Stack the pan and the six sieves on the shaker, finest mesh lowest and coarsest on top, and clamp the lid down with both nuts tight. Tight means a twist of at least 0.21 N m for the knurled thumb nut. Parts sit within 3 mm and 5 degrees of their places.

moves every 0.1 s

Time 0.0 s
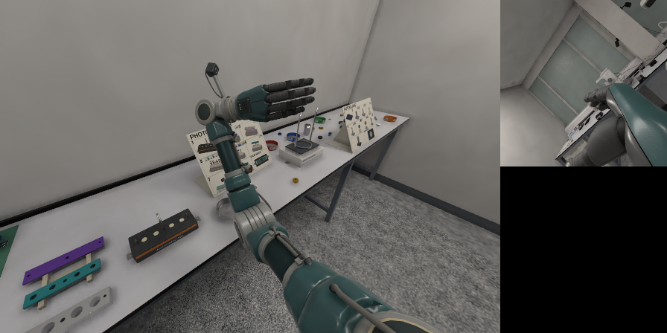C535 R527520357595486528523471407096t515488623i521606624m504606625r487607622l472604602e505597320 E469534

R500499498
hold
Ri501500500r500489501l500498501
Ri502500500m501500500r500458494l502476507
Ri502500500m502500500r502437467l506446496
Rm502500500r503450448l507439468
Rr502477457l505462455
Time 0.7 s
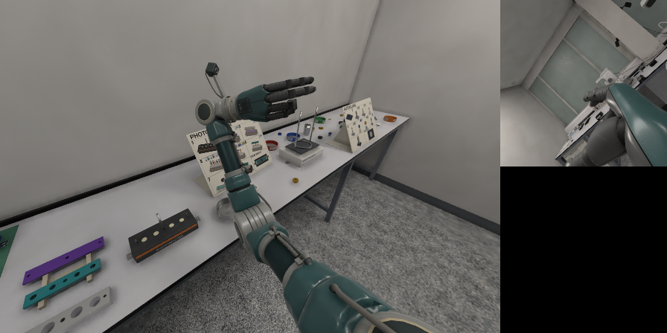C535 R527520357595486528523471407096t515488623i523605624m506606625r489543590l477549597e505597320 E469534

Rl501489465
Rl500500486
Rr500500498l500501494
Rr500500498 E510508
Rr500500498 E534526
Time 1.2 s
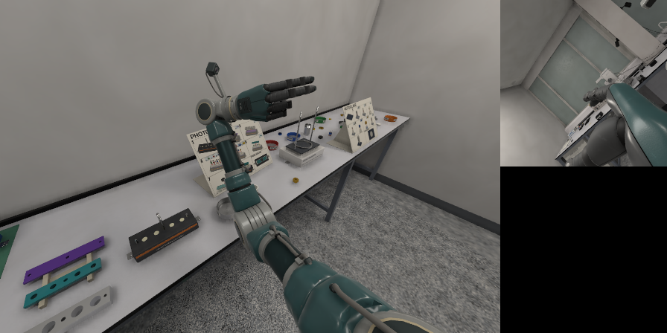C535 R528520356595486527522471407096t515488623i523606624m506606625r490539569l478539561e506597320 E470534

Rr500500498 E560546
E573555
Rr500500498 E563548
Rr500501499
Rr500501499
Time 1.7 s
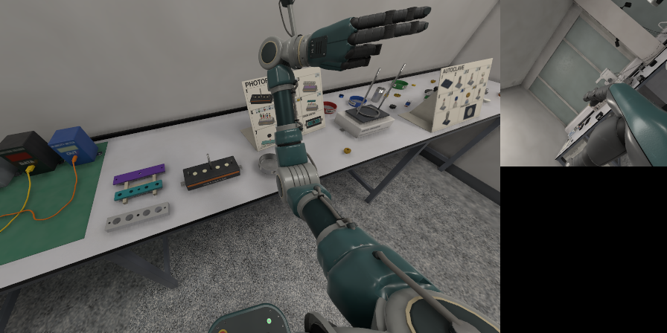C548 R566515345599486497493471404096t515488623i523606624m506606625r490539567l478539560e534591317 E487548

hold
hold
hold
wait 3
R499496499e500496500
R499491499e500491500
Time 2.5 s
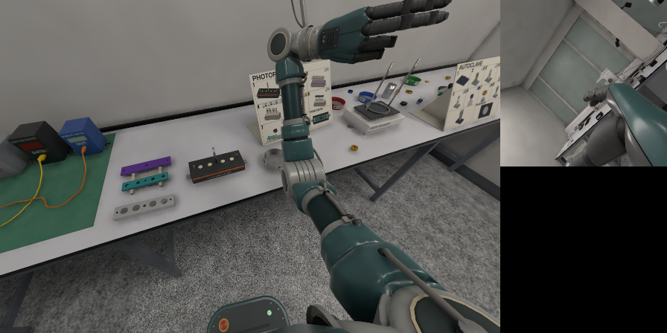C549 R569514344599486495491471405096t515488623i523606624m506606625r490540566l478539560e535591316 E488549

R499487498e500487500
R499484498e500484500
R499480498e500480500
R499476498e500477501
R499473498e500475502
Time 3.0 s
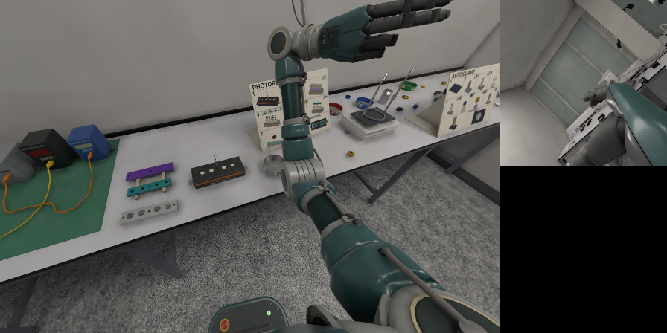C549 R569514344599486495491471405096t515488623i523606624m506606625r490540566l478539560e535592316 E488549

R498476498e500477501
R498478498e500478500
R499477499e500477500
R500477499e501477501
R499480498e501480500
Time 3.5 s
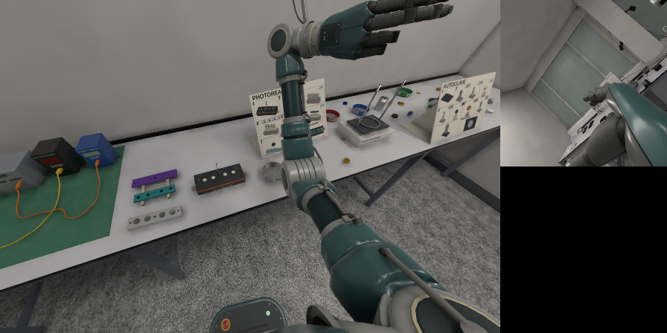C549 R569513344599486495491471405096t515488623i523606624m506606625r490540566l478539560e535591317 E488549

R499480498e500480500
R499479498e500479500
R499478498e500478500
R499477498e500477500
R499477498e500477501
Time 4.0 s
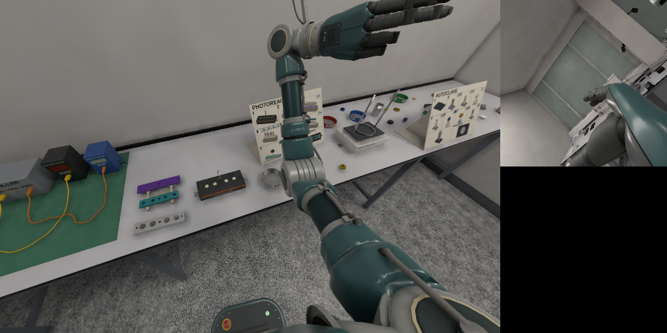C549 R569513344599486495491471405096t515488623i523606624m506606625r490540566l478539560e535591317 E488549

R499479498e501479501
R499480499e501480500
R499479499e500478500
R499478498e500477500
R498478498e500478500
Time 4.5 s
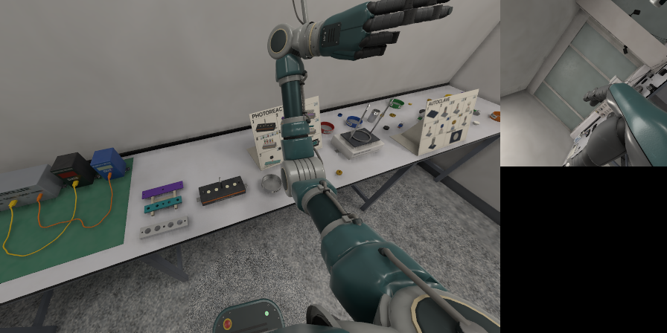C549 R569513344599486495491471405096t515488623i523606624m506606625r490540566l478539560e535591317 E488549

R498478498e500478501
R499480498e500480500
R499479498e501479500
R499478498e501478500
R499477498e500477501
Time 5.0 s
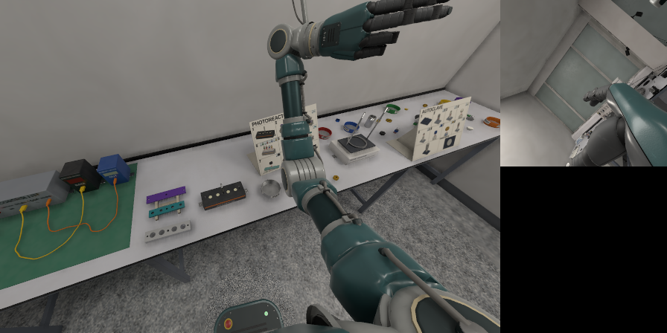C549 R569513344599486495491471405096t515488623i523606624m506606625r490540566l478539560e535591317 E488549

R499479498e500479500
R499479498e500479500
R499479498e500479500
R499480498e501480500
R498484498e501482499
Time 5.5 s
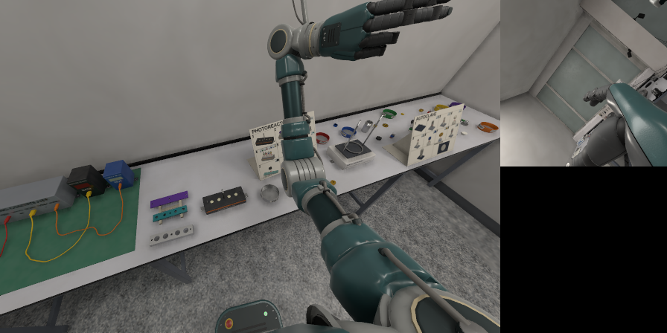C549 R569513344599486495491471405096t515488623i523606624m506606625r490540566l478539560e535591316 E488549

R499489498e501487499
R499493498e501492500
hold
hold
hold
R498498498500500499500
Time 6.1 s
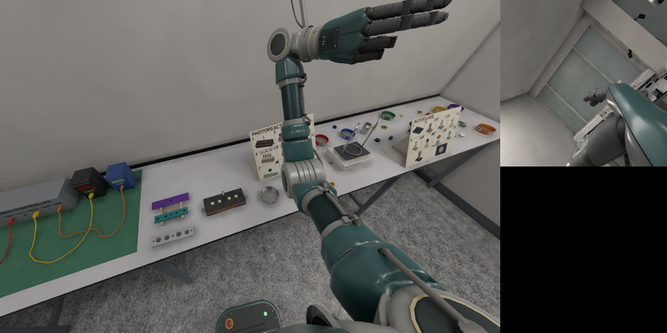C549 R569515344599486495491471405096t515488623i523606624m506606625r490540566l478539560e535591316 E488549

R498498498500500497500
R498497498501499494500
R497496499501499491500e503505497
R495496501500498487500e503508496
R492495502500497483500e507511495
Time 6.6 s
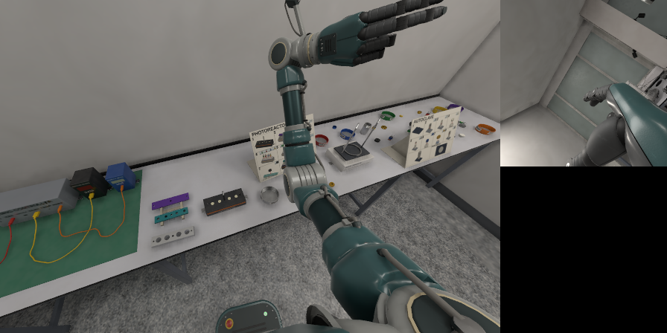C549 R567513345595469497489474404096t515488623i523606624m506606625r490540566l478539560e537594315 E488549

R490494503500496479500e510513494
R488495505499495476500e512515492
R485497507498493473500e514517490
R481499510497490471500e515519488
R476502512495488469500e517520487
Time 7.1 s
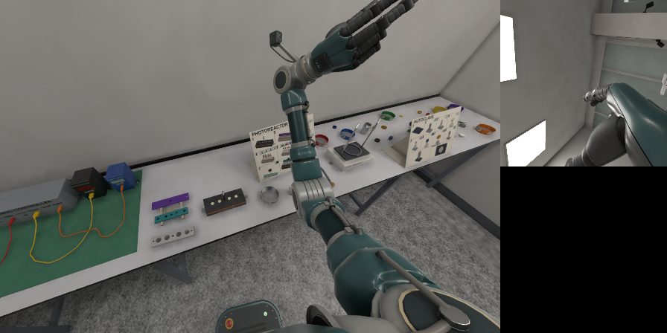C549 R558510350569429511491477403096t515488623i523606624m506606625r490540566l478539560e543603310 E488549

R471506515493485467500e519520484
R468512518490482467500e520521482
R465519521487480467500e521521480
R462528522483478467500e523521477
R461536523479476469500e525520475
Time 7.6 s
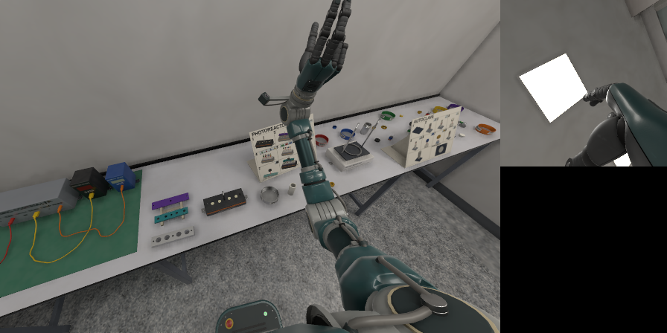C549 R537520363507411545506455411096t515488623i523606624m506606625r490540566l478539560e554615299 E488549

R462546524475474471500e525519473
R464556523472474474500e526517472
R466565520468474477500e527515470
R470572517464476480500e527512468
R475579513460478483500e527510467
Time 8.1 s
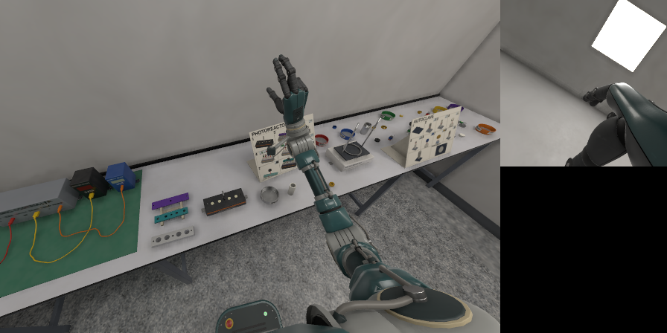C549 R516556376446459573510410457096t515488623i523606624m506606625r490540566l478539560e568624284 E488549

R477588508457481486500e526508466
R476593505455486489500e521507469
R476590504456493491500e514505476
R479583503459499493500e508504482
R485576500463504495500e505503486
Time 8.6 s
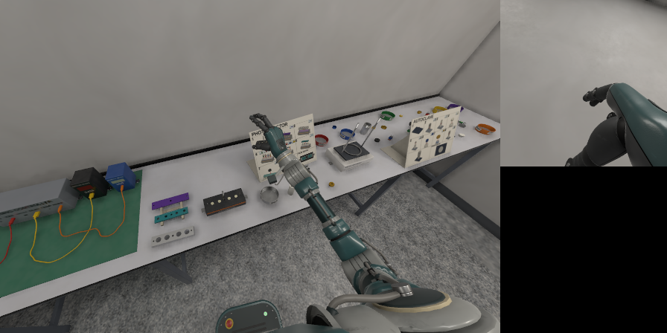C549 R504607379433529568495406535096t515488623i523606624m506606625r490540566l478539560e577628269 E488549

R492571496466508496500
R498567492468511496500e505503487
R503563488471513497500e505502488
R509557485475515498500e505501489
R512551483478516498500e504501489
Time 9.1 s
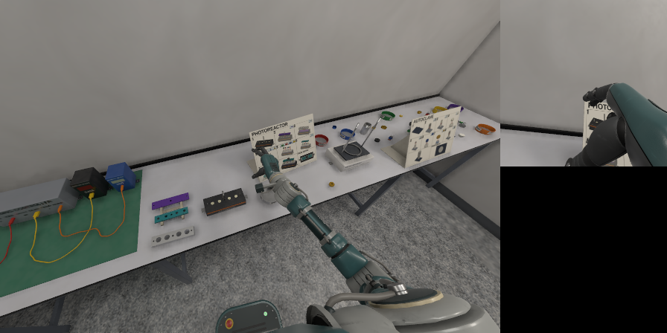C549 R507643374449566555505438578096t515488623i523606624m506606625r490540566l478539560e579630262 E488549

R514544481481517499500e503501490
R516538480485518499500e503501490
R517533480488518499500e503501491
R517527481490517499500e503500492
R517522481492516499500e503500493
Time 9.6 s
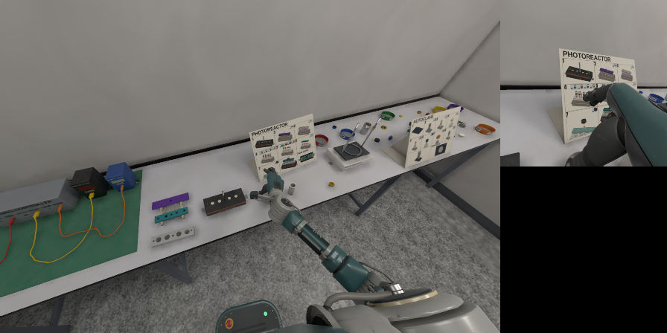C549 R517663364468580551532459585096t515488623i523606624m506606625r490540566l478539560e580631256 E488549

R516518482494515499500e502500493
R514514483495513499500e502501494
R512511485497512499500e501500495
R510507487498510499500e501500496
R508505489499508500500e501500496
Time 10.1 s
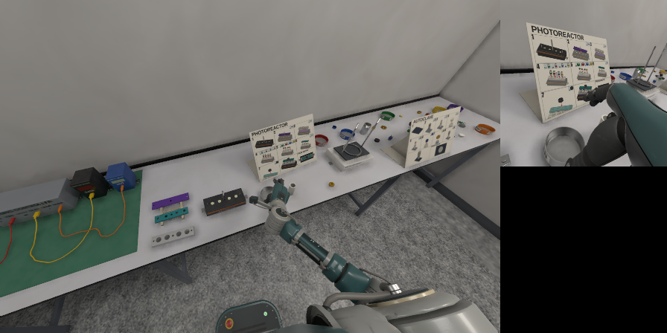C549 R525669356480583552550463578096t515488623i523606624m506606625r490540566l478539560e581631253 E488549

R506504492499506500500e501500497
R503502494e501500499
R501501497500501499500e501500500
Re501500500
hold
hold
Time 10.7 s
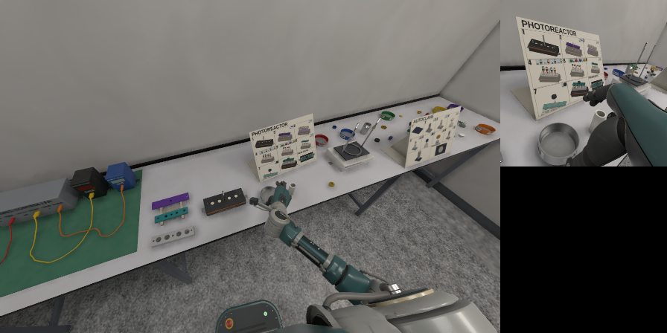C549 R527670354483584552553464576096t515488623i523606624m506606625r490540566l478539560e581631252 E488549

hold
hold
R498498498
hold
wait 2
B500497500
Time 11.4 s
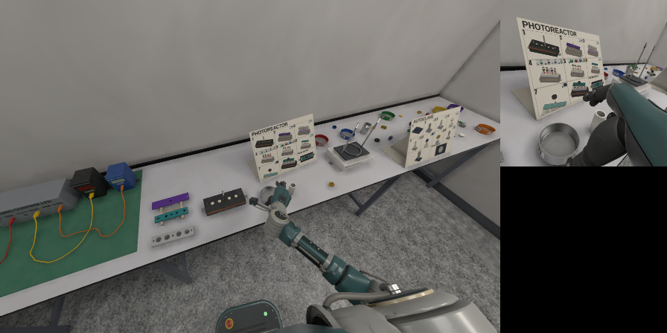C549 R527670354483584552553464576096t515488623i523606624m506606625r490540566l478539560e581631252 E488549

B502489500
B503480500
B503477499
B502484499
R499499498
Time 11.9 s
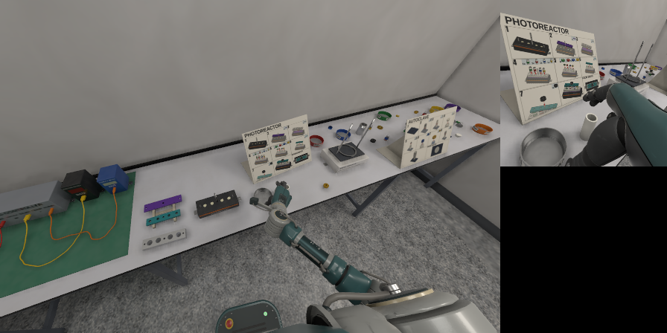C549 R526670354482584552553464576096t515488623i523606624m506606625r490540566l478539560e579631251 E488549

hold
hold
hold
hold
hold
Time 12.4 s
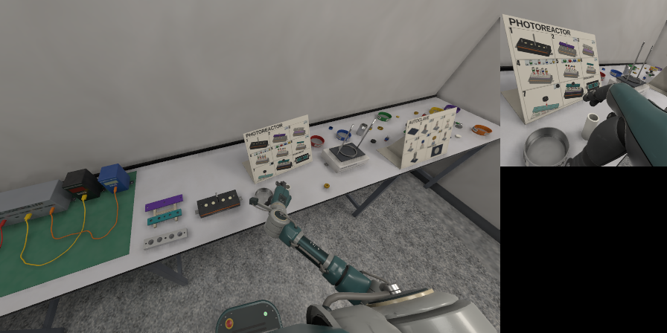C549 R527670354483584552553464576096t515488623i523606624m506606625r490540566l478539560e581631252 E488549

hold
hold
hold
R499506499t500505501i500491501m500494500
R499514499t500511501i500486501m500489500
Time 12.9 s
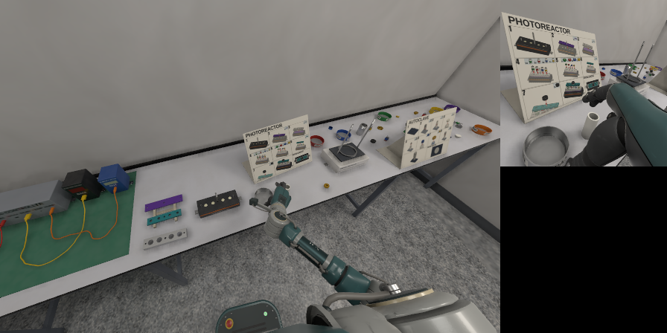C549 R527672354483584552553463576095t515491624i523600625m506603625r490540566l478539560e581631252 E488549

R498521498t500511501i501486500m500488500
R497524498t500513500i501489500m500488500
R497521498t500512500i500488500m500488500
R498515499t500512500i500487500m500488500
R498507499t500513500i500488500m500488500
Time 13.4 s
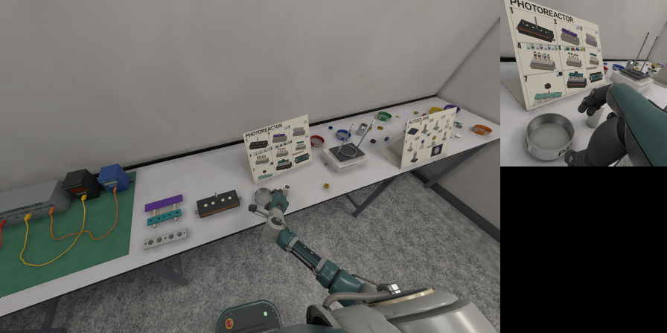C549 R526682354483584552553463576056t515510624i524578625m506583625r490540566l478539560e576634250 E488549

Rt500511500i500488500m500488500
Rt500510500i500489500m500488500
Rt500509500i500495500m500489500
R500500499t500508500i500497500m500495500
Rt500503500m500496500
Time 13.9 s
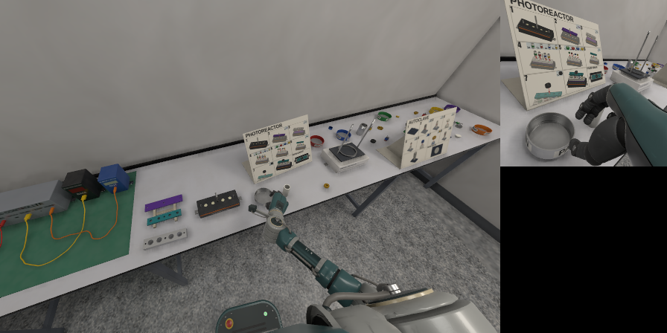C549 R526682354483584552553463576028t515525624i524567625m506568625r490540566l478539560e576634250 E488549

Rm500499500
R499500499t500505499i499496499m500496499r500500499l501500499
R495503501t500502500i500499500m500499500
R489507504t500508498i500497499m500496498r500500498l500500498e491502508
R482513507t500499500i500502500m500501500r500500501l500500501e484505511
R478518509r500500501l500500501
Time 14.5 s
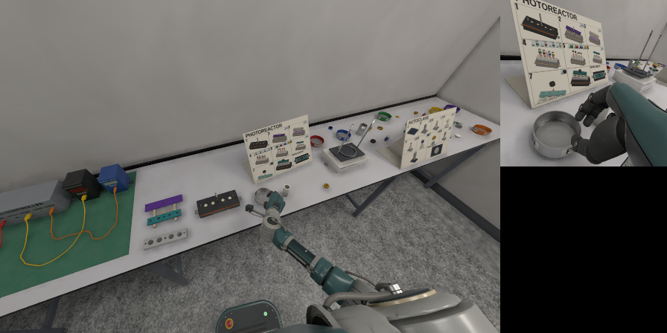C549 R522686356483584552553463576019t515530623i524564625m506564624r490540565l479539559e572635253 E488549

R479521508t500497501i500502501
R483522507
R490523503
R495521501
R498518499
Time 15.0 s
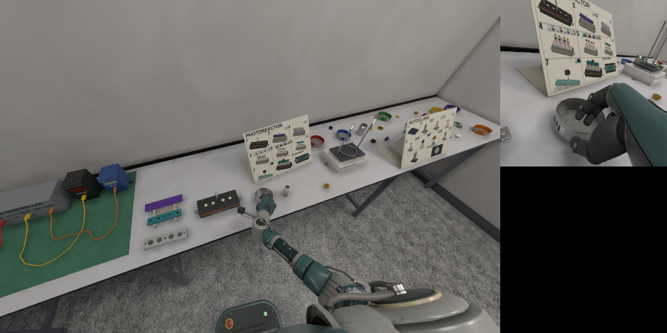C549 R515698359483584552553463576024t515527624i524566626m506566625r490540566l479539560e561637257 E488549

R499513499
hold
R500501499
hold
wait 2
Rt500503500i500496500m500498500
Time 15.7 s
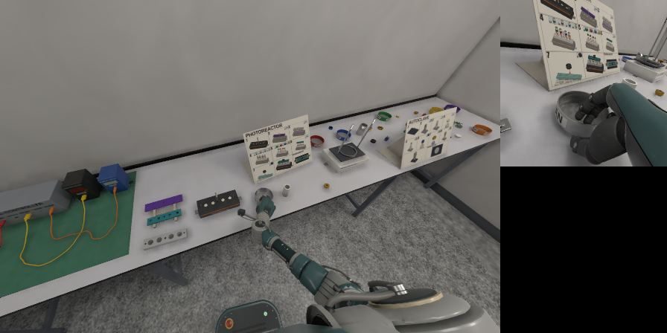C549 R515702359483583552553463576024t515527624i524566626m506566625r490540566l479539560e559638257 E488549

Rt500505500i500494500m500496500
Rt500505500i500494500
Rt500504500i500494499m500496500
Rt500504500i500494499m500496500
Rt500504500i500495500m500496500
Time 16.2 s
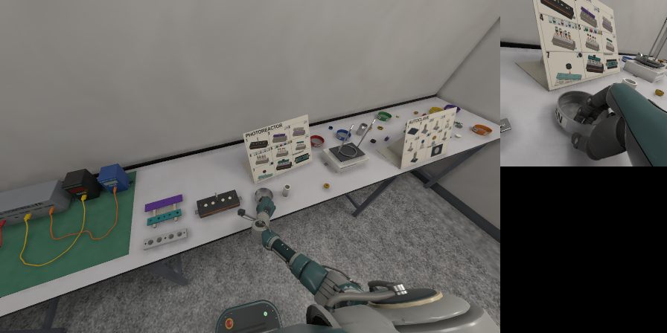C549 R515702359483583552553463576010t515534624i524557625m506560625r490540566l479539560e559638257 E488549

Rt500504500i500496500m500496500
Rt500504500i500501500m500496500
Rt500504500m500496500
Rt500501500m500496500
Rm501500500
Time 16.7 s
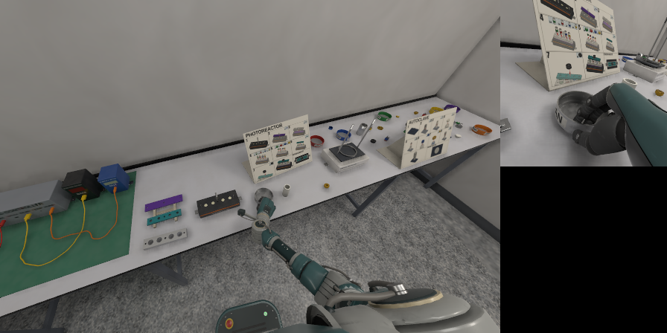C549 R515702359483583552553463576004t515538625i524557625m507556626r490540566l479539560e559638257 E488549

Rt500507497i499496499m500497498r500500499l500500499
Rt501515495i499493498m499494497r500500497l501500497
Rt502518493i498491497m499492496
R499499499m499492496r500500497l501501497
Rm500491496r500500497l501500497
Ri499492497m500491495r500500497l500500498
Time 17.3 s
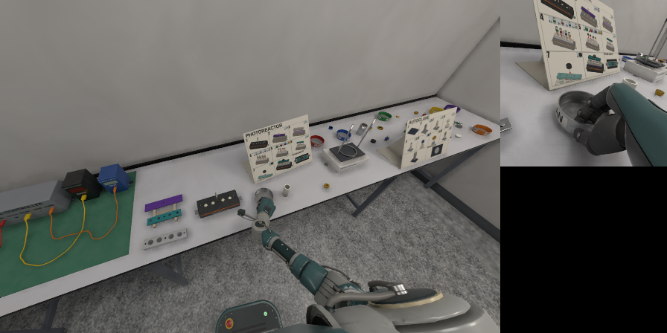C549 R515702359483584552553463576000t515541624i523555625m506555625r490540562l479540555e559638257 E488549

Rr500500497l500500498
Rr500501497l500500498
R499498499
R499494499r500501498l500501498
R500488499500500500500
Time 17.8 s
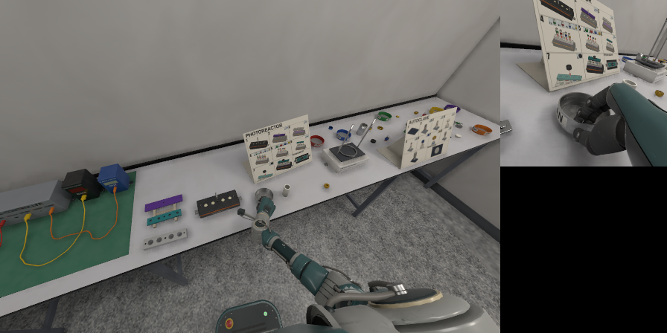C549 R515700359483584552553464576000t516540624i524556625m507554625r490541558l479540552e559638257 E488549

R500480499e511497499
R500473499i498491496r500501498l500501499
R499466499
R500460499501499500500
R500459499501498500500m499493496r499502499
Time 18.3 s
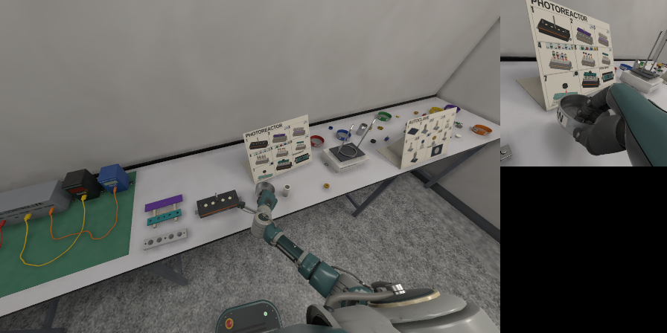C549 R515683359482584552553464577000t516541624i524556625m507554624r490542556l478541551e566637255 E488549

R500461500501498500500e515495503
R499466499501498500500e513495504
R499472499e510496503
R500481499501499499500
R499487499
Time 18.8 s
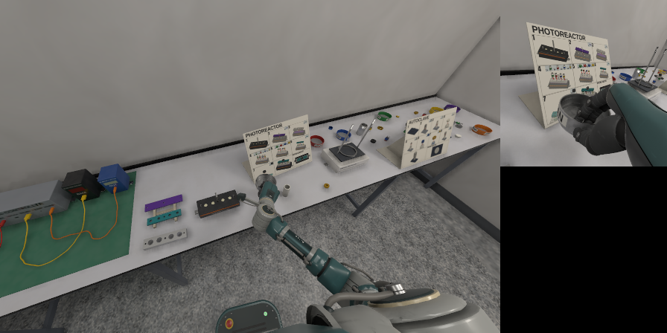C549 R515669359481583552550463578000t516541624i524556625m507554624r490543556l478541551e571634257 E488549

R499493499
hold
hold
hold
B500498500
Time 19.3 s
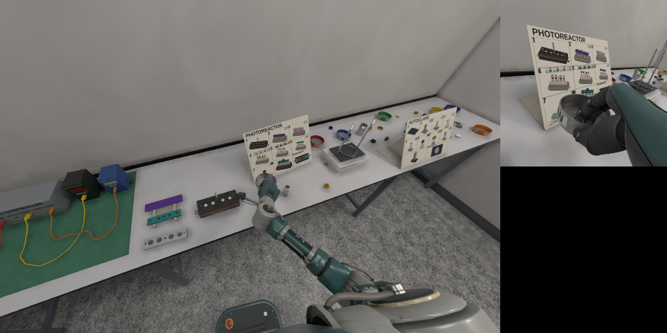C549 R515668359481583552550463578000t516541624i524556625m507554624r490543556l478541551e572634257 E488549

B501494500
B502489500
B502484500
B503480500
B503475500
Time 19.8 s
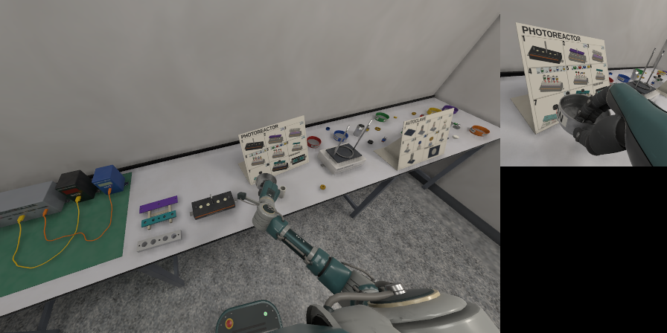C549 R515668359481583552550463578000t516541624i524556625m507554624r490543556l478541551e571634256 E488549

B504471499
B505468499
B505465500
B505461500
Rt501515494i498490496 B506457500
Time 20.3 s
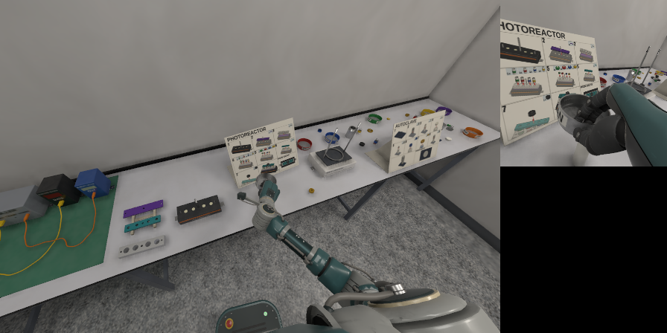C549 R515668359481583552550463578000t516541624i524556625m507554624r490543556l478541551e570634256 E488549

B507455499
B507452499
B507450499
B507448500
B507447500
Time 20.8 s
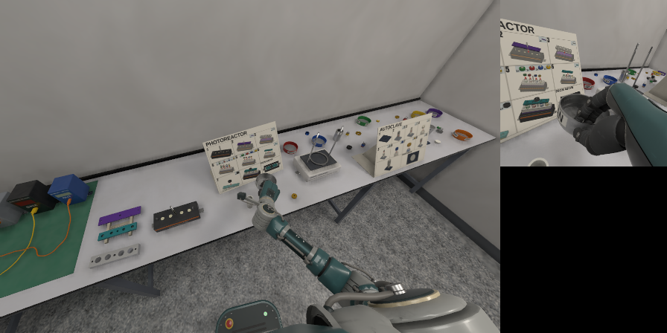C549 R515668359481583552550463578000t516541624i524556625m507554624r490543556l478541551e569634256 E488549

B508445500
B508445499
B508444499
B508444500
B508444500
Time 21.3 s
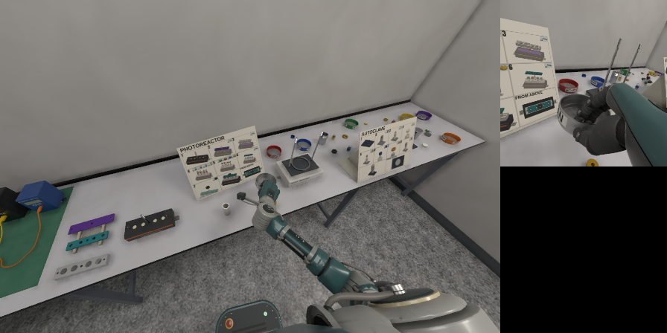C549 R515668359481583552550463578000t516541624i524556625m507554624r490543556l478541551e569634256 E488549

B508445499
B508446499
B507447500
B507449500
B507451499
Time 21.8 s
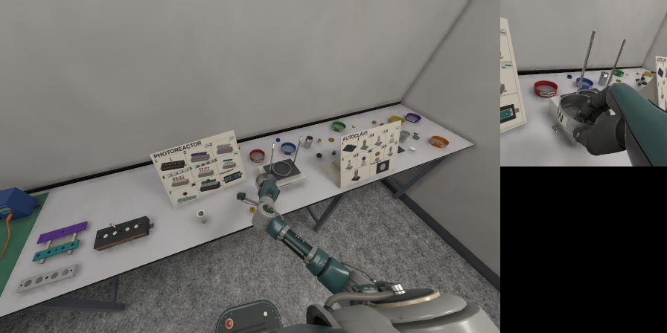C549 R515668359481583552550463578000t516541624i524556625m507554624r490543556l478541551e569634256 E488549

B507454499
B506457500
B505460500
Rt501514495 B505462500
B505466500
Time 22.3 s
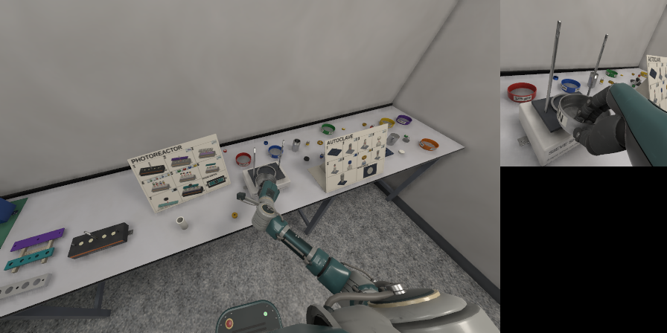C549 R515668359481583552550463578000t516541624i524556625m507554624r490543556l478541551e570634256 E488549

B504470500
B504474499
B503478499
B503483500
B502487500
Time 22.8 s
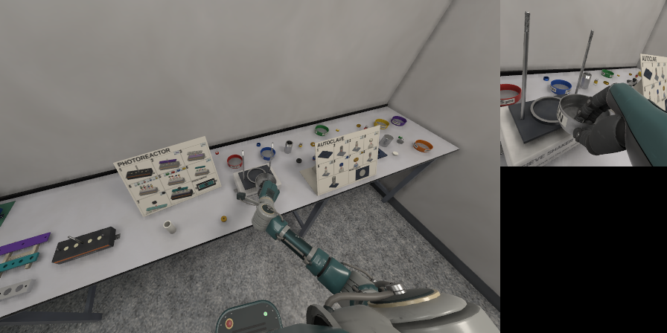C549 R514668359481583552550463578000t516541624i524556625m507554624r490543556l478541551e570634256 E488549

B501491500
hold
hold
hold
hold
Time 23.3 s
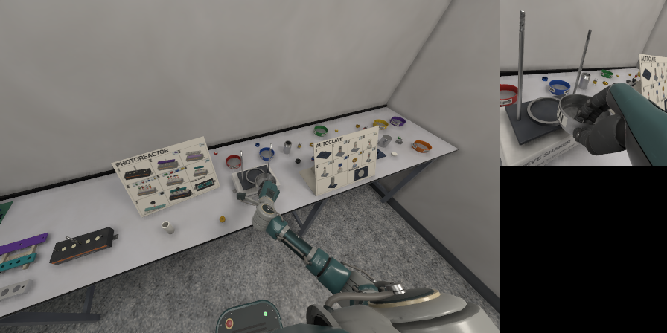C549 R515668359481583552550463578000t516541624i524556625m507554624r490543556l478541551e572634257 E488549

hold
R497503504501500500500
R492507509
R487510515502499500500
R485512521
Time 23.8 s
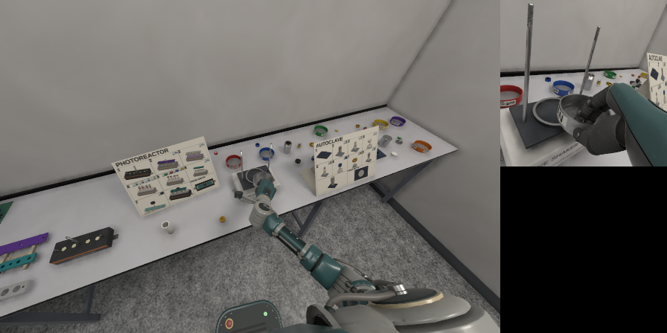C549 R511672365480582553550461578000t516541624i524556625m507554624r490543556l478541551e567635259 E488549

R485511526
R486508529501500500500
R487506529e481496525
R489505526e484494524
R492503519
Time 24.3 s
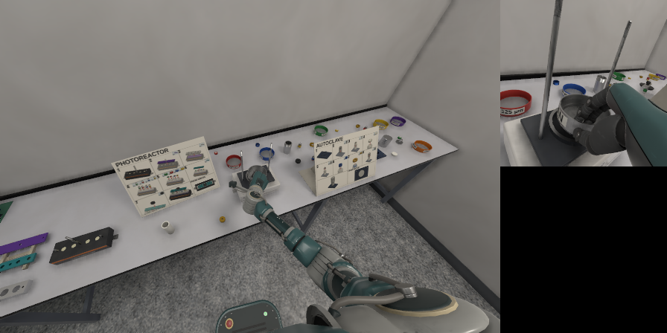C549 R505676380480582554550461577000t516541624i524556625m507554624r490543556l478541551e556634271 E488549

R494501512
R497500505
hold
hold
hold
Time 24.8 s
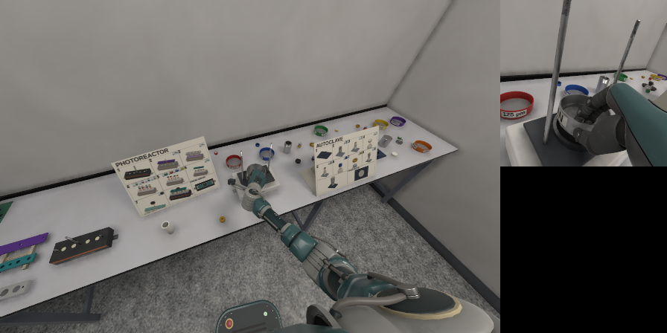C549 R504677382480582554550461577000t516540624i524556625m507554624r490543556l478541551e553633274 E488549

R498500498501499499500
R497502498
R498504498
R499504498500500499500
R500504498
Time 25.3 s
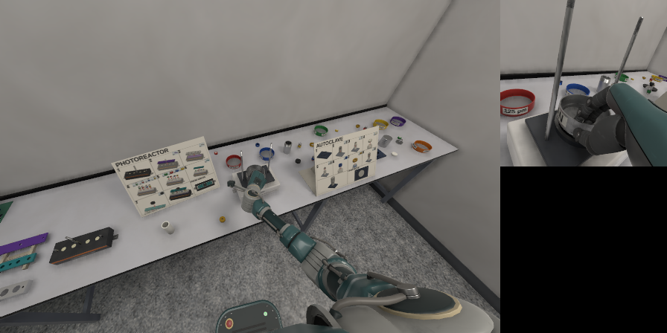C549 R503679382481582554549460578000t516540624i524556625m507554624r490543556l478541551e553633274 E488549

R500503499
R500502500
R500501500
R499502500501500500500
R499503499502500499500
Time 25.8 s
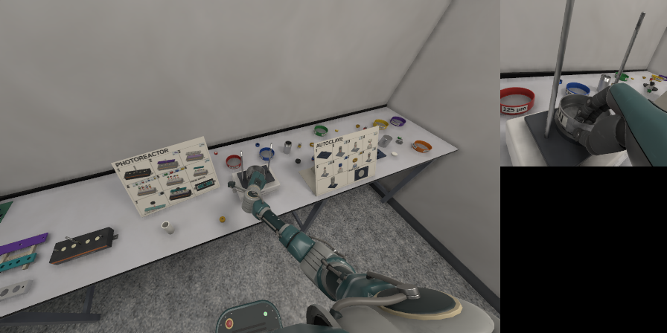C549 R503681383481582555549460577000t516540624i524556625m507554624r490543556l478541551e552633274 E488549

R499504498502500499500
R499504498502500499500
R499502498
R499500498501500500500
hold
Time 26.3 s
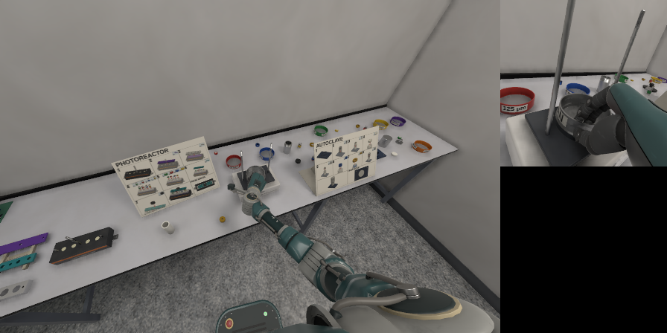C549 R503682383481580557548457576000t516541624i524556625m507554624r490543556l478541551e551633274 E488549

hold
Rt500510497i499492497m499495498
Rt500503499i500497499m499498499
Rt500499500i500501500m500501500
Rt500499500i499501500
Rt500498500i499502500m501502500
Rt500497500m500502499
Rt500495500i500503499m500503499
Rt499494501
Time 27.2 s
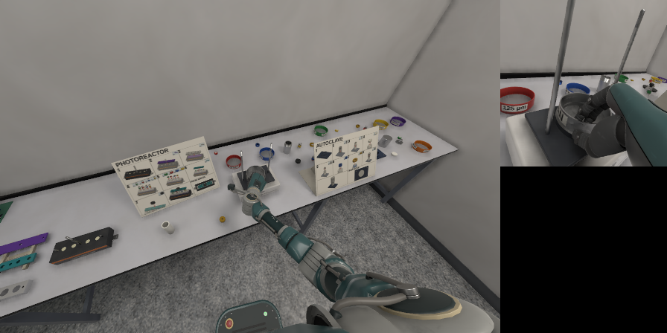C549 R503683382481580556548457576008t516537624i524560625m507558624r490543556l478541551e551633274 E488549

Ri500502500m500502500r500499502l500500502
Ri500500501m500502501r500498504
R500498499t499497500i500500501m499502501r501497505l501498505
R500493500m499502501r500499506l501499503
R500486499t500497500i500502500m499503501r500500504l501497504
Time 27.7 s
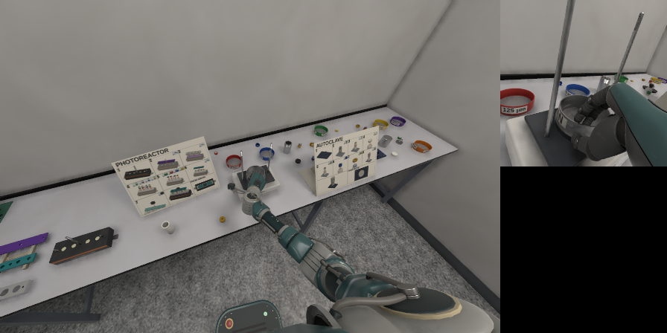C549 R503681383481580557548457576014t515532624i524561626m506561625r490540562l478540556e551633274 E488549

R500479497t500497500m500503500r500500504l501499503
R501475493i500502500r500500502
R506477482t500497500i500503500m500503500r500500502
R511480472500499499500l500500501e527502482
R513474475499495497500t500498500i500502500l500500501e534496489
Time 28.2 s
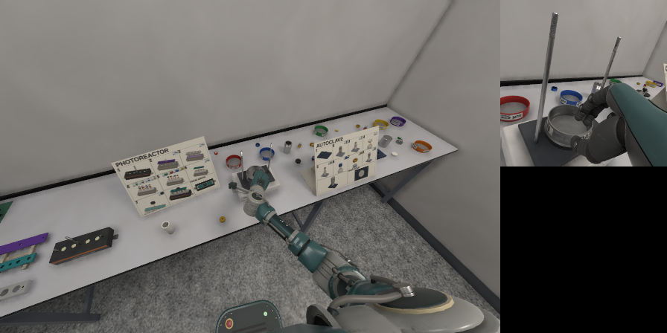C549 R507669374481581556547457577022t515528624i524565626m506566625r490541565l479539559e560634268 E488549

R511464486498490494500
R508457497498487492500
R507454503497485492500
R506452505497485492500e536473524
R506451504497485492500e535468526
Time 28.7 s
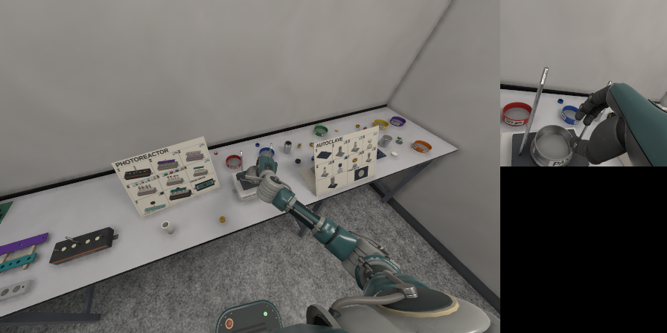C549 R511645374480586547519456588023t515527624i524566626m506566625r490541566l479539559e578625274 E488549

R506452504497485492500e531467525
R506454504497485492500e527466523
R505461503498487493500e522469519
R504468502498490494500
R502477501499493496500
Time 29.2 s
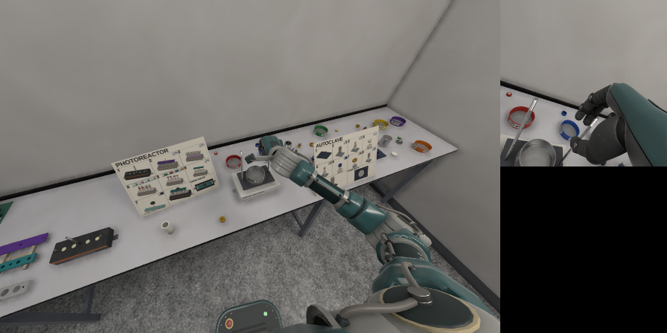C549 R514625375482591539493460591023t515527624i524566626m506566625r490541566l479539559e590609286 E488549

R501484500499495498500
R500492499
hold
R499499499
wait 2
B500499500
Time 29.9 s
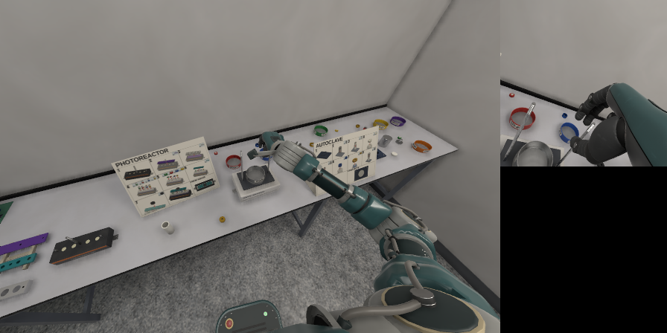C549 R515622376482591537489461591023t515527624i524566626m506566625r490541566l479539559e592606287 E488549

B500497501
B501494502
B501491503
B502488503
B502486503
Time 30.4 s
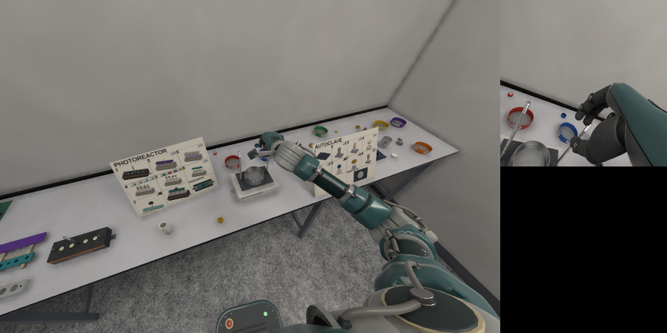C549 R515622376482591537489461591023t515527624i524566626m506566625r490541566l479539559e591606287 E488549

B502484504
B502482505
B503479506
B503477506
B504475507
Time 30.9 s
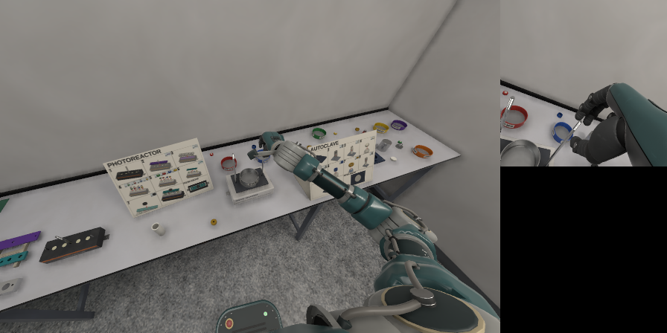C549 R515622376482591537489461591023t515527624i524566626m506566625r490541566l479539559e591606287 E488549

B504473507
B504470508
B504468509
B505466509
B505464509
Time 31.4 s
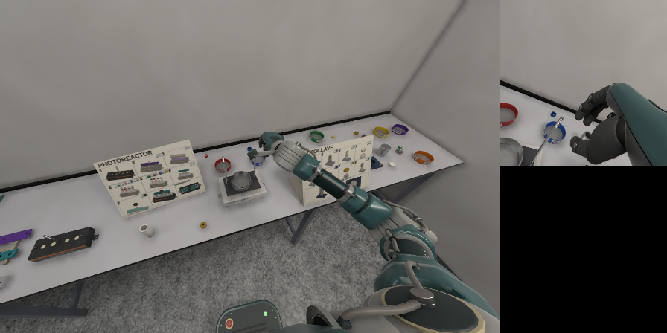C549 R515622376482591537489460591023t515527624i524566626m506566625r490541566l479539559e590606287 E488549

B505463510
B505461511
B506459511
B506457512
B506456512
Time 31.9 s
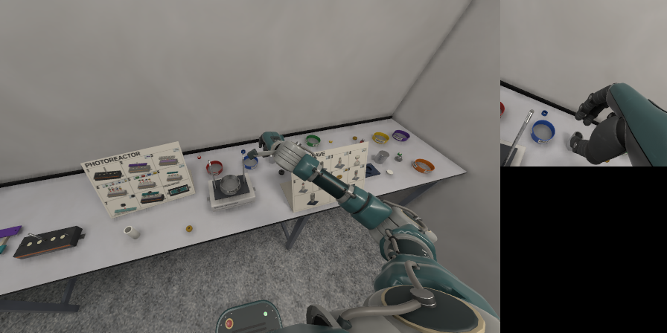C549 R515622376482591537489461591023t515527624i524566626m506566625r490541566l479539559e590606286 E488549

B506454512
B507453512
B507452513
B507451514
B507449514
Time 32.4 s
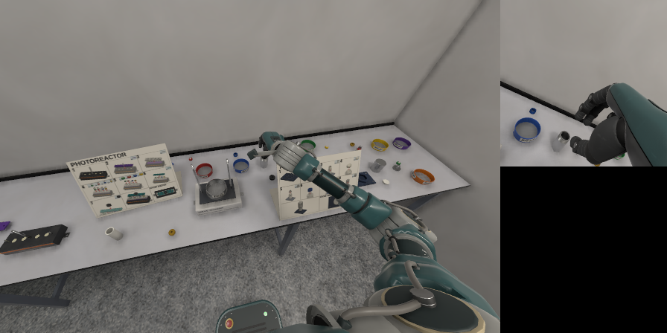C549 R515622376482591537489461591023t515527624i524566626m506566625r490541566l479539559e590606286 E488549

B507448514
B507448514
B508447514
B508446514
B508446515
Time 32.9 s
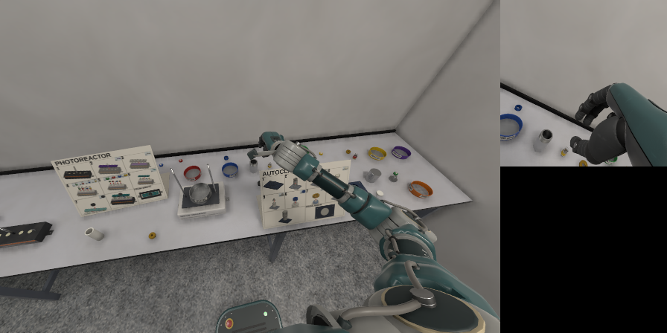C549 R515622376482591537489461591023t515527624i524566626m506566625r490541566l479539559e589606286 E488549

B508446515
B508445515
B508445515
B508445515
B508445514
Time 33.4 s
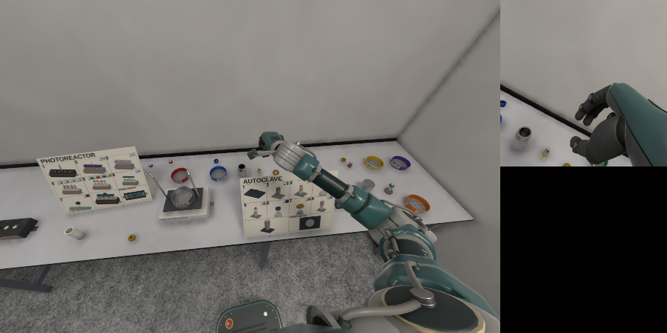C549 R515622376482591537489461591023t515527624i524566626m506566625r490541566l479539559e589606286 E488549

B508445514
B508446515
B507446515
B507447514
B507447514
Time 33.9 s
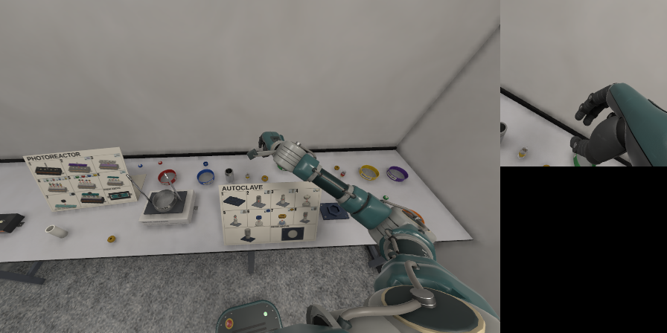C549 R514622376482591537489460591023t515527624i524566626m506566625r490541566l479539559e589606286 E488549

B508448514
B508449514
B507450514
B507451514
B507452513
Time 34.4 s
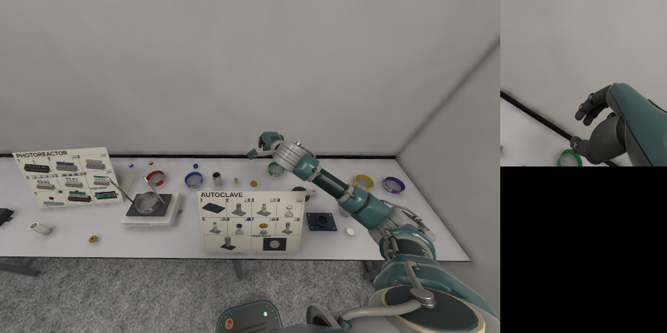C549 R514622376482591537489460591023t515527624i524566626m506566625r490541566l479539559e589606286 E488549

B506453512
B506454512
B506456512
B506458511
B506460511
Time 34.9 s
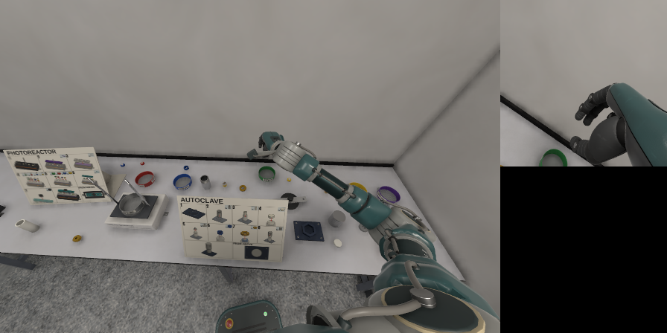C549 R514622376482591537489461591023t515527624i524566626m506566625r490541566l479539559e590606286 E488549

B506461511
B505463510
B505465509
B505467509
B504468509
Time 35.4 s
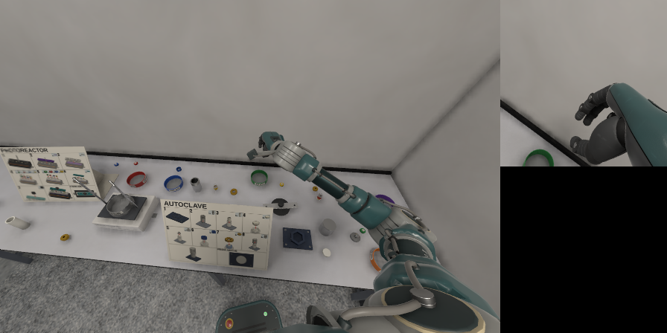C549 R514622376482591537489460591023t515527624i524566626m506566625r490541566l479539559e590606287 E488549

B504470508
B504473507
B503476506
B503478506
B503480506
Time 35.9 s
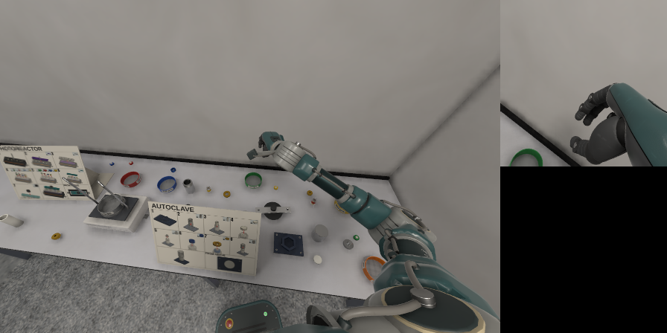C549 R514622376482591537489460591023t515527624i524566626m506566625r490541566l479539559e591606287 E488549

B502482505
B502484504
B502487503
B501490503
B501492502
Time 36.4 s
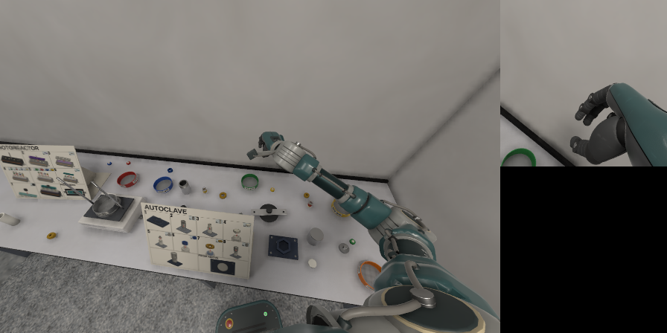C549 R514622376482591537489461591023t515527624i524566626m506566625r490541566l479539559e591606287 E488549

B501494502
hold
hold
hold
R499505499
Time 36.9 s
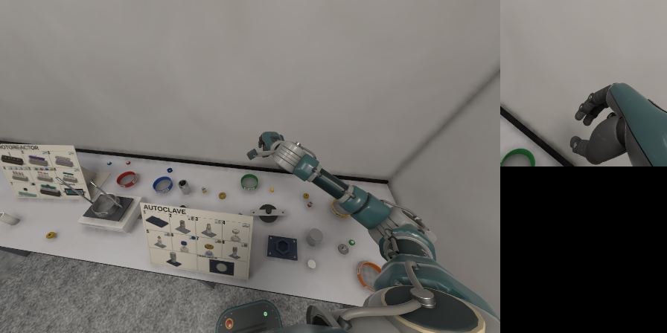C549 R514622376482591537489460591023t515527624i524566626m506566625r490541566l479539559e592606288 E488549

R500513501
R499523502
R499530503
R498539504
R498545505
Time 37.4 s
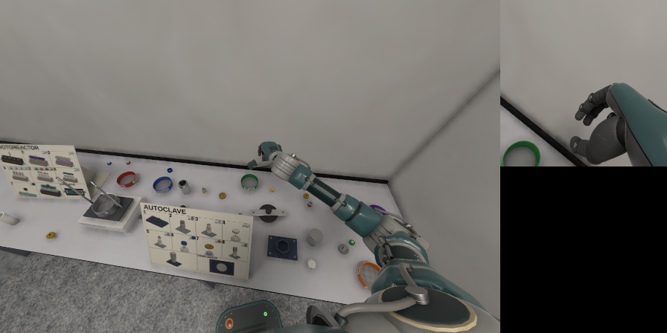C549 R514639378482591537489461591023t515527624i524566626m506566625r490541566l479539559e589611284 E488549

R498549505
R499549506e488513494
R499549506500499500500
R499549506
R499548505
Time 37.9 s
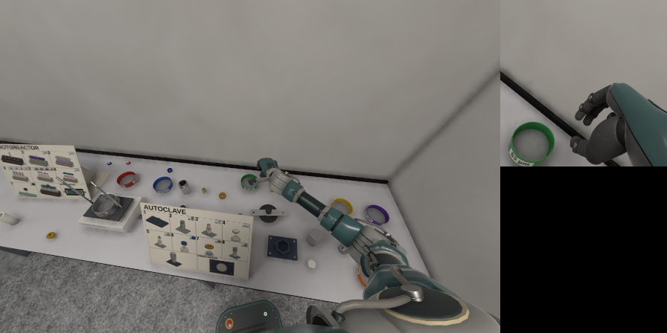C549 R514666382481591537489461591023t515527624i524566626m506566625r490541566l479539559e581619281 E488549

R499545505501500499500
R499539504
R499530503
R499521501
R499513500
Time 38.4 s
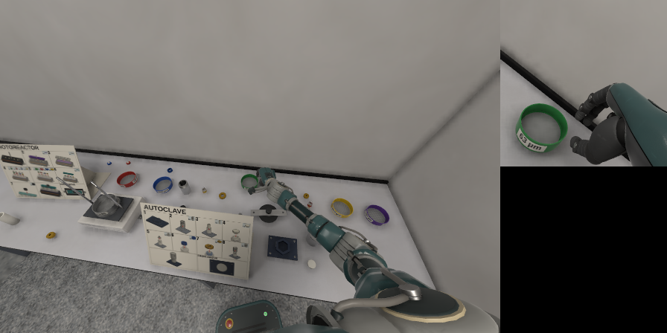C549 R514683385482591537488460591023t515527624i524566626m506566625r490541566l479539559e571626279 E488549

R499506500
hold
hold
R500499499
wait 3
R500499499
hold
hold
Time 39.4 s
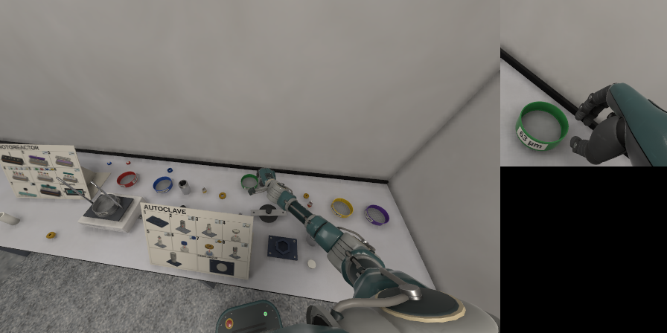C549 R514684385482591537488460591023t515527624i524566626m506566625r490541566l479539559e570627278 E488549

hold
R494503498
R488507497
R481511495e484505501
R477514495e479506501
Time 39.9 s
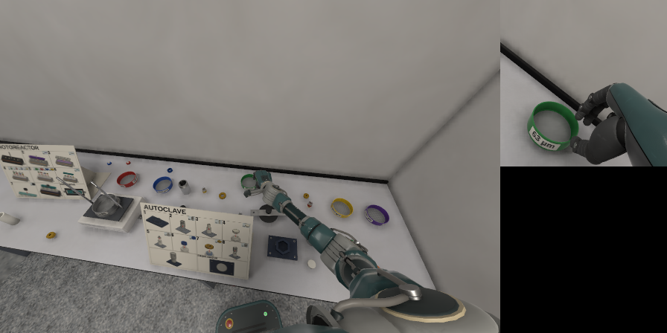C549 R509688384482591538488460591023t515527624i524566626m506566625r490541566l479539559e565628278 E488549

R478517496e474508500
R483519497e473508498
R490520497
R495520497
R498517498
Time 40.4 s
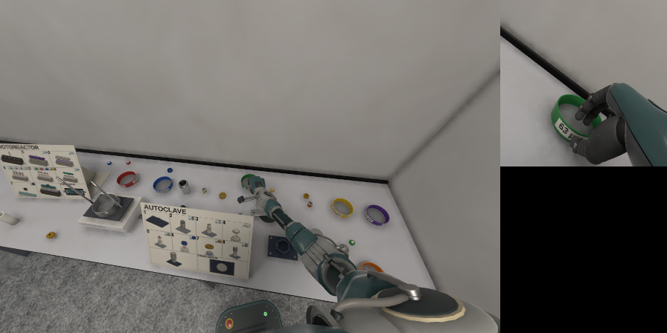C549 R503699383482591538488460591023t515527624i524566626m506566625r490541566l479539559e553632277 E488549

R499512498
R499506499500500500500
hold
hold
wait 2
Rt500503500i500496500m500497500
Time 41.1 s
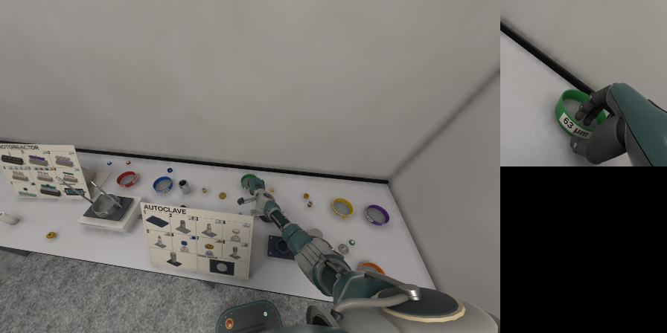C549 R503701383482591537488460591023t515528624i524566626m506566625r490541566l479539559e549632276 E488549

Rt500505500i500494500m500495500
Rt500505500i500494500m500495500
Rt500504500i500494500m500495500
Rt500504500i500494500m500495500
Rt500504500i500494500m500495500
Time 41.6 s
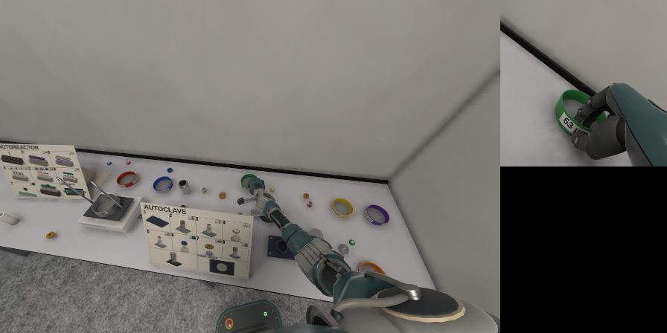C549 R503701383482591538488460591008t515534624i524556626m506558626r490541566l479539559e549632276 E488549

Rt500504500i500493500m500494500
Rt500504500m500494500
Rt500505500i500497499m500495500
Rt500504499i499495498m500499499
Rt501509496i498494497m500498497r500500498l500501498
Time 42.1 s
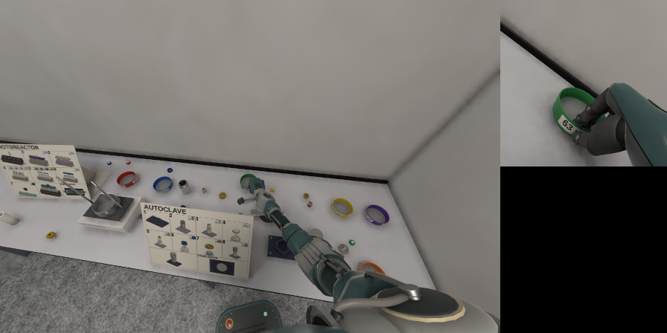C549 R503701383482591537488460591001t514536625i524550626m506553626r490541566l479539559e549632276 E488549

Rt502514494i498495497m500496496r500500497l501500497
Rt502512496i500499500l501500497
R500498499m499496498r500500497l501501498
R500492499t503511497r500500497l501500498
R500485499i499497499l500500498
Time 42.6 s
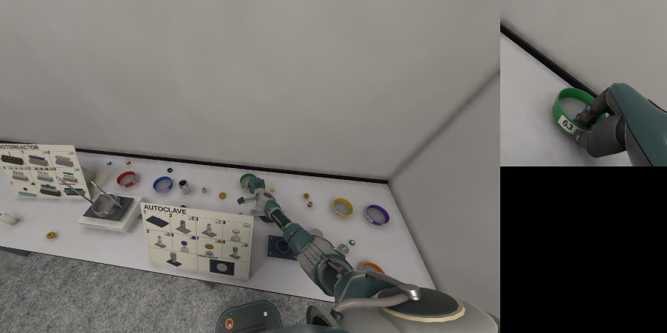C549 R503699383482591537489460591000t515537624i524551626m506553625r490541561l479540555e550632276 E488549

R500476499t502510497i499496498r500500497l500500498
R499468498
R499460497500502500500t502512496i498495498r500501497l500501498
R499454495499504500500t503514495m500495498
R499451492498506500500t504515494l500501498e521492503
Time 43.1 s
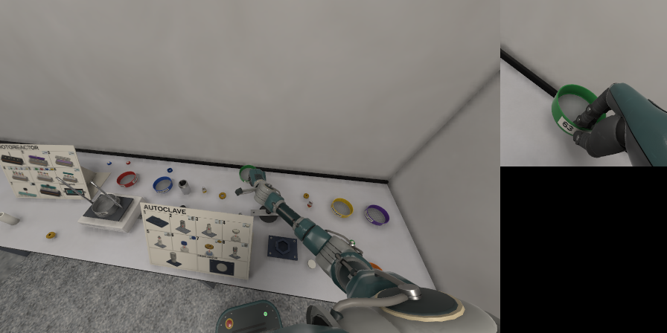C549 R503680381484591537492462592000t514537624i523549625m506553625r490541557l479540552e562630277 E488549

R499450490498507500500r499501498e517493504
R499449490497508500500l500501499
R499449490497508500500r500501499
R499448490498508500500
R499449490498508500500
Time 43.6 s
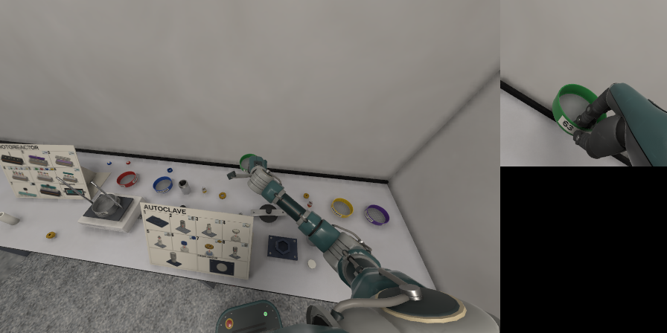C549 R503652376489593534506466594000t514537624i523549625m506553625r490542556l478542551e567627279 E488549

R499449490497509500500e495494513
R500449491497509500500
R499449489497509500500
R499451486497509500500
R499460481498508500500
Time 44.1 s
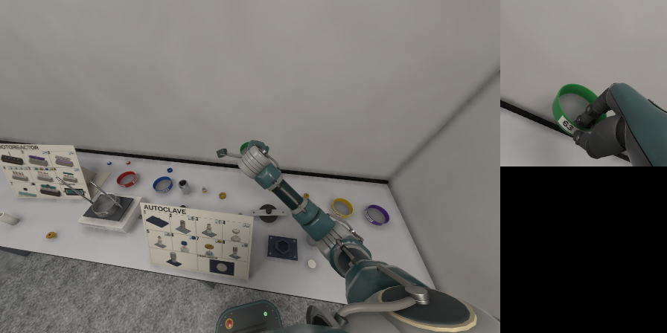C549 R503627369493595530521472594000t514537624i523549625m506553625r490542556l478542551e562625286 E488549

R499471476498508499500
R499482474498507499500e492500503
R499490475498506500500e496501500
R500495480499504500500
R499498486499503500500
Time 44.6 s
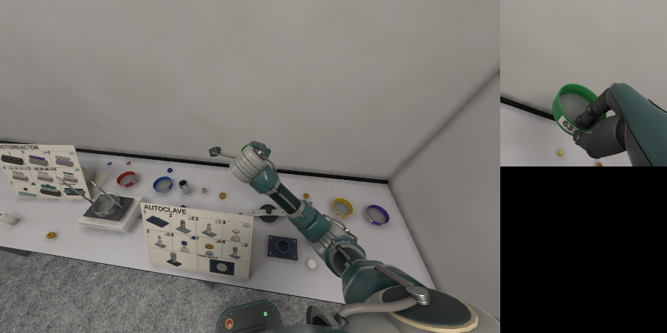C549 R503620357497596528530474592000t515537624i523549625m506553625r490542556l478542551e559625286 E488549

R499500493
hold
R499499499
hold
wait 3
R498499499t503515495i500498499r499501500
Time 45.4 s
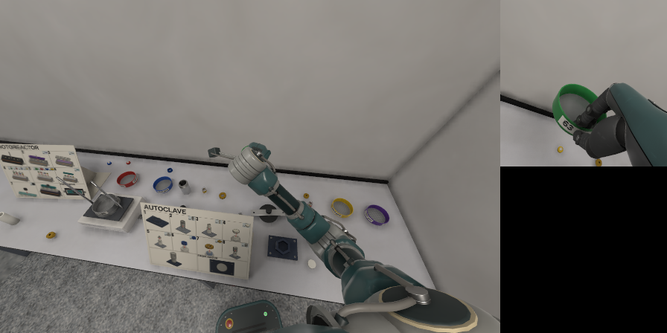C549 R503620356497596527531475592000t515537624i523549625m506553625r490542556l478542551e558625286 E488549

hold
hold
hold
B500501500
B500505500
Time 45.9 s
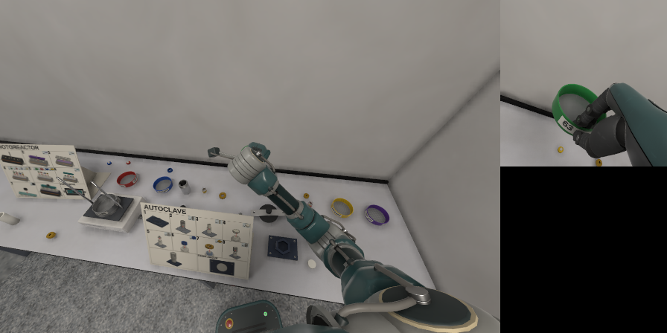C549 R503620356497596527531475592000t514537624i523549625m506553625r490543556l478542551e558625286 E488549

R499499498 B499511500
B498518500
B498525501
B497531501
B497536500
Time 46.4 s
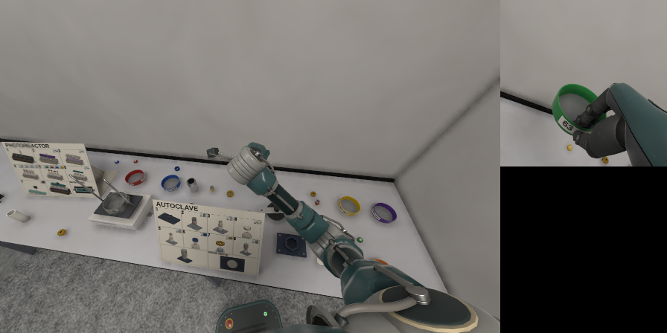C549 R502620356497596527531475592000t515537624i523549625m506553625r490543556l478542551e559625287 E488549

B497540500
B496545500
B495550501
B495554501
B495557501
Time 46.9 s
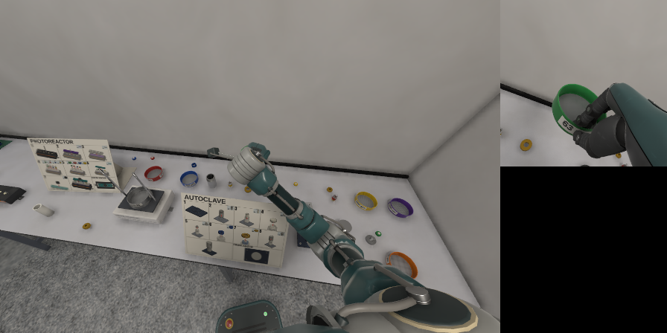C549 R503620356497596527531475592000t515537624i523549625m506553625r490543556l478542551e560625287 E488549

B495561500
B495564500
B494566500
B494568501
B494569501
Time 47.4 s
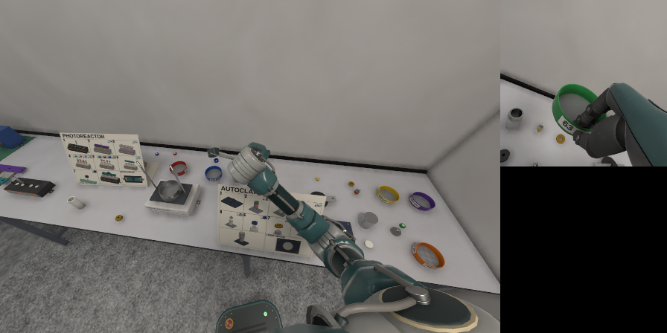C549 R503620356497596527531475592000t515537624i523549625m506553625r490543556l478542551e561626287 E488549

B494570501
B494570500
B494569500
B494568501
B494567501
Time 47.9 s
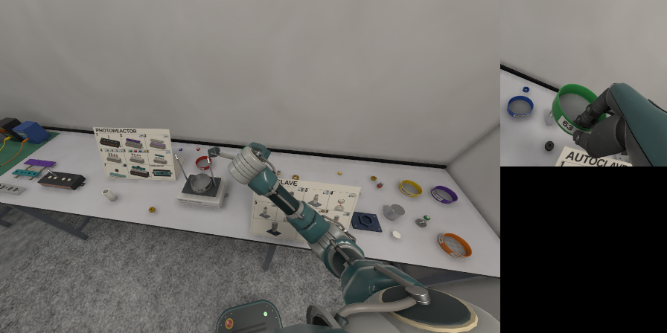C549 R503620356497596527531475592000t515537624i523549625m506553625r490543556l478542551e562625287 E488549

Rt504516494i500499499 B494565501
B494563500
B495560501
B495556500
B495552501
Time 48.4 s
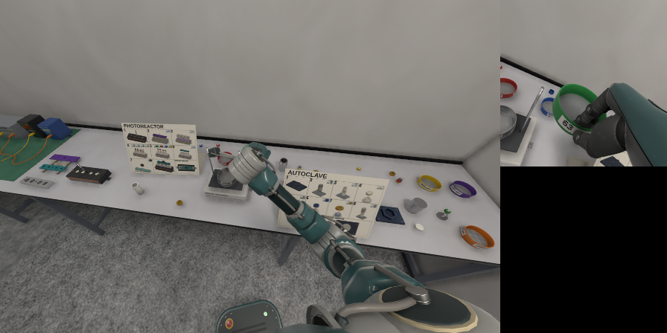C549 R504620356497596527531475592000t515537624i523550625m506553625r490543556l478542551e561625287 E488549

B496548500
B496543500
B497538500
B497533501
B498527500
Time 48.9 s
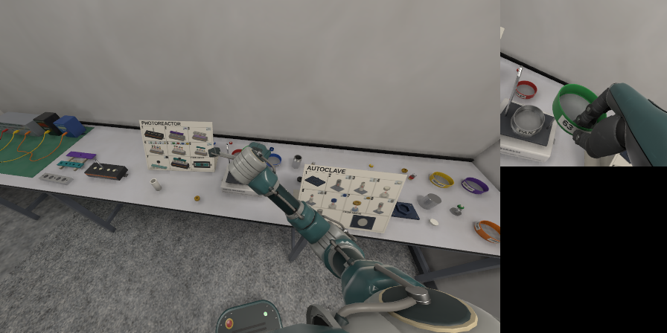C549 R504620356497596527531475592000t515537624i523550625m506553625r490543556l478542551e560625287 E488549

B498521500
B499515500
B499509500
hold
hold
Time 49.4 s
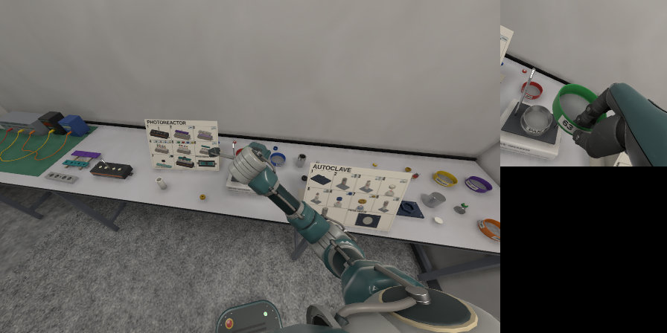C549 R504620356497596527531475592000t515537624i524550625m506553625r490543556l478542551e559625286 E488549

R500500499
R498505500
R495511501500500500500
R494519504499500500500
R494527507
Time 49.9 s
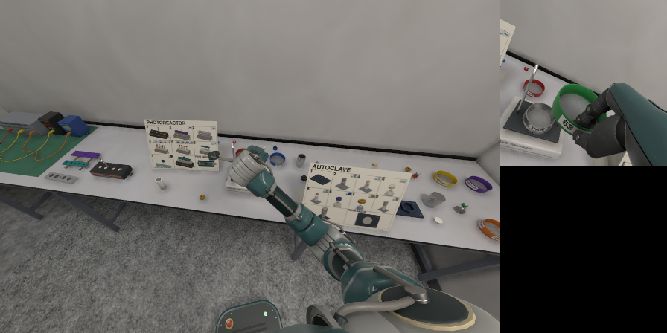C549 R502627358497596526531476592000t515537624i524550625m506553625r490543556l478542551e558627285 E488549

R494535508499500501500
R493541510498500501500
R491544511498501501500e497504494
R490545511498501501500
R491545512499500502500
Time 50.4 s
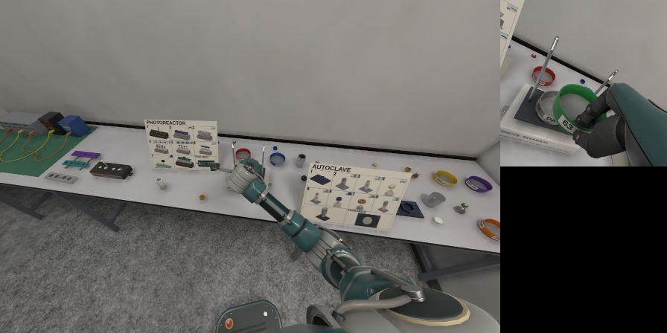C549 R498650364495597522532480593000t515537624i524550625m506553625r490543556l478542551e556629280 E488549

R492543513499500502500
R494537517499500501500
R497529521
R500520525500500501500
R502512528
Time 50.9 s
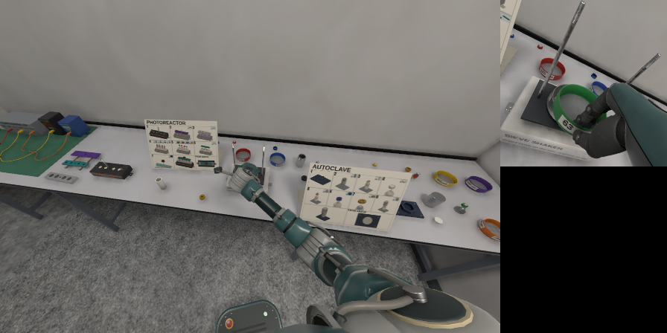C549 R496667376493598520532483593000t515537624i524550625m506553625r490543556l478542551e550629282 E488549

R503507528e492489519
R503504525e493489518
R502502518e494491514
R501501512e495494509
hold
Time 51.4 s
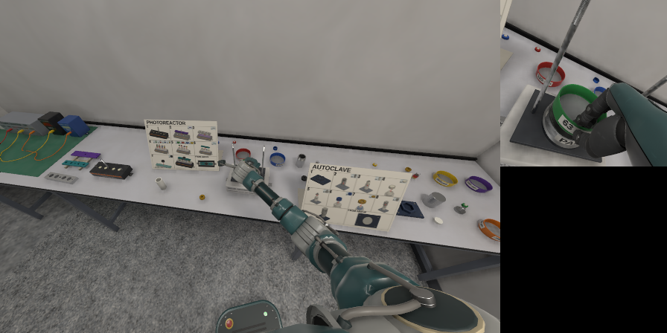C549 R497670387493598520532483593000t515537624i524550626m506553625r490543556l478542551e547625289 E488549

hold
hold
R500499499
hold
R498501499500500499500
R498503498
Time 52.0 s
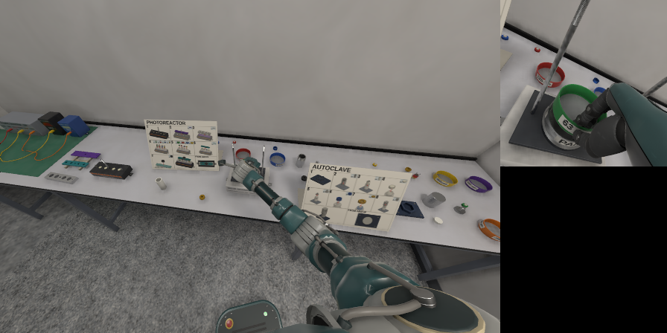C549 R497670387494598520532483593000t515537624i524550626m506553625r490543556l478542551e546625289 E488549

R498504498
R499505498
R499504498
R499502499
R499502500
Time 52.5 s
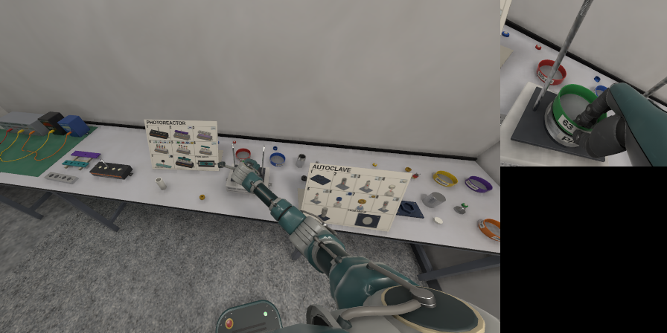C549 R497673387494598520532483593000t515537624i524550626m506553625r490543556l478542551e545625289 E488549

R500502500
R500502499501500500500
R499502499502500499500
R499503498502500499500
R499504498502500499500
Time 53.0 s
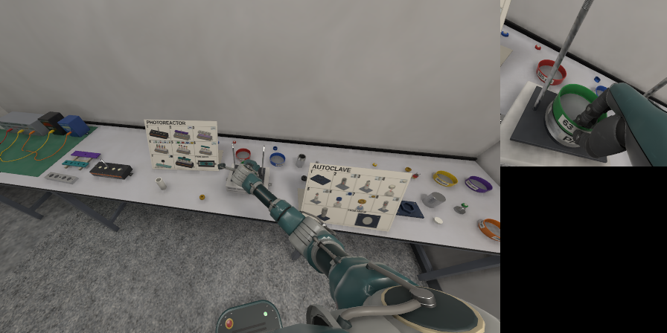C549 R497675387495597522532481593000t515538624i524550626m506553625r490543556l478542551e545625289 E488549

hold
hold
R499499499
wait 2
R500500499
R500501499
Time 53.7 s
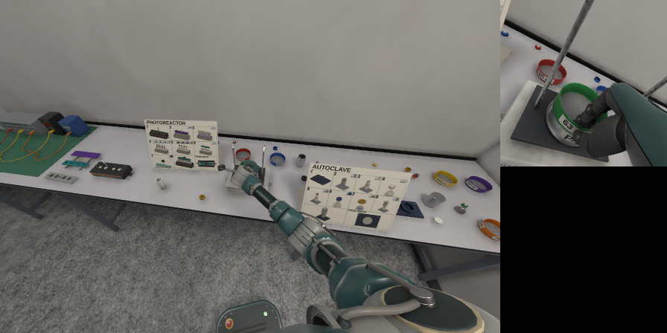C549 R497676387495597523532480593000t515538624i524550626m506553625r490543556l478542551e545625288 E488549

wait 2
R499501498t501508498i500499500m500498499
Rt500499500i500501500m500499500
Rm500501500
Rt500498500i500502501m500501500
R499500499t500498500i500505502m500503500
Rt500498500i501508502m500503500
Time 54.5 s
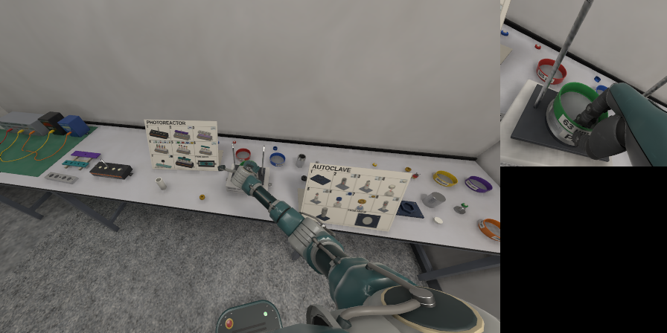C549 R497676387495597523532480593003t515535624i523552626m506555625r490543556l478542551e545625288 E488549

Rt500494500i500510500m500507500r500498503l500499503
Rt500496500i500511500r501497504
Rt500498500i500505498r500498506l501498506
Rt500501500r500499505
R500495499i500500499m500501500l500500503
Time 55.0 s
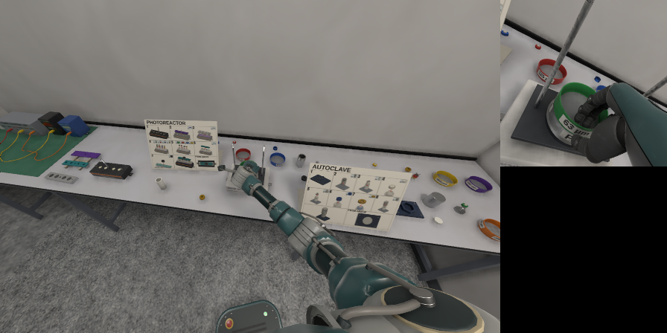C549 R497676387495597523532480592016t515531624i524562625m506561625r490540562l479539557e545625288 E488549

R500489499m500501500r500500502l500500502
R499482497t500498500i500502500m500503500r500500502l500500502
R498475495r500500502
R498475485t500497500i500503500m500503500
R497480471500499501500
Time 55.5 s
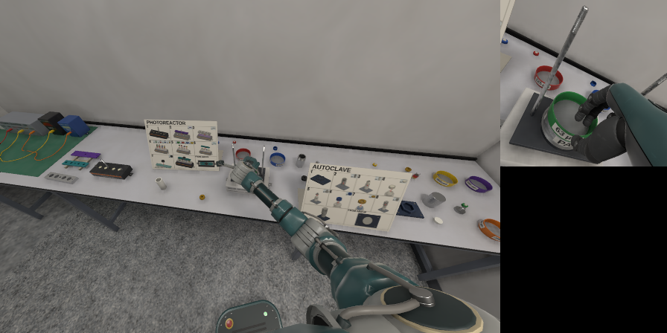C549 R497666384495597523532480592020t515529624i524564625m506565625r490540566l478539559e547626287 E488549

R500483466501496502500t500498500m500502500e523509484
R507480473501491504500
R513477483501486506500
R516475490502484507500
R517474492502483507500
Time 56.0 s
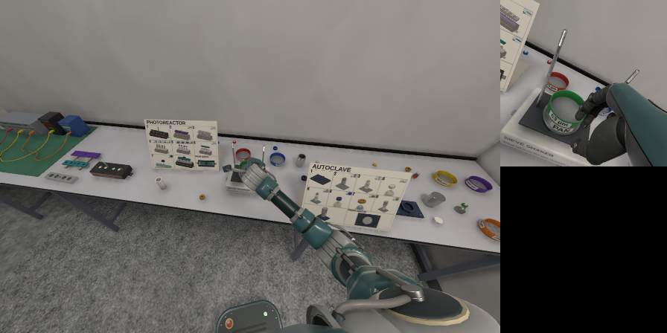C549 R501655372483596523516480597024t515527624i524566625m506567625r490540566l478539559e565627280 E488549

R516473492502483507500
R516473492502483507500
R516474492502483507500
R517474492502483507500
R517474492502483507500e543466499
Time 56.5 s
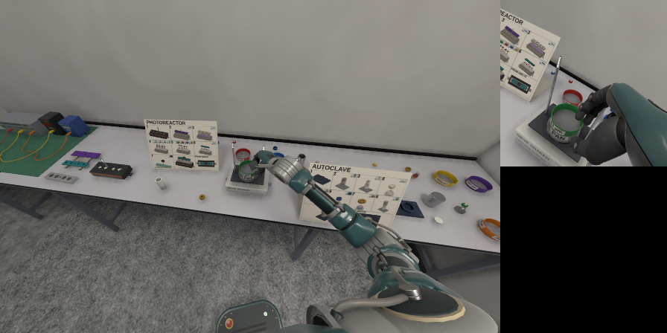C549 R509641368464592518487477596024t515527624i524566625m506567625r490540566l478539559e588617279 E488549

R516474493502483507500
R516474493502483507500
R516473493502483508500
R517474493502483508500
R516476495502485507500
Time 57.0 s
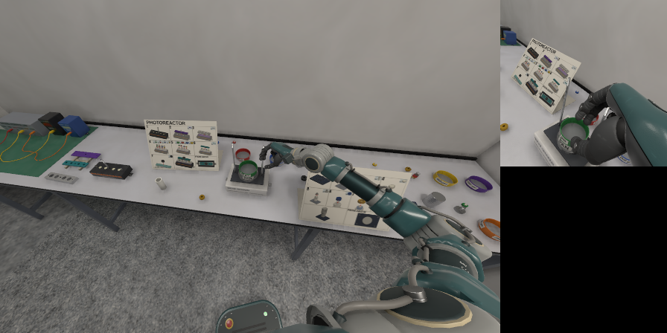C549 R517627364448585506461470587024t515527624i524566625m506567625r490540566l478539559e606597279 E488549

R514479496502488505500
R510484496501490504500
R506489496500493503500
R502493498501496502500
R500497498
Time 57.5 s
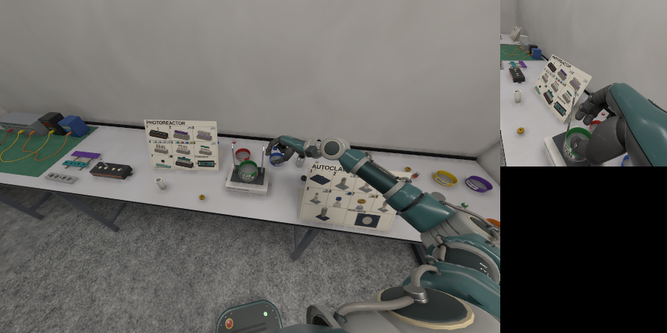C549 R522619363442581500450465579024t515527624i524566625m506567625r490540566l478539559e609592278 E488549

R499499498
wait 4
R498499498
hold
hold
hold
B501501500
B505502500
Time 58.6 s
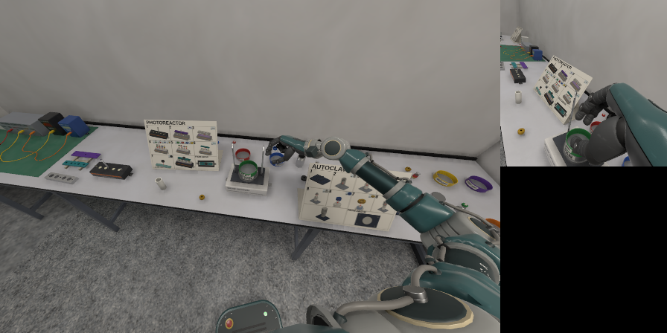C549 R522619363442581499450465579024t515527624i524566625m506567625r490540566l478539559e609592278 E488549

R498500499 B512503500
B518503499
B524504499
B530505499
B535507499
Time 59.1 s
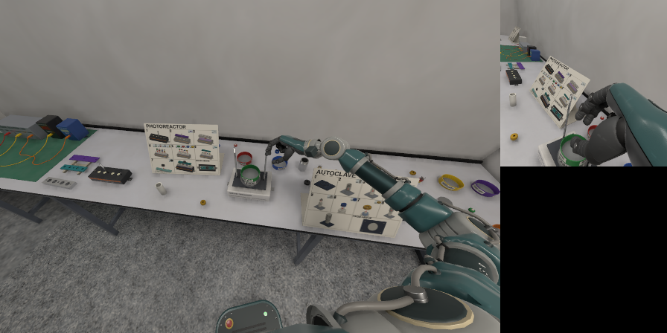C549 R522619363442581500450464579024t515527624i524566625m506567625r490540566l478539559e609593278 E488549

B539508499
B543508499
B546509499
B549509499
B552510498
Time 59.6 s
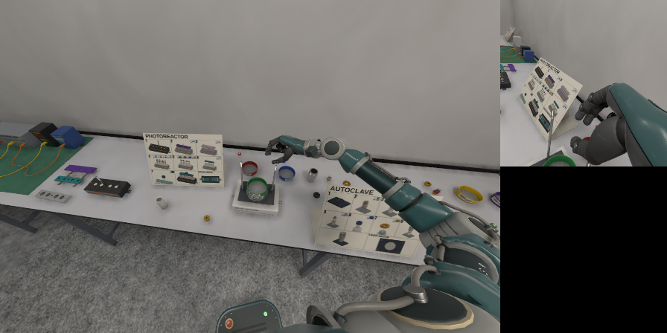C549 R522619363442581499450465579024t515527624i524566625m506567625r490540566l478539559e609593278 E488549

B554510498
B555511498
B555510499
B554510499
B553510499
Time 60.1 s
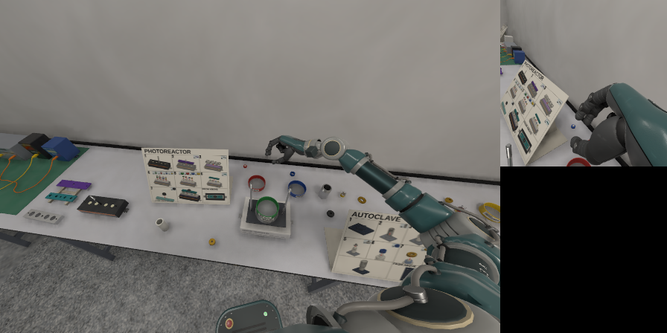C549 R522619363442581499450465579024t515527624i524566625m506567625r490540566l478539559e609592277 E488549

B551510498
B549509498
B546509499
B542508499
B538507499
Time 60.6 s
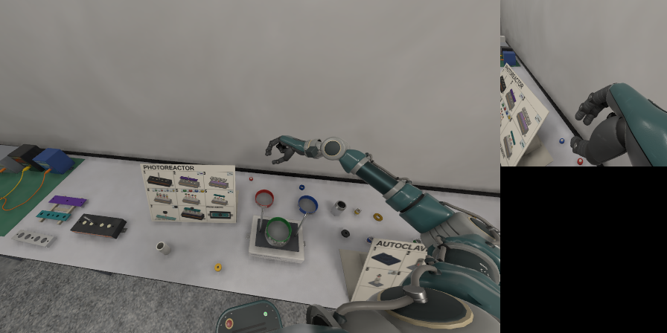C549 R522619362442581499450465579024t515527624i524566625m506567625r490540566l478539559e609592277 E488549

B534506499
B528506499
B523505499
B517503499
B511502499
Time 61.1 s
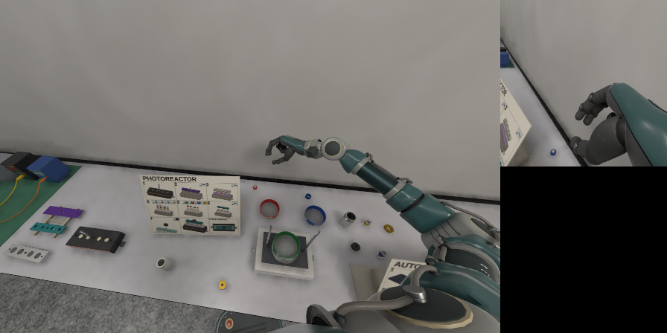C549 R522619362442581499450465579024t515527624i524566625m506567625r490540566l478539559e610592277 E488549

hold
hold
hold
hold
hold
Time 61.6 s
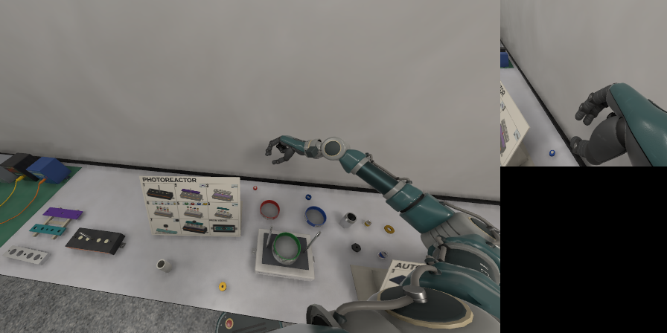C549 R522619363442581499450464579024t515527624i524566625m506567625r490540566l478539559e609592278 E488549

hold
hold
hold
hold
hold
R501505498
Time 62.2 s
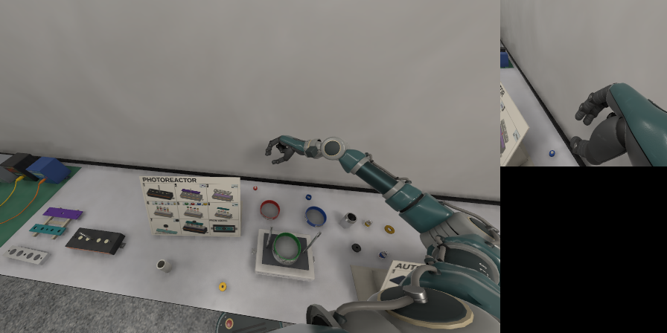C549 R522619363442581499450465579024t515527624i524566625m506567625r490540566l478539559e609592278 E488549

R503512496
R506520495
R508526494
R511534493
R512540491500499500500
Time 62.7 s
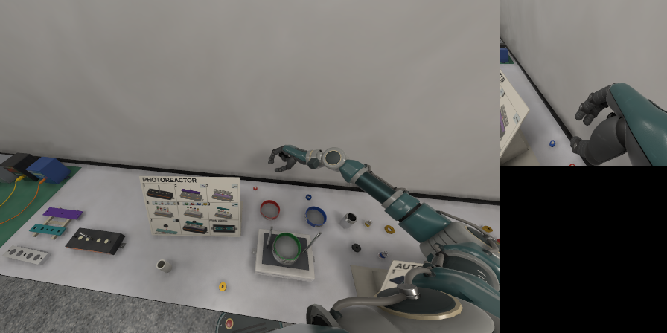C549 R526631361442581499450464579024t515527624i524566625m506567625r490540566l478539559e609597273 E488549

R514544491
R514545490
R515546490
R515545490500500499500e489520489
R514545490e487519492
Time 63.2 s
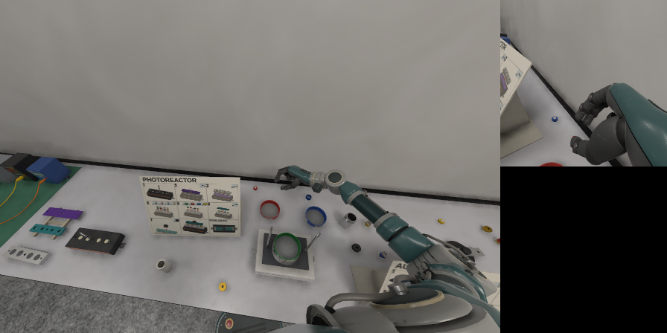C549 R534656356441581499449464578024t515527624i524566625m506567625r490540566l478539559e604608265 E488549

R514545491500499499500e484520493
R514544491e483520495
R513540491
R511534492
R508527493
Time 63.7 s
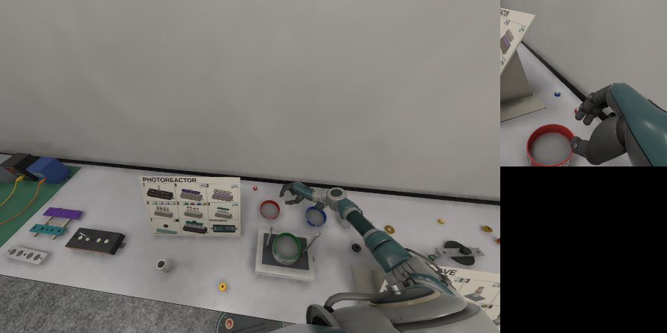C549 R542678353442581498448464578024t515527624i524566625m506567625r490540566l478539559e596618262 E488549

R505518496
R503512497499499500500
hold
R500501499
hold
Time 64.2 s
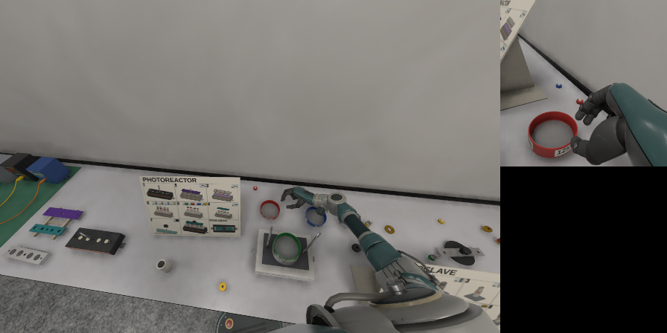C549 R544684352441581497448465578024t515527624i524566625m506567625r490540566l478539559e593621263 E488549

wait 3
R500499499
hold
R500499500
hold
R499499499
hold
R497501496
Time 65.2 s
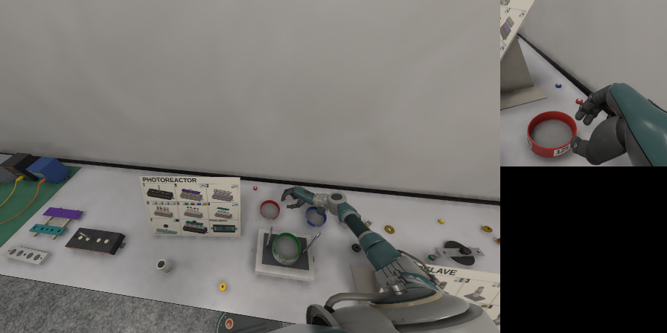C549 R545684352441581497448465578024t515527624i524566625m506567625r490540566l478539559e593621263 E488549

R494503493
R488507489
R482512485
R481515483
R484518485
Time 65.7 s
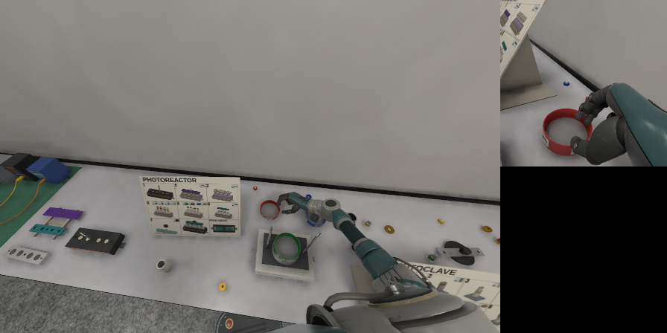C549 R538689346441581497447465577024t515527624i524566625m506567625r490540566l478539559e591624259 E488549

R488520489
R493521494e488507503
R497518497
R499514499
R499509499
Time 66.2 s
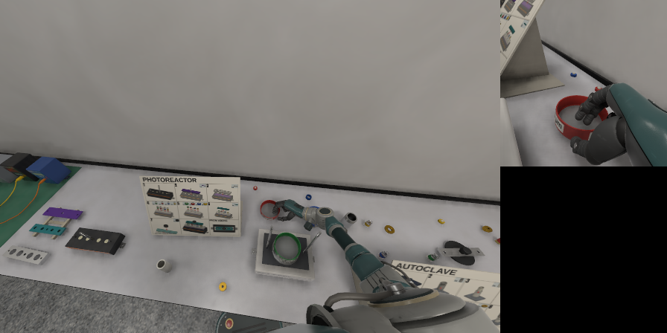C549 R535700343441581497448465578024t515527624i524566625m506567625r490540566l478539559e584627259 E488549

hold
R499500499
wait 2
Rt500504500i500496500m500495500
hold
Rt500504500i500496500m500495500
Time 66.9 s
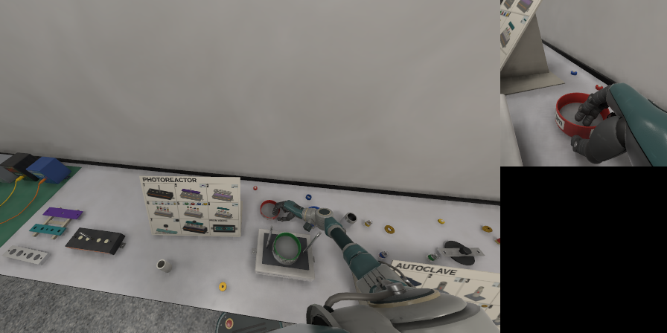C549 R535701344441581497448465578018t515530624i524563625m506563625r490540566l478539559e583628260 E488549

Rt500503500i500495500m500495500
Rt500503500m500495500
Rt500503500i500495500m500495500
Rt500503500i500495500m500495500
Rt500503500i500495500m500495500
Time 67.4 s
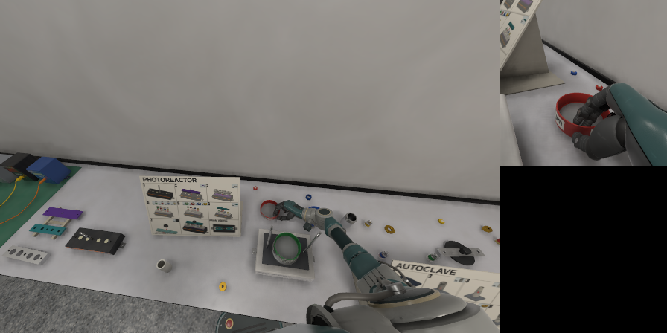C549 R535701344441581497448465578006t515535624i524556625m506556625r490540566l478539559e583628260 E488549

Rt500504500i500495500m500495500
Rt500504500i500496500
Rt500502499i500499499m500499499
Rt501507497i499497498m499497497r500500499l501500499
Rt501512495i498494497m499494496r500500497l501500497
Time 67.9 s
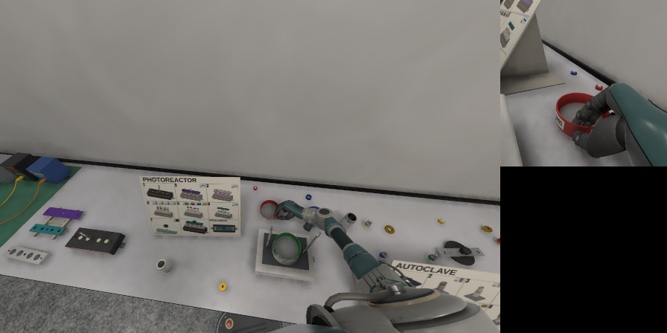C549 R535701344441581497448465578001t515537624i524553625m506552625r490540566l479539559e583628260 E488549

Rt501513496
Rr500500497
Rr500500497l501500498
Rl501501498
Rr500500497l500500498
Rr500501497l500500498
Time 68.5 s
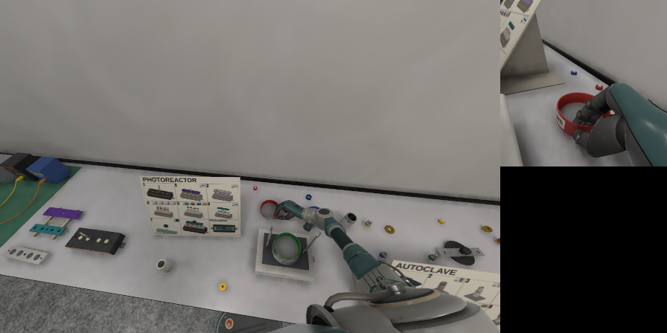C549 R535701344441581497448465578000t515538624i524553625m506552625r490540560l479540555e583628260 E488549

R499495499
R500489499i498493497r500501498l500501498
R500480499501501500500
R501471499
R502464498500504500500t501511496r500501499l500501499
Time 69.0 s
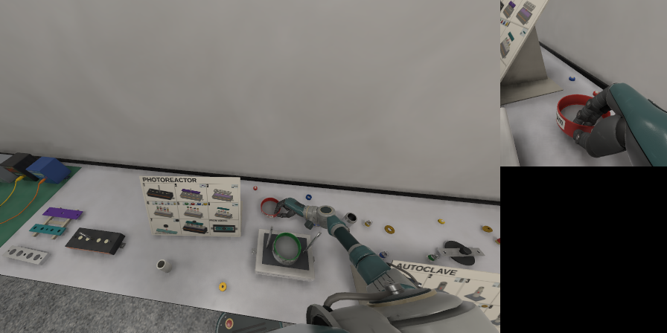C549 R535693344441581498448464578000t515538624i523553625m506552625r490541557l478541552e589625257 E488549

R505459499500508500500e531479484
R507457498500512500500
R509460498500516500500r499501499
R510462498501518500500
R509463499501518501500
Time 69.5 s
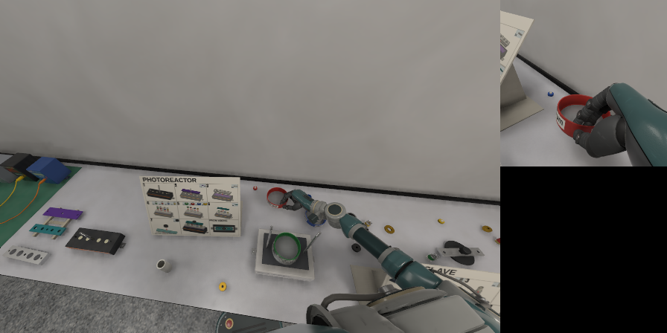C549 R539672344444582512468465588000t515538624i523553625m506552625r490542556l478542551e607611249 E488549

R508465499501517501500
R510467500501517501500e532437526
R515470500501518501500e521446523
R518476500500519500500e513462510
R520481498500519500500
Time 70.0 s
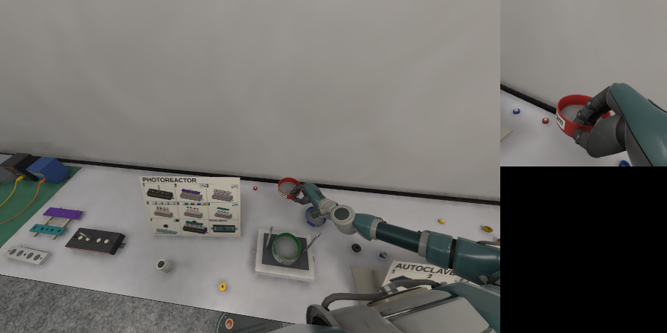C549 R547656344450581530500465594000t515538624i523553625m506552625r490542556l478542551e621582258 E488549

R523484498500518500500
R527488499500518500500
R529492501500518499500
R531495501500518499500
R533497500500518500500
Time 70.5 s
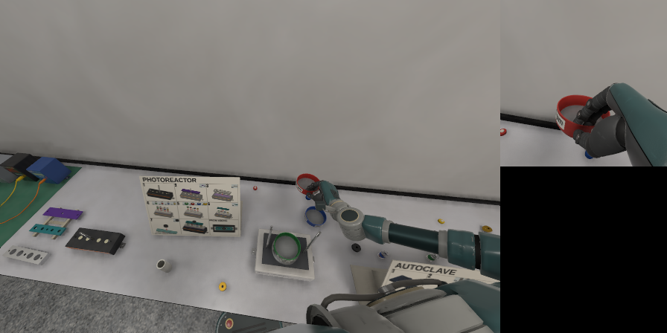C549 R563651345463582545531465588000t515538624i523553625m506552625r490542556l478542551e623572259 E488549

R534499500501518500500
R534499500501518499500
R531499500500517499500
R526499500500514500500
R520499500500511500500
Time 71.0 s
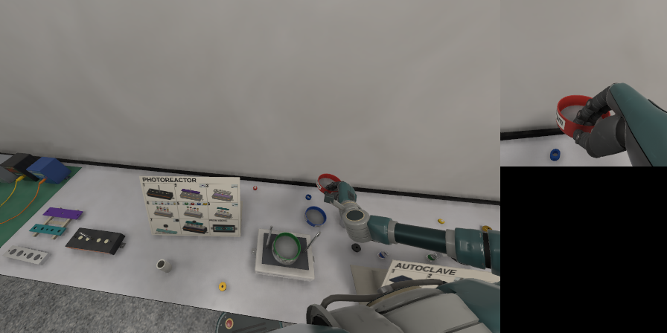C549 R581651347479581554557465574000t515538624i523553625m506552625r490542556l478542551e624569259 E488549

R514499500500508500500
R507499500500504499500
R502499499
hold
hold
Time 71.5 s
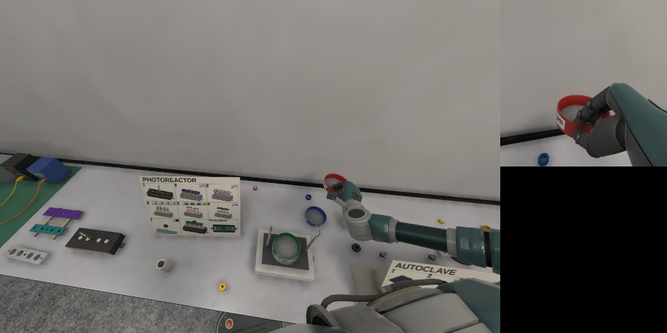C549 R586651347483582555562465570000t515538624i523553625m506552625r490542556l478542551e624569259 E488549

hold
Rt500511496m500495498r500501500
hold
B496504497
B489510493
B481518487
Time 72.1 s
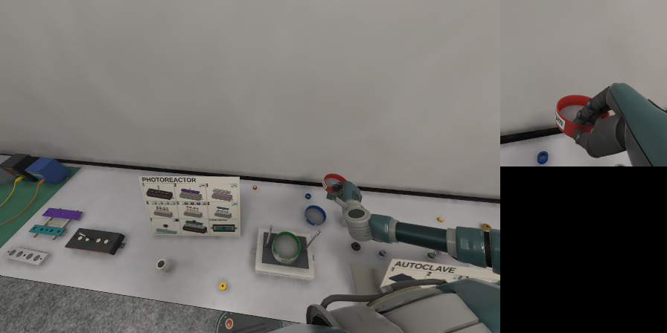C550 R585651346483582555562466570000t515538624i523553625m507552625r490543556l478542551e623568258 E488549

B474525482
B468532477
B463538473
B459542470
B456545468
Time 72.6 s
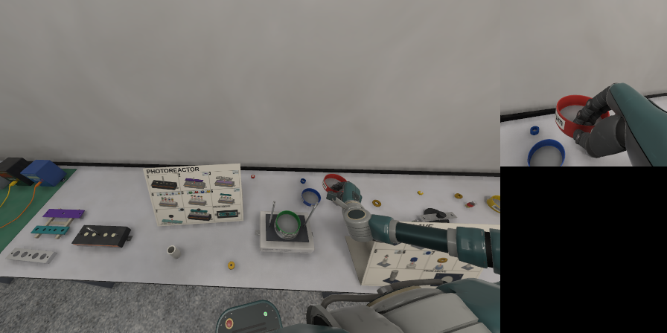C549 R585650347483582555562465570000t515538624i523553625m507552625r490543556l478542551e624568259 E488549

B455547466
B454549465
B454548466
B455546468
B457543469
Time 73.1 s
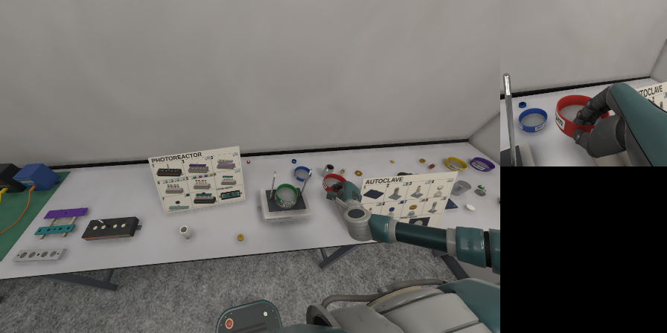C549 R586650347483582555562465570000t515538624i523553625m507552625r490543556l478542551e624569260 E488549

B461540471
Ri499494498m499494497 B466535475
B472529480
B478522484
B485514489
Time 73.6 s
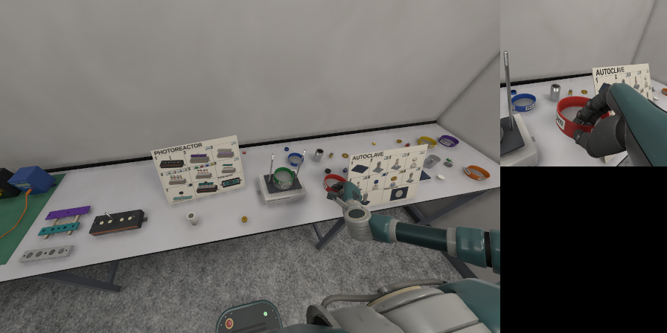C549 R586650348483582555562465570000t515538624i523553625m506552625r490543556l478542551e625569260 E488549

B493507495
hold
hold
hold
hold
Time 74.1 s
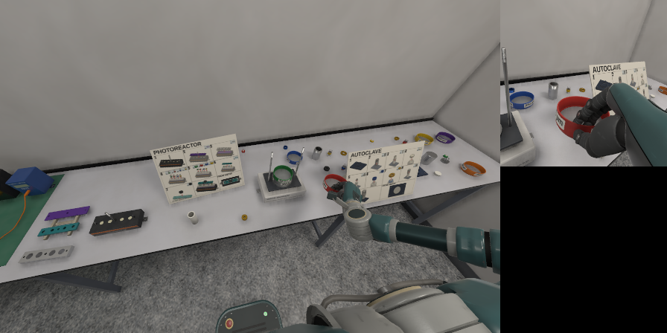C549 R586651347483582555562465570000t515538624i523553625m506552625r490543556l478542551e624569259 E488549

hold
hold
hold
hold
R493500501
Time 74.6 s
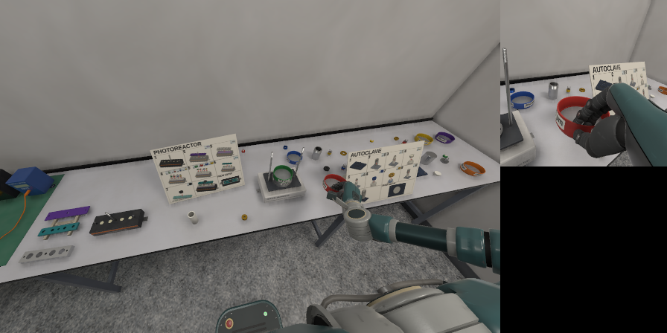C549 R586651347483582555562465570000t515538624i523553625m506552625r490543556l478542551e624569259 E488549

R486501503
R478503505
R471505508
R463507511501500499500t499510496i499493497
R458508513502501499500
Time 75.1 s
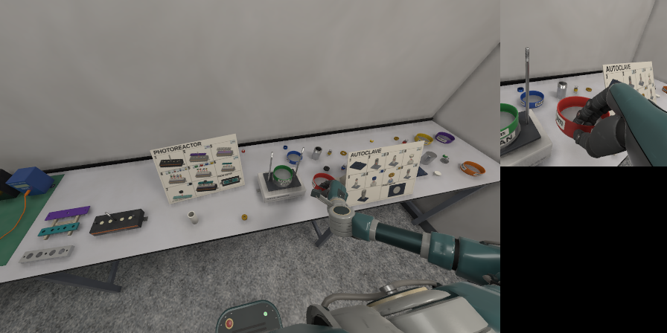C549 R573653351484582556562465570000t515538623i523553625m506552625r490543556l478542551e620585258 E488549

R454508514
R453508514
R453508514501500500500
R455508516
R462508519501500499500
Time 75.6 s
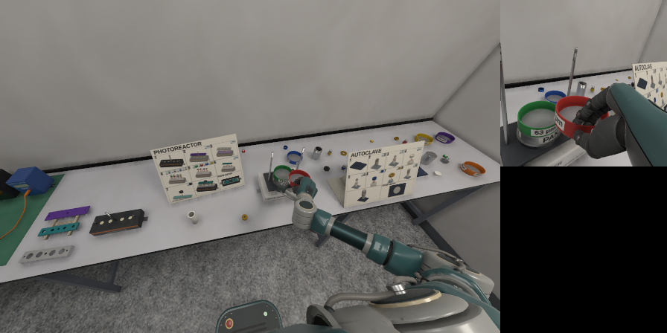C549 R549658359484581557563463569000t514538623i524553625m506552625r490543556l478542551e603611264 E488549

R470507521501500499500
R478506525
R485506527
R490505526
R493504524
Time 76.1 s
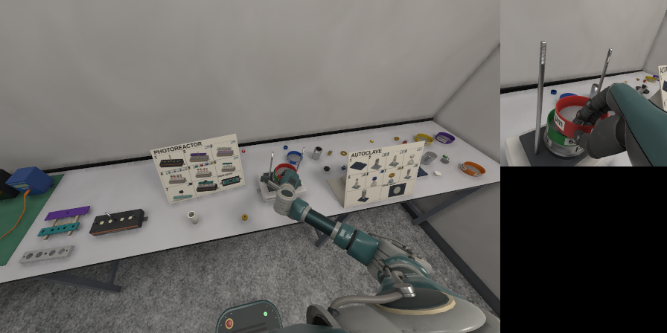C549 R538662373485580558562462569000t514538623i524553625m506552625r490543556l478542551e589619272 E488549

R495503519
R497501512
R499500504
R499498500
hold
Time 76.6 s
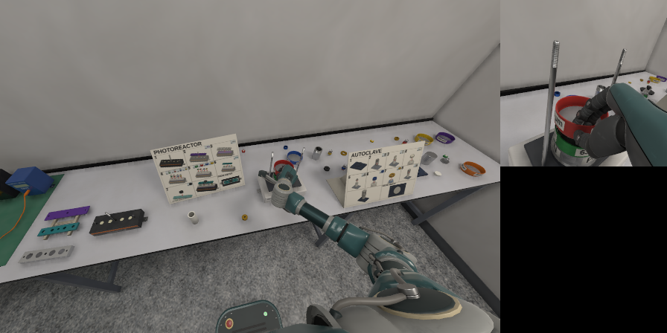C549 R537663379485580558562462569000t514538623i524553625m506552625r490543556l478542551e585620276 E488549

R499499499
hold
R501501498500500501500
R503503498
R502505498500499501500
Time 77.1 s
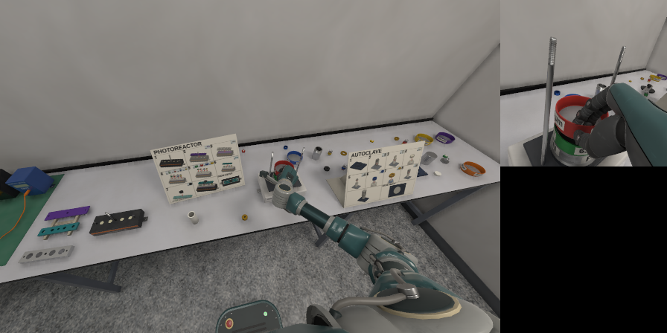C549 R537665379484580557563463569000t514538623i524553625m506552625r490543556l478542551e585620275 E488549

R500504499t501511497
R499503499500500500500
R499503499
R500502499
R500502500
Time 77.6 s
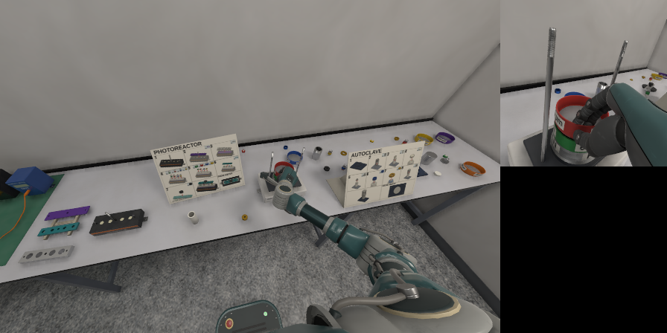C549 R538667380483580557563464569000t515538624i524553625m506552625r490543556l478542551e585620275 E488549

R500502500501500499500
R499503499502500499500
R499503498502500499500
R499504498502500499500
hold
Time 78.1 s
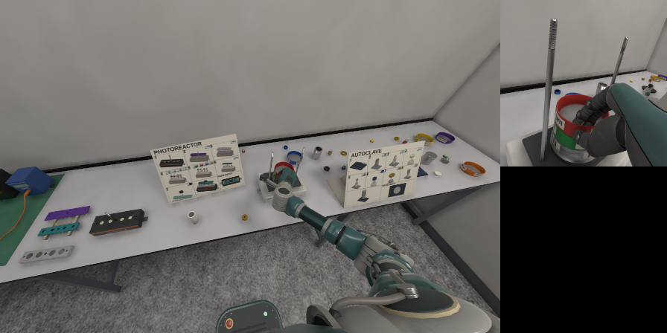C549 R538669380485579559562461568000t515538624i524553625m506552625r490543556l478542551e584621275 E488549

hold
hold
R499501499
hold
R499501498
hold
hold
R499499499
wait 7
Rt500507497i499495498m500495497
Rt500502499i500499499m500499499
Rt500499500i500501500m500501500
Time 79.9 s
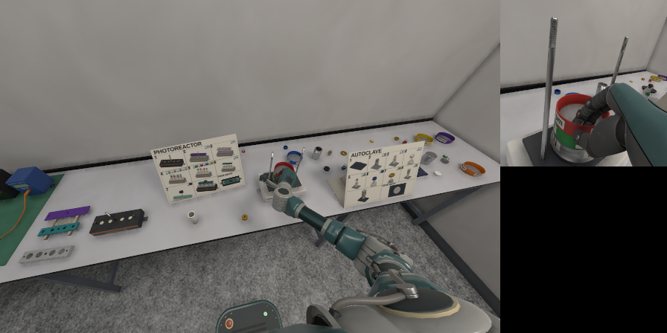C549 R537669380485579559562461568001t515537624i524554625m506553625r490543556l478542551e584622275 E488549

Rt500499500i500502500m500502500
Rt500498500i500502500m500502500
Rt500498500i500502500m500502500
Rt500495500i500505500m500506500r500499502l500499501
Ri500505500m500506500r500498503
Rt500498500r500497504l501498505
Rr500499506l500500504
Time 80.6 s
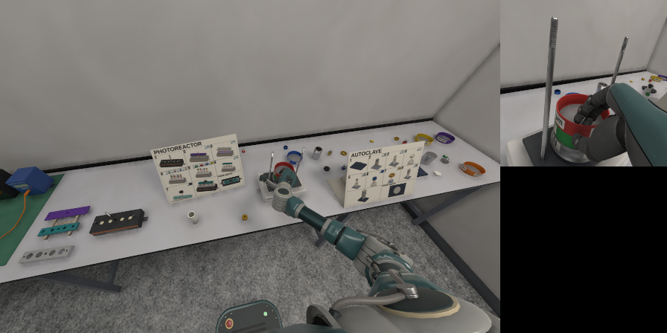C549 R537669380485579559562461568013t515532624i524560625m506560625r490541559l478540553e584622275 E488549

R499498499t500500501i500502500m500502500l501499503
R500493499r500500504l500500502
R500486498t500497500i500503500m500503500
R501478496r500500502l500500502
R502474490t500497500i500503500m500503500
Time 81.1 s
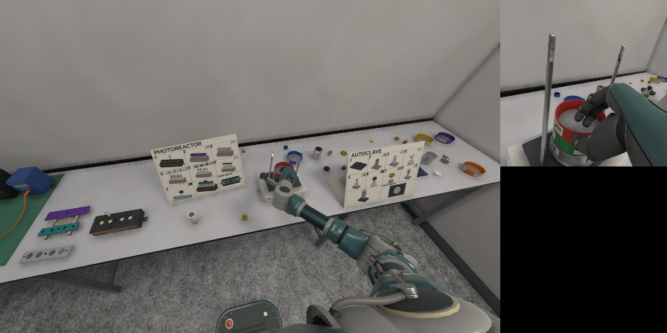C549 R538664379485579560562461568018t515530624i524563625m506563625r490540565l478540558e586620275 E488549

R504479476500499500500t500497500i500503500
R506487466501497500500m500502500l501500501
R507491472502492500500
R505494483503486499500
R504496492504483499500
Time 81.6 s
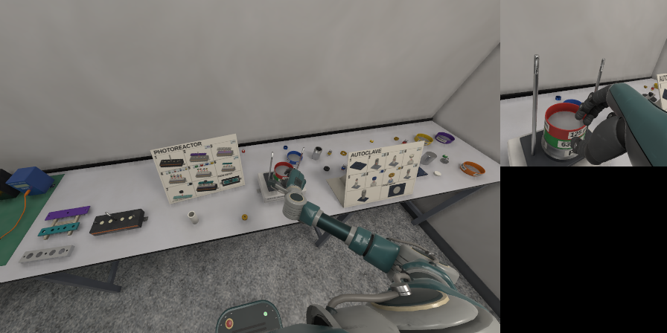C549 R541656368478578559553459574024t514527624i524566625m506566625r490540566l479539559e599613267 E488549

R503497495505482500500
R503496496505481500500
R503496496504481499500
R503495496504482499500
R503496496505482500500
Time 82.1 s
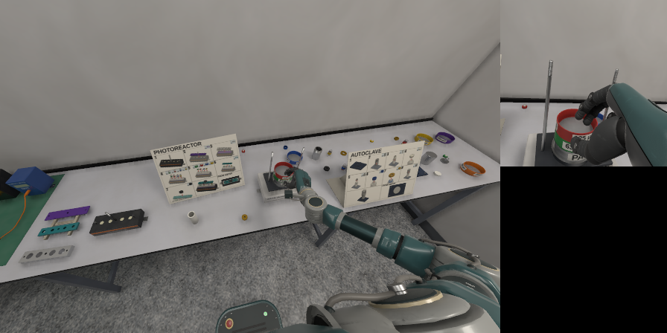C549 R542655365459573554525452584024t514527624i524566625m506566625r490540566l479540559e609603264 E488549

R503496496505482500500
R502496496504483500500
R500497497503487500500
R497497498502491500500e488524480
R493494501503492501500e468546469
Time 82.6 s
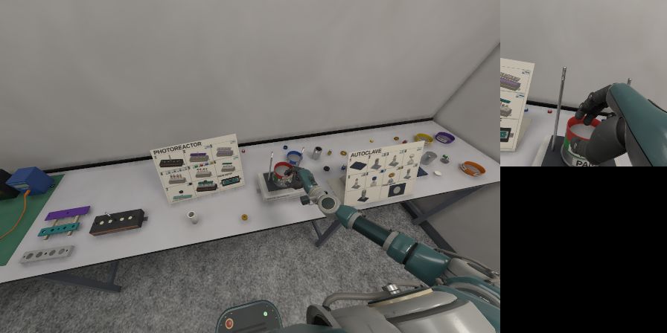C549 R542653364445570546502446584024t514527624i524566625m506566625r490540566l479540559e609606256 E488549

R501499498501495500500e454557462
R507502495501496499500
R507503495500495498500
R502497498502489499500
R502494499503486499500
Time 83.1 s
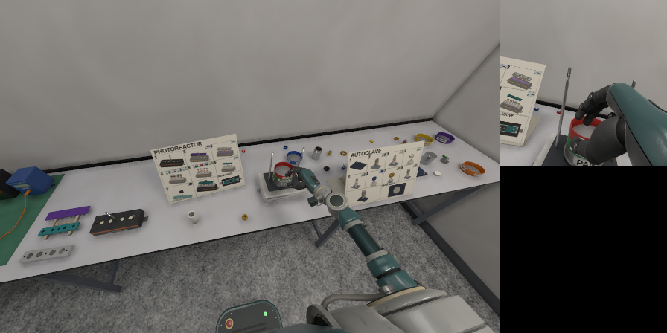C549 R544653363440570540490445583024t514527624i524566625m506566625r490540566l479540559e593624246 E488549

R503489498501488498500
R504485498497494496500
R506482499493502495500
R505482499490507495500
R504482499491508495500e539452515
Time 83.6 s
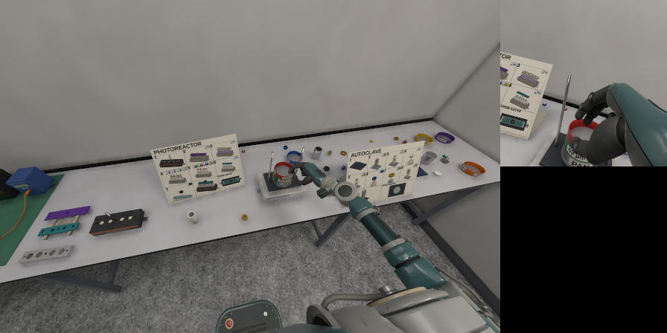C549 R547646363443577530482453586024t514527624i524566625m506566625r490540566l479540559e606611251 E488549

R502483499492507496500e519475507
R500484499492507497500
R502484499491508496500
R505481500490510494500
R506479501488512493500
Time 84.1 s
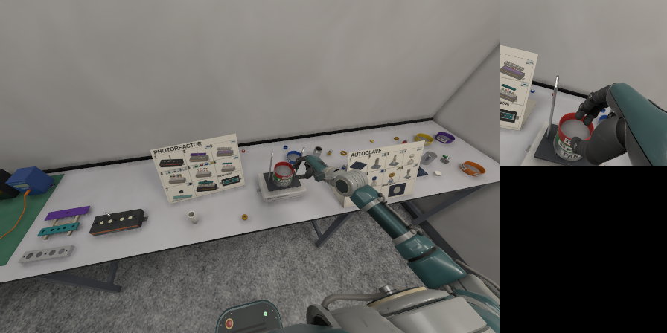C549 R550638363455586524492469595024t514527624i524566625m506566625r490540566l479540559e608608253 E488549

R506479501488512493500
R506481501489511493500
R505483500490510494500
R503487499492507495500
R502491499494505497500
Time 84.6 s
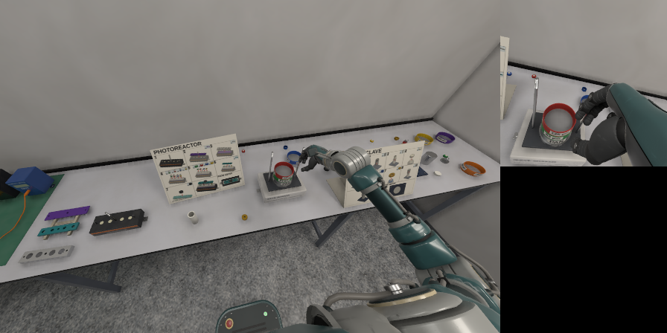C549 R554629363470594515509488599024t514527624i524566625m506566625r490540566l479540559e607607261 E488549

R501494499497503498500
hold
hold
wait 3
R498500499
hold
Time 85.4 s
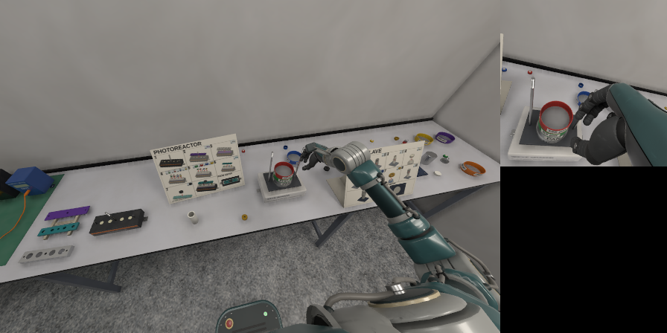C549 R554628363472595513511490599024t514527624i524566625m506566625r490540566l479540559e606607263 E488549

hold
hold
B501498500
B503494500
B507487500
B512480500
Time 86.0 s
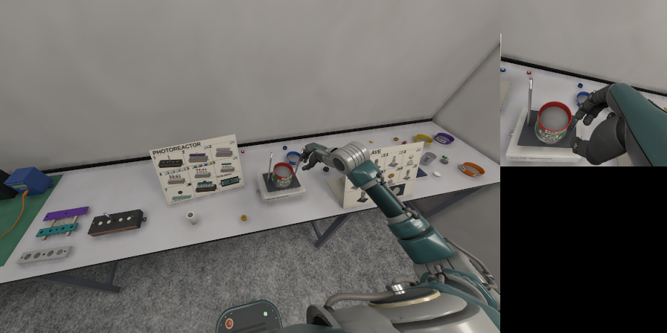C549 R555627364472595513511490599024t514527624i524566625m506566625r490540566l479540559e607607264 E488549

R501500500 B515473500
B518468500
B521463500
B523459500
B525457501
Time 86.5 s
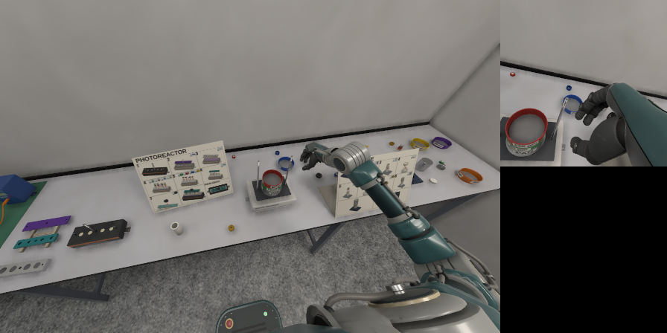C549 R555628363472595513511490599024t514527624i524566625m506566625r490540566l479540559e607607264 E488549

B526455501
B526454500
B526453500
B526454500
B524457501
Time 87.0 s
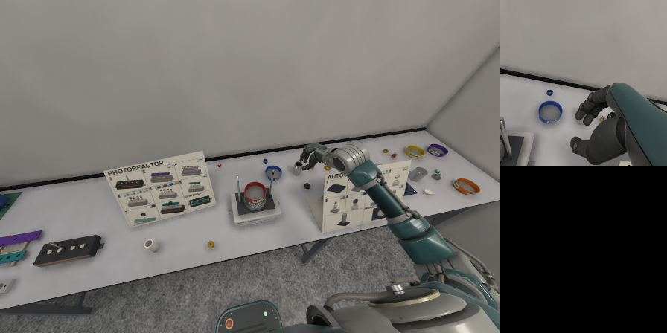C549 R554628363472595513511490599024t514527624i524566625m506566625r490540566l479540559e606607263 E488549

B522460501
B520464500
B518469500
B515474500
B511480500
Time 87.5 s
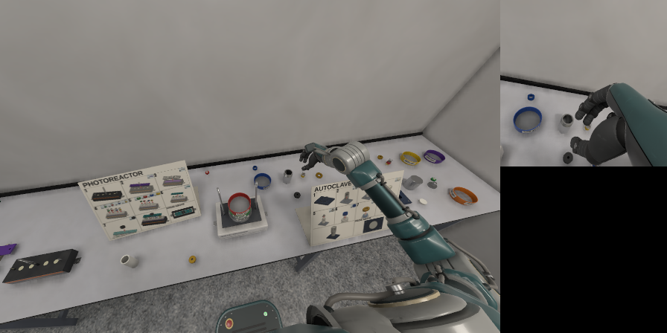C549 R554628363472595513511490599024t514527624i524566625m506566625r490540566l479540559e606607263 E488549

B507487500
B503494500
hold
hold
hold
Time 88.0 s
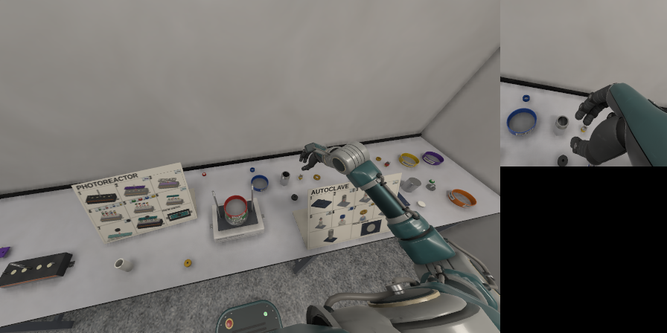C549 R554627363472595513511490599024t514527624i524566625m506566625r490540566l479540559e606607263 E488549

hold
R494500498
R485499496
R475499494
R468500493
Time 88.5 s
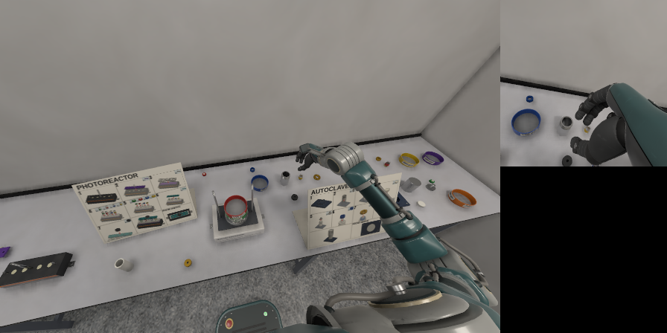C549 R549628362472595513512490599024t514527624i524566625m506566625r490540566l479540559e604609265 E488549

R460500492
R456504493
R462517500
R471530507
R480539513
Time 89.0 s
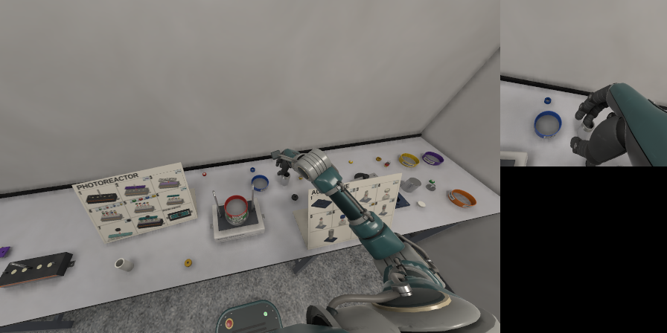C549 R530635361472595513512490599024t514527624i524566625m506566625r490540566l479540559e592618270 E488549

R486544516
R489546518500500500500
R489546518
R489545518
R489545518
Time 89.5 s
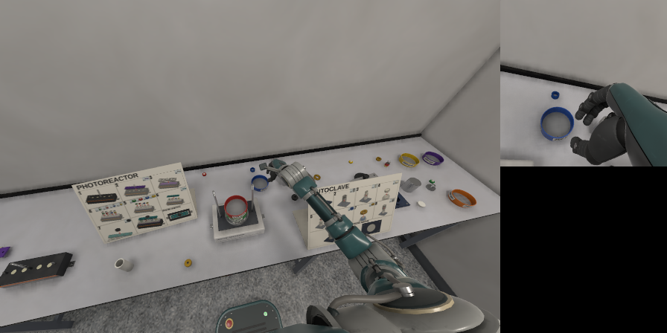C549 R523660371472595512511491599024t514527624i524566625m506566625r490540566l479540559e580625272 E488549

R490544517
R490541516
R491535514
R493528511
R496519507
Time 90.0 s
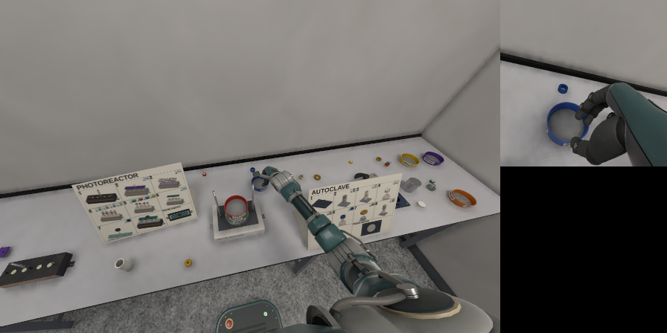C549 R518681380472595512511491599024t514527624i524566625m506566625r490540566l479540559e568629276 E488549

R497511504
R498506501500500500500
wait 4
R500499499
hold
R500499499
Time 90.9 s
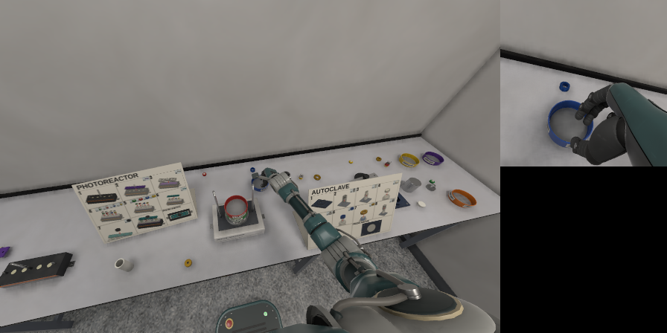C549 R518684381472595512512491599024t514527624i524566625m506566625r490540566l479540559e566629277 E488549

hold
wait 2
R497505499
R494512499
R491519499e491501504
R491523499e488501505
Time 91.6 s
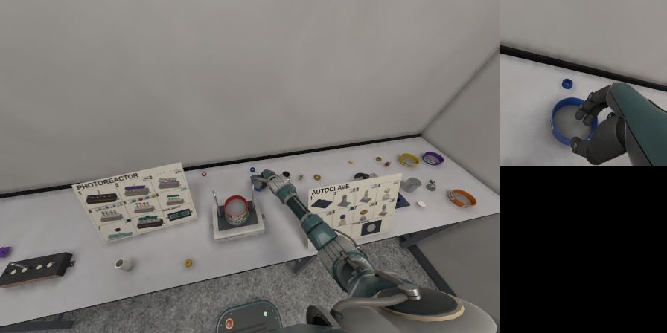C549 R516689381472595512512491599024t514527624i524566625m506566625r490540566l479540559e563629278 E488549

R494525499e487501504
R497523498
R498519498
R499513499
R499507499
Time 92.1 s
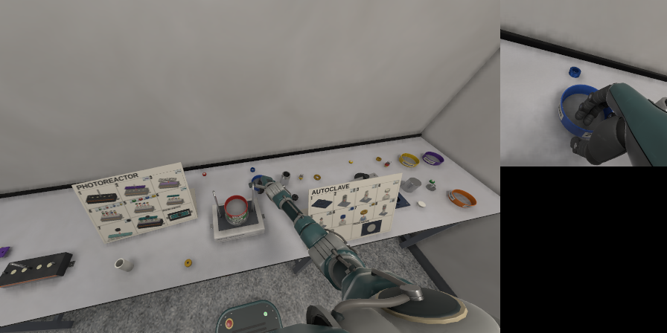C549 R514700381471595512512491599024t514527624i524566625m506566625r490540566l479540559e557630279 E488549

hold
hold
hold
Rt501503500i500498500m500497500
Rt501505500i500496500m500495500
Rm500495500
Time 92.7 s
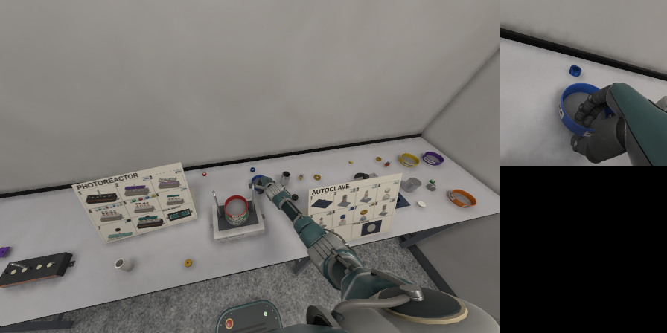C549 R514701381471595512512491599018t515531624i524564625m506563625r490540566l479540559e557630279 E488549

Rt500504500i500496500m500495500
Rt500503500i500496500m500495500
Rt500503500i500496500m500495500
Rt500503500i500496500m500495500
Rt500504500i500496500m500495500
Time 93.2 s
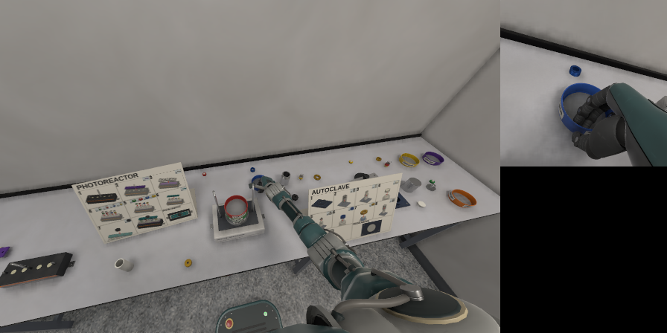C549 R514701381471595512512491599006t515535624i524558625m506555625r490540566l479540559e557630279 E488549

Ri500496500m500495500
Rt500504500i500495500
Rt500504500i500495500m500500499
Rt500501500i499499500m500498499
Rt500506498i499498499m499495498r500500499
Rt501511496i498496498m499493497r500500497l500500497
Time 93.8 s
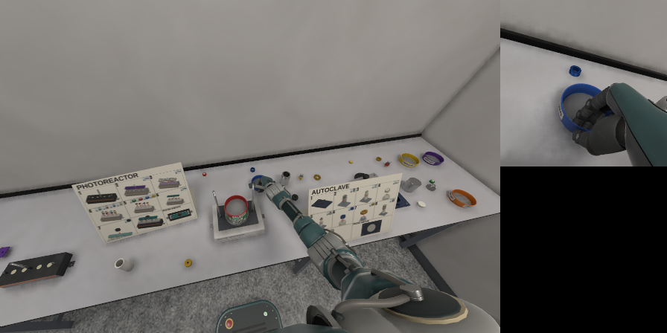C549 R515701381471595512512491599000t515538625i524554626m506552626r490540566l479540559e557630279 E488549

Rt501512496m499493497
Rt501512496i499495498m500492497r500500497
Rt501512496r500500497l501501498
Ri499495498m499492496l501501498
Rt501513495r500500497l501501498
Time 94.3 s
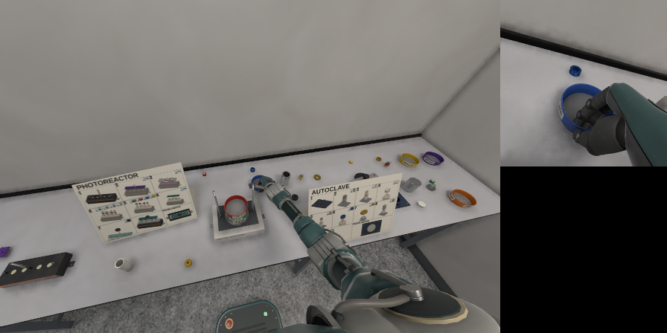C549 R514701381472595512512491599000t515539624i523553625m506551626r490540561l479540555e557630279 E488549

R499498499l500500498
R499493499t501514495r500501497l500500498
R500487499i499495498l500500498
R500482499
R499477499r500501498l500501499
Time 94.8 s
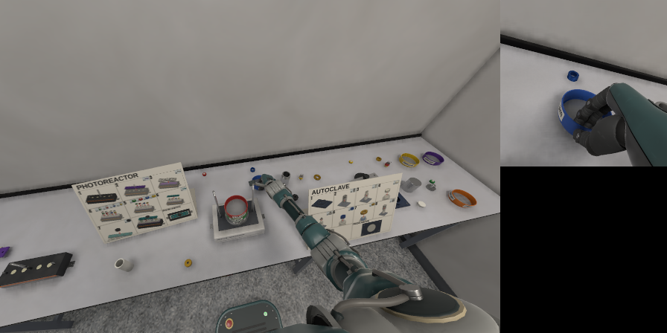C549 R515695381472595512512491599000t515539624i523554625m506551626r490541558l479541552e559630278 E488549

R499475499
R500475499
R499476499i499493497r500501499
R499477499
R500482499
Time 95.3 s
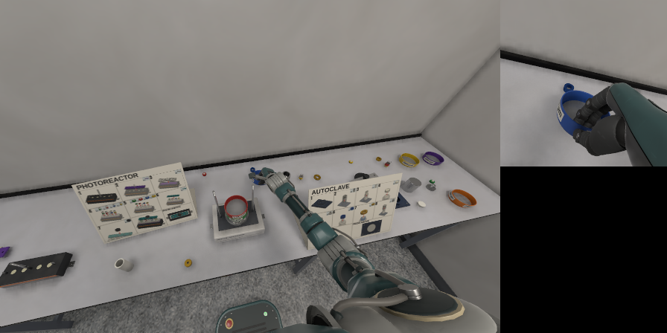C549 R515683381472595512512491599000t515539624i524554625m506551626r490543556l478542551e564629278 E488549

R500487499
R499493499
hold
hold
R500492497502500500500
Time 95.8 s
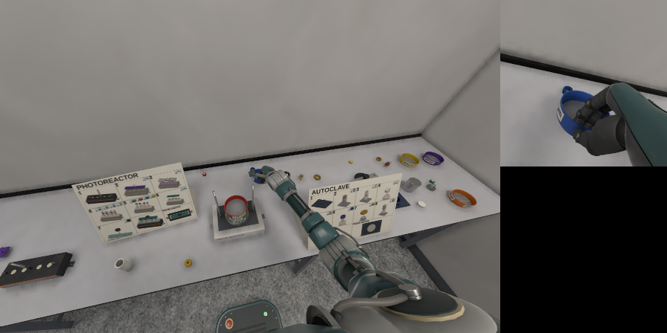C549 R515680381472595512512491599000t515539624i524554625m506551626r490543556l478542551e565629278 E488549

R501483495503501499500
R503474493503502499500e511499494
R505466491504503499500e513498493
R506457489506503498500e514499491
R506451487506503498500
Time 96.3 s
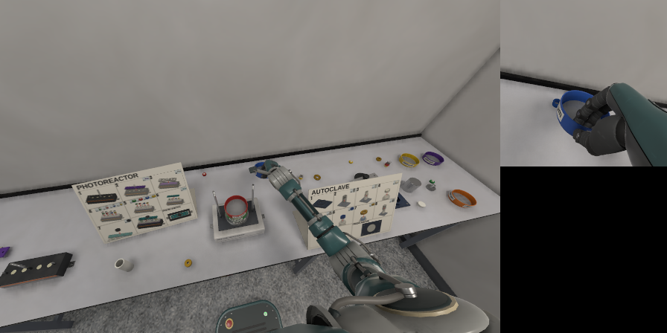C549 R517663377474594522516482597000t515539624i524554625m506551626r490543556l478542551e570629273 E488549

R506448486506503498500
R507448486507504498500
R509453483507504498500
R511461480506504497500
R514474477505503498500e516497486
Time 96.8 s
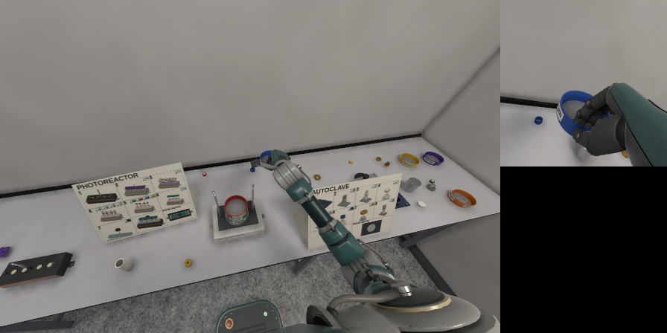C549 R523638369480592534521470593000t515539624i524554625m506551626r490543556l478542551e576629269 E488549

R514486477504502499500e518498482
R511494481503502499500t500513495e513499483
R507498486502501499500
R503499493
hold
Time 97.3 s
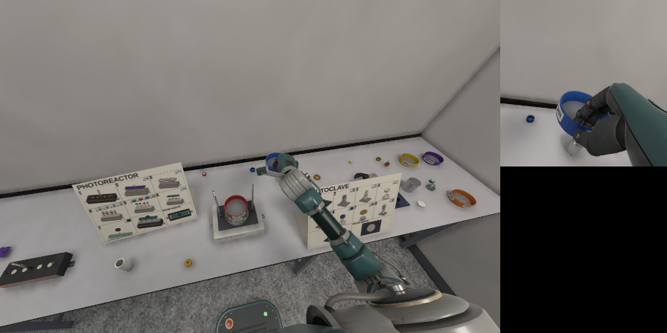C549 R528636363481591538523466591000t515539624i524554625m506551626r490543556l478542551e582628261 E488549

R499499499
hold
hold
hold
B497501500
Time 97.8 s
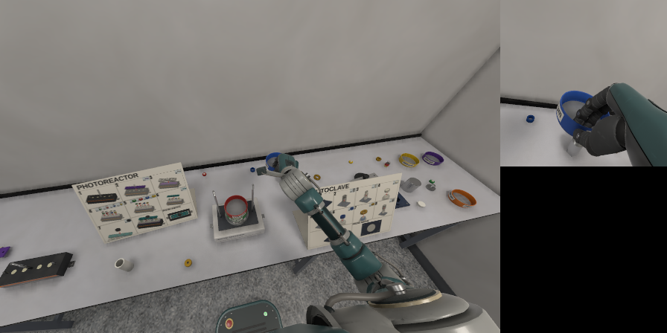C549 R528636362481591538523466591000t515539624i524554625m506551626r490543556l478542551e583628261 E488549

B488502500
B476505500
B464507499
B454509499
B446510499
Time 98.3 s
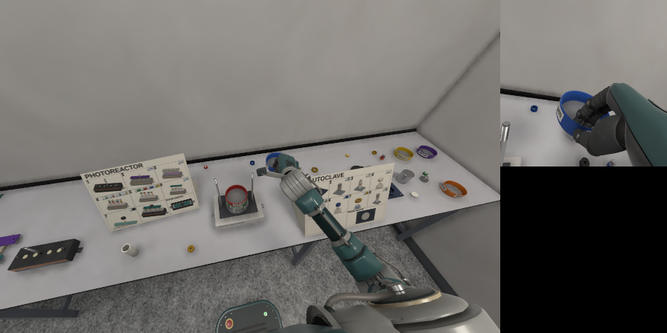C549 R528636361481591538523466591000t515539624i524554625m506551626r490543556l478542551e583628263 E488549

B442511499
B441511499
B443510499
B447510499
B454509499
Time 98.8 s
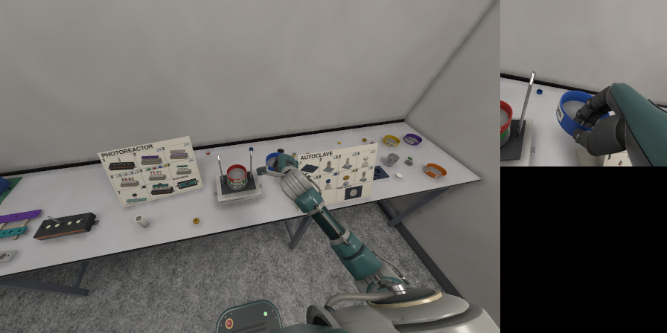C549 R528636363481591538523466591000t515539624i524554625m506551626r490543556l478542551e582628265 E488549

B463507500
B474504500
B487502500
hold
hold
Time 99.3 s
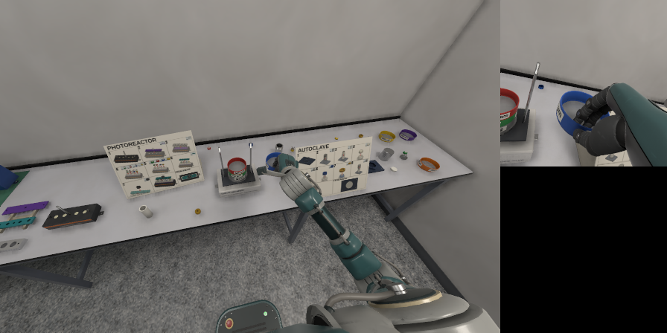C549 R528636363481591538523466591000t515539624i524554625m506551626r490543556l478542551e582628262 E488549

hold
hold
hold
hold
hold
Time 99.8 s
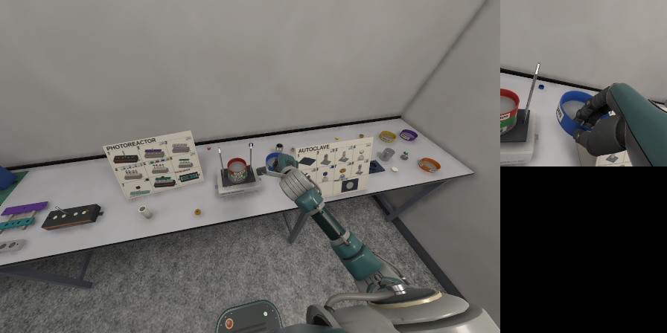C549 R528636362481591538523466591000t515539624i524554625m506551626r490543556l478542551e583628261 E488549

Rt499513496m500492496
hold
hold
R493501499
R485505500500500500500
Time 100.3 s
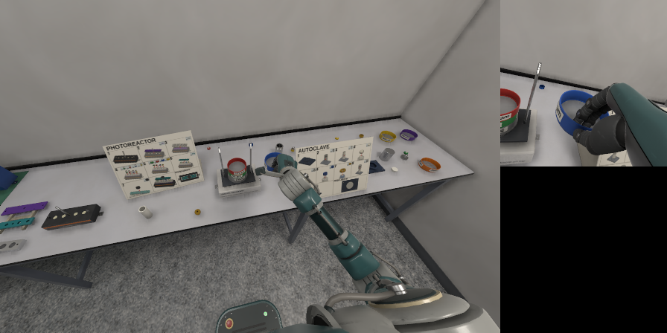C549 R526637363481591538523466591000t515539624i524554625m507552626r490543556l478542551e581628262 E488549

R475509501
R467511502499500500500
R458514503
R453517503499500501500e464509511
R450518503499500501500e463507511
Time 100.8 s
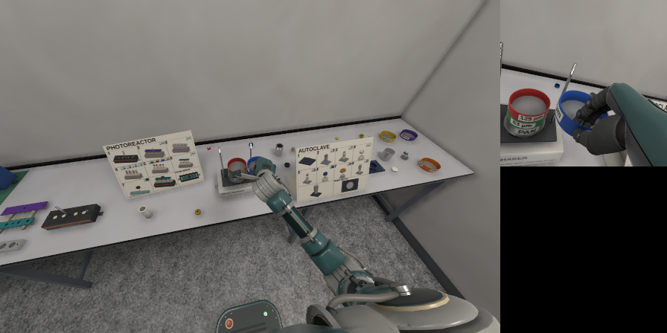C549 R506645364481591536523469592000t515539624i524554625m507552626r490543556l478542551e566634265 E488549

R450518504499500500500
R454517508499500500500
R459516513499499501500e476495523
R469513520e488489531
R481510526i498494498m498491495e493485533
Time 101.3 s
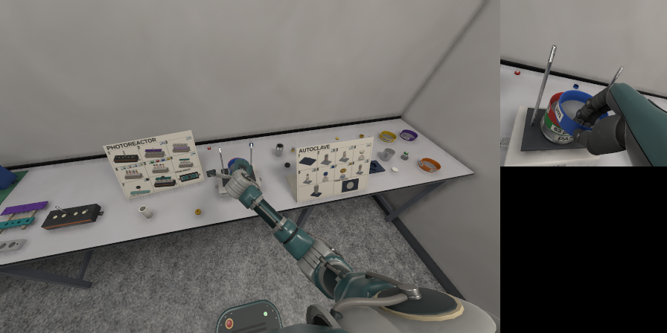C549 R485654372480592534523471593000t515539624i524554625m507552626r490543556l478542551e550633275 E488549

R488507528e491486528
R492505528e488488522
R494503521e489491515
R496501513
R498500505
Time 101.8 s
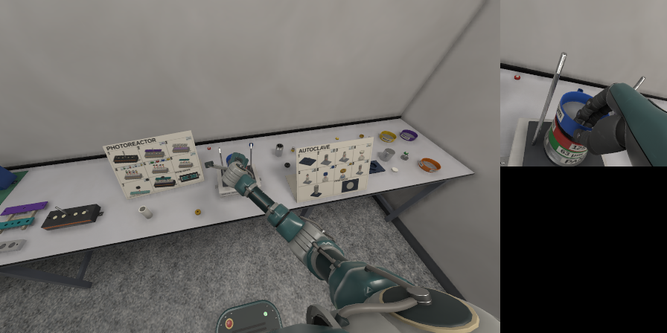C549 R481657384480592534523471593000t515539624i523554625m505552626r490543556l478542551e545628285 E488549

hold
R500499499
hold
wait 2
R500501499501500500500
R501503498502500500500
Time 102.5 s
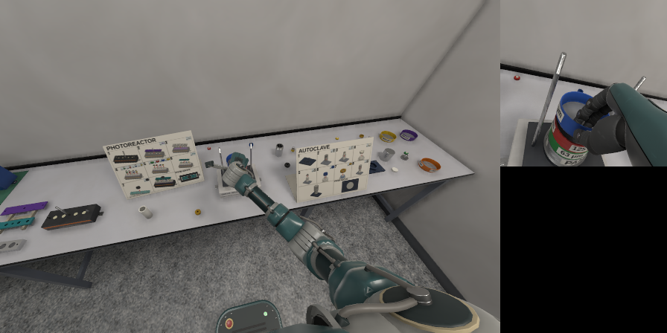C549 R481657384480592534523470593000t515539624i523554625m505552626r490543556l478542551e545627285 E488549

R501505498502501500500
R500505498
R499504499
R499503500i499493497m500490494
R499502500
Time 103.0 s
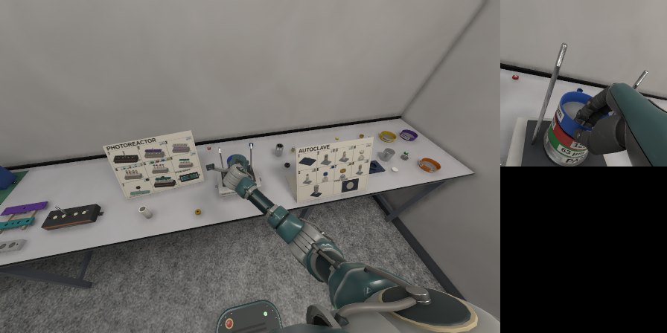C549 R482660384480591536524469592000t515539624i524554625m505552626r490543556l478542551e544628284 E488549

R499501500
R499502499501500500500
R499503498502500500500
R499504498502500499500
R499504498502500499500
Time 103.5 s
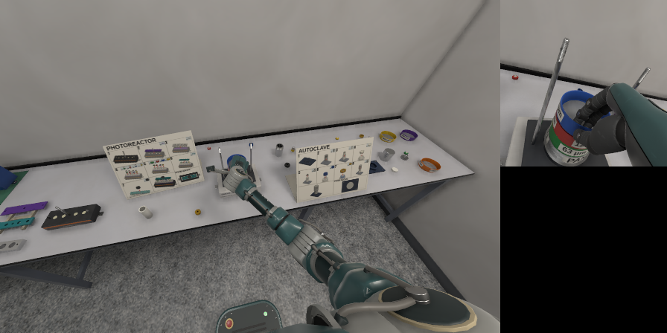C549 R482662384480591538524467591000t515539624i524554625m505551626r490543556l478542551e544629284 E488549

R499503498502500500500
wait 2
Rt500510496i499495498m500493496
Rt500503499i500498500m500498499
Rt500499500i500501500m500501500
Rt500499500i500501500m500501500
Rt500498500i500502500m500502500
Rt500498500i500502500m500502500
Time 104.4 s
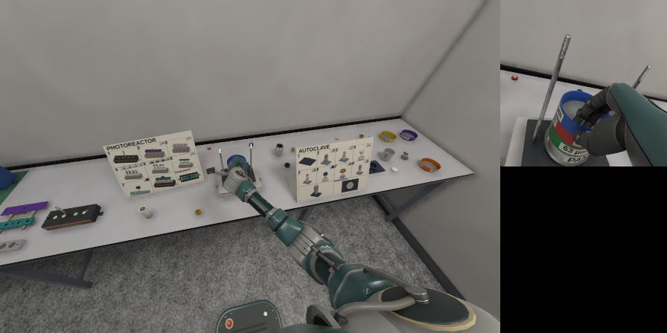C549 R482663384480590539524466591003t515537624i524556626m505553626r490543556l478542551e544629283 E488549

Rt500495500i500506500m499507500r500499501l500499501
Rm500507499r500497503l500498504
Rt500497500i500503500r500498506l500499503
Rm501502500l501498503
R499498499t500499500i500501500m501502500r500500503l501499504
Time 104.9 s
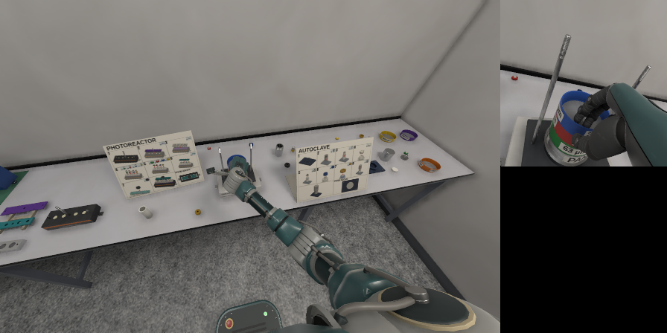C549 R482663384480590539524466591014t515532624i524561626m505561625r490540561l478540555e544629283 E488549

R499493499r500500502
R500486499t500498500i500502500m501502500r500500502l500501503
R501479497t500498500i500502500m500502500r500500502l500500502
R501475493t500498500i500502500m500502500r500500502e508497505
R504478481t500497500i500503500m500503500r500500502e517500500
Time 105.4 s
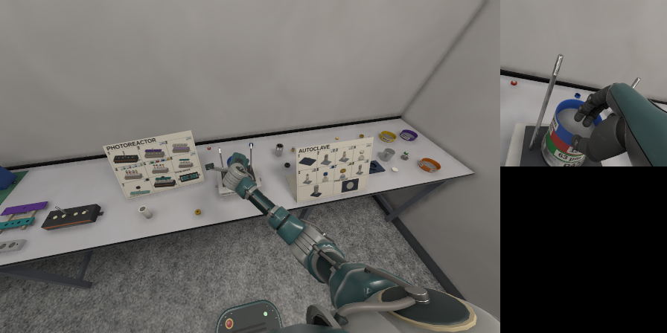C549 R482655383480590539524466591018t515530624i524563626m506564625r490540564l479539559e546628284 E488549

R509481469500501500500m500502500e521505490
R517479467501504502500m500502500e520508483
R525472473503508504500e518507482
R530468481503511506500e515504485
R533466487503513506500e513503489
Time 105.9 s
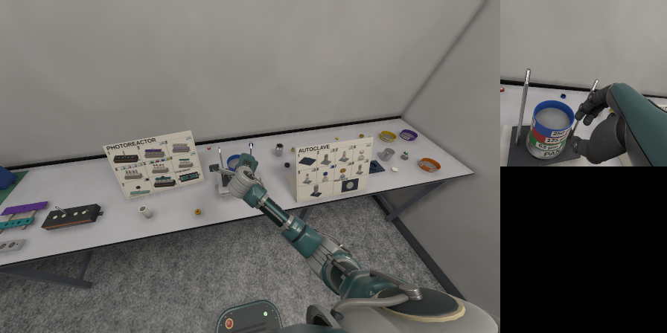C549 R493641370479587544535465587023t514528624i524566626m506566625r490540566l479539559e557631277 E488549

R533466489504513506500e510502492
R531468490504512506500e509502493
R526472491503511505500e506501495
R521477492502509504500
R514484494502506503500
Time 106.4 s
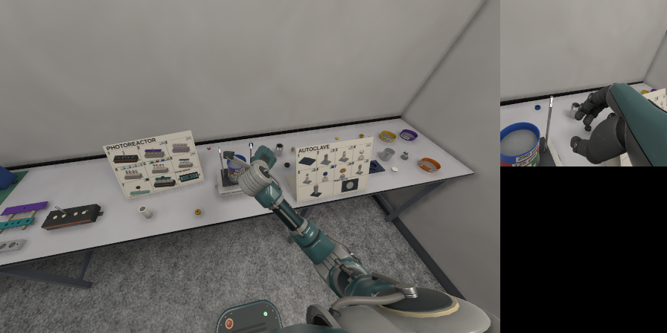C549 R508625366480582553555465575023t514528624i524566626m506566625r490540566l479539559e561632273 E488549

R509490496502504501500
R504494498
R501497499500501500500
R499499499
hold
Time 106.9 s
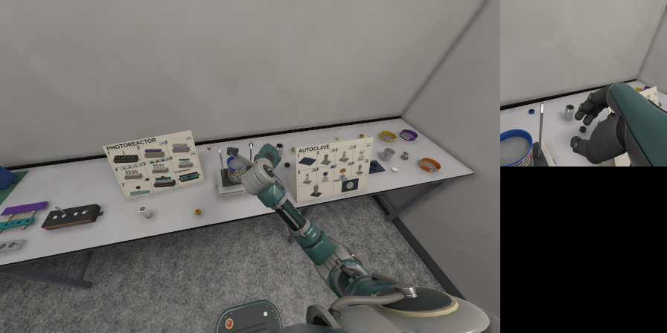C549 R511622365481581555559465573023t514528624i524566626m506566625r490540566l479539559e561632273 E488549

hold
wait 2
B501497500
B502494500
B503491500
B504488500
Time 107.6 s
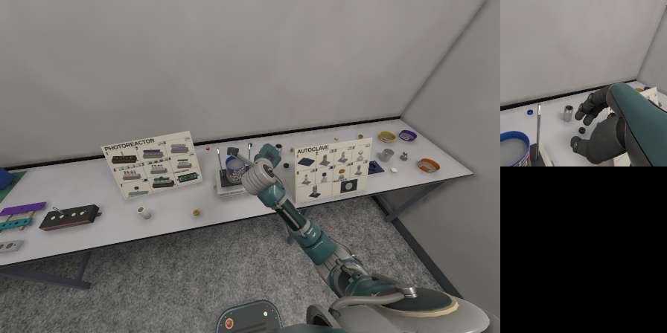C549 R511622365481581555559465573023t514528624i524566626m506566625r490540566l479539559e561632273 E488549

B505484500
B506481500
B507479500
B508477500
B508474500
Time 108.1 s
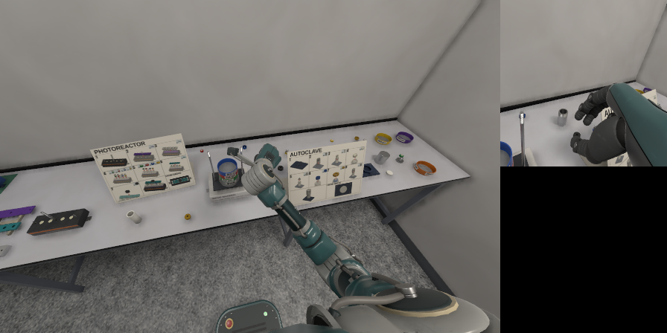C549 R511622365481581555559465573023t514528624i524566626m506566625r490540566l479539559e560632272 E488549

B509470500
B510468500
B511465500
B512463500
B513461500
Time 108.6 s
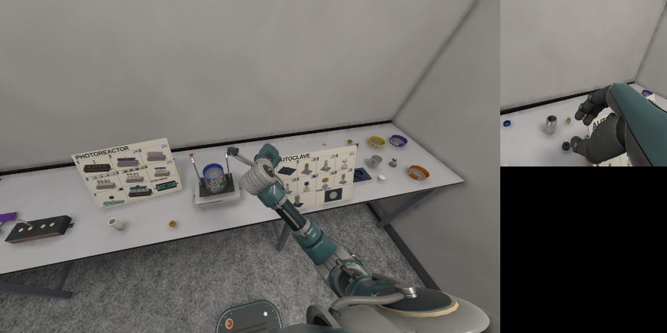C549 R511622365481581555559465573023t514528624i524566626m506566625r490540566l479539559e559632272 E488549

B513459500
B514456500
B515454500
B515453500
B516451501
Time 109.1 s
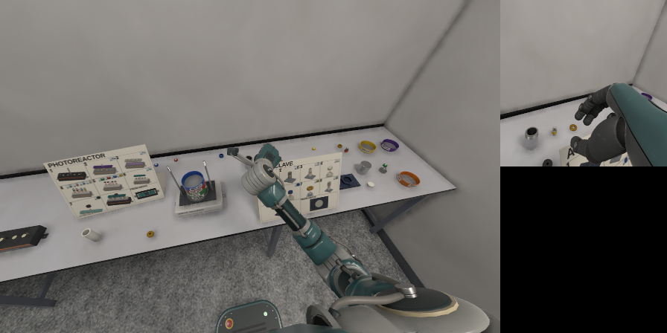C549 R511622365481581555559465573023t514528624i524566626m506566625r490540566l479539559e559632271 E488549

B516449501
B517448500
B517447500
B518445500
B518444500
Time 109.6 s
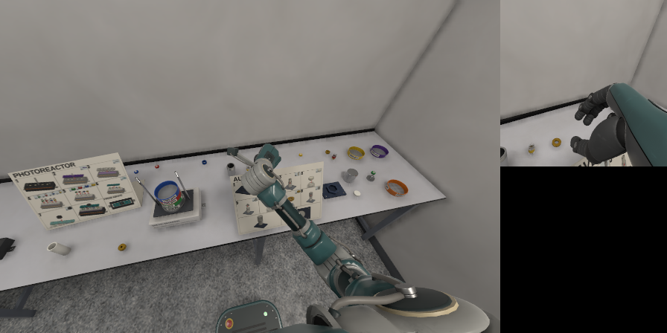C549 R511622365481581555559465573023t514528624i524566626m506566625r490540566l479539559e558632271 E488549

B518444500
B518443500
B518442500
B518442500
B519442500
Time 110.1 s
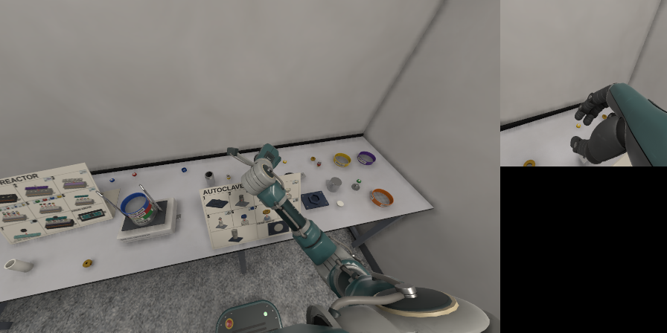C549 R511622365481581555559465573023t514528624i524566626m506566625r490540566l479539559e558632271 E488549

B519442500
B519442500
B518442501
B518443501
B518444500
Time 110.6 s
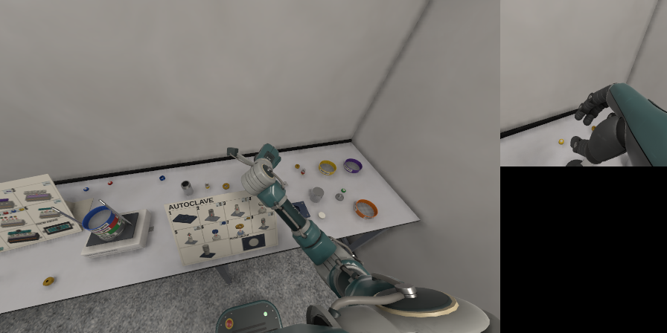C549 R511622365481581555559465573023t514528624i524566626m506566625r490540566l479539559e558632271 E488549

B518444499
B518445500
B517446501
B517448500
B516449500
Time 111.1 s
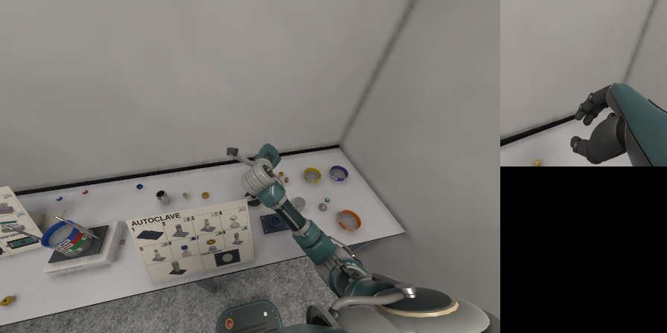C549 R511622365481581555559465573023t514528624i524566626m506566625r490540566l479539559e558632271 E488549

B516451500
B515452500
B515454500
B514456500
B513458500
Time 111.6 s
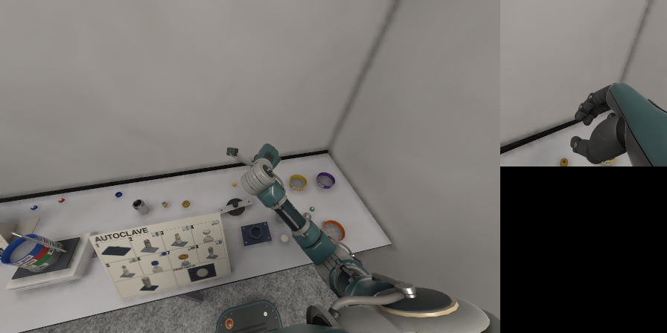C549 R511622365481581555559465573023t514528624i524566626m506566625r490540566l479539559e558632271 E488549

B513460500
B512463500
B511465500
B510468500
B510470501
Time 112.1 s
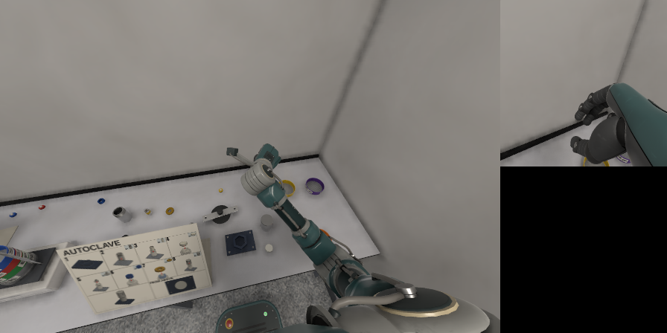C549 R510622365481581555559465573023t514528624i524566626m506566625r490540566l479539559e559632272 E488549

B509473500
B508476500
B507479500
B506481500
B505484500
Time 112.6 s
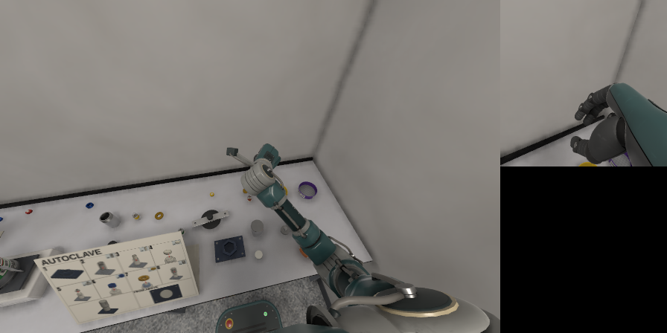C549 R511622365481581555559465573023t514528624i524566626m506566625r490540566l479539559e560632272 E488549

B504488500
B503491500
B502494500
B501496500
hold
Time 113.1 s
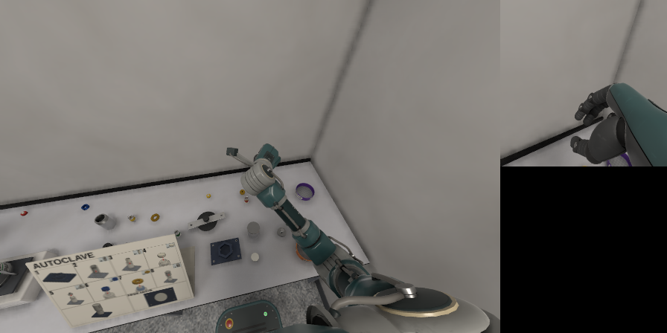C549 R510622365481581555559465573023t514528624i524566626m506566625r490540566l479539559e560632273 E488549

hold
hold
hold
R503506498
R506514497
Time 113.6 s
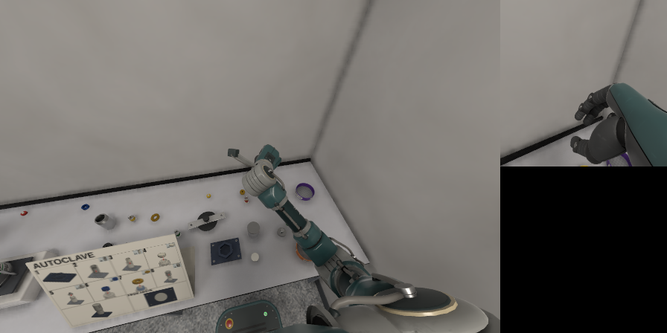C549 R512624365481581555559465573023t514528624i524566626m506566625r490540566l479539559e562632272 E488549

R511523496
R515530495
R518538494e522501476
R521545493e524499475
R523548493e521499474
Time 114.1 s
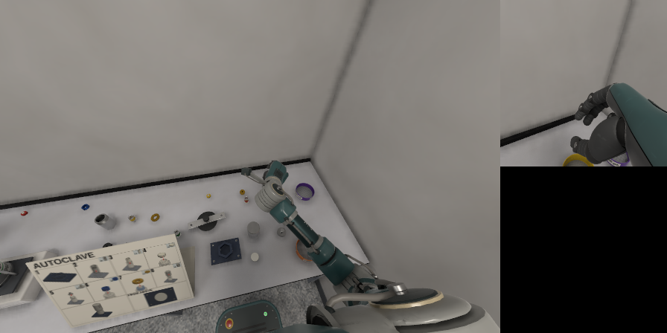C549 R521644363481581555559465573023t514528624i524566626m506566625r490540566l479539559e571633261 E488549

R523548493e518499476
R523548493e515498479
R523548493e512498481
R523548493e509498484
R521546493e506499487
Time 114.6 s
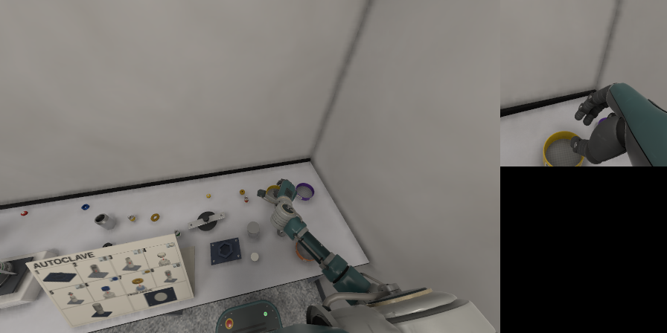C549 R534670360481581555559465573023t514528624i524566626m506566625r490540566l479539559e578633250 E488549

R518539493
R515531494
R510522496
R506514497
R502506498
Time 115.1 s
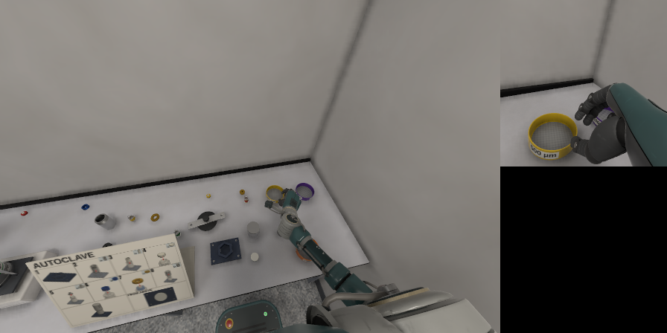C549 R541684359481581555559464573023t514528624i524566626m506566625r490540566l479539559e578633246 E488549

hold
R500499499
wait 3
R494503502
R489507505
R482511509
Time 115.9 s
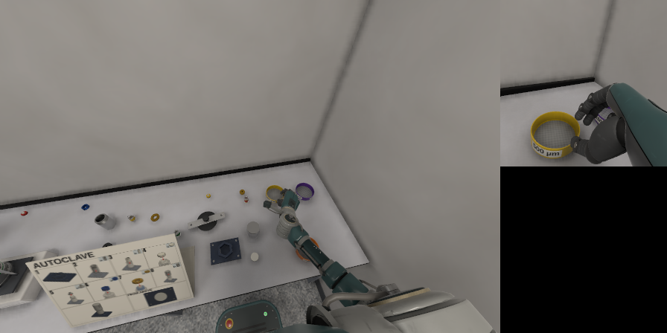C549 R539685360481581555559464573023t514528624i524566626m506566625r490540566l479539559e576634247 E488549

R479514511
R480517510e480505515
R484520507
R490521503
R495520500
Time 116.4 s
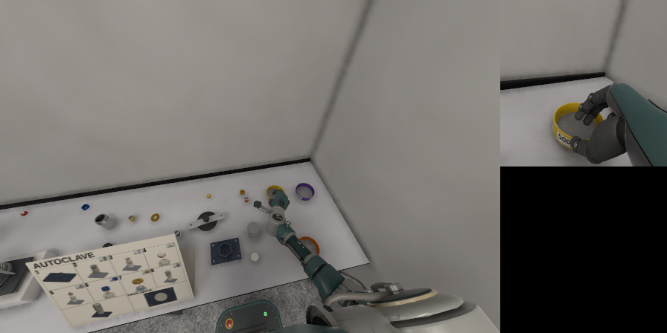C549 R530695365481581555559464572023t514528624i524566626m506566625r490540566l479539559e565637253 E488549

R498516499
R499512499
R499507499499500500500
hold
hold
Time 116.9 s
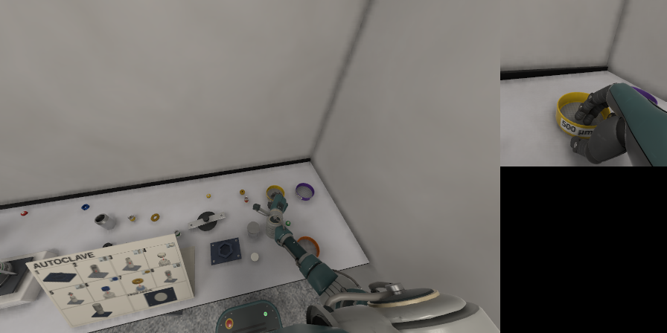C549 R530701365481581555559465573023t514528624i524566626m506566625r490540566l479539559e562638255 E488549

hold
R500499499t501506500i500494500m500495500
hold
Ri499494500m500495500
Rt500505500i499494500m500494500
Ri500494500m500495500
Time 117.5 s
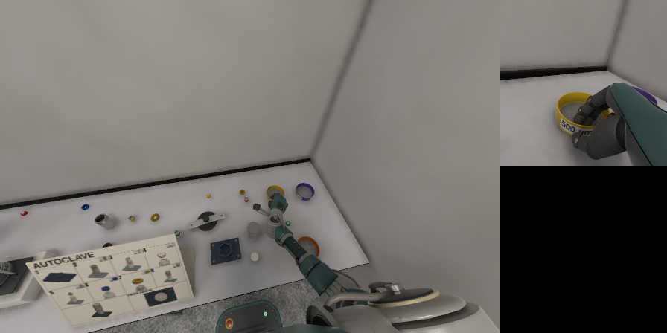C549 R530701365481582555559465573010t515534624i524559626m506560626r490540566l479539559e562638255 E488549

Rt500504500i500494500m500494500
Rt500505500i500494500m500494500
Rt500505500m500494500
Rt500503499i499497499m500499499
Rt501508496i498494497m500498497r500500498l500501498
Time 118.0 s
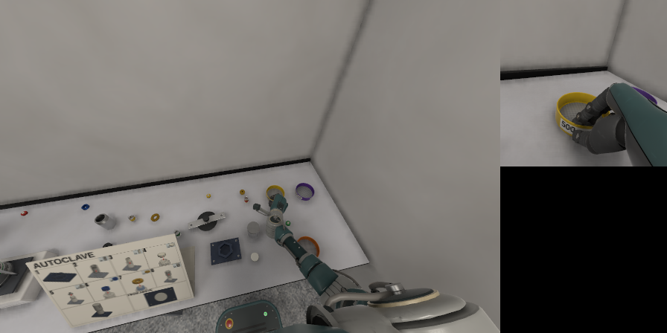C549 R530701365481582555559465573001t515537625i524553627m506553626r490540566l479539559e562638255 E488549

Rt501514494i498492496m499496496r500500497l501500497
Rt502516494i499495497l501501497
Rt502517495i499496498m500495499r500500497l501501497
R500495499t503517494r500500497
R500489499t503516495m500495498l500500498
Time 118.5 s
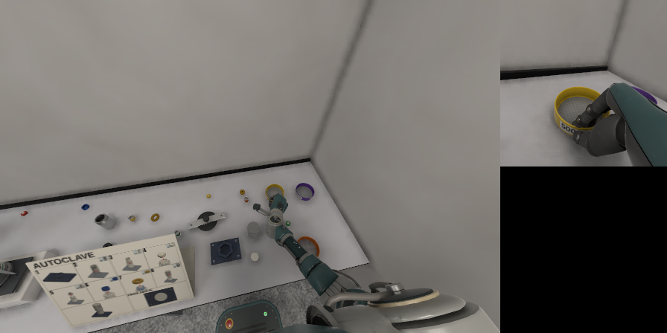C549 R530701365481582555559465573000t514537624i523549625m507552625r490540561l479540555e562638254 E488549

R499480499r500500497l500500498
R498471498
R495462498501499500500r500501497l500501498e516496497
R491455498500498500500
R486452496499497500500
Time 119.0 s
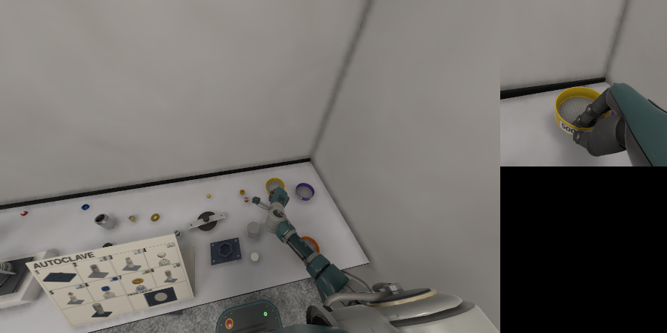C549 R528684364480582554558465574000t514537625i523549625m506552625r491541557l479541552e569636252 E488549

R480451494499496501500r499501499l500501499
R476452494498495501500e509496507
R475452494498495501500e508495512
R477452494498495501500t504516494r500501499l500500499
R476452494498494501500
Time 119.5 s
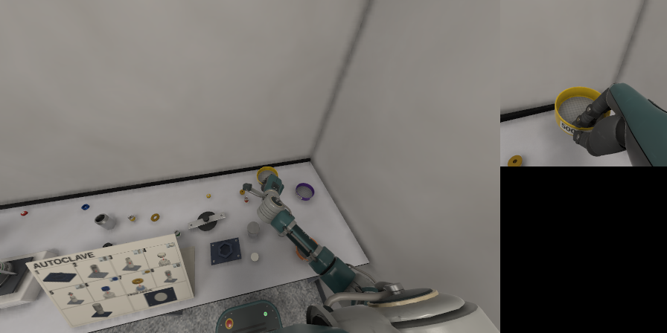C549 R516658361474583549552470580000t514537625i523549625m506552625r490542556l478542551e572634256 E488549

R476452493498494501500
R476452493498495501500e493497521
R476453494498495501500e491497524
R477454494498495501500e487496525
R479458494499496501500e486496523
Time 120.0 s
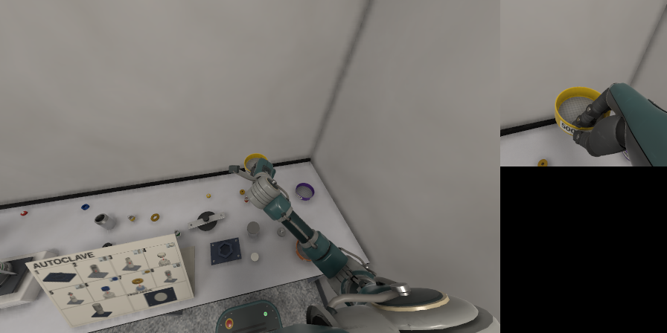C549 R504633357468585542544474586000t514537624i523549625m506552625r490542556l478542551e567633267 E488549

R482465495499496501500
R486474495
R491482497499498500500
R494489498
R498495498
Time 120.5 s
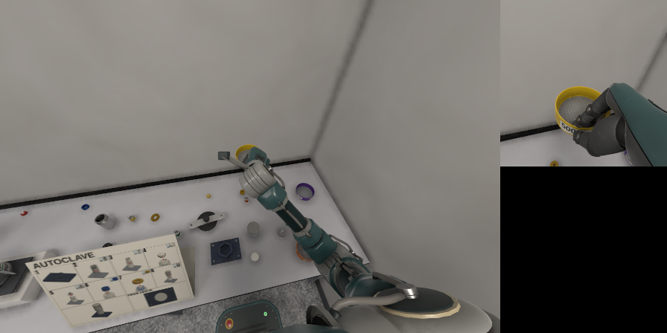C549 R497620355466586539540476588000t514537624i523549625m506552625r490542556l478542551e561631274 E488549

R499498498
hold
hold
B500501500
B499504500
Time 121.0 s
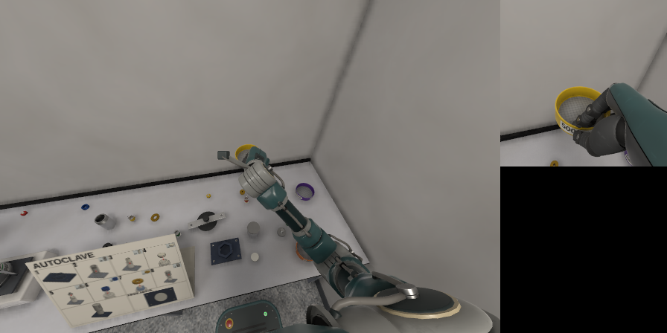C549 R497620355465585539540476588000t514537624i523549625m506552625r490542556l478542551e561631274 E488549

Rt505517494i500497498m499496498r500501500 B497509500
B495514500
B494519500
B493523500
B492528500
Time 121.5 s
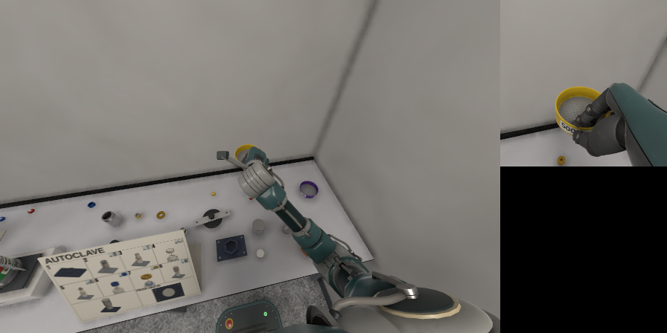C549 R497620355465585539540476588000t515537624i524549625m506552625r490543556l478542551e560632274 E488549

B490532500
B489536500
Rt504517494m500497499 B488539500
B487543500
B485547500
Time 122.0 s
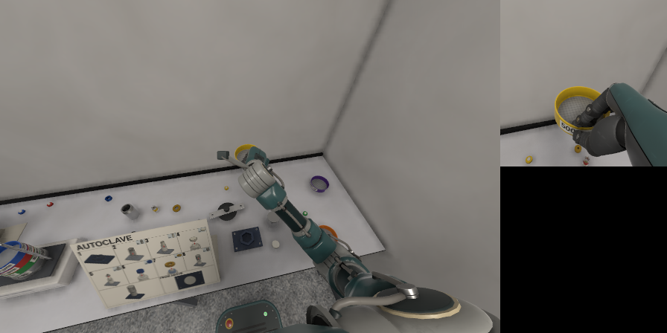C549 R497620355465585539540476588000t515538624i524549625m506553625r490543556l478542551e560631274 E488549

B484551500
B483554500
B483557500
B482560501
B481563501
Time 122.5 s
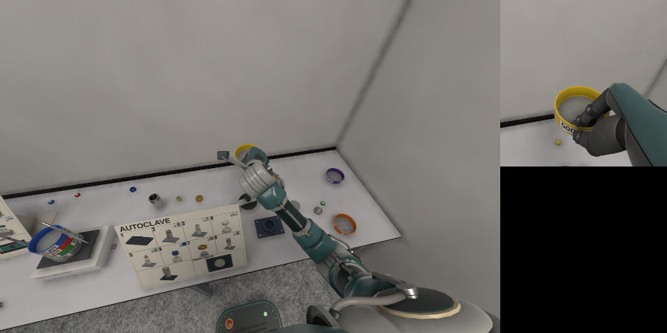C549 R497620355465585539540476588000t515538624i524550625m506553625r490543556l478542551e560631274 E488549

B480565500
B479566500
B479567500
B479569500
B479571500
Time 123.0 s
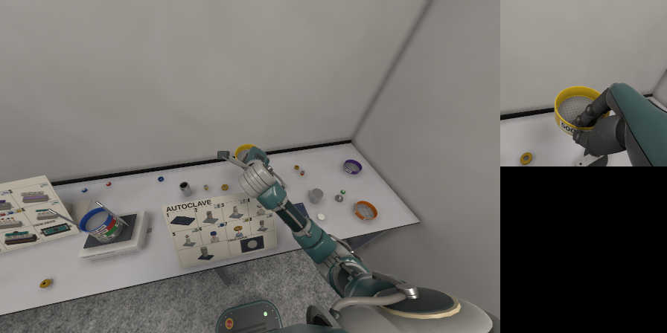C549 R497620355465585539540476588000t515538624i524550625m506553625r490543556l478542551e560632275 E488549

B478571500
B478571500
B478572500
B478572500
B478571500
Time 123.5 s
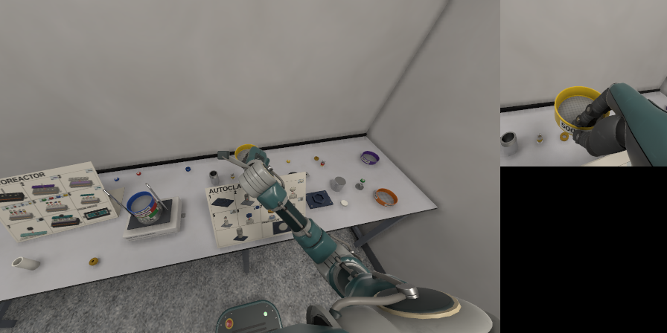C549 R497620355465585539540476588000t515538624i524550625m506553625r490543556l478542551e561631274 E488549

B478570500
B479569500
B479567500
B480565500
B480564500
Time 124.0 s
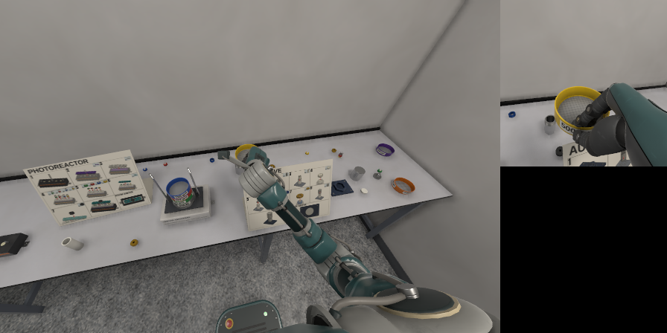C549 R497620355466585539540476588000t515538624i524550625m506553625r490543556l478542551e561631275 E488549

B481562500
B482559500
B483556500
B483553500
B484549501
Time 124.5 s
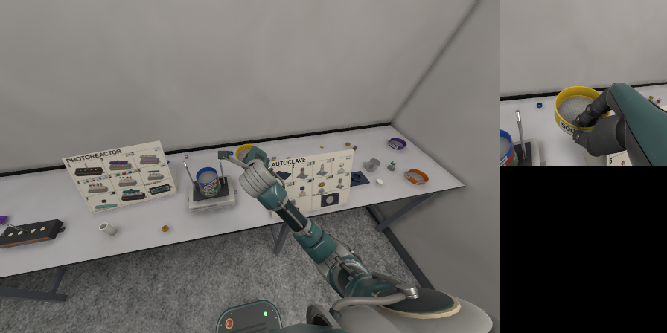C549 R498620355466585539540476588000t515538624i524550625m506553625r490543556l478542551e561631275 E488549

B486546501
B487542500
B488539499
B490534500
Rt505518493m500496498 B491530500
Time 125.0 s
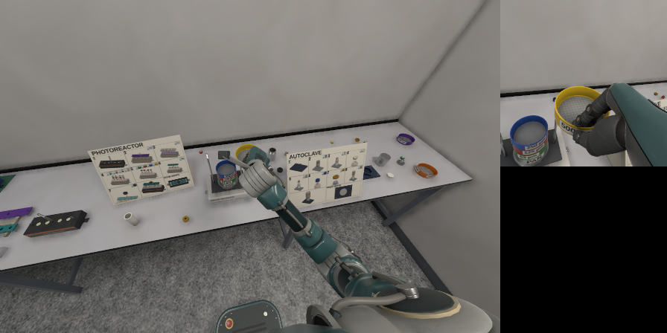C549 R498620355466585539540476588000t515538624i524550625m506553625r490543556l478542551e561631275 E488549

B492526500
B493522500
B495517500
B496512500
B498507500
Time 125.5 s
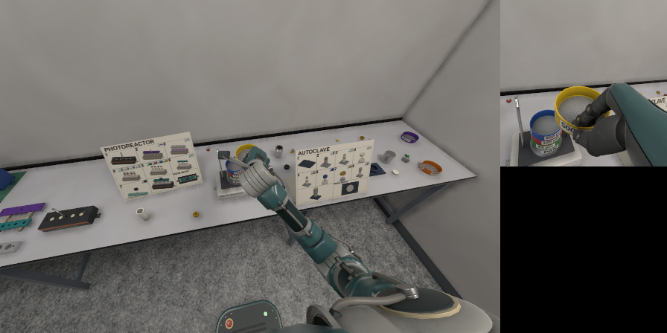C549 R498620355466585539540476588000t515538624i524550626m506553625r490543556l478542551e562631275 E488549

hold
hold
hold
hold
hold
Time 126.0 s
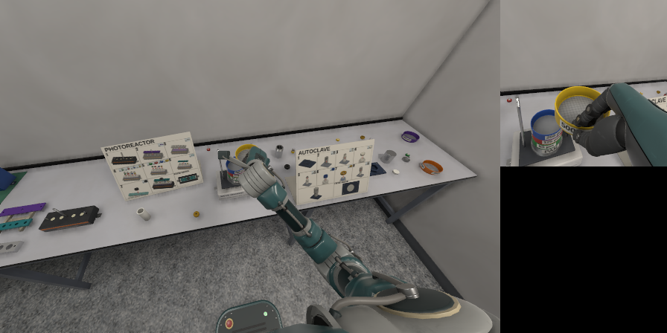C549 R497620355465585539540476588000t515538624i524550626m506553625r490543556l478542551e561631274 E488549

R496505500499500500500
R493512503
R490520505498500501500
R487527506496500502500
R482535509495500502500
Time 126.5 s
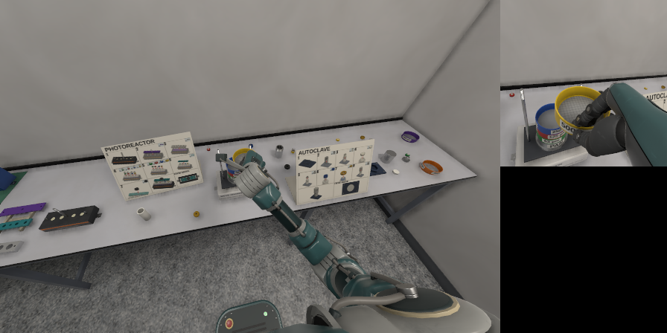C549 R493629358464586535541481589000t515538624i524550626m506553625r490543556l478542551e558633273 E488549

R480539512495500502500e487502501
R481536516495500502500e487500506
R484530520496500501500e486497510
R486522524498500501500e489493516
R489515527499500501500e496488524
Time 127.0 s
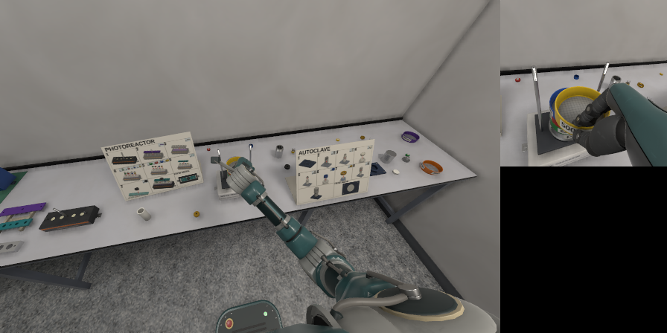C549 R484647367462588528541490590000t515538624i524550626m506553625r490543556l478542551e551632277 E488549

R492509528e495487525
R494505527e492489521
R494502520e493491516
R496500513e498492513
R499499505
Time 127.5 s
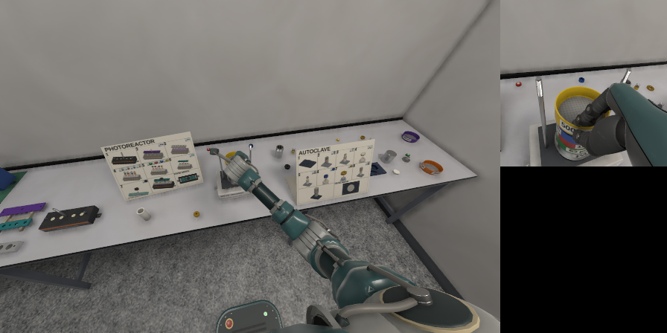C549 R481651380461588527541490590000t515538624i524550626m506553625r490543556l478542551e548626287 E488549

R500499501
hold
hold
R499501498
R500504499
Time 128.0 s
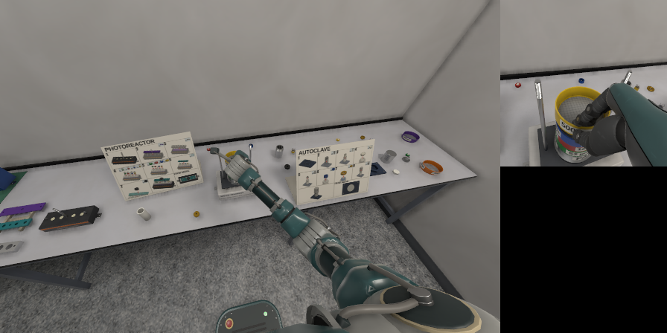C549 R481651381461588527542490590000t515538624i524550626m506553625r490543556l478542551e548626287 E488549

R500505499501500499500
R500504499
R499504498
R499503499
R500502500
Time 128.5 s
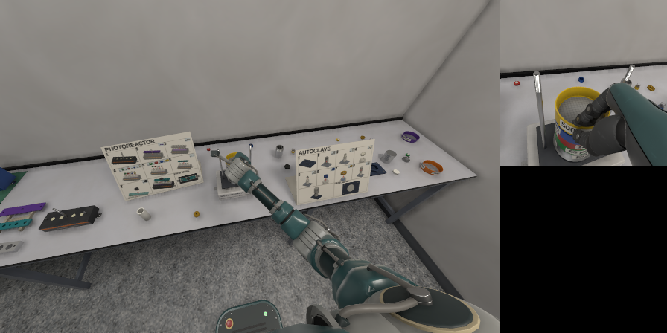C549 R481654381462588528542489590000t515538624i524550626m506553625r490543556l478542551e548627286 E488549

R500502500
R500502499501500500500
R499503498
R499504498502500499500
R499504498
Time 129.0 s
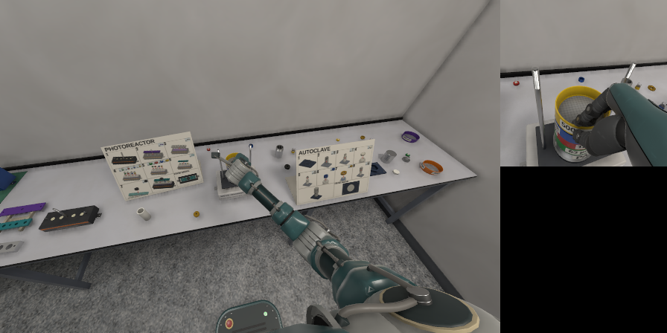C549 R481656381462588529541488590000t515538624i524550626m506553625r490543556l478542551e548627286 E488549

R499502498502500500500
hold
hold
hold
R500501499
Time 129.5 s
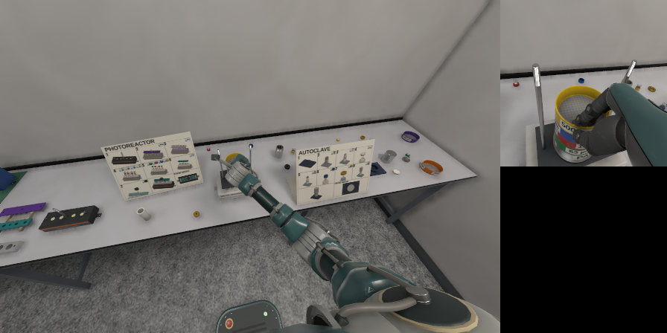C549 R481656381462587531541486590000t515538624i524550626m506553625r490543556l478542551e548628285 E488549

R500502499
hold
R499500499
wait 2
Rt502509497i499498499m500498499
Rt500501500i500501500m500499500
Rt500499500m500501500
Rt500499500i500502501m500502500
Rt500499499i501505501m500503499
Rt501498500i500504501m500503500
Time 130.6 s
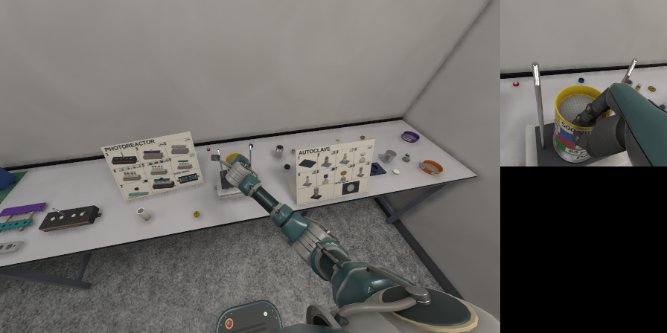C549 R481657381462587531541486590003t515536624i524552626m507556625r490543556l478542551e548628285 E488549

Rt500493500i500512500m500507500r500499504l500499503
Ri500511498
Rt500497500i500512499r500498507l501498506
Rt500501500i500504499r500500504l500499503
R499496499t500501500i500501501m500501500r500501503
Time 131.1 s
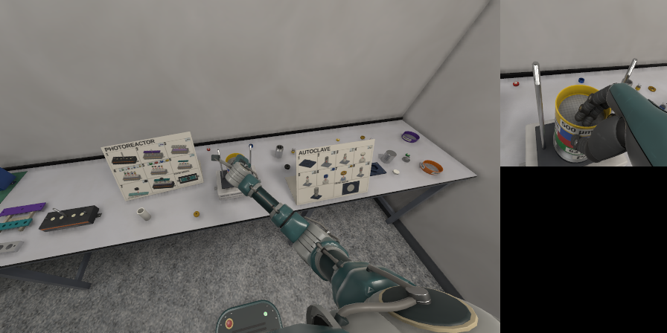C549 R481657381462587531541486590017t515531624i523564625m507562625r490541563l478540556e548628285 E488549

R499489499r500500502l500500502
R500481497t500498500i500501500m500502500
R501474494
R504476484t500497500i500503500m500503500r500499501l501500502e510499500
R508483469500501500500r500499501e517505489
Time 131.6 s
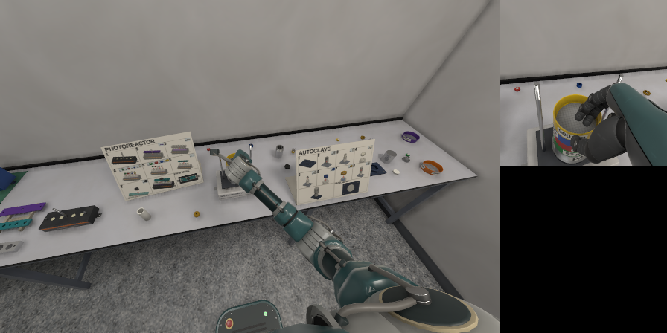C549 R483646376462587531542486590022t515529624i523565625m507565625r490541565l479540559e550627285 E488549

R519492461500503499500m500502500r500499501
R533499465502506498500
R543505471503509498500
R547507476503511498500e531505471
R548508478502511497500e531501473
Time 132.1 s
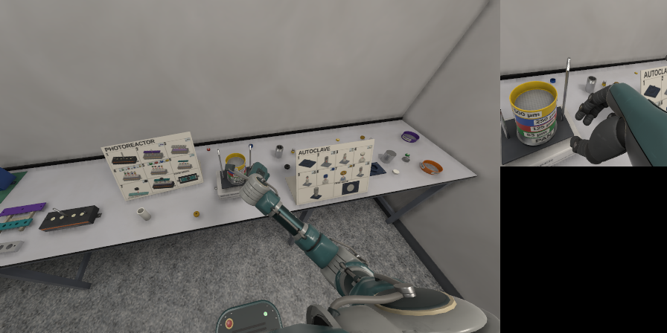C549 R504647361470587539554481582023t515528624i523566626m507566625r490540566l479540559e565632271 E488549

R548508478503511497500e530500472
R548508478503511497500e529499470
R548507477503511497500e528496470
R548507478503511497500e527494470
R548507478503511497500e526492470
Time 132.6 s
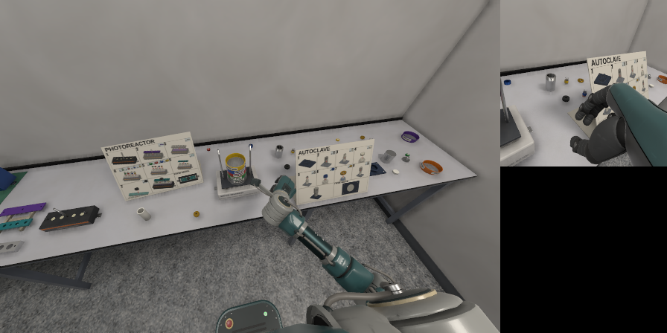C549 R531651351483586549568474569023t515528624i523566626m507566625r490540566l479540559e581631255 E488549

R548507478503511497500e526490471
R547507478503512497500e525488472
R546507478503511497500
R546507478503511497500
R542507480503510498500
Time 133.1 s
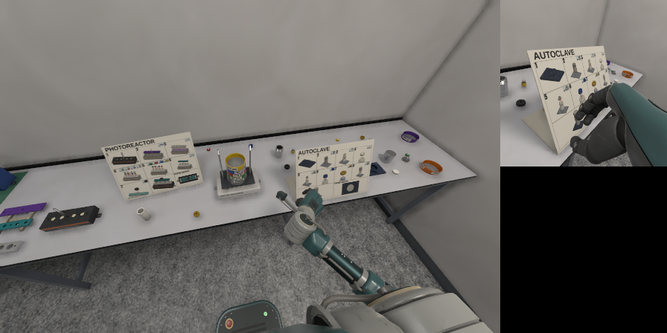C549 R557655340498583556579467552023t515528624i523566626m507566625r490540566l479540559e593624240 E488549

R534505484502508498500e515488482
R526504488501506498500e512490488
R518502492501505499500e507493491
R509501495501503499500e504496495
R503500497
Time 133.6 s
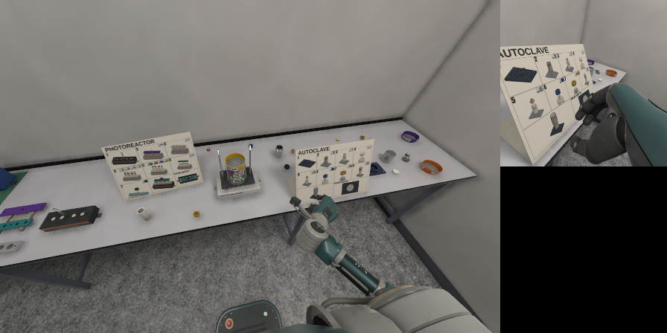C549 R568656336504581558582464544023t515528624i523566626m507566625r490540566l479540559e599620233 E488549

hold
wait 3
R498500500
R498501500
hold
hold
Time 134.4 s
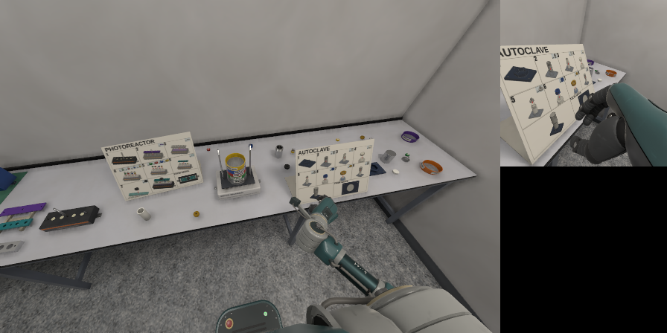C549 R568657336504581558582464544023t515528624i523566626m507566625r490540566l479540559e598620233 E488549

hold
B500499500
B501497500
B502495500
B503492500
B503489500
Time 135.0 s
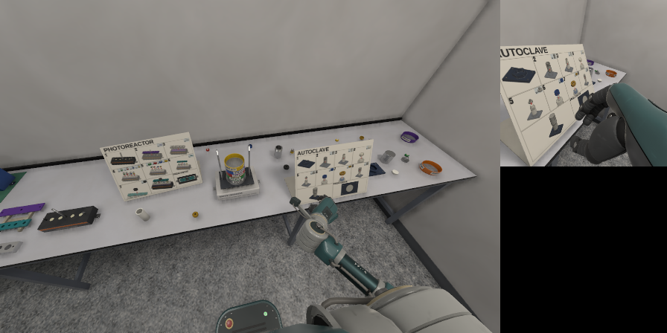C549 R568657336504581558582464544023t515528624i523566626m507566625r490540566l479540559e599620234 E488549

B504486500
B505483500
B506480500
B507478499
B508476499
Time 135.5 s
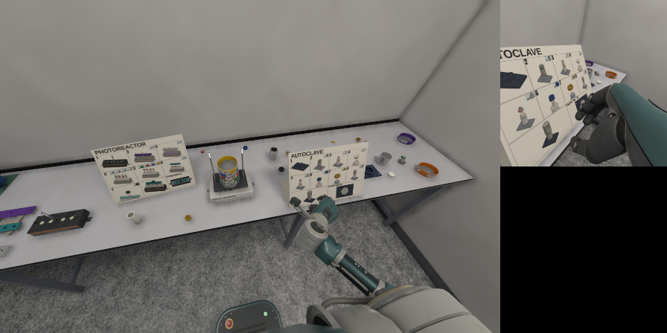C549 R569657336504581558582464544023t515528624i523566626m507566625r490540566l479540559e599620234 E488549

B509474500
B509471500
B510468500
B511466499
B511464499
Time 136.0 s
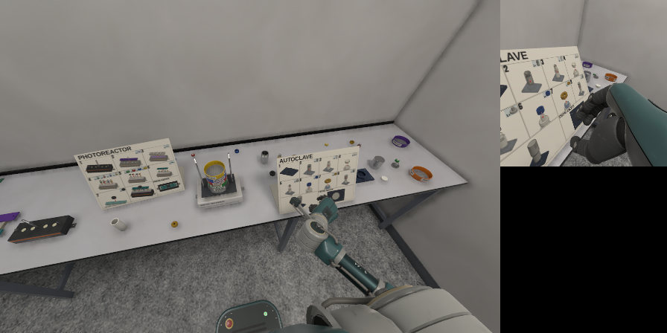C549 R568657336504581558582464544023t515528624i523566626m507566625r490540566l479540559e599620234 E488549

B512462500
B513460500
B513458500
B513456499
B514455499
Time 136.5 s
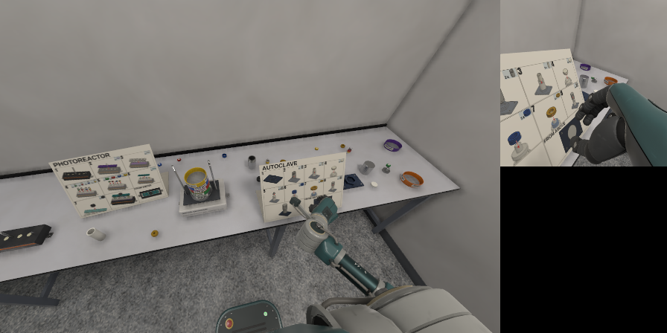C549 R568657336504581558582464544023t515528624i523566626m507566625r490540566l479540559e599620233 E488549

B515453499
B516452500
B516451500
B516450500
B516448499
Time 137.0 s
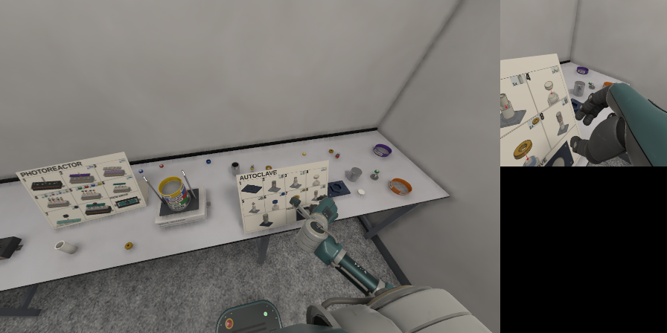C549 R568657336504581558582464544023t515528624i523566626m507566625r490540566l479540559e599620233 E488549

B516447499
B517447499
B517446500
B517446500
B517446499
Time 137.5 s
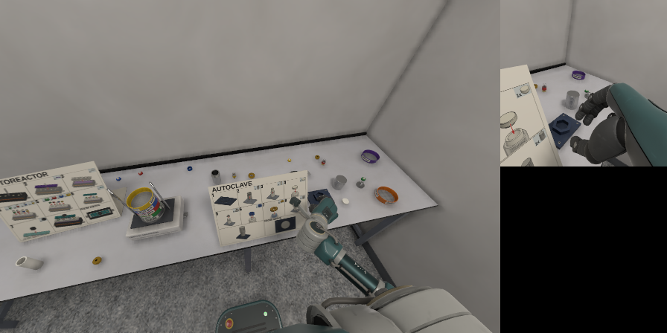C549 R568657336504581558582464544023t515528624i523566626m507566625r490540566l479540559e599620233 E488549

B517446499
B517445499
B517445500
B517446499
B517447499
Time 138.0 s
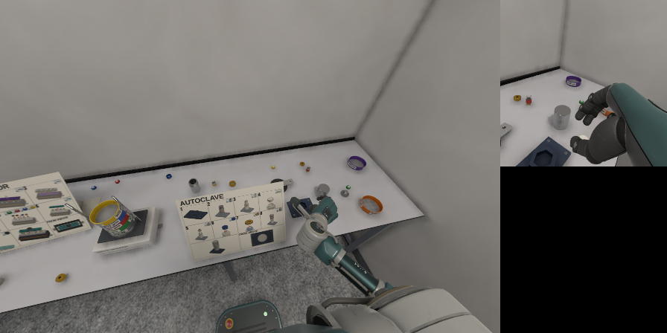C549 R568657336504581558582464544023t515528624i523566626m507566625r490540566l479540559e598620233 E488549

B517447499
B517448500
B516449500
B516450500
R499499499 B515451499
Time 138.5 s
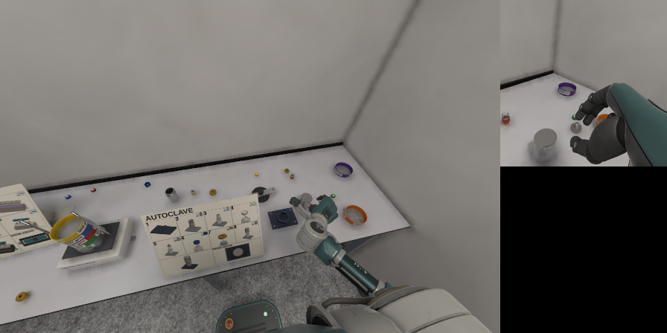C549 R568657336504581558582464544023t515528624i523566626m507566625r490540566l479540559e598620233 E488549

B515452499
B515453499
B514455500
B513457500
B513458500
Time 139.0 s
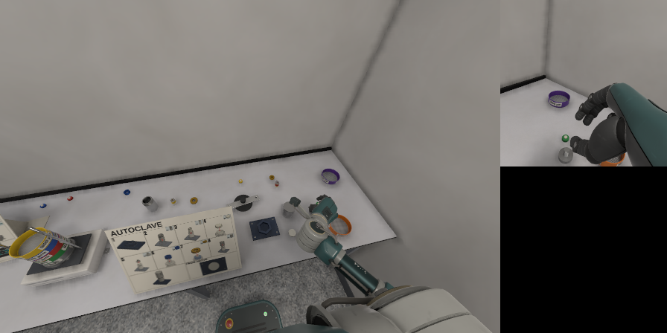C549 R568657336504581558582464544023t515528624i523566626m507566625r490540566l479540559e598620233 E488549

B513460499
B512462499
B511465499
B510467500
B510469500
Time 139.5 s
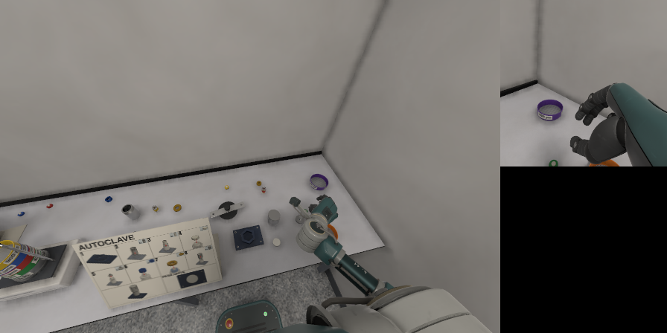C549 R568657336504581558582464544023t515528624i523566626m507566625r490540566l479540559e598620233 E488549

B509471500
B508474500
B508476500
B507479500
B506482499
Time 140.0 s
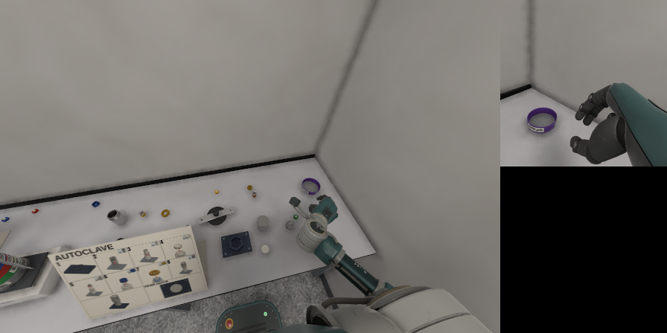C549 R568657336504581558582464544023t515528624i523566626m507566625r490540566l479540559e598620233 E488549

B505484499
B504487500
B503490500
B502492500
B502495500
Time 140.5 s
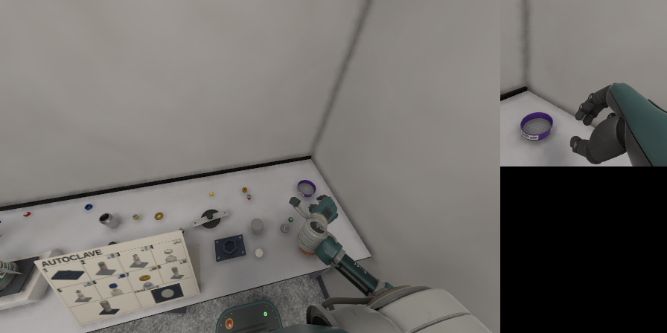C549 R568657336504581558582464544023t515528624i523566626m507566625r490540566l479540559e598620233 E488549

hold
hold
hold
hold
hold
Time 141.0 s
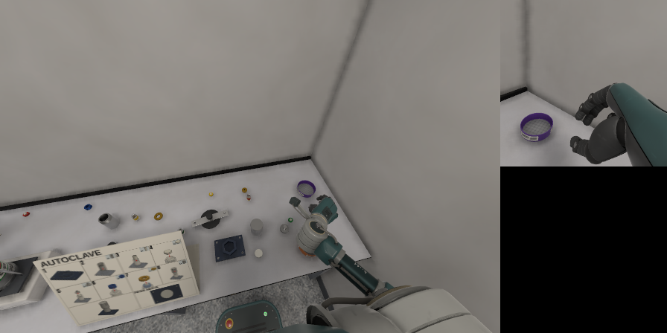C549 R568657336504581558582464544023t515528624i523566626m507566625r490540566l479540559e599620234 E488549

R501504504
R503509510
R504515517
R506520524500499500500
R509526530
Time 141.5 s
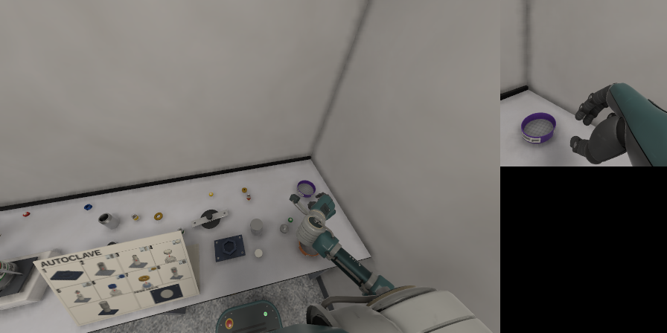C549 R570663343504581558582464544023t515528624i523566626m507566625r490540566l479540559e596622238 E488549

R511530534e491507524
R511531535
R510529535500499500500
R509525529
R507520523
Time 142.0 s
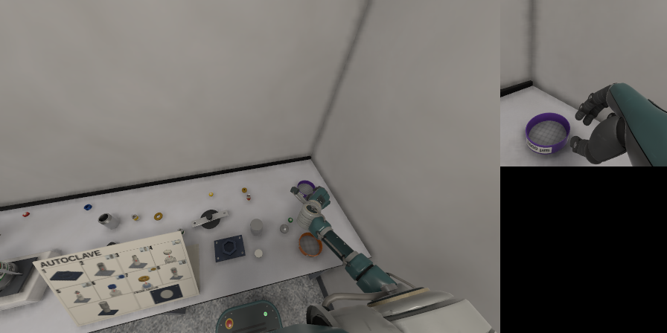C549 R576679362504581558582464545023t515528624i523566626m507566625r490540566l479540559e589627250 E488549

R505514515
R503509509
R501504504
hold
R499499499
hold
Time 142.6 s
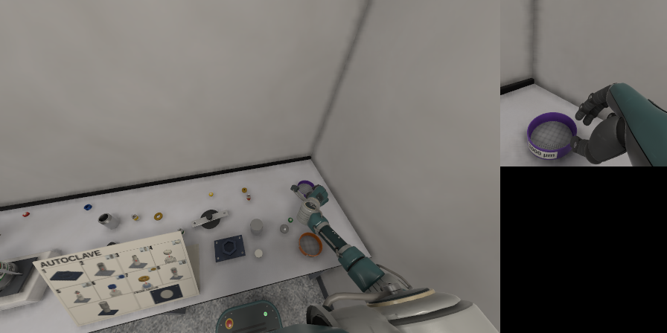C549 R578684367504581558582464545023t515528624i523566626m507566625r490540566l479540559e585628255 E488549

hold
hold
R496502503
R492506508
R487510514
R484514517e483504521
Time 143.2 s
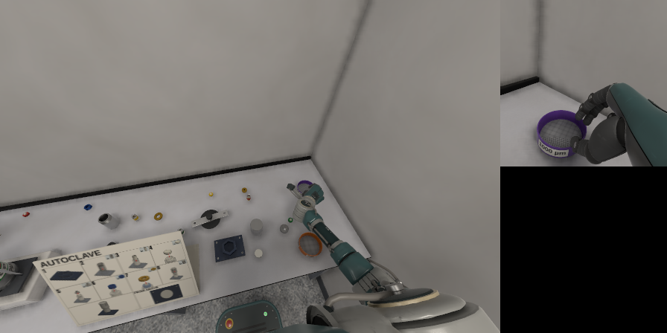C549 R574687372504581558582464545023t515528624i523566626m507566625r490540566l479540559e581630258 E488549

R485517516e482503521
R489519511500499500500e481503517
R492520505e483503512
R496520501
R498516500
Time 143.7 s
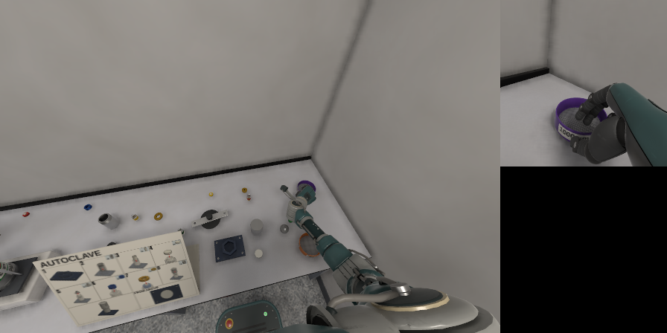C549 R570698377503581558582464546023t515528624i523566626m507566625r490540566l479540559e572631266 E488549

R499511499
R499505499
hold
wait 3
R500499499
R501499498
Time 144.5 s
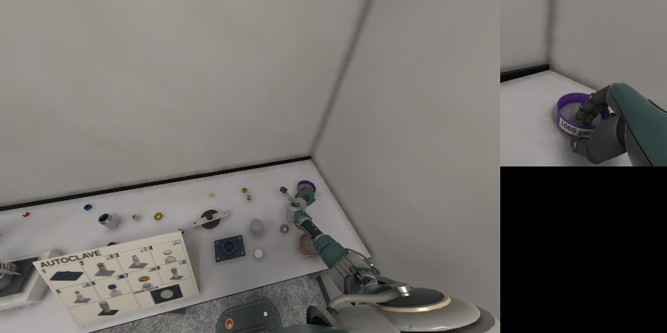C549 R570701377503581558582464546023t515528624i523566626m507566625r490540566l479540559e570632267 E488549

hold
hold
hold
Rt500505500i500494500m500495500
hold
Rt500505500i500494500m500495500
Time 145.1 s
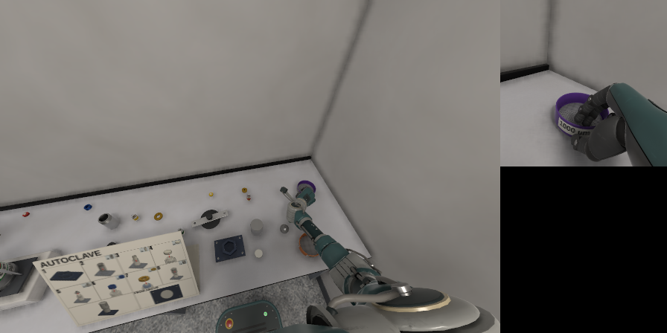C549 R571701377503581558582464546015t515532624i524561626m507562625r490540566l479540559e570632267 E488549

Rt500504500i500494500m500495500
R499499499t500504500i500494500m500495500
Rt500504500i500493500m500495500
Rt500504500i500493499m500495500
Rt500505500m500495500
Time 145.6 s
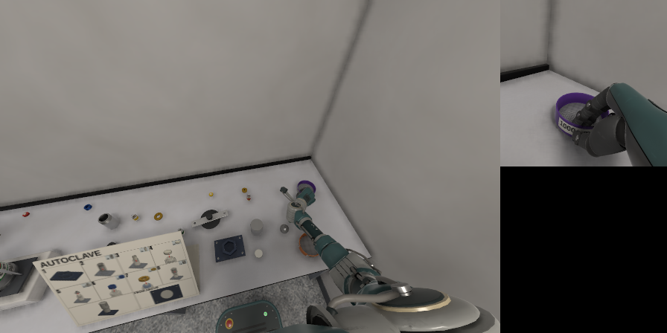C549 R571701377503581558582464546002t515537625i524553626m507554625r490540566l479540559e570632267 E488549

Rt500501499i500498499m500499499
Rt500506497i499496498m499498498r500500499l500500499
Rt501512495i498493497m499496497r500500497l500500497
Rt501514495i498492497m499495497
Rm500495498r500500497
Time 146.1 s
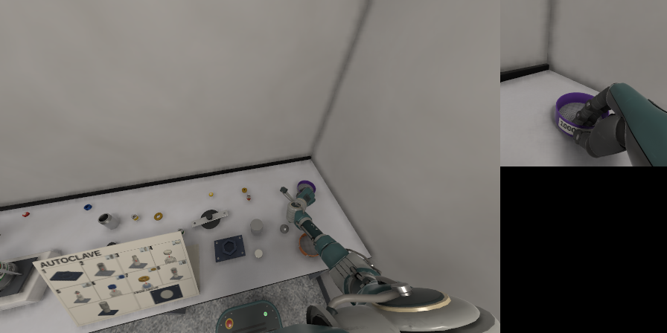C549 R570701377503581558582464546000t515538624i524552625m506553624r490540563l479540557e570632267 E488549

Rr500500497l501501498
R499497499l501501498
R499491499r500500497l500501498
R500484499
R499474499500500500500t502513496r500501497l500500498
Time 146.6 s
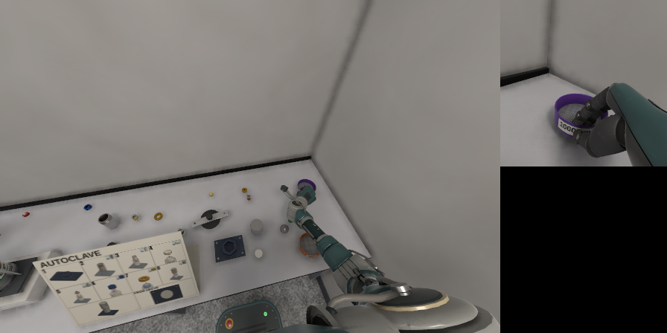C549 R570696377503581558582464546000t515538624i524552625m507553625r491540559l479541554e572632266 E488549

R497464498500499500500
R492456497500496500500l500501498e523493490
R486451495500493500500r499501499l500501498e527490491
R480450494501490500500e526489492
R476451493501488500500e525488493
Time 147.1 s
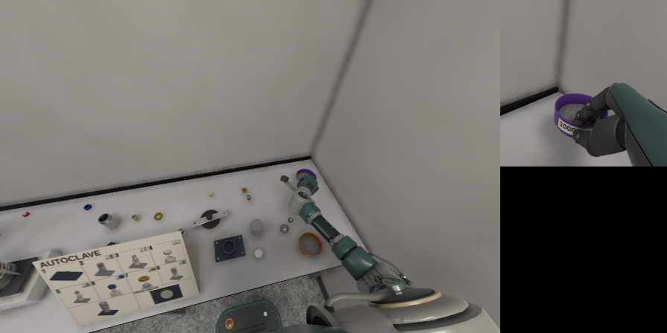C549 R563672374496581558576465555000t515539624i524552625m507553625r490541557l478542551e583628261 E488549

R474451492500487500500r500501499e524486496
R474451492500486500500e523484500
R474451493501486500500e521483503
R474452493501487500500e520482506
R474452493500487500500
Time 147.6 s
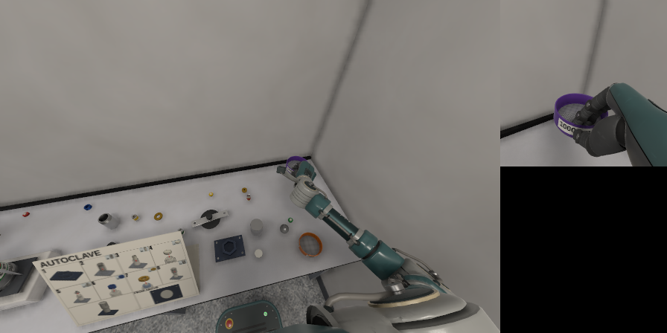C549 R549646370482582555560465572000t515539624i524552625m507553625r490542556l478542551e595619261 E488549

R474451493500487500500
R475451493500487500500
R475454493500487500500e513480514
R478460493500489500500e511482514
R482467494501491501500e508486511
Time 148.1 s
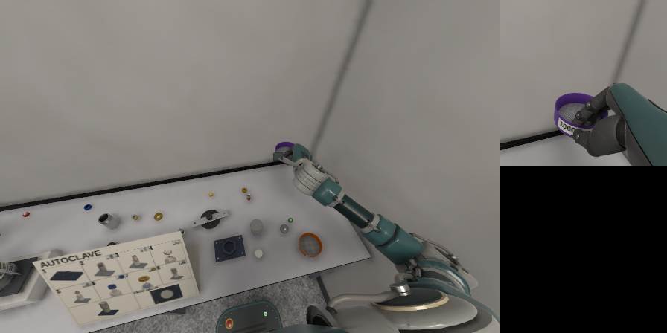C549 R536623366470582549542465584000t515539624i524552625m507553625r490542556l478542551e601610268 E488549

R487477496501494501500e505490508
R492484497500496500500e503493505
R496492498e502496502
Re502498500
hold
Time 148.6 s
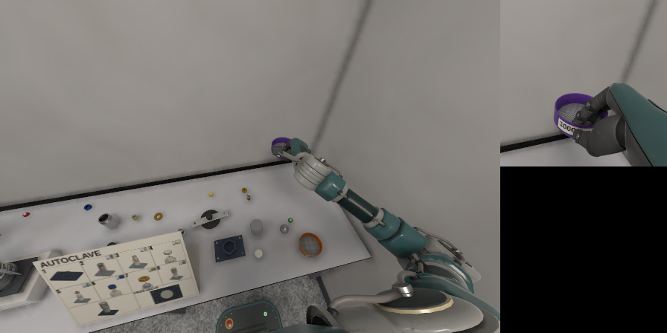C549 R533617366468582547538465586000t515539624i524552625m507553625r490542556l478542551e602608271 E488549

hold
R499499498
B499502500
Ri497491497r500501500 B498507500
R498499498501500500500 B496512500
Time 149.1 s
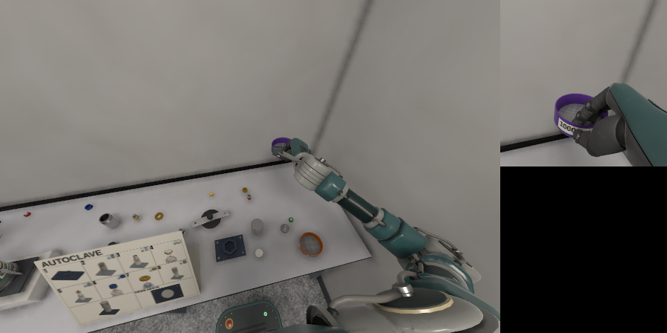C549 R533617365468582547538465586000t515539624i524552626m507553625r490543556l478542551e602608271 E488549

B495517500
B493521500
B491526500
B490530500
B489534500
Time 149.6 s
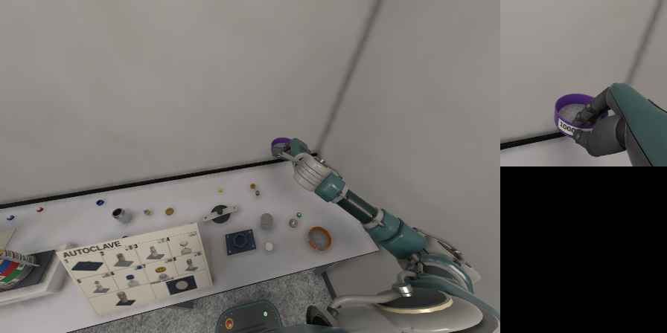C549 R532617365467582548538465586000t515538624i524552626m507553625r490543556l478542551e603608272 E488549

B487538500
B485543500
B485547500
B484550500
B482553500
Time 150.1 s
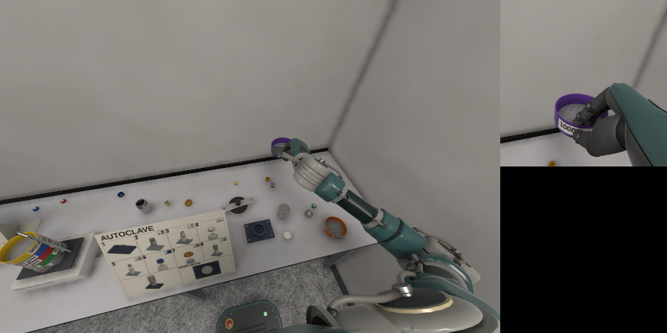C549 R533617365468582548538465586000t515538624i524552626m507553625r490543556l478542551e605608272 E488549

B481556500
B481559500
B480561500
B478563500
B478566500
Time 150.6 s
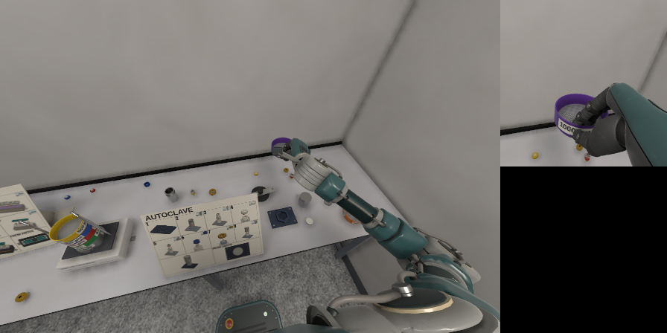C549 R533617365467582548538465586000t515538624i524552626m507553625r490543556l478542551e605608272 E488549

B478568500
B477569500
B476569500
B476570500
B477571500
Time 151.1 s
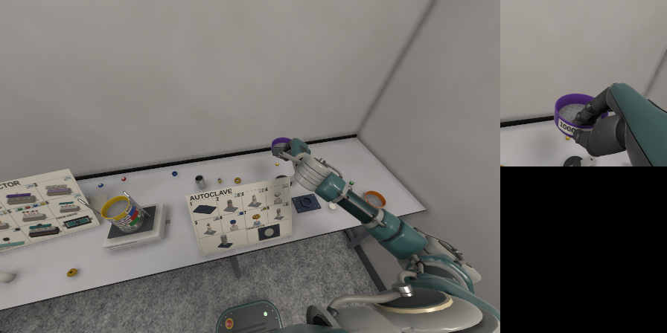C549 R533617365467582548538465586000t515538624i524552626m507553625r490543556l478542551e606608273 E488549

B477571500
B477571500
B476570500
B477569500
B477568500
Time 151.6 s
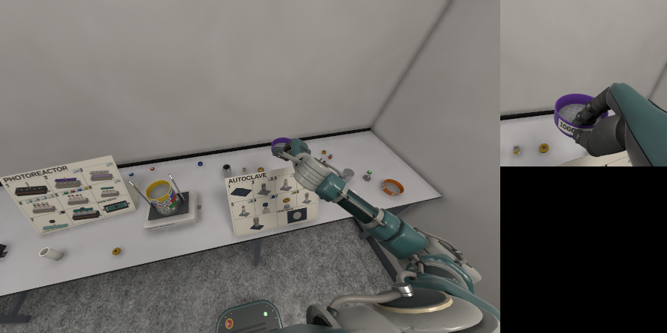C549 R533617366467582548538465586000t515538624i524552626m507553625r490543556l478542551e606608273 E488549

B478567500
B478565500
B479562500
Rt503513495i498491496m499496498 B480560500
B481558500
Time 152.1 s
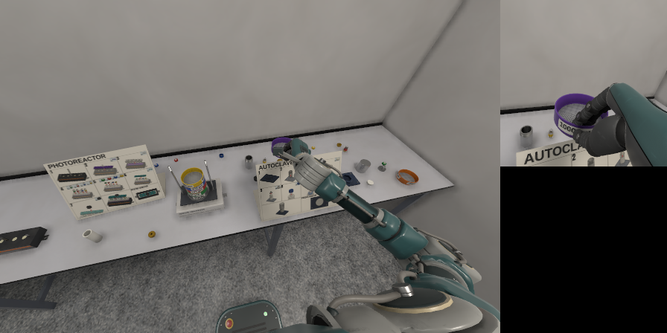C549 R533617366467582548538465586000t515538624i524551626m506553625r490543556l478542551e605608273 E488549

B482555500
B483551500
B484547500
B485544500
B487540500
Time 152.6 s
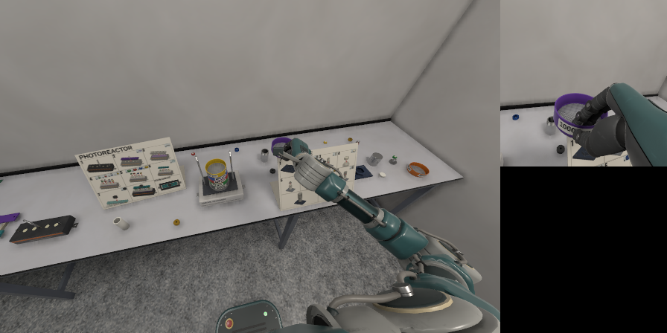C549 R533617366467582548538465586000t515538624i524551625m506553625r490543556l478542551e605608272 E488549

B488536500
B489532500
B491528500
B493523500
B494519500
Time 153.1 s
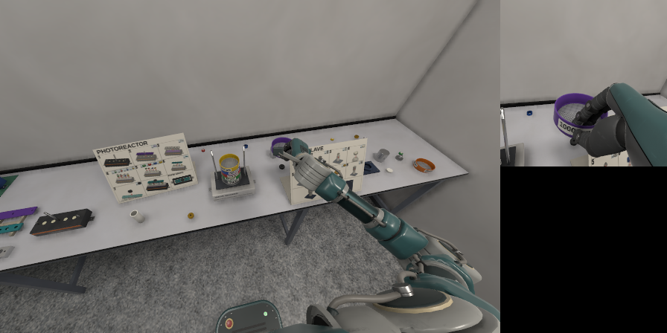C549 R533617366468582548538465586000t515538624i524551625m506553625r490543556l478542551e604608272 E488549

B495514500
B497509500
hold
hold
hold
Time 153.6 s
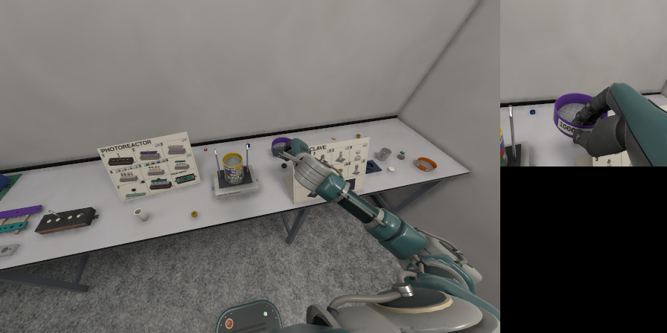C549 R533618366467582548538465586000t515538624i524551625m506553625r490543556l478542551e603608271 E488549

hold
hold
R492501498
R485505498
R476510498500500500500
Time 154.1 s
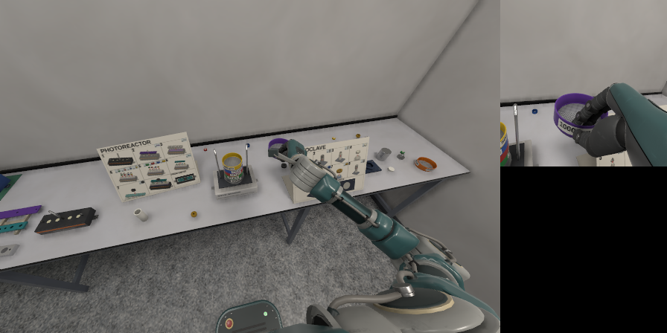C549 R529619365467582548538465586000t515538624i524551625m506553625r490543556l478542551e600610272 E488549

R468513498499500500500
R460516498t502513496i497490496
R455519498e464522511
R451520497499500501500e462520510
R451520497e460519508
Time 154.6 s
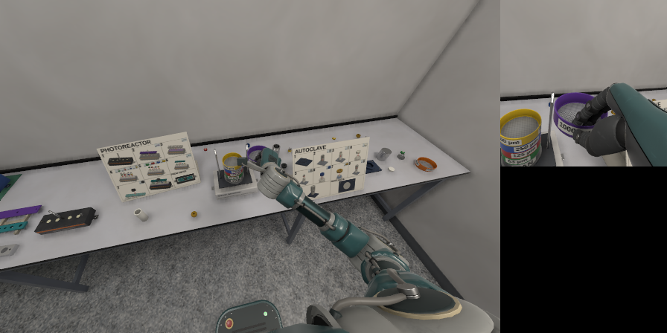C549 R506629364467582546538467586000t515538624i524551625m506553625r490543556l478542551e582622276 E488549

R451520497e459517507
R451521498499500500500e460514506
R455519503e461510507
R460518508e465505509
R470514517
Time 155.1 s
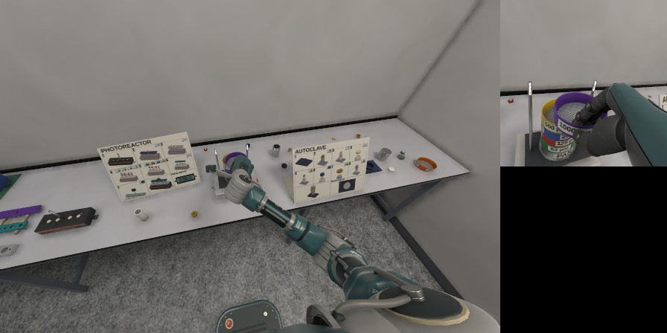C549 R483641367467583545539469587000t515538624i524551625m506553625r490543556l478542551e560629280 E488549

R479511524500499500500
R487508527
R492505527
R495503521
R497501513
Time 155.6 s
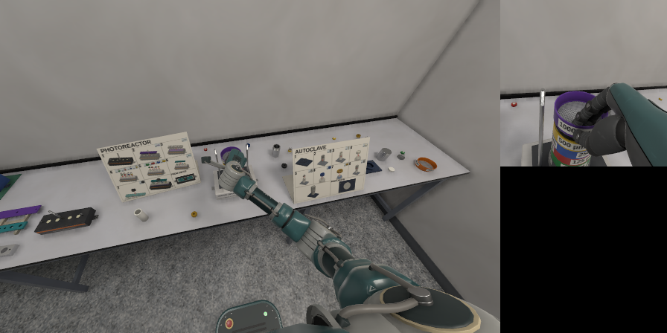C549 R477645380467583544538469587000t515538624i524551625m506553625r490543556l478542551e550626286 E488549

R498500505
hold
hold
R500499499
hold
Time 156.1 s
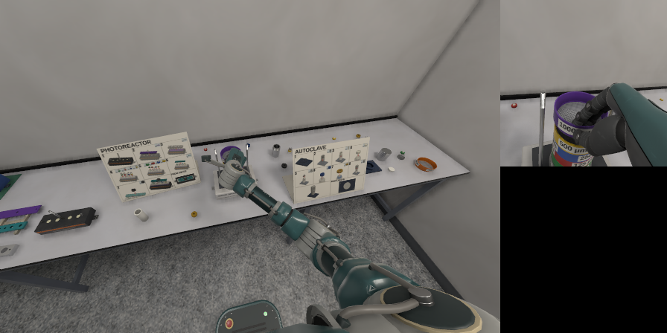C549 R477645381466583545538469587000t515538624i524551625m506553625r490543556l478542551e549626287 E488549

R501500499498501501500
R502502499497501502500
R502502500497500502500
R502502500497500501500
R501503499
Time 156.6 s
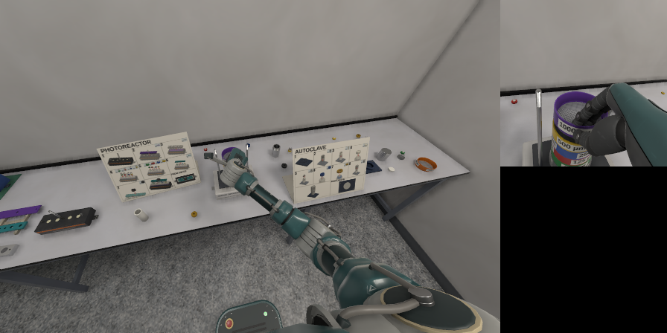C549 R478646382465584540540474588000t515538624i524551625m506553625r490543556l478542551e549626288 E488549

R499504498499500500500
R499504498
R499503499
R500502500
R499502500
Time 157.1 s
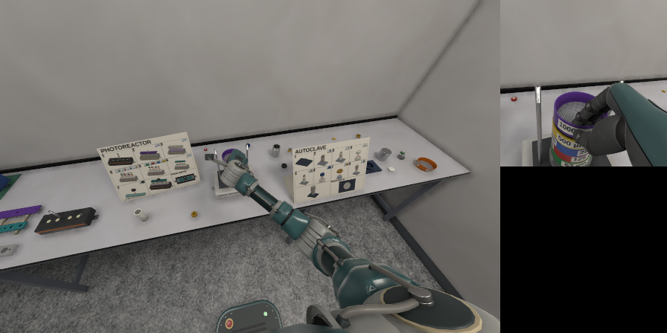C549 R478648382464585540540475588000t515538624i524551625m506553625r490543556l478542551e549626287 E488549

R499502499501500500500
R499503498502500500500e502499501
R499504498502500499500
R500504499502500499500
hold
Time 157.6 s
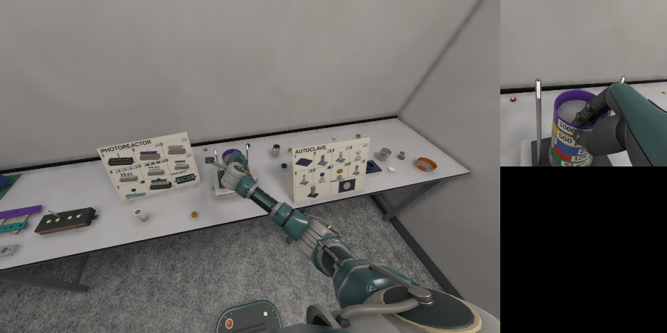C549 R478651382465584542539473588000t515538624i524550625m506553625r490543556l478542551e550626287 E488549

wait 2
R499500499t502510496i498493497m500497498
Rt501503499i499498499m500499500
Rt500499500i500501500m500501500
Rt500499500i500501500m500501500
Rt500498500i500502500m500502500
Rt500498500i500502500m500503500
Rt500495500i500507500m500505500r500499501l500499501
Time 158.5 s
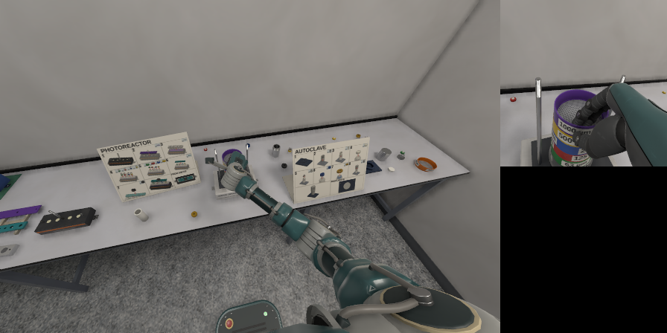C549 R478651382465584542539473588005t515535624i524554625m506557625r490543556l478542551e550626287 E488549

Ri500508500m500505500r500498504l500500503
Rt500498500r500499503l500499503
Rr500499507l501498506
R499498498t501500500i500502500m500501500r500499505
R499492498m500501500r500499505l500500503
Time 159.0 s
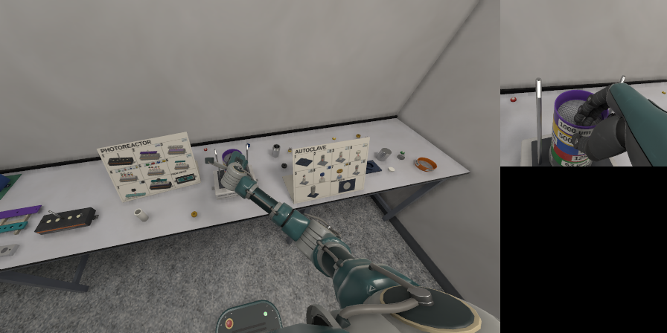C549 R478650382465584542539473588014t515532624i524561625m506561625r490540564l479539558e550626287 E488549

R500485498t500498500i500503500m500503500l500500502
R501478497t500497500
R501475492i500503500m500503500
R505479479500501500500t500497500i500502500m500503500
R512488466500502500500i500502500e518507486
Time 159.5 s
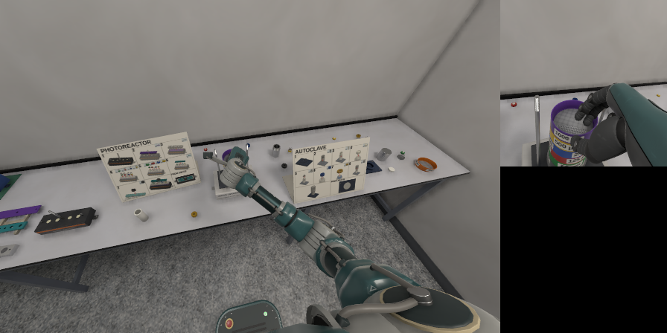C549 R480640375465584542540473587022t515529624i524565625m506566625r490540566l479539559e552626286 E488549

R526501468500505499500e525508481
R538511478501507499500e527507479
R545517487500509499500e528505479
R547518491500510498500e526503480
R547519492500510498500e525501480
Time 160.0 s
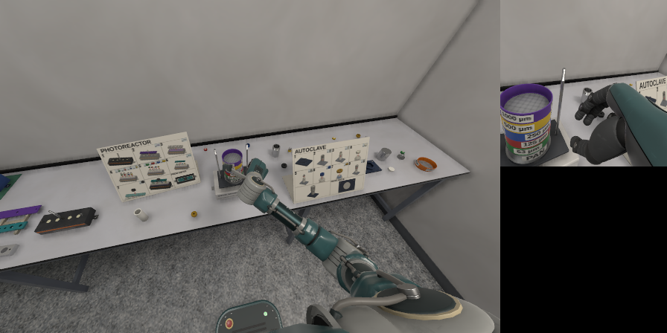C549 R503646367474584547552471580023t515528624i524566625m506566625r490540566l479539559e566629276 E488549

R546519491500510498500e525500480
R547519491500511498500e523499481
R547519492501511499500e522498481
R547518492501510499500e521497481
R547518492500510498500e520496482
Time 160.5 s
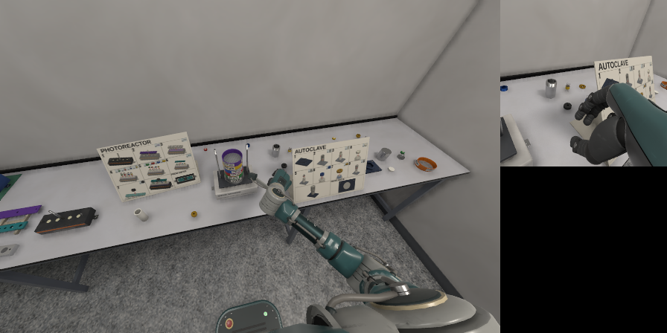C549 R529657364485584552566469569024t515528624i524566625m506566625r490540566l479539559e579629265 E488549

R547519491500511498500e518495484
R547519491500511498500e517495485
R547519492500511498500e516495485
R547518492500510498500e514494486
R548518492500510498500e513494487
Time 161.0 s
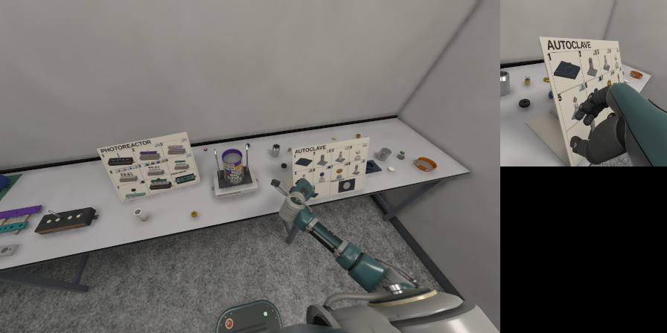C549 R556667361498584554577467555024t515528624i524566625m506566625r490540566l479539559e588626257 E488549

R547519492500511499500e512495489
R547519492500511499500e510495491
R546518492500510498500e508495492
R545517492500510498500e507496493
R543517492500510498500e506497495
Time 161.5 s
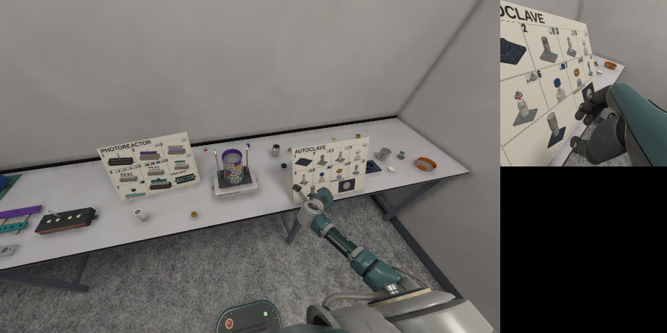C549 R582677358510584553585465539024t515528624i524566625m506566625r490540566l479539559e593623252 E488549

R538514493501509498500e504497497
R530512494500507499500
R521508496500505499500
R513505497500503499500
R505502497
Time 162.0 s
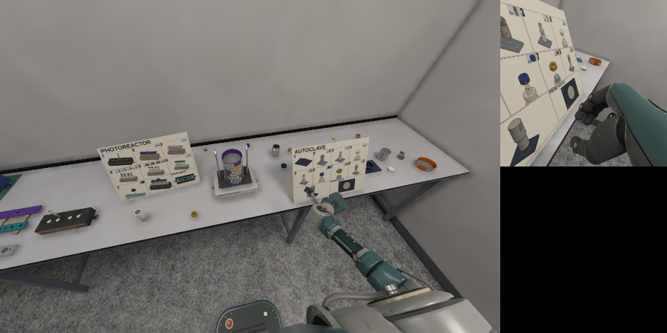C549 R595682356517584552588463530024t515528624i524566625m506566625r490540566l479539559e594623251 E488549

hold
hold
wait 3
B500498500
B501495500
B501492500
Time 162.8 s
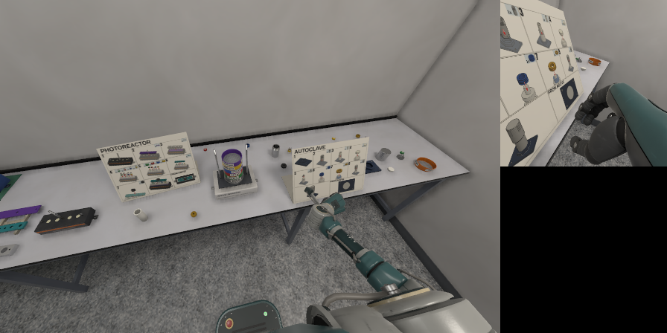C549 R596682356517584552588463530024t515528624i524566625m506566625r490540566l479539559e595623251 E488549

B501489500
B501485500
R500499499 B502482500
B503479500
B503476500
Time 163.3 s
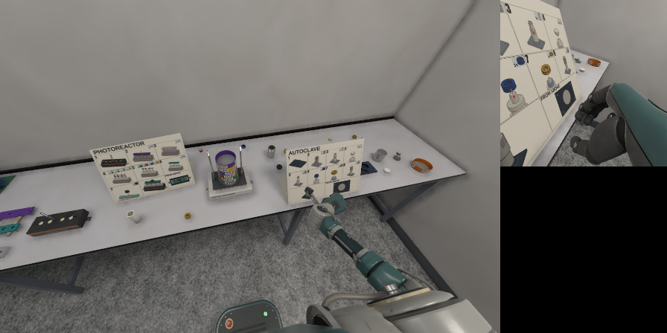C549 R596682356517584552588463530024t515528624i524566625m506566625r490540566l479539559e594623251 E488549

B503473500
B503470500
B503468500
B504465500
B504463500
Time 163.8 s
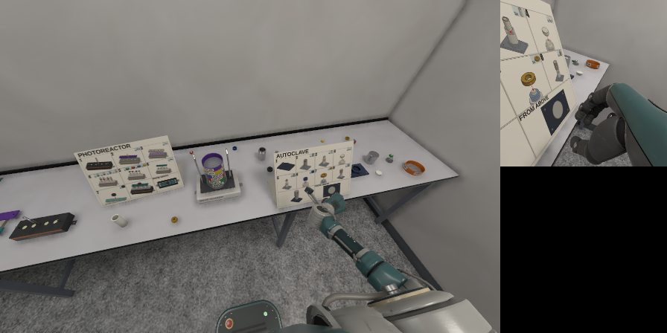C549 R596682356517584552588463530024t515528624i524566625m506566625r490540566l479539559e594623251 E488549

B505460500
B505458500
B505457500
B505455500
B505453500
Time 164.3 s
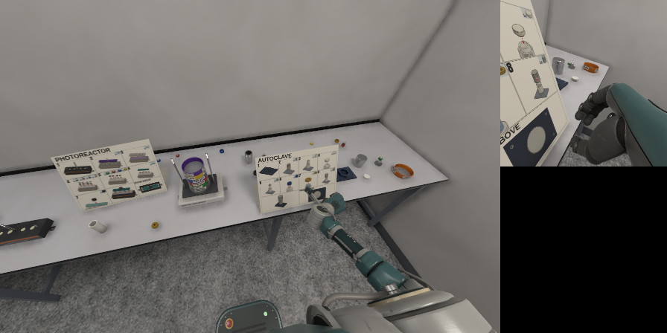C549 R596682356517584552588463530024t515528624i524566625m506566625r490540566l479539559e594623251 E488549

B505451500
B505450500
B506450500
B506449500
B506448500
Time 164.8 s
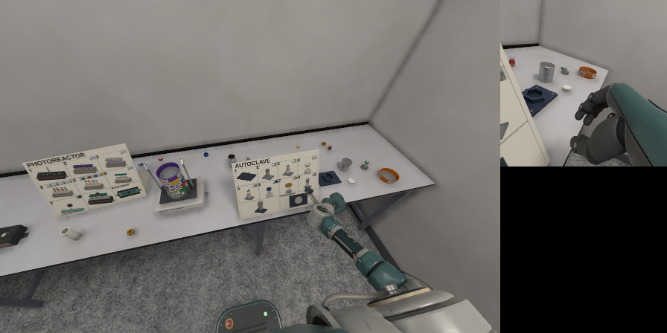C549 R596682356517584552588463530024t515528624i524566625m506566625r490540566l479539559e594623251 E488549

B505447500
B506447500
B506447500
B506448500
B505448500
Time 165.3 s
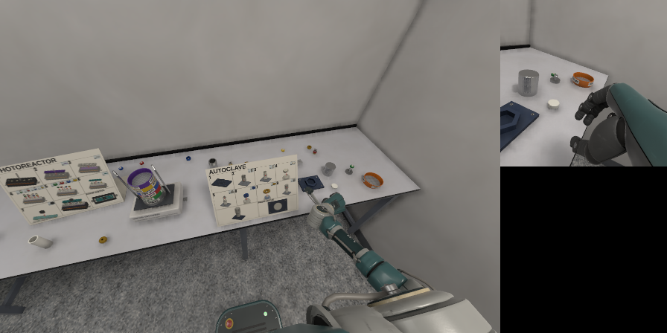C549 R595682356517584552588463530024t515528624i524566625m506566625r490540566l479539559e594623251 E488549

B505449500
B506450500
B506451499
B505451499
B505453500
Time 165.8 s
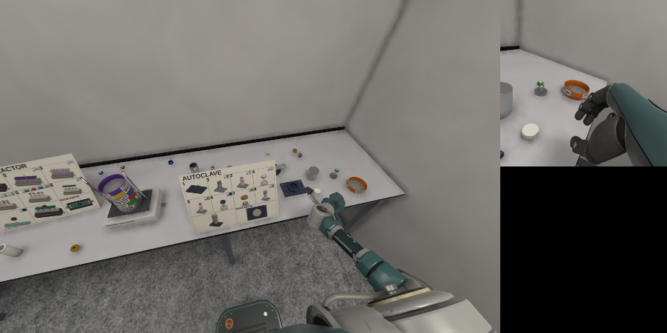C549 R595682356517584552588463530024t515528624i524566625m506566625r490540566l479539559e594623251 E488549

B505455501
B505457500
B505458500
B504461500
B504463500
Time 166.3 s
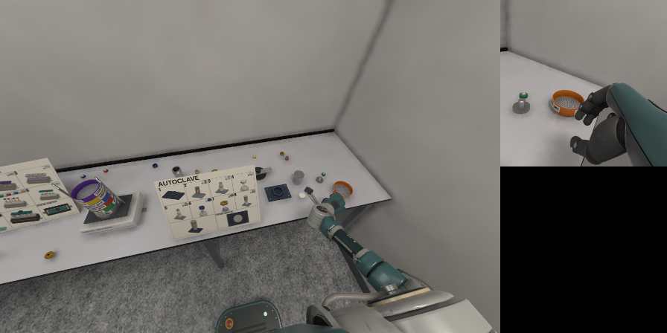C549 R595682356517584552588463530024t515528624i524566625m506566625r490540566l479539559e594623251 E488549

B504466500
B504468500
B503471500
B503473500
B502476500
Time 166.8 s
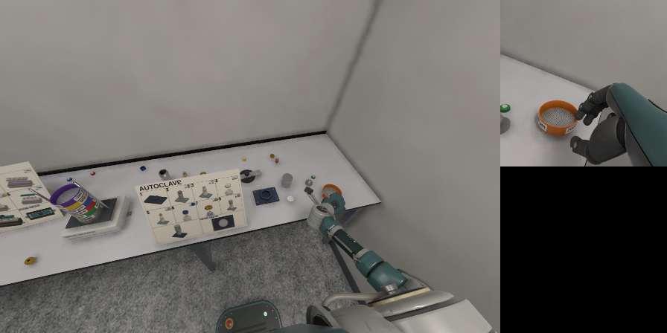C549 R595682356517584552588463530024t515528624i524566625m506566625r490540566l479539559e594623251 E488549

B502480500
B502483500
B502486500
B501489500
B501493500
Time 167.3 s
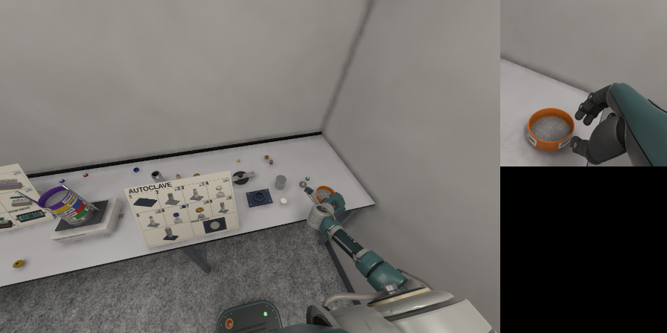C549 R595682356517584552588463530024t515528624i524566625m506566625r490540566l479539559e594623251 E488549

B501496500
hold
hold
hold
hold
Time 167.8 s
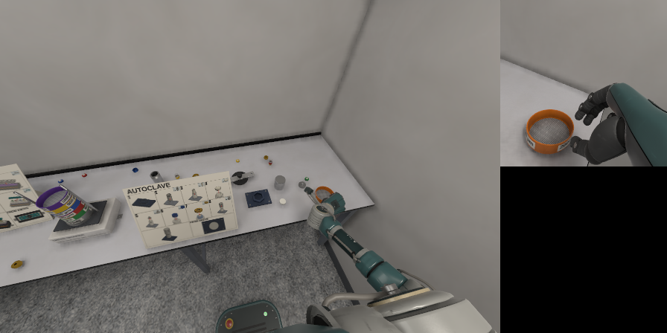C549 R595682356517584552588463530024t515528624i524566625m506566625r490540566l479539559e594623251 E488549

R498503504
R496507511
R493512518
R492516523500500500500
R492519522
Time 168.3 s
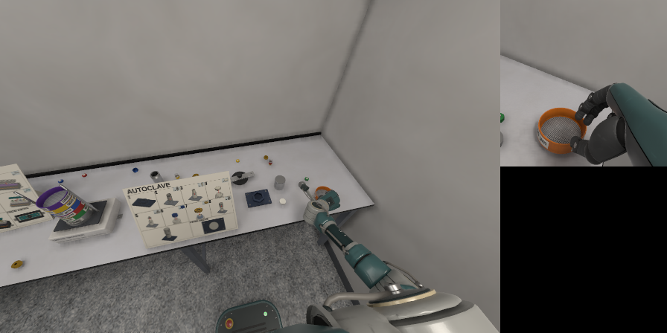C549 R593688364517584552588463530024t515528624i524566625m506566625r490540566l479539559e587626258 E488549

R494520517
R496521509
R497521503
R498517500
R499512499
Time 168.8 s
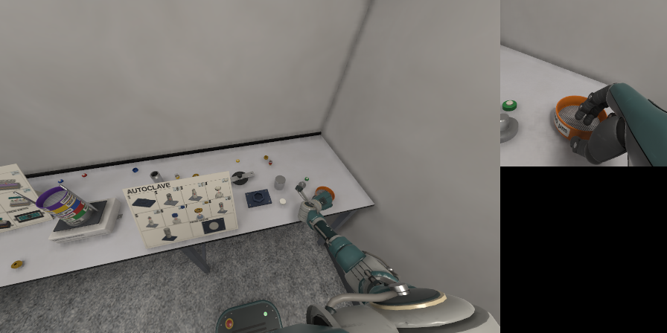C549 R592699369517584552588463530024t515528624i524566625m506566625r490540566l479539559e578629265 E488549

R500506499
hold
hold
hold
Rt500505500i500495500m500495500
hold
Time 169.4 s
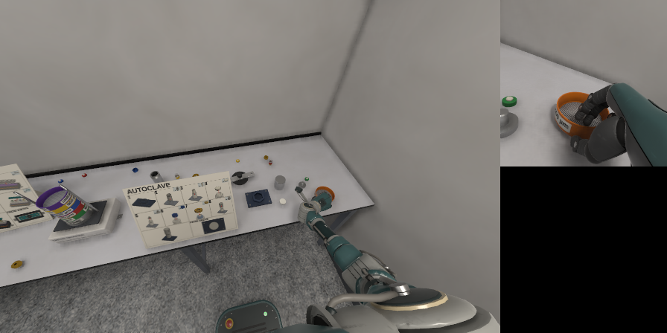C549 R592701369517584552588463530019t515530624i524564625m506564625r490540566l479539559e577629266 E488549

Ri500495500m500495500
Rt500504500i500495500m500495500
Ri500495500m500495500
Rt500504500i500494500m500495500
Rt500504500i499494500m500495500
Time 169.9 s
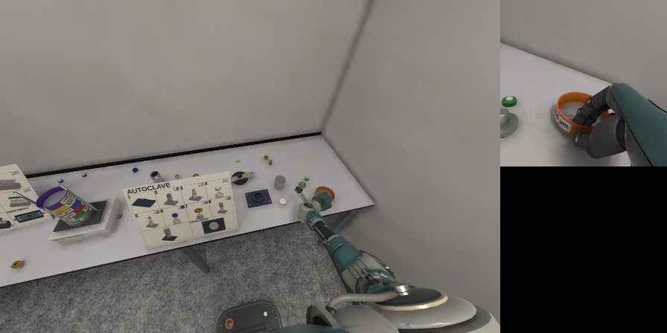C549 R592701369517584552588463530005t515535624i524556626m506556625r490540566l479539559e577629266 E488549

Rt500504500i499494500m500495500
Rt500504500m500495500
Rt500504499i499497499m500499499
Rt501510496i499495497m500497497r500500498l500500498
Rt501514494i498493496m500495496r500500497l501500497
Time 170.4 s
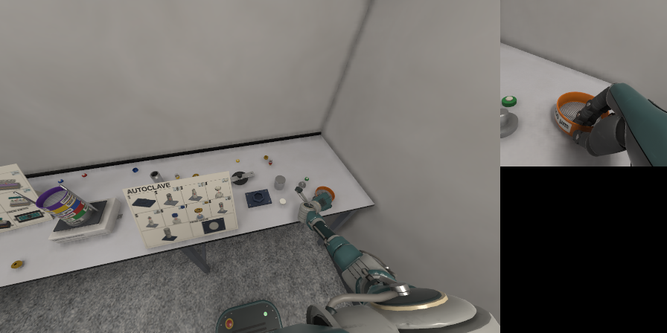C549 R592701369517584552588463530000t515538624i524553626m506553625r490540565l479539558e577629266 E488549

hold
Ri498492497m499494497r500500497l501501497
Rr500500497
Rl500500498
Rr500500497l500500498
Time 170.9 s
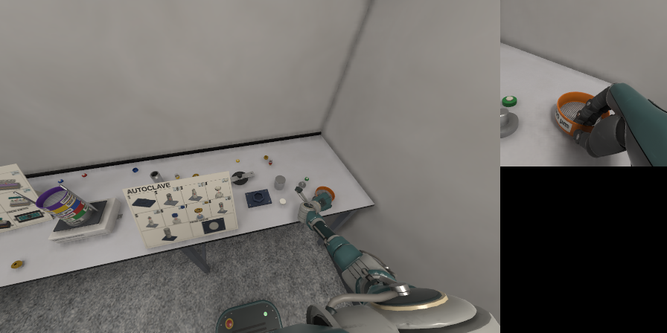C549 R592701369517584552588463530000t515538623i523553625m506553625r490540560l479540554e577629266 E488549

R499495499
R499489499r500501497l500501498
R499480498e513495496
R499472498500499500500
R494465498500497500500r499501499l500501499
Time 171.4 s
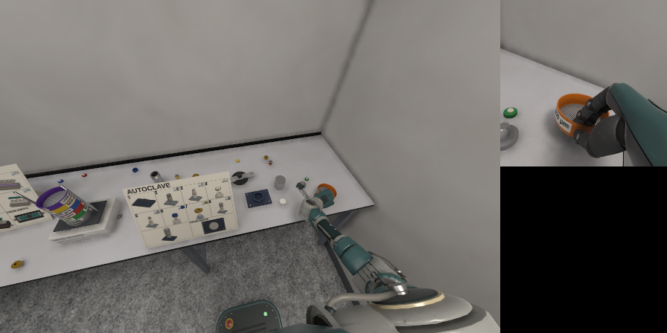C549 R591691369516584552588464531000t515538623i523553625m506553625r491541557l479541552e582628263 E488549

R486460498500494500500
R478458497501491500500
R471459497501488500500r500502499e521488491
R466461496500486500500e520487495
R464462496500485499500e518487497
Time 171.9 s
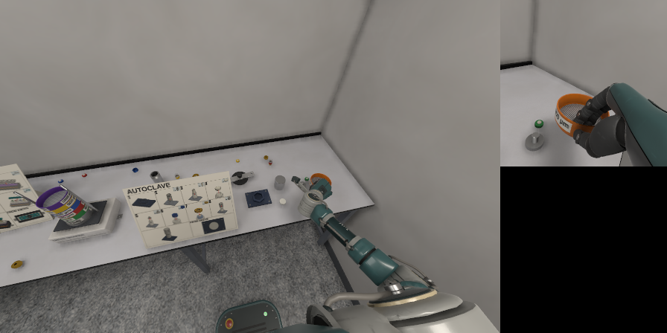C549 R576670367505584554580464548000t515538623i523553626m506553625r490543556l478542551e593622258 E488549

R464463496501485500500e516488498
R464463496501485500500e515487501
R464462496500485500500
R464462497500485500500
R464462497500485500500
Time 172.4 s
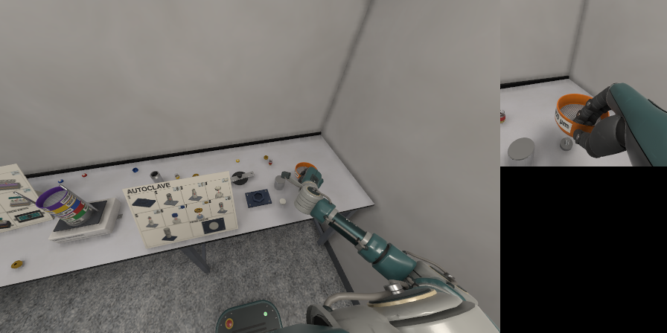C549 R556650365490584553563464569000t515538623i523553625m506553625r490543556l478542551e600616259 E488549

R464462496501485500500
R464462496501485500500e510485512
R464462496500485500500
R465463497500485500500
R465464497500485501500
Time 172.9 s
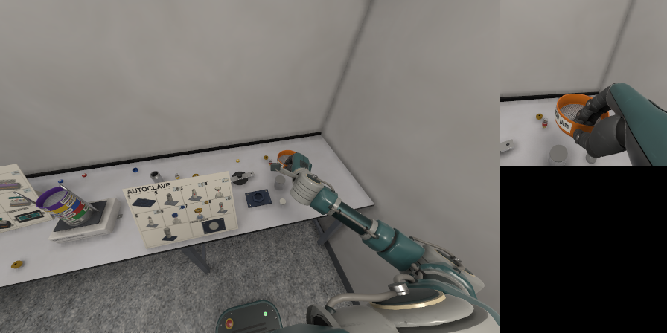C549 R537631363476584549542464583000t515538623i523553626m506553625r490543556l478542551e602610266 E488549

R469467497501487501500
R474472497501489500500
R480479497500492500500
R486485498500494500500
R492491498
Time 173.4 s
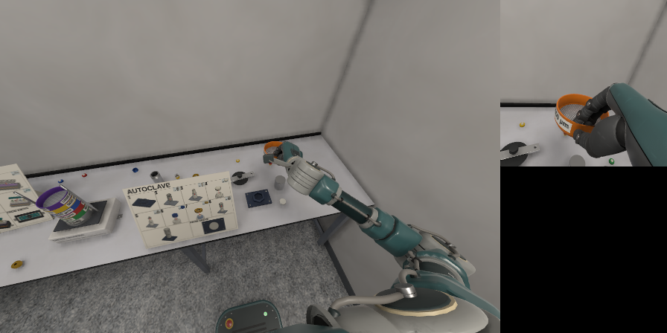C549 R526619362468584544528464589000t515539623i523553625m506553625r490543556l478542551e601607273 E488549

hold
R498499498501499500500
hold
hold
B500501500
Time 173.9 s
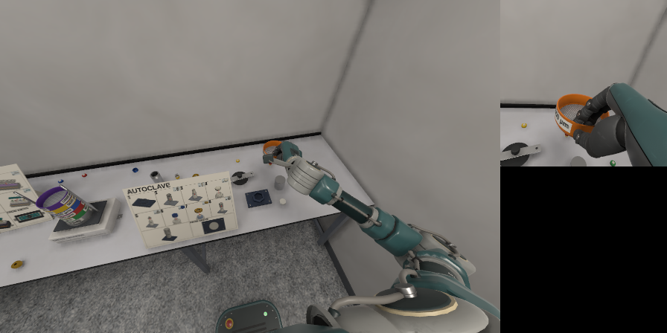C549 R525619362468584544527463589000t515539623i523553626m506553625r490543556l478542551e601607273 E488549

B499505500
B499512500
R498498498 B498519500
B497525501
B496530501
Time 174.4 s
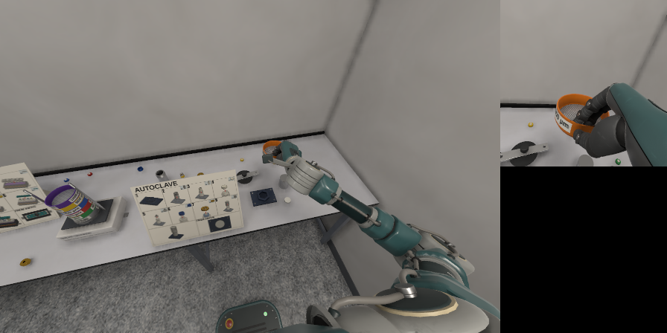C549 R525619362468584544527463589000t515539623i523553626m506553625r490543556l478542551e602607274 E488549

B496535501
B495540500
B495545501
B494550501
Rt501512496i498491497m500495498 B494555501
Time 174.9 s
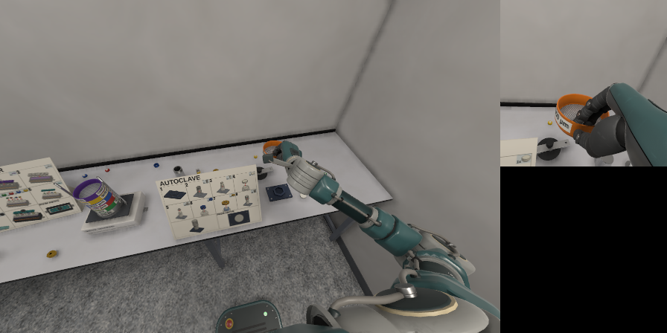C549 R525619362468584544527463589000t515539623i523553626m506553625r490543556l478542551e604607274 E488549

B493559501
B493562501
B492565501
B492567501
B492569501
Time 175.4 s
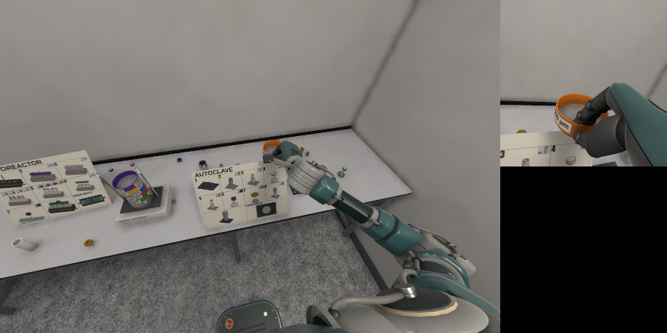C549 R525619362468584544527463589000t515538624i523552626m506553625r490543556l478542551e605607274 E488549

B492571501
B492573501
B491573501
B491573501
B491572502
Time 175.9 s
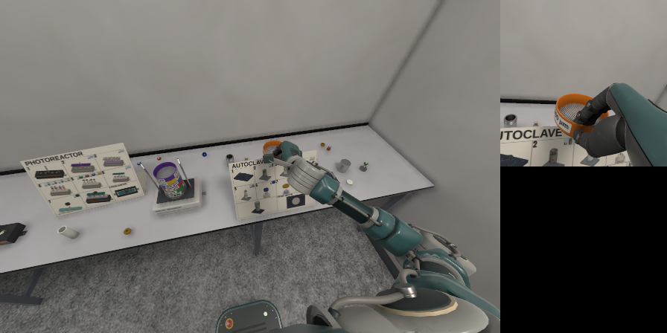C549 R525619362468584544527463589000t515538624i523552626m506553625r490543556l478542551e605607275 E488549

B492571502
B492570501
B492568501
B492565501
B493562501
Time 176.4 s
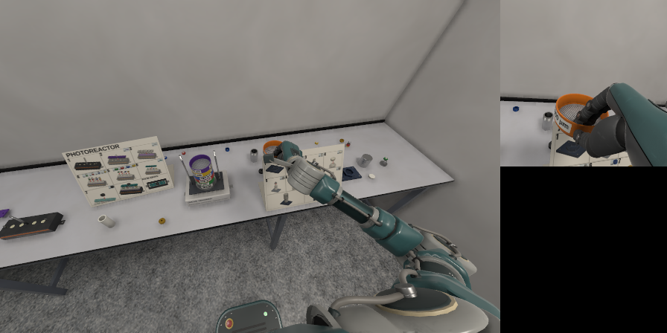C549 R526619362468584544527463589000t515538624i523552626m506553625r490543556l478542551e605607274 E488549

B493559501
B493555501
B494551501
B495546501
B495541501
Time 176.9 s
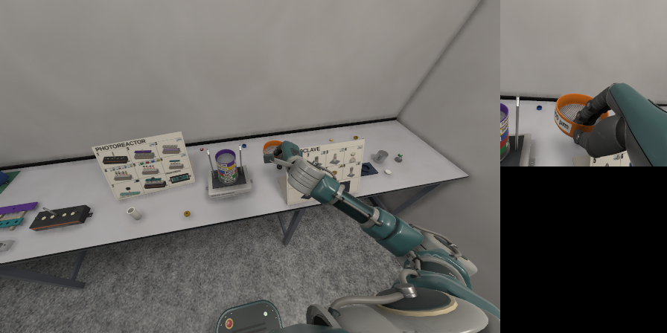C549 R526619362468584544527463589000t515538624i523552626m506553625r490543556l478542551e605607274 E488549

B496536500
B497531500
B497525500
B497519501
B498513500
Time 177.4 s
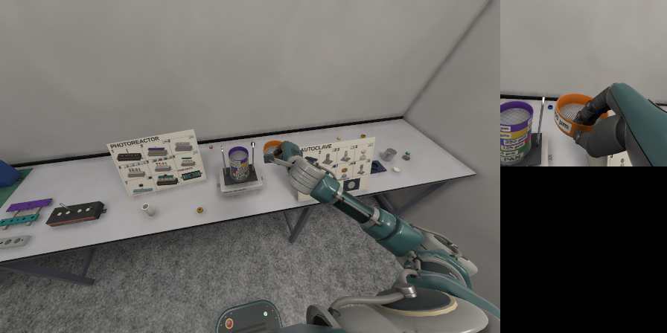C549 R526619362468584544527463589000t515538624i523552626m506553625r490543556l478542551e603607273 E488549

B500507500
hold
hold
hold
hold
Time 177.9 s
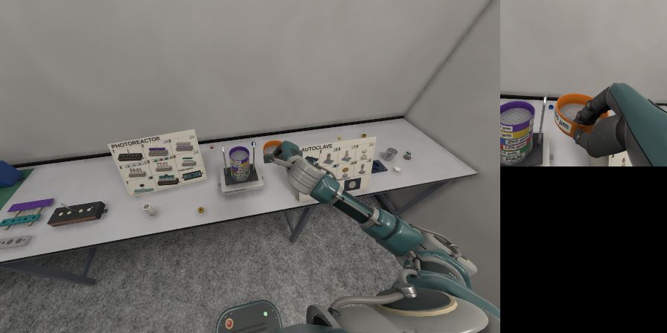C549 R525619362468584544527463589000t515538624i523552626m506553625r490543556l478542551e601607273 E488549

hold
R493502499
R487505501
R479508503500501500500
R472511505
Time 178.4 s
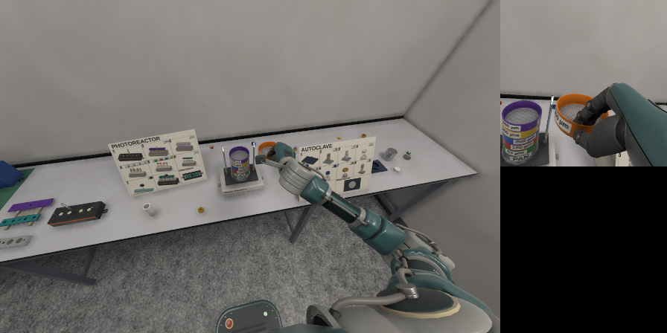C549 R519622363468584544527464589000t515538624i523552626m506553625r490543556l478542551e596611275 E488549

R464516506
R458518507500501501500e463520513
R455519507499501501500
R456519508
R461517512
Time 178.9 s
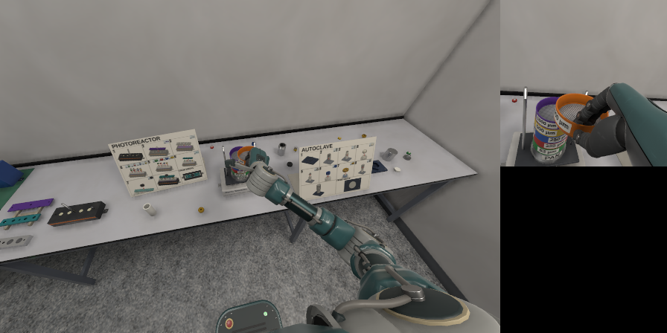C549 R497632368468584543529465589000t515538624i523552626m506553625r490543556l478542551e576622281 E488549

R468514517500501501500
R478511523
R485509526e482496516
R490507527
R493505525
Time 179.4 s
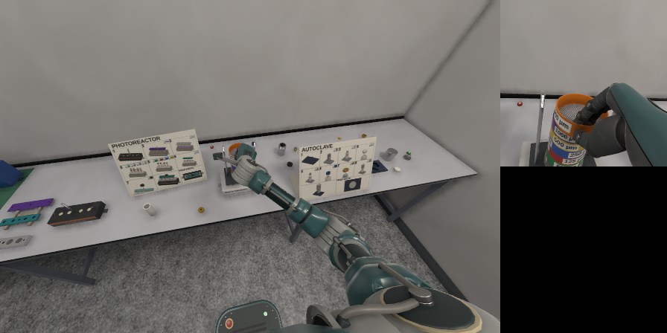C549 R487638381467584543530466589000t515538624i523552626m506553625r490543556l478542551e562623288 E488549

R496503519
R497501512
hold
R500499500
R500498499
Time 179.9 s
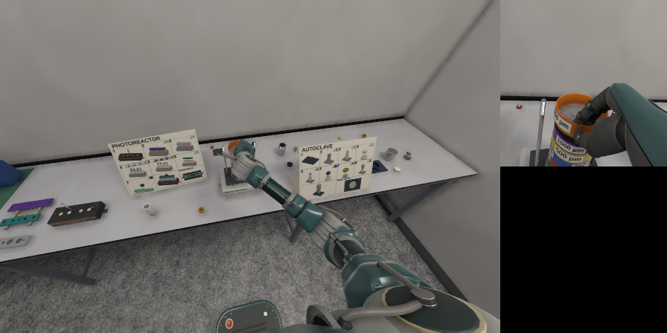C549 R486639386467584543530466589000t515538624i523552626m506553625r490543556l478542551e559622291 E488549

hold
R499499499
R500502499
R501504499500500500500
R501505498
R500504498
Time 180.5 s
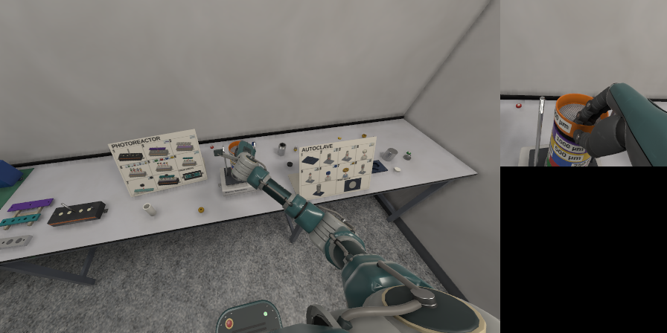C549 R487641386467584543530466589000t515538624i523552626m506553625r490543556l478542551e559622290 E488549

R500504499
R499503499
R499503499
R499502500
R500502500
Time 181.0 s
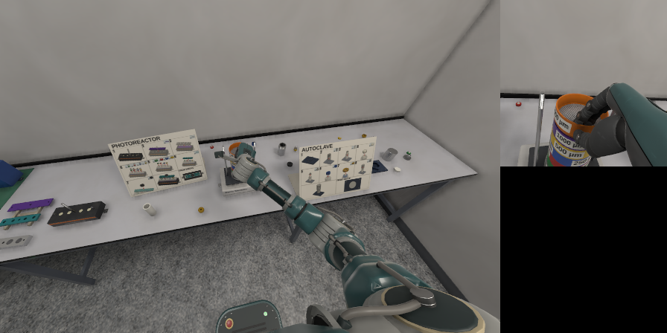C549 R487643387467584543530466589000t515538624i523552626m506553625r490543556l478542551e558622290 E488549

R499502499502500500500
R499504498t502512497
R499504497502500499500
R499502498
hold
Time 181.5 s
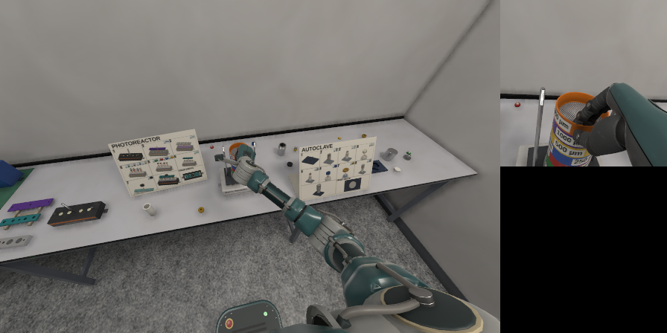C549 R487645387468583545530463588000t515538624i523552626m507553625r490543556l478542551e558623289 E488549

hold
Rt501506498i499496499m499497499
Rt500499500i500499500m500499500
Ri500501500m500501500
Rt500498500i500501500m500502500
Rt500498500i500502500m500503500
Rt500497500i500503500m500503500
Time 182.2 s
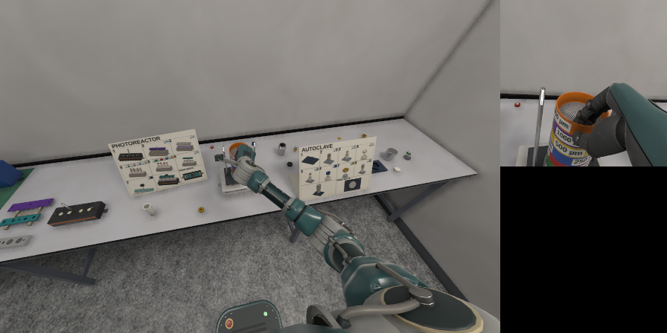C549 R487645387468583545530463588005t515535624i523555626m506556626r490543556l478542551e558623289 E488549

Rt500495500i500508500m500506500r500498504l500499501
Rt500497500i500506500r500499503l501498505
Rt500499500i500504499r500498507l500499504
Rl500499503
R499496499t500499500i500501500m500501500r500500504l500500502
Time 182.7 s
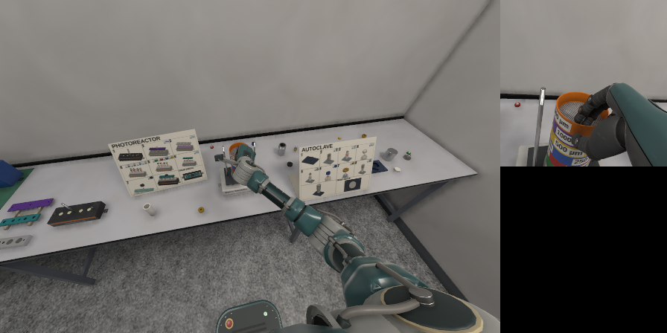C549 R487645387468583545530463588014t515532625i523561625m506561626r490541563l478540556e558623289 E488549

R499489499t500499500r500500502
R500481497t500497500i500503500m500503500r500500502l500500502e505494506
R500474495e507493507
R503475485500499500500t500496500i500504500m500504500l500500502e510496501
R505481470499499501500r500499501e516502491
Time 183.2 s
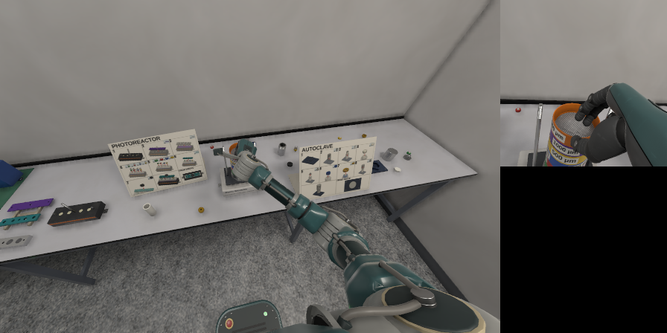C549 R488634382467583545529464588022t515528625i523565625m506565626r490541565l478540558e561621290 E488549

R506486468496496502500t500496500i500504500m500504500l501500501e520500491
R504488480493492503500t500496500i500504500m500504500e520493500
R502489493490489504500t500496500i500504500m500504500l501499501
R501488500488487504500t500495500i500505500m500505500
R500488501489488504500
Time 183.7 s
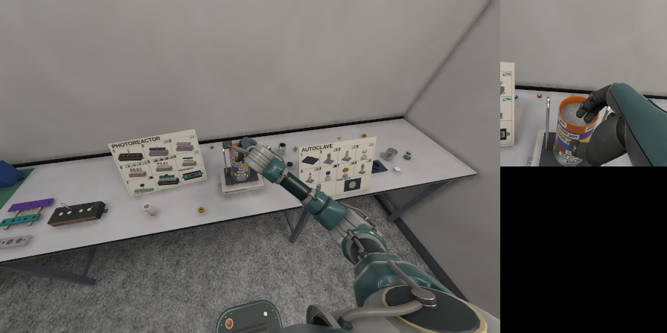C549 R489628375456586524515480597034t515522624i523571626m506572626r490540566l479539560e571617291 E488549

R500489500490489504500t500495500i500505500m500505500
R500491500493492504500
R500493500495494503500t500496500i500503500m500503500
R499497499
R499498499499499500500
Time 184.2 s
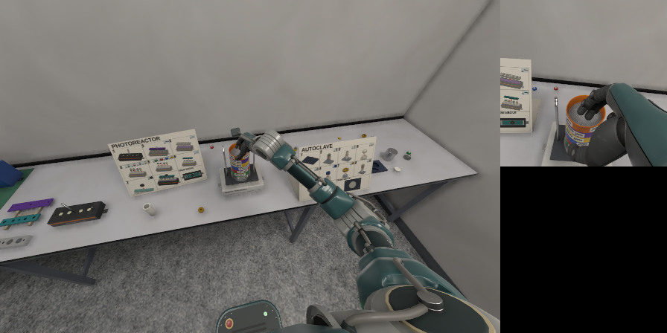C549 R489625375450586510504491600044t514517624i523576626m506576626r490540566l479539560e574612295 E488549

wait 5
R499500499
hold
R499500498
hold
hold
B500499500
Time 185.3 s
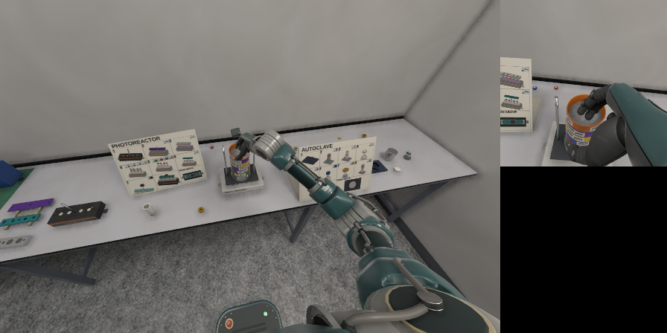C549 R489625375450586510504491600044t514517624i523576626m506576626r490540566l479539560e574612295 E488549

B501497500
B502494500
B503491500
B503487500
B504484500
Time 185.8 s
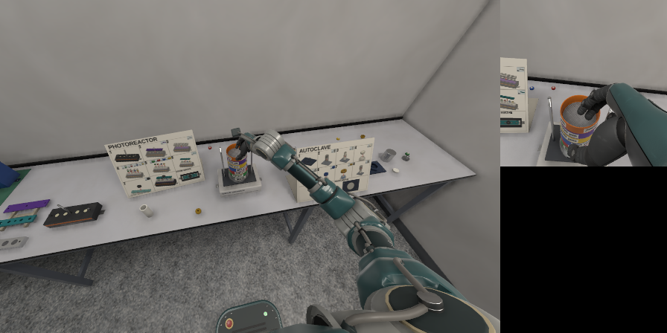C549 R490625375450586510504491600044t514517624i523576626m506576626r490540566l479539560e574612295 E488549

B505481500
B506478500
B507475500
B508473500
B508470500
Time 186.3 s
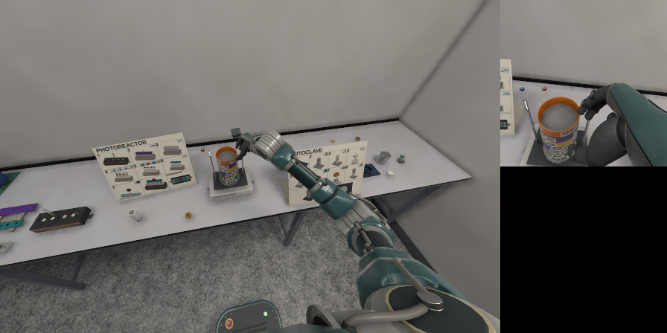C549 R490625375450586510504491600044t514517624i523576626m506576626r490540566l479539560e573612295 E488549

B509467501
B510464501
B510462500
B510460500
B511458500
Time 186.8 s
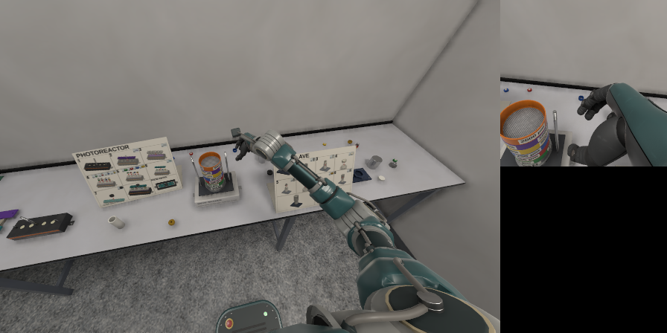C549 R490625375450586510504491600044t514517624i523576626m506576626r490540566l479539560e572612294 E488549

B512456500
B513454500
B514452500
B514450500
B514449501
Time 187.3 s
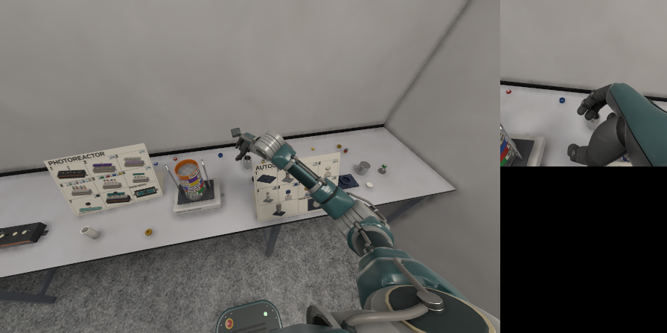C549 R490625375450586510504491600044t514517624i523576626m506576626r490540566l479539560e572612294 E488549

B514448501
B514447500
B515446500
B515445500
B515444500
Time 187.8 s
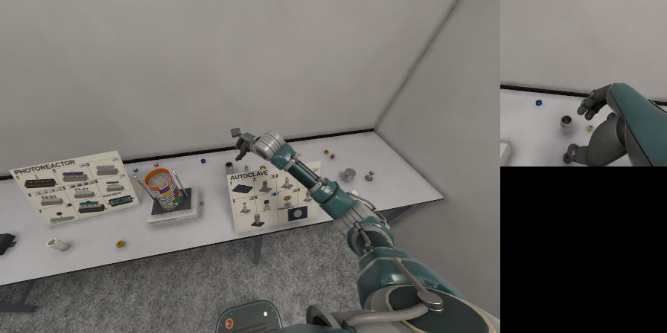C549 R489625375450586510504491600044t514517624i523576626m506576626r490540566l479539560e571612294 E488549

B515444500
B516444501
B516444501
B515444500
B515444500
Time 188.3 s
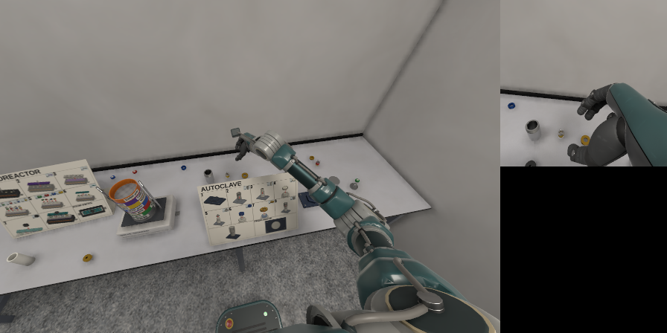C549 R489625375450586510504491600044t514517624i523576626m506576626r490540566l479539560e571612294 E488549

B515445500
B515446501
B514446500
B514447500
B514449500
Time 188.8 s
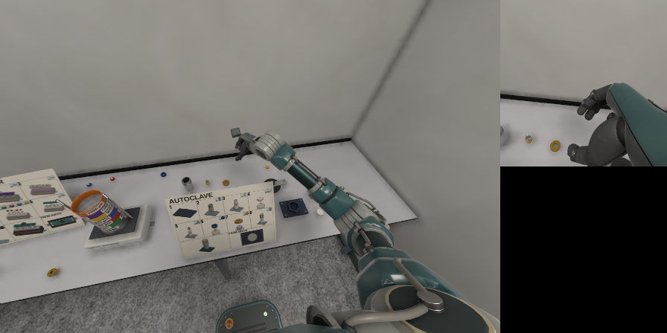C549 R489625375450586510504491600044t514517624i523576626m506576626r490540566l479539560e571612294 E488549

B514451501
B513452501
B513453500
B512455500
B512457500
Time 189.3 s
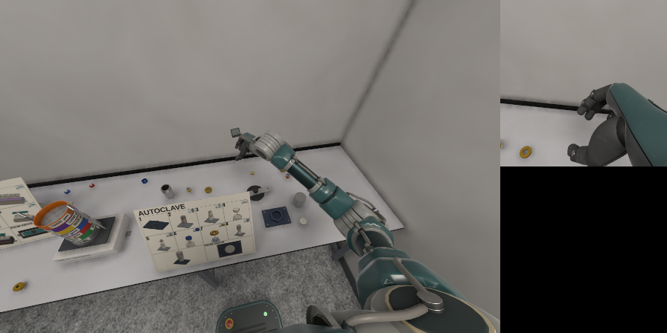C549 R489625375450586510504491600044t514517624i523576626m506576626r490540566l479539560e572612294 E488549

B511460500
B510462500
B509464500
B509466501
B509469500
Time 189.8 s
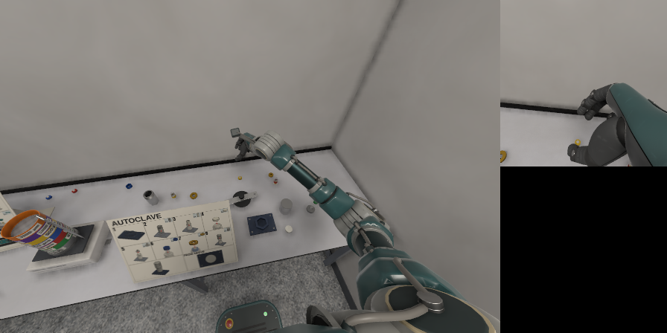C549 R489625375450586510504491600044t514517624i523576626m506576626r490540566l479539560e572612294 E488549

B508472500
B507475500
B506478501
B505481500
B504484500
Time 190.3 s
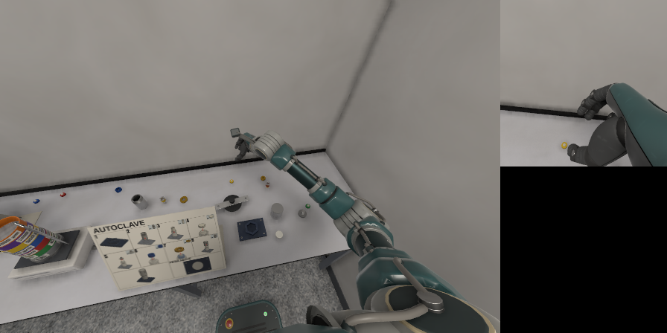C549 R489625374450586510504491600044t514517624i523576626m506576626r490540566l479539560e573612295 E488549

B503487500
B503490500
B502494500
B501497500
hold
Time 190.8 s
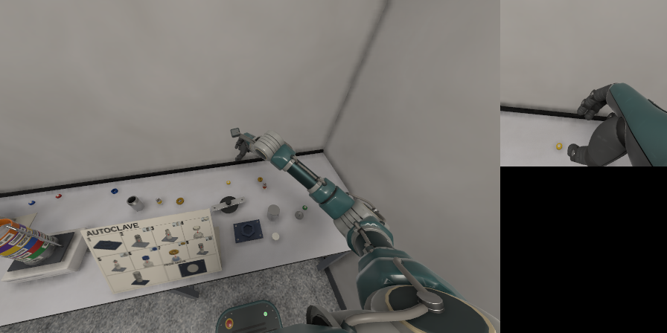C549 R489625375450586510504491600044t514517624i523576626m506576626r490540566l479539560e574612295 E488549

hold
hold
hold
R499506497
R498515494
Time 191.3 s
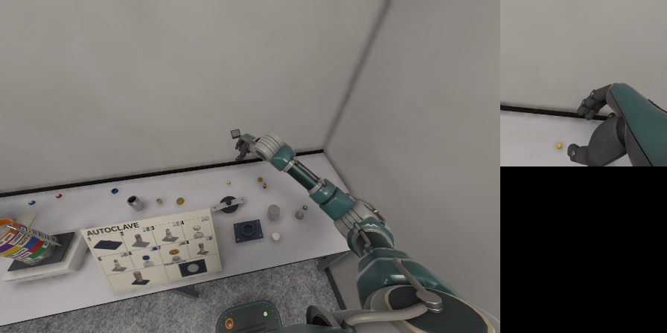C549 R489627374450586510504491600044t514517624i523576626m506576626r490540566l479539560e574612295 E488549

R497525491
R497532489
R497541487
R497548485
R497551484e499516479
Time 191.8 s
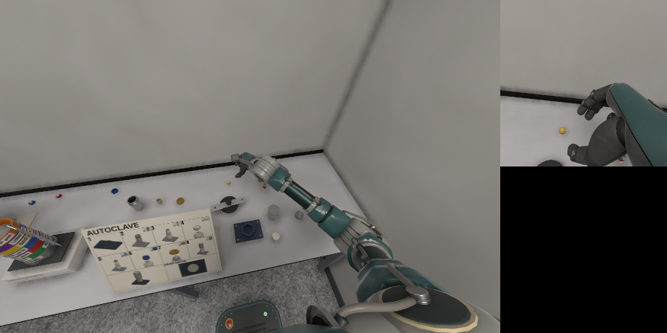C549 R488648368450586509504491600045t514517624i523576626m506576626r490540566l479539560e574620286 E488549

R497551484e497515480
R497551484e495515480
R497549484500501500500e493514481
R497542486
R497534488
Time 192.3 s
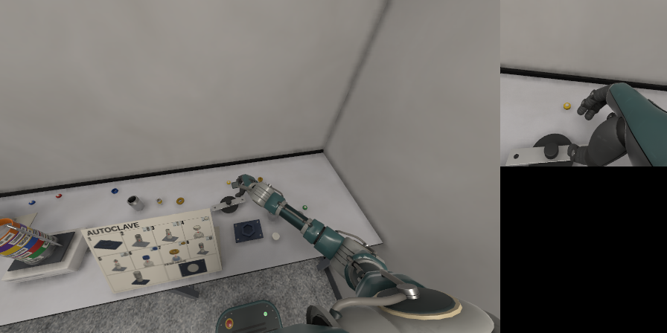C549 R487674361450586510505491600045t514517624i523576626m506576626r490540566l479539560e571627276 E488549

R498524492
R499516495
R500508497
hold
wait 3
R498498499
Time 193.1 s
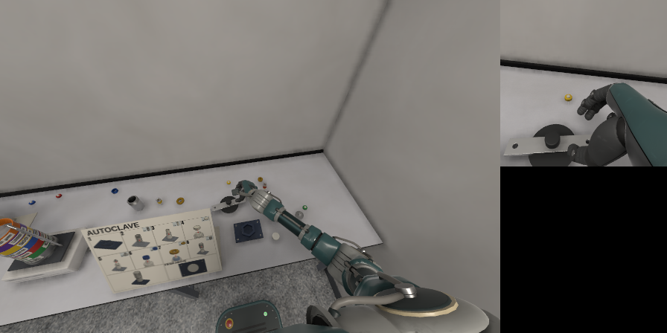C549 R487680359450586510505491600045t514517624i523576626m506576626r490540566l479539560e569630273 E488549

hold
hold
hold
R495503499
R489508500
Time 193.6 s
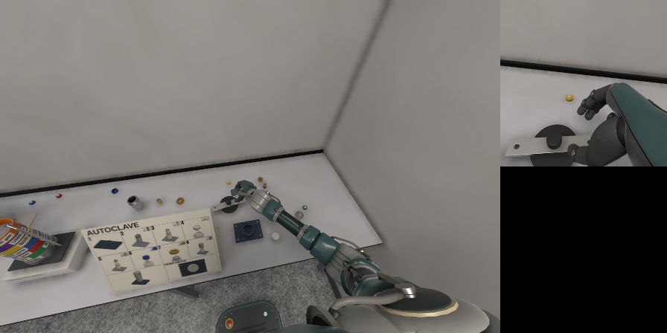C549 R485681359450586510505491600045t514517624i523576626m506576626r490540566l479539560e568630273 E488549

R481514500
R477518500
R477521499
R481522499
R488522498
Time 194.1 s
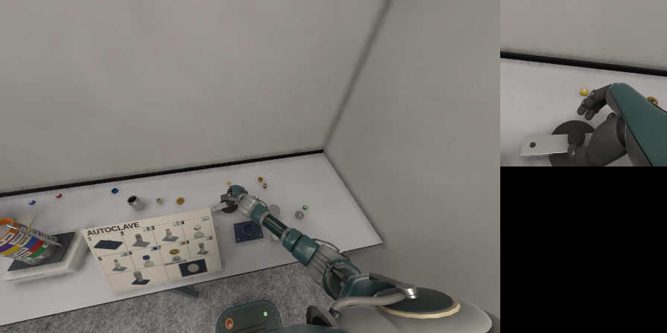C549 R475691360450586510505491600045t514517624i523576626m506576626r490540566l479539560e556633273 E488549

R494521498
R498518498
R500512499
R500506499
hold
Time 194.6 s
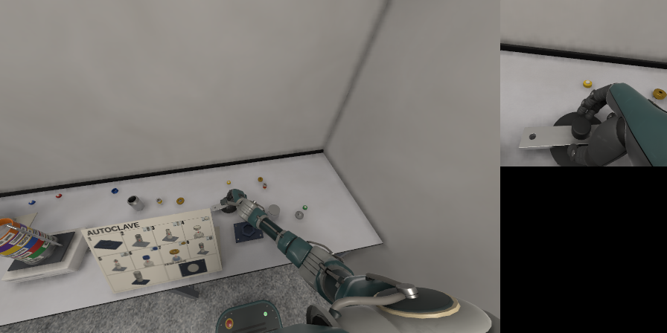C549 R475698360450586510505491599045t514517624i523576626m506576626r490540566l479539560e551634272 E488549

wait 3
Rt501504500i500497500m500497500
Rt501506500i500495500m500494500
Rt500506500i500495500
Rt500505500i500495500m500494500
Rt500504500i500494500m500494500
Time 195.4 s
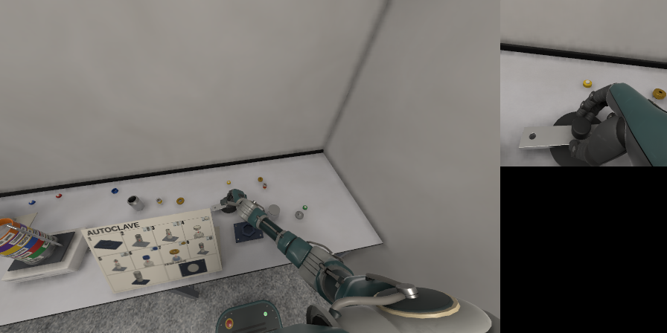C549 R475699360450586510505491599032t515523624i523571626m506570626r490540566l479539560e551634272 E488549

Rt500504500i500494500m500494500
Rt500504500i500494500m500499500
Rt500500499i500494500m500500499
Rt500504499i500498499m500496498
Rt501511497i499495498m500493498r500501498l500500498
Ri499496498r500500497
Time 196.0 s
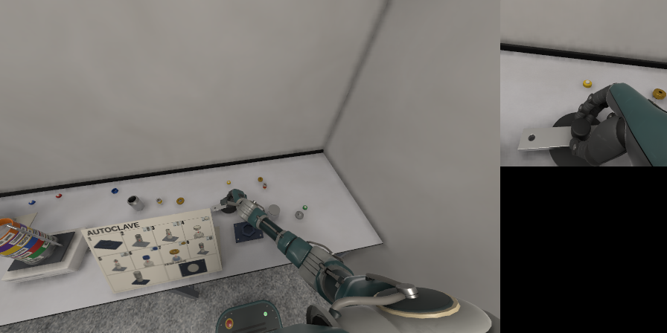C549 R475699360450586510505491599024t515526624i524564625m506566625r490540566l479539559e551634272 E488549

Rt501513497i499495498m500494498r500500497l501500497
Rt501513497r500500497
Rm499493498r500500497l501501497
Rt501513497r500500497
Rt501514497i499494499r500500497l500500498
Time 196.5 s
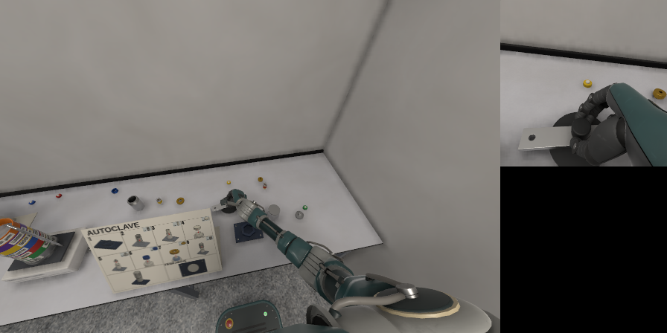C549 R475699360450586510505491599023t515527624i524564625m506565625r490540561l479540555e551634272 E488549

R500494499r500500497l500500498e506497505
R500486499l500500498e509497505
R499476500t502515496i499493498m500492497r500501498l500501498
R499468500t502517495i499492497m500491496
R498460500t502518495m500490496r499501499l500501499
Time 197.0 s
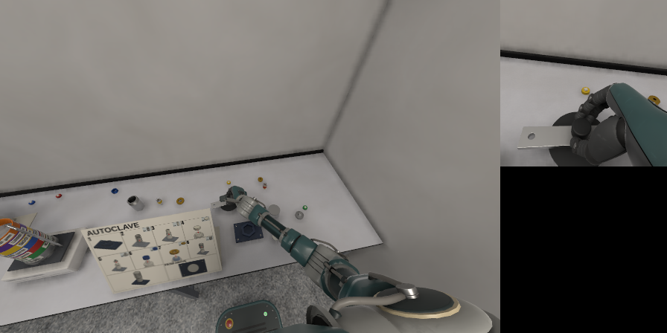C549 R475690359450586510505491599023t515527624i523564625m506565625r491540558l479540552e555633273 E488549

R498454500500501500500r499501499l500501499
R497451500500502500500
R497450500500503500500r500501499l500501499e506495508
R496449500500503501500e504494510
R496449500500503501500e501494511
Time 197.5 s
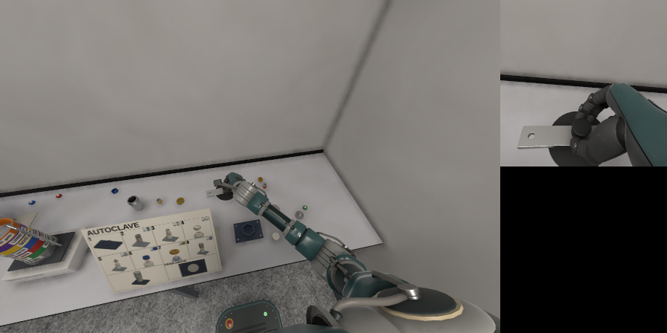C549 R473664360450586512509491599023t515527624i523564625m506565625r490542556l478542551e559631276 E488549

R496449500500503500500r500502499e497494513
R496449500500503500500e495494515
R496450500500503500500e493493516
R496450500500503500500e491491517
R496451499500503500500e490490518
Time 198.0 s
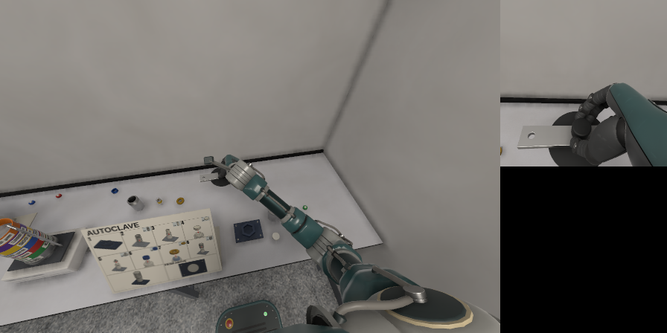C549 R472637360451586515515491598023t515527624i523564625m506565625r490543556l478542551e556627283 E488549

R496455499500503500500e489490519
R497462500500503500500
R497469500
R498477499500501500500
R499485498
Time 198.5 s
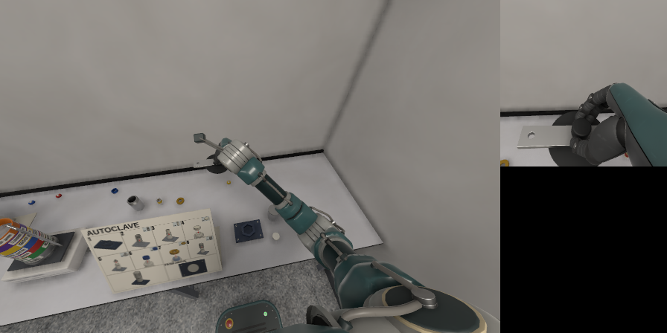C549 R471618361451586517520492598023t515527624i523564625m506565625r490543556l478542551e551623291 E488549

R499492498
hold
hold
hold
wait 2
R499500498
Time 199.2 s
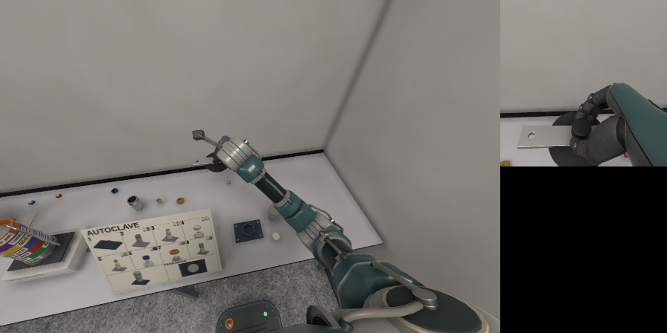C549 R471617361451586517520492598023t515527624i523564625m506565625r490543556l478542551e550622292 E488549

hold
hold
hold
B500501500
B498506500
B496512500
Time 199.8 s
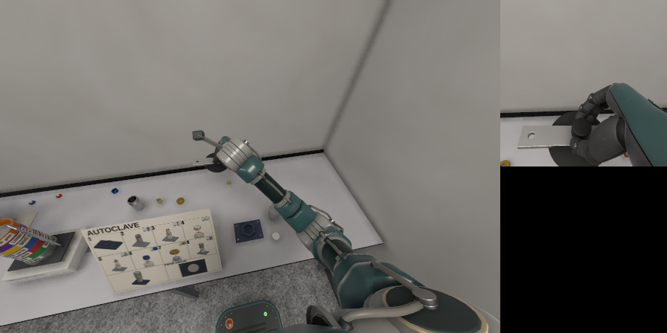C549 R470617361451586517520492598023t515527624i523564625m506565625r490543556l478542551e549623291 E488549

B493519500
B491525501
B489531501
B488536501
B486541501
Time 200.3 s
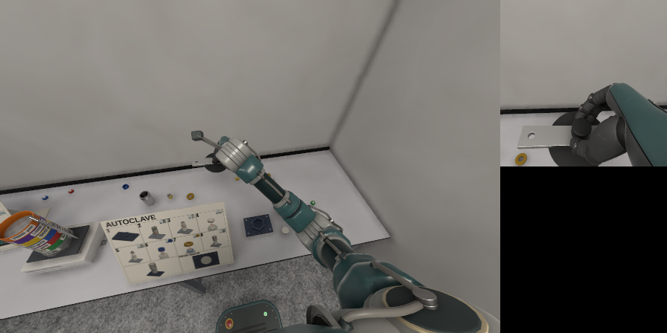C549 R470617360451586517520491598023t515527624i523564625m506565625r490543556l478542551e549623291 E488549

B484546501
B482551501
B481555501
B480558501
B479561501
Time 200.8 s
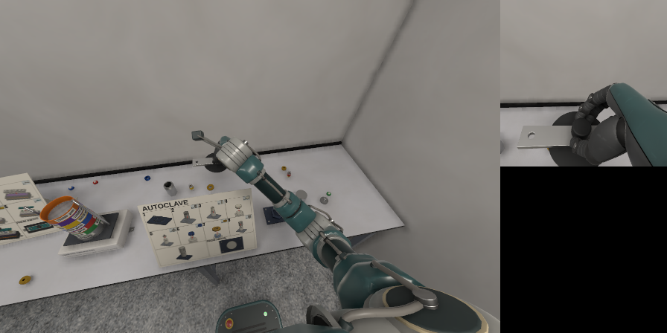C549 R470617360451586517520491598023t515527624i523564625m506565625r490543556l478542551e549623292 E488549

B477564501
B477566501
B476568501
B476569501
B476569501
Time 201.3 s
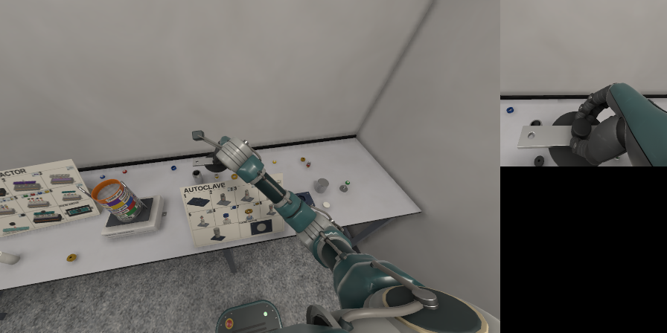C549 R470617361451586517520492598023t515527624i523564625m506565625r490543556l478542551e550623292 E488549

B477568501
B477567501
B477566501
B477564501
B478561501
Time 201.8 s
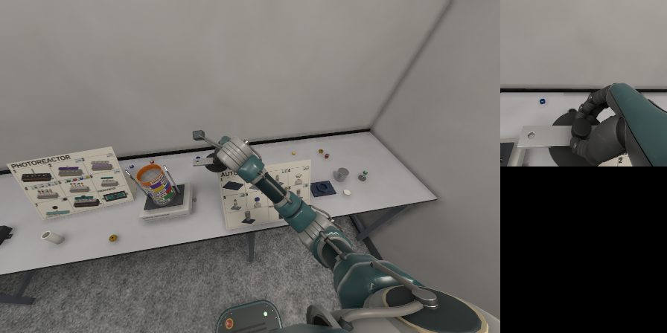C549 R471617361451586517520492598023t515527624i523564625m506565625r490543556l478542551e550623292 E488549

B480558501
Rt501519495i499494499m500490496 B481555501
B482550501
B484546501
B486541501
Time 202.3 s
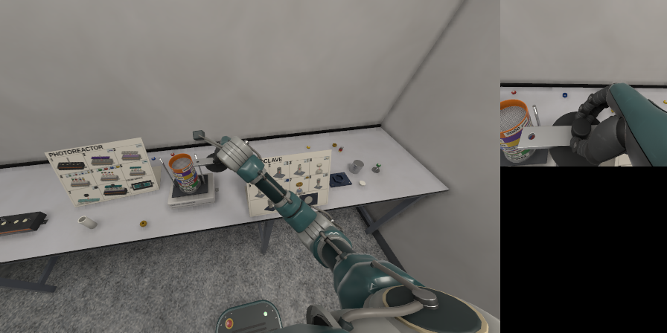C549 R471617361451586517520491598023t515527624i523564625m506565625r490543556l478542551e551623292 E488549

B488536501
B490530501
B492524500
B493518500
B495512500
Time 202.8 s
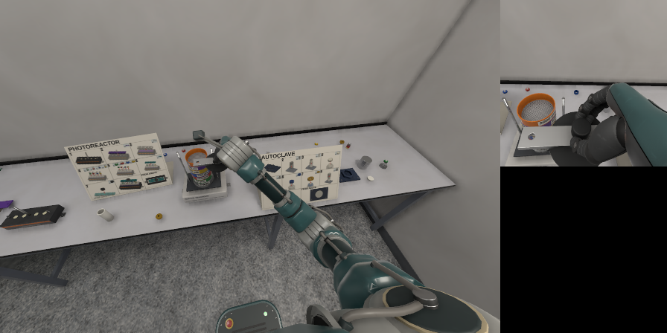C549 R471617361451586517520491598023t515527624i523564626m506565625r490543556l478542551e551623292 E488549

hold
hold
hold
hold
hold
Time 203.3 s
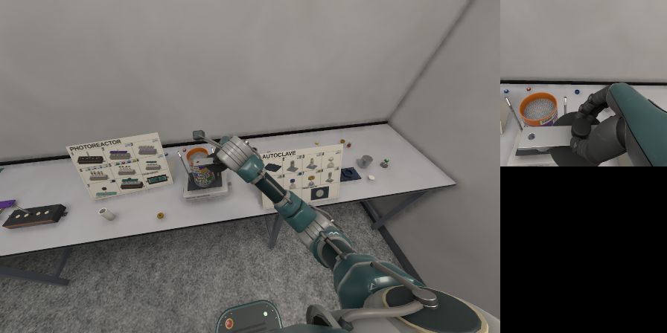C549 R471617361451586517520492598023t515527624i523564626m506565625r490543556l478542551e550623291 E488549

hold
R493500502
R487502507
R478504512500500499500e489488515
R470506515e490479524
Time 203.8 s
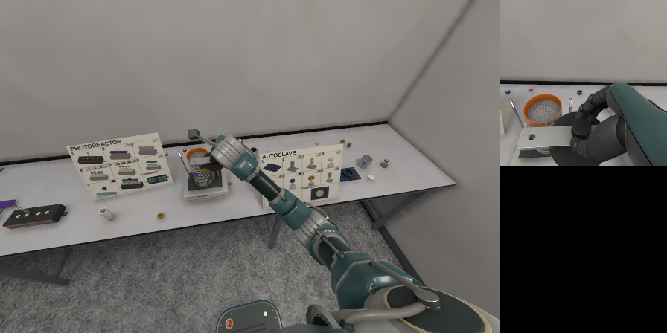C549 R465618364452586517520492598023t515527624i523564626m506565625r490543556l478542551e546620295 E488549

R465507519500501499500e482477525
R462508521499501498500e470481519
R464507520e467485512
R470506516500501499500e471488508
R479503510
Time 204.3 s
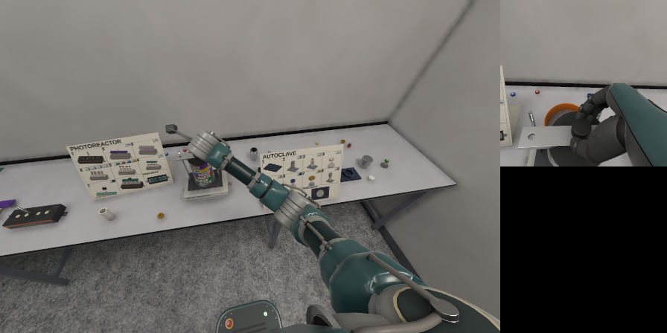C549 R448623375454587517521492598023t515527624i523564626m506565625r490543556l478542551e533611303 E488549

R487501506
R494500502
hold
hold
hold
hold
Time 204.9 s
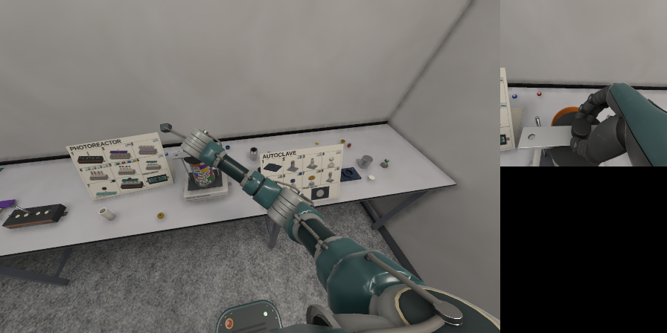C549 R444624377454587517521492597023t515527624i523564626m506565625r490543556l478542551e529610303 E488549

hold
R500498499
hold
hold
R500499499
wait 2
R498498503500500499500
R497498508500500498500t502518494
R495498513500500497500
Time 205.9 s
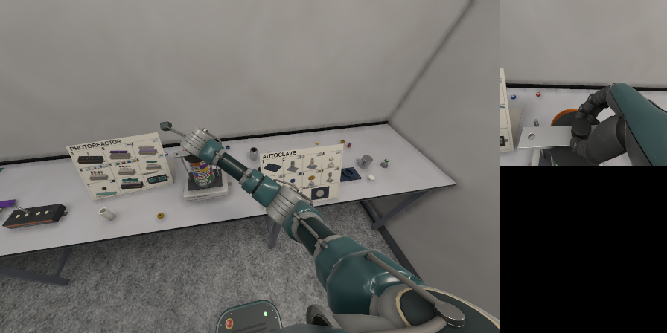C549 R444624379456588517521492597023t515527624i523564626m506565625r490543556l478542551e528608304 E488549

R493498516501500497500
R493498517501500497500
R494499516e490481510
R496500510501500499500e495484509
R499502504501501499500e498490506
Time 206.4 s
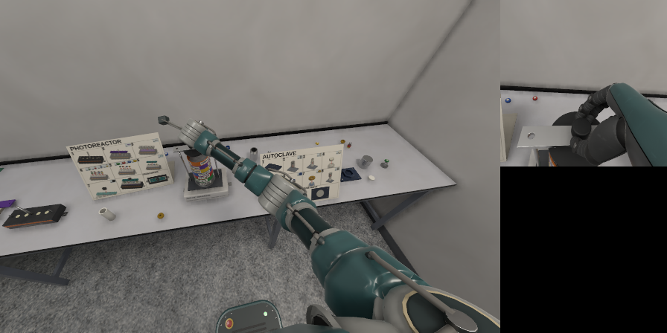C549 R441624388459590518521490597023t515527624i523564626m506565625r490543556l478542551e523601308 E488549

hold
hold
hold
hold
R500501498
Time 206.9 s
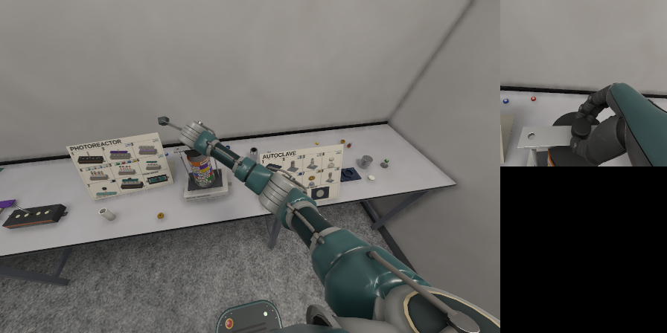C549 R441625388460590518522490597023t515527624i523564626m506565625r490543556l478542551e523600309 E488549

R499503498500500499500
R499504498
R499504498
R500504498
R500503498
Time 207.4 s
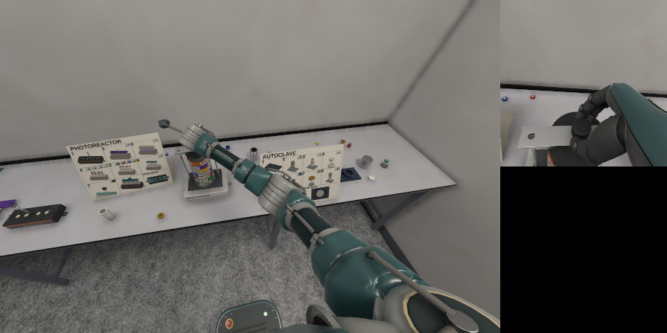C549 R441628388461590518521490597023t515527624i523564626m506565625r490543556l478542551e523601308 E488549

hold
hold
hold
R500499499501499500500
hold
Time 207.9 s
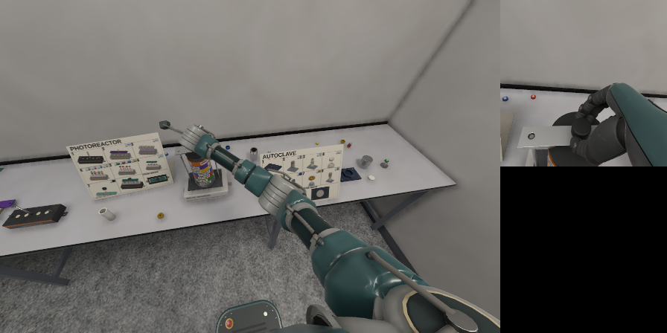C549 R441628388461590518521489597023t515527624i523564626m506565625r490543556l478542551e523601308 E488549

hold
hold
R500500498500500501500
R500502498500500502500
R501503499500500502500
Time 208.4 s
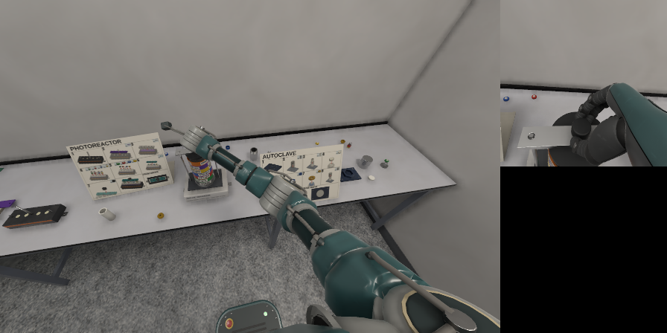C549 R441629388459589518521490597023t515527624i523564626m506565625r490543556l478542551e524602308 E488549

R501502499500500502500
R500501498
hold
R499499498
hold
hold
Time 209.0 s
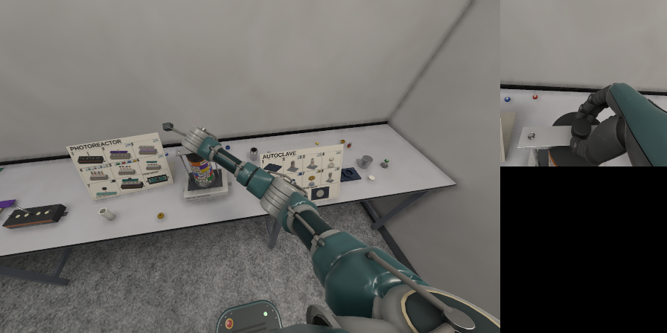C549 R441630388458589518521490597023t515527624i523564626m506565625r490543556l478542551e524603307 E488549

R500500498501500500500
R500502498502500500500
R500504498503500500500
R499504498503500500500i499492498m499489495
R499504498
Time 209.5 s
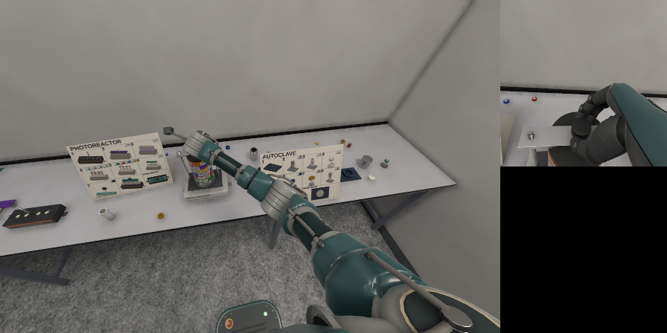C549 R441632388458588521521486597023t515527624i523564626m506565625r490543556l478542551e525604306 E488549

R500504498
R500504498
R500503498
R499502498499500500500
R500502499498500500500
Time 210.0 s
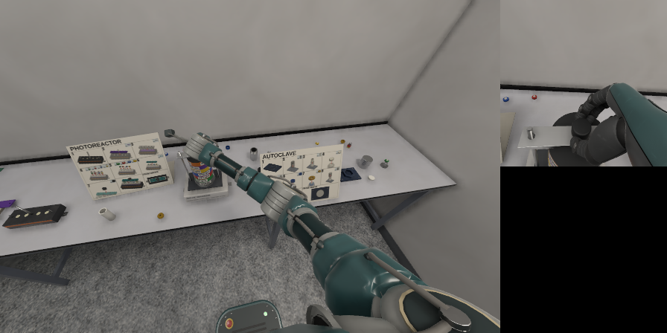C549 R441635388458588521521488597022t515527624i523564626m506565625r490543556l478542551e525605306 E488549

R500502499497500500500
R500503499497500500500
R499502499
hold
hold
R499499499
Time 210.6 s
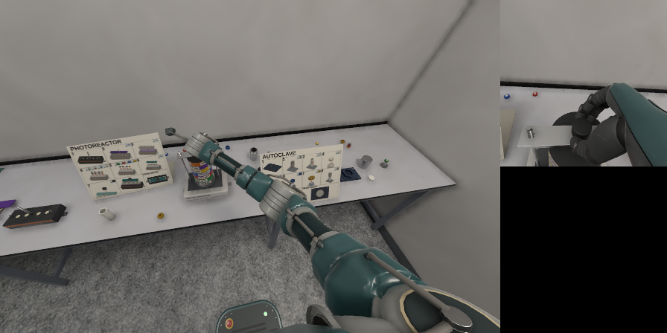C549 R441635388457589518521490597022t515527624i524564626m506565625r490543556l478542551e523604306 E488549

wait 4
Rt501517495
hold
hold
hold
Rt500509498i499496499m500495498
Rt501500500i500499500m500499500
Rt500499500i500501500m500501500
Rt500499500i500502500m500502500
Rt500499500i500502500m500502500
Rt500498500i500503500m500503500
Rt500494500i500507500m500505500r500498504l500499503
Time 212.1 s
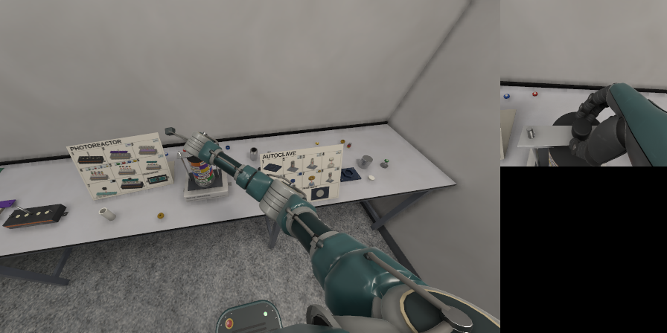C549 R441635388458589518521491597028t515524624i524567626m506568625r490543556l478542551e524604306 E488549

Rt500496500
Rm501503500r500498507l501498506
Rr500500504l500499503
R500496498t500499500i500501499m501502500r500500504l500500503
R500491498l500500502
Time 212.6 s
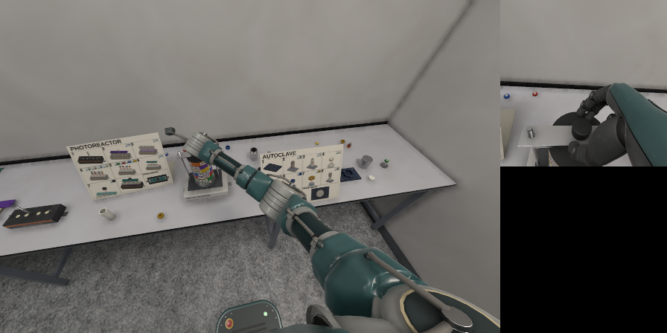C549 R441635388458589518521491597038t515520624i524573626m506573625r490541563l478540556e524604306 E488549

R500484499t500498500i500503500m500503500r500500502
R501476499501499499500t500498500r500500502
R503476498502496497500t500498500l500500501
R506483496504491495500r500499501
R508490496506488493500
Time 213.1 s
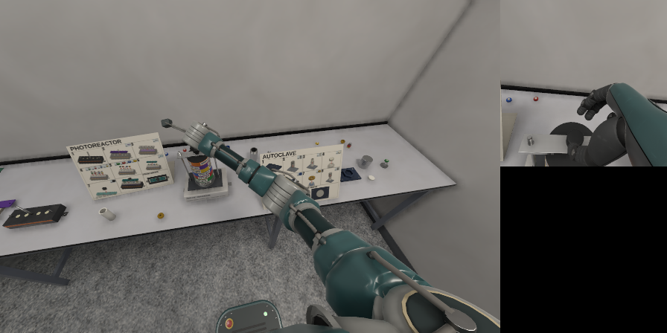C549 R443625388460590518514487598043t515518624i524576626m507576625r490541566l478540559e527602309 E488549

R510495496507486492500
R510496496507485491500l501499501
R510497496507485491500
R509496496507485491500
R509497496507485491500e520492506
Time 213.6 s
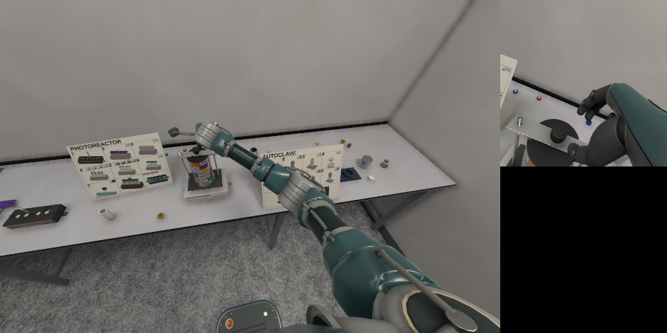C549 R448623387470593521484474595043t515518624i524576626m507576625r490540566l479539560e537601311 E488549

R509497495507485491500
R510497495507486491500
R509496496507486491500
R509496496507485491500
R510497495507485491500
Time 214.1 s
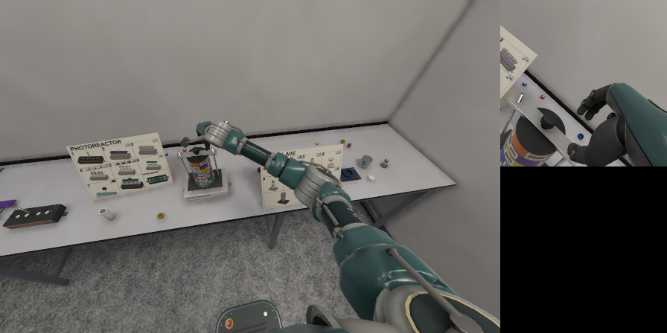C549 R454621385479594526454467582043t515518624i524576626m507576625r490540566l479539560e548597313 E488549

R510497495507485491500
R510497496506485491500
R509497495506485492500
R510497495507486492500
R510497495507486491500
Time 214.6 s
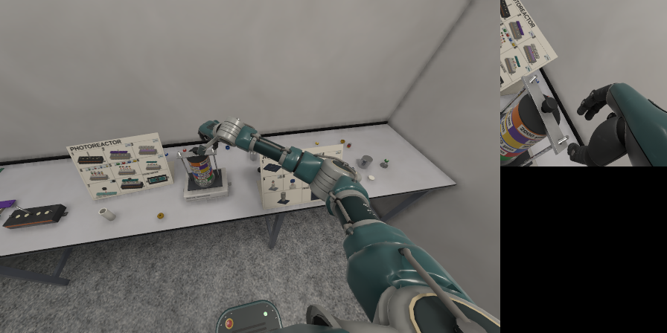C549 R460620384486593534428467561043t515518624i524576626m507576625r490540566l479539560e557592315 E488549

R510497495507485491500
R510496496507485491500
R510497495507485491500
R509497495507485491500
R510497495507486491500
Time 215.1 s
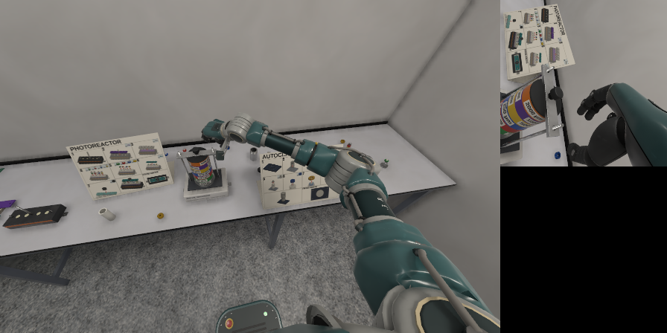C549 R466619382491590543409474534043t515518624i524576626m507576625r490540566l479539560e565584316 E488549

R510497495507486491500
R509497495506487492500
R508498496505488493500
R506498496504491494500
R504499497503494496500
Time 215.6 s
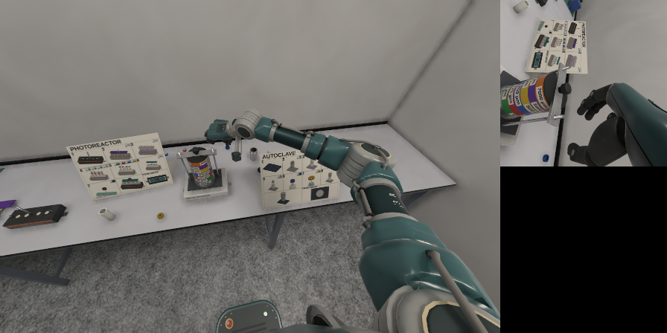C549 R471617381492586551402485510043t515518624i524576626m507576625r490540566l479539560e570579316 E488549

R501499498502496498500
hold
R499499498500500499500
hold
hold
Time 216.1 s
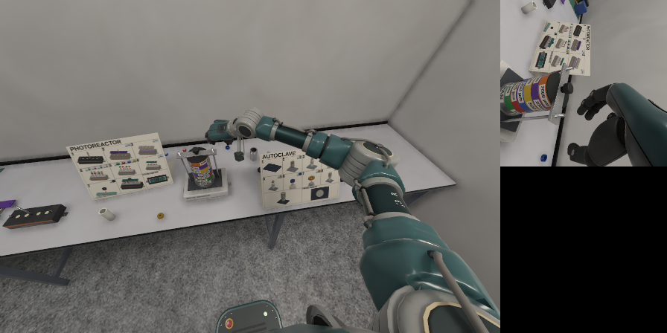C549 R472617381492585552401487506043t515518624i524576626m507576625r490540566l479539560e570578316 E488549

hold
B501497500
B501494501
R500500499 B502491502
B503488503
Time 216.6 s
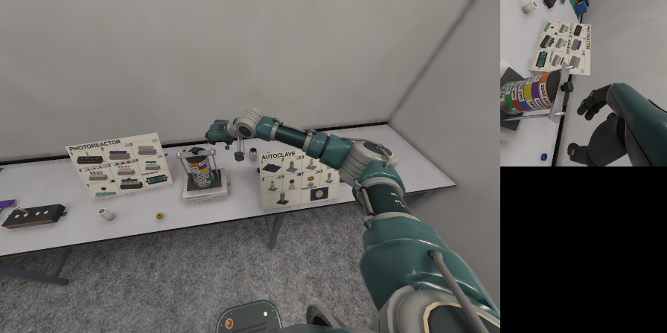C549 R472617381492585552401487506043t515518624i524576626m507576625r490540566l479539560e571578316 E488549

B504484503
B504481503
B505479504
B506476505
B506474505
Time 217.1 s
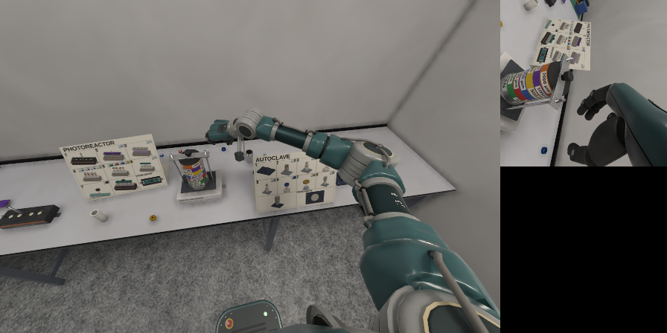C549 R472617381492585552401487506043t515518624i524576626m507576625r490540566l479539560e571578317 E488549

B507471505
B508468506
B508465507
B508463507
B509461507
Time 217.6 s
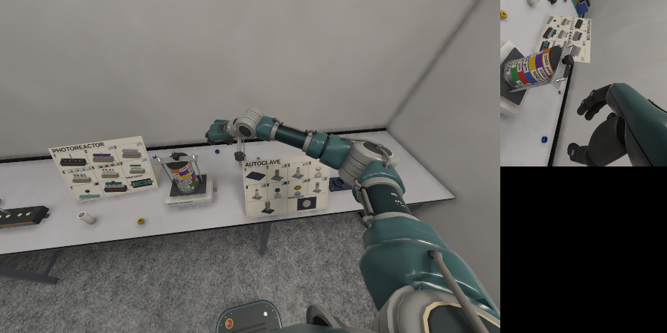C549 R472617381492585552401487506043t515518624i524576626m507576625r490540566l479539560e571578316 E488549

B510459508
B511457509
B511455509
B511453509
B512451509
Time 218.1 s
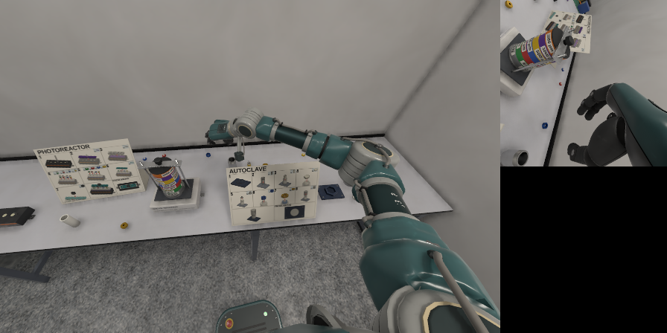C549 R472617381492585552401487506043t515518624i524576626m507576625r490540566l479539560e571578316 E488549

B512450509
B512448510
B513447510
B513446511
B513446510
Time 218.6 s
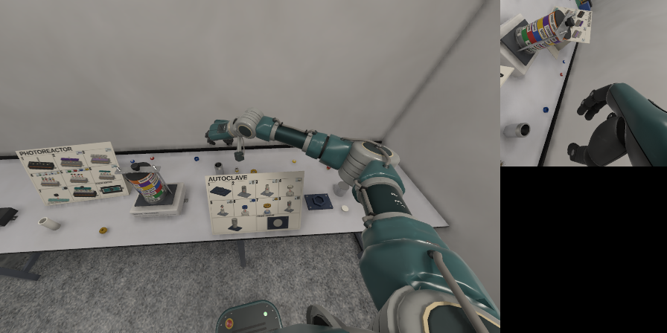C549 R472617381492585552401487506043t515518624i524576626m507576625r490540566l479539560e570578316 E488549

B513445511
B514444511
B514443511
B514443511
B514444511
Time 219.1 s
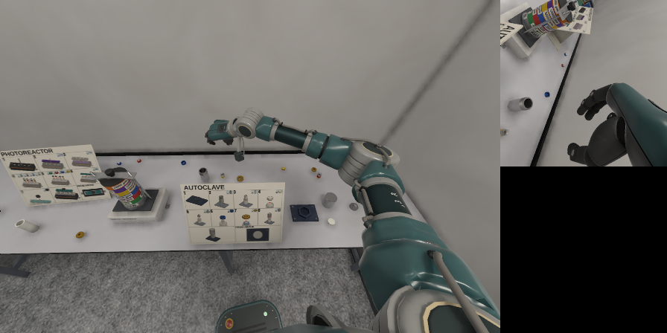C549 R472617381492585552401487506043t515518624i524576626m507576625r490540566l479539560e570578316 E488549

B514444511
B513444510
B513444510
B513445511
B513446511
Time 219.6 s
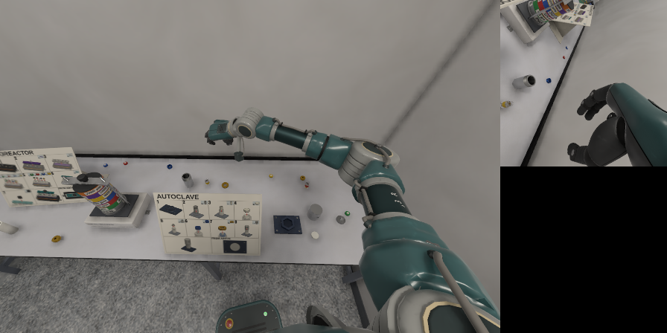C549 R472617381492585552401487506043t515518624i524576626m507576625r490540566l479539560e570578316 E488549

B513446510
B513447510
B512449510
B512451510
B512452509
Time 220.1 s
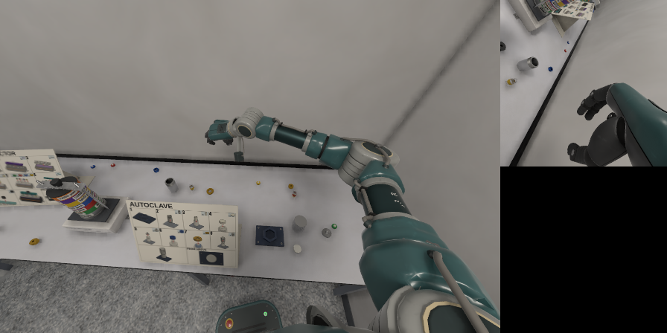C549 R472617381492585552401487506043t515518624i524576626m507576625r490540566l479539560e570578316 E488549

B511454509
B510456508
B510458508
B510459508
B509461508
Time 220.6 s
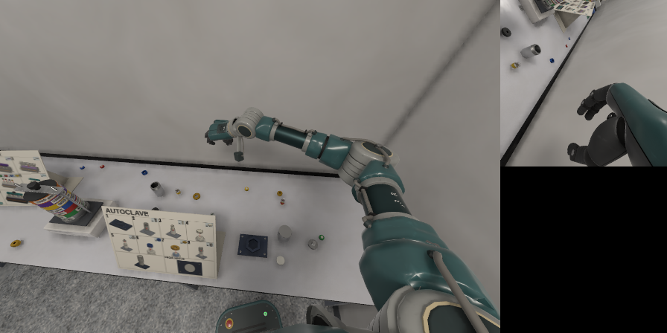C549 R472617381492585552401487506043t515518624i524576626m507576625r490540566l479539560e570578316 E488549

B509464507
B508467506
B507470505
B506472505
B506474505
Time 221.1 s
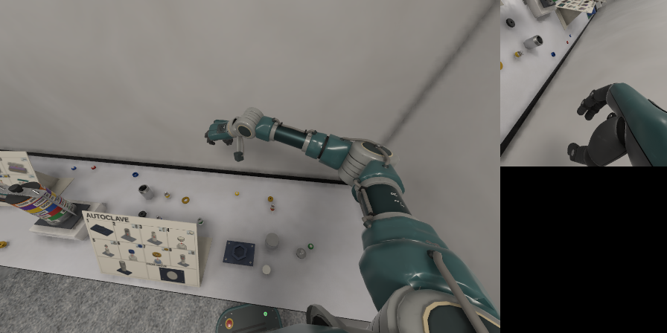C549 R472617381492585552401487506043t515518624i524576626m507576625r490540566l479539560e570578316 E488549

B506477505
B505480504
B504484503
B503487503
B502489502
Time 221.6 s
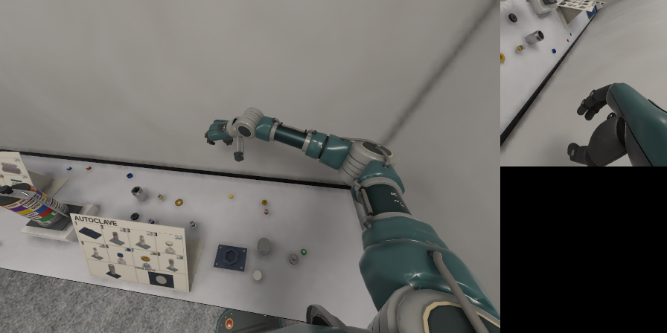C549 R472617381492585552401487506043t515518624i524576626m507576625r490540566l479539560e570578316 E488549

B502492501
B501495501
hold
hold
hold
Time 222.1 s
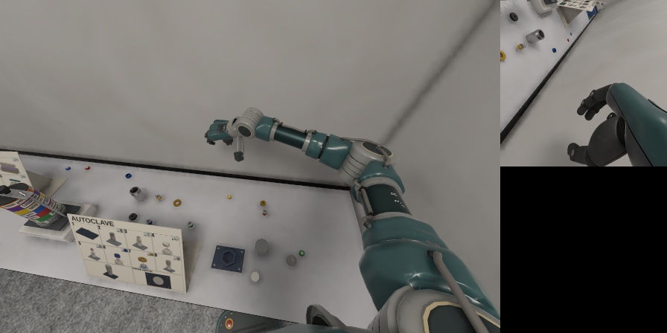C549 R472617381492585552401487506043t515518624i524576626m507576625r490540566l479539560e570578316 E488549

hold
hold
hold
R503504497499500500500
R506510496498500500500
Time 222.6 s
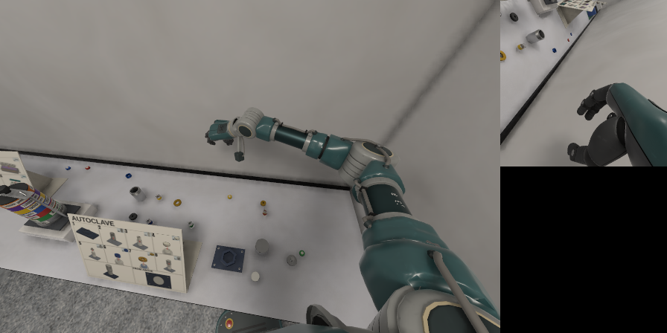C549 R473618381492585552401487506043t515518624i524576626m507576625r490540566l479539560e571578316 E488549

R511517495496500499500
R516523494494500499500
R521530492493500499500
R524535491492500499500
R526538491491500499500
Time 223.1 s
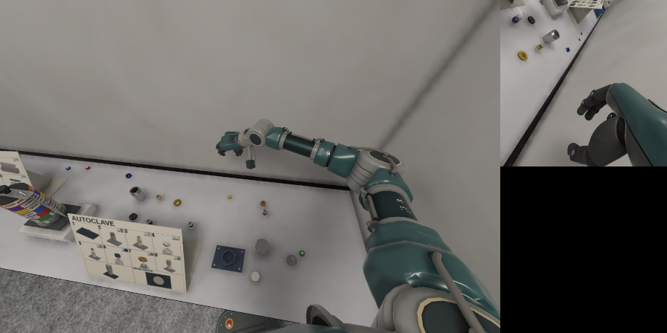C549 R482632378494591542401490507043t515518624i524576626m507576625r490540566l479539560e576582313 E488549

R527539491490500498500
R528539490490500498500
R527539490490500499500
R527540491491500499500
R527540491491500498500e502512493
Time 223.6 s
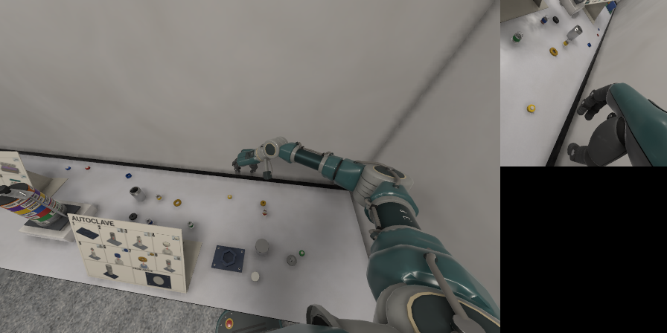C549 R498654373496597524401494509043t515518624i524576626m507576625r490540566l479539560e581590307 E488549

R527540490490500498500e500512494
R527539491490500498500e498513493
R526537491491500499500
R524535491492500499500
R521530492493500498500
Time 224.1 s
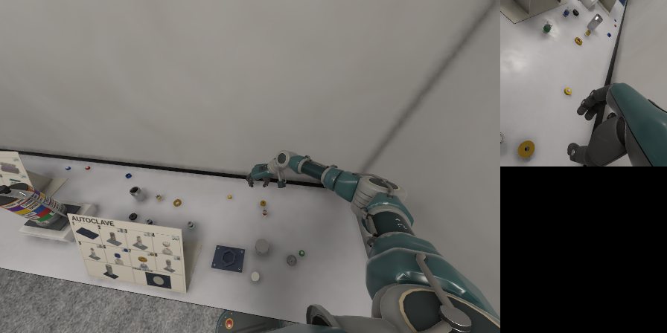C549 R513675368498600507400498509043t515518624i524576626m507576625r490540566l479539560e580597304 E488549

R516524493494500498500
R511516495496500499500
R507511496498500500500
R503505497499500500500
hold
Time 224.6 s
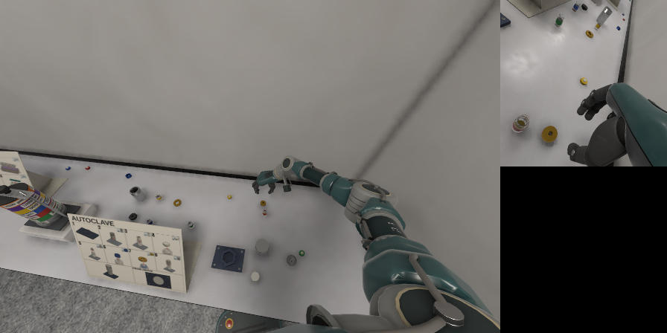C549 R519684366499600500400499509043t515518624i524576626m507576625r490540566l479539560e577601302 E488549

hold
hold
hold
R499498499
hold
R499499499
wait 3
R499504496
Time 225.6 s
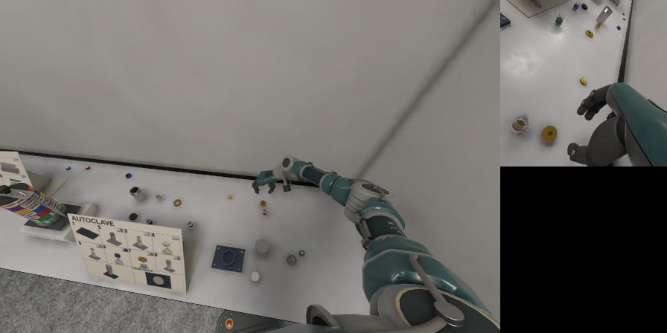C549 R518684366500600500400500509043t515518624i524576626m507576625r490540566l479539560e577601303 E488549

R499510493t500501500i500499500
R499517490
R499521488
R499523489m500499500
R499523491m499500500
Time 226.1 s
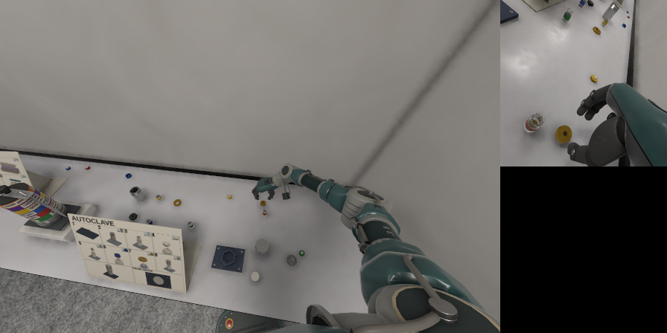C549 R518693362500600500400500509042t515518624i524575626m507576625r490540566l479539560e575605300 E488549

R499521494t500504500i500497500m500498500l500500499
R499519496t500501500i500499500l500501500
R499515497t500504500i500498500m500498500l500500499e487505502
R500511497t500499500i500501500m500499500l500500501
R500505499
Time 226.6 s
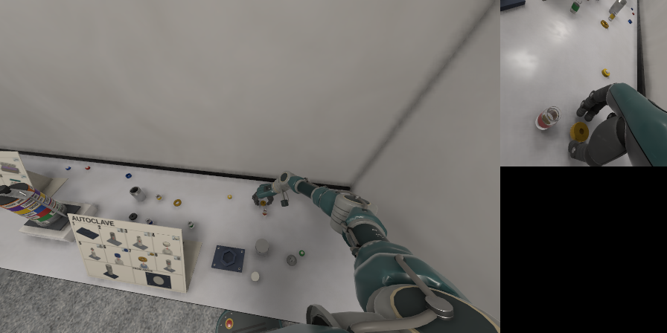C549 R519703361500600500400500509037t515521624i524573626m506574625r490540566l479539559e569610299 E488549

Rm500501500
hold
hold
Rt500502500i500497500m500497500
Rt500505500i500494500m500495500
hold
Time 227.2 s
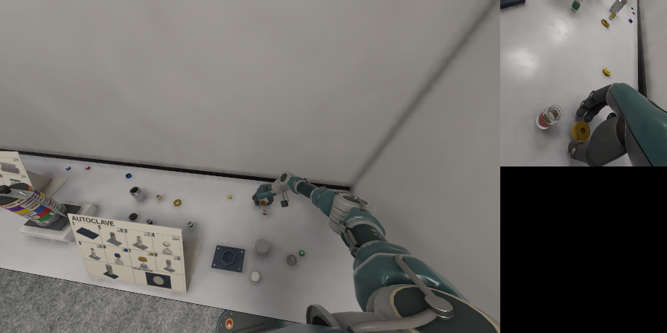C549 R518703361500600500400500509035t515522624i524571626m506572625r490540566l479539560e569610299 E488549

Rt500504500i500494500m500495500
Rt500504500i500494500m500495500
Ri500494500m500495500
Rt500501500i500494500m500495500
Rt500499500i500494500m500501500
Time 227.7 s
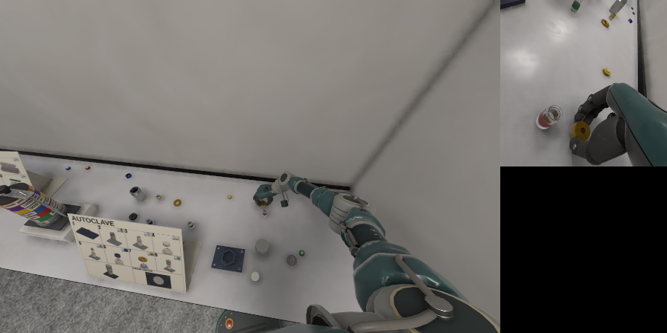C549 R518703361500600500400500509024t515525625i524563626m506566626r490540566l479539560e569610299 E488549

Rt500506499i500498499m500498499l500500499
Rt501513497i499497498m500496498r500500497l500500497
Rl501500497
Rt501510498r500500497
Ri499495499m500494498r500500497l501501497
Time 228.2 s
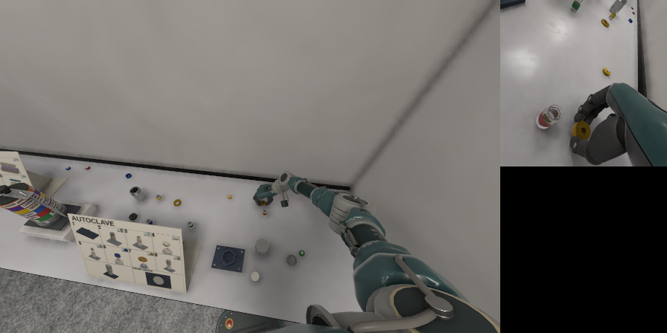C549 R518703361500600500400500509022t515527624i524562625m506566625r490540563l479539557e569610299 E488549

hold
Rr500500497l500500498
R500498499t500510498r500500497l500500498
R500492499
R499483499r500501498l500501498
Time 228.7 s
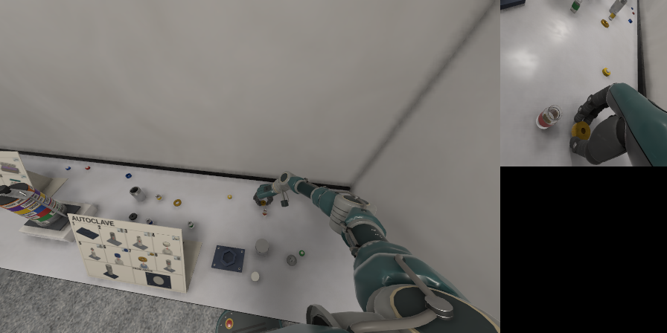C549 R519702361500600500400500509022t515527624i524561625m506566625r491540559l479540553e570609299 E488549

R498474499
R496465499501499500500
R490457499503497501500t501512497m500493498r499501499l500501499
R483453497505495501500t501514496i499494498
R476453497507493502500t501515496m499492497l500501499e514480505
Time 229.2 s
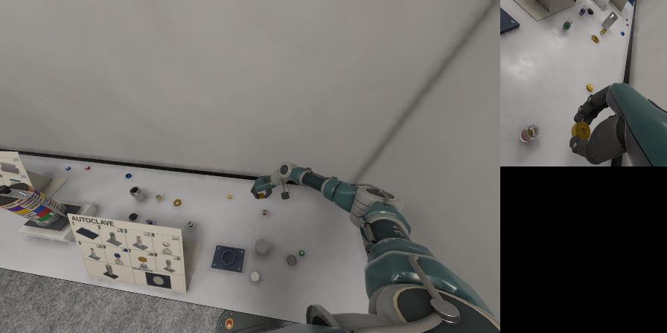C549 R514683361499600505400499505021t515527624i524561625m507566625r490541557l478541552e581601300 E488549

R471454496508491503500r500501499e509481507
R469454496509491503500t501514496
R469455497510491503500m500492497r500501499
R469455496509491503500
R469455496509491502500
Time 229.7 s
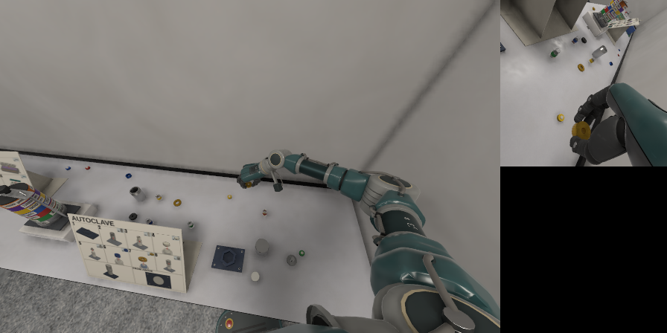C549 R498659360491597521401494488021t516528624i524561625m506565625r490542556l478542551e585592304 E488549

R469455497509491502500
R469455497509490503500e494486511
R469454496509490503500
R470455496510491503500
R470457496509491503500
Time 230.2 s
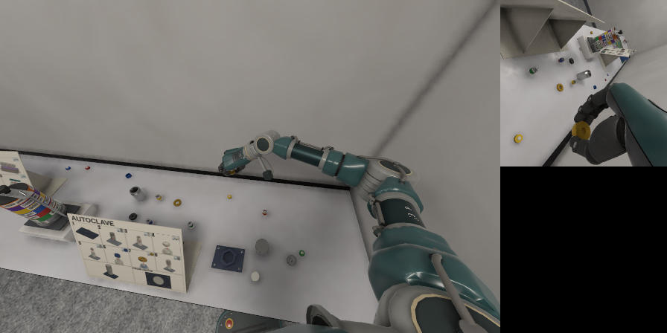C549 R482634359482592535405493469021t516528624i524561625m506565625r490542556l478542551e581585309 E488549

R471458496508491503500
R475463497508493502500
R480471497507494502500
R486479497504496502500
R491486498503497501500t499514496r500501500e495494504
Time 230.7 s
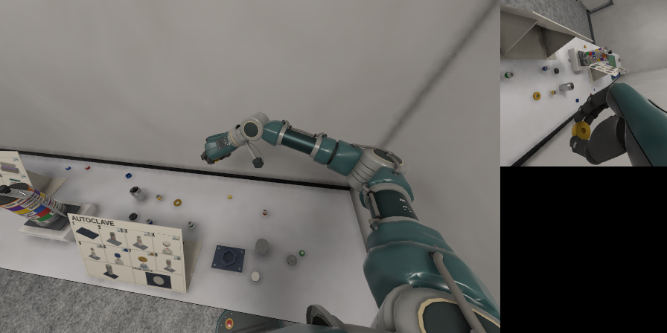C549 R470617358473586543410493457021t516528624i524561625m506565625r490542556l478542551e576580314 E488549

R495493498e497495503
hold
hold
hold
B500501500
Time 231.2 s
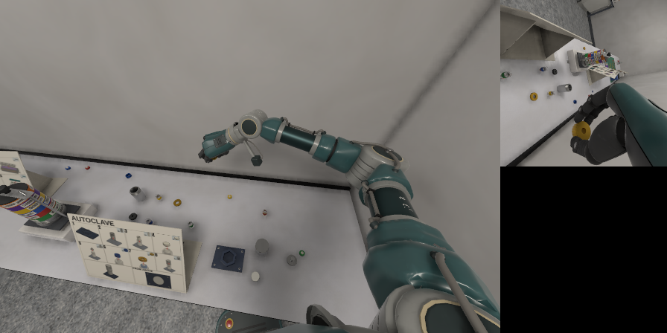C549 R469615358472585544411494455021t515528624i524561625m506566625r490543556l478542551e575579314 E488549

B500504499
B499508499
B499513498
B499517497
B499522496
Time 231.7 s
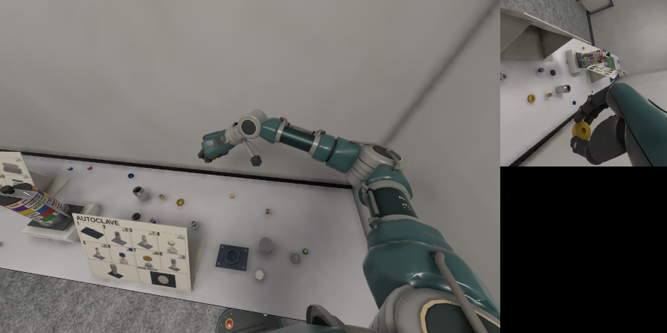C549 R468615358472585544411494455021t515528624i524561625m506566625r490543556l478542551e575579315 E488549

B499526495
B499530494
B498533494
B498537494
B498541493
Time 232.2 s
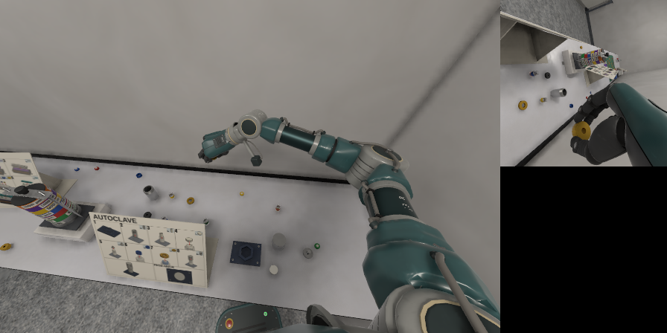C549 R468615358472585544411494455021t515528624i524561625m506566625r490543556l478542551e576579315 E488549

B498544492
B497547491
Rt501514496 B497551491
B497554490
B498557489
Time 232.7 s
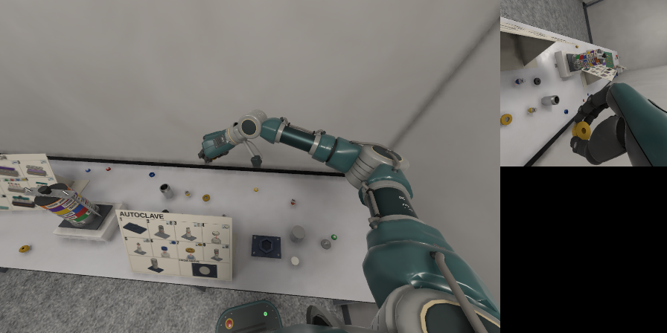C549 R468615358472585544411494455021t515528624i524561625m506566625r490543556l478542551e577579316 E488549

B498560489
B497562489
B497564489
B497566488
B497568487
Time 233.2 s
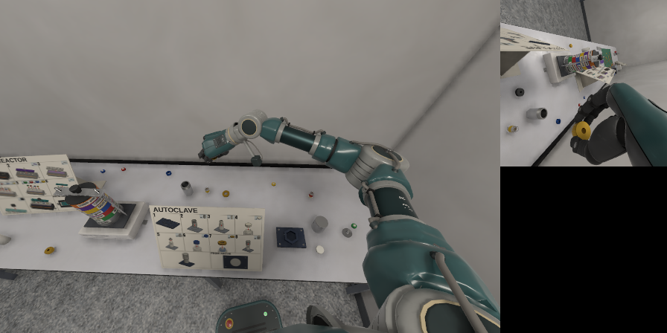C549 R469615358472585544411494455021t515528624i524561625m506566625r490543556l478542551e578579316 E488549

B496569487
B496570487
B497571487
B497573487
B497573487
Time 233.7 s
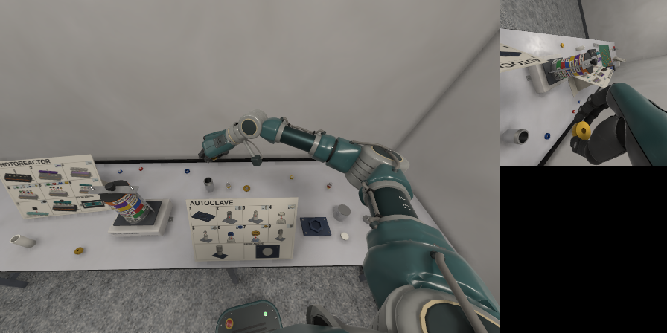C549 R469615358472585544411494455021t515528624i524561625m506566625r490543556l478542551e578579316 E488549

B497573487
B497573487
B496573487
B496572487
B497571487
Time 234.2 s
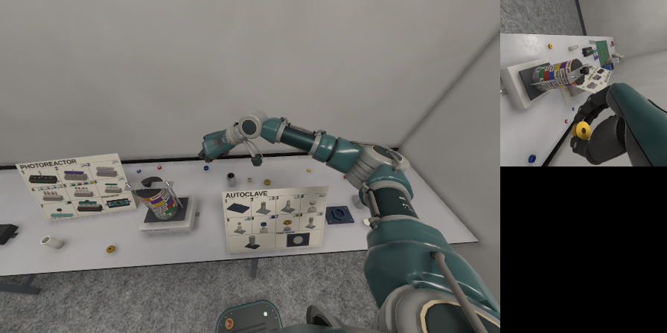C549 R469615358472585544411494455021t515528624i524561625m506566625r490543556l478542551e578579316 E488549

B497570487
B497568487
B497567488
B497565488
B497563488
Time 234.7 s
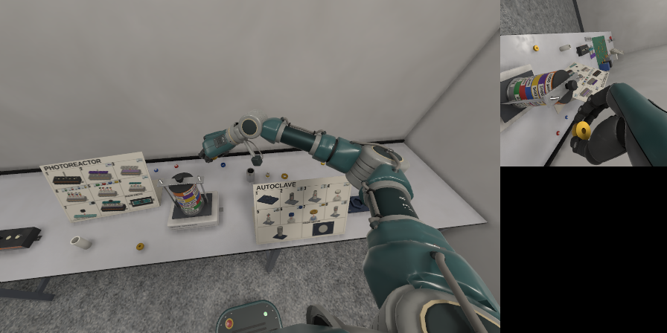C549 R469615358472585544411494455021t515528624i524561625m506566625r490543556l478542551e578579316 E488549

B497561489
B497559490
B497556490
B498552490
B498549491
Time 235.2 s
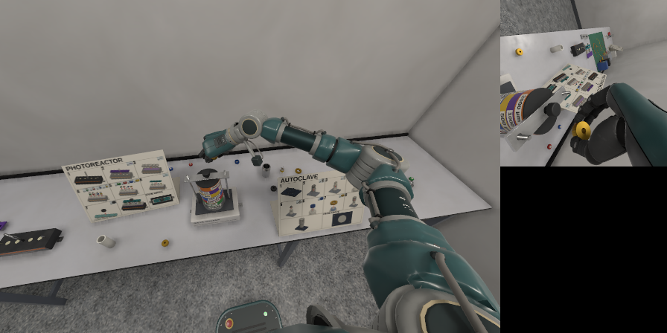C549 R469615358472585544411494455021t515528624i524561625m506566625r490543556l478542551e578579315 E488549

Rm500491496 B498546491
B497543492
B498539493
B498536494
B498532494
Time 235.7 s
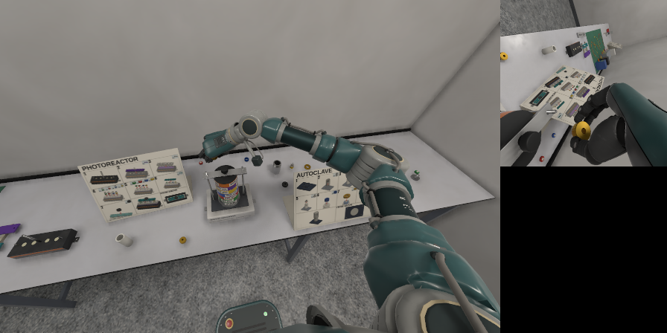C549 R469615358472585544411494455021t515527624i524561625m506565625r490543556l478542551e577579315 E488549

B498528495
B499523496
B499519496
B500515497
B500511498
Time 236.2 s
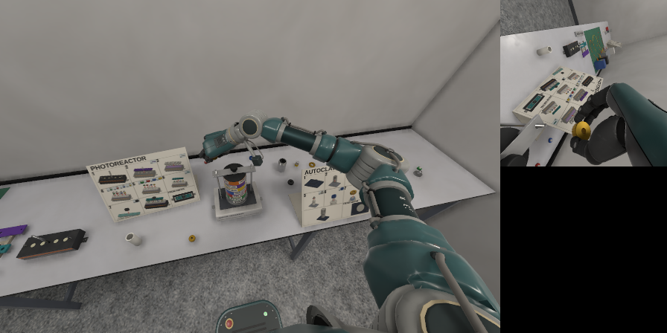C549 R469615358472585544411494455021t515527624i524561625m506565625r490543556l478542551e576579315 E488549

B500507499
hold
hold
hold
hold
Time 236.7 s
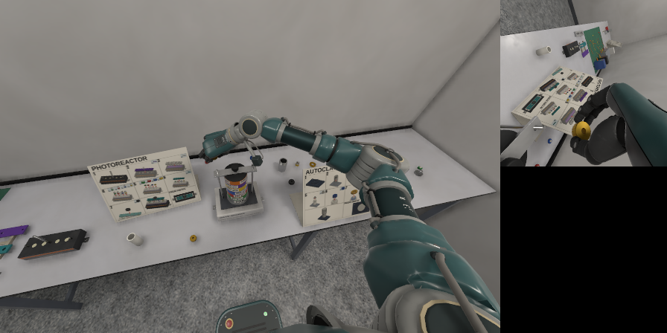C549 R469615358472585544411494455021t515527624i524561625m506565625r490543556l478542551e575579314 E488549

hold
hold
R499499499498500499500
R499500499496500497500
R498500500493500496500
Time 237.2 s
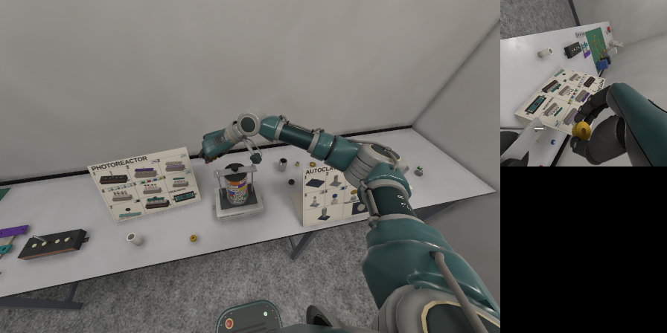C549 R469615358474588540411494455021t515527624i524561625m506565625r490543556l478542551e574578315 E488549

R498501500491500494500
R497501501489500493500
R497501501487500492500
R497502501486500491500
R497502501486501491500
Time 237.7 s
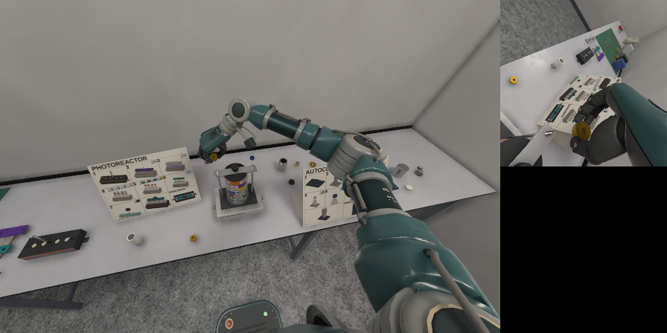C549 R468617358488597519410497457021t515527624i524561625m506565625r490543556l478542551e564575319 E488549

R498502501486501491500
R498502501487500491500
R498506500490500493500
R498511499494500496500
R499511498497500498500
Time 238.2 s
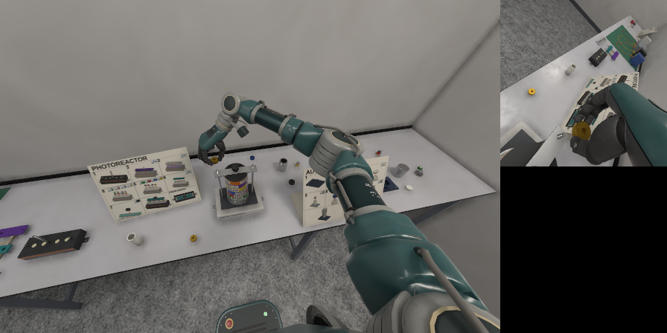C549 R469620359500600500410500457021t515527624i524561625m506565625r490543556l478542551e552574321 E488549

R500509498
R499505498
R499502499
hold
hold
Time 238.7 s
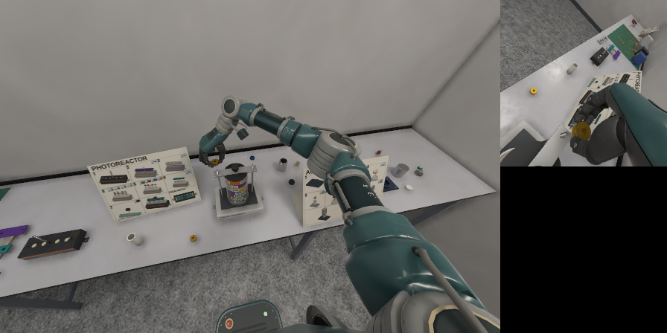C549 R468623359500600500410500457021t515527624i524561625m506565625r490543556l478542551e551575321 E488549

R499503496
R500508495e501503499
R501509495e502502499
R500508496
R499507497
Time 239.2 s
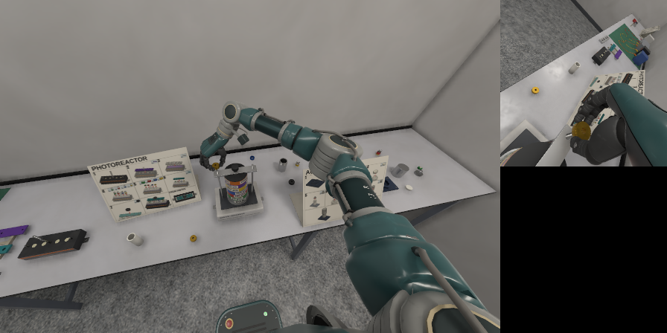C549 R469627357500600500410500457021t515527624i524561625m506565625r490543556l478542551e552577321 E488549

R499505498
R499504499
R499505499
R499505498
R499504498
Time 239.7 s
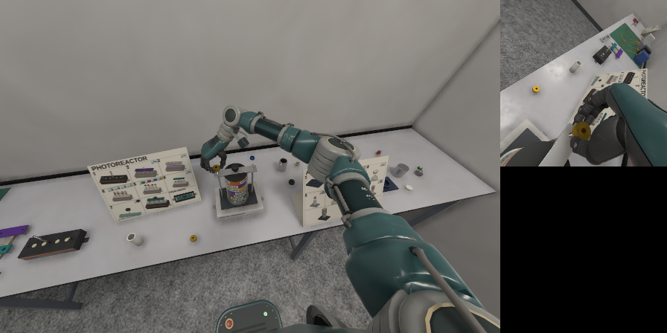C549 R469630357500600500410500457021t515527624i524561625m506565625r490543556l478542551e552578320 E488549

hold
hold
hold
R499503498
R499507498
R500508499
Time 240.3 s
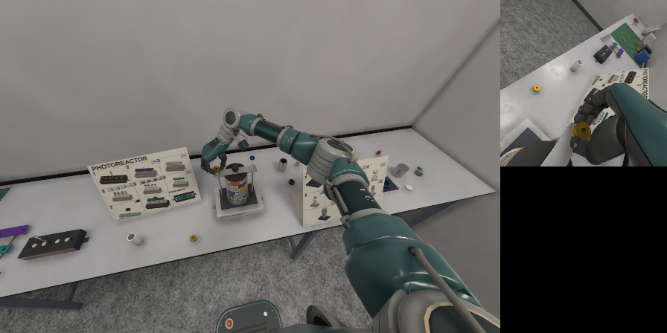C549 R469632357500600500410500457021t515527624i524561625m506565625r490543556l478542551e552579320 E488549

R500507499
R499504498
R499501498
Rt502514496i499496499
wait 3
R500500498
hold
hold
R499501498500506500500
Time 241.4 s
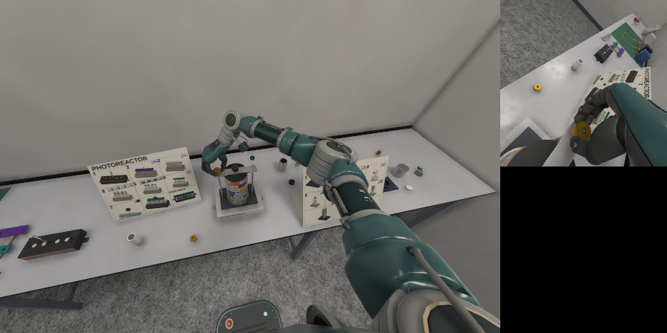C549 R469634357500600500409500458021t515527624i523561625m506565625r490543556l478542551e552581320 E488549

R499501498500514500500
R499501498500523500500e520498497
R500501498500531500500
R500501498500536500500
R500501498500539501500
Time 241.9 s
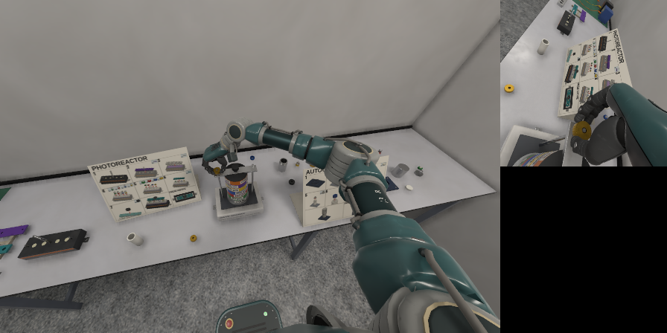C549 R469634357501600500400501509021t515528624i523561625m506566625r490543556l478542551e562579319 E488549

R500500498500540501500e516498496
R501500498500539500500
R501501498500539500500
R501501497500542500500t501511497i499493498m500488496
R501500497500545500500
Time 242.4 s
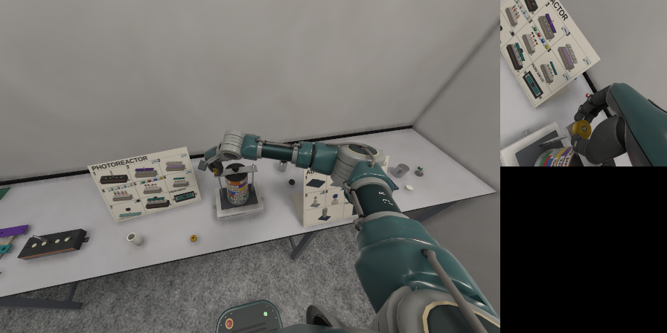C549 R469634357500600500434500575021t515530623i524563626m506568625r490543556l478542551e566580317 E488549

R501501497499547500500m500489496
R501501497499549500500
R502501496500551499500e459510504
R502501496499551499500i498491497m499487496e455508503
R502501496499545499500
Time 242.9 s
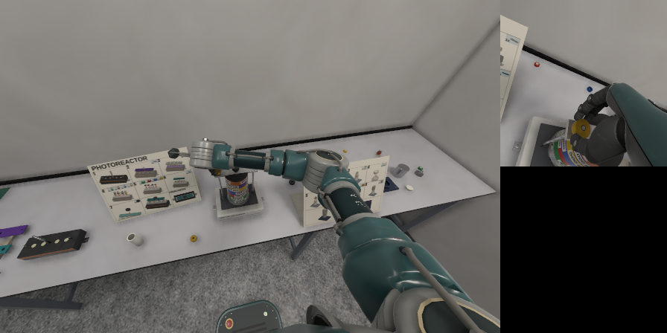C549 R469634358499600500518500598021t517530623i525564626m507568625r490543556l478542551e550586317 E488549

R503501495499537499500
R503501494499526499500
R502501494499516499500t497509498i498490497
R502501494499508499500
hold
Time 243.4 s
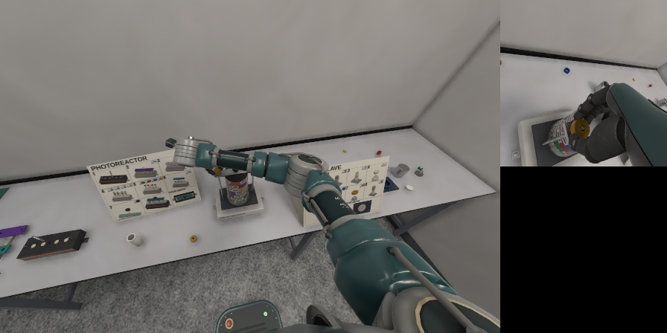C550 R469634358499600501550500586021t519530624i525564626m507567625r490543556l478542551e538589316 E488549

R502501493499501499500
Rt495510497
Rt495509497i498491497m499490496
R501501494499495499500t498504499i499496499m500495498
R500501496499488499500t500499500i499500500m501500500
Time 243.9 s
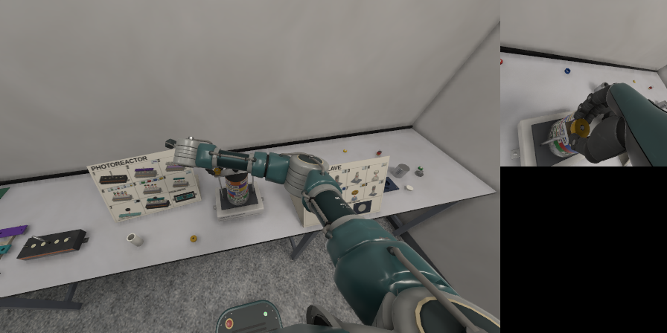C549 R469634357500600501546499589022t519530624i525565626m507568625r490543556l478542551e538589316 E488549

R499501497499478499500i500501500m500501500e517494503
R499501497500468500500t499498500i500501500m500501500
R498502497500458500500t500498500m500502500
R498501498500450500500t500496500i499501499m500503500e543489499
R498500497500445500500t498495500i499504498m500504499r500498503l501498502
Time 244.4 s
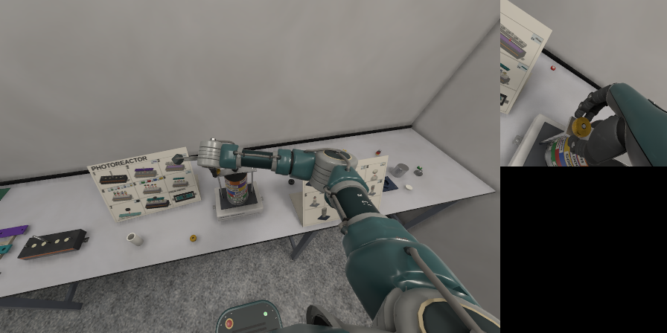C549 R468635358501600500476500597030t519526624i525569626m507572626r490543556l478542551e553585318 E488549

R499499497500444500500t497496500i498505498r500499503l500499503
R499499497500449500500i499503500r500498506l501498506e528482499
R500498499501456501500t498498500i499500500m500499500
R500498500500460501500i500498501l500500503
R500499500500462500500m500497500r500500502l500500502
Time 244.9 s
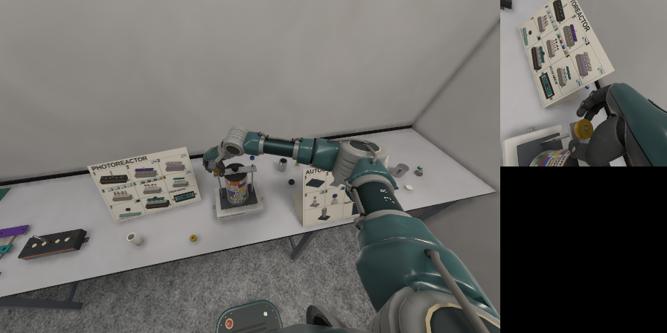C549 R468635357501600500410501544035t516522624i524572625m507573625r490541563l479540557e566577318 E488549

R500499500501462500500r500500502l500500502
R499499499500462501500r500500502
R499500498500460500500r500500502
R500500498500457500500
R500500498500458500500
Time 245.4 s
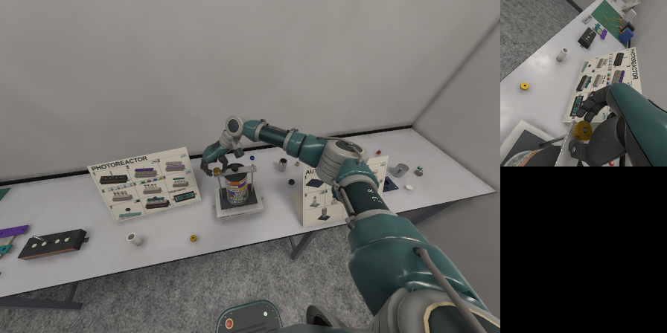C549 R469635357500600500404500471034t515522624i524571626m507571625r490541565l479540559e557580319 E488549

R499500498500462500500
R499499498500471500500t500505501i500494500m500495501e467494505
R500499499501481499500t500510501m500490501
R501499499501490499500t499502500i500494499m500493500
Rt499497499i500494499m500494499
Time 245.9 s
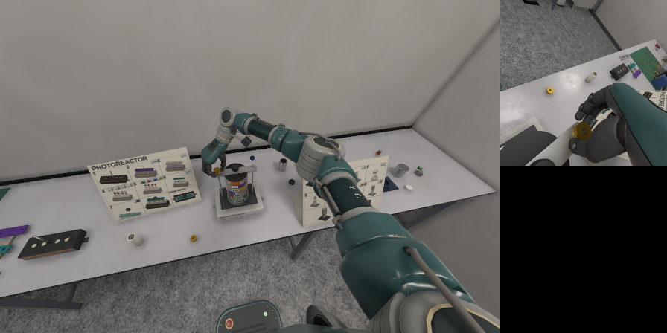C549 R469634357500600500423500436025t516525625i524565625m507565626r490541566l479540559e544578321 E488549

R499500498500499500500t500509497i500496499m499496498
Rt501519496i499494499m499493497r500500497l500500498
Rt502525494i499493498m499491496
R499500499500504499500t501522494i499494498m500490496r500500497l501500497
R498500501500510499500i499494498m500488495r500500497
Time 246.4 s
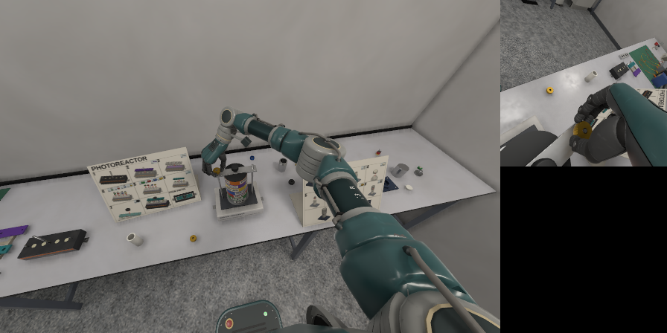C549 R469635357500600500421500439020t517528624i524560624m506566626r490541562l479540557e544578321 E488549

R498500501501519500500t500520494m500487495l501501498
R498499501501530501500r500500497l500500498
R499499501500537501500l500500498
R499499501500540501500r500501497l500500498e533495496
R500499501500541500500
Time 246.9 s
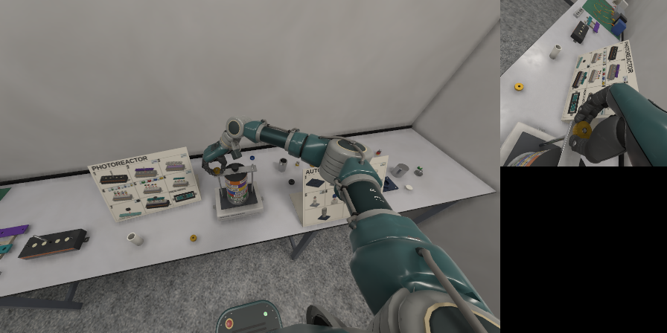C549 R468635358501600500400501495020t517529624i524561625m507566626r490541558l479540553e559579320 E488549

R500499501500540500500t499520494r500501498l500501498
R500499501501539501500e515496497
R501499500501538501500t499519494r499501498
R501499499500538500500
R501499500500540500500i499492497r499501499l500501499
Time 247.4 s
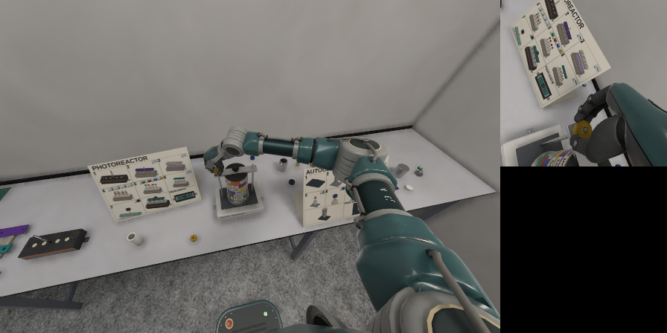C549 R468635358500600499421501562020t516529624i524561625m507567626r490542556l478541552e566576318 E488549

R501499500500543500500
R501499499500548500500
R501499499500553500500m498484493e467511504
R502499498500556499500
R502499498500554499500
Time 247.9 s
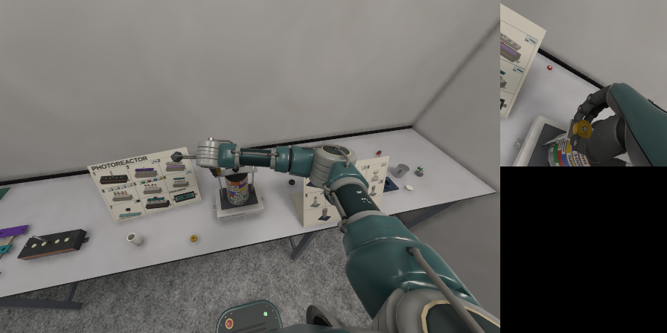C549 R468635358499600500503500600020t516530624i525562625m506567626r490543556l478542551e553582319 E488549

R502499497500546499500e457509500
R502499496500536499500
R503499496500524498500
R502499495499513499500t499512497i498494498m500489496
R502499495499500499500t499504499i499498499m500497499
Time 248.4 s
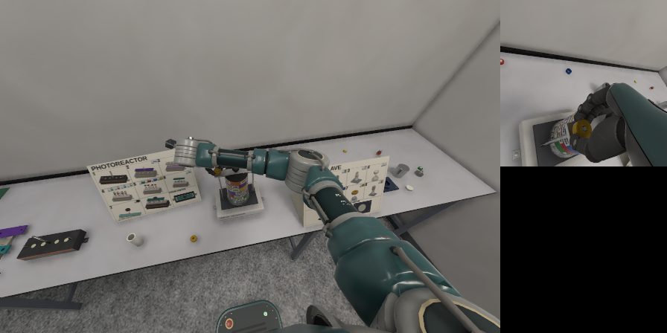C549 R468635358499600501548500588020t517530624i525563625m506568626r490543556l478542551e538586317 E488549

R502499495499487499500t499499500i500501500m500501500
R502499496500475499500t499498500m500501500e523493503
R502499497500464499500t498497500i500500499m500501500e533490503
R501499498500454499500t499497500i499499500m500501500
R500500498500447500500t500494500i499503499m500504499r500499502l500499501
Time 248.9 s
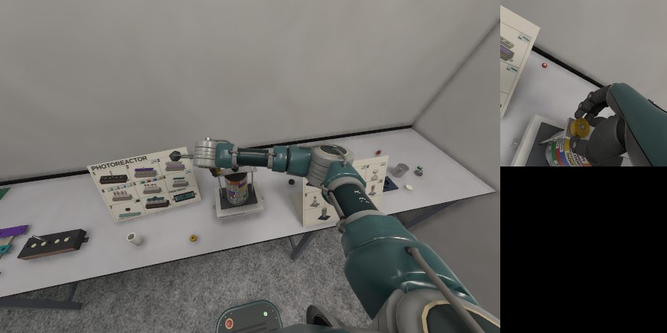C549 R468634358501600500488500599028t516526624i525567625m506571627r490543556l478542551e551582319 E488549

R500500498500445500500t499495500i499504500m500503499r500499504l501498503e542487496
R500500498500446500500i498505500m500501499l501498506e533481498
R500499499500452500500m500499500r500499506l500500504e521480500
R500499500500459501500i499501500l500499502
R500498500501462501500i500499500r500499505l500500502
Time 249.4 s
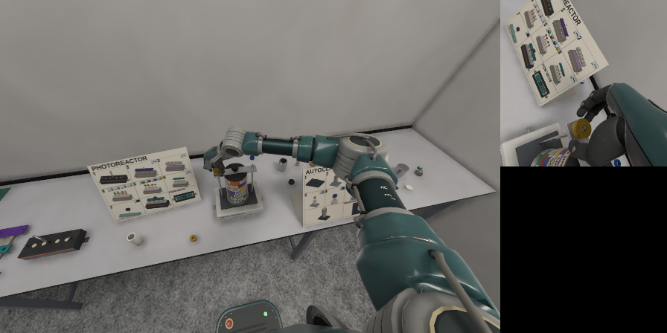C549 R468635358501600499415501553035t515522624i523572625m506572626r490541563l478540556e565574319 E488549

R500499500501463500500r500500502
R500499500500463500500r500500502
R499499500500462500500l501500501
R499500499500460500500
R499500499500457500500e467520501
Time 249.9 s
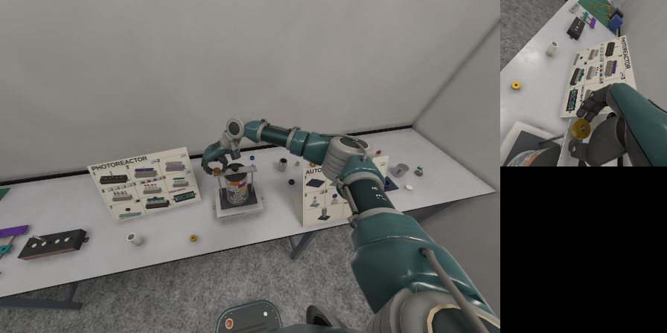C549 R469634358501600500401501483034t515522624i523571625m506572626r490540566l479540558e559577320 E488549

R499500498500459500500l500499501
R499501497500464500500t500501500i500499500m500498500
R499499498500473500500t500507500i500494500m500492500
R500499498500482500500t500508500i500492500m501492500
R500499498501491499500t500506499i500497500m500497499
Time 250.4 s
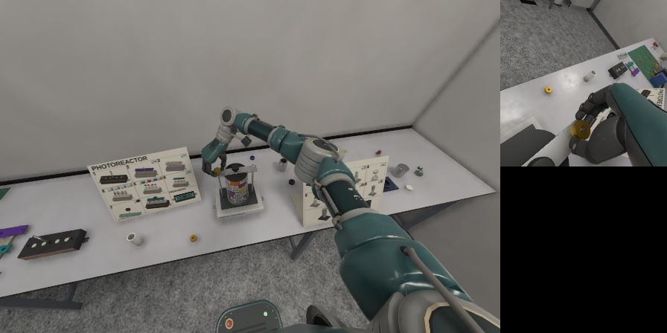C549 R469634358499600500423499437025t516526625i523565625m506566626r490540566l478539559e544580320 E488549

Rt500511497i500497499m500497498r500500497l501501498
Rt501518494i499495498m500493496
R499499498500500500500r500500497l501501497
R499499498t501519495i499492498m500489496r500500497
Rl501500498
Rt500514497i500495499m500492498r500500497l500500498
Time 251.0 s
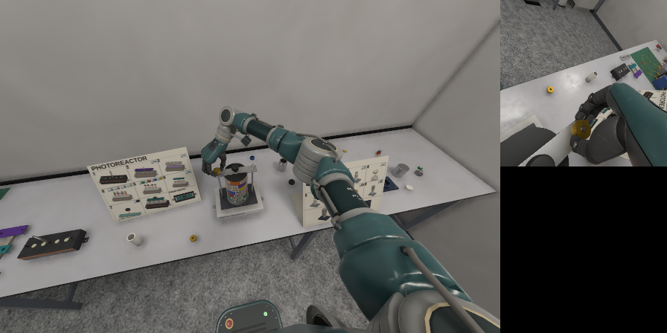C549 R469635358500600500423500436022t516528624i523564625m506566625r490540562l479540556e543579320 E488549

R499499498500505500500t500513497l500500498
R498499498500512500500i499496499r500501497l500500498
R498500499500522500500t501514496r500501497l500501498
R499500499500531500500i499497499m499493497l500501498
R499499499500538501500r500501498e536500495
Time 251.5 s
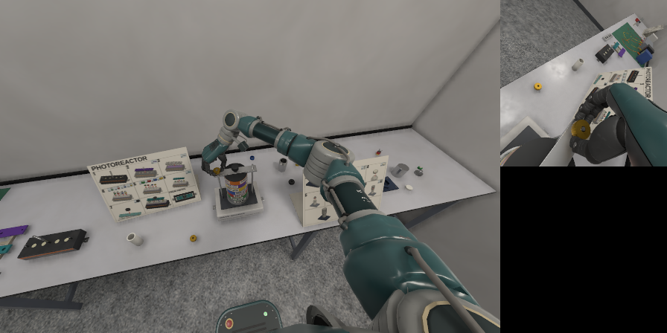C549 R468635358501600500407500462022t516528624i523564625m506566625r490541558l478541552e552581320 E488549

R499499499500541501500l500501499
R499499499500541501500
R499498498500540501500i499495498m500492497r500501499l500501499e521499495
R499498498500539501500t501515496i499493498m500491497
R499499498500538500500t501518495i499492498m500489496
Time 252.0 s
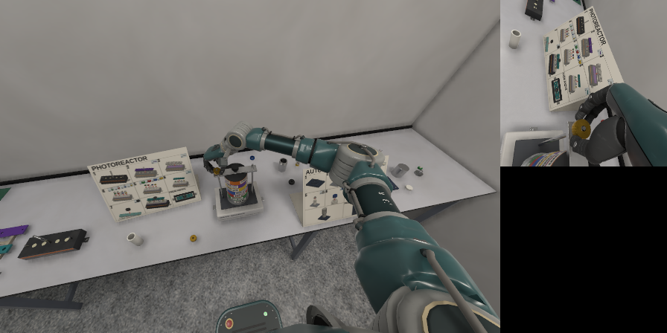C549 R468635358500600500407500536022t516528624i523565625m506567625r490542556l478542551e566580317 E488549

R499499498500539500500
R499498498500541500500
R499498498499544500500
R499499498499550500500e472512503
R499499498500554500500
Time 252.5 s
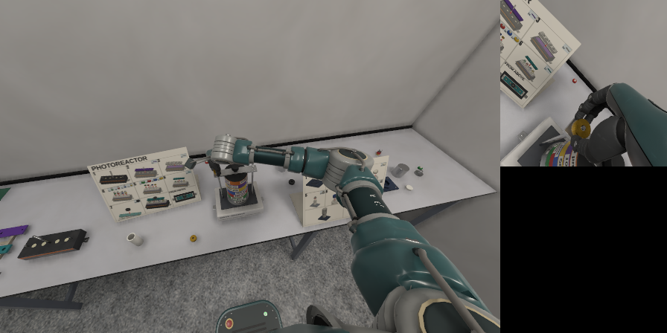C549 R468635358500600499461500592022t515529624i524565625m506567626r490542556l478542551e560584317 E488549

R499499498500556500500e454511503
R499499498500551499500
R500499497499542499500
R500499497499531499500
R500499497499520499500
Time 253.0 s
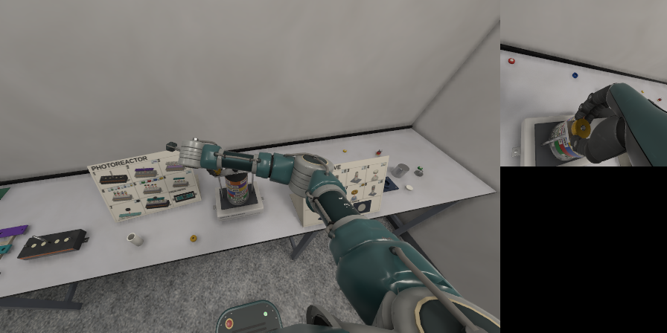C549 R469635358499600501542500591022t515529624i524565625m506567626r490542556l478542551e540589316 E488549

R500499496499507499500t501509498i499496499m500494498
R500499496499495499500t499500500i500499500m500499500
R500499497499482499500t500499500i500501500m500501500e516493503
R500499497500470499500t499498500i500501500m500501500
R500499497500459499500t500498500i500501500m500502500
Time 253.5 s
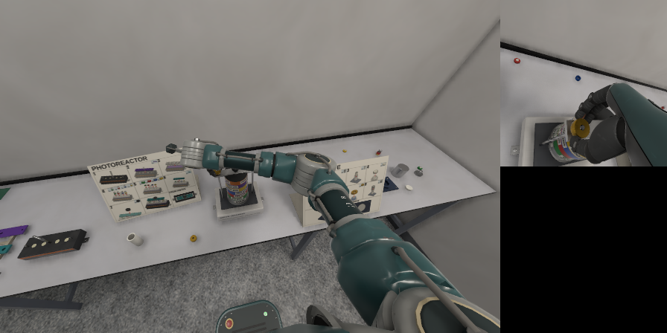C549 R468635358500600501525499597026t516527624i524568626m506569626r490542556l478542551e544588318 E488549

R500500498500451499500t500497500i500502500m500502500e543490500
R500500499500447499500t500495500i499504499m500504499r500500503l500498503
R500500499500445500500r500499504l500499503
R500500499499448500500i500502500m500500499r500498507l501498506e528483499
R500500499500455500500l501500504e519480501
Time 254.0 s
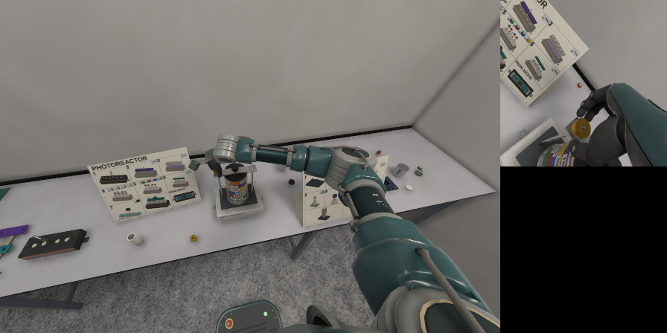C549 R468635358501600500435501576035t515522624i524572625m506573625r490541560l478540554e563581318 E488549

R499499500500460501500r500500504l500500503
R499500500500461500500r500500502l500500502
R500500500500462500500r500500502
R500499500500463500500
R499500499500461500500r500500502l500500501
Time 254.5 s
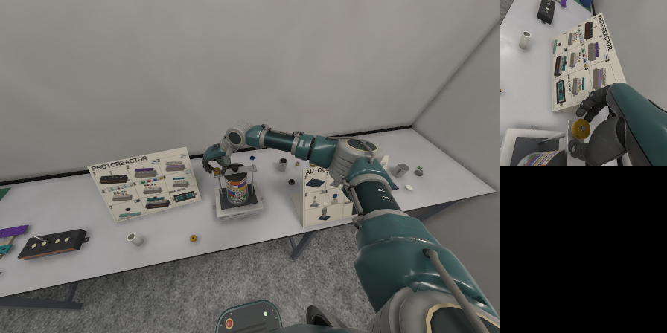C549 R468635358501600500401501513034t515522624i524572625m506572625r490541565l478540558e563578319 E488549

R499500499500457500500
R499500498500457500500
R499500498500462500500l501499501
R499500498500469499500t500505500i500495500m500496500
R499499498500479499500t500510500i500489500m500490500
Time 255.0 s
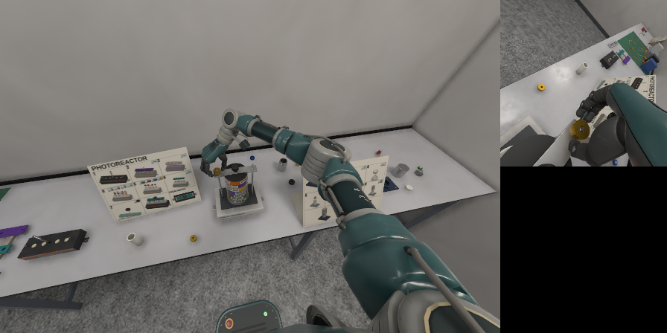C549 R468635358500600500417500445033t515523624i524571626m506571625r490541566l479539560e546580320 E488549

R499499498500488500500t500503500i500498500m500499500r500500499
R500499498500495500500t500508498i499499499m500499499r500500498l500500498
Rt500515496i499497498m500497498r500500497
Rt501519494i499493498m500493497r500500497l501500497
Rr500500497
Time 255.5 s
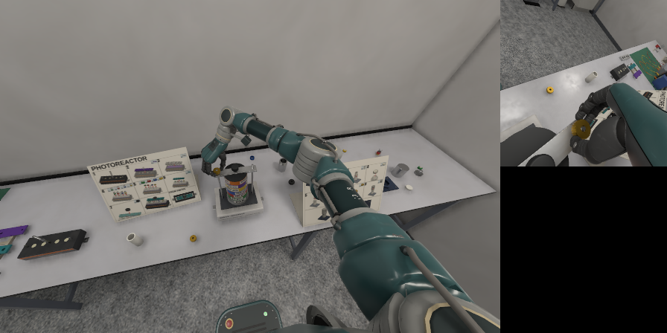C549 R469635358500600500423499436023t515528624i524565625m506567625r490540564l479539558e542579320 E488549

R498499498501502499500t501519494i499492498m500491497r500500497l501500497
R497499498501508500500r500500497e506499501
R497499499500518500500r499500497l500500498
R498499499500529500500r499500497l500500498
R498499499500536501500e535501496
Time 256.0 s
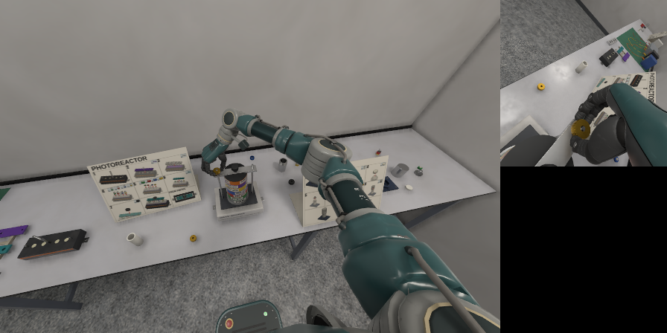C549 R468635358501600500410501457022t515528624i524564625m507566624r490540559l479539554e550580320 E488549

R498499499501539501500t502519494r500501498l500501498
R499499499501540501500
R499499499500540501500
R499498499499538501500r500501499l500501499
R499499499500537500500e509497498
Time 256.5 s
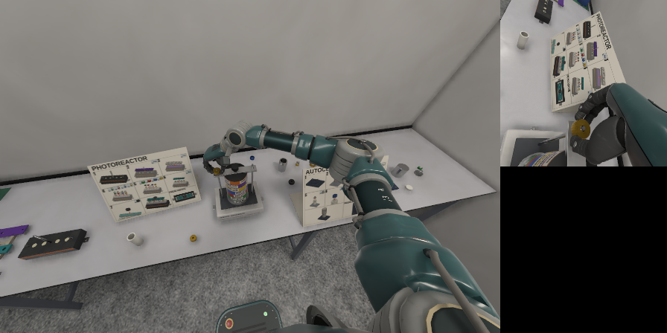C549 R468635359500600500404500528022t516528624i524564625m507566625r490541557l479540552e564576319 E488549

R499499498500538500500
R499499498500539501500r500501499l500501499
R499499498500541501500
R499498498500547500500
R499499498499552500500e468511504
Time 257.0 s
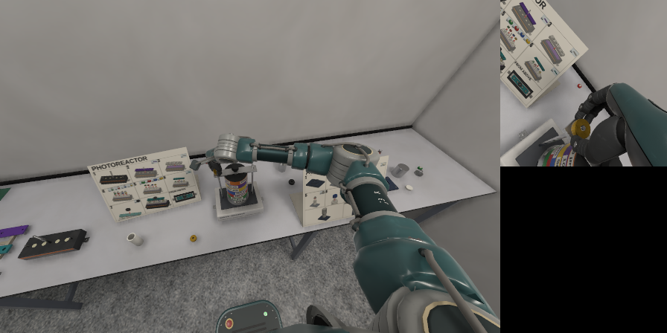C549 R468635358500600500451500587022t515529624i524565625m507567625r490542556l478542551e561581318 E488549

R499499498499555500500
R499499498500555499500
R499499497500547499500e455508501
R499499497499538499500
R500499497499526499500
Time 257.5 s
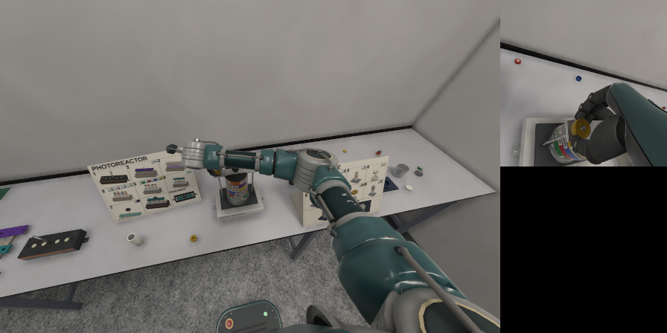C549 R469635358499600501537500593022t515529624i524565625m507567625r490542556l478542551e541586318 E488549

R500499497499515499500t502514496i499493498m499492497
R500499496499502499500t501505499i499497499m500497499
R500499497499490499500t500499500i500501500m500501500
R500499497500476499500t499498500
R500499497500466499500t499498500i500501500m500502500e531491503
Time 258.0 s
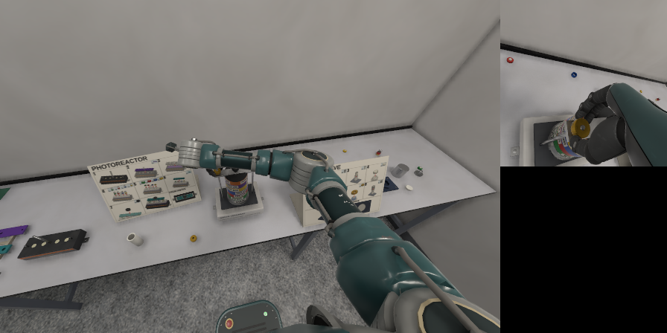C549 R469635358500600501533499595026t516528624i524568625m506569625r490542556l478542551e542586318 E488549

R500499498500456500500t499498500i500501500m500502500
R500500499499449500500t500497500i500502500m500503500
R500500499500445499500e541487497
R500500499500445500500m500501500
R499500499500451500500t500498500m500499500r500498503l500499501e523480500
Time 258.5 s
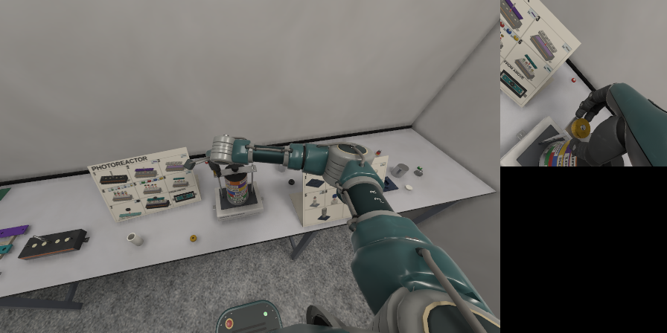C549 R468635358501600500444501583032t515525624i524570625m506572625r490542556l478542551e562580318 E488549

R499499500500458501500i499501500m500499500r500498506l501498505
R500499500500462501500t500498500r500500505l500498504
R500500501500463500500r500500503l500500504
R500500501500464500500r500500502l500499504
R499499500500464500500l501499504
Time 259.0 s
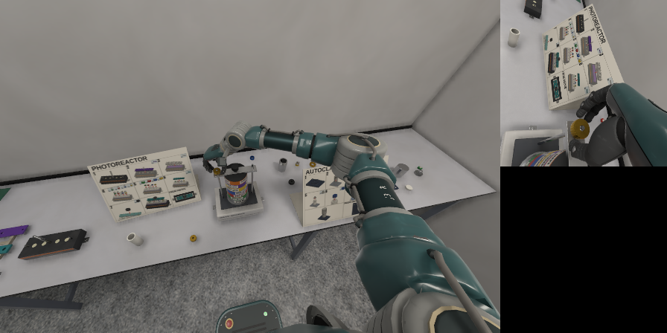C549 R468635359501600500403501524034t515523624i523571625m506571625r490541562l478540556e564575319 E488549

R499500498500461500500r500500502
R498499498500459500500r500500502e469520501
R498500498500459500500r500500502l500500501
R499501498500463500500r500500502
R499500499500470500500t500504500i500495500m500495500
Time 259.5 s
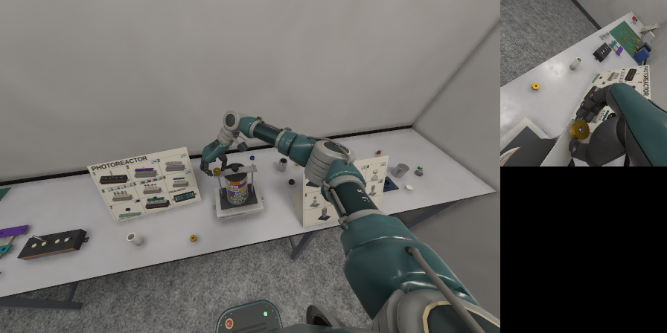C549 R468635358500600500412500453034t515522624i523571625m506571625r490541565l479539560e548581320 E488549

R500499498500480499500t500509500i500489500m500490500
R500499498501489499500t500502500i500499500m500499500
Rt500507499i500499499m500500499r500500498l500500498
Rt501514496i499497498m500497497r500500497l501500497
Rt501518495i499493498m499494497
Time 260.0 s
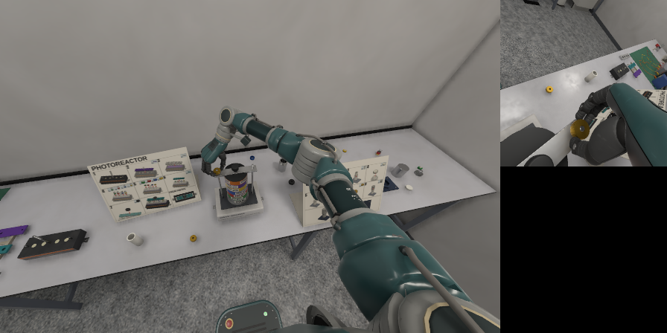C549 R468635359500600500423500436024t515527624i523566625m506567624r490541564l479539558e542580320 E488549

R498500498500499500500r500500497l501501497
Rt501518495i499491498m500492498r499500497
Rm500492498l500500498
R498499498500503500500r500500497l500500498
R498499498500510500500l500500498
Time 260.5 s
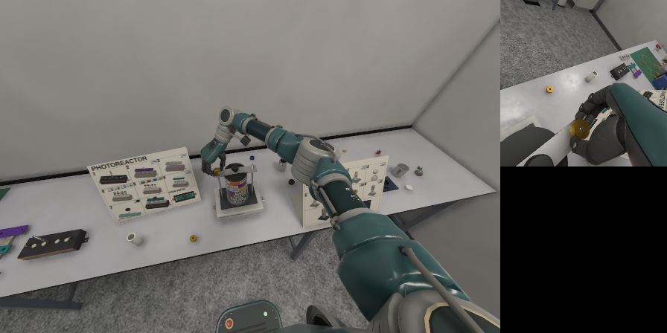C549 R468635359500600500422500437022t516527624i523564625m506565624r490540560l479540554e542580320 E488549

R499500498500519500500
R499500498500529500500i499493498m500494498r500501498l500501498
R499499499500537500500e536502495
R499499499500540501500
R499499499501541501500r499501499l500501499
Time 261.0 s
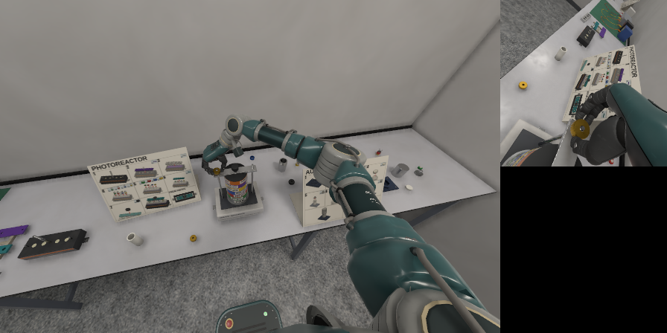C549 R468635359500600500401500487022t515528624i524564625m506565625r490541557l478541552e558581319 E488549

R499499498500541501500
R499499498500539501500
R499499498499538500500r500501499
R499499498499540500500
R499499498500542500500
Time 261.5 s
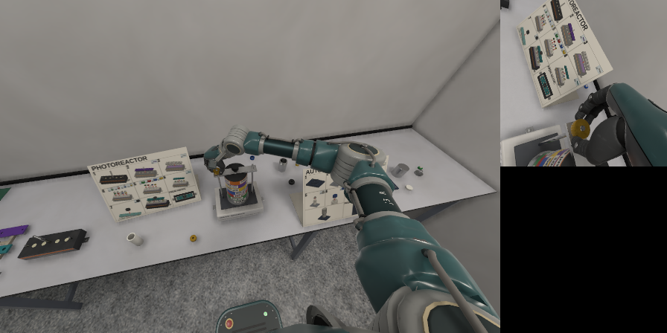C549 R468635358500600499418501558022t514528624i524565625m506566625r490542556l478542551e565580317 E488549

R499499497500544500500
R499499498500549500500t505517495m500491497
R499499498500554500500
R499499498500556500500
R499499497499552499500e453510501
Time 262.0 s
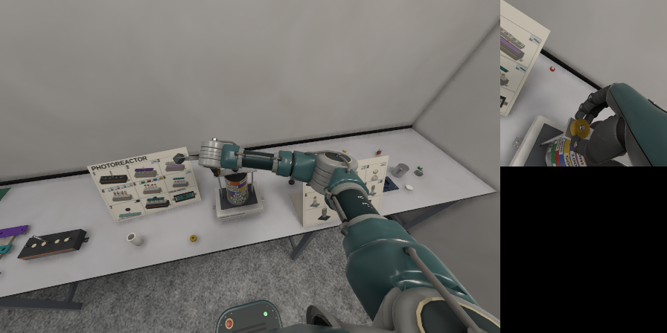C549 R468635358499600500497500600022t515529624i524565625m506566625r490543556l478542551e551588317 E488549

R499499497499544499500
R499499497499534499500
R499499497499522499500
R499499497499510499500t502510497i499494498m500495498
R499499497499497499500t500502500i500499500m500499500
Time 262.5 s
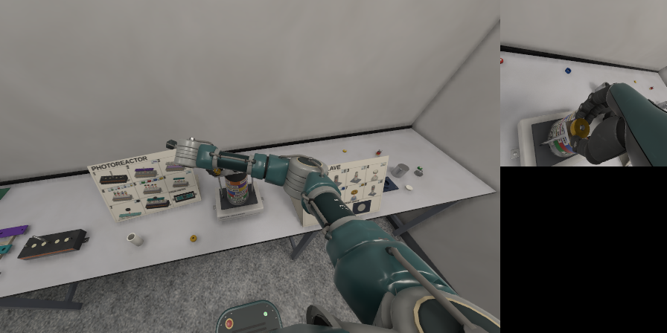C549 R469635358500600501548500587022t515529624i524566625m506566625r490543556l478542551e537591316 E488549

R499499497500484499500t500499500i500501500m500501500
R500499497500472500500t500498500i500501500m500501500e526492504
R500499498500462500500t500498500i500501500m500501500
R500499499500453499500t500497500i500501500m500502500
R500500499500448499500t500497500i500502500m500503500
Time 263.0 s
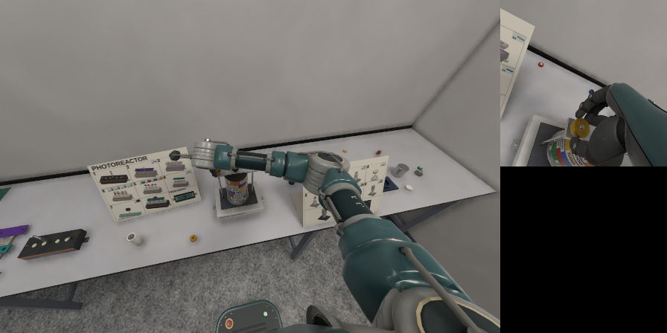C549 R469635358500600500493500600028t515526624i524569626m506570626r490543556l478542551e552587318 E488549

R499500499500446500500e540487497
R500500499500447500500t500498500r500499502l500499501
R500500500500453500500i500501500r500499504l500499503e520480501
R500500500500459500500r500497505
R499499501500462501500r500499506l501499505
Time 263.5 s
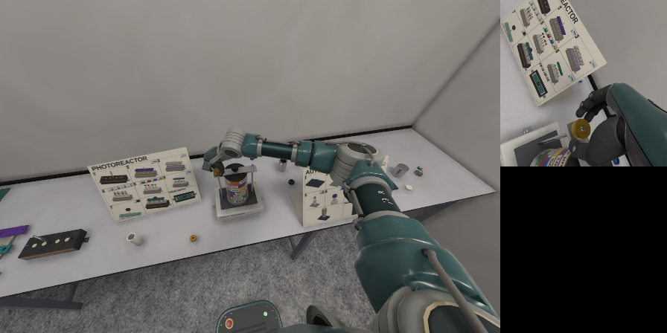C549 R468635358501600500417501555033t515523624i524571626m506572625r490541560l478540553e565579318 E488549

R499499500500462501500r500500504
R499499500500462500500t500499501r500501503l500500503
R499500500500461500500r500500502l500500502
R499500499500457500500t500499500r500500502
R499500498500456499500
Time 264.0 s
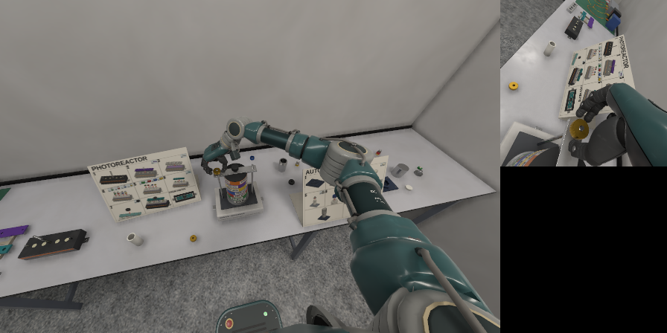C549 R468635359500600500401500484034t515522625i524571626m506572625r490541565l478540558e557580319 E488549

R499500498500460499500r500500501l501500501
R499500498500468500500t500505500i500495500m500496500l501499501
R499500498500478500500t500511500i500494500m500490500
R500499498500487499500i500494500m500490500
R499499498500494499500t500498500i500494500m500494500
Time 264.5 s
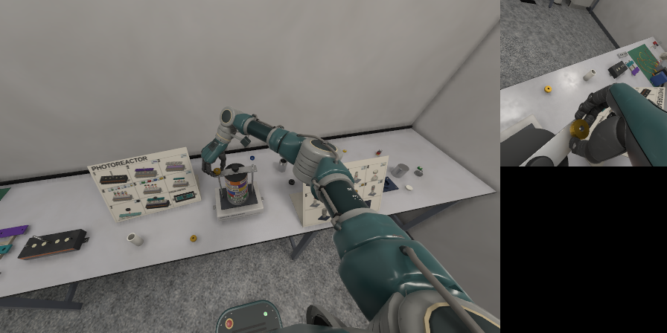C549 R468635359500600500422500437024t516526625i524566626m506565626r490540566l479539559e542580320 E488549

Rt500506498i499497499m500497498
Rt500515496i499494498m500494497r500500498l500501498
Rt501524493i498493497m500492496r500500497l500500497
R500499498501502500500t501523493i499492497l501500497
R500499499501508500500i499491497m499490496r500500497l501501498
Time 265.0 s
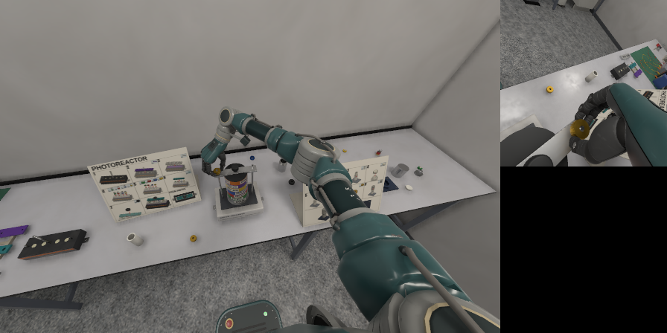C549 R468635359500600500423500437022t516527624i524564625m507565625r490540563l479539557e542580320 E488549

R500499499500516500500r500500497l501501498e518500499
R500499499500527500500l500500498
R500499499500535501500r500500497l500500498
R500499499500539501500
R500499499500540501500r500501497l500501498e531493496
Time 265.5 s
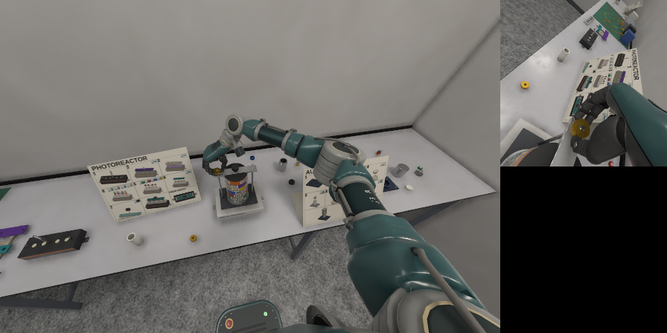C549 R468635359500600500401500484021t515528624i525564625m506565625r490540559l479540554e557580319 E488549

R500498498500540500500
R500498498500538500500e517495497
R499498498500537500500t503520494r500501498l500501499
R499498497500538500500
R499498497500539500500
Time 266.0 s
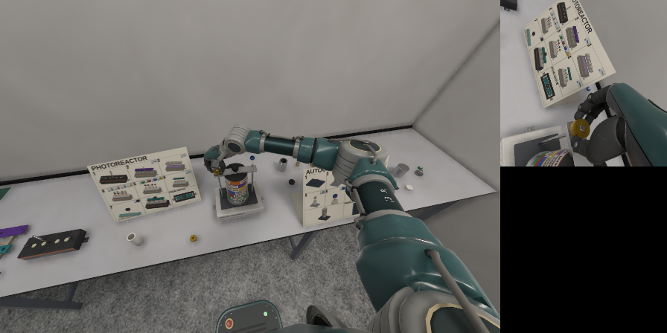C549 R469635358500600500415501553021t514528624i525564625m506565626r490542557l478541552e566577318 E488549

R499498497500540500500t504520494i497490497m500488495r499501499
R499498497500546500500
R498499497500552500500
R498499497500555500500e459512504
R498498497499555499500
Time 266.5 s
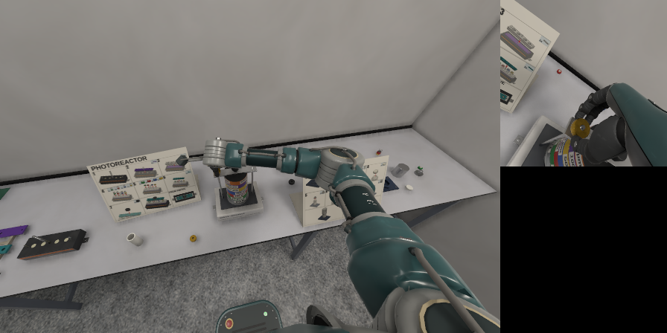C549 R469635358499600500487500599021t515529624i524565625m506565626r490543556l478542551e554584318 E488549

R498498497499548499500
R498499497500539499500
R499498496500527499500
R499498497499516499500t502517495i499490497m500490496e481499500
R499499497499503499500t501507498i499496499m500496498
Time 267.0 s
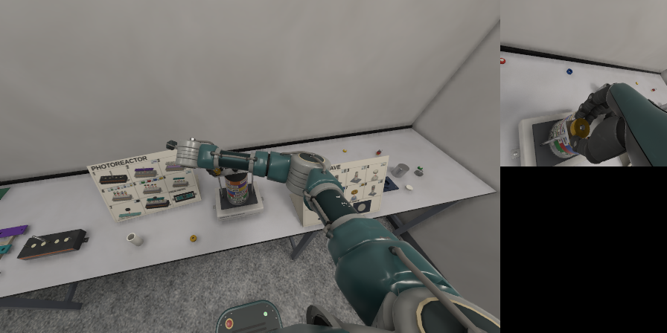C549 R469635358499600501548500588022t515529624i524565625m506565626r490543556l478542551e538588317 E488549

R499498496499491499500t500499500i499500500m500501500
R499498497500478499500i499501500
R499499498500467499500t499498500i500501500m500501500
R500499498500457499500t499497500i500501500m500501500e538490501
R500499498500450499500t499495500i500503500m500504500r500500501
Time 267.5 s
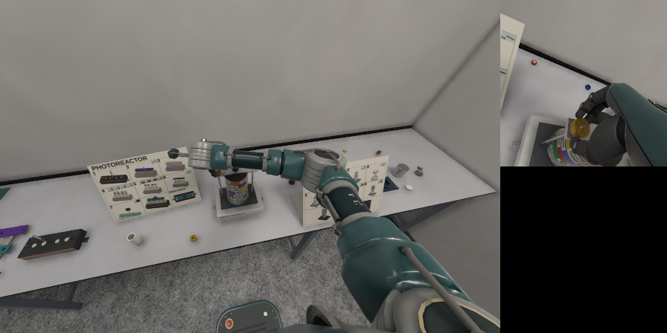C549 R469635358500600500503500600027t515526624i524569626m505569626r490543556l478542551e550585319 E488549

R500500498500446499500i500504499m500504499r500498503l500498504
R500500499500445500500t500497500i500502499m501503499r500498506l500499503e536485497
R500500500500451500500m501501499r500499504l501497504e526478500
R500500500500458500500m501500500l501499505
R500500501500461500500m500499500r500500502
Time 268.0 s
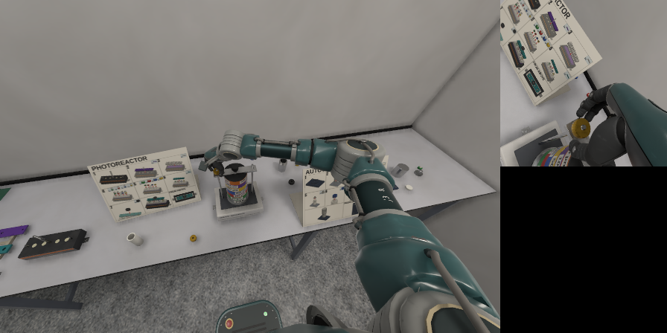C549 R468635358501600500422501562035t515522624i524571625m506572625r490541561l479539556e565576319 E488549

R500500501500463500500
R500499501500464500500r500500502
R499499500500464500500r500500502l500500501
R499500499500461500500r500500502
R499500499500458500500r500500502
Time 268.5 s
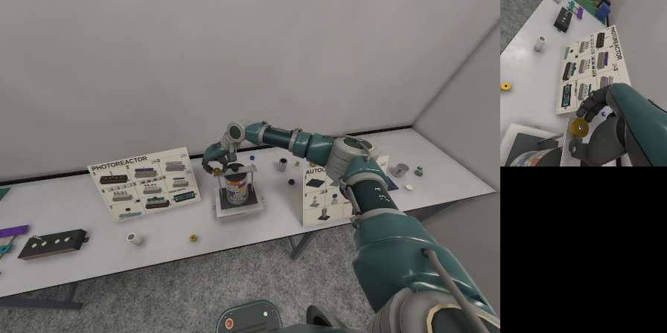C549 R469635359500600501400500496034t515522624i524571625m506572625r490541564l478539560e560577319 E488549

R498501498500458500500
R498500498500462499500
R499500498500469499500t500505500i500496500m500495500
R499499498500479500500t500510500i500491500m500490500
R500499498500489500500t500502500i500500501m500499500
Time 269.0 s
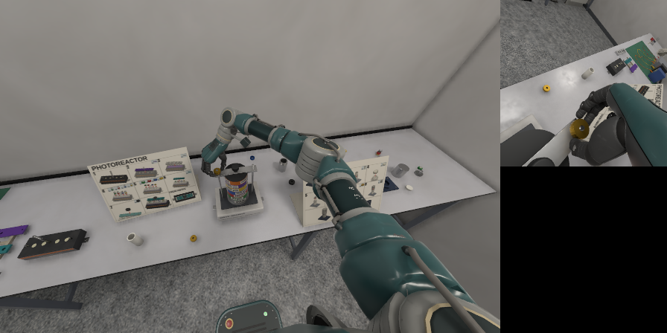C549 R469635359499600500421499439027t515525624i524568625m506567625r490541566l478539560e543579321 E488549

Rt501507498i500499499m500499498r500500499l501500499
Rt501515495i499496498m500496497r500500497l501500497
Rt502519494i499492497m500492497
Rt501516495r500500497l501500497
R498499498501503500500t501516495i499493498m500491497r500500497l501501497
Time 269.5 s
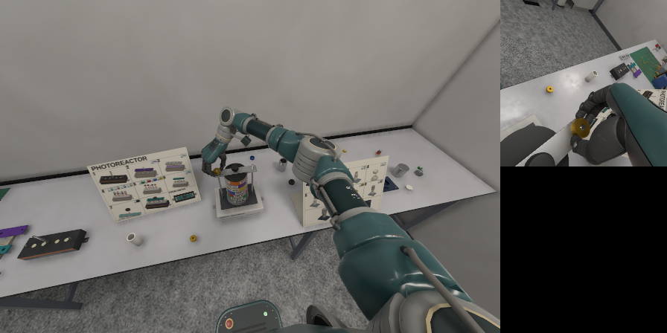C549 R469635359500600500423499436023t516529623i524566624m506567624r490540562l479539557e542579321 E488549

R498499498501509500500i499493499
R498499498500518500500t501517495m499492498r500500497l500500498
R498499498500529500500l500500498
R499499499500536500500r500501497l500500498e535500496
R499499499500539501500
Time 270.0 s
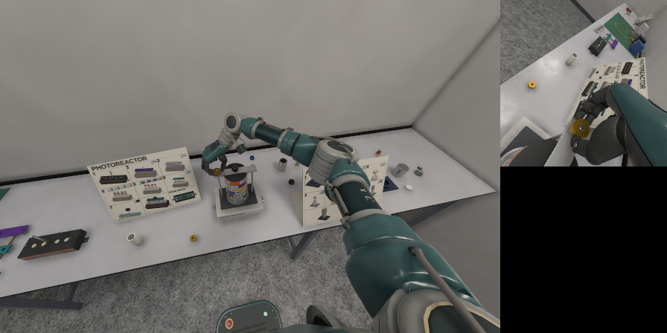C549 R468635359501600500404501472022t515528624i524565625m506565624r490541558l479540553e554580320 E488549

R499499499500540501500l500501498
R499499498500539501500
R499498498500538501500m500494497r500501499l500501499
R498498498500537500500e509497498
R498499497499537500500
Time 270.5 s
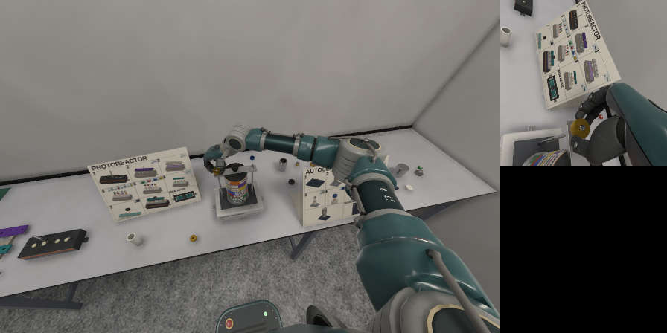C549 R468635359501600500409500542022t514528624i524566625m506566624r490542557l478541551e565576318 E488549

R498499497499539500500t503519495i499492498m500491498r499501499l500501500
R498498498500540500500
R498498498500546500500
R498499498500552500500e469512503
R498499498500555500500
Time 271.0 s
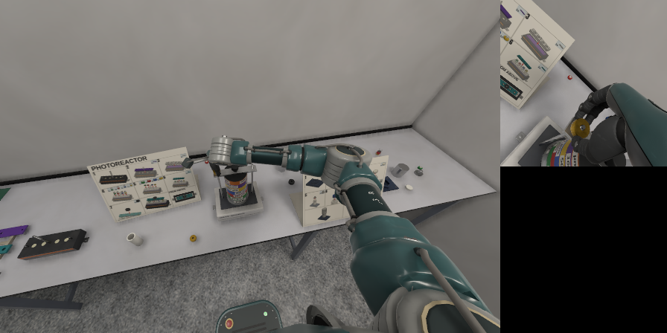C549 R468635358499600500469500595022t514529624i524566625m505566625r489543556l478542551e557582318 E488549

R498499498500555500500
R499499497499548499500e456508501
R499499497499538499500
R499499497499526499500t505518494m500490495
R499499497499515499500t504514496i498493498m500492497
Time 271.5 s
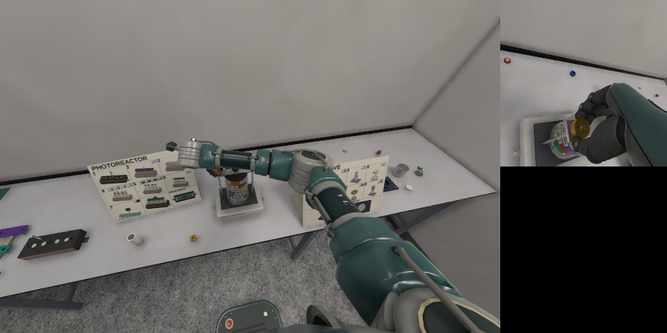C549 R469635358499600501545500590022t514529624i524566625m505566625r489543556l478542551e539587318 E488549

R499499497499502499500t501505499i499497499m500497499
R499499497499490499500t499500500i501500500m500500501
R499499498500477499500t499499500i500501500m500501500
R500499498500466499500t499498500i500501500m500502500e531491503
R500500498500456499500t500498500i500502500m500502500
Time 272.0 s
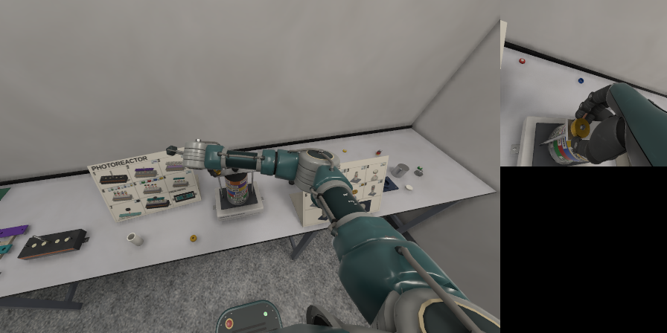C549 R468635358500600501519499598026t514527624i524568625m505569626r489543556l478542551e546585319 E488549

R500500499499449499500t500494500i500504500m500504500r500500501l500500501
R501500499500446500500t501495500m501503499r500498504l501498503e542487497
R501500499500446500500i499502500r500499503l501497504
R500500499500451500500m501500500r500498506l500499504e524481499
R500500500500458500500m500499500l500500502
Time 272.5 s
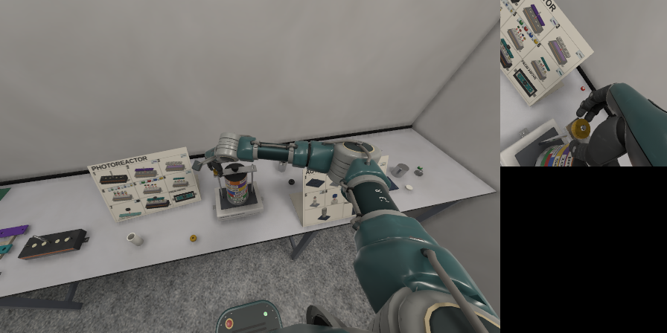C549 R468635358501600500430501572035t515522624i524572625m506572625r490541560l478539555e564577319 E488549

R500499501500462500500r500500504l501500502
R500500501500464500500r500500502l501500502
R500500501500464500500r500500502
R499500500499463500500r500500502l500500502
R499500499499460500500
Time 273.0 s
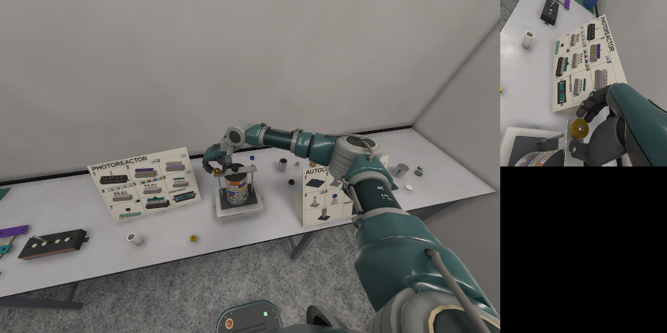C549 R468635359501600500400501510035t515522624i523572625m506571625r490540565l478540558e562576319 E488549

R498500498500458500500e468520501
R498500498500459500500l501500501
R499501497500462500500
R499499498501470500500t500505500i500494500m500494500
R499499498500481499500t500511500i500489500m500489500
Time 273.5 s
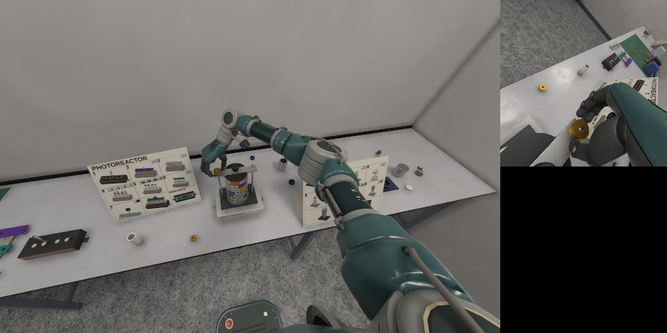C549 R468635359499600500418499443033t515523624i523571625m506570625r490541566l479539559e545581320 E488549

R500499498500490499500t501505499i500498499m500498499
R500500498t501510497i500498498m500498498r500500498l500500498
Rt502517495i499495498m500497497r500500497
Rt502517495i499493498m500494498l501500497
Rt501517495i499491498m500493498r500500497
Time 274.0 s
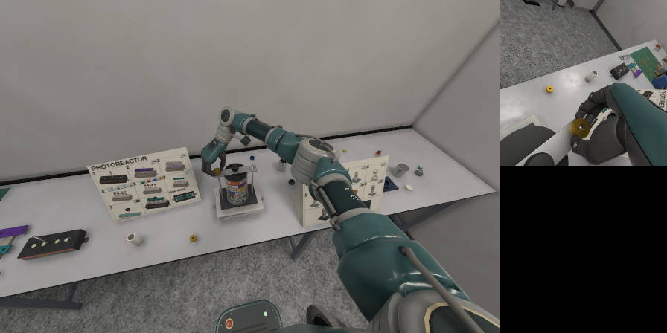C549 R468635359500600500423500436023t515528624i523566625m506565624r490540563l479539557e541580320 E488549

R498499497500503500500t501517495m500492498r500500497l501501498
R499499497500510500500l500500498
R499499497501520500500t502518495r500500497l500500498
R499499498501530500500l500500498
R499499498500537500500
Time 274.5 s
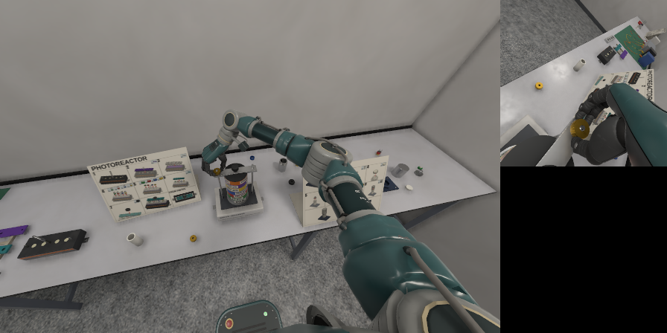C549 R468635359500600500409501459022t514528624i524565624m506565624r490540560l479540554e551582319 E488549

R499499498500541501500r500501497l500501498e535498495
R499499498500542501500
R499498498500540501500
R499498497500539501500t504518495r500501499l500501499e515499496
R499499497500538501500
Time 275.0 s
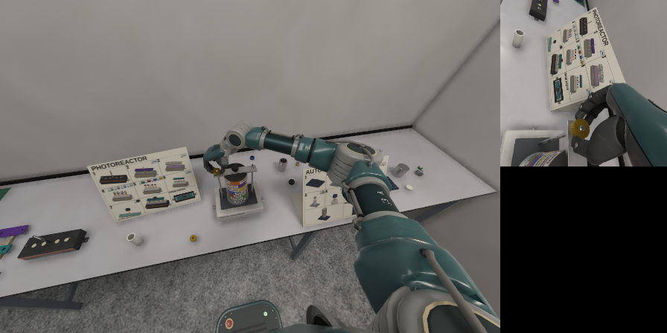C549 R468636358501600500406501533022t513528624i524565625m506565625r490541557l478541552e565580317 E488549

R499499497500539500500
R498498497500540500500m500492496r500501499
R498499497500543500500
R498499497500549500500
R498498497500554500500e464513503
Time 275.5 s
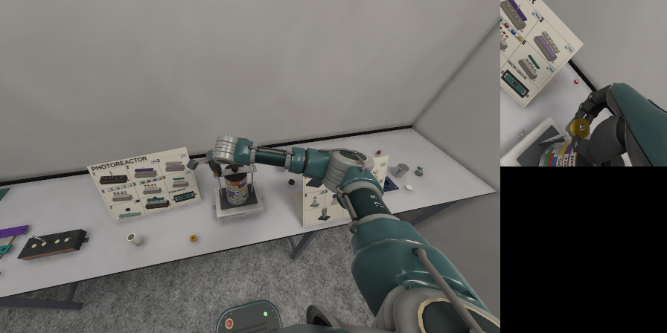C549 R468636358500600499458501591022t514529624i524566625m506566624r490542556l478542551e560585317 E488549

R497498497500555500500
R497499497500552499500
R498498497500544499500e457506500
R498498498500533499500t505516495m499490496
R498498498500522499500
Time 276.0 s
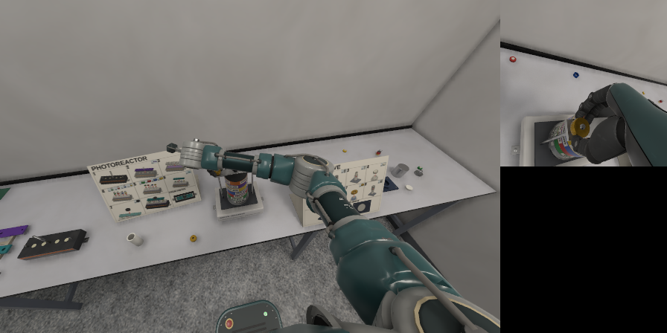C549 R469636358499600500541500591022t514530624i524566625m506566624r490543556l478542551e540590316 E488549

Rt503510498i499494499m500494498
R499498498500497499500t500502500i500499500m501499500
R499498498500484499500t499499500i500501500m501501500
R499499498500472500500t499499500i500501500m500502500
R499499499500462500500t499498500i500501500m500502500e535491503
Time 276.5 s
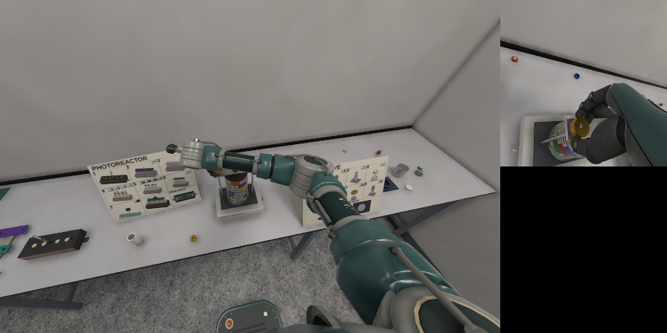C549 R469635358500600500528500596026t515528624i524569625m506569625r490543556l478542551e543590317 E488549

R499499499500453500500t500497500i500502500m500502500
R499499499501447500500i500503499m500502499
R500500499501445500500i500501499e541486497
R501500499500448500500t500498500r500500501
R501499500500454500500t500497500i500500501m500500501r500498503l500500503e521480501
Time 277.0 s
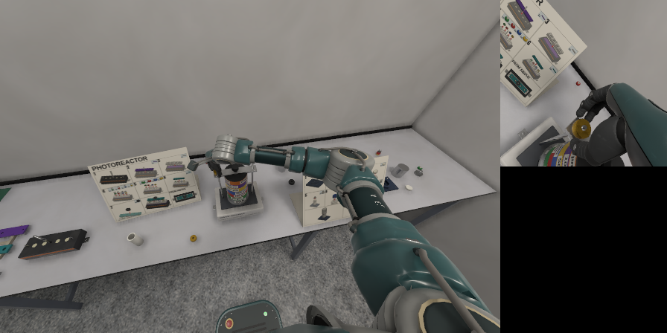C549 R468636358501600500438501578031t514525624i524571624m506571624r490542556l478542551e563583317 E488549

R500499501500459500500r500498506l500499504
R500499501500461501500r500499504l501497504
R500500500500462501500l501498504
R500499501500463500500r500500502l500500503
R499500500500461500500l500500503
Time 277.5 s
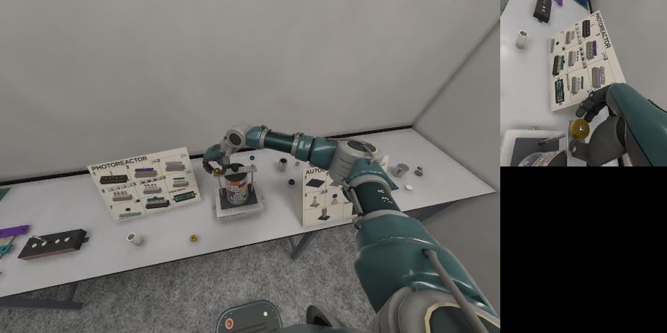C549 R468635359501600500401501516034t514523624i524571626m506571625r490541562l478539557e563578318 E488549

R498500499500458500500i499500500r500500502
R498500498500457500500r500500502
R499499498500461500500r500500502l501500501
R499500498501467500500t501503500i500496500m500497500r500500502
R500500498501477499500t501509500i500494500m500491500
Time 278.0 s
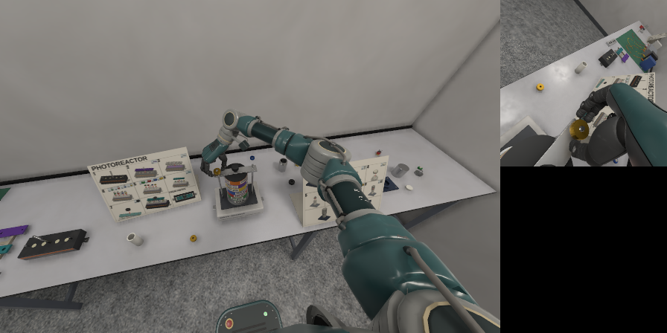C549 R468635359499600500416499446032t514523624i523570626m506571625r490540565l479539559e546580320 E488549

R500499498500486499500t501510500i500494500m500490500
Rt500499500i500494500m500495500
Rt500502499i500498499m500499499
Rt500511497i500496498m500496497r500500499l500500499
Rt501520495i499494498m500493497r500500497l500500497
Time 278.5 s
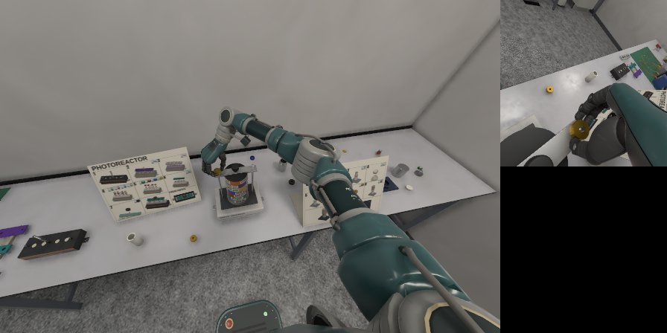C549 R468635359500600500423500436024t515526624i524565625m506565625r490541565l479539559e542580320 E488549

R499500498500501500500t501517496
R499499498500507500500t501515496r500500497
R500500498501515500500r500500497l501501498e517500500
R500500498501526500500l501501498
R500499499500534500500r500500497l500501498
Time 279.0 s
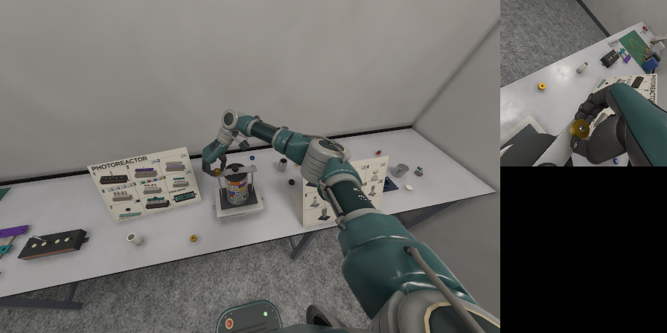C549 R469636359500600500411501455022t514527624i524565625m507565625r491541561l479540555e550580320 E488549

R500499499500539501500t502515496i499493498m499492497l500500498
R500499498500540501500t503517495m499491496r499501497l500500498e532494496
R500499498500540501500t503520494i498491497m499489496l500500498
R500499498500538500500l500501498e517495497
R499498498500537500500r500501499
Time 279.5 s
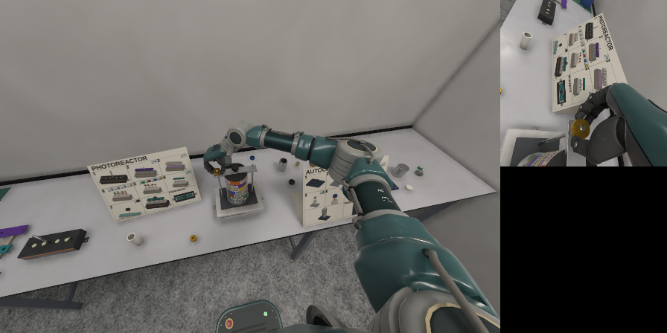C549 R469636358500600500403500526022t514528624i523565625m506565625r490541557l478541552e565578318 E488549

R499499497500537500500i499490497
R499499497500539500500
R499499497500541500500r500501499
R499499497500545500500
R498499497500551499500
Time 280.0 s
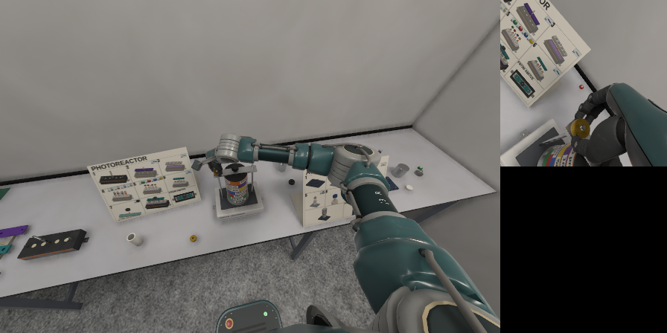C549 R469636358499600499447500585021t514529624i524565625m506565626r490542556l478541551e563581317 E488549

R498499497500554499500e459512504
R498499497500555499500
R498499497500549499500
R498499497500540499500e460507499
R499499497500529499500
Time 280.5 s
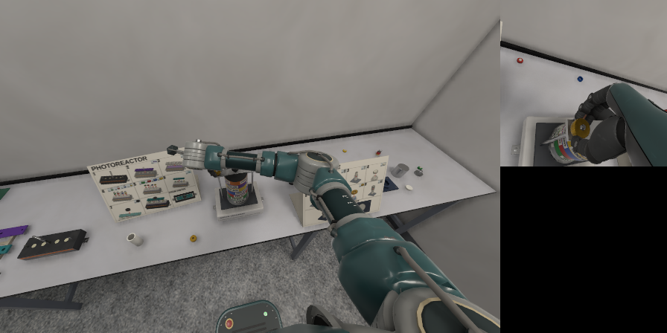C549 R469636358499600501535500594021t514529624i524565625m506565626r490543556l478541551e542587318 E488549

R499498497499518499500
R499499497499509499500
R499499497
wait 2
Rt502512497i499493498m500492497
Rt500503499i500498499m500498499
Rt500499500i500501500m500501500
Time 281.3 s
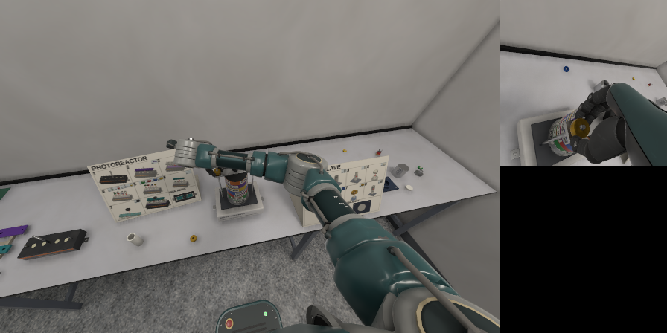C549 R469636358500600500551500586023t515528624i525566625m506566626r490543556l478541551e537588317 E488549

Rt500499500i500501500m500501500
Rt500498500i500501500m500501500
Rt500497500i500502500m500502500
Rt500493500i499506499m500506499r500499502l500499502
Rm500506499r500497503l500499504
Ri499503500m500504499r500498506l500499503
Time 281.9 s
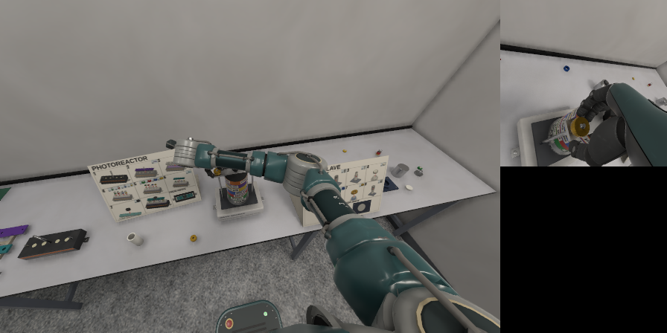C549 R468635358500600500551500586037t515521624i524574625m506574625r490540559l478540554e537588317 E488549

Rm501501500r500499504l501499505
R499498499501500500500t500499500r500500503
R500493498503500502500r500500502l501499504
R500486497506500503500t500498500i500502500m500501500r500500502l500500502
R501479497509500505500r500500502
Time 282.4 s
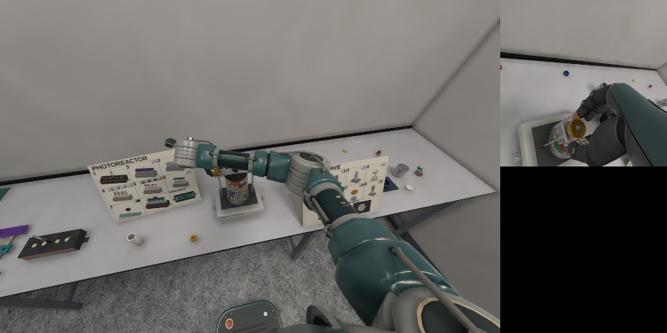C549 R468631358496600506550496586040t515520624i524574625m507574625r490540564l479539559e538588318 E488549

R501475497511499506500t500497500i500502500m500502500r500500502
R500476497512496506500t500498500r500500502e515492503
R499479497513492504500
R499485497513488501500
R500491497512486499500
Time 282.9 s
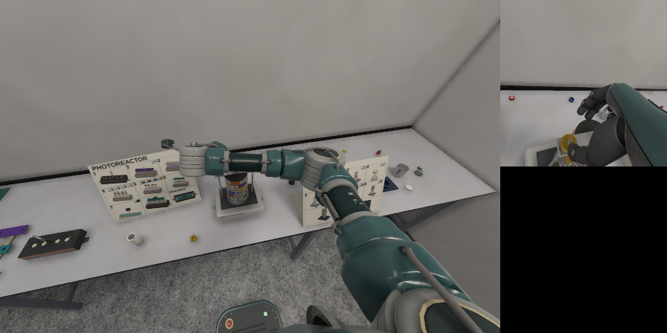C549 R468621358486595527539480590043t515518624i524576625m507576625r490540566l479539559e547585319 E488549

R500493497511486499500
R500493497511485499500
R499492497512485499500
R500493497511486499500e519493499
R500495497509488499500e517493499
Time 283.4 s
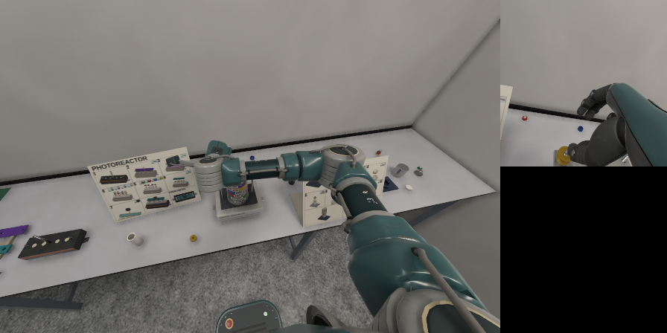C549 R469617358479588542514461591043t515518624i524576625m507576625r490540566l479539559e557582319 E488549

R500495498508490499500e515496498
R499496498506493499500e511496499
R499498498503495500500e507498499
hold
R500499499501500500500
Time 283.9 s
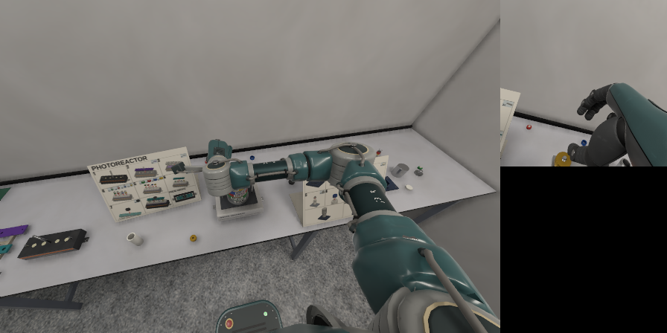C549 R468615358475585545504454589043t515518624i524576625m507576625r490540566l479539559e562580318 E488549

R499499499
R499500498500500500500
B499501500
B494507500
B486518500
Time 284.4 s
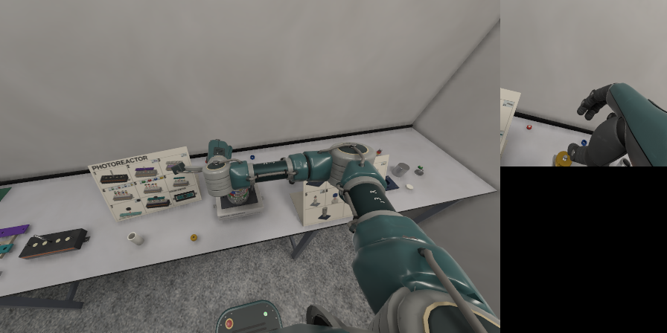C550 R468616357475585545505454589043t515518624i524576625m507576625r490540566l479539559e561580318 E488549

B478530500
B471539499
B466545499
B463548500
B463548500
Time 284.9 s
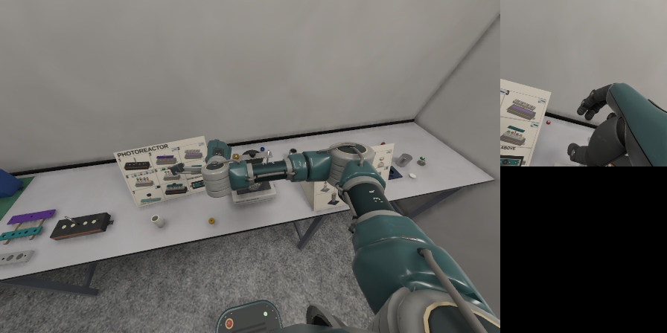C549 R468615357475585546504454589043t515518624i524576625m507576625r490540566l479539559e564580321 E488549

B465546499
B469541499
B475533500
B482523500
B491512500
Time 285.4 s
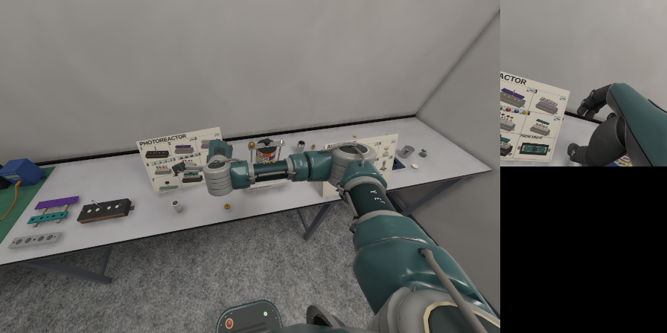C549 R469615359475585546505454588043t515518624i524576625m507576625r490540566l479539559e564580320 E489549

hold
hold
hold
hold
hold
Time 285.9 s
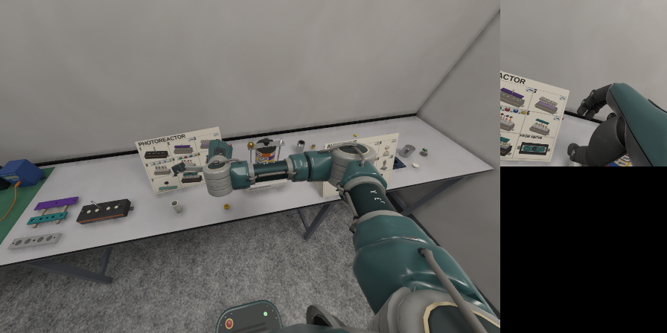C549 R468615358475585546505454589043t515518624i524576625m507576625r490540566l479539559e562580318 E488549

hold
hold
hold
hold
hold
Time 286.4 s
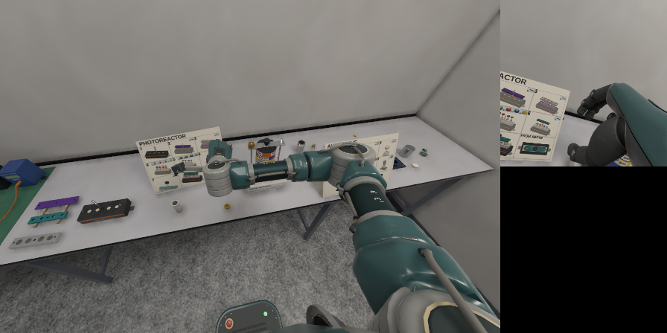C549 R468615358475585546505454589043t515518624i524576625m507576625r490540566l479539559e562580318 E488549

R500506498499500499500
R501515498497500498500
R502525498495500497500
R503533499493500496500e500509497
R504542499491500495500e499510497
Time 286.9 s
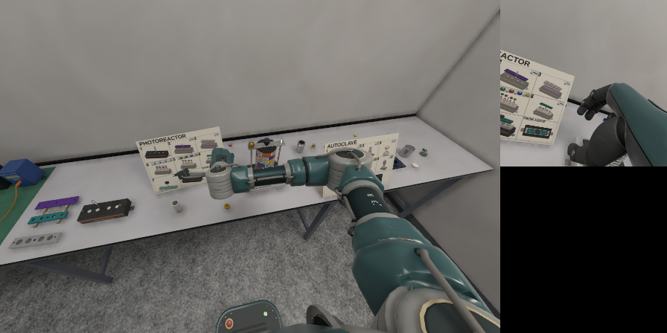C549 R470628358479590538503462592043t515518624i524576625m507576625r490540566l479539559e562584317 E488549

R505548499490500495500e498512496
R506552498489500494500e497514495
R506552498489500494500e495514495
R506552498489500494500e493514496
R506552499489500494500e491514496
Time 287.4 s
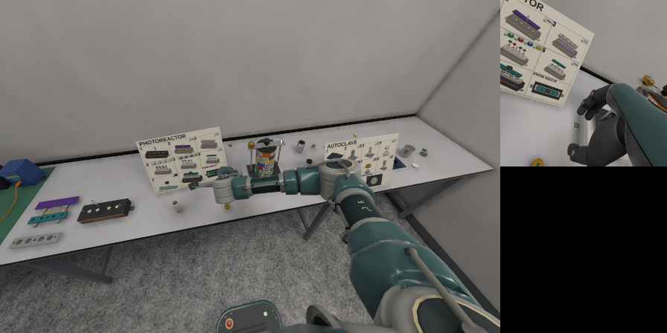C549 R474657357490598518499482598043t515518624i524576625m507576625r490540566l479539559e559591315 E488549

R506551499490500494500e489515495
R505549499490500495500e488514495
R505542499491500496500e488512496
R504534499493500496500
R503524499496500497500
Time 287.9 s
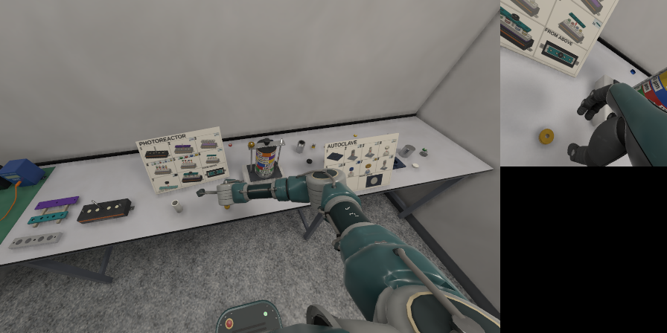C549 R478680356499600502498498600043t515518624i524576625m507576625r490540566l479539559e553598312 E488549

R501515498497500498500
R500506499
R500501499
hold
hold
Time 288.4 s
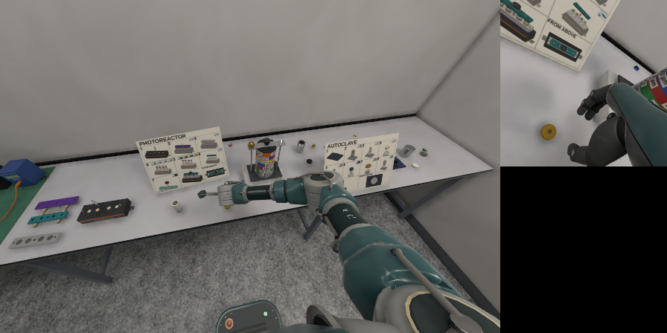C549 R478683356500600500498500600043t515518624i524576625m507576625r490540566l479539559e552600312 E488549

R496505499
R494511499t500501500m500499500
R490517498
R489521499
R489523499i500499500e480510494
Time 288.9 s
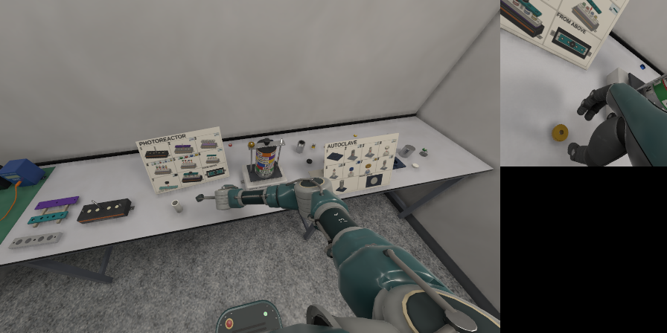C549 R474692356500600500498500600042t515518624i524576625m507575625r490540566l479539559e546604309 E488549

R491524499i500499500e481509494
R494522499t500504500i500498500m500498500r500500499e484510493
R497520498t500501500i500499500m500499500r499500500e487509492
R499515498t500504500i500498500m500498500
R499511499t500499500i501500500m499500500r500500501
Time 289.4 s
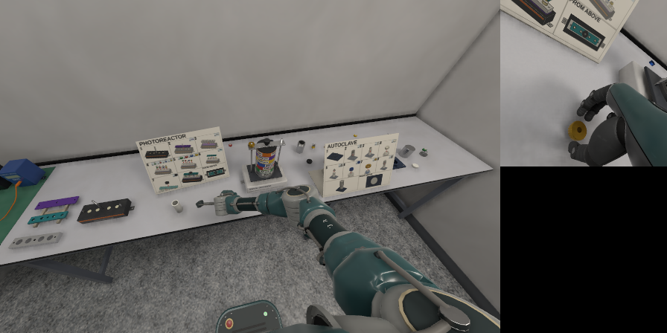C549 R472702356500600500498500600037t515521624i524573625m507573625r490540566l479539559e538608306 E488549

R500506499i500501500m500501500
Ri500501500m500501500
hold
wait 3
R499499500
hold
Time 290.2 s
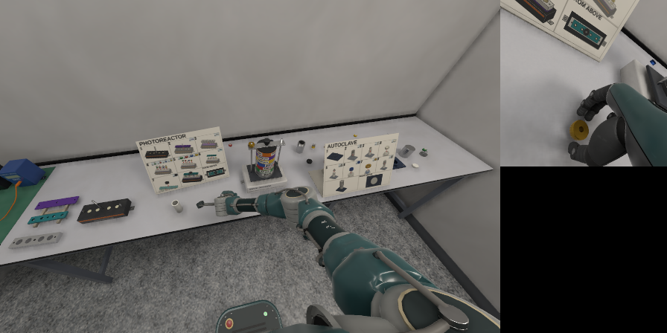C549 R472703357500600500498500600040t515520624i524574625m506574625r490540566l479539559e537609305 E488549

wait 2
Rt500505500i500495500m500495500
hold
Ri500495500m500495500
Rt500504500i500495500m500495500
Ri500495500m500495500
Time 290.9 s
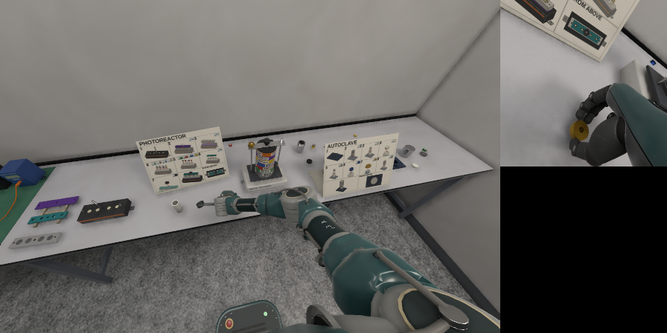C549 R472703357500600500498500600029t515524624i524568625m506568625r490540566l479539559e537609305 E488549

Rt500504500i500495500m500495500
Rt500499500i500495500m500499500
Ri500497500
Rt500506499i499498499m500497499r500500499
Rt501513497i499497498m500494498r500500497l500500498
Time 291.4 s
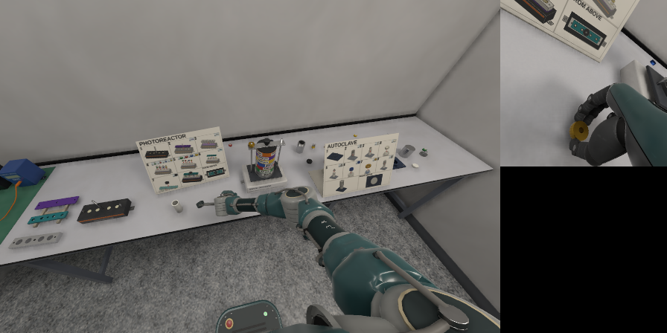C549 R472703357500600500498500600025t515525624i524563626m506566625r490540566l479539559e537609305 E488549

Rt501510498i499498499m500496499l501500497
Rt501510498i500496499m500495498r500500497
Rr500500497l501501498
Rr500500497l501500498
Ri499496499r500500497l500500498
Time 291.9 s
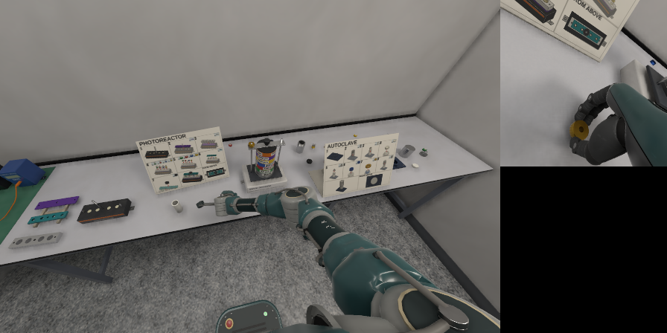C549 R472703357500600500498500600023t515527624i524564625m506565625r490540561l479540555e537609305 E488549

Rr500500497l500500498
hold
R500496499r500501498l500501498
R500489499
R500479499
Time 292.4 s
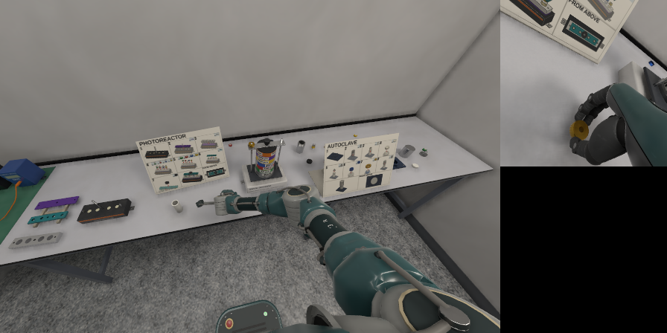C549 R472700357500600500498500600023t515527624i524564625m506565625r490540558l479541552e539608306 E488549

R501470499r500501498l500501498
R505462500502500501500e521483512
R512456502504501501500t501512497i499495499m500494498r499501499e527479513
R519454503506502501500t501514497i499494499r499502499e532480510
R524454504508503502500t501514496i499494498m499493497e535481506
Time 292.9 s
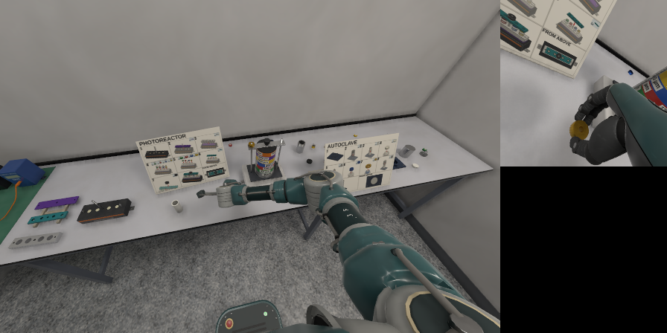C549 R479678358498600508501492600022t515527624i524564626m507565625r490542556l478542551e552599312 E488549

R527455505509504502500e536481503
R528455505509504502500e535481501
R528455505509503502500e535481499
R528455505509503503500e534481497
R527455505509504503500e532481496
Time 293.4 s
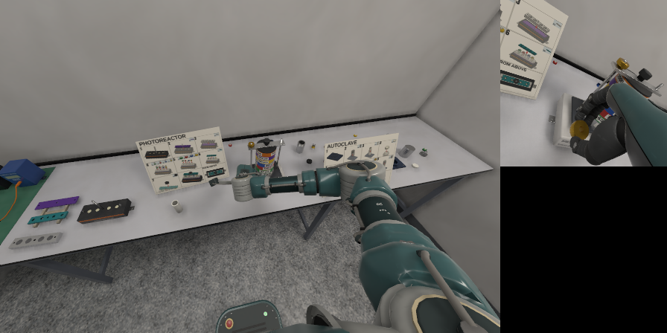C549 R494654362494597525508475597022t515527624i524564625m506565625r490543556l478542551e571589312 E488549

R527456505509504502500e530480495
R527455505509503502500
R528455505509503502500
R528456505509504502500
R527458505509504502500e525482489
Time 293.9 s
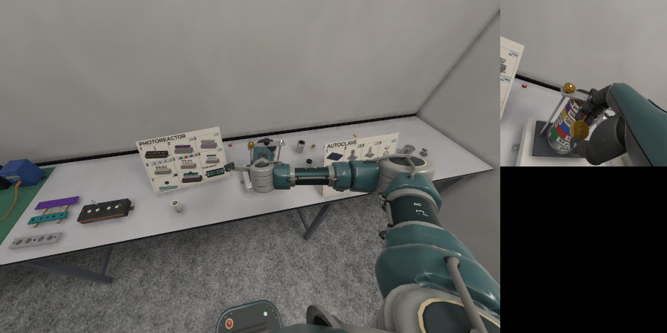C549 R509629367492590542516460590022t515527624i524564625m506565625r490543556l478542551e587579308 E488549

R523461504509503502500e523482489
R519467503507502502500
R515475502505502501500
R510483501504502501500t500513497
R505490501
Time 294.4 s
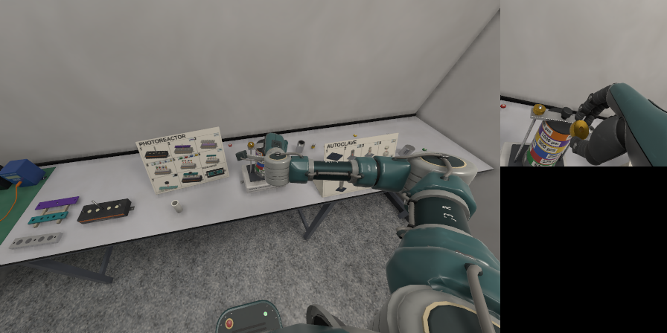C549 R518615369491585551521451585022t515527624i524564625m506565625r490543556l478542551e596573303 E488549

hold
hold
hold
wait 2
R499499497
hold
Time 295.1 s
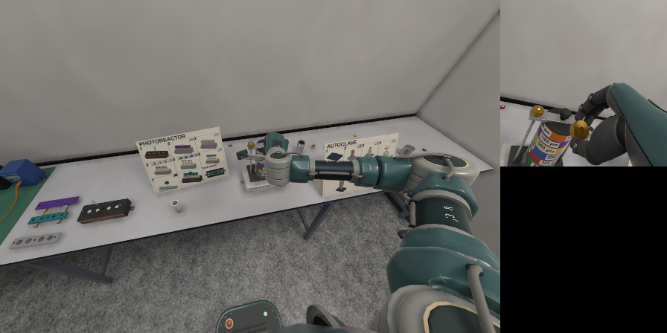C549 R518615369491585551521451585022t515527624i524564625m506565625r490543556l478542551e596573303 E488549

hold
hold
B503498500
B511491500
B522481500
B532472500
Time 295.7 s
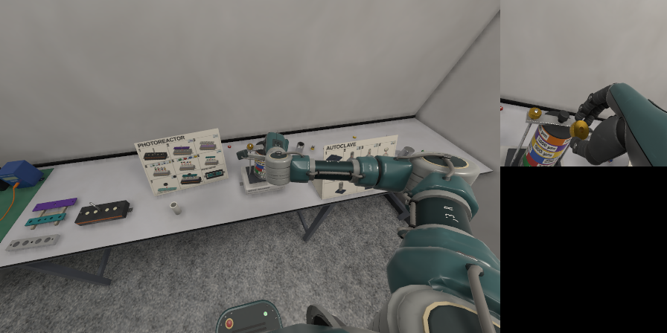C549 R519614370491585552521451585022t515527624i524564625m506565625r490543556l478542551e598573305 E489549

B539466499
B543462499
B543462500
Rt500514496m501494498 B540466500
B533472500
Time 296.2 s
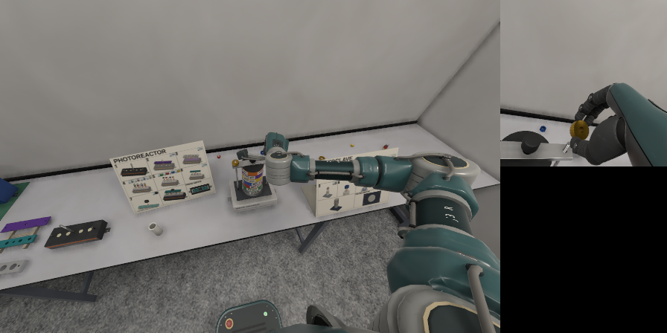C549 R518615369490585551521452585022t515527624i524564625m506565625r490543556l478542551e596573302 E488549

B524480499
B512490500
R498498496
hold
hold
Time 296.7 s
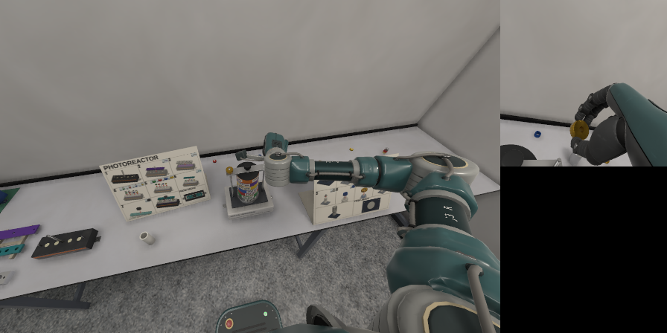C549 R517614368491585552521451585022t514527624i524564625m507565625r490543556l478542551e596573303 E488549

hold
hold
hold
hold
hold
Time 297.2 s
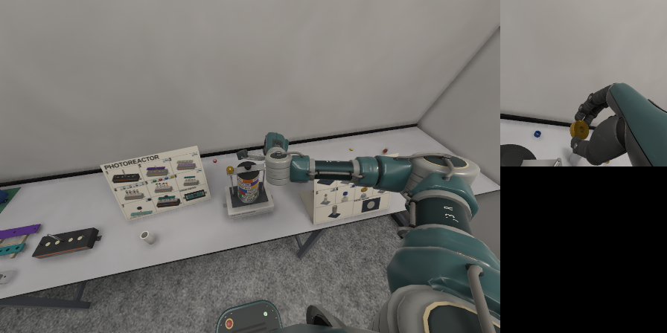C549 R518615369491585551521451585022t514527624i524564625m507565625r490543556l478542551e596573303 E488549

R498499498498500499500
R499499499495500499500
R499499501492500499500
R499500501490500498500t502514497
R498500501487500497500
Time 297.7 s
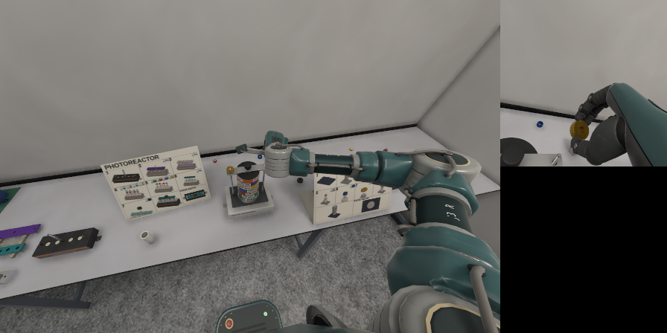C549 R518616369493591541520461590022t514527624i524564625m507565625r490543556l478542551e596571304 E488549

R498500501485500497500
R498500502484500497500
R498501501484500497500
R498501501484500498500e492489508
R498502501485500498500
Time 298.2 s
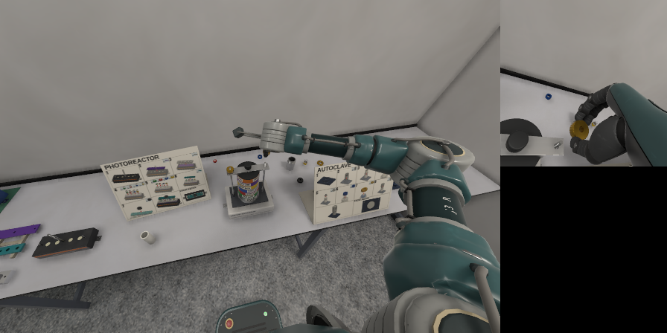C549 R518617370498599513519488597022t515527624i524564625m507565625r490543556l478542551e591566308 E488549

R499505500489499498500
R499509499493499498500
R499510499496500499500
R499509499
R499506499
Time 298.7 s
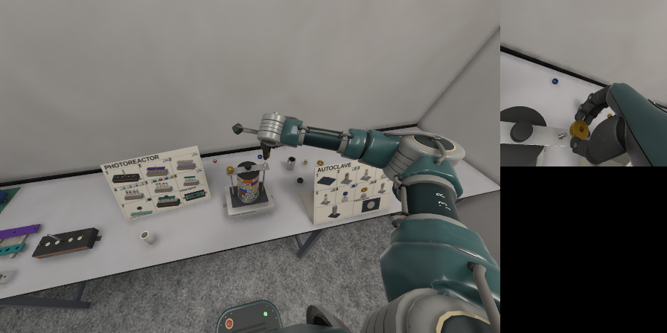C549 R518622370500600500518500598022t515527624i524564625m507565625r490543556l478542551e588567310 E488549

hold
hold
hold
R498504498
R498509498
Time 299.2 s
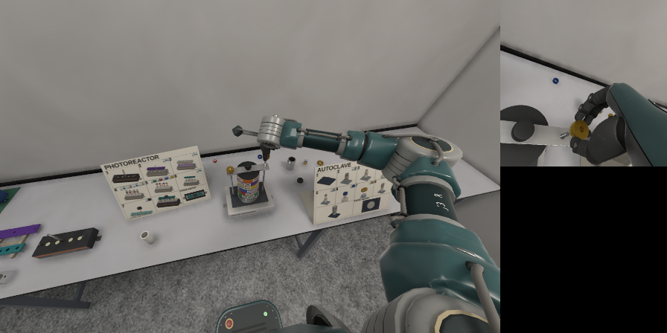C549 R517624369500600500518500598022t515527624i524564625m507565625r490543556l478542551e588567310 E488549

R498510499
R498508499
R499507498
R499506498t502514496m499493497
R500505499
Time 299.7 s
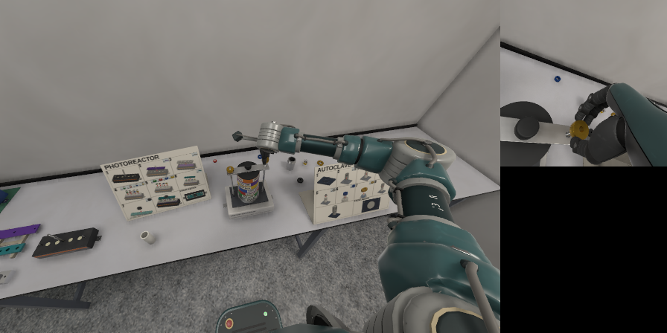C549 R517628369500600500518500598022t515527624i524564625m506565625r490543556l478542551e588570310 E488549

R499504499
R499504499
R499504498
hold
hold
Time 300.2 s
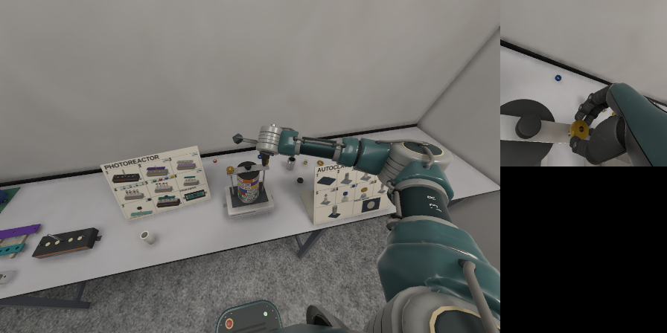C549 R517630370500600500518500598022t516527624i524564625m506565625r490543556l478542551e587571310 E488549

R499499499
hold
R499500499
R499503499
R499506498
R499508498
R499507499
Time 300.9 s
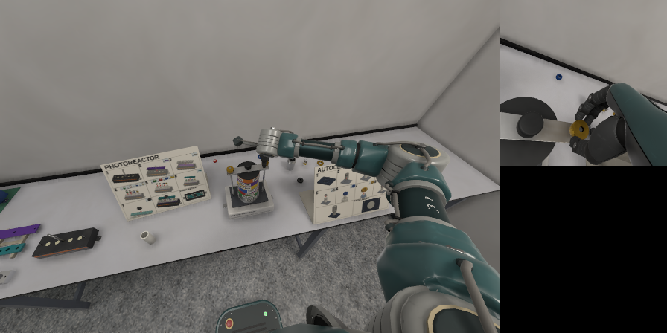C549 R517634370500600500518500598022t516527624i524564625m506565625r490543556l478542551e587572310 E488549

hold
R499501498
hold
hold
R499500499500494500500t500510497i499496499m500495498
R499500499500487500500t500504500i500499500m500498500e509495495
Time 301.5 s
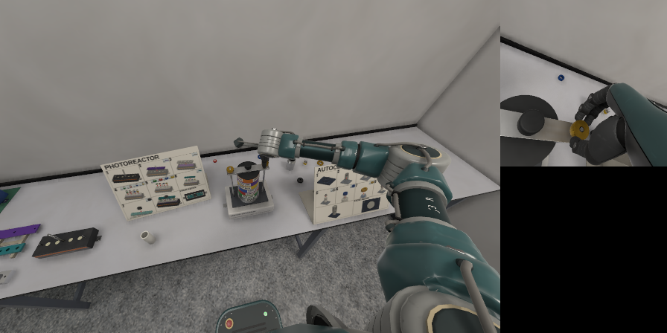C549 R517634370500600500512500599023t515527624i523564625m506565625r490543556l478542551e588572309 E488549

R499500498500478500500t500499500i500501500m500501500
R499500498500470500500t500499500i500501500m500502500
R499500498500462500500t499498500i500502500m500502500
R500499498501457500500t499498500i500502500m500502500e516485490
R500499499501459500500t499497500i500504500m500503500
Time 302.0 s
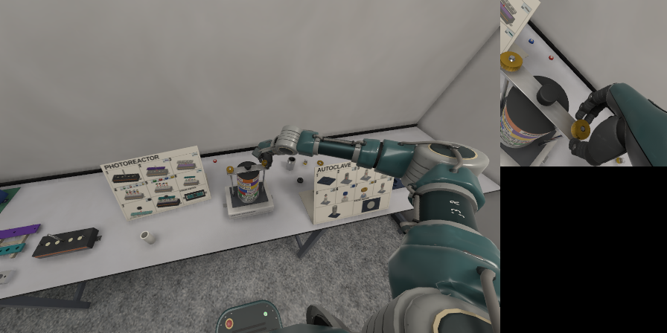C549 R517634369501600500449501586028t515524624i524567625m506568625r490543556l478542551e596567304 E488549

R500498500501464500500i500503500m500503500
R500499500501467500500i500503500r500499502l500499501
R500498500501468500500i500502500r500498506l501498506
R499499499500468500500r500499505l500499504
R499499498500467500500i500501500r500499503l500499503e490518505
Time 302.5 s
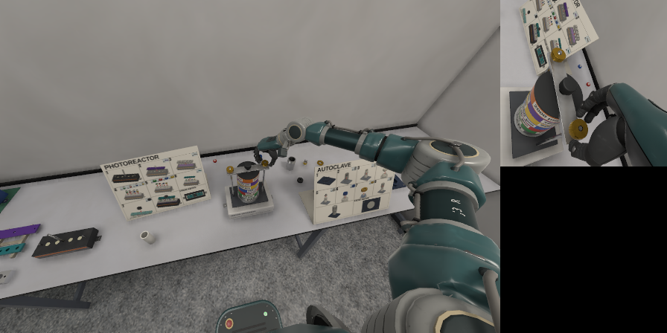C549 R517634370500600500409500541034t515522624i524571625m506571625r490541561l478540555e595566305 E488549

R499500498500461499500r500500502l501498503
R499501498500455499500r500500502
R498500498500452500500r500500502
R498500498500453500500r500500502l500500501
R499499498500459499500r500500502l500501501
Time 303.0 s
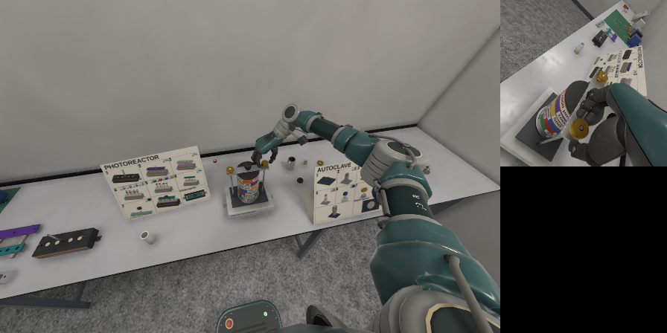C549 R517634370499600500408499460034t515522624i524571625m506571625r490541564l479538558e581574313 E488549

R499499498500468499500t500503500i500498500m500497500r500499503l500501502
R500499498500478499500t500509500i500492500m500492500
R500499498500487499500t500502500i500499500m501500500r500500501
R500499498500494499500t500507498i500498499m500498499r500500499l500500499
Rt501514496i499496499m500496498r500500497l501500497
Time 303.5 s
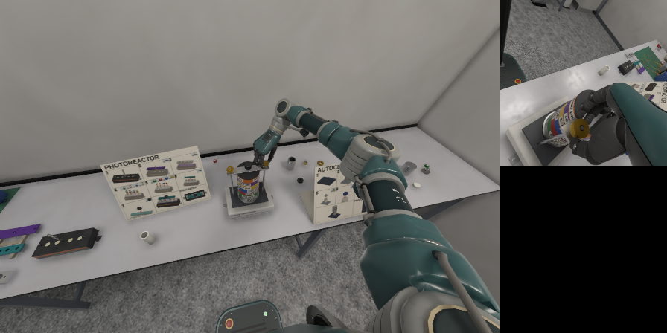C549 R517634369499600500424499435026t515527624i524568625m506567625r490540566l479539559e570574317 E488549

Rt502519494i499492498m500492497r500500497
Rt502517495r500500497l501501497
R498499498501501499500t502518495i499491498m500491497r500500497l501500497
R498499497501507499500r500500497l500500498
R499499496500514500500i499492498r500500497l500500498
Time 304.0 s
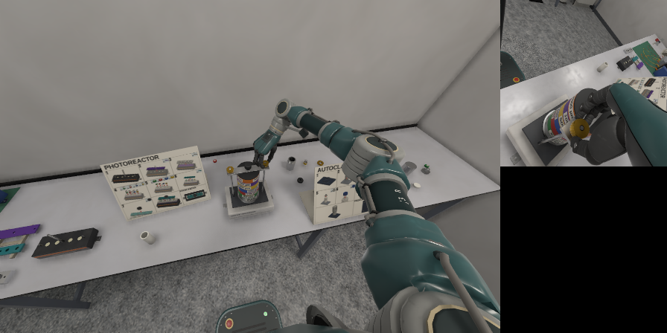C549 R517634369501600500419501441023t515528624i524565625m507565624r490540561l479539555e571574317 E488549

R499499497500525501500m499493498r500501497l500500498e525500489
R499499498500535501500
R499499498500545500500t503519494r500501498l500501498
R499499498500551500500e539494477
R499498498501547501500
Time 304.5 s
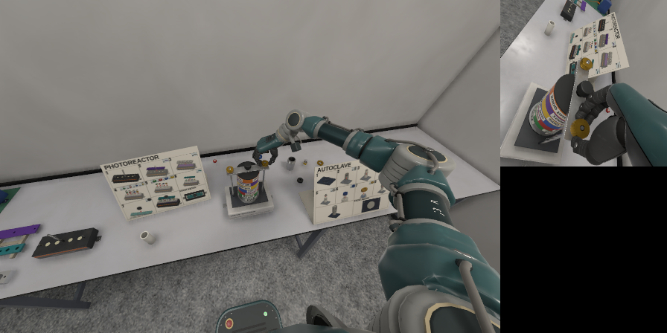C549 R517634369501600500401501512023t514528624i524566625m506566625r490541558l478540552e589573308 E488549

R499498498501541501500r500501499l500501499
R498498499501537501500
R498498498501535501500
R497498498500535501500m500492497r499501499l500501499e506499495
R497498498500535501500e502513495
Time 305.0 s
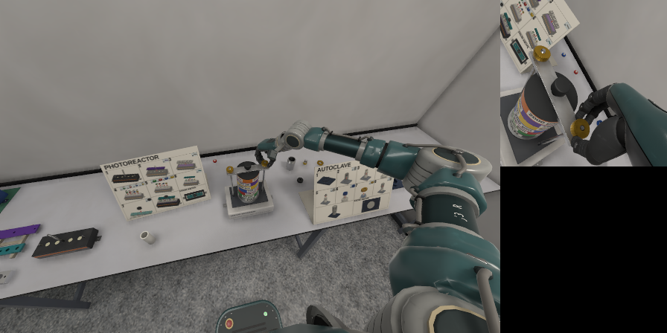C549 R517634369500600499430501572023t514528624i524566625m506566625r490542556l478542551e597569303 E488549

R497498498500539500500e498526495
R497498499500544500500e489534499
R498498499501549500500
R498498499501553500500
R498498499500550500500
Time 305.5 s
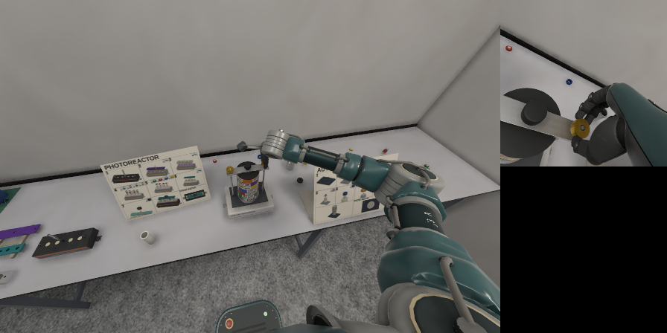C549 R517635369500600500510500599023t514529624i524566625m506566625r490542556l478542551e590583304 E488549

R498498499500542500500t505518495r500501500e469511516
R498498499500531499500e476503514
R499498499500520499500
R499498499500508499500t502509498i499496499m500495498
R499498499500495499500t499500500i500499500m500500501r500499500e504495500
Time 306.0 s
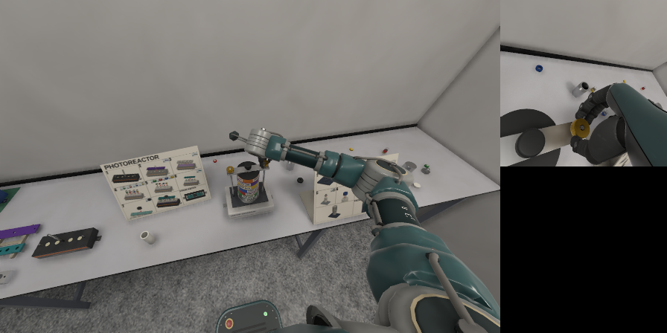C549 R517634369500600500547500588024t515528624i524567625m506567625r490543556l478542550e580586309 E488549

R499498499500482500500t499499500i500501500m500501500
R499498499500470500500t499499500i500501500m500502500
R500499498500460499500t500498500i500502500m500502500
R500500498500451499500t500497500i500503500m500503500e531485483
R500500499501450500500
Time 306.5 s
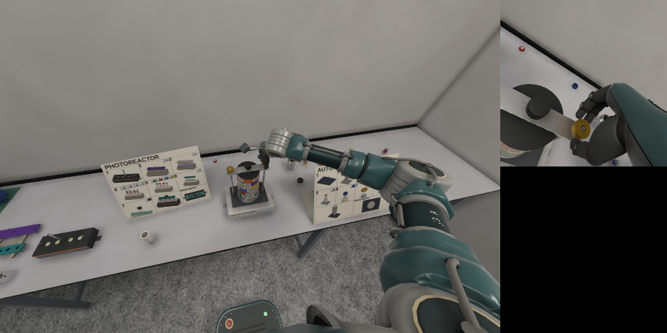C549 R517634369501600500479501598030t514525624i524569625m506570626r490542556l478542550e592580304 E488549

R500499499501454501500r500500501l500500501e520483489
R499499499500458500500t500498500i500501500r500499504l500498503
R500499500500461500500i500501500l501497504
R500500500500463500500t501499500r500499507l501499503
R501500499500464500500r500499505l501500502
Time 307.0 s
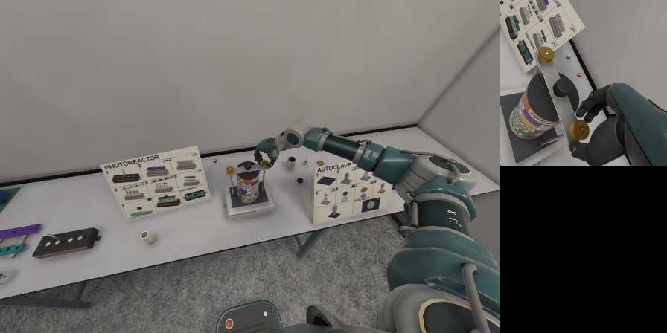C549 R517634369501600500418501557033t515523624i524571625m506571626r490541562l478540555e597575302 E488549

R500500499500462500500r500499505l500500502
R499500498500459500500r500500502
R498499498500456500500r500500502l500500502
R499500498500451500500e465504523
R499500498500449500500l500500502
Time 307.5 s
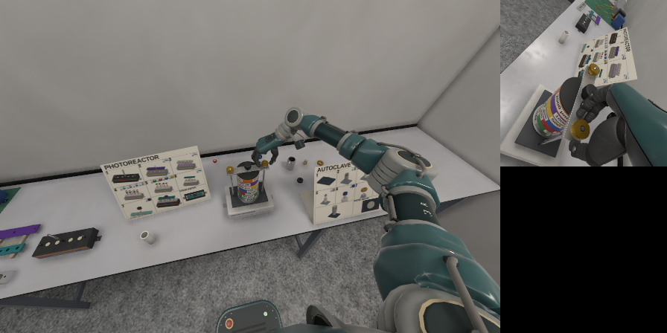C549 R517634369500600500403500478033t515523624i524571625m506571626r490540566l478540557e585578309 E488549

R498499498500456499500
R499499498500466499500t500503500i500497500m500495499l501499502
R500499498500477499500t500509500i500491500
R500499498501487499500t500499500i500490500m500495500
Rt500498500i500495500m500496500
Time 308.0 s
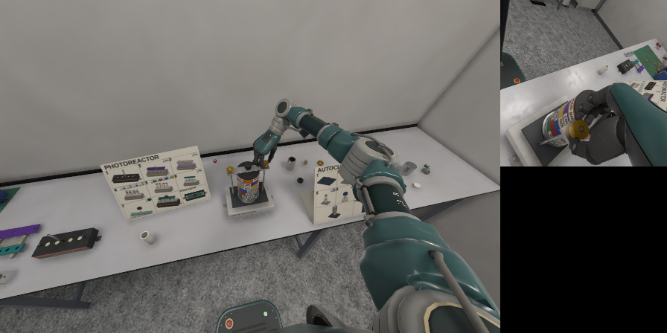C549 R517634369499600500423500436026t515524625i524564626m506566625r490540566l479539559e570577316 E488549

R499500498500499499500i500501500m500496501
Rm500495500
Rt500507499i499496499m500499499r500500499
R500499498500502500500t501511498i499493499m500497498r500500497l500500498
R501499498500508500500l501500497
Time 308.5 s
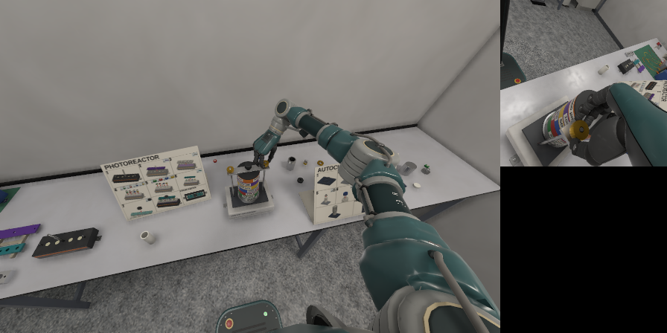C549 R517634369500600500422500438024t515525624i524564626m506564625r490540565l479539558e570577316 E488549

R501500499500516500500t501510498i499494498m500496498r500500497
R501500499500527500500t502511498i499493498m500495498r500500497l501501497e526500488
R501499498501537500500t502513497i499491497m500493497r500500497
R501499499501546500500t503515496i498490497r500500497l500500498
R500499499500551501500t503516496i498489497m500491497r500500497l500500498
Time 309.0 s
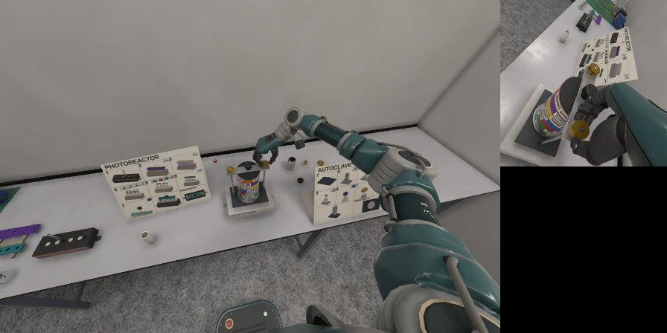C549 R517634369501600500400501497022t514527624i524564626m506564625r490540560l479539554e586577309 E488549

R500498498500548501500t503517495m500491496l500500498
R500498498501542501500i498488496r500501497l500501498e523489485
R499499498501539501500
R499499497500538501500t503516495l500501499e509507490
R499498497500538500500e503520491
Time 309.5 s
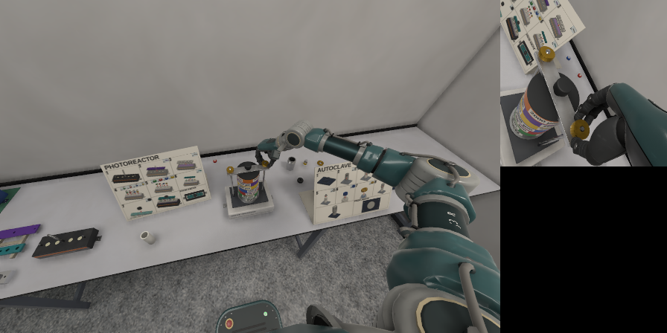C549 R517635369500600499426501567022t514527624i525563626m506565625r490541557l479541552e597576301 E488549

R499498497500540500500t504517495r499501499l500501499
R499498497500542500500
R498498497501545500500
R498498498501549500500t504516496m499490496r500502499
R498498498500552500500
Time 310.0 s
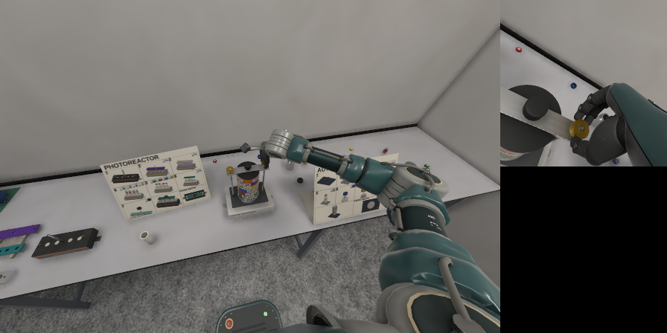C549 R517634369500600500501500600022t515527624i525564626m506564625r490542556l478541551e592584302 E488549

R498498498500546500500
R498498498500537500500
R498498498500525499500e478504511
R498498498500514499500t502513496i498490497m500493497
R498498498500501499500t501504499i499497499m500498499
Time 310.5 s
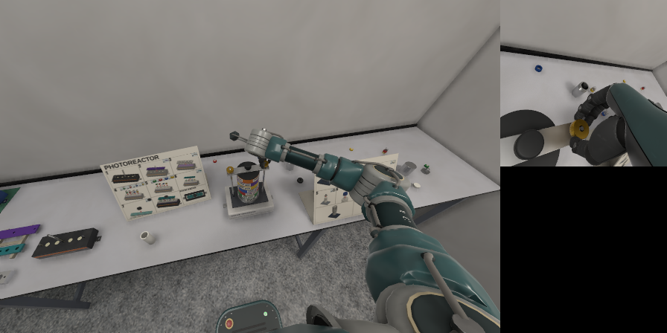C549 R518635369500600500548500588022t516527624i524564626m506564625r490543556l478541551e579589308 E488549

R498498498500488500500t500499500i500501500m500501500
R498498498500475500500t500499500i500501500m500501500
R498498498500465500500t500498500i500501500m500502500
R499499498500455500500t500497500i500502500m500502500
R499499498501450500500t500495500i500506500m500504500r500499501l500499501e531483484
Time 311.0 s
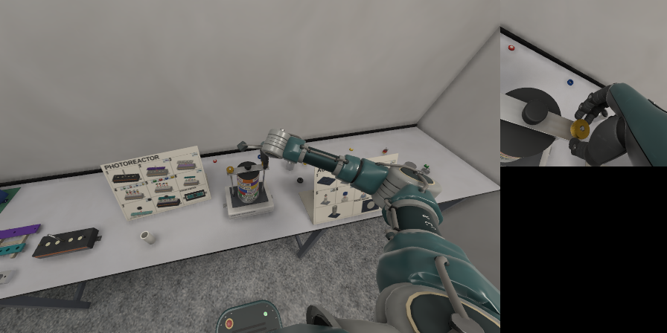C549 R517634369500600499489501599029t516524624i525567626m506568625r490543556l478541551e590586303 E488549

R500499498501452500500t499498500m500505499r500499502l501497503
R500499499501456500500t499499500r500498506l501498505e516481494
R500499499500459500500i499501499m501501500r500499504
R500499500500462500500r500499507
R500499500500463500500l500500502
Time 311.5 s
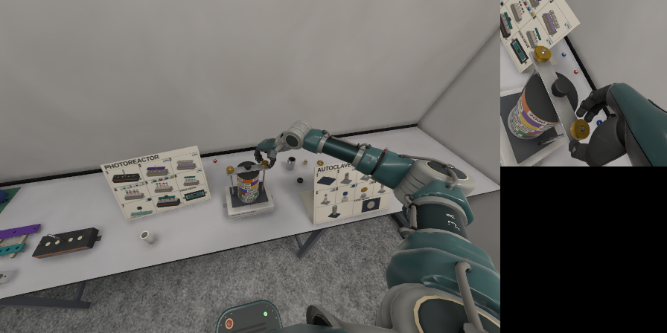C549 R517634369501600500421501562035t515522624i524572625m506572625r490541563l479539556e597577301 E488549

R500499499500462500500r500499503
R500499499500459500500r500500502l500500502
R499500499500457500500r500500501
R498500498500453500500l500500502
R498500498500449500500
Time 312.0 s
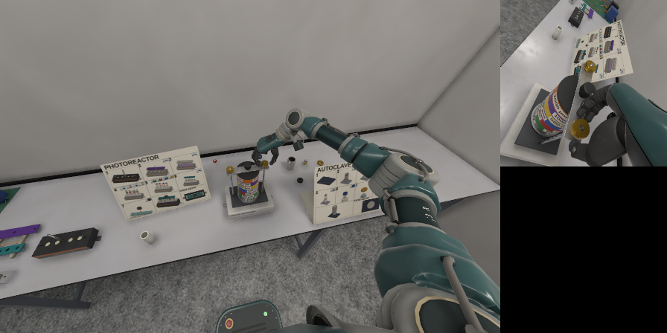C549 R517634369500600500401500485035t515522624i524572625m507571625r490540566l478539559e587580308 E488549

R499499498500453500500
R499499498500461499500t500501500m500499500e461493521
R500499498500473499500t500506500i500494500m500493500
R500499498500484499500t500511500i500489500m500489500
R500500498500492499500m500495500
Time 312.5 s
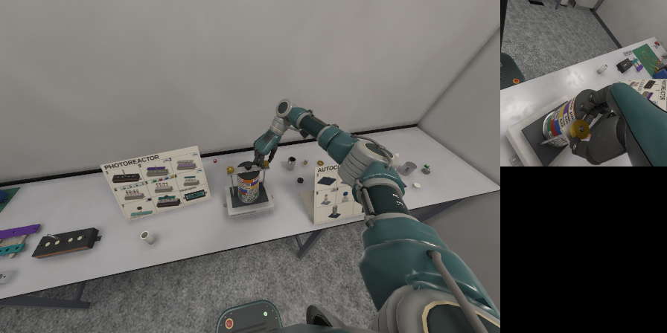C549 R518634369499600500423499436024t515526625i524565625m507565626r490540566l478539559e571578316 E488549

Rt500498500i500496500m499500500
R500500498t501506498i499499499m500496498
Rt501514496i499496498m500492497r500500497l501501498
Rt501516496i499495498
Rr500500497l501501497
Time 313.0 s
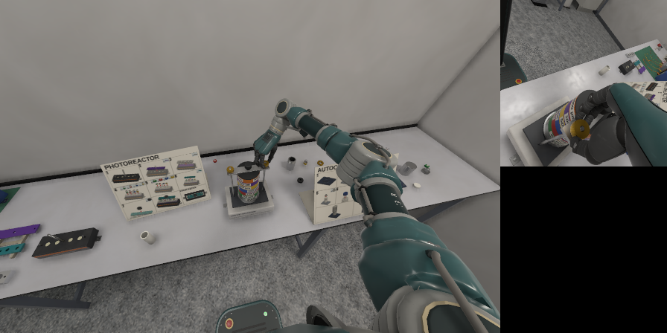C549 R518634369500600500424500436022t515528624i524565625m506565625r490540564l479540557e570578316 E488549

Ri499494498m499492497r500500497
R500499497r500500497l500500498
Rt501515496r500500497l500500498
Rt502516496i499494499m500491497r500500497l500500498
Rt502518495i499493499m500490497l500501498
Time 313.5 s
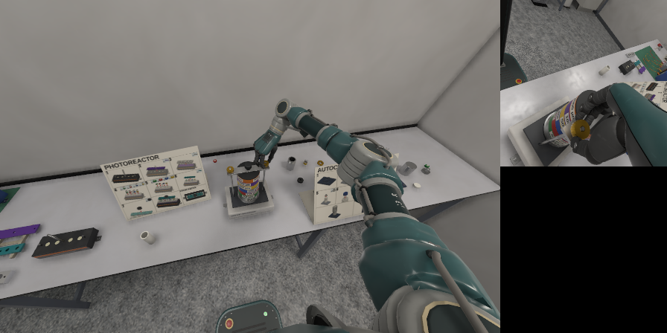C549 R518634369500600500424500436022t514528624i523564625m506565625r490540559l479540554e570578316 E488549

Rt502519494i499492498m500489496r500501497l500501498
R499499498501502500500l500501498
R499499498501508500500l500501498
R499500498500517500500r499501499
R499500499500528500500
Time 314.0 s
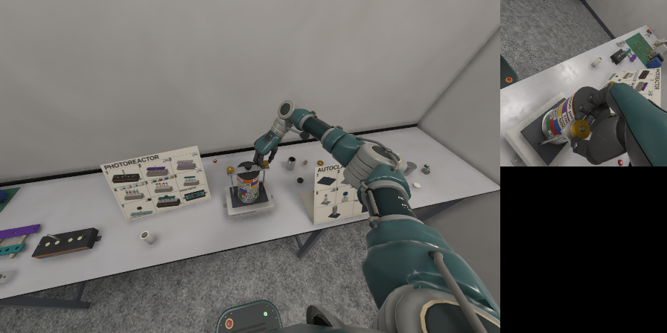C549 R518634369500600500413500450022t514528624i524564625m506565625r490542557l478542551e574579314 E488549

R499499499500538500500
R500499499500547501500r500502499e540500477
R500499499501551501500
R500498499501548501500
R499498499501543501500
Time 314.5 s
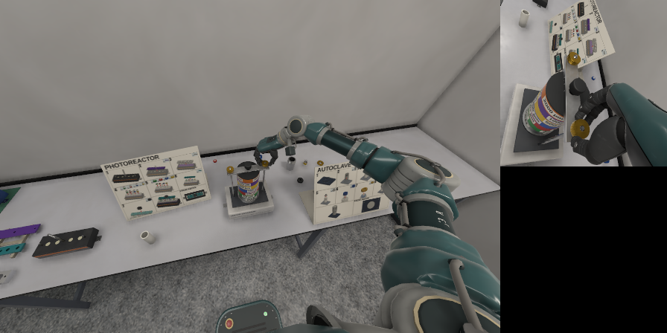C549 R517634369500600500405500533021t515528624i524565625m506565626r490543556l478542551e593579304 E488549

R499498499500540501500
R499498498500539501500
R499499498500538500500
R499499498500539500500
R499498498500542500500
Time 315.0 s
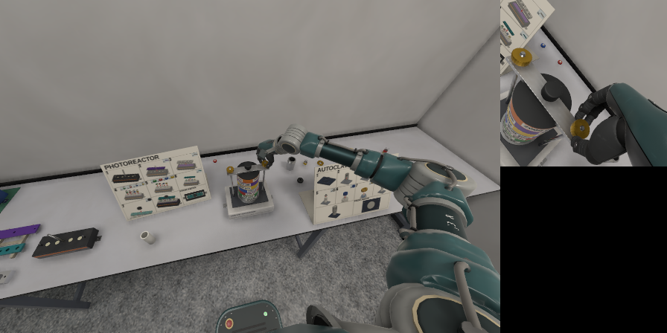C549 R517635369500600500452500588021t515529624i524565625m506565626r490543556l478542551e597578300 E488549

R499498498500546500500
R498499498500550500500
R499498498500551500500
R499498498500544500500
R499498498500535499500i498490497e472507515
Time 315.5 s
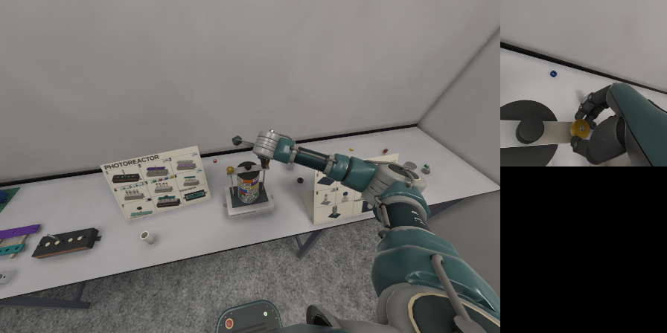C549 R517634369499600501534500594022t515529624i524565625m506565626r490543556l478542551e585586306 E488549

R499498498499523499500
R499498498499511499500t501512497i499494498m500493497
R499498498500498499500t500503500i500499500m500498500
R499498498500486499500t500499500i500501500m500501500
R499498498500473500500t500499500i500502500m500501500
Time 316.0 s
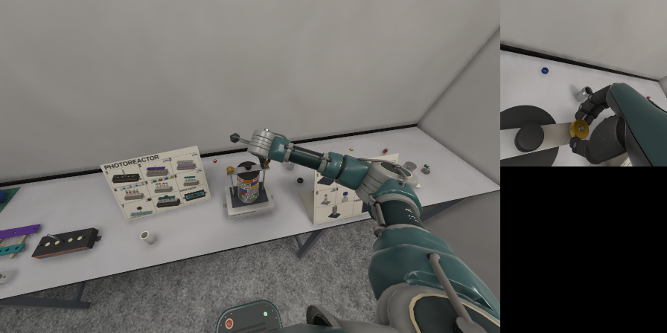C549 R517634369500600500535500594025t515527624i524567625m506567626r490543556l478542551e582586308 E488549

R499499498500463500500t499499500i500502500m500502500
R500500498500454499500t500498500i500502500m500502500
R499500498500449499500t500496500i500504500m500505500r500499502l500499501e529483484
R499500499500452500500m500504499r500496504l501498505e523480489
R500499499500457501500m501502499r500499505l500499503
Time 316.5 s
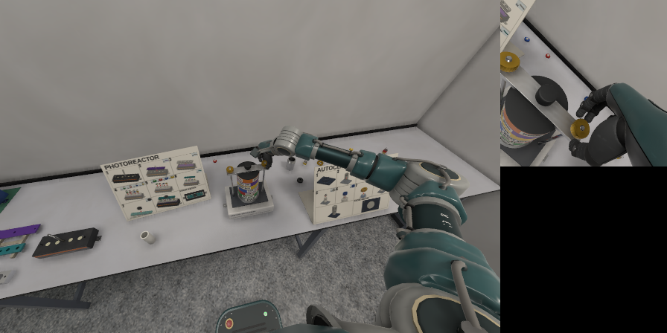C549 R517634369501600500453501588034t515523624i524571625m506572626r490541559l478540554e595579302 E488549

R500499499500460501500r500499503l501498504
R500499500500461500500r500501504l501498503
R500499500501462500500
R499499499500462501500r500501503l500500502
R499500499500461500500r500500502
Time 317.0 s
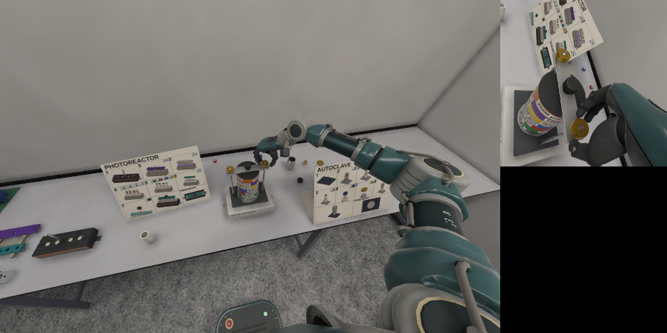C549 R517634369500600500406500534034t515522624i524572625m507572625r490542564l479539558e595577303 E488549

R499500499500459500500l500500501
R498500498500453499500r500499501l500500501e467504522
R498500498500449499500r500499501
R498499498500454500500
R499499498500462500500t500502500i500497500m500498500
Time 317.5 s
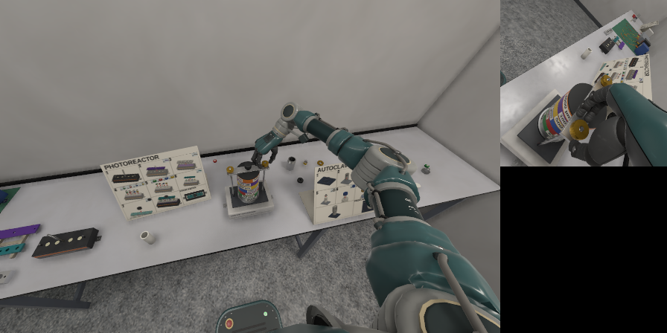C549 R517634369499600500412499453034t515522624i524572625m507572625r490540566l478539559e578579313 E488549

R500499498500474499500t500508500i500492500m500492500
R500499498501484499500t500503500i500497500m500497500
R500500498501492499500t500507498i499497499m500497499r500500499
Rt501513496i499496498m499496498r500500497l501501498
Rt502519494i499493498m499493497
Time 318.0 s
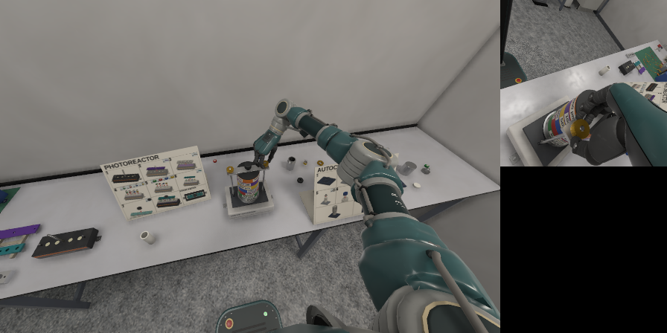C549 R517634369499600500424500435023t515528624i523566625m506567625r490540564l479539558e570578316 E488549

R499499498r500500497l501501497
R499499497500501499500t501517495i499492498m500492497r500500497
R499499497500506500500l500500498
R499499498500513500500r500500497l500500498e511499496
R499499498500524500500m500493498l500500498
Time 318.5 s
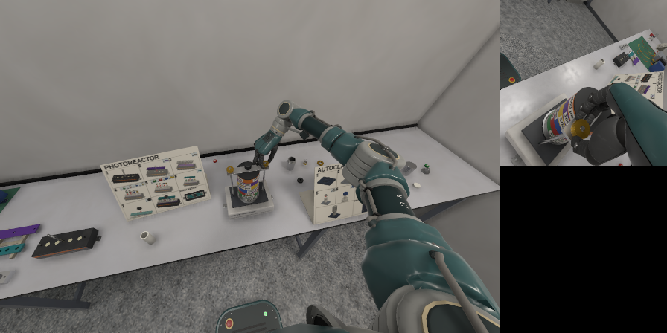C549 R518634369500600500416500446022t514528623i523565625m506566624r490540560l479540554e573578315 E488549

R499499498500534500500
R499499499500544501500r500501498l500501498
R499499499501550501500e541497475
R499498499501549501500
R499498499500544501500t503517495r499501498l500501499
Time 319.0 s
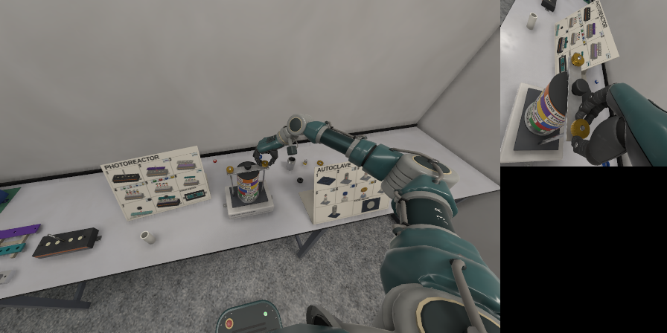C549 R517635369500600500404500527022t514529623i524565625m506566625r490541557l478541552e592577305 E488549

R499498499500541501500
R499498498500539501500e512499490
R499498498500537501500e506508492
R499498498500537500500
R499498498500540500500
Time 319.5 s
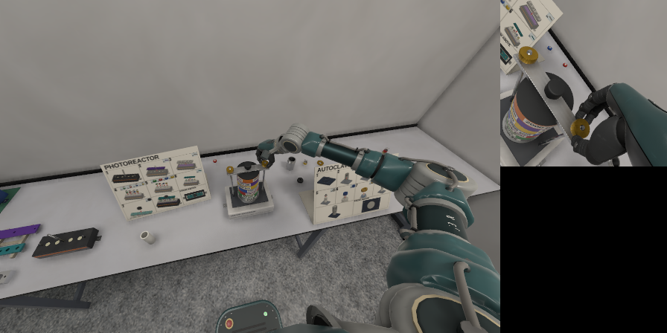C549 R517635369500600500445500584022t514529623i524566625m506567625r490542556l478542551e597578300 E488549

R499498499500544500500
R499498499500548500500
R499498499500552500500
R499498499500548500500
R499498499500540499500
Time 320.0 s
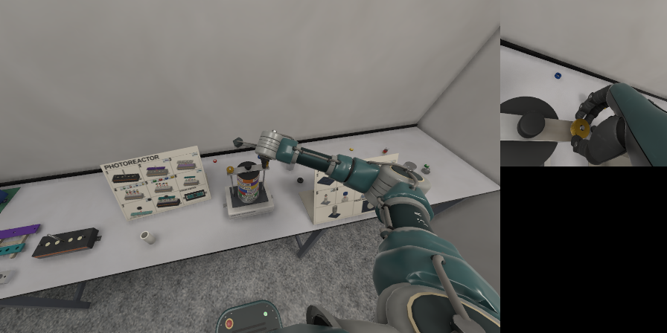C549 R517635369499600501528500596022t515529623i524566625m506567625r490542556l478542551e586586305 E488549

R500498498499529499500e477505512
R500498498499518499500t503514496r500501500
R500498498499505499500t501506499i499496499m500496499
R500498498500492499500t499500500i500501500m500501500r500499500
R500498498500479500500t499499500r500499500
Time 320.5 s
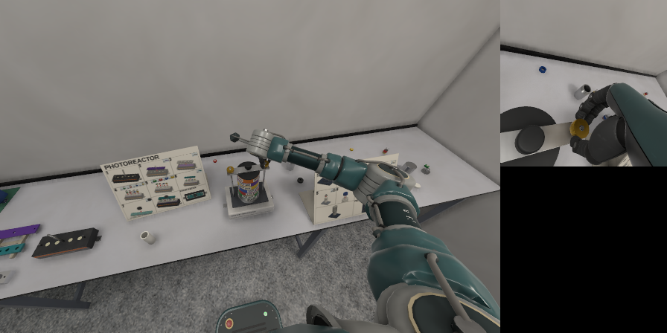C549 R518634369500600501539499592025t515528624i524567625m506568625r490542556l478542551e581588308 E488549

R500499498500468500500t499499500i500502500m500502500
R500499499500458499500t499498500i500502500m500502500
R499500498500450499500t500498500i500502500m500503500e531483484
R499500498500450500500m500502500
R500500499500455500500t500498500i500501500r500499502l500499503e518481492
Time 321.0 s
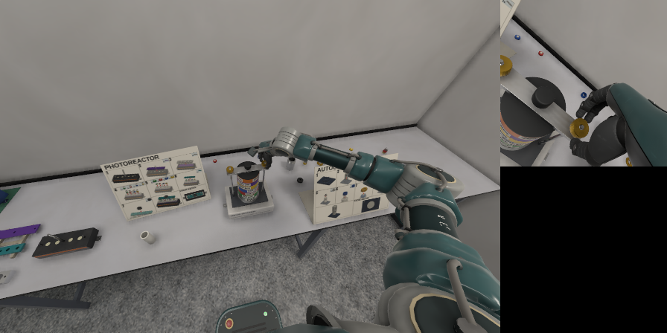C549 R517634369501600500460501592030t515525624i524570625m506571625r490541556l478542551e595581302 E488549

R499500499500458500500t500498500i500501500r500499506
R499499500500460501500t500498500l500499503
R500500500500462501500t500498500i500501500m500501500l501498505
R500499500501462500500r500500502l501499504
R499499499501460500500r500500502l501499503
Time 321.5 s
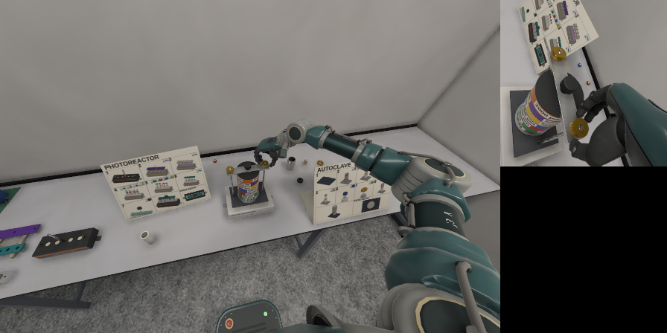C549 R517634369501600500409501540034t514523624i524571625m506572625r490540563l478539558e596577302 E488549

R498500498500459500500r500500502l500500502
R499500498500455500500r500500502
R499500499500449499500r500500502
R498500499500451499500
R498499498500459499500l501500500e459495523
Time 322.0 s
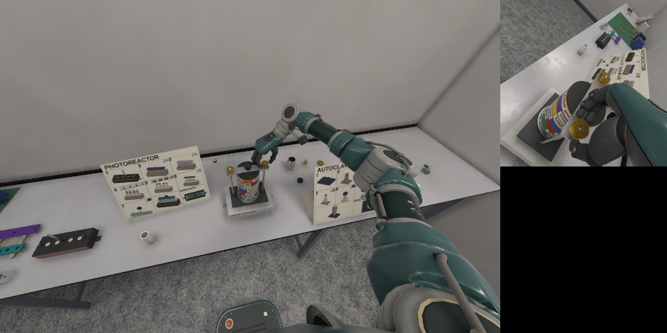C549 R517635369500600500410500457034t514522624i524571625m506572625r490540566l478539560e579580312 E488549

R499499497500469499500t501504500i500495500m500495500
R500499497500480499500t501510500i500489500m500489500
R501500498500490499500t501503500i500499500m500499500
Rt501508498i499499499m500499498r500500498l500500498
R499500498t501514496i499496498m500496497r500500497
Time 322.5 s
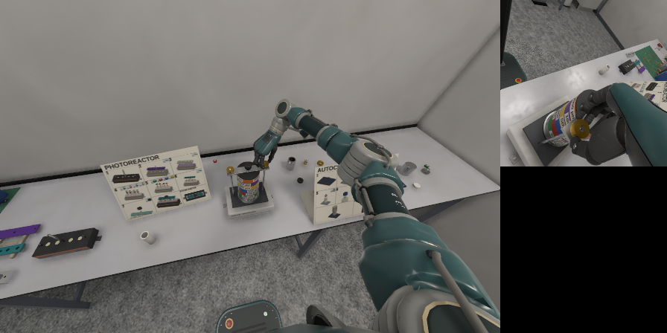C549 R518635369500600500423500436025t515528624i523567625m506568625r490540565l479539559e570578316 E488549

Rt501516495i499493498m500492497l501500497
Rr500500497
R498499498500503500500t501517495i499492498m500491497r500500497l501501497
R498499498500509500500
R498499498500519500500r500500497l500500498
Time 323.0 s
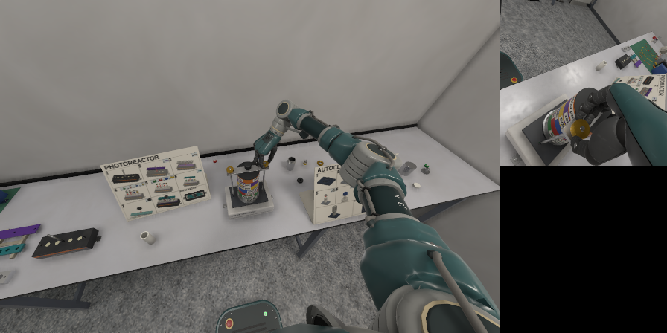C549 R517635369500600500418500443022t515528624i524565625m506566624r490540560l479540555e571579315 E488549

R498499499500530500500l500500498
R499499499500540501500r500501497l500500498e537501481
R499499499501549501500
R499499499501550501500t502517495l500501498
R499498499500546501500
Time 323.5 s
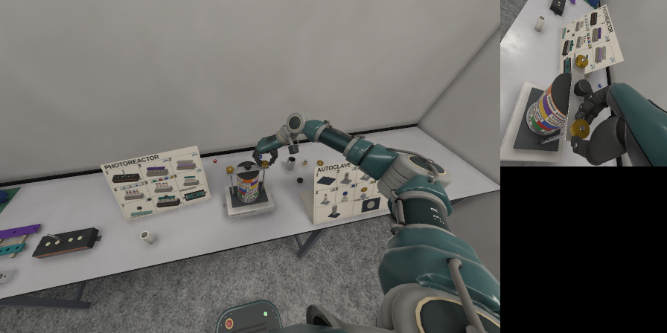C549 R517635369501600500402501520022t514528624i524565625m506566624r490541557l479541552e590578306 E488549

R499498499500542501500r500501499
R499498499500540501500e514499488
R499498499500540501500e508507490
R499499498500540501500t503517495r499501499l500501500
R499498498500541501500
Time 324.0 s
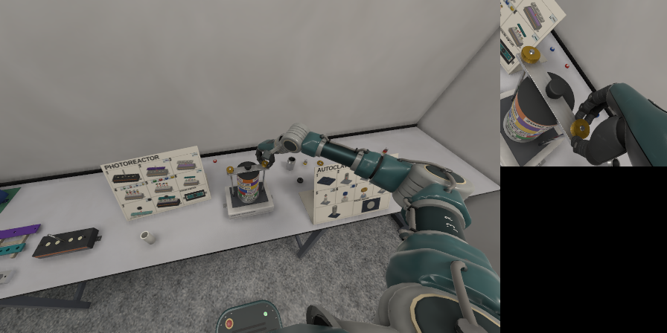C549 R517635369500600500443500582022t514529623i524565625m506566625r490542556l478541551e597579300 E488549

R498498499500543500500
R498499499500547500500
R499498499500552500500
R499498499500550500500
R499498499500542499500e469510517
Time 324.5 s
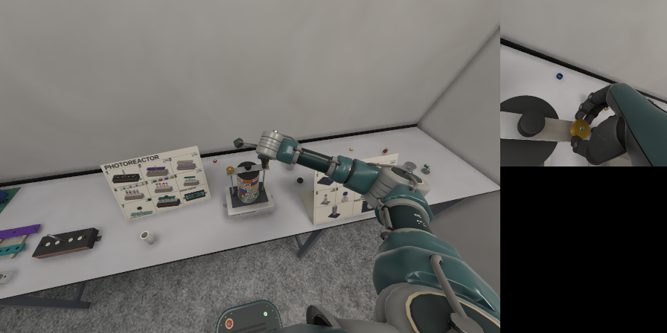C549 R517635369499600500526500596022t515529624i524565625m506566625r490542556l478542551e586587305 E488549

R499498498500531499500
R499498498499520499500
R500498498499507499500t502508498i499496499m500496499
R500498498500494499500t500499500i500499500m500499500
R500498498500482499500i500501500m500501500
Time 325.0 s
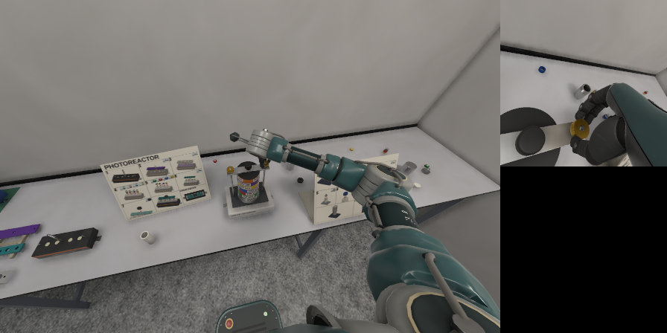C549 R518634369500600501541499591025t515527624i524566625m506567625r490542556l478542551e580589308 E488549

R500499498500470499500t500499500i500502500m500501500
R499499498500460500500t499499500i500502500m500502500e530486486
R500500498500451500500t499498500i500502500m500503500
R500500499500450500500
R500500499500454500500t500498500r500500501e519482491
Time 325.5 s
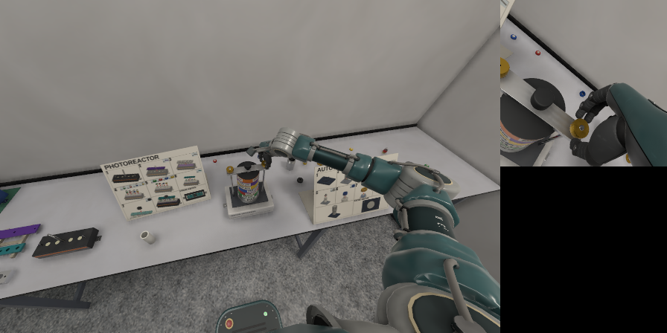C549 R517635369501600500463500593030t514525624i524569625m506571625r490542556l478542551e594582302 E488549

R499500499500458500500i500501500r500499502l500499501
R499500500500460500500t500498500i500502500r500500503l501498503
R499500499500461500500r500499503l501497504
R500499500501462500500r500499507l501499505
R500499499500461501500m500501500
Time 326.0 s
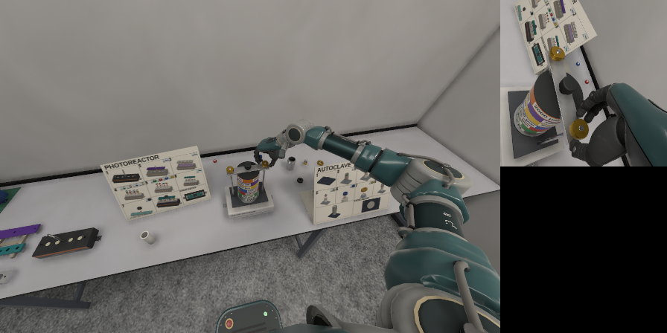C549 R517634370501600500410501543033t514523624i524571625m506571625r490541562l479539556e596578302 E488549

R499500499500459500500r500499505l500500503
R499500499500456500500r500500502
R498500498500451499500r500500501l500500502
R498500498500450499500
R498499498500457499500e458494524
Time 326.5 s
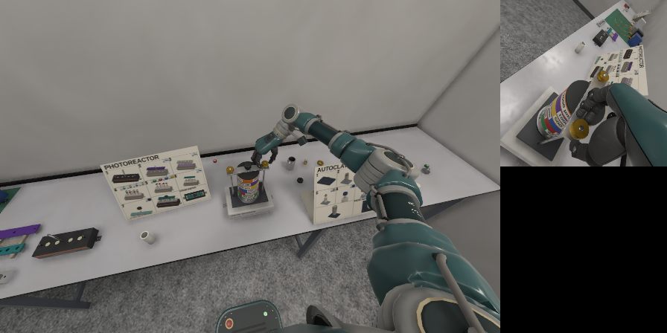C549 R517635369500600500408500460034t514523624i524571625m506572625r490541566l478539559e580580311 E488549

R499499497500467499500t501503500i500496500m500496500
R500498498500478499500t501509500i500490500m500490500
R500499498500488499500t501501500i500499500m500499500
R500499498500495499500t501506499i499500499m500500499r500500499l501500499
Rt501513496i499497498m500498497r500500497l501500497
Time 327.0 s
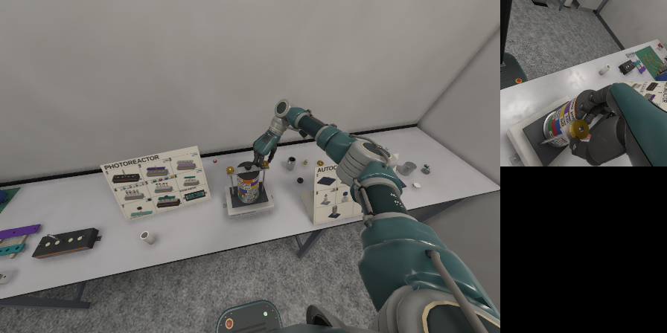C549 R517635369500600500424500435026t515526624i524567625m506568625r490541565l479539559e569578316 E488549

Rt501518495i499493498m500494497
Rt501514496i499495499r500500497l501500497
R498499498500503500500t501515496i499494499r500500497l501500498
R498499498500509500500t501517495i499492498m499493498l500500498
R498500498501517500500r500500497l500500498
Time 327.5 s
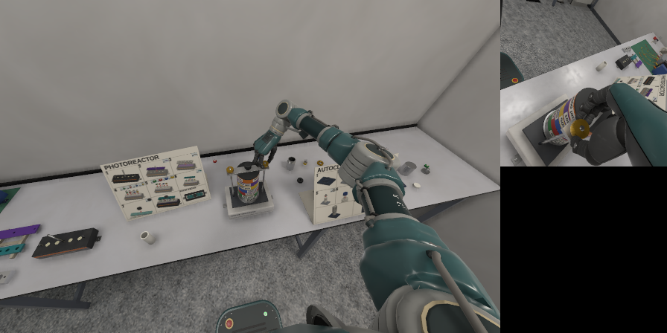C549 R517635369501600500418500443023t515528623i523565625m506566624r490540561l479540555e571579316 E488549

R499500498501528501500t501516496i499493499m500493499l500500498
R499499498500538501500r500501497l500501498e535504482
R499499499500547501500t502518495i499493498l500501498
R499499499500550501500t503518495r500501498
R499499499500546501500r500501498l500501499e531493480
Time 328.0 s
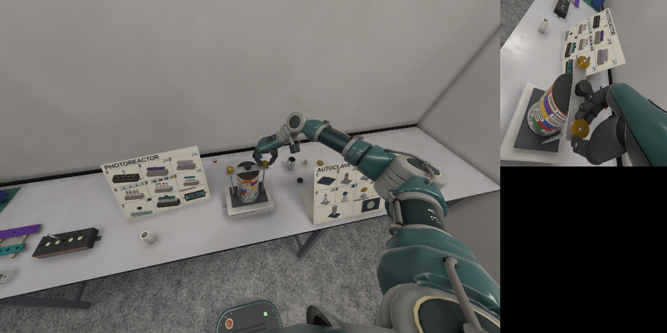C549 R517635369500600500401500517022t514529624i524565625m507566625r490541557l478541552e589580306 E488549

R499499499500541501500
R499499499500539501500t503517495m499492497r500501499l500501499
R498499498500538501500e509504490
R498499498500538500500e504511492
R499499498500540500500
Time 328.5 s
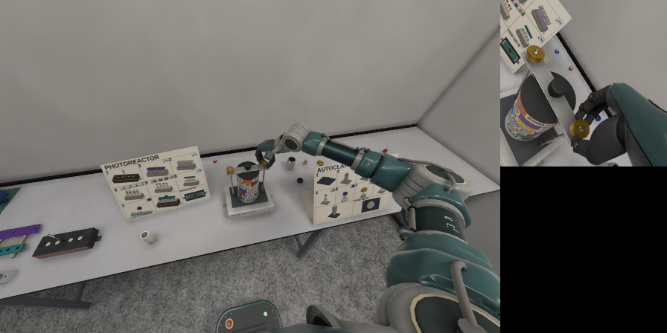C549 R517635369500600500438500578022t514529624i524565625m506566625r490542556l478542551e597579300 E488549

R499499498500543500500
R498499499500545500500
R499499499500549500500
R499499499500552500500
R499499499500546500500t504516495i498492498r499501500
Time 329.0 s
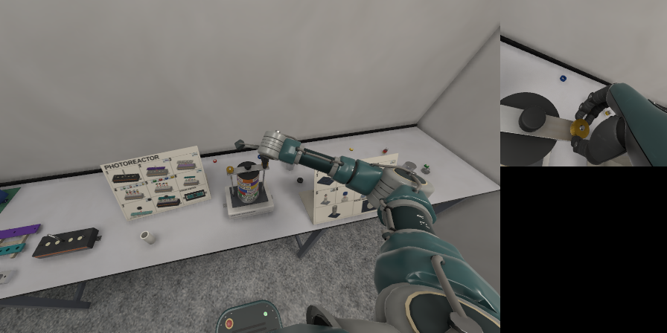C549 R517635369499600501520499598022t514529624i524565625m506566625r490542556l478542551e588587304 E488549

R499499498499536500500e472509514
R500499498499524499500
R500499498499513499500t503512497i499494498m500494498
R499499498499500499500t500503499i500498499m500498499
R499499498500487499500t499500500i500501500m500501500
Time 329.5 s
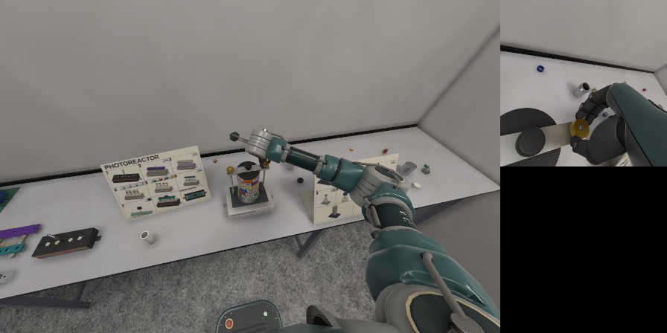C549 R517635369500600500544500590024t515528624i524567625m505567625r489543556l478542551e580590308 E488549

R500499498500474499500t499499500i500501500m500501500
R500499498500464500500t499498500i500502500m500502500
R500499499500455500500t499498500i500502500m500502500e532484484
R499499499500449499500t500498500i500502500m500503500
R500499499500451500500t500498500i500501500e523481489
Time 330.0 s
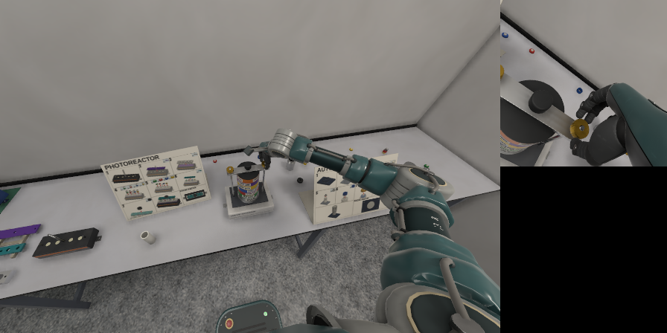C549 R517635369501600500469501595030t515525624i524570625m505570625r489543556l478542551e593584302 E488549

R500500499500455500500t500498500i500501500r501498503l501498504
R500500499500458500500t500498500i500501500m501501500r500499503l500499503
R499500500500461501500r500498506l501498506
R500499500501462501500t501498500r500500504l500499503
R500499499501461500500r500500502l500500503
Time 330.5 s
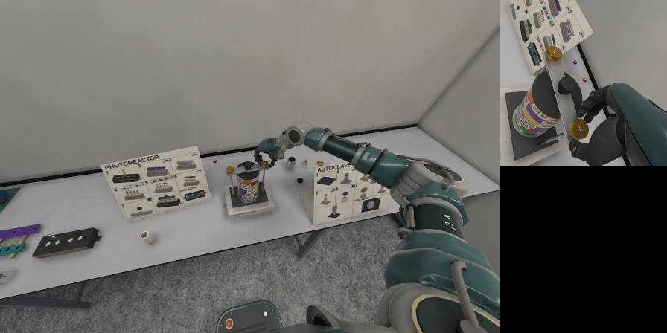C549 R517635369500600500412500547034t515523624i524571625m506571625r490541562l478539556e596579301 E488549

R499500499500459500500r500500502l500500502
R498500499500456500500r500500502l501499502
R498500498500451499500l501499502e465502524
R498499498500448499500r500500502
R498499498500454499500
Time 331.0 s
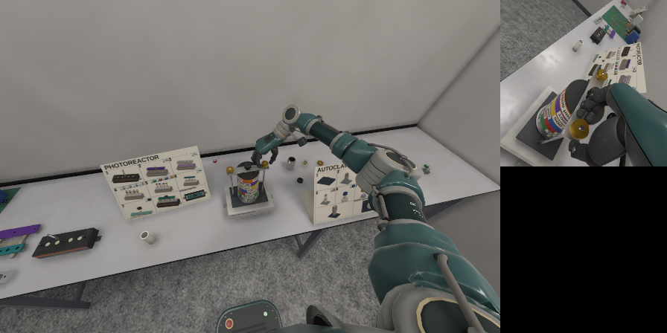C549 R517635369499600500407500462034t515522624i524571625m506572625r490541565l479539559e581580311 E488549

R499499498500465499500t500502500i500498500m500497500r500499502
R500499498500477499500t500508500i500492500m500492500
R501499497500486499500t500503500i500497500m500498500
Rt500505499m500499499r500500499
R499500498500498499500t501511497i499498499m500498498r500500497l501501498
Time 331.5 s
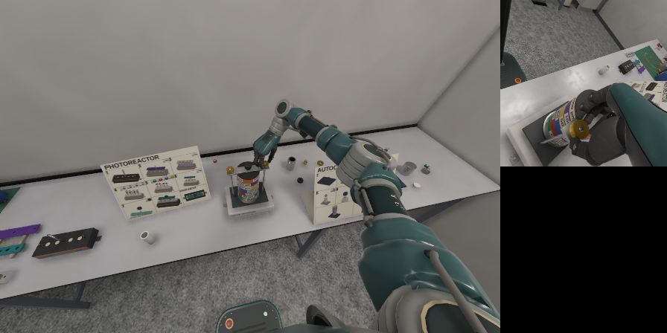C549 R517635369500600500424500436026t515526624i524567625m506567624r490540566l479539559e570579316 E488549

Rt502518495i499494498m500493497
Rr500500497l501500497
R498499498500502500500t501517495i499492498m499492498r500500497l500500497
R498499498500508500500r500500497
R498499498500515500500r500500497l500500498
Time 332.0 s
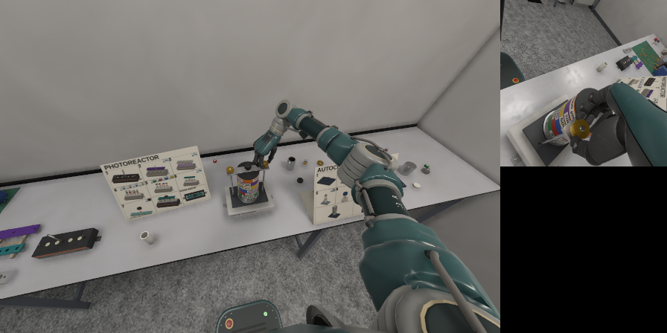C549 R517635369500600500419500442023t515528623i523565625m506566624r490540561l479539555e570580316 E488549

R498499499500526500500m500493498r500500497l500501498e524501489
R499499499501536500500t501518495l500501498
R499499499501545501500r500501498l500501498
R499499499501550501500
R499499499500548501500e533494479
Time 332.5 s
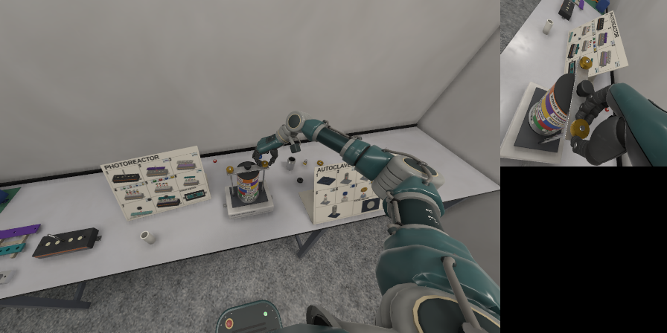C549 R517635369501600500401501514022t515528624i523565625m506566625r490541558l478541552e588580306 E488549

R499499499500544502500r500501498l500501499
R499498500500541502500
R499498499500539501500
R498499499500538500500t502517495m500492497r499502499e505503494
R498499499500539500500
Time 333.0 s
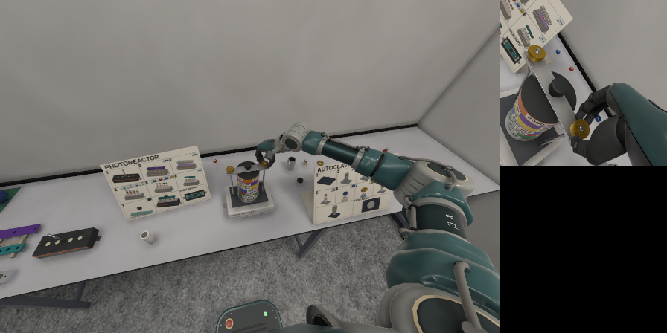C549 R517635369500600500437500577023t514528624i523565625m506566625r490542556l478542551e597578301 E488549

R499498499500542501500
R499499499500545500500
R499499499500549500500
R499499499500552500500e470514517
R499498498500546500500
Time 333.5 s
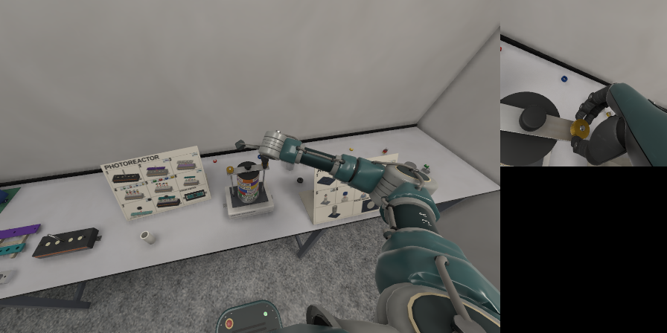C549 R517635369499600501519500598023t514528624i523565625m506566625r490543556l478542551e588585305 E488549

R499498498500537499500
R499499498499525499500
R500499498499514499500t502513497i499495499m500493498
R500498498499501499500t501504499i500498499m500498499
R500498498500489499500t500499500i500501500m500501500
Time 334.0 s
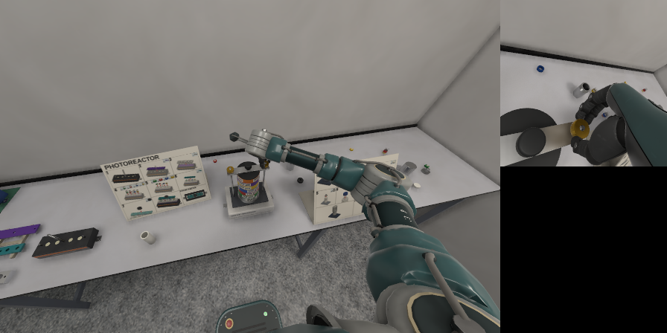C549 R517635369500600500544500590024t514528624i523566625m506567625r490543556l478542551e580588308 E488549

R500499498500476500500t500499500i500501500m500501500e521490492
R500499498500465500500t499499500i500502500m500502500
R500499499500455499500t499498500i500502500m500502500
R499500499500449499500i500502500m500502500
R499500499500451500500i500501500e523483488
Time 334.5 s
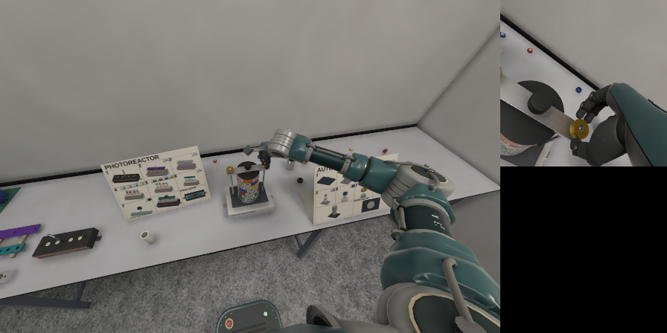C549 R517635369501600500471500596030t514525624i523569625m506570625r490543556l478542551e593582302 E488549

R499500499500456500500t500498500i500501500m500501500r500499502l500499502
R500499499500459500500t501498500i500501500m500501500r500498506l500499503e509484498
R500499499500461500500r500499504l501497504
R500499500500462501500i500501500r501497504l501499505
R499500499500462501500t500499500r501498504
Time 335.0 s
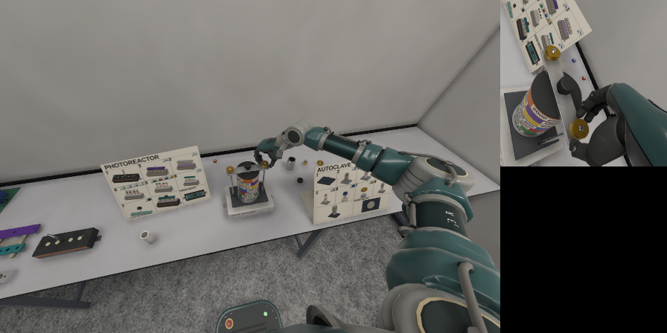C549 R517635370501600500413501550033t515523624i524571625m506571625r490540562l478539557e596576302 E488549

R499500499500461500500l500500503
R498500499500460500500r500500502
R498500499500455500500r499500502l500500502
R499500498500449499500r499501501
R498499498500452499500r500501501
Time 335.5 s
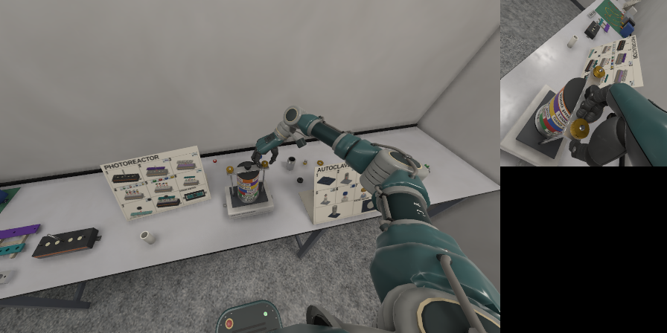C549 R517635369500600500405500469034t515522624i524571625m506571625r490540565l478539560e582580310 E488549

R498499498500460500500r500501501
R499499498500472500500t500506500i500495500m500494500
R500499498501483499500t500511500i500490500m500490500e480493510
R501499498501491499500t501503500i500499500m500499500l501500499
Rt501508498i500500499m500500499r500500497l501500498
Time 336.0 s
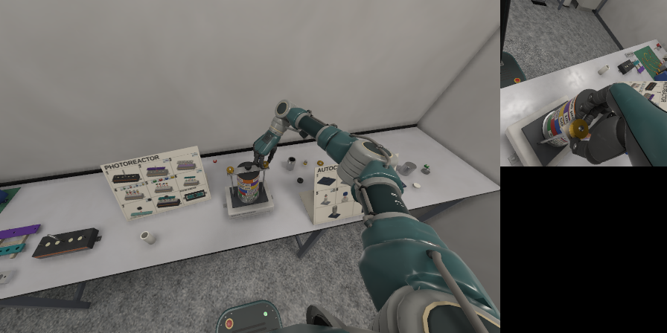C549 R517635369499600500424500435026t515526624i524567625m506567625r490540566l479539559e570578316 E488549

R499499498t502515495i499496498m500497497l501500497
R498499498500500499500t502517495i499494498m500494497r500500497
Rt502518495i499491498m500492497r500500497l501500497
R498498497500505500500t502517495r500500497
R498499497500512500500r500500497l500500498
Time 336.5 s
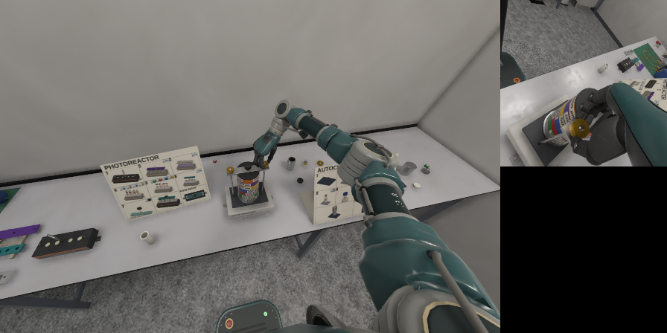C549 R517635369500600500421500439023t514528624i524566625m507565624r490540561l479540555e570578316 E488549

R499499498500522500500i499493498m499493498r500500497l500500498
R499499498500532500500t503518495l500500498
R499499498500542500500
R499498498501550501500r500501498l500501498e542498476
R499498498501550501500
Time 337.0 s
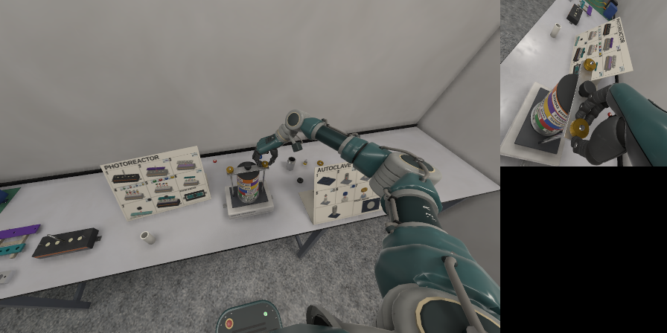C549 R517635369501600500400501506022t514528624i524566625m506566624r490540558l479540552e587579307 E488549

R499498498501546501500
R498498498501542501500t503517495i499492498r499501499l500501499
R498498498500539502500
R498498498500537501500e507506492
R498498498500537500500r500502499
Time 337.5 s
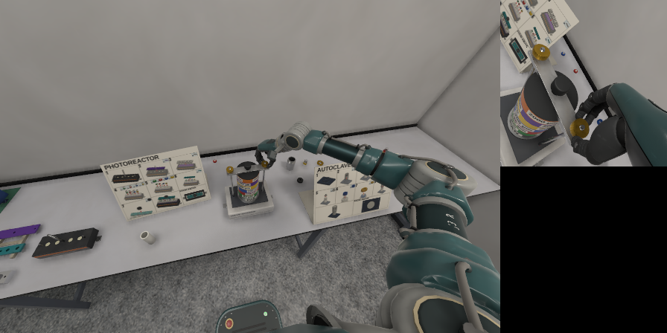C549 R517635369501600499431501573022t514529624i524566625m506566625r490541556l478541551e597577301 E488549

R498498498501540500500
R497498498501543501500
R497498498501547501500
R497498499500551500500
R497498499500549500500
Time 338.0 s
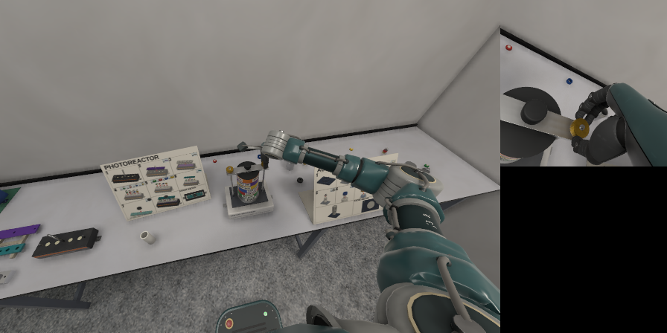C549 R517635369499600500510500599022t514529624i524566625m506566625r490543556l478541551e590585304 E488549

R498498499500542500500
R498498499500531499500
R498498499500520499500
R498498499500507499500t502508498i499496499m500496499
R499498498501495499500t501500500i500500501m500499500
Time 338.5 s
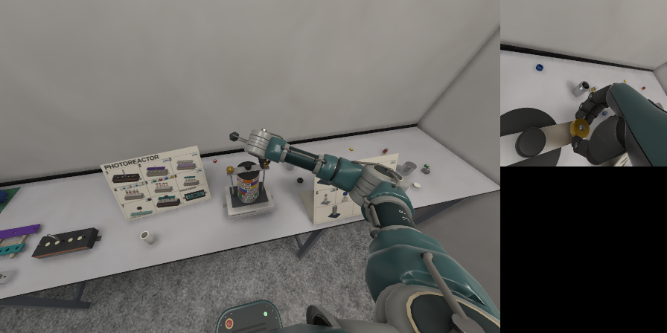C549 R517635369500600500546500589023t514528624i524567625m506566625r490543556l478541551e579589308 E488549

R499498499501482500500t500499500i500501500m500501500e515492495
R499498499500470500500t500499500i500501500m500502500
R499498499500460500500t499498500i500502500m500502500
R500499498500452500500t500497500i500503500m500503500
R500500498501450500500i500501500e528483485
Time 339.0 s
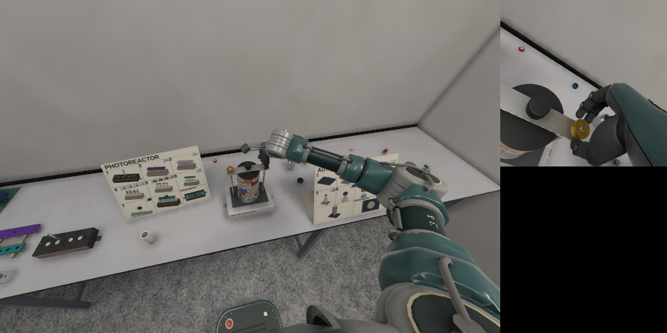C549 R517635369500600500480501598030t514525624i524570625m506570625r490543556l478541551e591584303 E488549

R500500499501454500500t500497500i500501500r500499502l500499501e521478491
R500499500500458500500t501498500r500498504l500499503
R500499500500460500500i500501500r500499503
R500499500501462500500i500501500r500499506l501499505
R501499500501462500500
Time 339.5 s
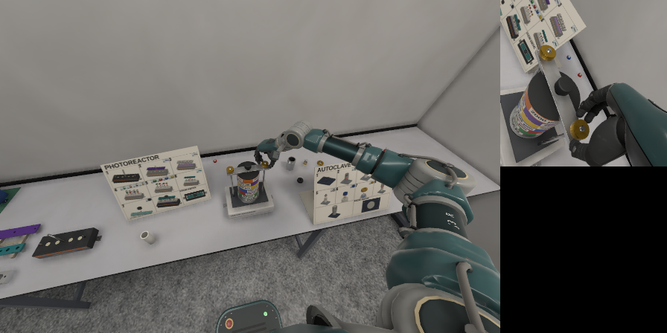C549 R517635369501600500417501556033t515523624i524571625m506571625r490541561l478540556e597577301 E488549

R500499500500460500500r500500504l500500503
R499500499500458500500r500500502l500500502
R498500499500454500500r500500502l500500502
R498500498500449499500
R498499498500450499500
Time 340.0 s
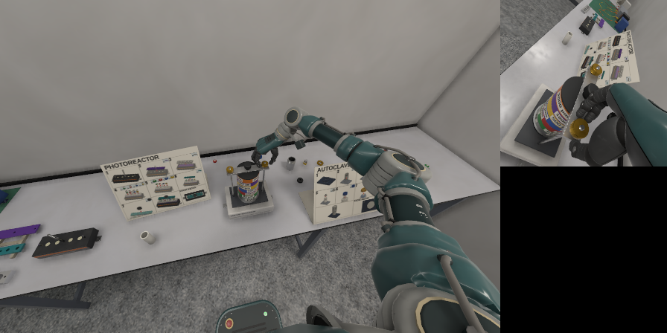C549 R517635370500600501403500474033t515523624i524571625m506571625r490541565l478540559e584580309 E488549

R498499498500458499500r500499501
R499499497500468499500t500504500i500495500m501495500l501499501
R500499497500479499500t500509500i500490500m501490500
R500500498500489499500t500502500i500499500m500499500
R500500498t501507499i499499499m500500499r500501498l500500498
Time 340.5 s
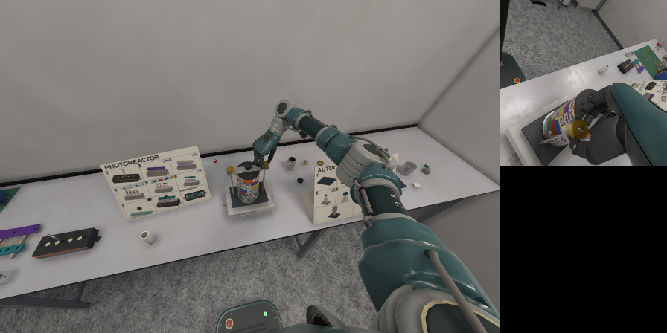C549 R517635369499600500423500436026t515525624i524567626m506566625r490540566l479539560e569579316 E488549

R500500498500499499500t501514496i499496498m499498497r500500497
Rt502518495i499493498m500494497r500500497l501500497
R498499498t502516495i499493498r500500497l501501497
R498499498500503500500t502517495i499490498m500492498r500500497e501497500
R498499498500509500500r500500497l500500498
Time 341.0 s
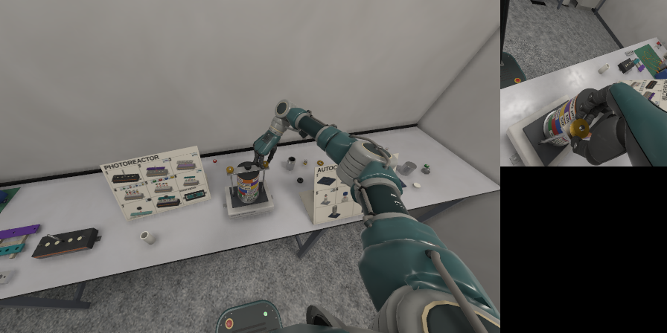C549 R517635369500600500422500438022t515528624i524566625m506565624r490540561l479540555e569578316 E488549

R499499498500518500500i499491498r500500497l500500498
R499499498500529500500l500500498
R499499498500539500500t502518495r500501497l500501498
R499499499501548501500e542500476
R499499499501550501500
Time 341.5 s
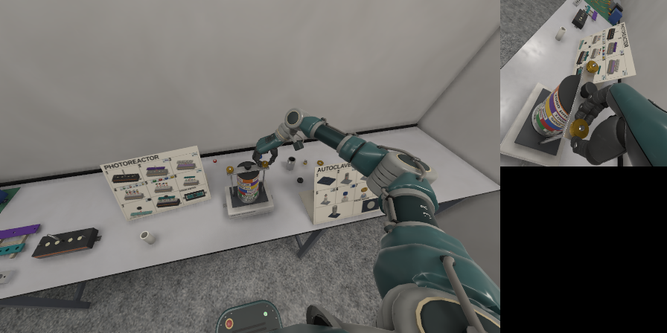C549 R517635370501600500400501501022t515528624i524565625m506565624r490541558l479540553e586579308 E488549

R499499498501546501500t503518495r500501499l500501498
R499499499500541501500
R499499498500539501500
R498499498500538501500r499501499l500501500e509504490
R498499498500538500500
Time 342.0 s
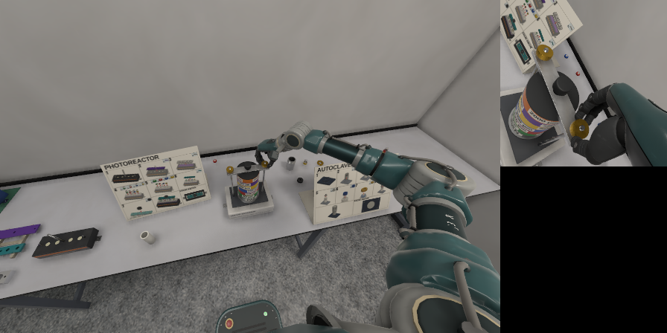C549 R517635369500600500428500570022t514528624i524565625m506565625r490542556l478542551e597578301 E488549

R498499498500540500500e497512498
R498499498500542500500
R498498498500545500500
R498499498500550500500
R498499498500551500500
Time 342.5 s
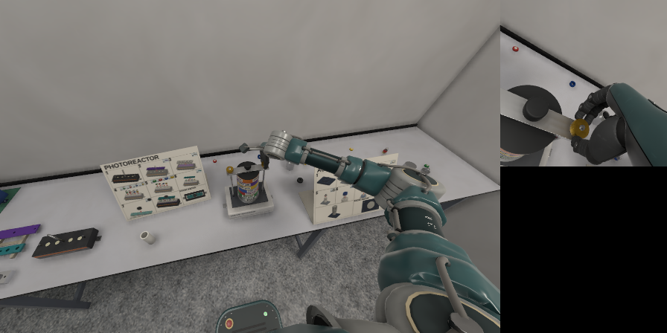C549 R517635369499600500504500600022t514529624i524566625m506566625r490542556l478542551e591585302 E488549

R498498499500545500500e468512517
R498499498500535499500
R499498498499523499500
R499498498499512499500t503511497i499494498m500494498
R499499498499499499500t501502500i500498500m500498500
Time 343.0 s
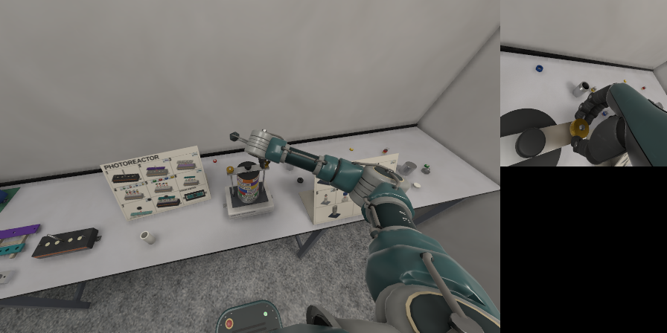C549 R517635369500600501548500588022t514529624i524566625m506566625r490542556l478542551e579590308 E488549

R499498499500486499500t500499500i500501500m500501500
R499499499500473499500t499498500i500501500m500501500
R499499499500463499500t499498500i500502500m500502500
R500500498500454499500t499498500i500503500m500502500e533483484
R500500498500449500500t500497500i500504500m500503500
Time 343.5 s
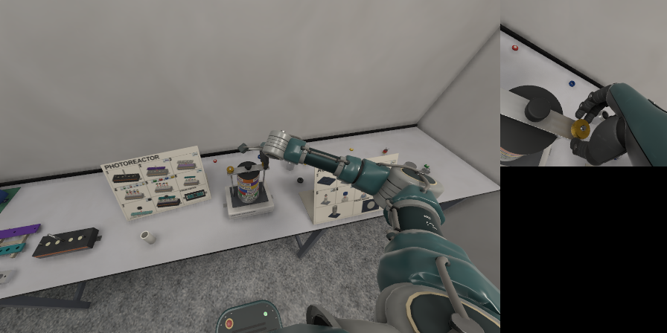C549 R517635369501600500485500599029t514525624i524569626m506570625r490542556l478542551e590585303 E488549

R501499499500452500500e523481489
R500499500500457500500r500500501l500500501
R500499500500460500500t501499500r500499502l501498503
R500500500500462500500t501499500r500498506l501497504
R500499500500463500500i499500500r500499504l500499504
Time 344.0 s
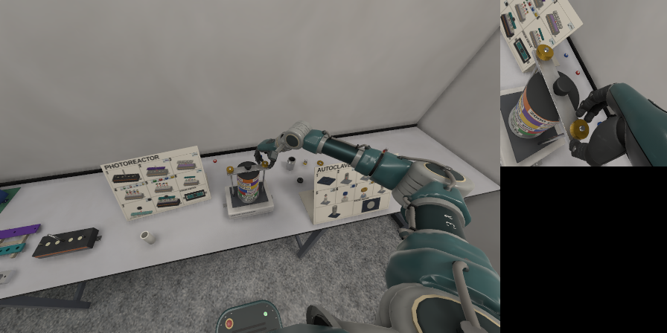C549 R517635369501600500419501559033t515523624i524571626m506571625r490541560l478540554e597578301 E488549

R499499500500462501500l500500502
R499499499500459501500r500500502l500500502
R499500499500457500500
R498500499500452499500r500500502e465503523
R498500498501449499500r500500502l501500502
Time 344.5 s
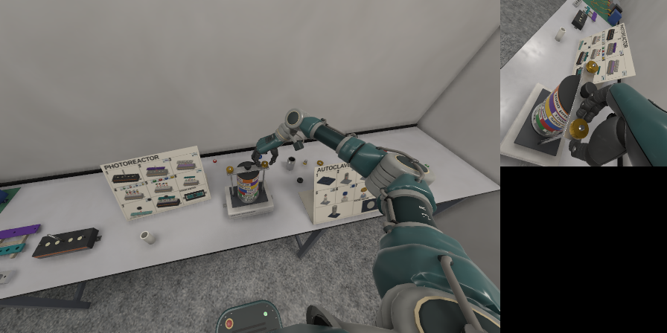C549 R517635370500600500402500481034t515523624i523571626m506571625r490541563l478540557e585581308 E488549

R498499498500454499500r500500502
R499499497500463499500t500502500i500497500m500497500r500500502l501500502
R500499497500475499500t500508500i500491500m500491500
R501500497500486499500t500501500i500499500m500499500
R500499498500494499500t501507499i500498499m500498499r500500499l500500499
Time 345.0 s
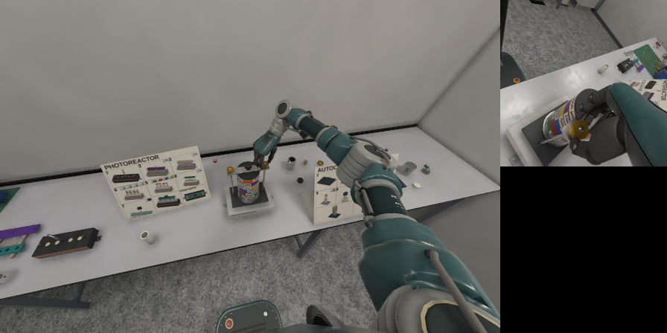C549 R517635369499600500423500436027t515525624i523567626m506567625r490541566l479539559e570579316 E488549

R499499498500498499500t501513496i499496498m500497497r500500497l500500497
Rt502519495i499492498m500493497
Rr500500497l501500497
R498499498500501500500t502518495i499492498m500492498r500500497
R498499498500506500500i499491498l501501498
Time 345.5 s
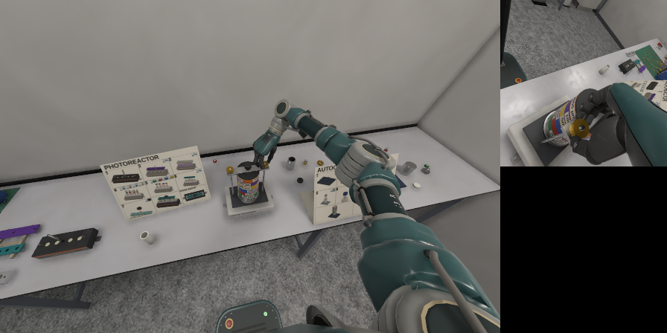C549 R517635369500600500423500437022t515528624i523566625m507565624r490541561l479540555e569579316 E488549

R498500498500512500500r500500497l500501498e510500496
R499500498500522500500i499492498l500500498
R499500498500531500500r500501497l500500498
R499500498501540501500
R500499499501546501500e539500477
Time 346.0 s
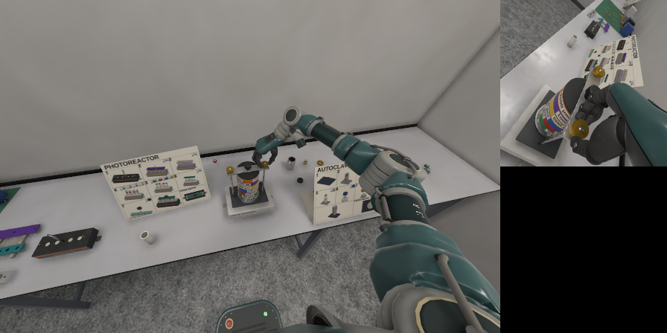C549 R517635369500600500401500487022t515528624i524565625m507565624r490541557l479540552e582581310 E488549

R500499499500546501500r500501498l500501499
R499499499500545501500
R499499498501542501500
R499499498501539501500
R498499498500538501500e507505492
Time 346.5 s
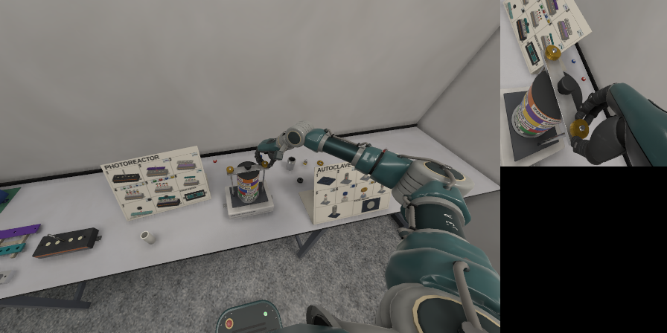C549 R517635369500600500421500561022t514528624i524565625m507565625r490542556l478541551e596578301 E488549

R498499498499540501500e499524491
R498499498499542500500e493528494
R499499498500545500500
R499499498500547500500t505518495m499492497r500501500l500501499
R499499498500542500500
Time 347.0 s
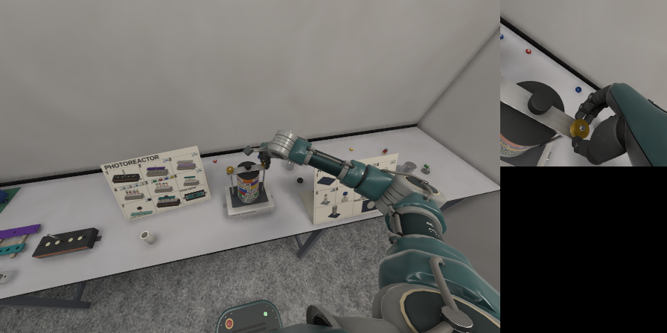C549 R517635369499600500489500599022t513529624i524565625m506566625r490543556l478542551e592589300 E488549

R499499498500534500500
R499499499499524499500
R499499499499514499500t505514496i499493498m500493497
R499498498500502499500t502505499i500498499m500497499
R500499498500491499500t500499500i500501500m500501500
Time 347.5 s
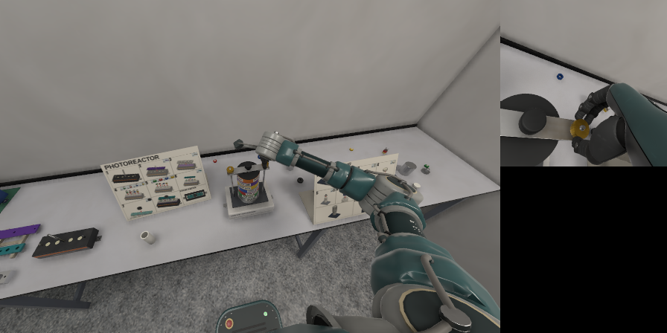C549 R517635369500600501515499599023t513528624i524566625m506567625r490543556l478542551e585593303 E488549

R500499498500480500500t500499500i500501500m500501500
R499499499500470500500t500499500i500502500m500502500
R499499499500461499500t500498500i500502500m500502500e522484491
R500500499500456499500t500497500i500504500m500504500
R500499499500455500500t500497500i500503500m500503500e515480497
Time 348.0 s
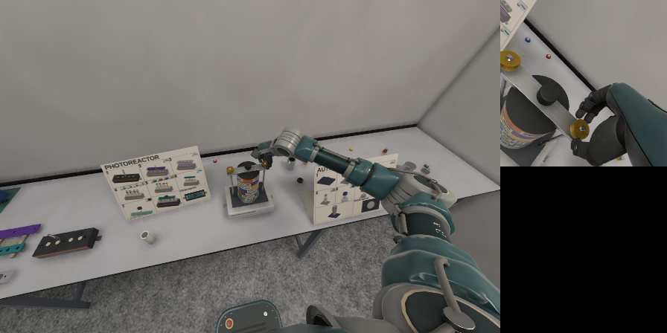C549 R517635369501600500451500587031t513525624i524570625m506571625r490543556l478542551e594587299 E488549

R500500499500458500500t501497500m500501500r500499502l500499501
R500499500500460500500r500500504l501498505
R500500500500460500500t501499500r500499504l500498504
R499499500500459500500t501499500r500498506l501498506
R499500499500455500500r500498505
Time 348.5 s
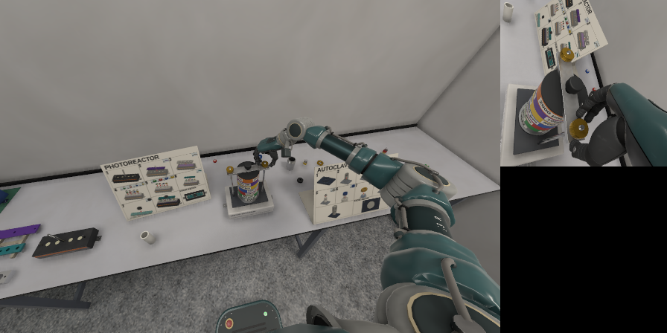C549 R517635370501600500404501528034t514522624i524571625m506571625r490541562l478539557e593583302 E488549

R498500498500452500500r500499504l501499504
R498499498500451500500
R498499498500453499500m500501500r500500502
R498499498500460499500
R499499497500469499500e468491518
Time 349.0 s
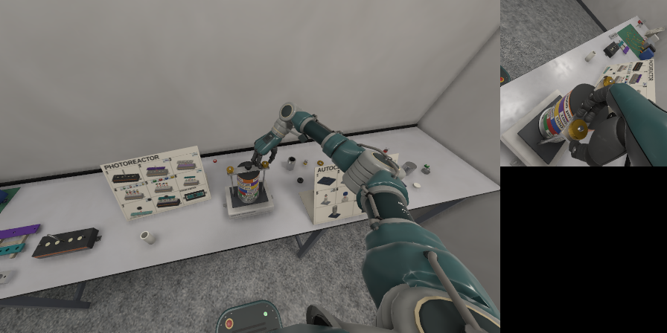C549 R517635369499600500414500449034t515522624i524571625m506572625r490540566l479539559e575583313 E488549

R500500497500479499500
R501499498500487499500
hold
hold
R499500498
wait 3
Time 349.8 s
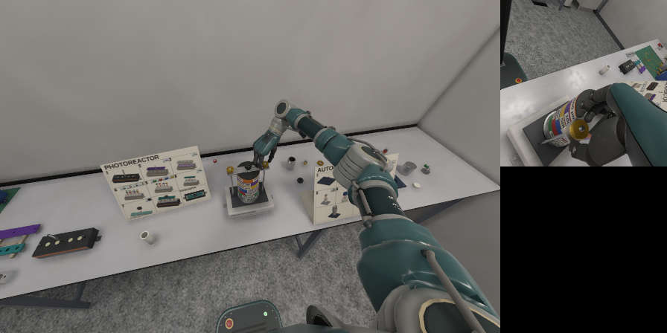C549 R517635369500600500424500436034t515522624i524571625m506572625r490540566l479539559e568581316 E488549

R498500498
hold
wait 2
R499499499
Rt500502500i500498500m500497500
Rt500504500i500496500m500495500
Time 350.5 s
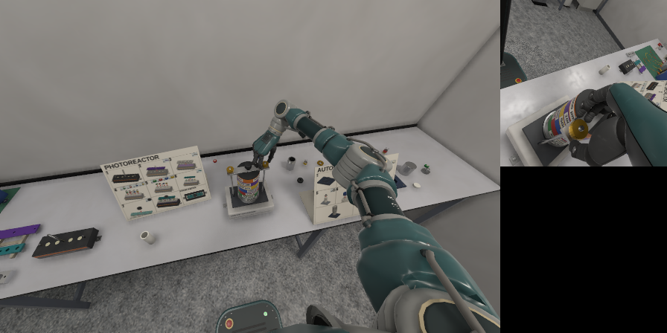C549 R517635370500600500424500436032t515523624i524570625m506570625r490540566l479539559e568581316 E488549

hold
Rt500504500i500496500m500495500
Rt500499500i500496500m500495500
Ri500496500m500495500
Rt501501500i499500500m500500499
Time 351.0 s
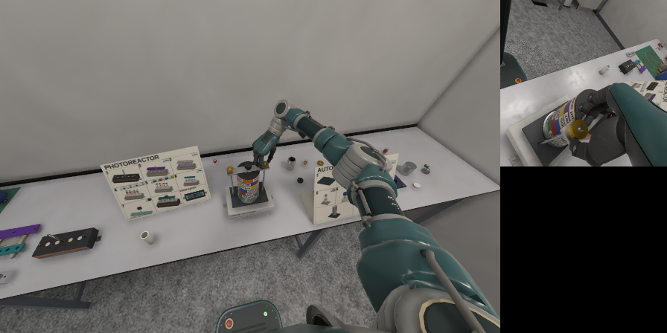C549 R517635370500600500424500436026t515523624i524565625m506564626r490540566l479539559e568581316 E488549

Rt502516496i498494498m500494497r500500498l500501499
Rt503529491i498488496m499489495r500500497l500500498
Rt504535486i498483494m499484493l501500497
Ri498482494r500500497l501500497
R499499497500505500500t505535486i497481493m500484493r500500497e505498498
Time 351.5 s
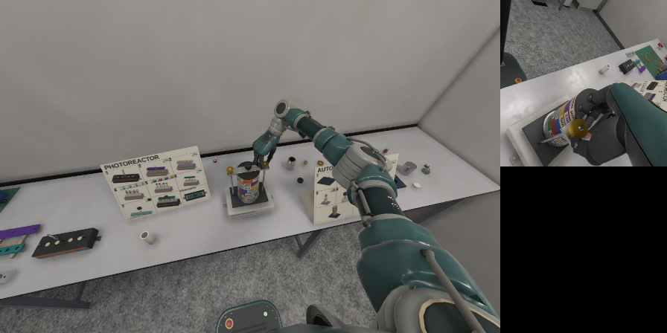C549 R517635370500600500423500436020t514528624i525564625m505562624r490540562l479539556e568581316 E488549

R499499497500511500500t505537484i496480492m500483492l500500498
R499498497500513500500r500500497l500500498
R499499498500513500500t507538483l500501498
R499499498500514500500t509538483r500500497l500501498
R499498499501513500500
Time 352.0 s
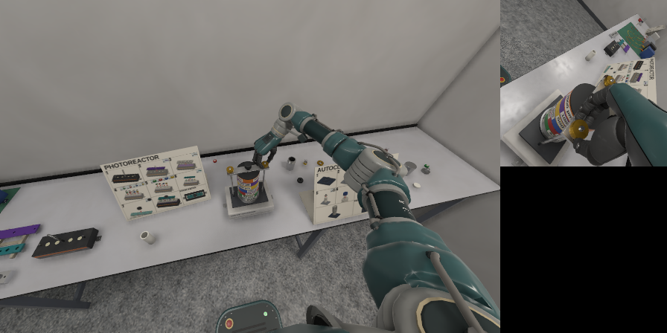C549 R517635369501600500410500457020t510528624i523563625m506562624r491540558l479540553e575582313 E488549

R499499499501508501500
R499499498t511538483r499501499l500501499
R499498498500501500500
hold
Rt511538483r500501499l500501499
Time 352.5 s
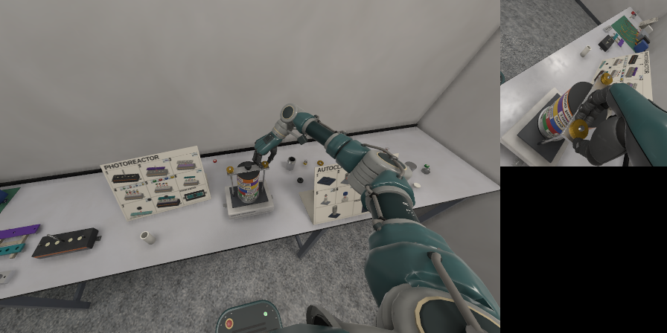C549 R517635369500600500408500461020t511528624i523563625m506562624r490541557l478541552e577582312 E488549

R499499498500501500500
R499499498500508500500
R499498498500515500500t512538482r500502499
R499498498500517500500
R499498498500518501500
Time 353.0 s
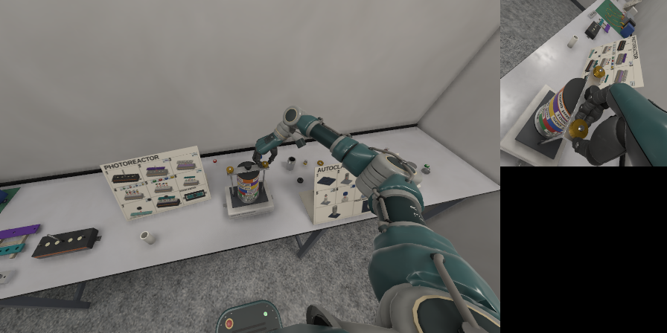C549 R517635369500600500402500480020t512528624i523564625m506562624r490543556l478542551e581583309 E488549

R499498498500518501500e515498491
R499498498501518500500
R499498498501518500500
R499498497500518500500
R499498498500518500500
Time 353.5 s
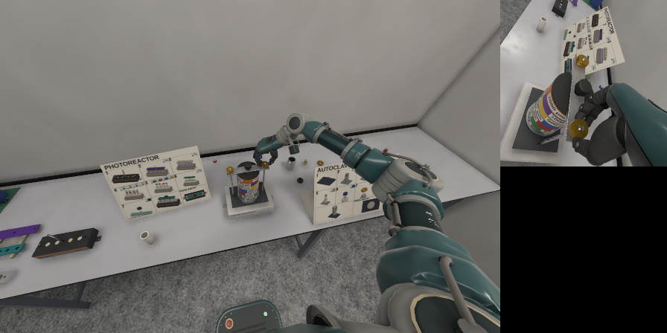C549 R517636369500600500401500513020t512528624i523564625m506562624r490543556l478542551e589582305 E488549

R498498498500518501500
R498498497500518501500
R498498498500517500500t512538482i497480492
R498498498501511500500
hold
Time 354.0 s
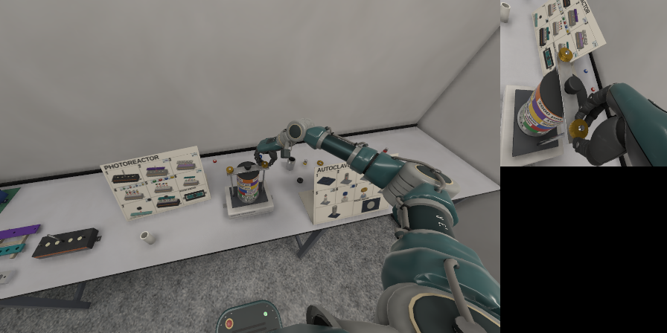C549 R517636370500600501407500538020t511528624i523564625m506562625r490543556l478542551e594582302 E488549

hold
R499499498500500500500
Rt514538482
hold
hold
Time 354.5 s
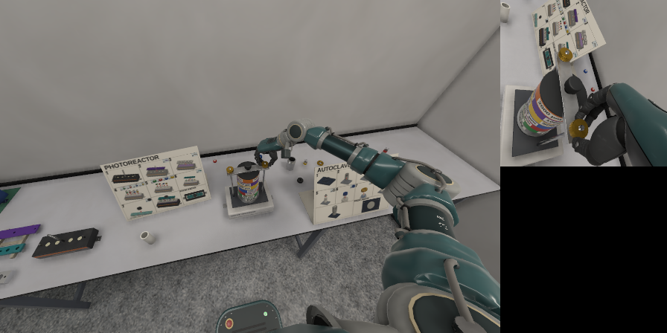C549 R517636370500600501407500538020t513528624i523564625m506562625r490543556l478542551e594582301 E488549

hold
R498499498500508500500
R498498498500515500500
R498498498500518501500
R498498498500518501500
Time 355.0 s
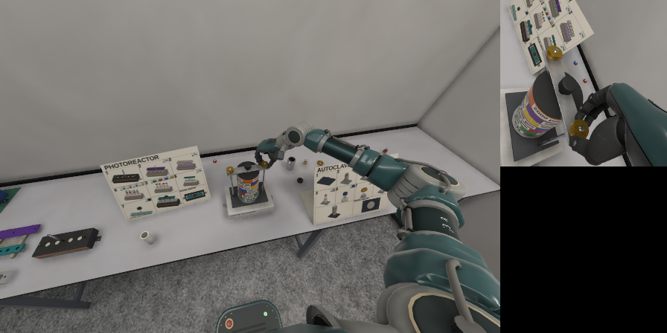C549 R517636369499600500417499555020t517528624i523564625m506563625r490543556l478542551e595581300 E488549

R498498498501519500500
R498498498501519500500
R498498498500518500500t508538482
R498498498500518500500
R498498499500519500500
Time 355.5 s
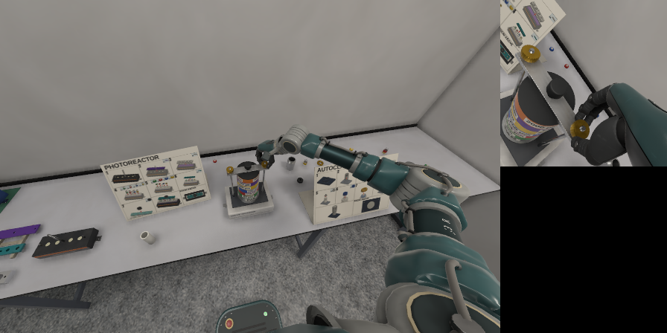C549 R517636369500600501439500579020t514528624i523563625m506564625r490543556l478542551e597582299 E488549

R499498499500518500500
R499498499500514500500
R499498499500510500500e499500501
R499498499501507500500
R499499498500500500500
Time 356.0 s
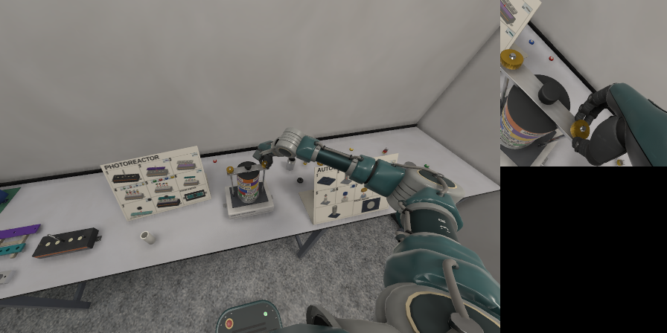C549 R517636369500600501455499589020t512528624i523563625m506564625r490543556l478542551e596583300 E488549

hold
Ri497481493m499479491
hold
hold
R499499498500502500500
R498499499500508500500
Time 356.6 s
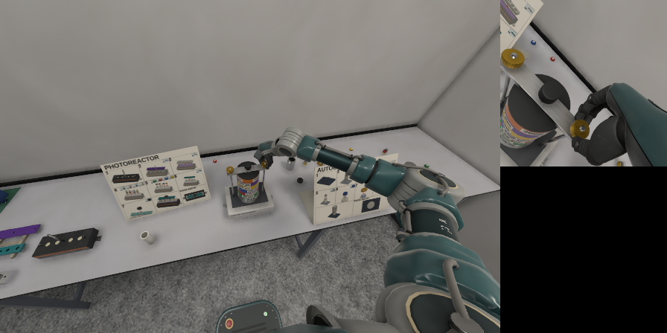C549 R517636369500600500455500589021t513528624i524563625m508564625r490543556l478542551e596583299 E488549

R498498499500515500500t512538482m497479489
R498498499500518500500
R499498499500518500500
R499498499500519500500t514538482m503483492
R498498499500518500500m504486494
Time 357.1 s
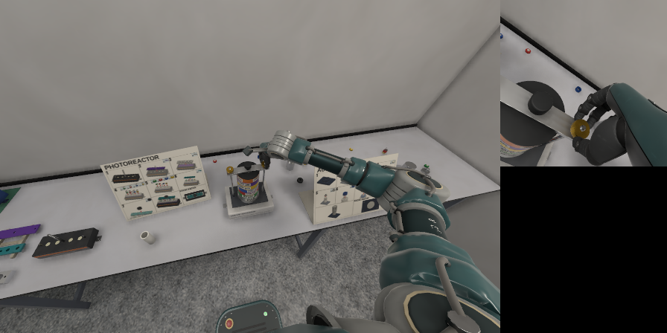C549 R517636369500600500485500599019t512529624i525563625m503562624r490543556l478542551e592586301 E488549

R498498499500514500500
R497498499500509500500m501483492
R496498498500507500500i496479491
R496498498500506500500
R496498498500506500500
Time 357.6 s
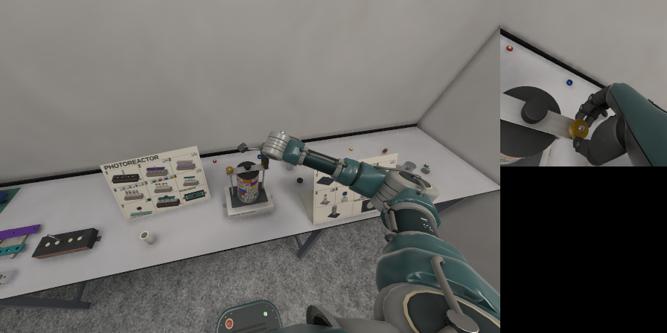C549 R517636369500600501500499600020t511529623i523564625m505562624r490543556l478542551e589588302 E488549

R497498498500507500500
R497498498500512500500
R496498498500515500500t517538482
R496498498500513500500
R496498498500509500500
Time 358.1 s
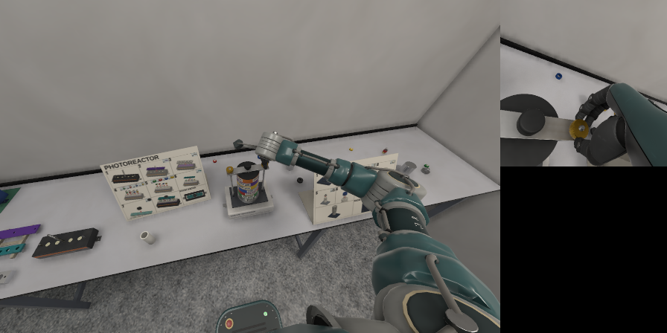C549 R517636369500600501520499598019t509529623i523564625m505562625r490543556l478542551e585590304 E488549

R496498498499507500500e494499505
R499499498500498500500t519538481e503499498
hold
hold
hold
hold
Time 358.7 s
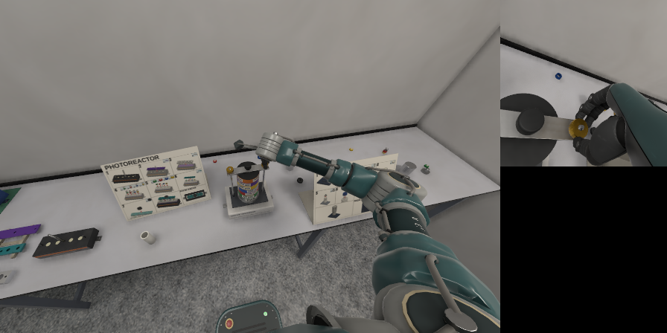C549 R518636369500600501519499598019t511529623i523565625m505562624r490543556l478542551e586590304 E488549

R496499499500507500500
R495498499500513500500
R495498499500516500500t519538481i498477491m500484493
R495498500500516500500
R496498500500516501500
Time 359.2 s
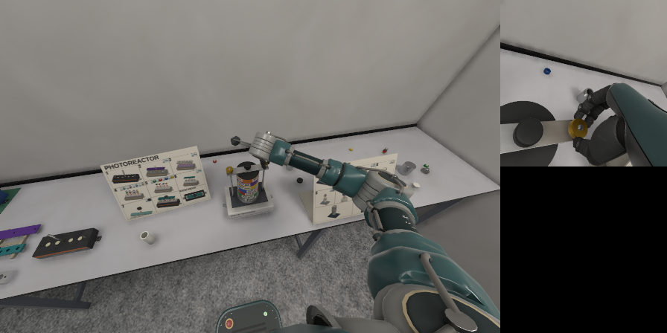C549 R517636370501600501538499592019t511529623i526564625m506562625r490543556l478542551e580593306 E488549

R495498500500515501500
R494498500500510500500
hold
Ri493478490
hold
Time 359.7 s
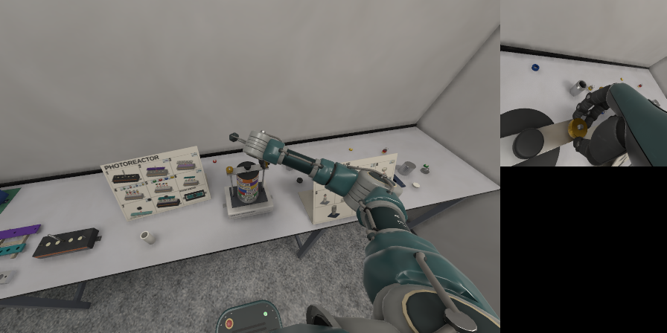C549 R517636370501600501550499586018t514529624i528563625m506561625r490543556l478542551e576594307 E488549

R499500499500500500500
hold
hold
hold
R499499499500500500500
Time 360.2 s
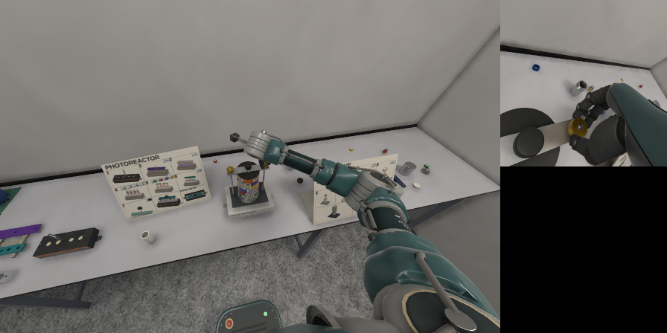C549 R518636369501600501550499587019t517529624i528564625m505561625r490543556l478542551e577594307 E488549

Rt512538482i492477490
hold
hold
Rm500487494
hold
R499499499500500500500t509538482i498476490
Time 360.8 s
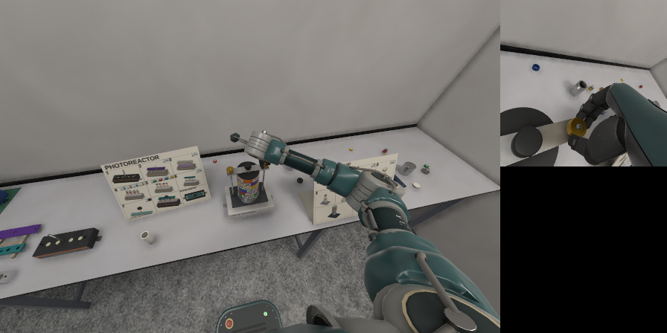C549 R518636369501600501549499587020t519528624i522565625m506560624r490543556l478542551e578594307 E488549

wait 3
Rt507537483i499477491m499488494
Rt504519495i500489497m499494498
Rt501500500i499500500m501500500
Rt500499500i499501500m501501500
Rt501499500i499501500m501502500
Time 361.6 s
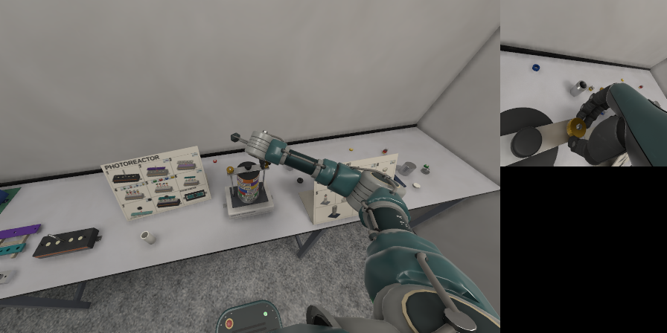C549 R519636369501600501549499587023t518526624i521567626m506561625r490543556l478542551e578594307 E488549

Rt501499500i500502500m500502500
Rt501498500i500503500m500504500
Rt499495500i501507500m500510500r500499502l500499501
Rt498496500i502505500m500511500r500498506l501498505
Rt497498500i502501500m500507500r500498504l500498504
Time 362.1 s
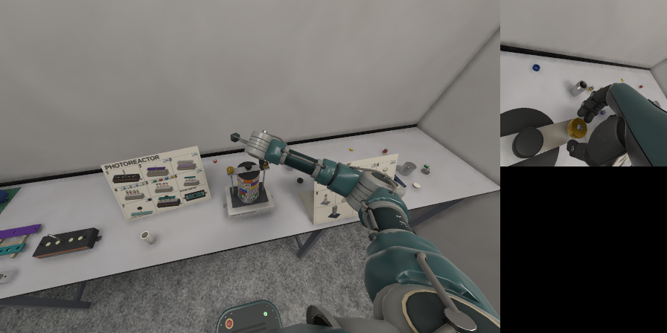C549 R519636369501600501550499587037t517521624i523574626m506572625r490542560l479540554e578594306 E488549

Ri501498500m500501501r500497504l501498504
Rt498501500i501498500r500498504l501498503
R499500498m500499500
Rl500500502
Rr500500502
hold
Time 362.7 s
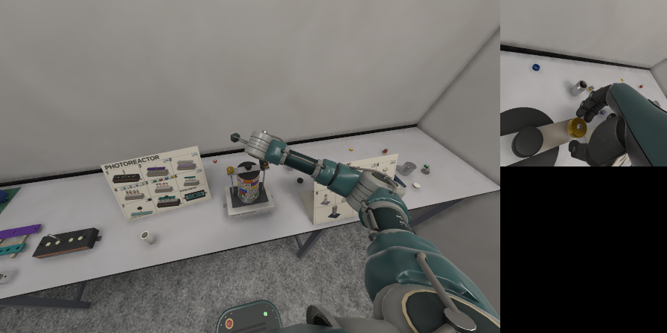C549 R519636369501600501550499587035t515522624i524572626m506572625r490539565l479538558e578594306 E488549

Rr500501501l500501501
Rr500501501
R500499499500501501500
hold
R500499499500501500500
R499499499
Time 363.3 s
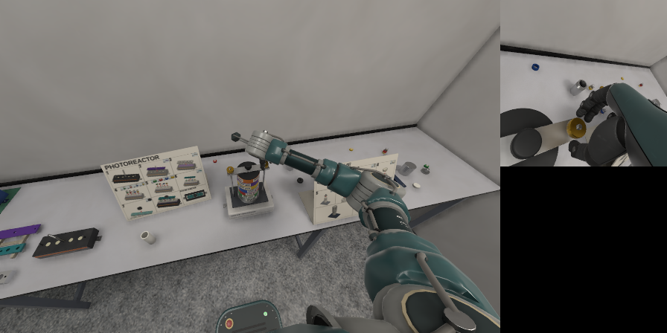C549 R519636369500600501551499586035t515522624i524572626m506572625r490540566l479539559e578594306 E488549

hold
R498499499500499500500
R496499500500493500500
R494499501500485500500
R496499500500475500500
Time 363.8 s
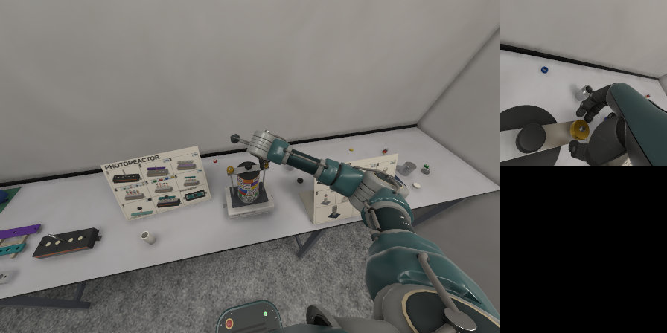C549 R517636370500600500536500593035t515522624i524572626m506572625r490540566l479539559e580593306 E488549

R498499499500466500500
R500499498500457500500
R500499498500451500500e531482486
R499499499501451500500
R499499500501454500500e517480495
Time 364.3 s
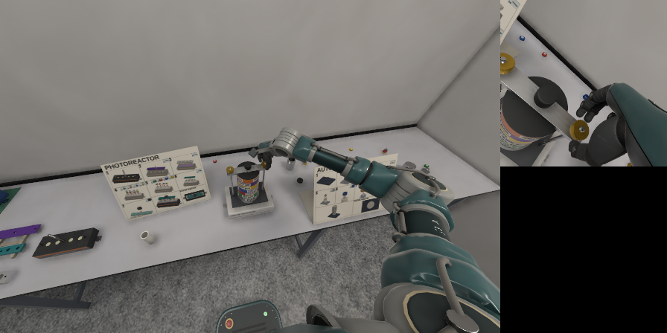C549 R517636370501600500456501590035t515522624i524572626m506572625r490540566l479539559e593586300 E488549

R499499499501460500500
R499498500500465501500
R499500499500474501500
R499499499500484501500
R500499498500492500500
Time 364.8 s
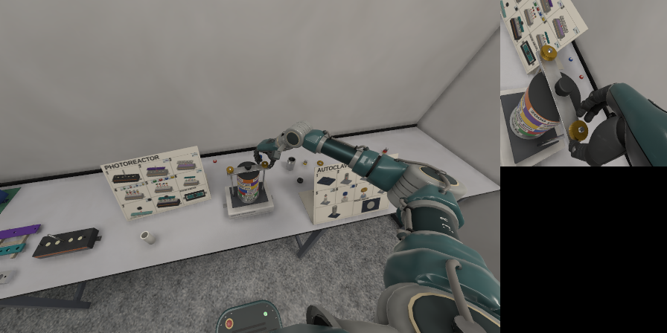C549 R517636370500600500418500558035t515522624i524572626m506572625r490540566l479539559e595581301 E488549

R499499498500497500500
hold
hold
R501500499
R502500498t500503500i500496500m500498500
Rt500505500i500494500m500495500
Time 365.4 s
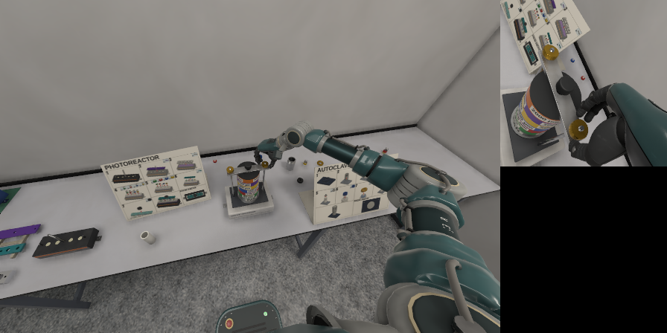C549 R517636370500600500418500557034t515522624i524571626m506571625r490540566l479539559e596581300 E488549

R500499498t500505500i500494500
Rt500505500i500494500m500495500
Rt500501500i500499500m500495500
Rt500499500m500495500
Rt501509498i499493498m500497499
Rt502524493i498486496m499491496r500500497l500500498
R499499498500501500500t503531489i497483495m499488494l501500497
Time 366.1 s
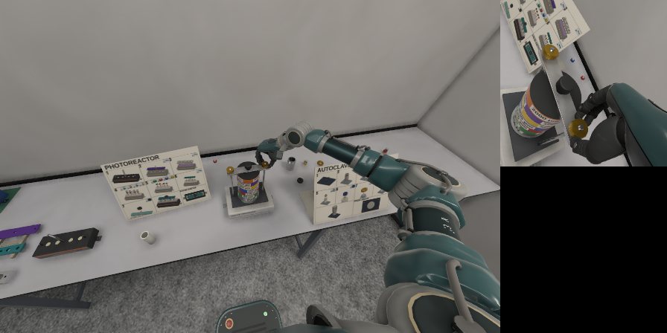C549 R518636370500600500418500557022t515528624i524566626m506564625r490540565l478539558e596581300 E488549

R499499498500505500500t503529489r500500497
R499499498501510500500i497482494m500488495r500500497l501501497
R499499499501513500500r500500497
R499499499500513500500t506527490r500500497l500500498
R499499499500513500500t508531487i497481493m499486494r500500497l500500498
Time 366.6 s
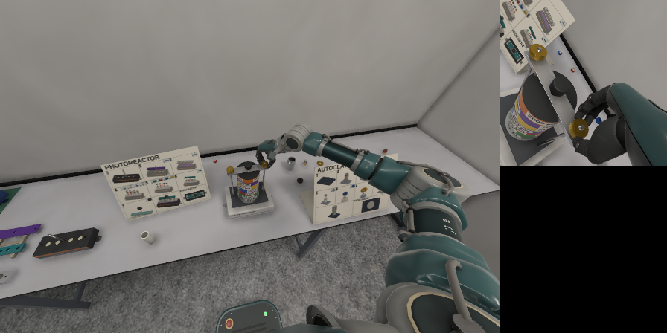C549 R518636370500600500431500572020t511529624i524565626m506564625r491540560l479540554e597581300 E488549

R499499499500513500500t510535485i497479493m499484493l500500498
R499498499500508500500t511539482i496478492m499482492r500501497l500501498
Rt512538482i495478491l500501498
Rt513538482
Rt514538482r499501499l500501499
R499499499500502500500
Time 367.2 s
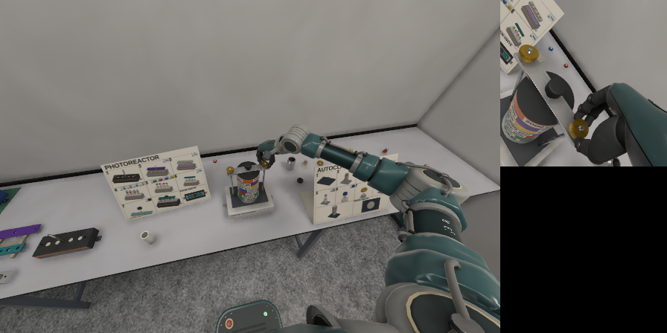C549 R518636370500600500437500578019t509530624i525564626m506563625r490541557l478541551e597582299 E488549

R499499499500508500500t515539481r499502499e499498502
R499499499500515499500
R500498499500518499500
R500499500500517500500t517539481
R501499500500511500500
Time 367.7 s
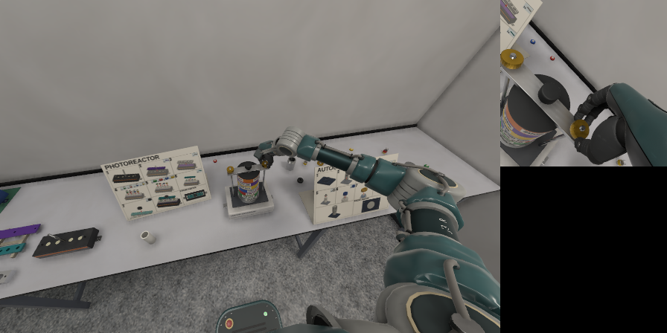C549 R518636370500600500457500590019t508529624i525562625m506564625r490543556l478542551e596583300 E488549

hold
Rt518539480m499481490
hold
R501499500500503500500t519540480i495479491
R500499500500509500500
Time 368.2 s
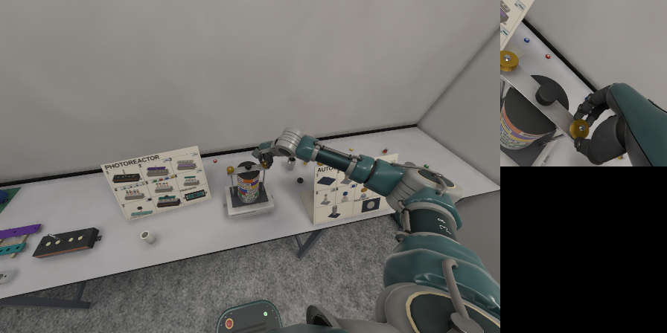C549 R518636370500600500461500592019t509530623i525563625m504563624r490543556l478542551e596583300 E488549

R500498500501515500500t519539480i495477490m501483492
R496498498500511500500t516539480i497474490m501489495
R495499497m501494498
Ri497472489m501503503
hold
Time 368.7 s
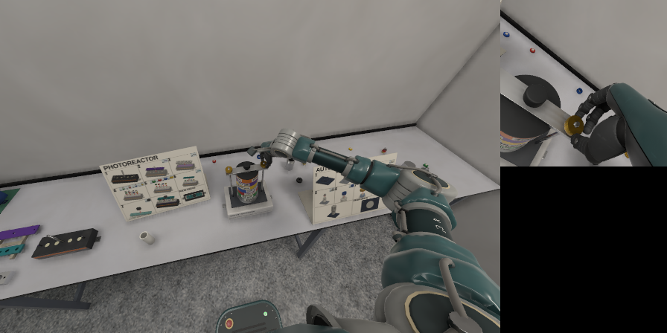C549 R518636370500600500475500597012t517531623i527566626m505551620r490543556l478542551e593584301 E488549

R497499498500500500500t511537481i493470487 B500500500
Rt509536482m500495496
hold
Ri495472489
Ri497472488m500500501
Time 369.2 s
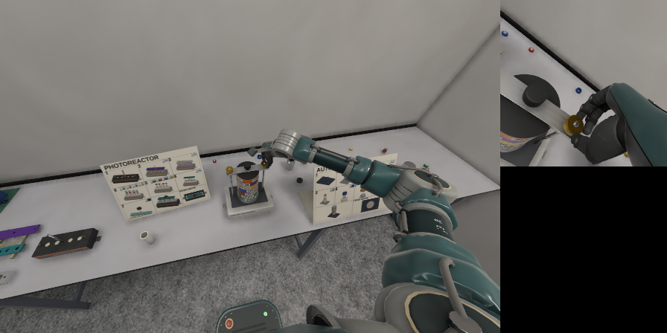C549 R519636370501600500475500597010t516532623i520566626m506549618r490543556l478542551e594584300 E488549

R496499499i501475490m500500501
Rt507533484i505479492
Rt499534483i502479492m500498500
Rt501521489i498484493m500497499
Rt498502499i499494498m500505503r500499502l500499501
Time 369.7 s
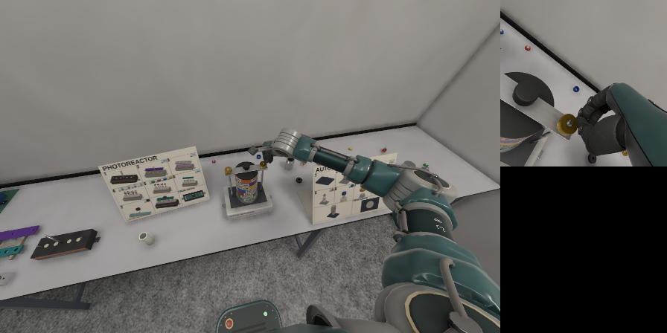C549 R520636371501600500476500597000t518553616i522556624m505546618r490543556l478542551e593584299 E488549

Rt497480506i502509502m501518506r500499504l501499503
Rt497468507i502516503m501524507r500498509l501498508
Ri502516502
Rt500470507i501510501
Rt505474505i500502499r500500502
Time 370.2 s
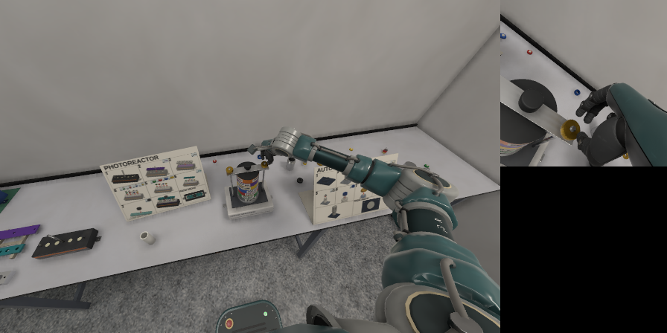C549 R519634371501600501475499597027t511530621i524574627m506570625r490541565l479539559e594584300 E488549

Rt506482503i500499499l500500501
Rt502496501
Rt500504500i500499500
Rt499507500
hold
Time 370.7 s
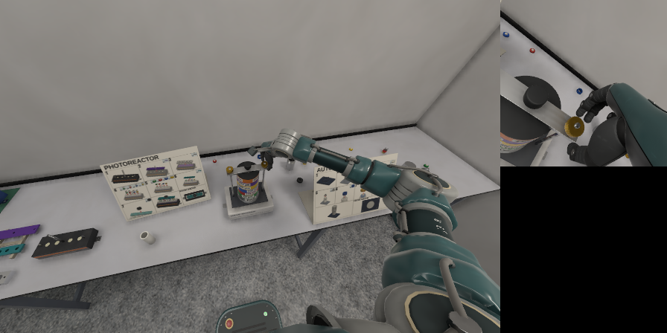C549 R519636370500600500475500597038t516519624i524572626m507571625r490541566l479539560e594584300 E488549

hold
Rt500502500i500499499
Rt500501500
R498499498500499500500i499500500m500501500
R494496497500496500500i500501500
R492492497500493500500t500499500i500502500m500502500
R494489498500490500500
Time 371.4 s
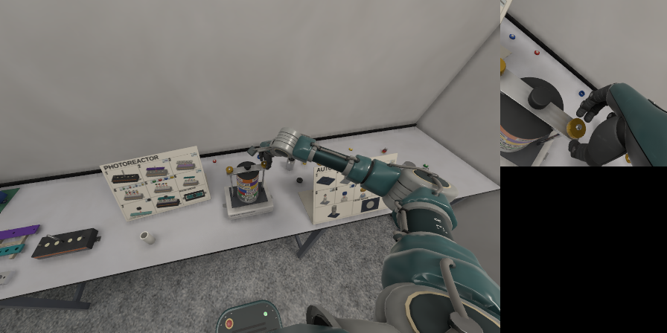C549 R517634370500600500469500595035t515522624i524572625m507572626r490541566l479539560e594584301 E488549

R498487499500487500500t500497500i500502500m500502500
R500484499500484500500
R500483499501482500500t500497500i500503500m500502500
R499482499501482500500i500502500m500502500
R497484498500482500500i500502500
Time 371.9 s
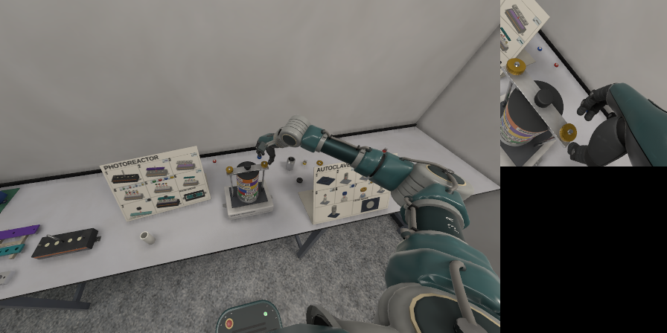C549 R517626370500600500442500582042t515518624i524575625m507575626r490541566l479539560e597579300 E488549

R492488498500482500500
R488493497500482500500
R485497496500482500500
R483499496500482500500
R482500495500482500500
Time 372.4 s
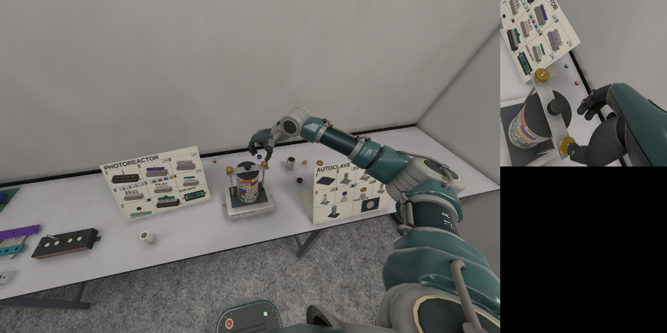C549 R511623369500600500418500558043t515518624i524576625m507576626r490541566l479539560e594578303 E488549

R482500495500482500500
R483500495500482500500
R483499495500482500500
R482499495500482500500e484500511
R482499495500482500500
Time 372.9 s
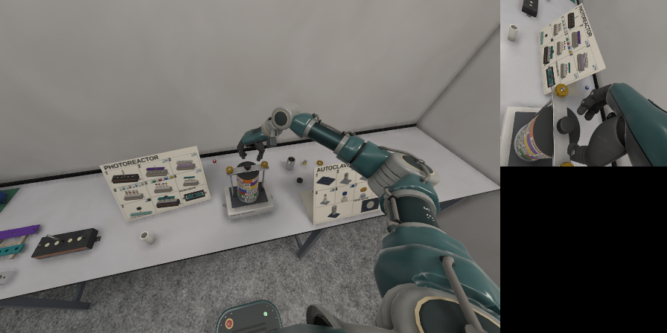C549 R502623367500600500404500526043t515518624i524576625m507576626r490541566l479539560e586579308 E488549

R482500495500482500500
R482500495500482500500
R482499496501482500500
R482499496501482499500
R482499495500482499500
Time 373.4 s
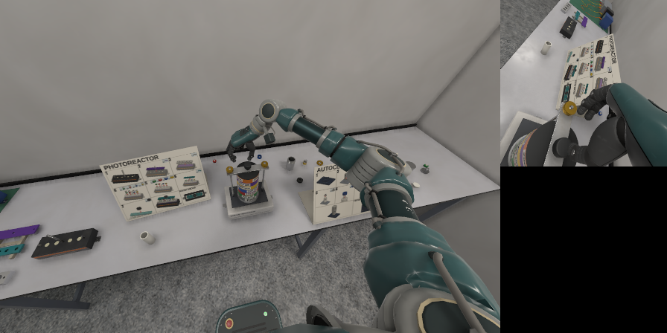C549 R493623365500600500400500492043t515518624i524576625m507576626r490541566l479539560e575580314 E488549

R482500495500482500500
R483500495500482500500
R483500495500482500500
R483500495500482500500
R484502495500484499500i500499500
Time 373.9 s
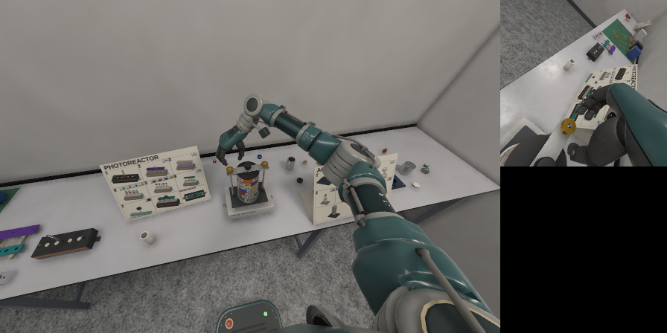C549 R484623363499600500409499459043t515518624i524576625m507576626r490541566l479539560e561580318 E488549

R488508496500488499500
R493513497500493500500
R498514498t500501500m500499500
R499511498e497501500
R499506498
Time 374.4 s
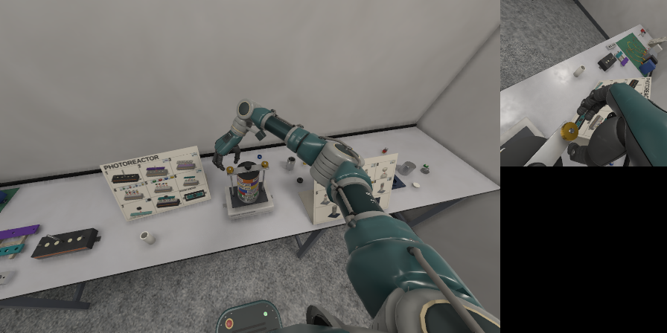C549 R481629362500600499415499448042t515518624i524575625m507575626r490541566l479539560e555582319 E488549

hold
hold
hold
R500503498m500499500
R500507497501499499500t500506500i500497500m500496499r500500499l500500499
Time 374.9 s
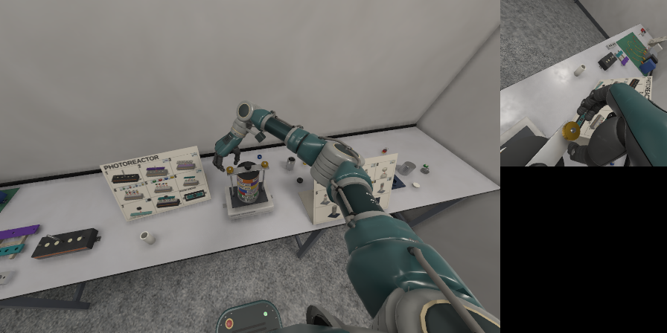C549 R481631362500600500415500448041t515519624i524575625m507574626r490541566l479539560e555582319 E488549

R499510497t500502500i500498500m500498500r500499500l501500500
R499510497t500505500i500497500m500497500
R499509497t501511498i499494499m500494499r500500498l500500498
R499507498t500502500i500499500m500499500r500501500l500499500
R499504498t499497500r500500501l500500501
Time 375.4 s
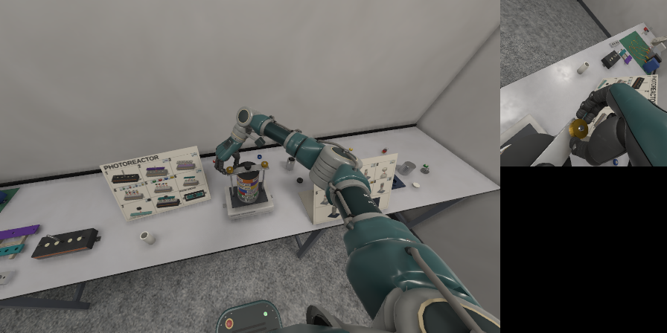C549 R481635361500600500415501448029t516525624i523570625m507569625r490540565l479539559e554584318 E488549

Rt499495501i500502501
hold
Rt500499500m500501500
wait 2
Rt500503500i500496500m500497500
Rt500505500i500494500m500495500
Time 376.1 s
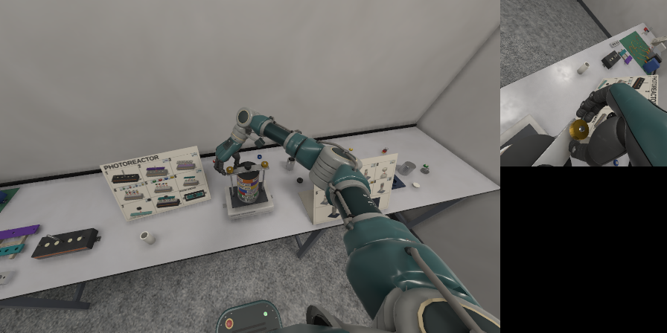C549 R481636361500600500415501447034t515522624i523571626m507571625r490540566l479539560e554584318 E488549

Ri500494500m500495500
Rt500501500i500494500m500495500
Rt500499500i500494500m500495500
Ri500498499m500495500
Rm500495500
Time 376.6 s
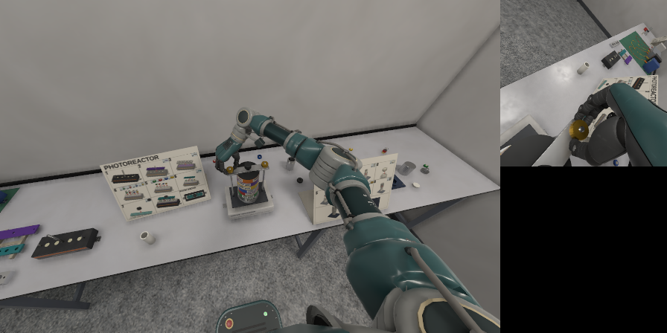C549 R481636361500600500415500447025t515523625i524564626m507563626r490540566l479539560e554584318 E488549

Rt501516496i499491497m499494497r500500498l500500499
Rt503530490i498484495m499489494r500500497l500500497
Rt503530490i498484495m499488494l501500497
Ri497484495r500500497
R499499498500505500500r500500497l501501497
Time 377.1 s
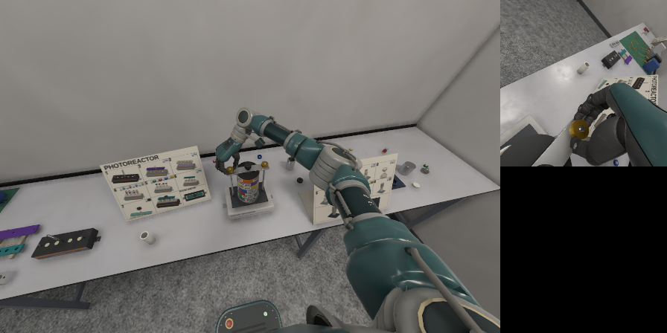C549 R481636361500600500415500447021t515527624i524563625m506562625r490540563l479539557e554584318 E488549

R499499498500511500500
R499499499500513500500r500500497l500500498
R499499499501513500500t505530489i498483494m500487494r500501497l500500498
R499499499501513500500t507533487i497481493m499485493l500500498
R499499500500513501500t508537484i496480492m499483491r500501498l500501498
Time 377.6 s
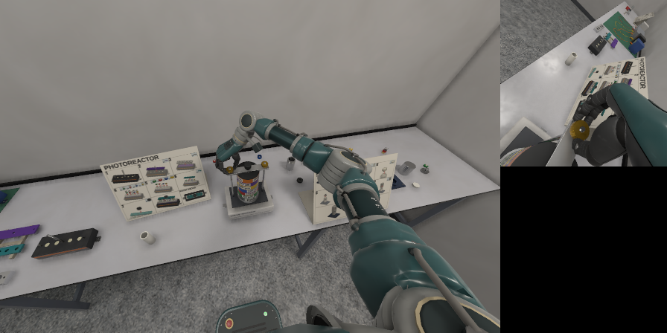C549 R481636361501600500405501468020t511527624i525561625m506563625r490540559l479540553e561586317 E488549

R499499500500508501500t509539483m499482491r500501498l500501498
Rt510539483i496480492
Rt510538483r500501499l500501499
hold
R499499499500502500500
R499499499500508500500t510538483i495479491r499501499
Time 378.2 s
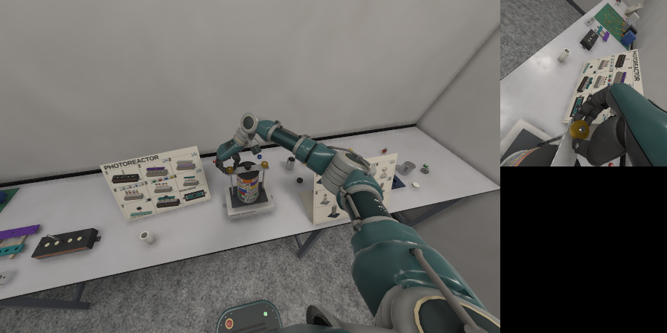C549 R481636361500600500403500475020t512527624i525561626m507562625r490542557l478542551e563587316 E488549

R499499500501514500500
R499499500501517500500e513497497
R499499500500518500500
R499498500500518500500
R499498500501518500500
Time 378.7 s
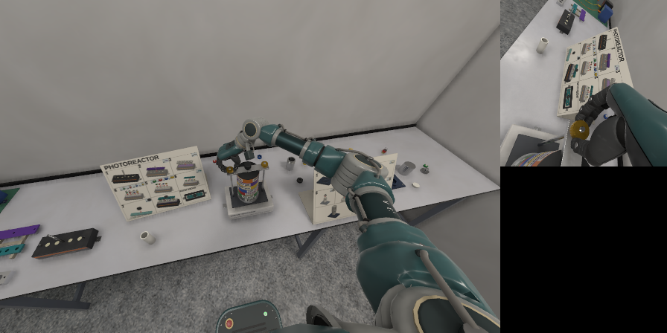C549 R481636361500600500400500504021t514527624i522563626m506562625r490542556l478542551e569586314 E488549

R499498499501518500500
R499498499500518501500
R499498499500518501500
R499498499501518500500t510539482r500501500
R499498499501518500500
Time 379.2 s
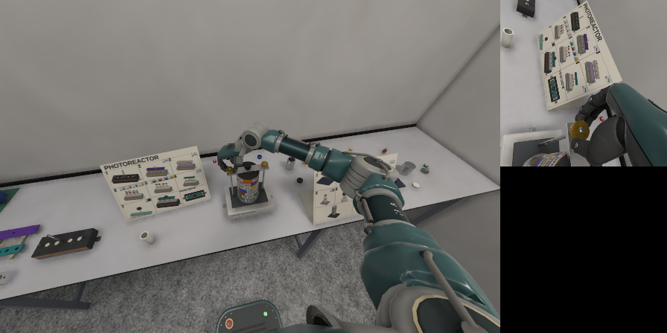C549 R481636361500600500407500537021t513526624i522562626m506562625r490543556l478542551e573586312 E488549

R499498499500517500500
R499498499500511500500
hold
hold
R499498499500509500500e501497501
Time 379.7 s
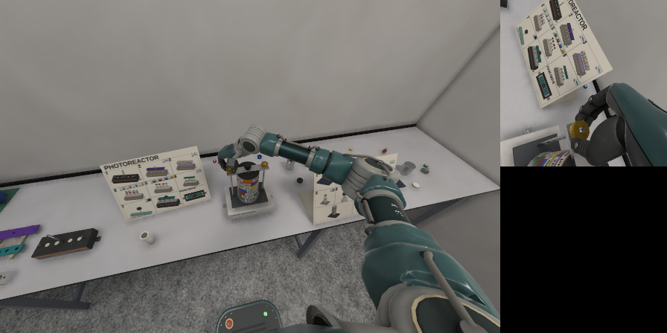C549 R481636361500600500414500551021t513526624i522562626m506562625r490543556l478542551e574587312 E488549

R500498499500515500500
R500498499500511500500
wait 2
Rt507530490i499483494m499486494
Rt503511497i500494498m500495498
Rt500499500i499501500m500501500
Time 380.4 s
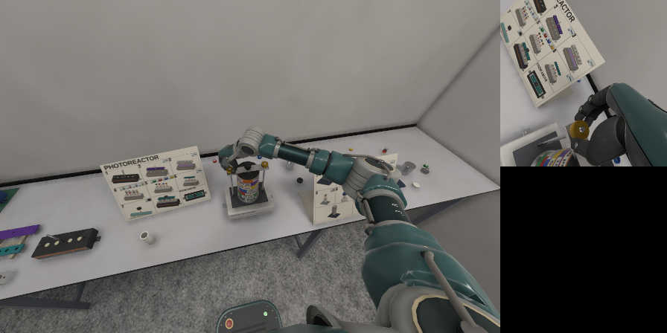C549 R481636362500600500422500563021t513526624i523563626m506562625r490543556l478542551e575586312 E488549

Rt500499500i499501500
Rt500498500i499502500m500501500
Rt500499500i499502500m500502500
R499500498t501496499i499506499m500506499r500499501l500499501
Rt501496500i501506500m500507500r500500503l500500503
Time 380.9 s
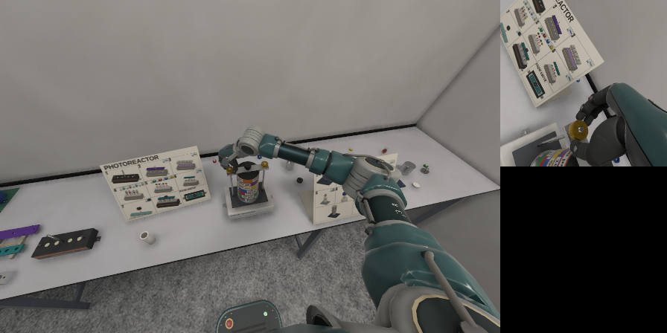C549 R481635362500600500422500563029t513523624i521567626m506566625r490543556l478542551e574586312 E488549

Rt501498500r500499504l501498505
Rt501501501i502502500r500499503l501499503
Rr500497504l501498504
Rr500498504
hold
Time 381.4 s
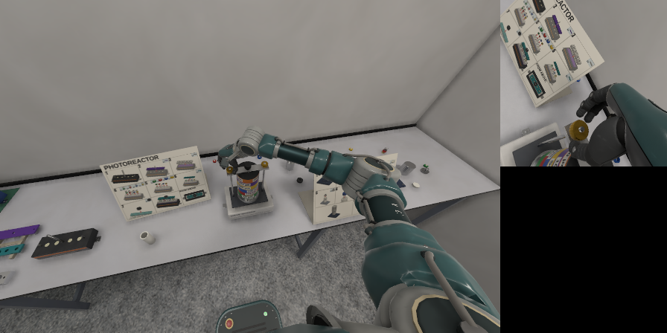C549 R481636362500600500422500563035t514522625i524572626m506571625r490540563l479539557e574586312 E488549

Rr500500502l500500502
Rr500500502
Ri500499500
R500499497501494500500
R501499496501486500500
R501499498500477499500
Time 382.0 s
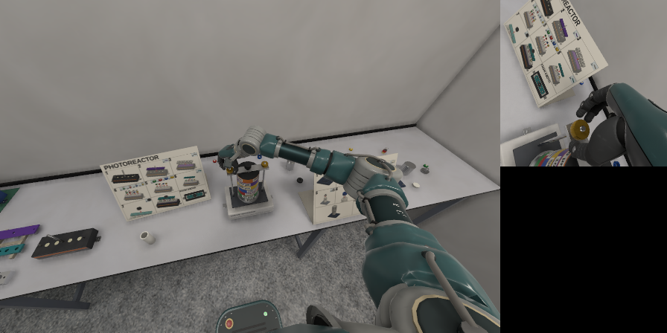C549 R481636361500600501416500555034t515522625i524571626m506571625r490540566l478539559e575586312 E488549

R499500499500468499500
R498500500500462500500
R498500499500460500500
R498499499500461500500
R498499498500464500500
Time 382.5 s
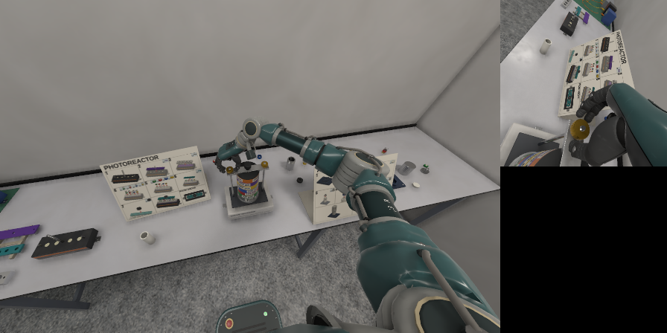C549 R481636361500600500400500490034t515522625i524571626m506571625r490540566l478539559e567585315 E488549

R498499498500472500500
R499499498501482499500
R500500498501490499500
hold
hold
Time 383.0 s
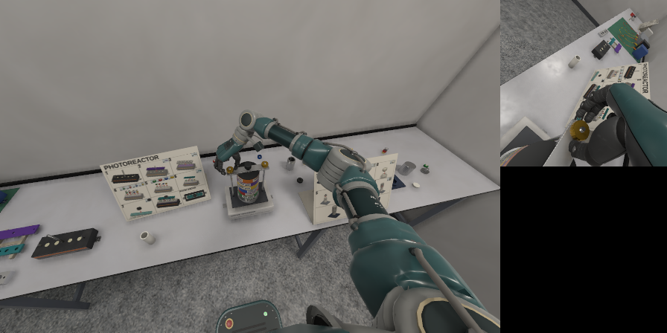C549 R481636361500600500408500460034t515522625i524571626m506571625r490540566l478539559e559584317 E488549

hold
hold
R499499500
Rt500504500i500497500m500497500
Rt500506500i500494500m500495500
R499500499t500506500m500495500
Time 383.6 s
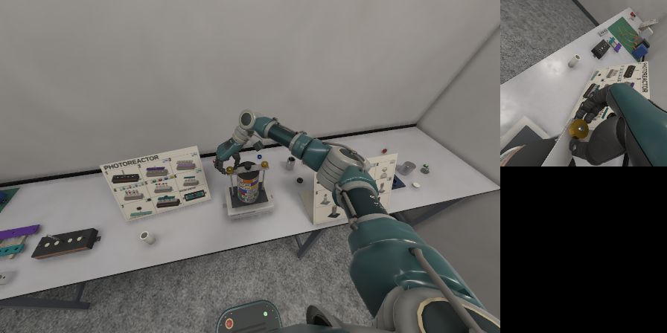C549 R481636361500600500408501460029t515525625i524568626m506569626r490540566l478539559e559584317 E488549

Rt500503500i500494500m500495500
Rt500500499i500499500m500495500
Rm500494499
Rt500503499i500497499m500499499
Rt502519495i499490497m500494497r500501499l501500499
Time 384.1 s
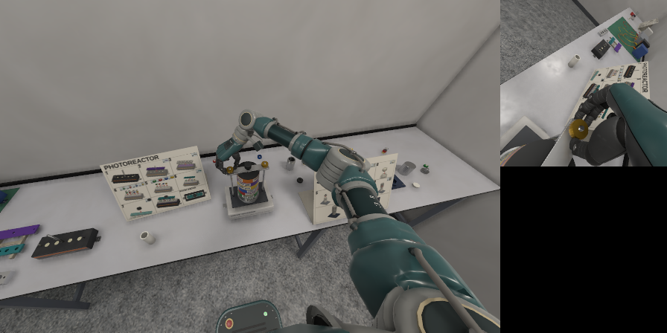C549 R481636362500600500408501460024t515525624i524565626m506564625r490540566l478539559e559584318 E488549

Rt503530490i498484495m500489495r500500497l501500497
Rt503531489i497484495m499487494
R499499498500501500500i497483494r500500497l501500497
R499499498500505500500t503530489m499486494r500500497l501500498
R499499499500510500500t504531488i497483494l501500498
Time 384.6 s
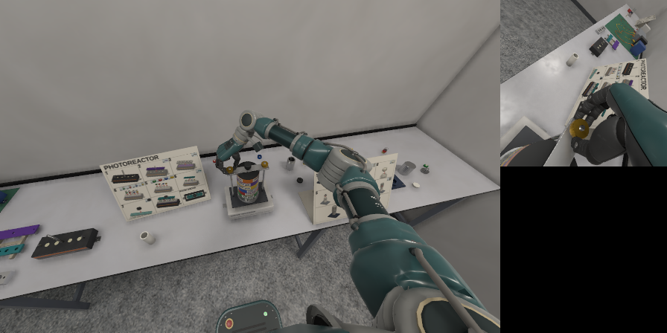C549 R481636361500600500406501465021t513528624i524564625m505563625r490540561l479539555e560585317 E488549

R499499499500513500500t505532488r500500497l500500498
R499499499500514500500t507535485i497481493m500484492l500500498
R499499499500514501500t508539482i497479492m500482491r500501497l500501498
R498499499501513501500t509539482i496479492l500501498e511498498
R498498498501508500500t509532487i495482494m500486494r500501498
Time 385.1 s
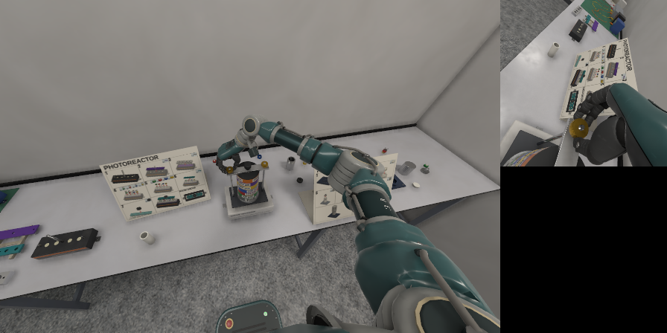C549 R481636362500600500401500489019t511529624i525564625m506562624r490540557l479540552e566585315 E488549

Rt510528490i495485495m499488495r500501499l500501499
Rt511532487i496482494m499486494
Rt511536485i496480493m499485493r499501499l500501499
R499499498500501500500t512539481i496478491m499483492r499501499l500501499
R499499498500507500500r500502499
R499498498500513500500m500484492
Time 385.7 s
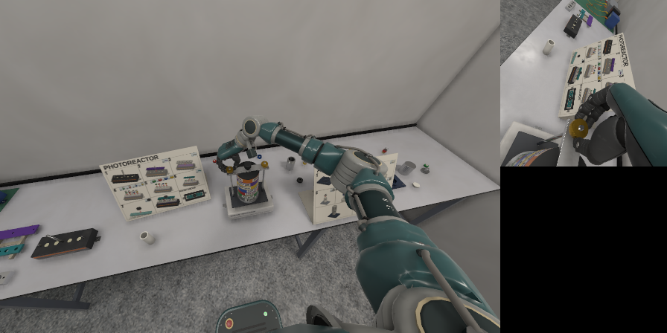C549 R481636361500600500400500496018t511529624i523564626m504560624r490543556l478542551e567584315 E488549

R499498497500516500500m501486493r500501500
R499498497500516500500
R499498497500510500500
Rt515539482
hold
hold
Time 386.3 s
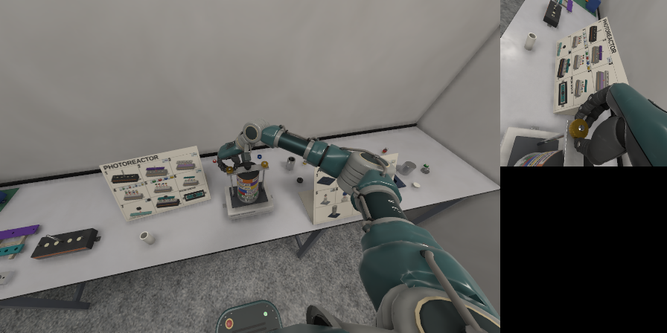C549 R481636361500600500401500513018t509529624i523564626m505561624r490543556l478542551e571584313 E488549

R499498498500508500500t516539481
R499498498500514500500
R498498497501517500500
R498498497501516500500
R498498497500510500500t517539481i497477491
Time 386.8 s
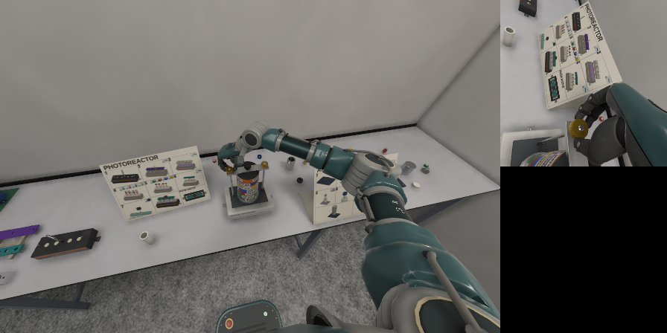C549 R481636361500600501406500534018t510529624i523564626m505561624r490543556l478542551e574584312 E488549

R498498497500504500500
hold
hold
R498498497500507500500t517539481i494476490
R497498497500514500500e501497500
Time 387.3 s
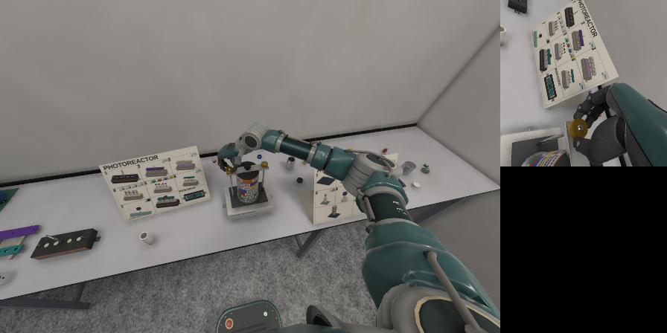C549 R481636361500600500409500541018t511529624i525564626m505561624r490543556l478542551e574584312 E488549

R498498497500517500500
R498498497500516500500
R497498497500511500500
hold
hold
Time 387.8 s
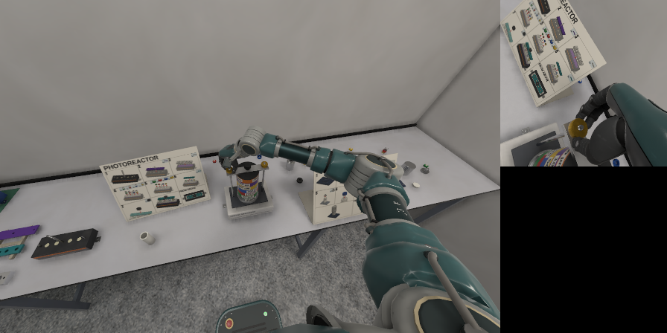C549 R481636362500600500420500559019t512529624i521565626m505560624r490543556l478542551e575584312 E488549

hold
R499499498500500500500
hold
Rt516540480i499475490m500487494
hold
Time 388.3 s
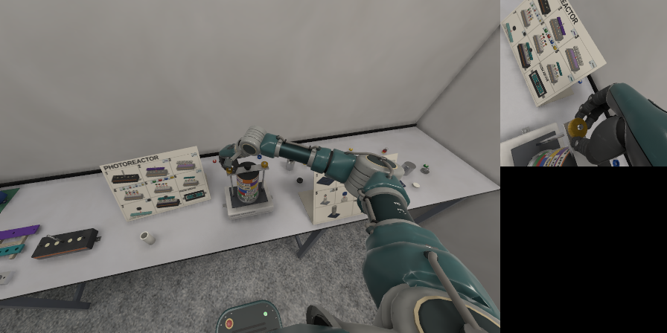C549 R482636362500600501419500559018t514529624i525565626m505559624r490543556l478542551e575584312 E488549

Rt510526491i498485495m501492497
Rt499504499i495496499m500501500
Rt497498500i495500500m500505502
Rt497498500i497500500m500505501
Rt499498500i499501500m500505501
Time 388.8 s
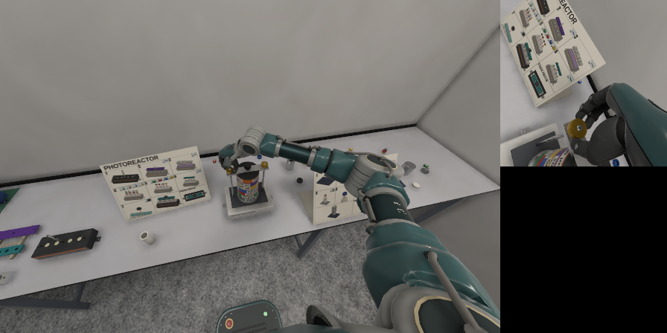C549 R481636362500600501420500559024t512526624i522567626m505561624r490543556l478542551e575584312 E488549

Rt501498500i499502500m500503500
Rt502494499i499506499m500509500r500499502l500499502
Rt503495499i501504499m501510500r500499504l500499503
Rt502497500m502507501r500497505l501498506
Rt501501501r500499506l500499504
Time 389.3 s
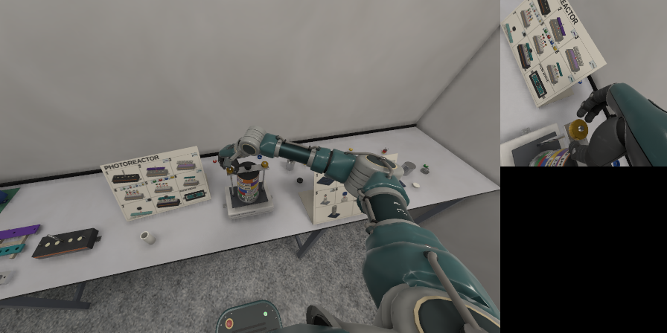C549 R481636362500600500419500559037t515520624i523572625m506572625r490541561l478540555e575585312 E488549

Ri501500500r500500504l500500502
Rm500499500r500501503l500500502
Rr500500502
hold
Rr500499501l501500501
R499498498501500500500t500499500i500501500m500501500r500499501l501500501
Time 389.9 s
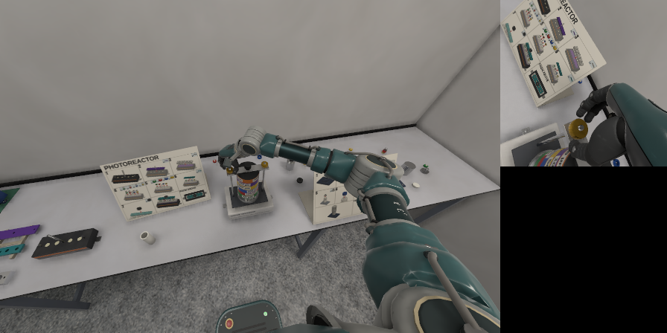C549 R481636362500600500420500559035t515522625i524572625m506571625r490540565l479540558e575585312 E488549

R498492497503500501500
R498485496506500503500t500497500i500503500m500503500l500499501
R499479496509500505500i500502500
R501476494510501506500t500497500i500503500m500504500
R504475492509504507500t500497500i500503500m500503500
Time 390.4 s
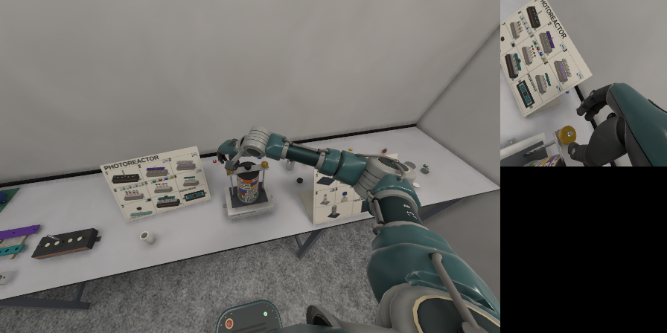C549 R481626361492599514421485560042t515519625i524575626m506576625r490540566l479539559e580584310 E488549

R508478488505508508500t500497500i500503500m500503500
R511484484500512509500t500497500i500503500m500503500
R514490481496513510500t500497500i500503500m500503500
R515492481495514510500t500497500i500503500m500503500
R515492481494514510500t500497500i500503500m500503500e519501484
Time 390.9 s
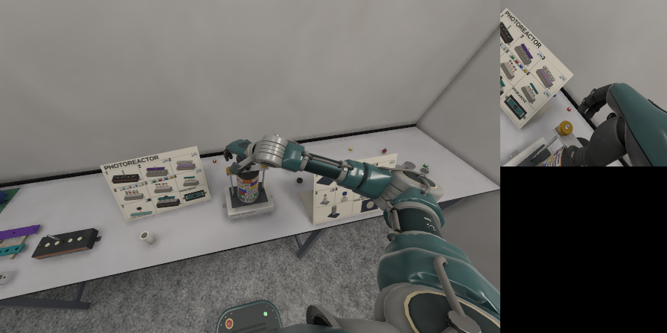C549 R488619353478596515441475577051t514514625i524580626m506580625r490540566l479539559e591587302 E488549

R514492481494514510500t501497500i500503500
R514492481495514509500t501496500i500503500m500503500
R514492480495514509500
R514492481495513509500t500497500i500503500m500503500
R512494484495511508500
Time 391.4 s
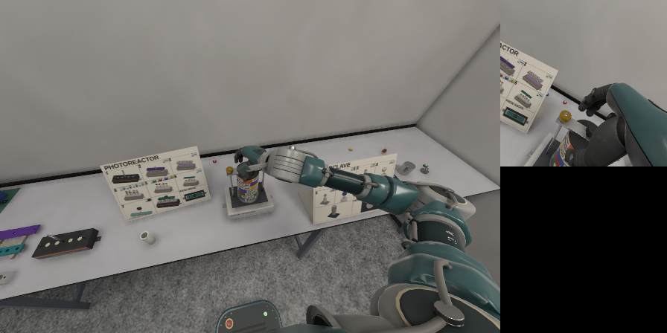C549 R496615343465593513467475591059t515510625i524584626m506584625r490540566l479539559e600588294 E488549

R509495487496509506500t500498500m500502500
R505496491497506504500
R503497494499504502500
hold
hold
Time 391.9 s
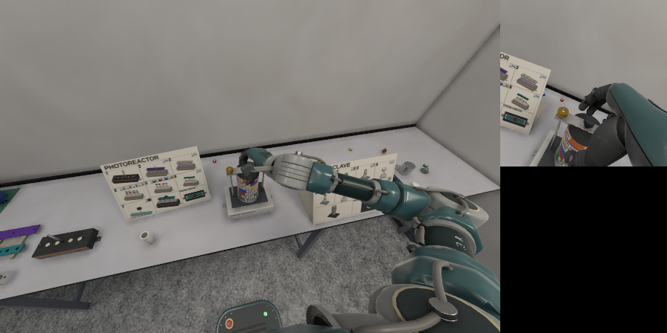C549 R499613340461591513477476594062t515508625i524585626m506585625r490540566l479539559e603588290 E488549

R499500499500500500500
hold
hold
hold
hold
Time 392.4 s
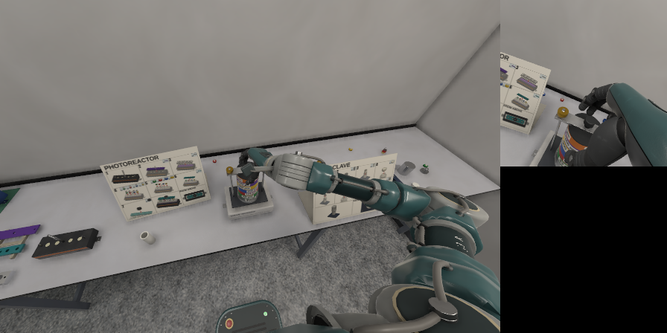C549 R499613340461591513477476594062t515508625i524585626m506585625r490540566l479539559e603588290 E488549

hold
hold
hold
hold
hold
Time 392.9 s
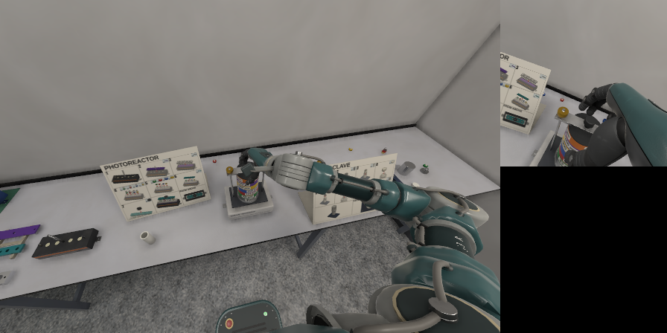C549 R499613340461591513477476594062t515508625i524585626m506585625r490540566l479539559e603588290 E488549

done
